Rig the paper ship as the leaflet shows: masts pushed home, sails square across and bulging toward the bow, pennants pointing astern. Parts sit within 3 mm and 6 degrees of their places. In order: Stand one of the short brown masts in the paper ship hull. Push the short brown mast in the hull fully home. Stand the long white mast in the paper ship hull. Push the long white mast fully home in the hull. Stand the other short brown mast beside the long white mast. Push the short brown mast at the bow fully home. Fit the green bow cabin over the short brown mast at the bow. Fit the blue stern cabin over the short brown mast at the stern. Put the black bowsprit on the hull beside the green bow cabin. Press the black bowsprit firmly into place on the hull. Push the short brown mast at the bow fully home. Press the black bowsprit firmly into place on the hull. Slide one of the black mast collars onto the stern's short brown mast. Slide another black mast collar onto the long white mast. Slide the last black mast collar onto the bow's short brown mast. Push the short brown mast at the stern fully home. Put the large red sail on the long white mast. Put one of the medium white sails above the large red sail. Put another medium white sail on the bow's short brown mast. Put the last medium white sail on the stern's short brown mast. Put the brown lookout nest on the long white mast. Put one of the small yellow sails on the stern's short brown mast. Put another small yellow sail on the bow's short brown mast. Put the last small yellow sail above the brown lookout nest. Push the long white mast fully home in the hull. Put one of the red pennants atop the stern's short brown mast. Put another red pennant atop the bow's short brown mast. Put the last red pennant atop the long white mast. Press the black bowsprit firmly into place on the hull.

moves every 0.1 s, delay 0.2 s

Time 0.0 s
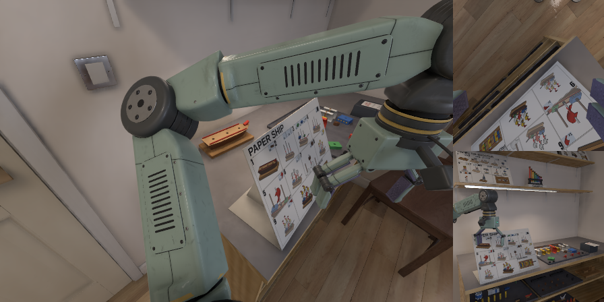C538 R558567301500600500400500499120e474535318 E500538

hold
E500490
E500465
E500431
E499399
E499382
E499385
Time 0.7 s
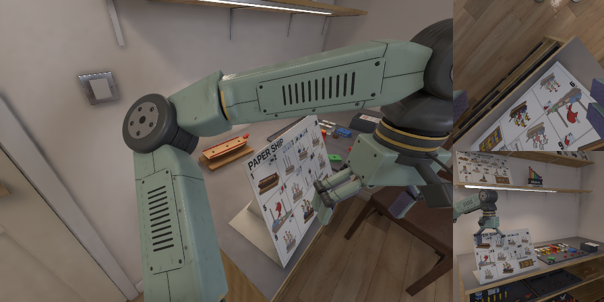C529 R558570300500600500400500499120e474539317 E500529

E500408
hold
hold
hold
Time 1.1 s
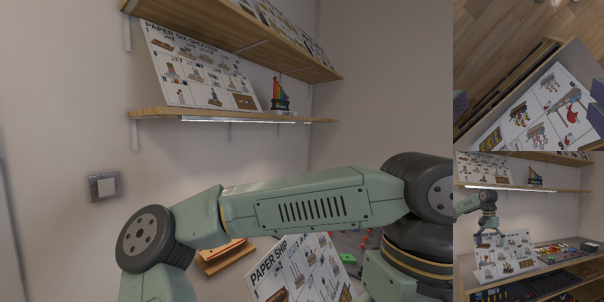C503 R558581300500600500400500499120e474549317 E500503

hold
hold
hold
hold
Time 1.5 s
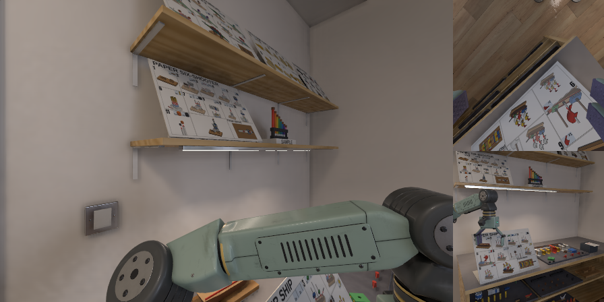C500 R558582301500600500400500499120e475551318 E500500

E496502
E480512
E453529
E419550
E386571
E362586
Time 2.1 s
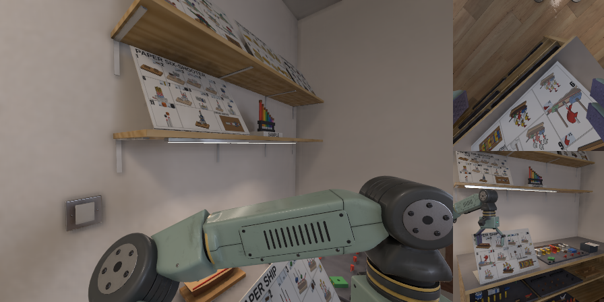C505 R547580308500600500401500484120e461548312 E492505

E347595
E343598
E352592
E371581
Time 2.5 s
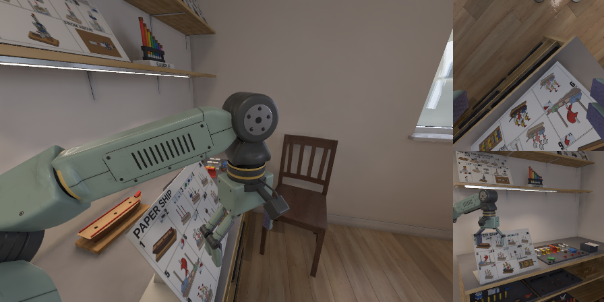C526 R494571318500600500427500432120e421540274 E458526

E400563
E437540
hold
hold
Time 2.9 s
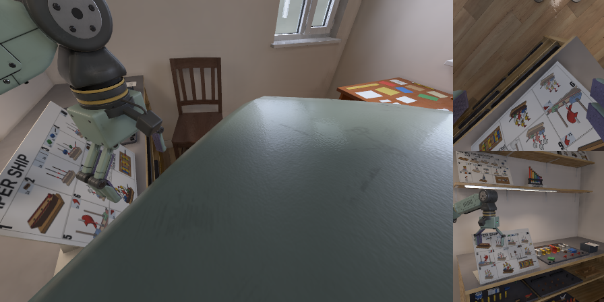C544 R451565306500600500468500405120e408533232 E429544

hold
hold
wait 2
E501500
E512498
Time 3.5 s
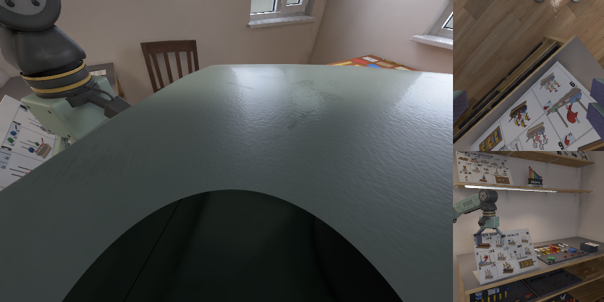C545 R450564305500600500471500404120e408533230 E428545

E535495
E568491
E601487
E629484
E648482
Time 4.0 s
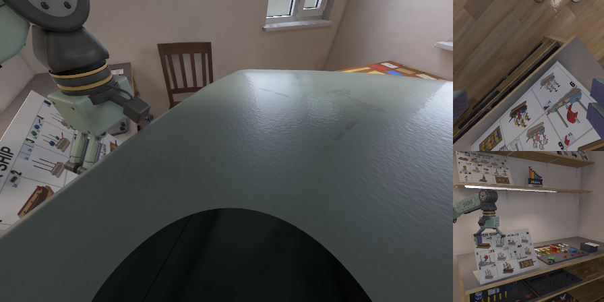C543 R467565314500600500451500413120e410533250 E440543

E656481
E653481
E637483
E611486
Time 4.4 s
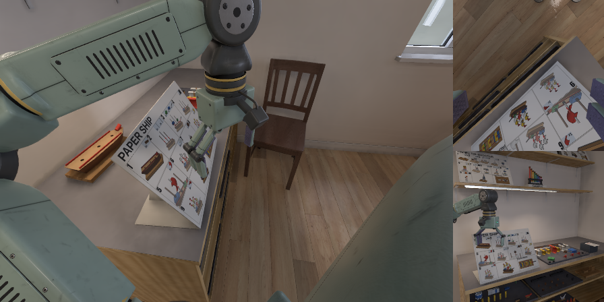C540 R516566319500600500413500451120e435535294 E471540

E577490
hold
hold
hold
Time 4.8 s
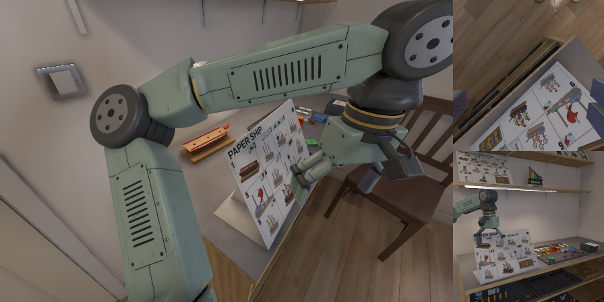C536 R556568302500600500400500496120e472536317 E499536

hold
hold
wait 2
R500498500
R500492500e500492500
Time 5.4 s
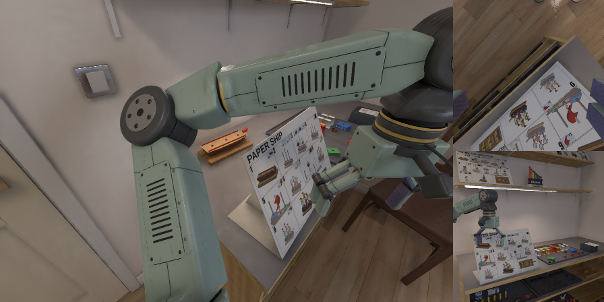C536 R558568301500600500400500498120e474536317 E500536

R500483500e500483500
R500477500e500477500
R500476500e500477500
R500478500e500477500
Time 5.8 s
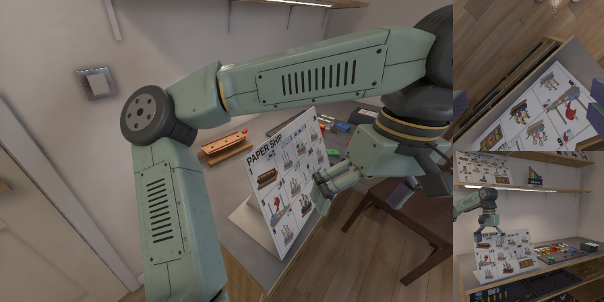C536 R558567301500600500400500498120e474535317 E500536

R500484500e500482501
hold
hold
hold
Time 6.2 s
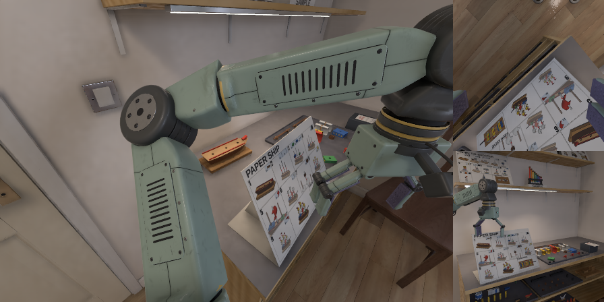C536 R558568301500600500400500498120e474536318 E500536

hold
hold
hold
B500497500
B501493500
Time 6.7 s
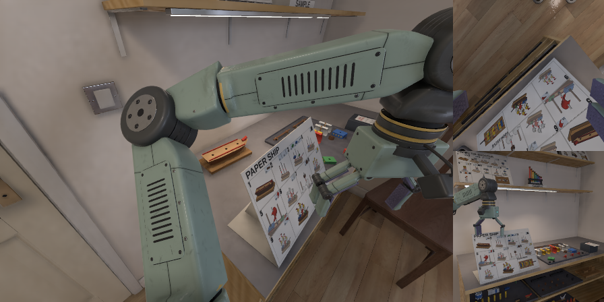C536 R558568301500600500400500498120e474536318 E500536

B502489500
B502485500
B503481500
B503476500
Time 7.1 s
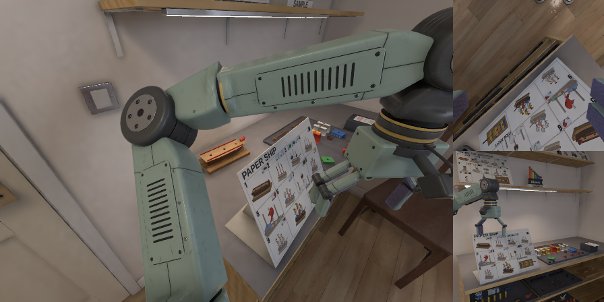C536 R558568301500600500400500498120e474536317 E500536

B504473500
B504469500
B505467500
B505464500
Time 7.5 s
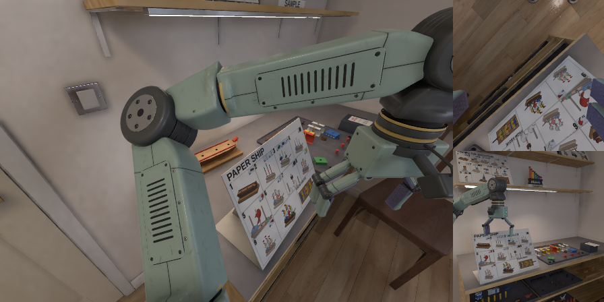C536 R558568301500600500400500498120e474536318 E500536

B506461500
B506458500
B506456500
B506455500
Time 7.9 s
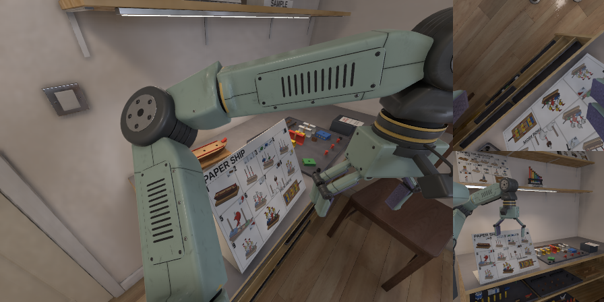C536 R558568301500600500400500498120e474536318 E500536

B506454501
B507453501
B507453500
B507453500
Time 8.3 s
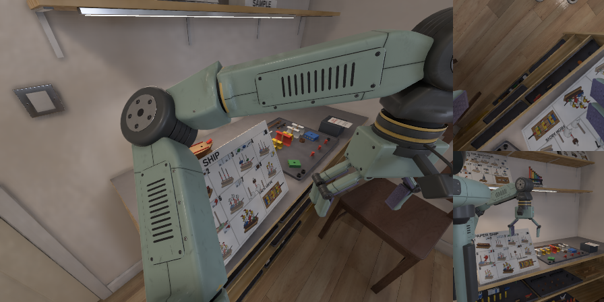C536 R558568301500600500400500498120e474536318 E500536

B506453500
B506454500
B506456500
B506458500
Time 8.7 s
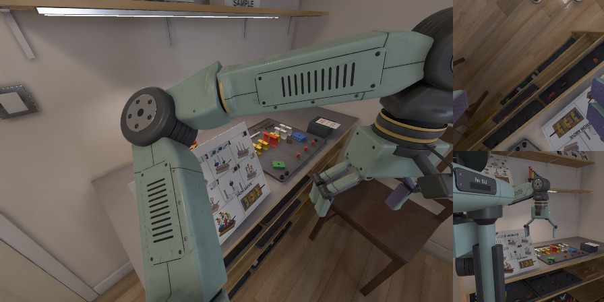C536 R558568301500600500400500498120e474536318 E500536

B506459500
B506461500
B505463500
B505466500
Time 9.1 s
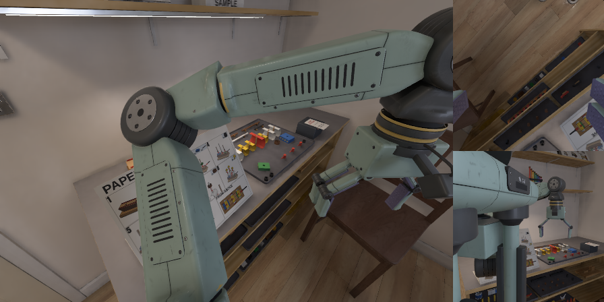C536 R558568301500600500400500498120e472536317 E500536

B504470500
B504474500
B503477500
B503482500
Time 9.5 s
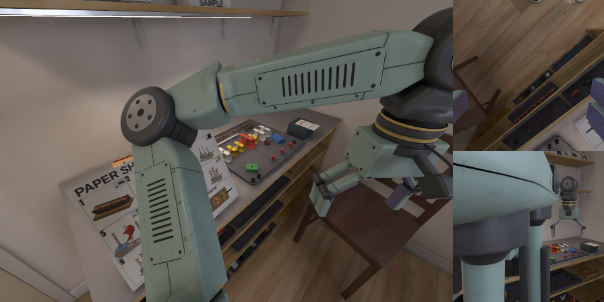C536 R558568301500600500400500498120e474536318 E500536

B502486500
B501490500
B501493500
B501497501
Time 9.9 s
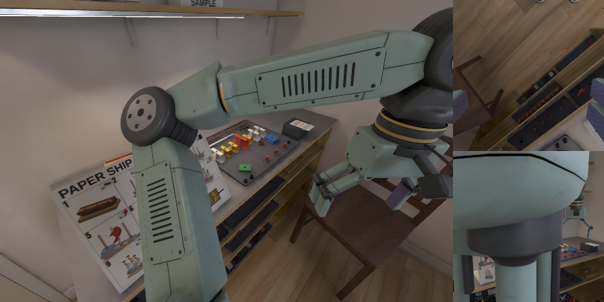C536 R558568301500600500400500498120e474536317 E500536

B501497502
B501495505
B501491508
B502487511
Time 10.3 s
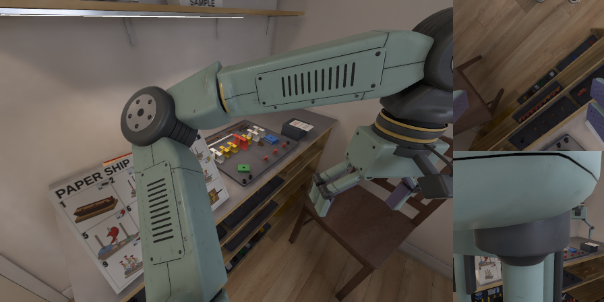C536 R558568301500600500400500498120e474536318 E500536

B503483514
B505479517
B505476520
B506474522
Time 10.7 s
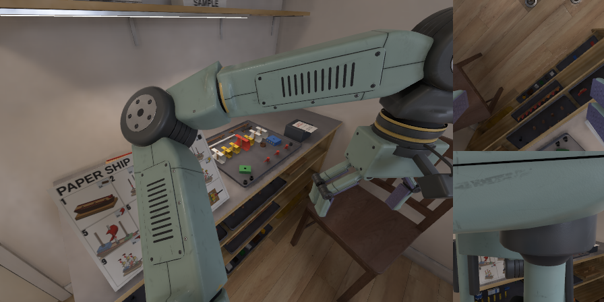C536 R558568301500600500400500498120e473536318 E500536

B506471525
B507468527
B507465529
B508463532
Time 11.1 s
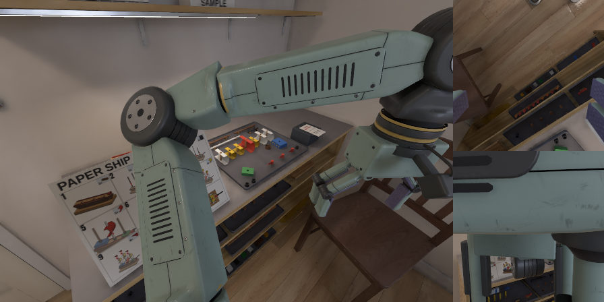C536 R558568301500600500400500498120e473536317 E500536

B509460534
B509459536
B510457537
B510456538
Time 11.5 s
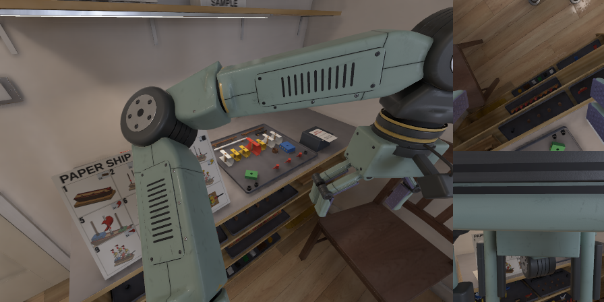C536 R558568301500600500400500498120e474536318 E500536

B510454539
B510454539
B511453540
B511453540
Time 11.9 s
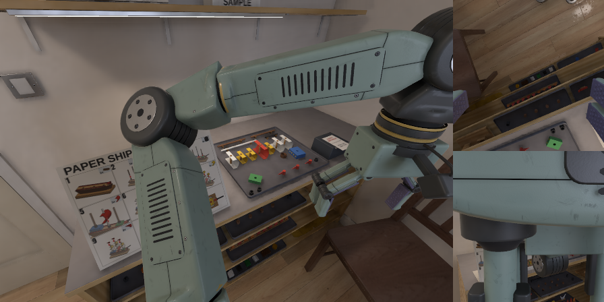C536 R558568301500600500400500498120e473536318 E500536

B511452540
B510453539
B510453540
B510455539
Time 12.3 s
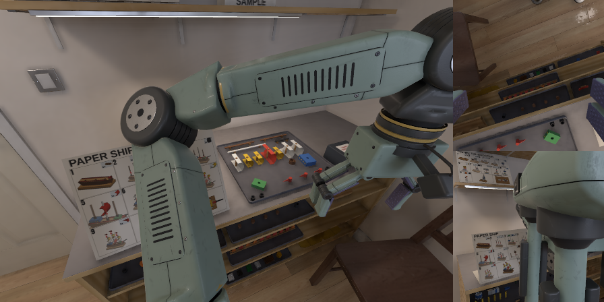C536 R558568301500600500400500498120e474536318 E500536

B510456539
B510455539
B510457537
B509459534
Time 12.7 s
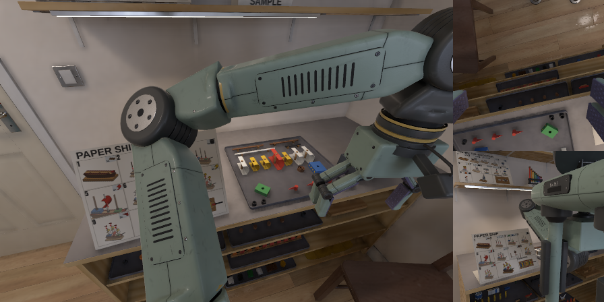C536 R558568301500600500400500498120e474536318 E500536

B509462532
B508464530
B507466529
B506468527
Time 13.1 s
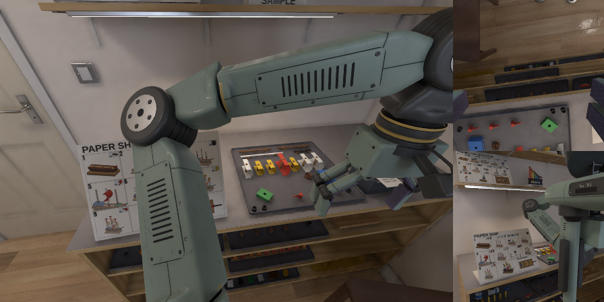C536 R558568301500600500400500498120e474536318 E500536

B506471525
B505475521
B505479519
B504481516
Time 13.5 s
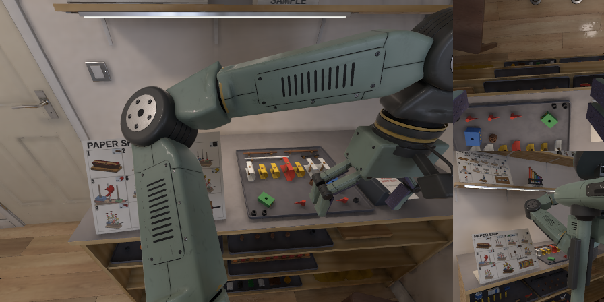C536 R558568301500600500400500498120e474536317 E500536

B503485513
B502488510
B502492507
B501495504
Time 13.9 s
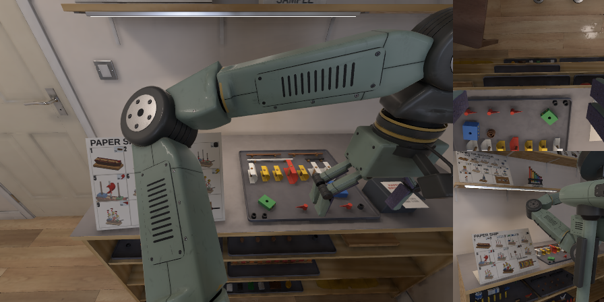C536 R558568301500600500400500498120e474536318 E500536

hold
hold
hold
hold
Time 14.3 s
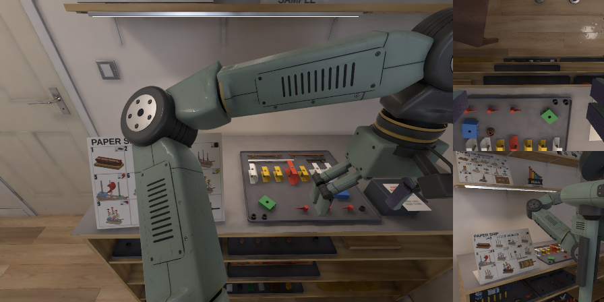C536 R558568301500600500400500498120e474536318 E500536

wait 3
R500497497496499500500
R501492492490498499500
R502485486482496498500e499504502
R503477482475494497500e498504502
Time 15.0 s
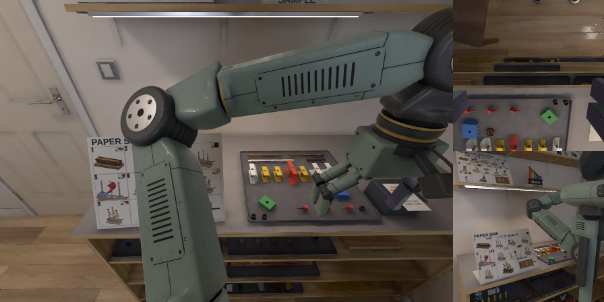C536 R558566300501600494400500497120e474537318 E500536

R503466480470494497500e499506503
R503455480465494496500e500508505
R502445484462495495500e499509505
R501439490462495494500e499509505
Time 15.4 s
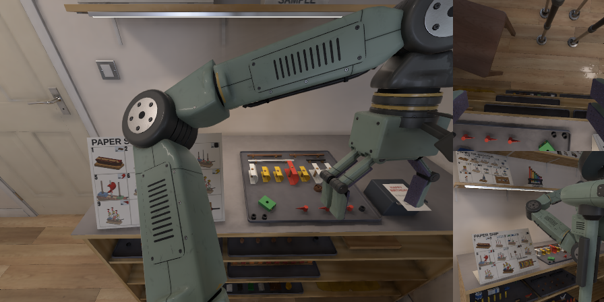C536 R559556293506592462401502490120e474539319 E500536

R498438497465496493500e499510505
R496443502469498493500e499509504
R494451505475499494500e499507503
R495464506481499496500e500505503
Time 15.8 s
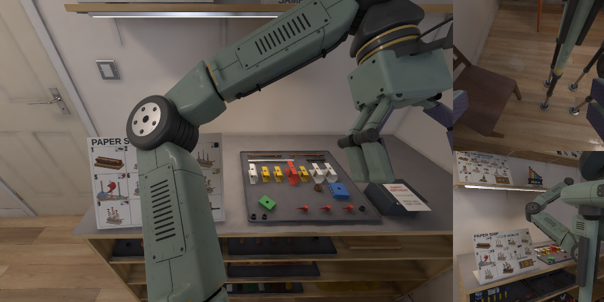C536 R559529290518558421402505481120e473542321 E500536

R497479504489500498500e500504502
R499493502495500499500
hold
hold
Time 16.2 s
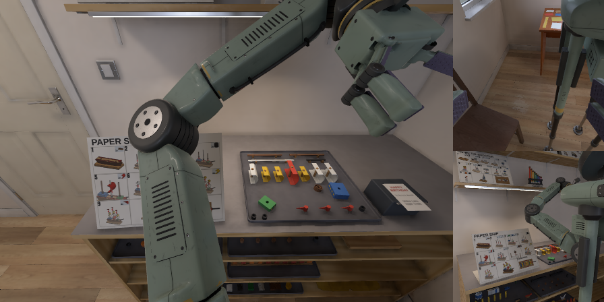C536 R557519292521543412402505479120e473543321 E500536

R500500500
R504497502499499498460e504504504
R517487509495496494460e514513511
R530478517490492491460e520515513
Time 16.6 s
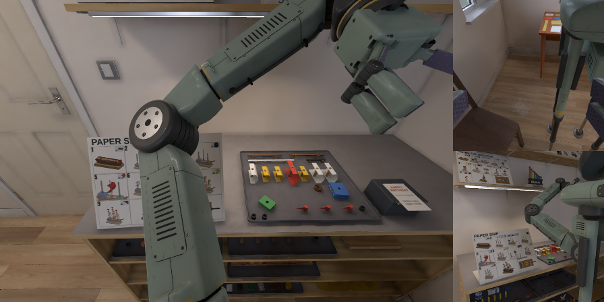C536 R558519292522542412402506479120e474544322 E500536

R536474521487490490460e520511510
R537473523486489490460e517508508
R534473524486490490460e516507507
R534473527486489490460
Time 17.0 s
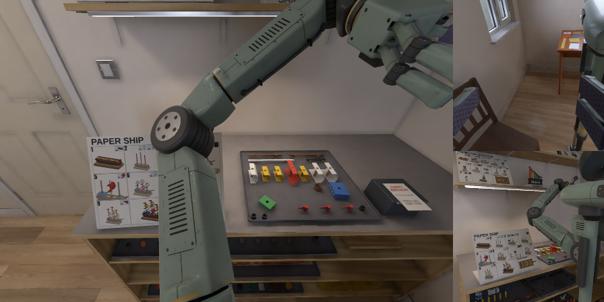C536 R572507301539521410408515464089e482548326 E500536

R533475529486489491460
R534476531485489492460
R533478533484489493500
R533480536484489493500
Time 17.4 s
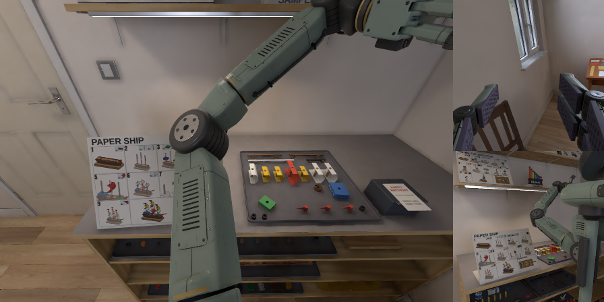C536 R584498312551501414415517450057e489551329 E500536

R533481539484489493500e519508504
R534484540484489494500e519508504
R533487541484489495500e519509504
R533490542483489496500e519511504
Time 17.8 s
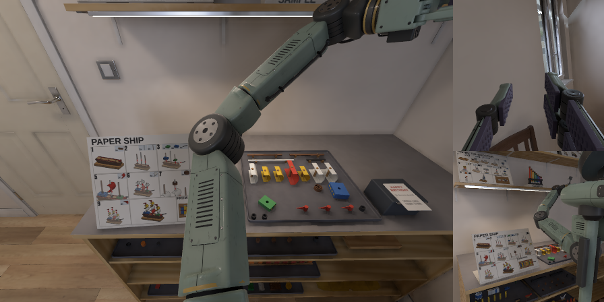C536 R599490329563476426426511433035e498555331 E500536

R532493543483489496500
R533496544483489497500
R532500544483489498500
R533505545483489499500
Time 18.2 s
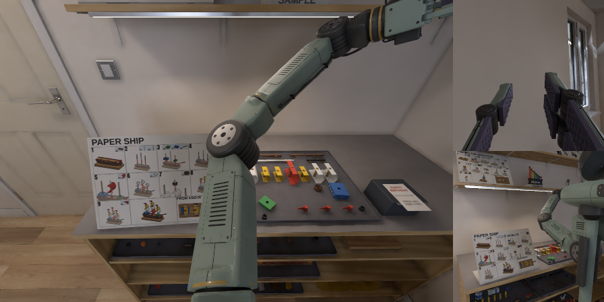C536 R610488344570460441435500424035e507559332 E500536

R532509546484489499500
R532512547484489499500
R531515545484489500500
R530518542484490501500
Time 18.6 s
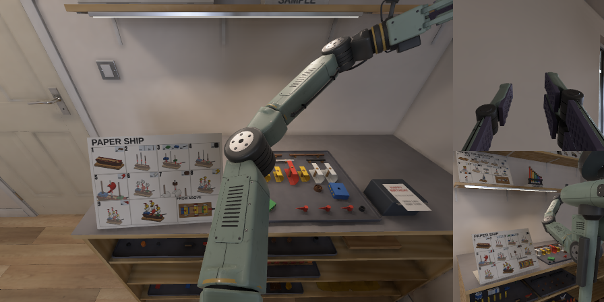C536 R623491363576447462446483417035e517564333 E500536

R529522541484490502500e517510498
R529526541484490502500e517510497
R528529540485490503500
R528531537486490503500
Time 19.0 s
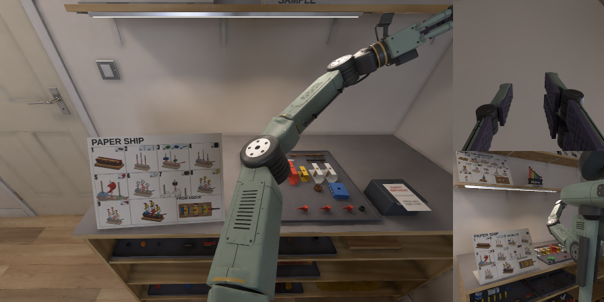C536 R635499380580443484458464417035e525568332 E500536

R526533534486490503500
R526537532486490504500
R524539531486491504500
R524541529487491505500
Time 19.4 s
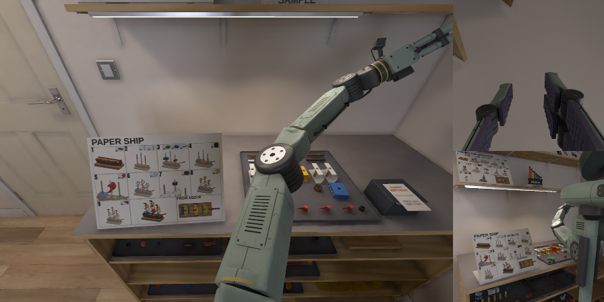C536 R645513394583445506470447421035e533573330 E500536

R523543527487491505500
R522545525487491505500
R520547522488492506500
R519547520489492506500
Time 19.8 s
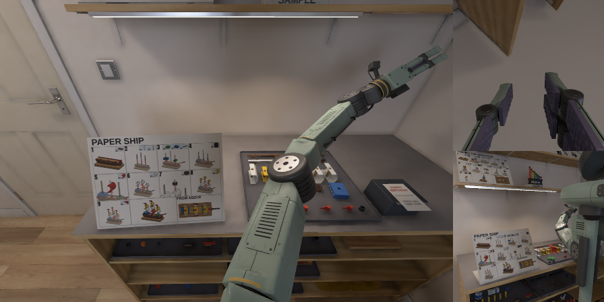C536 R655531406585453525483431429035e541578327 E500536

R518548518489492506500
R518550516489491507500
R516551514489491507500
R513545512490493506500
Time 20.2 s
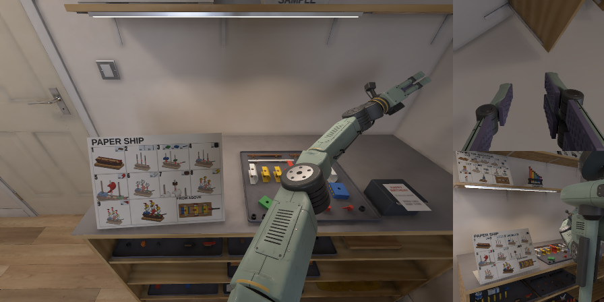C536 R662550413584465541497420440035e548582323 E500536

R507527507494496504500
R502508502
hold
hold
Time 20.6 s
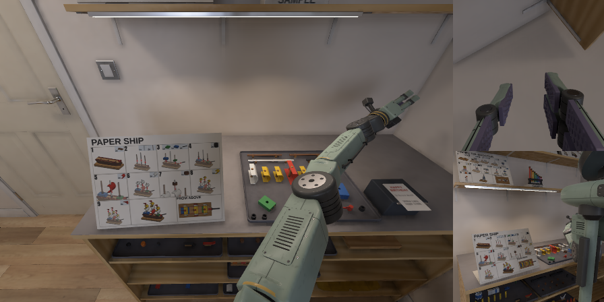C536 R665562416583474549505415447035e553584320 E500536

hold
R500498501
R499496502500499500500
R498493502500498499500
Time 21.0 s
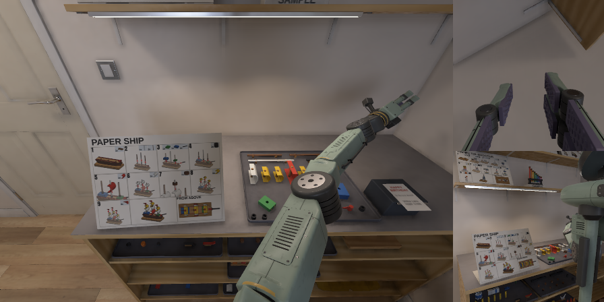C536 R665562417583474549505415447035e553584320 E500536

R496489504500497499500
R494486506500496499500
R493483508500496498500
R491482509500495498500
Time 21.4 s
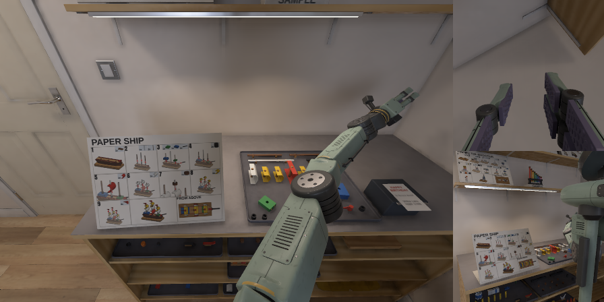C536 R663558418581473553507415447035e552583320 E500536

R490479511500494498500
R486477514499493498500
R485476514499492497500
R481477517498491497500
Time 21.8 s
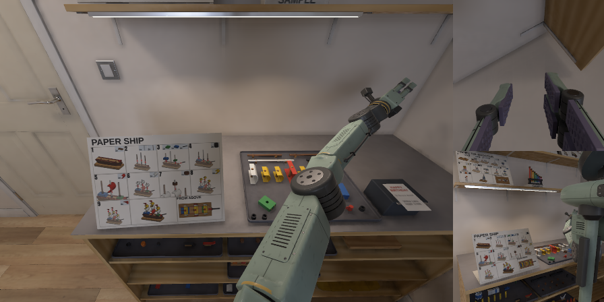C536 R659549423575471560508415449035e553580320 E500536

R479479518497491497500
R475478521497490497500
R473480522496489498500
R472484522495489498500
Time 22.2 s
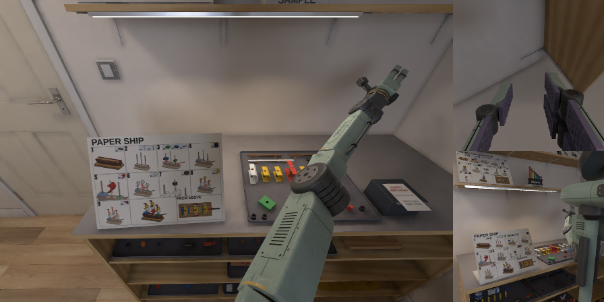C536 R651541430567471569511413452035e553578320 E500536

R469488524494489498500e499492500
R467493525492489498500e498492501
R463495525491488499500e497495501
R465503523490489499500e499498500
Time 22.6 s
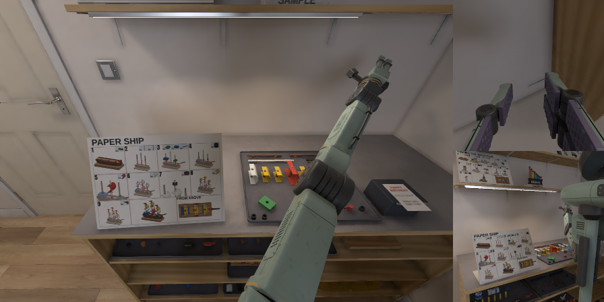C536 R636536440553477581515408464035e553574320 E500536

R465509523489489500500e499498500
R465513522488490500500e499497500
R466519520487490500500e499499500
R470526517487491501500
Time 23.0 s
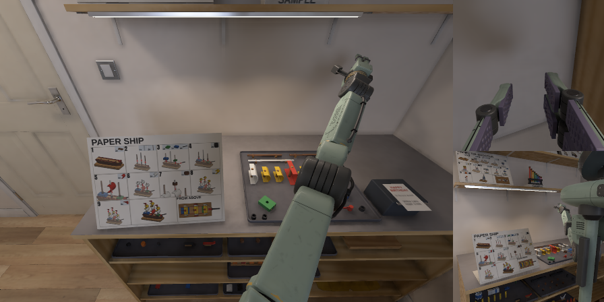C536 R622539449541490591519404481035e552571320 E500536

R472530515486492501500e500499500
R475535512485494502500e501499499
R480536508484495502500e500497499
R482537505485495503500e501499499
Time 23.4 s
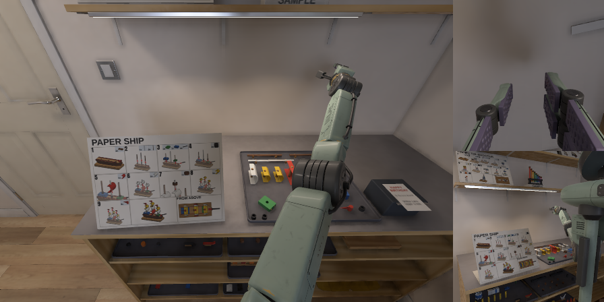C536 R612550454533506594521402499035e551571320 E500536

R486540502485496502500e501500499
R490540499485498502500e501501499
R491538497485499502500e500500499
R494537494486500503500e500500499
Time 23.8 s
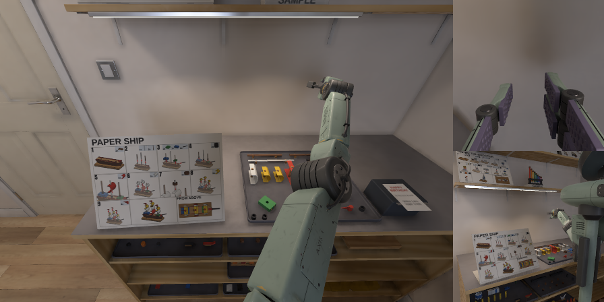C536 R605568456527530591524406523035e551572320 E500536

R498536492487500503500e500500499
R500533491488500502500e501500499
R500530490489501502500e502501498
R500526491491501502500e502501499
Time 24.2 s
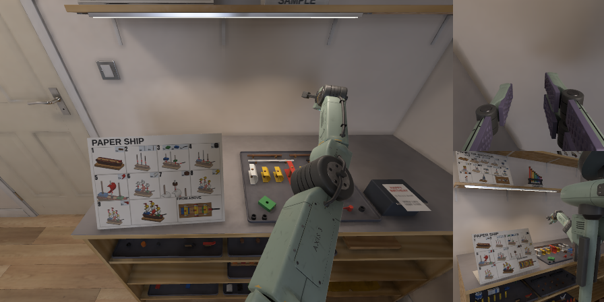C536 R605581453527544586526411538035e552573320 E500536

R501523491492501502500e501500499
R502518491493501501500e501499500
R502514492494501501500
R502511495496501501500
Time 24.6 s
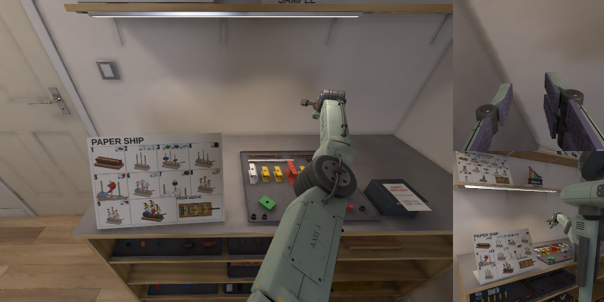C536 R605590450527554579528417547035e553572319 E500536

R501507497497501501500
hold
hold
hold
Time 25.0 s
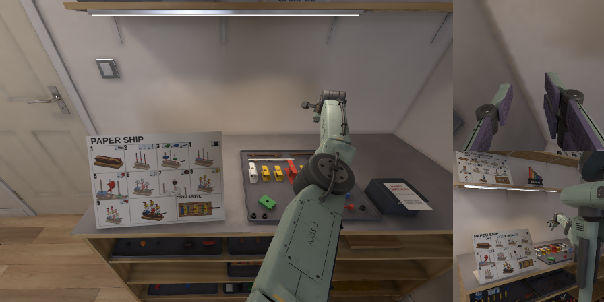C536 R606592448528558576530419551035e551571320 E500536

hold
R491502491497498500493
R483504481493496501500
R480506473490496501500
R475506469488495502500
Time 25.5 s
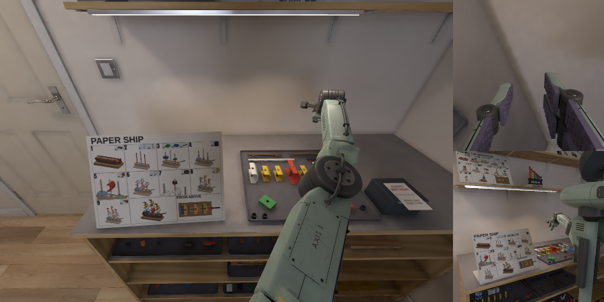C536 R603593445526561575529421555029e560572314 E500536

R470508463486493502500
R468509459485492502500e523493473
R467509459484492502500e516491478
R466509459484493503500e512490483
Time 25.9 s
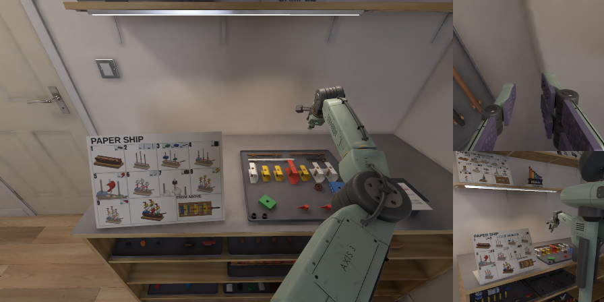C536 R590596429519575563524434571028e570571303 E500536

R466509460484493503500e509493486
R467509459483493503500e507492488
R466509459483492503500e505493490
R467508460484493503500e504494492
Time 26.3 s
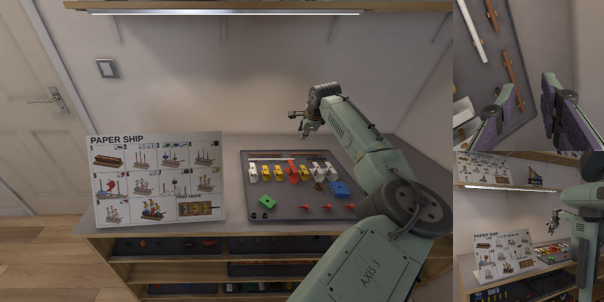C536 R578599414512586549519449584028e575567296 E500536

R468509460484493502500e504495493
R467507460484493502500e503494495
R467507460484493502500e502495496
R467508459484493503500e501497497
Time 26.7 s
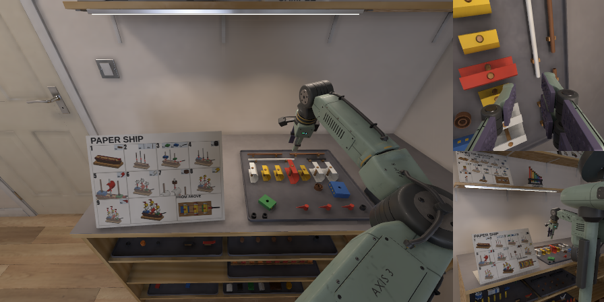C536 R565603398506595531511469594028e577566292 E500536

R466509459483493503500e500497498
R466509459483493503500
R468507461484493502500
R478505472489495502500
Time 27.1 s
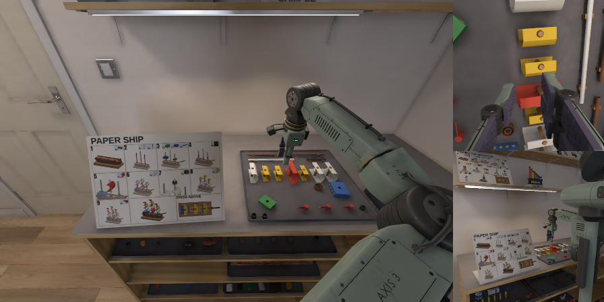C536 R552606381502599510502490599028e578565291 E500536

R490502488
hold
R500500500499500500500
hold
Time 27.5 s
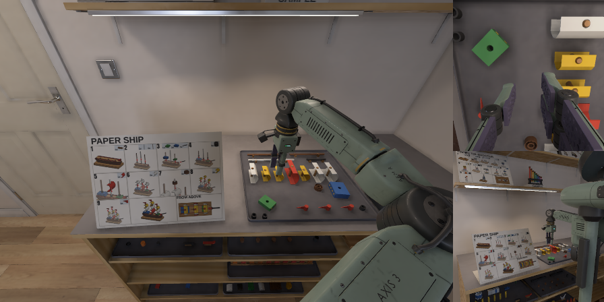C536 R546607374500600501498499600028e578565291 E500536

B505500500
B517500500
B532500501
B545500502
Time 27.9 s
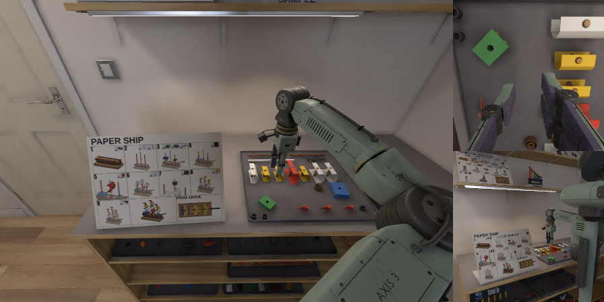C536 R546607374500600500498500600028e578565290 E500536

B556501502
R500501501 B562501502
B565500502
B563500502
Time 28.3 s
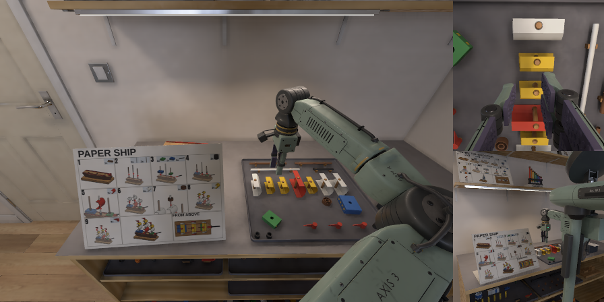C536 R546607374500600500498500600028e578565291 E500536

B560500502
B551501502
B540500501
B527500501
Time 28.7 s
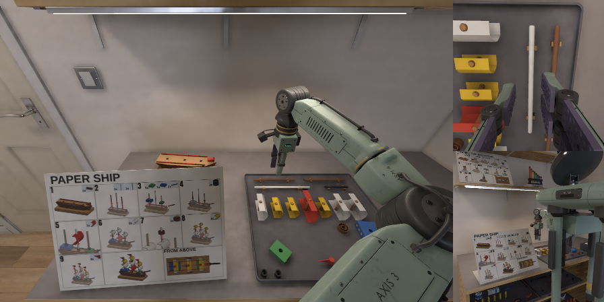C536 R546608373500600500498500600028e578565291 E500536

B512500500
hold
hold
hold
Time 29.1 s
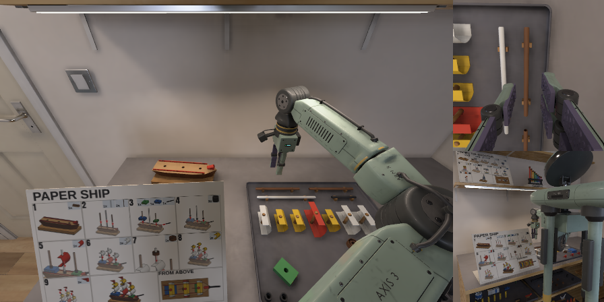C536 R546607374500600500498500600028e578565291 E500536

hold
hold
hold
hold
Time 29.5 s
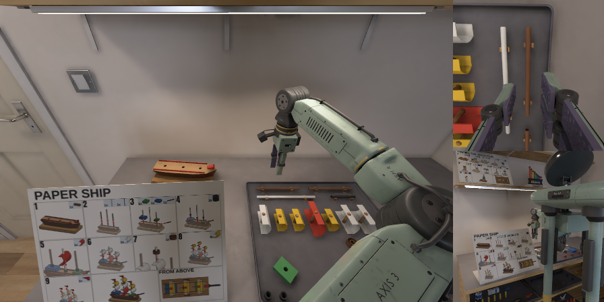C536 R546607374500600500498500600028e578565291 E500536

Re499487497
Re496474494
Re494466492
Re491466493
Re490465494
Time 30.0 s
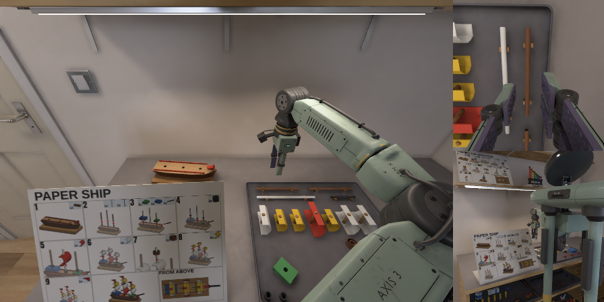C536 R546608374501600500497500600028e577557289 E500536

Re488467495
Re487470496
hold
hold
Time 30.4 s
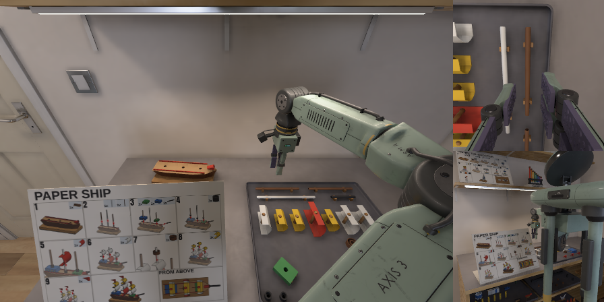C536 R546608374501600500498500600028e572543287 E500536

hold
R499513500500500497503e503509503
R498526499500500494500e507521507
R496535499500500492496e510531510
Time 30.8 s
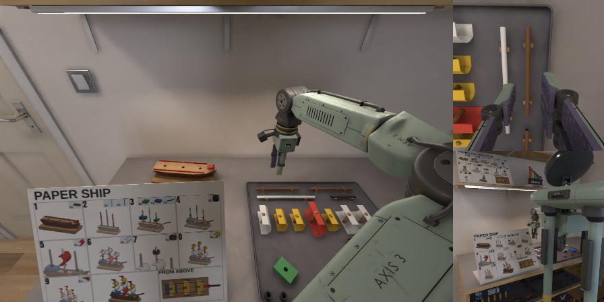C536 R546609374502600500498500600030e571543287 E500536

R497534499500501491500e509531510
R497533499500501491500e504523511
R497531500500500492500e499514510
R498520501500500495500e497505506
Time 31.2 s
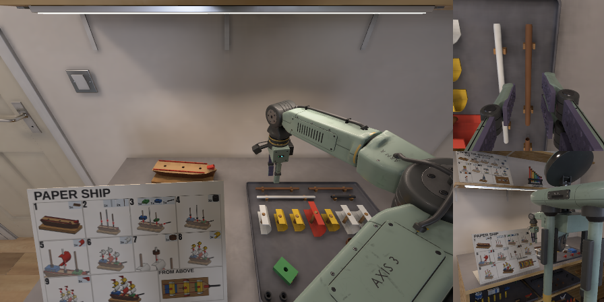C536 R545621373512599500498500600026e575555291 E500536

R499508500
hold
hold
R500508500
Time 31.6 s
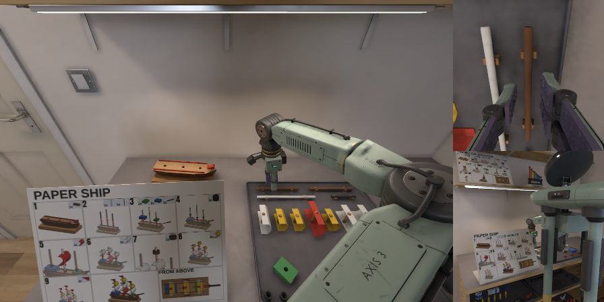C536 R544628373518598500499500600026e574555293 E500536

R500516500
R499516499
R499509500
R499503500
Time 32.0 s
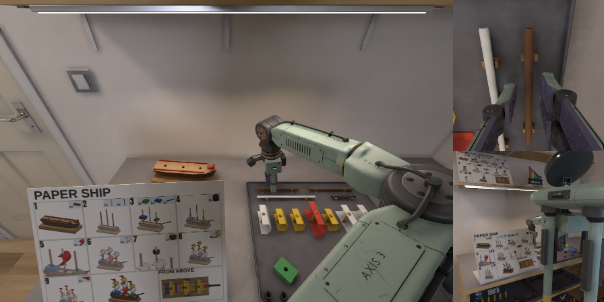C536 R544632373518598500499500600026e574558294 E500536

R500502500
hold
R500500500500500500474
hold
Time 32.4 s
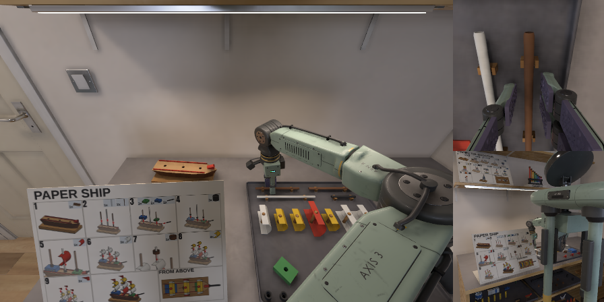C536 R544633373518598500499500600026e574559294 E500536

hold
hold
hold
hold
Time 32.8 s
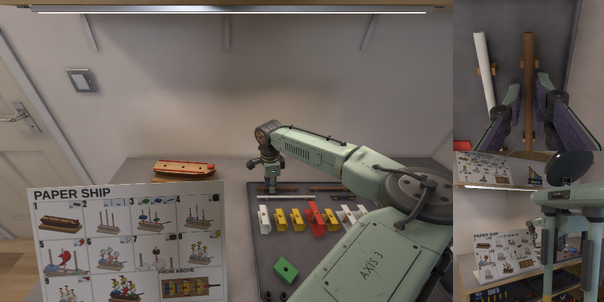C536 R544633373518598500499500600009e574558294 E500536

hold
hold
R500494499
R500487499
R500475500
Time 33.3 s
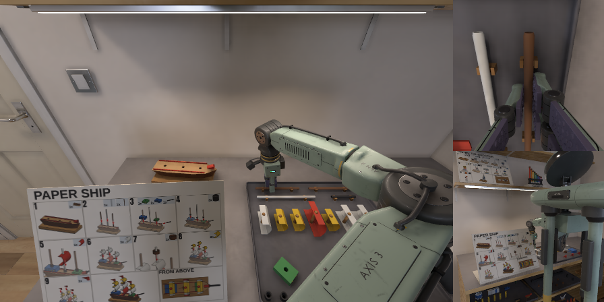C536 R544632373518598500498500600008e574558294 E500536

R499467500500500501500e497483496
R493469502501501507500
R486477503502502513500
R481483504502503517500
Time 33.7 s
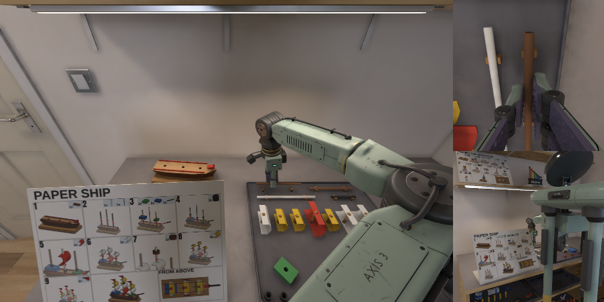C536 R544623373516599500498500600008e574554292 E500536

R481483505502502517500
R481483505502502517500
R481483505502502518500e506510495
R481484505502503518500
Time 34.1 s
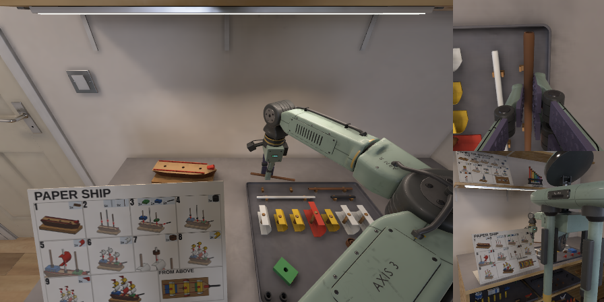C536 R536615375494600503502497600008e577558290 E500536

R481483505503502517500
R481483505503502517500
R481483505502502518500
R481483505502503518500
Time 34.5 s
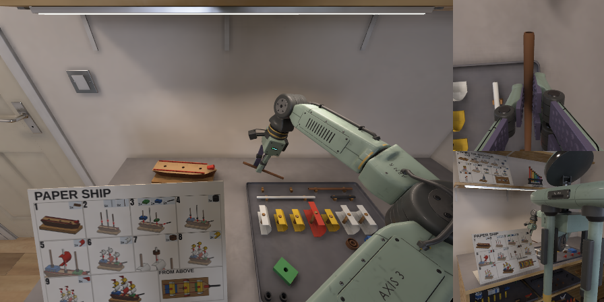C536 R528608376470595506506495600008e579563289 E500536

R480482505502502518500
R481482505502502518500
R483484505502502516500e503515499
R489490503502502511500e502509499
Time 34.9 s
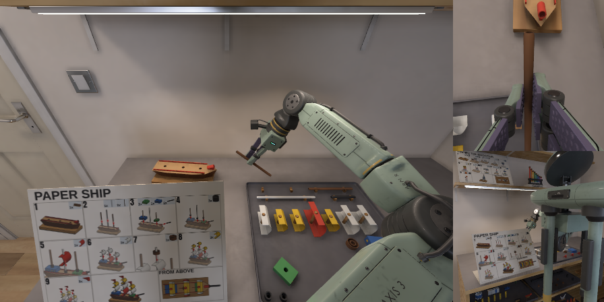C536 R520600379445583510511495599008e580570289 E500536

hold
R499500500
hold
hold
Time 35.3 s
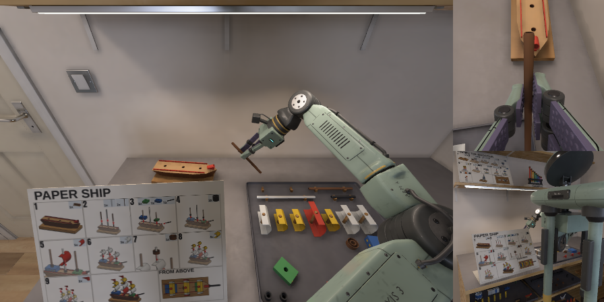C536 R517597379438577513513494599008e581572288 E500536

Re500489498
Re499479495
Re498473494
Re497477495
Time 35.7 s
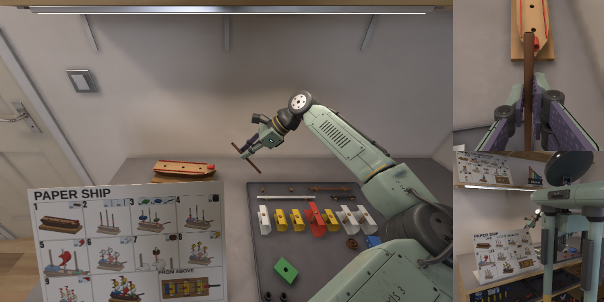C536 R517597379438577513513495599008e581569287 E500536

hold
hold
hold
R489494502501501508500
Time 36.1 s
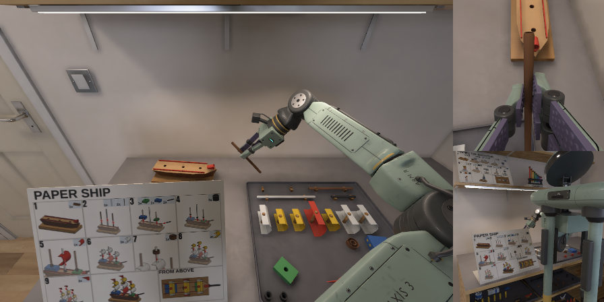C536 R517597379438577513513494599008e580562286 E500536

R478488503502502516500
R473486504502502520500e505524499
R473485504503503520500
R472485504503503520500
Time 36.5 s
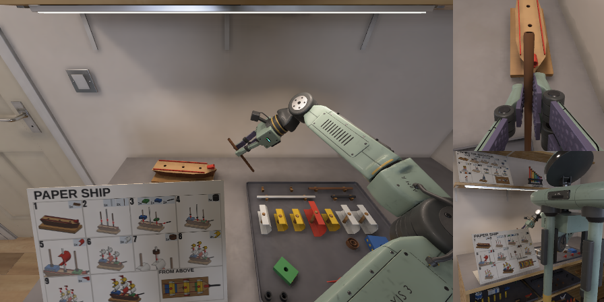C536 R510593380426565515516495599008e581568286 E500536

R472484504503503520500e502544504
R472485504503502521500
R472485504503502521500
R473485504502503520500e493545506
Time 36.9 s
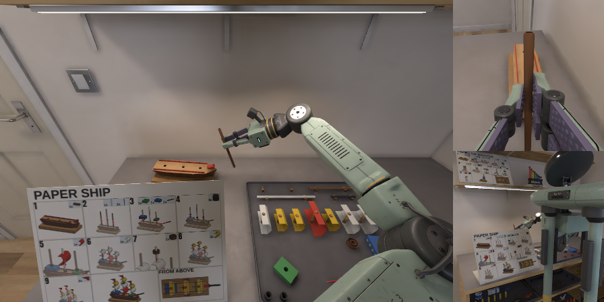C536 R498587382411541520521497598008e582584287 E500536

R471485504502503519500e490545508
R462494506502502513500
R452503509
R447508510
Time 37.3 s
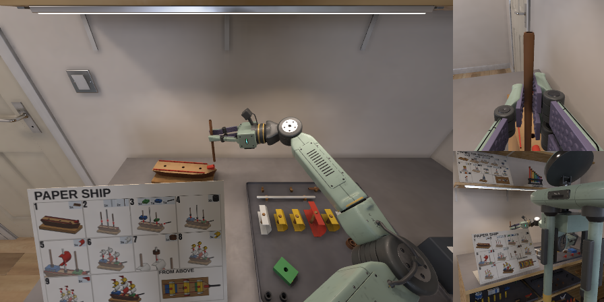C536 R485582384405518524525500597008e578599290 E500536

R447510511e483495526
R448510511e482493526
R448510511e480493527
R448510511e478494528
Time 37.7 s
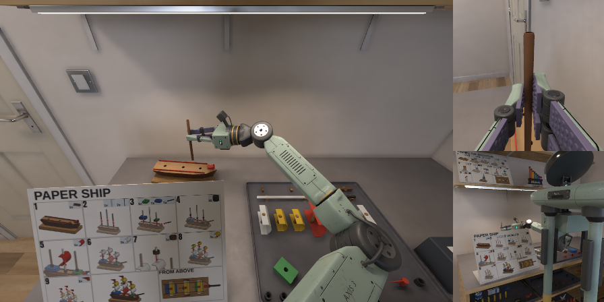C536 R464586388404517524524500597008e571599301 E500536

R451510510
R461512507
R474514504
R481516502
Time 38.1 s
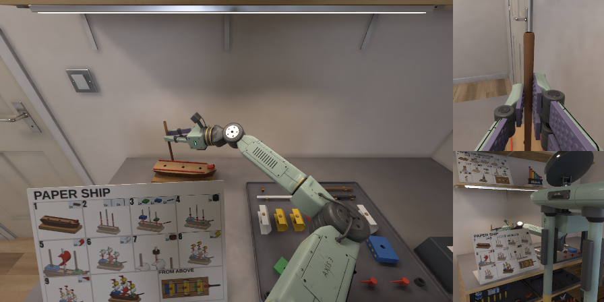C536 R444590391404517524524500597008e563597311 E500536

R483514501
R490509501
hold
R500500500
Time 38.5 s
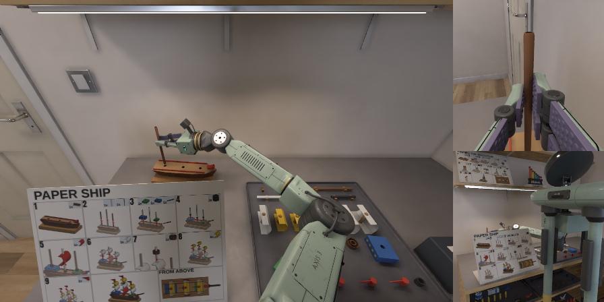C536 R438595392405517524525500597008e559600313 E500536

R500500500
hold
R500502501
R501503502
R501504502
R500503502
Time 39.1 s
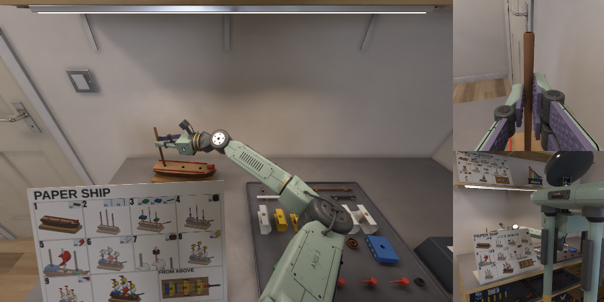C536 R438595392405517524525500597008e559600314 E500536

R500503501
R500503500
R501504500
R500504500
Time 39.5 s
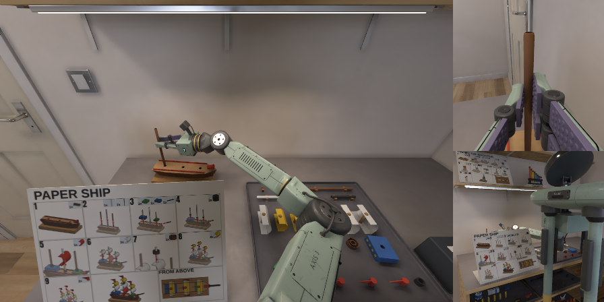C536 R438596393405517524525500597008e558601313 E500536

R500504500
R500504500
R500504500
R500504500
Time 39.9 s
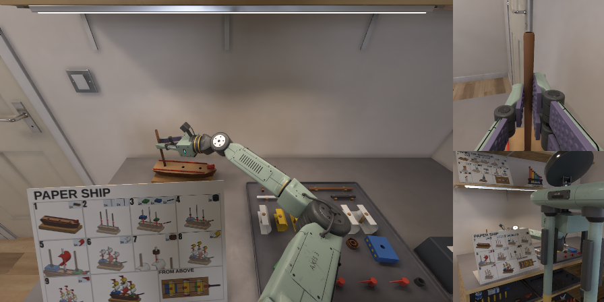C536 R438598392405517524525500597008e558602313 E500536

hold
hold
hold
R500502499
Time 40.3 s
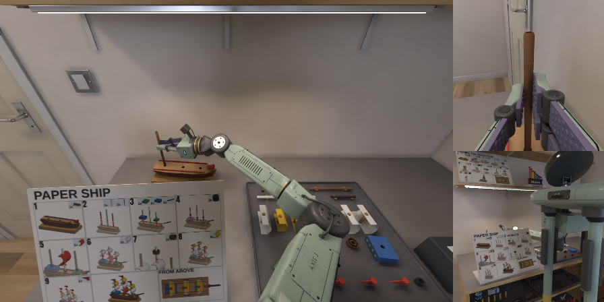C536 R438599392405517524525500597008e558603313 E500536

R500504499
R500505500
R499505500
R499505500
R500505500
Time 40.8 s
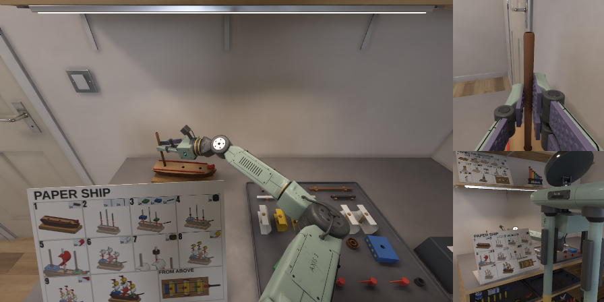C536 R438601392405517524525500597008e558604313 E500536

R500504500
R500504500
R500503500
R500502500
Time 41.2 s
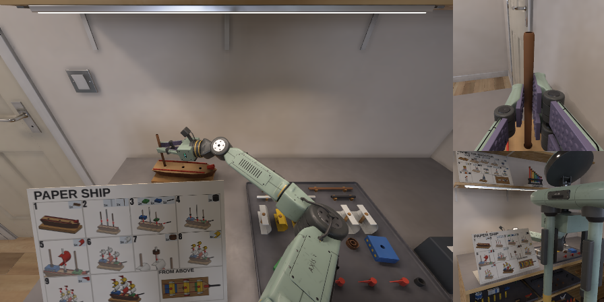C536 R438602392405517524525500597008e558605313 E500536

R500502500
R500503500
hold
hold
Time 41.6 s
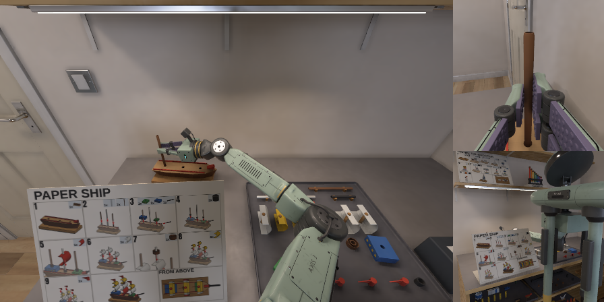C536 R438603392405517525525500597008e558606313 E500536

hold
R500504500e500497500
R500505500e500498500
hold
hold
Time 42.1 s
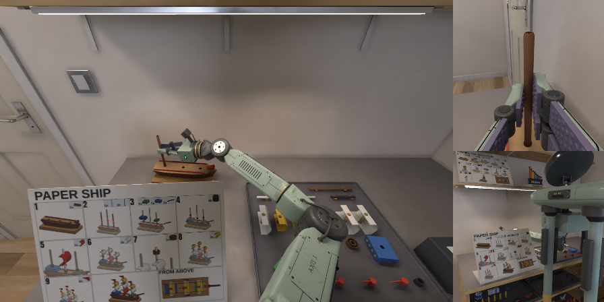C536 R438604393405517525525500597008e558606312 E500536

hold
R499503500
R499502500
R499501500
R500500500
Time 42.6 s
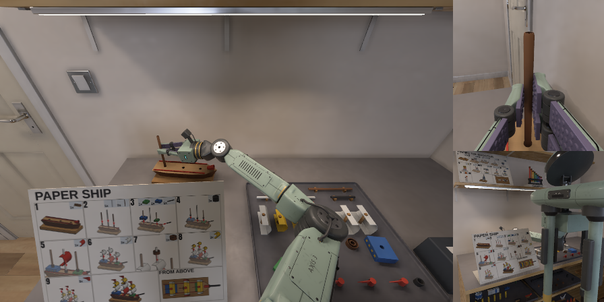C536 R438604392405517525525500597008e558605313 E500536

R500499500
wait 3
R500498500
hold
hold
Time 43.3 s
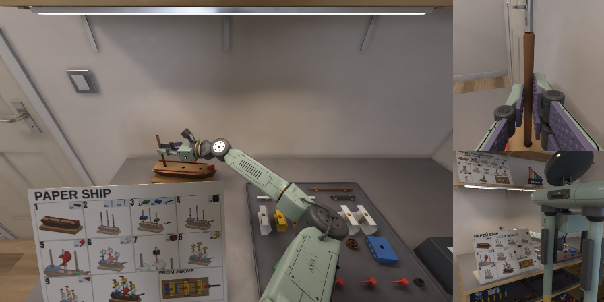C536 R438603392405517524525500597008e558605312 E500536

hold
R500496500
R500492501
R500490500
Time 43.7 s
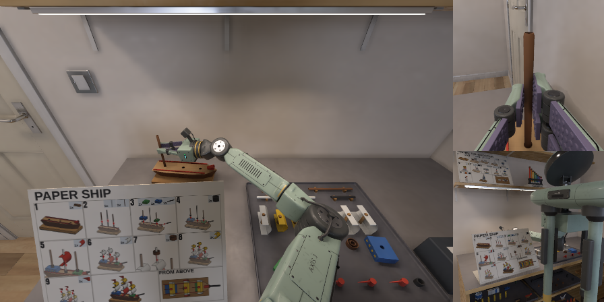C536 R438602392405517524525500597008e558605313 E500536

R500490500
R500490500
R500491500
R500495500
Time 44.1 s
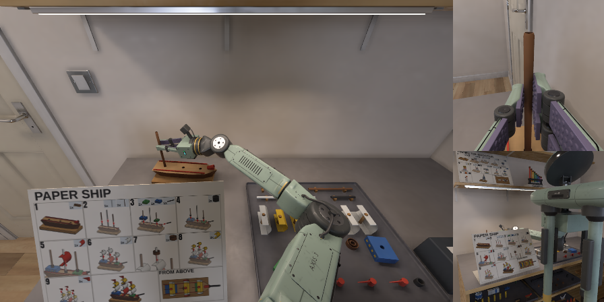C536 R438598392405518524525500597008e558602313 E500536

hold
R500501500
R500503500
R500505500
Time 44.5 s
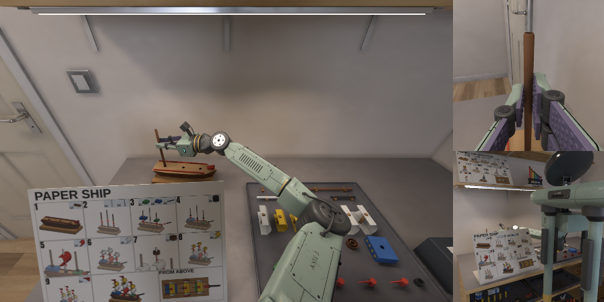C536 R438597392405517524525500597008e558601313 E500536

R500505500
R500505500
R500506500
R500507500
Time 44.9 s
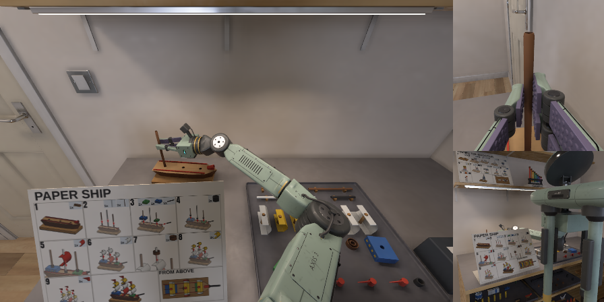C536 R438599392405517524525500597008e558603313 E500536

R500507500
R500506500
R500505500
R500504500
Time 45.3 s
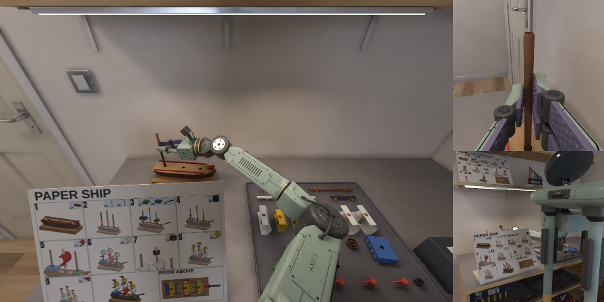C536 R438602392405517524525500597008e558604313 E500536

R500503500
R500502500
R500502500
R500502500
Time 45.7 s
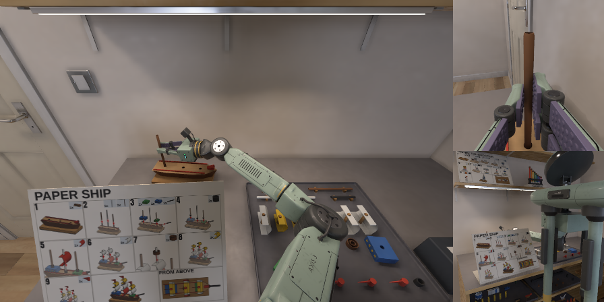C536 R438603392405517524525500597008e558605313 E500536

R500502500
R500502500
R500503500
R500503500
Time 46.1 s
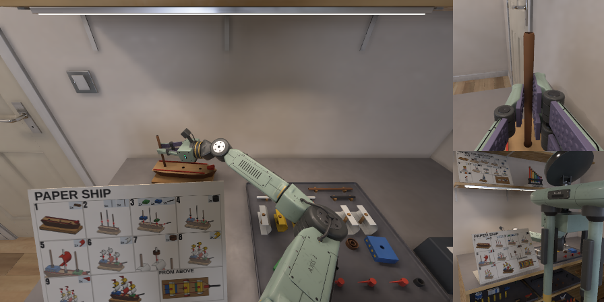C536 R438604392405517524525500597008e558606313 E500536

R500504500
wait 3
R499503500
R499502500
R500501500
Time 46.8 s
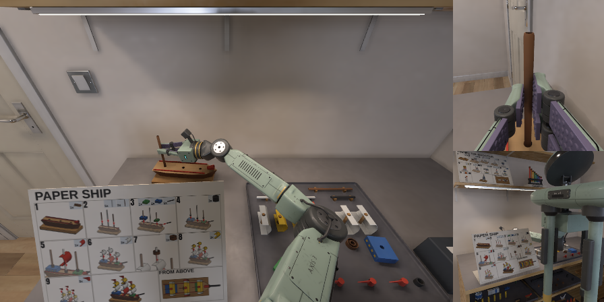C536 R438604393405517525525500597008e558606313 E500536

R500500500
hold
hold
R500500500500500500518
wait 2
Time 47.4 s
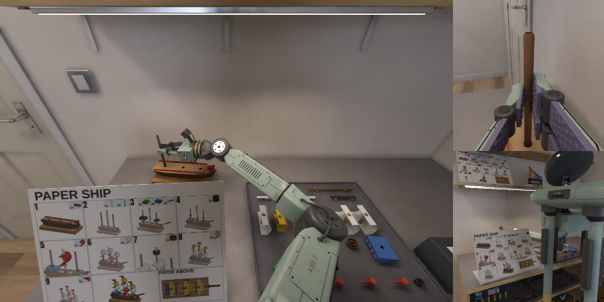C536 R438604392405517524525500597008e558606312 E500536

hold
hold
hold
hold
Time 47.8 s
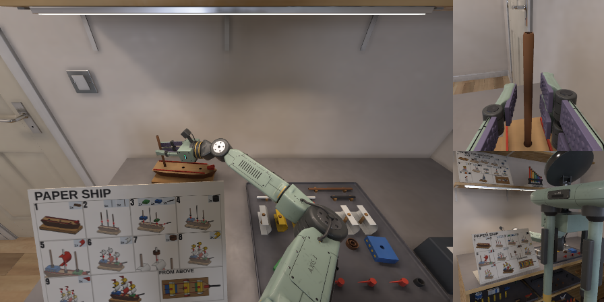C536 R438604392405517524525500597026e558606312 E500536

hold
R500500500500500500483
hold
hold
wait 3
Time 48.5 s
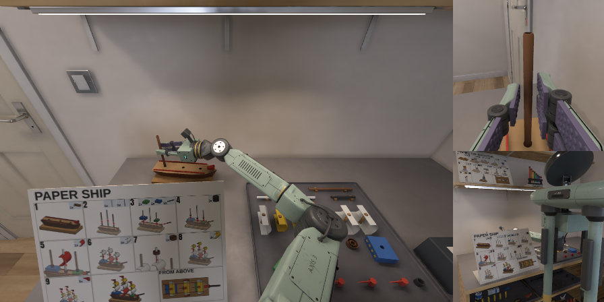C536 R438604392405517524525500597009e558606312 E500536

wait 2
R500499500
R500498500
R500497500
R500498500
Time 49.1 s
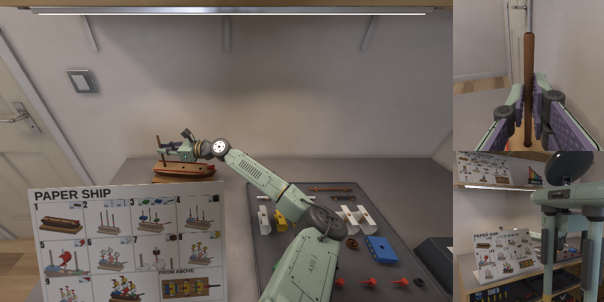C536 R438603392405517525525500597009e558606312 E500536

R500498500
hold
hold
hold
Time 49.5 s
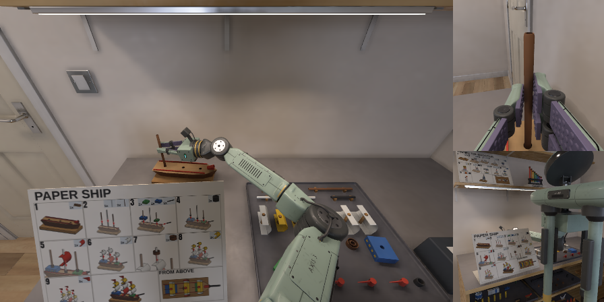C536 R438602392405517524525500597009e558605313 E500536

R500500500500500500495
R500500500500500500495
R500500500500500500495
hold
hold
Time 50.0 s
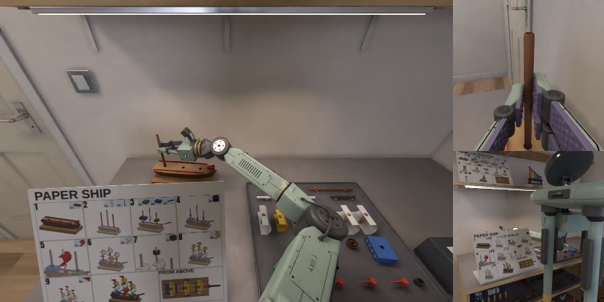C536 R438602392405517524525500597009e558605313 E500536

hold
R500498500
R500495500
R500492499
R500492499e502490502
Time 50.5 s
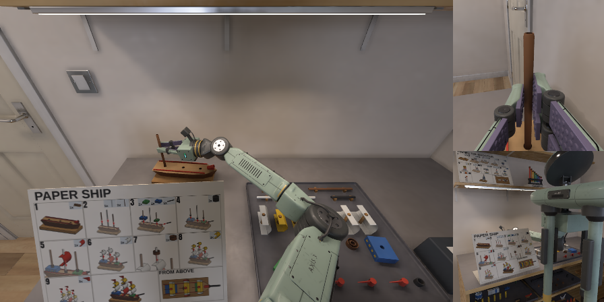C536 R438602392405517525525500597008e558605313 E500536

R500492500e502491502
R500491500
R500493500
R500496500
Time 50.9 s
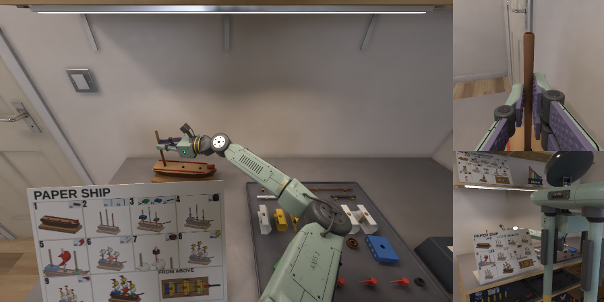C536 R438597392405517524525500597008e559600313 E500536

R500500500
R500502500
R500504500
R500505501
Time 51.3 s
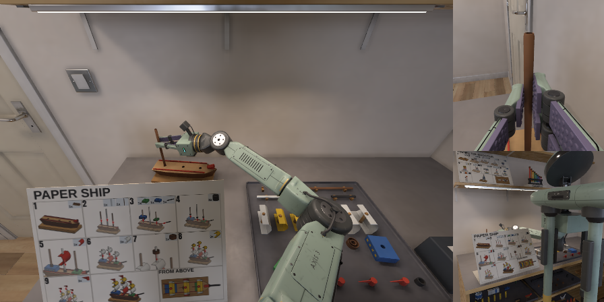C536 R438597392405517524525500597008e559600313 E500536

R500505501
R500506500
R500506500
R500506500
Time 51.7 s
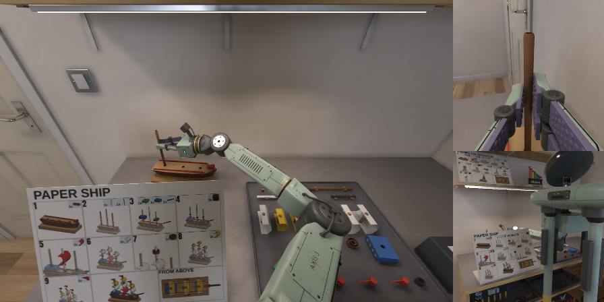C536 R438599392405517524525500597008e559602313 E500536

R500506500
R500506500
R500505500
R500504500
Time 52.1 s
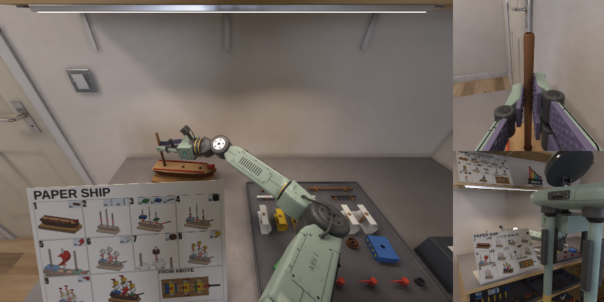C536 R438601392405517524525500597008e558604313 E500536

R500503500
R500502500
R500502500
R500502500
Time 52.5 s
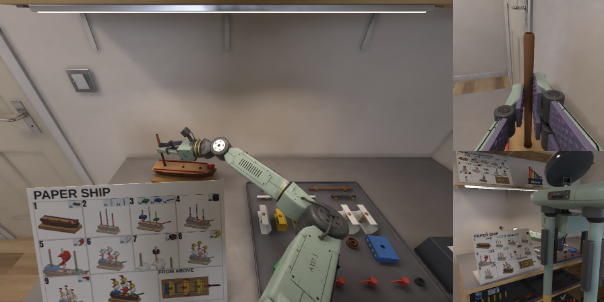C536 R438602392405517524525500597008e558604313 E500536

R500503500
R500503501
R500504501
R500505500
hold
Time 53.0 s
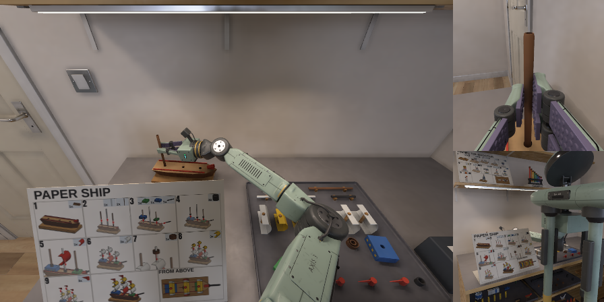C536 R438603393405517525525500597008e558605313 E500536

hold
R499506501
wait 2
R500505500
R500504500
R500503501
R499502501499499499514
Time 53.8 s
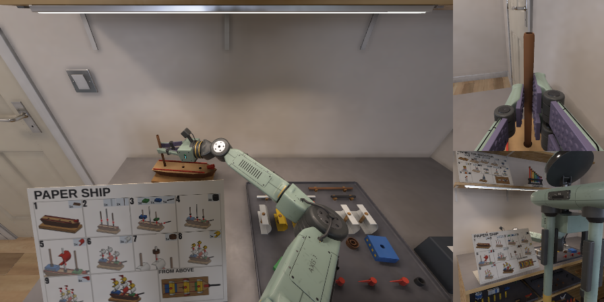C536 R438603393405517525525500597008e558606313 E500536

hold
R500502500
hold
R500499500500500500491
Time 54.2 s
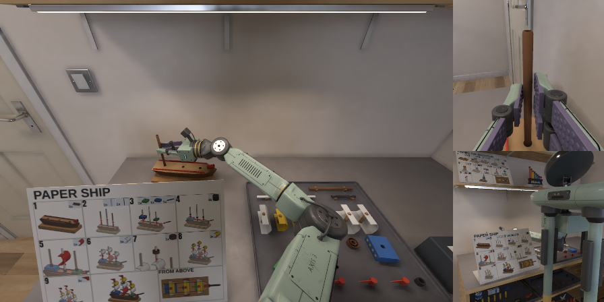C536 R438603392404518524524500597022e558605313 E500536

R500499500
R500499500
hold
R500498500
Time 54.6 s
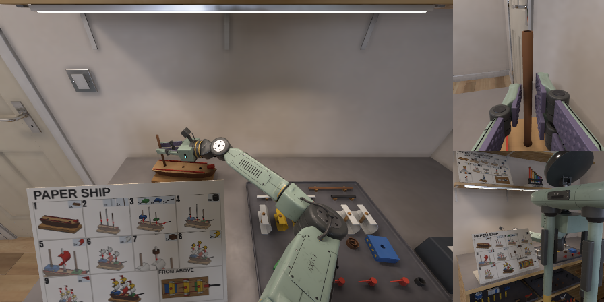C536 R438603392404518524524500597010e558605313 E500536

R500498500
R500498500
hold
hold
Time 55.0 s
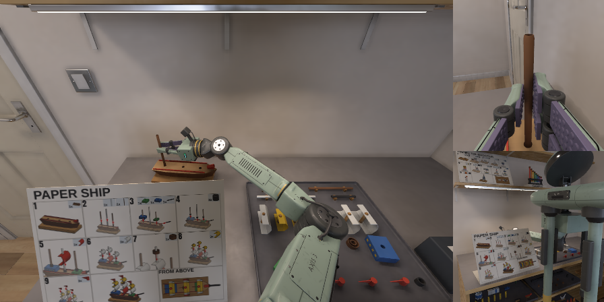C536 R438602392404518524524500597009e558604313 E500536

hold
R500500500500500500517
hold
hold
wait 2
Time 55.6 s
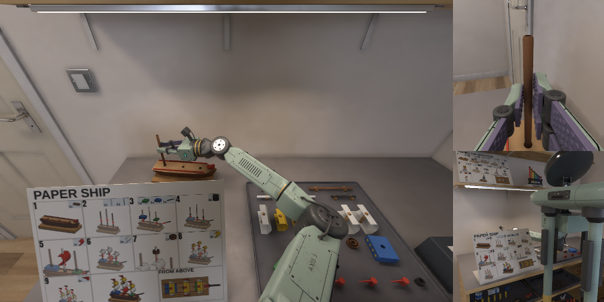C536 R438602392404518524524500597016e558604313 E500536

hold
hold
hold
hold
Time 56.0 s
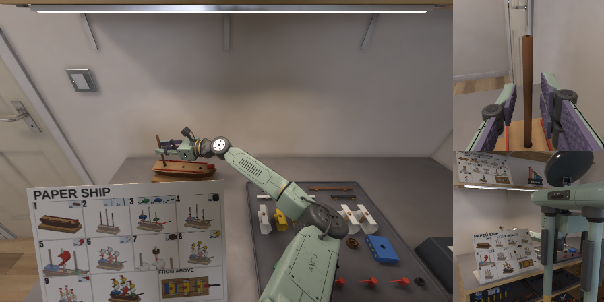C536 R438602392404518524524500597026e558604313 E500536

hold
R510498497
R519497495
R524495494
R524494493e514498486
R532491492e518497482
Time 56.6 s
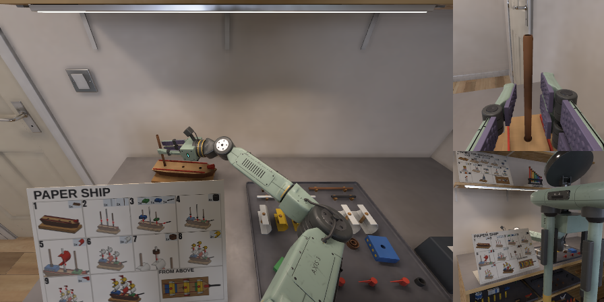C536 R443601391405518524524500597026e562605309 E500536

R539487490e521497478
R543486489
R543484488
R544484488
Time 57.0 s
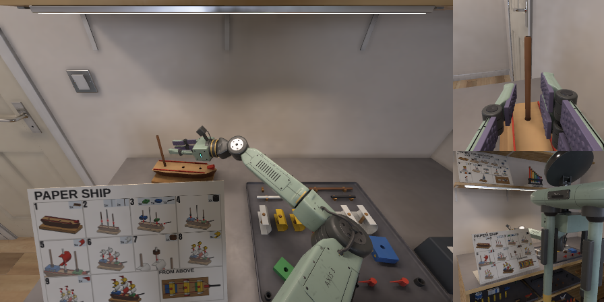C536 R456598388405518524525500597026e570604301 E500536

R544484489e516497477
R543485490e515496478
R542487490500500499500e514494480
R539495491499499493500
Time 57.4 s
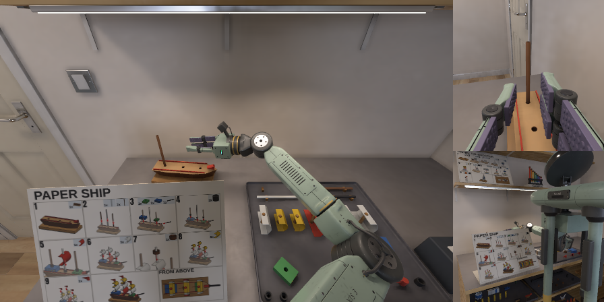C536 R477591383405518524525500597026e577604291 E500536

R535502492498498486500
R533507492498497482500
R532509492497497482500
R533510493497497481500e506465494
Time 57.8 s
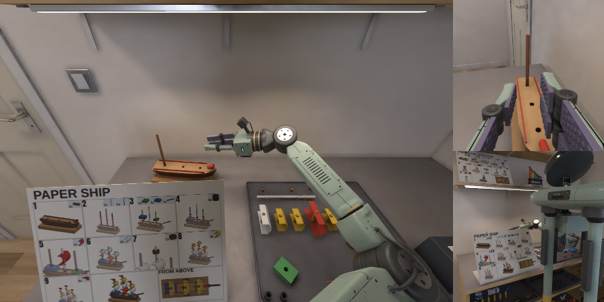C536 R492590379408533522523498597026e582595286 E500536

R533509492497497481500e505464494
R533508492498497481500e503465495
R534508492498498481500
R534508492497498481500
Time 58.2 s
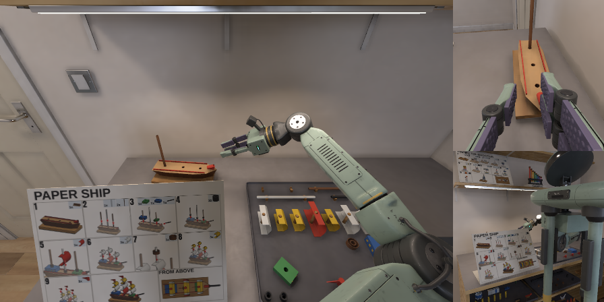C536 R504593377417553518519496598026e584582283 E500536

R533509492497497481500
R533508492497497482500
R532508492498497481500e498472496
R530511492498498481500e497473496
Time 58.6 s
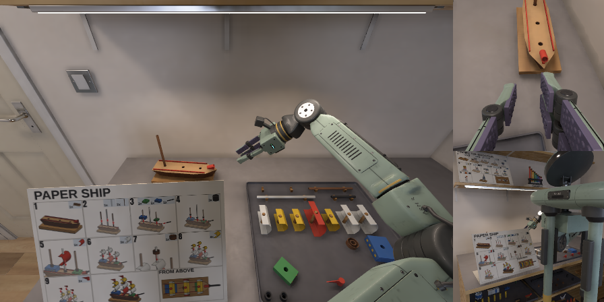C536 R519597373436576513513495599026e584571281 E500536

R527515492497498481500e496476497
R525518492497498481500e496481498
R524516492497497482500e496481499
R525516492498497481500
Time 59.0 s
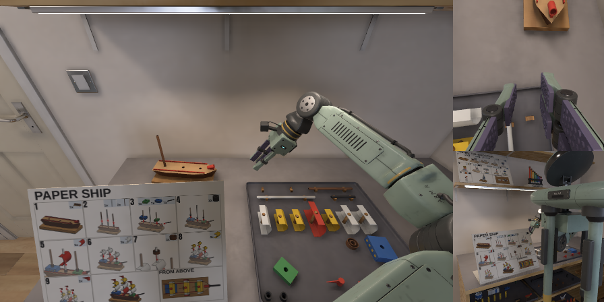C536 R530602370454589509510495599026e583562279 E500536

R525516492498498481500
R524516492497498481500
R525515492497498481500
R525515492497497482500e497493501
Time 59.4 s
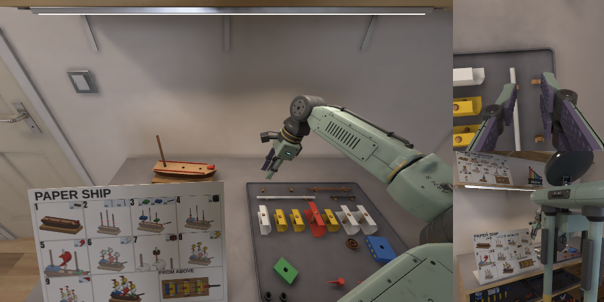C536 R540609367479598505505496600026e581556279 E500536

R526516492498497482500e499500502
R525516493498497481500e498499502
R523516493498498482500e497495503
R514518495498499489500e498498503
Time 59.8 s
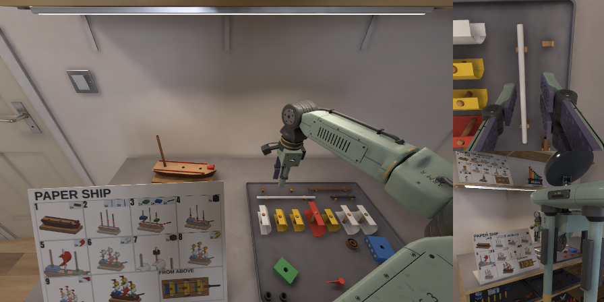C536 R550615364504600502500498600026e581554279 E500536

R506521498
R501523500500500499500
R499521500
R499514500
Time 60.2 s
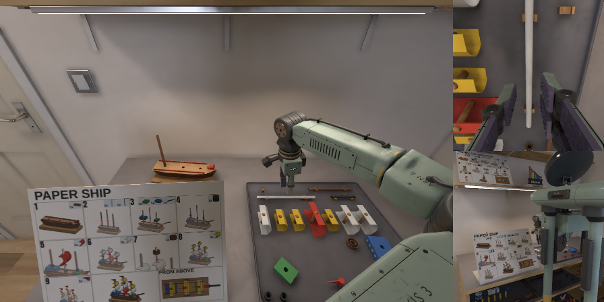C536 R556624363518598500499500600026e581555280 E500536

hold
R500500500
hold
hold
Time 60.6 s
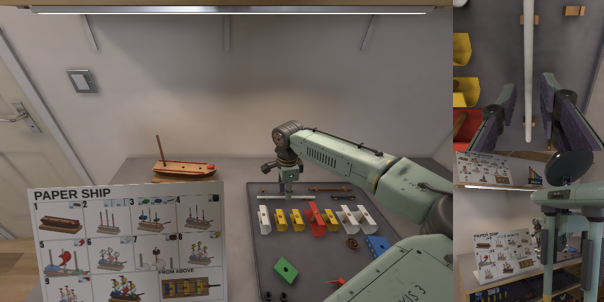C536 R555628363518598500499500600026e581557281 E500536

hold
R500508500
R500515501
R500516501
R500509500
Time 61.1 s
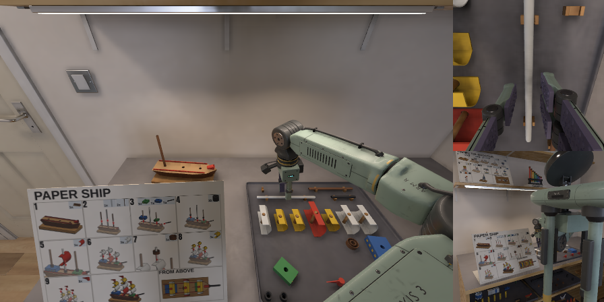C536 R555630363518598500499500600026e581559281 E500536

R500504499e500499500
Re499497500
hold
hold
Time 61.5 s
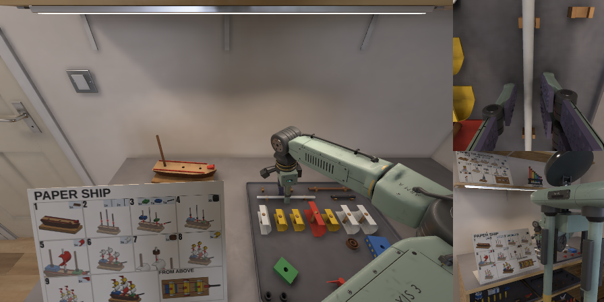C536 R555634363518598500499500600026e581559281 E500536

hold
R500500500500500500473
hold
hold
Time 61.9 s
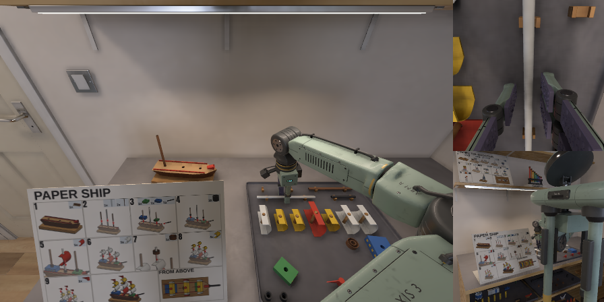C536 R555633363518598500499500600023e581559281 E500536

hold
hold
R500500500
hold
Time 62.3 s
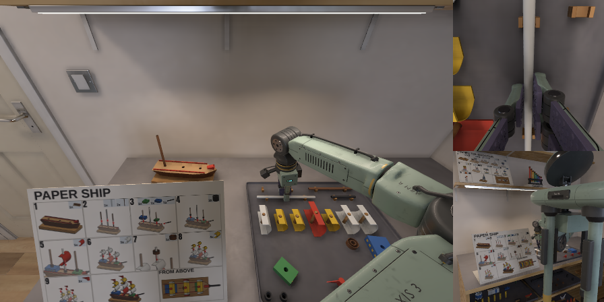C536 R555633363518598500499500600009e581559281 E500536

hold
R500494500
R500487500
R500474500
R499467500500500501500
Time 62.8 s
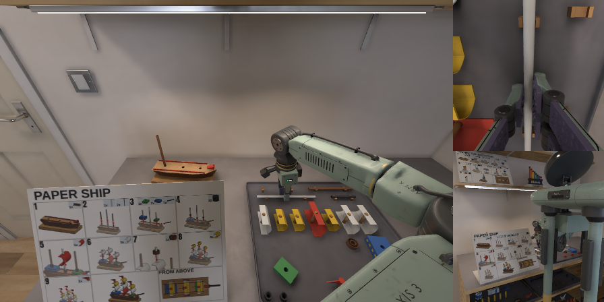C536 R555631363518598500499500600008e581558281 E500536

R492468504501501507500e499491496
R484478507501502513500e501501498
R479483509502502517500e503508500
R478485509502502518500e504511500
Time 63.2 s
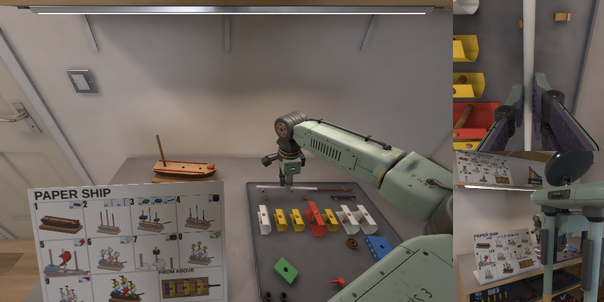C536 R551618365506600501500499600008e581555280 E500536

R478483509503502518500
R480484509502502517500
R479484510502503517500
R478484510502503518500
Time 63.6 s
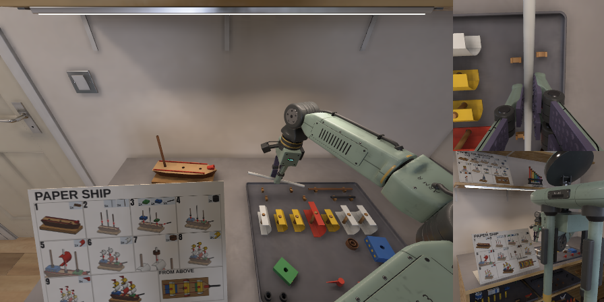C536 R543613368485599504503496600008e582560280 E500536

R478483509503502517500
R479483509503502517500
R479483509502502518500
R478483509502502518500e501514504
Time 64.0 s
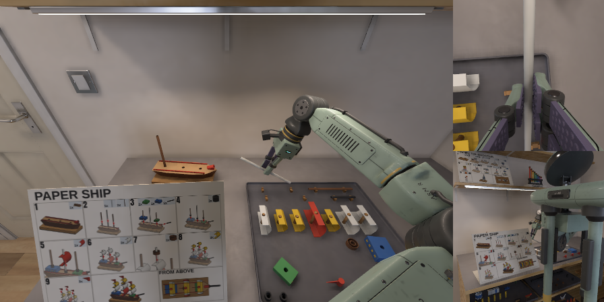C536 R533605372459591508509495599008e583566281 E500536

R477483510502502518500
R479484509502502516500
R487490505502502510500
R495495502
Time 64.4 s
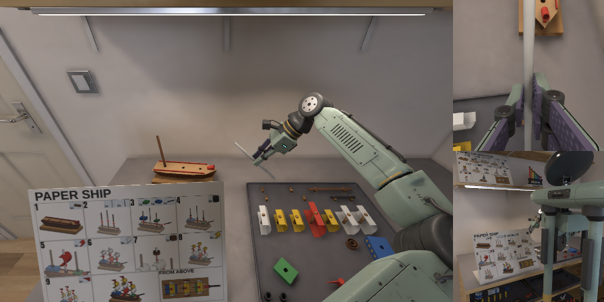C536 R525598376439578512512495599008e583573283 E500536

R500499500500500501500
hold
hold
hold
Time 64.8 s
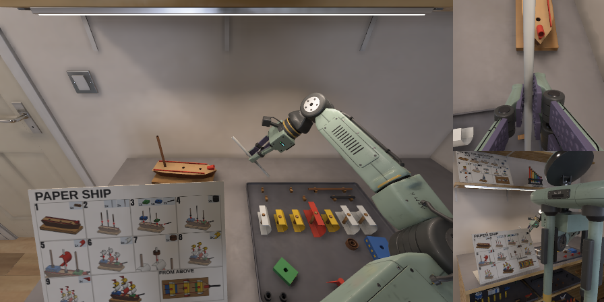C536 R524598376438577512513495599008e583574283 E500536

hold
hold
R499500499
hold
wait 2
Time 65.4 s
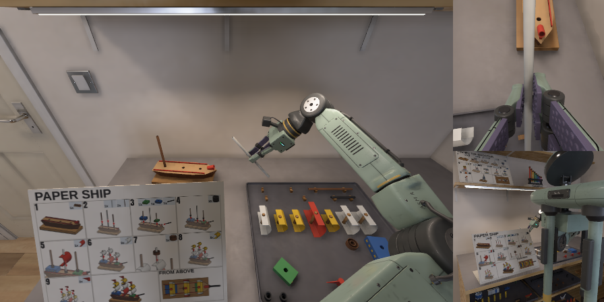C536 R524598375438577512513495599008e584574283 E500536

Re500493497
Re500482494
Re499474493
Re497470493
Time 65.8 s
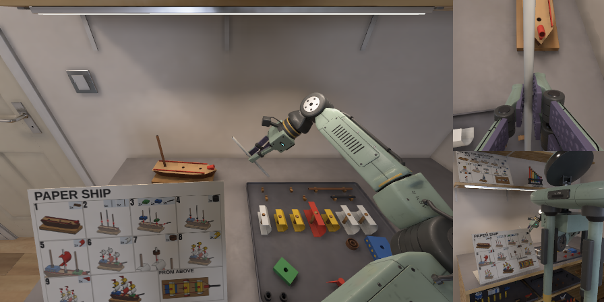C536 R524598375438577512513495599008e583571283 E500536

Re496472494
hold
hold
hold
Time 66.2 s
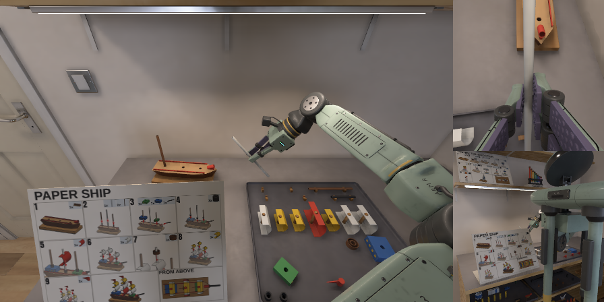C536 R524598375438577512513495599008e582561281 E500536

hold
R482495504501501508500e500506502
R464489509502502516500
R455486511503503519500e502531510
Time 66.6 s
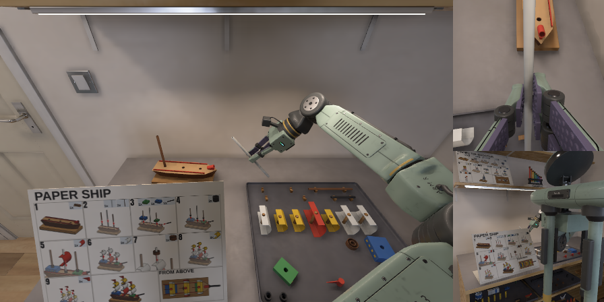C536 R519596376433573513514495599008e582561281 E500536

R455484512503503520500e502540512
R455484511503503521500e500541513
R456485511503503521500e497546515
R455485511503503521500e494546515
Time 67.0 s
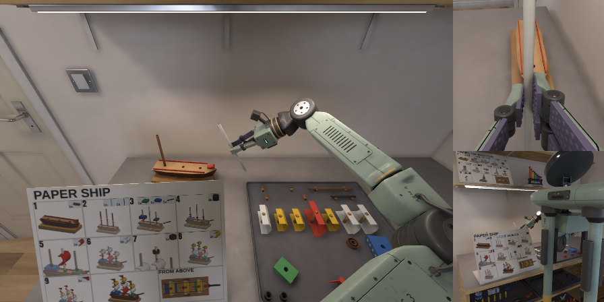C536 R504590380418554518519496598008e582574285 E500536

R455485511503503521500e492540514
R455485511503503520500
R455487511503503519500e485539517
R459495511502502513500e482535519
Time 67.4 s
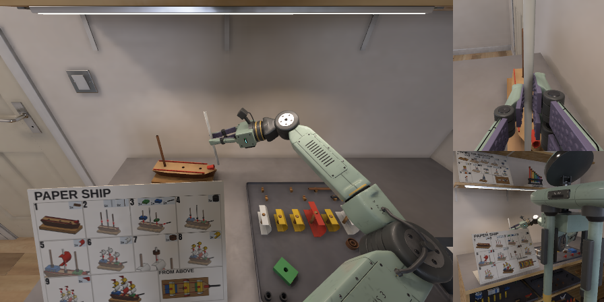C536 R485584385407529522523499597008e579590292 E500536

R462506510
R464511510
R465512509
R474513506
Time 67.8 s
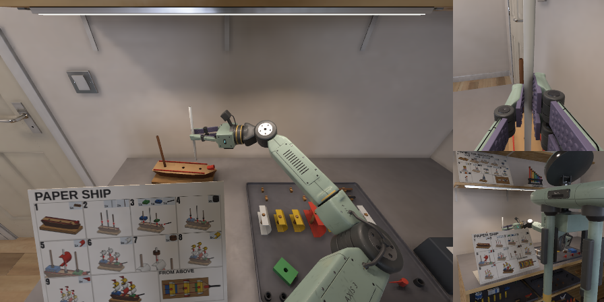C536 R467586389404517524524500597008e572600299 E500536

R484514504
R491513502
R491513501
R490514500
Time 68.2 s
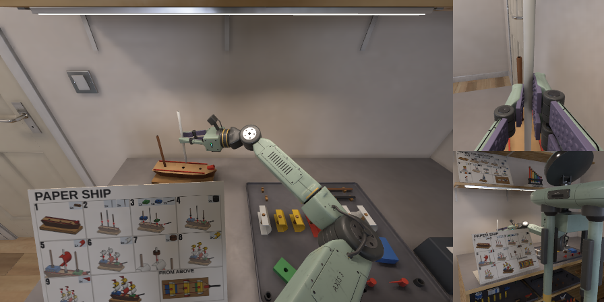C536 R461591390405517524525500597008e569602303 E500536

R490513501
R494508501
R498503500
hold
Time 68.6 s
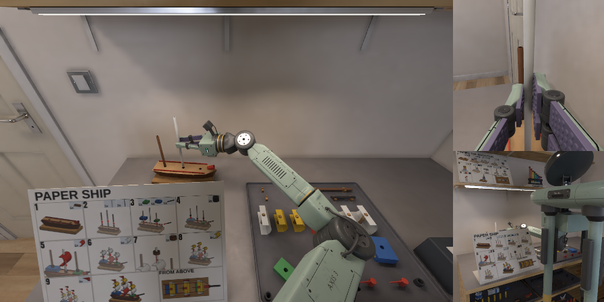C536 R457596391405517524525500597008e567605304 E500536

R500500500
hold
R501502501
R502503500
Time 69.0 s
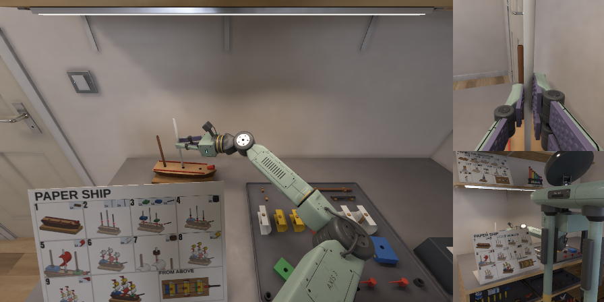C536 R457596391405518524525500597008e567605304 E500536

R502504500
R501503500
R500503500
R500503500
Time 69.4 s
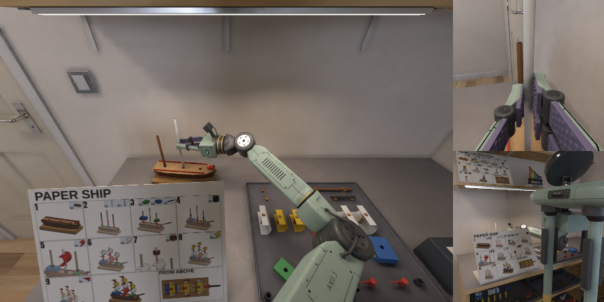C536 R458597391405517524525500597008e567606304 E500536

R500503500
R500503500e501498500
R500504500
R500503500
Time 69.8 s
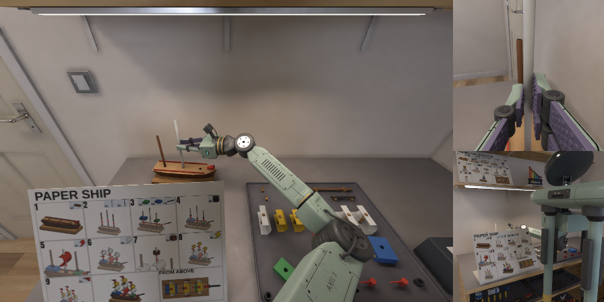C536 R458598391405517524525500597008e567606304 E500536

R500502500
hold
hold
hold
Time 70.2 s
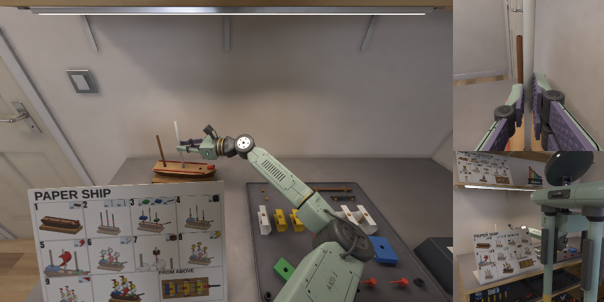C536 R458599391405518524525500597008e567606303 E500536

R500501500
R500503500
R500505500
R500505500
R501505500
R501505500
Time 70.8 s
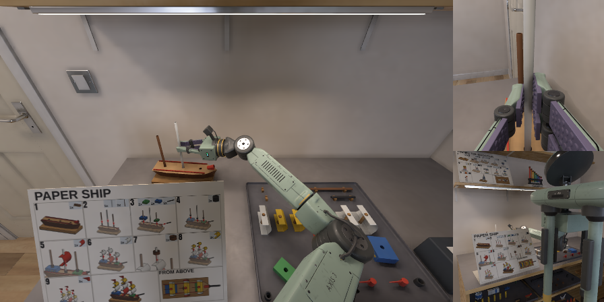C536 R458600391405517524525500597008e567607303 E500536

R500504500
R500503500
R500502500
R500502500
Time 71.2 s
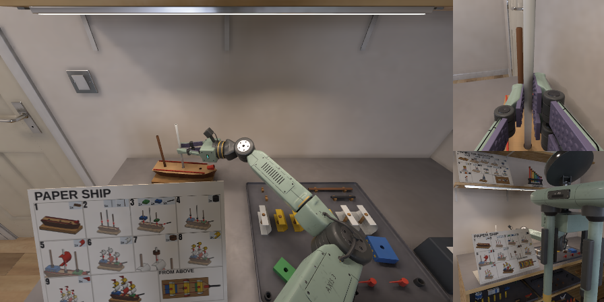C536 R458602391405517524525500597008e567609303 E500536

R500503500
R500503500
R500502500
R500502500
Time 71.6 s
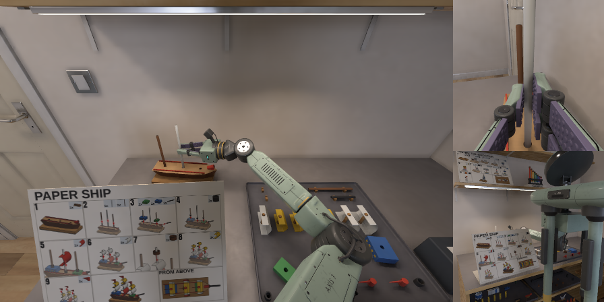C536 R458603391405517524525500597008e567609303 E500536

R501503500
hold
hold
hold
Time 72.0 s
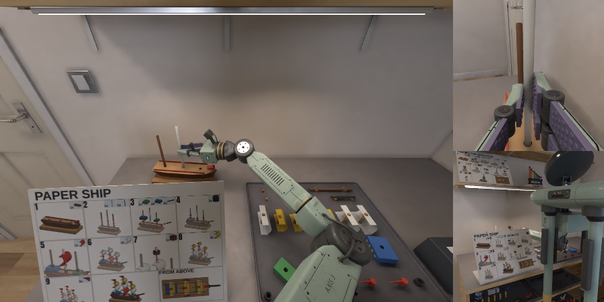C536 R458603391405517524525500597008e567610303 E500536

hold
hold
R500502500
R500501500
R500500500500500500514
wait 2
R501499500500500500497
hold
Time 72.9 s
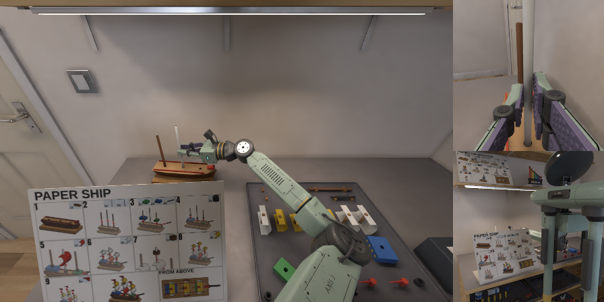C536 R458603391405517524525500597020e567610303 E500536

hold
R499499500
hold
R500498500
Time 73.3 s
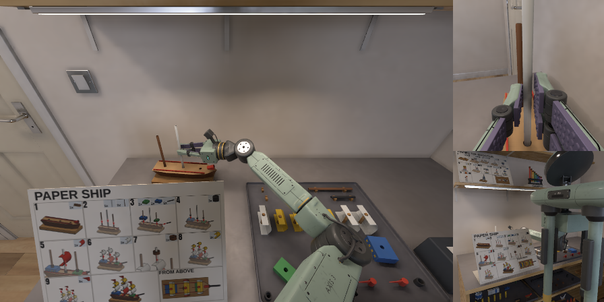C536 R458603391405517524525500597009e567609303 E500536

hold
hold
hold
R500500500500500500495
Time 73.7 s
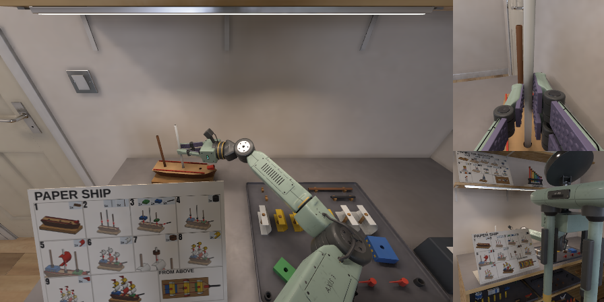C536 R458602391405517524525500597009e567609303 E500536

R500500500500500500495
R500500500500500500495
hold
R500499500
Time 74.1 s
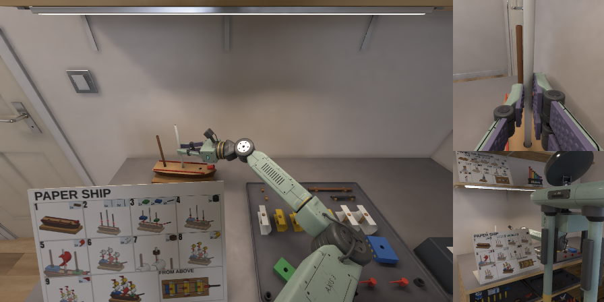C536 R458602391405517524525500597009e567609303 E500536

R500496500
R500492500
R500490500
R500490500
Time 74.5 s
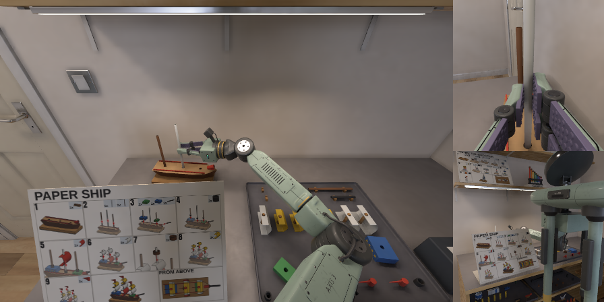C536 R458601391405517524525500597008e567608303 E500536

R500491500
R500492500
R500494500
hold
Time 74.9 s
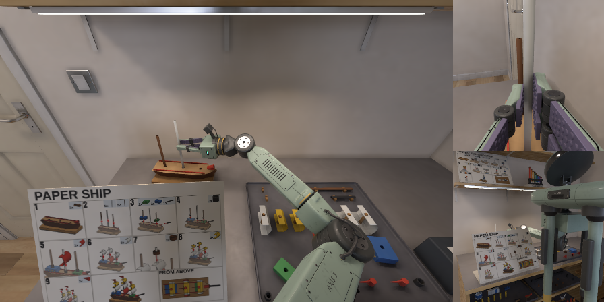C536 R458597391405517524525500597008e567606303 E500536

R500501500
R500504500
R500505500
R500505500
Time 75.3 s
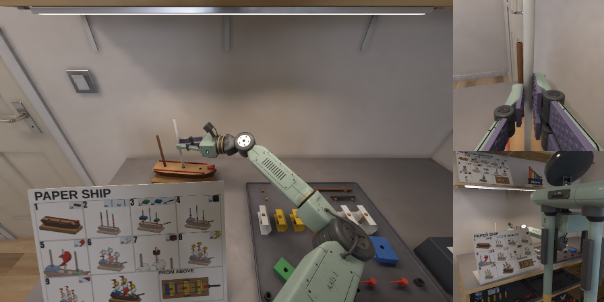C536 R458597391405517524525500597008e567606304 E500536

R500505501
R500506501
R500506500
R500506500e501499500
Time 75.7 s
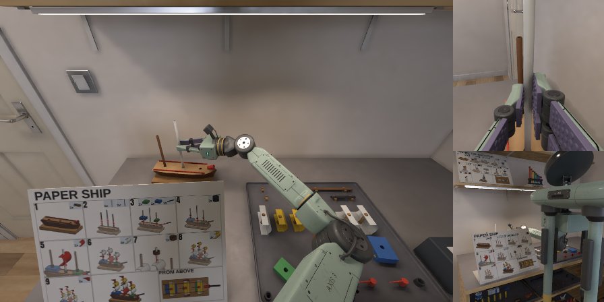C536 R458599391405517524525500597008e567608303 E500536

R500506500e501499500
R500505500e500501500
R500504500
R500504500
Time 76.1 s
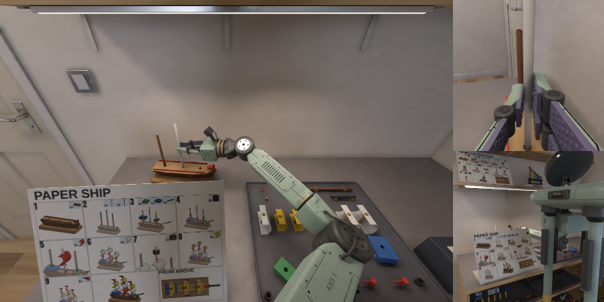C536 R458601391405517524525500597008e567608303 E500536

R500503500
R500503500
R500503500
hold
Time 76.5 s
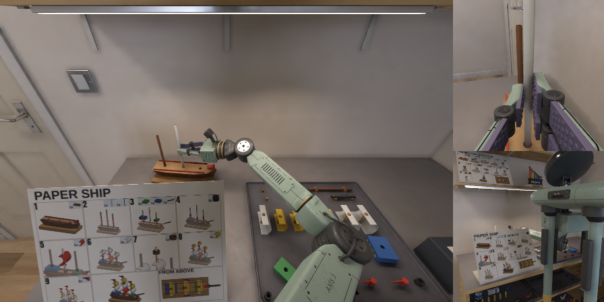C536 R458602391405517524525500597008e567609303 E500536

R500502500
R500503500
R500504500
R500505501
hold
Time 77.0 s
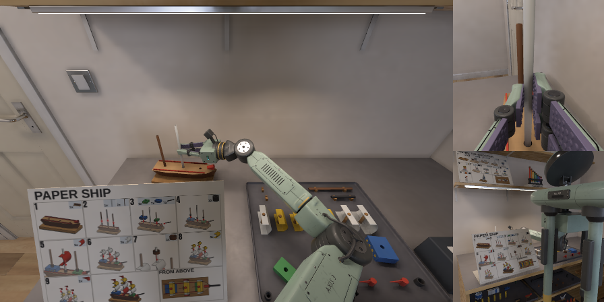C536 R458603391405517525525500597008e567609303 E500536

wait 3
R499504501
hold
R500503501
R500502500
R500501500499500499514
hold
hold
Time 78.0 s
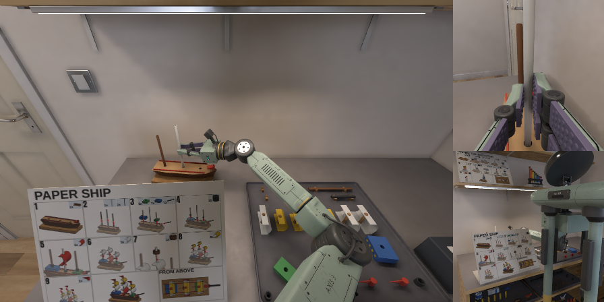C536 R458603391405518524525500597011e567609302 E500536

R500500500500500500496
hold
hold
hold
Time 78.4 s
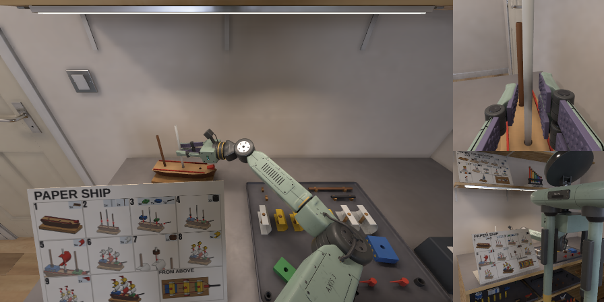C536 R458603391405518524525500597018e567609303 E500536

hold
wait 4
R501500500
hold
R501500500
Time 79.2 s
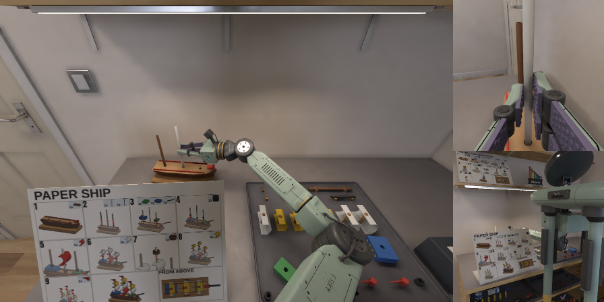C536 R458603391405518524525500597010e567609303 E500536

R501500500
hold
hold
hold
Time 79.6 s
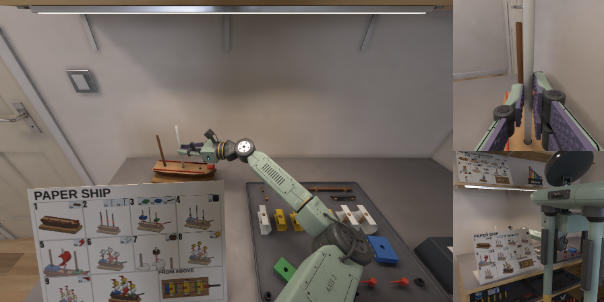C536 R458603391405518524525500597010e567609302 E500536

R500500500500500500516
hold
hold
hold
hold
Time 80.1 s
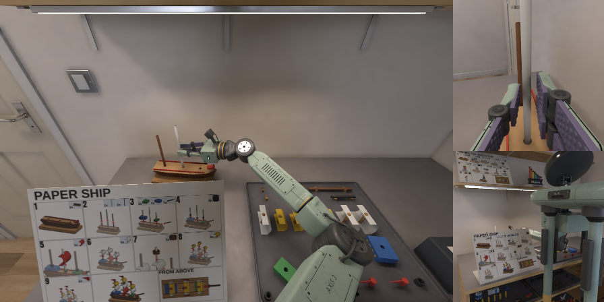C536 R458603391405518524525500597026e567609302 E500536

hold
hold
hold
hold
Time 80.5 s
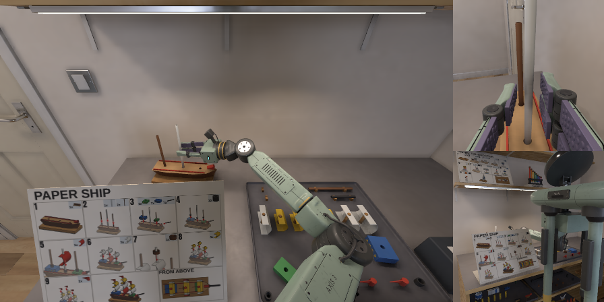C536 R458603391405518524525500597026e567609302 E500536

hold
hold
hold
hold
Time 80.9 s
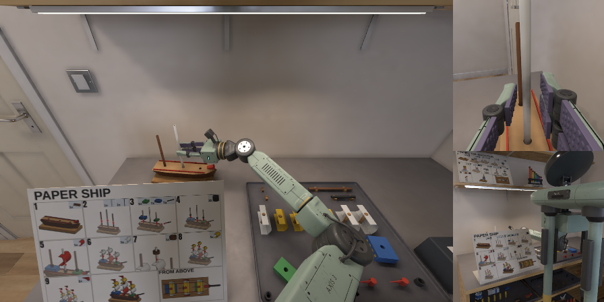C536 R458603391405518524525500597026e567609302 E500536

hold
R500500500500500500488
hold
hold
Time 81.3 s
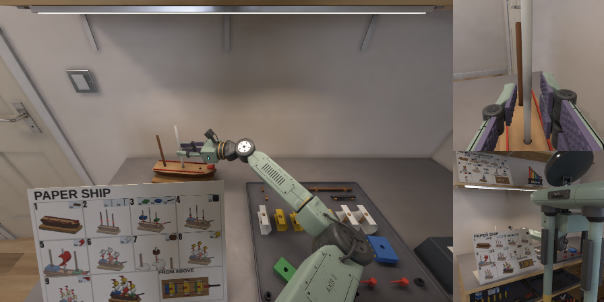C536 R458603391405518524525500597025e567609302 E500536

R499500500
hold
hold
hold
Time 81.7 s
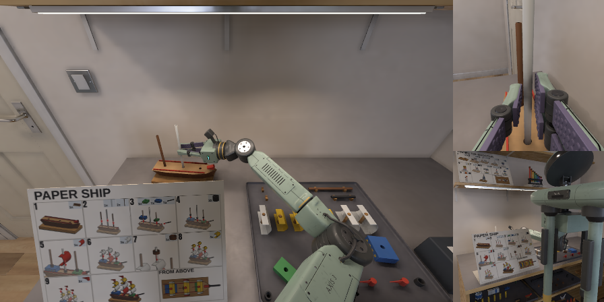C536 R458603391405518524525500597014e567609302 E500536

hold
R499500501
hold
hold
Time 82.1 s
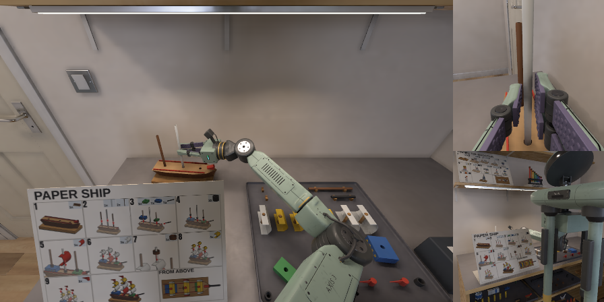C536 R458603391405518524525500597014e567609303 E500536

R500500500
hold
hold
R500500500500500500486
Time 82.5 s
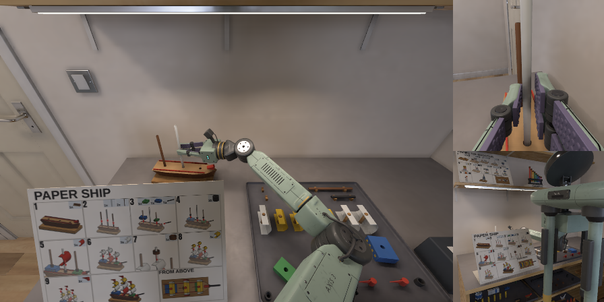C536 R458603391405518524525500597014e567609303 E500536

hold
hold
hold
hold
hold
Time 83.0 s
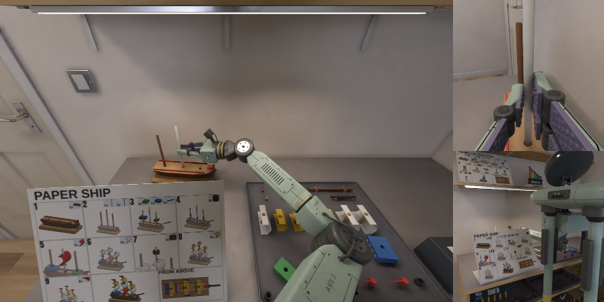C536 R458603391405518524525500597009e567609303 E500536

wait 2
R500497500
R500494500500500500500
R500491500
R500492500
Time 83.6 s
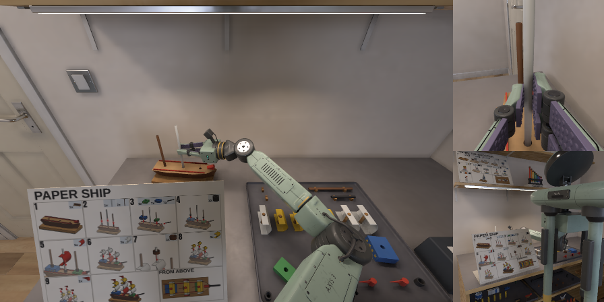C536 R458602391405518524525500597008e567608303 E500536

R500492500
R500492500
R500491500
R499492500
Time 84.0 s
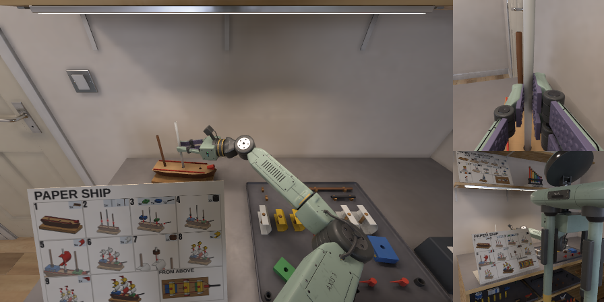C536 R458599391405518524525500597008e567606303 E500536

R499495500
hold
R500502500
R500503500
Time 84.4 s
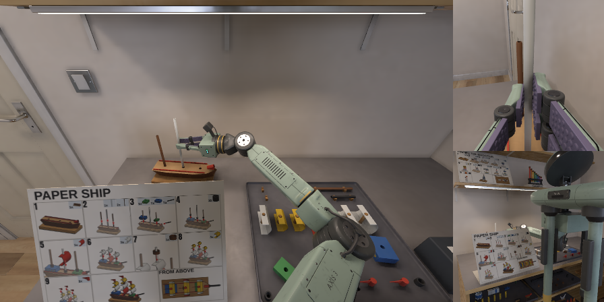C536 R458596391405518524525500597008e567605304 E500536

R501504500
R501504500
R500505500
R500506500
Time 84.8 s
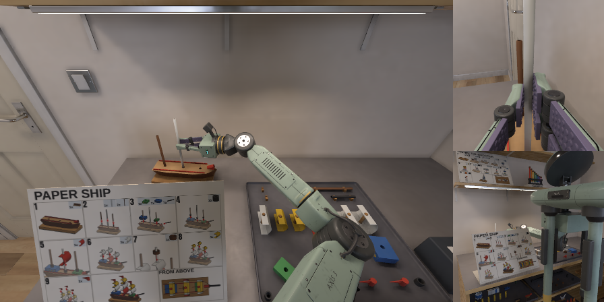C536 R458598391405518524525500597008e567606304 E500536

R500506500
R500506500
R500506499
R500506499
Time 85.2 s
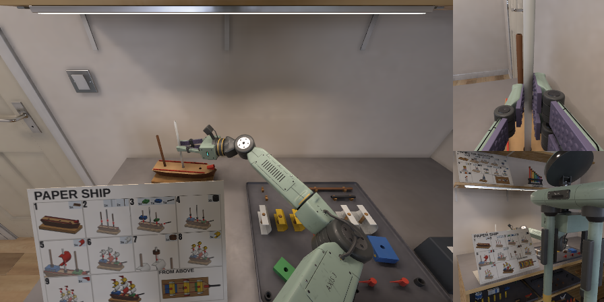C536 R458600391405518524525500597008e567608303 E500536

R500504500
R500503500
R500502500
R500502500
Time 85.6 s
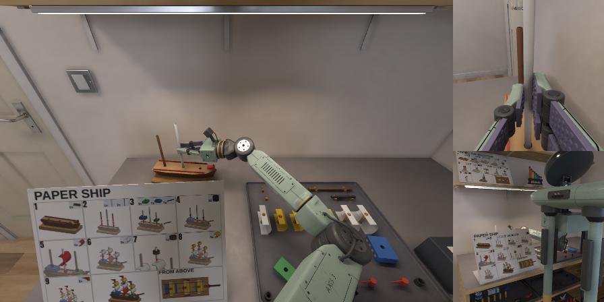C536 R458602391405518524525500597008e567609303 E500536

R500502500
R500503500
hold
R500502500e501498500
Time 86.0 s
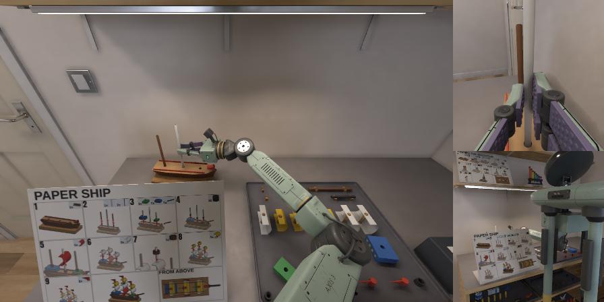C536 R458603391405518524525500597008e567609303 E500536

R500503500e501497500
R500504500
hold
R500505501
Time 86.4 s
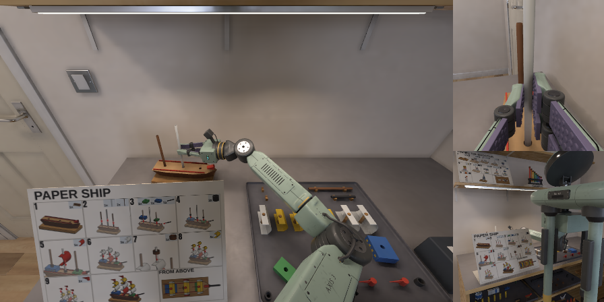C536 R458603391405517524525500597008e567609303 E500536

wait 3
R500504501
R500502501500500499517
hold
R500500500500500500500
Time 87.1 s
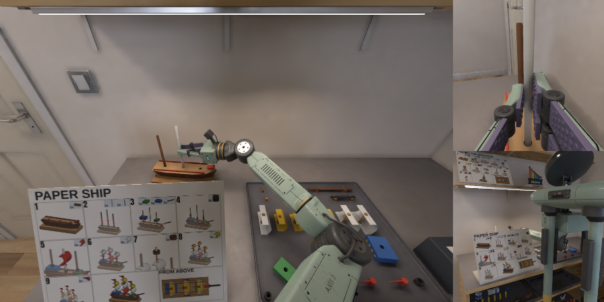C536 R458603391405517524525500597009e567609303 E500536

hold
R500499500
hold
hold
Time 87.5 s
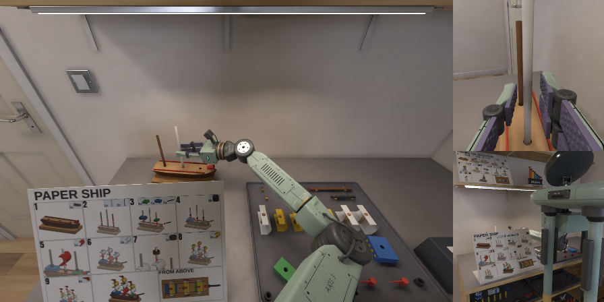C536 R458604391405518524525500597026e567609303 E500536

hold
R509498498
R518496495
R524494493
R525493493
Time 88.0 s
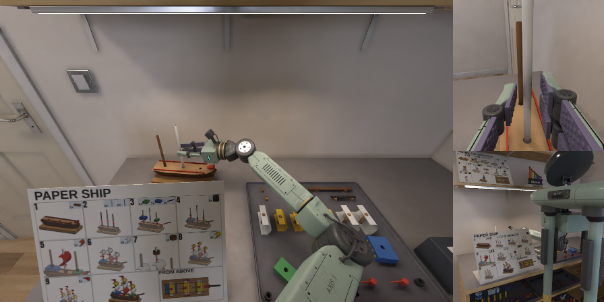C536 R461603390405518524525500597026e568609301 E500536

R534490491
R544486487e518496477
R549484484e519494474
R550483484e517495474
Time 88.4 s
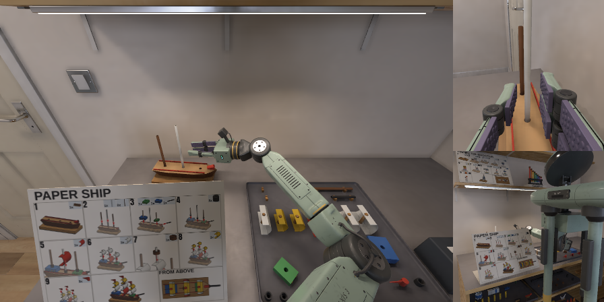C536 R475599386405518525525500597026e574609293 E500536

R550483484e514496475
R551485484499499499500e513494477
R549492488499498493500e513482483
R545502493498498486500
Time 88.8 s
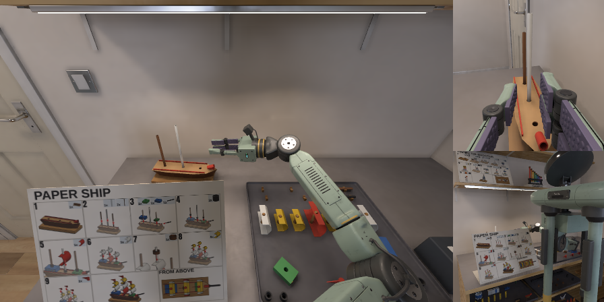C536 R498591379405519524525500597026e581607282 E500536

R545506496497497482500
R546507496497497481500
R546508496498497481500e505465499
R546509497498497481500e504465498
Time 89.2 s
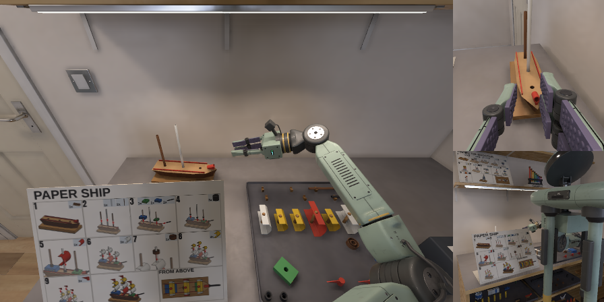C536 R514593378410539521522498598026e585595280 E500536

R545508497497497481500
R545508496497498481500
R544506496497498481500
R545507496497498481500e498471502
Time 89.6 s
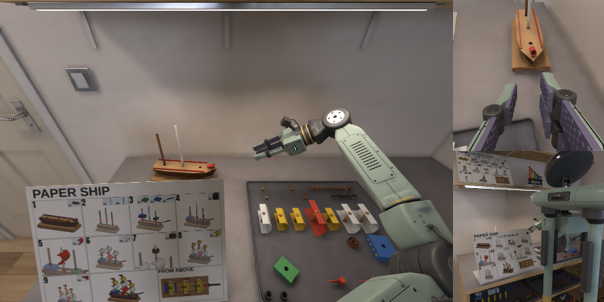C536 R535596376424564516517495598026e586581279 E500536

R547507497497497481500e497471502
R546509497498497481500
R541512497498497480500
R536514498497498480500
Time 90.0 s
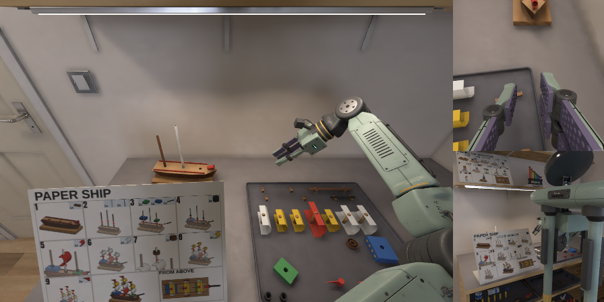C536 R554601375443581511512494599026e585573280 E500536

R534516499497498481500
R534516500498497481500e495485504
R534516499498497481500e495485503
R534515499498498480500e496487503
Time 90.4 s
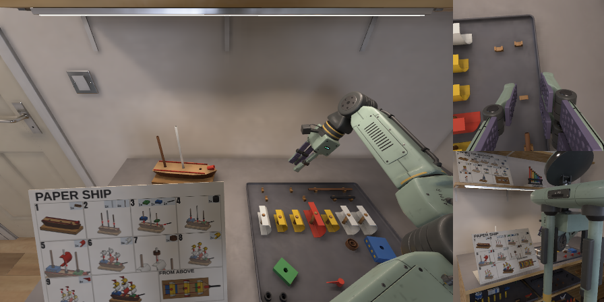C536 R567606374462592507508495600026e583567281 E500536

R533515499497498481500e497490503
R533515499497497481500e497490503
R533515499498497481500e497492502
R533515499498498482500e497494501
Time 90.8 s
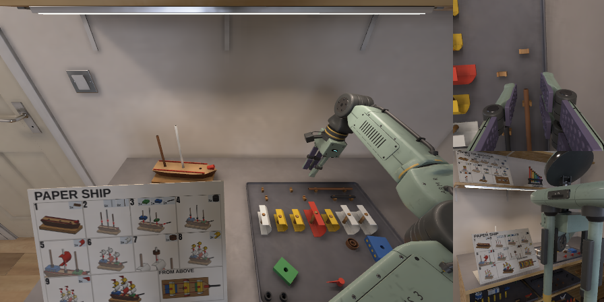C536 R582613374492600503502498600026e582563283 E500536

R533514499498498482500
R531514499498498482500
R520518499499498488500
R508522500
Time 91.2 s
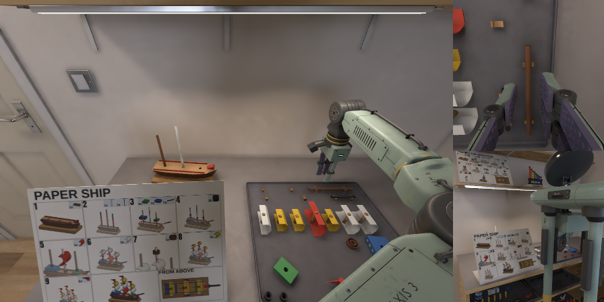C536 R594618374513599500499500600026e581560283 E500536

R501524500
R499522500e502508500
R500514500
hold
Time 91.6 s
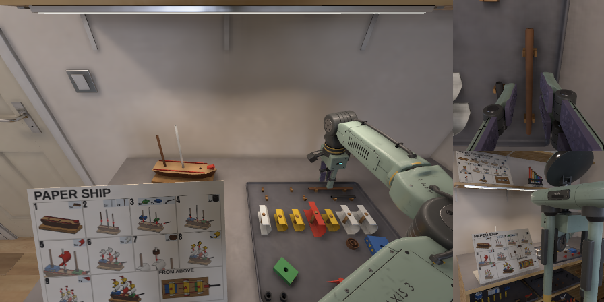C536 R596627374518598500498500600026e582564283 E500536

hold
hold
R501508500
R502515501
R502516501
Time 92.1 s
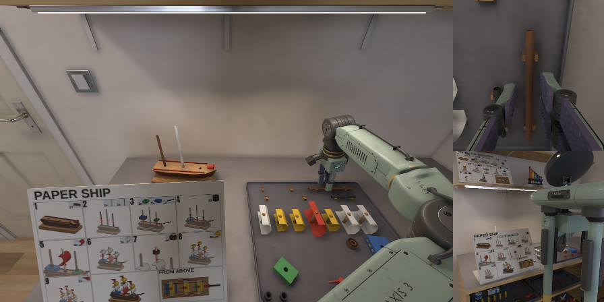C536 R596628374518598501498500600026e582564283 E500536

R501509500
hold
hold
hold
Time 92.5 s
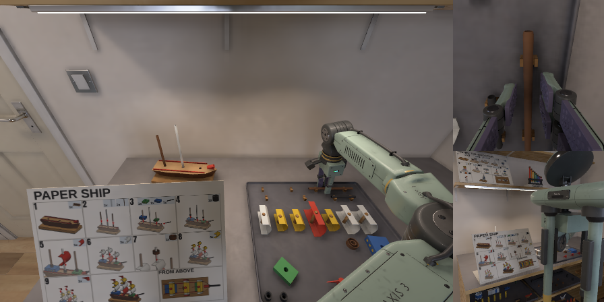C536 R597633374518598500498500600026e582567283 E500536

R500500500500500500474
hold
hold
hold
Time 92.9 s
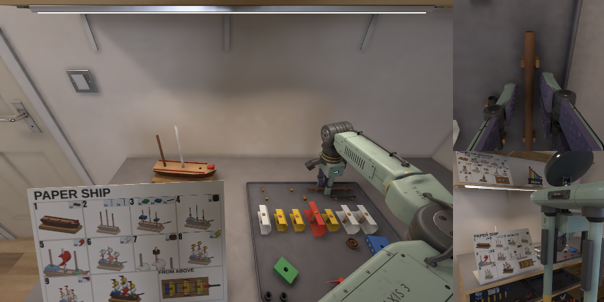C536 R597633374518598500498500600015e582567283 E500536

hold
hold
hold
hold
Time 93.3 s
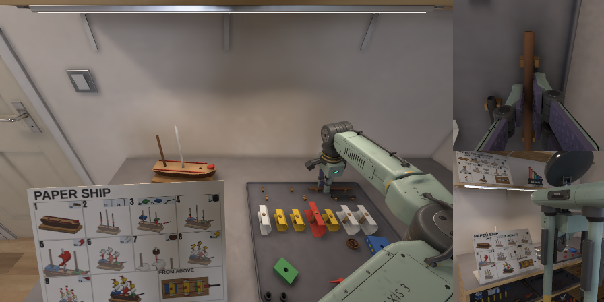C536 R597633374518598501498500600008e582567283 E500536

R500494500
R500487500
R500475500e497486501
R498468500500501501500e496483500
R486470502502502507500e498488499
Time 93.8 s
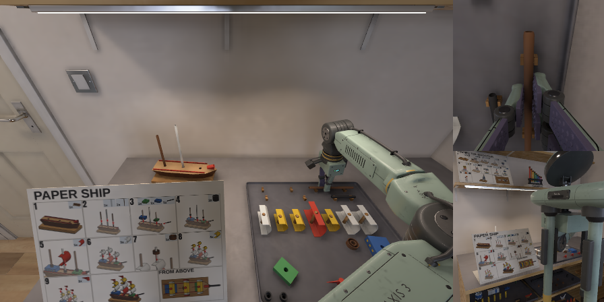C536 R597630374517598500498500600008e582564283 E500536

R474478502503503513500
R469483502504504516500
R467484502504505517500
R466483502505505518500
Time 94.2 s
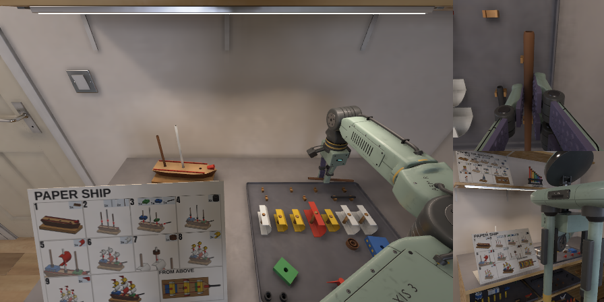C536 R588618374504600504503496600008e582562282 E500536

R466483502505505518500e504505493
R467483502505505518500e504505493
R467483503504505517500e504507494
R467483503504504517500e504510494
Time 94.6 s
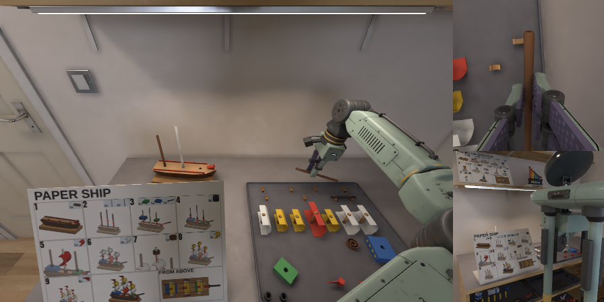C536 R575610375480597511511491599008e584564279 E500536

R466483502505504518500e505511492
R467484501505505518500
R468483502505505517500
R468483502504505517500
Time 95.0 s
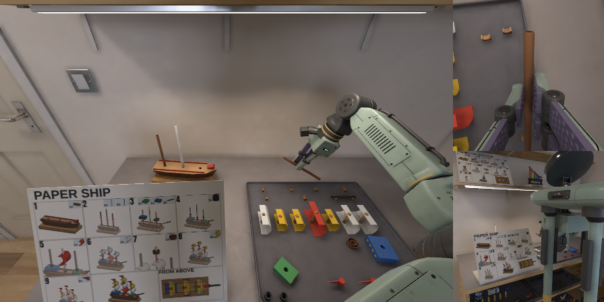C536 R563604376461590518519489598008e586568276 E500536

R467483503505504517500
R464484503505504517500e504517494
R461486503505504517500e504518493
R459486503504505517500e503519494
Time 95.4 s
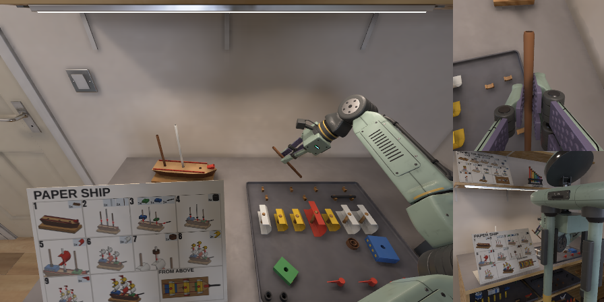C536 R549597376442577526528489595008e588575273 E500536

R459486502504505517500e503522494
R461488502505504517500e502524494
R460486502505504517500
R460489502505504517500
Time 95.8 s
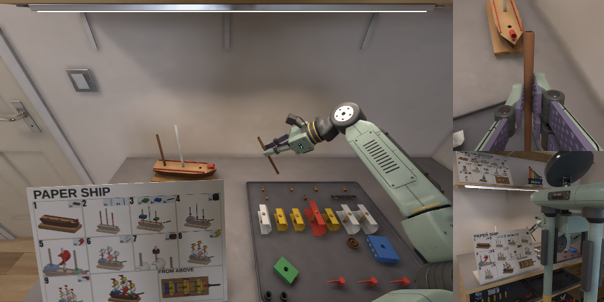C536 R530591377427558535538491592008e589583270 E500536

R460487503505505516500
R459486503505505517500
R460486502505504516500e497522500
R460487502505504516500e496521502
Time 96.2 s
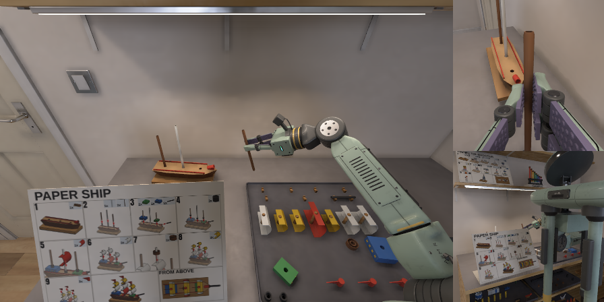C536 R514586378418537543545495589008e588593270 E500536

R460489504504504515500e495519506
R456497509503503511500e494512515
R454506514
R454512517
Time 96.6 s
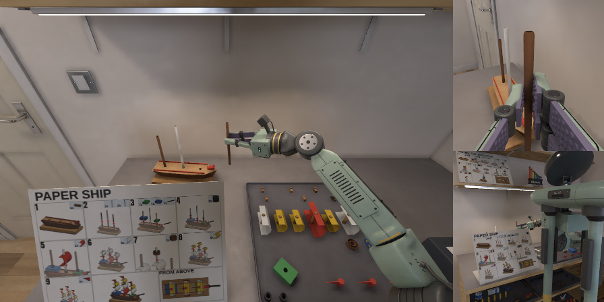C536 R497582380415518549550500587008e586600273 E500536

R456513517
R469514513
R483515508
R493516505
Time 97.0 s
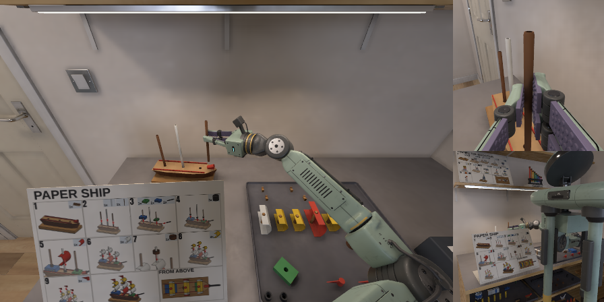C536 R481585385415517549550500587008e582598284 E500536

R493516505
R492517505
R492515504
R496509502
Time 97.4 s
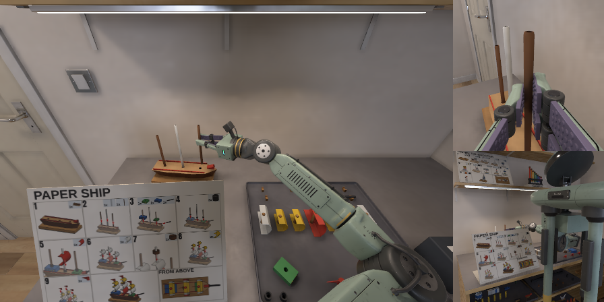C536 R477592388415517549550500587008e581601286 E500536

hold
R500500500
hold
hold
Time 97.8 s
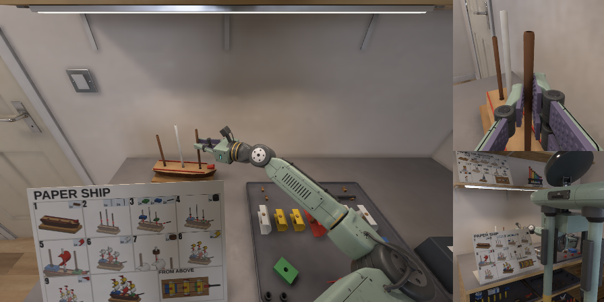C536 R475595388415517550550500586008e580602287 E500536

R500501500e501496500
R500503500e500497500
R500504500e500500499
R500504500e499503499
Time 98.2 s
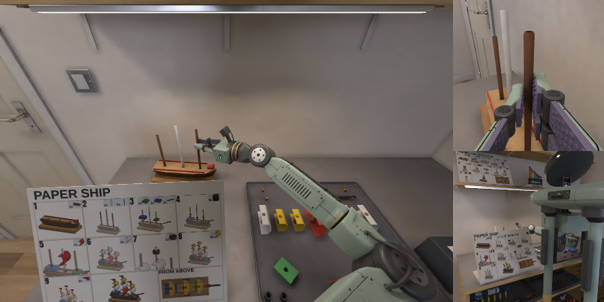C536 R475595388415517549550500586008e580601287 E500536

R500504500e500503500
Re500502500
R500503500
R500502500
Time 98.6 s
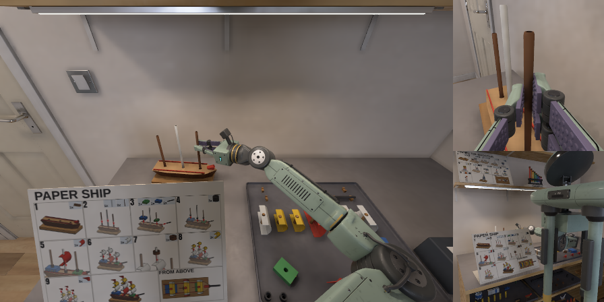C536 R475597388415518550550500586008e580602286 E500536

R500504500
R500503500
R500503500
R500503500
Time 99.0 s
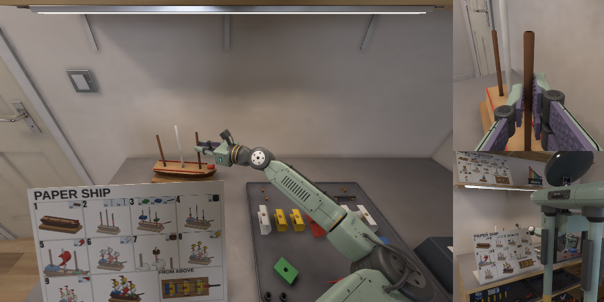C536 R475598388415517549550500586008e580603286 E500536

hold
R500501500
hold
hold
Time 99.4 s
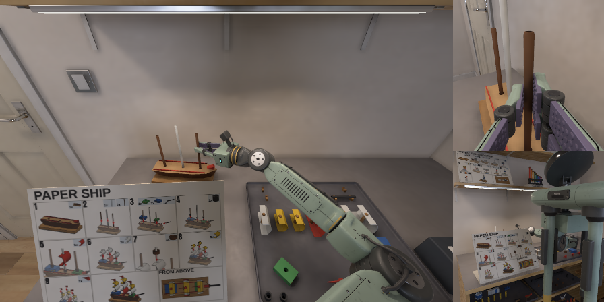C536 R475599388415517550550500586008e580604286 E500536

R500502500
R500504500
R500505500
R500505500
R500505500
R500505500
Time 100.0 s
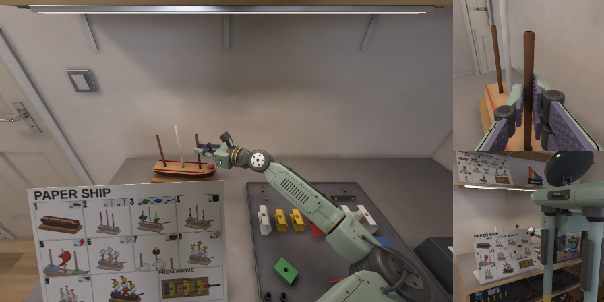C536 R475601388415517549550500586008e580605286 E500536

R500504500
R500503500
R500502500
R500502500
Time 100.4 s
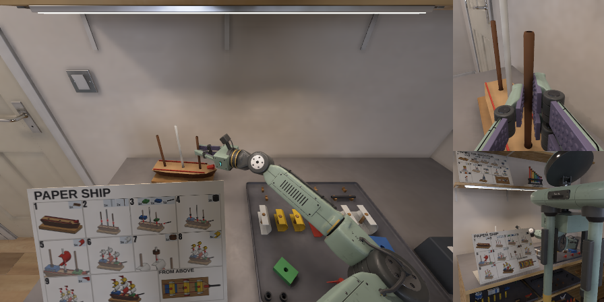C536 R475602388415517550550500586008e579606286 E500536

R500503500
R500503500
R500503500
R500503500
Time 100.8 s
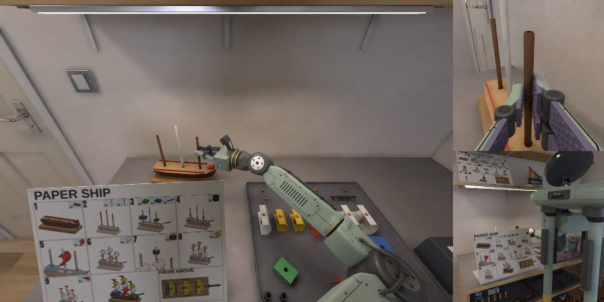C536 R475603388415517550550500586008e579607285 E500536

R500504500
R500505500
hold
R499506500
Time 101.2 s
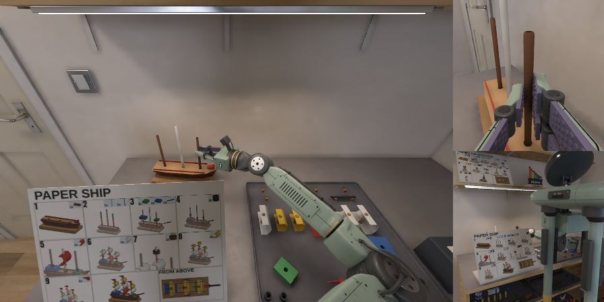C536 R475603389415517550551500586008e579607285 E500536

hold
hold
R499504500
R499502500
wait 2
R500502500499500500518
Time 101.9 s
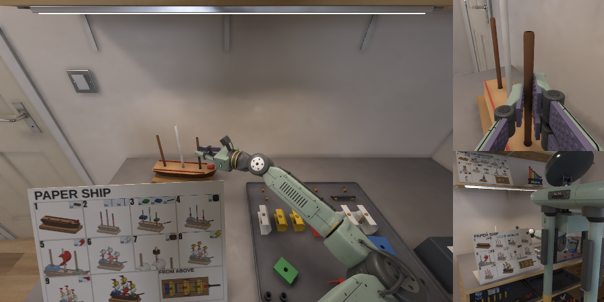C536 R475603388415517550551500586008e579607285 E500536

hold
hold
hold
hold
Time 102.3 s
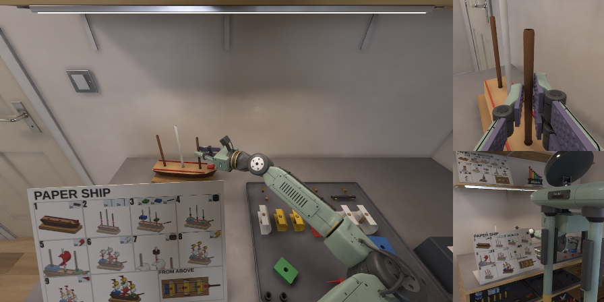C536 R475604388415518550551500586021e579607285 E500536

hold
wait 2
R500500500500500500473
hold
hold
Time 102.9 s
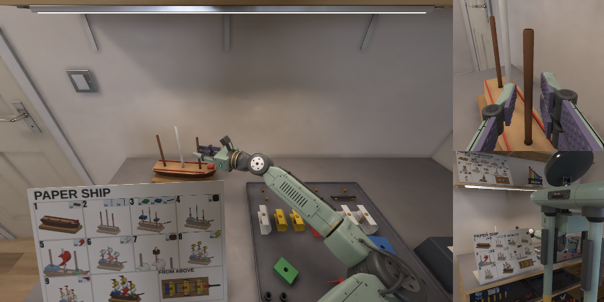C536 R475604388415518550551500586026e579607285 E500536

hold
hold
hold
hold
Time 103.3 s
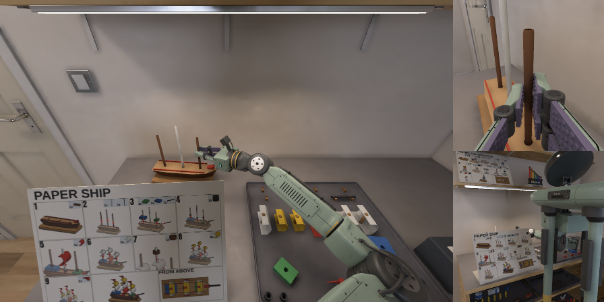C536 R475604388415518550551500586009e579607285 E500536

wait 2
R500501500
R500502500
R500503500
R500504500
hold
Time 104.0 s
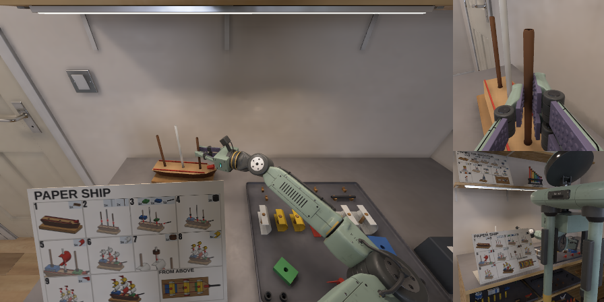C536 R475604388415517550551500586008e579607285 E500536

R499505500
R499506500
R499507500
R500508500
R499509500
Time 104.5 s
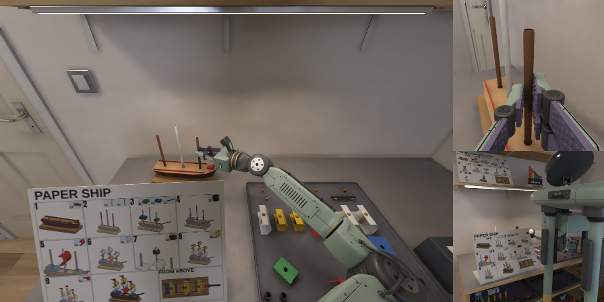C536 R475604389415517550551500586008e579608285 E500536

hold
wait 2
R499507500
R499506500
R499505500
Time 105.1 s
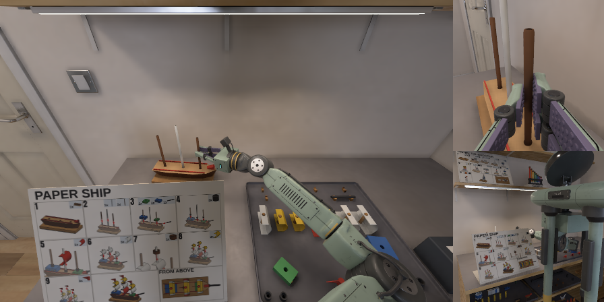C536 R475604389415516550551500586008e579609285 E500536

R499504500
R499502500
R500501500499499499515
R500501500
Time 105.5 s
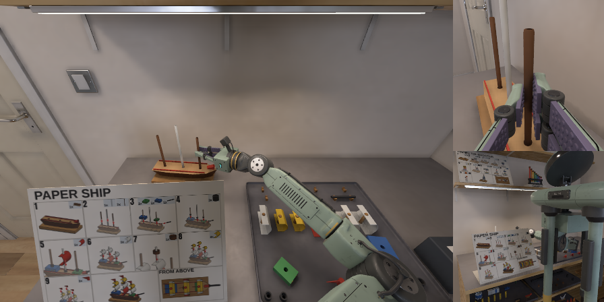C536 R475604389415517550551500586008e579608285 E500536

hold
R500500500500500500494
hold
R500500500
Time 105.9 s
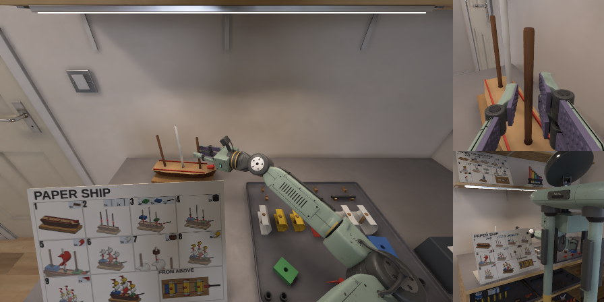C536 R475604388415517549550500587022e579608285 E500536

R500499500
R500498500
hold
R500499500
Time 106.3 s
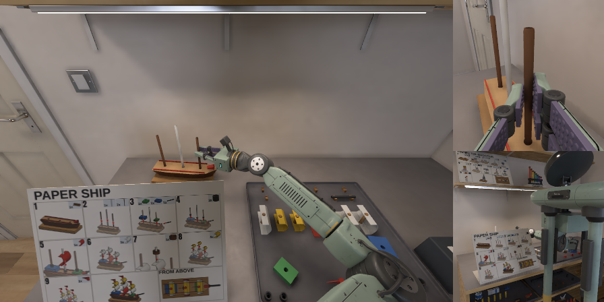C536 R475604388415517550550500586009e579607285 E500536

R500499500
hold
R500499500
R500499500
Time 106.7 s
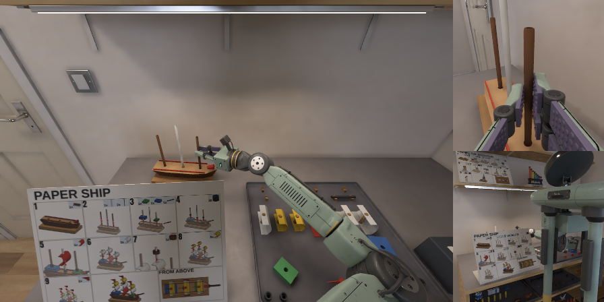C536 R475603388415517549550500586009e579607285 E500536

hold
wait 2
R500500500500500500495
R500500500500500500495
R500500500500500500495
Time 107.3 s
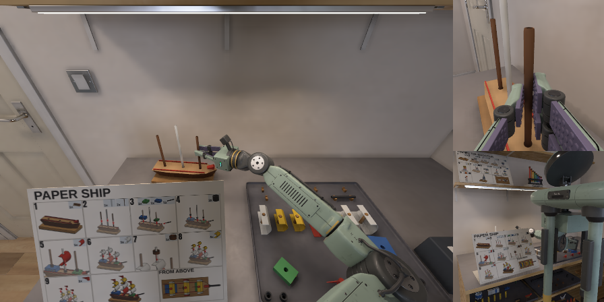C536 R475603388415517549550500586009e579607286 E500536

hold
hold
hold
R500499500
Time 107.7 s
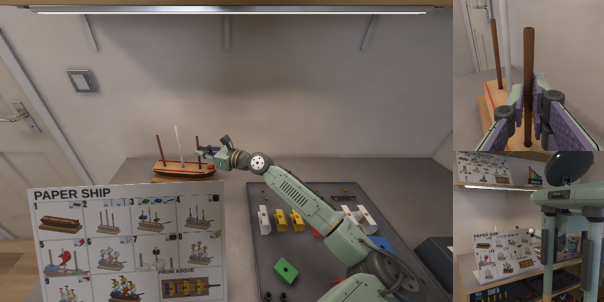C536 R475603388415517549550500586008e579607286 E500536

R500495500
R500492500
R500491500
R500492500
R500491500
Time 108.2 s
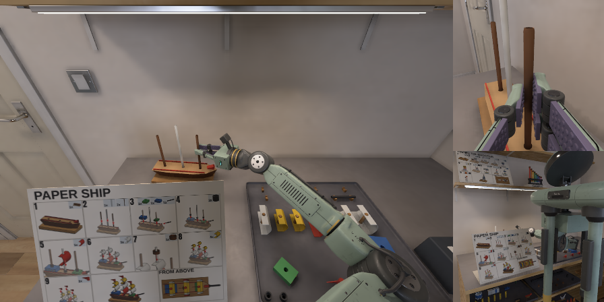C536 R475601388415517549550500586008e580605286 E500536

R500493500
hold
R500501500
R500503500
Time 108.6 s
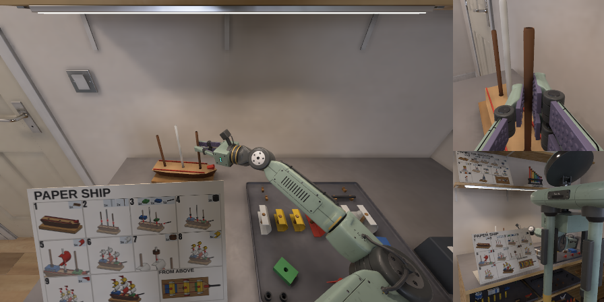C536 R475598388415517549550500586008e580603286 E500536

R500504500
R500504500e501497500
R500505500e501498500
R500505500e500501499
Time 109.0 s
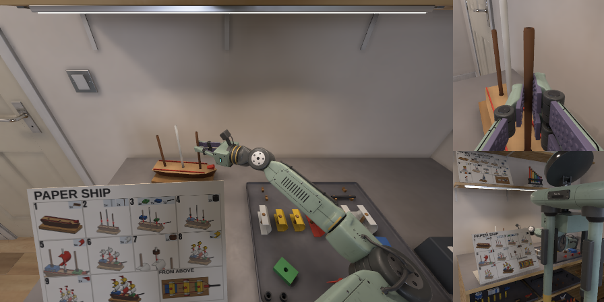C536 R475599388415517549550500587008e580604286 E500536

R500505500e499504499
R500506500e499504499
R500507500e499505499
R500506501e499504500
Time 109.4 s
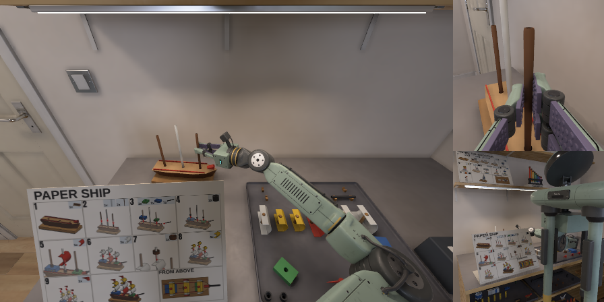C536 R475601388415517549550500587008e580605286 E500536

R500505500e499503500
R500504500e499502500
R500503500e499502499
R500503500e499502500
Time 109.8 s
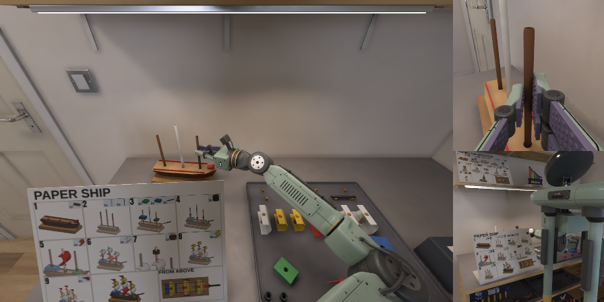C536 R475603388415517549550500587008e579606286 E500536

Re500502500
R500502500
R500502500
R500503500
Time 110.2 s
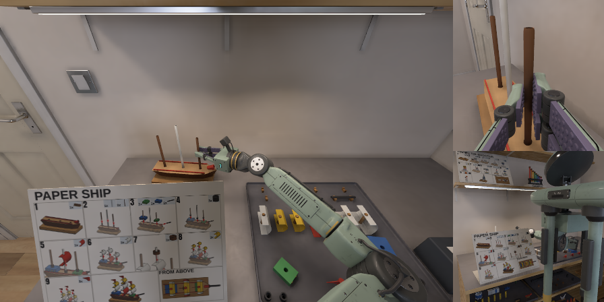C536 R475604388415517550550500586008e579607285 E500536

hold
R500504500
R500505500
hold
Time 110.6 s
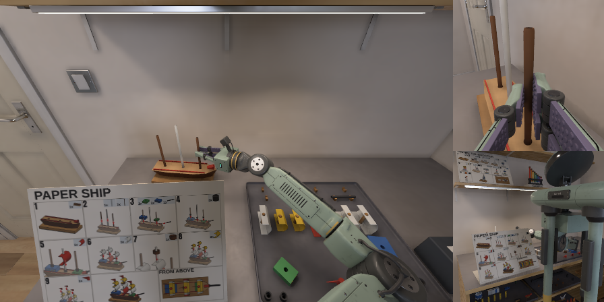C536 R475604389415517550550500586008e579607285 E500536

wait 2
R499504500
R499503500
R499502500
R500502500499500500515
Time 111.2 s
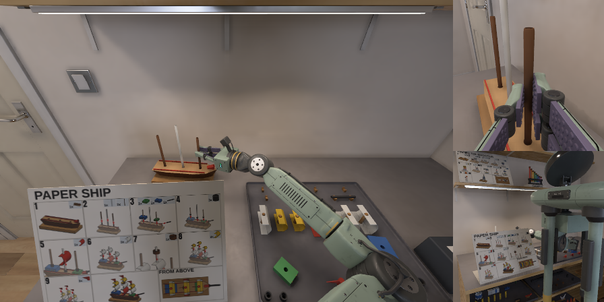C536 R475604389415517550550500586008e579607285 E500536

hold
R500500500
R500499500500500500493
hold
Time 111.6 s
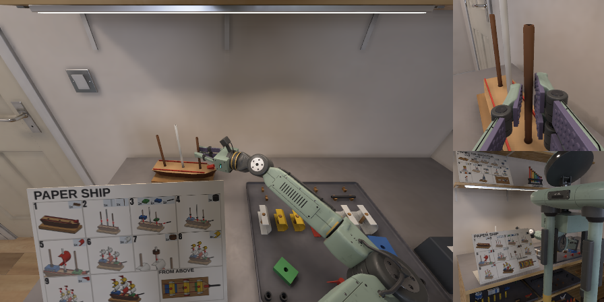C536 R475605388415517550550500586020e579607285 E500536

R500499500
hold
R500498500
hold
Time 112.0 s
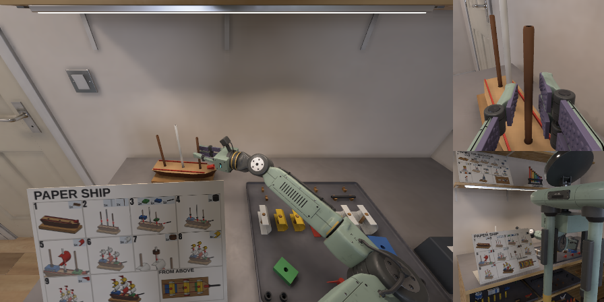C536 R475604388415517550550500586023e579607285 E500536

R500498500
hold
hold
hold
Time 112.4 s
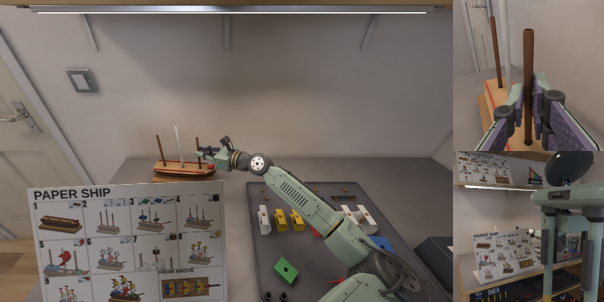C536 R475603388415518550550500586009e579606285 E500536

R500500500500500500517
hold
hold
hold
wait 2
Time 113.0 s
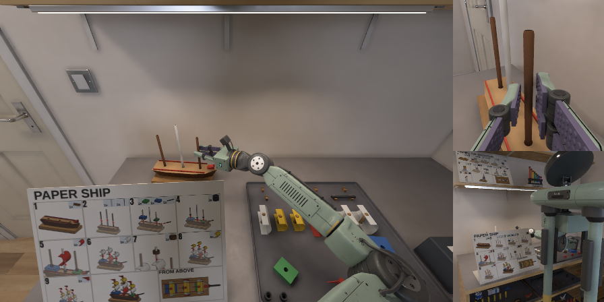C536 R475603388415518550550500586024e579606285 E500536

R504498497
R512496493
R519493489
R521493487
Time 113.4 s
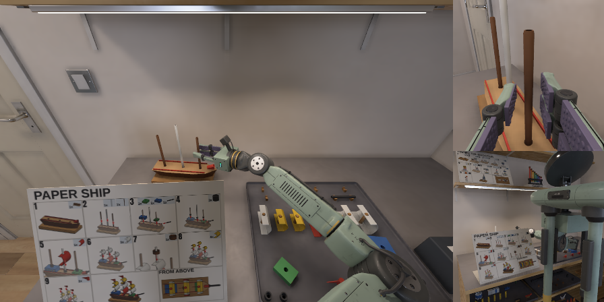C536 R477603387415518550551500586026e580607283 E500536

R517494490
hold
R501500499
hold
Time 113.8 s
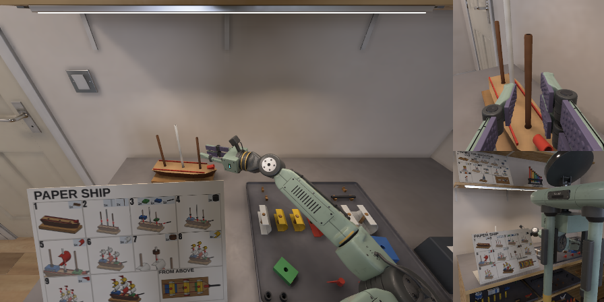C536 R484600383415517550551500586026e583608278 E500536

hold
R509498494498496495524
R518496489497492490500
R524494486496489487500
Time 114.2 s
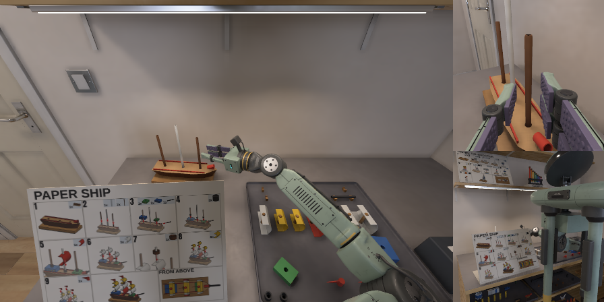C536 R484601383415518549550500587026e583607278 E500536

R523495486496489487500
R522495486496489487500e505472502
R522495486496489487500
R522495486495489487500
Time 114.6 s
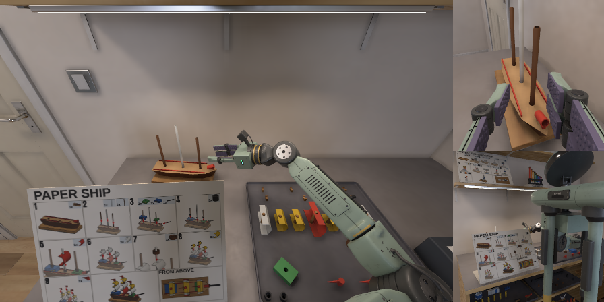C536 R494598377414537534535497593050e585598277 E500536

R523495486495489487500
R523495486496489487500
R523495486496490487500
R522494486496490487500
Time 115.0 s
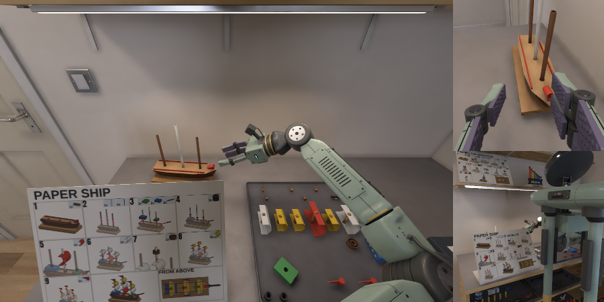C536 R504596371418554518520497598050e586587279 E500536

R521495486496489487500e497473507
R518497484499486489500e497479506
R514501483502484491500e498487503
R512503483504484491500
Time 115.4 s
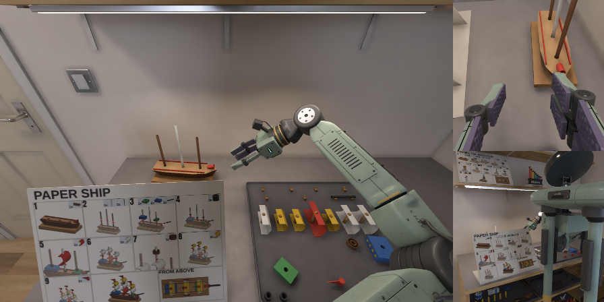C536 R512595365427568504504499600050e585578281 E500536

R511503483504483491500
R511502482505483491500
R512502483505483492500
R512502482504483492500
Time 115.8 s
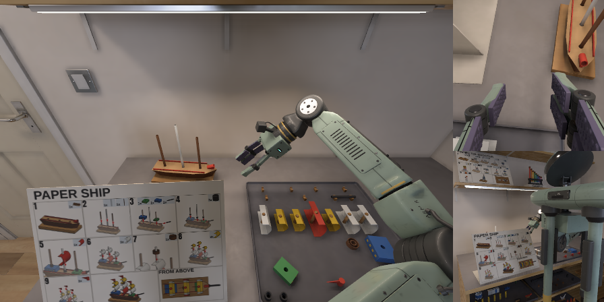C536 R516595359434575494484494598050e585575281 E500536

R512503482504483492500
R511503482504484492500
R512502483504484491500e501491496
R512501483505483491500e500488496
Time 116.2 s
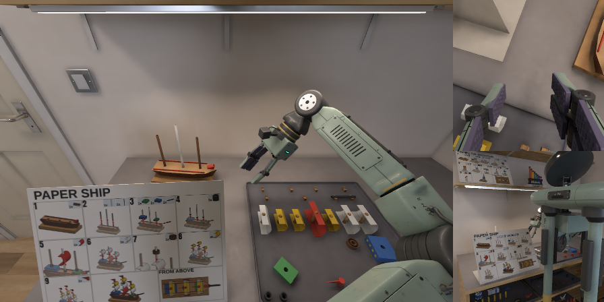C536 R522596351447583484458490590050e585574280 E500536

R512502483505483492500e501483492
R511503483504483492500e500479489
R512501483504483491500e500473487
R511502483504484492500e499476486
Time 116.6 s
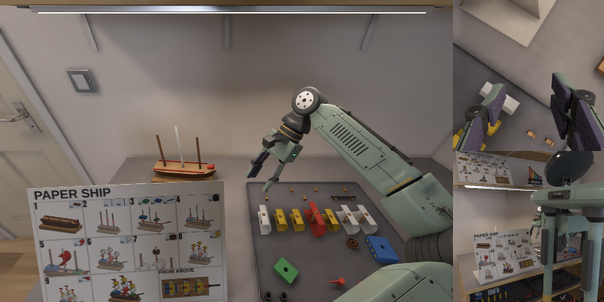C536 R527598344462590480436490576050e585567277 E500536

R512502483505484492500e500480485
R512503482504484492500e500482485
R512501483504483492500e499479484
R512501483504483492500e499483484
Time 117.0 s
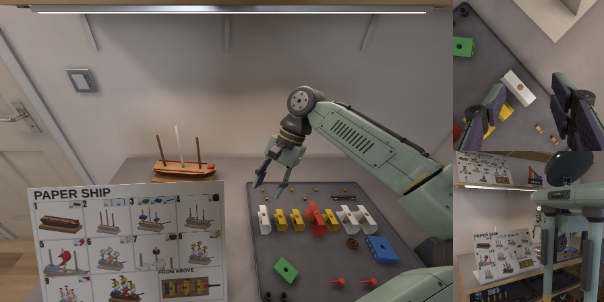C536 R531598338475595479421493562050e585559271 E500536

R511502483505483492500
R508502484505483495500
R505503484504482498500
R503504484503482500500e503500484
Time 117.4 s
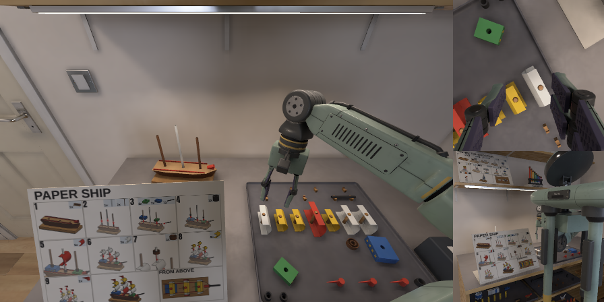C536 R536599331491598482409499541050e586555264 E500536

R502505484503482500500e501493481
R502504483503482501500e502496481
R502504484503482501500e504505483
R503504484503482501500e502503481
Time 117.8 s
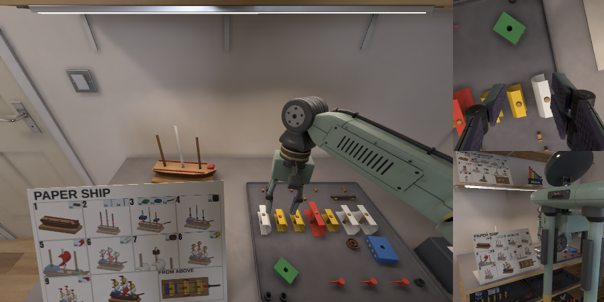C536 R537601324496599485401498513050e587555257 E500536

R503504484503482500500e500497478
R503503484503482500500e501500479
R502504484503482501500e503507481
R502505484503482501500e502506479
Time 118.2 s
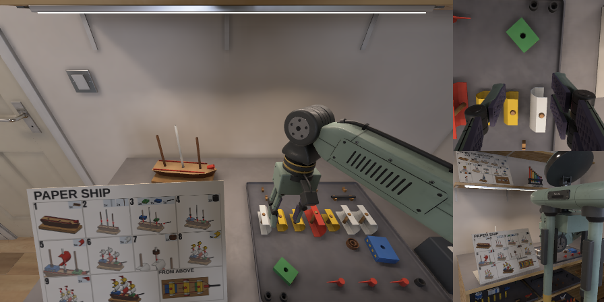C536 R539602317499599489401497487050e588555249 E500536

R502505484503482501500e499499476
R502504484503482500500e499503477
R502504483503482500500e501510478
R502504483503482501500e500509476
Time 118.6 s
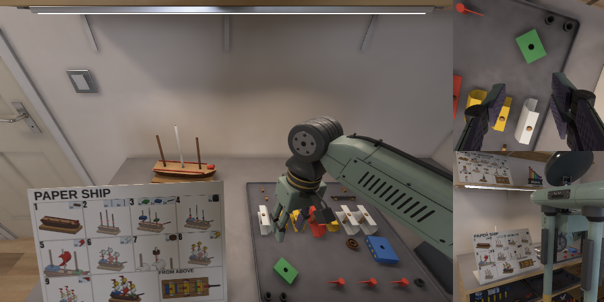C536 R540604311500600494408498462050e589557240 E500536

R502504484503482501500e497502473
R502504484503482501500e497506475
R502504484503483500500
R501502490502489500500
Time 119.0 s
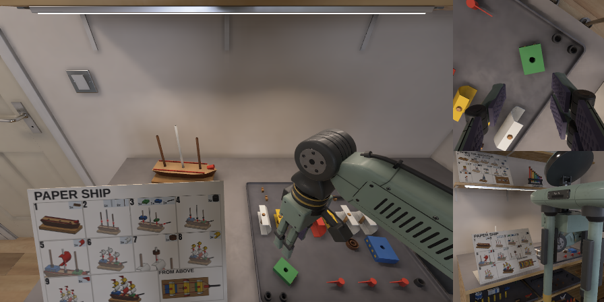C536 R540606305500600498419499442050e588560229 E500536

hold
hold
hold
R500502500
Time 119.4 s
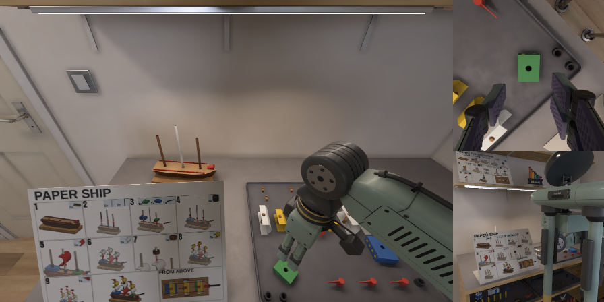C536 R541607301500600501427500431050e588563226 E500536

R500508500e500507500
R500516500e500516500
R500524500e500523500
R500528500e501526500
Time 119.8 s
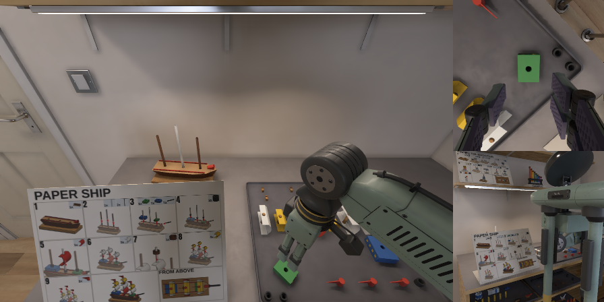C536 R541607301500600500427500432050e588565226 E500536

R500524500e500523500
R500522500e500522500
R500521500e500521500
R500519500e500520500
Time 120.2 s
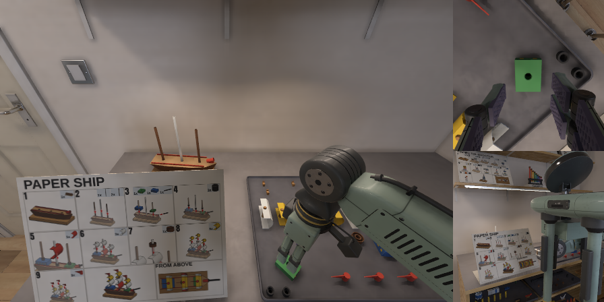C536 R541608301500600500427500432050e588564226 E500536

R500518500e499519500
R500513500e499516500
R500506500
hold
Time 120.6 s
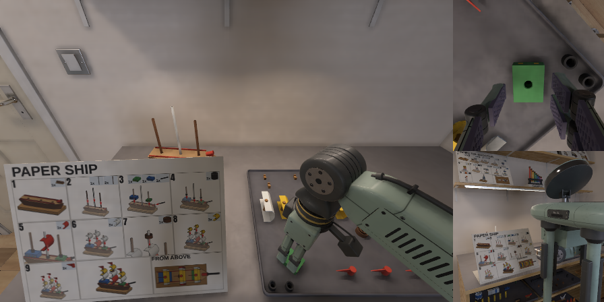C536 R541607301500600500427500432050e588563226 E500536

hold
hold
hold
R500509500
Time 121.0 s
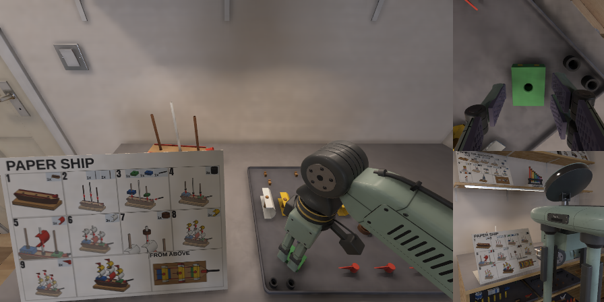C536 R541607301500600500427500432050e588563226 E500536

R500516501
R500516501
R500510501
R500504500
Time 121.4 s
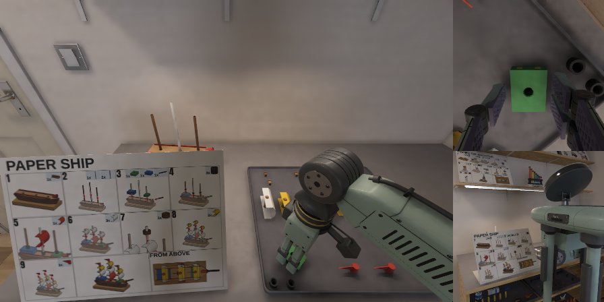C536 R541612301500600500427500432050e589566226 E500536

hold
hold
R500500500500500500487
hold
hold
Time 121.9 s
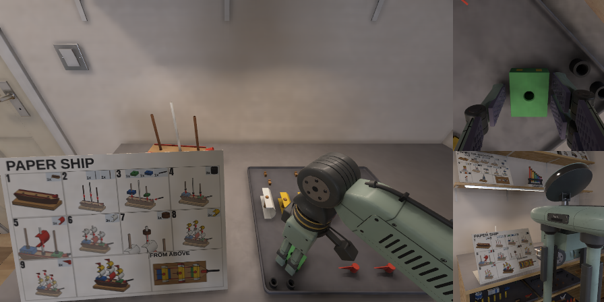C536 R541613301500600500427500432050e589567226 E500536

hold
hold
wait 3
R500498500
R500492500e499491499
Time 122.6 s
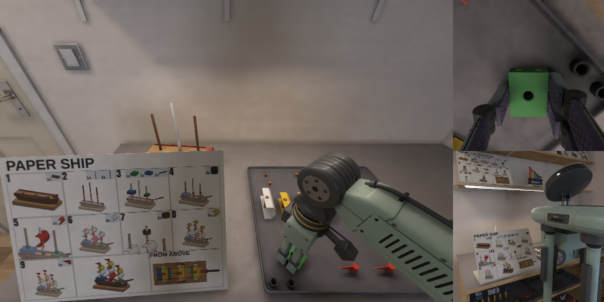C536 R541612301500600500427500432040e589566226 E500536

R500484500e499483499
R500476500e500478500
R500475500e500477500
R500479500e500480500
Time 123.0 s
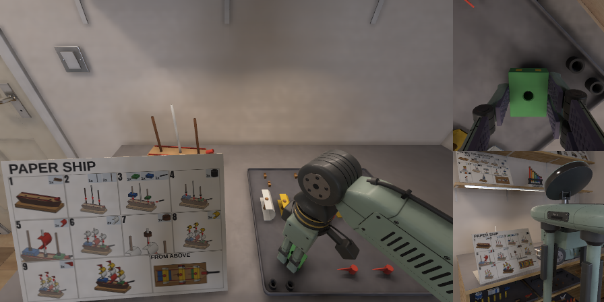C536 R541611301500600500427500432040e589566226 E500536

R500481500e500481500
R500482500e500482500
R500483500e500482500
R500483500e500482500
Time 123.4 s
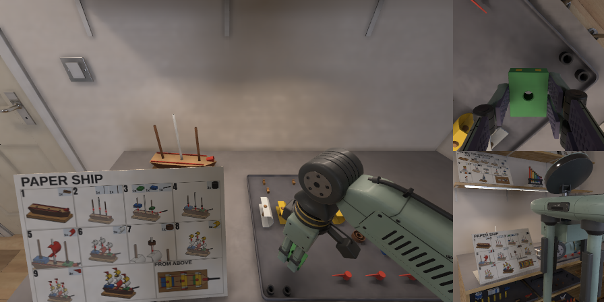C536 R541610301500600500427500432040e589566226 E500536

R500482500e500481500
R500486500e501483499
Re501491499
hold
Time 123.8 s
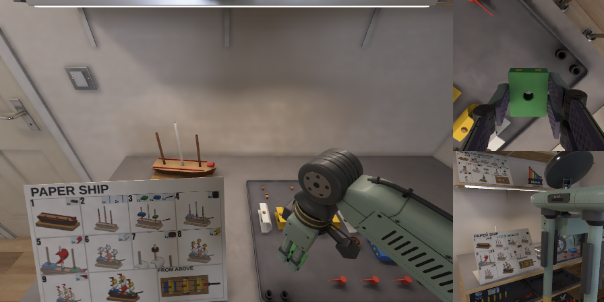C536 R541612301500600500427500432040e589566226 E500536

hold
hold
hold
R496489517500506500500
R493479534500512500500
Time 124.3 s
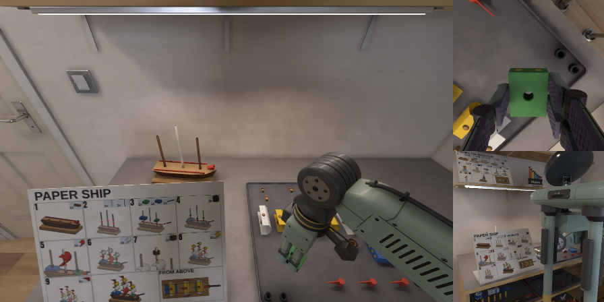C536 R541612301500600500427500432040e589566226 E500536

R491473545500515500500e498466548
R492474544500514500500e495468544
R492473544501515500500e492470542
R492473544501515500500e489473541
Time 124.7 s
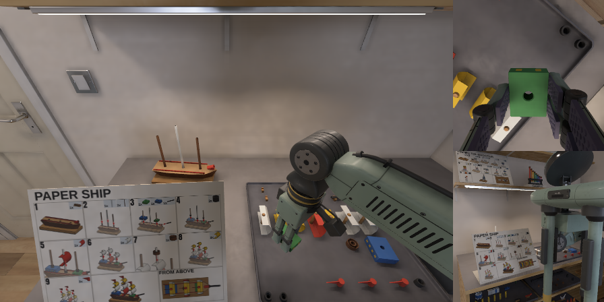C536 R538603317500600500416500446040e588555243 E500536

R492474544501515500500e488478540
R490474543501514500500e490491546
R483481540500512500500e490495546
R475487537500511500500
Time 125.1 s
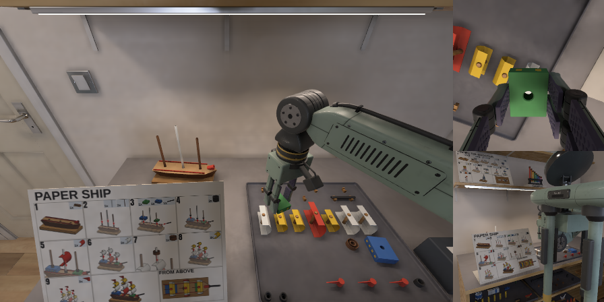C536 R534593332500600500407500462040e583546260 E500536

R471490535501510500500e483494544
R469490536501510500500e482501546
R470491535501510500500e480499543
R469491535501510500500e476492538
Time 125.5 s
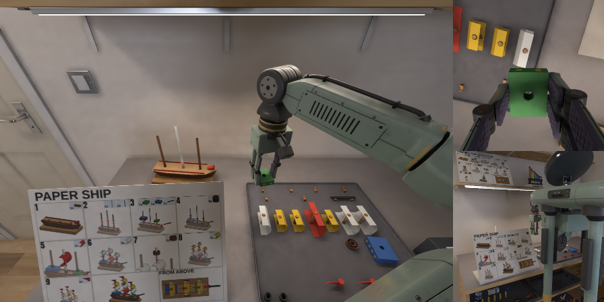C536 R522587350500600500402500479040e576544280 E500536

R469489535501510500500e473491537
R470490535501509500500e473502540
R470490536501509500500e471505540
R470491536501510500500e468500536
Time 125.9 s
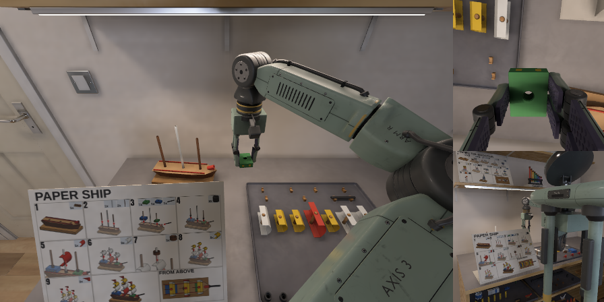C536 R511583362500600500400500492040e565543296 E500536

R469490536501510499500e464494532
R469491534501509500500e462494529
R471495527501505500500e467497523
R472498520501502500500e473499519
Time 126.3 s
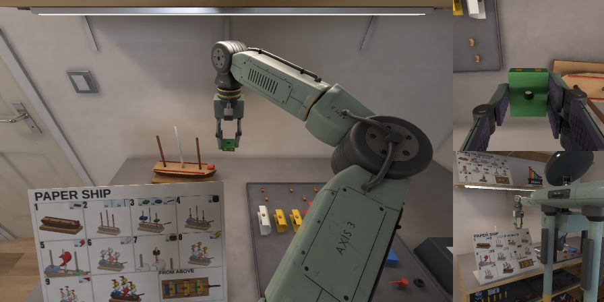C536 R498580376500600500400500505040e550542310 E500536

R472499515e475500516
R471501515e474501516
R472502515
R473501514
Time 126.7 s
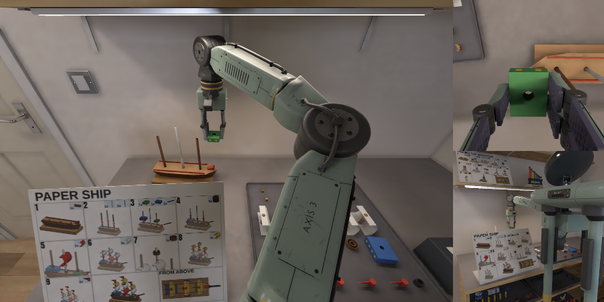C536 R485578385500600500400500509040e539542317 E500536

R478502509
R484501504
R488501502
R489501501
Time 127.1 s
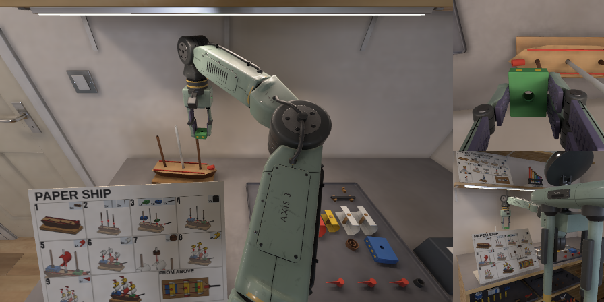C536 R477579389500600500400500509040e530543321 E500536

R492501501
R497501500
hold
hold
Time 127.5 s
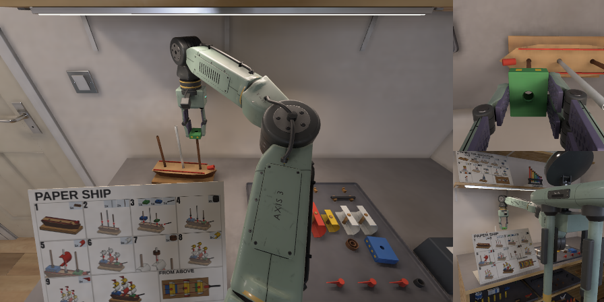C536 R473580389500600500400500508040e528544322 E500536

R500502501
R500505501
R501506501
R501506501
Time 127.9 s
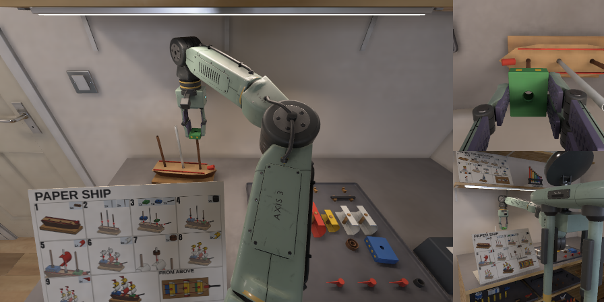C536 R473580389500600500400500509040e529544323 E500536

R501504501
R500504500
hold
R500502500e500497498
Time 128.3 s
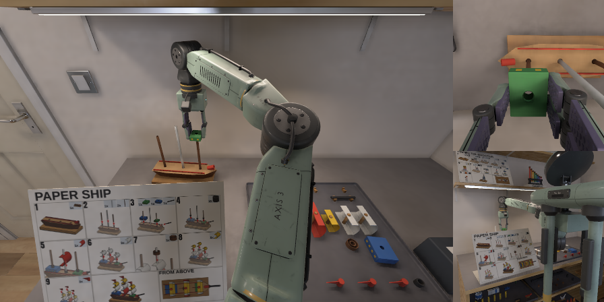C536 R473583390500600500400500508040e529545323 E500536

R501502500
R501502500
R500502500
R500503500
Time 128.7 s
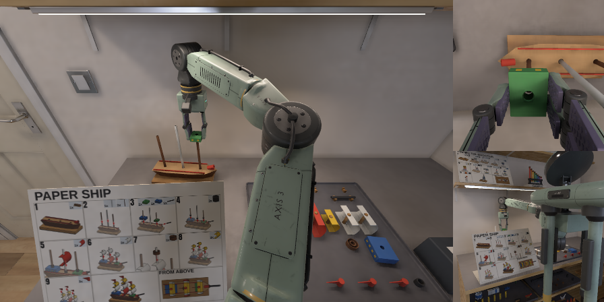C536 R473583390500600500400500509040e530544322 E500536

R500505500
R500506500
R500507500
R500507500
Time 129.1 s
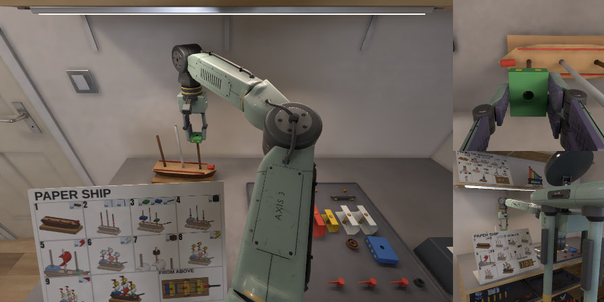C536 R473585390500600500400500509040e530545323 E500536

R500507500
R500508500
R500508500
R500507500
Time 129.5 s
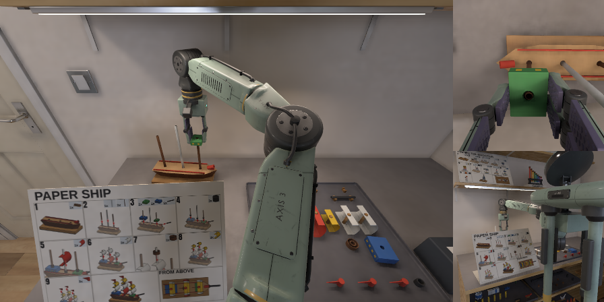C536 R473588390500600500400500508040e531547323 E500536

R500504500
hold
hold
R500502500
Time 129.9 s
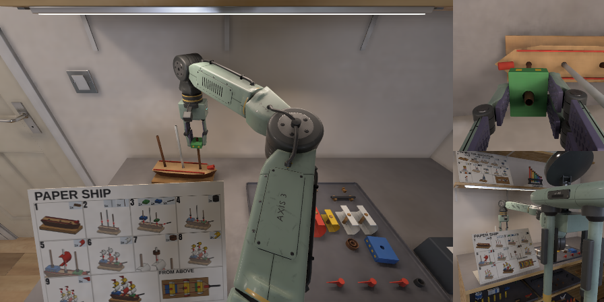C536 R473590390500600500400500508040e532548323 E500536

R500504500
R500505500
R500505500
R500508500
R499512500
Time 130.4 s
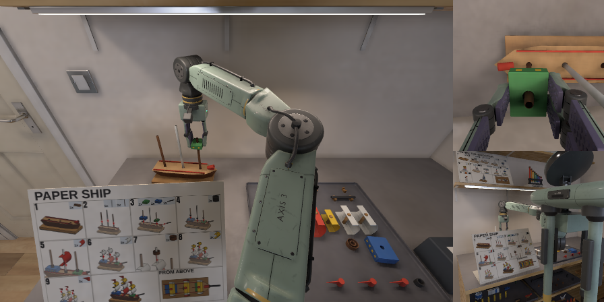C536 R473592390500600500400500509040e532548323 E500536

R499515500
R500515500e504504500
R501514500e504503500
R500514500e503504501
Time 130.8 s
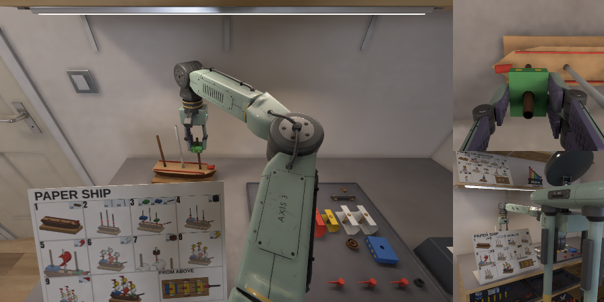C536 R473596390500600500400500509040e533551324 E500536

R500515500
R500515500
R500514500
R500513500
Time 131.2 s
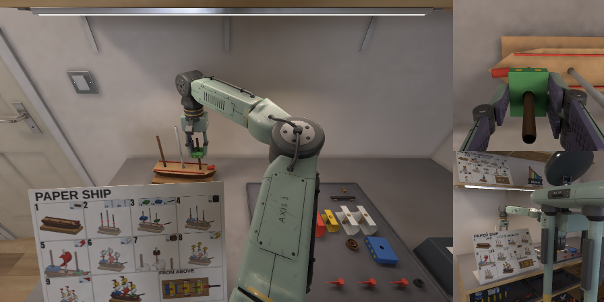C536 R473603390500600500400500509040e535553324 E500536

R500510500
R500506500
R500504500
R500504500
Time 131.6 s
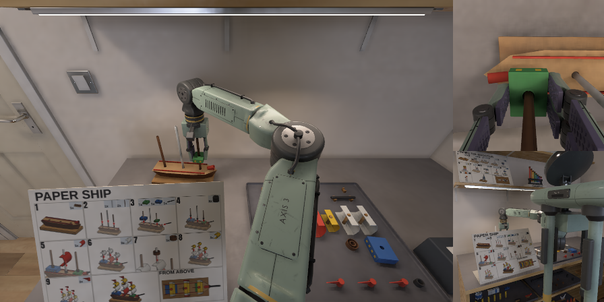C536 R473608390500600500400500509040e535556325 E500536

hold
hold
hold
R500500500500500500506
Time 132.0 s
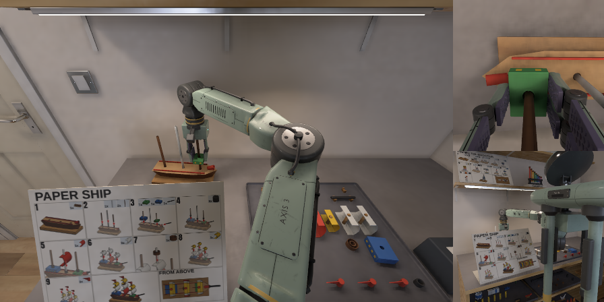C536 R473609390500600500400500509040e536556325 E500536

hold
hold
hold
hold
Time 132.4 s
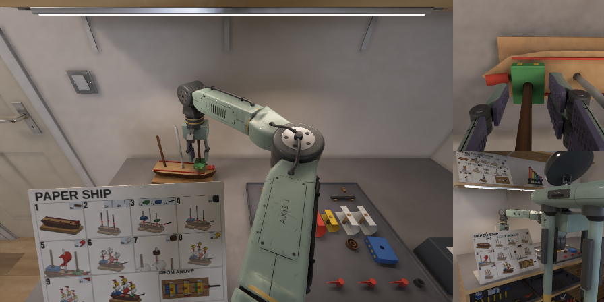C536 R473609390500600500400500509046e536556325 E500536

hold
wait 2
R500500499505500500503
R500500498510500499500
R500499498512501499500e514489489
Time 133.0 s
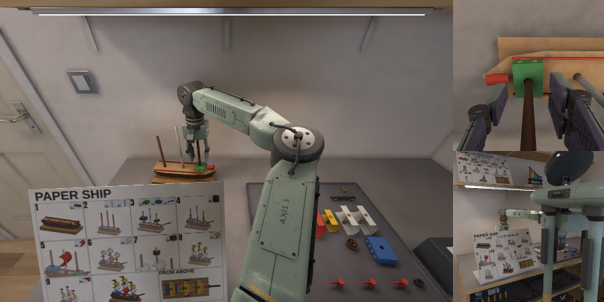C536 R473609390500600501400500509046e537556324 E500536

R499499498512500499500e513490490
R500500499512500499500e514499492
R500501498512500499500e515507494
R500501498512500499500e513506494
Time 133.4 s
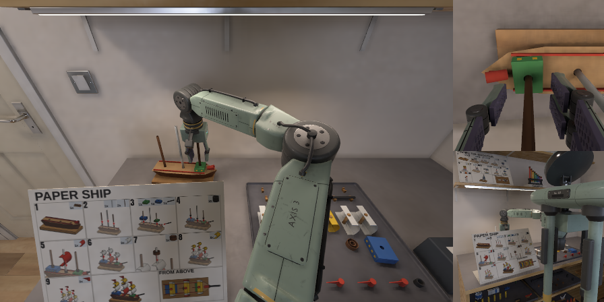C536 R473609389502598517400500509049e542553321 E500536

R499500498512500499500
R500500499512500498500
R500501498512500498500
R500502498512500499500e510503495
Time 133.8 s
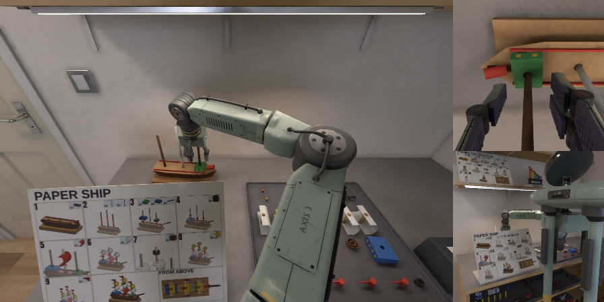C536 R473608388503593536400500509049e547553318 E500536

R500502498511500499500e511512498
R500504499508500500500e508513500
R500507500503500500500
R500509500
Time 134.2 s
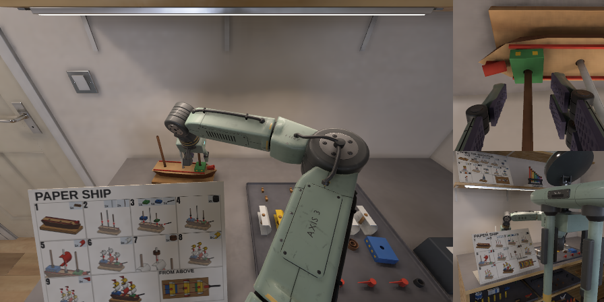C536 R473610387504587549400500509049e551557317 E500536

R500510499
R500509499
R500508499
R500506500
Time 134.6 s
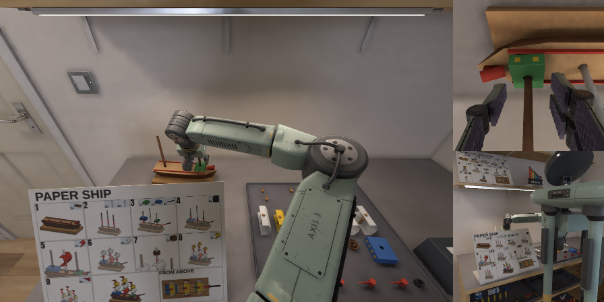C536 R473614387504586550400500509049e551559317 E500536

R500505500
hold
hold
hold
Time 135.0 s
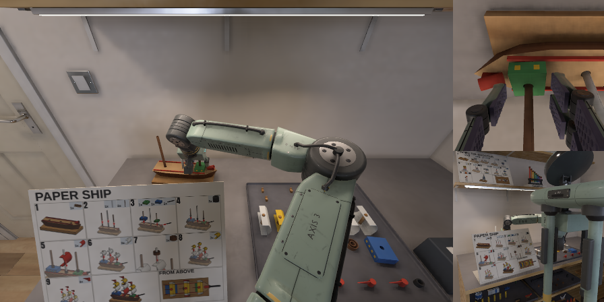C536 R473616387504586550400500509049e552560317 E500536

R499501499500500500495
R499502498
R500503498
R501503498
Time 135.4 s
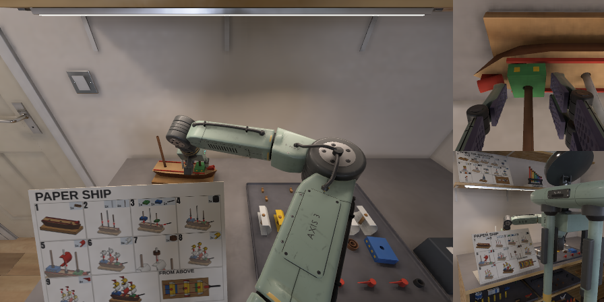C536 R472616387504586550400500509044e552560317 E500536

R500502498
R499502498
hold
hold
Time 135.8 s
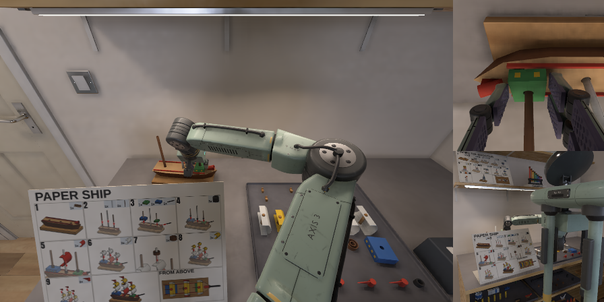C536 R473617386504586550400500509044e552560317 E500536

hold
R500500500500500500496
hold
hold
hold
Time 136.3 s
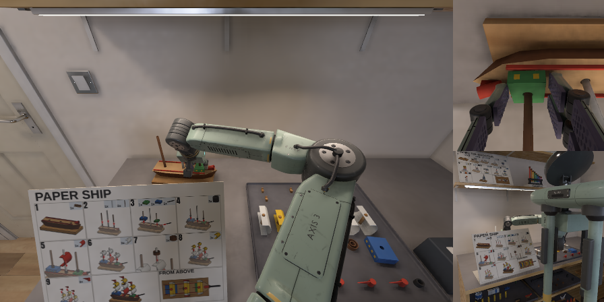C536 R472617386504586550400500509040e552561317 E500536

hold
hold
hold
hold
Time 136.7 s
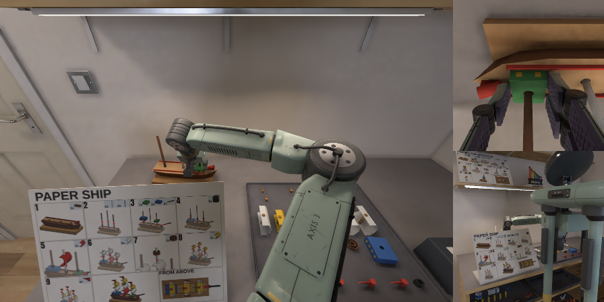C536 R472617386504586550400500509040e552561317 E500536

hold
hold
hold
R500500500500500500506
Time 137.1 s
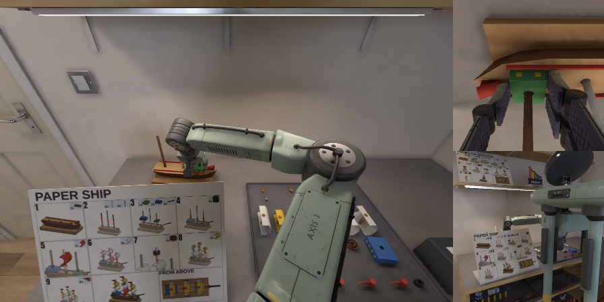C536 R472617386504586550400500509040e552561317 E500536

hold
hold
hold
hold
hold
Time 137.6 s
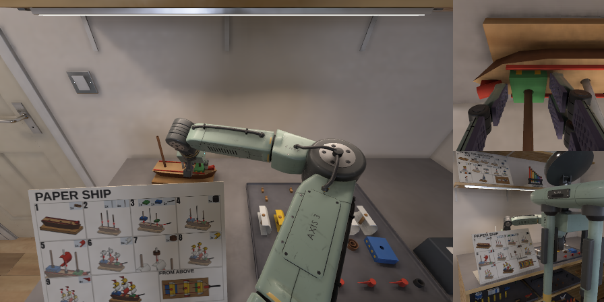C536 R472617386504586550400500509046e552561317 E500536

hold
R500492495
R500482489e502487494
R501469482e504481490
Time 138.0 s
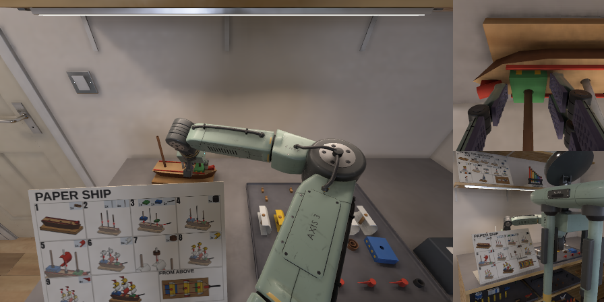C536 R472615385504586550400500509046e552560317 E500536

R505464478500498500500e509481485
R523471480500494500500e525490474
R541483485500490500500e540502464
R551491489499489500500e545511458
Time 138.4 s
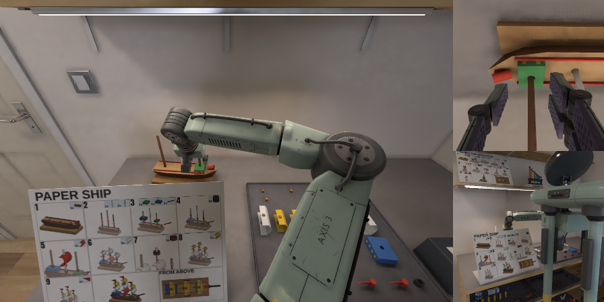C536 R478603377502586551400500504046e558553311 E500536

R552493488499488500526e543514455
R551495486500487500500e540518452
R552496484500485500500e537522449
R551501480500484500500e533527448
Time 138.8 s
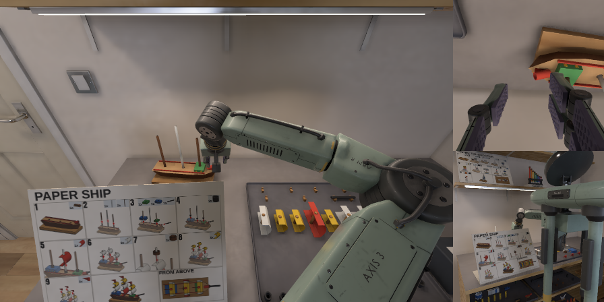C536 R497600373494586550401500488050e575559293 E500536

R550504477500483499500e529530447
R549505475500482499500e523531448
R548505475499482500500e517531451
R549505475499482500500e513531453
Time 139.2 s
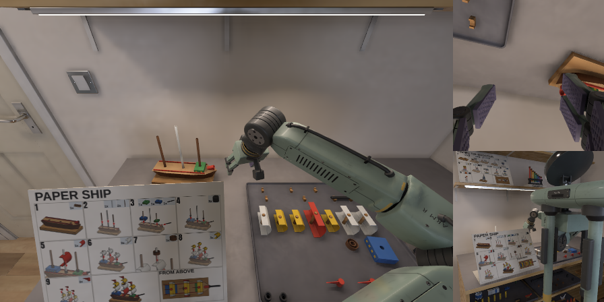C536 R517601364482586548406500465072e588571271 E500536

R548505477499482500500e508527460
R548506477499482499500
R547506477499482499500
R548505476500482500500e500521474
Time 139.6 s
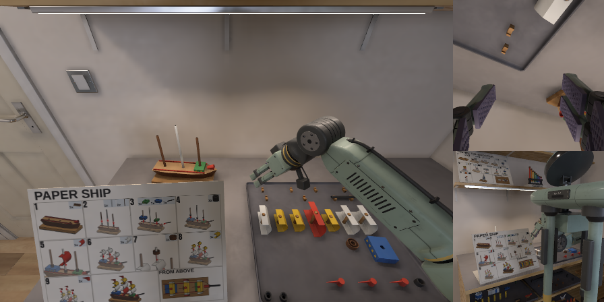C536 R537602354471586541418500442072e592582253 E500536

R548506475500482500500e499516477
R548506475499483499500e499512482
R548507476499483499500e499510488
R549505476499482500500e499506491
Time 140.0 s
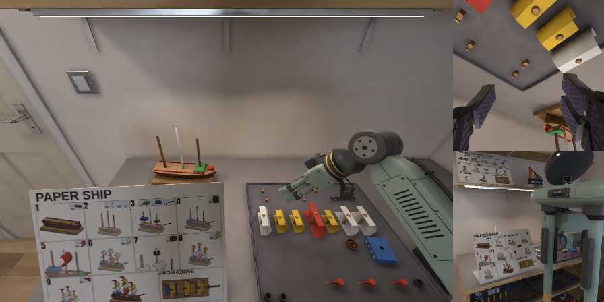C536 R557605344461586533436500424072e592591243 E500536

R549505475499482500500e499502494
R549506474499481499500e500491493
R548507475499482499500e501475491
R549509476499485499500e502464489
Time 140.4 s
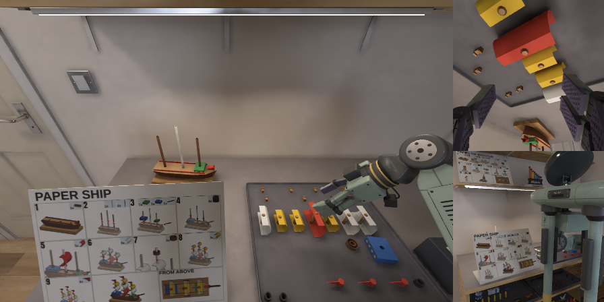C536 R577608335454586522457500410072e592592240 E500536

R549511477499488499500e500468493
R549513478500490499500e499474496
R548512479500491499500e500482504
R549513477500491499500e500483508
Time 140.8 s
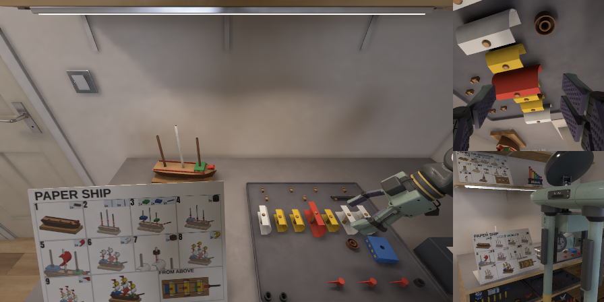C536 R597611325451586513475500403072e592579237 E500536

R547516479499491499500e500484514
R540521483499492499500e500489516
R530526487500494499500e501500513
R517520493
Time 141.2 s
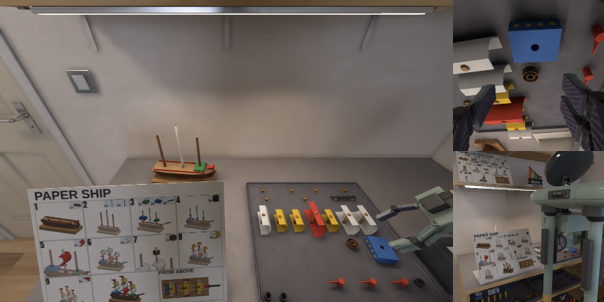C536 R616617317449586507486500401072e592574241 E500536

R506509498
hold
hold
hold
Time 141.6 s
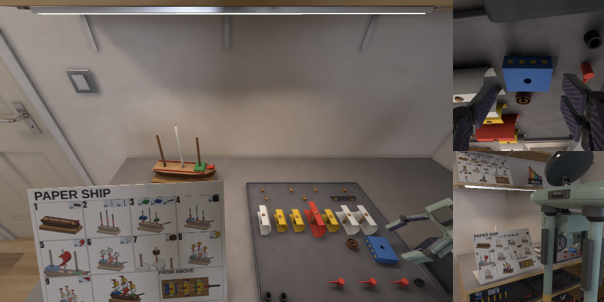C536 R620622315450586506489500401072e592575243 E500536

hold
hold
R500499501
hold
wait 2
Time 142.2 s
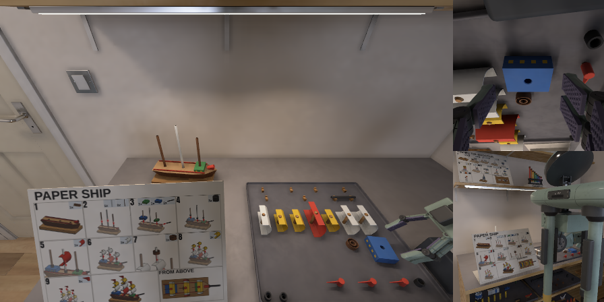C536 R620622315450586506489500401072e592575243 E500536

R497508501500499500497
R494515502
R492519502
R493517501
R494513500
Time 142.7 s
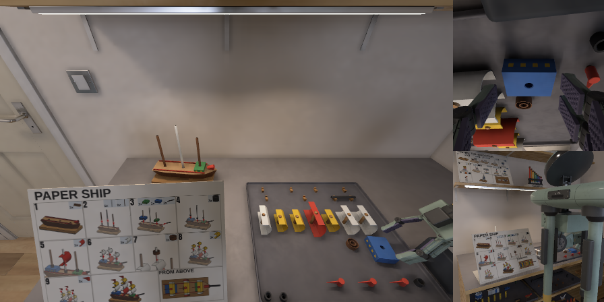C536 R618627316450586505490500401069e592578242 E500536

R496509501
R496507501
R496506501
hold
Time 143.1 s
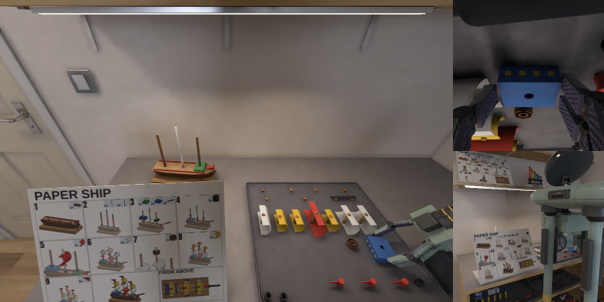C536 R616631316450586505490500401069e592580241 E500536

hold
hold
R500500500500500500493
hold
hold
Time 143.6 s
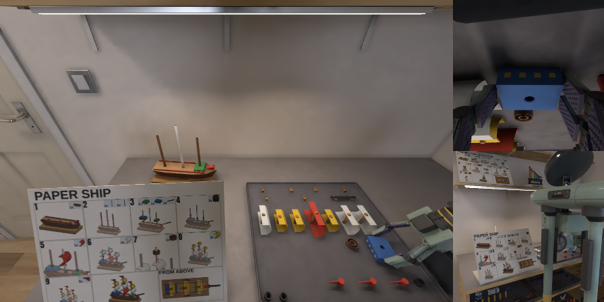C536 R615632316450586505490500401066e592581240 E500536

hold
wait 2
R500493500e500493500
R499484499e500489499
R496468500500502500500e499481497
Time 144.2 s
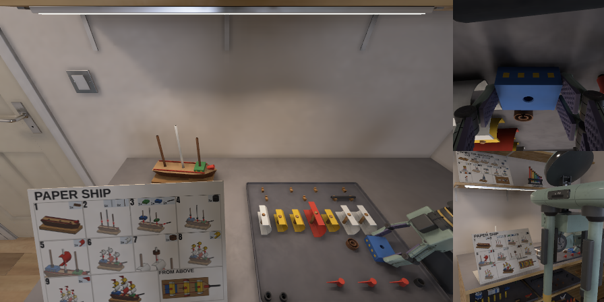C536 R615632316450586505490500401064e592581240 E500536

R491458501500506500500e498479492
R483456508500510500500e497479488
R474464515500513500500e497483487
R467473522500516500500e496486486
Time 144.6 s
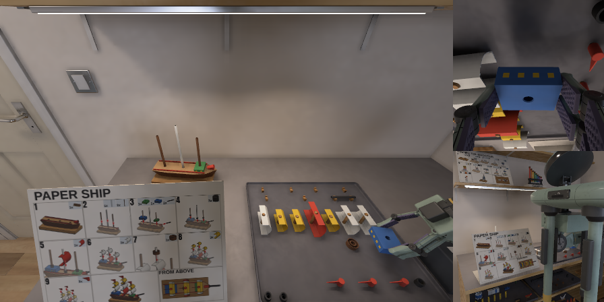C536 R610615318451587510480500402064e591573237 E500536

R464477525500518500500e496486487
R461477527500519501500e496485488
R461477527501519501500e496483491
R461479527501519501500e495482493
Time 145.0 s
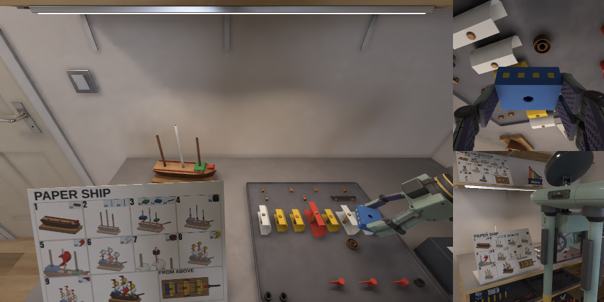C536 R595605328455587522456500410064e590567232 E500536

R460478527500519501500e494480496
R460476528500519501500e493476500
R462478527501519500500e493477503
R462477528501519500500e496485506
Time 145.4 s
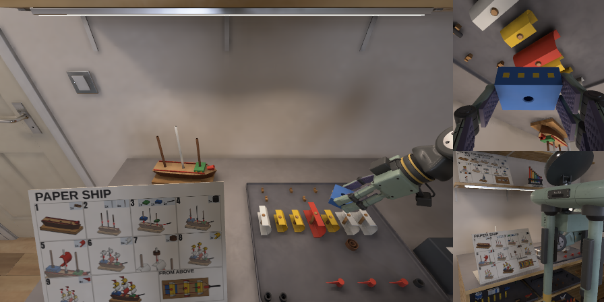C536 R579596339463587533434500425064e588557230 E500536

R462478527501518500500e500493511
R458481525501518501500e501495514
R454486522501517501500e501497515
R451490519500515501500e501498519
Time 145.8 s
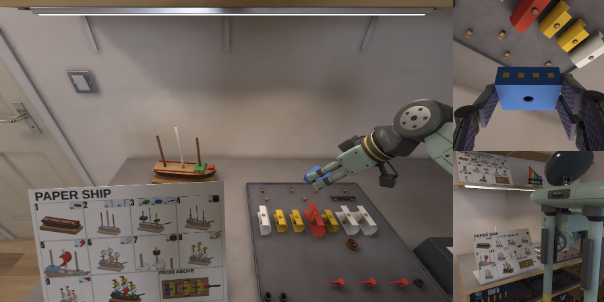C536 R565589348471587541419500442064e586552234 E500536

R451492517500514500500e500496522
R452492517500514500500e501497528
R452492517501514500500e501499534
R453492517501514501500e498498539
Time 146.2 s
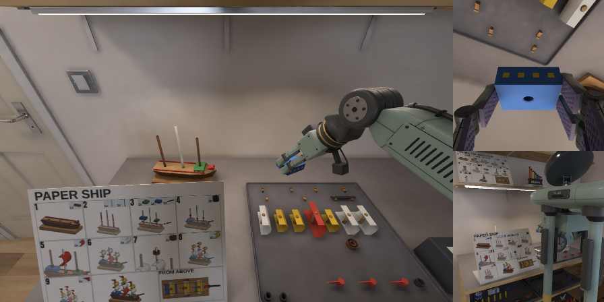C536 R545585355481587546408500460064e586550244 E500536

R452492517500514501500e496500545
R450491517500515500500e493503554
R451491516500514500500e488499555
R451492517500514500500e483498559
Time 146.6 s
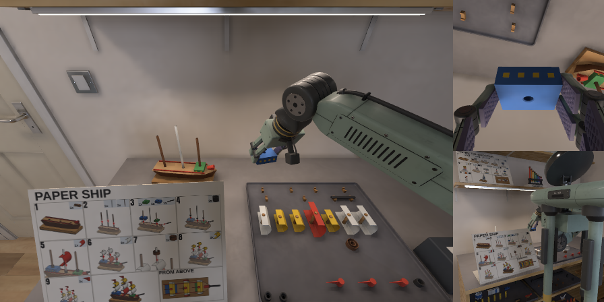C536 R525581362490587549402500480064e585550262 E500536

R452492517501514500500e478499560
R451493517501514501500e472500561
R450493516500514501500e466495556
R450495511500509500500e464497551
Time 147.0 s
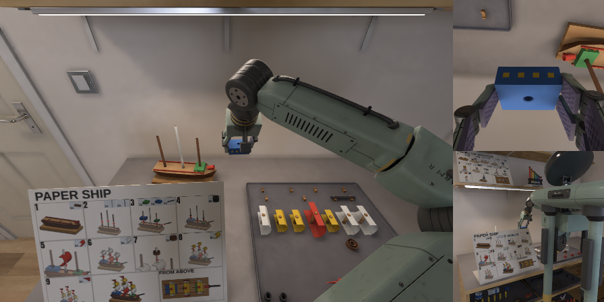C536 R505578368500586550400500499064e575549286 E500536

R449498506501504500500e465501545
R447500503
R447501501
R448500500500500500500
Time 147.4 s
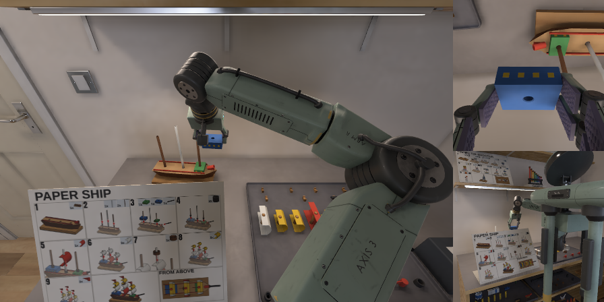C536 R483577371504586550400500508064e560548305 E500536

R448500501e459487524
R446500502e456496527
R447500502e455505529
R448500502
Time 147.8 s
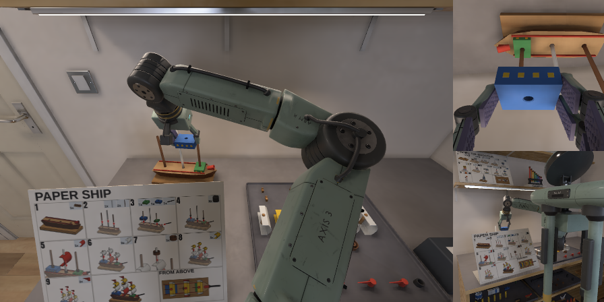C536 R462577371505586550400500509064e543544316 E500536

R450500504
R456501515
R464502530e461501512
R478506543e470505510
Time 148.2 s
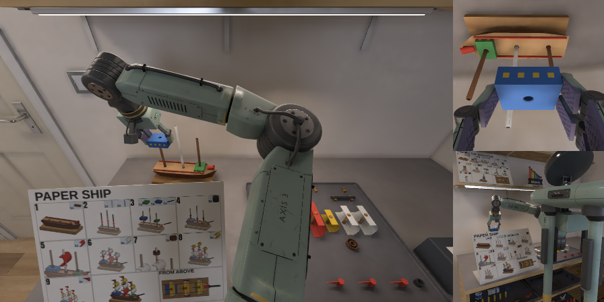C536 R441577374505587550400500509064e525546325 E500536

R491508547e479508508
R499506531
R501502513
hold
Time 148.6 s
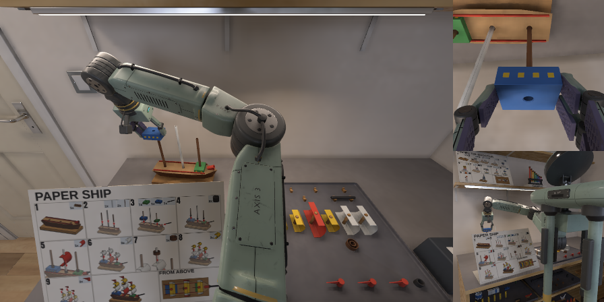C536 R435580389505587549400500509064e514548328 E500536

hold
hold
hold
R501502501
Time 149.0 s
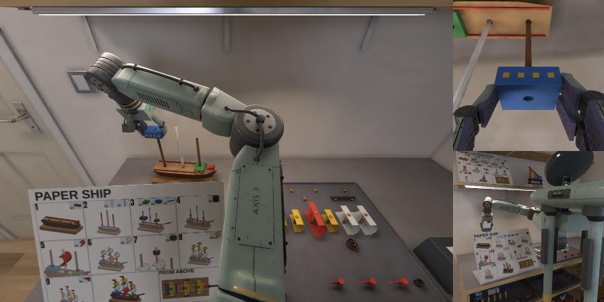C536 R435579390504586550400500508064e515548328 E500536

R501503502
R501504503
R500503502
R500502501
hold
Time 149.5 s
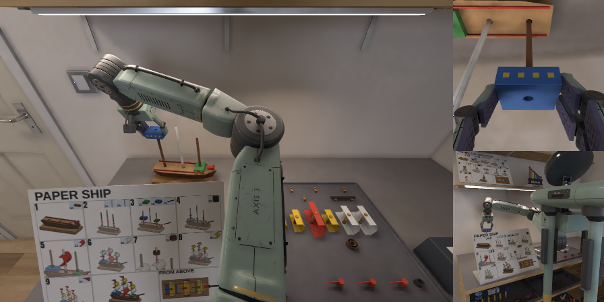C536 R436581391504586550400500509064e515549328 E500536

hold
R500501500
R499502499
R499503499
R500504500
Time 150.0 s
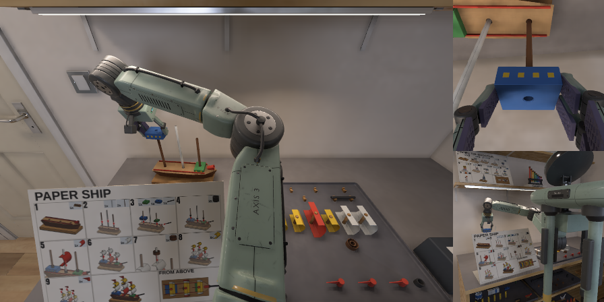C536 R436581391504586550400500508064e515549328 E500536

R500504501500501500500
R500504501
R499506500
R500509499
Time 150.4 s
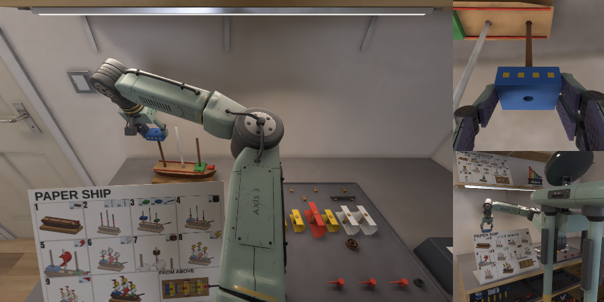C536 R435583391504586550400500509064e515550329 E500536

R501511500
R500511500
R500512500
R499511499
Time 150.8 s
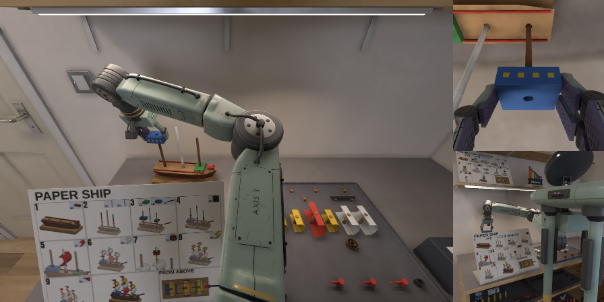C536 R436586391505586550400500509064e516552329 E500536

R500507500
Re501498499
hold
hold
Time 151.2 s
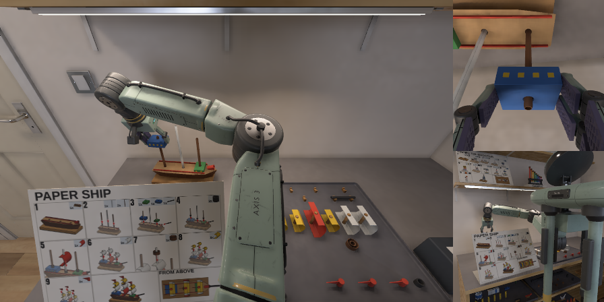C536 R435590391504586550400500509064e516553330 E500536

hold
hold
R500507500
R500515500
R500520500
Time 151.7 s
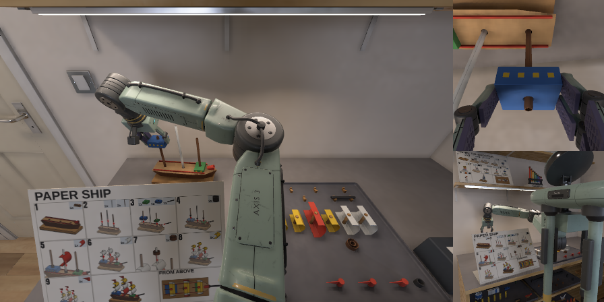C536 R435592391505586550400500509064e516553330 E500536

R500519500
R500518500
R500519500
R500519500e502506501
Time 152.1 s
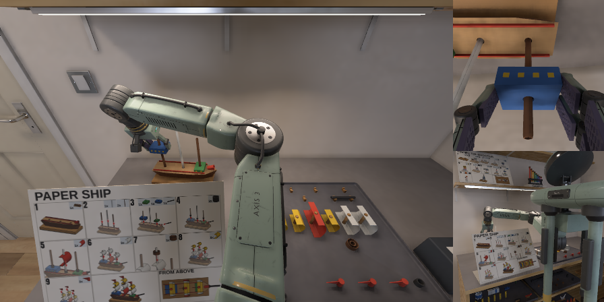C536 R435599391505586550400500509064e517557331 E500536

R500518500
R501511500
hold
R500500500
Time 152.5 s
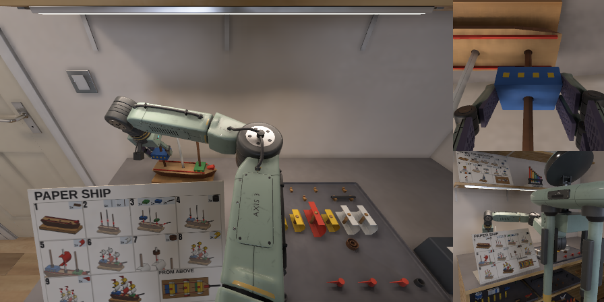C536 R435605391505586550400500509064e518560331 E500536

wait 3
R500506500
R500513500
R500517500500499500500
R500517500
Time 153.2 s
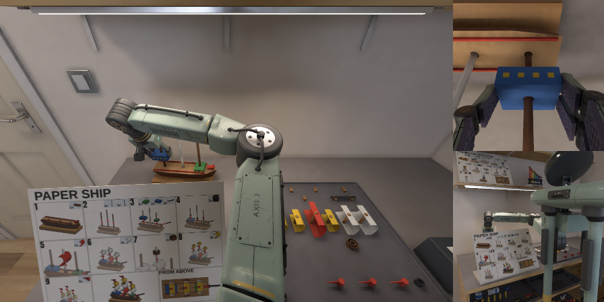C536 R435608391504586550400500509064e518561332 E500536

R500516500
R500516500e500505501
R500511500
R500506500
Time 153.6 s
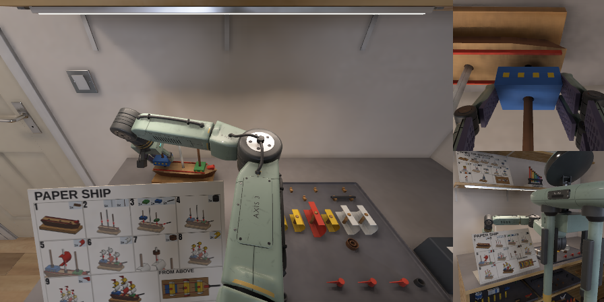C536 R435614391504586550400500509064e519564332 E500536

R500503500
R500504500
R500504500
R500503500
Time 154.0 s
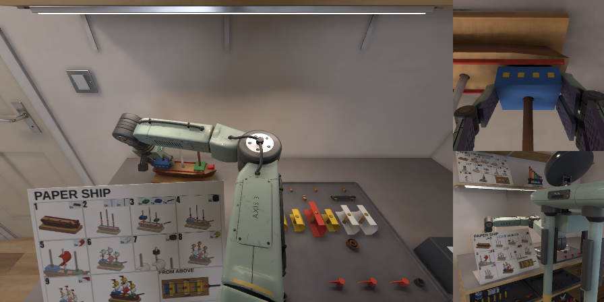C536 R435616391504586550400500508064e519565332 E500536

hold
hold
hold
R500500500500500500506
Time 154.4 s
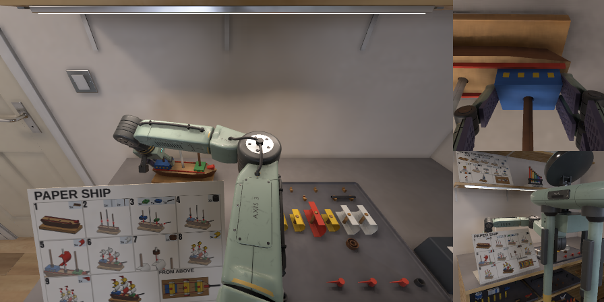C536 R435617391504586550400500508064e519565332 E500536

hold
hold
hold
R500497499
R500491497
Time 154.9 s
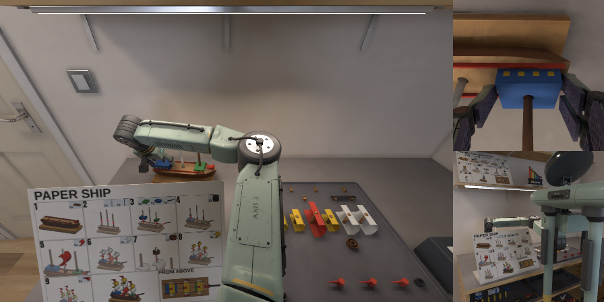C536 R435617391504586550400500508070e519565332 E500536

R500480491
R499466483e502480495
R502459478e505476493
R508459475e510476491
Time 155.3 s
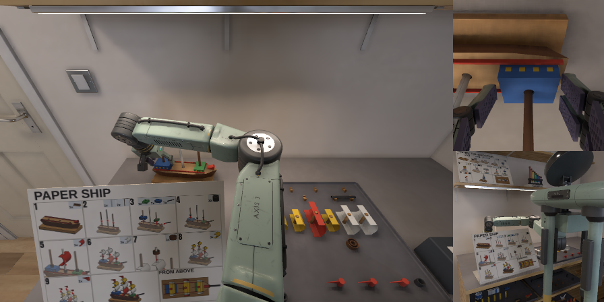C536 R435612388504586550400500508070e520561331 E500536

R510472481
R506485490
hold
hold
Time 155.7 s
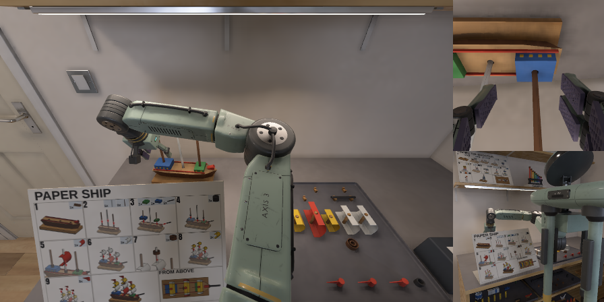C536 R438598380504586551400499508070e523555329 E500536

hold
R518493492
R536487484
R549487483499501501500e547494481
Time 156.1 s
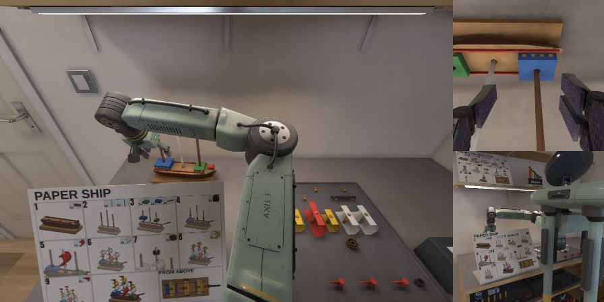C536 R440597379504586550400500508070e525554328 E500536

R550492487498502501460
R551497493498503502460
R552501496498504502460e544509477
R553502498498505503500e542509474
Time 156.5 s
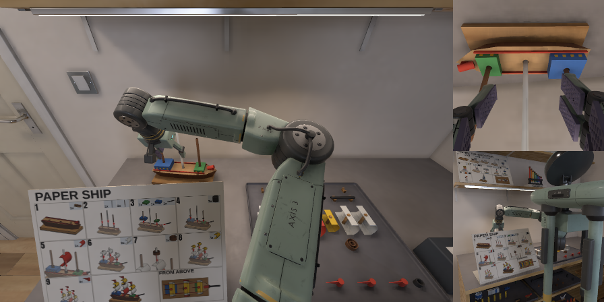C536 R460594373503587549401498510070e544555320 E500536

R554502497498505502500e541510472
R554501497497504503460e539512471
R554500498497504503460e536512470
R553501498498505502500e532512469
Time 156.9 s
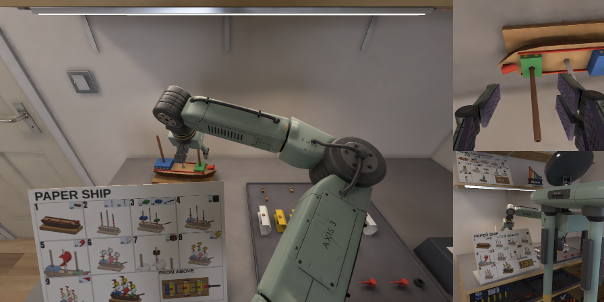C536 R479594373503588547401495516055e561559309 E500536

R553502497498505502500e529513469
R552503497497507504500e527514469
R549505496496509506500e523514471
R548508495495512508500e520516473
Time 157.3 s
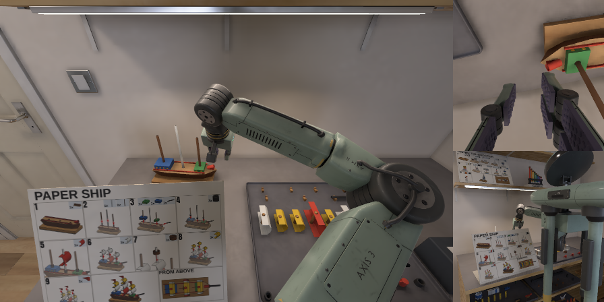C536 R501594372502590544403491522020e574564297 E500536

R547508494494513509500e518516474
R546509494493514510500e515515476
R545510494493514509500e513514477
R546510494493515509500e511514478
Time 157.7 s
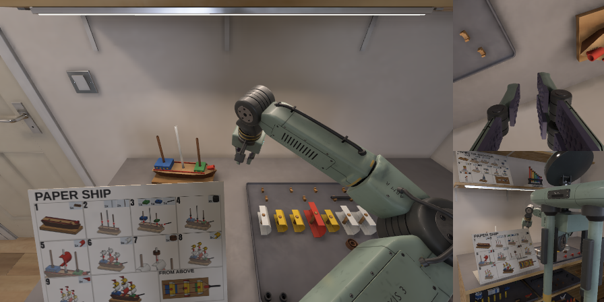C536 R523598370497593536411481541019e582572286 E500536

R547509494493515510500e510513478
R546509494493515510500
R547508494494515510500
R547509493494515510500
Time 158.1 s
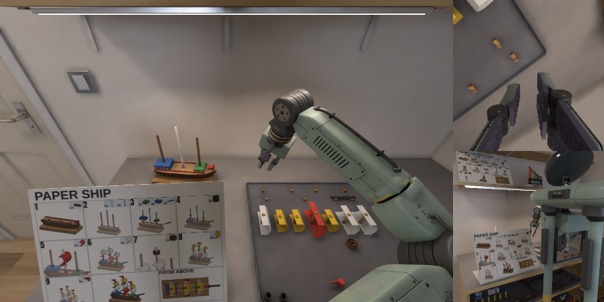C536 R539601368491595529423475559019e587577277 E500536

R546509494493514509500
R545509494493514509500
R545509494493515509500e504503489
R545509493494515510500e503501490
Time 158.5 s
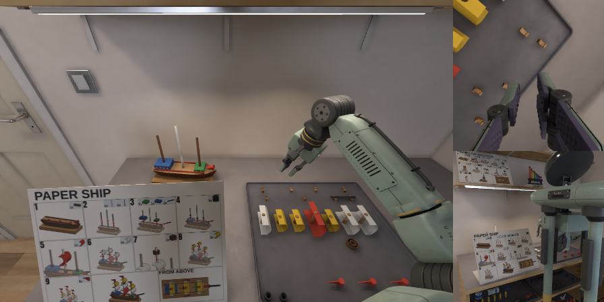C536 R558604366483596522440472575019e589582271 E500536

R546509493494515510500e502502494
R547510493493515510500e501504497
R546509494493514509500e500501501
R546512495494514509500e499501504
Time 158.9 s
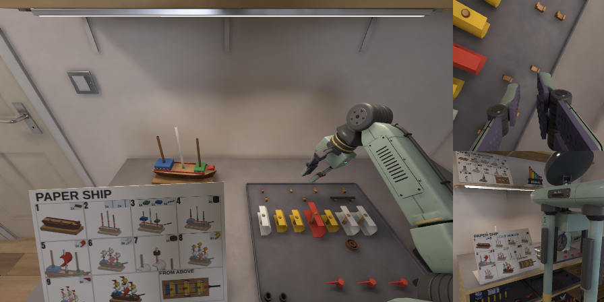C536 R577608363473595518462473588019e589583268 E500536

R545517497494514509500
R545523499494513508500
R545527500495512507500
R542531501496510506500
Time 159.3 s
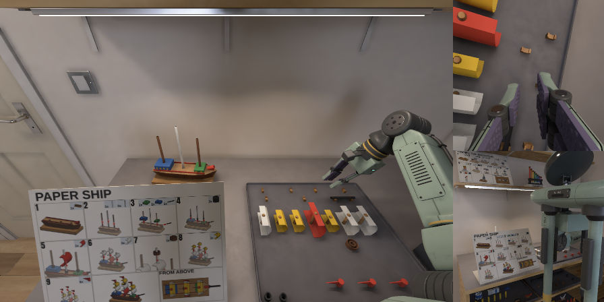C536 R596614362463592515484478596019e588585272 E500536

R534531501497508504500
R521522501
R508509501499501499500
R501501501500500499500
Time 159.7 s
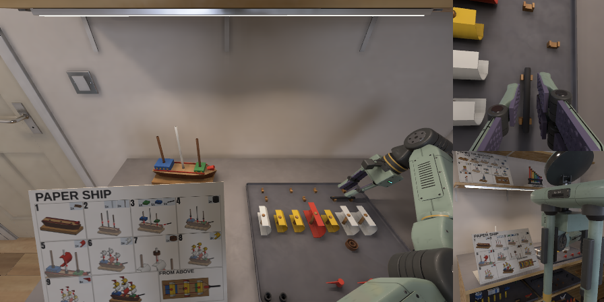C536 R612627362457589515499483598019e585586281 E500536

hold
hold
R499504501
R499508502
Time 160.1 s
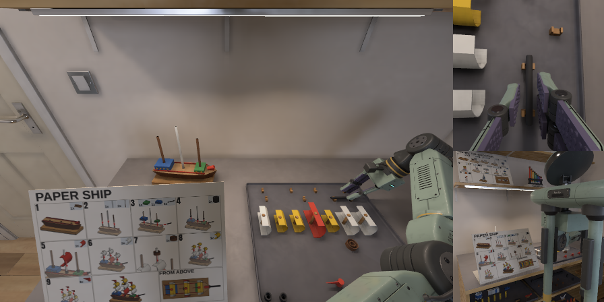C536 R612627362457589515499483598019e585586281 E500536

R499511503
R499511503
R500509501
R500507501
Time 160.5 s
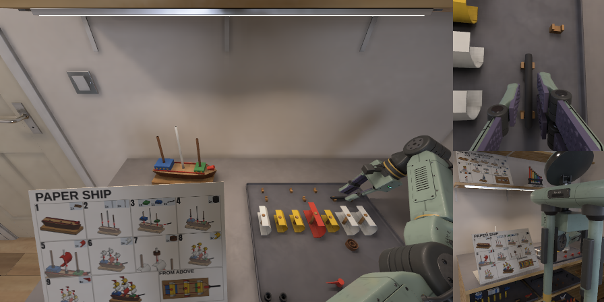C536 R612631363458589515499482598019e585588282 E500536

R500505501
R500504501
R500503500
R500501500
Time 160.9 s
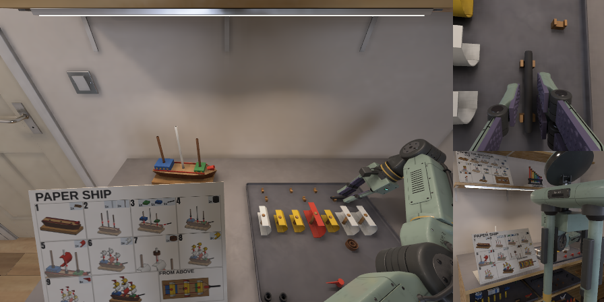C536 R612633363458589515499483598019e584589282 E500536

hold
R500499500500500500481
hold
hold
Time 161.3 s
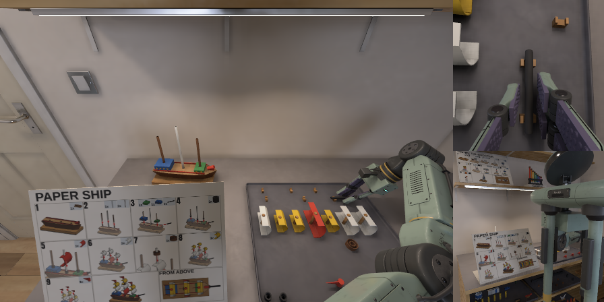C536 R612634363458589515499483598019e584590282 E500536

hold
hold
hold
hold
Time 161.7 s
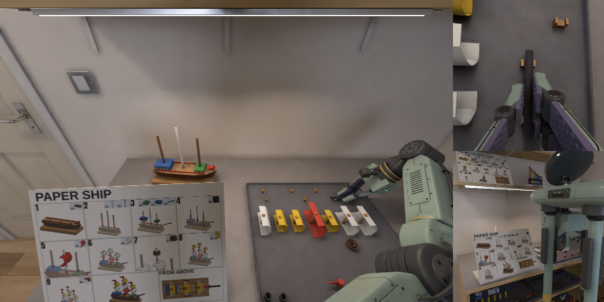C536 R612634363458589515499483598009e584590282 E500536

hold
R500495500
R499487499e502491497
R490472500e504487492
R479463501500500499500e506488487
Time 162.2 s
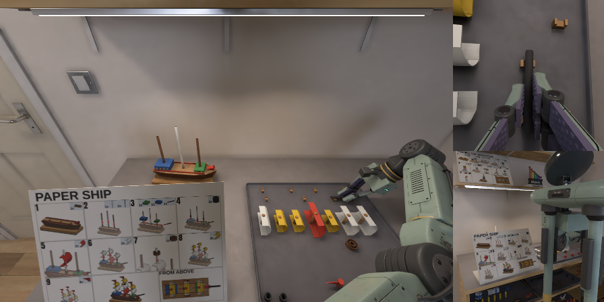C536 R612631363458589515499483598008e585588281 E500536

R465466506501500497500e507494480
R456479508502500495500
R450487510503500494500
R450488510503501493500
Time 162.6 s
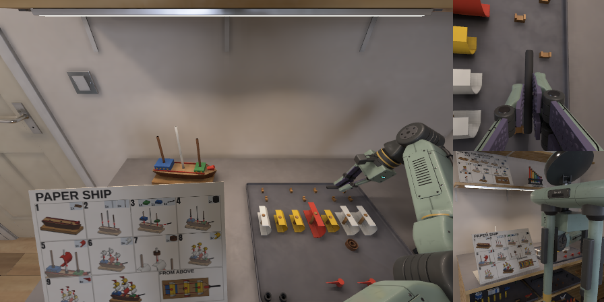C536 R599619365462591517498481598008e588585274 E500536

R449488510503501493500e502499491
R449488510503500493500e501497495
R449488509503500493500e500493501
R450490509503500493500e499494504
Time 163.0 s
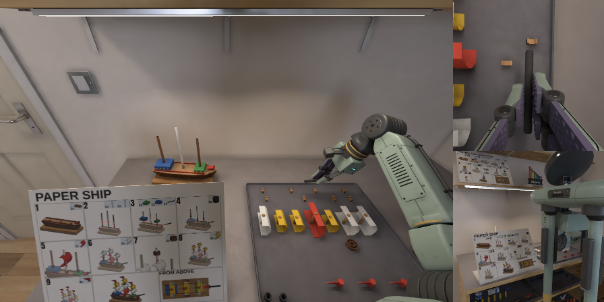C536 R576614369474594522496477597008e589585270 E500536

R450487510504500493500e498489508
R450489510503501493500e496489513
R449488511503501493500e494486518
R450490511503500493500e493485519
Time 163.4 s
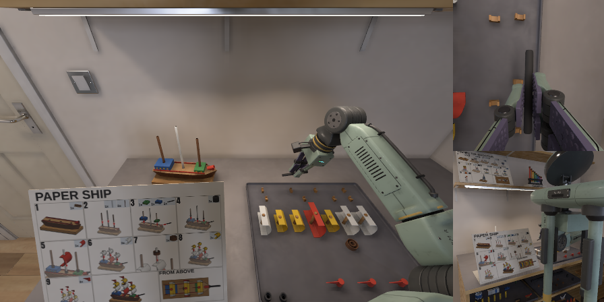C536 R555608373485595526495473596008e588581273 E500536

R451491511503500494500
R452494512503500494500
R451499515502500495500
R450501517502500496500e482488533
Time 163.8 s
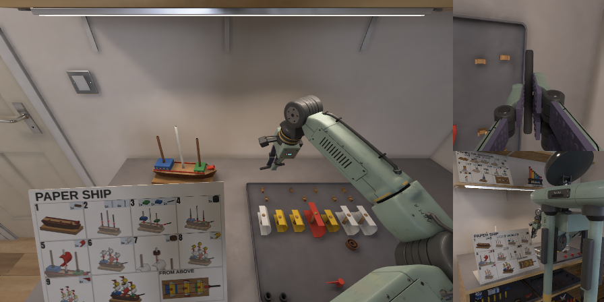C536 R538606376493595530493470595008e584576283 E500536

R450503518502500496500e479487534
R451504517502500496500e477489534
R451508514502500497500e477494532
R452512511e477498530
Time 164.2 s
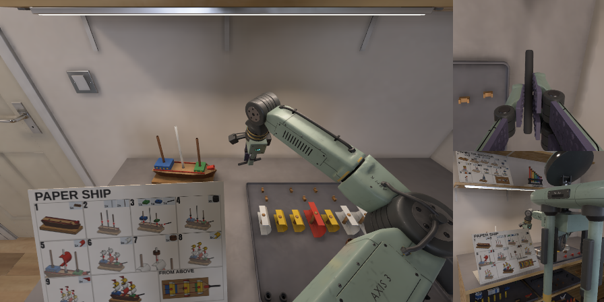C536 R517606383499595532491468594008e575570297 E500536

R464512506
R478509503
R489505501
R493503501
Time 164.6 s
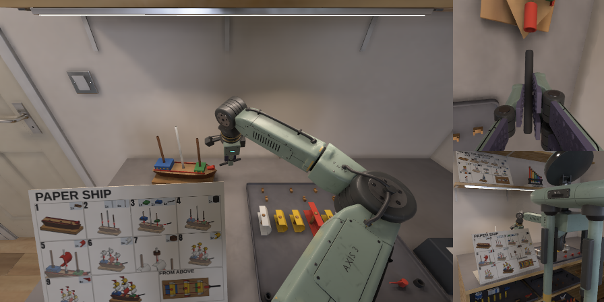C536 R501611386500594533490467594008e568571306 E500536

hold
R499500500
hold
hold
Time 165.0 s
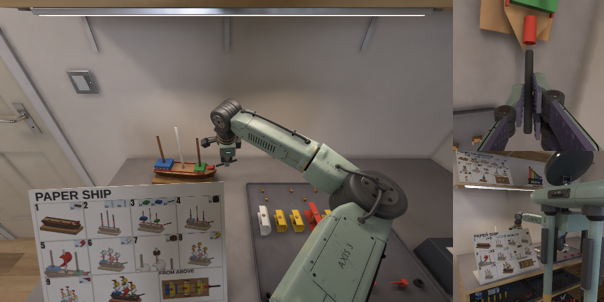C536 R500612386500594533490467594008e567571307 E500536

R499502500500500501500
R498503500500500502500
R498503500500500503500
R499503501500500504500
R499503501
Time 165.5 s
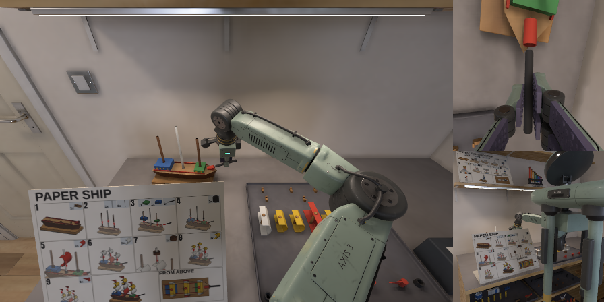C536 R499613386497594533491467594008e567573307 E500536

R499502500
R498500500
hold
hold
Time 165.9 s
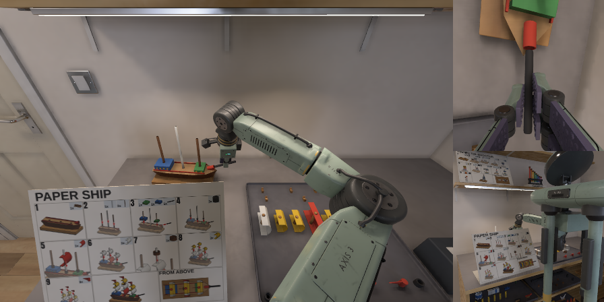C536 R499613386495594533492466594008e568574307 E500536

hold
R499500500
R497501500
R496502500
R496502501
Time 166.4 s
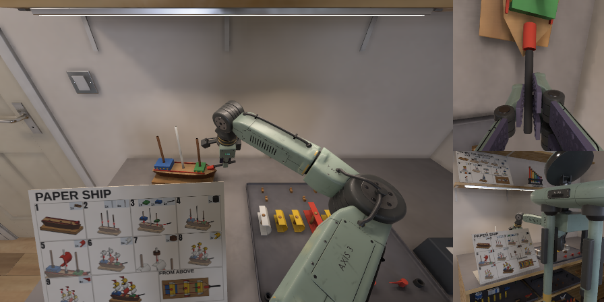C536 R498614386495594533492466594008e567574307 E500536

R496502501
R495502501
R494503500
R494503500
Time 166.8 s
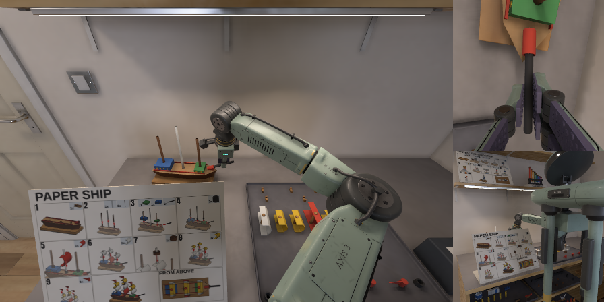C536 R497614387495594533492466594008e566574308 E500536

R494503500e498498502
R494502501
R495502501
R497501501
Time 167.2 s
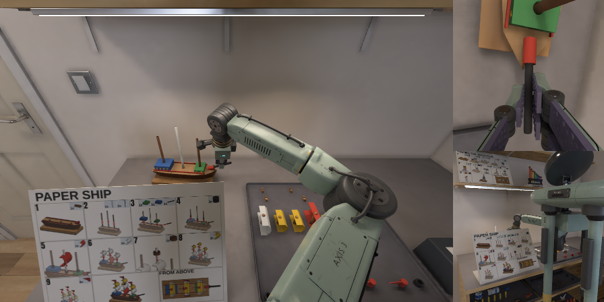C536 R494616387495594533492466594008e565574309 E500536

R498501500
R498501500
R498501500
hold
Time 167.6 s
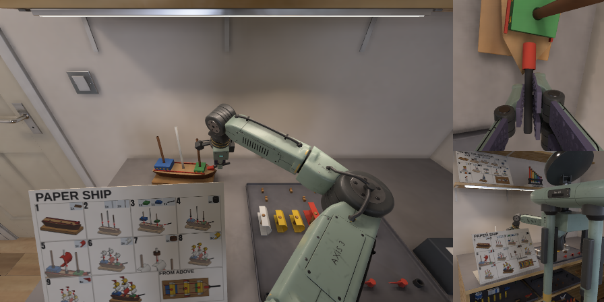C536 R493616387495594533492466594008e565574310 E500536

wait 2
R499500500
hold
R498500500
hold
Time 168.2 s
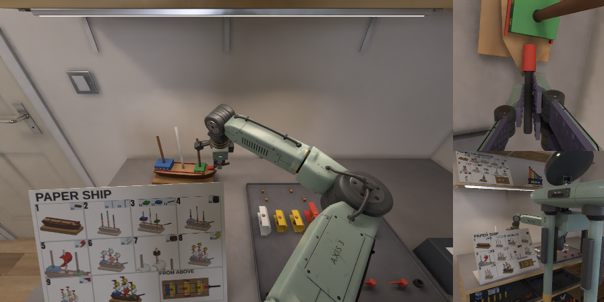C536 R493616387495594533492466594008e564574310 E500536

R498501501
hold
hold
hold
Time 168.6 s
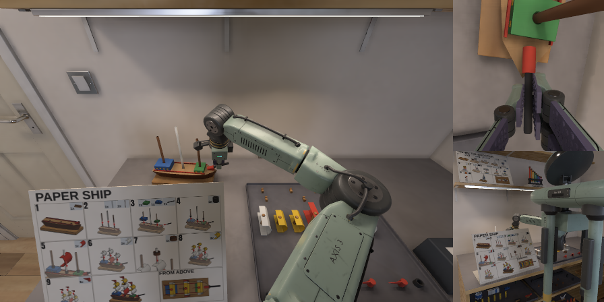C536 R492616387496594533492467594008e564574311 E500536

hold
R497501500
R496502500
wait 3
R497502501
R498501501
R499501500
R499501500501500501515
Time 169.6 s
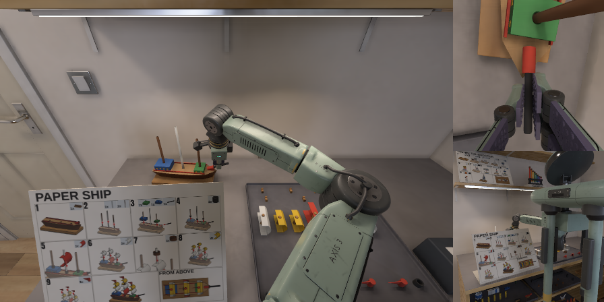C536 R492616387496594533492467594008e564574311 E500536

hold
hold
R500500500500500500497
hold
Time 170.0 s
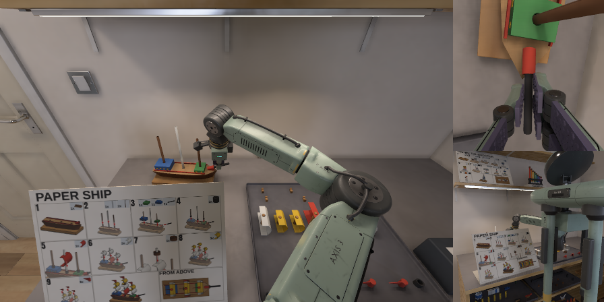C536 R492616387495594534492466594016e564575310 E500536

R501499500
R502499500
hold
R502500500
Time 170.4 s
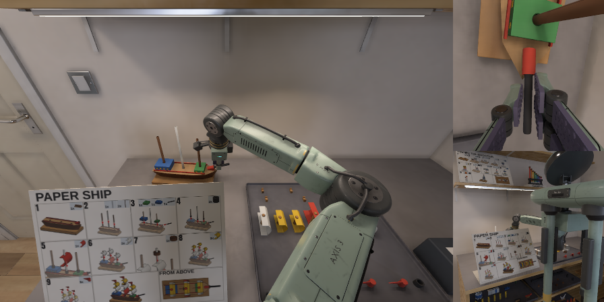C536 R492616387495594534492466594009e564575310 E500536

R502500500
hold
R501499500
hold
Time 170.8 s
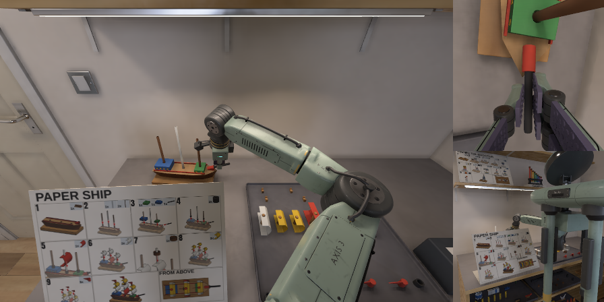C536 R493616387495594534492466594009e565575310 E500536

hold
hold
R500500500500500500495
R500500500500500500495
R500500500500500500495
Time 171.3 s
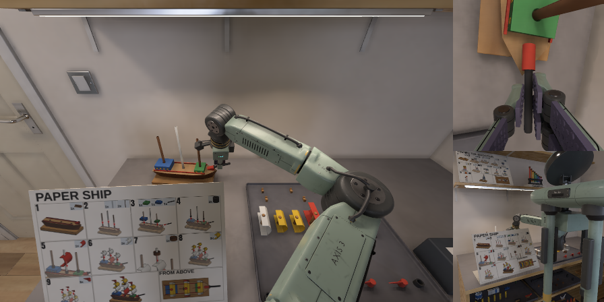C536 R493616387495594534492466594009e565575310 E500536

hold
hold
hold
R501500500
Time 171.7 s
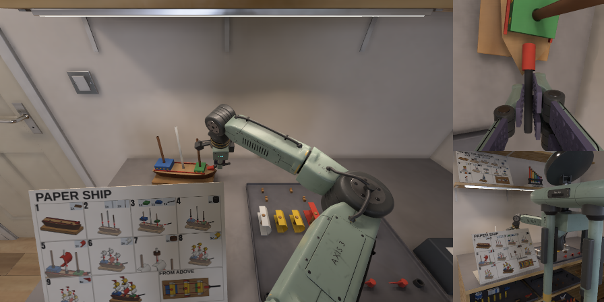C536 R493616387495594534492466594009e565575310 E500536

R502499500500500499500
R504498500
R504497500500500499500
R505497499
R505497499
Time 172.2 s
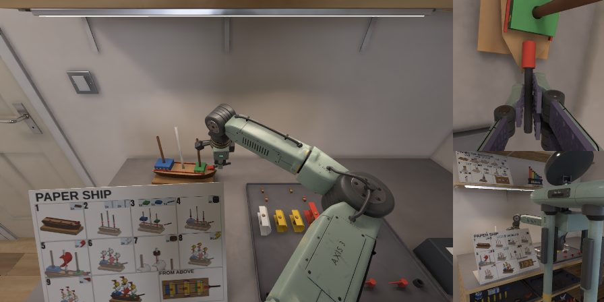C536 R494615387496594534492466594008e565574309 E500536

R506497499
R506498499
R507498499
R506498499e502494496
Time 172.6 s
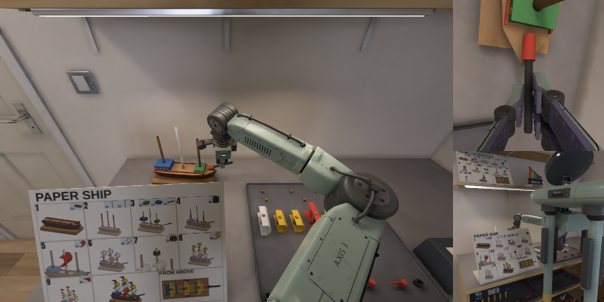C536 R497614386496594534492466594008e566574308 E500536

R505498500e502495497
hold
hold
hold
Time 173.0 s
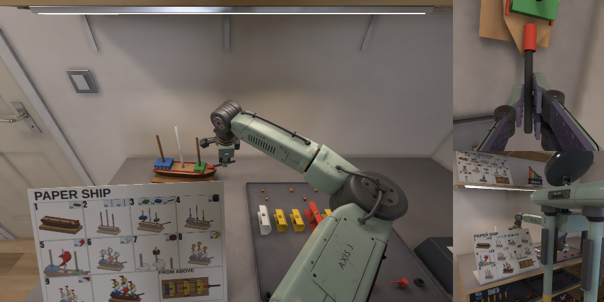C536 R499613386496594534492466594008e567572307 E500536

hold
R499500500
R498501500
R497501500
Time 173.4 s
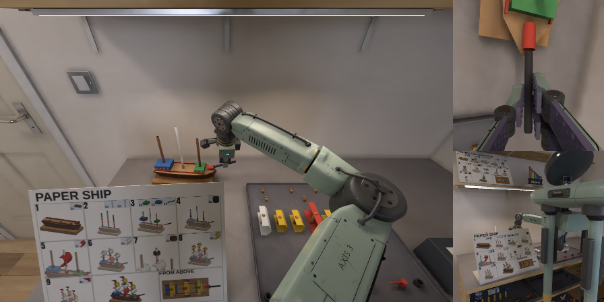C536 R499613386496594534492466594008e567573307 E500536

R496501500
R495501501
R494502501
R493503501
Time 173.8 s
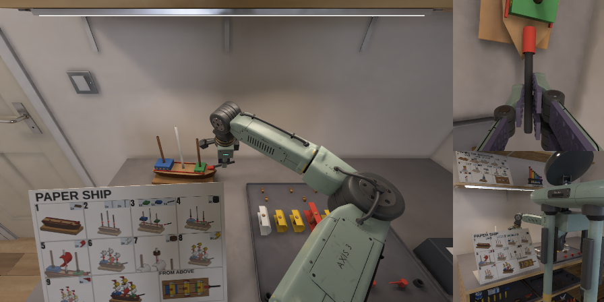C536 R497614387496594534492466594008e567573308 E500536

R493503501
R493503501
R493503501
R495502501500500500500
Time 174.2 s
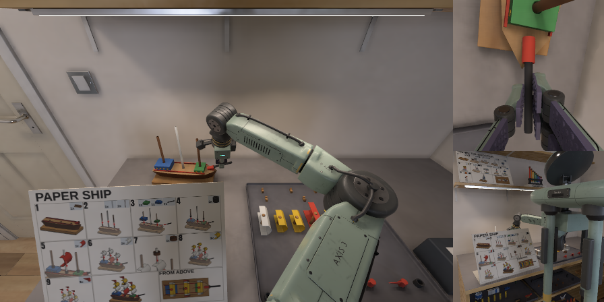C536 R494615387496594534492466594008e565574309 E500536

R497502501
R498501500
R498501500
R498501500
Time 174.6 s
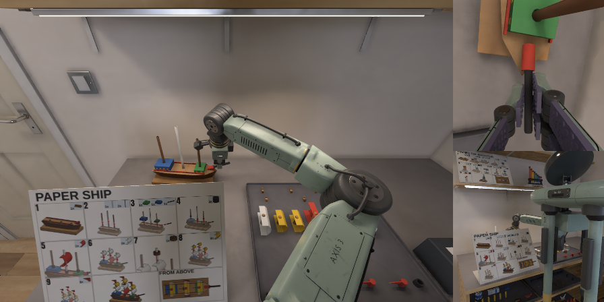C536 R493616387496594534492466594008e564574310 E500536

R498501501
R498501501
R498501501
R497501501
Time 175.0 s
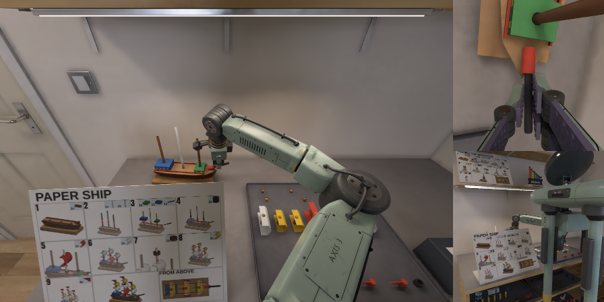C536 R492616387497594533492466594008e563574311 E500536

R497502501
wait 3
R498501501
R499501500500500500514
R499501500500500500508
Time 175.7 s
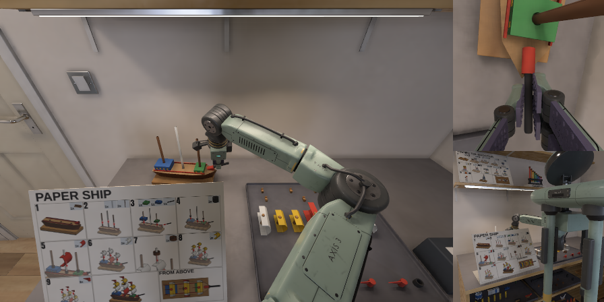C536 R492616387497594533492466594009e563574311 E500536

hold
hold
hold
hold
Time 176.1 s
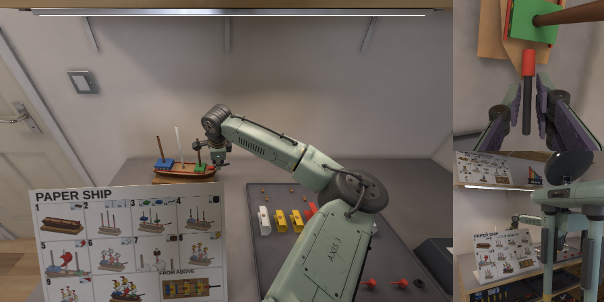C536 R492616387497594534492466594017e563574311 E500536

hold
R502500500
R505500500
R506500500
R505501499
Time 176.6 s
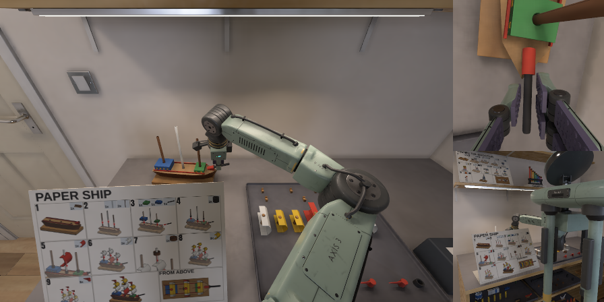C536 R493616387497594534492466594017e564574311 E500536

hold
R501500500
hold
R500500500500500500492
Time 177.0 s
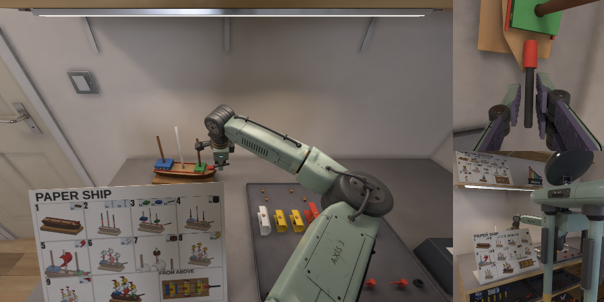C536 R494616387497594534492466594017e565574310 E500536

hold
hold
hold
R501500500
R502499500500500499500
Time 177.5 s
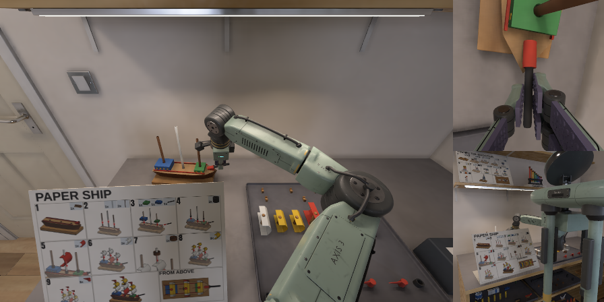C536 R494616387497594534492466594009e565574310 E500536

R504498499
R504497499500500498500
R504497499499500498500
R504498499499499498500
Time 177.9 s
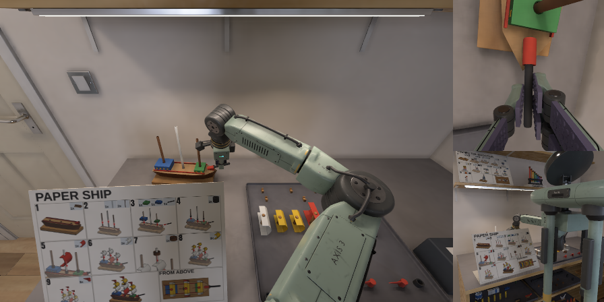C536 R495616387498594534492466594009e565574310 E500536

R504498499e501494498
R505497499500500499500
R506497499
R507498499
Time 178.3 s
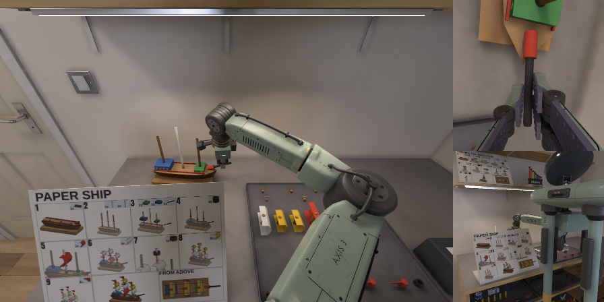C536 R497614387500594533490467594009e565572309 E500536

R507498499
R507497499
R505497499
hold
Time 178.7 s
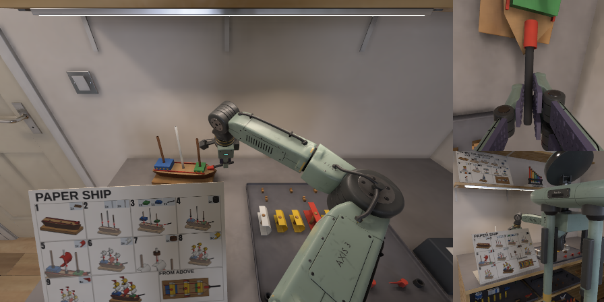C536 R500613386500594533491467594009e567572308 E500536

hold
hold
R500500500501501500500
R499500500501503500500
hold
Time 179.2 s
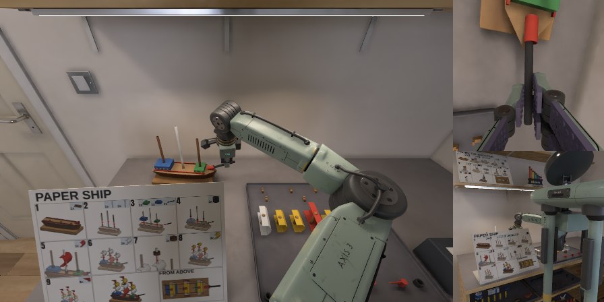C536 R500613386501594534491466594009e567572307 E500536

R498501501
R497501501
R497501501
R496501500
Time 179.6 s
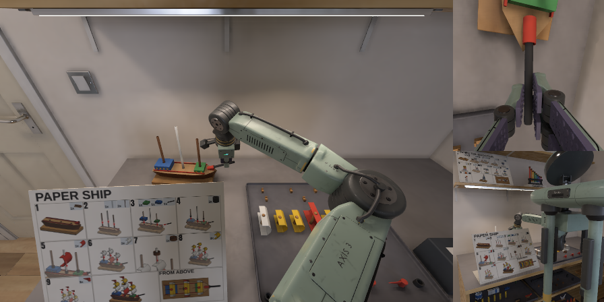C536 R499613386501594534493466594009e566572308 E500536

R496502500
R495502500
R495502501
R495502501
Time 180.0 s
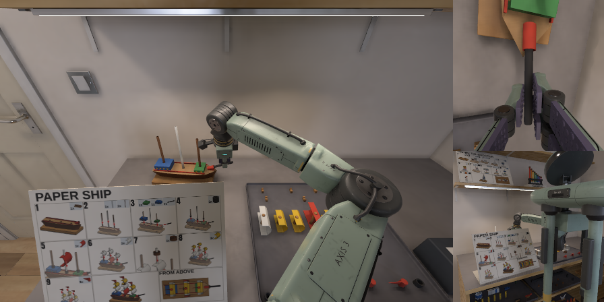C536 R498614386501594534493466594009e566572309 E500536

R495503501
R495502500
R495502500
hold
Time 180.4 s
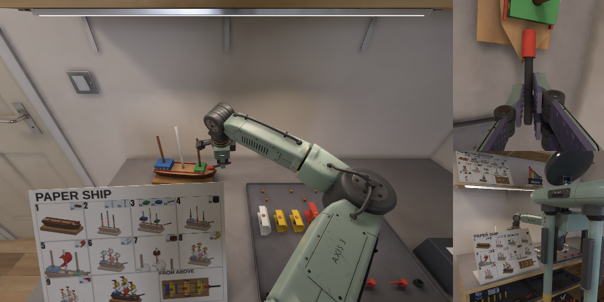C536 R496615387501594534493466594009e564572310 E500536

hold
hold
R499500500
R499501500
R499501500
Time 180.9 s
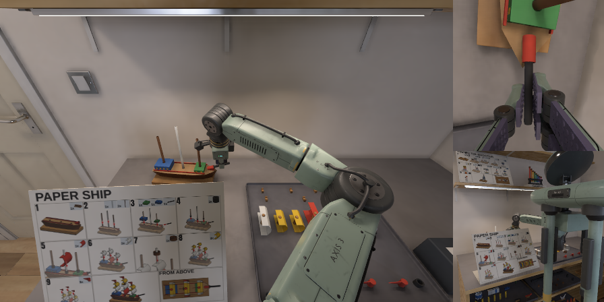C536 R495615387501594534493466594009e564572310 E500536

R499501500
hold
R498501500
hold
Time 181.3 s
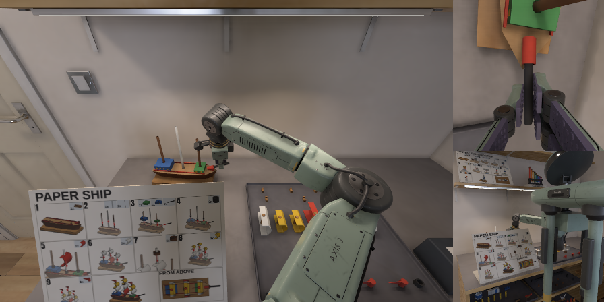C536 R494615387501594534493466594009e564573311 E500536

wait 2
R498501501
hold
R497501501
R498501500
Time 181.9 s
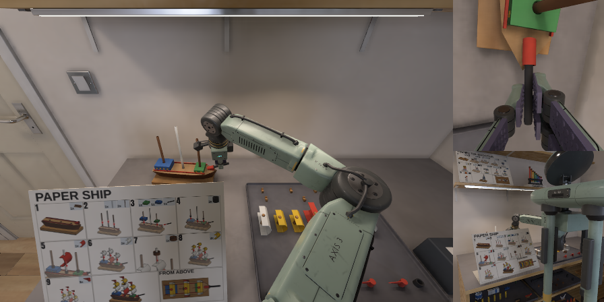C536 R494616387501594534493466594009e563573311 E500536

R498501500
R498501500
hold
hold
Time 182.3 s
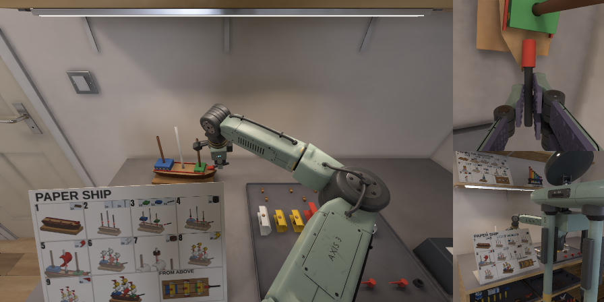C536 R494616387501594534493466594009e563573311 E500536

R499501500500500500508
hold
hold
hold
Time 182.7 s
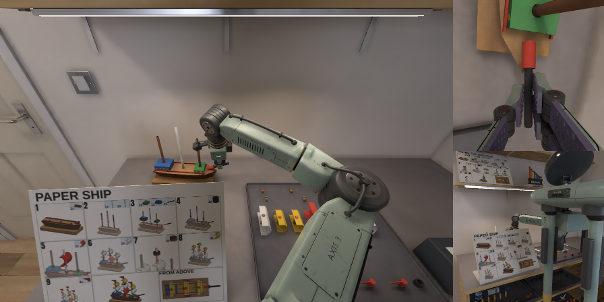C536 R493616387502594534493466594013e563573311 E500536

hold
hold
R500500500500500500492
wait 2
R500501500e500497499
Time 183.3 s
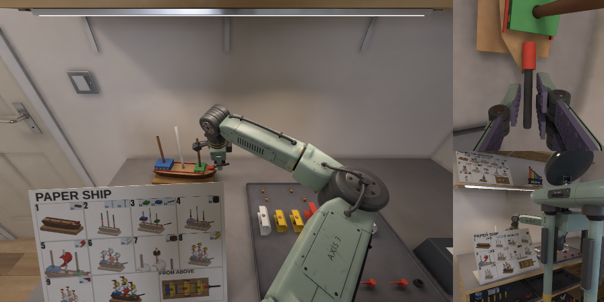C536 R493616387501594534493466594013e563573311 E500536

hold
hold
hold
hold
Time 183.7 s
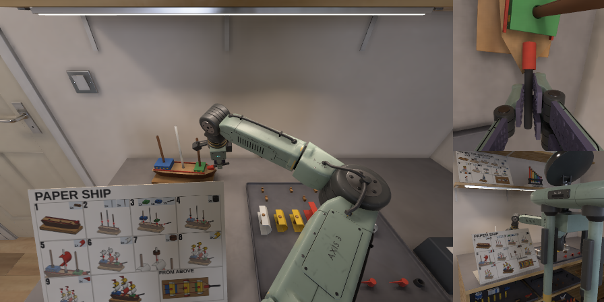C536 R493615387501594534493466594009e563571311 E500536

hold
hold
hold
R501500500
hold
hold
hold
hold
R502499500
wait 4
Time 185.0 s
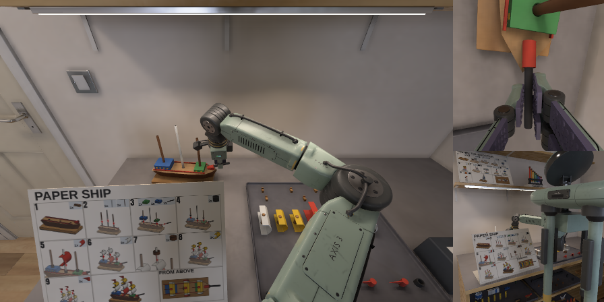C536 R494615387501594534493466594009e563571311 E500536

hold
R500500500500500500506
hold
hold
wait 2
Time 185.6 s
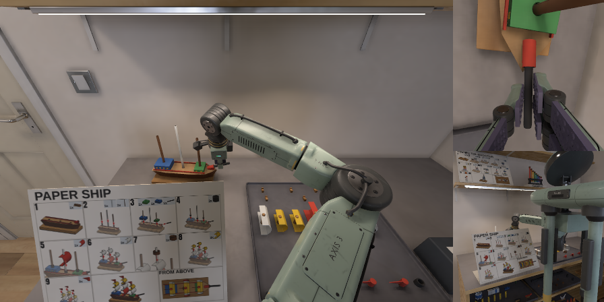C536 R494615387501594534493466594015e563571311 E500536

hold
R500500500500500500494
hold
hold
hold
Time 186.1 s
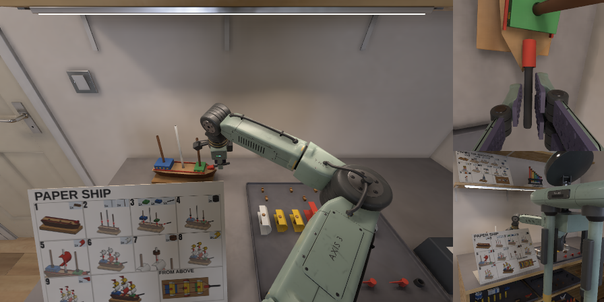C536 R494615387501594534493466594009e563571311 E500536

hold
R502500500
R503499500
R504498500
R504498499
R506498499
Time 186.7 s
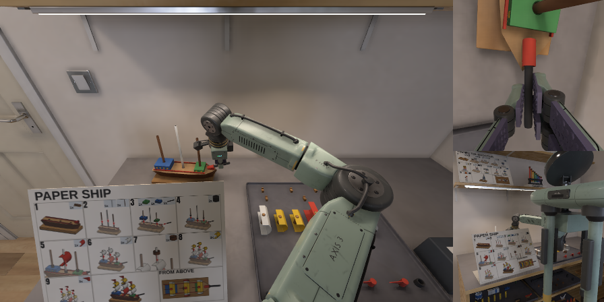C536 R495615387501594534493466594009e564571310 E500536

R507498499
R508497499
R507497499
R507497499
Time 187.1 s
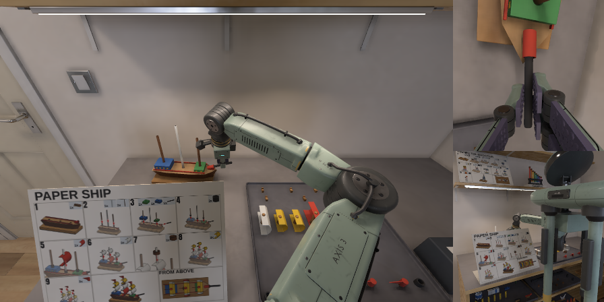C536 R497614386501594534493466594009e565571309 E500536

R505498500
R502499500
R498500501
R496501501
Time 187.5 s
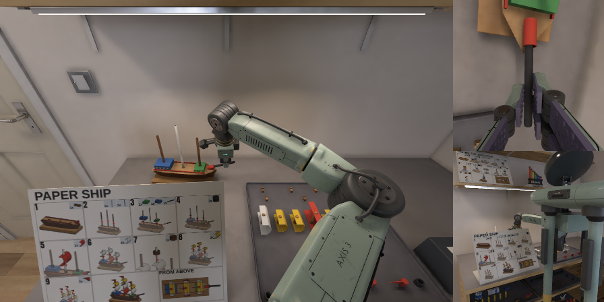C536 R499613386501594534493466594009e566571308 E500536

R495502501
R495503500
R494503500
R493503500
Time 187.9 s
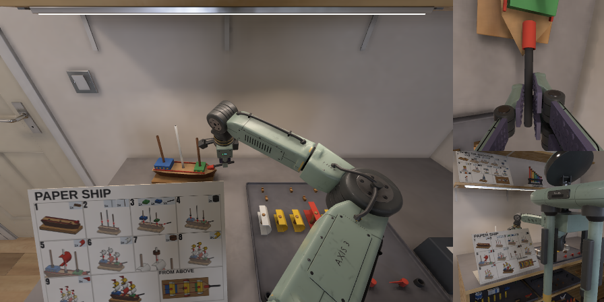C536 R498614386501594534493466594009e565572309 E500536

R493503501e497498503
R493503501
R495502500500500500507
hold
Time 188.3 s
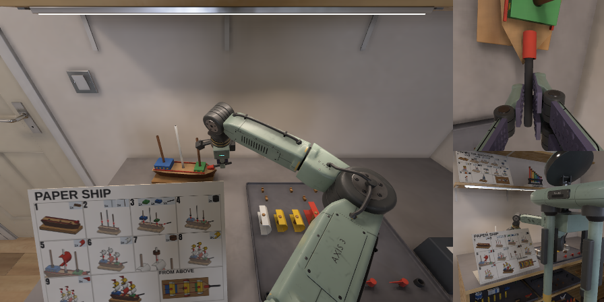C536 R495615387501594534493466594009e564571310 E500536

hold
hold
hold
hold
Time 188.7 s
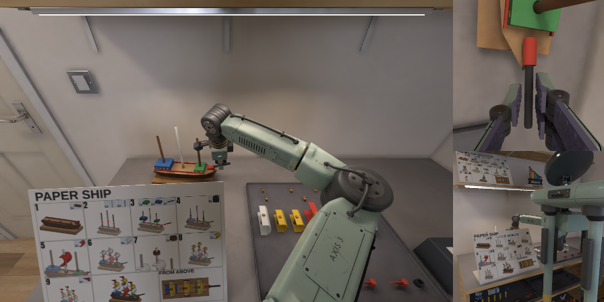C536 R494615387501594534493466594016e564572310 E500536

R507497500501502495500
R515495499502504490500
R518493499503504488500
R519494499503504488500
R519494499503504487500e496481499
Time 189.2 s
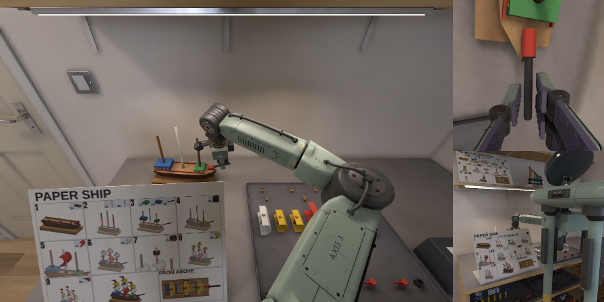C536 R499614386513592536493464593016e563568310 E500536

R519494498503505487500
R518493498503505487500
R517494497502505488500
R511497496
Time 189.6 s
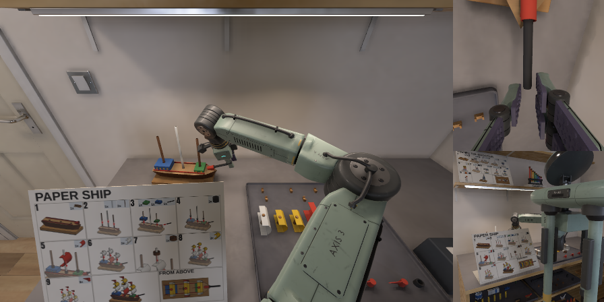C536 R506612386529587539492462592016e562561310 E500536

R504501493500501497500
R501504491
R500504492
R499503495
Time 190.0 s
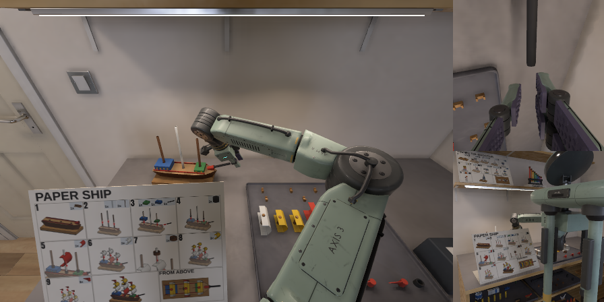C536 R510611384538584539492461592016e562560309 E500536

R497502498
R497501500
hold
hold
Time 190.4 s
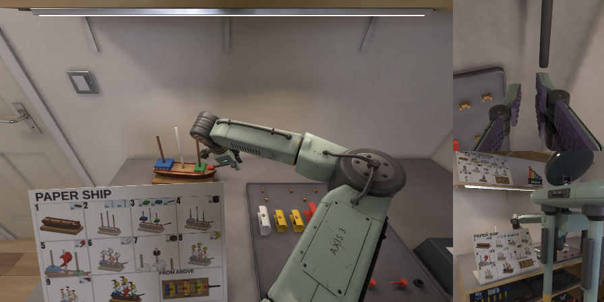C536 R509612382538584539492461592016e562560309 E500536

hold
R500501501
R499502501
hold
R498502500e499497500
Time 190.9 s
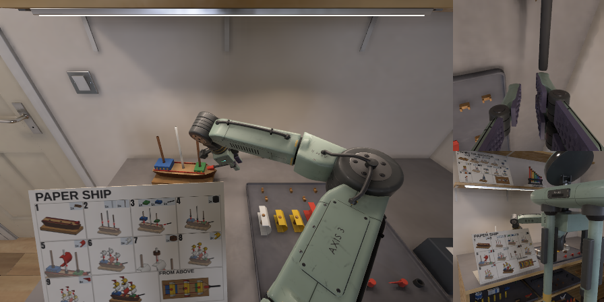C536 R509613382538584539492461592016e561560310 E500536

hold
R498501501
hold
R499501500
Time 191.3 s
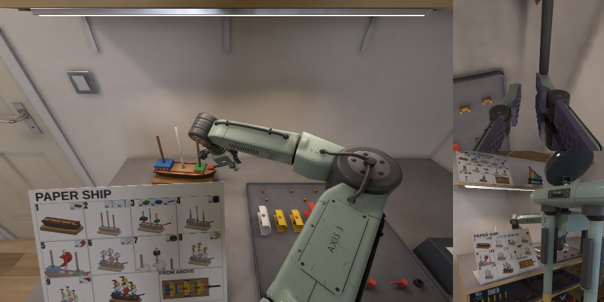C536 R508613382538584539492461592016e561560310 E500536

R499501500
R498501500
hold
R497501500
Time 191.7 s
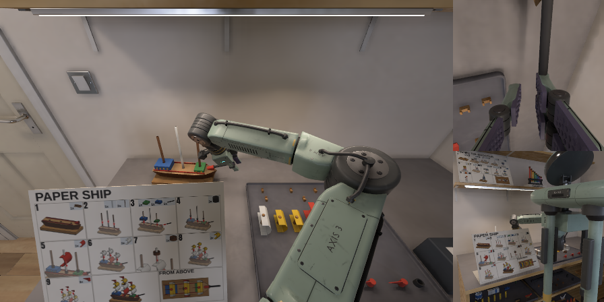C536 R508613383538584539492461592016e561560310 E500536

hold
R497501500
hold
hold
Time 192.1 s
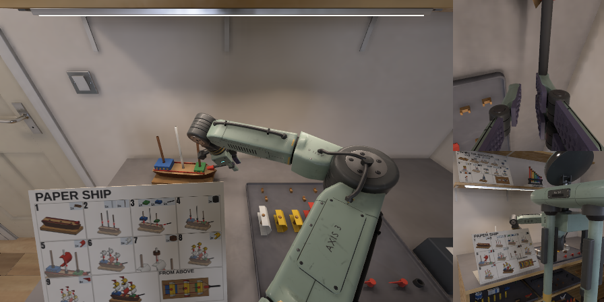C536 R507613383538584539492461592016e560560310 E500536

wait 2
R499500501
hold
R499499500
R499499500
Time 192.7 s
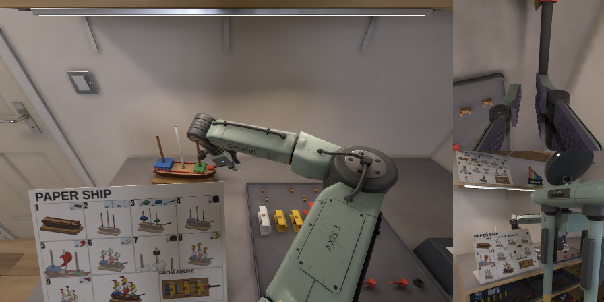C536 R507613383538584539492461592016e560560311 E500536

R499499500
hold
R498500500
hold
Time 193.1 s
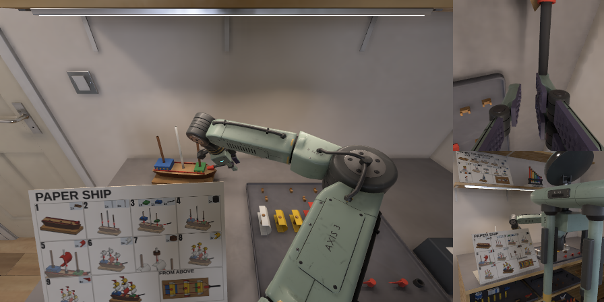C536 R507613383538584539492461592016e560560311 E500536

R497501501
R497501501
R496502501
hold
R495502500
hold
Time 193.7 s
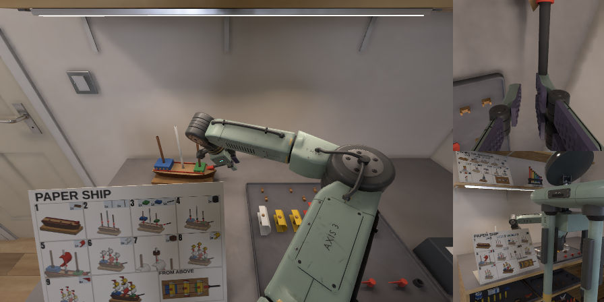C536 R506613383539584539493461592016e559560311 E500536

hold
R497501500
R498501500
R500500500
R501500500
R502499500
R503499499
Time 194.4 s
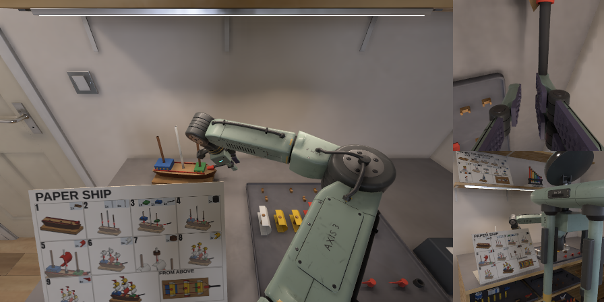C536 R507613383538584539492461592016e560560311 E500536

R504498499
R504499500
R502499500
R501500500
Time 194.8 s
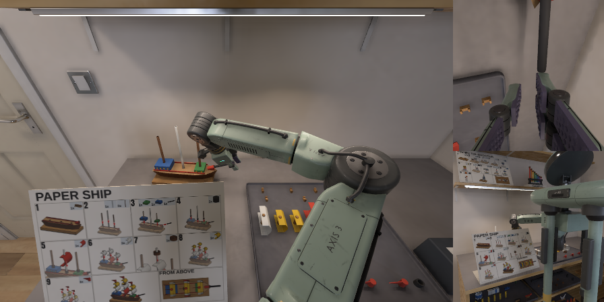C536 R508612382538584539492461592016e561560310 E500536

hold
hold
R502478499495501505503e501492495
R501458499491502510500e499486495
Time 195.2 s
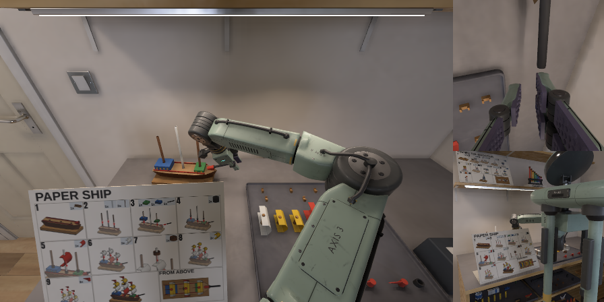C536 R508612382538584539492461592016e561560310 E500536

R490450502488503514500e490486503
R475460504487503514500e479491516
R463466507486503514500e469493523
R460467507487503514500e465493524
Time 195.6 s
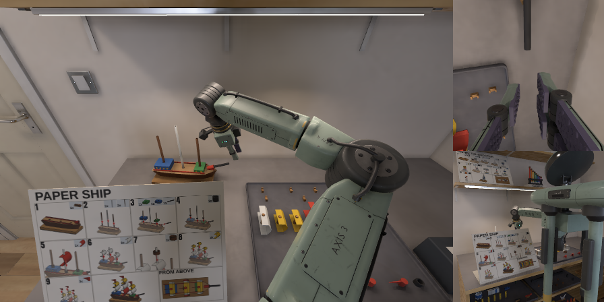C536 R504595383524594524501475597019e557555311 E500536

R459469508487503514500e461494524
R458473510488502513500e459495523
R454485512491502510500e457498522
R452496513494501506500e457501520
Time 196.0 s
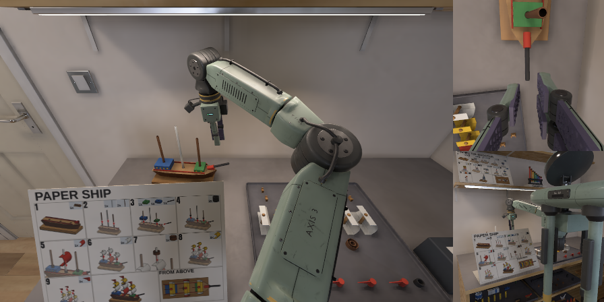C536 R488583386506600505507494600019e542552321 E500536

R467503509498501503500
R488502504
R501501501
hold
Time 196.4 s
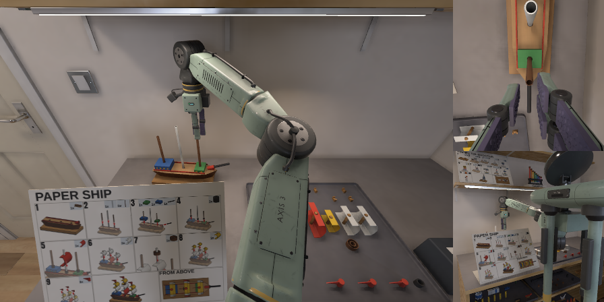C536 R475582389500600500509500600019e530553326 E500536

hold
R500505500
R501509500
R500512501
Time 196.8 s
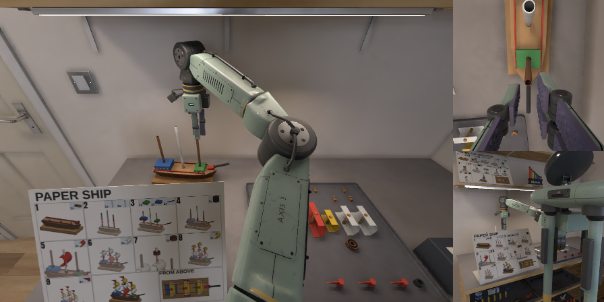C536 R475583389500600500509500600019e530553326 E500536

R500512501
R500512500
R500511500
hold
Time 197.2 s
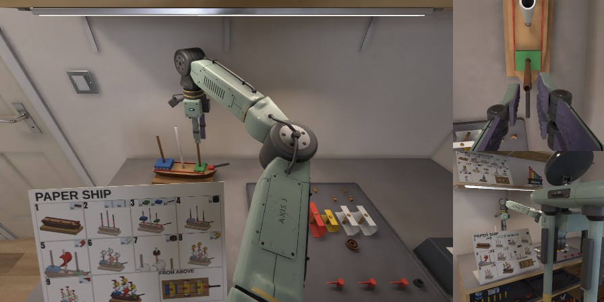C536 R475588390500600500509500600019e532556326 E500536

R499502500
hold
hold
hold
R500500499500500500481
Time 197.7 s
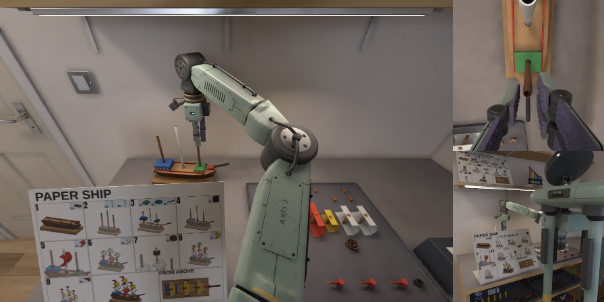C536 R474589390500600500509500600019e532557326 E500536

hold
hold
hold
hold
hold
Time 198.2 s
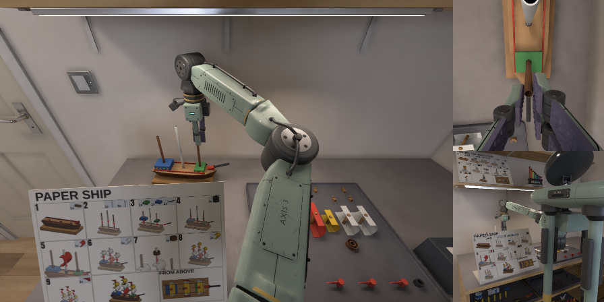C536 R474589389500600500509500600009e532557326 E500536

hold
R500497500
R500494500
R500492500
R499492500
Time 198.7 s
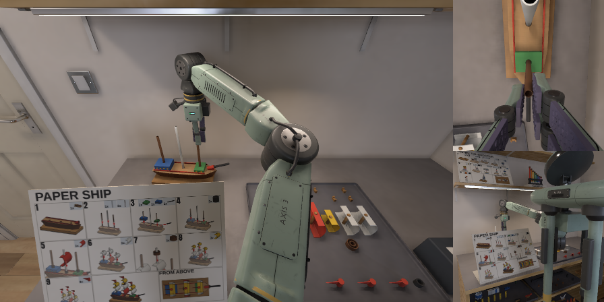C536 R475589389500600500509500600008e532557326 E500536

R500492500
R500492499
R500492499
R500493500
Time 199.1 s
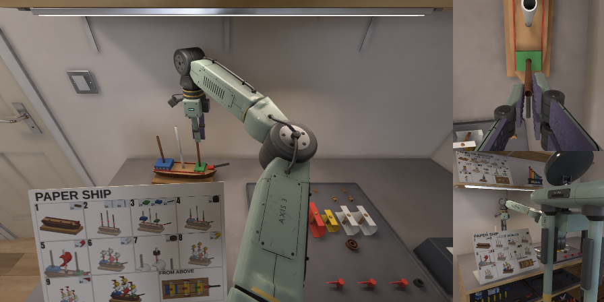C536 R474585389500600500509500600008e531555326 E500536

R500497500
R500502500
R500504500
R500504500
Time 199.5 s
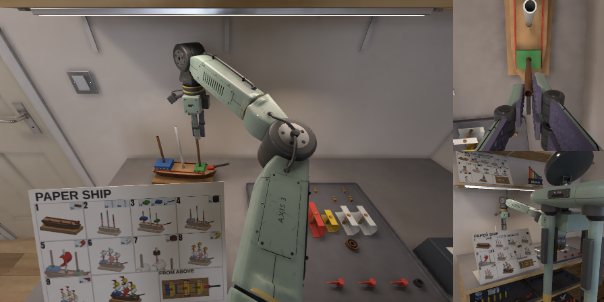C536 R474583389500600500509500600008e531554326 E500536

R500505500e500499499
R500506500e501500499
R500506501e501502500
R500506501e502503501
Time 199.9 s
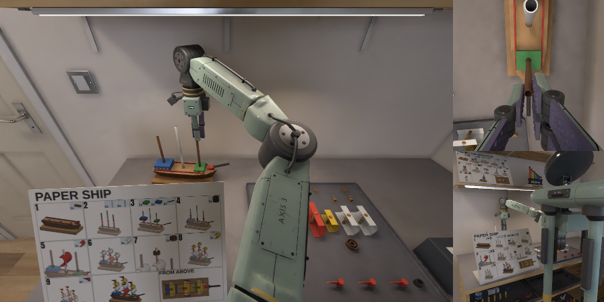C536 R474585389500600500509500600008e531554326 E500536

R500507500
R500507500
hold
hold
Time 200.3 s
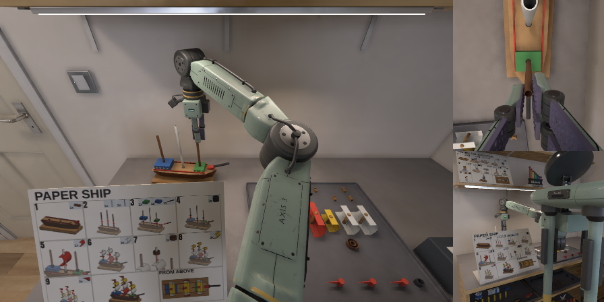C536 R474587389500600500509500600008e532556326 E500536

hold
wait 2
R500501500
R500502500
R500503500
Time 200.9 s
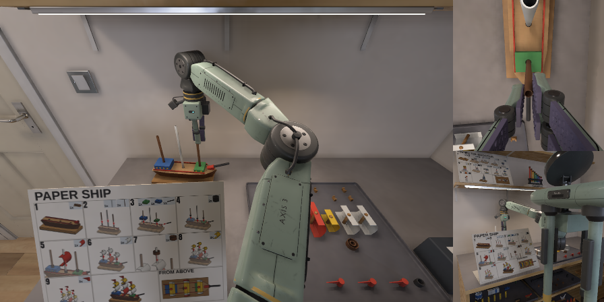C536 R474588389500600500509500600008e532556326 E500536

hold
R500502500
R500503500
Re501498499
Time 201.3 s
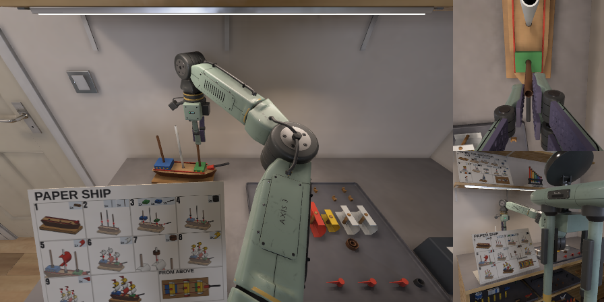C536 R474589389500600500509500600008e532556326 E500536

R500504500
R500505500e501494498
R500506500e501493498
R500507501
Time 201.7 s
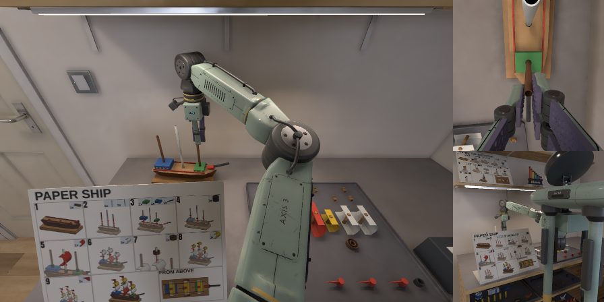C536 R474589389500600501509499600008e533555326 E500536

hold
R501508501
hold
hold
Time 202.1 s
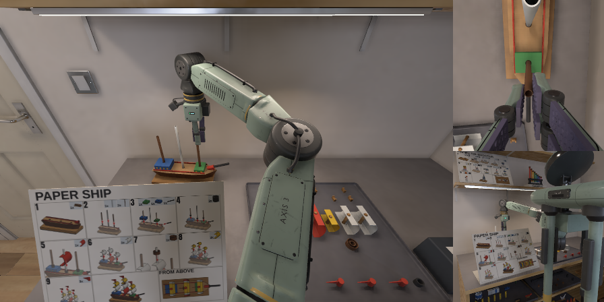C536 R474589390500600501509499600008e533554325 E500536

R500506501
R500505501
R500503500
R500502500499500500514
R500502500499500500512
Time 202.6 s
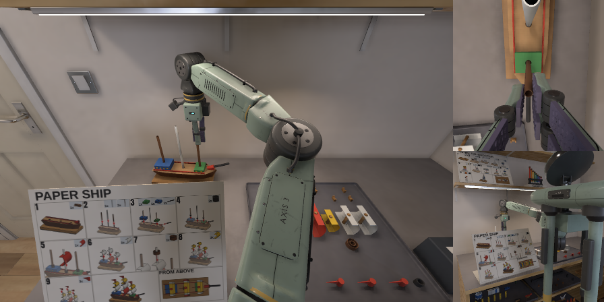C536 R474589390500600501509499600008e533554325 E500536

hold
hold
R500498500
R500493500
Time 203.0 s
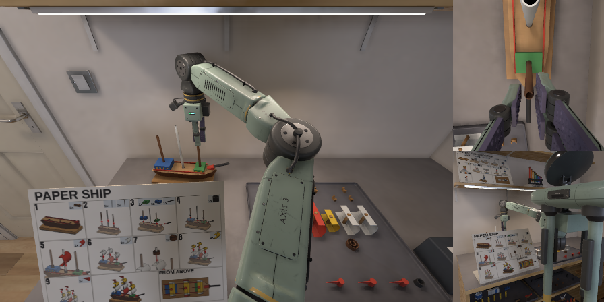C536 R474589389500600500509500600020e533554325 E500536

R500487500
R500483500
R500483500
R500483501
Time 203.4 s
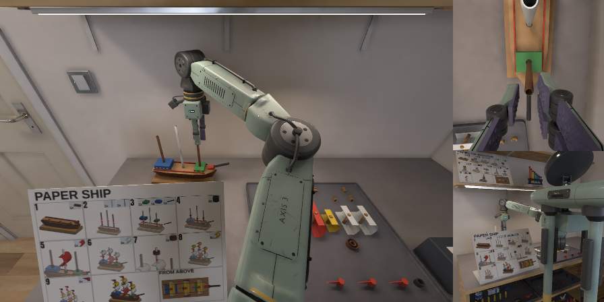C536 R474585389500600500509500600020e531552325 E500536

R500484501
R500490500
hold
hold
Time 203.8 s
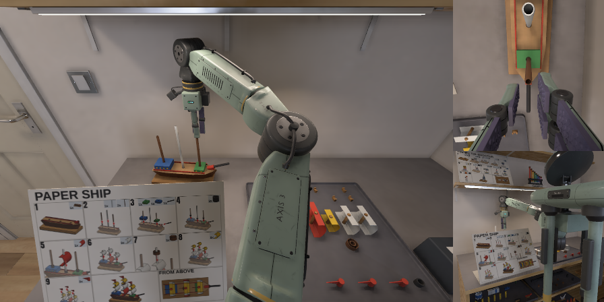C536 R474579390500600500509500600020e529549325 E500536

hold
R521502494503499496503e520494490
R541505489506498493503e539493480
R547513488509498490503
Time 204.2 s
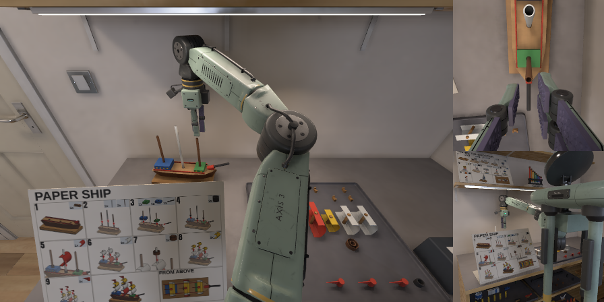C536 R477579389502600501508499600021e532549324 E500536

R538523490511498489496
R532531493512498487500
R530533494513497486500
R525535495513497486500e521501485
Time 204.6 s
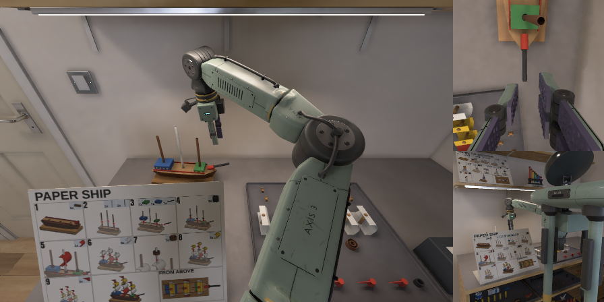C536 R494588385517597517504482598019e548549315 E500536

R518539497513497486500e514502489
R507542501511498487500e504506499
R500544504509498490500e497511507
R497529504505499494500
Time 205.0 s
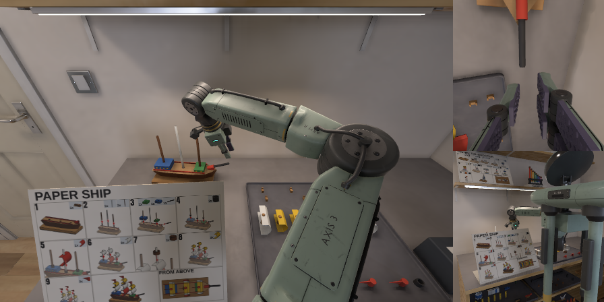C536 R501605384535586536494464593019e555550311 E500536

hold
hold
hold
R502503501
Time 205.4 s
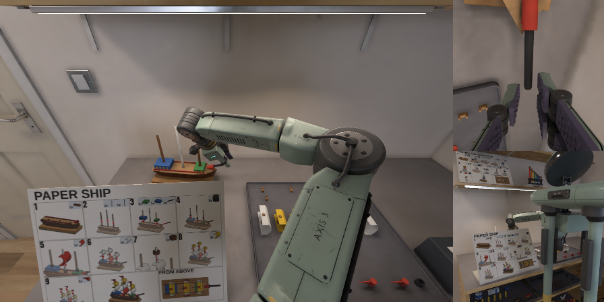C536 R500610385538584539492461592019e553552313 E500536

R503506503
R504507503
R503506502
R502503501
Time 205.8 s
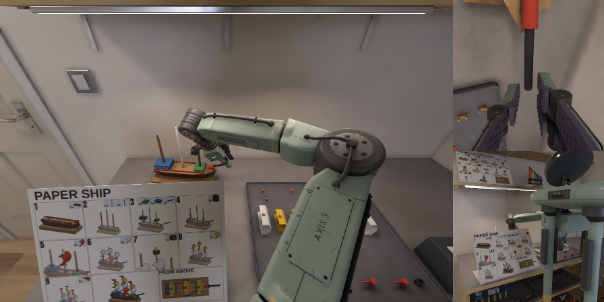C536 R502612386538584539492461592019e554553313 E500536

R501501501
hold
R500500500501500500489
hold
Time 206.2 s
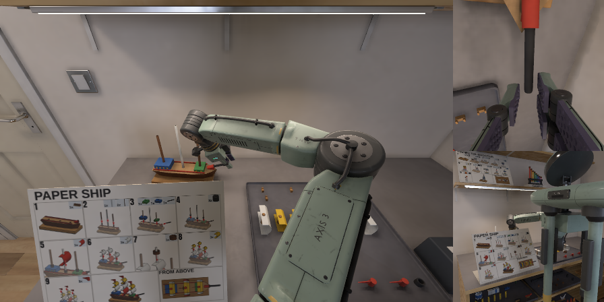C536 R502613386538584539492461592019e554554313 E500536

hold
hold
hold
R501499500
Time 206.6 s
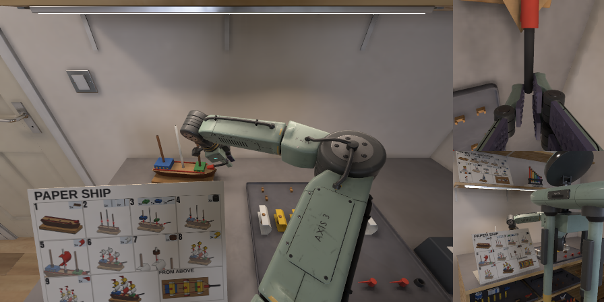C536 R502613386538584539492460591009e554553313 E500536

R501497500
R501497500499500500496
R503497500499500500497
R506497499
R509496499
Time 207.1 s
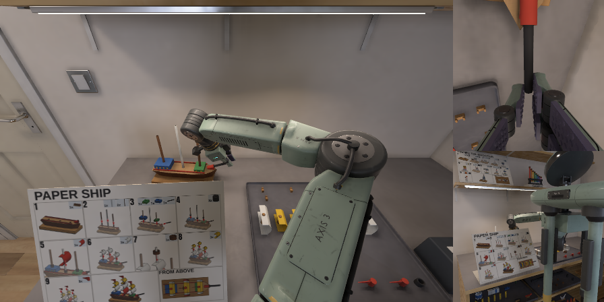C536 R503612386538584539492461592008e555553313 E500536

R509496499
R509496499
R509496499e506495493
R507497499
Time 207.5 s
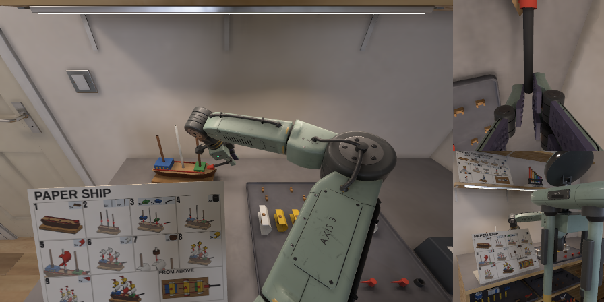C536 R506610386538584539492461592008e557553310 E500536

R502499500
R498502500
R496502500
R496502500
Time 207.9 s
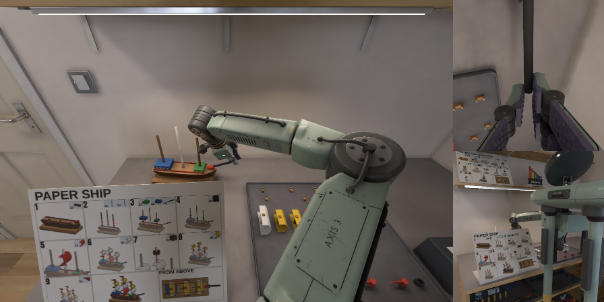C536 R507610386538584539492461592008e558552310 E500536

R494502501
R493503501
R493503501
R493503501
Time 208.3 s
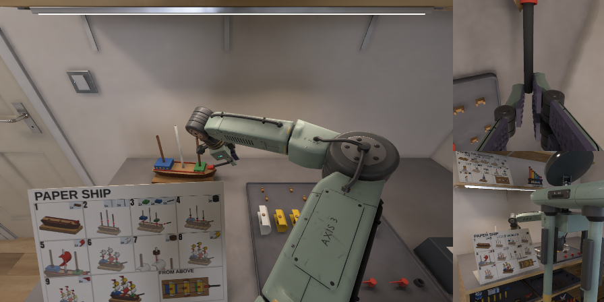C536 R505611386538584539492461592008e556553311 E500536

R493503501
R494502501
R497501500
hold
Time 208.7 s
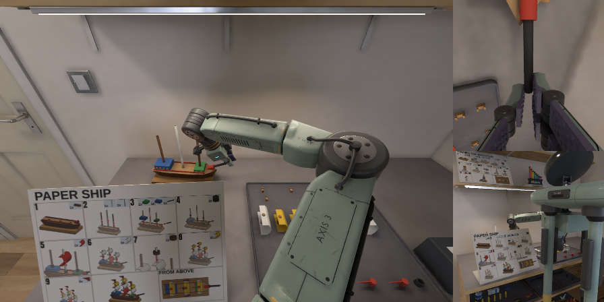C536 R502612386538584539492461592008e554553313 E500536

hold
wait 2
R499500500
R498501500
R498501501
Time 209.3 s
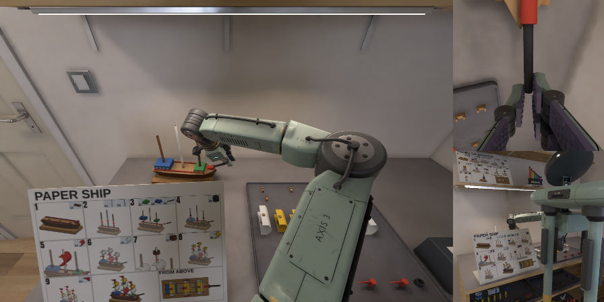C536 R502612386538584539492461592008e554553313 E500536

R498501500
hold
R498500500
hold
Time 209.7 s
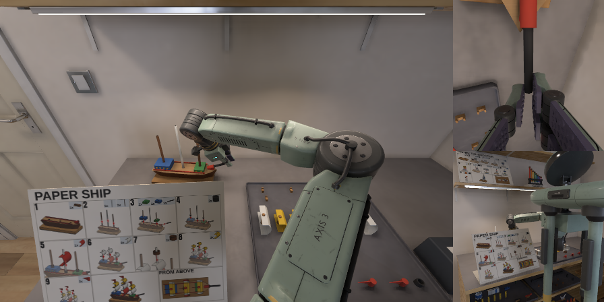C536 R502612386538584539492461592008e554554313 E500536

R498501500
R498501500
hold
R498501500500499500500
hold
hold
R497501500
hold
R496502501
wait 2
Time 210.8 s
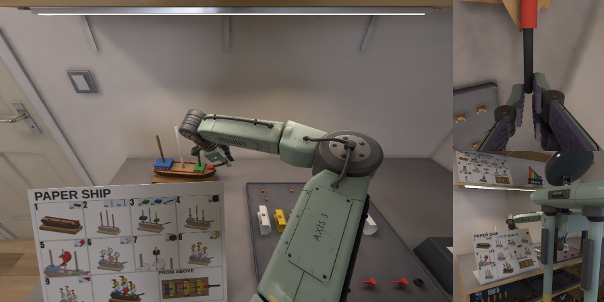C536 R501612386539584539492461592008e553554314 E500536

R495502500
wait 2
R496501500
R497501500
R498500500
R498500499500499501511
R498500499
R499500500
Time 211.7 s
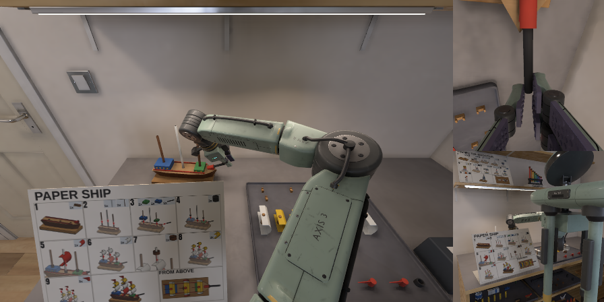C536 R502612386539584539492461592008e554554314 E500536

hold
hold
hold
hold
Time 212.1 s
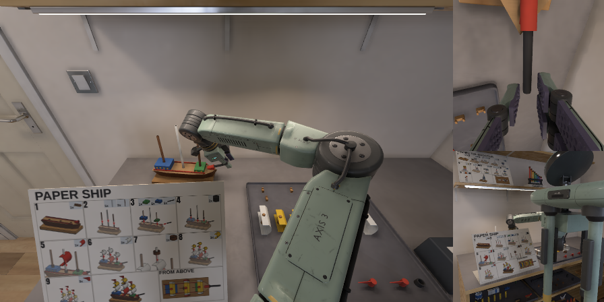C536 R501612386538584539492461592019e554554314 E500536

R497493497e498493498
R494487494e497489498
R492483492
R493485492
R496490495
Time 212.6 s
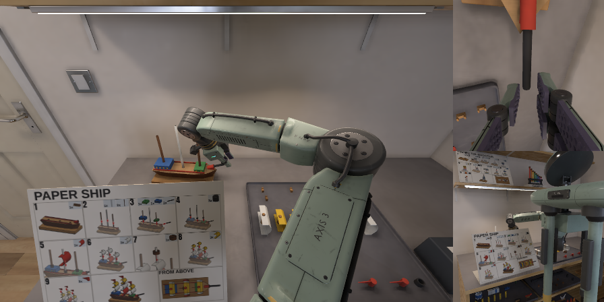C536 R500609385538584539492461592019e553551313 E500536

R498496499
hold
hold
R520493498500500500509
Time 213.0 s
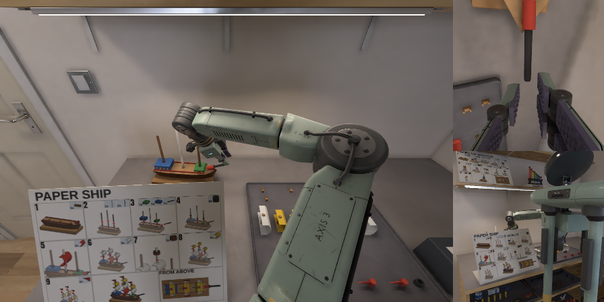C536 R498606383538584539492461592019e552550313 E500536

R539486494e526494474
R550485485498500502500e535494463
R545492477496500504500e535499462
R545497471495500505500e536504459
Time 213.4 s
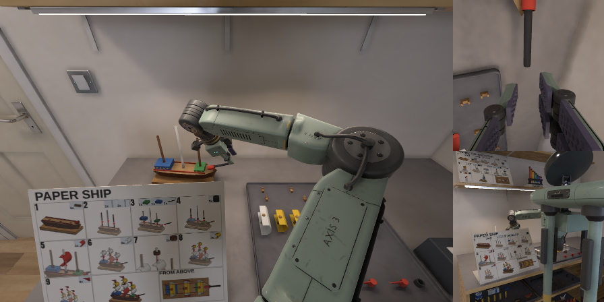C536 R510601381537584539492461592028e561548304 E500536

R542500469495500505500e533506458
R543501468494500505500e531508456
R543500468494500505500e527510456
R544500468493501506500e525511455
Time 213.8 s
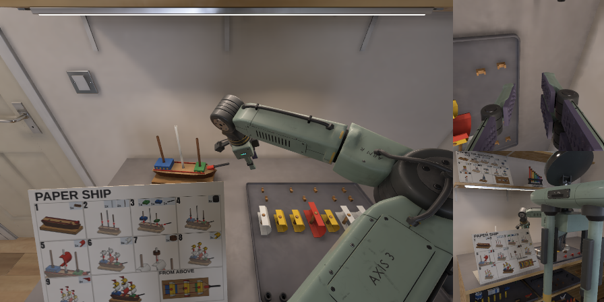C536 R526601370531589534494466594028e575551287 E500536

R543500468493501506500e521512456
R543500468493500505500e518512456
R542501468494500505500e515512457
R542500468494500505500e512512458
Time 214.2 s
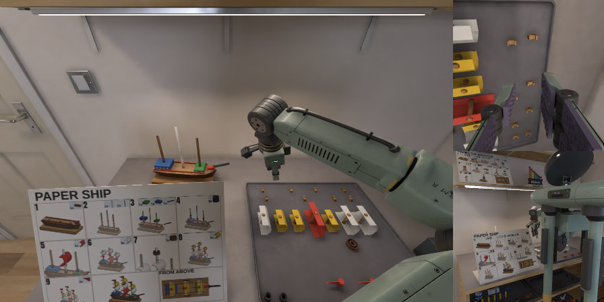C536 R544601357524594526497475597028e585556268 E500536

R542500468494500505500e509512460
R543503467494500505500e507513461
R543505468495500505500e505512462
R543507467495500504500
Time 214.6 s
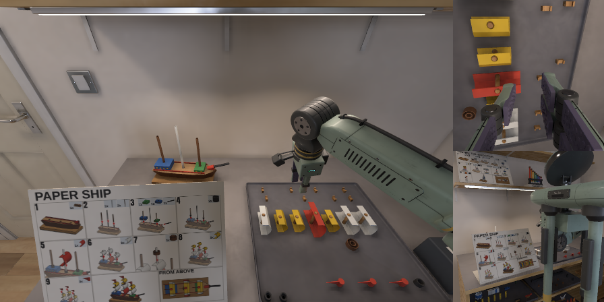C536 R561601344517597518497482598028e590561251 E500536

R541508467495500503500
R540509467496500503500
R540508467496500503500e498510469
R540508467496500503500e494498469
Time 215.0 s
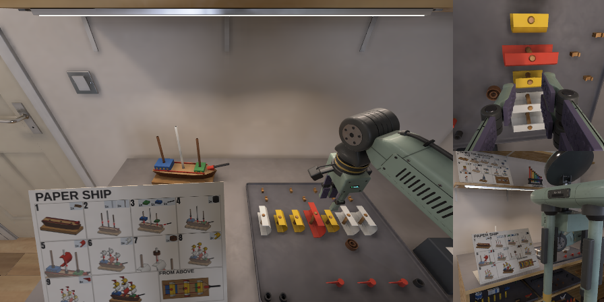C536 R579604331511599512498488599028e591567236 E500536

R540509467495500504500e492490471
R541509467495501504500e493495475
R543508466496500503500e495502479
R542509466496500503500e497507483
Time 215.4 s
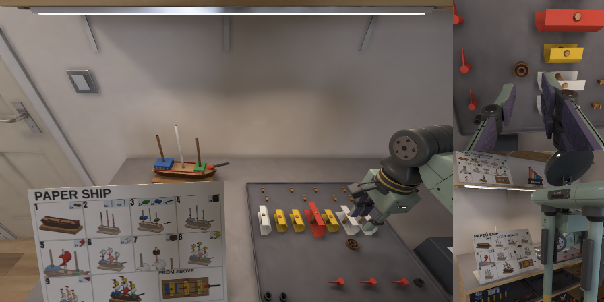C536 R596607318506600506498494600028e588566225 E500536

R541510467496500503500e497507486
R537519472497500502500e498511489
R532529476e499516489
R529537479499500500500e499519489
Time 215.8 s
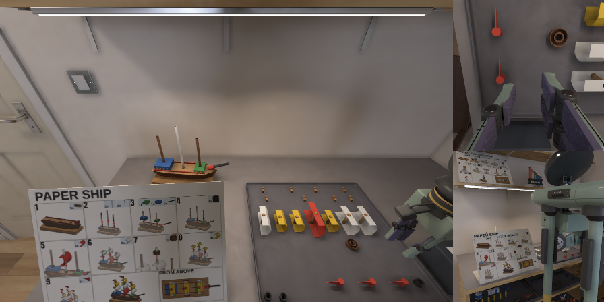C536 R615612303500600501499499600028e587569218 E500536

R526538481e498519489
R516526489
hold
hold
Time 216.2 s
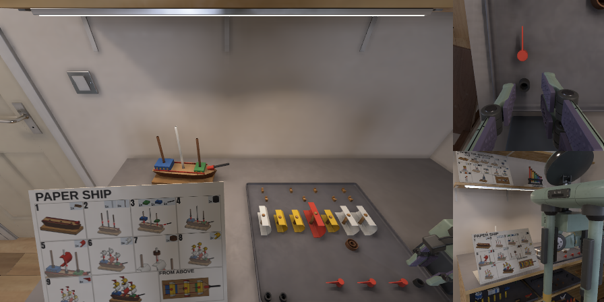C536 R624626296499600500499500600028e587577215 E500536

hold
R500510500
R500519500
R500519500
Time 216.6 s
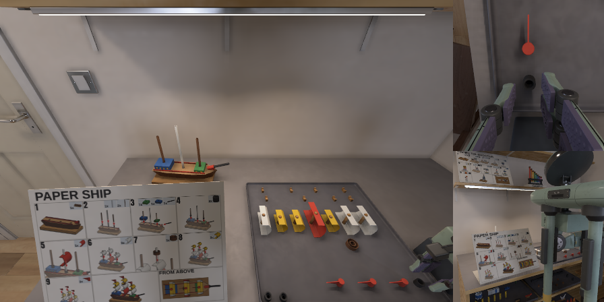C536 R625628296500600500499500600028e587578215 E500536

R500513500
hold
R500502500
hold
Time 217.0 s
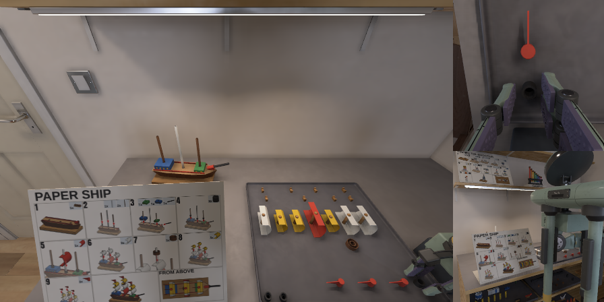C536 R625634296500600500499500600028e587581214 E500536

R500500500500500500484
hold
hold
hold
hold
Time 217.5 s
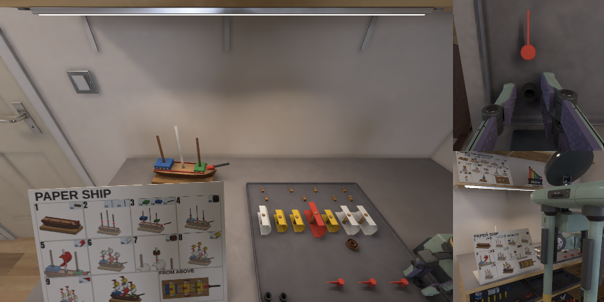C536 R625634296500600500499500600021e587581214 E500536

hold
hold
R500500500500500500497
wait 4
R500479500e500488501
R498459502e500477503
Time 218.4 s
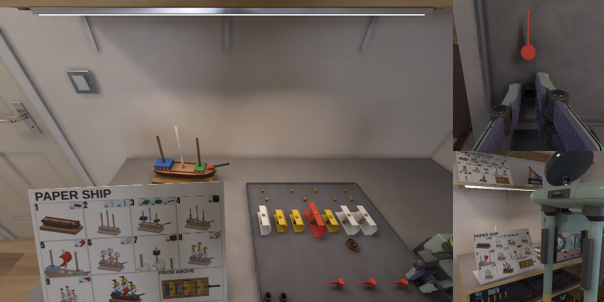C536 R625633296500600500499500600015e587581214 E500536

R488454512e501474509
R476466523e503481515
R469470531e504483519
R467470532e504480521
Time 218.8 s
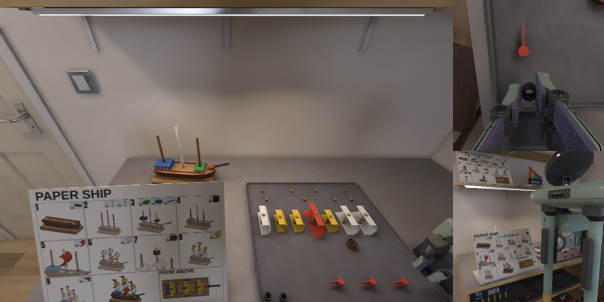C536 R619616302500600500499500600015e587572217 E500536

R464475529e500471518
R462479528500501500500e498470517
R459484527e499479518
R457487528500501501500e501487520
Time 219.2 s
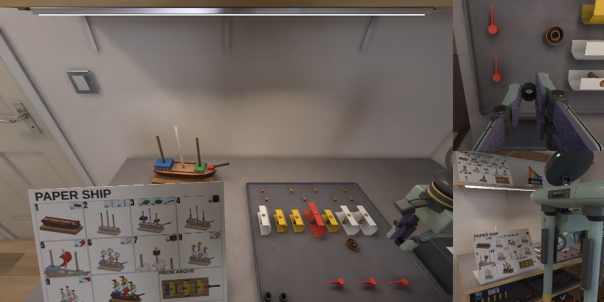C536 R604606313501600500499500600015e588562225 E500536

R456489527500502501500e501489522
R455490527e501489524
R454489527e500488526
R455489526501501500500e499487527
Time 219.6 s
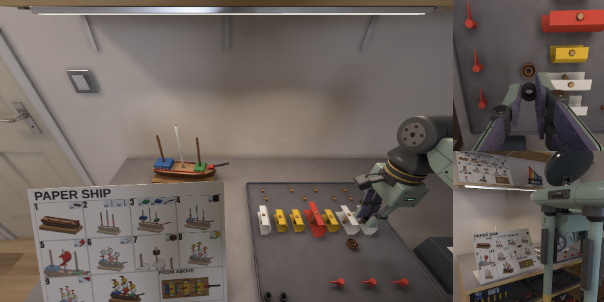C536 R588602323501600499501501600015e588556234 E500536

R456490526501502500500e499491530
R456490527500502501500e500496534
R455489527500501501500
R456488527500501501500
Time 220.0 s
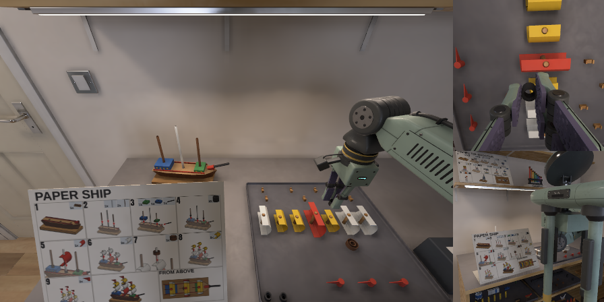C536 R569598334501600500503500600015e587552247 E500536

R455487527500501500500
R455488527500502500500e488485537
R455488527e486485537
R455488527501502501500e484486537
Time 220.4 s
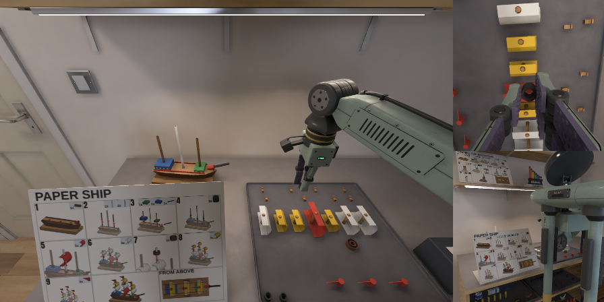C536 R548593346501600499506501600015e584547262 E500536

R454488528e484494541
R457490526e483497540
R455489526500501500500
R456489524500502500500e479499540
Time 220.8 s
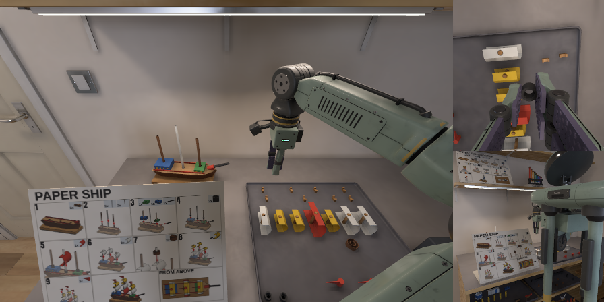C536 R532588355500600500507500600015e576544279 E500536

R454490520e480505540
R451491516
R449491513
R448491513
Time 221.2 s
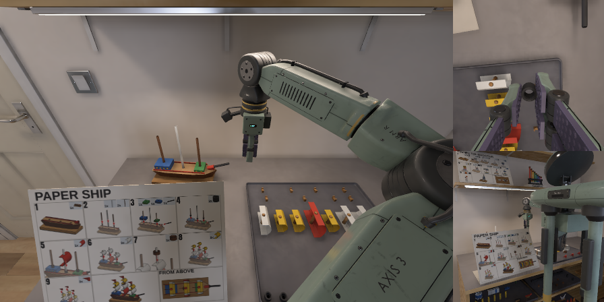C536 R513585363500600499509501600015e567544294 E500536

R448491513e467490527
R450492513
R450491512
R449492512
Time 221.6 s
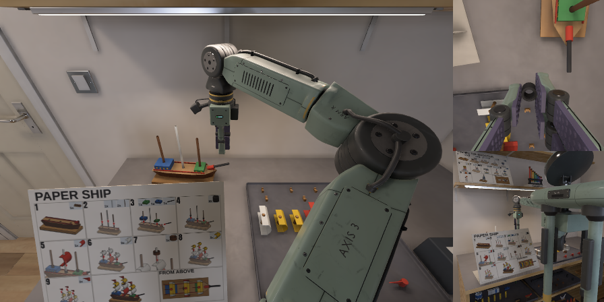C536 R492581368501600499509501600015e553540306 E500536

R449495510e462495522
R447496508e460495520
R448497507e460496518
R449497507
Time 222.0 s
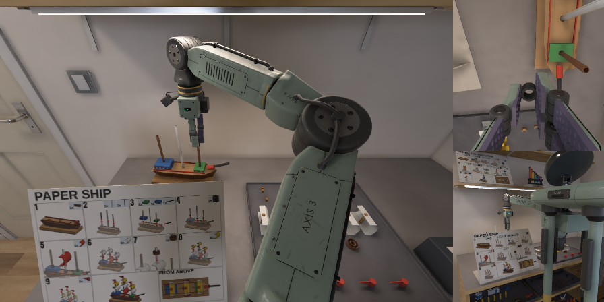C536 R470578372501600499509501600015e537538316 E500536

R449498512
R451500517
R455501525
R461503531
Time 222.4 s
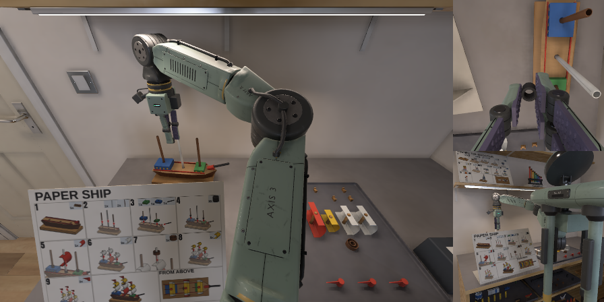C536 R447577378501600499509501600015e518539323 E500536

R471508536
R480513538
R491510526
R497505511
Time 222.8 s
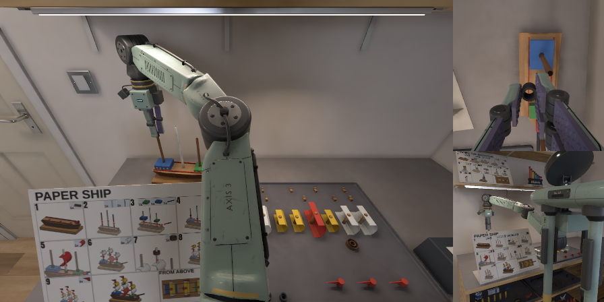C536 R437580390500600498509501600015e495546327 E500536

R501500502
hold
R501500501501500500500
hold
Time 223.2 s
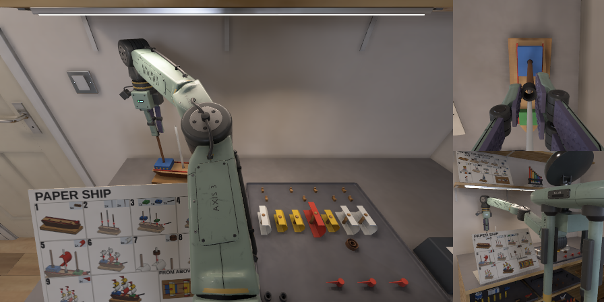C536 R436581393500600500509500600015e492547328 E500536

R500500500
R499503501e498498499
R498504501
hold
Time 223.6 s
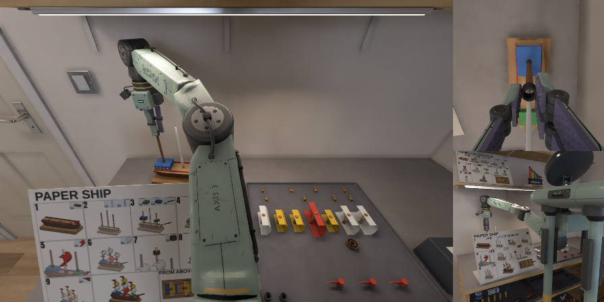C536 R436581393500600500509500600015e492546328 E500536

hold
hold
R500503500
R500505500
R500506501
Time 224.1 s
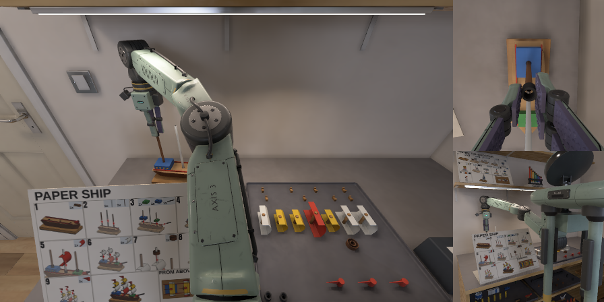C536 R435583393500600500509500600015e492546327 E500536

R500506500
R500507500
R501506500
R501504500
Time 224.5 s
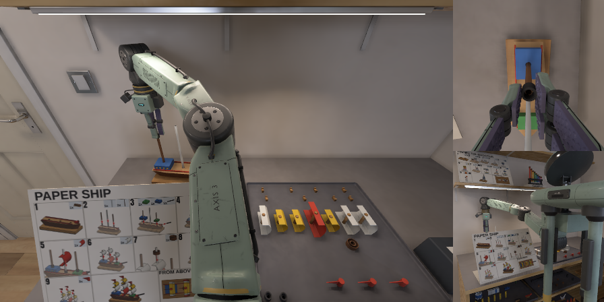C536 R435585393500600500509500600015e494547328 E500536

R500502500
hold
hold
R500500500500500500509
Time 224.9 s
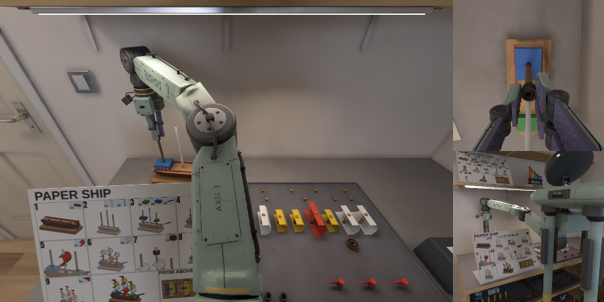C536 R435586393500600500509500600015e494548328 E500536

hold
hold
hold
R500499500
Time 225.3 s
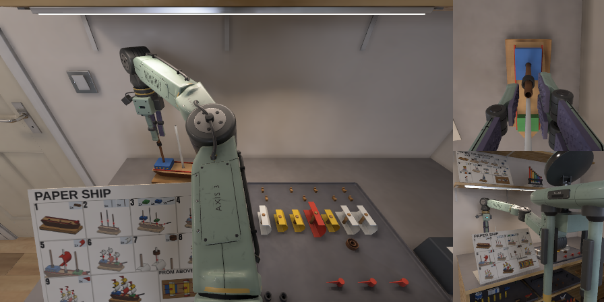C536 R435586393500600500509500600024e494548328 E500536

R500493500
R500485500
R500481500
R500482500
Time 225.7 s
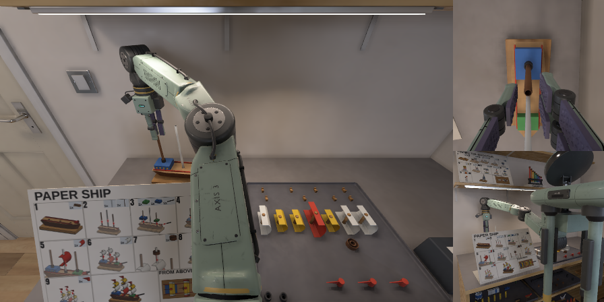C536 R435583393500600500509500600024e493547328 E500536

R499489500
hold
hold
hold
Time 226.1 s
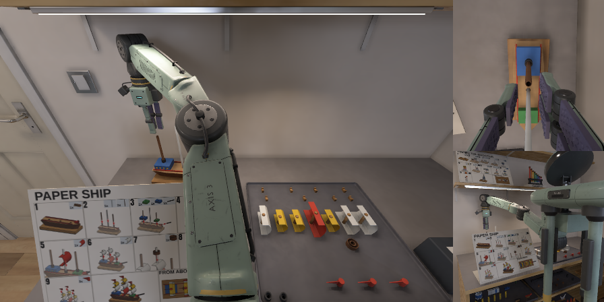C536 R435578393500600500509500600024e490545327 E500536

R509500485
R518500469e554486496
R526499459500499500500e563483492
R528499457499498501500e559486488
R531501467498493502500e551494489
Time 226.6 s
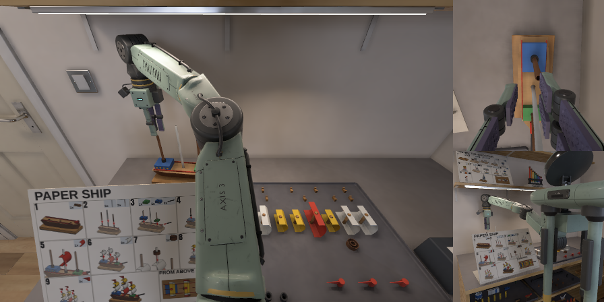C536 R440578385500600501509499600024e507541325 E500536

R538502479496487502500e546501490
R541502487495483503500e541506492
R542503490495482503500e539509491
R542503490496482503500e537510490
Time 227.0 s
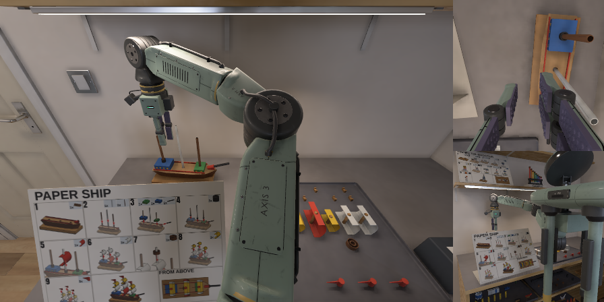C536 R454579374498600499496501600024e527540321 E500536

R542503490496482503500e535511490
R541502490496482503500e533511489
R541502490496482503500e530512489
R540503490496482503500e528512488
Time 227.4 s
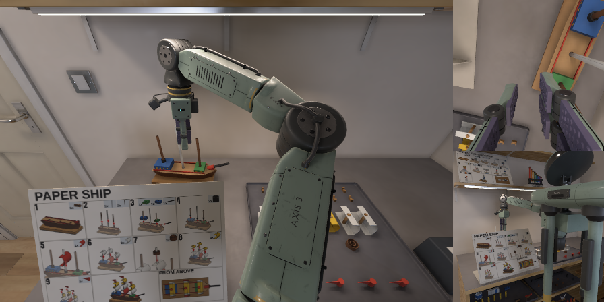C536 R471580370495600493470505595024e542545317 E500536

R541504490496481503500
R538505488497481503500
R533507484497482503500
R530509481496482503500e523506483
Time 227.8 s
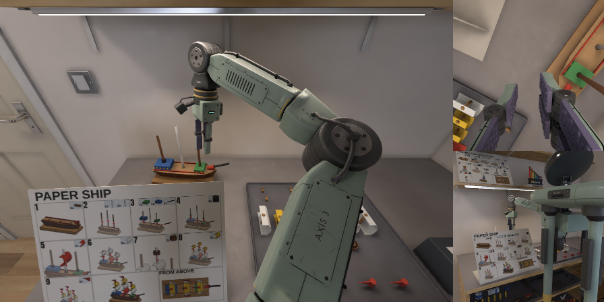C536 R487581366493599486446508584024e553550312 E500536

R530510480496482503500e521499479
R531509480496482503500e520495477
R530509480497482503500e519497478
R530509480497481503500e519500480
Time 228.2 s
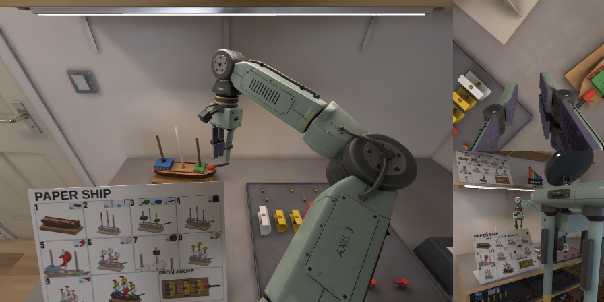C536 R500585358492598480426508567024e563551304 E500536

R530509481496482503500e516498479
R530509482496482503500e515499479
R530509481496482503500e515501479
R531509480497481503500e514498478
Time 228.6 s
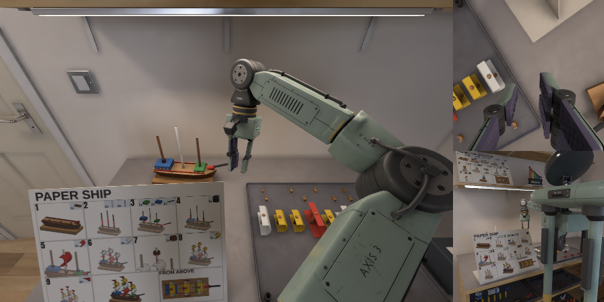C536 R513589351494596474411507545024e570551295 E500536

R531509480497482503500e514500478
R531509480497482503500e512499477
R531510480496482503500e511498477
R527511477497484503500e511499476
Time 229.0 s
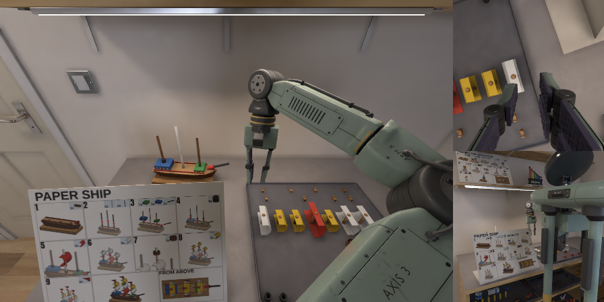C536 R525593343497595469402503521024e576552286 E500536

R520514472498488502500e510495471
R513519464499492501500e511495465
R505522458e512499463
R500523455e513506463
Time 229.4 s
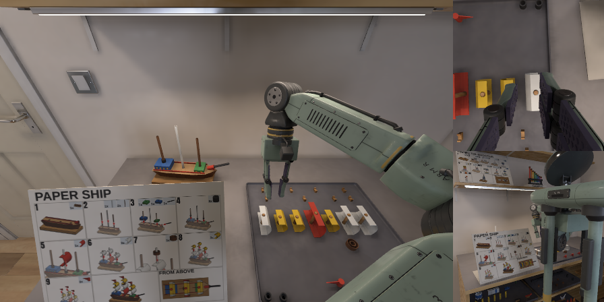C536 R536598332500594465400500500024e581550274 E500536

R499525453e513510462
R499524455e510511463
R499524454e508512462
R499526453e507514460
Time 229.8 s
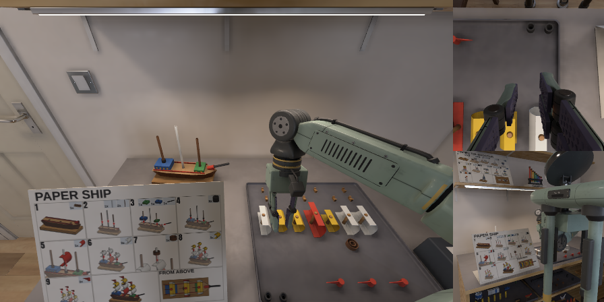C536 R536609312501594465400501498024e586553258 E500536

R500525455e505514461
R500530460e504516464
R500536464e503519468
R500529475
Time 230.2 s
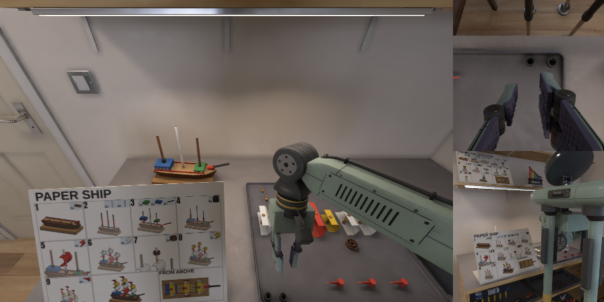C536 R536620294501594465400501498024e589559242 E500536

R500514489
hold
hold
R499506500
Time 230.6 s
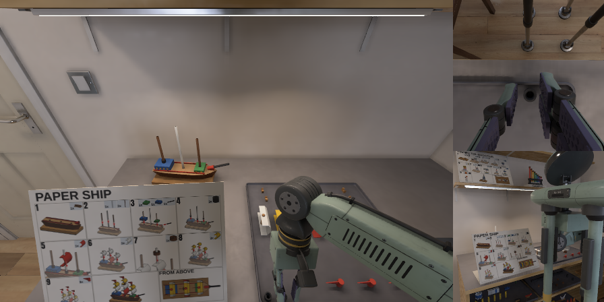C536 R537628287501594465400500499024e590563236 E500536

R499511499
R499512499
R500509500
R500507500
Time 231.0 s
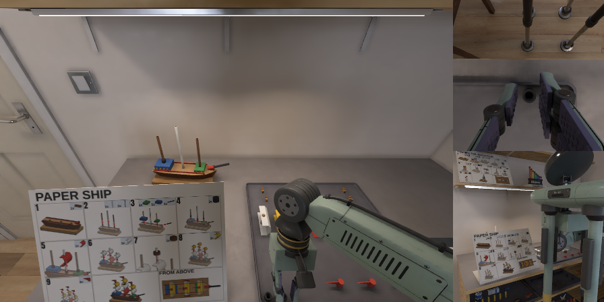C536 R536632287501594465400500499024e590565237 E500536

R500505500
hold
hold
R500501500
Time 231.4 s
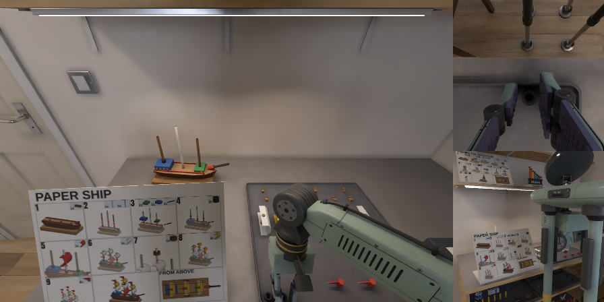C536 R536634287501594465400500499024e591566237 E500536

R500501500500500500488
hold
hold
hold
hold
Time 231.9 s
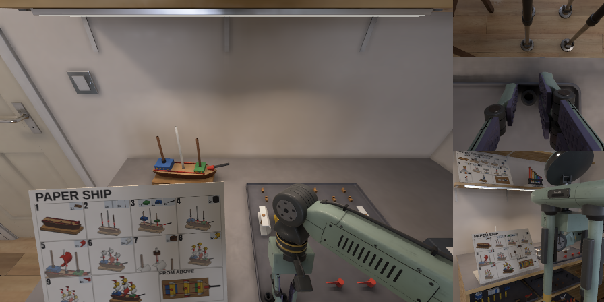C536 R536634287501594465400500499017e591566237 E500536

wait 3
R500495499
R500487500
R499475505
R499469509
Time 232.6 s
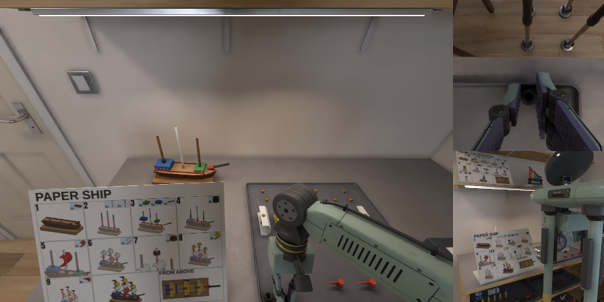C536 R536631287501594465400500498016e590565237 E500536

R500477507
R500491502
hold
hold
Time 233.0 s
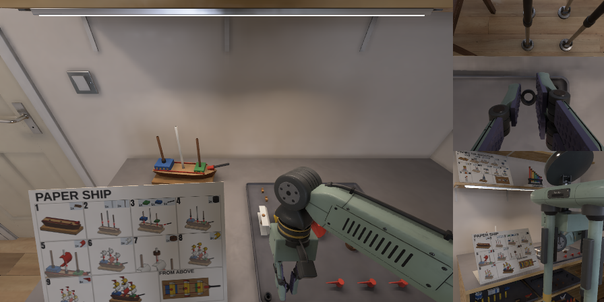C536 R536623289501594465400500499016e590561238 E500536

R501488518e498490517
R502476536e497484532
R502469546e495482541
R502470546e493484540
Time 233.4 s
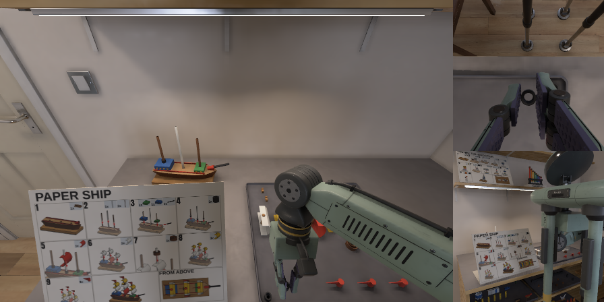C536 R536618296501594465400500499016e589558244 E500536

R501471544500503500500
R498474542500506500500
R495479541500512500500
R493485538500516499500
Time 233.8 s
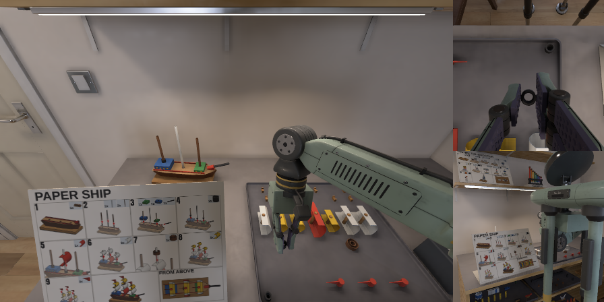C536 R536606314499593464400500503016e586552260 E500536

R492487537501519499500e489487524
R491487536501519500500e488487522
R491486536501520500500
R491486536501520500500
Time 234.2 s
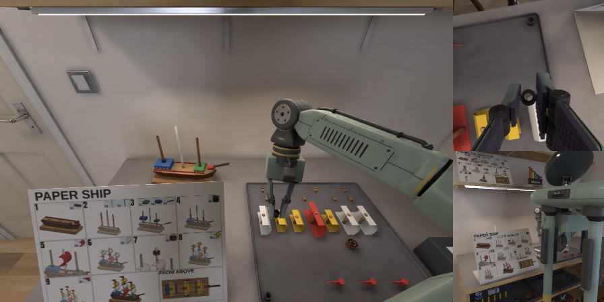C536 R533599329491593465404501527016e581547271 E500536

R492486535501519500500
R492487536501519500500e493506524
R492487537500520500500e492507525
R491488536500519500500e489501523
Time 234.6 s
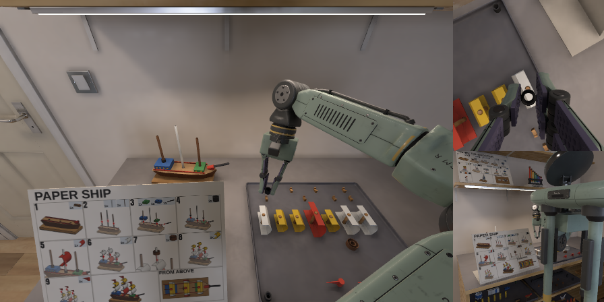C536 R529593344482594470415500553016e577545280 E500536

R489487534501519499500e488498521
R486487533501519499500e489505522
R480489531501520500500e489504521
R474490527500520500500e488499517
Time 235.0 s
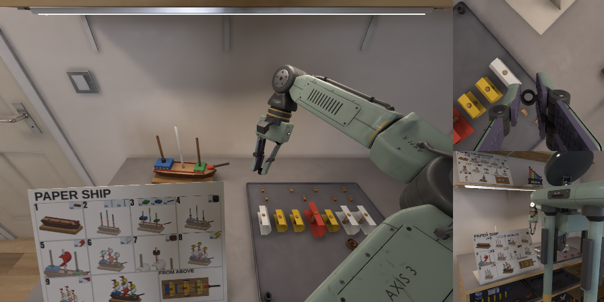C536 R525589357476594475430501571016e572547290 E500536

R471489524501519500500e489501517
R471490524501519500500e489503517
R472491525501519500500e488503517
R472490525500519500500e486503518
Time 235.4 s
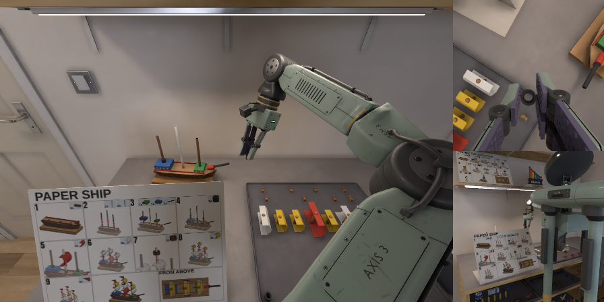C536 R513584369469594484455501589016e567547298 E500536

R471490525501520500500e485501517
R471490525501520500500
R472490524501519500500e483499516
R471490524501519500500e482501517
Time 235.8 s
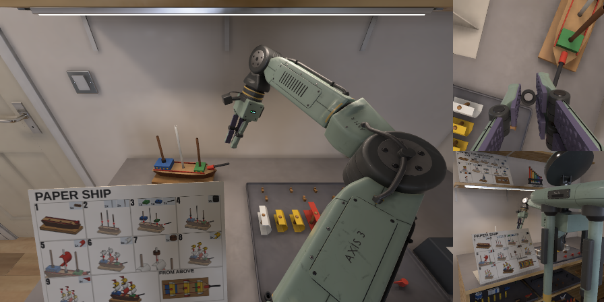C536 R501580379466594493481501598016e560547305 E500536

R469490523501518500500e480500518
R466489520501515500500e478501518
R458487514501509500500e474499519
R452487508e470495518
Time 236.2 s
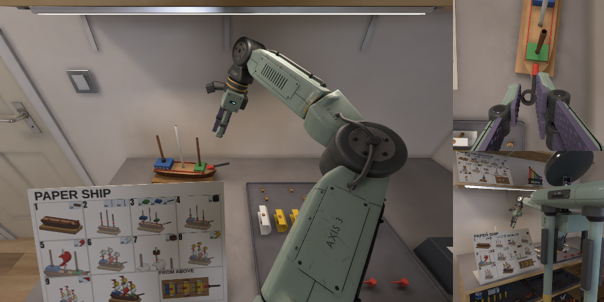C536 R490576387466594501504500600016e551547312 E500536

R449486504e467491516
R448487503e464491515
R447492504500500501500e463494515
R449497504e465496514
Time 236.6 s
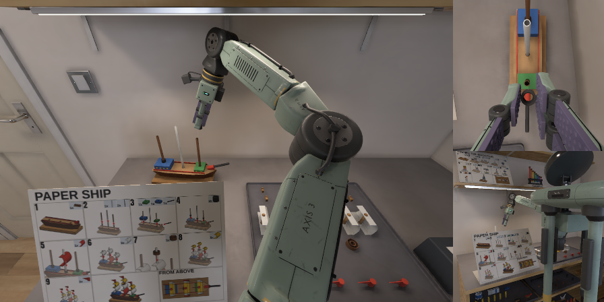C536 R468570390466594503508500600016e537545319 E500536

R467500502
hold
hold
hold
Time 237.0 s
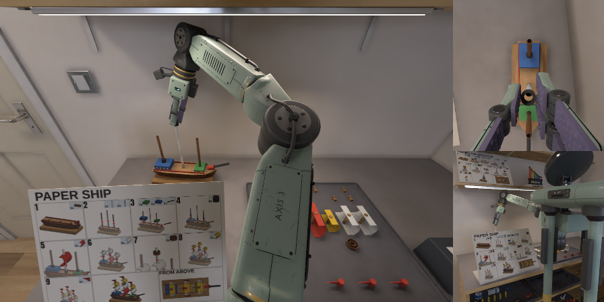C536 R454570391466594503509500600016e528544323 E500536

R500501500
R501502500
R502503501
R502503501
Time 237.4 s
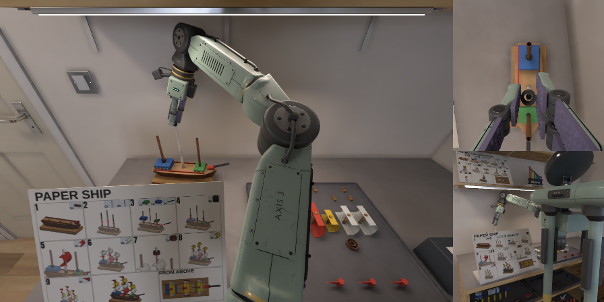C536 R454570391465594503509500600016e528544323 E500536

hold
R500501500
hold
hold
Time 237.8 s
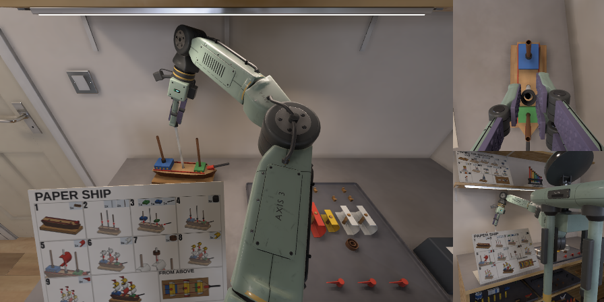C536 R455571391465594503509500600016e528545323 E500536

R500501500
hold
R500502500
R500502500
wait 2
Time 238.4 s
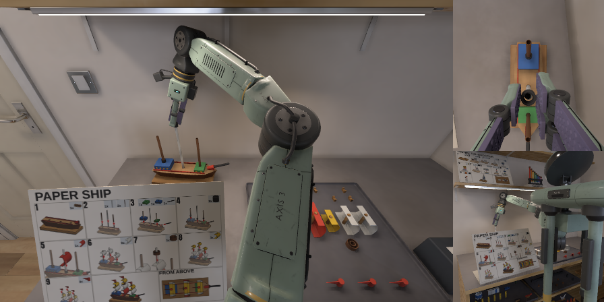C536 R455571391465594503509500600016e529545323 E500536

hold
R500500500500500500515
R500500500500500500507
hold
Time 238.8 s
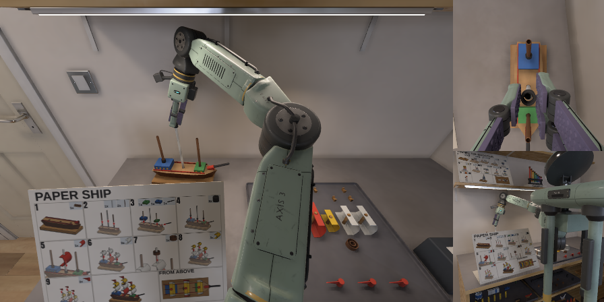C536 R455571391465594503509500600020e529545323 E500536

hold
hold
hold
R521499498
R541499496
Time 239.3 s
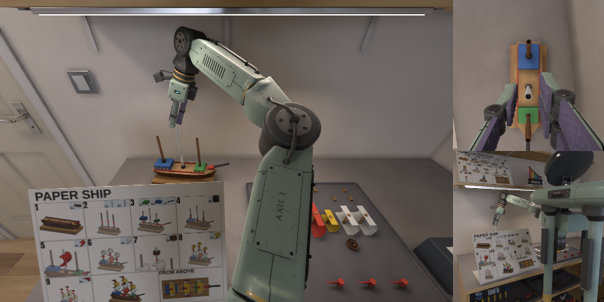C536 R455571391465594503509500600024e529545323 E500536

R553502494e537502484
R552507492e537503482
R551509492e536505481
R551510491499499500497
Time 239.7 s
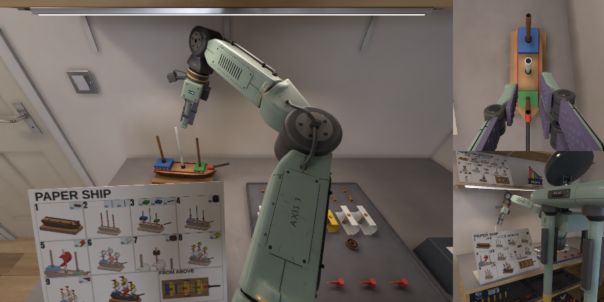C536 R470572390465594503509500600024e542546317 E500536

R547509488499497500500
R546511483500494500500
R542512475500488500500e531510478
R539513469499484500500
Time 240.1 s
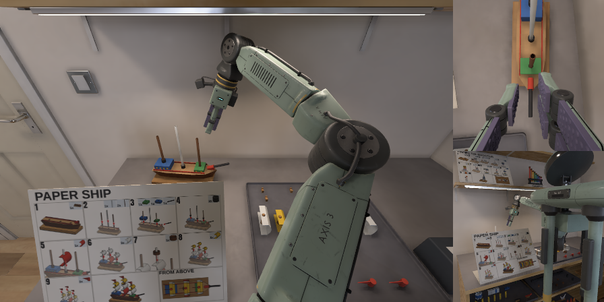C536 R493576385465594502505500600021e556550310 E500536

R536512466499482500500
R535512466499481500500
R536513465499481500500
R535513466498481501500e521512477
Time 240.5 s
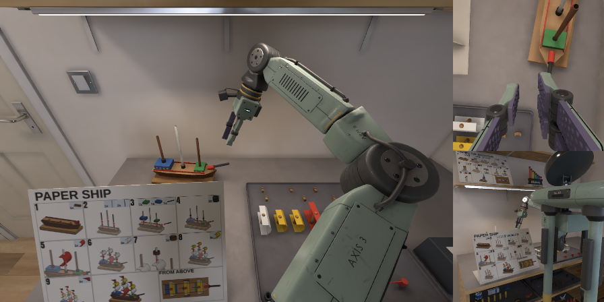C536 R507581373465593495484500599021e569556300 E500536

R536513466498481501500e519501472
R535513465499481500500e517497470
R528515463499482500500e516494467
R521518460499483500500e516499468
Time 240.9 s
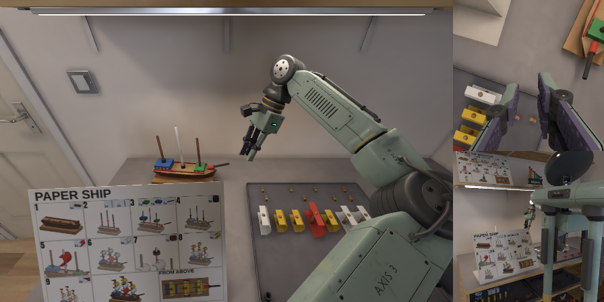C536 R523587358467593484456500590021e577558289 E500536

R514520457499485501500e516504467
R511522456499486501500e513501465
R510523454499486500500e512501464
R508522454499486500500e511504466
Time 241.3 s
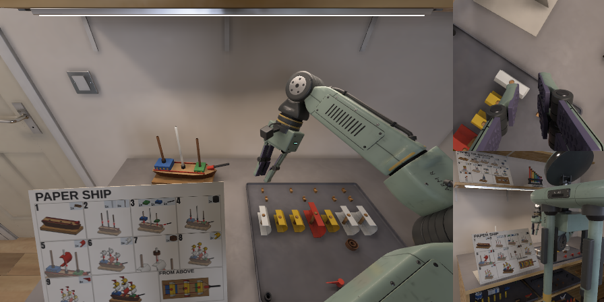C536 R530595341470593477438500578021e584559274 E500536

R508522454499486500500e508499463
R508523455499487501500e506499463
R506523454499488501500e506506463
R502523456499491501500
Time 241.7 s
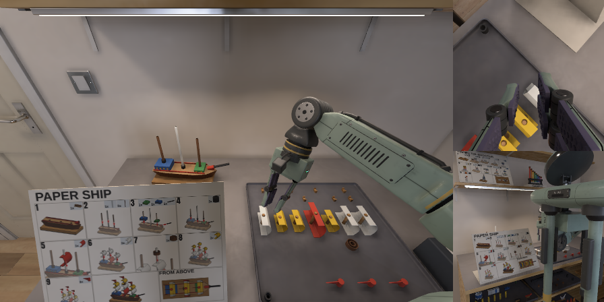C536 R534604322476593471424500565021e588559259 E500536

R496525458499495500500
R490526459
R487527458
R486526459e500512467
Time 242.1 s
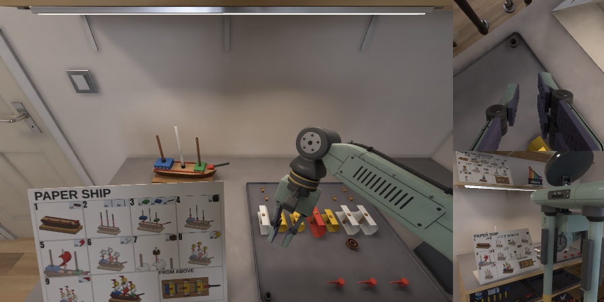C536 R533614304478592469418500558021e591565244 E500536

R485531462e499513471
R486532470
R491522483
R497508494
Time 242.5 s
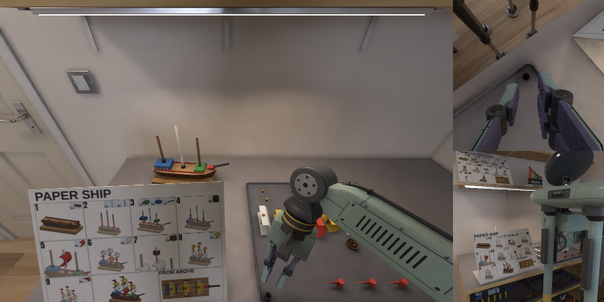C536 R528625290478592468418500558021e591571233 E500536

R500501500
hold
R500501500
R500506500
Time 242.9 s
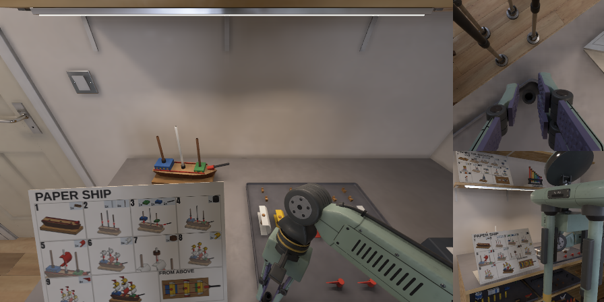C536 R527629287478592468419500558021e591573232 E500536

R500511500
R500510501
R500506501
R501504501
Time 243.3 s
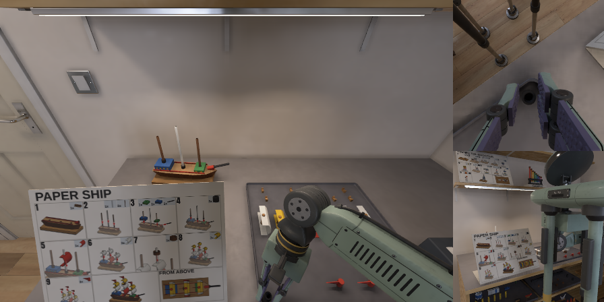C536 R527632287477592468419500558021e591574232 E500536

R501504500
hold
R500504500
hold
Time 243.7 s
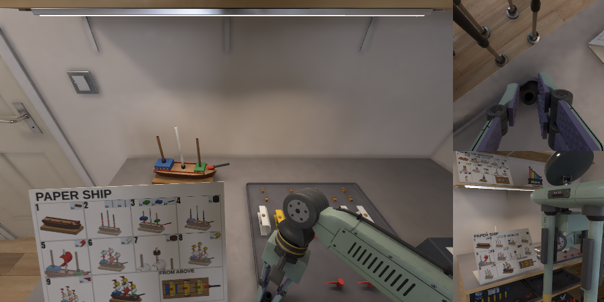C536 R527633287478592468419500558020e591575232 E500536

hold
R500502500
R500501500
R500500500
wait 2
R500500500500500500492
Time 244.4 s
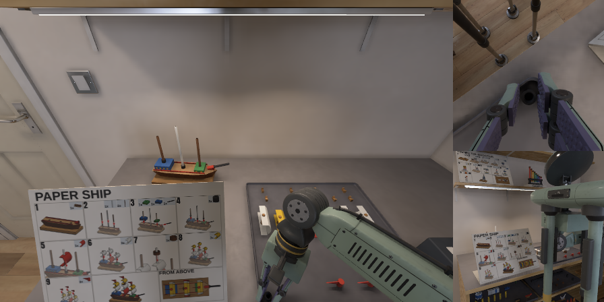C536 R527633287478592468419500558020e591574232 E500536

hold
hold
hold
hold
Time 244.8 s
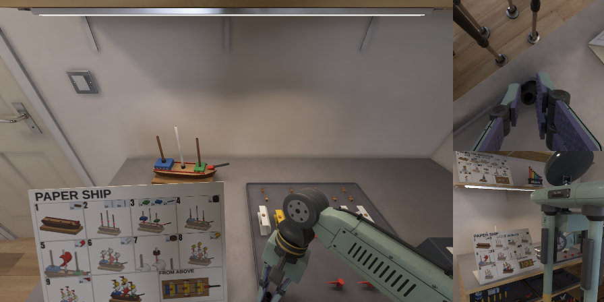C536 R527633287478592468419500558016e591575232 E500536

hold
R500498501
R501497502
R504497505
R505498508
R504499506
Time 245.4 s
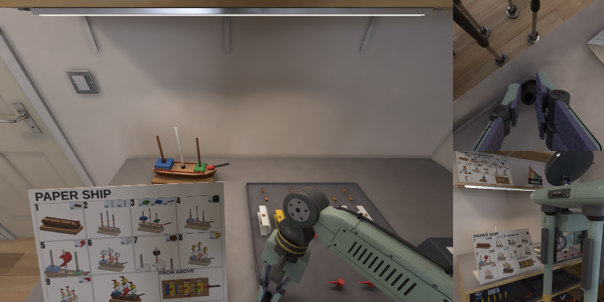C536 R528632288478592468419500558016e591574232 E500536

hold
hold
hold
hold
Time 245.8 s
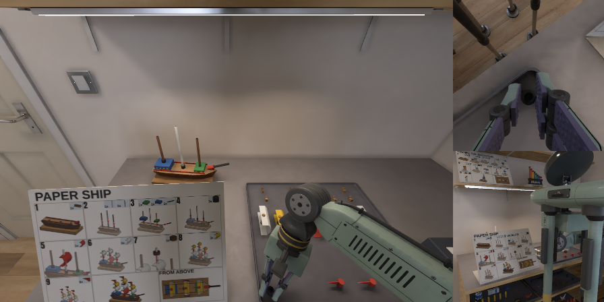C536 R528631290478592468419500558016e591574234 E500536

R500482506
R501466513
R502462524e499477523
R503468533e499480532
R504471539e498482537
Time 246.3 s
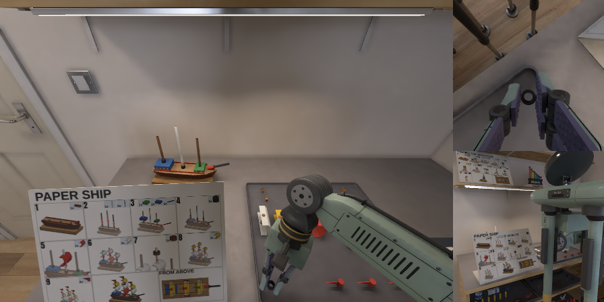C536 R529623293478592469419500558016e591569238 E500536

R505474539e497485535
R505474539
R503475539501502500500
R498478541501508500500
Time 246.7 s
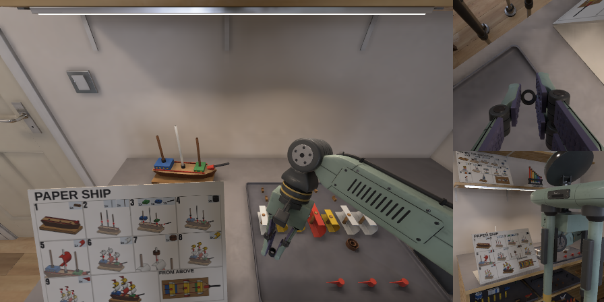C536 R531609311477592468419500558016e590562253 E500536

R494482543500514499500
R492485545500518499500e490484529
R492485545500519500500e489484526
R492485545501520500500e488485525
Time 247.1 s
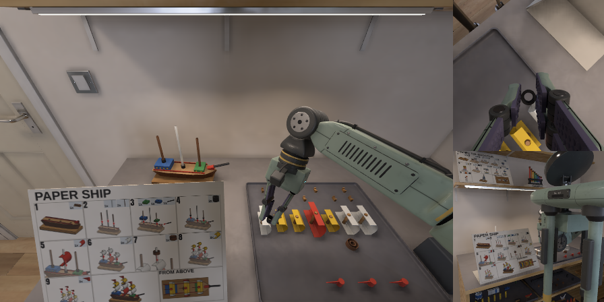C536 R529602326474592471427501568016e586556266 E500536

R491486544501519500500e488488525
R491486544500519499500e488491526
R491485544500519499500e489502529
R489485543500519500500e489503529
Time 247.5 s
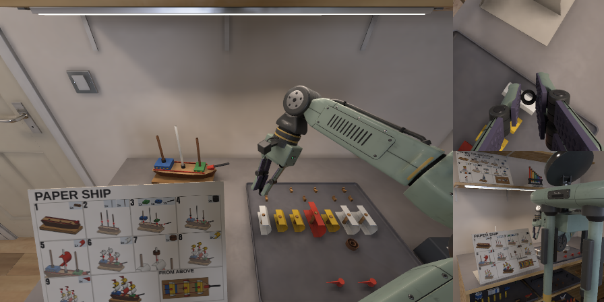C536 R525595346467592479450501587016e581551277 E500536

R485486540501518500500
R478486537501517499500e485497526
R471487535501516499500e484502528
R468488533500516500500
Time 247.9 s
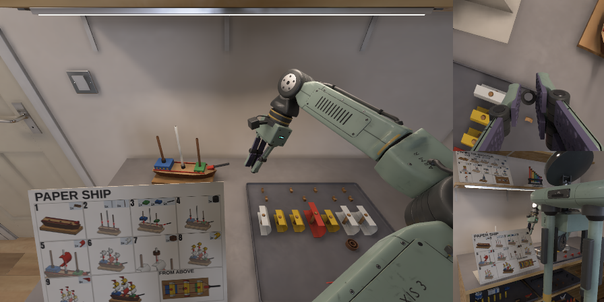C536 R518589363463592488474502596016e575551288 E500536

R467487533500516500500e480499528
R467488532501516500500e479501527
R466488533501515500500e477498526
R465489529500512500500e475495525
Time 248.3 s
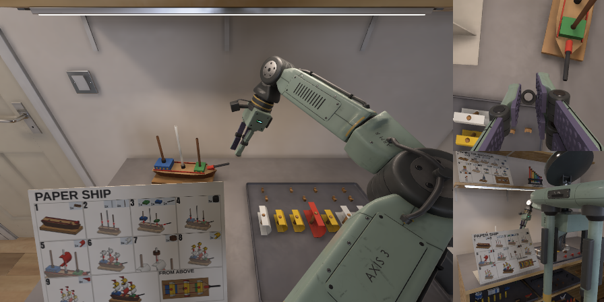C536 R507584374462592495493502600016e566551300 E500536

R462490524500508500500e474501527
R458493520501504500500e473504527
R457496516501502500500
R455499512
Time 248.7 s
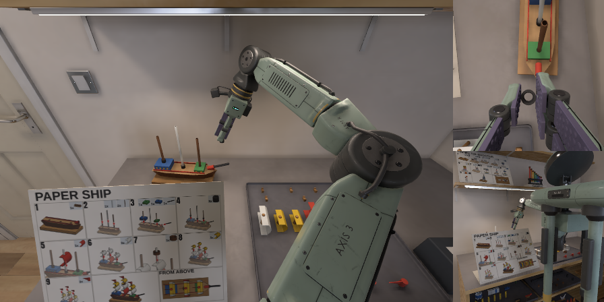C536 R492580386462592500508503600016e555551311 E500536

R457503508
R472503504
R489502501
hold
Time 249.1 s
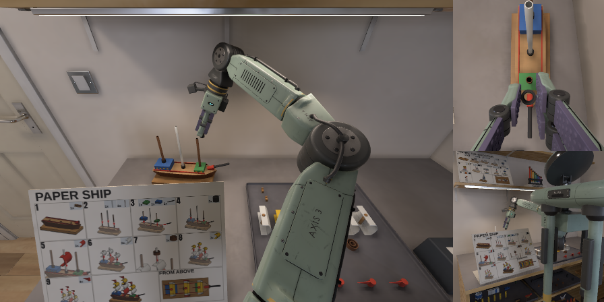C536 R474580390462592501509502600016e545551318 E500536

hold
R500501500
R500503500
R500504500
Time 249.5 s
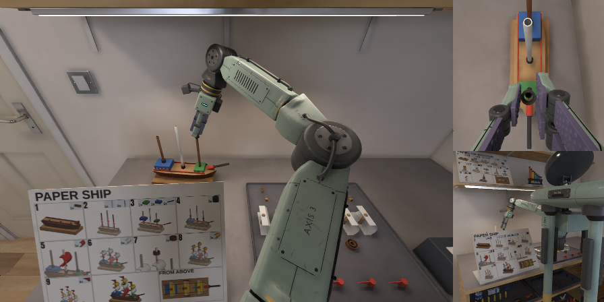C536 R473580390462592502509502600016e545551318 E500536

R501504501
hold
hold
hold
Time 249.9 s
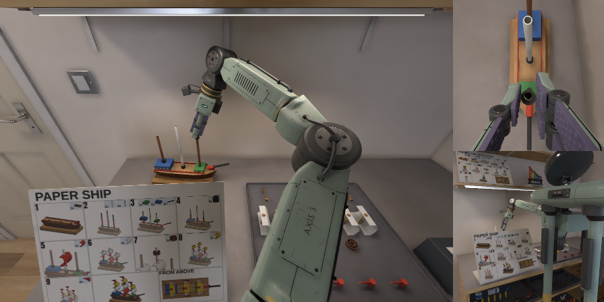C536 R473582390462592501509502600016e546552318 E500536

R499500500
R499501499
R499501499
hold
hold
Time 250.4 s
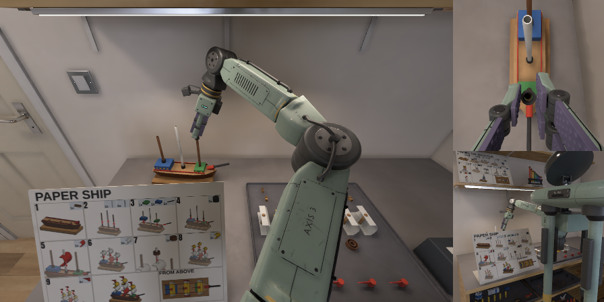C536 R473582390462592501509502600016e546552318 E500536

R499501500
R499502500
hold
R500501500
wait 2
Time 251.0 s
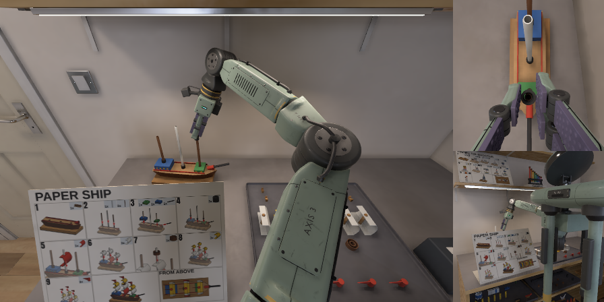C536 R473582390462592501509502600016e546552318 E500536

R500500500500500500514
R500500500500500500508
hold
hold
hold
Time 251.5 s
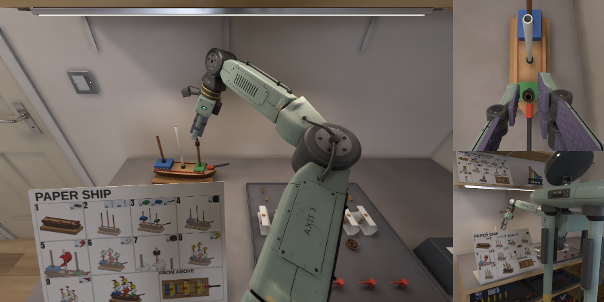C536 R473583390462592501509502600024e546552318 E500536

hold
R496495487500500497500e501489494
R492490472500500494500
R487490462500499490500e501486493
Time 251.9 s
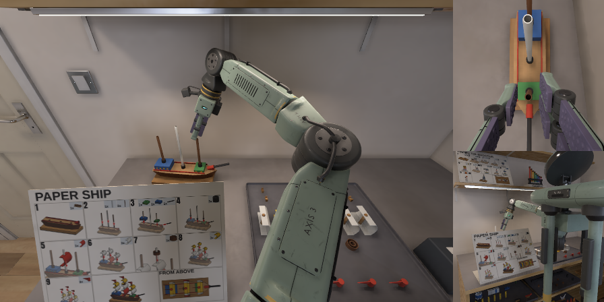C536 R472582388463593501509502600024e546551317 E500536

R484496464499500487500e494489499
R475501479498500486500
R465501493499500487500
R460500500499499487500
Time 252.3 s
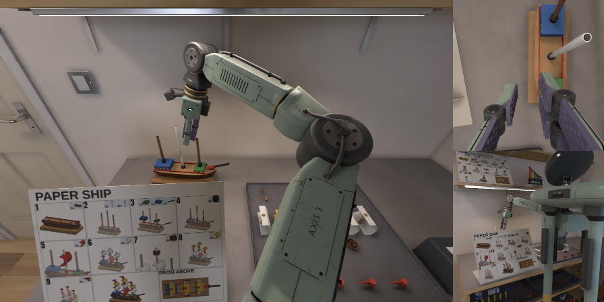C536 R464580375481598501509501600024e543545316 E500536

R459500502499500487500
R461500507499500489500
R465501513500500491500e446497511
R471503523e449502510
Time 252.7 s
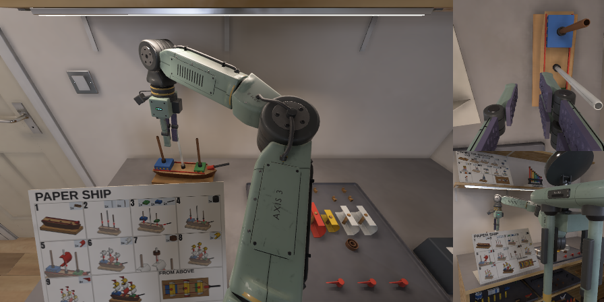C536 R448580377497600499509501600024e522541323 E500536

R475503531
R482506536
R487510534
R494516522
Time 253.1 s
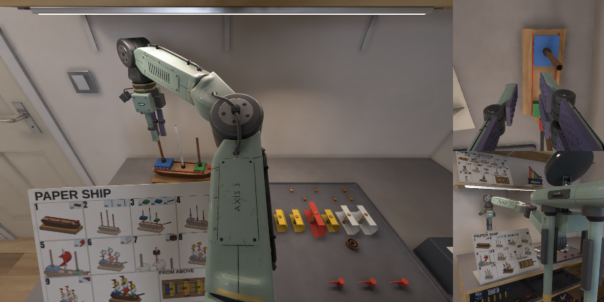C536 R439580387500600499509501600024e501544327 E500536

R498520509
R501518502
R501513500
R500506501
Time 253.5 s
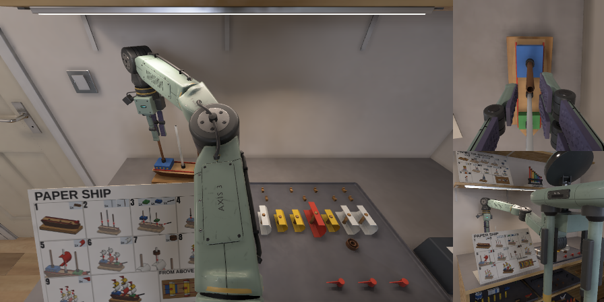C536 R437588392500600500509500600024e497548329 E500536

R500502500
hold
hold
R500500501
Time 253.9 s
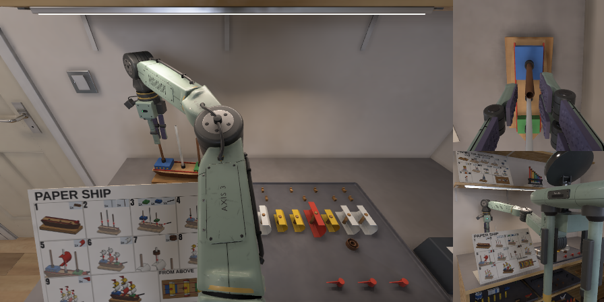C536 R437589392500600500509500600024e498549329 E500536

R500500502500500500476
hold
hold
hold
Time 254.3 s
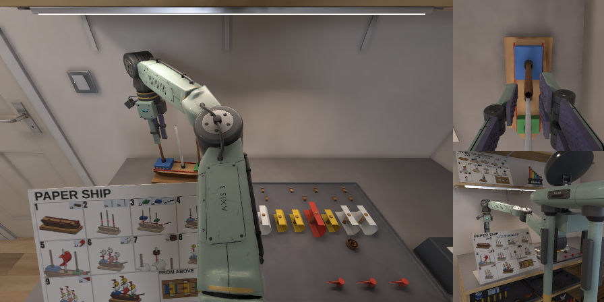C536 R437589393500600500509500600019e497549329 E500536

hold
hold
hold
hold
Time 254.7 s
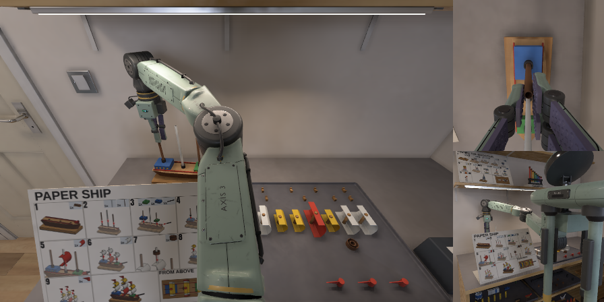C536 R437589393500600500509500600008e497549329 E500536

R500494500
R500488500
R500483500e492491496
R500486500e492492496
R500495500e497496498
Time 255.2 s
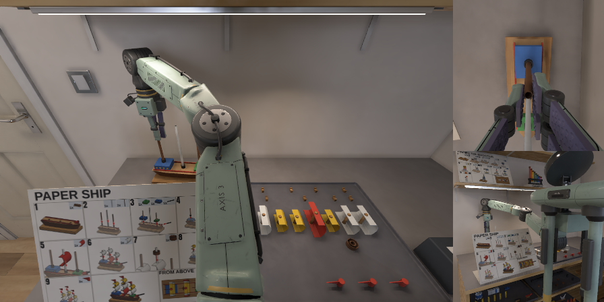C536 R437584393500600500509500600008e496548328 E500536

R500506500e502502501
R500511501e504504503
R500512501e504504503
R500509500
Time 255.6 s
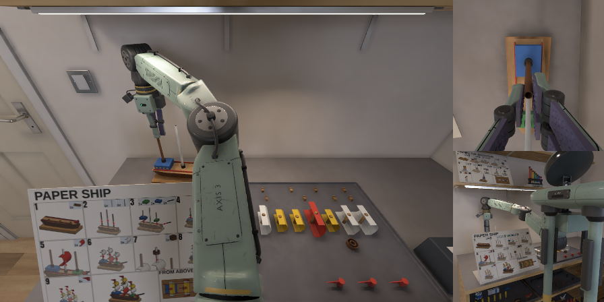C536 R437585393500600500509500600008e495547328 E500536

R500508500
R500506500
R500506500
R500506500
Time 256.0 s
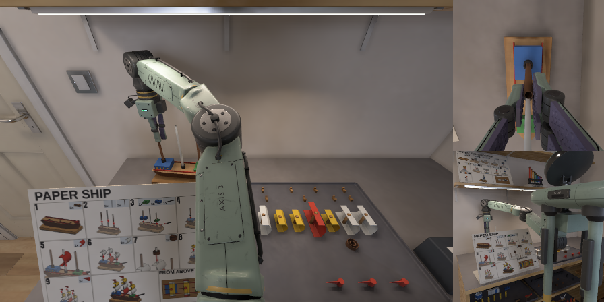C536 R437589393500600500509500600008e497549329 E500536

R500508501
hold
hold
R499505501
R499503501
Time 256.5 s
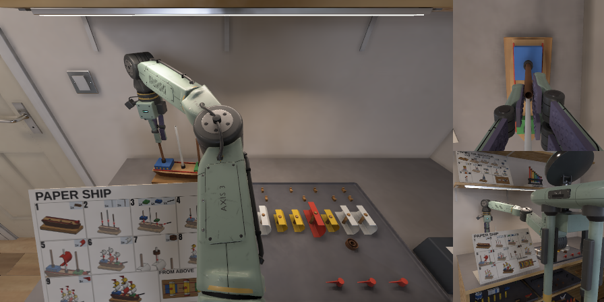C536 R437589393500600500509500600008e497549329 E500536

R500502500
R500502500
hold
hold
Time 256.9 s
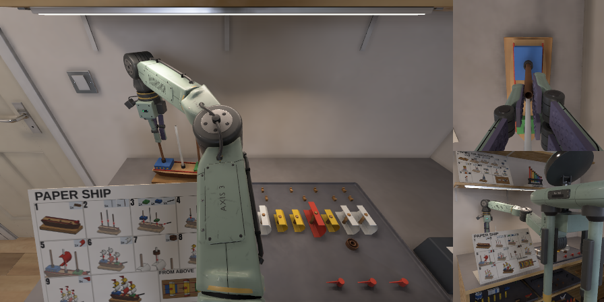C536 R437589393500600500509500600008e497549329 E500536

R500502500500500500517
hold
hold
R499500500
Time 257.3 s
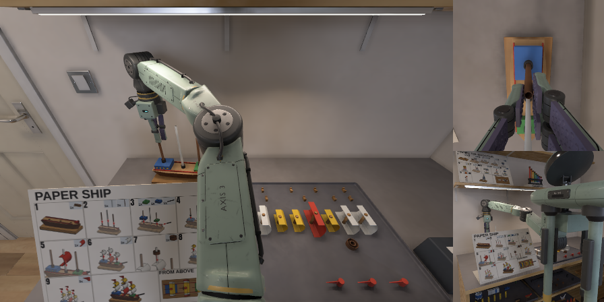C536 R437590393500600500509500600017e498549329 E500536

hold
hold
R500495500
R500485500
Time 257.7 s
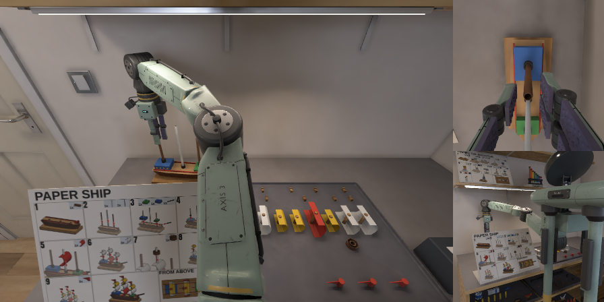C536 R437590393500600500509500600026e497549329 E500536

R500476500
R500473500
R500480500
hold
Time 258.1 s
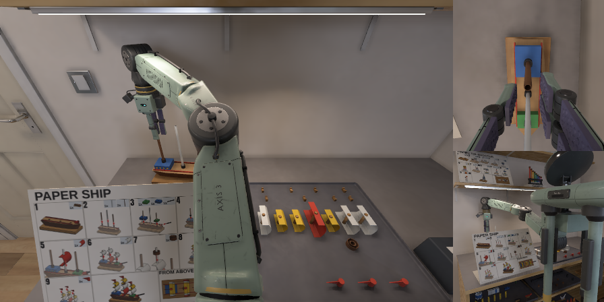C536 R437582393500600500509500600026e494546328 E500536

hold
hold
R500500500
R504499490
R512498472e541487496
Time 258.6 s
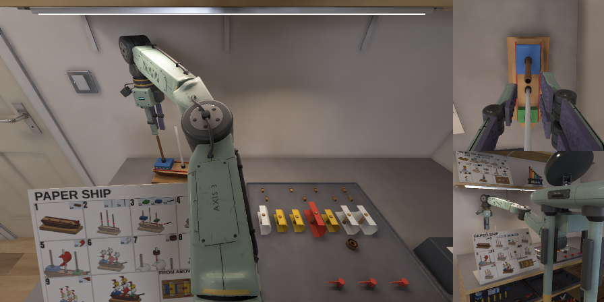C536 R437579393500600500509500600026e492546327 E500536

R521498459e557483491
R525497456e558484488
R531498465499500502500e555490486
R542499478499499504500e556496485
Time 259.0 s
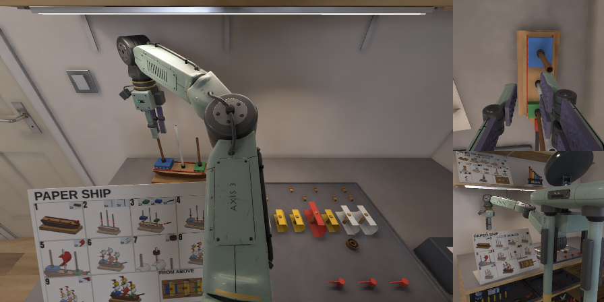C536 R442578381500600501509499600026e512540324 E500536

R550501487499499506500e557502483
R553501490499499507500e556505480
R553502490499499507500e553507478
R552502490499499506500
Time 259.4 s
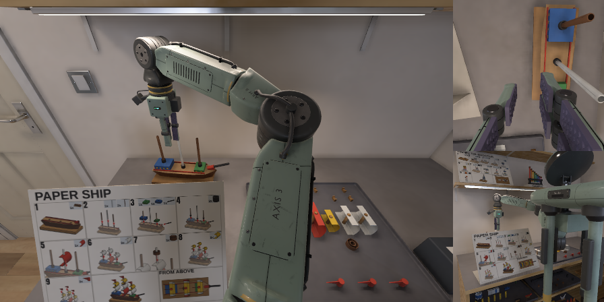C536 R462579372493600501507499600026e535540317 E500536

R551502490499499506540
R550504489499499506540
R550507487499499507540e544517471
R549511483500499508540e544520467
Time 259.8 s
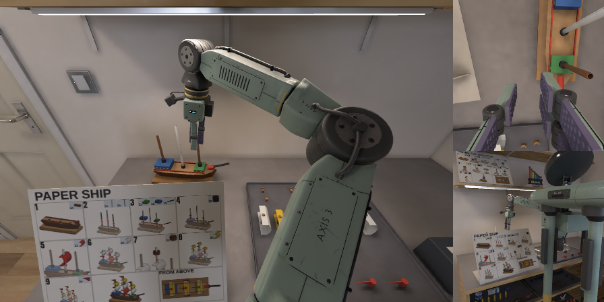C536 R480579369485599501506500600027e555545308 E500536

R548513481500499509540e542524465
R547515481500499509540e539528464
R546514482500499509540e533529465
R546515481500498509532e531530464
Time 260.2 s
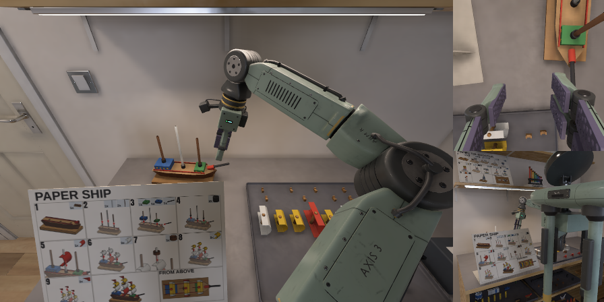C536 R503584362472596501505500600064e573554294 E500536

R547514480500498508500
R546513480499498508500
R547514480499499509500
R546514481500499509500
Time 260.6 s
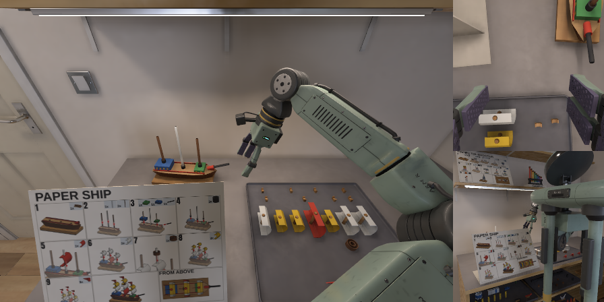C536 R522591354460592501502500600095e585568278 E500536

R547515482500499508500e511526468
R545516483500499507500e508522472
R546520484500499507500e507520473
R545521485500499506500e505509472
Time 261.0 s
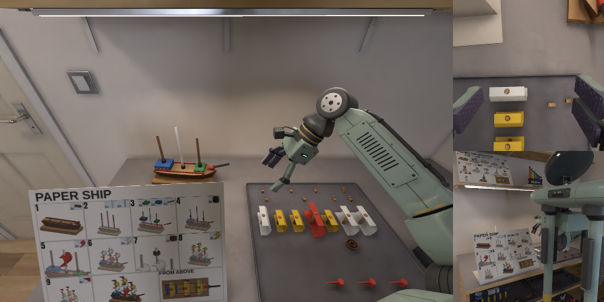C536 R539595347451587500501500600096e590578265 E500536

R544524485500499506500e504507476
R544523484500499506500e503504479
R542527486500499505500e502504482
R534533491500499503500
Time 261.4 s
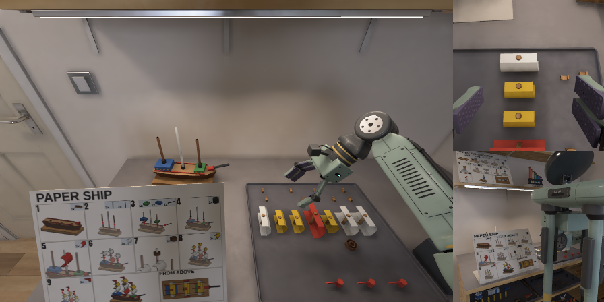C536 R560606340441581500499500600096e592583254 E500536

R523531496
R510517499
hold
hold
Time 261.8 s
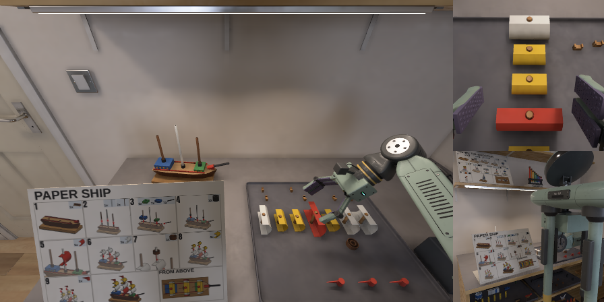C536 R570616338438579499498500600096e592587251 E500536

hold
R500509502
R500516502e500505501
R499516502
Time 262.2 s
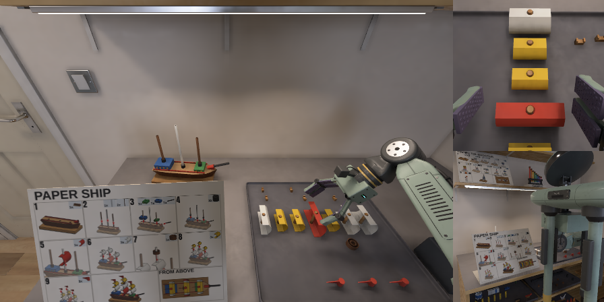C536 R570616338439579499499500600096e592587252 E500536

R500509501
R500505500
R500505500
hold
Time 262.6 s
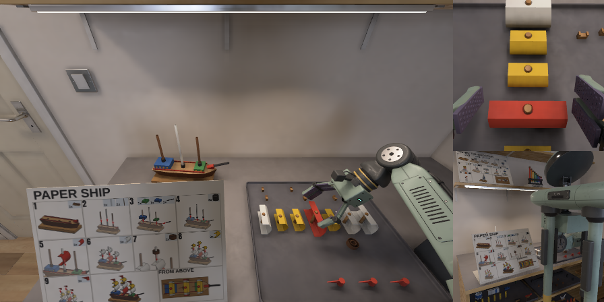C536 R570621339439579499498500600096e592589252 E500536

hold
hold
R501501500
R501501499500500500488
R501501499
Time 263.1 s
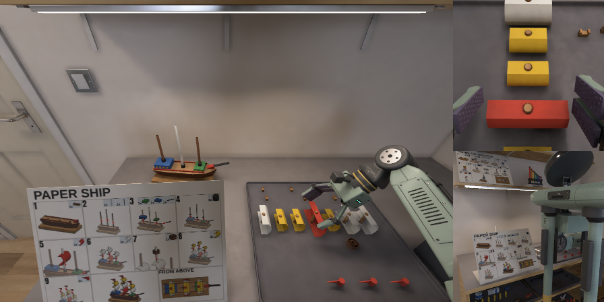C536 R570622339439579499498500600096e592589251 E500536

hold
hold
hold
hold
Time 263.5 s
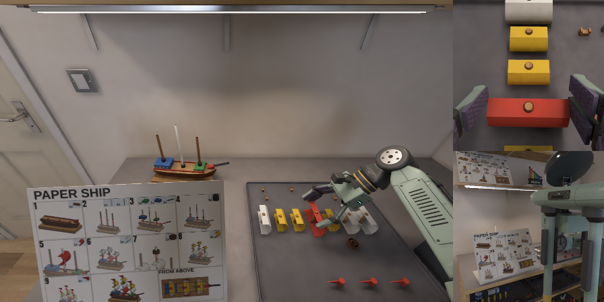C536 R570622338439579499498500600086e592589251 E500536

R500496500
R500492501
R500487501
R500484500
R500482500
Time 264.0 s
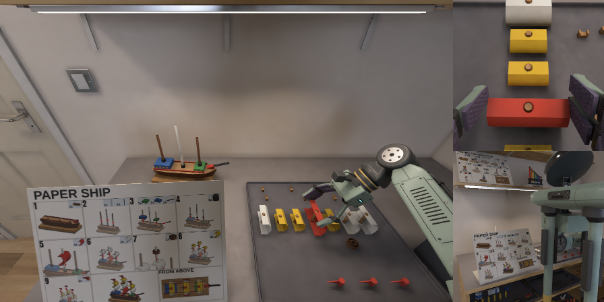C536 R570619339439579499498500600086e592588252 E500536

R500482500
R500483500
R500482500e501487502
R500482500
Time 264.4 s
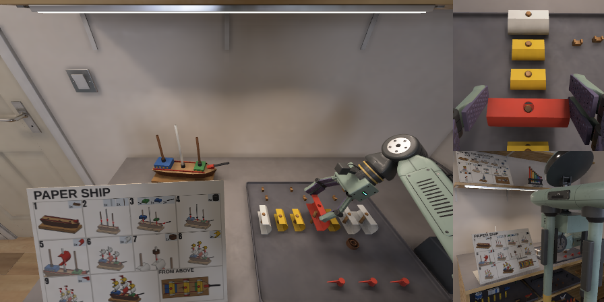C536 R570612339439579499499500600086e592585252 E500536

R499483500
R500490500
hold
R500500500
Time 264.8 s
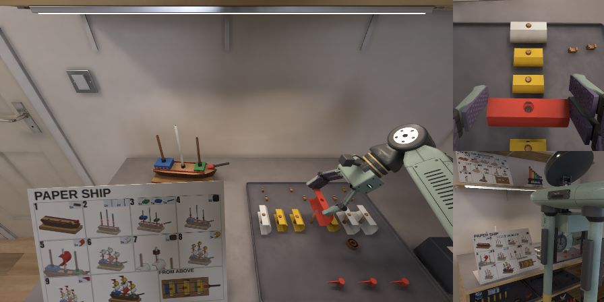C536 R570606339439579499499500600086e592581253 E500536

hold
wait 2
R493484502
R485469506
R476466515500501500500
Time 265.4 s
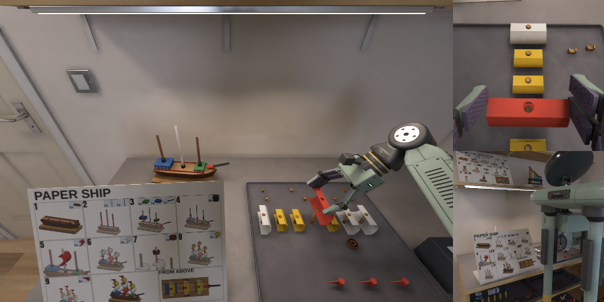C536 R568602339439579499499500600086e592580253 E500536

R472476523500502500500e497482521
R469480529500503500500
R469480530
R468480530500503500500
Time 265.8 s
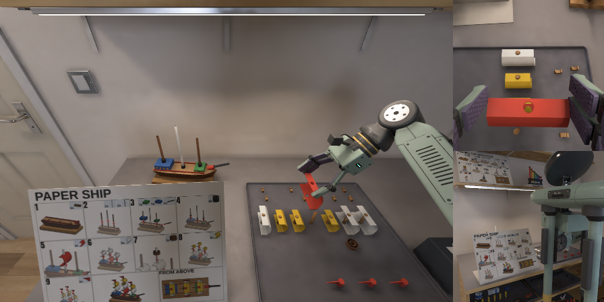C536 R558594347439579500501500600086e591574261 E500536

R469480530
R470480530501503500500
R469480530501503500500e488482527
R469480530501503499500
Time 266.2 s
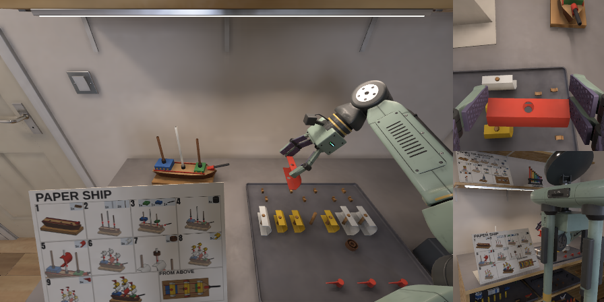C536 R545586359439580502504500600086e587569273 E500536

R469480528500502499500
R465481526
R462484521
R459485518e485487521
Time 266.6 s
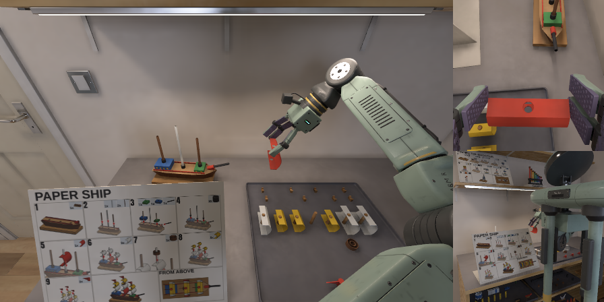C536 R530576372440580504507500600086e580561285 E500536

R459485517e484487519
R459485517e482487521
R459485518e481489522
R458484518e478488523
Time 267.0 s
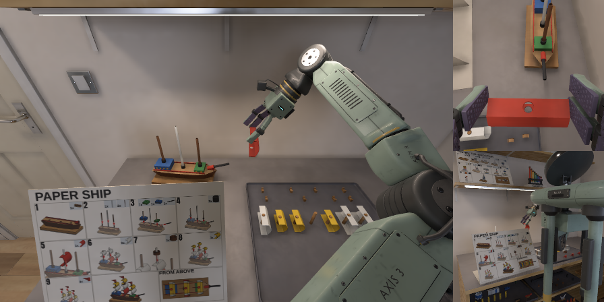C536 R515571378440580504507500600086e573556294 E500536

R458484518e476490524
R458484517e475499527
R459485517e474500526
R458488515e474496522
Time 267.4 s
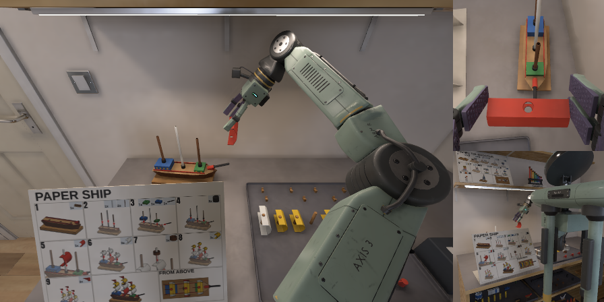C536 R498564385440580504507500600086e563552305 E500536

R456491511501501500500e475492517
R453493508e476493515
R454496506
R453496505e476503519
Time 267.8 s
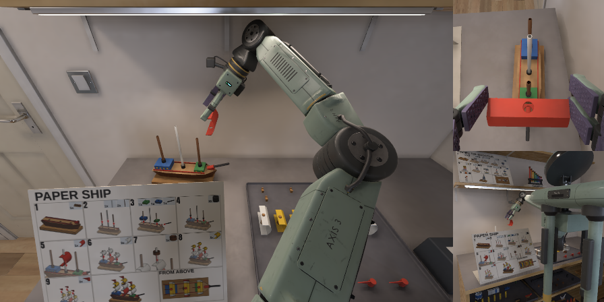C536 R480560389441580504507500600086e552549313 E500536

R454498504
R453499504
R458500505
R472500503
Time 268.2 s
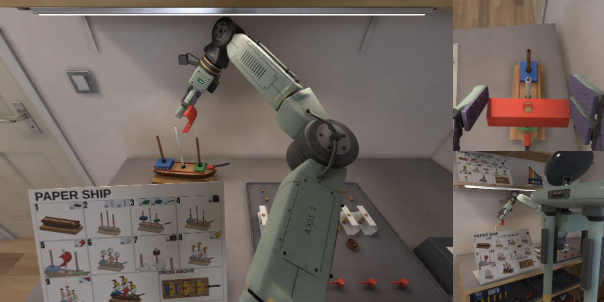C536 R458559391440580505507500600086e541550320 E500536

hold
R500500500
hold
hold
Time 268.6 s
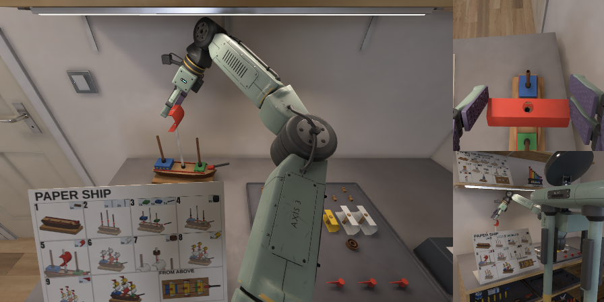C536 R453559392440580505508500600086e536550322 E500536

R500501500
R500502499
R499502499
R499502500
R499502500
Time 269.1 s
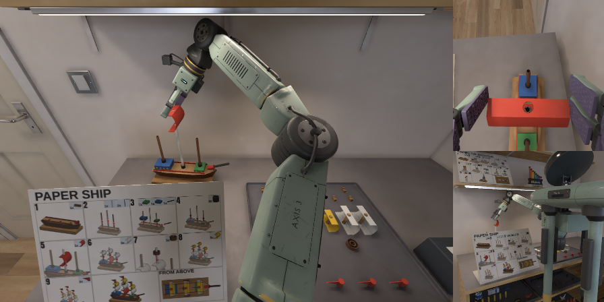C536 R453560391440580505508499600086e537550322 E500536

hold
R500501499
hold
hold
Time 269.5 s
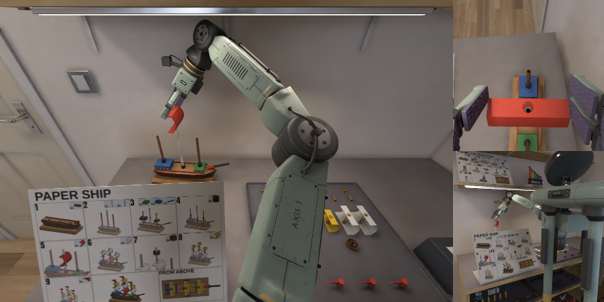C536 R453561391440580505508499600086e537551322 E500536

hold
R500501501
R500502501
R500504501
R500505500
R501505500
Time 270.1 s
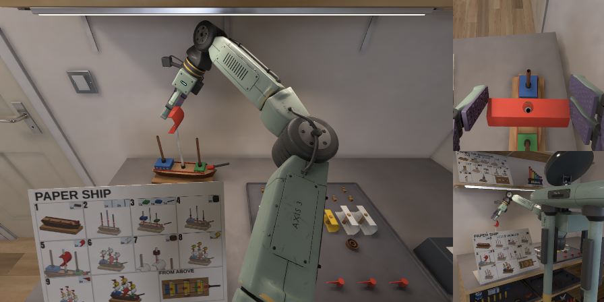C536 R453561391440580505508499600086e537551322 E500536

R501504500
R500505500
R500505500
R500505500
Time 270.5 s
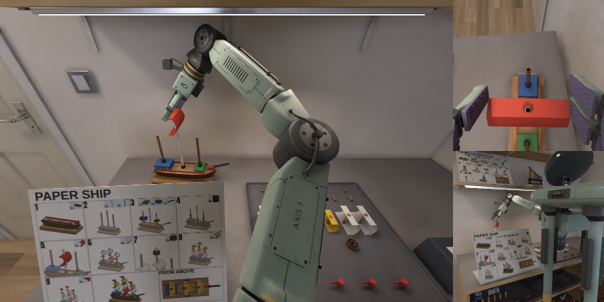C536 R453563391440580505508499600086e538552322 E500536

R500505500
R500505499e503500499
R500505500e503499498
R500504500
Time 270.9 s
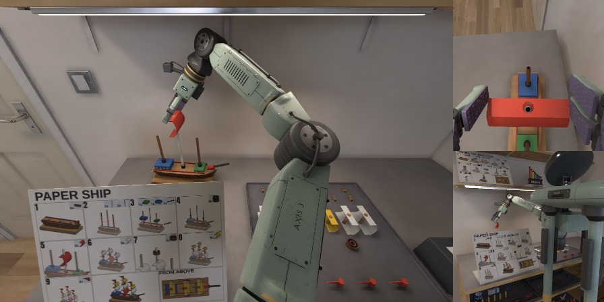C536 R453566391440580505508500600086e539553322 E500536

R500504500
R500503500
hold
hold
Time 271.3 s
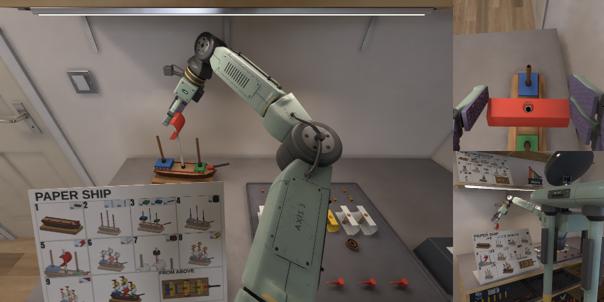C536 R453567391440580505508499600086e540553322 E500536

hold
R500502500
R500505500
R500507500
R500507500
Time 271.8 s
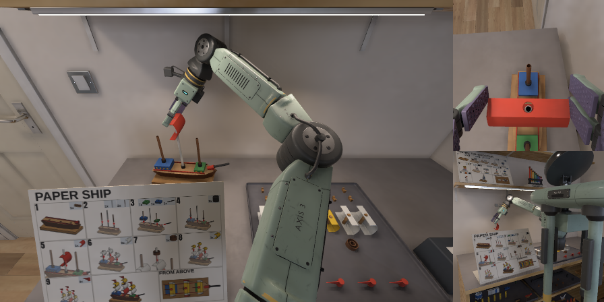C536 R453568391440580505508499600086e540554322 E500536

R500506500
R500506500
R500506500
R500507500
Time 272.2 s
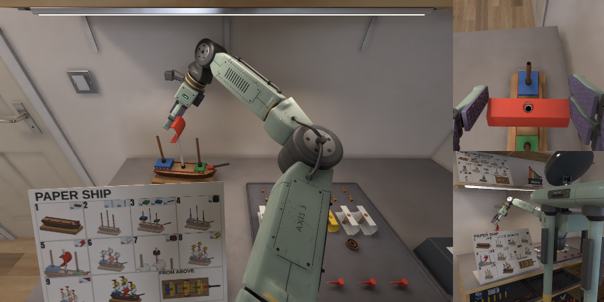C536 R453571391440580505508499600086e541556322 E500536

R500507500
R500506500
R501506501
R501506501
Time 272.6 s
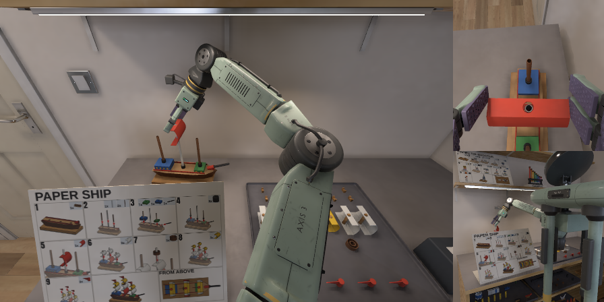C536 R453573391440580505508500600086e542557322 E500536

R500507500
R499505500
R500504500
R500501500
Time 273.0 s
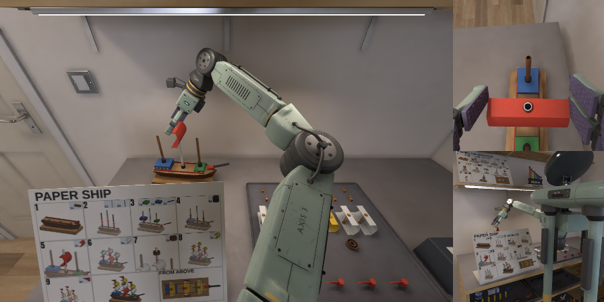C536 R453576391440580505508499600086e543559322 E500536

hold
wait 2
R500502499
R500504499
R500507500
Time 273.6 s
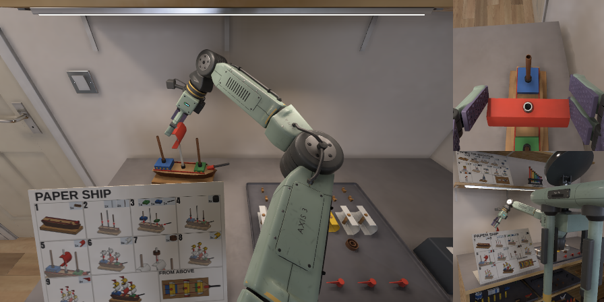C536 R453576391440580505508499600086e543559322 E500536

R500509500
R500511500
R500511500e503503499
R500511500e503503499
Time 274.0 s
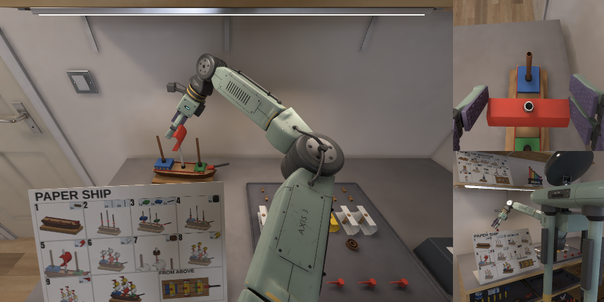C536 R453580391440580505508499600086e544561322 E500536

R501511500e503504499
R501511500e503505500
R500510500
R499510500
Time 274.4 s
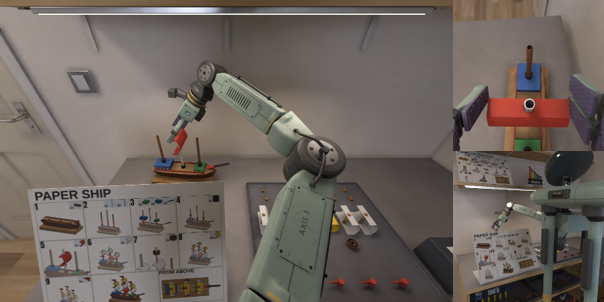C536 R453585391440580505508500600086e545562322 E500536

R500510500
R500507500
hold
hold
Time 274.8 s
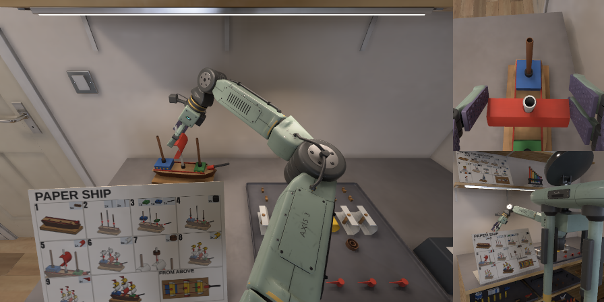C536 R453588391440580505508499600086e546564322 E500536

hold
R500502500
R500505500
R500508500
R500508501
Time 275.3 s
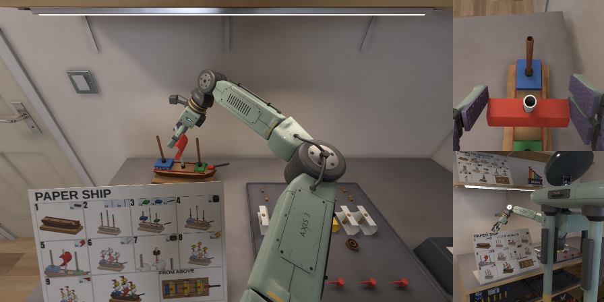C536 R453589391440580505508500600086e546565322 E500536

R500508500
R501509500
R501509500
R500509501
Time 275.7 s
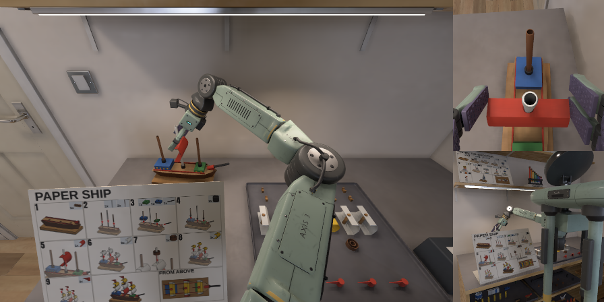C536 R453593391440580505508499600086e547567322 E500536

R500508500
R500508500
R500509500
R500509500e502502499
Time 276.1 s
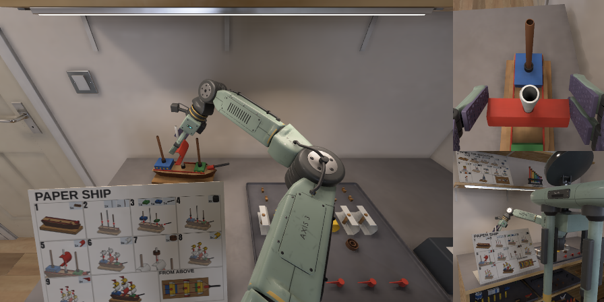C536 R453596391440580505508499600086e547569322 E500536

Re501500499
hold
hold
hold
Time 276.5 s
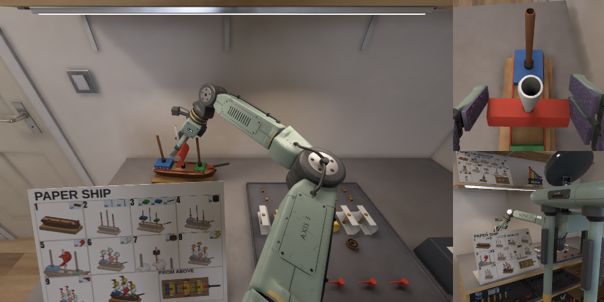C536 R453598391440580505508499600086e548569322 E500536

R500500500500500500510
hold
hold
hold
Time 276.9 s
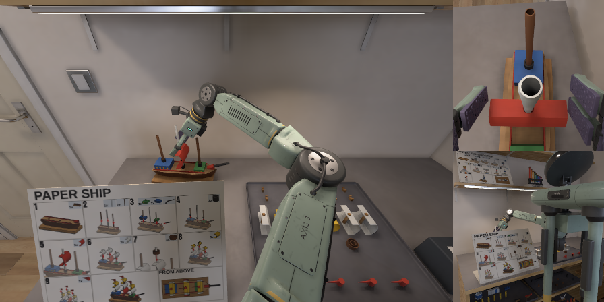C536 R453598391440580505508499600093e548569322 E500536

hold
hold
R502480500
R505460500
R517453498e502477494
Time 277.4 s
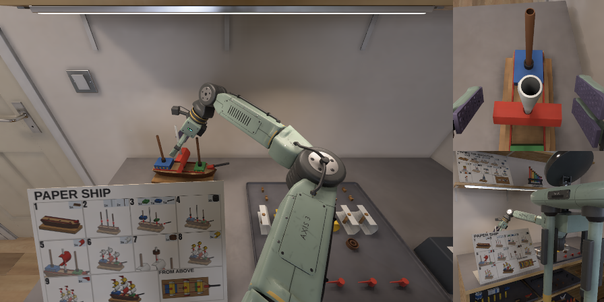C536 R453596391440580505508500600096e547568322 E500536

R529465496e511483489
R540474495e518489485
R545481493e521495483
R548492490e526501481
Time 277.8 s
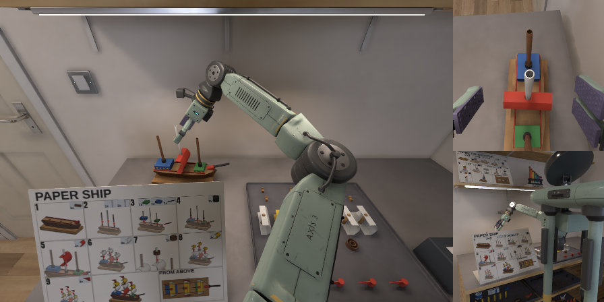C536 R464580390440580505508499600096e551561318 E500536

R548502486e529506478
R549508484e530510476
R548508484499499500486e528510475
R549508484
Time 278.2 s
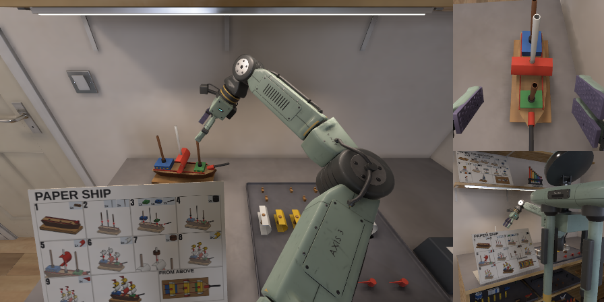C536 R486579385440580506508499600096e563563309 E500536

R549510483
R543515478
R536519472500498500500
R530522467500497500500e524517466
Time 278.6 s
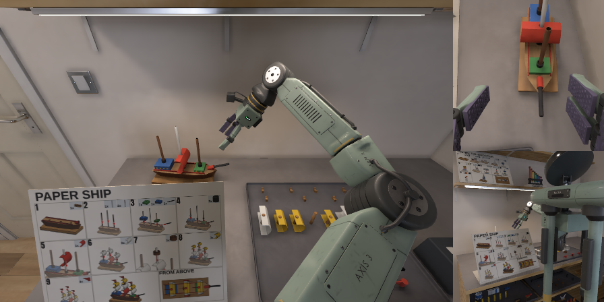C536 R504585377440580505507499600082e573569299 E500536

R527524464499497500500e522517465
R525525463499497500500e520519464
R525526463499497501500e518522464
R526527462499497501500e516523463
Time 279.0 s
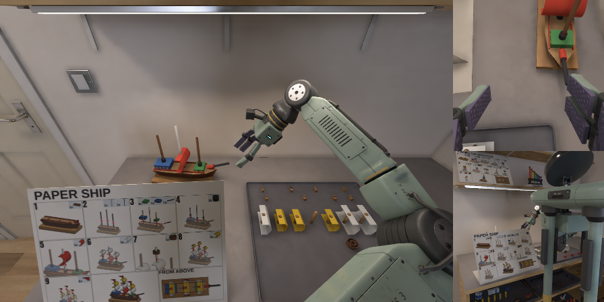C536 R516594362439580503503499600082e583576284 E500536

R525526463499496500500
R523529464
R519532465499498500500
R513536468e505524465
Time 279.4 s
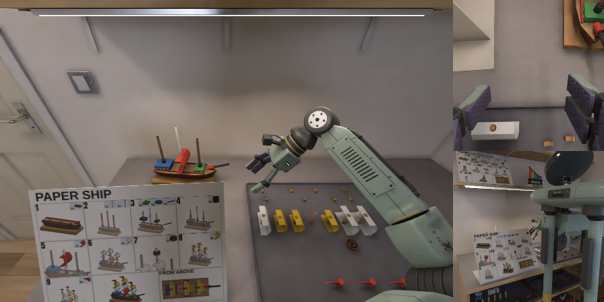C536 R525605349439579500500499600082e589587268 E500536

R508538472e503523467
R504533482
R501525493
R500517499
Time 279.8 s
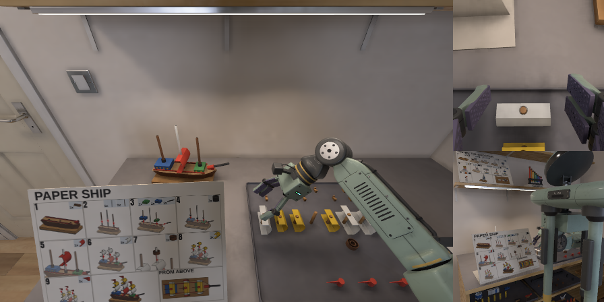C536 R529618338438579500499500600082e591596255 E500536

R500512500
R501508500
R501505501
R500503501
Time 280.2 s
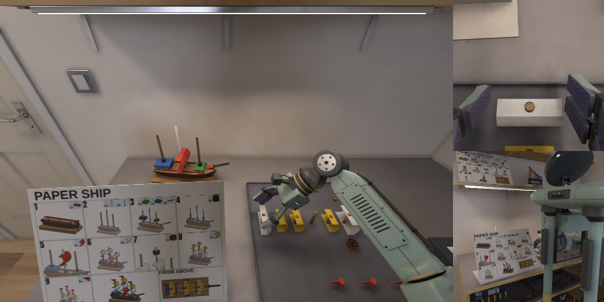C536 R529624338439579499499500600082e590599254 E500536

hold
hold
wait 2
R500500500500500500488
hold
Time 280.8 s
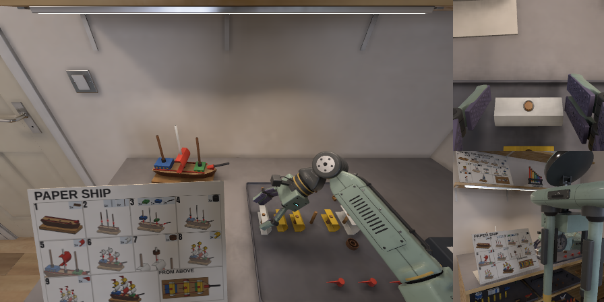C536 R529625338439579499499500600082e590600254 E500536

hold
hold
hold
hold
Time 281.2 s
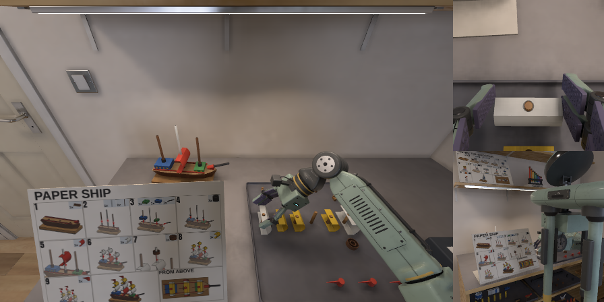C536 R529625338439579499499500600072e590600254 E500536

R500496500
R500492500
R499486500
R499482501
R500481501
R500481500
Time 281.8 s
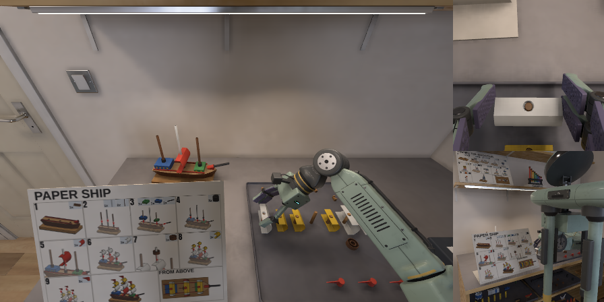C536 R529620338439579499499500600072e591597255 E500536

R500481500e501487502
R500481500e501487502
R500488500e501492501
hold
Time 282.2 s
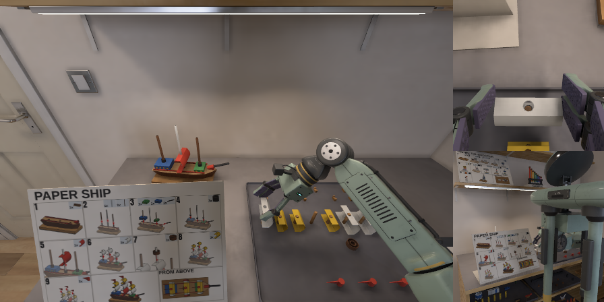C536 R529613338439579499499500600072e591593256 E500536

hold
R500500500
R500498501
R499485507
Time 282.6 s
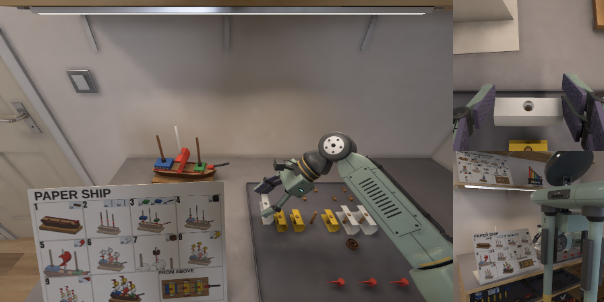C536 R529611338439579499499500600072e591592257 E500536

R497470514
R493465523500501500500
R488471529500502500500
R486474534500503500500
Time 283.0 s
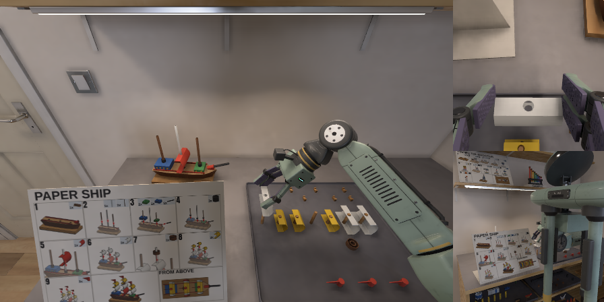C536 R527600345439579499500501600072e591586263 E500536

R485474535500503500500e490475533
R485473535501503500500
R485474534501503500500
R485474535501504500500
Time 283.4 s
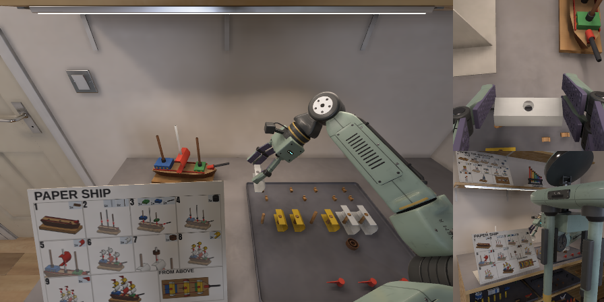C536 R522590357439579501503501600072e586576277 E500536

R485475534
R483474533501503500500
R479476530e481479527
R473479525500502500500
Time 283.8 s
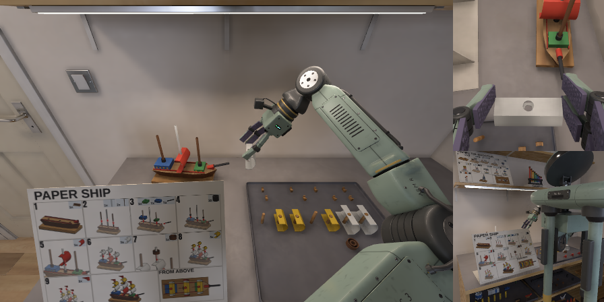C536 R515579371439579504507500600072e579568290 E500536

R466480521
R464482518
R463480518
R465480518e475483521
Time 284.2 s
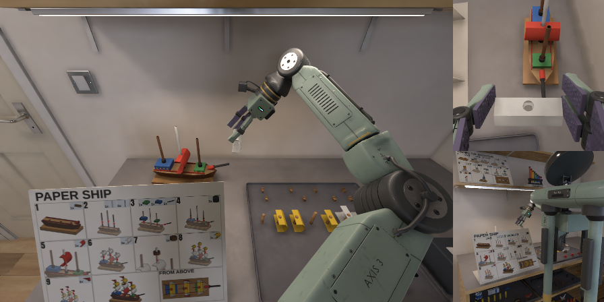C536 R500571381439579504508501600072e570562301 E500536

R463480518e473482521
R463482517e473485520
R460484515e472487519
R460490510e475491516
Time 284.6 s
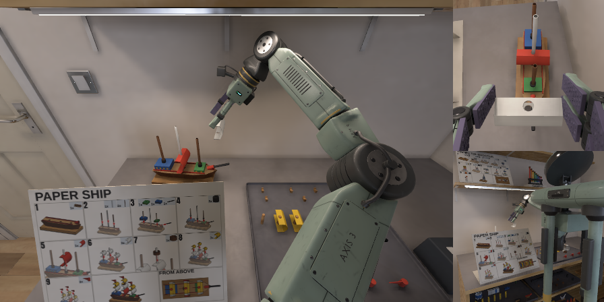C536 R487564387439579504508501600072e558555310 E500536

R457494507e476493514
R455496505
R455496505
R455498505
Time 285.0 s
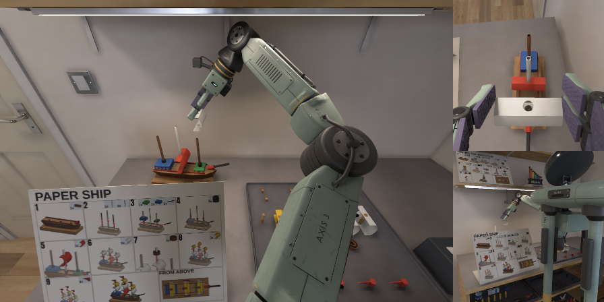C536 R467560390439579504508501600072e547551317 E500536

R457500504
R473503502e487497505
R490503501
R501504500
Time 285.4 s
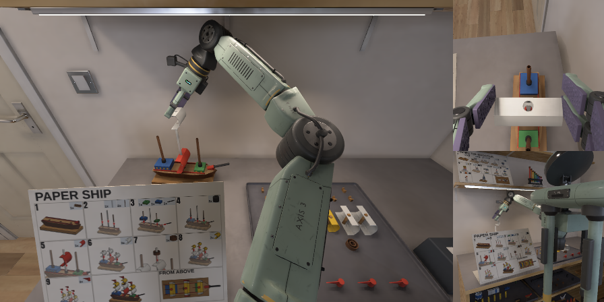C536 R453560391439579504508501600072e538550322 E500536

R502505500
hold
hold
hold
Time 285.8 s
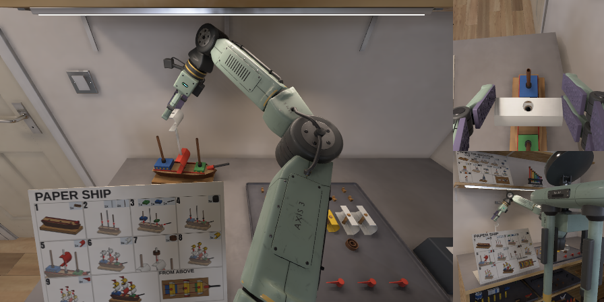C536 R453562391439579505509500600072e539550321 E500536

R500502500
R500504500
R500506500
R500507500
R500507500
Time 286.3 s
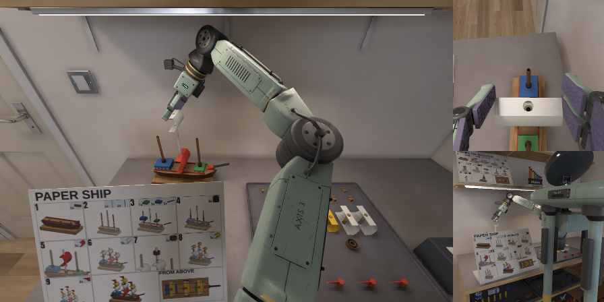C536 R453563391439579505509500600072e539551321 E500536

R500508500
R500507500
R500507500
R500507500
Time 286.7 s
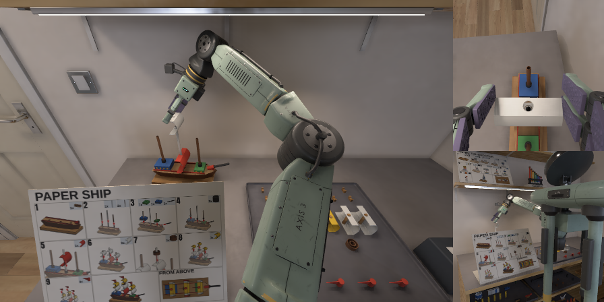C536 R453566391439579505508500600072e540553321 E500536

R500508500
R500508500
R500507499
R500507499
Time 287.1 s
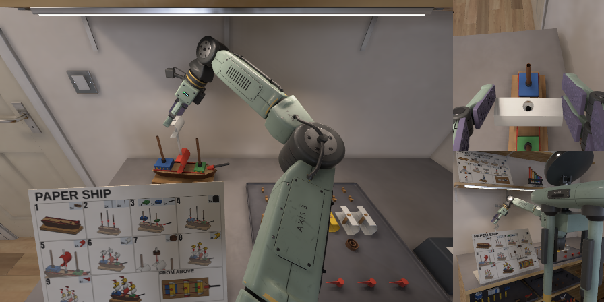C536 R453570391439579505509500600072e541555322 E500536

R500508500
R500508500
R500507500
R500507500
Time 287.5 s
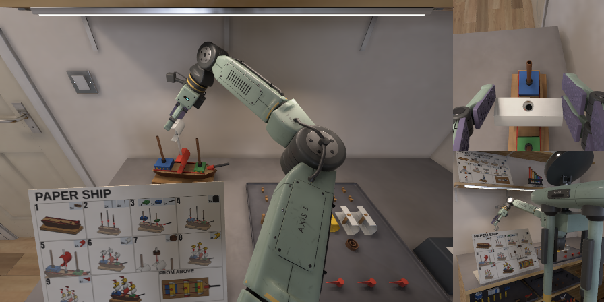C536 R453573391439579505508500600072e543556322 E500536

R500507500
hold
hold
hold
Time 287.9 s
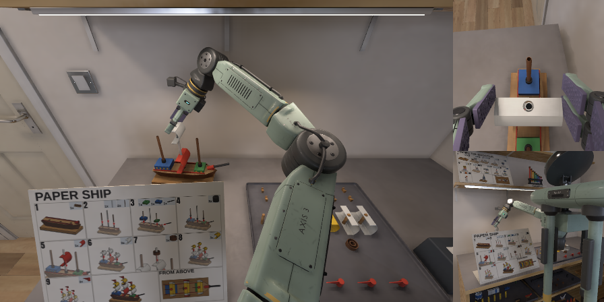C536 R453575391439579505508500600072e543558322 E500536

R501503500
R501506500
R501509501e503501498
R500510501
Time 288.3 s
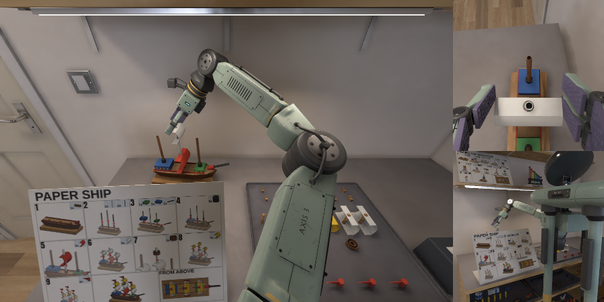C536 R454576391439579505508500600072e544559322 E500536

R500511500
R500511500
R500511500
R500511500
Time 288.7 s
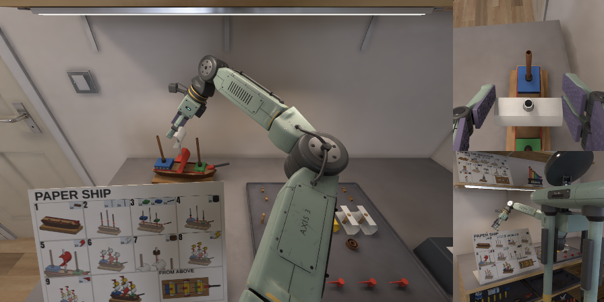C536 R454580391439579505509500600072e545560321 E500536

R500512500
R500512500
R500512500
R500512501
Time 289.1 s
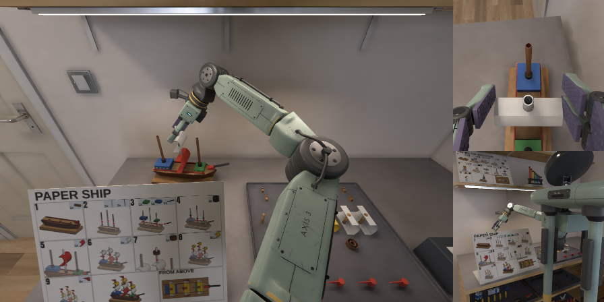C536 R453586391439579505508500600072e546562322 E500536

R500512501
R500512500
R500512499
R500511500
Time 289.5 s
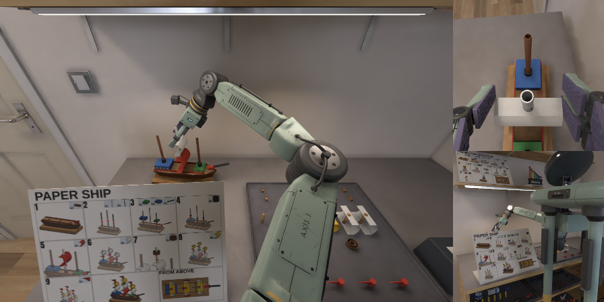C536 R453590392439579505508500600072e547565322 E500536

R500507500
Re501498499
R500500500
hold
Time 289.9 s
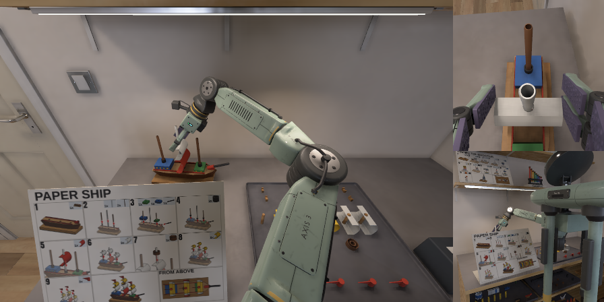C536 R453593391439579505509500600072e548566322 E500536

hold
R500500500500500500510
hold
hold
hold
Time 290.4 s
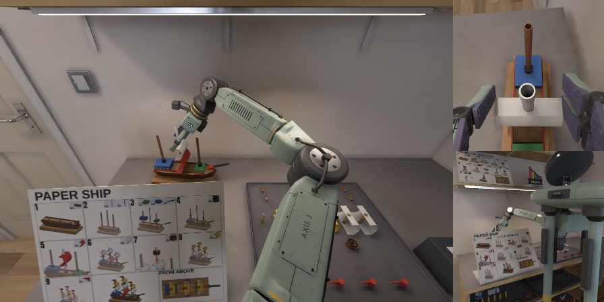C536 R453593391439579505508500600076e548566322 E500536

hold
hold
R503480500
R509461499
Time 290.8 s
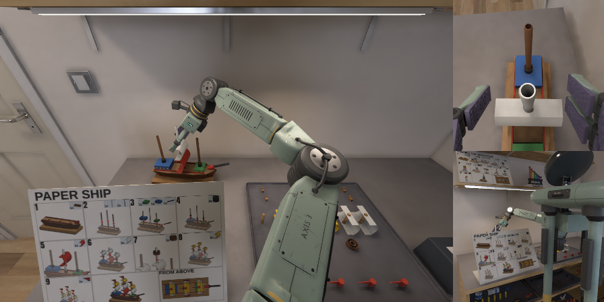C536 R453593391439579505509500600082e548566321 E500536

R524458497
R538470495e516487485
R548483494e524493481
R550491491500500500500e527499479
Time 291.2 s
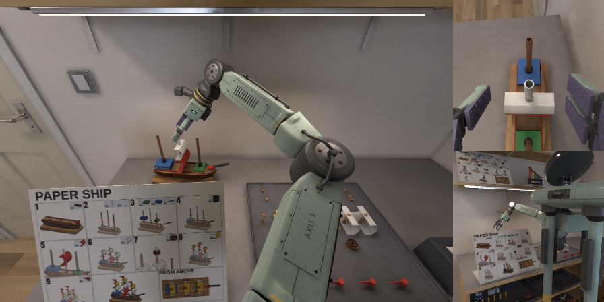C536 R465578390439579505509500600082e550560318 E500536

R549500487e529505478
R551505485e530509476
R552508485e529510475
R552508486e526510475
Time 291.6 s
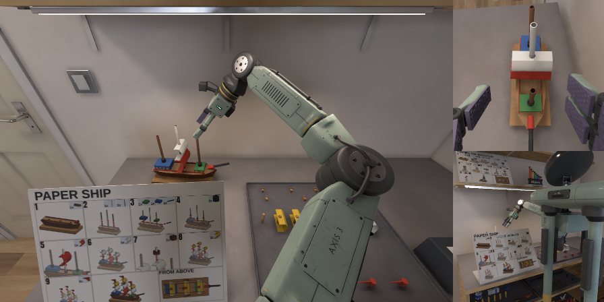C536 R483577386439579506509500600082e562561309 E500536

R549508486e523509476
R549508486e521510477
R550510484500499499500e521510476
R548512482e519510476
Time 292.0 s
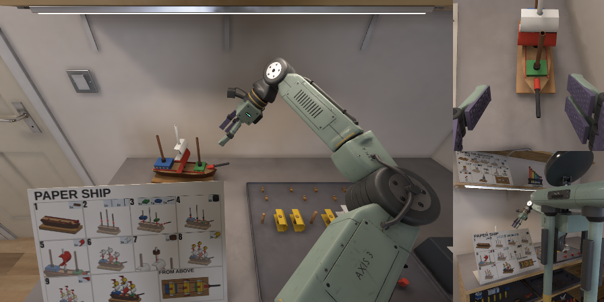C536 R506581380439579506509500600082e573565299 E500536

R549513480499498499500e518510474
R549514480499498498500e515510476
R549514480499498498500e514509476
R547514480499498498500e512509477
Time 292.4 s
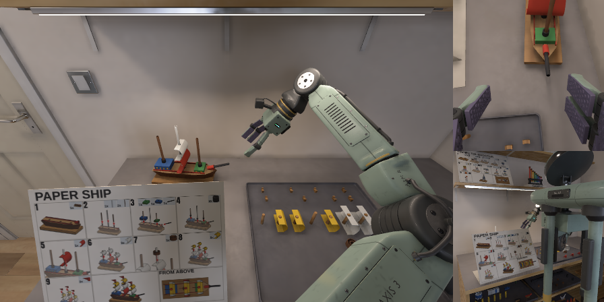C536 R524586373440580505507500600082e580570288 E500536

R548514480e511508478
R547515481500498498500e510508478
R548516480500498498500e509507479
R548515480500498498500
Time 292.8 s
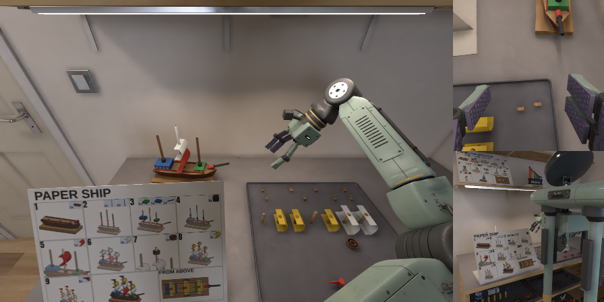C536 R546593364442581503504499600082e585574279 E500536

R548515480499498498500
R547513480499498498500e505497483
R546514480499498498500e504490482
R547514480500498498500e503486483
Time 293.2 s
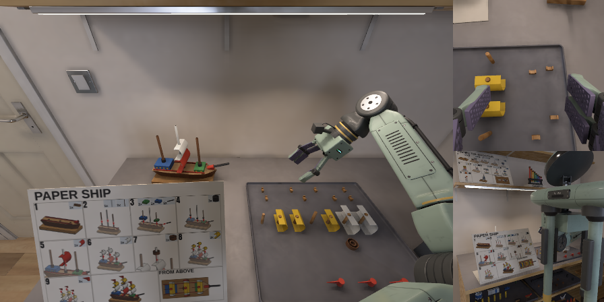C536 R566599356443582501502500600082e588576271 E500536

R547515481e502489486
R546515480500499498500e502494489
R544518479499499498500e502496492
R540522479499499498500e501497491
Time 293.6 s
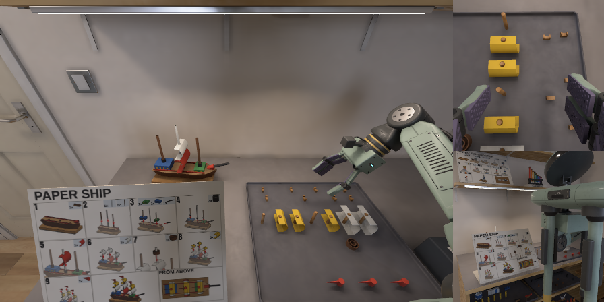C536 R583604349444583500500500600082e590572265 E500536

R532529478500499498500e503504487
R524537478e504514483
R512534486e504515488
R504527494
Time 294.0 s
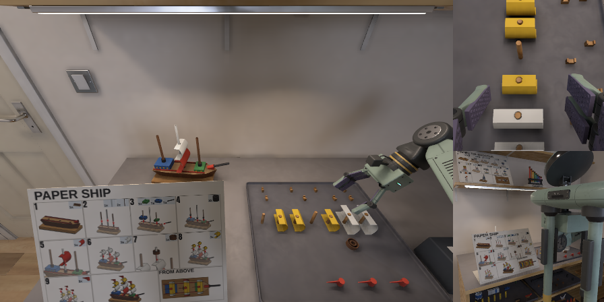C536 R596615341446584499499500600082e591574260 E500536

R500517500
R500513500
R500508500500500500500
R499505500
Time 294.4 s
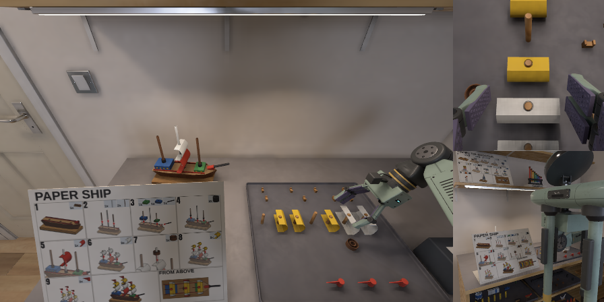C536 R597624339446584499499500600082e591579258 E500536

R500503500
R500501500
hold
hold
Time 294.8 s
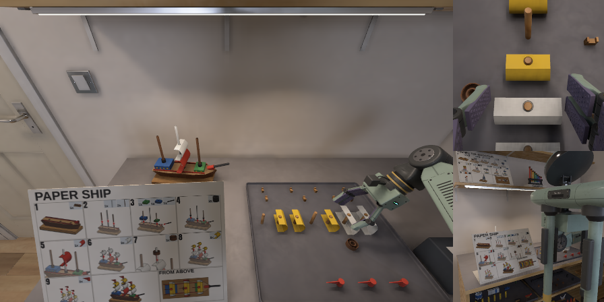C536 R597625339446584499499500600082e591579258 E500536

hold
R499499500500500500488
hold
R500500500
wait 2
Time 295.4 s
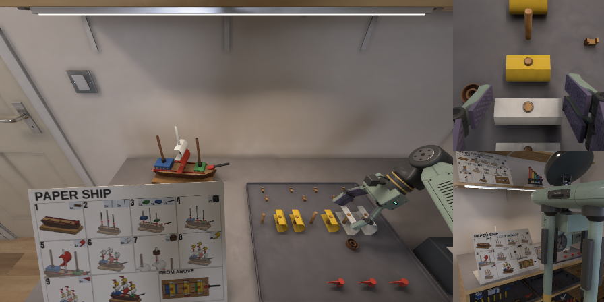C536 R597625339446584499499500600072e591579258 E500536

hold
R500497500
R499492500
R499486500
R499482500
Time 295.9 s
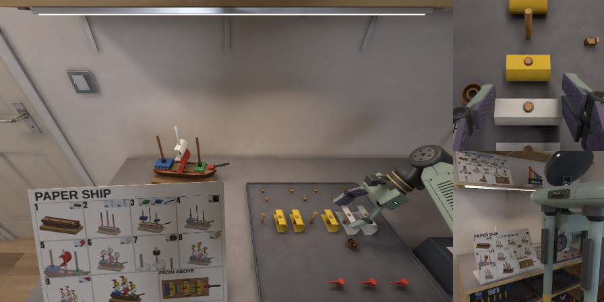C536 R597624339446584499499500600072e591579258 E500536

R500479500
R500480500e499487503
R501480501
R500482501
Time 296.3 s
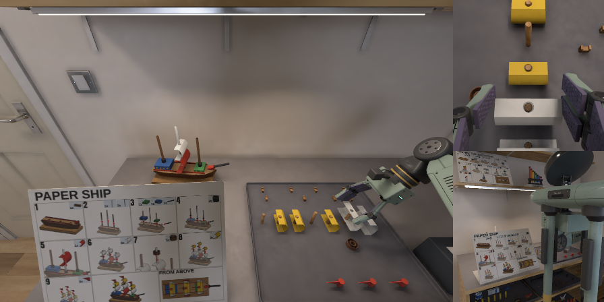C536 R597617339446584499499500600072e591575259 E500536

R500488500
hold
hold
hold
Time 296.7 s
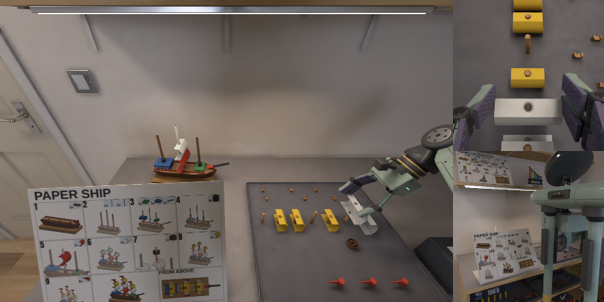C536 R597611339446584499499500600072e591572259 E500536

R490486508
R479473515
R466471520500501500500e497484507
R460480520500502500500e497487504
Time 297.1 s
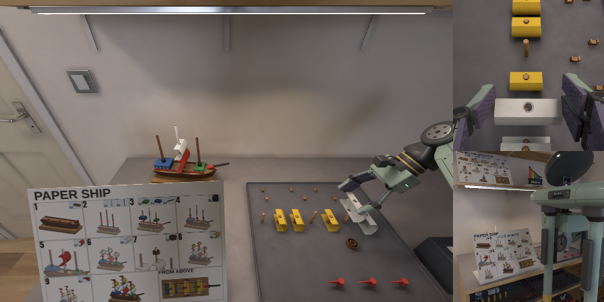C536 R592604343446584499499500600072e590570261 E500536

R456483521500502500500
R456485521500502500500
R456483521500502501500
R458485520500502501500e496490511
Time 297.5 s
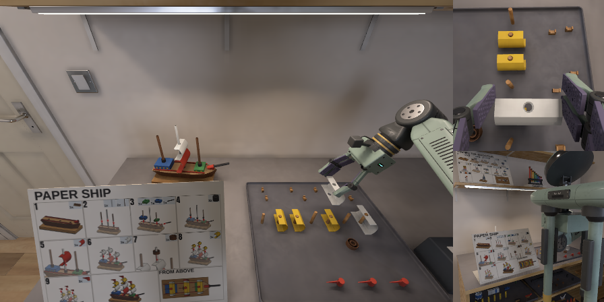C536 R574597351447585501502500600072e589565264 E500536

R457484521501502501500e495488513
R455483522501502500500e493487515
R455483522500503500500e492489517
R457484522500503500500e491489519
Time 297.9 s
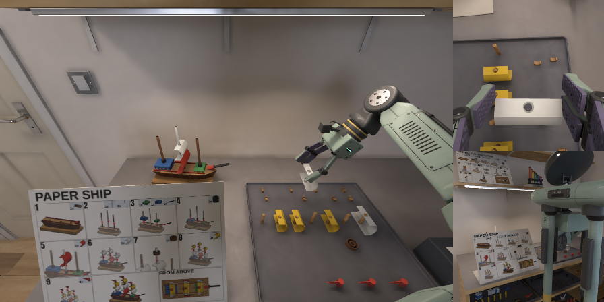C536 R558592358446584502504500600072e586561269 E500536

R457484521e490489520
R456485521501502501500e489489520
R456485521
R456485520e488496526
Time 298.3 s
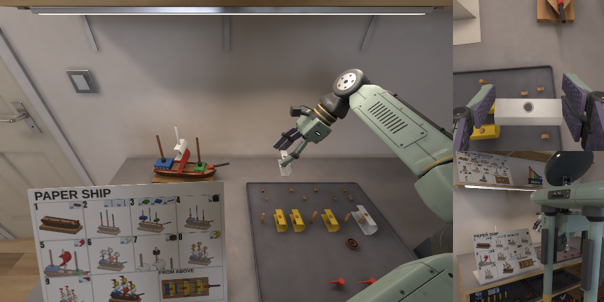C536 R538584368446584504508500600072e582556277 E500536

R456485520500501500500e488502529
R455486520e485499529
R455487520e481493528
R455487520e479492528
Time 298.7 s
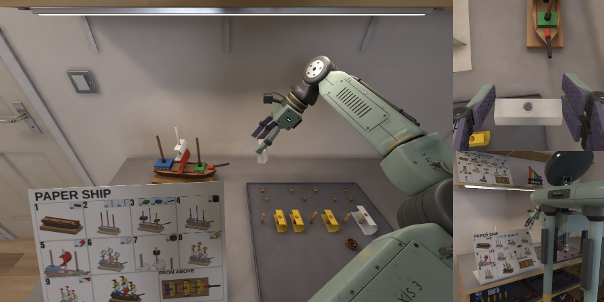C536 R520579376447584504509500600072e576555289 E500536

R455486521e478500532
R455487521
R456489519
R454490516
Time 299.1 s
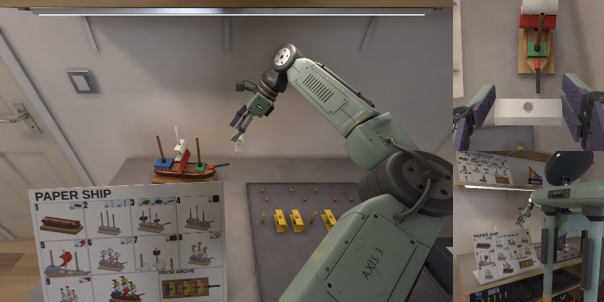C536 R504574383447584504509501600072e567554301 E500536

R453494513
R451497511e475493519
R450499509e475493517
R452500506e477500518
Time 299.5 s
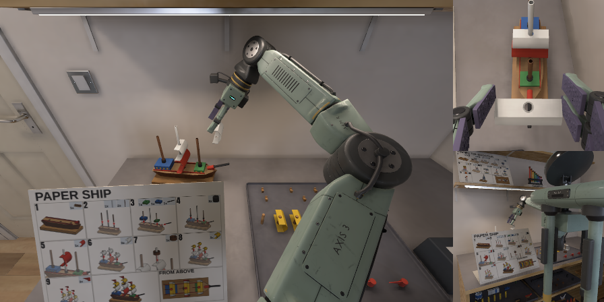C536 R484571388447584504508501600072e556551311 E500536

R469504504e487508513
R488506502e497511507
R500505500
R501504499
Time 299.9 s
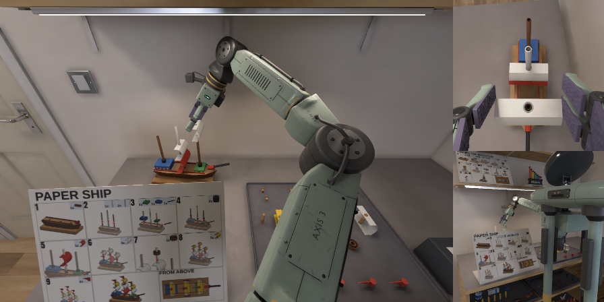C536 R471573390447584505509500600072e549552316 E500536

hold
hold
hold
hold
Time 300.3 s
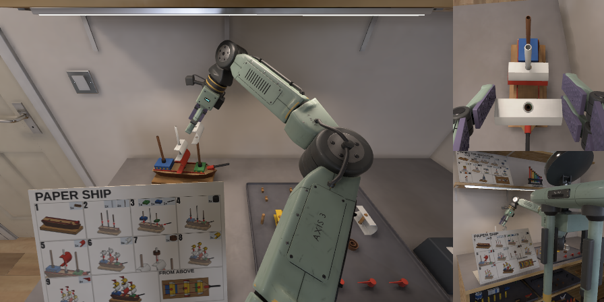C536 R471573390446584505509500600072e550554316 E500536

hold
R500501500
R500502500
R500503499
R500504499
hold
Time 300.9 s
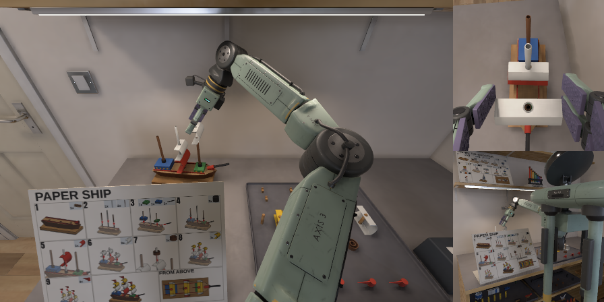C536 R471574390446584505509500600072e550554316 E500536

hold
hold
R500501501
R500503501
R500505501
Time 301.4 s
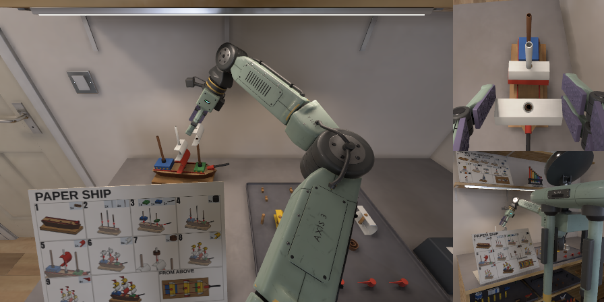C536 R471575390446584505509500600072e550554316 E500536

R500506500
R500506500
R500507500
R500507500
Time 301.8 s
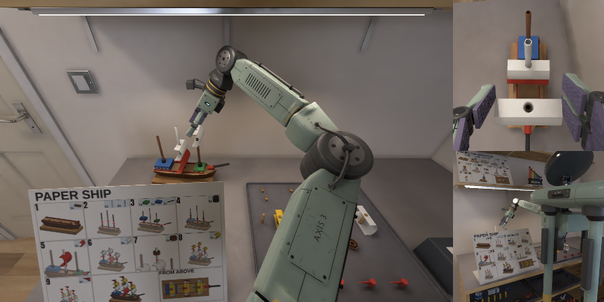C536 R471577390446584505509500600072e551556316 E500536

R500507500
R500507500
R500507500
R500507500
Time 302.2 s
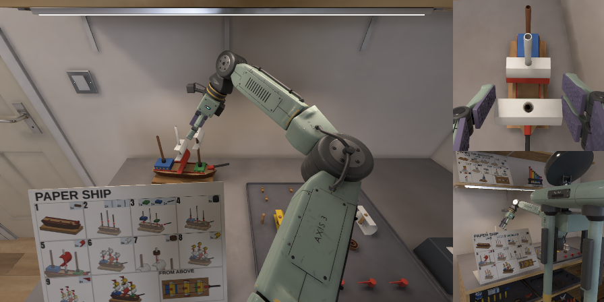C536 R471580390446584505509500600072e552557316 E500536

R500506500
R500507500
R500507500
R500507500
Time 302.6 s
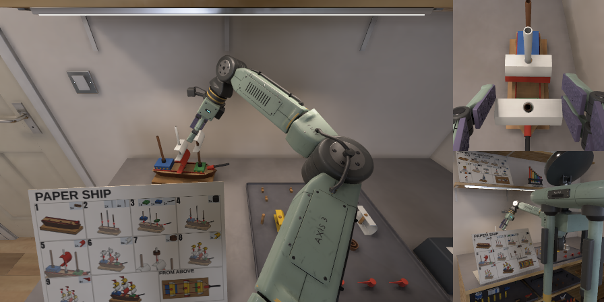C536 R471583390446584505509500600072e553559316 E500536

R500507500
R501507500
R501507500
hold
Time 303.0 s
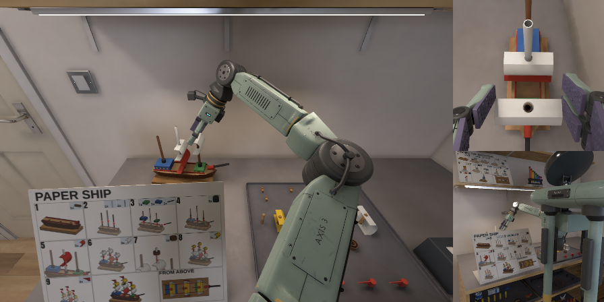C536 R471586390446584505509500600072e553560316 E500536

hold
hold
hold
R499500499500500500510
hold
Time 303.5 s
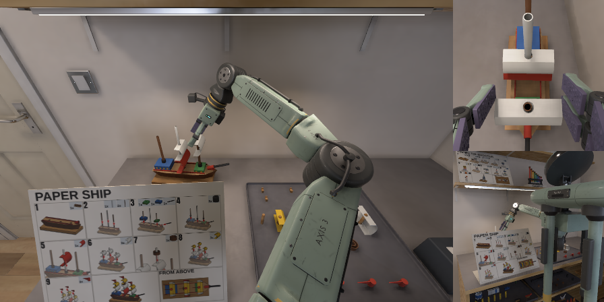C536 R471587390446584505509500600072e554561316 E500536

R500500500
hold
hold
hold
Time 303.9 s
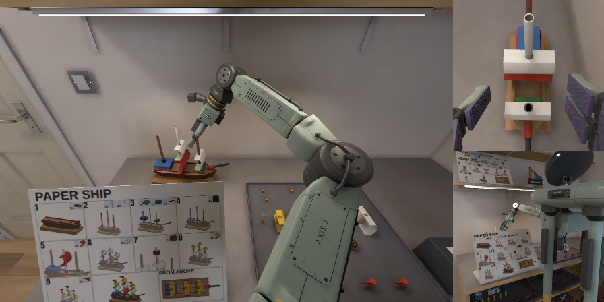C536 R471587390446584505509500600082e554561316 E500536

R515487498e505492493
R532477495e511488487
R545481491e520494481
R548495487e526503478
R550504485e529507475
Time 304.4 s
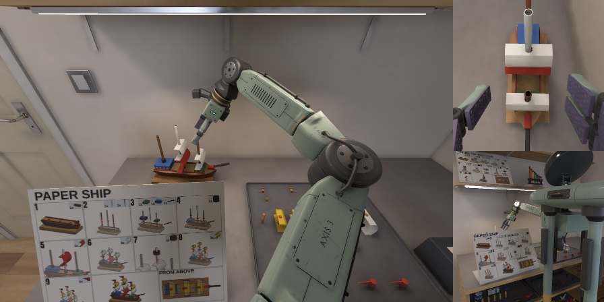C536 R481580388446584505509500600082e558558312 E500536

R550505484e527508475
R549504484e524508475
R549506484e522508475
R548508484500499499500e520508476
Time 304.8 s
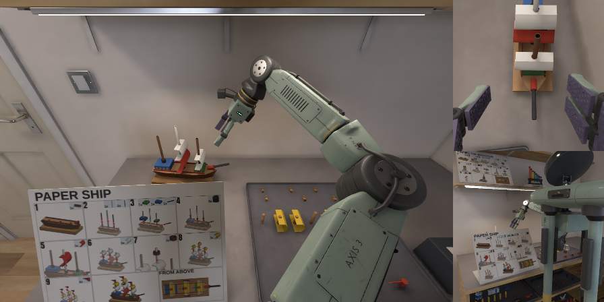C536 R502582382446584505509499600082e570561301 E500536

R549509483e519508476
R547511482499498498500e516508477
R548512482e515508477
R548513482499498498500e513507478
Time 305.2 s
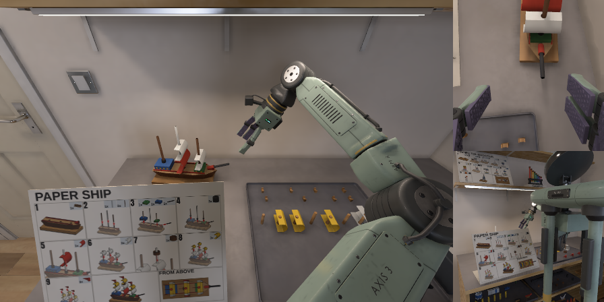C536 R519585376447585505508499600082e578565291 E500536

R548512482e512507478
R547512482500498498500e511507479
R547512482500498497500e510506480
R549513482e509506481
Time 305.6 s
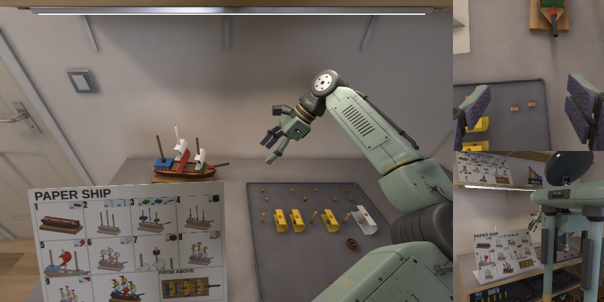C536 R539589369448586503506500600082e583568282 E500536

R549514482499499498500e507506483
R548513483499498498500e506505486
R547512483499498497500e504501486
R548512482e504492484
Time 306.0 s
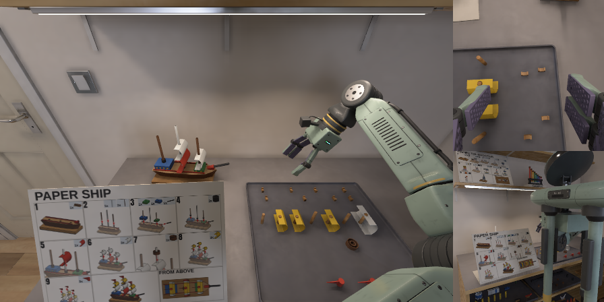C536 R561596361451587502503500600082e587571274 E500536

R547512482500499498500e503493486
R548511482500498498500e502489487
R546513482499498497500e500491491
R547512482e500493494
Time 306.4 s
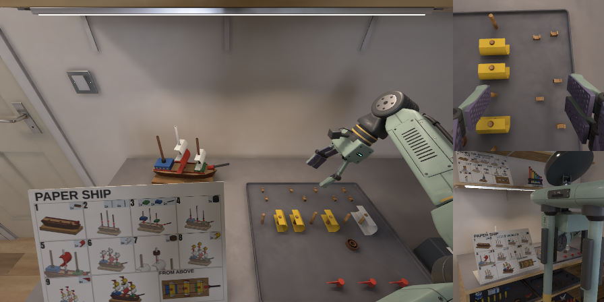C536 R581601354453588501501500600082e588569269 E500536

R548513481500499497500e501501497
R546516481e502505499
R541520481500499498500
R532530480
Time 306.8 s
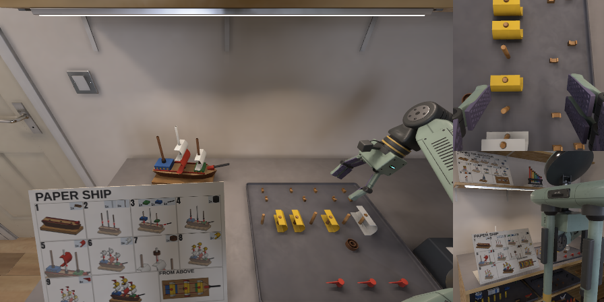C536 R600606347455589500499500600082e588568267 E500536

R523537480
R512535486
R504526495
R500518500e501505498
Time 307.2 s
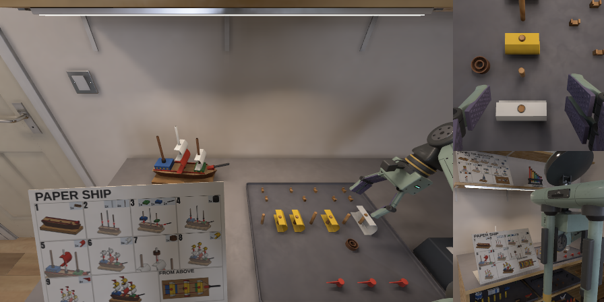C536 R610618340456590500499500600082e590575263 E500536

R500512501
R500507500
R500505500
R500503500
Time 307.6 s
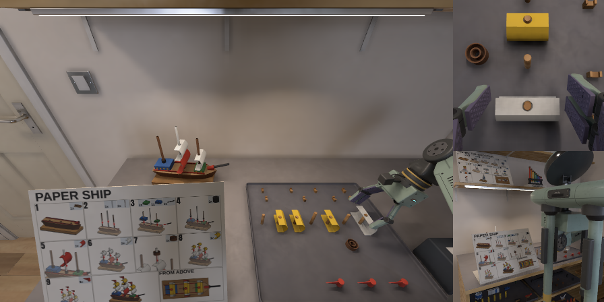C536 R611625340456590500499500600082e591577263 E500536

hold
hold
hold
R500499499
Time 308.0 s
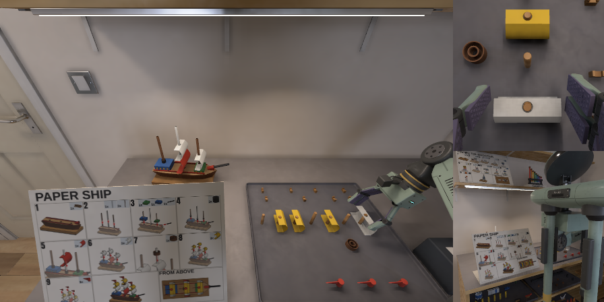C536 R611626339456590500499500600082e591578263 E500536

R500499499500500500488
hold
hold
hold
hold
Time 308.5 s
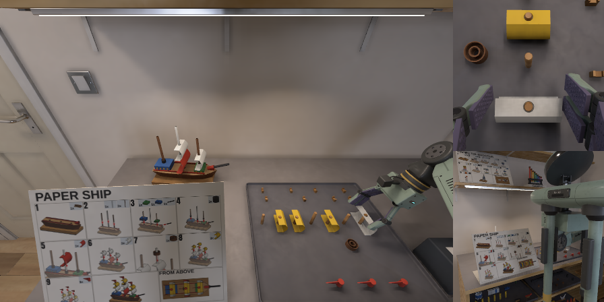C536 R611626339456590500499500600072e591578262 E500536

hold
R500496500
R500492500
R500486500
R500482500
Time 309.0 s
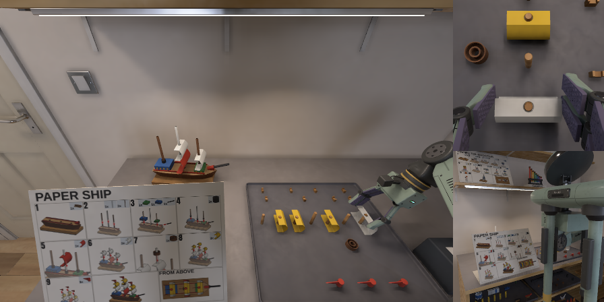C536 R611624339456590500499500600072e591577262 E500536

R500480500
R500480500
R500481500
R500482501
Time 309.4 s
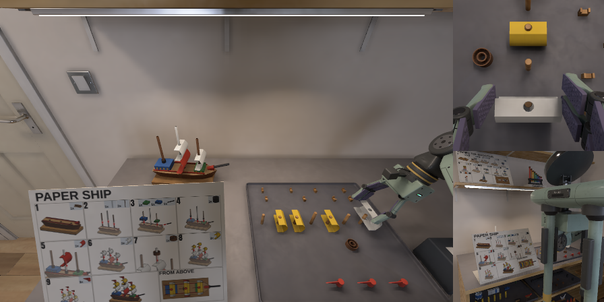C536 R611617339456590500499500600072e590574263 E500536

R500489501
R500496500
hold
hold
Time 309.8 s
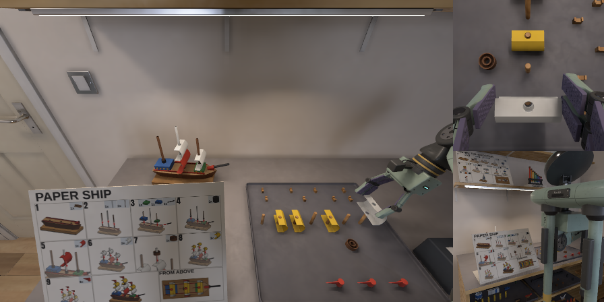C536 R611612339456590500499500600072e590571264 E500536

hold
R489487506e497482501
R477475512e495474501
R464472514500501500500e496478497
R457480513500502500500e499488491
R454486512e500491490
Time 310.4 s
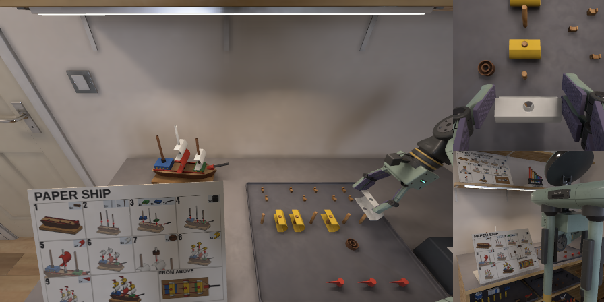C536 R605605342457590500499500600072e588563264 E500536

R452486512500502500500e499491493
R453486511e498492496
R454486511500502501500e498492499
R452485512500502501500e497490502
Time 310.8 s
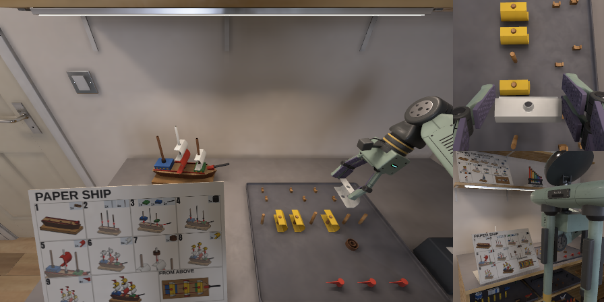C536 R586599347457591500502500600072e588559261 E500536

R452486513500502501500e498495505
R452485513501502501500e497496508
R454485513501502501500
R453485512500502500500
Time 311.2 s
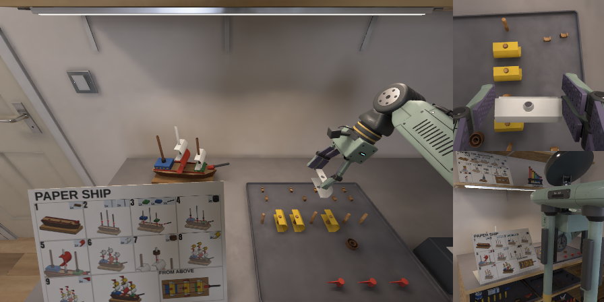C536 R564592352457590502505500600072e587557263 E500536

R452485512500502500500
R452485512
R452485512500502501500
R453487511e494500521
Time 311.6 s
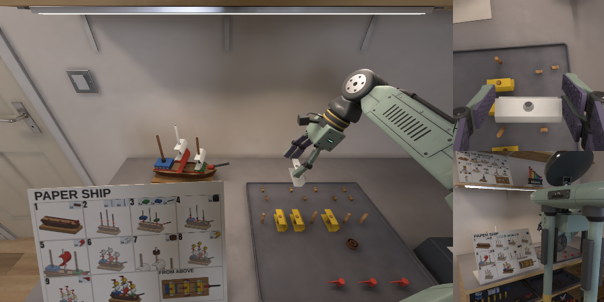C536 R546586356458591503507500600072e584552268 E500536

R451488510e494505524
R451490509
R450490508
R450490506e490501526
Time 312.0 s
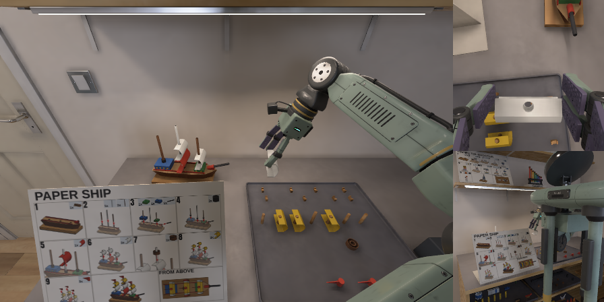C536 R527581360457590503509500600072e581552278 E500536

R451491506e489502527
R451491508e485497526
R451491508e481492525
R451490507e480500530
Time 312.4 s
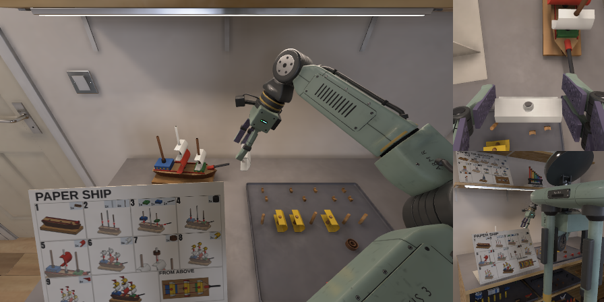C536 R506578363457590503509500600072e575551288 E500536

R450489507e479500531
R451490508
R451490508
R451493506
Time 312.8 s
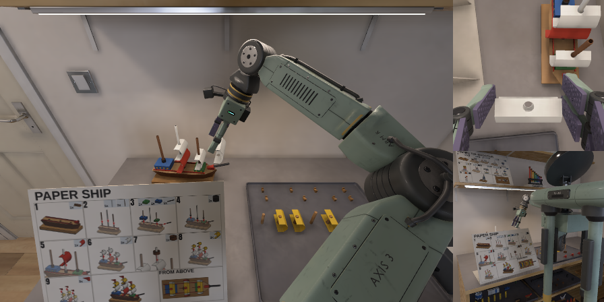C536 R486574366457590503509500600072e566549300 E500536

R449495505
R449497505e470500526
R449499505e469502526
R450500505
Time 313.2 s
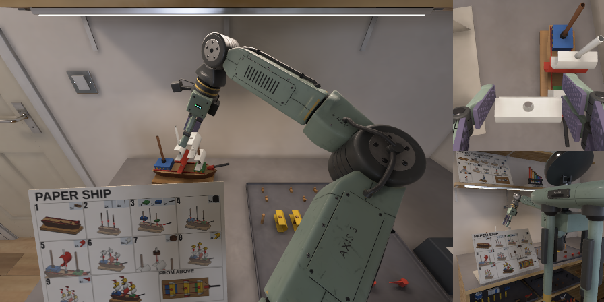C536 R466571368457590503509501600072e553547310 E500536

R450500506
R455500511
R459500519
R467500530
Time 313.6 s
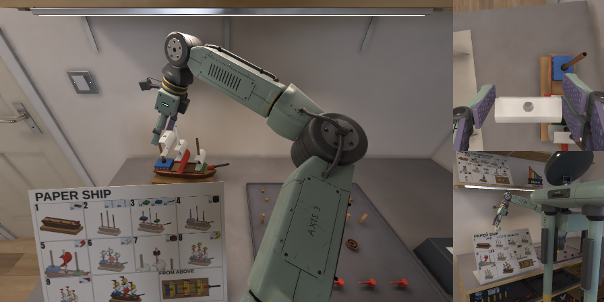C536 R445571370457590503508501600072e539546320 E500536

R475500540e457501515
R489501547e460503513
R499502547e465505511
R504504531
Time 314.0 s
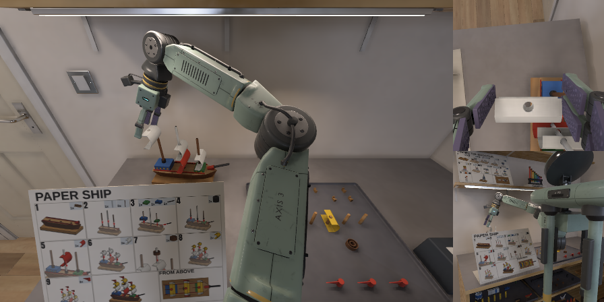C536 R432571383457590503508501600072e521547326 E500536

R503505514
R502505503
R501505500
R501504500
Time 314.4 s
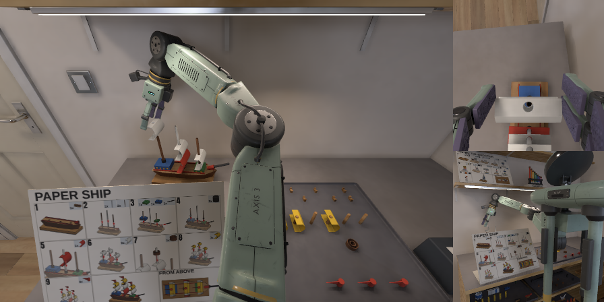C536 R433573393457590503508501600072e516549328 E500536

hold
hold
hold
hold
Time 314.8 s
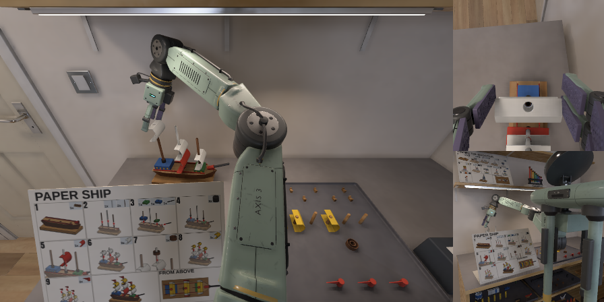C536 R433574393457590504509500600072e516549328 E500536

R500501500
R500503500
R500505500
R501505500
R501505500
R500505500
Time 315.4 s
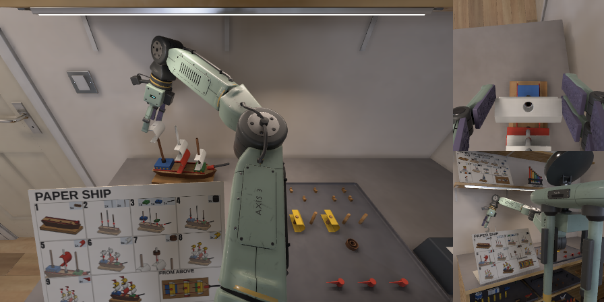C536 R433575393457590504509500600072e517550328 E500536

R500505500
R500505500
R500505500
R500505500
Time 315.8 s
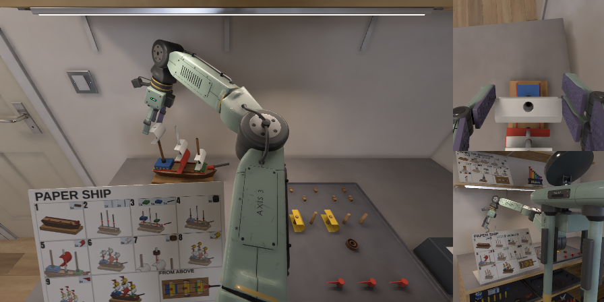C536 R433577393457590504509500600072e518551328 E500536

R500505500
R500505500
R500505500
R500505500
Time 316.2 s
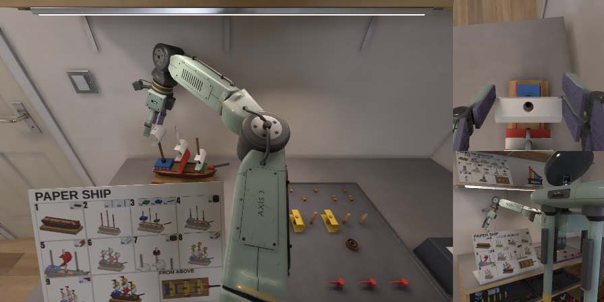C536 R433579393457590504509500600072e519552329 E500536

hold
hold
R500500500
hold
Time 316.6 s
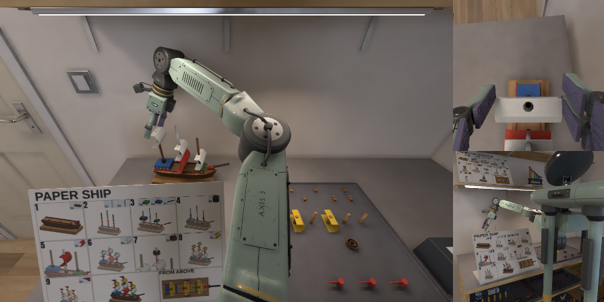C536 R433581393457590504509500600072e519553329 E500536

hold
R500502500
R500504500
R500505500
R500505500
R500505500
R500505500
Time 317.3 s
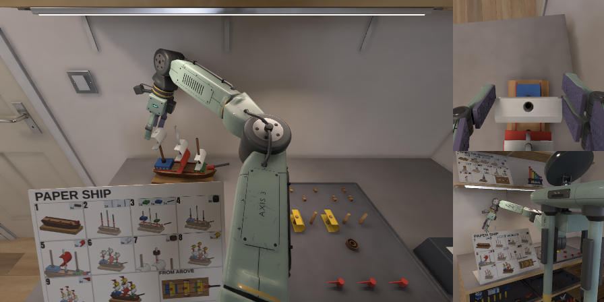C536 R433582393457590504509500600072e520554329 E500536

R500505500
R500505500
R500505500
R500505500
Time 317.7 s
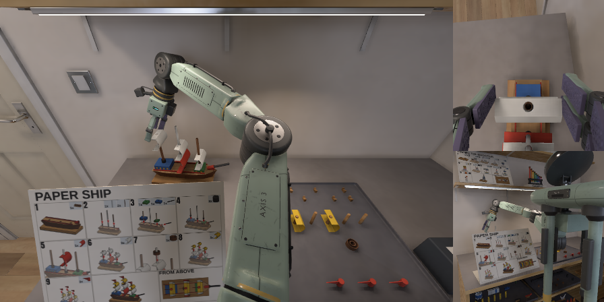C536 R433584393457590504509500600072e520555329 E500536

R500505500
R500505500
hold
hold
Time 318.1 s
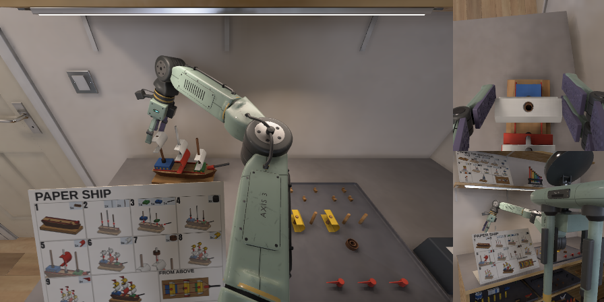C536 R433586393457590504509500600072e521556329 E500536

hold
R500500500500500500510
hold
hold
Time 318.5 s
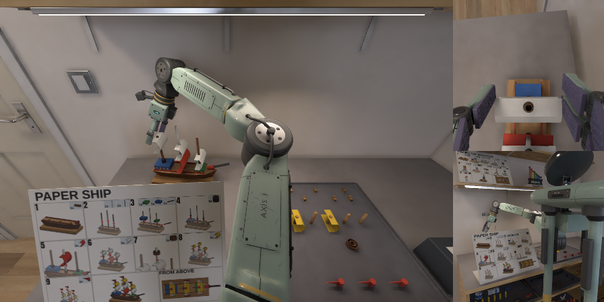C536 R433587393457590504509500600072e521556329 E500536

hold
hold
hold
R499486492e502489496
R498474483e505482492
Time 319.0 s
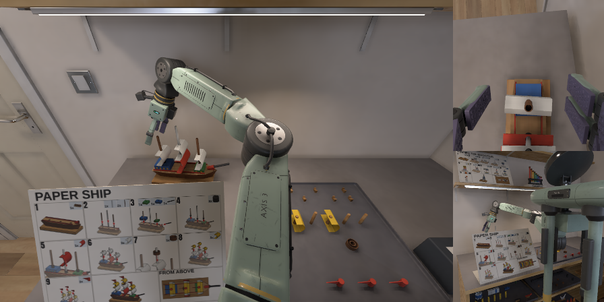C536 R433587393457590504509500600082e521556329 E500536

R497475467e515482489
R499489455e526488487
R511499452
R527503459
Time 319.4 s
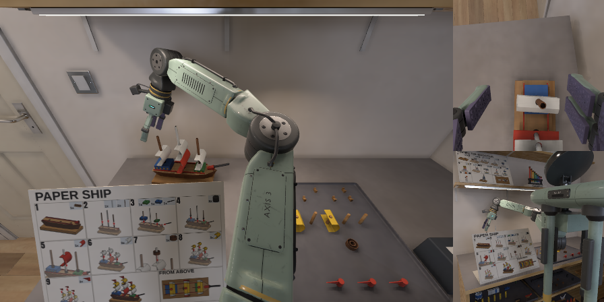C536 R432579381457590504509500600082e527549325 E500536

R541503470
R548503480e544504478
R552501488e541505476
R553500491
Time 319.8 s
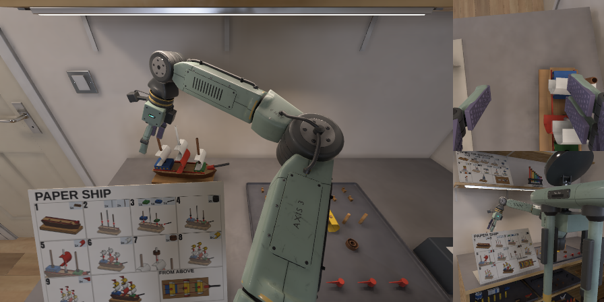C536 R444580369457590505509499600082e546550317 E500536

R554500493
R554500493499500500460
R554502492499500499460e531509473
R553505490500499499460e530509472
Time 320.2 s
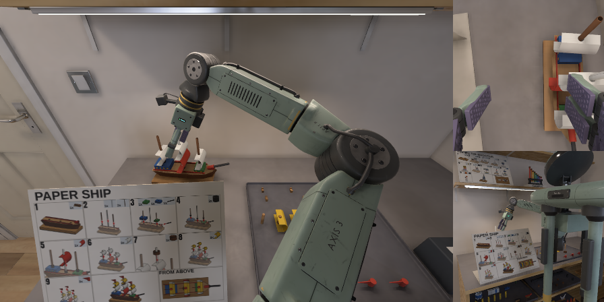C536 R468580365456590504509500600081e561554308 E500536

R550509488500499499462e529512472
R550513485499499499500e528515470
R548514482499498499500e525516469
R548514481e524517467
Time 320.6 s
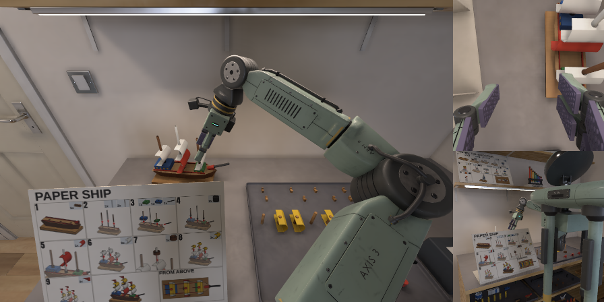C536 R486582361457590505509499600056e573559296 E500536

R547513482e522516468
R547513482499498499500e520515468
R548514482
R548514482
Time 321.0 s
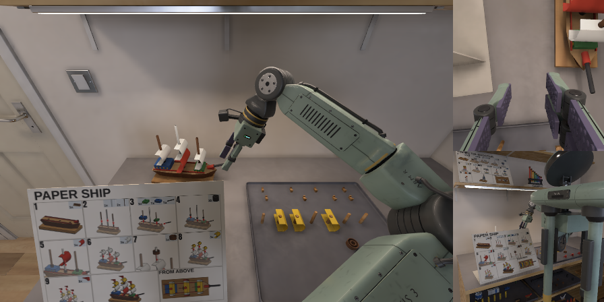C536 R506588354457590503507499600038e583565282 E500536

R548514482500499499500
R548514482500498498500
R547514482e508512471
R549515481499498499500e507511469
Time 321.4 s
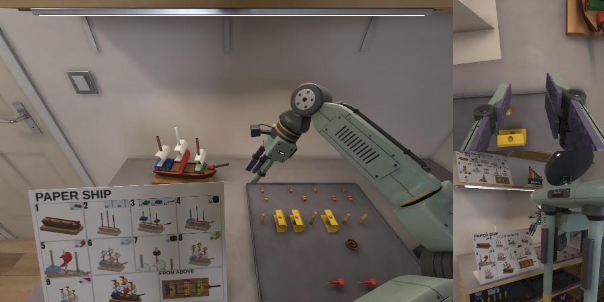C536 R528594346458591503504499600038e589574269 E500536

R548514482e506508469
R549514482499499499500e504497467
R548514482499499498500e502492469
R548514481500498498500e500487469
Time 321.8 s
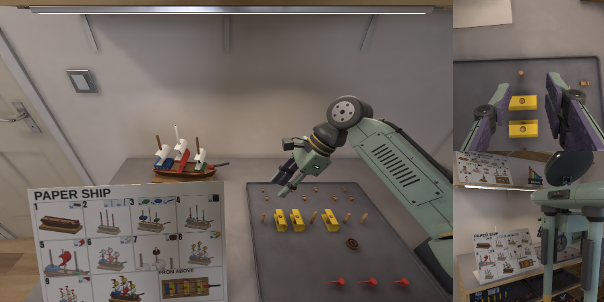C536 R546600340459591501503500600038e592577255 E500536

R547513482e500492474
R548514482500499499500e500498478
R549515482499499499500e499493481
R547515482e498493483
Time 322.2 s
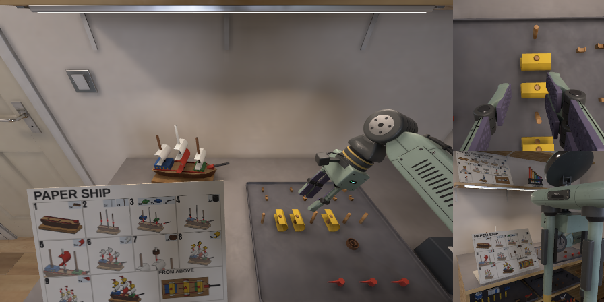C536 R568606331460592500500500600038e592574244 E500536

R544518481500499499500e499501485
R541525482500499499500e500512487
R537533482e500516487
R531538484e500520489
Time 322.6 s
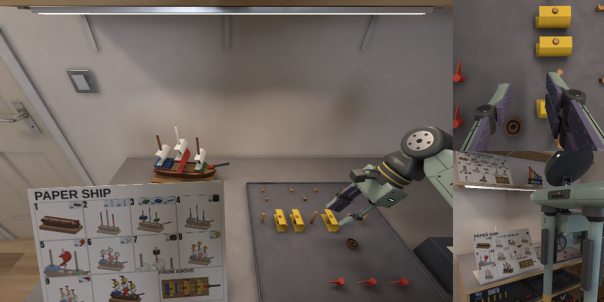C536 R584612325460592500499500600038e592574238 E500536

R518534490e500517493
R507525497
R500518500
R500511501
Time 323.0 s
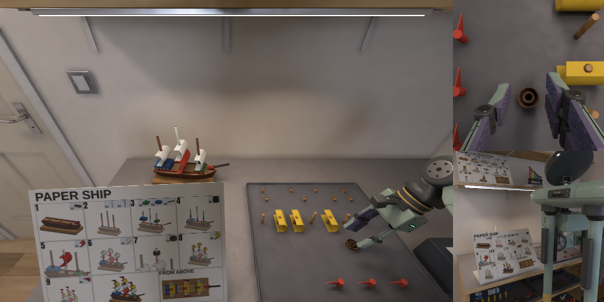C536 R595626320460592499499500600038e592581235 E500536

R500506500
hold
hold
hold
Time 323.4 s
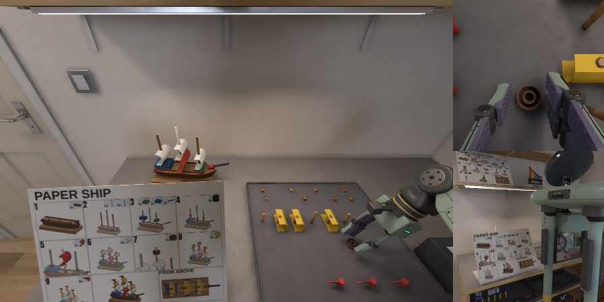C536 R595630320461592499499500600038e592582235 E500536

R500504501
R501508502
R501508501
R500505500
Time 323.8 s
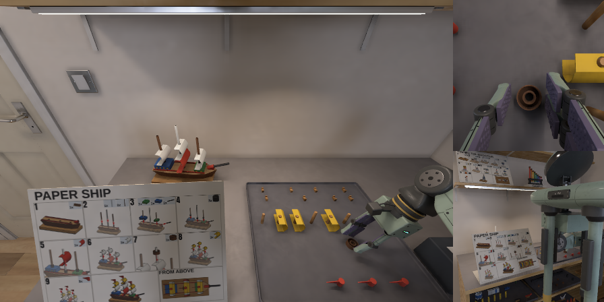C536 R595631320461592499499500600038e592583235 E500536

R500503500
hold
hold
R500500500500500500488
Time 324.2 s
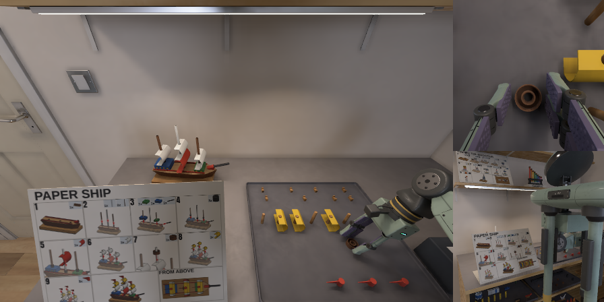C536 R595633320461592499499500600038e592584235 E500536

hold
hold
hold
hold
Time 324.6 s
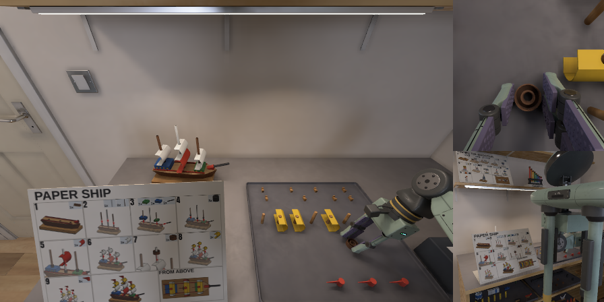C536 R595633320461592499499500600029e592584235 E500536

hold
R500496500
R500492499
R500488499
R500487500
R500486501
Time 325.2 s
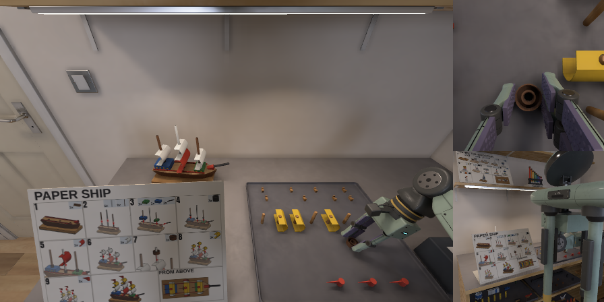C536 R595631320461592499499500600029e592583235 E500536

R500487501e500491501
R500492500e500492501
R500497500
hold
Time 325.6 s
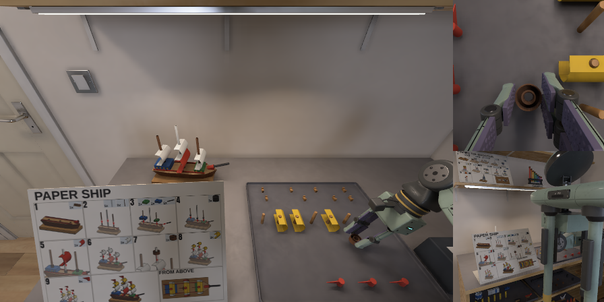C536 R595626320461592499499500600029e592580235 E500536

hold
R496481503
R491464509e499469508
R481458517e498462512
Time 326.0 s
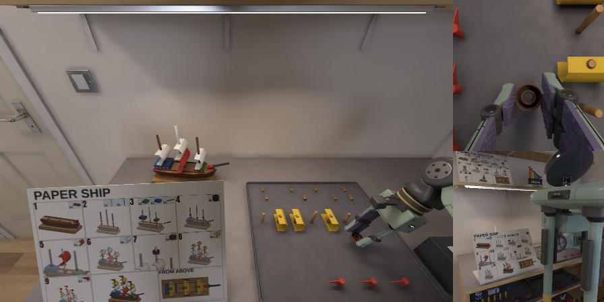C536 R595623321461592499499500600029e592578236 E500536

R474466523e498471517
R470471526e498482521
R469469527
R468470527
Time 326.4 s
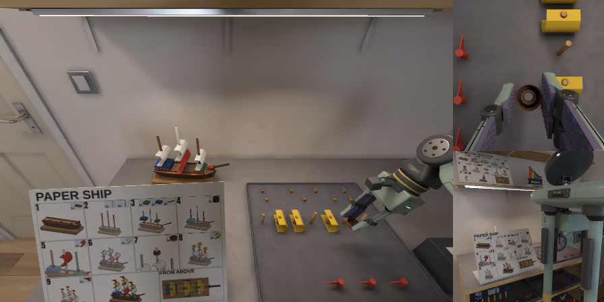C536 R587610328461592499499500600029e591567242 E500536

R468471528
R468476529500501500500
R466479530500502500500e494484526
R465481530501503500500e493485526
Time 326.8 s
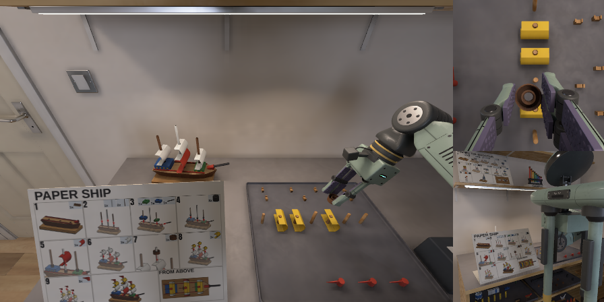C536 R572596340462592499499501600029e589560253 E500536

R465482530e493489528
R463482530501502501500e493494531
R463483530500502501500
R463483530500503500500
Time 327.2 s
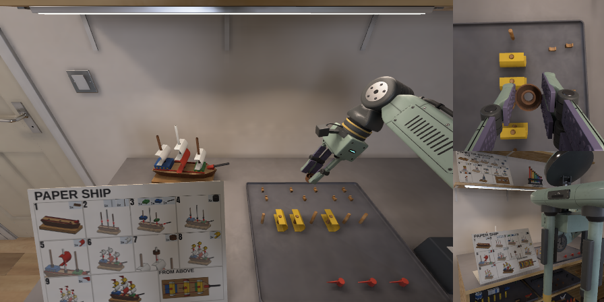C536 R558589352461592501502500600029e586555264 E500536

R464482530500503500500
R463482530
R463483530501502500500
R463483530501503500500e480486530
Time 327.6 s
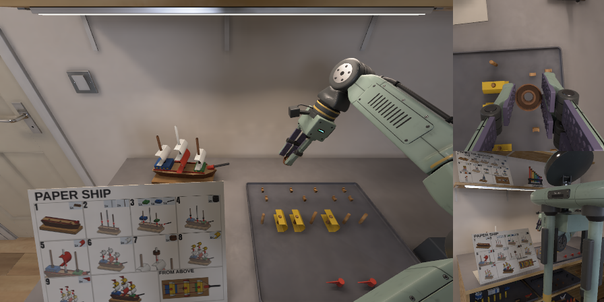C536 R544583363461592501505501600029e580551278 E500536

R463484528e480488529
R459487521e482495527
R454491516e484499525
R453493512e485506525
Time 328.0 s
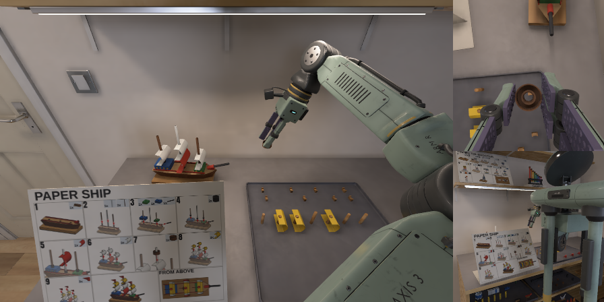C536 R526575375461592503508500600029e572547291 E500536

R451493512e483504526
R451494512e480500525
R453494512e478493522
R451493513e475492522
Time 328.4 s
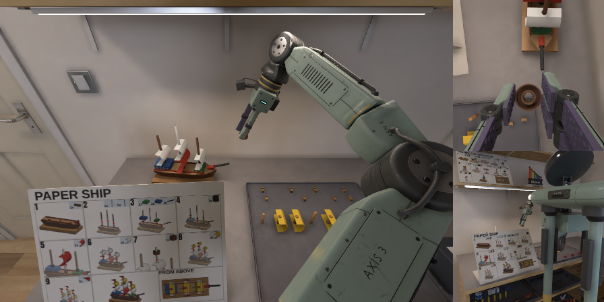C536 R507572380462592503508500600029e565548300 E500536

R452493513e473499525
R453493513e472505527
R453494513
R452494513
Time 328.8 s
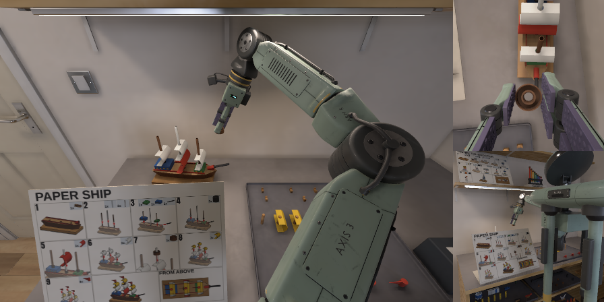C536 R489570384462592503508500600029e553547311 E500536

R451494513
R452496512
R453498510e465495514
R461500506
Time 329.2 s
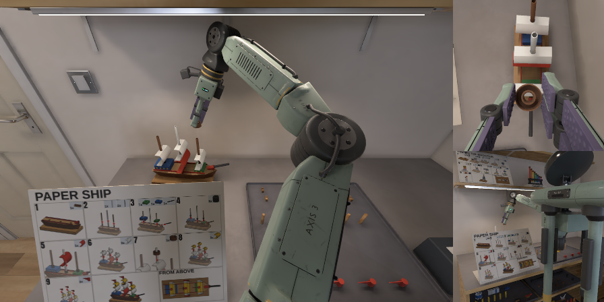C536 R470568389462592503508501600029e538547320 E500536

R474501503
R488502502
R495503501
R499504501
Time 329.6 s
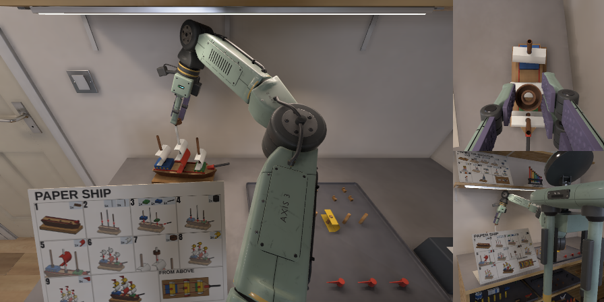C536 R456567391462592503508500600029e530545323 E500536

R500503500
R500502500
hold
hold
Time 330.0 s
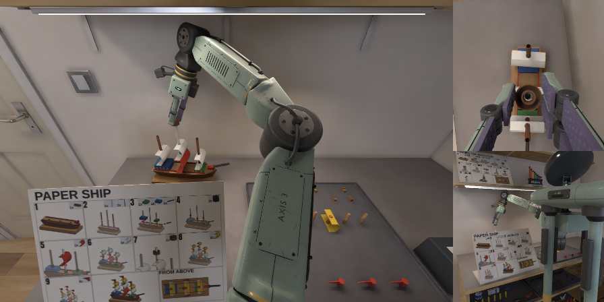C536 R455569391461592503508500600029e530546323 E500536

R500501500
R500502499
R501503499
R501504500
R500505500
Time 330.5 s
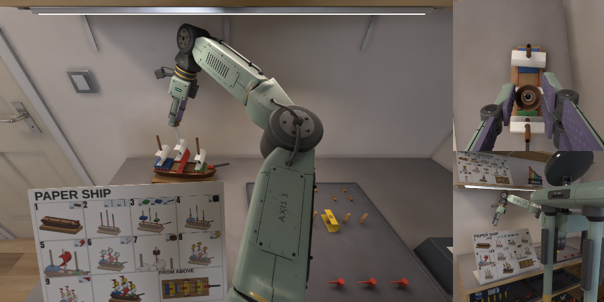C536 R455570391461592503508500600029e530546323 E500536

R499506500
R499507500
R500507500
R501508500
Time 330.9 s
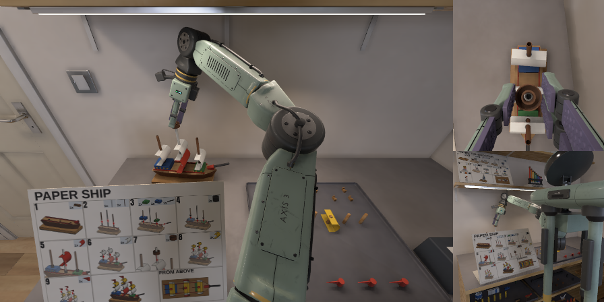C536 R455572391461592503508500600029e531547323 E500536

R501508500
R500509500
R500508500
R500508500
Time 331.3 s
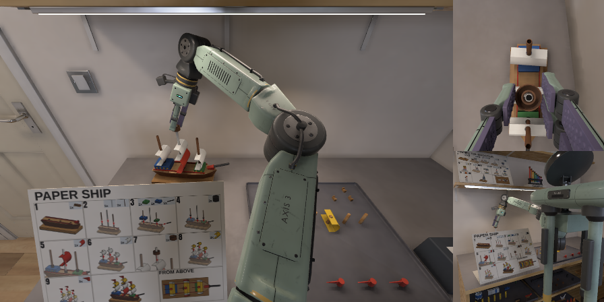C536 R455575391461592503508500600029e533549323 E500536

R500507500e503500499
R500505500
hold
hold
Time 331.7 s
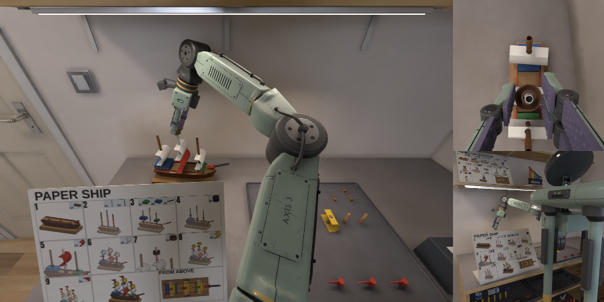C536 R455578391461592503508500600029e534550323 E500536

R500503501
R499506501
R499509501
R500510500
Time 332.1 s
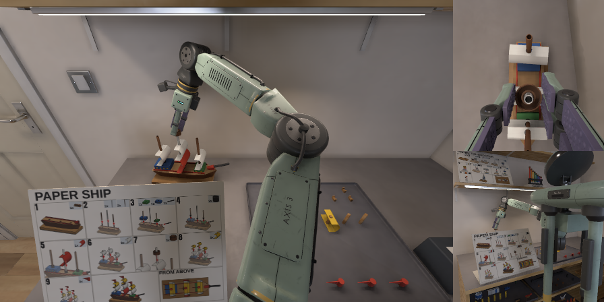C536 R455579391461592503508500600029e534551324 E500536

R501511500
R501510499
R500509500
R500509500
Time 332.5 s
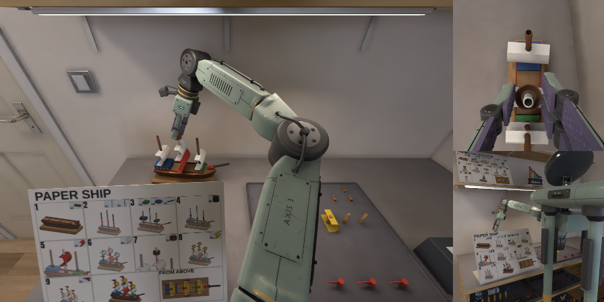C536 R455584391461592503508500600029e535553324 E500536

R500509500
R500508500
R500506500
R500504500
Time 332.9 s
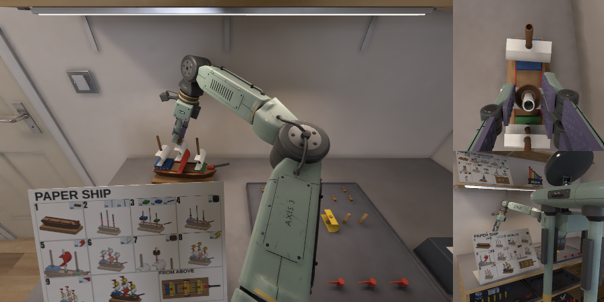C536 R455587391461592503508500600029e536555324 E500536

hold
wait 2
R500502500
R500503500500500500513
hold
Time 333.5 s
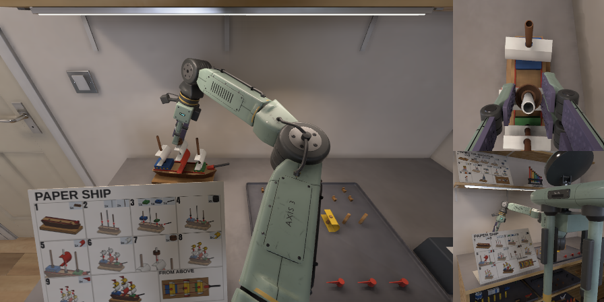C536 R455588391461592503508500600029e537555324 E500536

hold
hold
hold
hold
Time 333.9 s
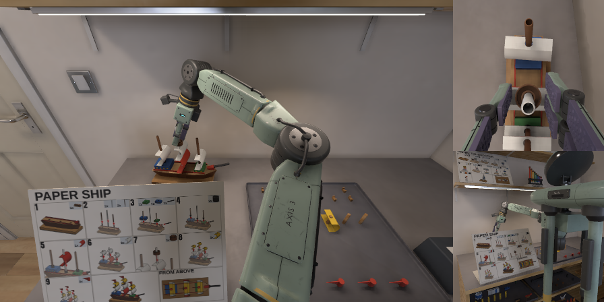C536 R455589391461592503508500600042e537556324 E500536

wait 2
R501479500500500500523e495487498
R505460500e491479496
R519458498e500480492
R535476496e516491488
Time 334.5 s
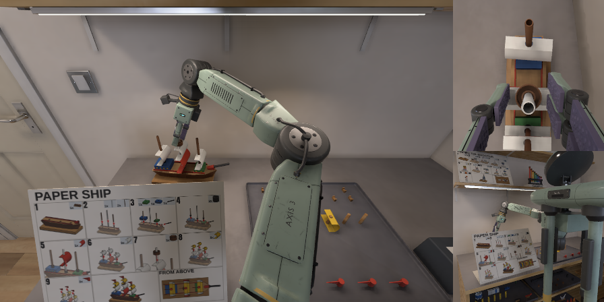C536 R455581391461592503508500600046e535551323 E500536

R547490493e530498484
R550499488e536502481
R552504484e539505477
R550506483e538506476
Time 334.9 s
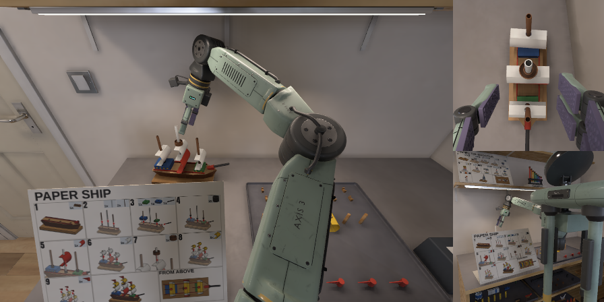C536 R469575389461592504508500600065e545549317 E500536

R547510479e537509474
R543514476499499501500e537512472
R541520472499498501500
R539522471
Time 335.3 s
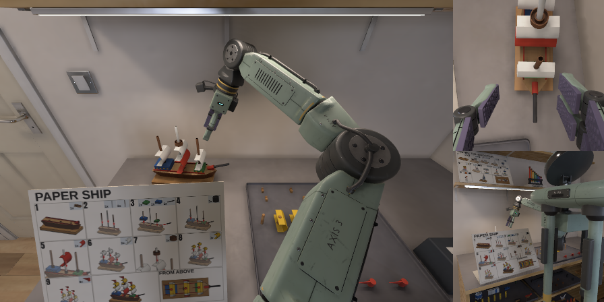C536 R492579380461592504508500600065e561553306 E500536

R537524469499498501500
R535524470499497501500
R537525469499497501500e527519464
R538524469499497501500e525518463
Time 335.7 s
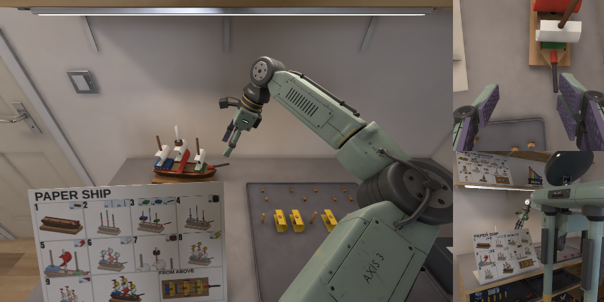C536 R505587370459591503506500600065e576561293 E500536

R538524469e523520461
R536523470500497501500e520521462
R537525469
R536523470499497501500
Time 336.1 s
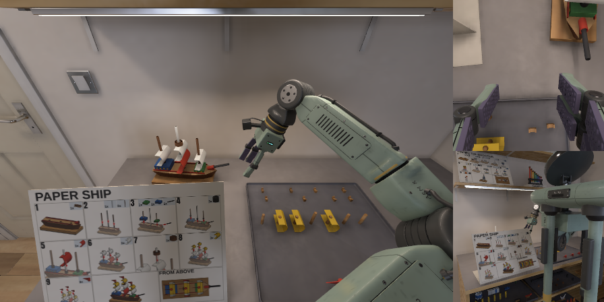C536 R521597358458591501503500600065e586570277 E500536

R534527471499498501500
R531531472
R525537475e507523467
R519541478499499500500
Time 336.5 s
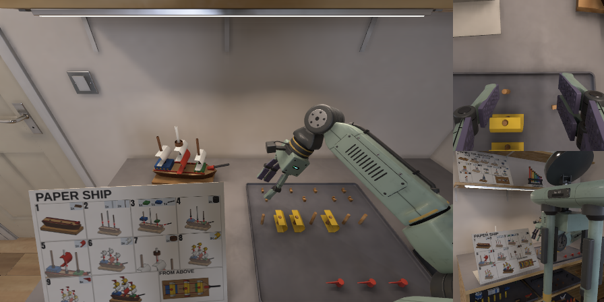C536 R535608346456590500499500600065e591580262 E500536

R511536487
R504526495
R501517499
R500512500
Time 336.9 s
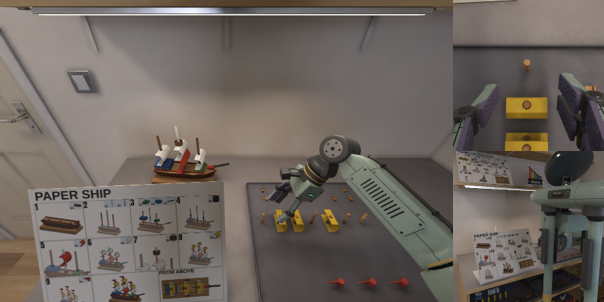C536 R542622338456590499499500600065e592588254 E500536

R500508500
R499505500
R500503500
hold
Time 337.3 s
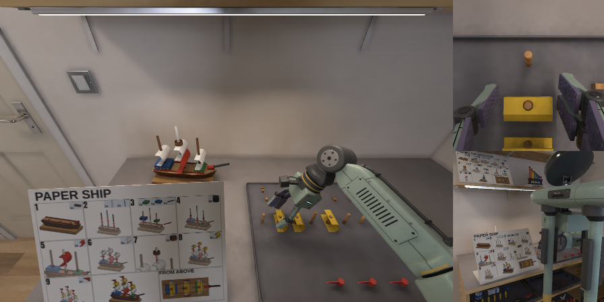C536 R542627338456590499498500600065e592590253 E500536

hold
hold
R500499500
R500499499500500500488
Re500496499
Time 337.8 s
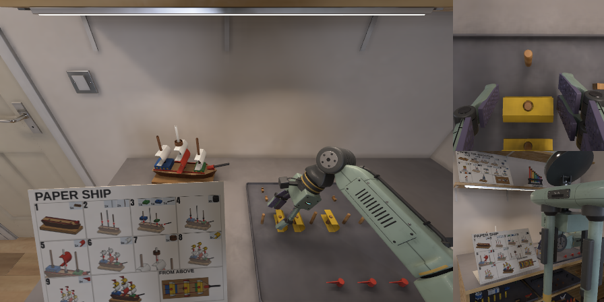C536 R542627338456590499499500600065e592591253 E500536

hold
hold
hold
hold
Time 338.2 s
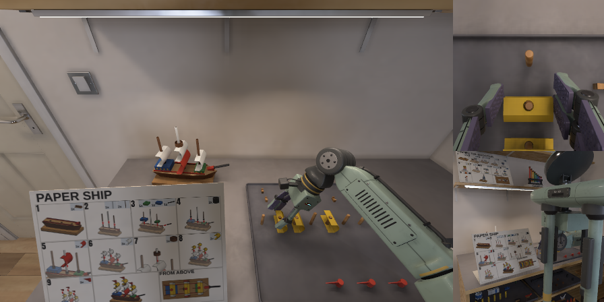C536 R542628338456590499498500600055e592591253 E500536

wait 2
R500496500
R500492500
R500487500
R500485500
R500484500
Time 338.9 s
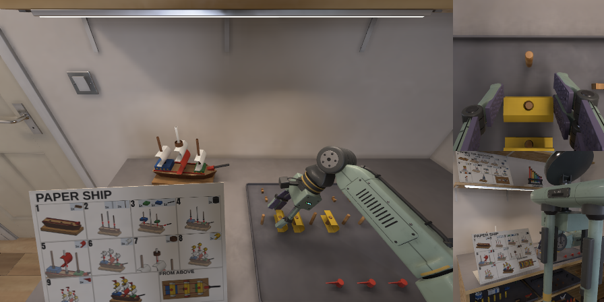C536 R542625338456590499499500600055e592589253 E500536

R500484500
R500484500
R500485500
R500491500
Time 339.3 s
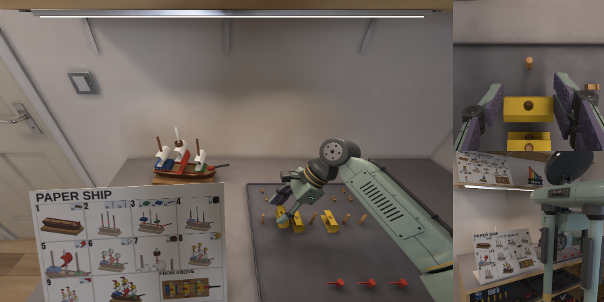C536 R542619338456590499498500600055e592586254 E500536

hold
hold
hold
hold
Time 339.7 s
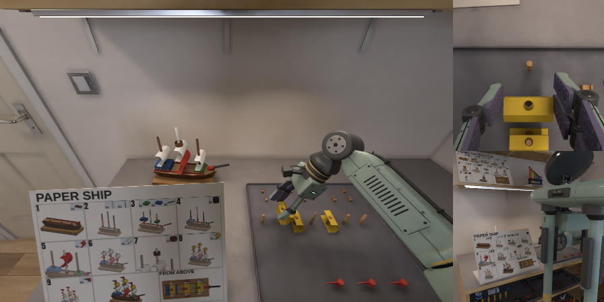C536 R542616338456590499498500600055e592585254 E500536

hold
R500501500
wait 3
R494483507
R489467516500501500500e498476519
R489459524500503500500
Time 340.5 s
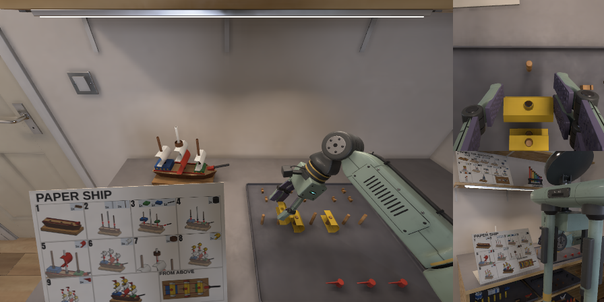C536 R542616338456590499499501600055e592584256 E500536

R491459528500504500500
R492461529500505500500
R492461529500505500500
R492462528500504500500
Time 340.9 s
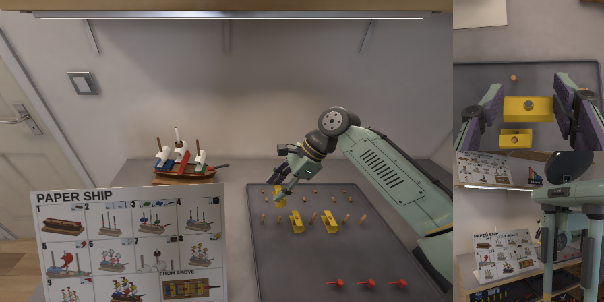C536 R538600348456590500502501600055e589573267 E500536

R488465527501504500500e487475525
R475475520e488479521
R461486511e489486518
R453491507e489489519
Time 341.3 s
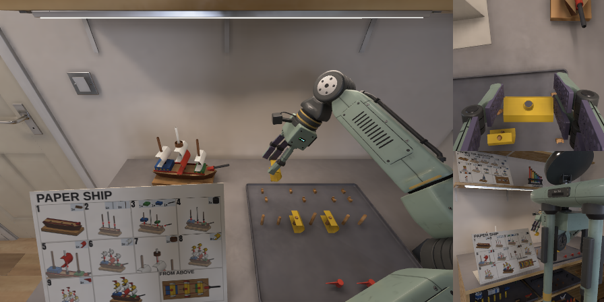C536 R533585359456590503509501600055e584563278 E500536

R452492506e489490519
R453492506e487489520
R451492507e485489522
R452493507e483489523
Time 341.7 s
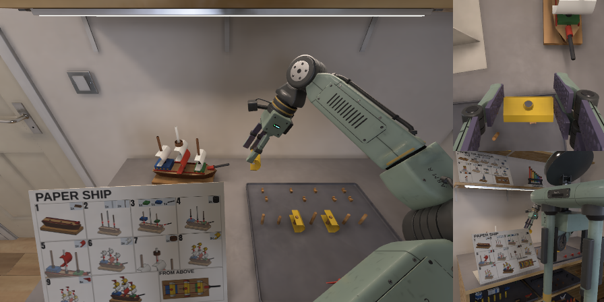C536 R514581362457590503509500600055e579558286 E500536

R452491508e482488523
R451492507e480488524
R452491507e478488523
R452492506e476488523
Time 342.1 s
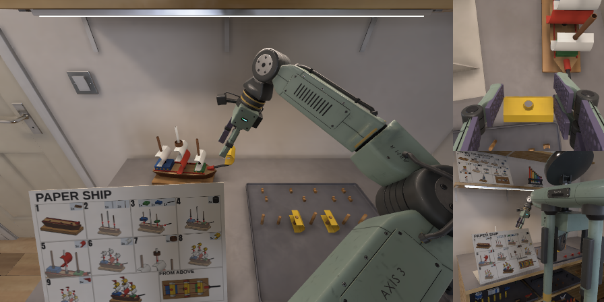C536 R494577364457590504509500600055e571553296 E500536

R451492506e474488523
R450494506e473489523
R451497505e473491522
R451499505e471492521
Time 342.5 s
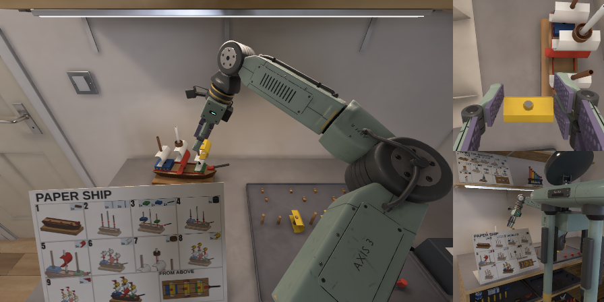C536 R474574367457590503509500600055e560548305 E500536

R450499506e469492521
R450500506e467493520
R451500506e466501523
R457500511e465509525
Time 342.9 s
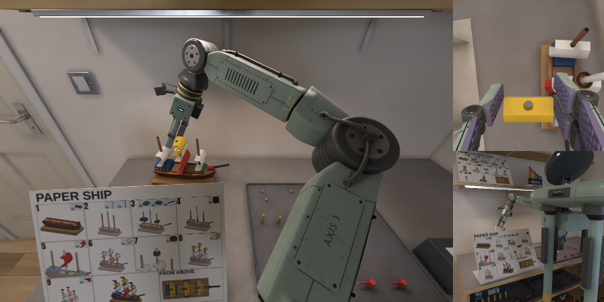C536 R454574369457590503509501600055e547545314 E500536

R461499520
R470500531
R477499539
R489501546
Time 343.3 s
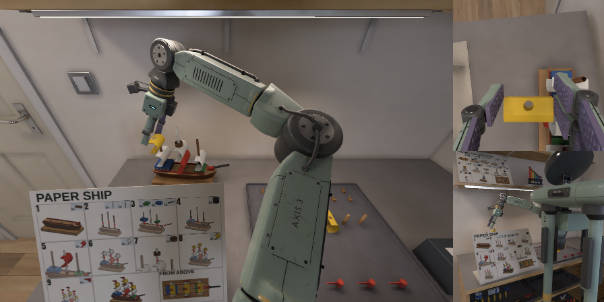C536 R437574374457590503509501600055e531547323 E500536

R499503545
R504505531
R503505513
R502505502e504499499
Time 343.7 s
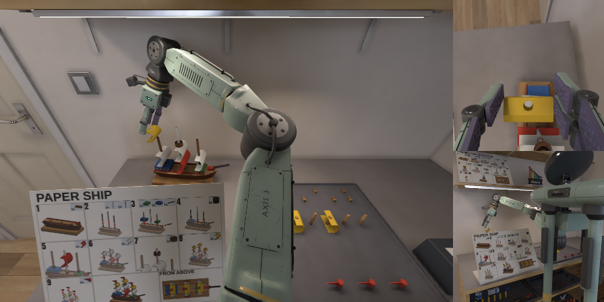C536 R433575392457590503509501600055e517551328 E500536

R502505500
hold
hold
hold
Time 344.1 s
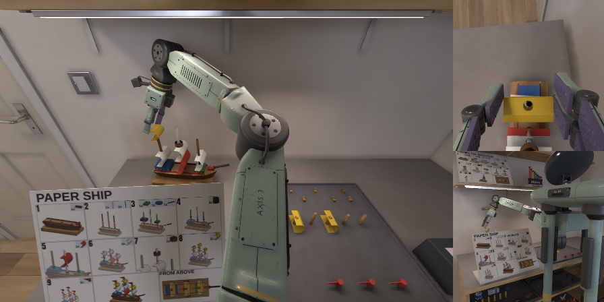C536 R433576393457590504509500600055e518551328 E500536

R500500500
R501501501
hold
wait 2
R500502500
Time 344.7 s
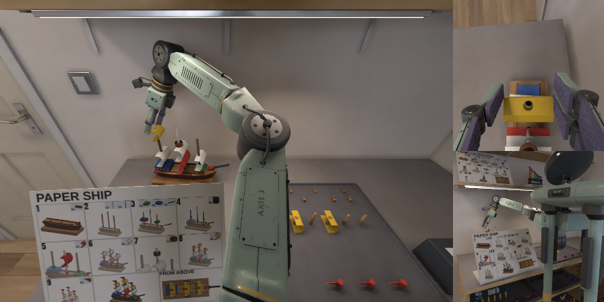C536 R433577393456590504509500600055e518551328 E500536

R500505500
R500506500
R500507500
R500506500
R500506500
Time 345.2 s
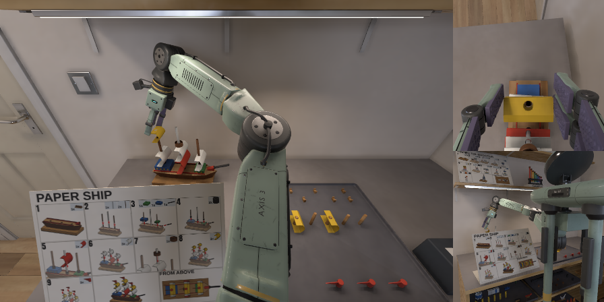C536 R433579393456590504509500600055e519552329 E500536

R500506500
R500507500
R501507500
R501507500
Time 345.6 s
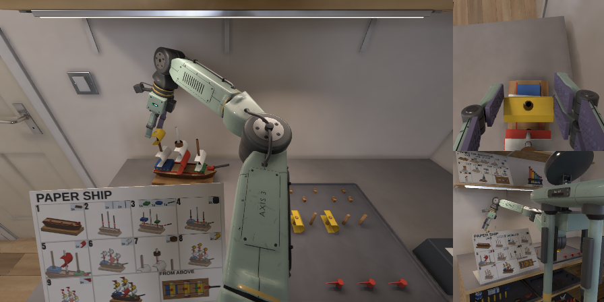C536 R433581393457590504509500600055e520553329 E500536

R500506500
R499506500
hold
hold
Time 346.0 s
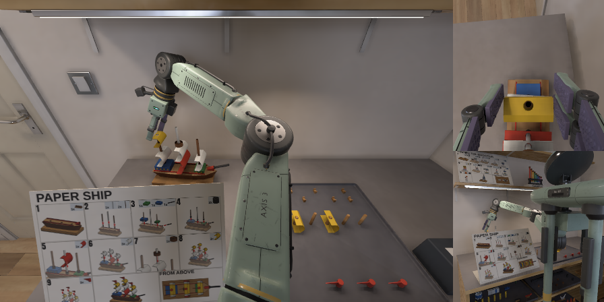C536 R433584393456590504509500600055e521555329 E500536

hold
R501501500
R501503500
R501505500
R500505500
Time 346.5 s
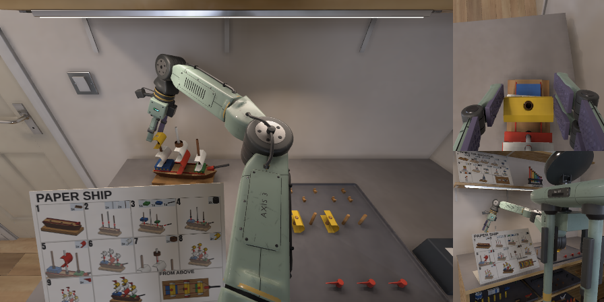C536 R433585393457590504509500600055e521555329 E500536

R500506500
R500506500
R500506500
R500506499
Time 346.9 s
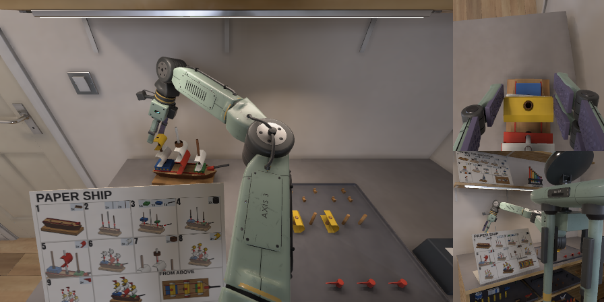C536 R434587393456590504509500600055e522556329 E500536

hold
hold
R500500500
hold
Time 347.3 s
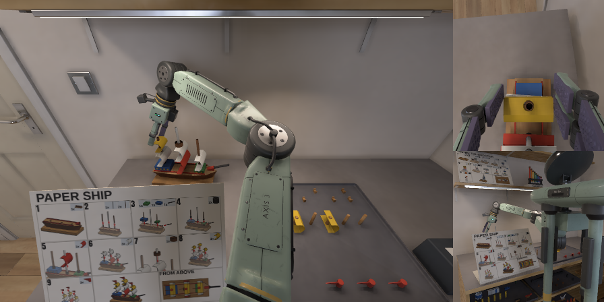C536 R434589393456590504509500600055e523557330 E500536

hold
R500501501
R500503501
R500505501e501499499
R500506500
R500506500
R500506500
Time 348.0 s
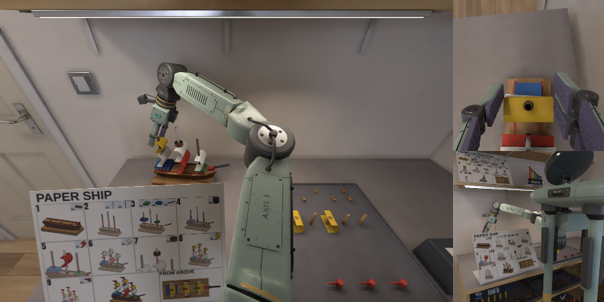C536 R434591393457590504509500600055e523557329 E500536

R500505500
R500503500
R500502500
hold
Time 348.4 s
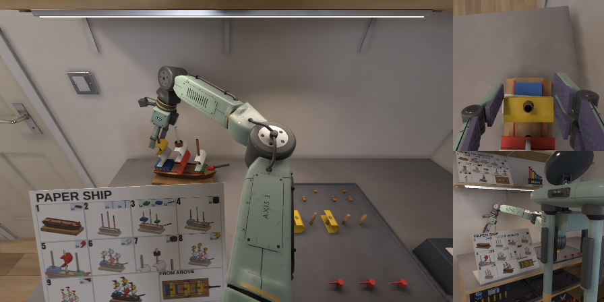C536 R433592393456590504509500600055e523558330 E500536

hold
hold
R500500500500500500511
hold
hold
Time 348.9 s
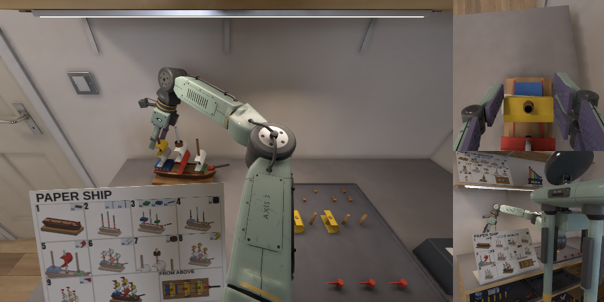C536 R433593393456590504509500600055e523558330 E500536

hold
hold
hold
hold
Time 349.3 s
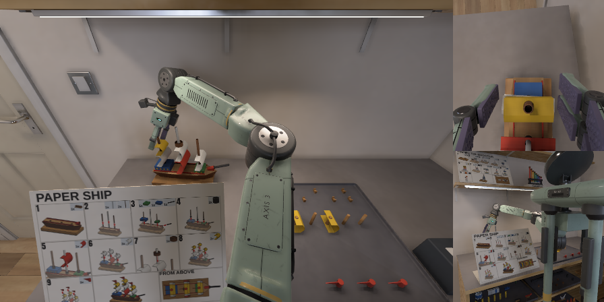C536 R433593393456590504509500600066e523558330 E500536

hold
R500478500
R500459497
R498459482e502478492
R497479465e517483489
R503493456e530489486
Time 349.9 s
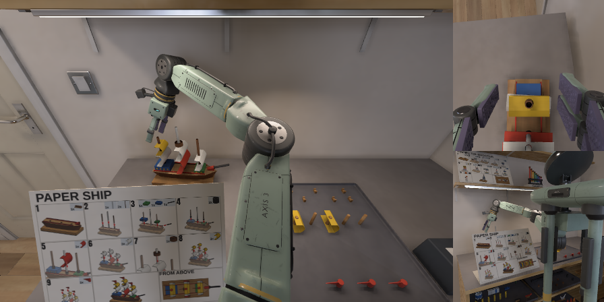C536 R433581391456590504509500600066e522553328 E500536

R511498454e536494484
R523502460e541498482
R534504467e544501480
R545503478e544505478
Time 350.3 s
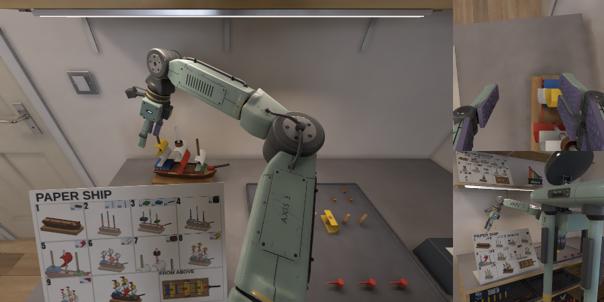C536 R439580372457590505509499600066e536549322 E500536

R552501487e541508477
R554501493e537509477
R554501494e535510476
R553501493e533510476
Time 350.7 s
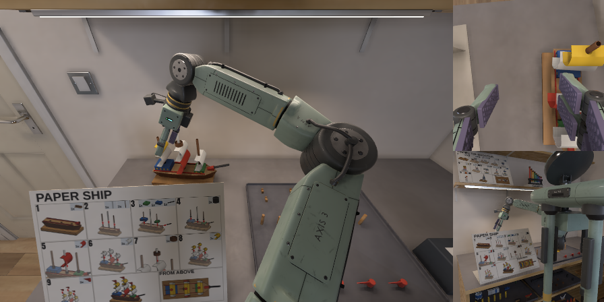C536 R457580367456590505509499600066e553551313 E500536

R554501493e531511475
R552506491499499501500e531513473
R552512489
R549516488499498501500
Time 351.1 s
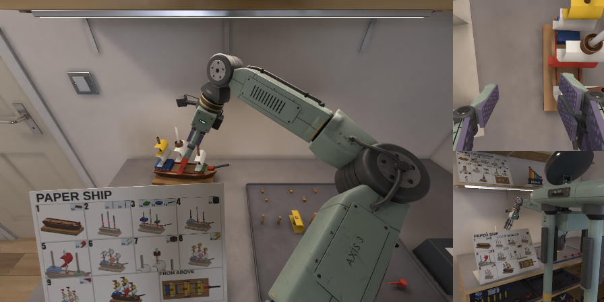C536 R479581364456590504509500600066e567556302 E500536

R548518487500498502500
R547519486500498502500
R548518486500498502500e522521468
R548518486499498502500
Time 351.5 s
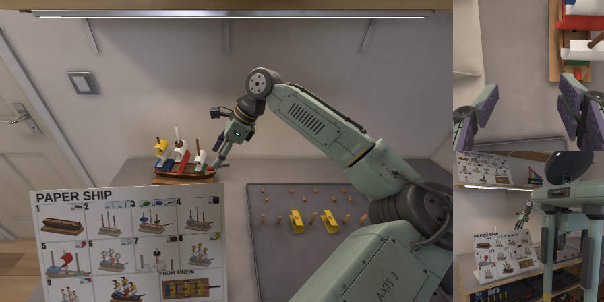C536 R499588359453588503506500600066e579567290 E500536

R548519486499498502500
R547519486500497502500
R548519486e512519470
R547518486500498501500e510516472
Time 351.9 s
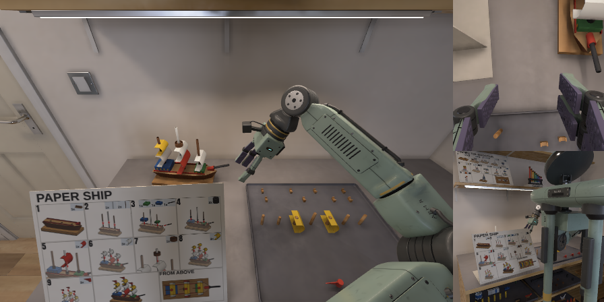C536 R521596353449586502503500600066e586576277 E500536

R547518486500498502500e508516474
R546518487500498502500
R548520486499498502500
R543522485499498501500
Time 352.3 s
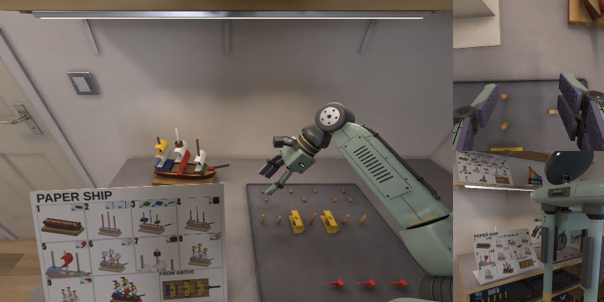C536 R538603348447585501501500600066e590584266 E500536

R537527484
R528535482500499500500e502519475
R520540481
R511535487
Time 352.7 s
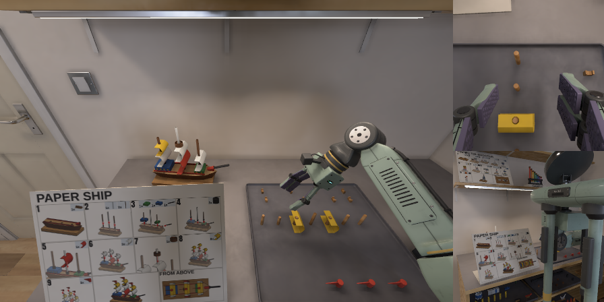C536 R555616341445584499499500600066e591591256 E500536

R504526495
R500518500
R499512501
R500507500
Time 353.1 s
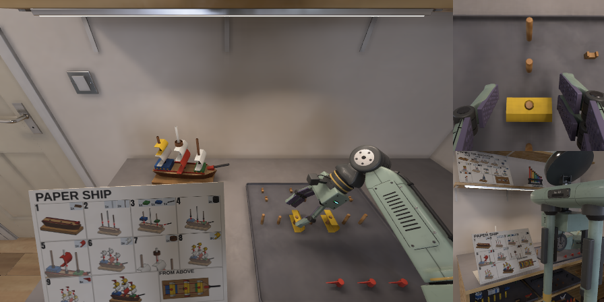C536 R556625338446584499498500600066e591598252 E500536

R500505500
R500503500
hold
hold
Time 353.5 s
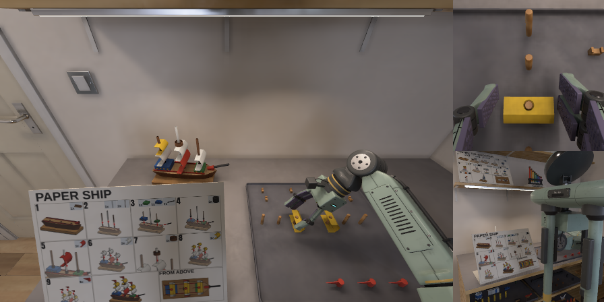C536 R556628338446584499499500600066e591599252 E500536

hold
R500499500
R500499500500500500487
hold
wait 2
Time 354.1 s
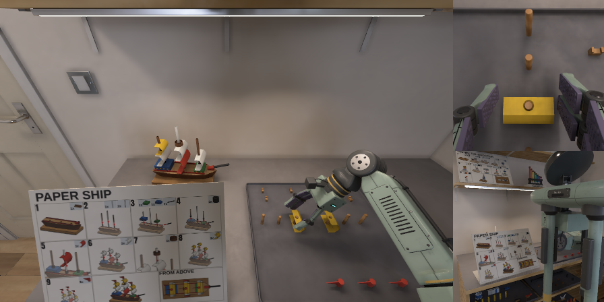C536 R556628338446584499498500600064e591599252 E500536

hold
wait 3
R500496500
R500491500
R500487500
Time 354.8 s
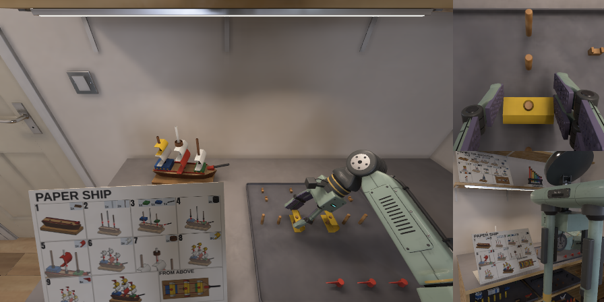C536 R556628338446584499498500600055e591599252 E500536

R500486500
R500485500
R500485500e501488500
R500485500e502480498
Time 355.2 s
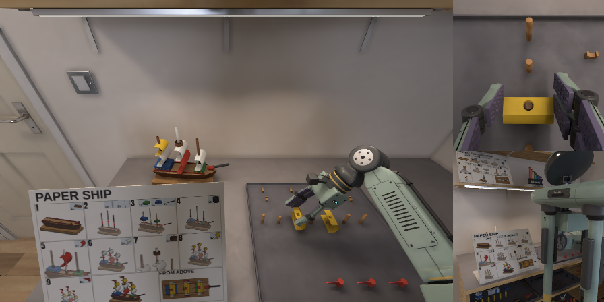C536 R556622338446584499499500600055e591596252 E500536

R500485500e503475497
R500491500e502484497
hold
hold
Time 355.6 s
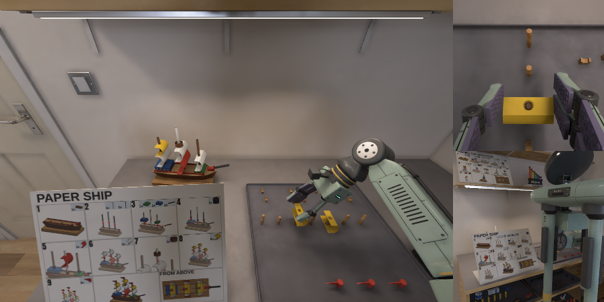C536 R556616338446584499498500600055e592588252 E500536

hold
R493485508
R485470517500501500500
R479464526500502500500
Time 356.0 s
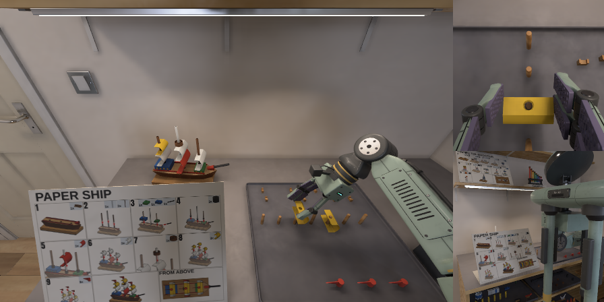C536 R556616338446584499499500600055e592587253 E500536

R478469530500503500500e496477530
R479471532500503500500
R480471532500503500500
R479471532500503500500
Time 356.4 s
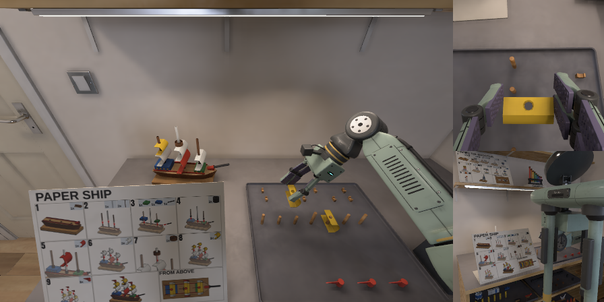C536 R548603349446584500501501600055e590579265 E500536

R478470533501504500500
R479471532501504500500
R478472530501503501500e485479529
R472478527e484481528
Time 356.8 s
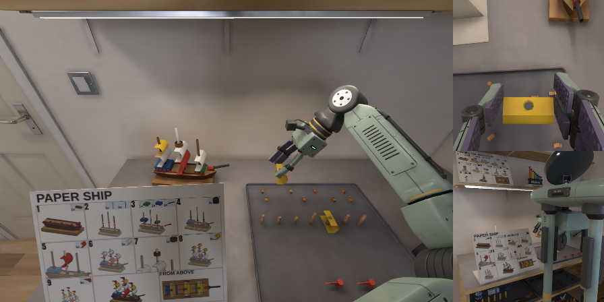C536 R538589364446584503507501600055e585571279 E500536

R464483525500501500500e484485527
R459487522e484488527
R458489521e483489525
R458490519e482491524
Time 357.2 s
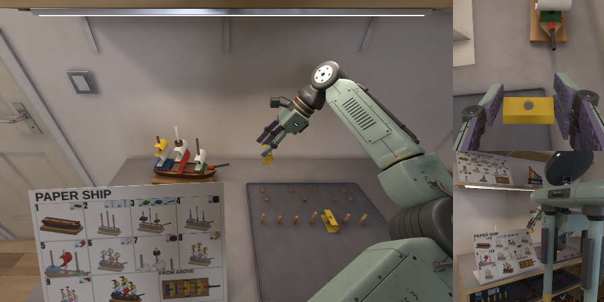C536 R524582374446584503508501600055e578564291 E500536

R458489519e480490524
R457489520
R457489520
R455491518
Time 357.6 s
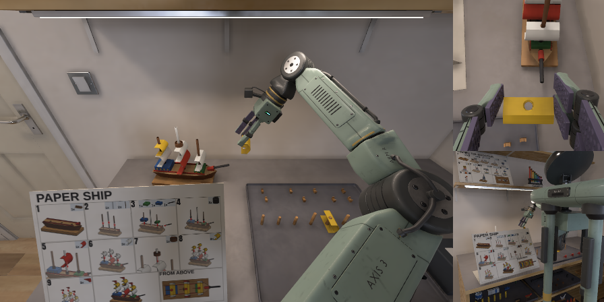C536 R507577382446584504508501600055e569559301 E500536

R456493515e477491520
R453495512e477491518
R452496509e477493517
R452500507e477496516
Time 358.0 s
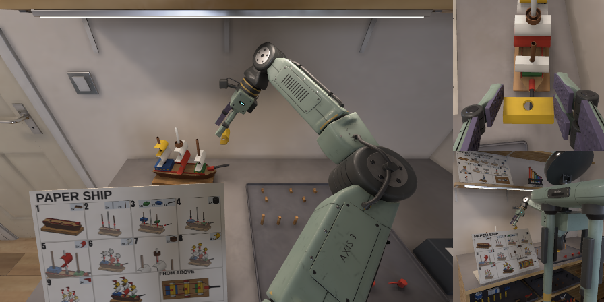C536 R491574387446584503508501600055e559556310 E500536

R456502506
R471504504
R490505501
R501505500
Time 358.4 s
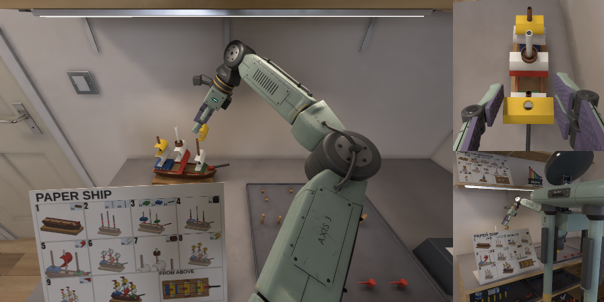C536 R472574390446584503508501600055e550554317 E500536

R502505500
hold
hold
hold
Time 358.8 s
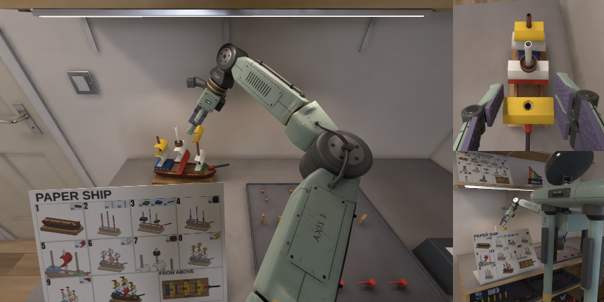C536 R471576390446584504508501600055e551555316 E500536

R500501499
hold
R500502499
R500503500
R500505500
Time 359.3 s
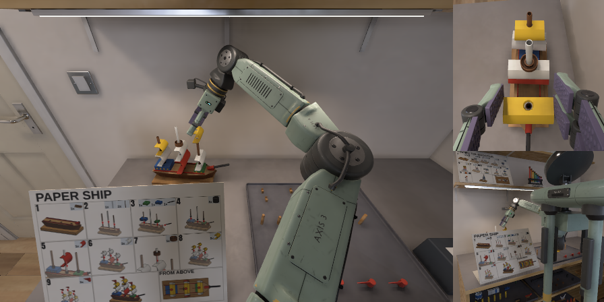C536 R471576390446584504508501600055e551556316 E500536

R500506500
R500507500
R499507500
R499507500
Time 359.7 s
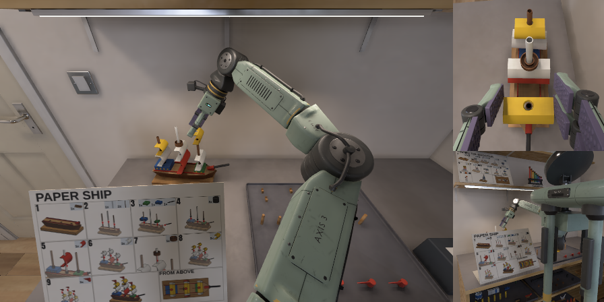C536 R471578390446584504508501600055e552557316 E500536

R500507500
R501507500
R500508500
R500507500
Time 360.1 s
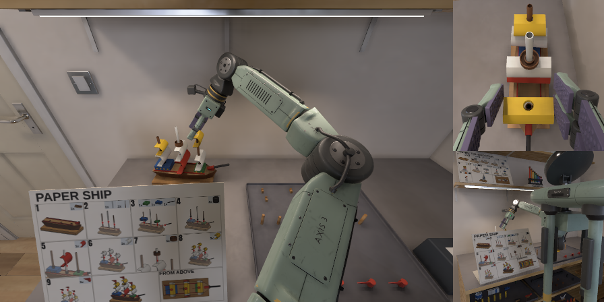C536 R471581390446584504508501600055e553559316 E500536

R500507500
hold
hold
R500500500
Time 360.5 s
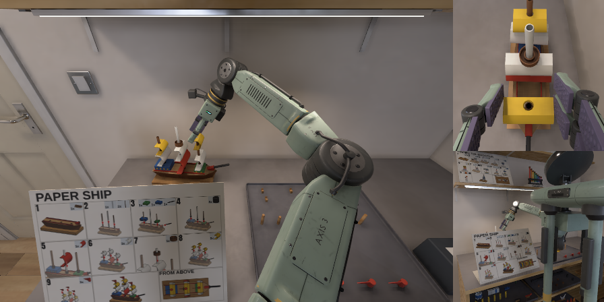C536 R471584390446584504508501600055e553560316 E500536

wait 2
R500501500
R500503500
R501505500e502498498
R501505501e502499498
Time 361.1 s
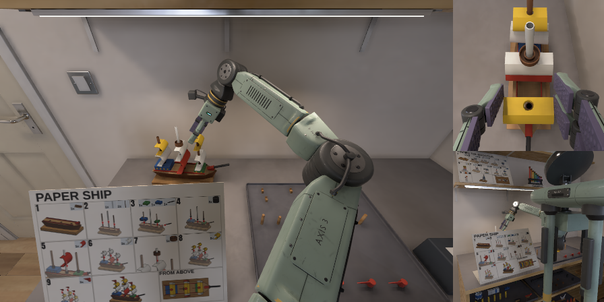C536 R471585390446584504508501600055e553560316 E500536

R500505500
R499506500
R500508500
R500508500
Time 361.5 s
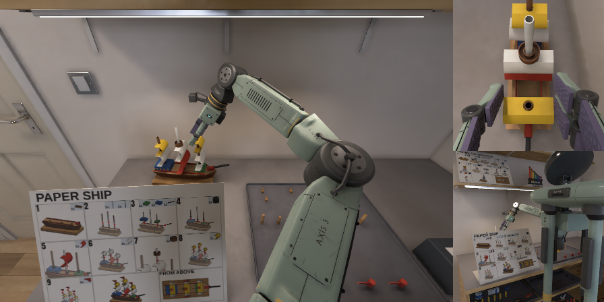C536 R471587390446584504508501600055e554561316 E500536

R500507500
R500506500
R500504500
hold
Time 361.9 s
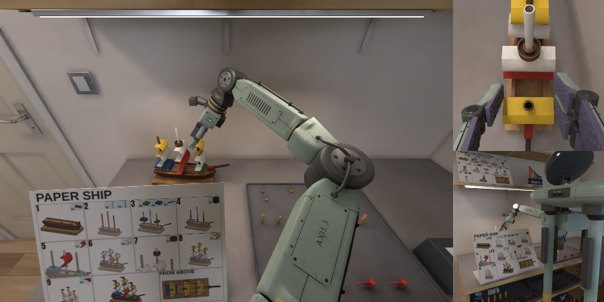C536 R471590390446584504508501600055e555563316 E500536

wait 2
R500502500
R500505500
R500507500
R500507500
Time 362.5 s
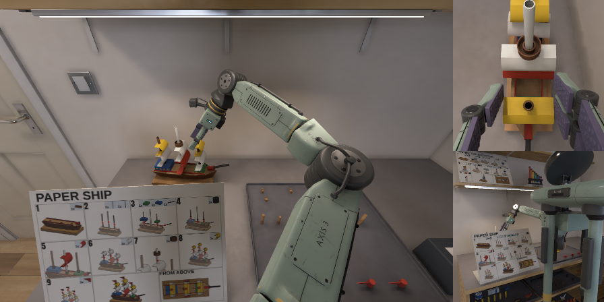C536 R471591390446584504508501600055e555563316 E500536

R500505500
R500504500
hold
R500502500500500500511
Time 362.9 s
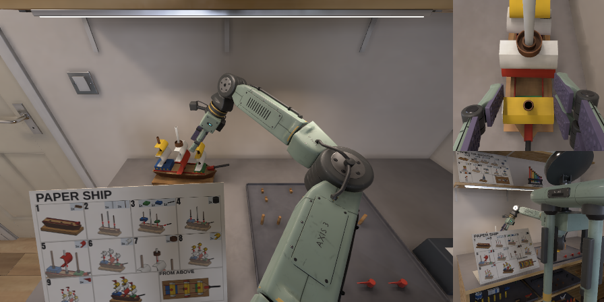C536 R471594390446584504508501600055e555564316 E500536

hold
hold
hold
hold
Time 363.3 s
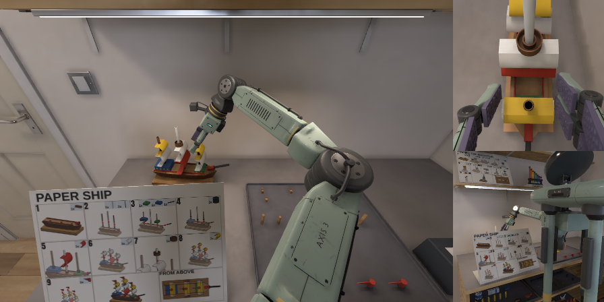C536 R471594390446584504508501600066e555565316 E500536

hold
R509484499
R519471498e505485492
R535472496e512487486
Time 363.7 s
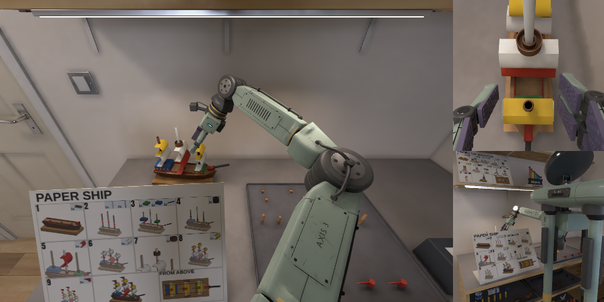C536 R472592390446584504508501600066e556564316 E500536

R546485494e519495482
R551498490
R550503485500500500500
R548507480
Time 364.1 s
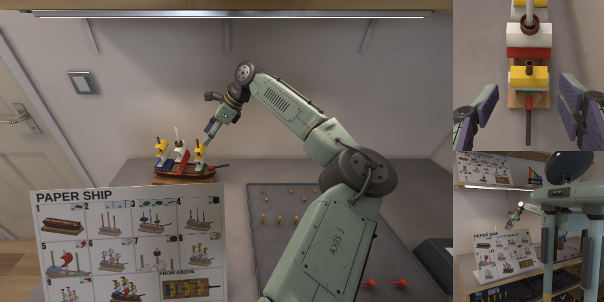C536 R491585387446584504508500600066e563562309 E500536

R548509478e527509470
R547512477499499500500e525509470
R547513477499498500500e523511470
R546512477500498501500e521513471
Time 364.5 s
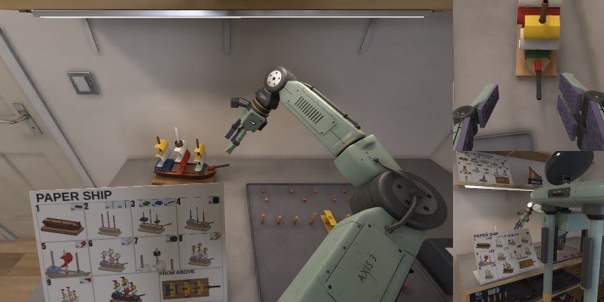C536 R509588379446584505508500600066e574566297 E500536

R548513477500498501500e519513470
R546513477500498500500
R546513476499498500500
R545513476499498500500
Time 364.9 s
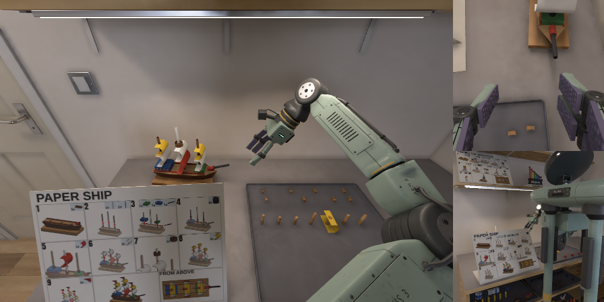C536 R528594370445583504506500600066e583571284 E500536

R546513476499498500500e511510474
R546513477500498500500e510508475
R546513477500498500500e508508477
R546514476500498500500e507509478
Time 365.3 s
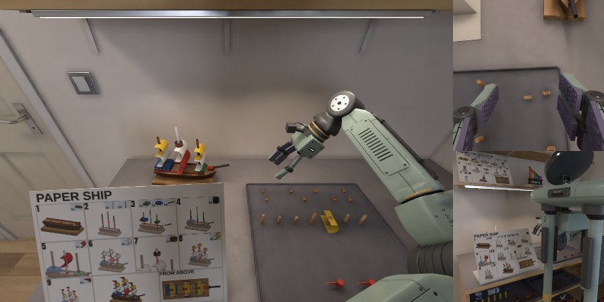C536 R547599360444583502503500600066e588576273 E500536

R546513476499498501500e506508480
R545513477499498501500e504499481
R545514476499498500500e504494480
R542518476500498500500e503498481
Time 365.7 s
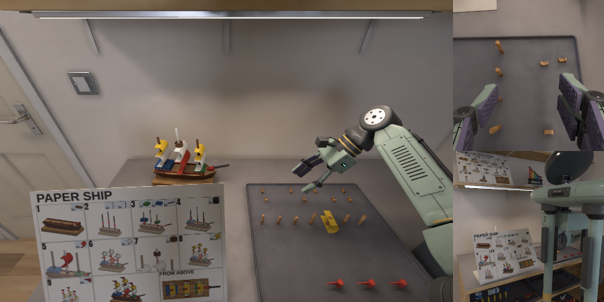C536 R566605351443582500501500600066e590579265 E500536

R536524477e503500481
R528534478e503503480
R521539480e503509481
R511537486e502515487
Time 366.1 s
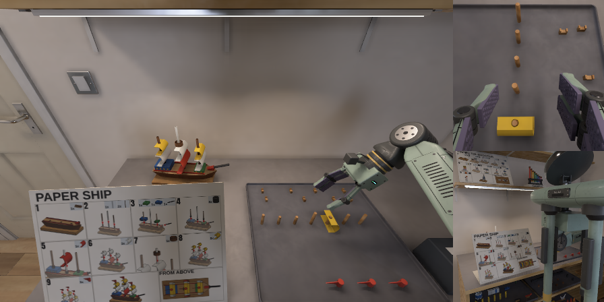C536 R582617341442582499499500600066e592579256 E500536

R504527495
R500517500
R499511501
R499507501
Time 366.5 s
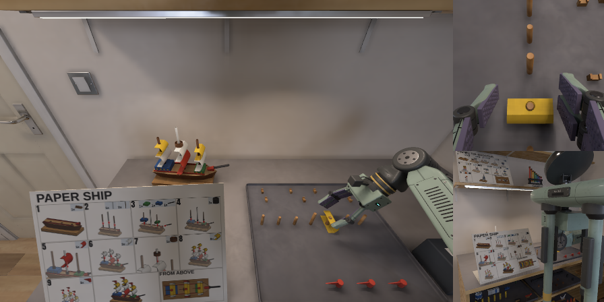C536 R584626338442582499499500600066e592584253 E500536

R500506500
hold
R500501500
hold
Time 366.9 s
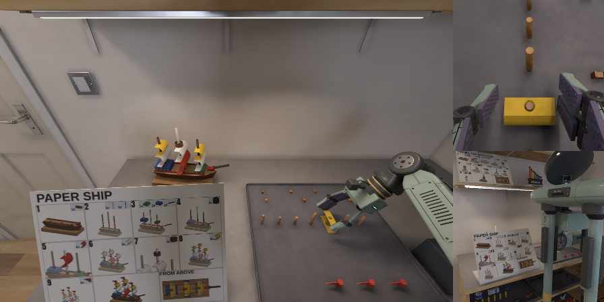C536 R584629338443582499499500600066e592586253 E500536

hold
R500499501
R500499502500500500487
hold
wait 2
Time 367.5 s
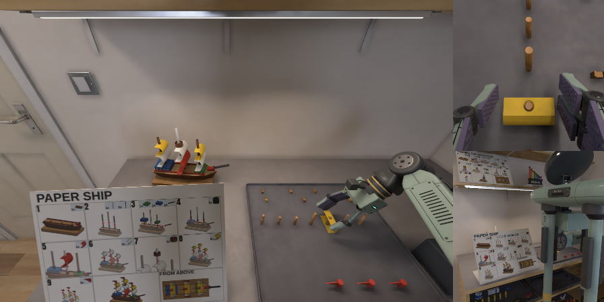C536 R584629339443582499499500600063e592586253 E500536

hold
hold
R501496500
R501492500
R500487500
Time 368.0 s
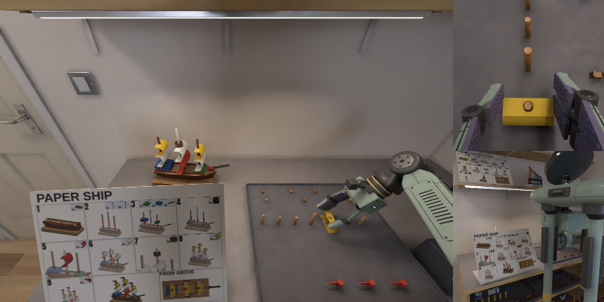C536 R584628339443582499499500600055e592585253 E500536

R500485500
R500485500
R500485500
R500484500e500488501
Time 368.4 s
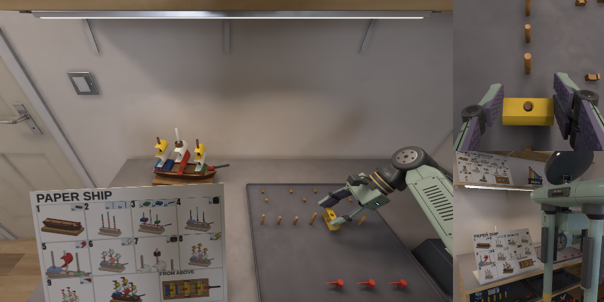C536 R584623339443582499499500600055e592583254 E500536

R500485500
R500491500
hold
R500500500
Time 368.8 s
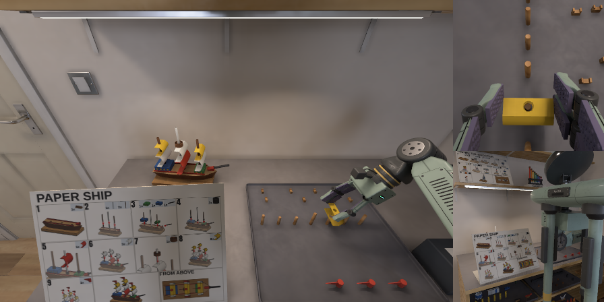C536 R584617339443582499499500600055e592579254 E500536

hold
R498497501
R491485507
R483473515
R474469520500501499500
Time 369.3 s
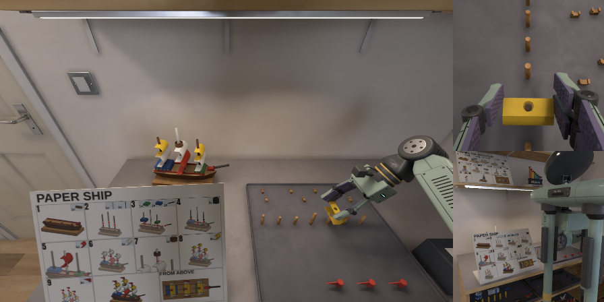C536 R583616339443582499499500600055e592578255 E500536

R469471522e496483515
R466473522500502500500e496483516
R466473522e495484517
R466473522500502500500e494485518
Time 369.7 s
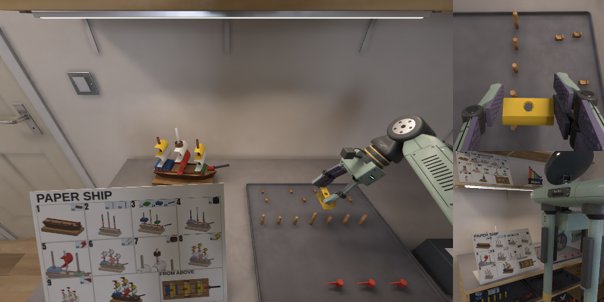C536 R573604347444583500500500600055e590571261 E500536

R467475522500502500500e493486518
R467475522500502500500e492485519
R466474522501502500500e491485520
R466474522501502500500e490484521
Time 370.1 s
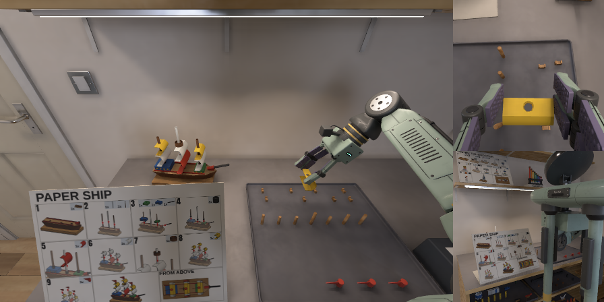C536 R559593356444583501503501600055e587564269 E500536

R467474522500502501500e489484521
R468474522500502501500
R466475522500502500500
R464478521501502500500
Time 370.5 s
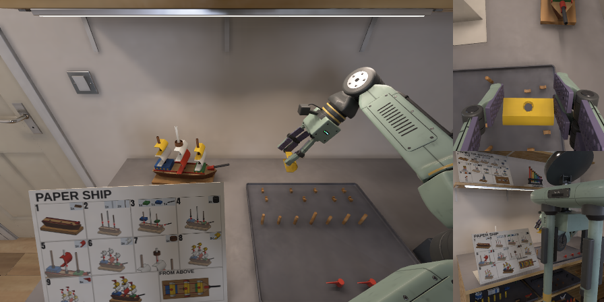C536 R543581366444583503506500600055e582558278 E500536

R461481519
R459487516500501500500
R455489515e486498523
R454491514e486500523
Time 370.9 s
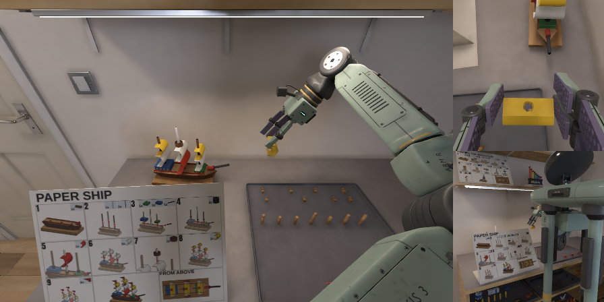C536 R527573374444583504507500600055e576553288 E500536

R454492514e484497522
R455492514e482493521
R454492514e481499525
R455491514e480503526
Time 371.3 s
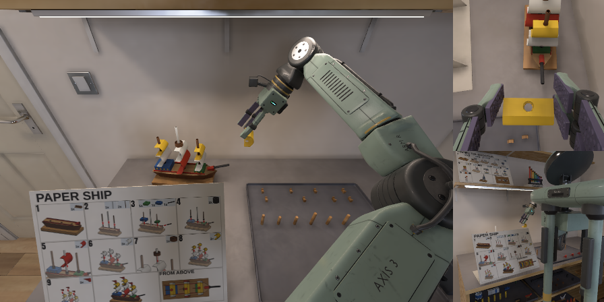C536 R510570378444583504508500600055e569552297 E500536

R455492514
R455492513
R453492512
R454493511
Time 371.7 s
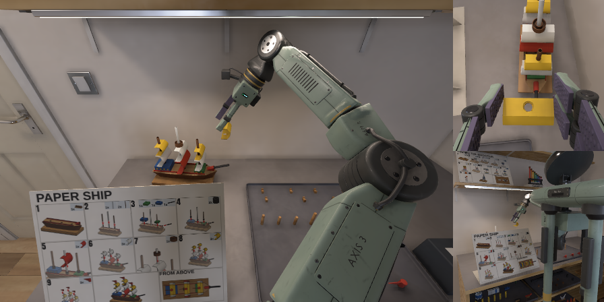C536 R492566384444583504508501600055e559552308 E500536

R453494511
R453495510e471501521
R453496509
R452498508
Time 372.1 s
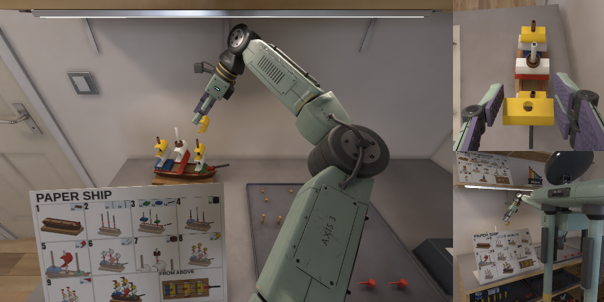C536 R473564388444583504508501600055e548550316 E500536

R455499506
R471502503
R489504501
R501506501
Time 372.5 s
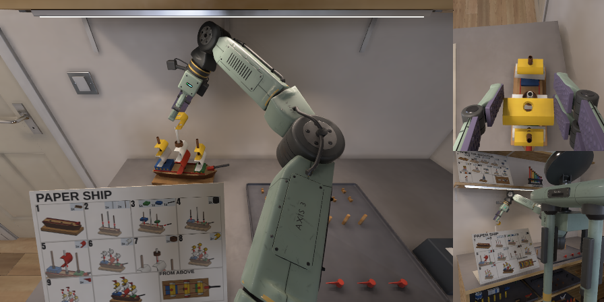C536 R453563391444583504507501600055e536550322 E500536

R502505501
R500503500
hold
R500500500
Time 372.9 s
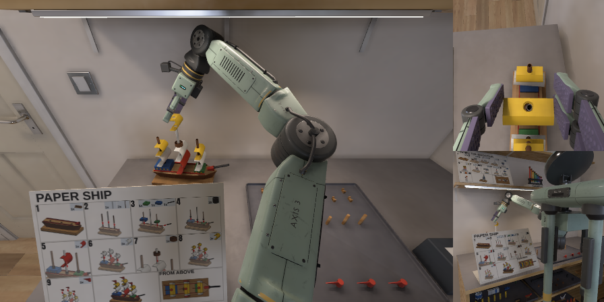C536 R453565391444583504508500600055e537551322 E500536

hold
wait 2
R501500501
hold
hold
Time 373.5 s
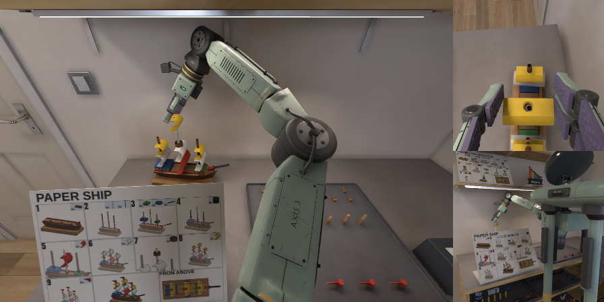C536 R453565391444583504508500600055e537551322 E500536

hold
R500502500
R500505500
R500507500
R500507500
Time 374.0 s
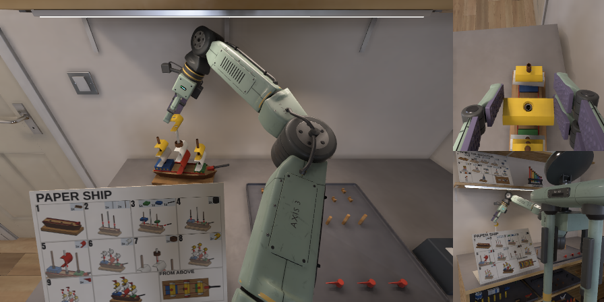C536 R453566391444583504508500600055e537552323 E500536

R500506500
R500506500e503500498
R500507500
R500506500
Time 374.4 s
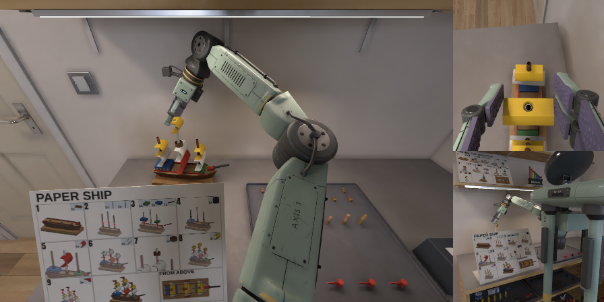C536 R453568391444583504508500600055e538553322 E500536

R500506500
R500507500
R500507500
R500506500
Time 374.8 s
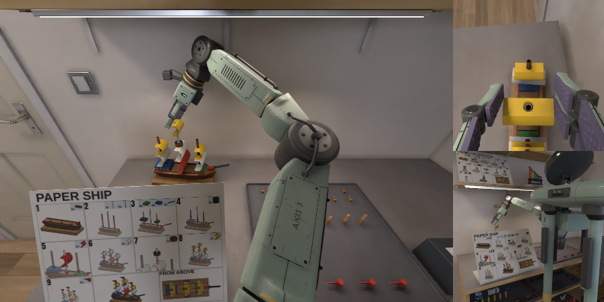C536 R453571391444583504508500600055e539554322 E500536

R500504500
hold
hold
hold
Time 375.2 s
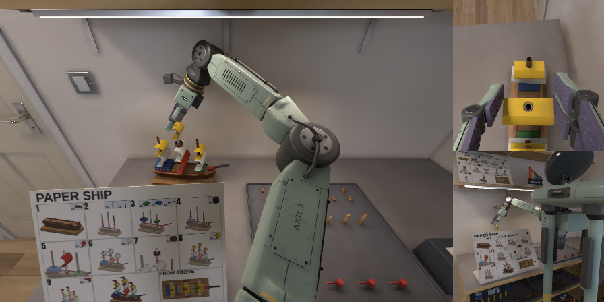C536 R453573391444583504508500600055e540555322 E500536

R500501501
R501502501
R501503500
R500504500
R500506500
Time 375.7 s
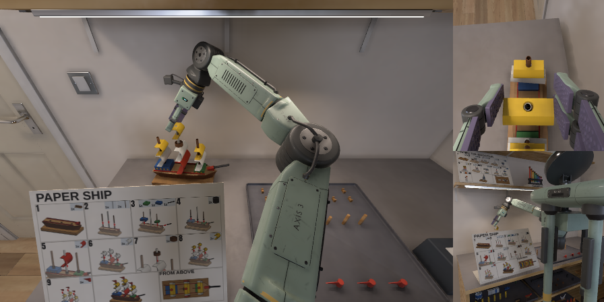C536 R453574391444583504508500600055e540555322 E500536

R500507500
R500507500
R500507500
R500507500
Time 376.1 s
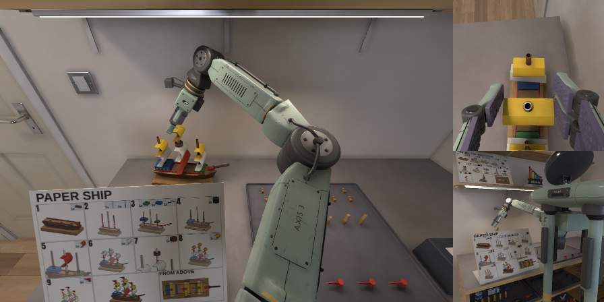C536 R453576392444583504508500600055e541556323 E500536

R500507500
R500506500
R500505500
R500503500
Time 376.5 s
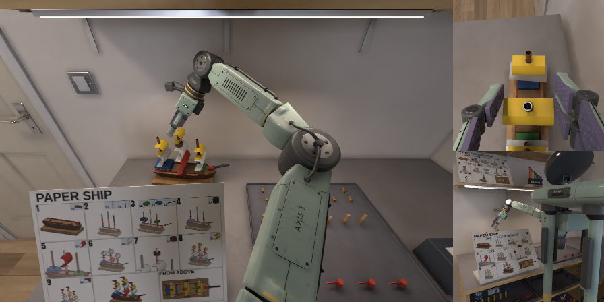C536 R453579392444583504508500600055e541558323 E500536

hold
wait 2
R500501500
R500503500500500500511
hold
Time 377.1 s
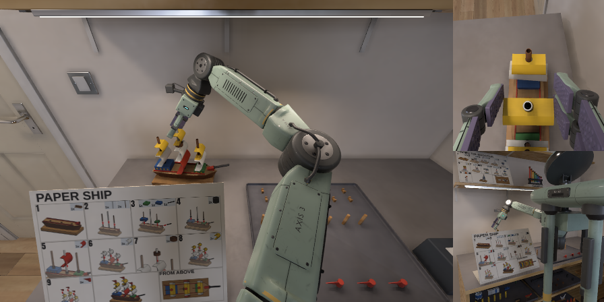C536 R453580392444583504508500600055e542559323 E500536

hold
hold
hold
hold
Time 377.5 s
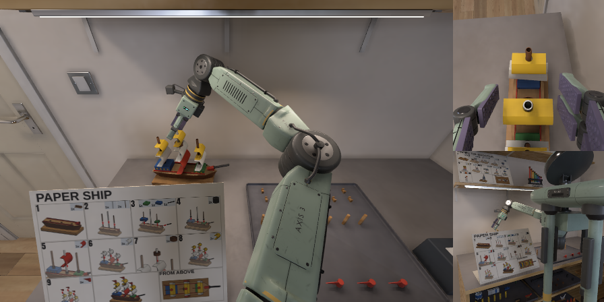C536 R453581392444583504508500600066e542559323 E500536

R501496500500500495500
R501492500499500490500e484479501
R501491499499500487500
R501494499499501487500
R501498500499501488500
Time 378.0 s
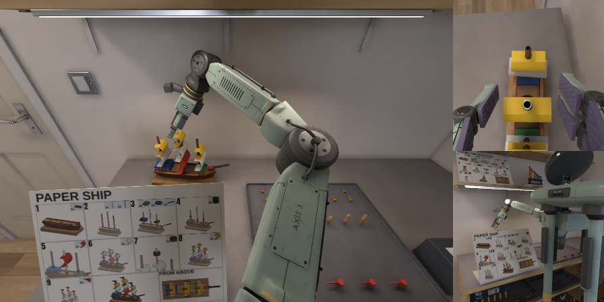C536 R453579392451587504508500600066e537553323 E500536

R501499500499500490500
hold
R500500500500500498500
hold
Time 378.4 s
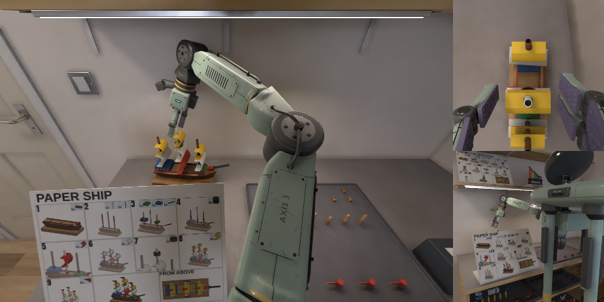C536 R454578391466594503508500600066e530548324 E500536

R500500500500500500460
R500500500500500500460
R500500500500500500460
R500500500500500500460
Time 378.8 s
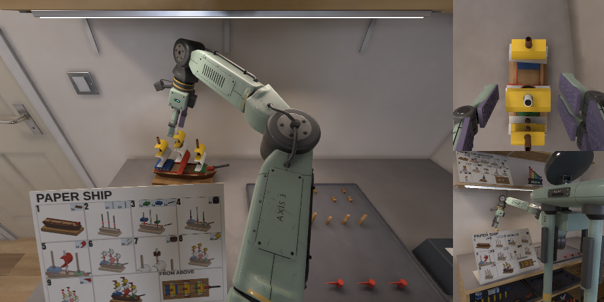C536 R454578391466594503508500600064e530548324 E500536

R500500500500500500463
hold
hold
hold
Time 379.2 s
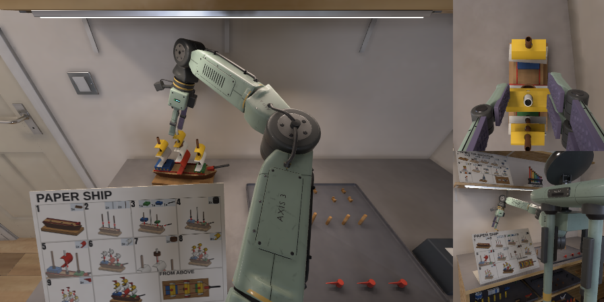C536 R454578391466594503509500600033e530548324 E500536

hold
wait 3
R500500500500500500482
hold
hold
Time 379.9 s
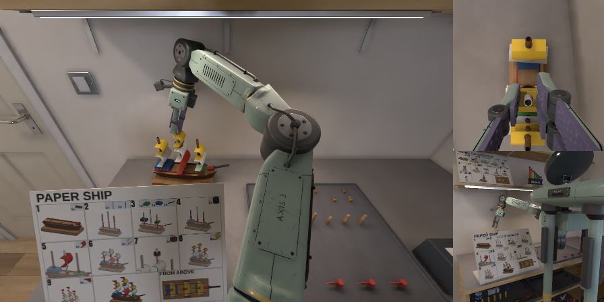C536 R454578391466594503509500600018e530548324 E500536

hold
hold
hold
hold
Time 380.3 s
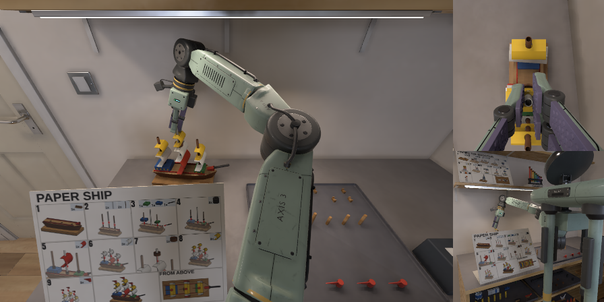C536 R454578391466594503508500600009e530548324 E500536

hold
R500498500
R500496500
R500493499
R500492499
R500491500
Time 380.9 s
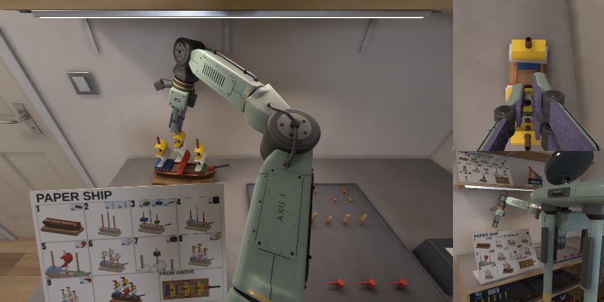C536 R454576391466594503508500600008e530548324 E500536

R500491501
R500492500
R500494500
R500496500
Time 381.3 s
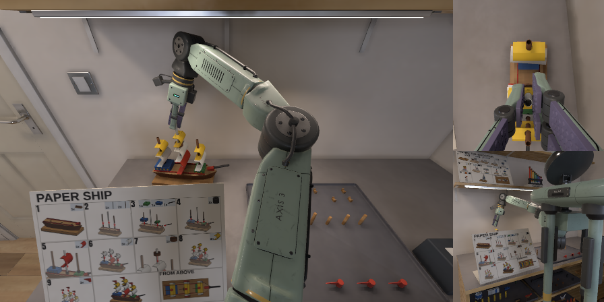C536 R454573391466594503509500600008e528546324 E500536

R500497500
hold
hold
hold
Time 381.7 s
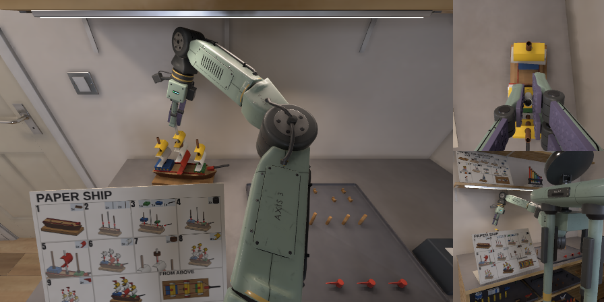C536 R454572391466594503508500600008e528546324 E500536

R500501500
R500502500
R500503500
R500504500
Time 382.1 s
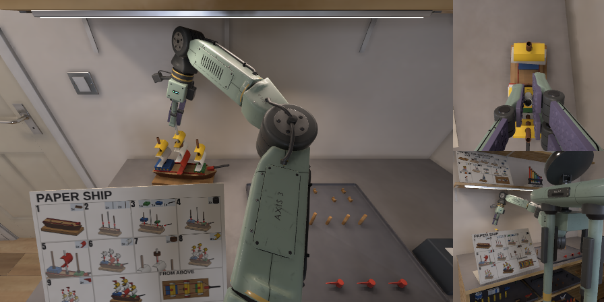C536 R454572391466594503508500600008e528546324 E500536

R500505500
R500506500
R500506500
R500505500e501499499
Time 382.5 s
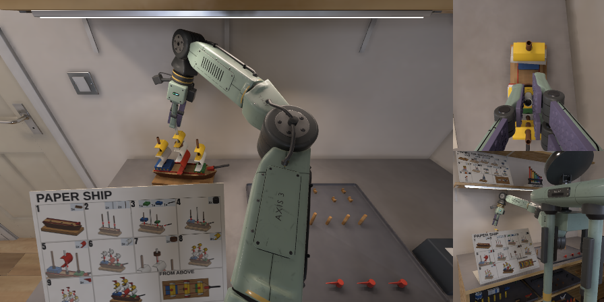C536 R454573391466594503509500600008e529547324 E500536

R500503500
hold
hold
hold
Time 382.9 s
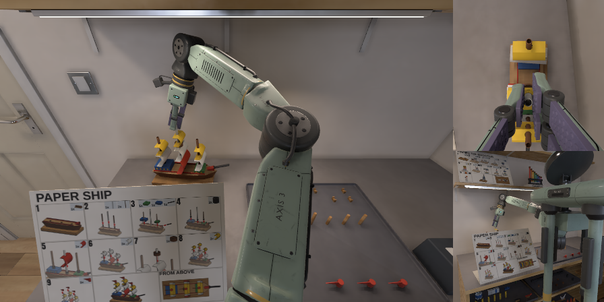C536 R454575391466594503508500600008e529547324 E500536

R500503500
R500505501
R500506501
R500505500
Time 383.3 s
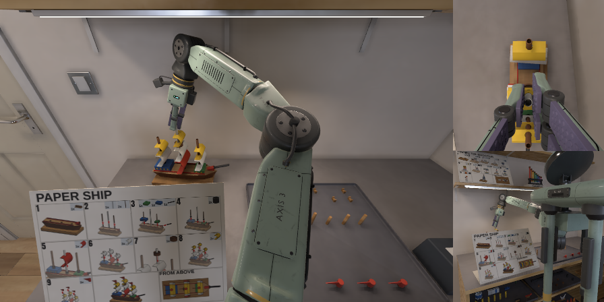C536 R454576391466594503509500600008e530547324 E500536

R500505499
R500504500
R500503500
R500504500
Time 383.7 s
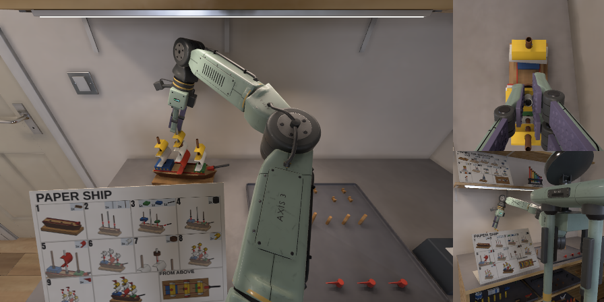C536 R454578391466594503509500600008e530548324 E500536

hold
hold
R499505501
R499506501
R499507501
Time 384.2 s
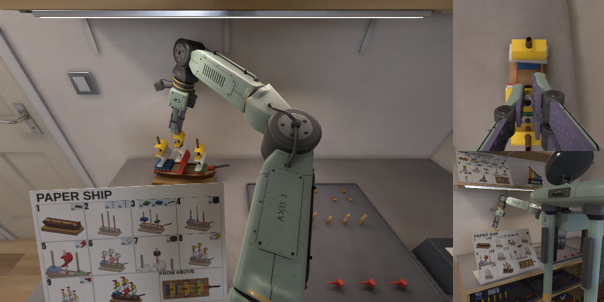C536 R454578391466594503509500600008e530548324 E500536

R500508501
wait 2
R500507501
R500506501
R500504501
R500503501499500500514
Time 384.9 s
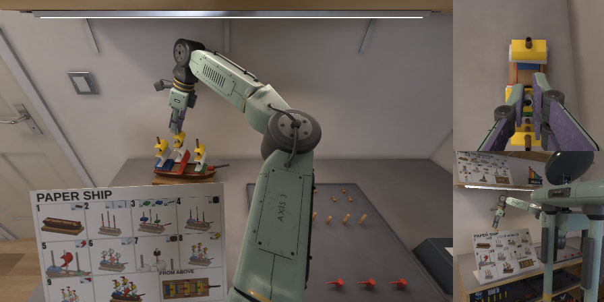C536 R454578392466594503509500600008e530548324 E500536

R500502501
hold
R500499499
hold
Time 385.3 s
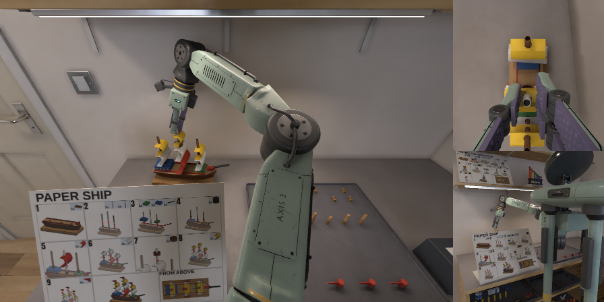C536 R454578392466594503509500600022e530549324 E500536

hold
hold
R501493500
R502486500
R506482499
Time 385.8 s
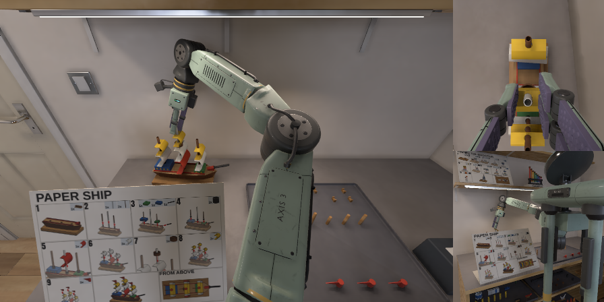C536 R454576391466594503509500600022e530548324 E500536

R512484499
R524490498e512493492
R531495497
R523499498
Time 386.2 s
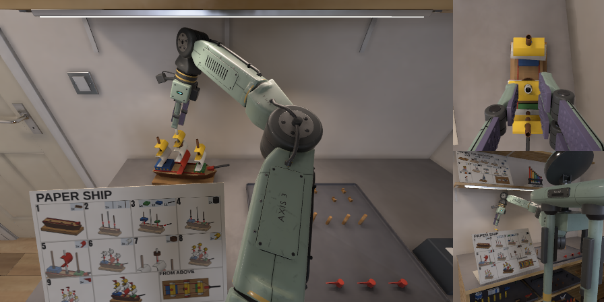C536 R461571391466594503509500600022e532545322 E500536

R509500499
hold
hold
R519502491500500499505
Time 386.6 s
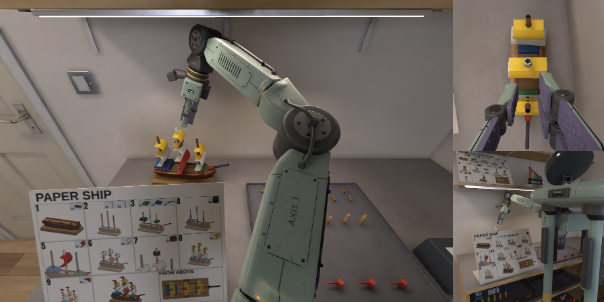C536 R465571390466594503509500600022e536545320 E500536

R538503482
R551504477e547502473
R551504476500500501497e544502471
R549505475
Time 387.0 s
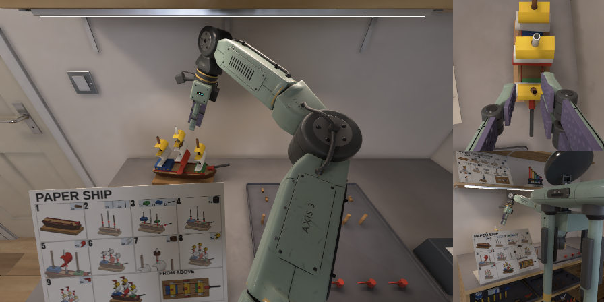C536 R480572384466594503509500600027e547546314 E500536

R549507474499499500500
R547509473499499499500
R545512472499499499500e533508468
R544514472499499499500e531509466
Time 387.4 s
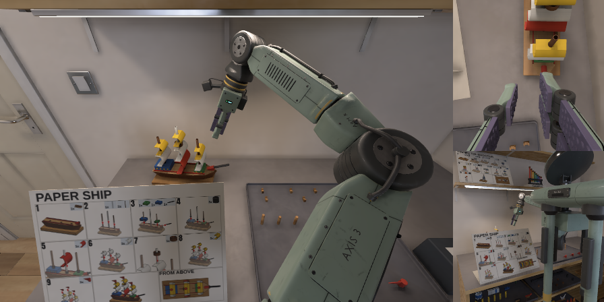C536 R497574375466594503508500600024e564549302 E500536

R544515472499498499500e529511466
R544515472e526513466
R543515472499499499500
R544515471499499499500
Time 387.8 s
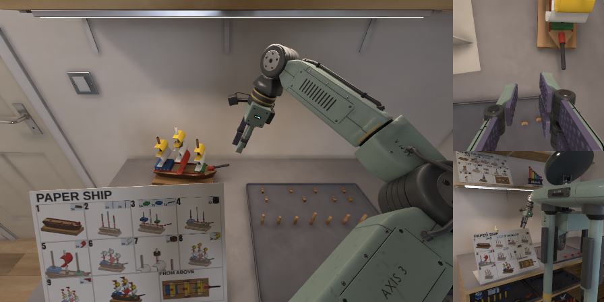C536 R515581364467594503507500600024e576554288 E500536

R544514472499498499500
R545514472e517513463
R543514472500499499500
R545514471499499498500
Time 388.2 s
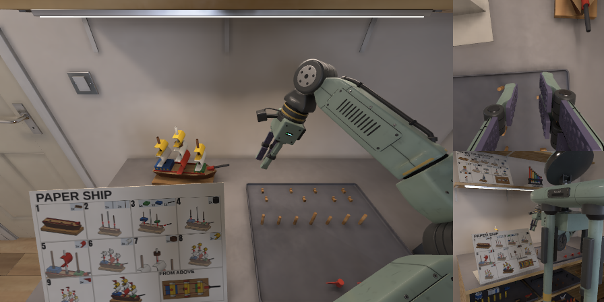C536 R536587351468595502505500600024e585560273 E500536

R544513472e509505462
R543514472499498499500e506497460
R544514471e505500460
R544514472500499499500e502499463
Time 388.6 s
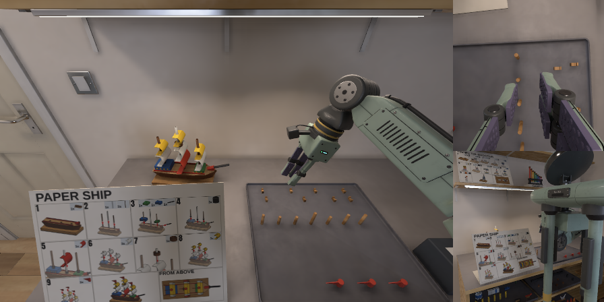C536 R552592341469595501503500600024e589563257 E500536

R545515472500499499500e500497464
R543514472e499500468
R543514472499499499500e498498470
R543514472499499498500e496494472
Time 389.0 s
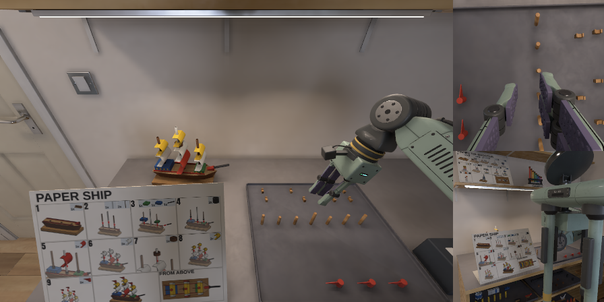C536 R572599328470595501502500600024e590563242 E500536

R543514472500499498500e496498475
R544515471500499498500e498506478
R544515472500498499500e497501481
R543514473e495493483
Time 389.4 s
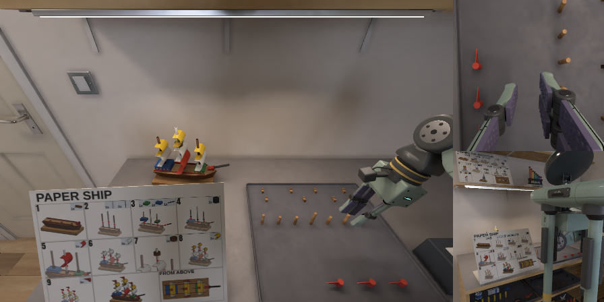C536 R588604318472596500501500600024e589563231 E500536

R542515472500499499500e496498485
R535521471e498508483
R528530469
R523536467499500499500
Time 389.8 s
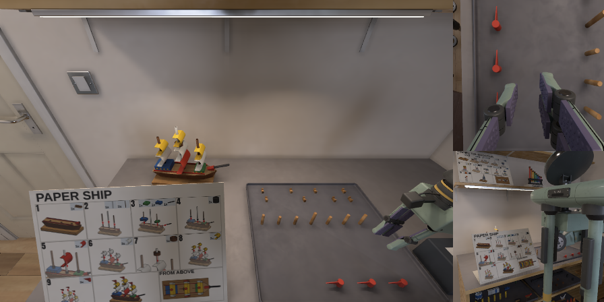C536 R606613305472596500499500600024e588564224 E500536

R519536470
R513532480
R506526492
R500515500e500504499
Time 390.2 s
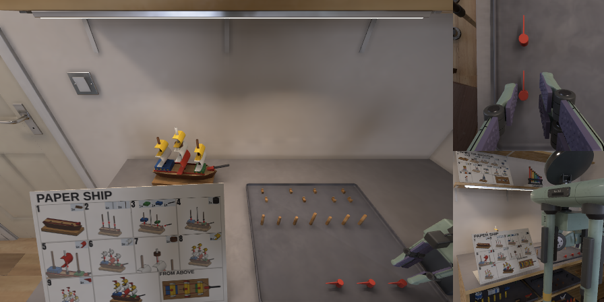C536 R613625295472596500499500600024e587573216 E500536

hold
hold
hold
R500505501
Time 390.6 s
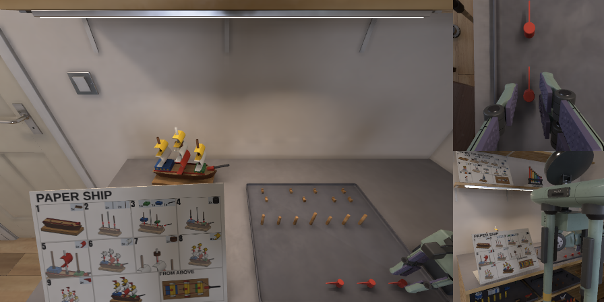C536 R613629295473596499499500600024e587573216 E500536

R500510501
R500511501
R500507500
R500503500
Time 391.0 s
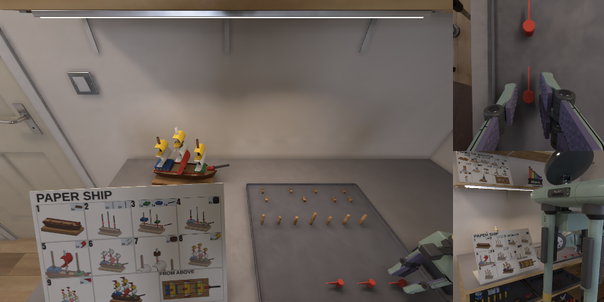C536 R613632296473596499499500600024e587575216 E500536

hold
hold
R500500500500500500486
hold
hold
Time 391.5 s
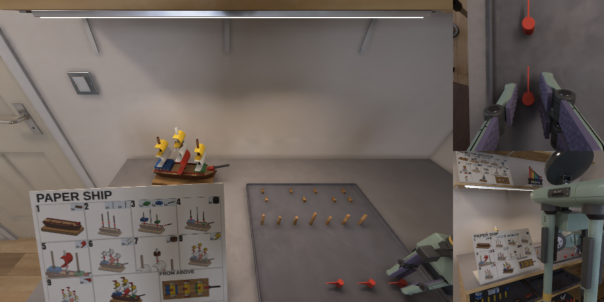C536 R613633296473596499499500600024e587576216 E500536

hold
hold
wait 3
R500497500
R500495500
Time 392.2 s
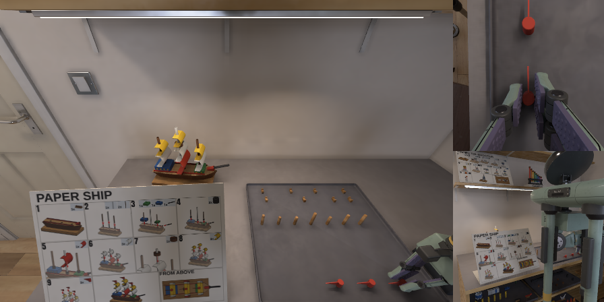C536 R613633296473596499499500600013e587576216 E500536

R500491500
R500489500
R500486500
R500486500
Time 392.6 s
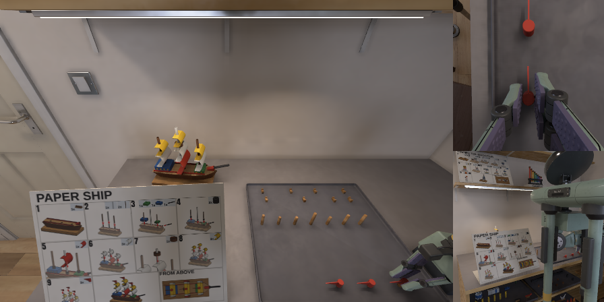C536 R613630296473596499499500600013e587574216 E500536

R500490500
hold
hold
hold
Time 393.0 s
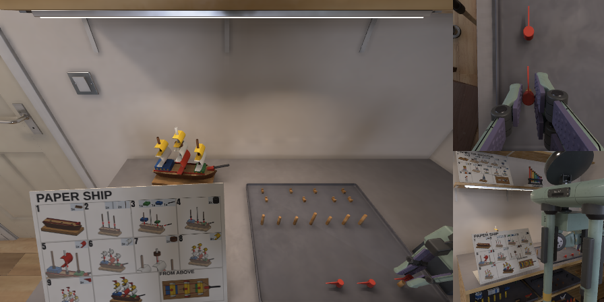C536 R613626296473596499499500600013e587573216 E500536

R491486510e500489505
R481473520e500483509
R470472526500501500500e501483511
R464481526e501489509
R461485526501502501500e501491510
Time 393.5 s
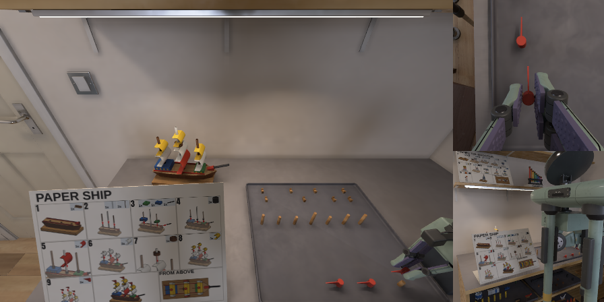C536 R608618301473596499499500600013e587567219 E500536

R460485526501503501500e501491511
R461485526e502491513
R461486526500502501500e502490516
R461487526500503501500e501490517
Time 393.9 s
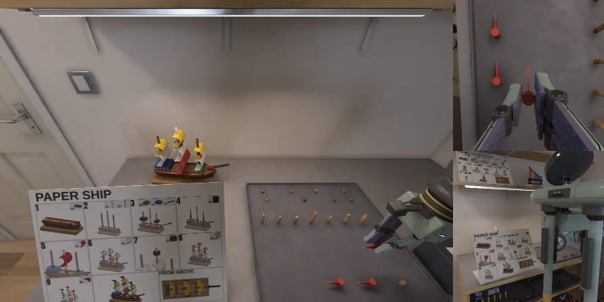C536 R592612311473596501502500600013e588563224 E500536

R461486526500503501500e501489519
R461485527501503501500e501488521
R460485527501502501500e501488522
R459486527501502501500e500488524
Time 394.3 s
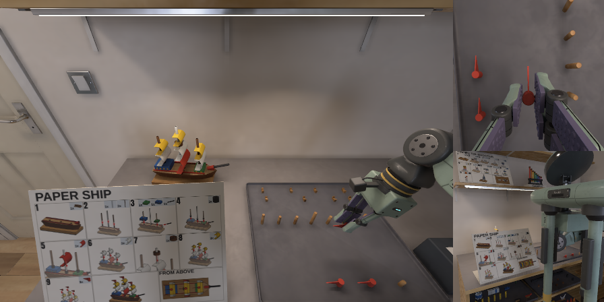C536 R576606321472596501506500600013e588558232 E500536

R460487526500502501500e499488525
R459487524500502501500e497488526
R458487523501502501500e500497527
R457487521e501504529
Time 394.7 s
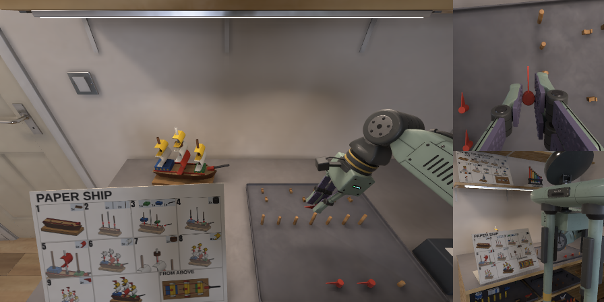C536 R557600333471596502509500600013e587553243 E500536

R457488520
R457490519
R456490519e497501536
R456490518e496503537
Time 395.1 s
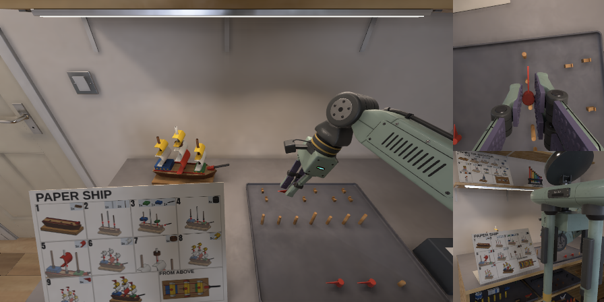C536 R541595340471596504510499599013e586552255 E500536

R456490518e492496535
R455489519e489497538
R455489519e488502541
R456490519
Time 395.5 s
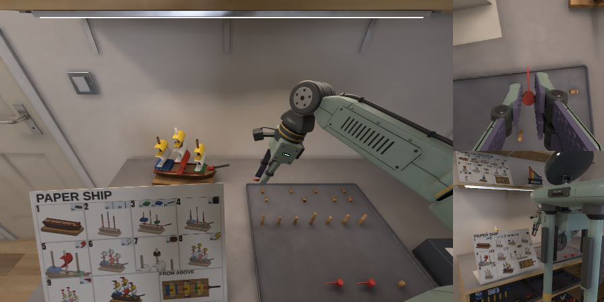C536 R523592348471596503510499599013e583552270 E500536

R457490519
R455489519
R456489519e477495537
R456489519e476501539
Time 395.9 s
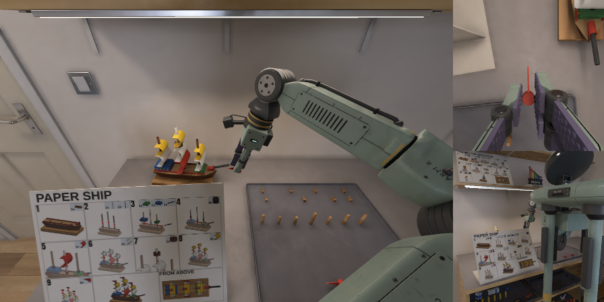C536 R505588355471596503510500599013e576549286 E500536

R456490518
R455489518
R454489518
R453491515e468497531
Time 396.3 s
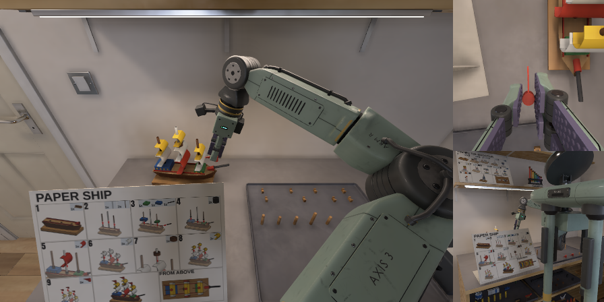C536 R484582363471596503510500599013e565548300 E500536

R453496510e469505531
R451498506
R451499505
R451499504
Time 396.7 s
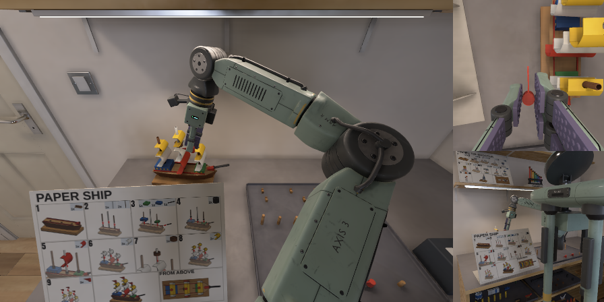C536 R468580368471596503510500599013e551548313 E500536

R451500506e463494519
R455500515e460495518
R460500524e457499518
R467500532e457503518
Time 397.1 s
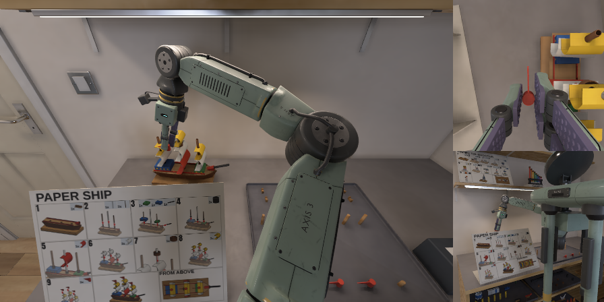C536 R448580370471596503510500599013e535546321 E500536

R474501537e459505516
R487501543e463506513
R498503545e467508510
R504504532
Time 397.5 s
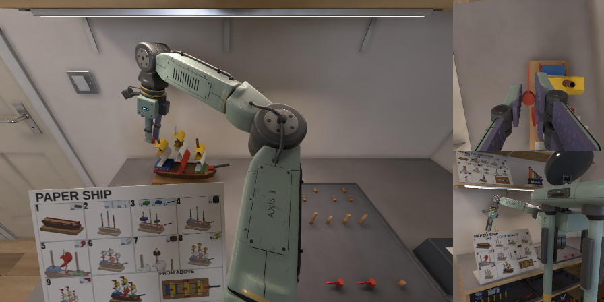C536 R434580382471596503510500600013e518548327 E500536

R503505512
R501504502
R501504500
hold
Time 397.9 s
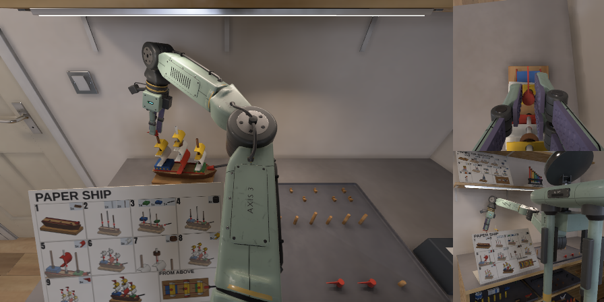C536 R435581393471596504510499599013e513549329 E500536

hold
hold
hold
hold
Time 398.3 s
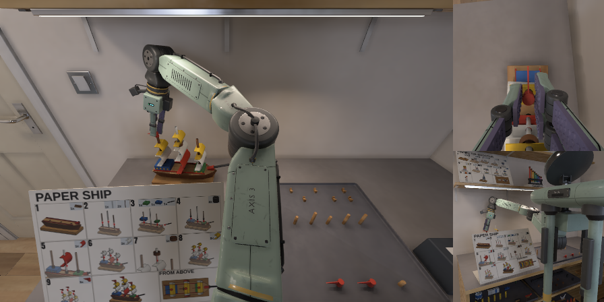C536 R435582393471596504510499599013e513550329 E500536

R500500501
hold
R500501501
R500502500
R500502500
R500502500
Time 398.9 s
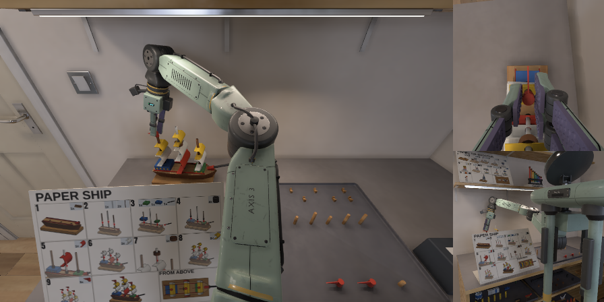C536 R435582393471596504510499599013e513550329 E500536

hold
hold
hold
R500500500500500500514
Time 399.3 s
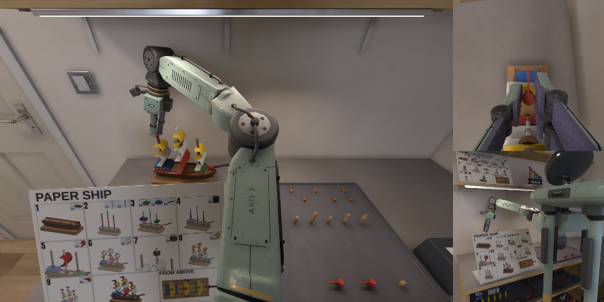C536 R435583393471596504510499599013e513550329 E500536

R500500500500500500506
hold
hold
hold
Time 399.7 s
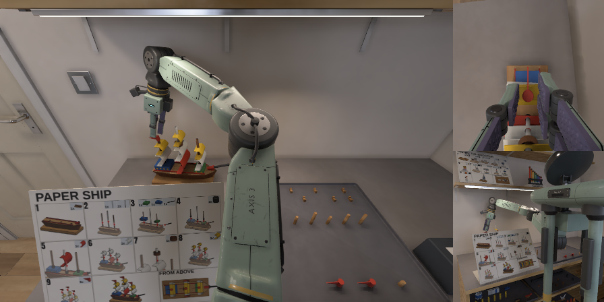C536 R435583393471596504510499599019e513550329 E500536

hold
R500493500500500500505
R500487498
R499484489
R498487478
R502491465e526489491
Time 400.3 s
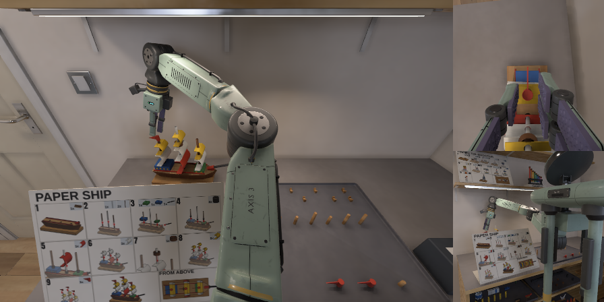C536 R435579391471596504510499599024e513548328 E500536

R509495456e537489487
R522500455e546492483
R533504460e549497481
R545505471e550502479
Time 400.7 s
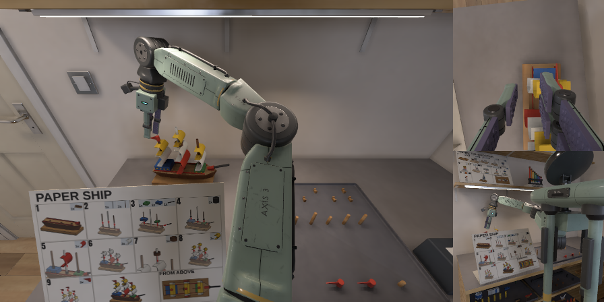C536 R437576378471596505510498599024e527545323 E500536

R550504483e545506480
R555505489e544508478
R555506490e541509477
R555505489e539510475
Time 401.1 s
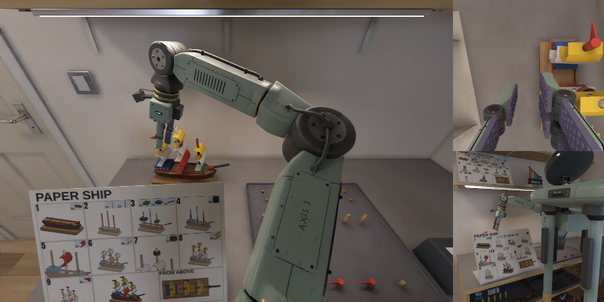C536 R458578367471595505510498599024e547546315 E500536

R553505488e536510474
R551507485e535511472
R550510480499499499500e534513470
R548511477499498499500e533514467
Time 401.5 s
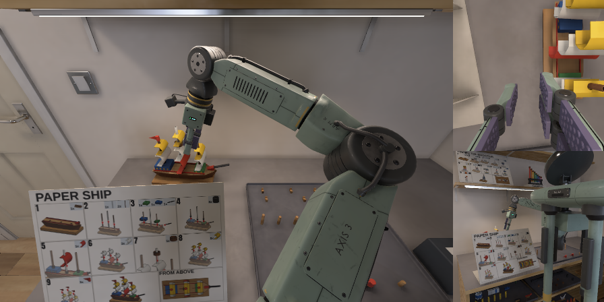C536 R479581362471595504510499599024e563550304 E500536

R547512476e531515465
R547512475499498499500e529516464
R548513475e528518462
R548513475499498500500e525518461
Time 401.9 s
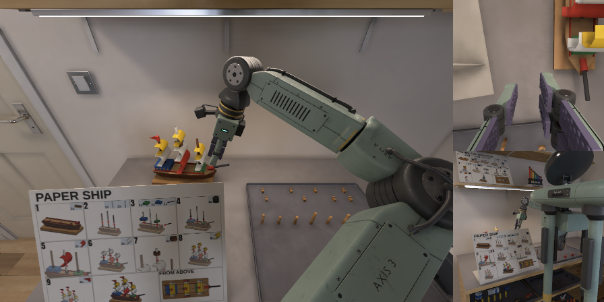C536 R499585353471596504508499600024e577556289 E500536

R549514474
R547513474499498499500
R546513474
R546513475499498499500
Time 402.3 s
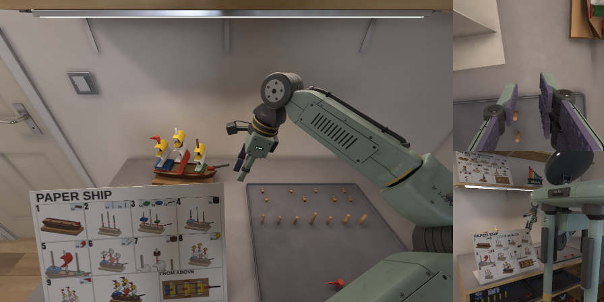C536 R516590344471596503507499600024e586565273 E500536

R548513475e510508455
R547513475499498499500e506499452
R547513474e503492450
R547513474499498499500e500494453
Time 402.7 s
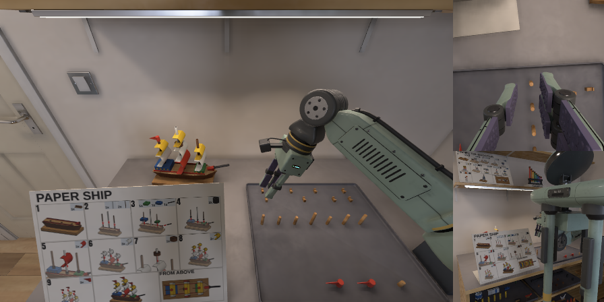C536 R538596332472596502504499600024e591570255 E500536

R547512475e499498458
R546514475500498500500e496497461
R547513476e496498464
R548512475500499499500e494494467
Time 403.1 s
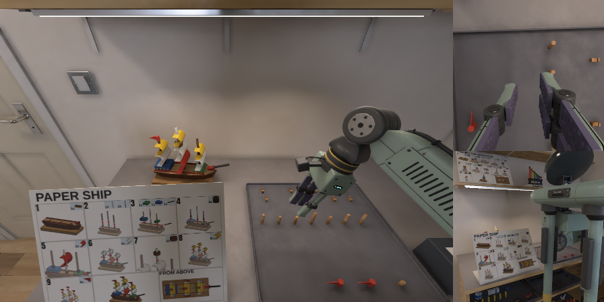C536 R557602322472596501502500600024e591568237 E500536

R547512475499499499500e493493471
R547513475499498499500e493498475
R546514474e497513480
R538520472500499499500e497523478
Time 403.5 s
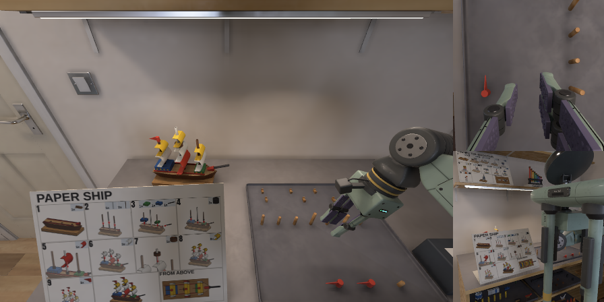C536 R574606313472596500500500600024e588567224 E500536

R529529469
R523537467
R519536470
R512533480
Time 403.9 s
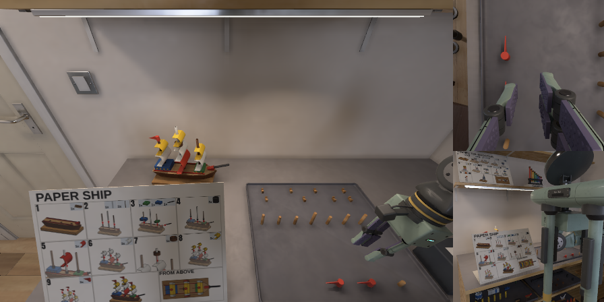C536 R589615302472596500499500600024e587577214 E500536

R505526492
R500516500e500504499
hold
hold
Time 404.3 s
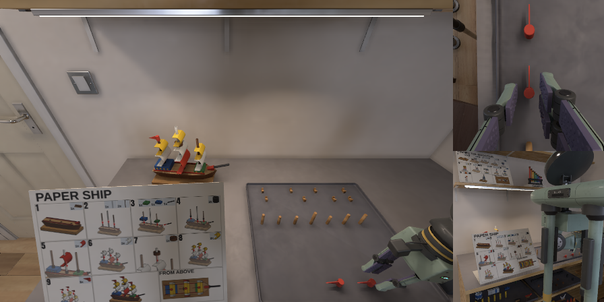C536 R593628295472596500499500600024e585583209 E500536

hold
R499505500e500507501
R498510500e500515501
R499510500e500518502
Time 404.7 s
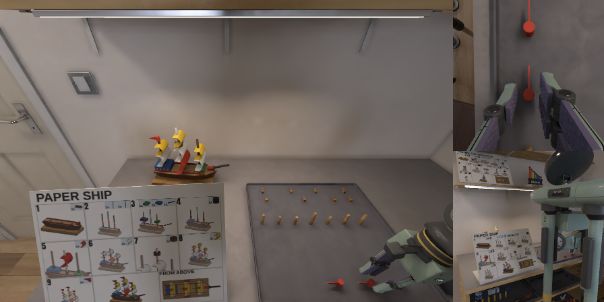C536 R593629295473596500499500600024e585584209 E500536

R499507500e500515502
R500504500e500509501
hold
hold
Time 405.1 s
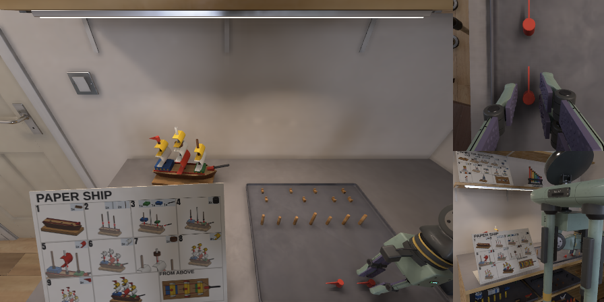C536 R593632295473596500499500600024e585589210 E500536

R500499500500500500486
R500500500
hold
hold
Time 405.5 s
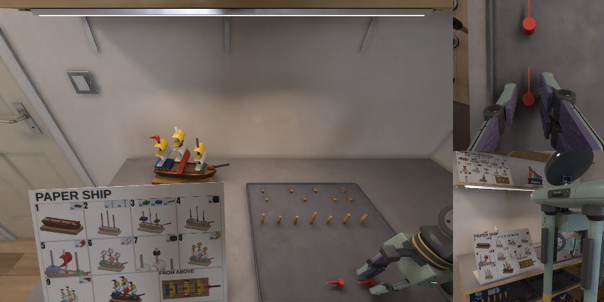C536 R593632295473596500499500600023e585589210 E500536

hold
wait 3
R500498500e500494500
R500495500e500489499
R500491500e500488500
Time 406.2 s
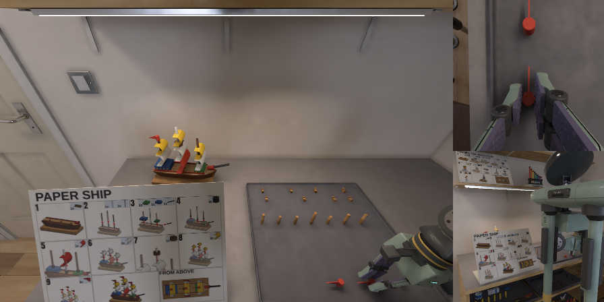C536 R593632295473596500499500600013e585589210 E500536

R500489500e500490500
R500486500e500484500
R499486500e501484500
R500490500
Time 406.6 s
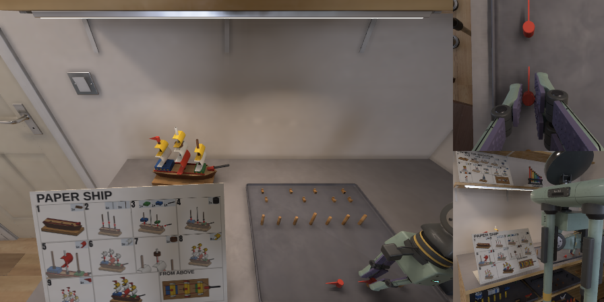C536 R593629295473596500499500600013e585584210 E500536

R500496500
hold
hold
R490485509e501476505
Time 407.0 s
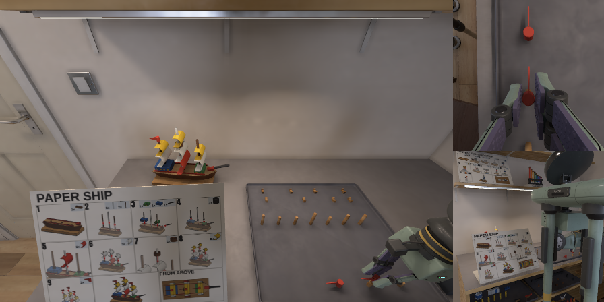C536 R593626295473596500499500600013e585582210 E500536

R480472520e503465513
R472470530e506470522
R470479535500502501500e508485527
R470483537e508488530
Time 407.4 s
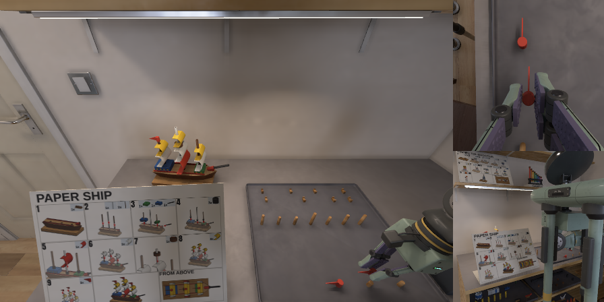C536 R588619300473596499499500600013e586572214 E500536

R471484537501502501500e507488531
R469483538501502501500
R470484537501502501500
R469484537500502501500
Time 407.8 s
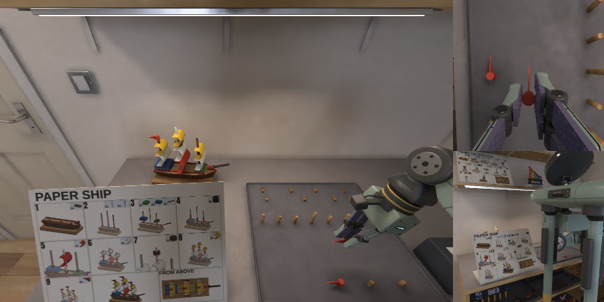C536 R574610317472596500502500600013e589566227 E500536

R470484538501502501500
R470484538501502501500e500485537
R470484537501502500500
R469483537501502500500e497492540
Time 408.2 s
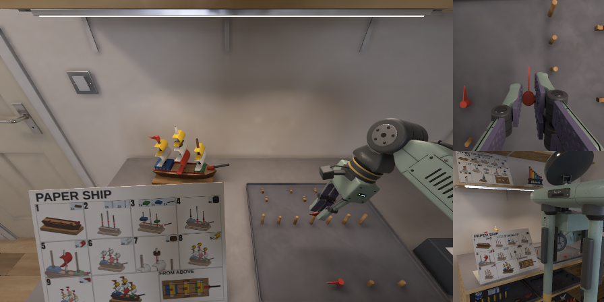C536 R562604330471596501504500600013e590561243 E500536

R468484536501502501500e496497541
R467485533
R463485530
R461486528
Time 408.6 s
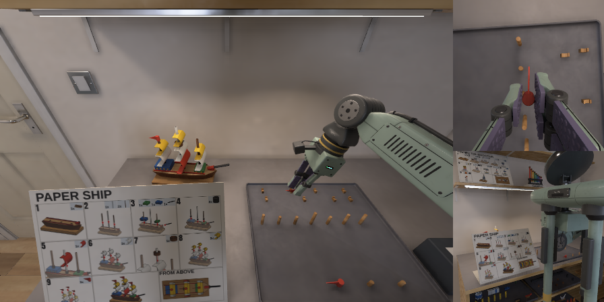C536 R547597347470596502507500600013e588557259 E500536

R461485529
R460485529500500500500e483485537
R461486528e481484535
R460485528e480489536
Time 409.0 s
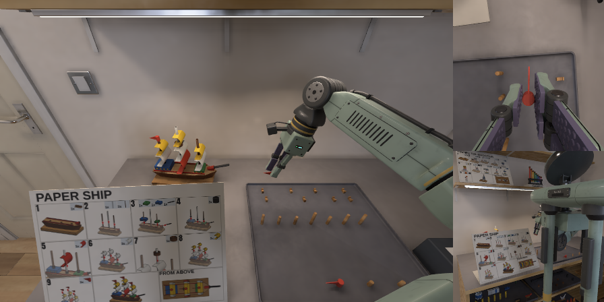C536 R531591358471596502507500600013e582552275 E500536

R461485528e480496537
R462485528
R461485528
R461487528e475503538
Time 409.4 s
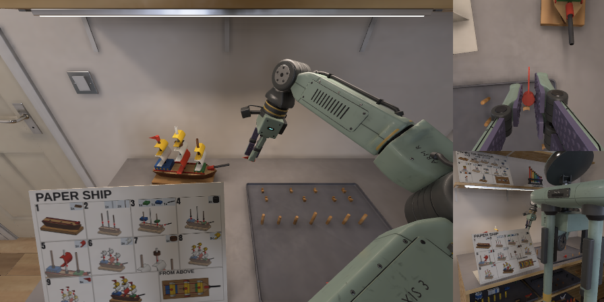C536 R515585369471596502507500600013e573549290 E500536

R460489528e473505538
R458494527e470502534
R456497525e468497530
R456498524e467497527
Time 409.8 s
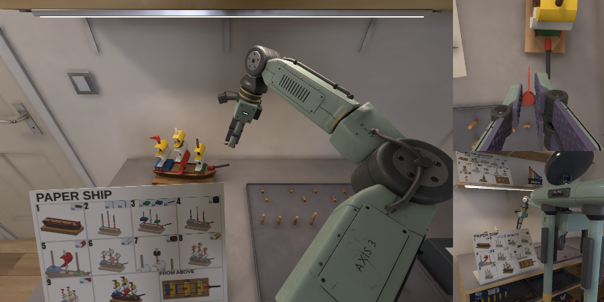C536 R498580380471596502507500600013e560549305 E500536

R455497523e465496526
R454500517e467498522
R455501510e471498518
R469503505
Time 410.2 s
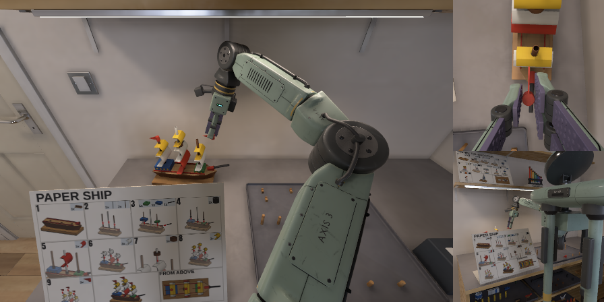C536 R482580388471596502507500600013e546548316 E500536

R489504501
R500505500
R501504500
hold
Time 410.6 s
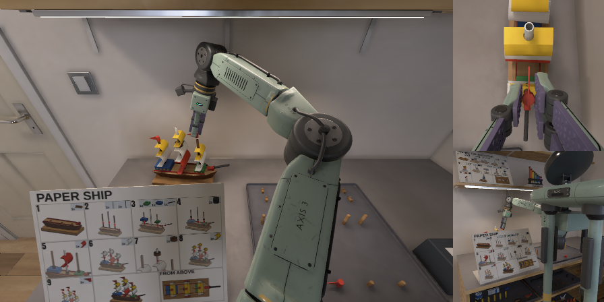C536 R472581390471596502507500600013e542549319 E500536

R500501500
hold
hold
R501500499
R501501499
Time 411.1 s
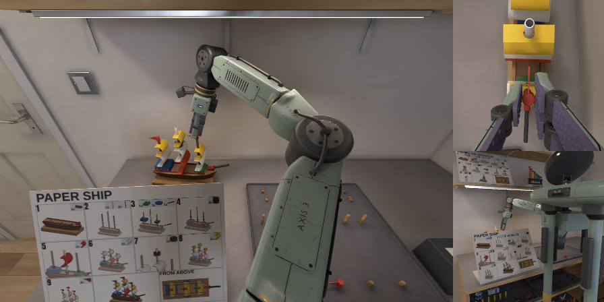C536 R472582390471596502507500600013e542549319 E500536

hold
R500502500
R500503500
hold
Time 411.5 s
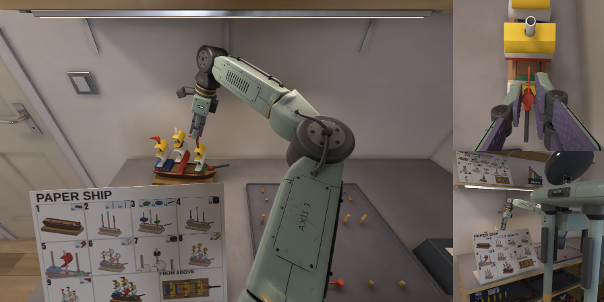C536 R472583390471596502507500600013e542549319 E500536

R500501500
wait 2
R500500500500500500514
R500500500500500500505
hold
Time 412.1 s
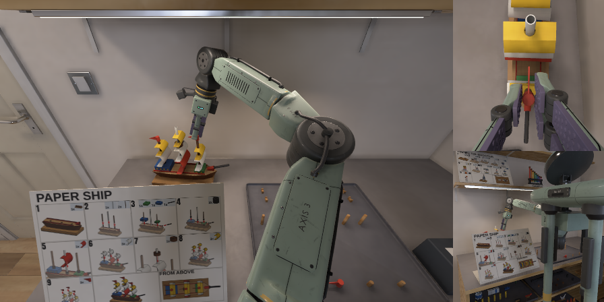C536 R472583390471596502507500600013e543550319 E500536

hold
hold
hold
hold
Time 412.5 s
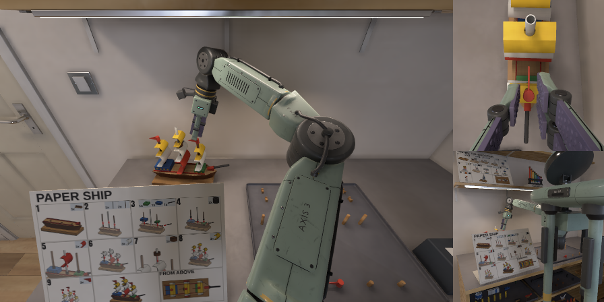C536 R472583390471596502507500600018e543550319 E500536

Re500509503
Re500516506
R500499500500500500506e500516506
R501493500
R507488498
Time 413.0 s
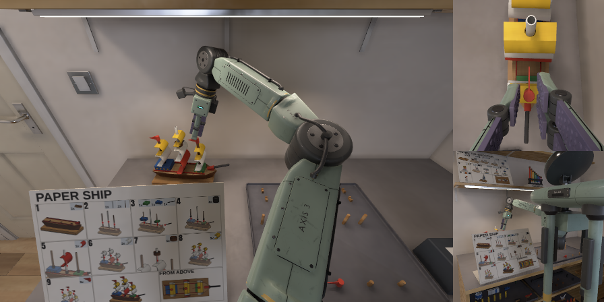C536 R472583390471596502507500600018e543554321 E500536

R520487495
R533492490
R542498483
R543503476e538499471
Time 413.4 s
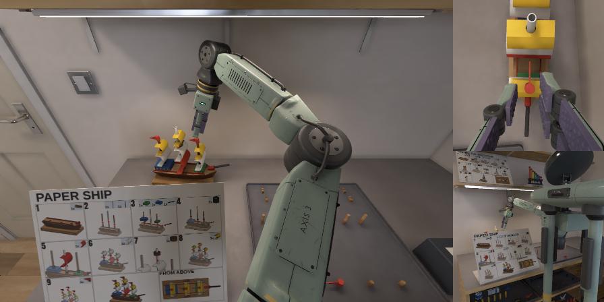C536 R478579388471596503507499600024e547553318 E500536

R541509469e541500466
R538513465499499501500e541506465
R536515463499498501500e539513465
R535515463e535514464
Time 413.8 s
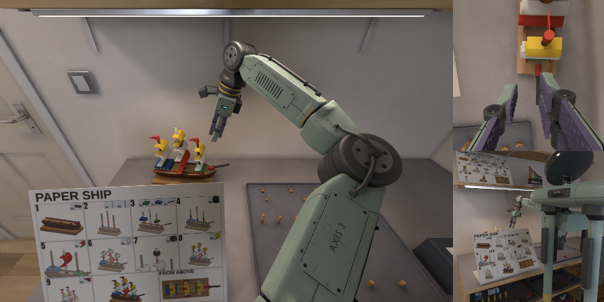C536 R495581378471596503507499600024e564555305 E500536

R536515462499498500500e533515461
R536514463499498501500
R537515463
R536515463499499501500
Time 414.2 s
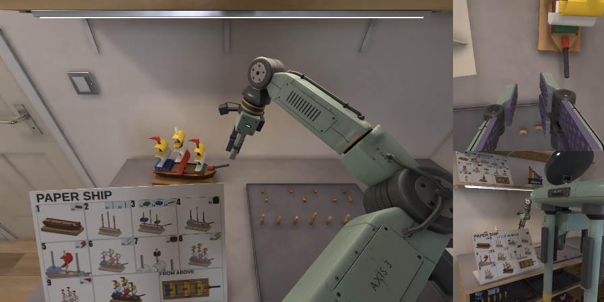C536 R509587363470595503505499600024e578561290 E500536

R536515462
R536514463499498501500e518517456
R536515463
R537515463
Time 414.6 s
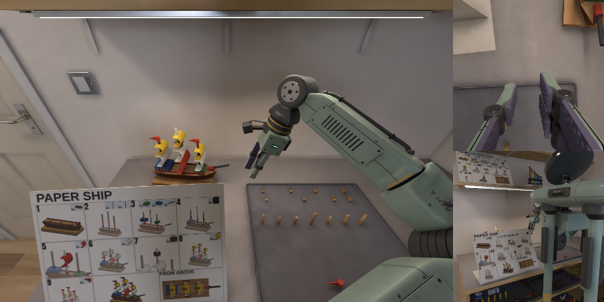C536 R524593348469595502504499600024e587569272 E500536

R536514464499499500500e509505451
R537515463499498500500e506501448
R537515463e503500448
R536516463499499501500e499500448
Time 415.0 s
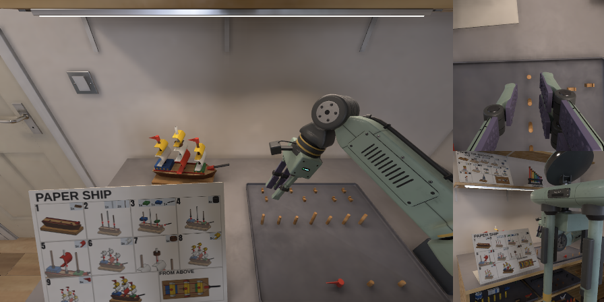C536 R541600332468595501501499600024e592573252 E500536

R535515463499499501500e497503451
R536514462e497519458
R537514462499498500500e496525462
R534518464
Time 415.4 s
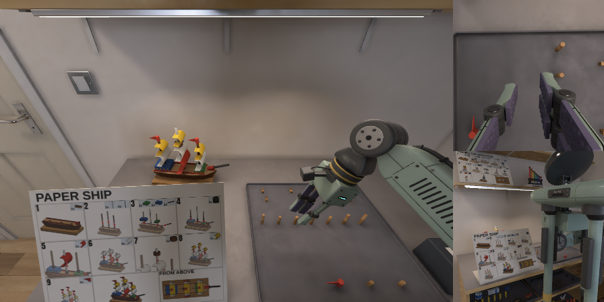C536 R554605318467594500500500600024e591577232 E500536

R529525465499499500500
R524531467
R521535468
R517536472e487534474
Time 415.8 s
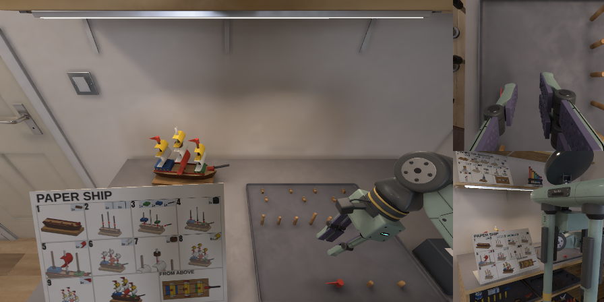C536 R568614304466594500499500600024e588587217 E500536

R509531484e490535488
R502523495e495526498
R500511500
hold
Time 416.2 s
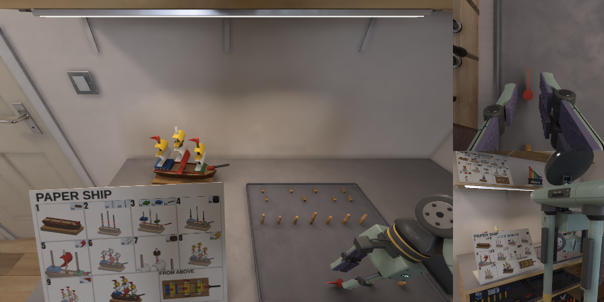C536 R573628295466594500499500600024e583600210 E500536

hold
hold
R499506501e499508501
R499511502e497515502
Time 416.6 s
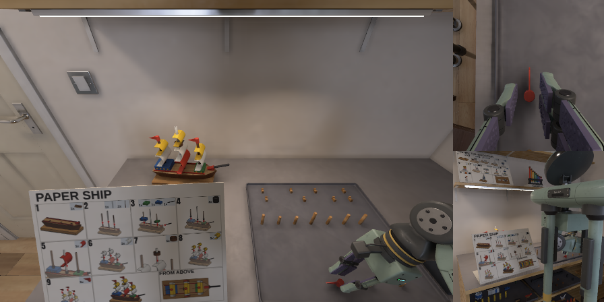C536 R573628295466594499499500600024e584600210 E500536

R499512501e497514502
R500507501
R500504500
hold
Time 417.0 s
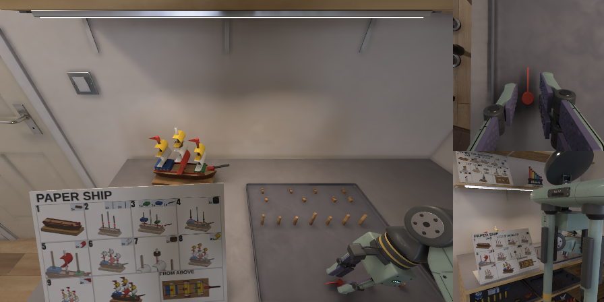C536 R573633295466594499499500600024e583605211 E500536

R500500500500500500486
hold
hold
hold
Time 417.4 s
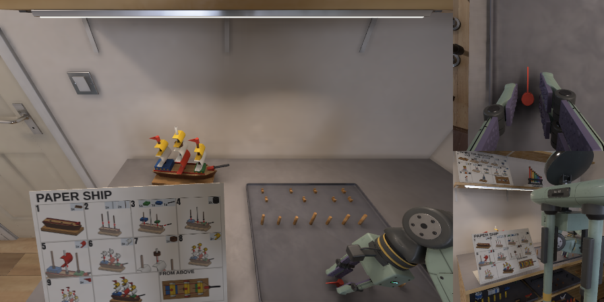C536 R573633295466594499499500600020e583605211 E500536

hold
hold
R500498500
R500495500
R500491500e502491498
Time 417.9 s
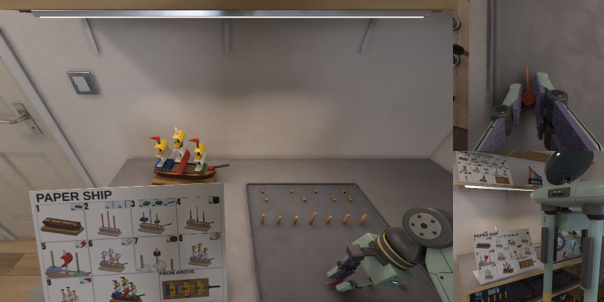C536 R573632295466594499499500600013e583605211 E500536

R500489500e503485497
R500487500e503484498
R500486499e502482497
R500490500e501486497
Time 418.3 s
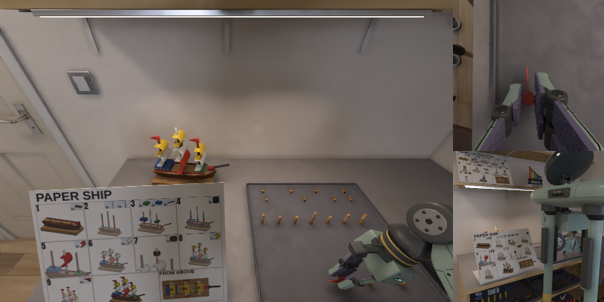C536 R573627295466594499499500600013e584600211 E500536

Re500493498
hold
hold
R491485509e505472504
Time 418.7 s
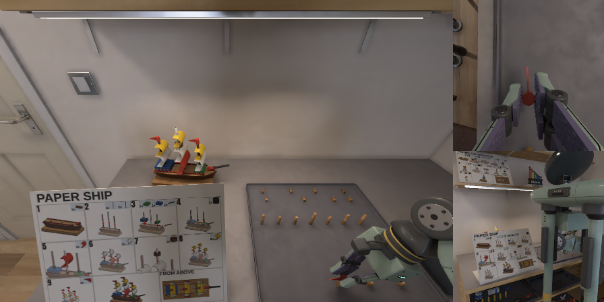C536 R573626295466594499499500600013e584596210 E500536

R481471520e509446510
R475466531500501500500e512447522
R476472536501503500500e511468531
R476475539501504501500e510479536
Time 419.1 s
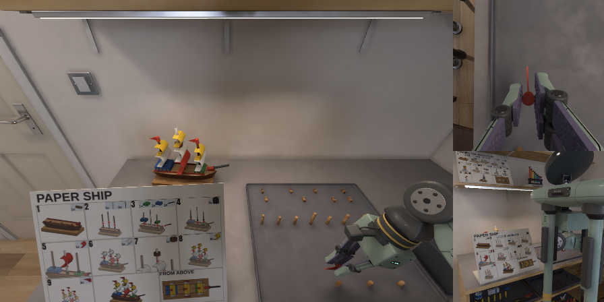C536 R567617302467594499499501600013e587581215 E500536

R476475539501504501500e509480538
R476475538500503501500e507480539
R477475539501503500500
R478477538501504500500
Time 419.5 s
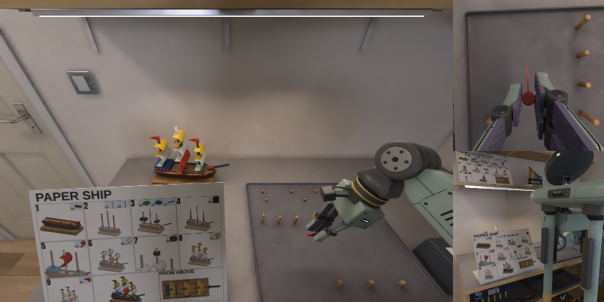C536 R557607318466594501504500600013e590572230 E500536

R477476538501504500500
R477476538500504501500
R475476538500503501500e494478540
R474478537501503500500
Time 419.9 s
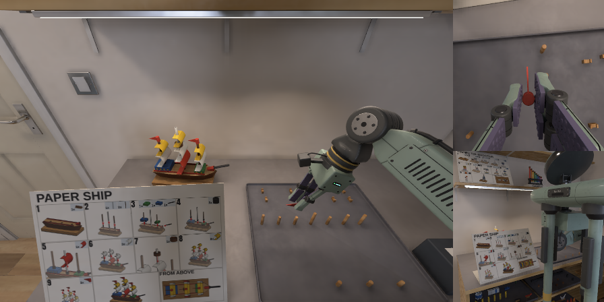C536 R547597333466594503509500600013e590564247 E500536

R472479535501503500500e492487540
R467482532e492492540
R462485529e489490538
R458485527e485486537
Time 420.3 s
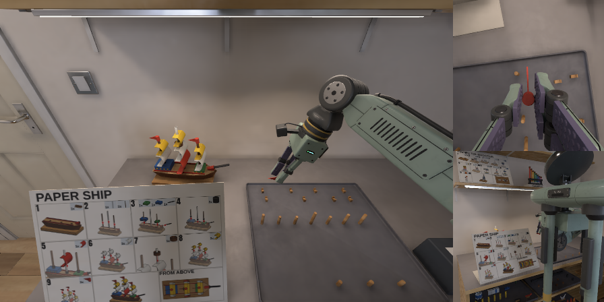C536 R533588349466594504513500599013e587557264 E500536

R459485526e483485535
R460485526e482485535
R460486526e480486535
R460486526e479495538
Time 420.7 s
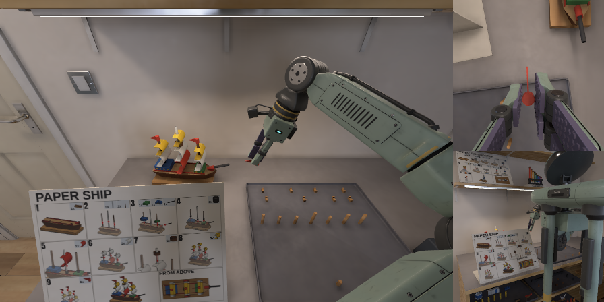C536 R518582358466594504513500599013e579551279 E500536

R459486526e477502541
R459487527
R458486527
R459486527
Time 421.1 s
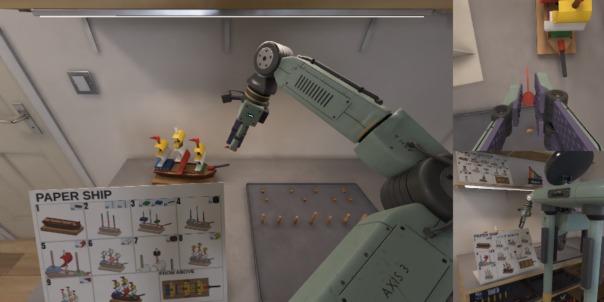C536 R499575370466594504513501599013e569549295 E500536

R460486526
R458490527e464490529
R457494528e462492528
R457496527e460499529
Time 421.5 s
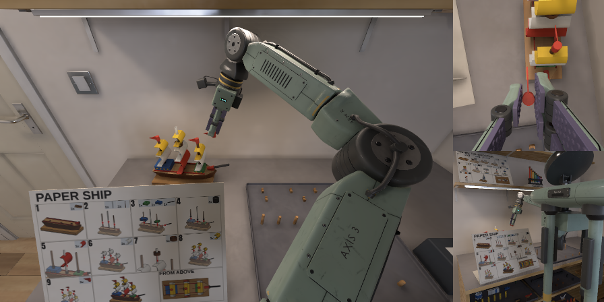C536 R485571379466594504513501599013e555545308 E500536

R456497526
R454498521
R453499514
R464500507
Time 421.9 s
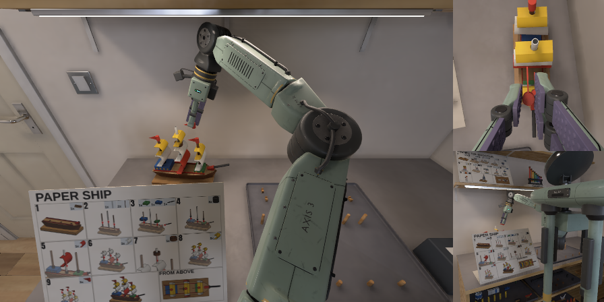C536 R466569389466594504513501599013e537545319 E500536

R476500504
R489501503
R494502501
hold
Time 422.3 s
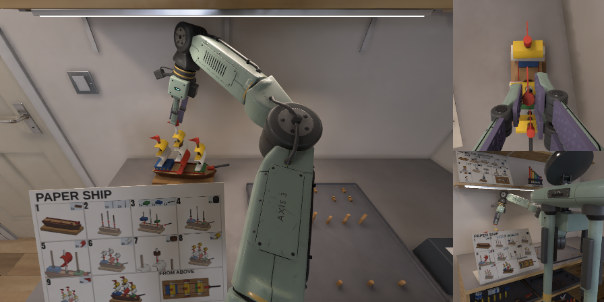C536 R455569391466594504513500599013e528545323 E500536

R499502500
hold
hold
hold
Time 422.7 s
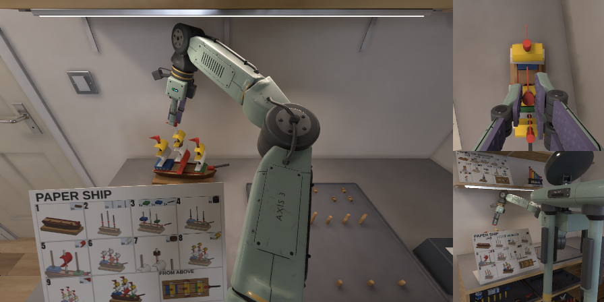C536 R454570391466594505513500599013e528545323 E500536

R500501500
R500502500
R500503500
R500503500
hold
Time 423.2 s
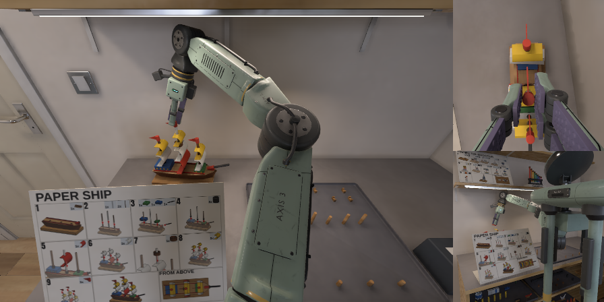C536 R454571391466594505513500599013e529546323 E500536

hold
hold
R500500500500500500505
hold
hold
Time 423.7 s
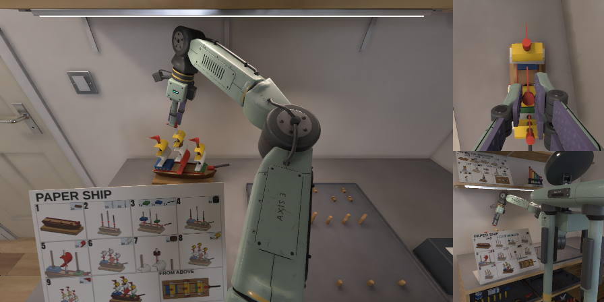C536 R454571391466594505513500599013e529546323 E500536

hold
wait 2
R502497500500500500506
R507495499e503495497
R521495498e514495493
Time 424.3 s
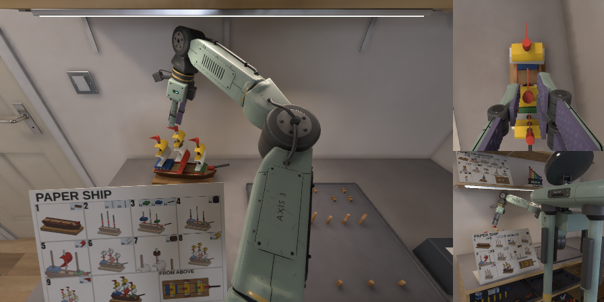C536 R454571391466594505513500599019e529546323 E500536

R536499497e525499489
R543502496e530503488
R544505495500499500500e530505488
R543507496499498500500e528506488
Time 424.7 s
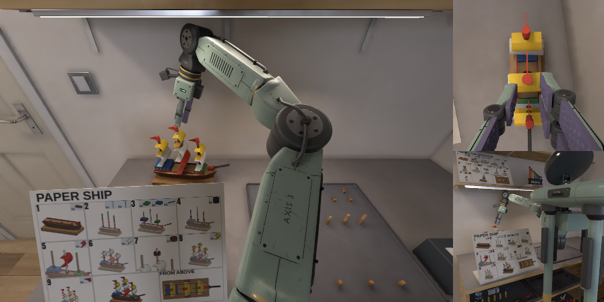C536 R464570391466594505513500599024e538545320 E500536

R542510496499497499500
R541513496
R539517496500498499500
R533524497
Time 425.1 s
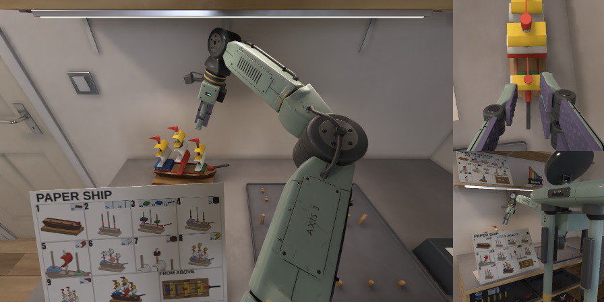C536 R482573389466594504510500599024e549549315 E500536

R528532498e522516489
R525537498e521517489
R523537498e519518490
R513539498e515520494
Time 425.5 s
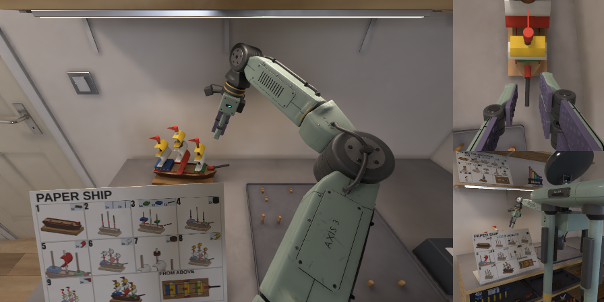C536 R496586388466594503509500600024e559555310 E500536

R503542500e510521498
R496545500e507521501
R495542501e505520501
R497534500e504517500
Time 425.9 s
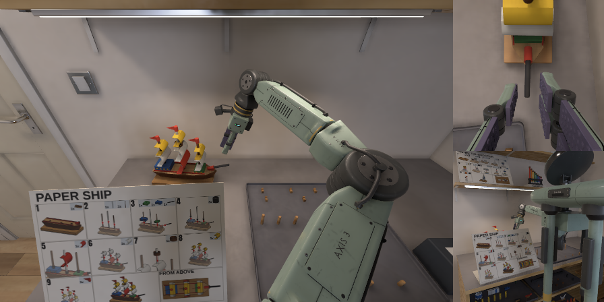C536 R499603388467594503509500600024e563564309 E500536

R499526500e503513500
R500517499e503508499
R500513499e502506500
R500509500e501504500
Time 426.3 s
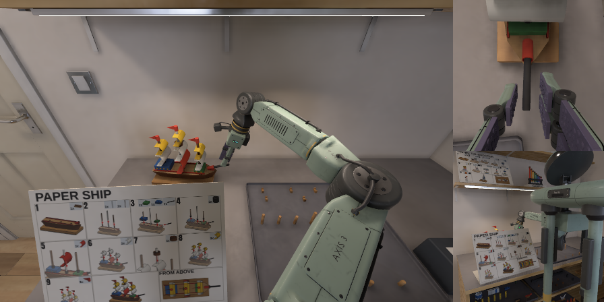C536 R498614388467594503509500600024e565569309 E500536

R500505500
hold
hold
R500500500
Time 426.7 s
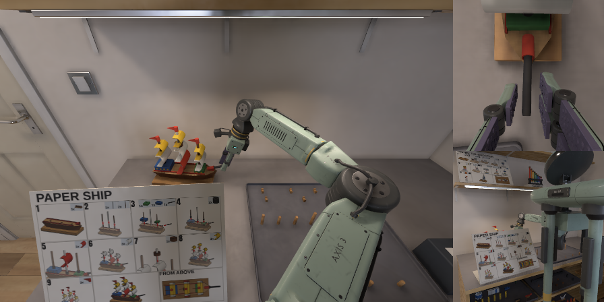C536 R498617387467594503509500600024e565571309 E500536

hold
R500500500500500500491
hold
R500500499500500500477
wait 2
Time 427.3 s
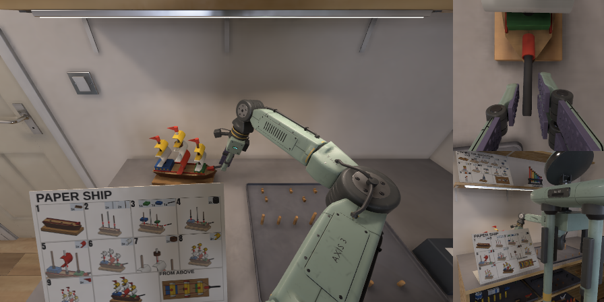C536 R498617387467594503509500600010e565571309 E500536

hold
hold
hold
R500499500499499498500
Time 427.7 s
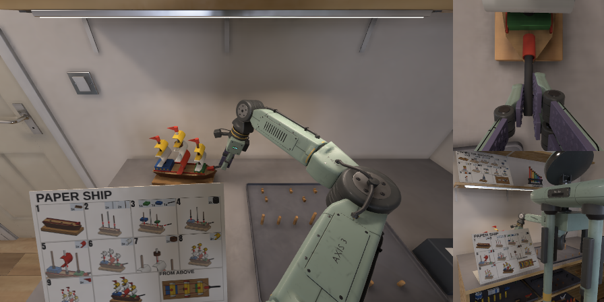C536 R498617387467594503509500600008e565571309 E500536

R499498500499499497500
R499498500499500495500
R499498500500500495500
hold
hold
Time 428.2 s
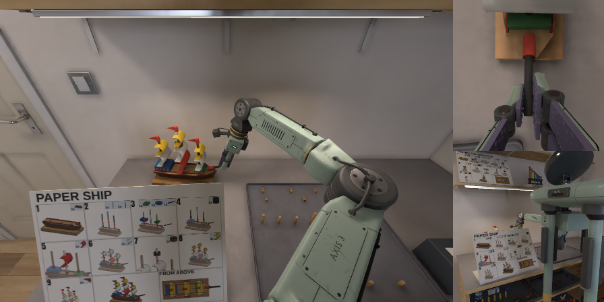C536 R498617387471596502509500600008e563568310 E500536

hold
R500501500
R500501500500500501500
R499502500
hold
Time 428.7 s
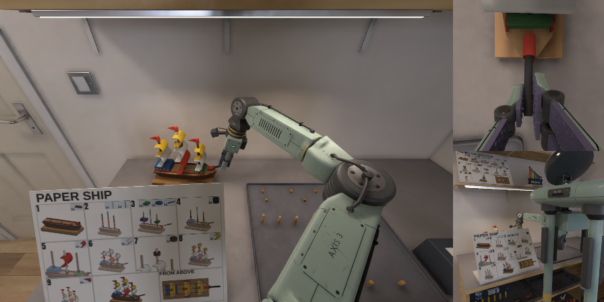C536 R498616387473596502508500600008e563568310 E500536

R498501500
hold
hold
R499501500500500500514
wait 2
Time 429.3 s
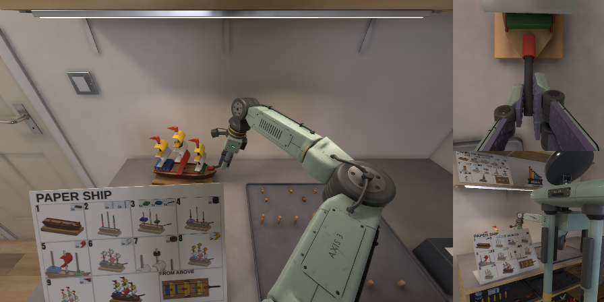C536 R498617387472596503509500600008e563569310 E500536

hold
hold
hold
R501495500500500500528
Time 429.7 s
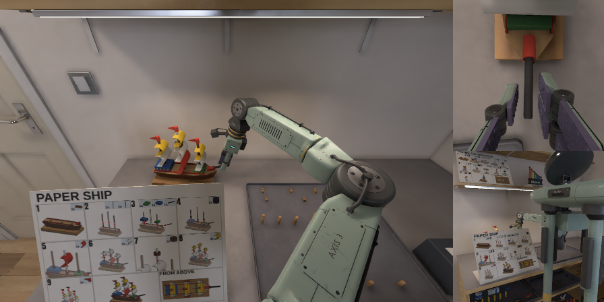C536 R498617387472596502509500600022e563569310 E500536

R503487499
R507478499500500500540
R514471499500500500540e501485494
R522468495500500500540e505483489
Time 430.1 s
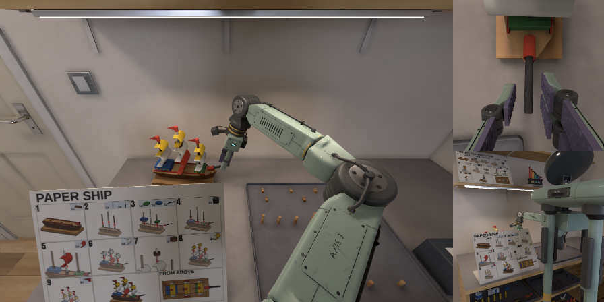C536 R500611387472596502508500600039e563567310 E500536

R528469488500500500540e511485483
R535472482500500500540e517488478
R538478478499500500540e520492474
R538483478499500500540e519495473
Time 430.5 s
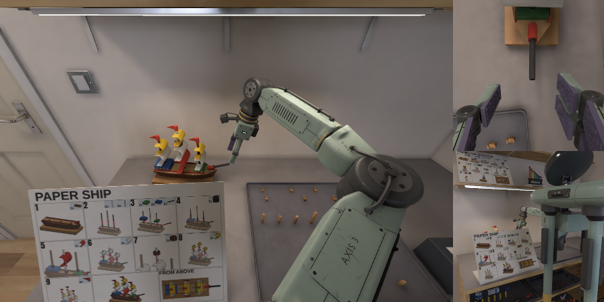C536 R510599383472596503509499600070e568560303 E500536

R533489480500500500540e516498476
R524494485499500500532e512499482
R511498493
hold
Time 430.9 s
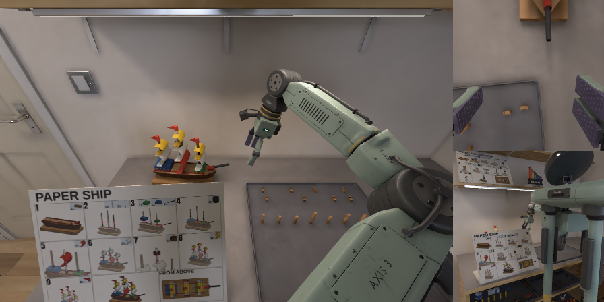C536 R524594375471596503509500600110e575559293 E500536

hold
hold
hold
hold
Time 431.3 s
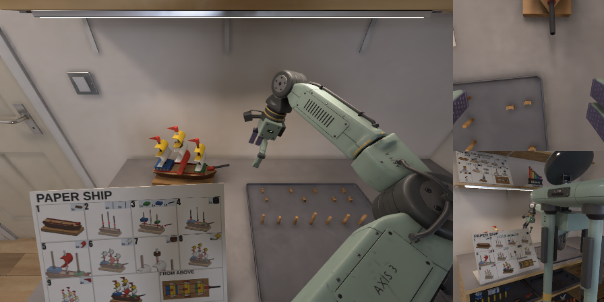C536 R524595375472596502509500600120e575560293 E500536

hold
hold
hold
hold
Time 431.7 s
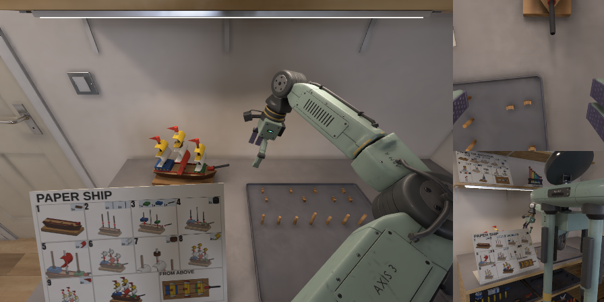C536 R524595375472596502509501600120e575559293 E500536

hold
hold
hold
hold
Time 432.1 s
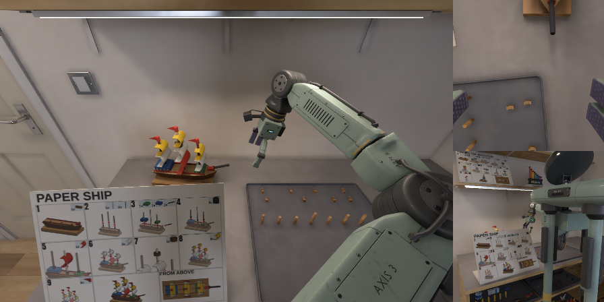C536 R524595375472596502509501600120e575559293 E500536

done
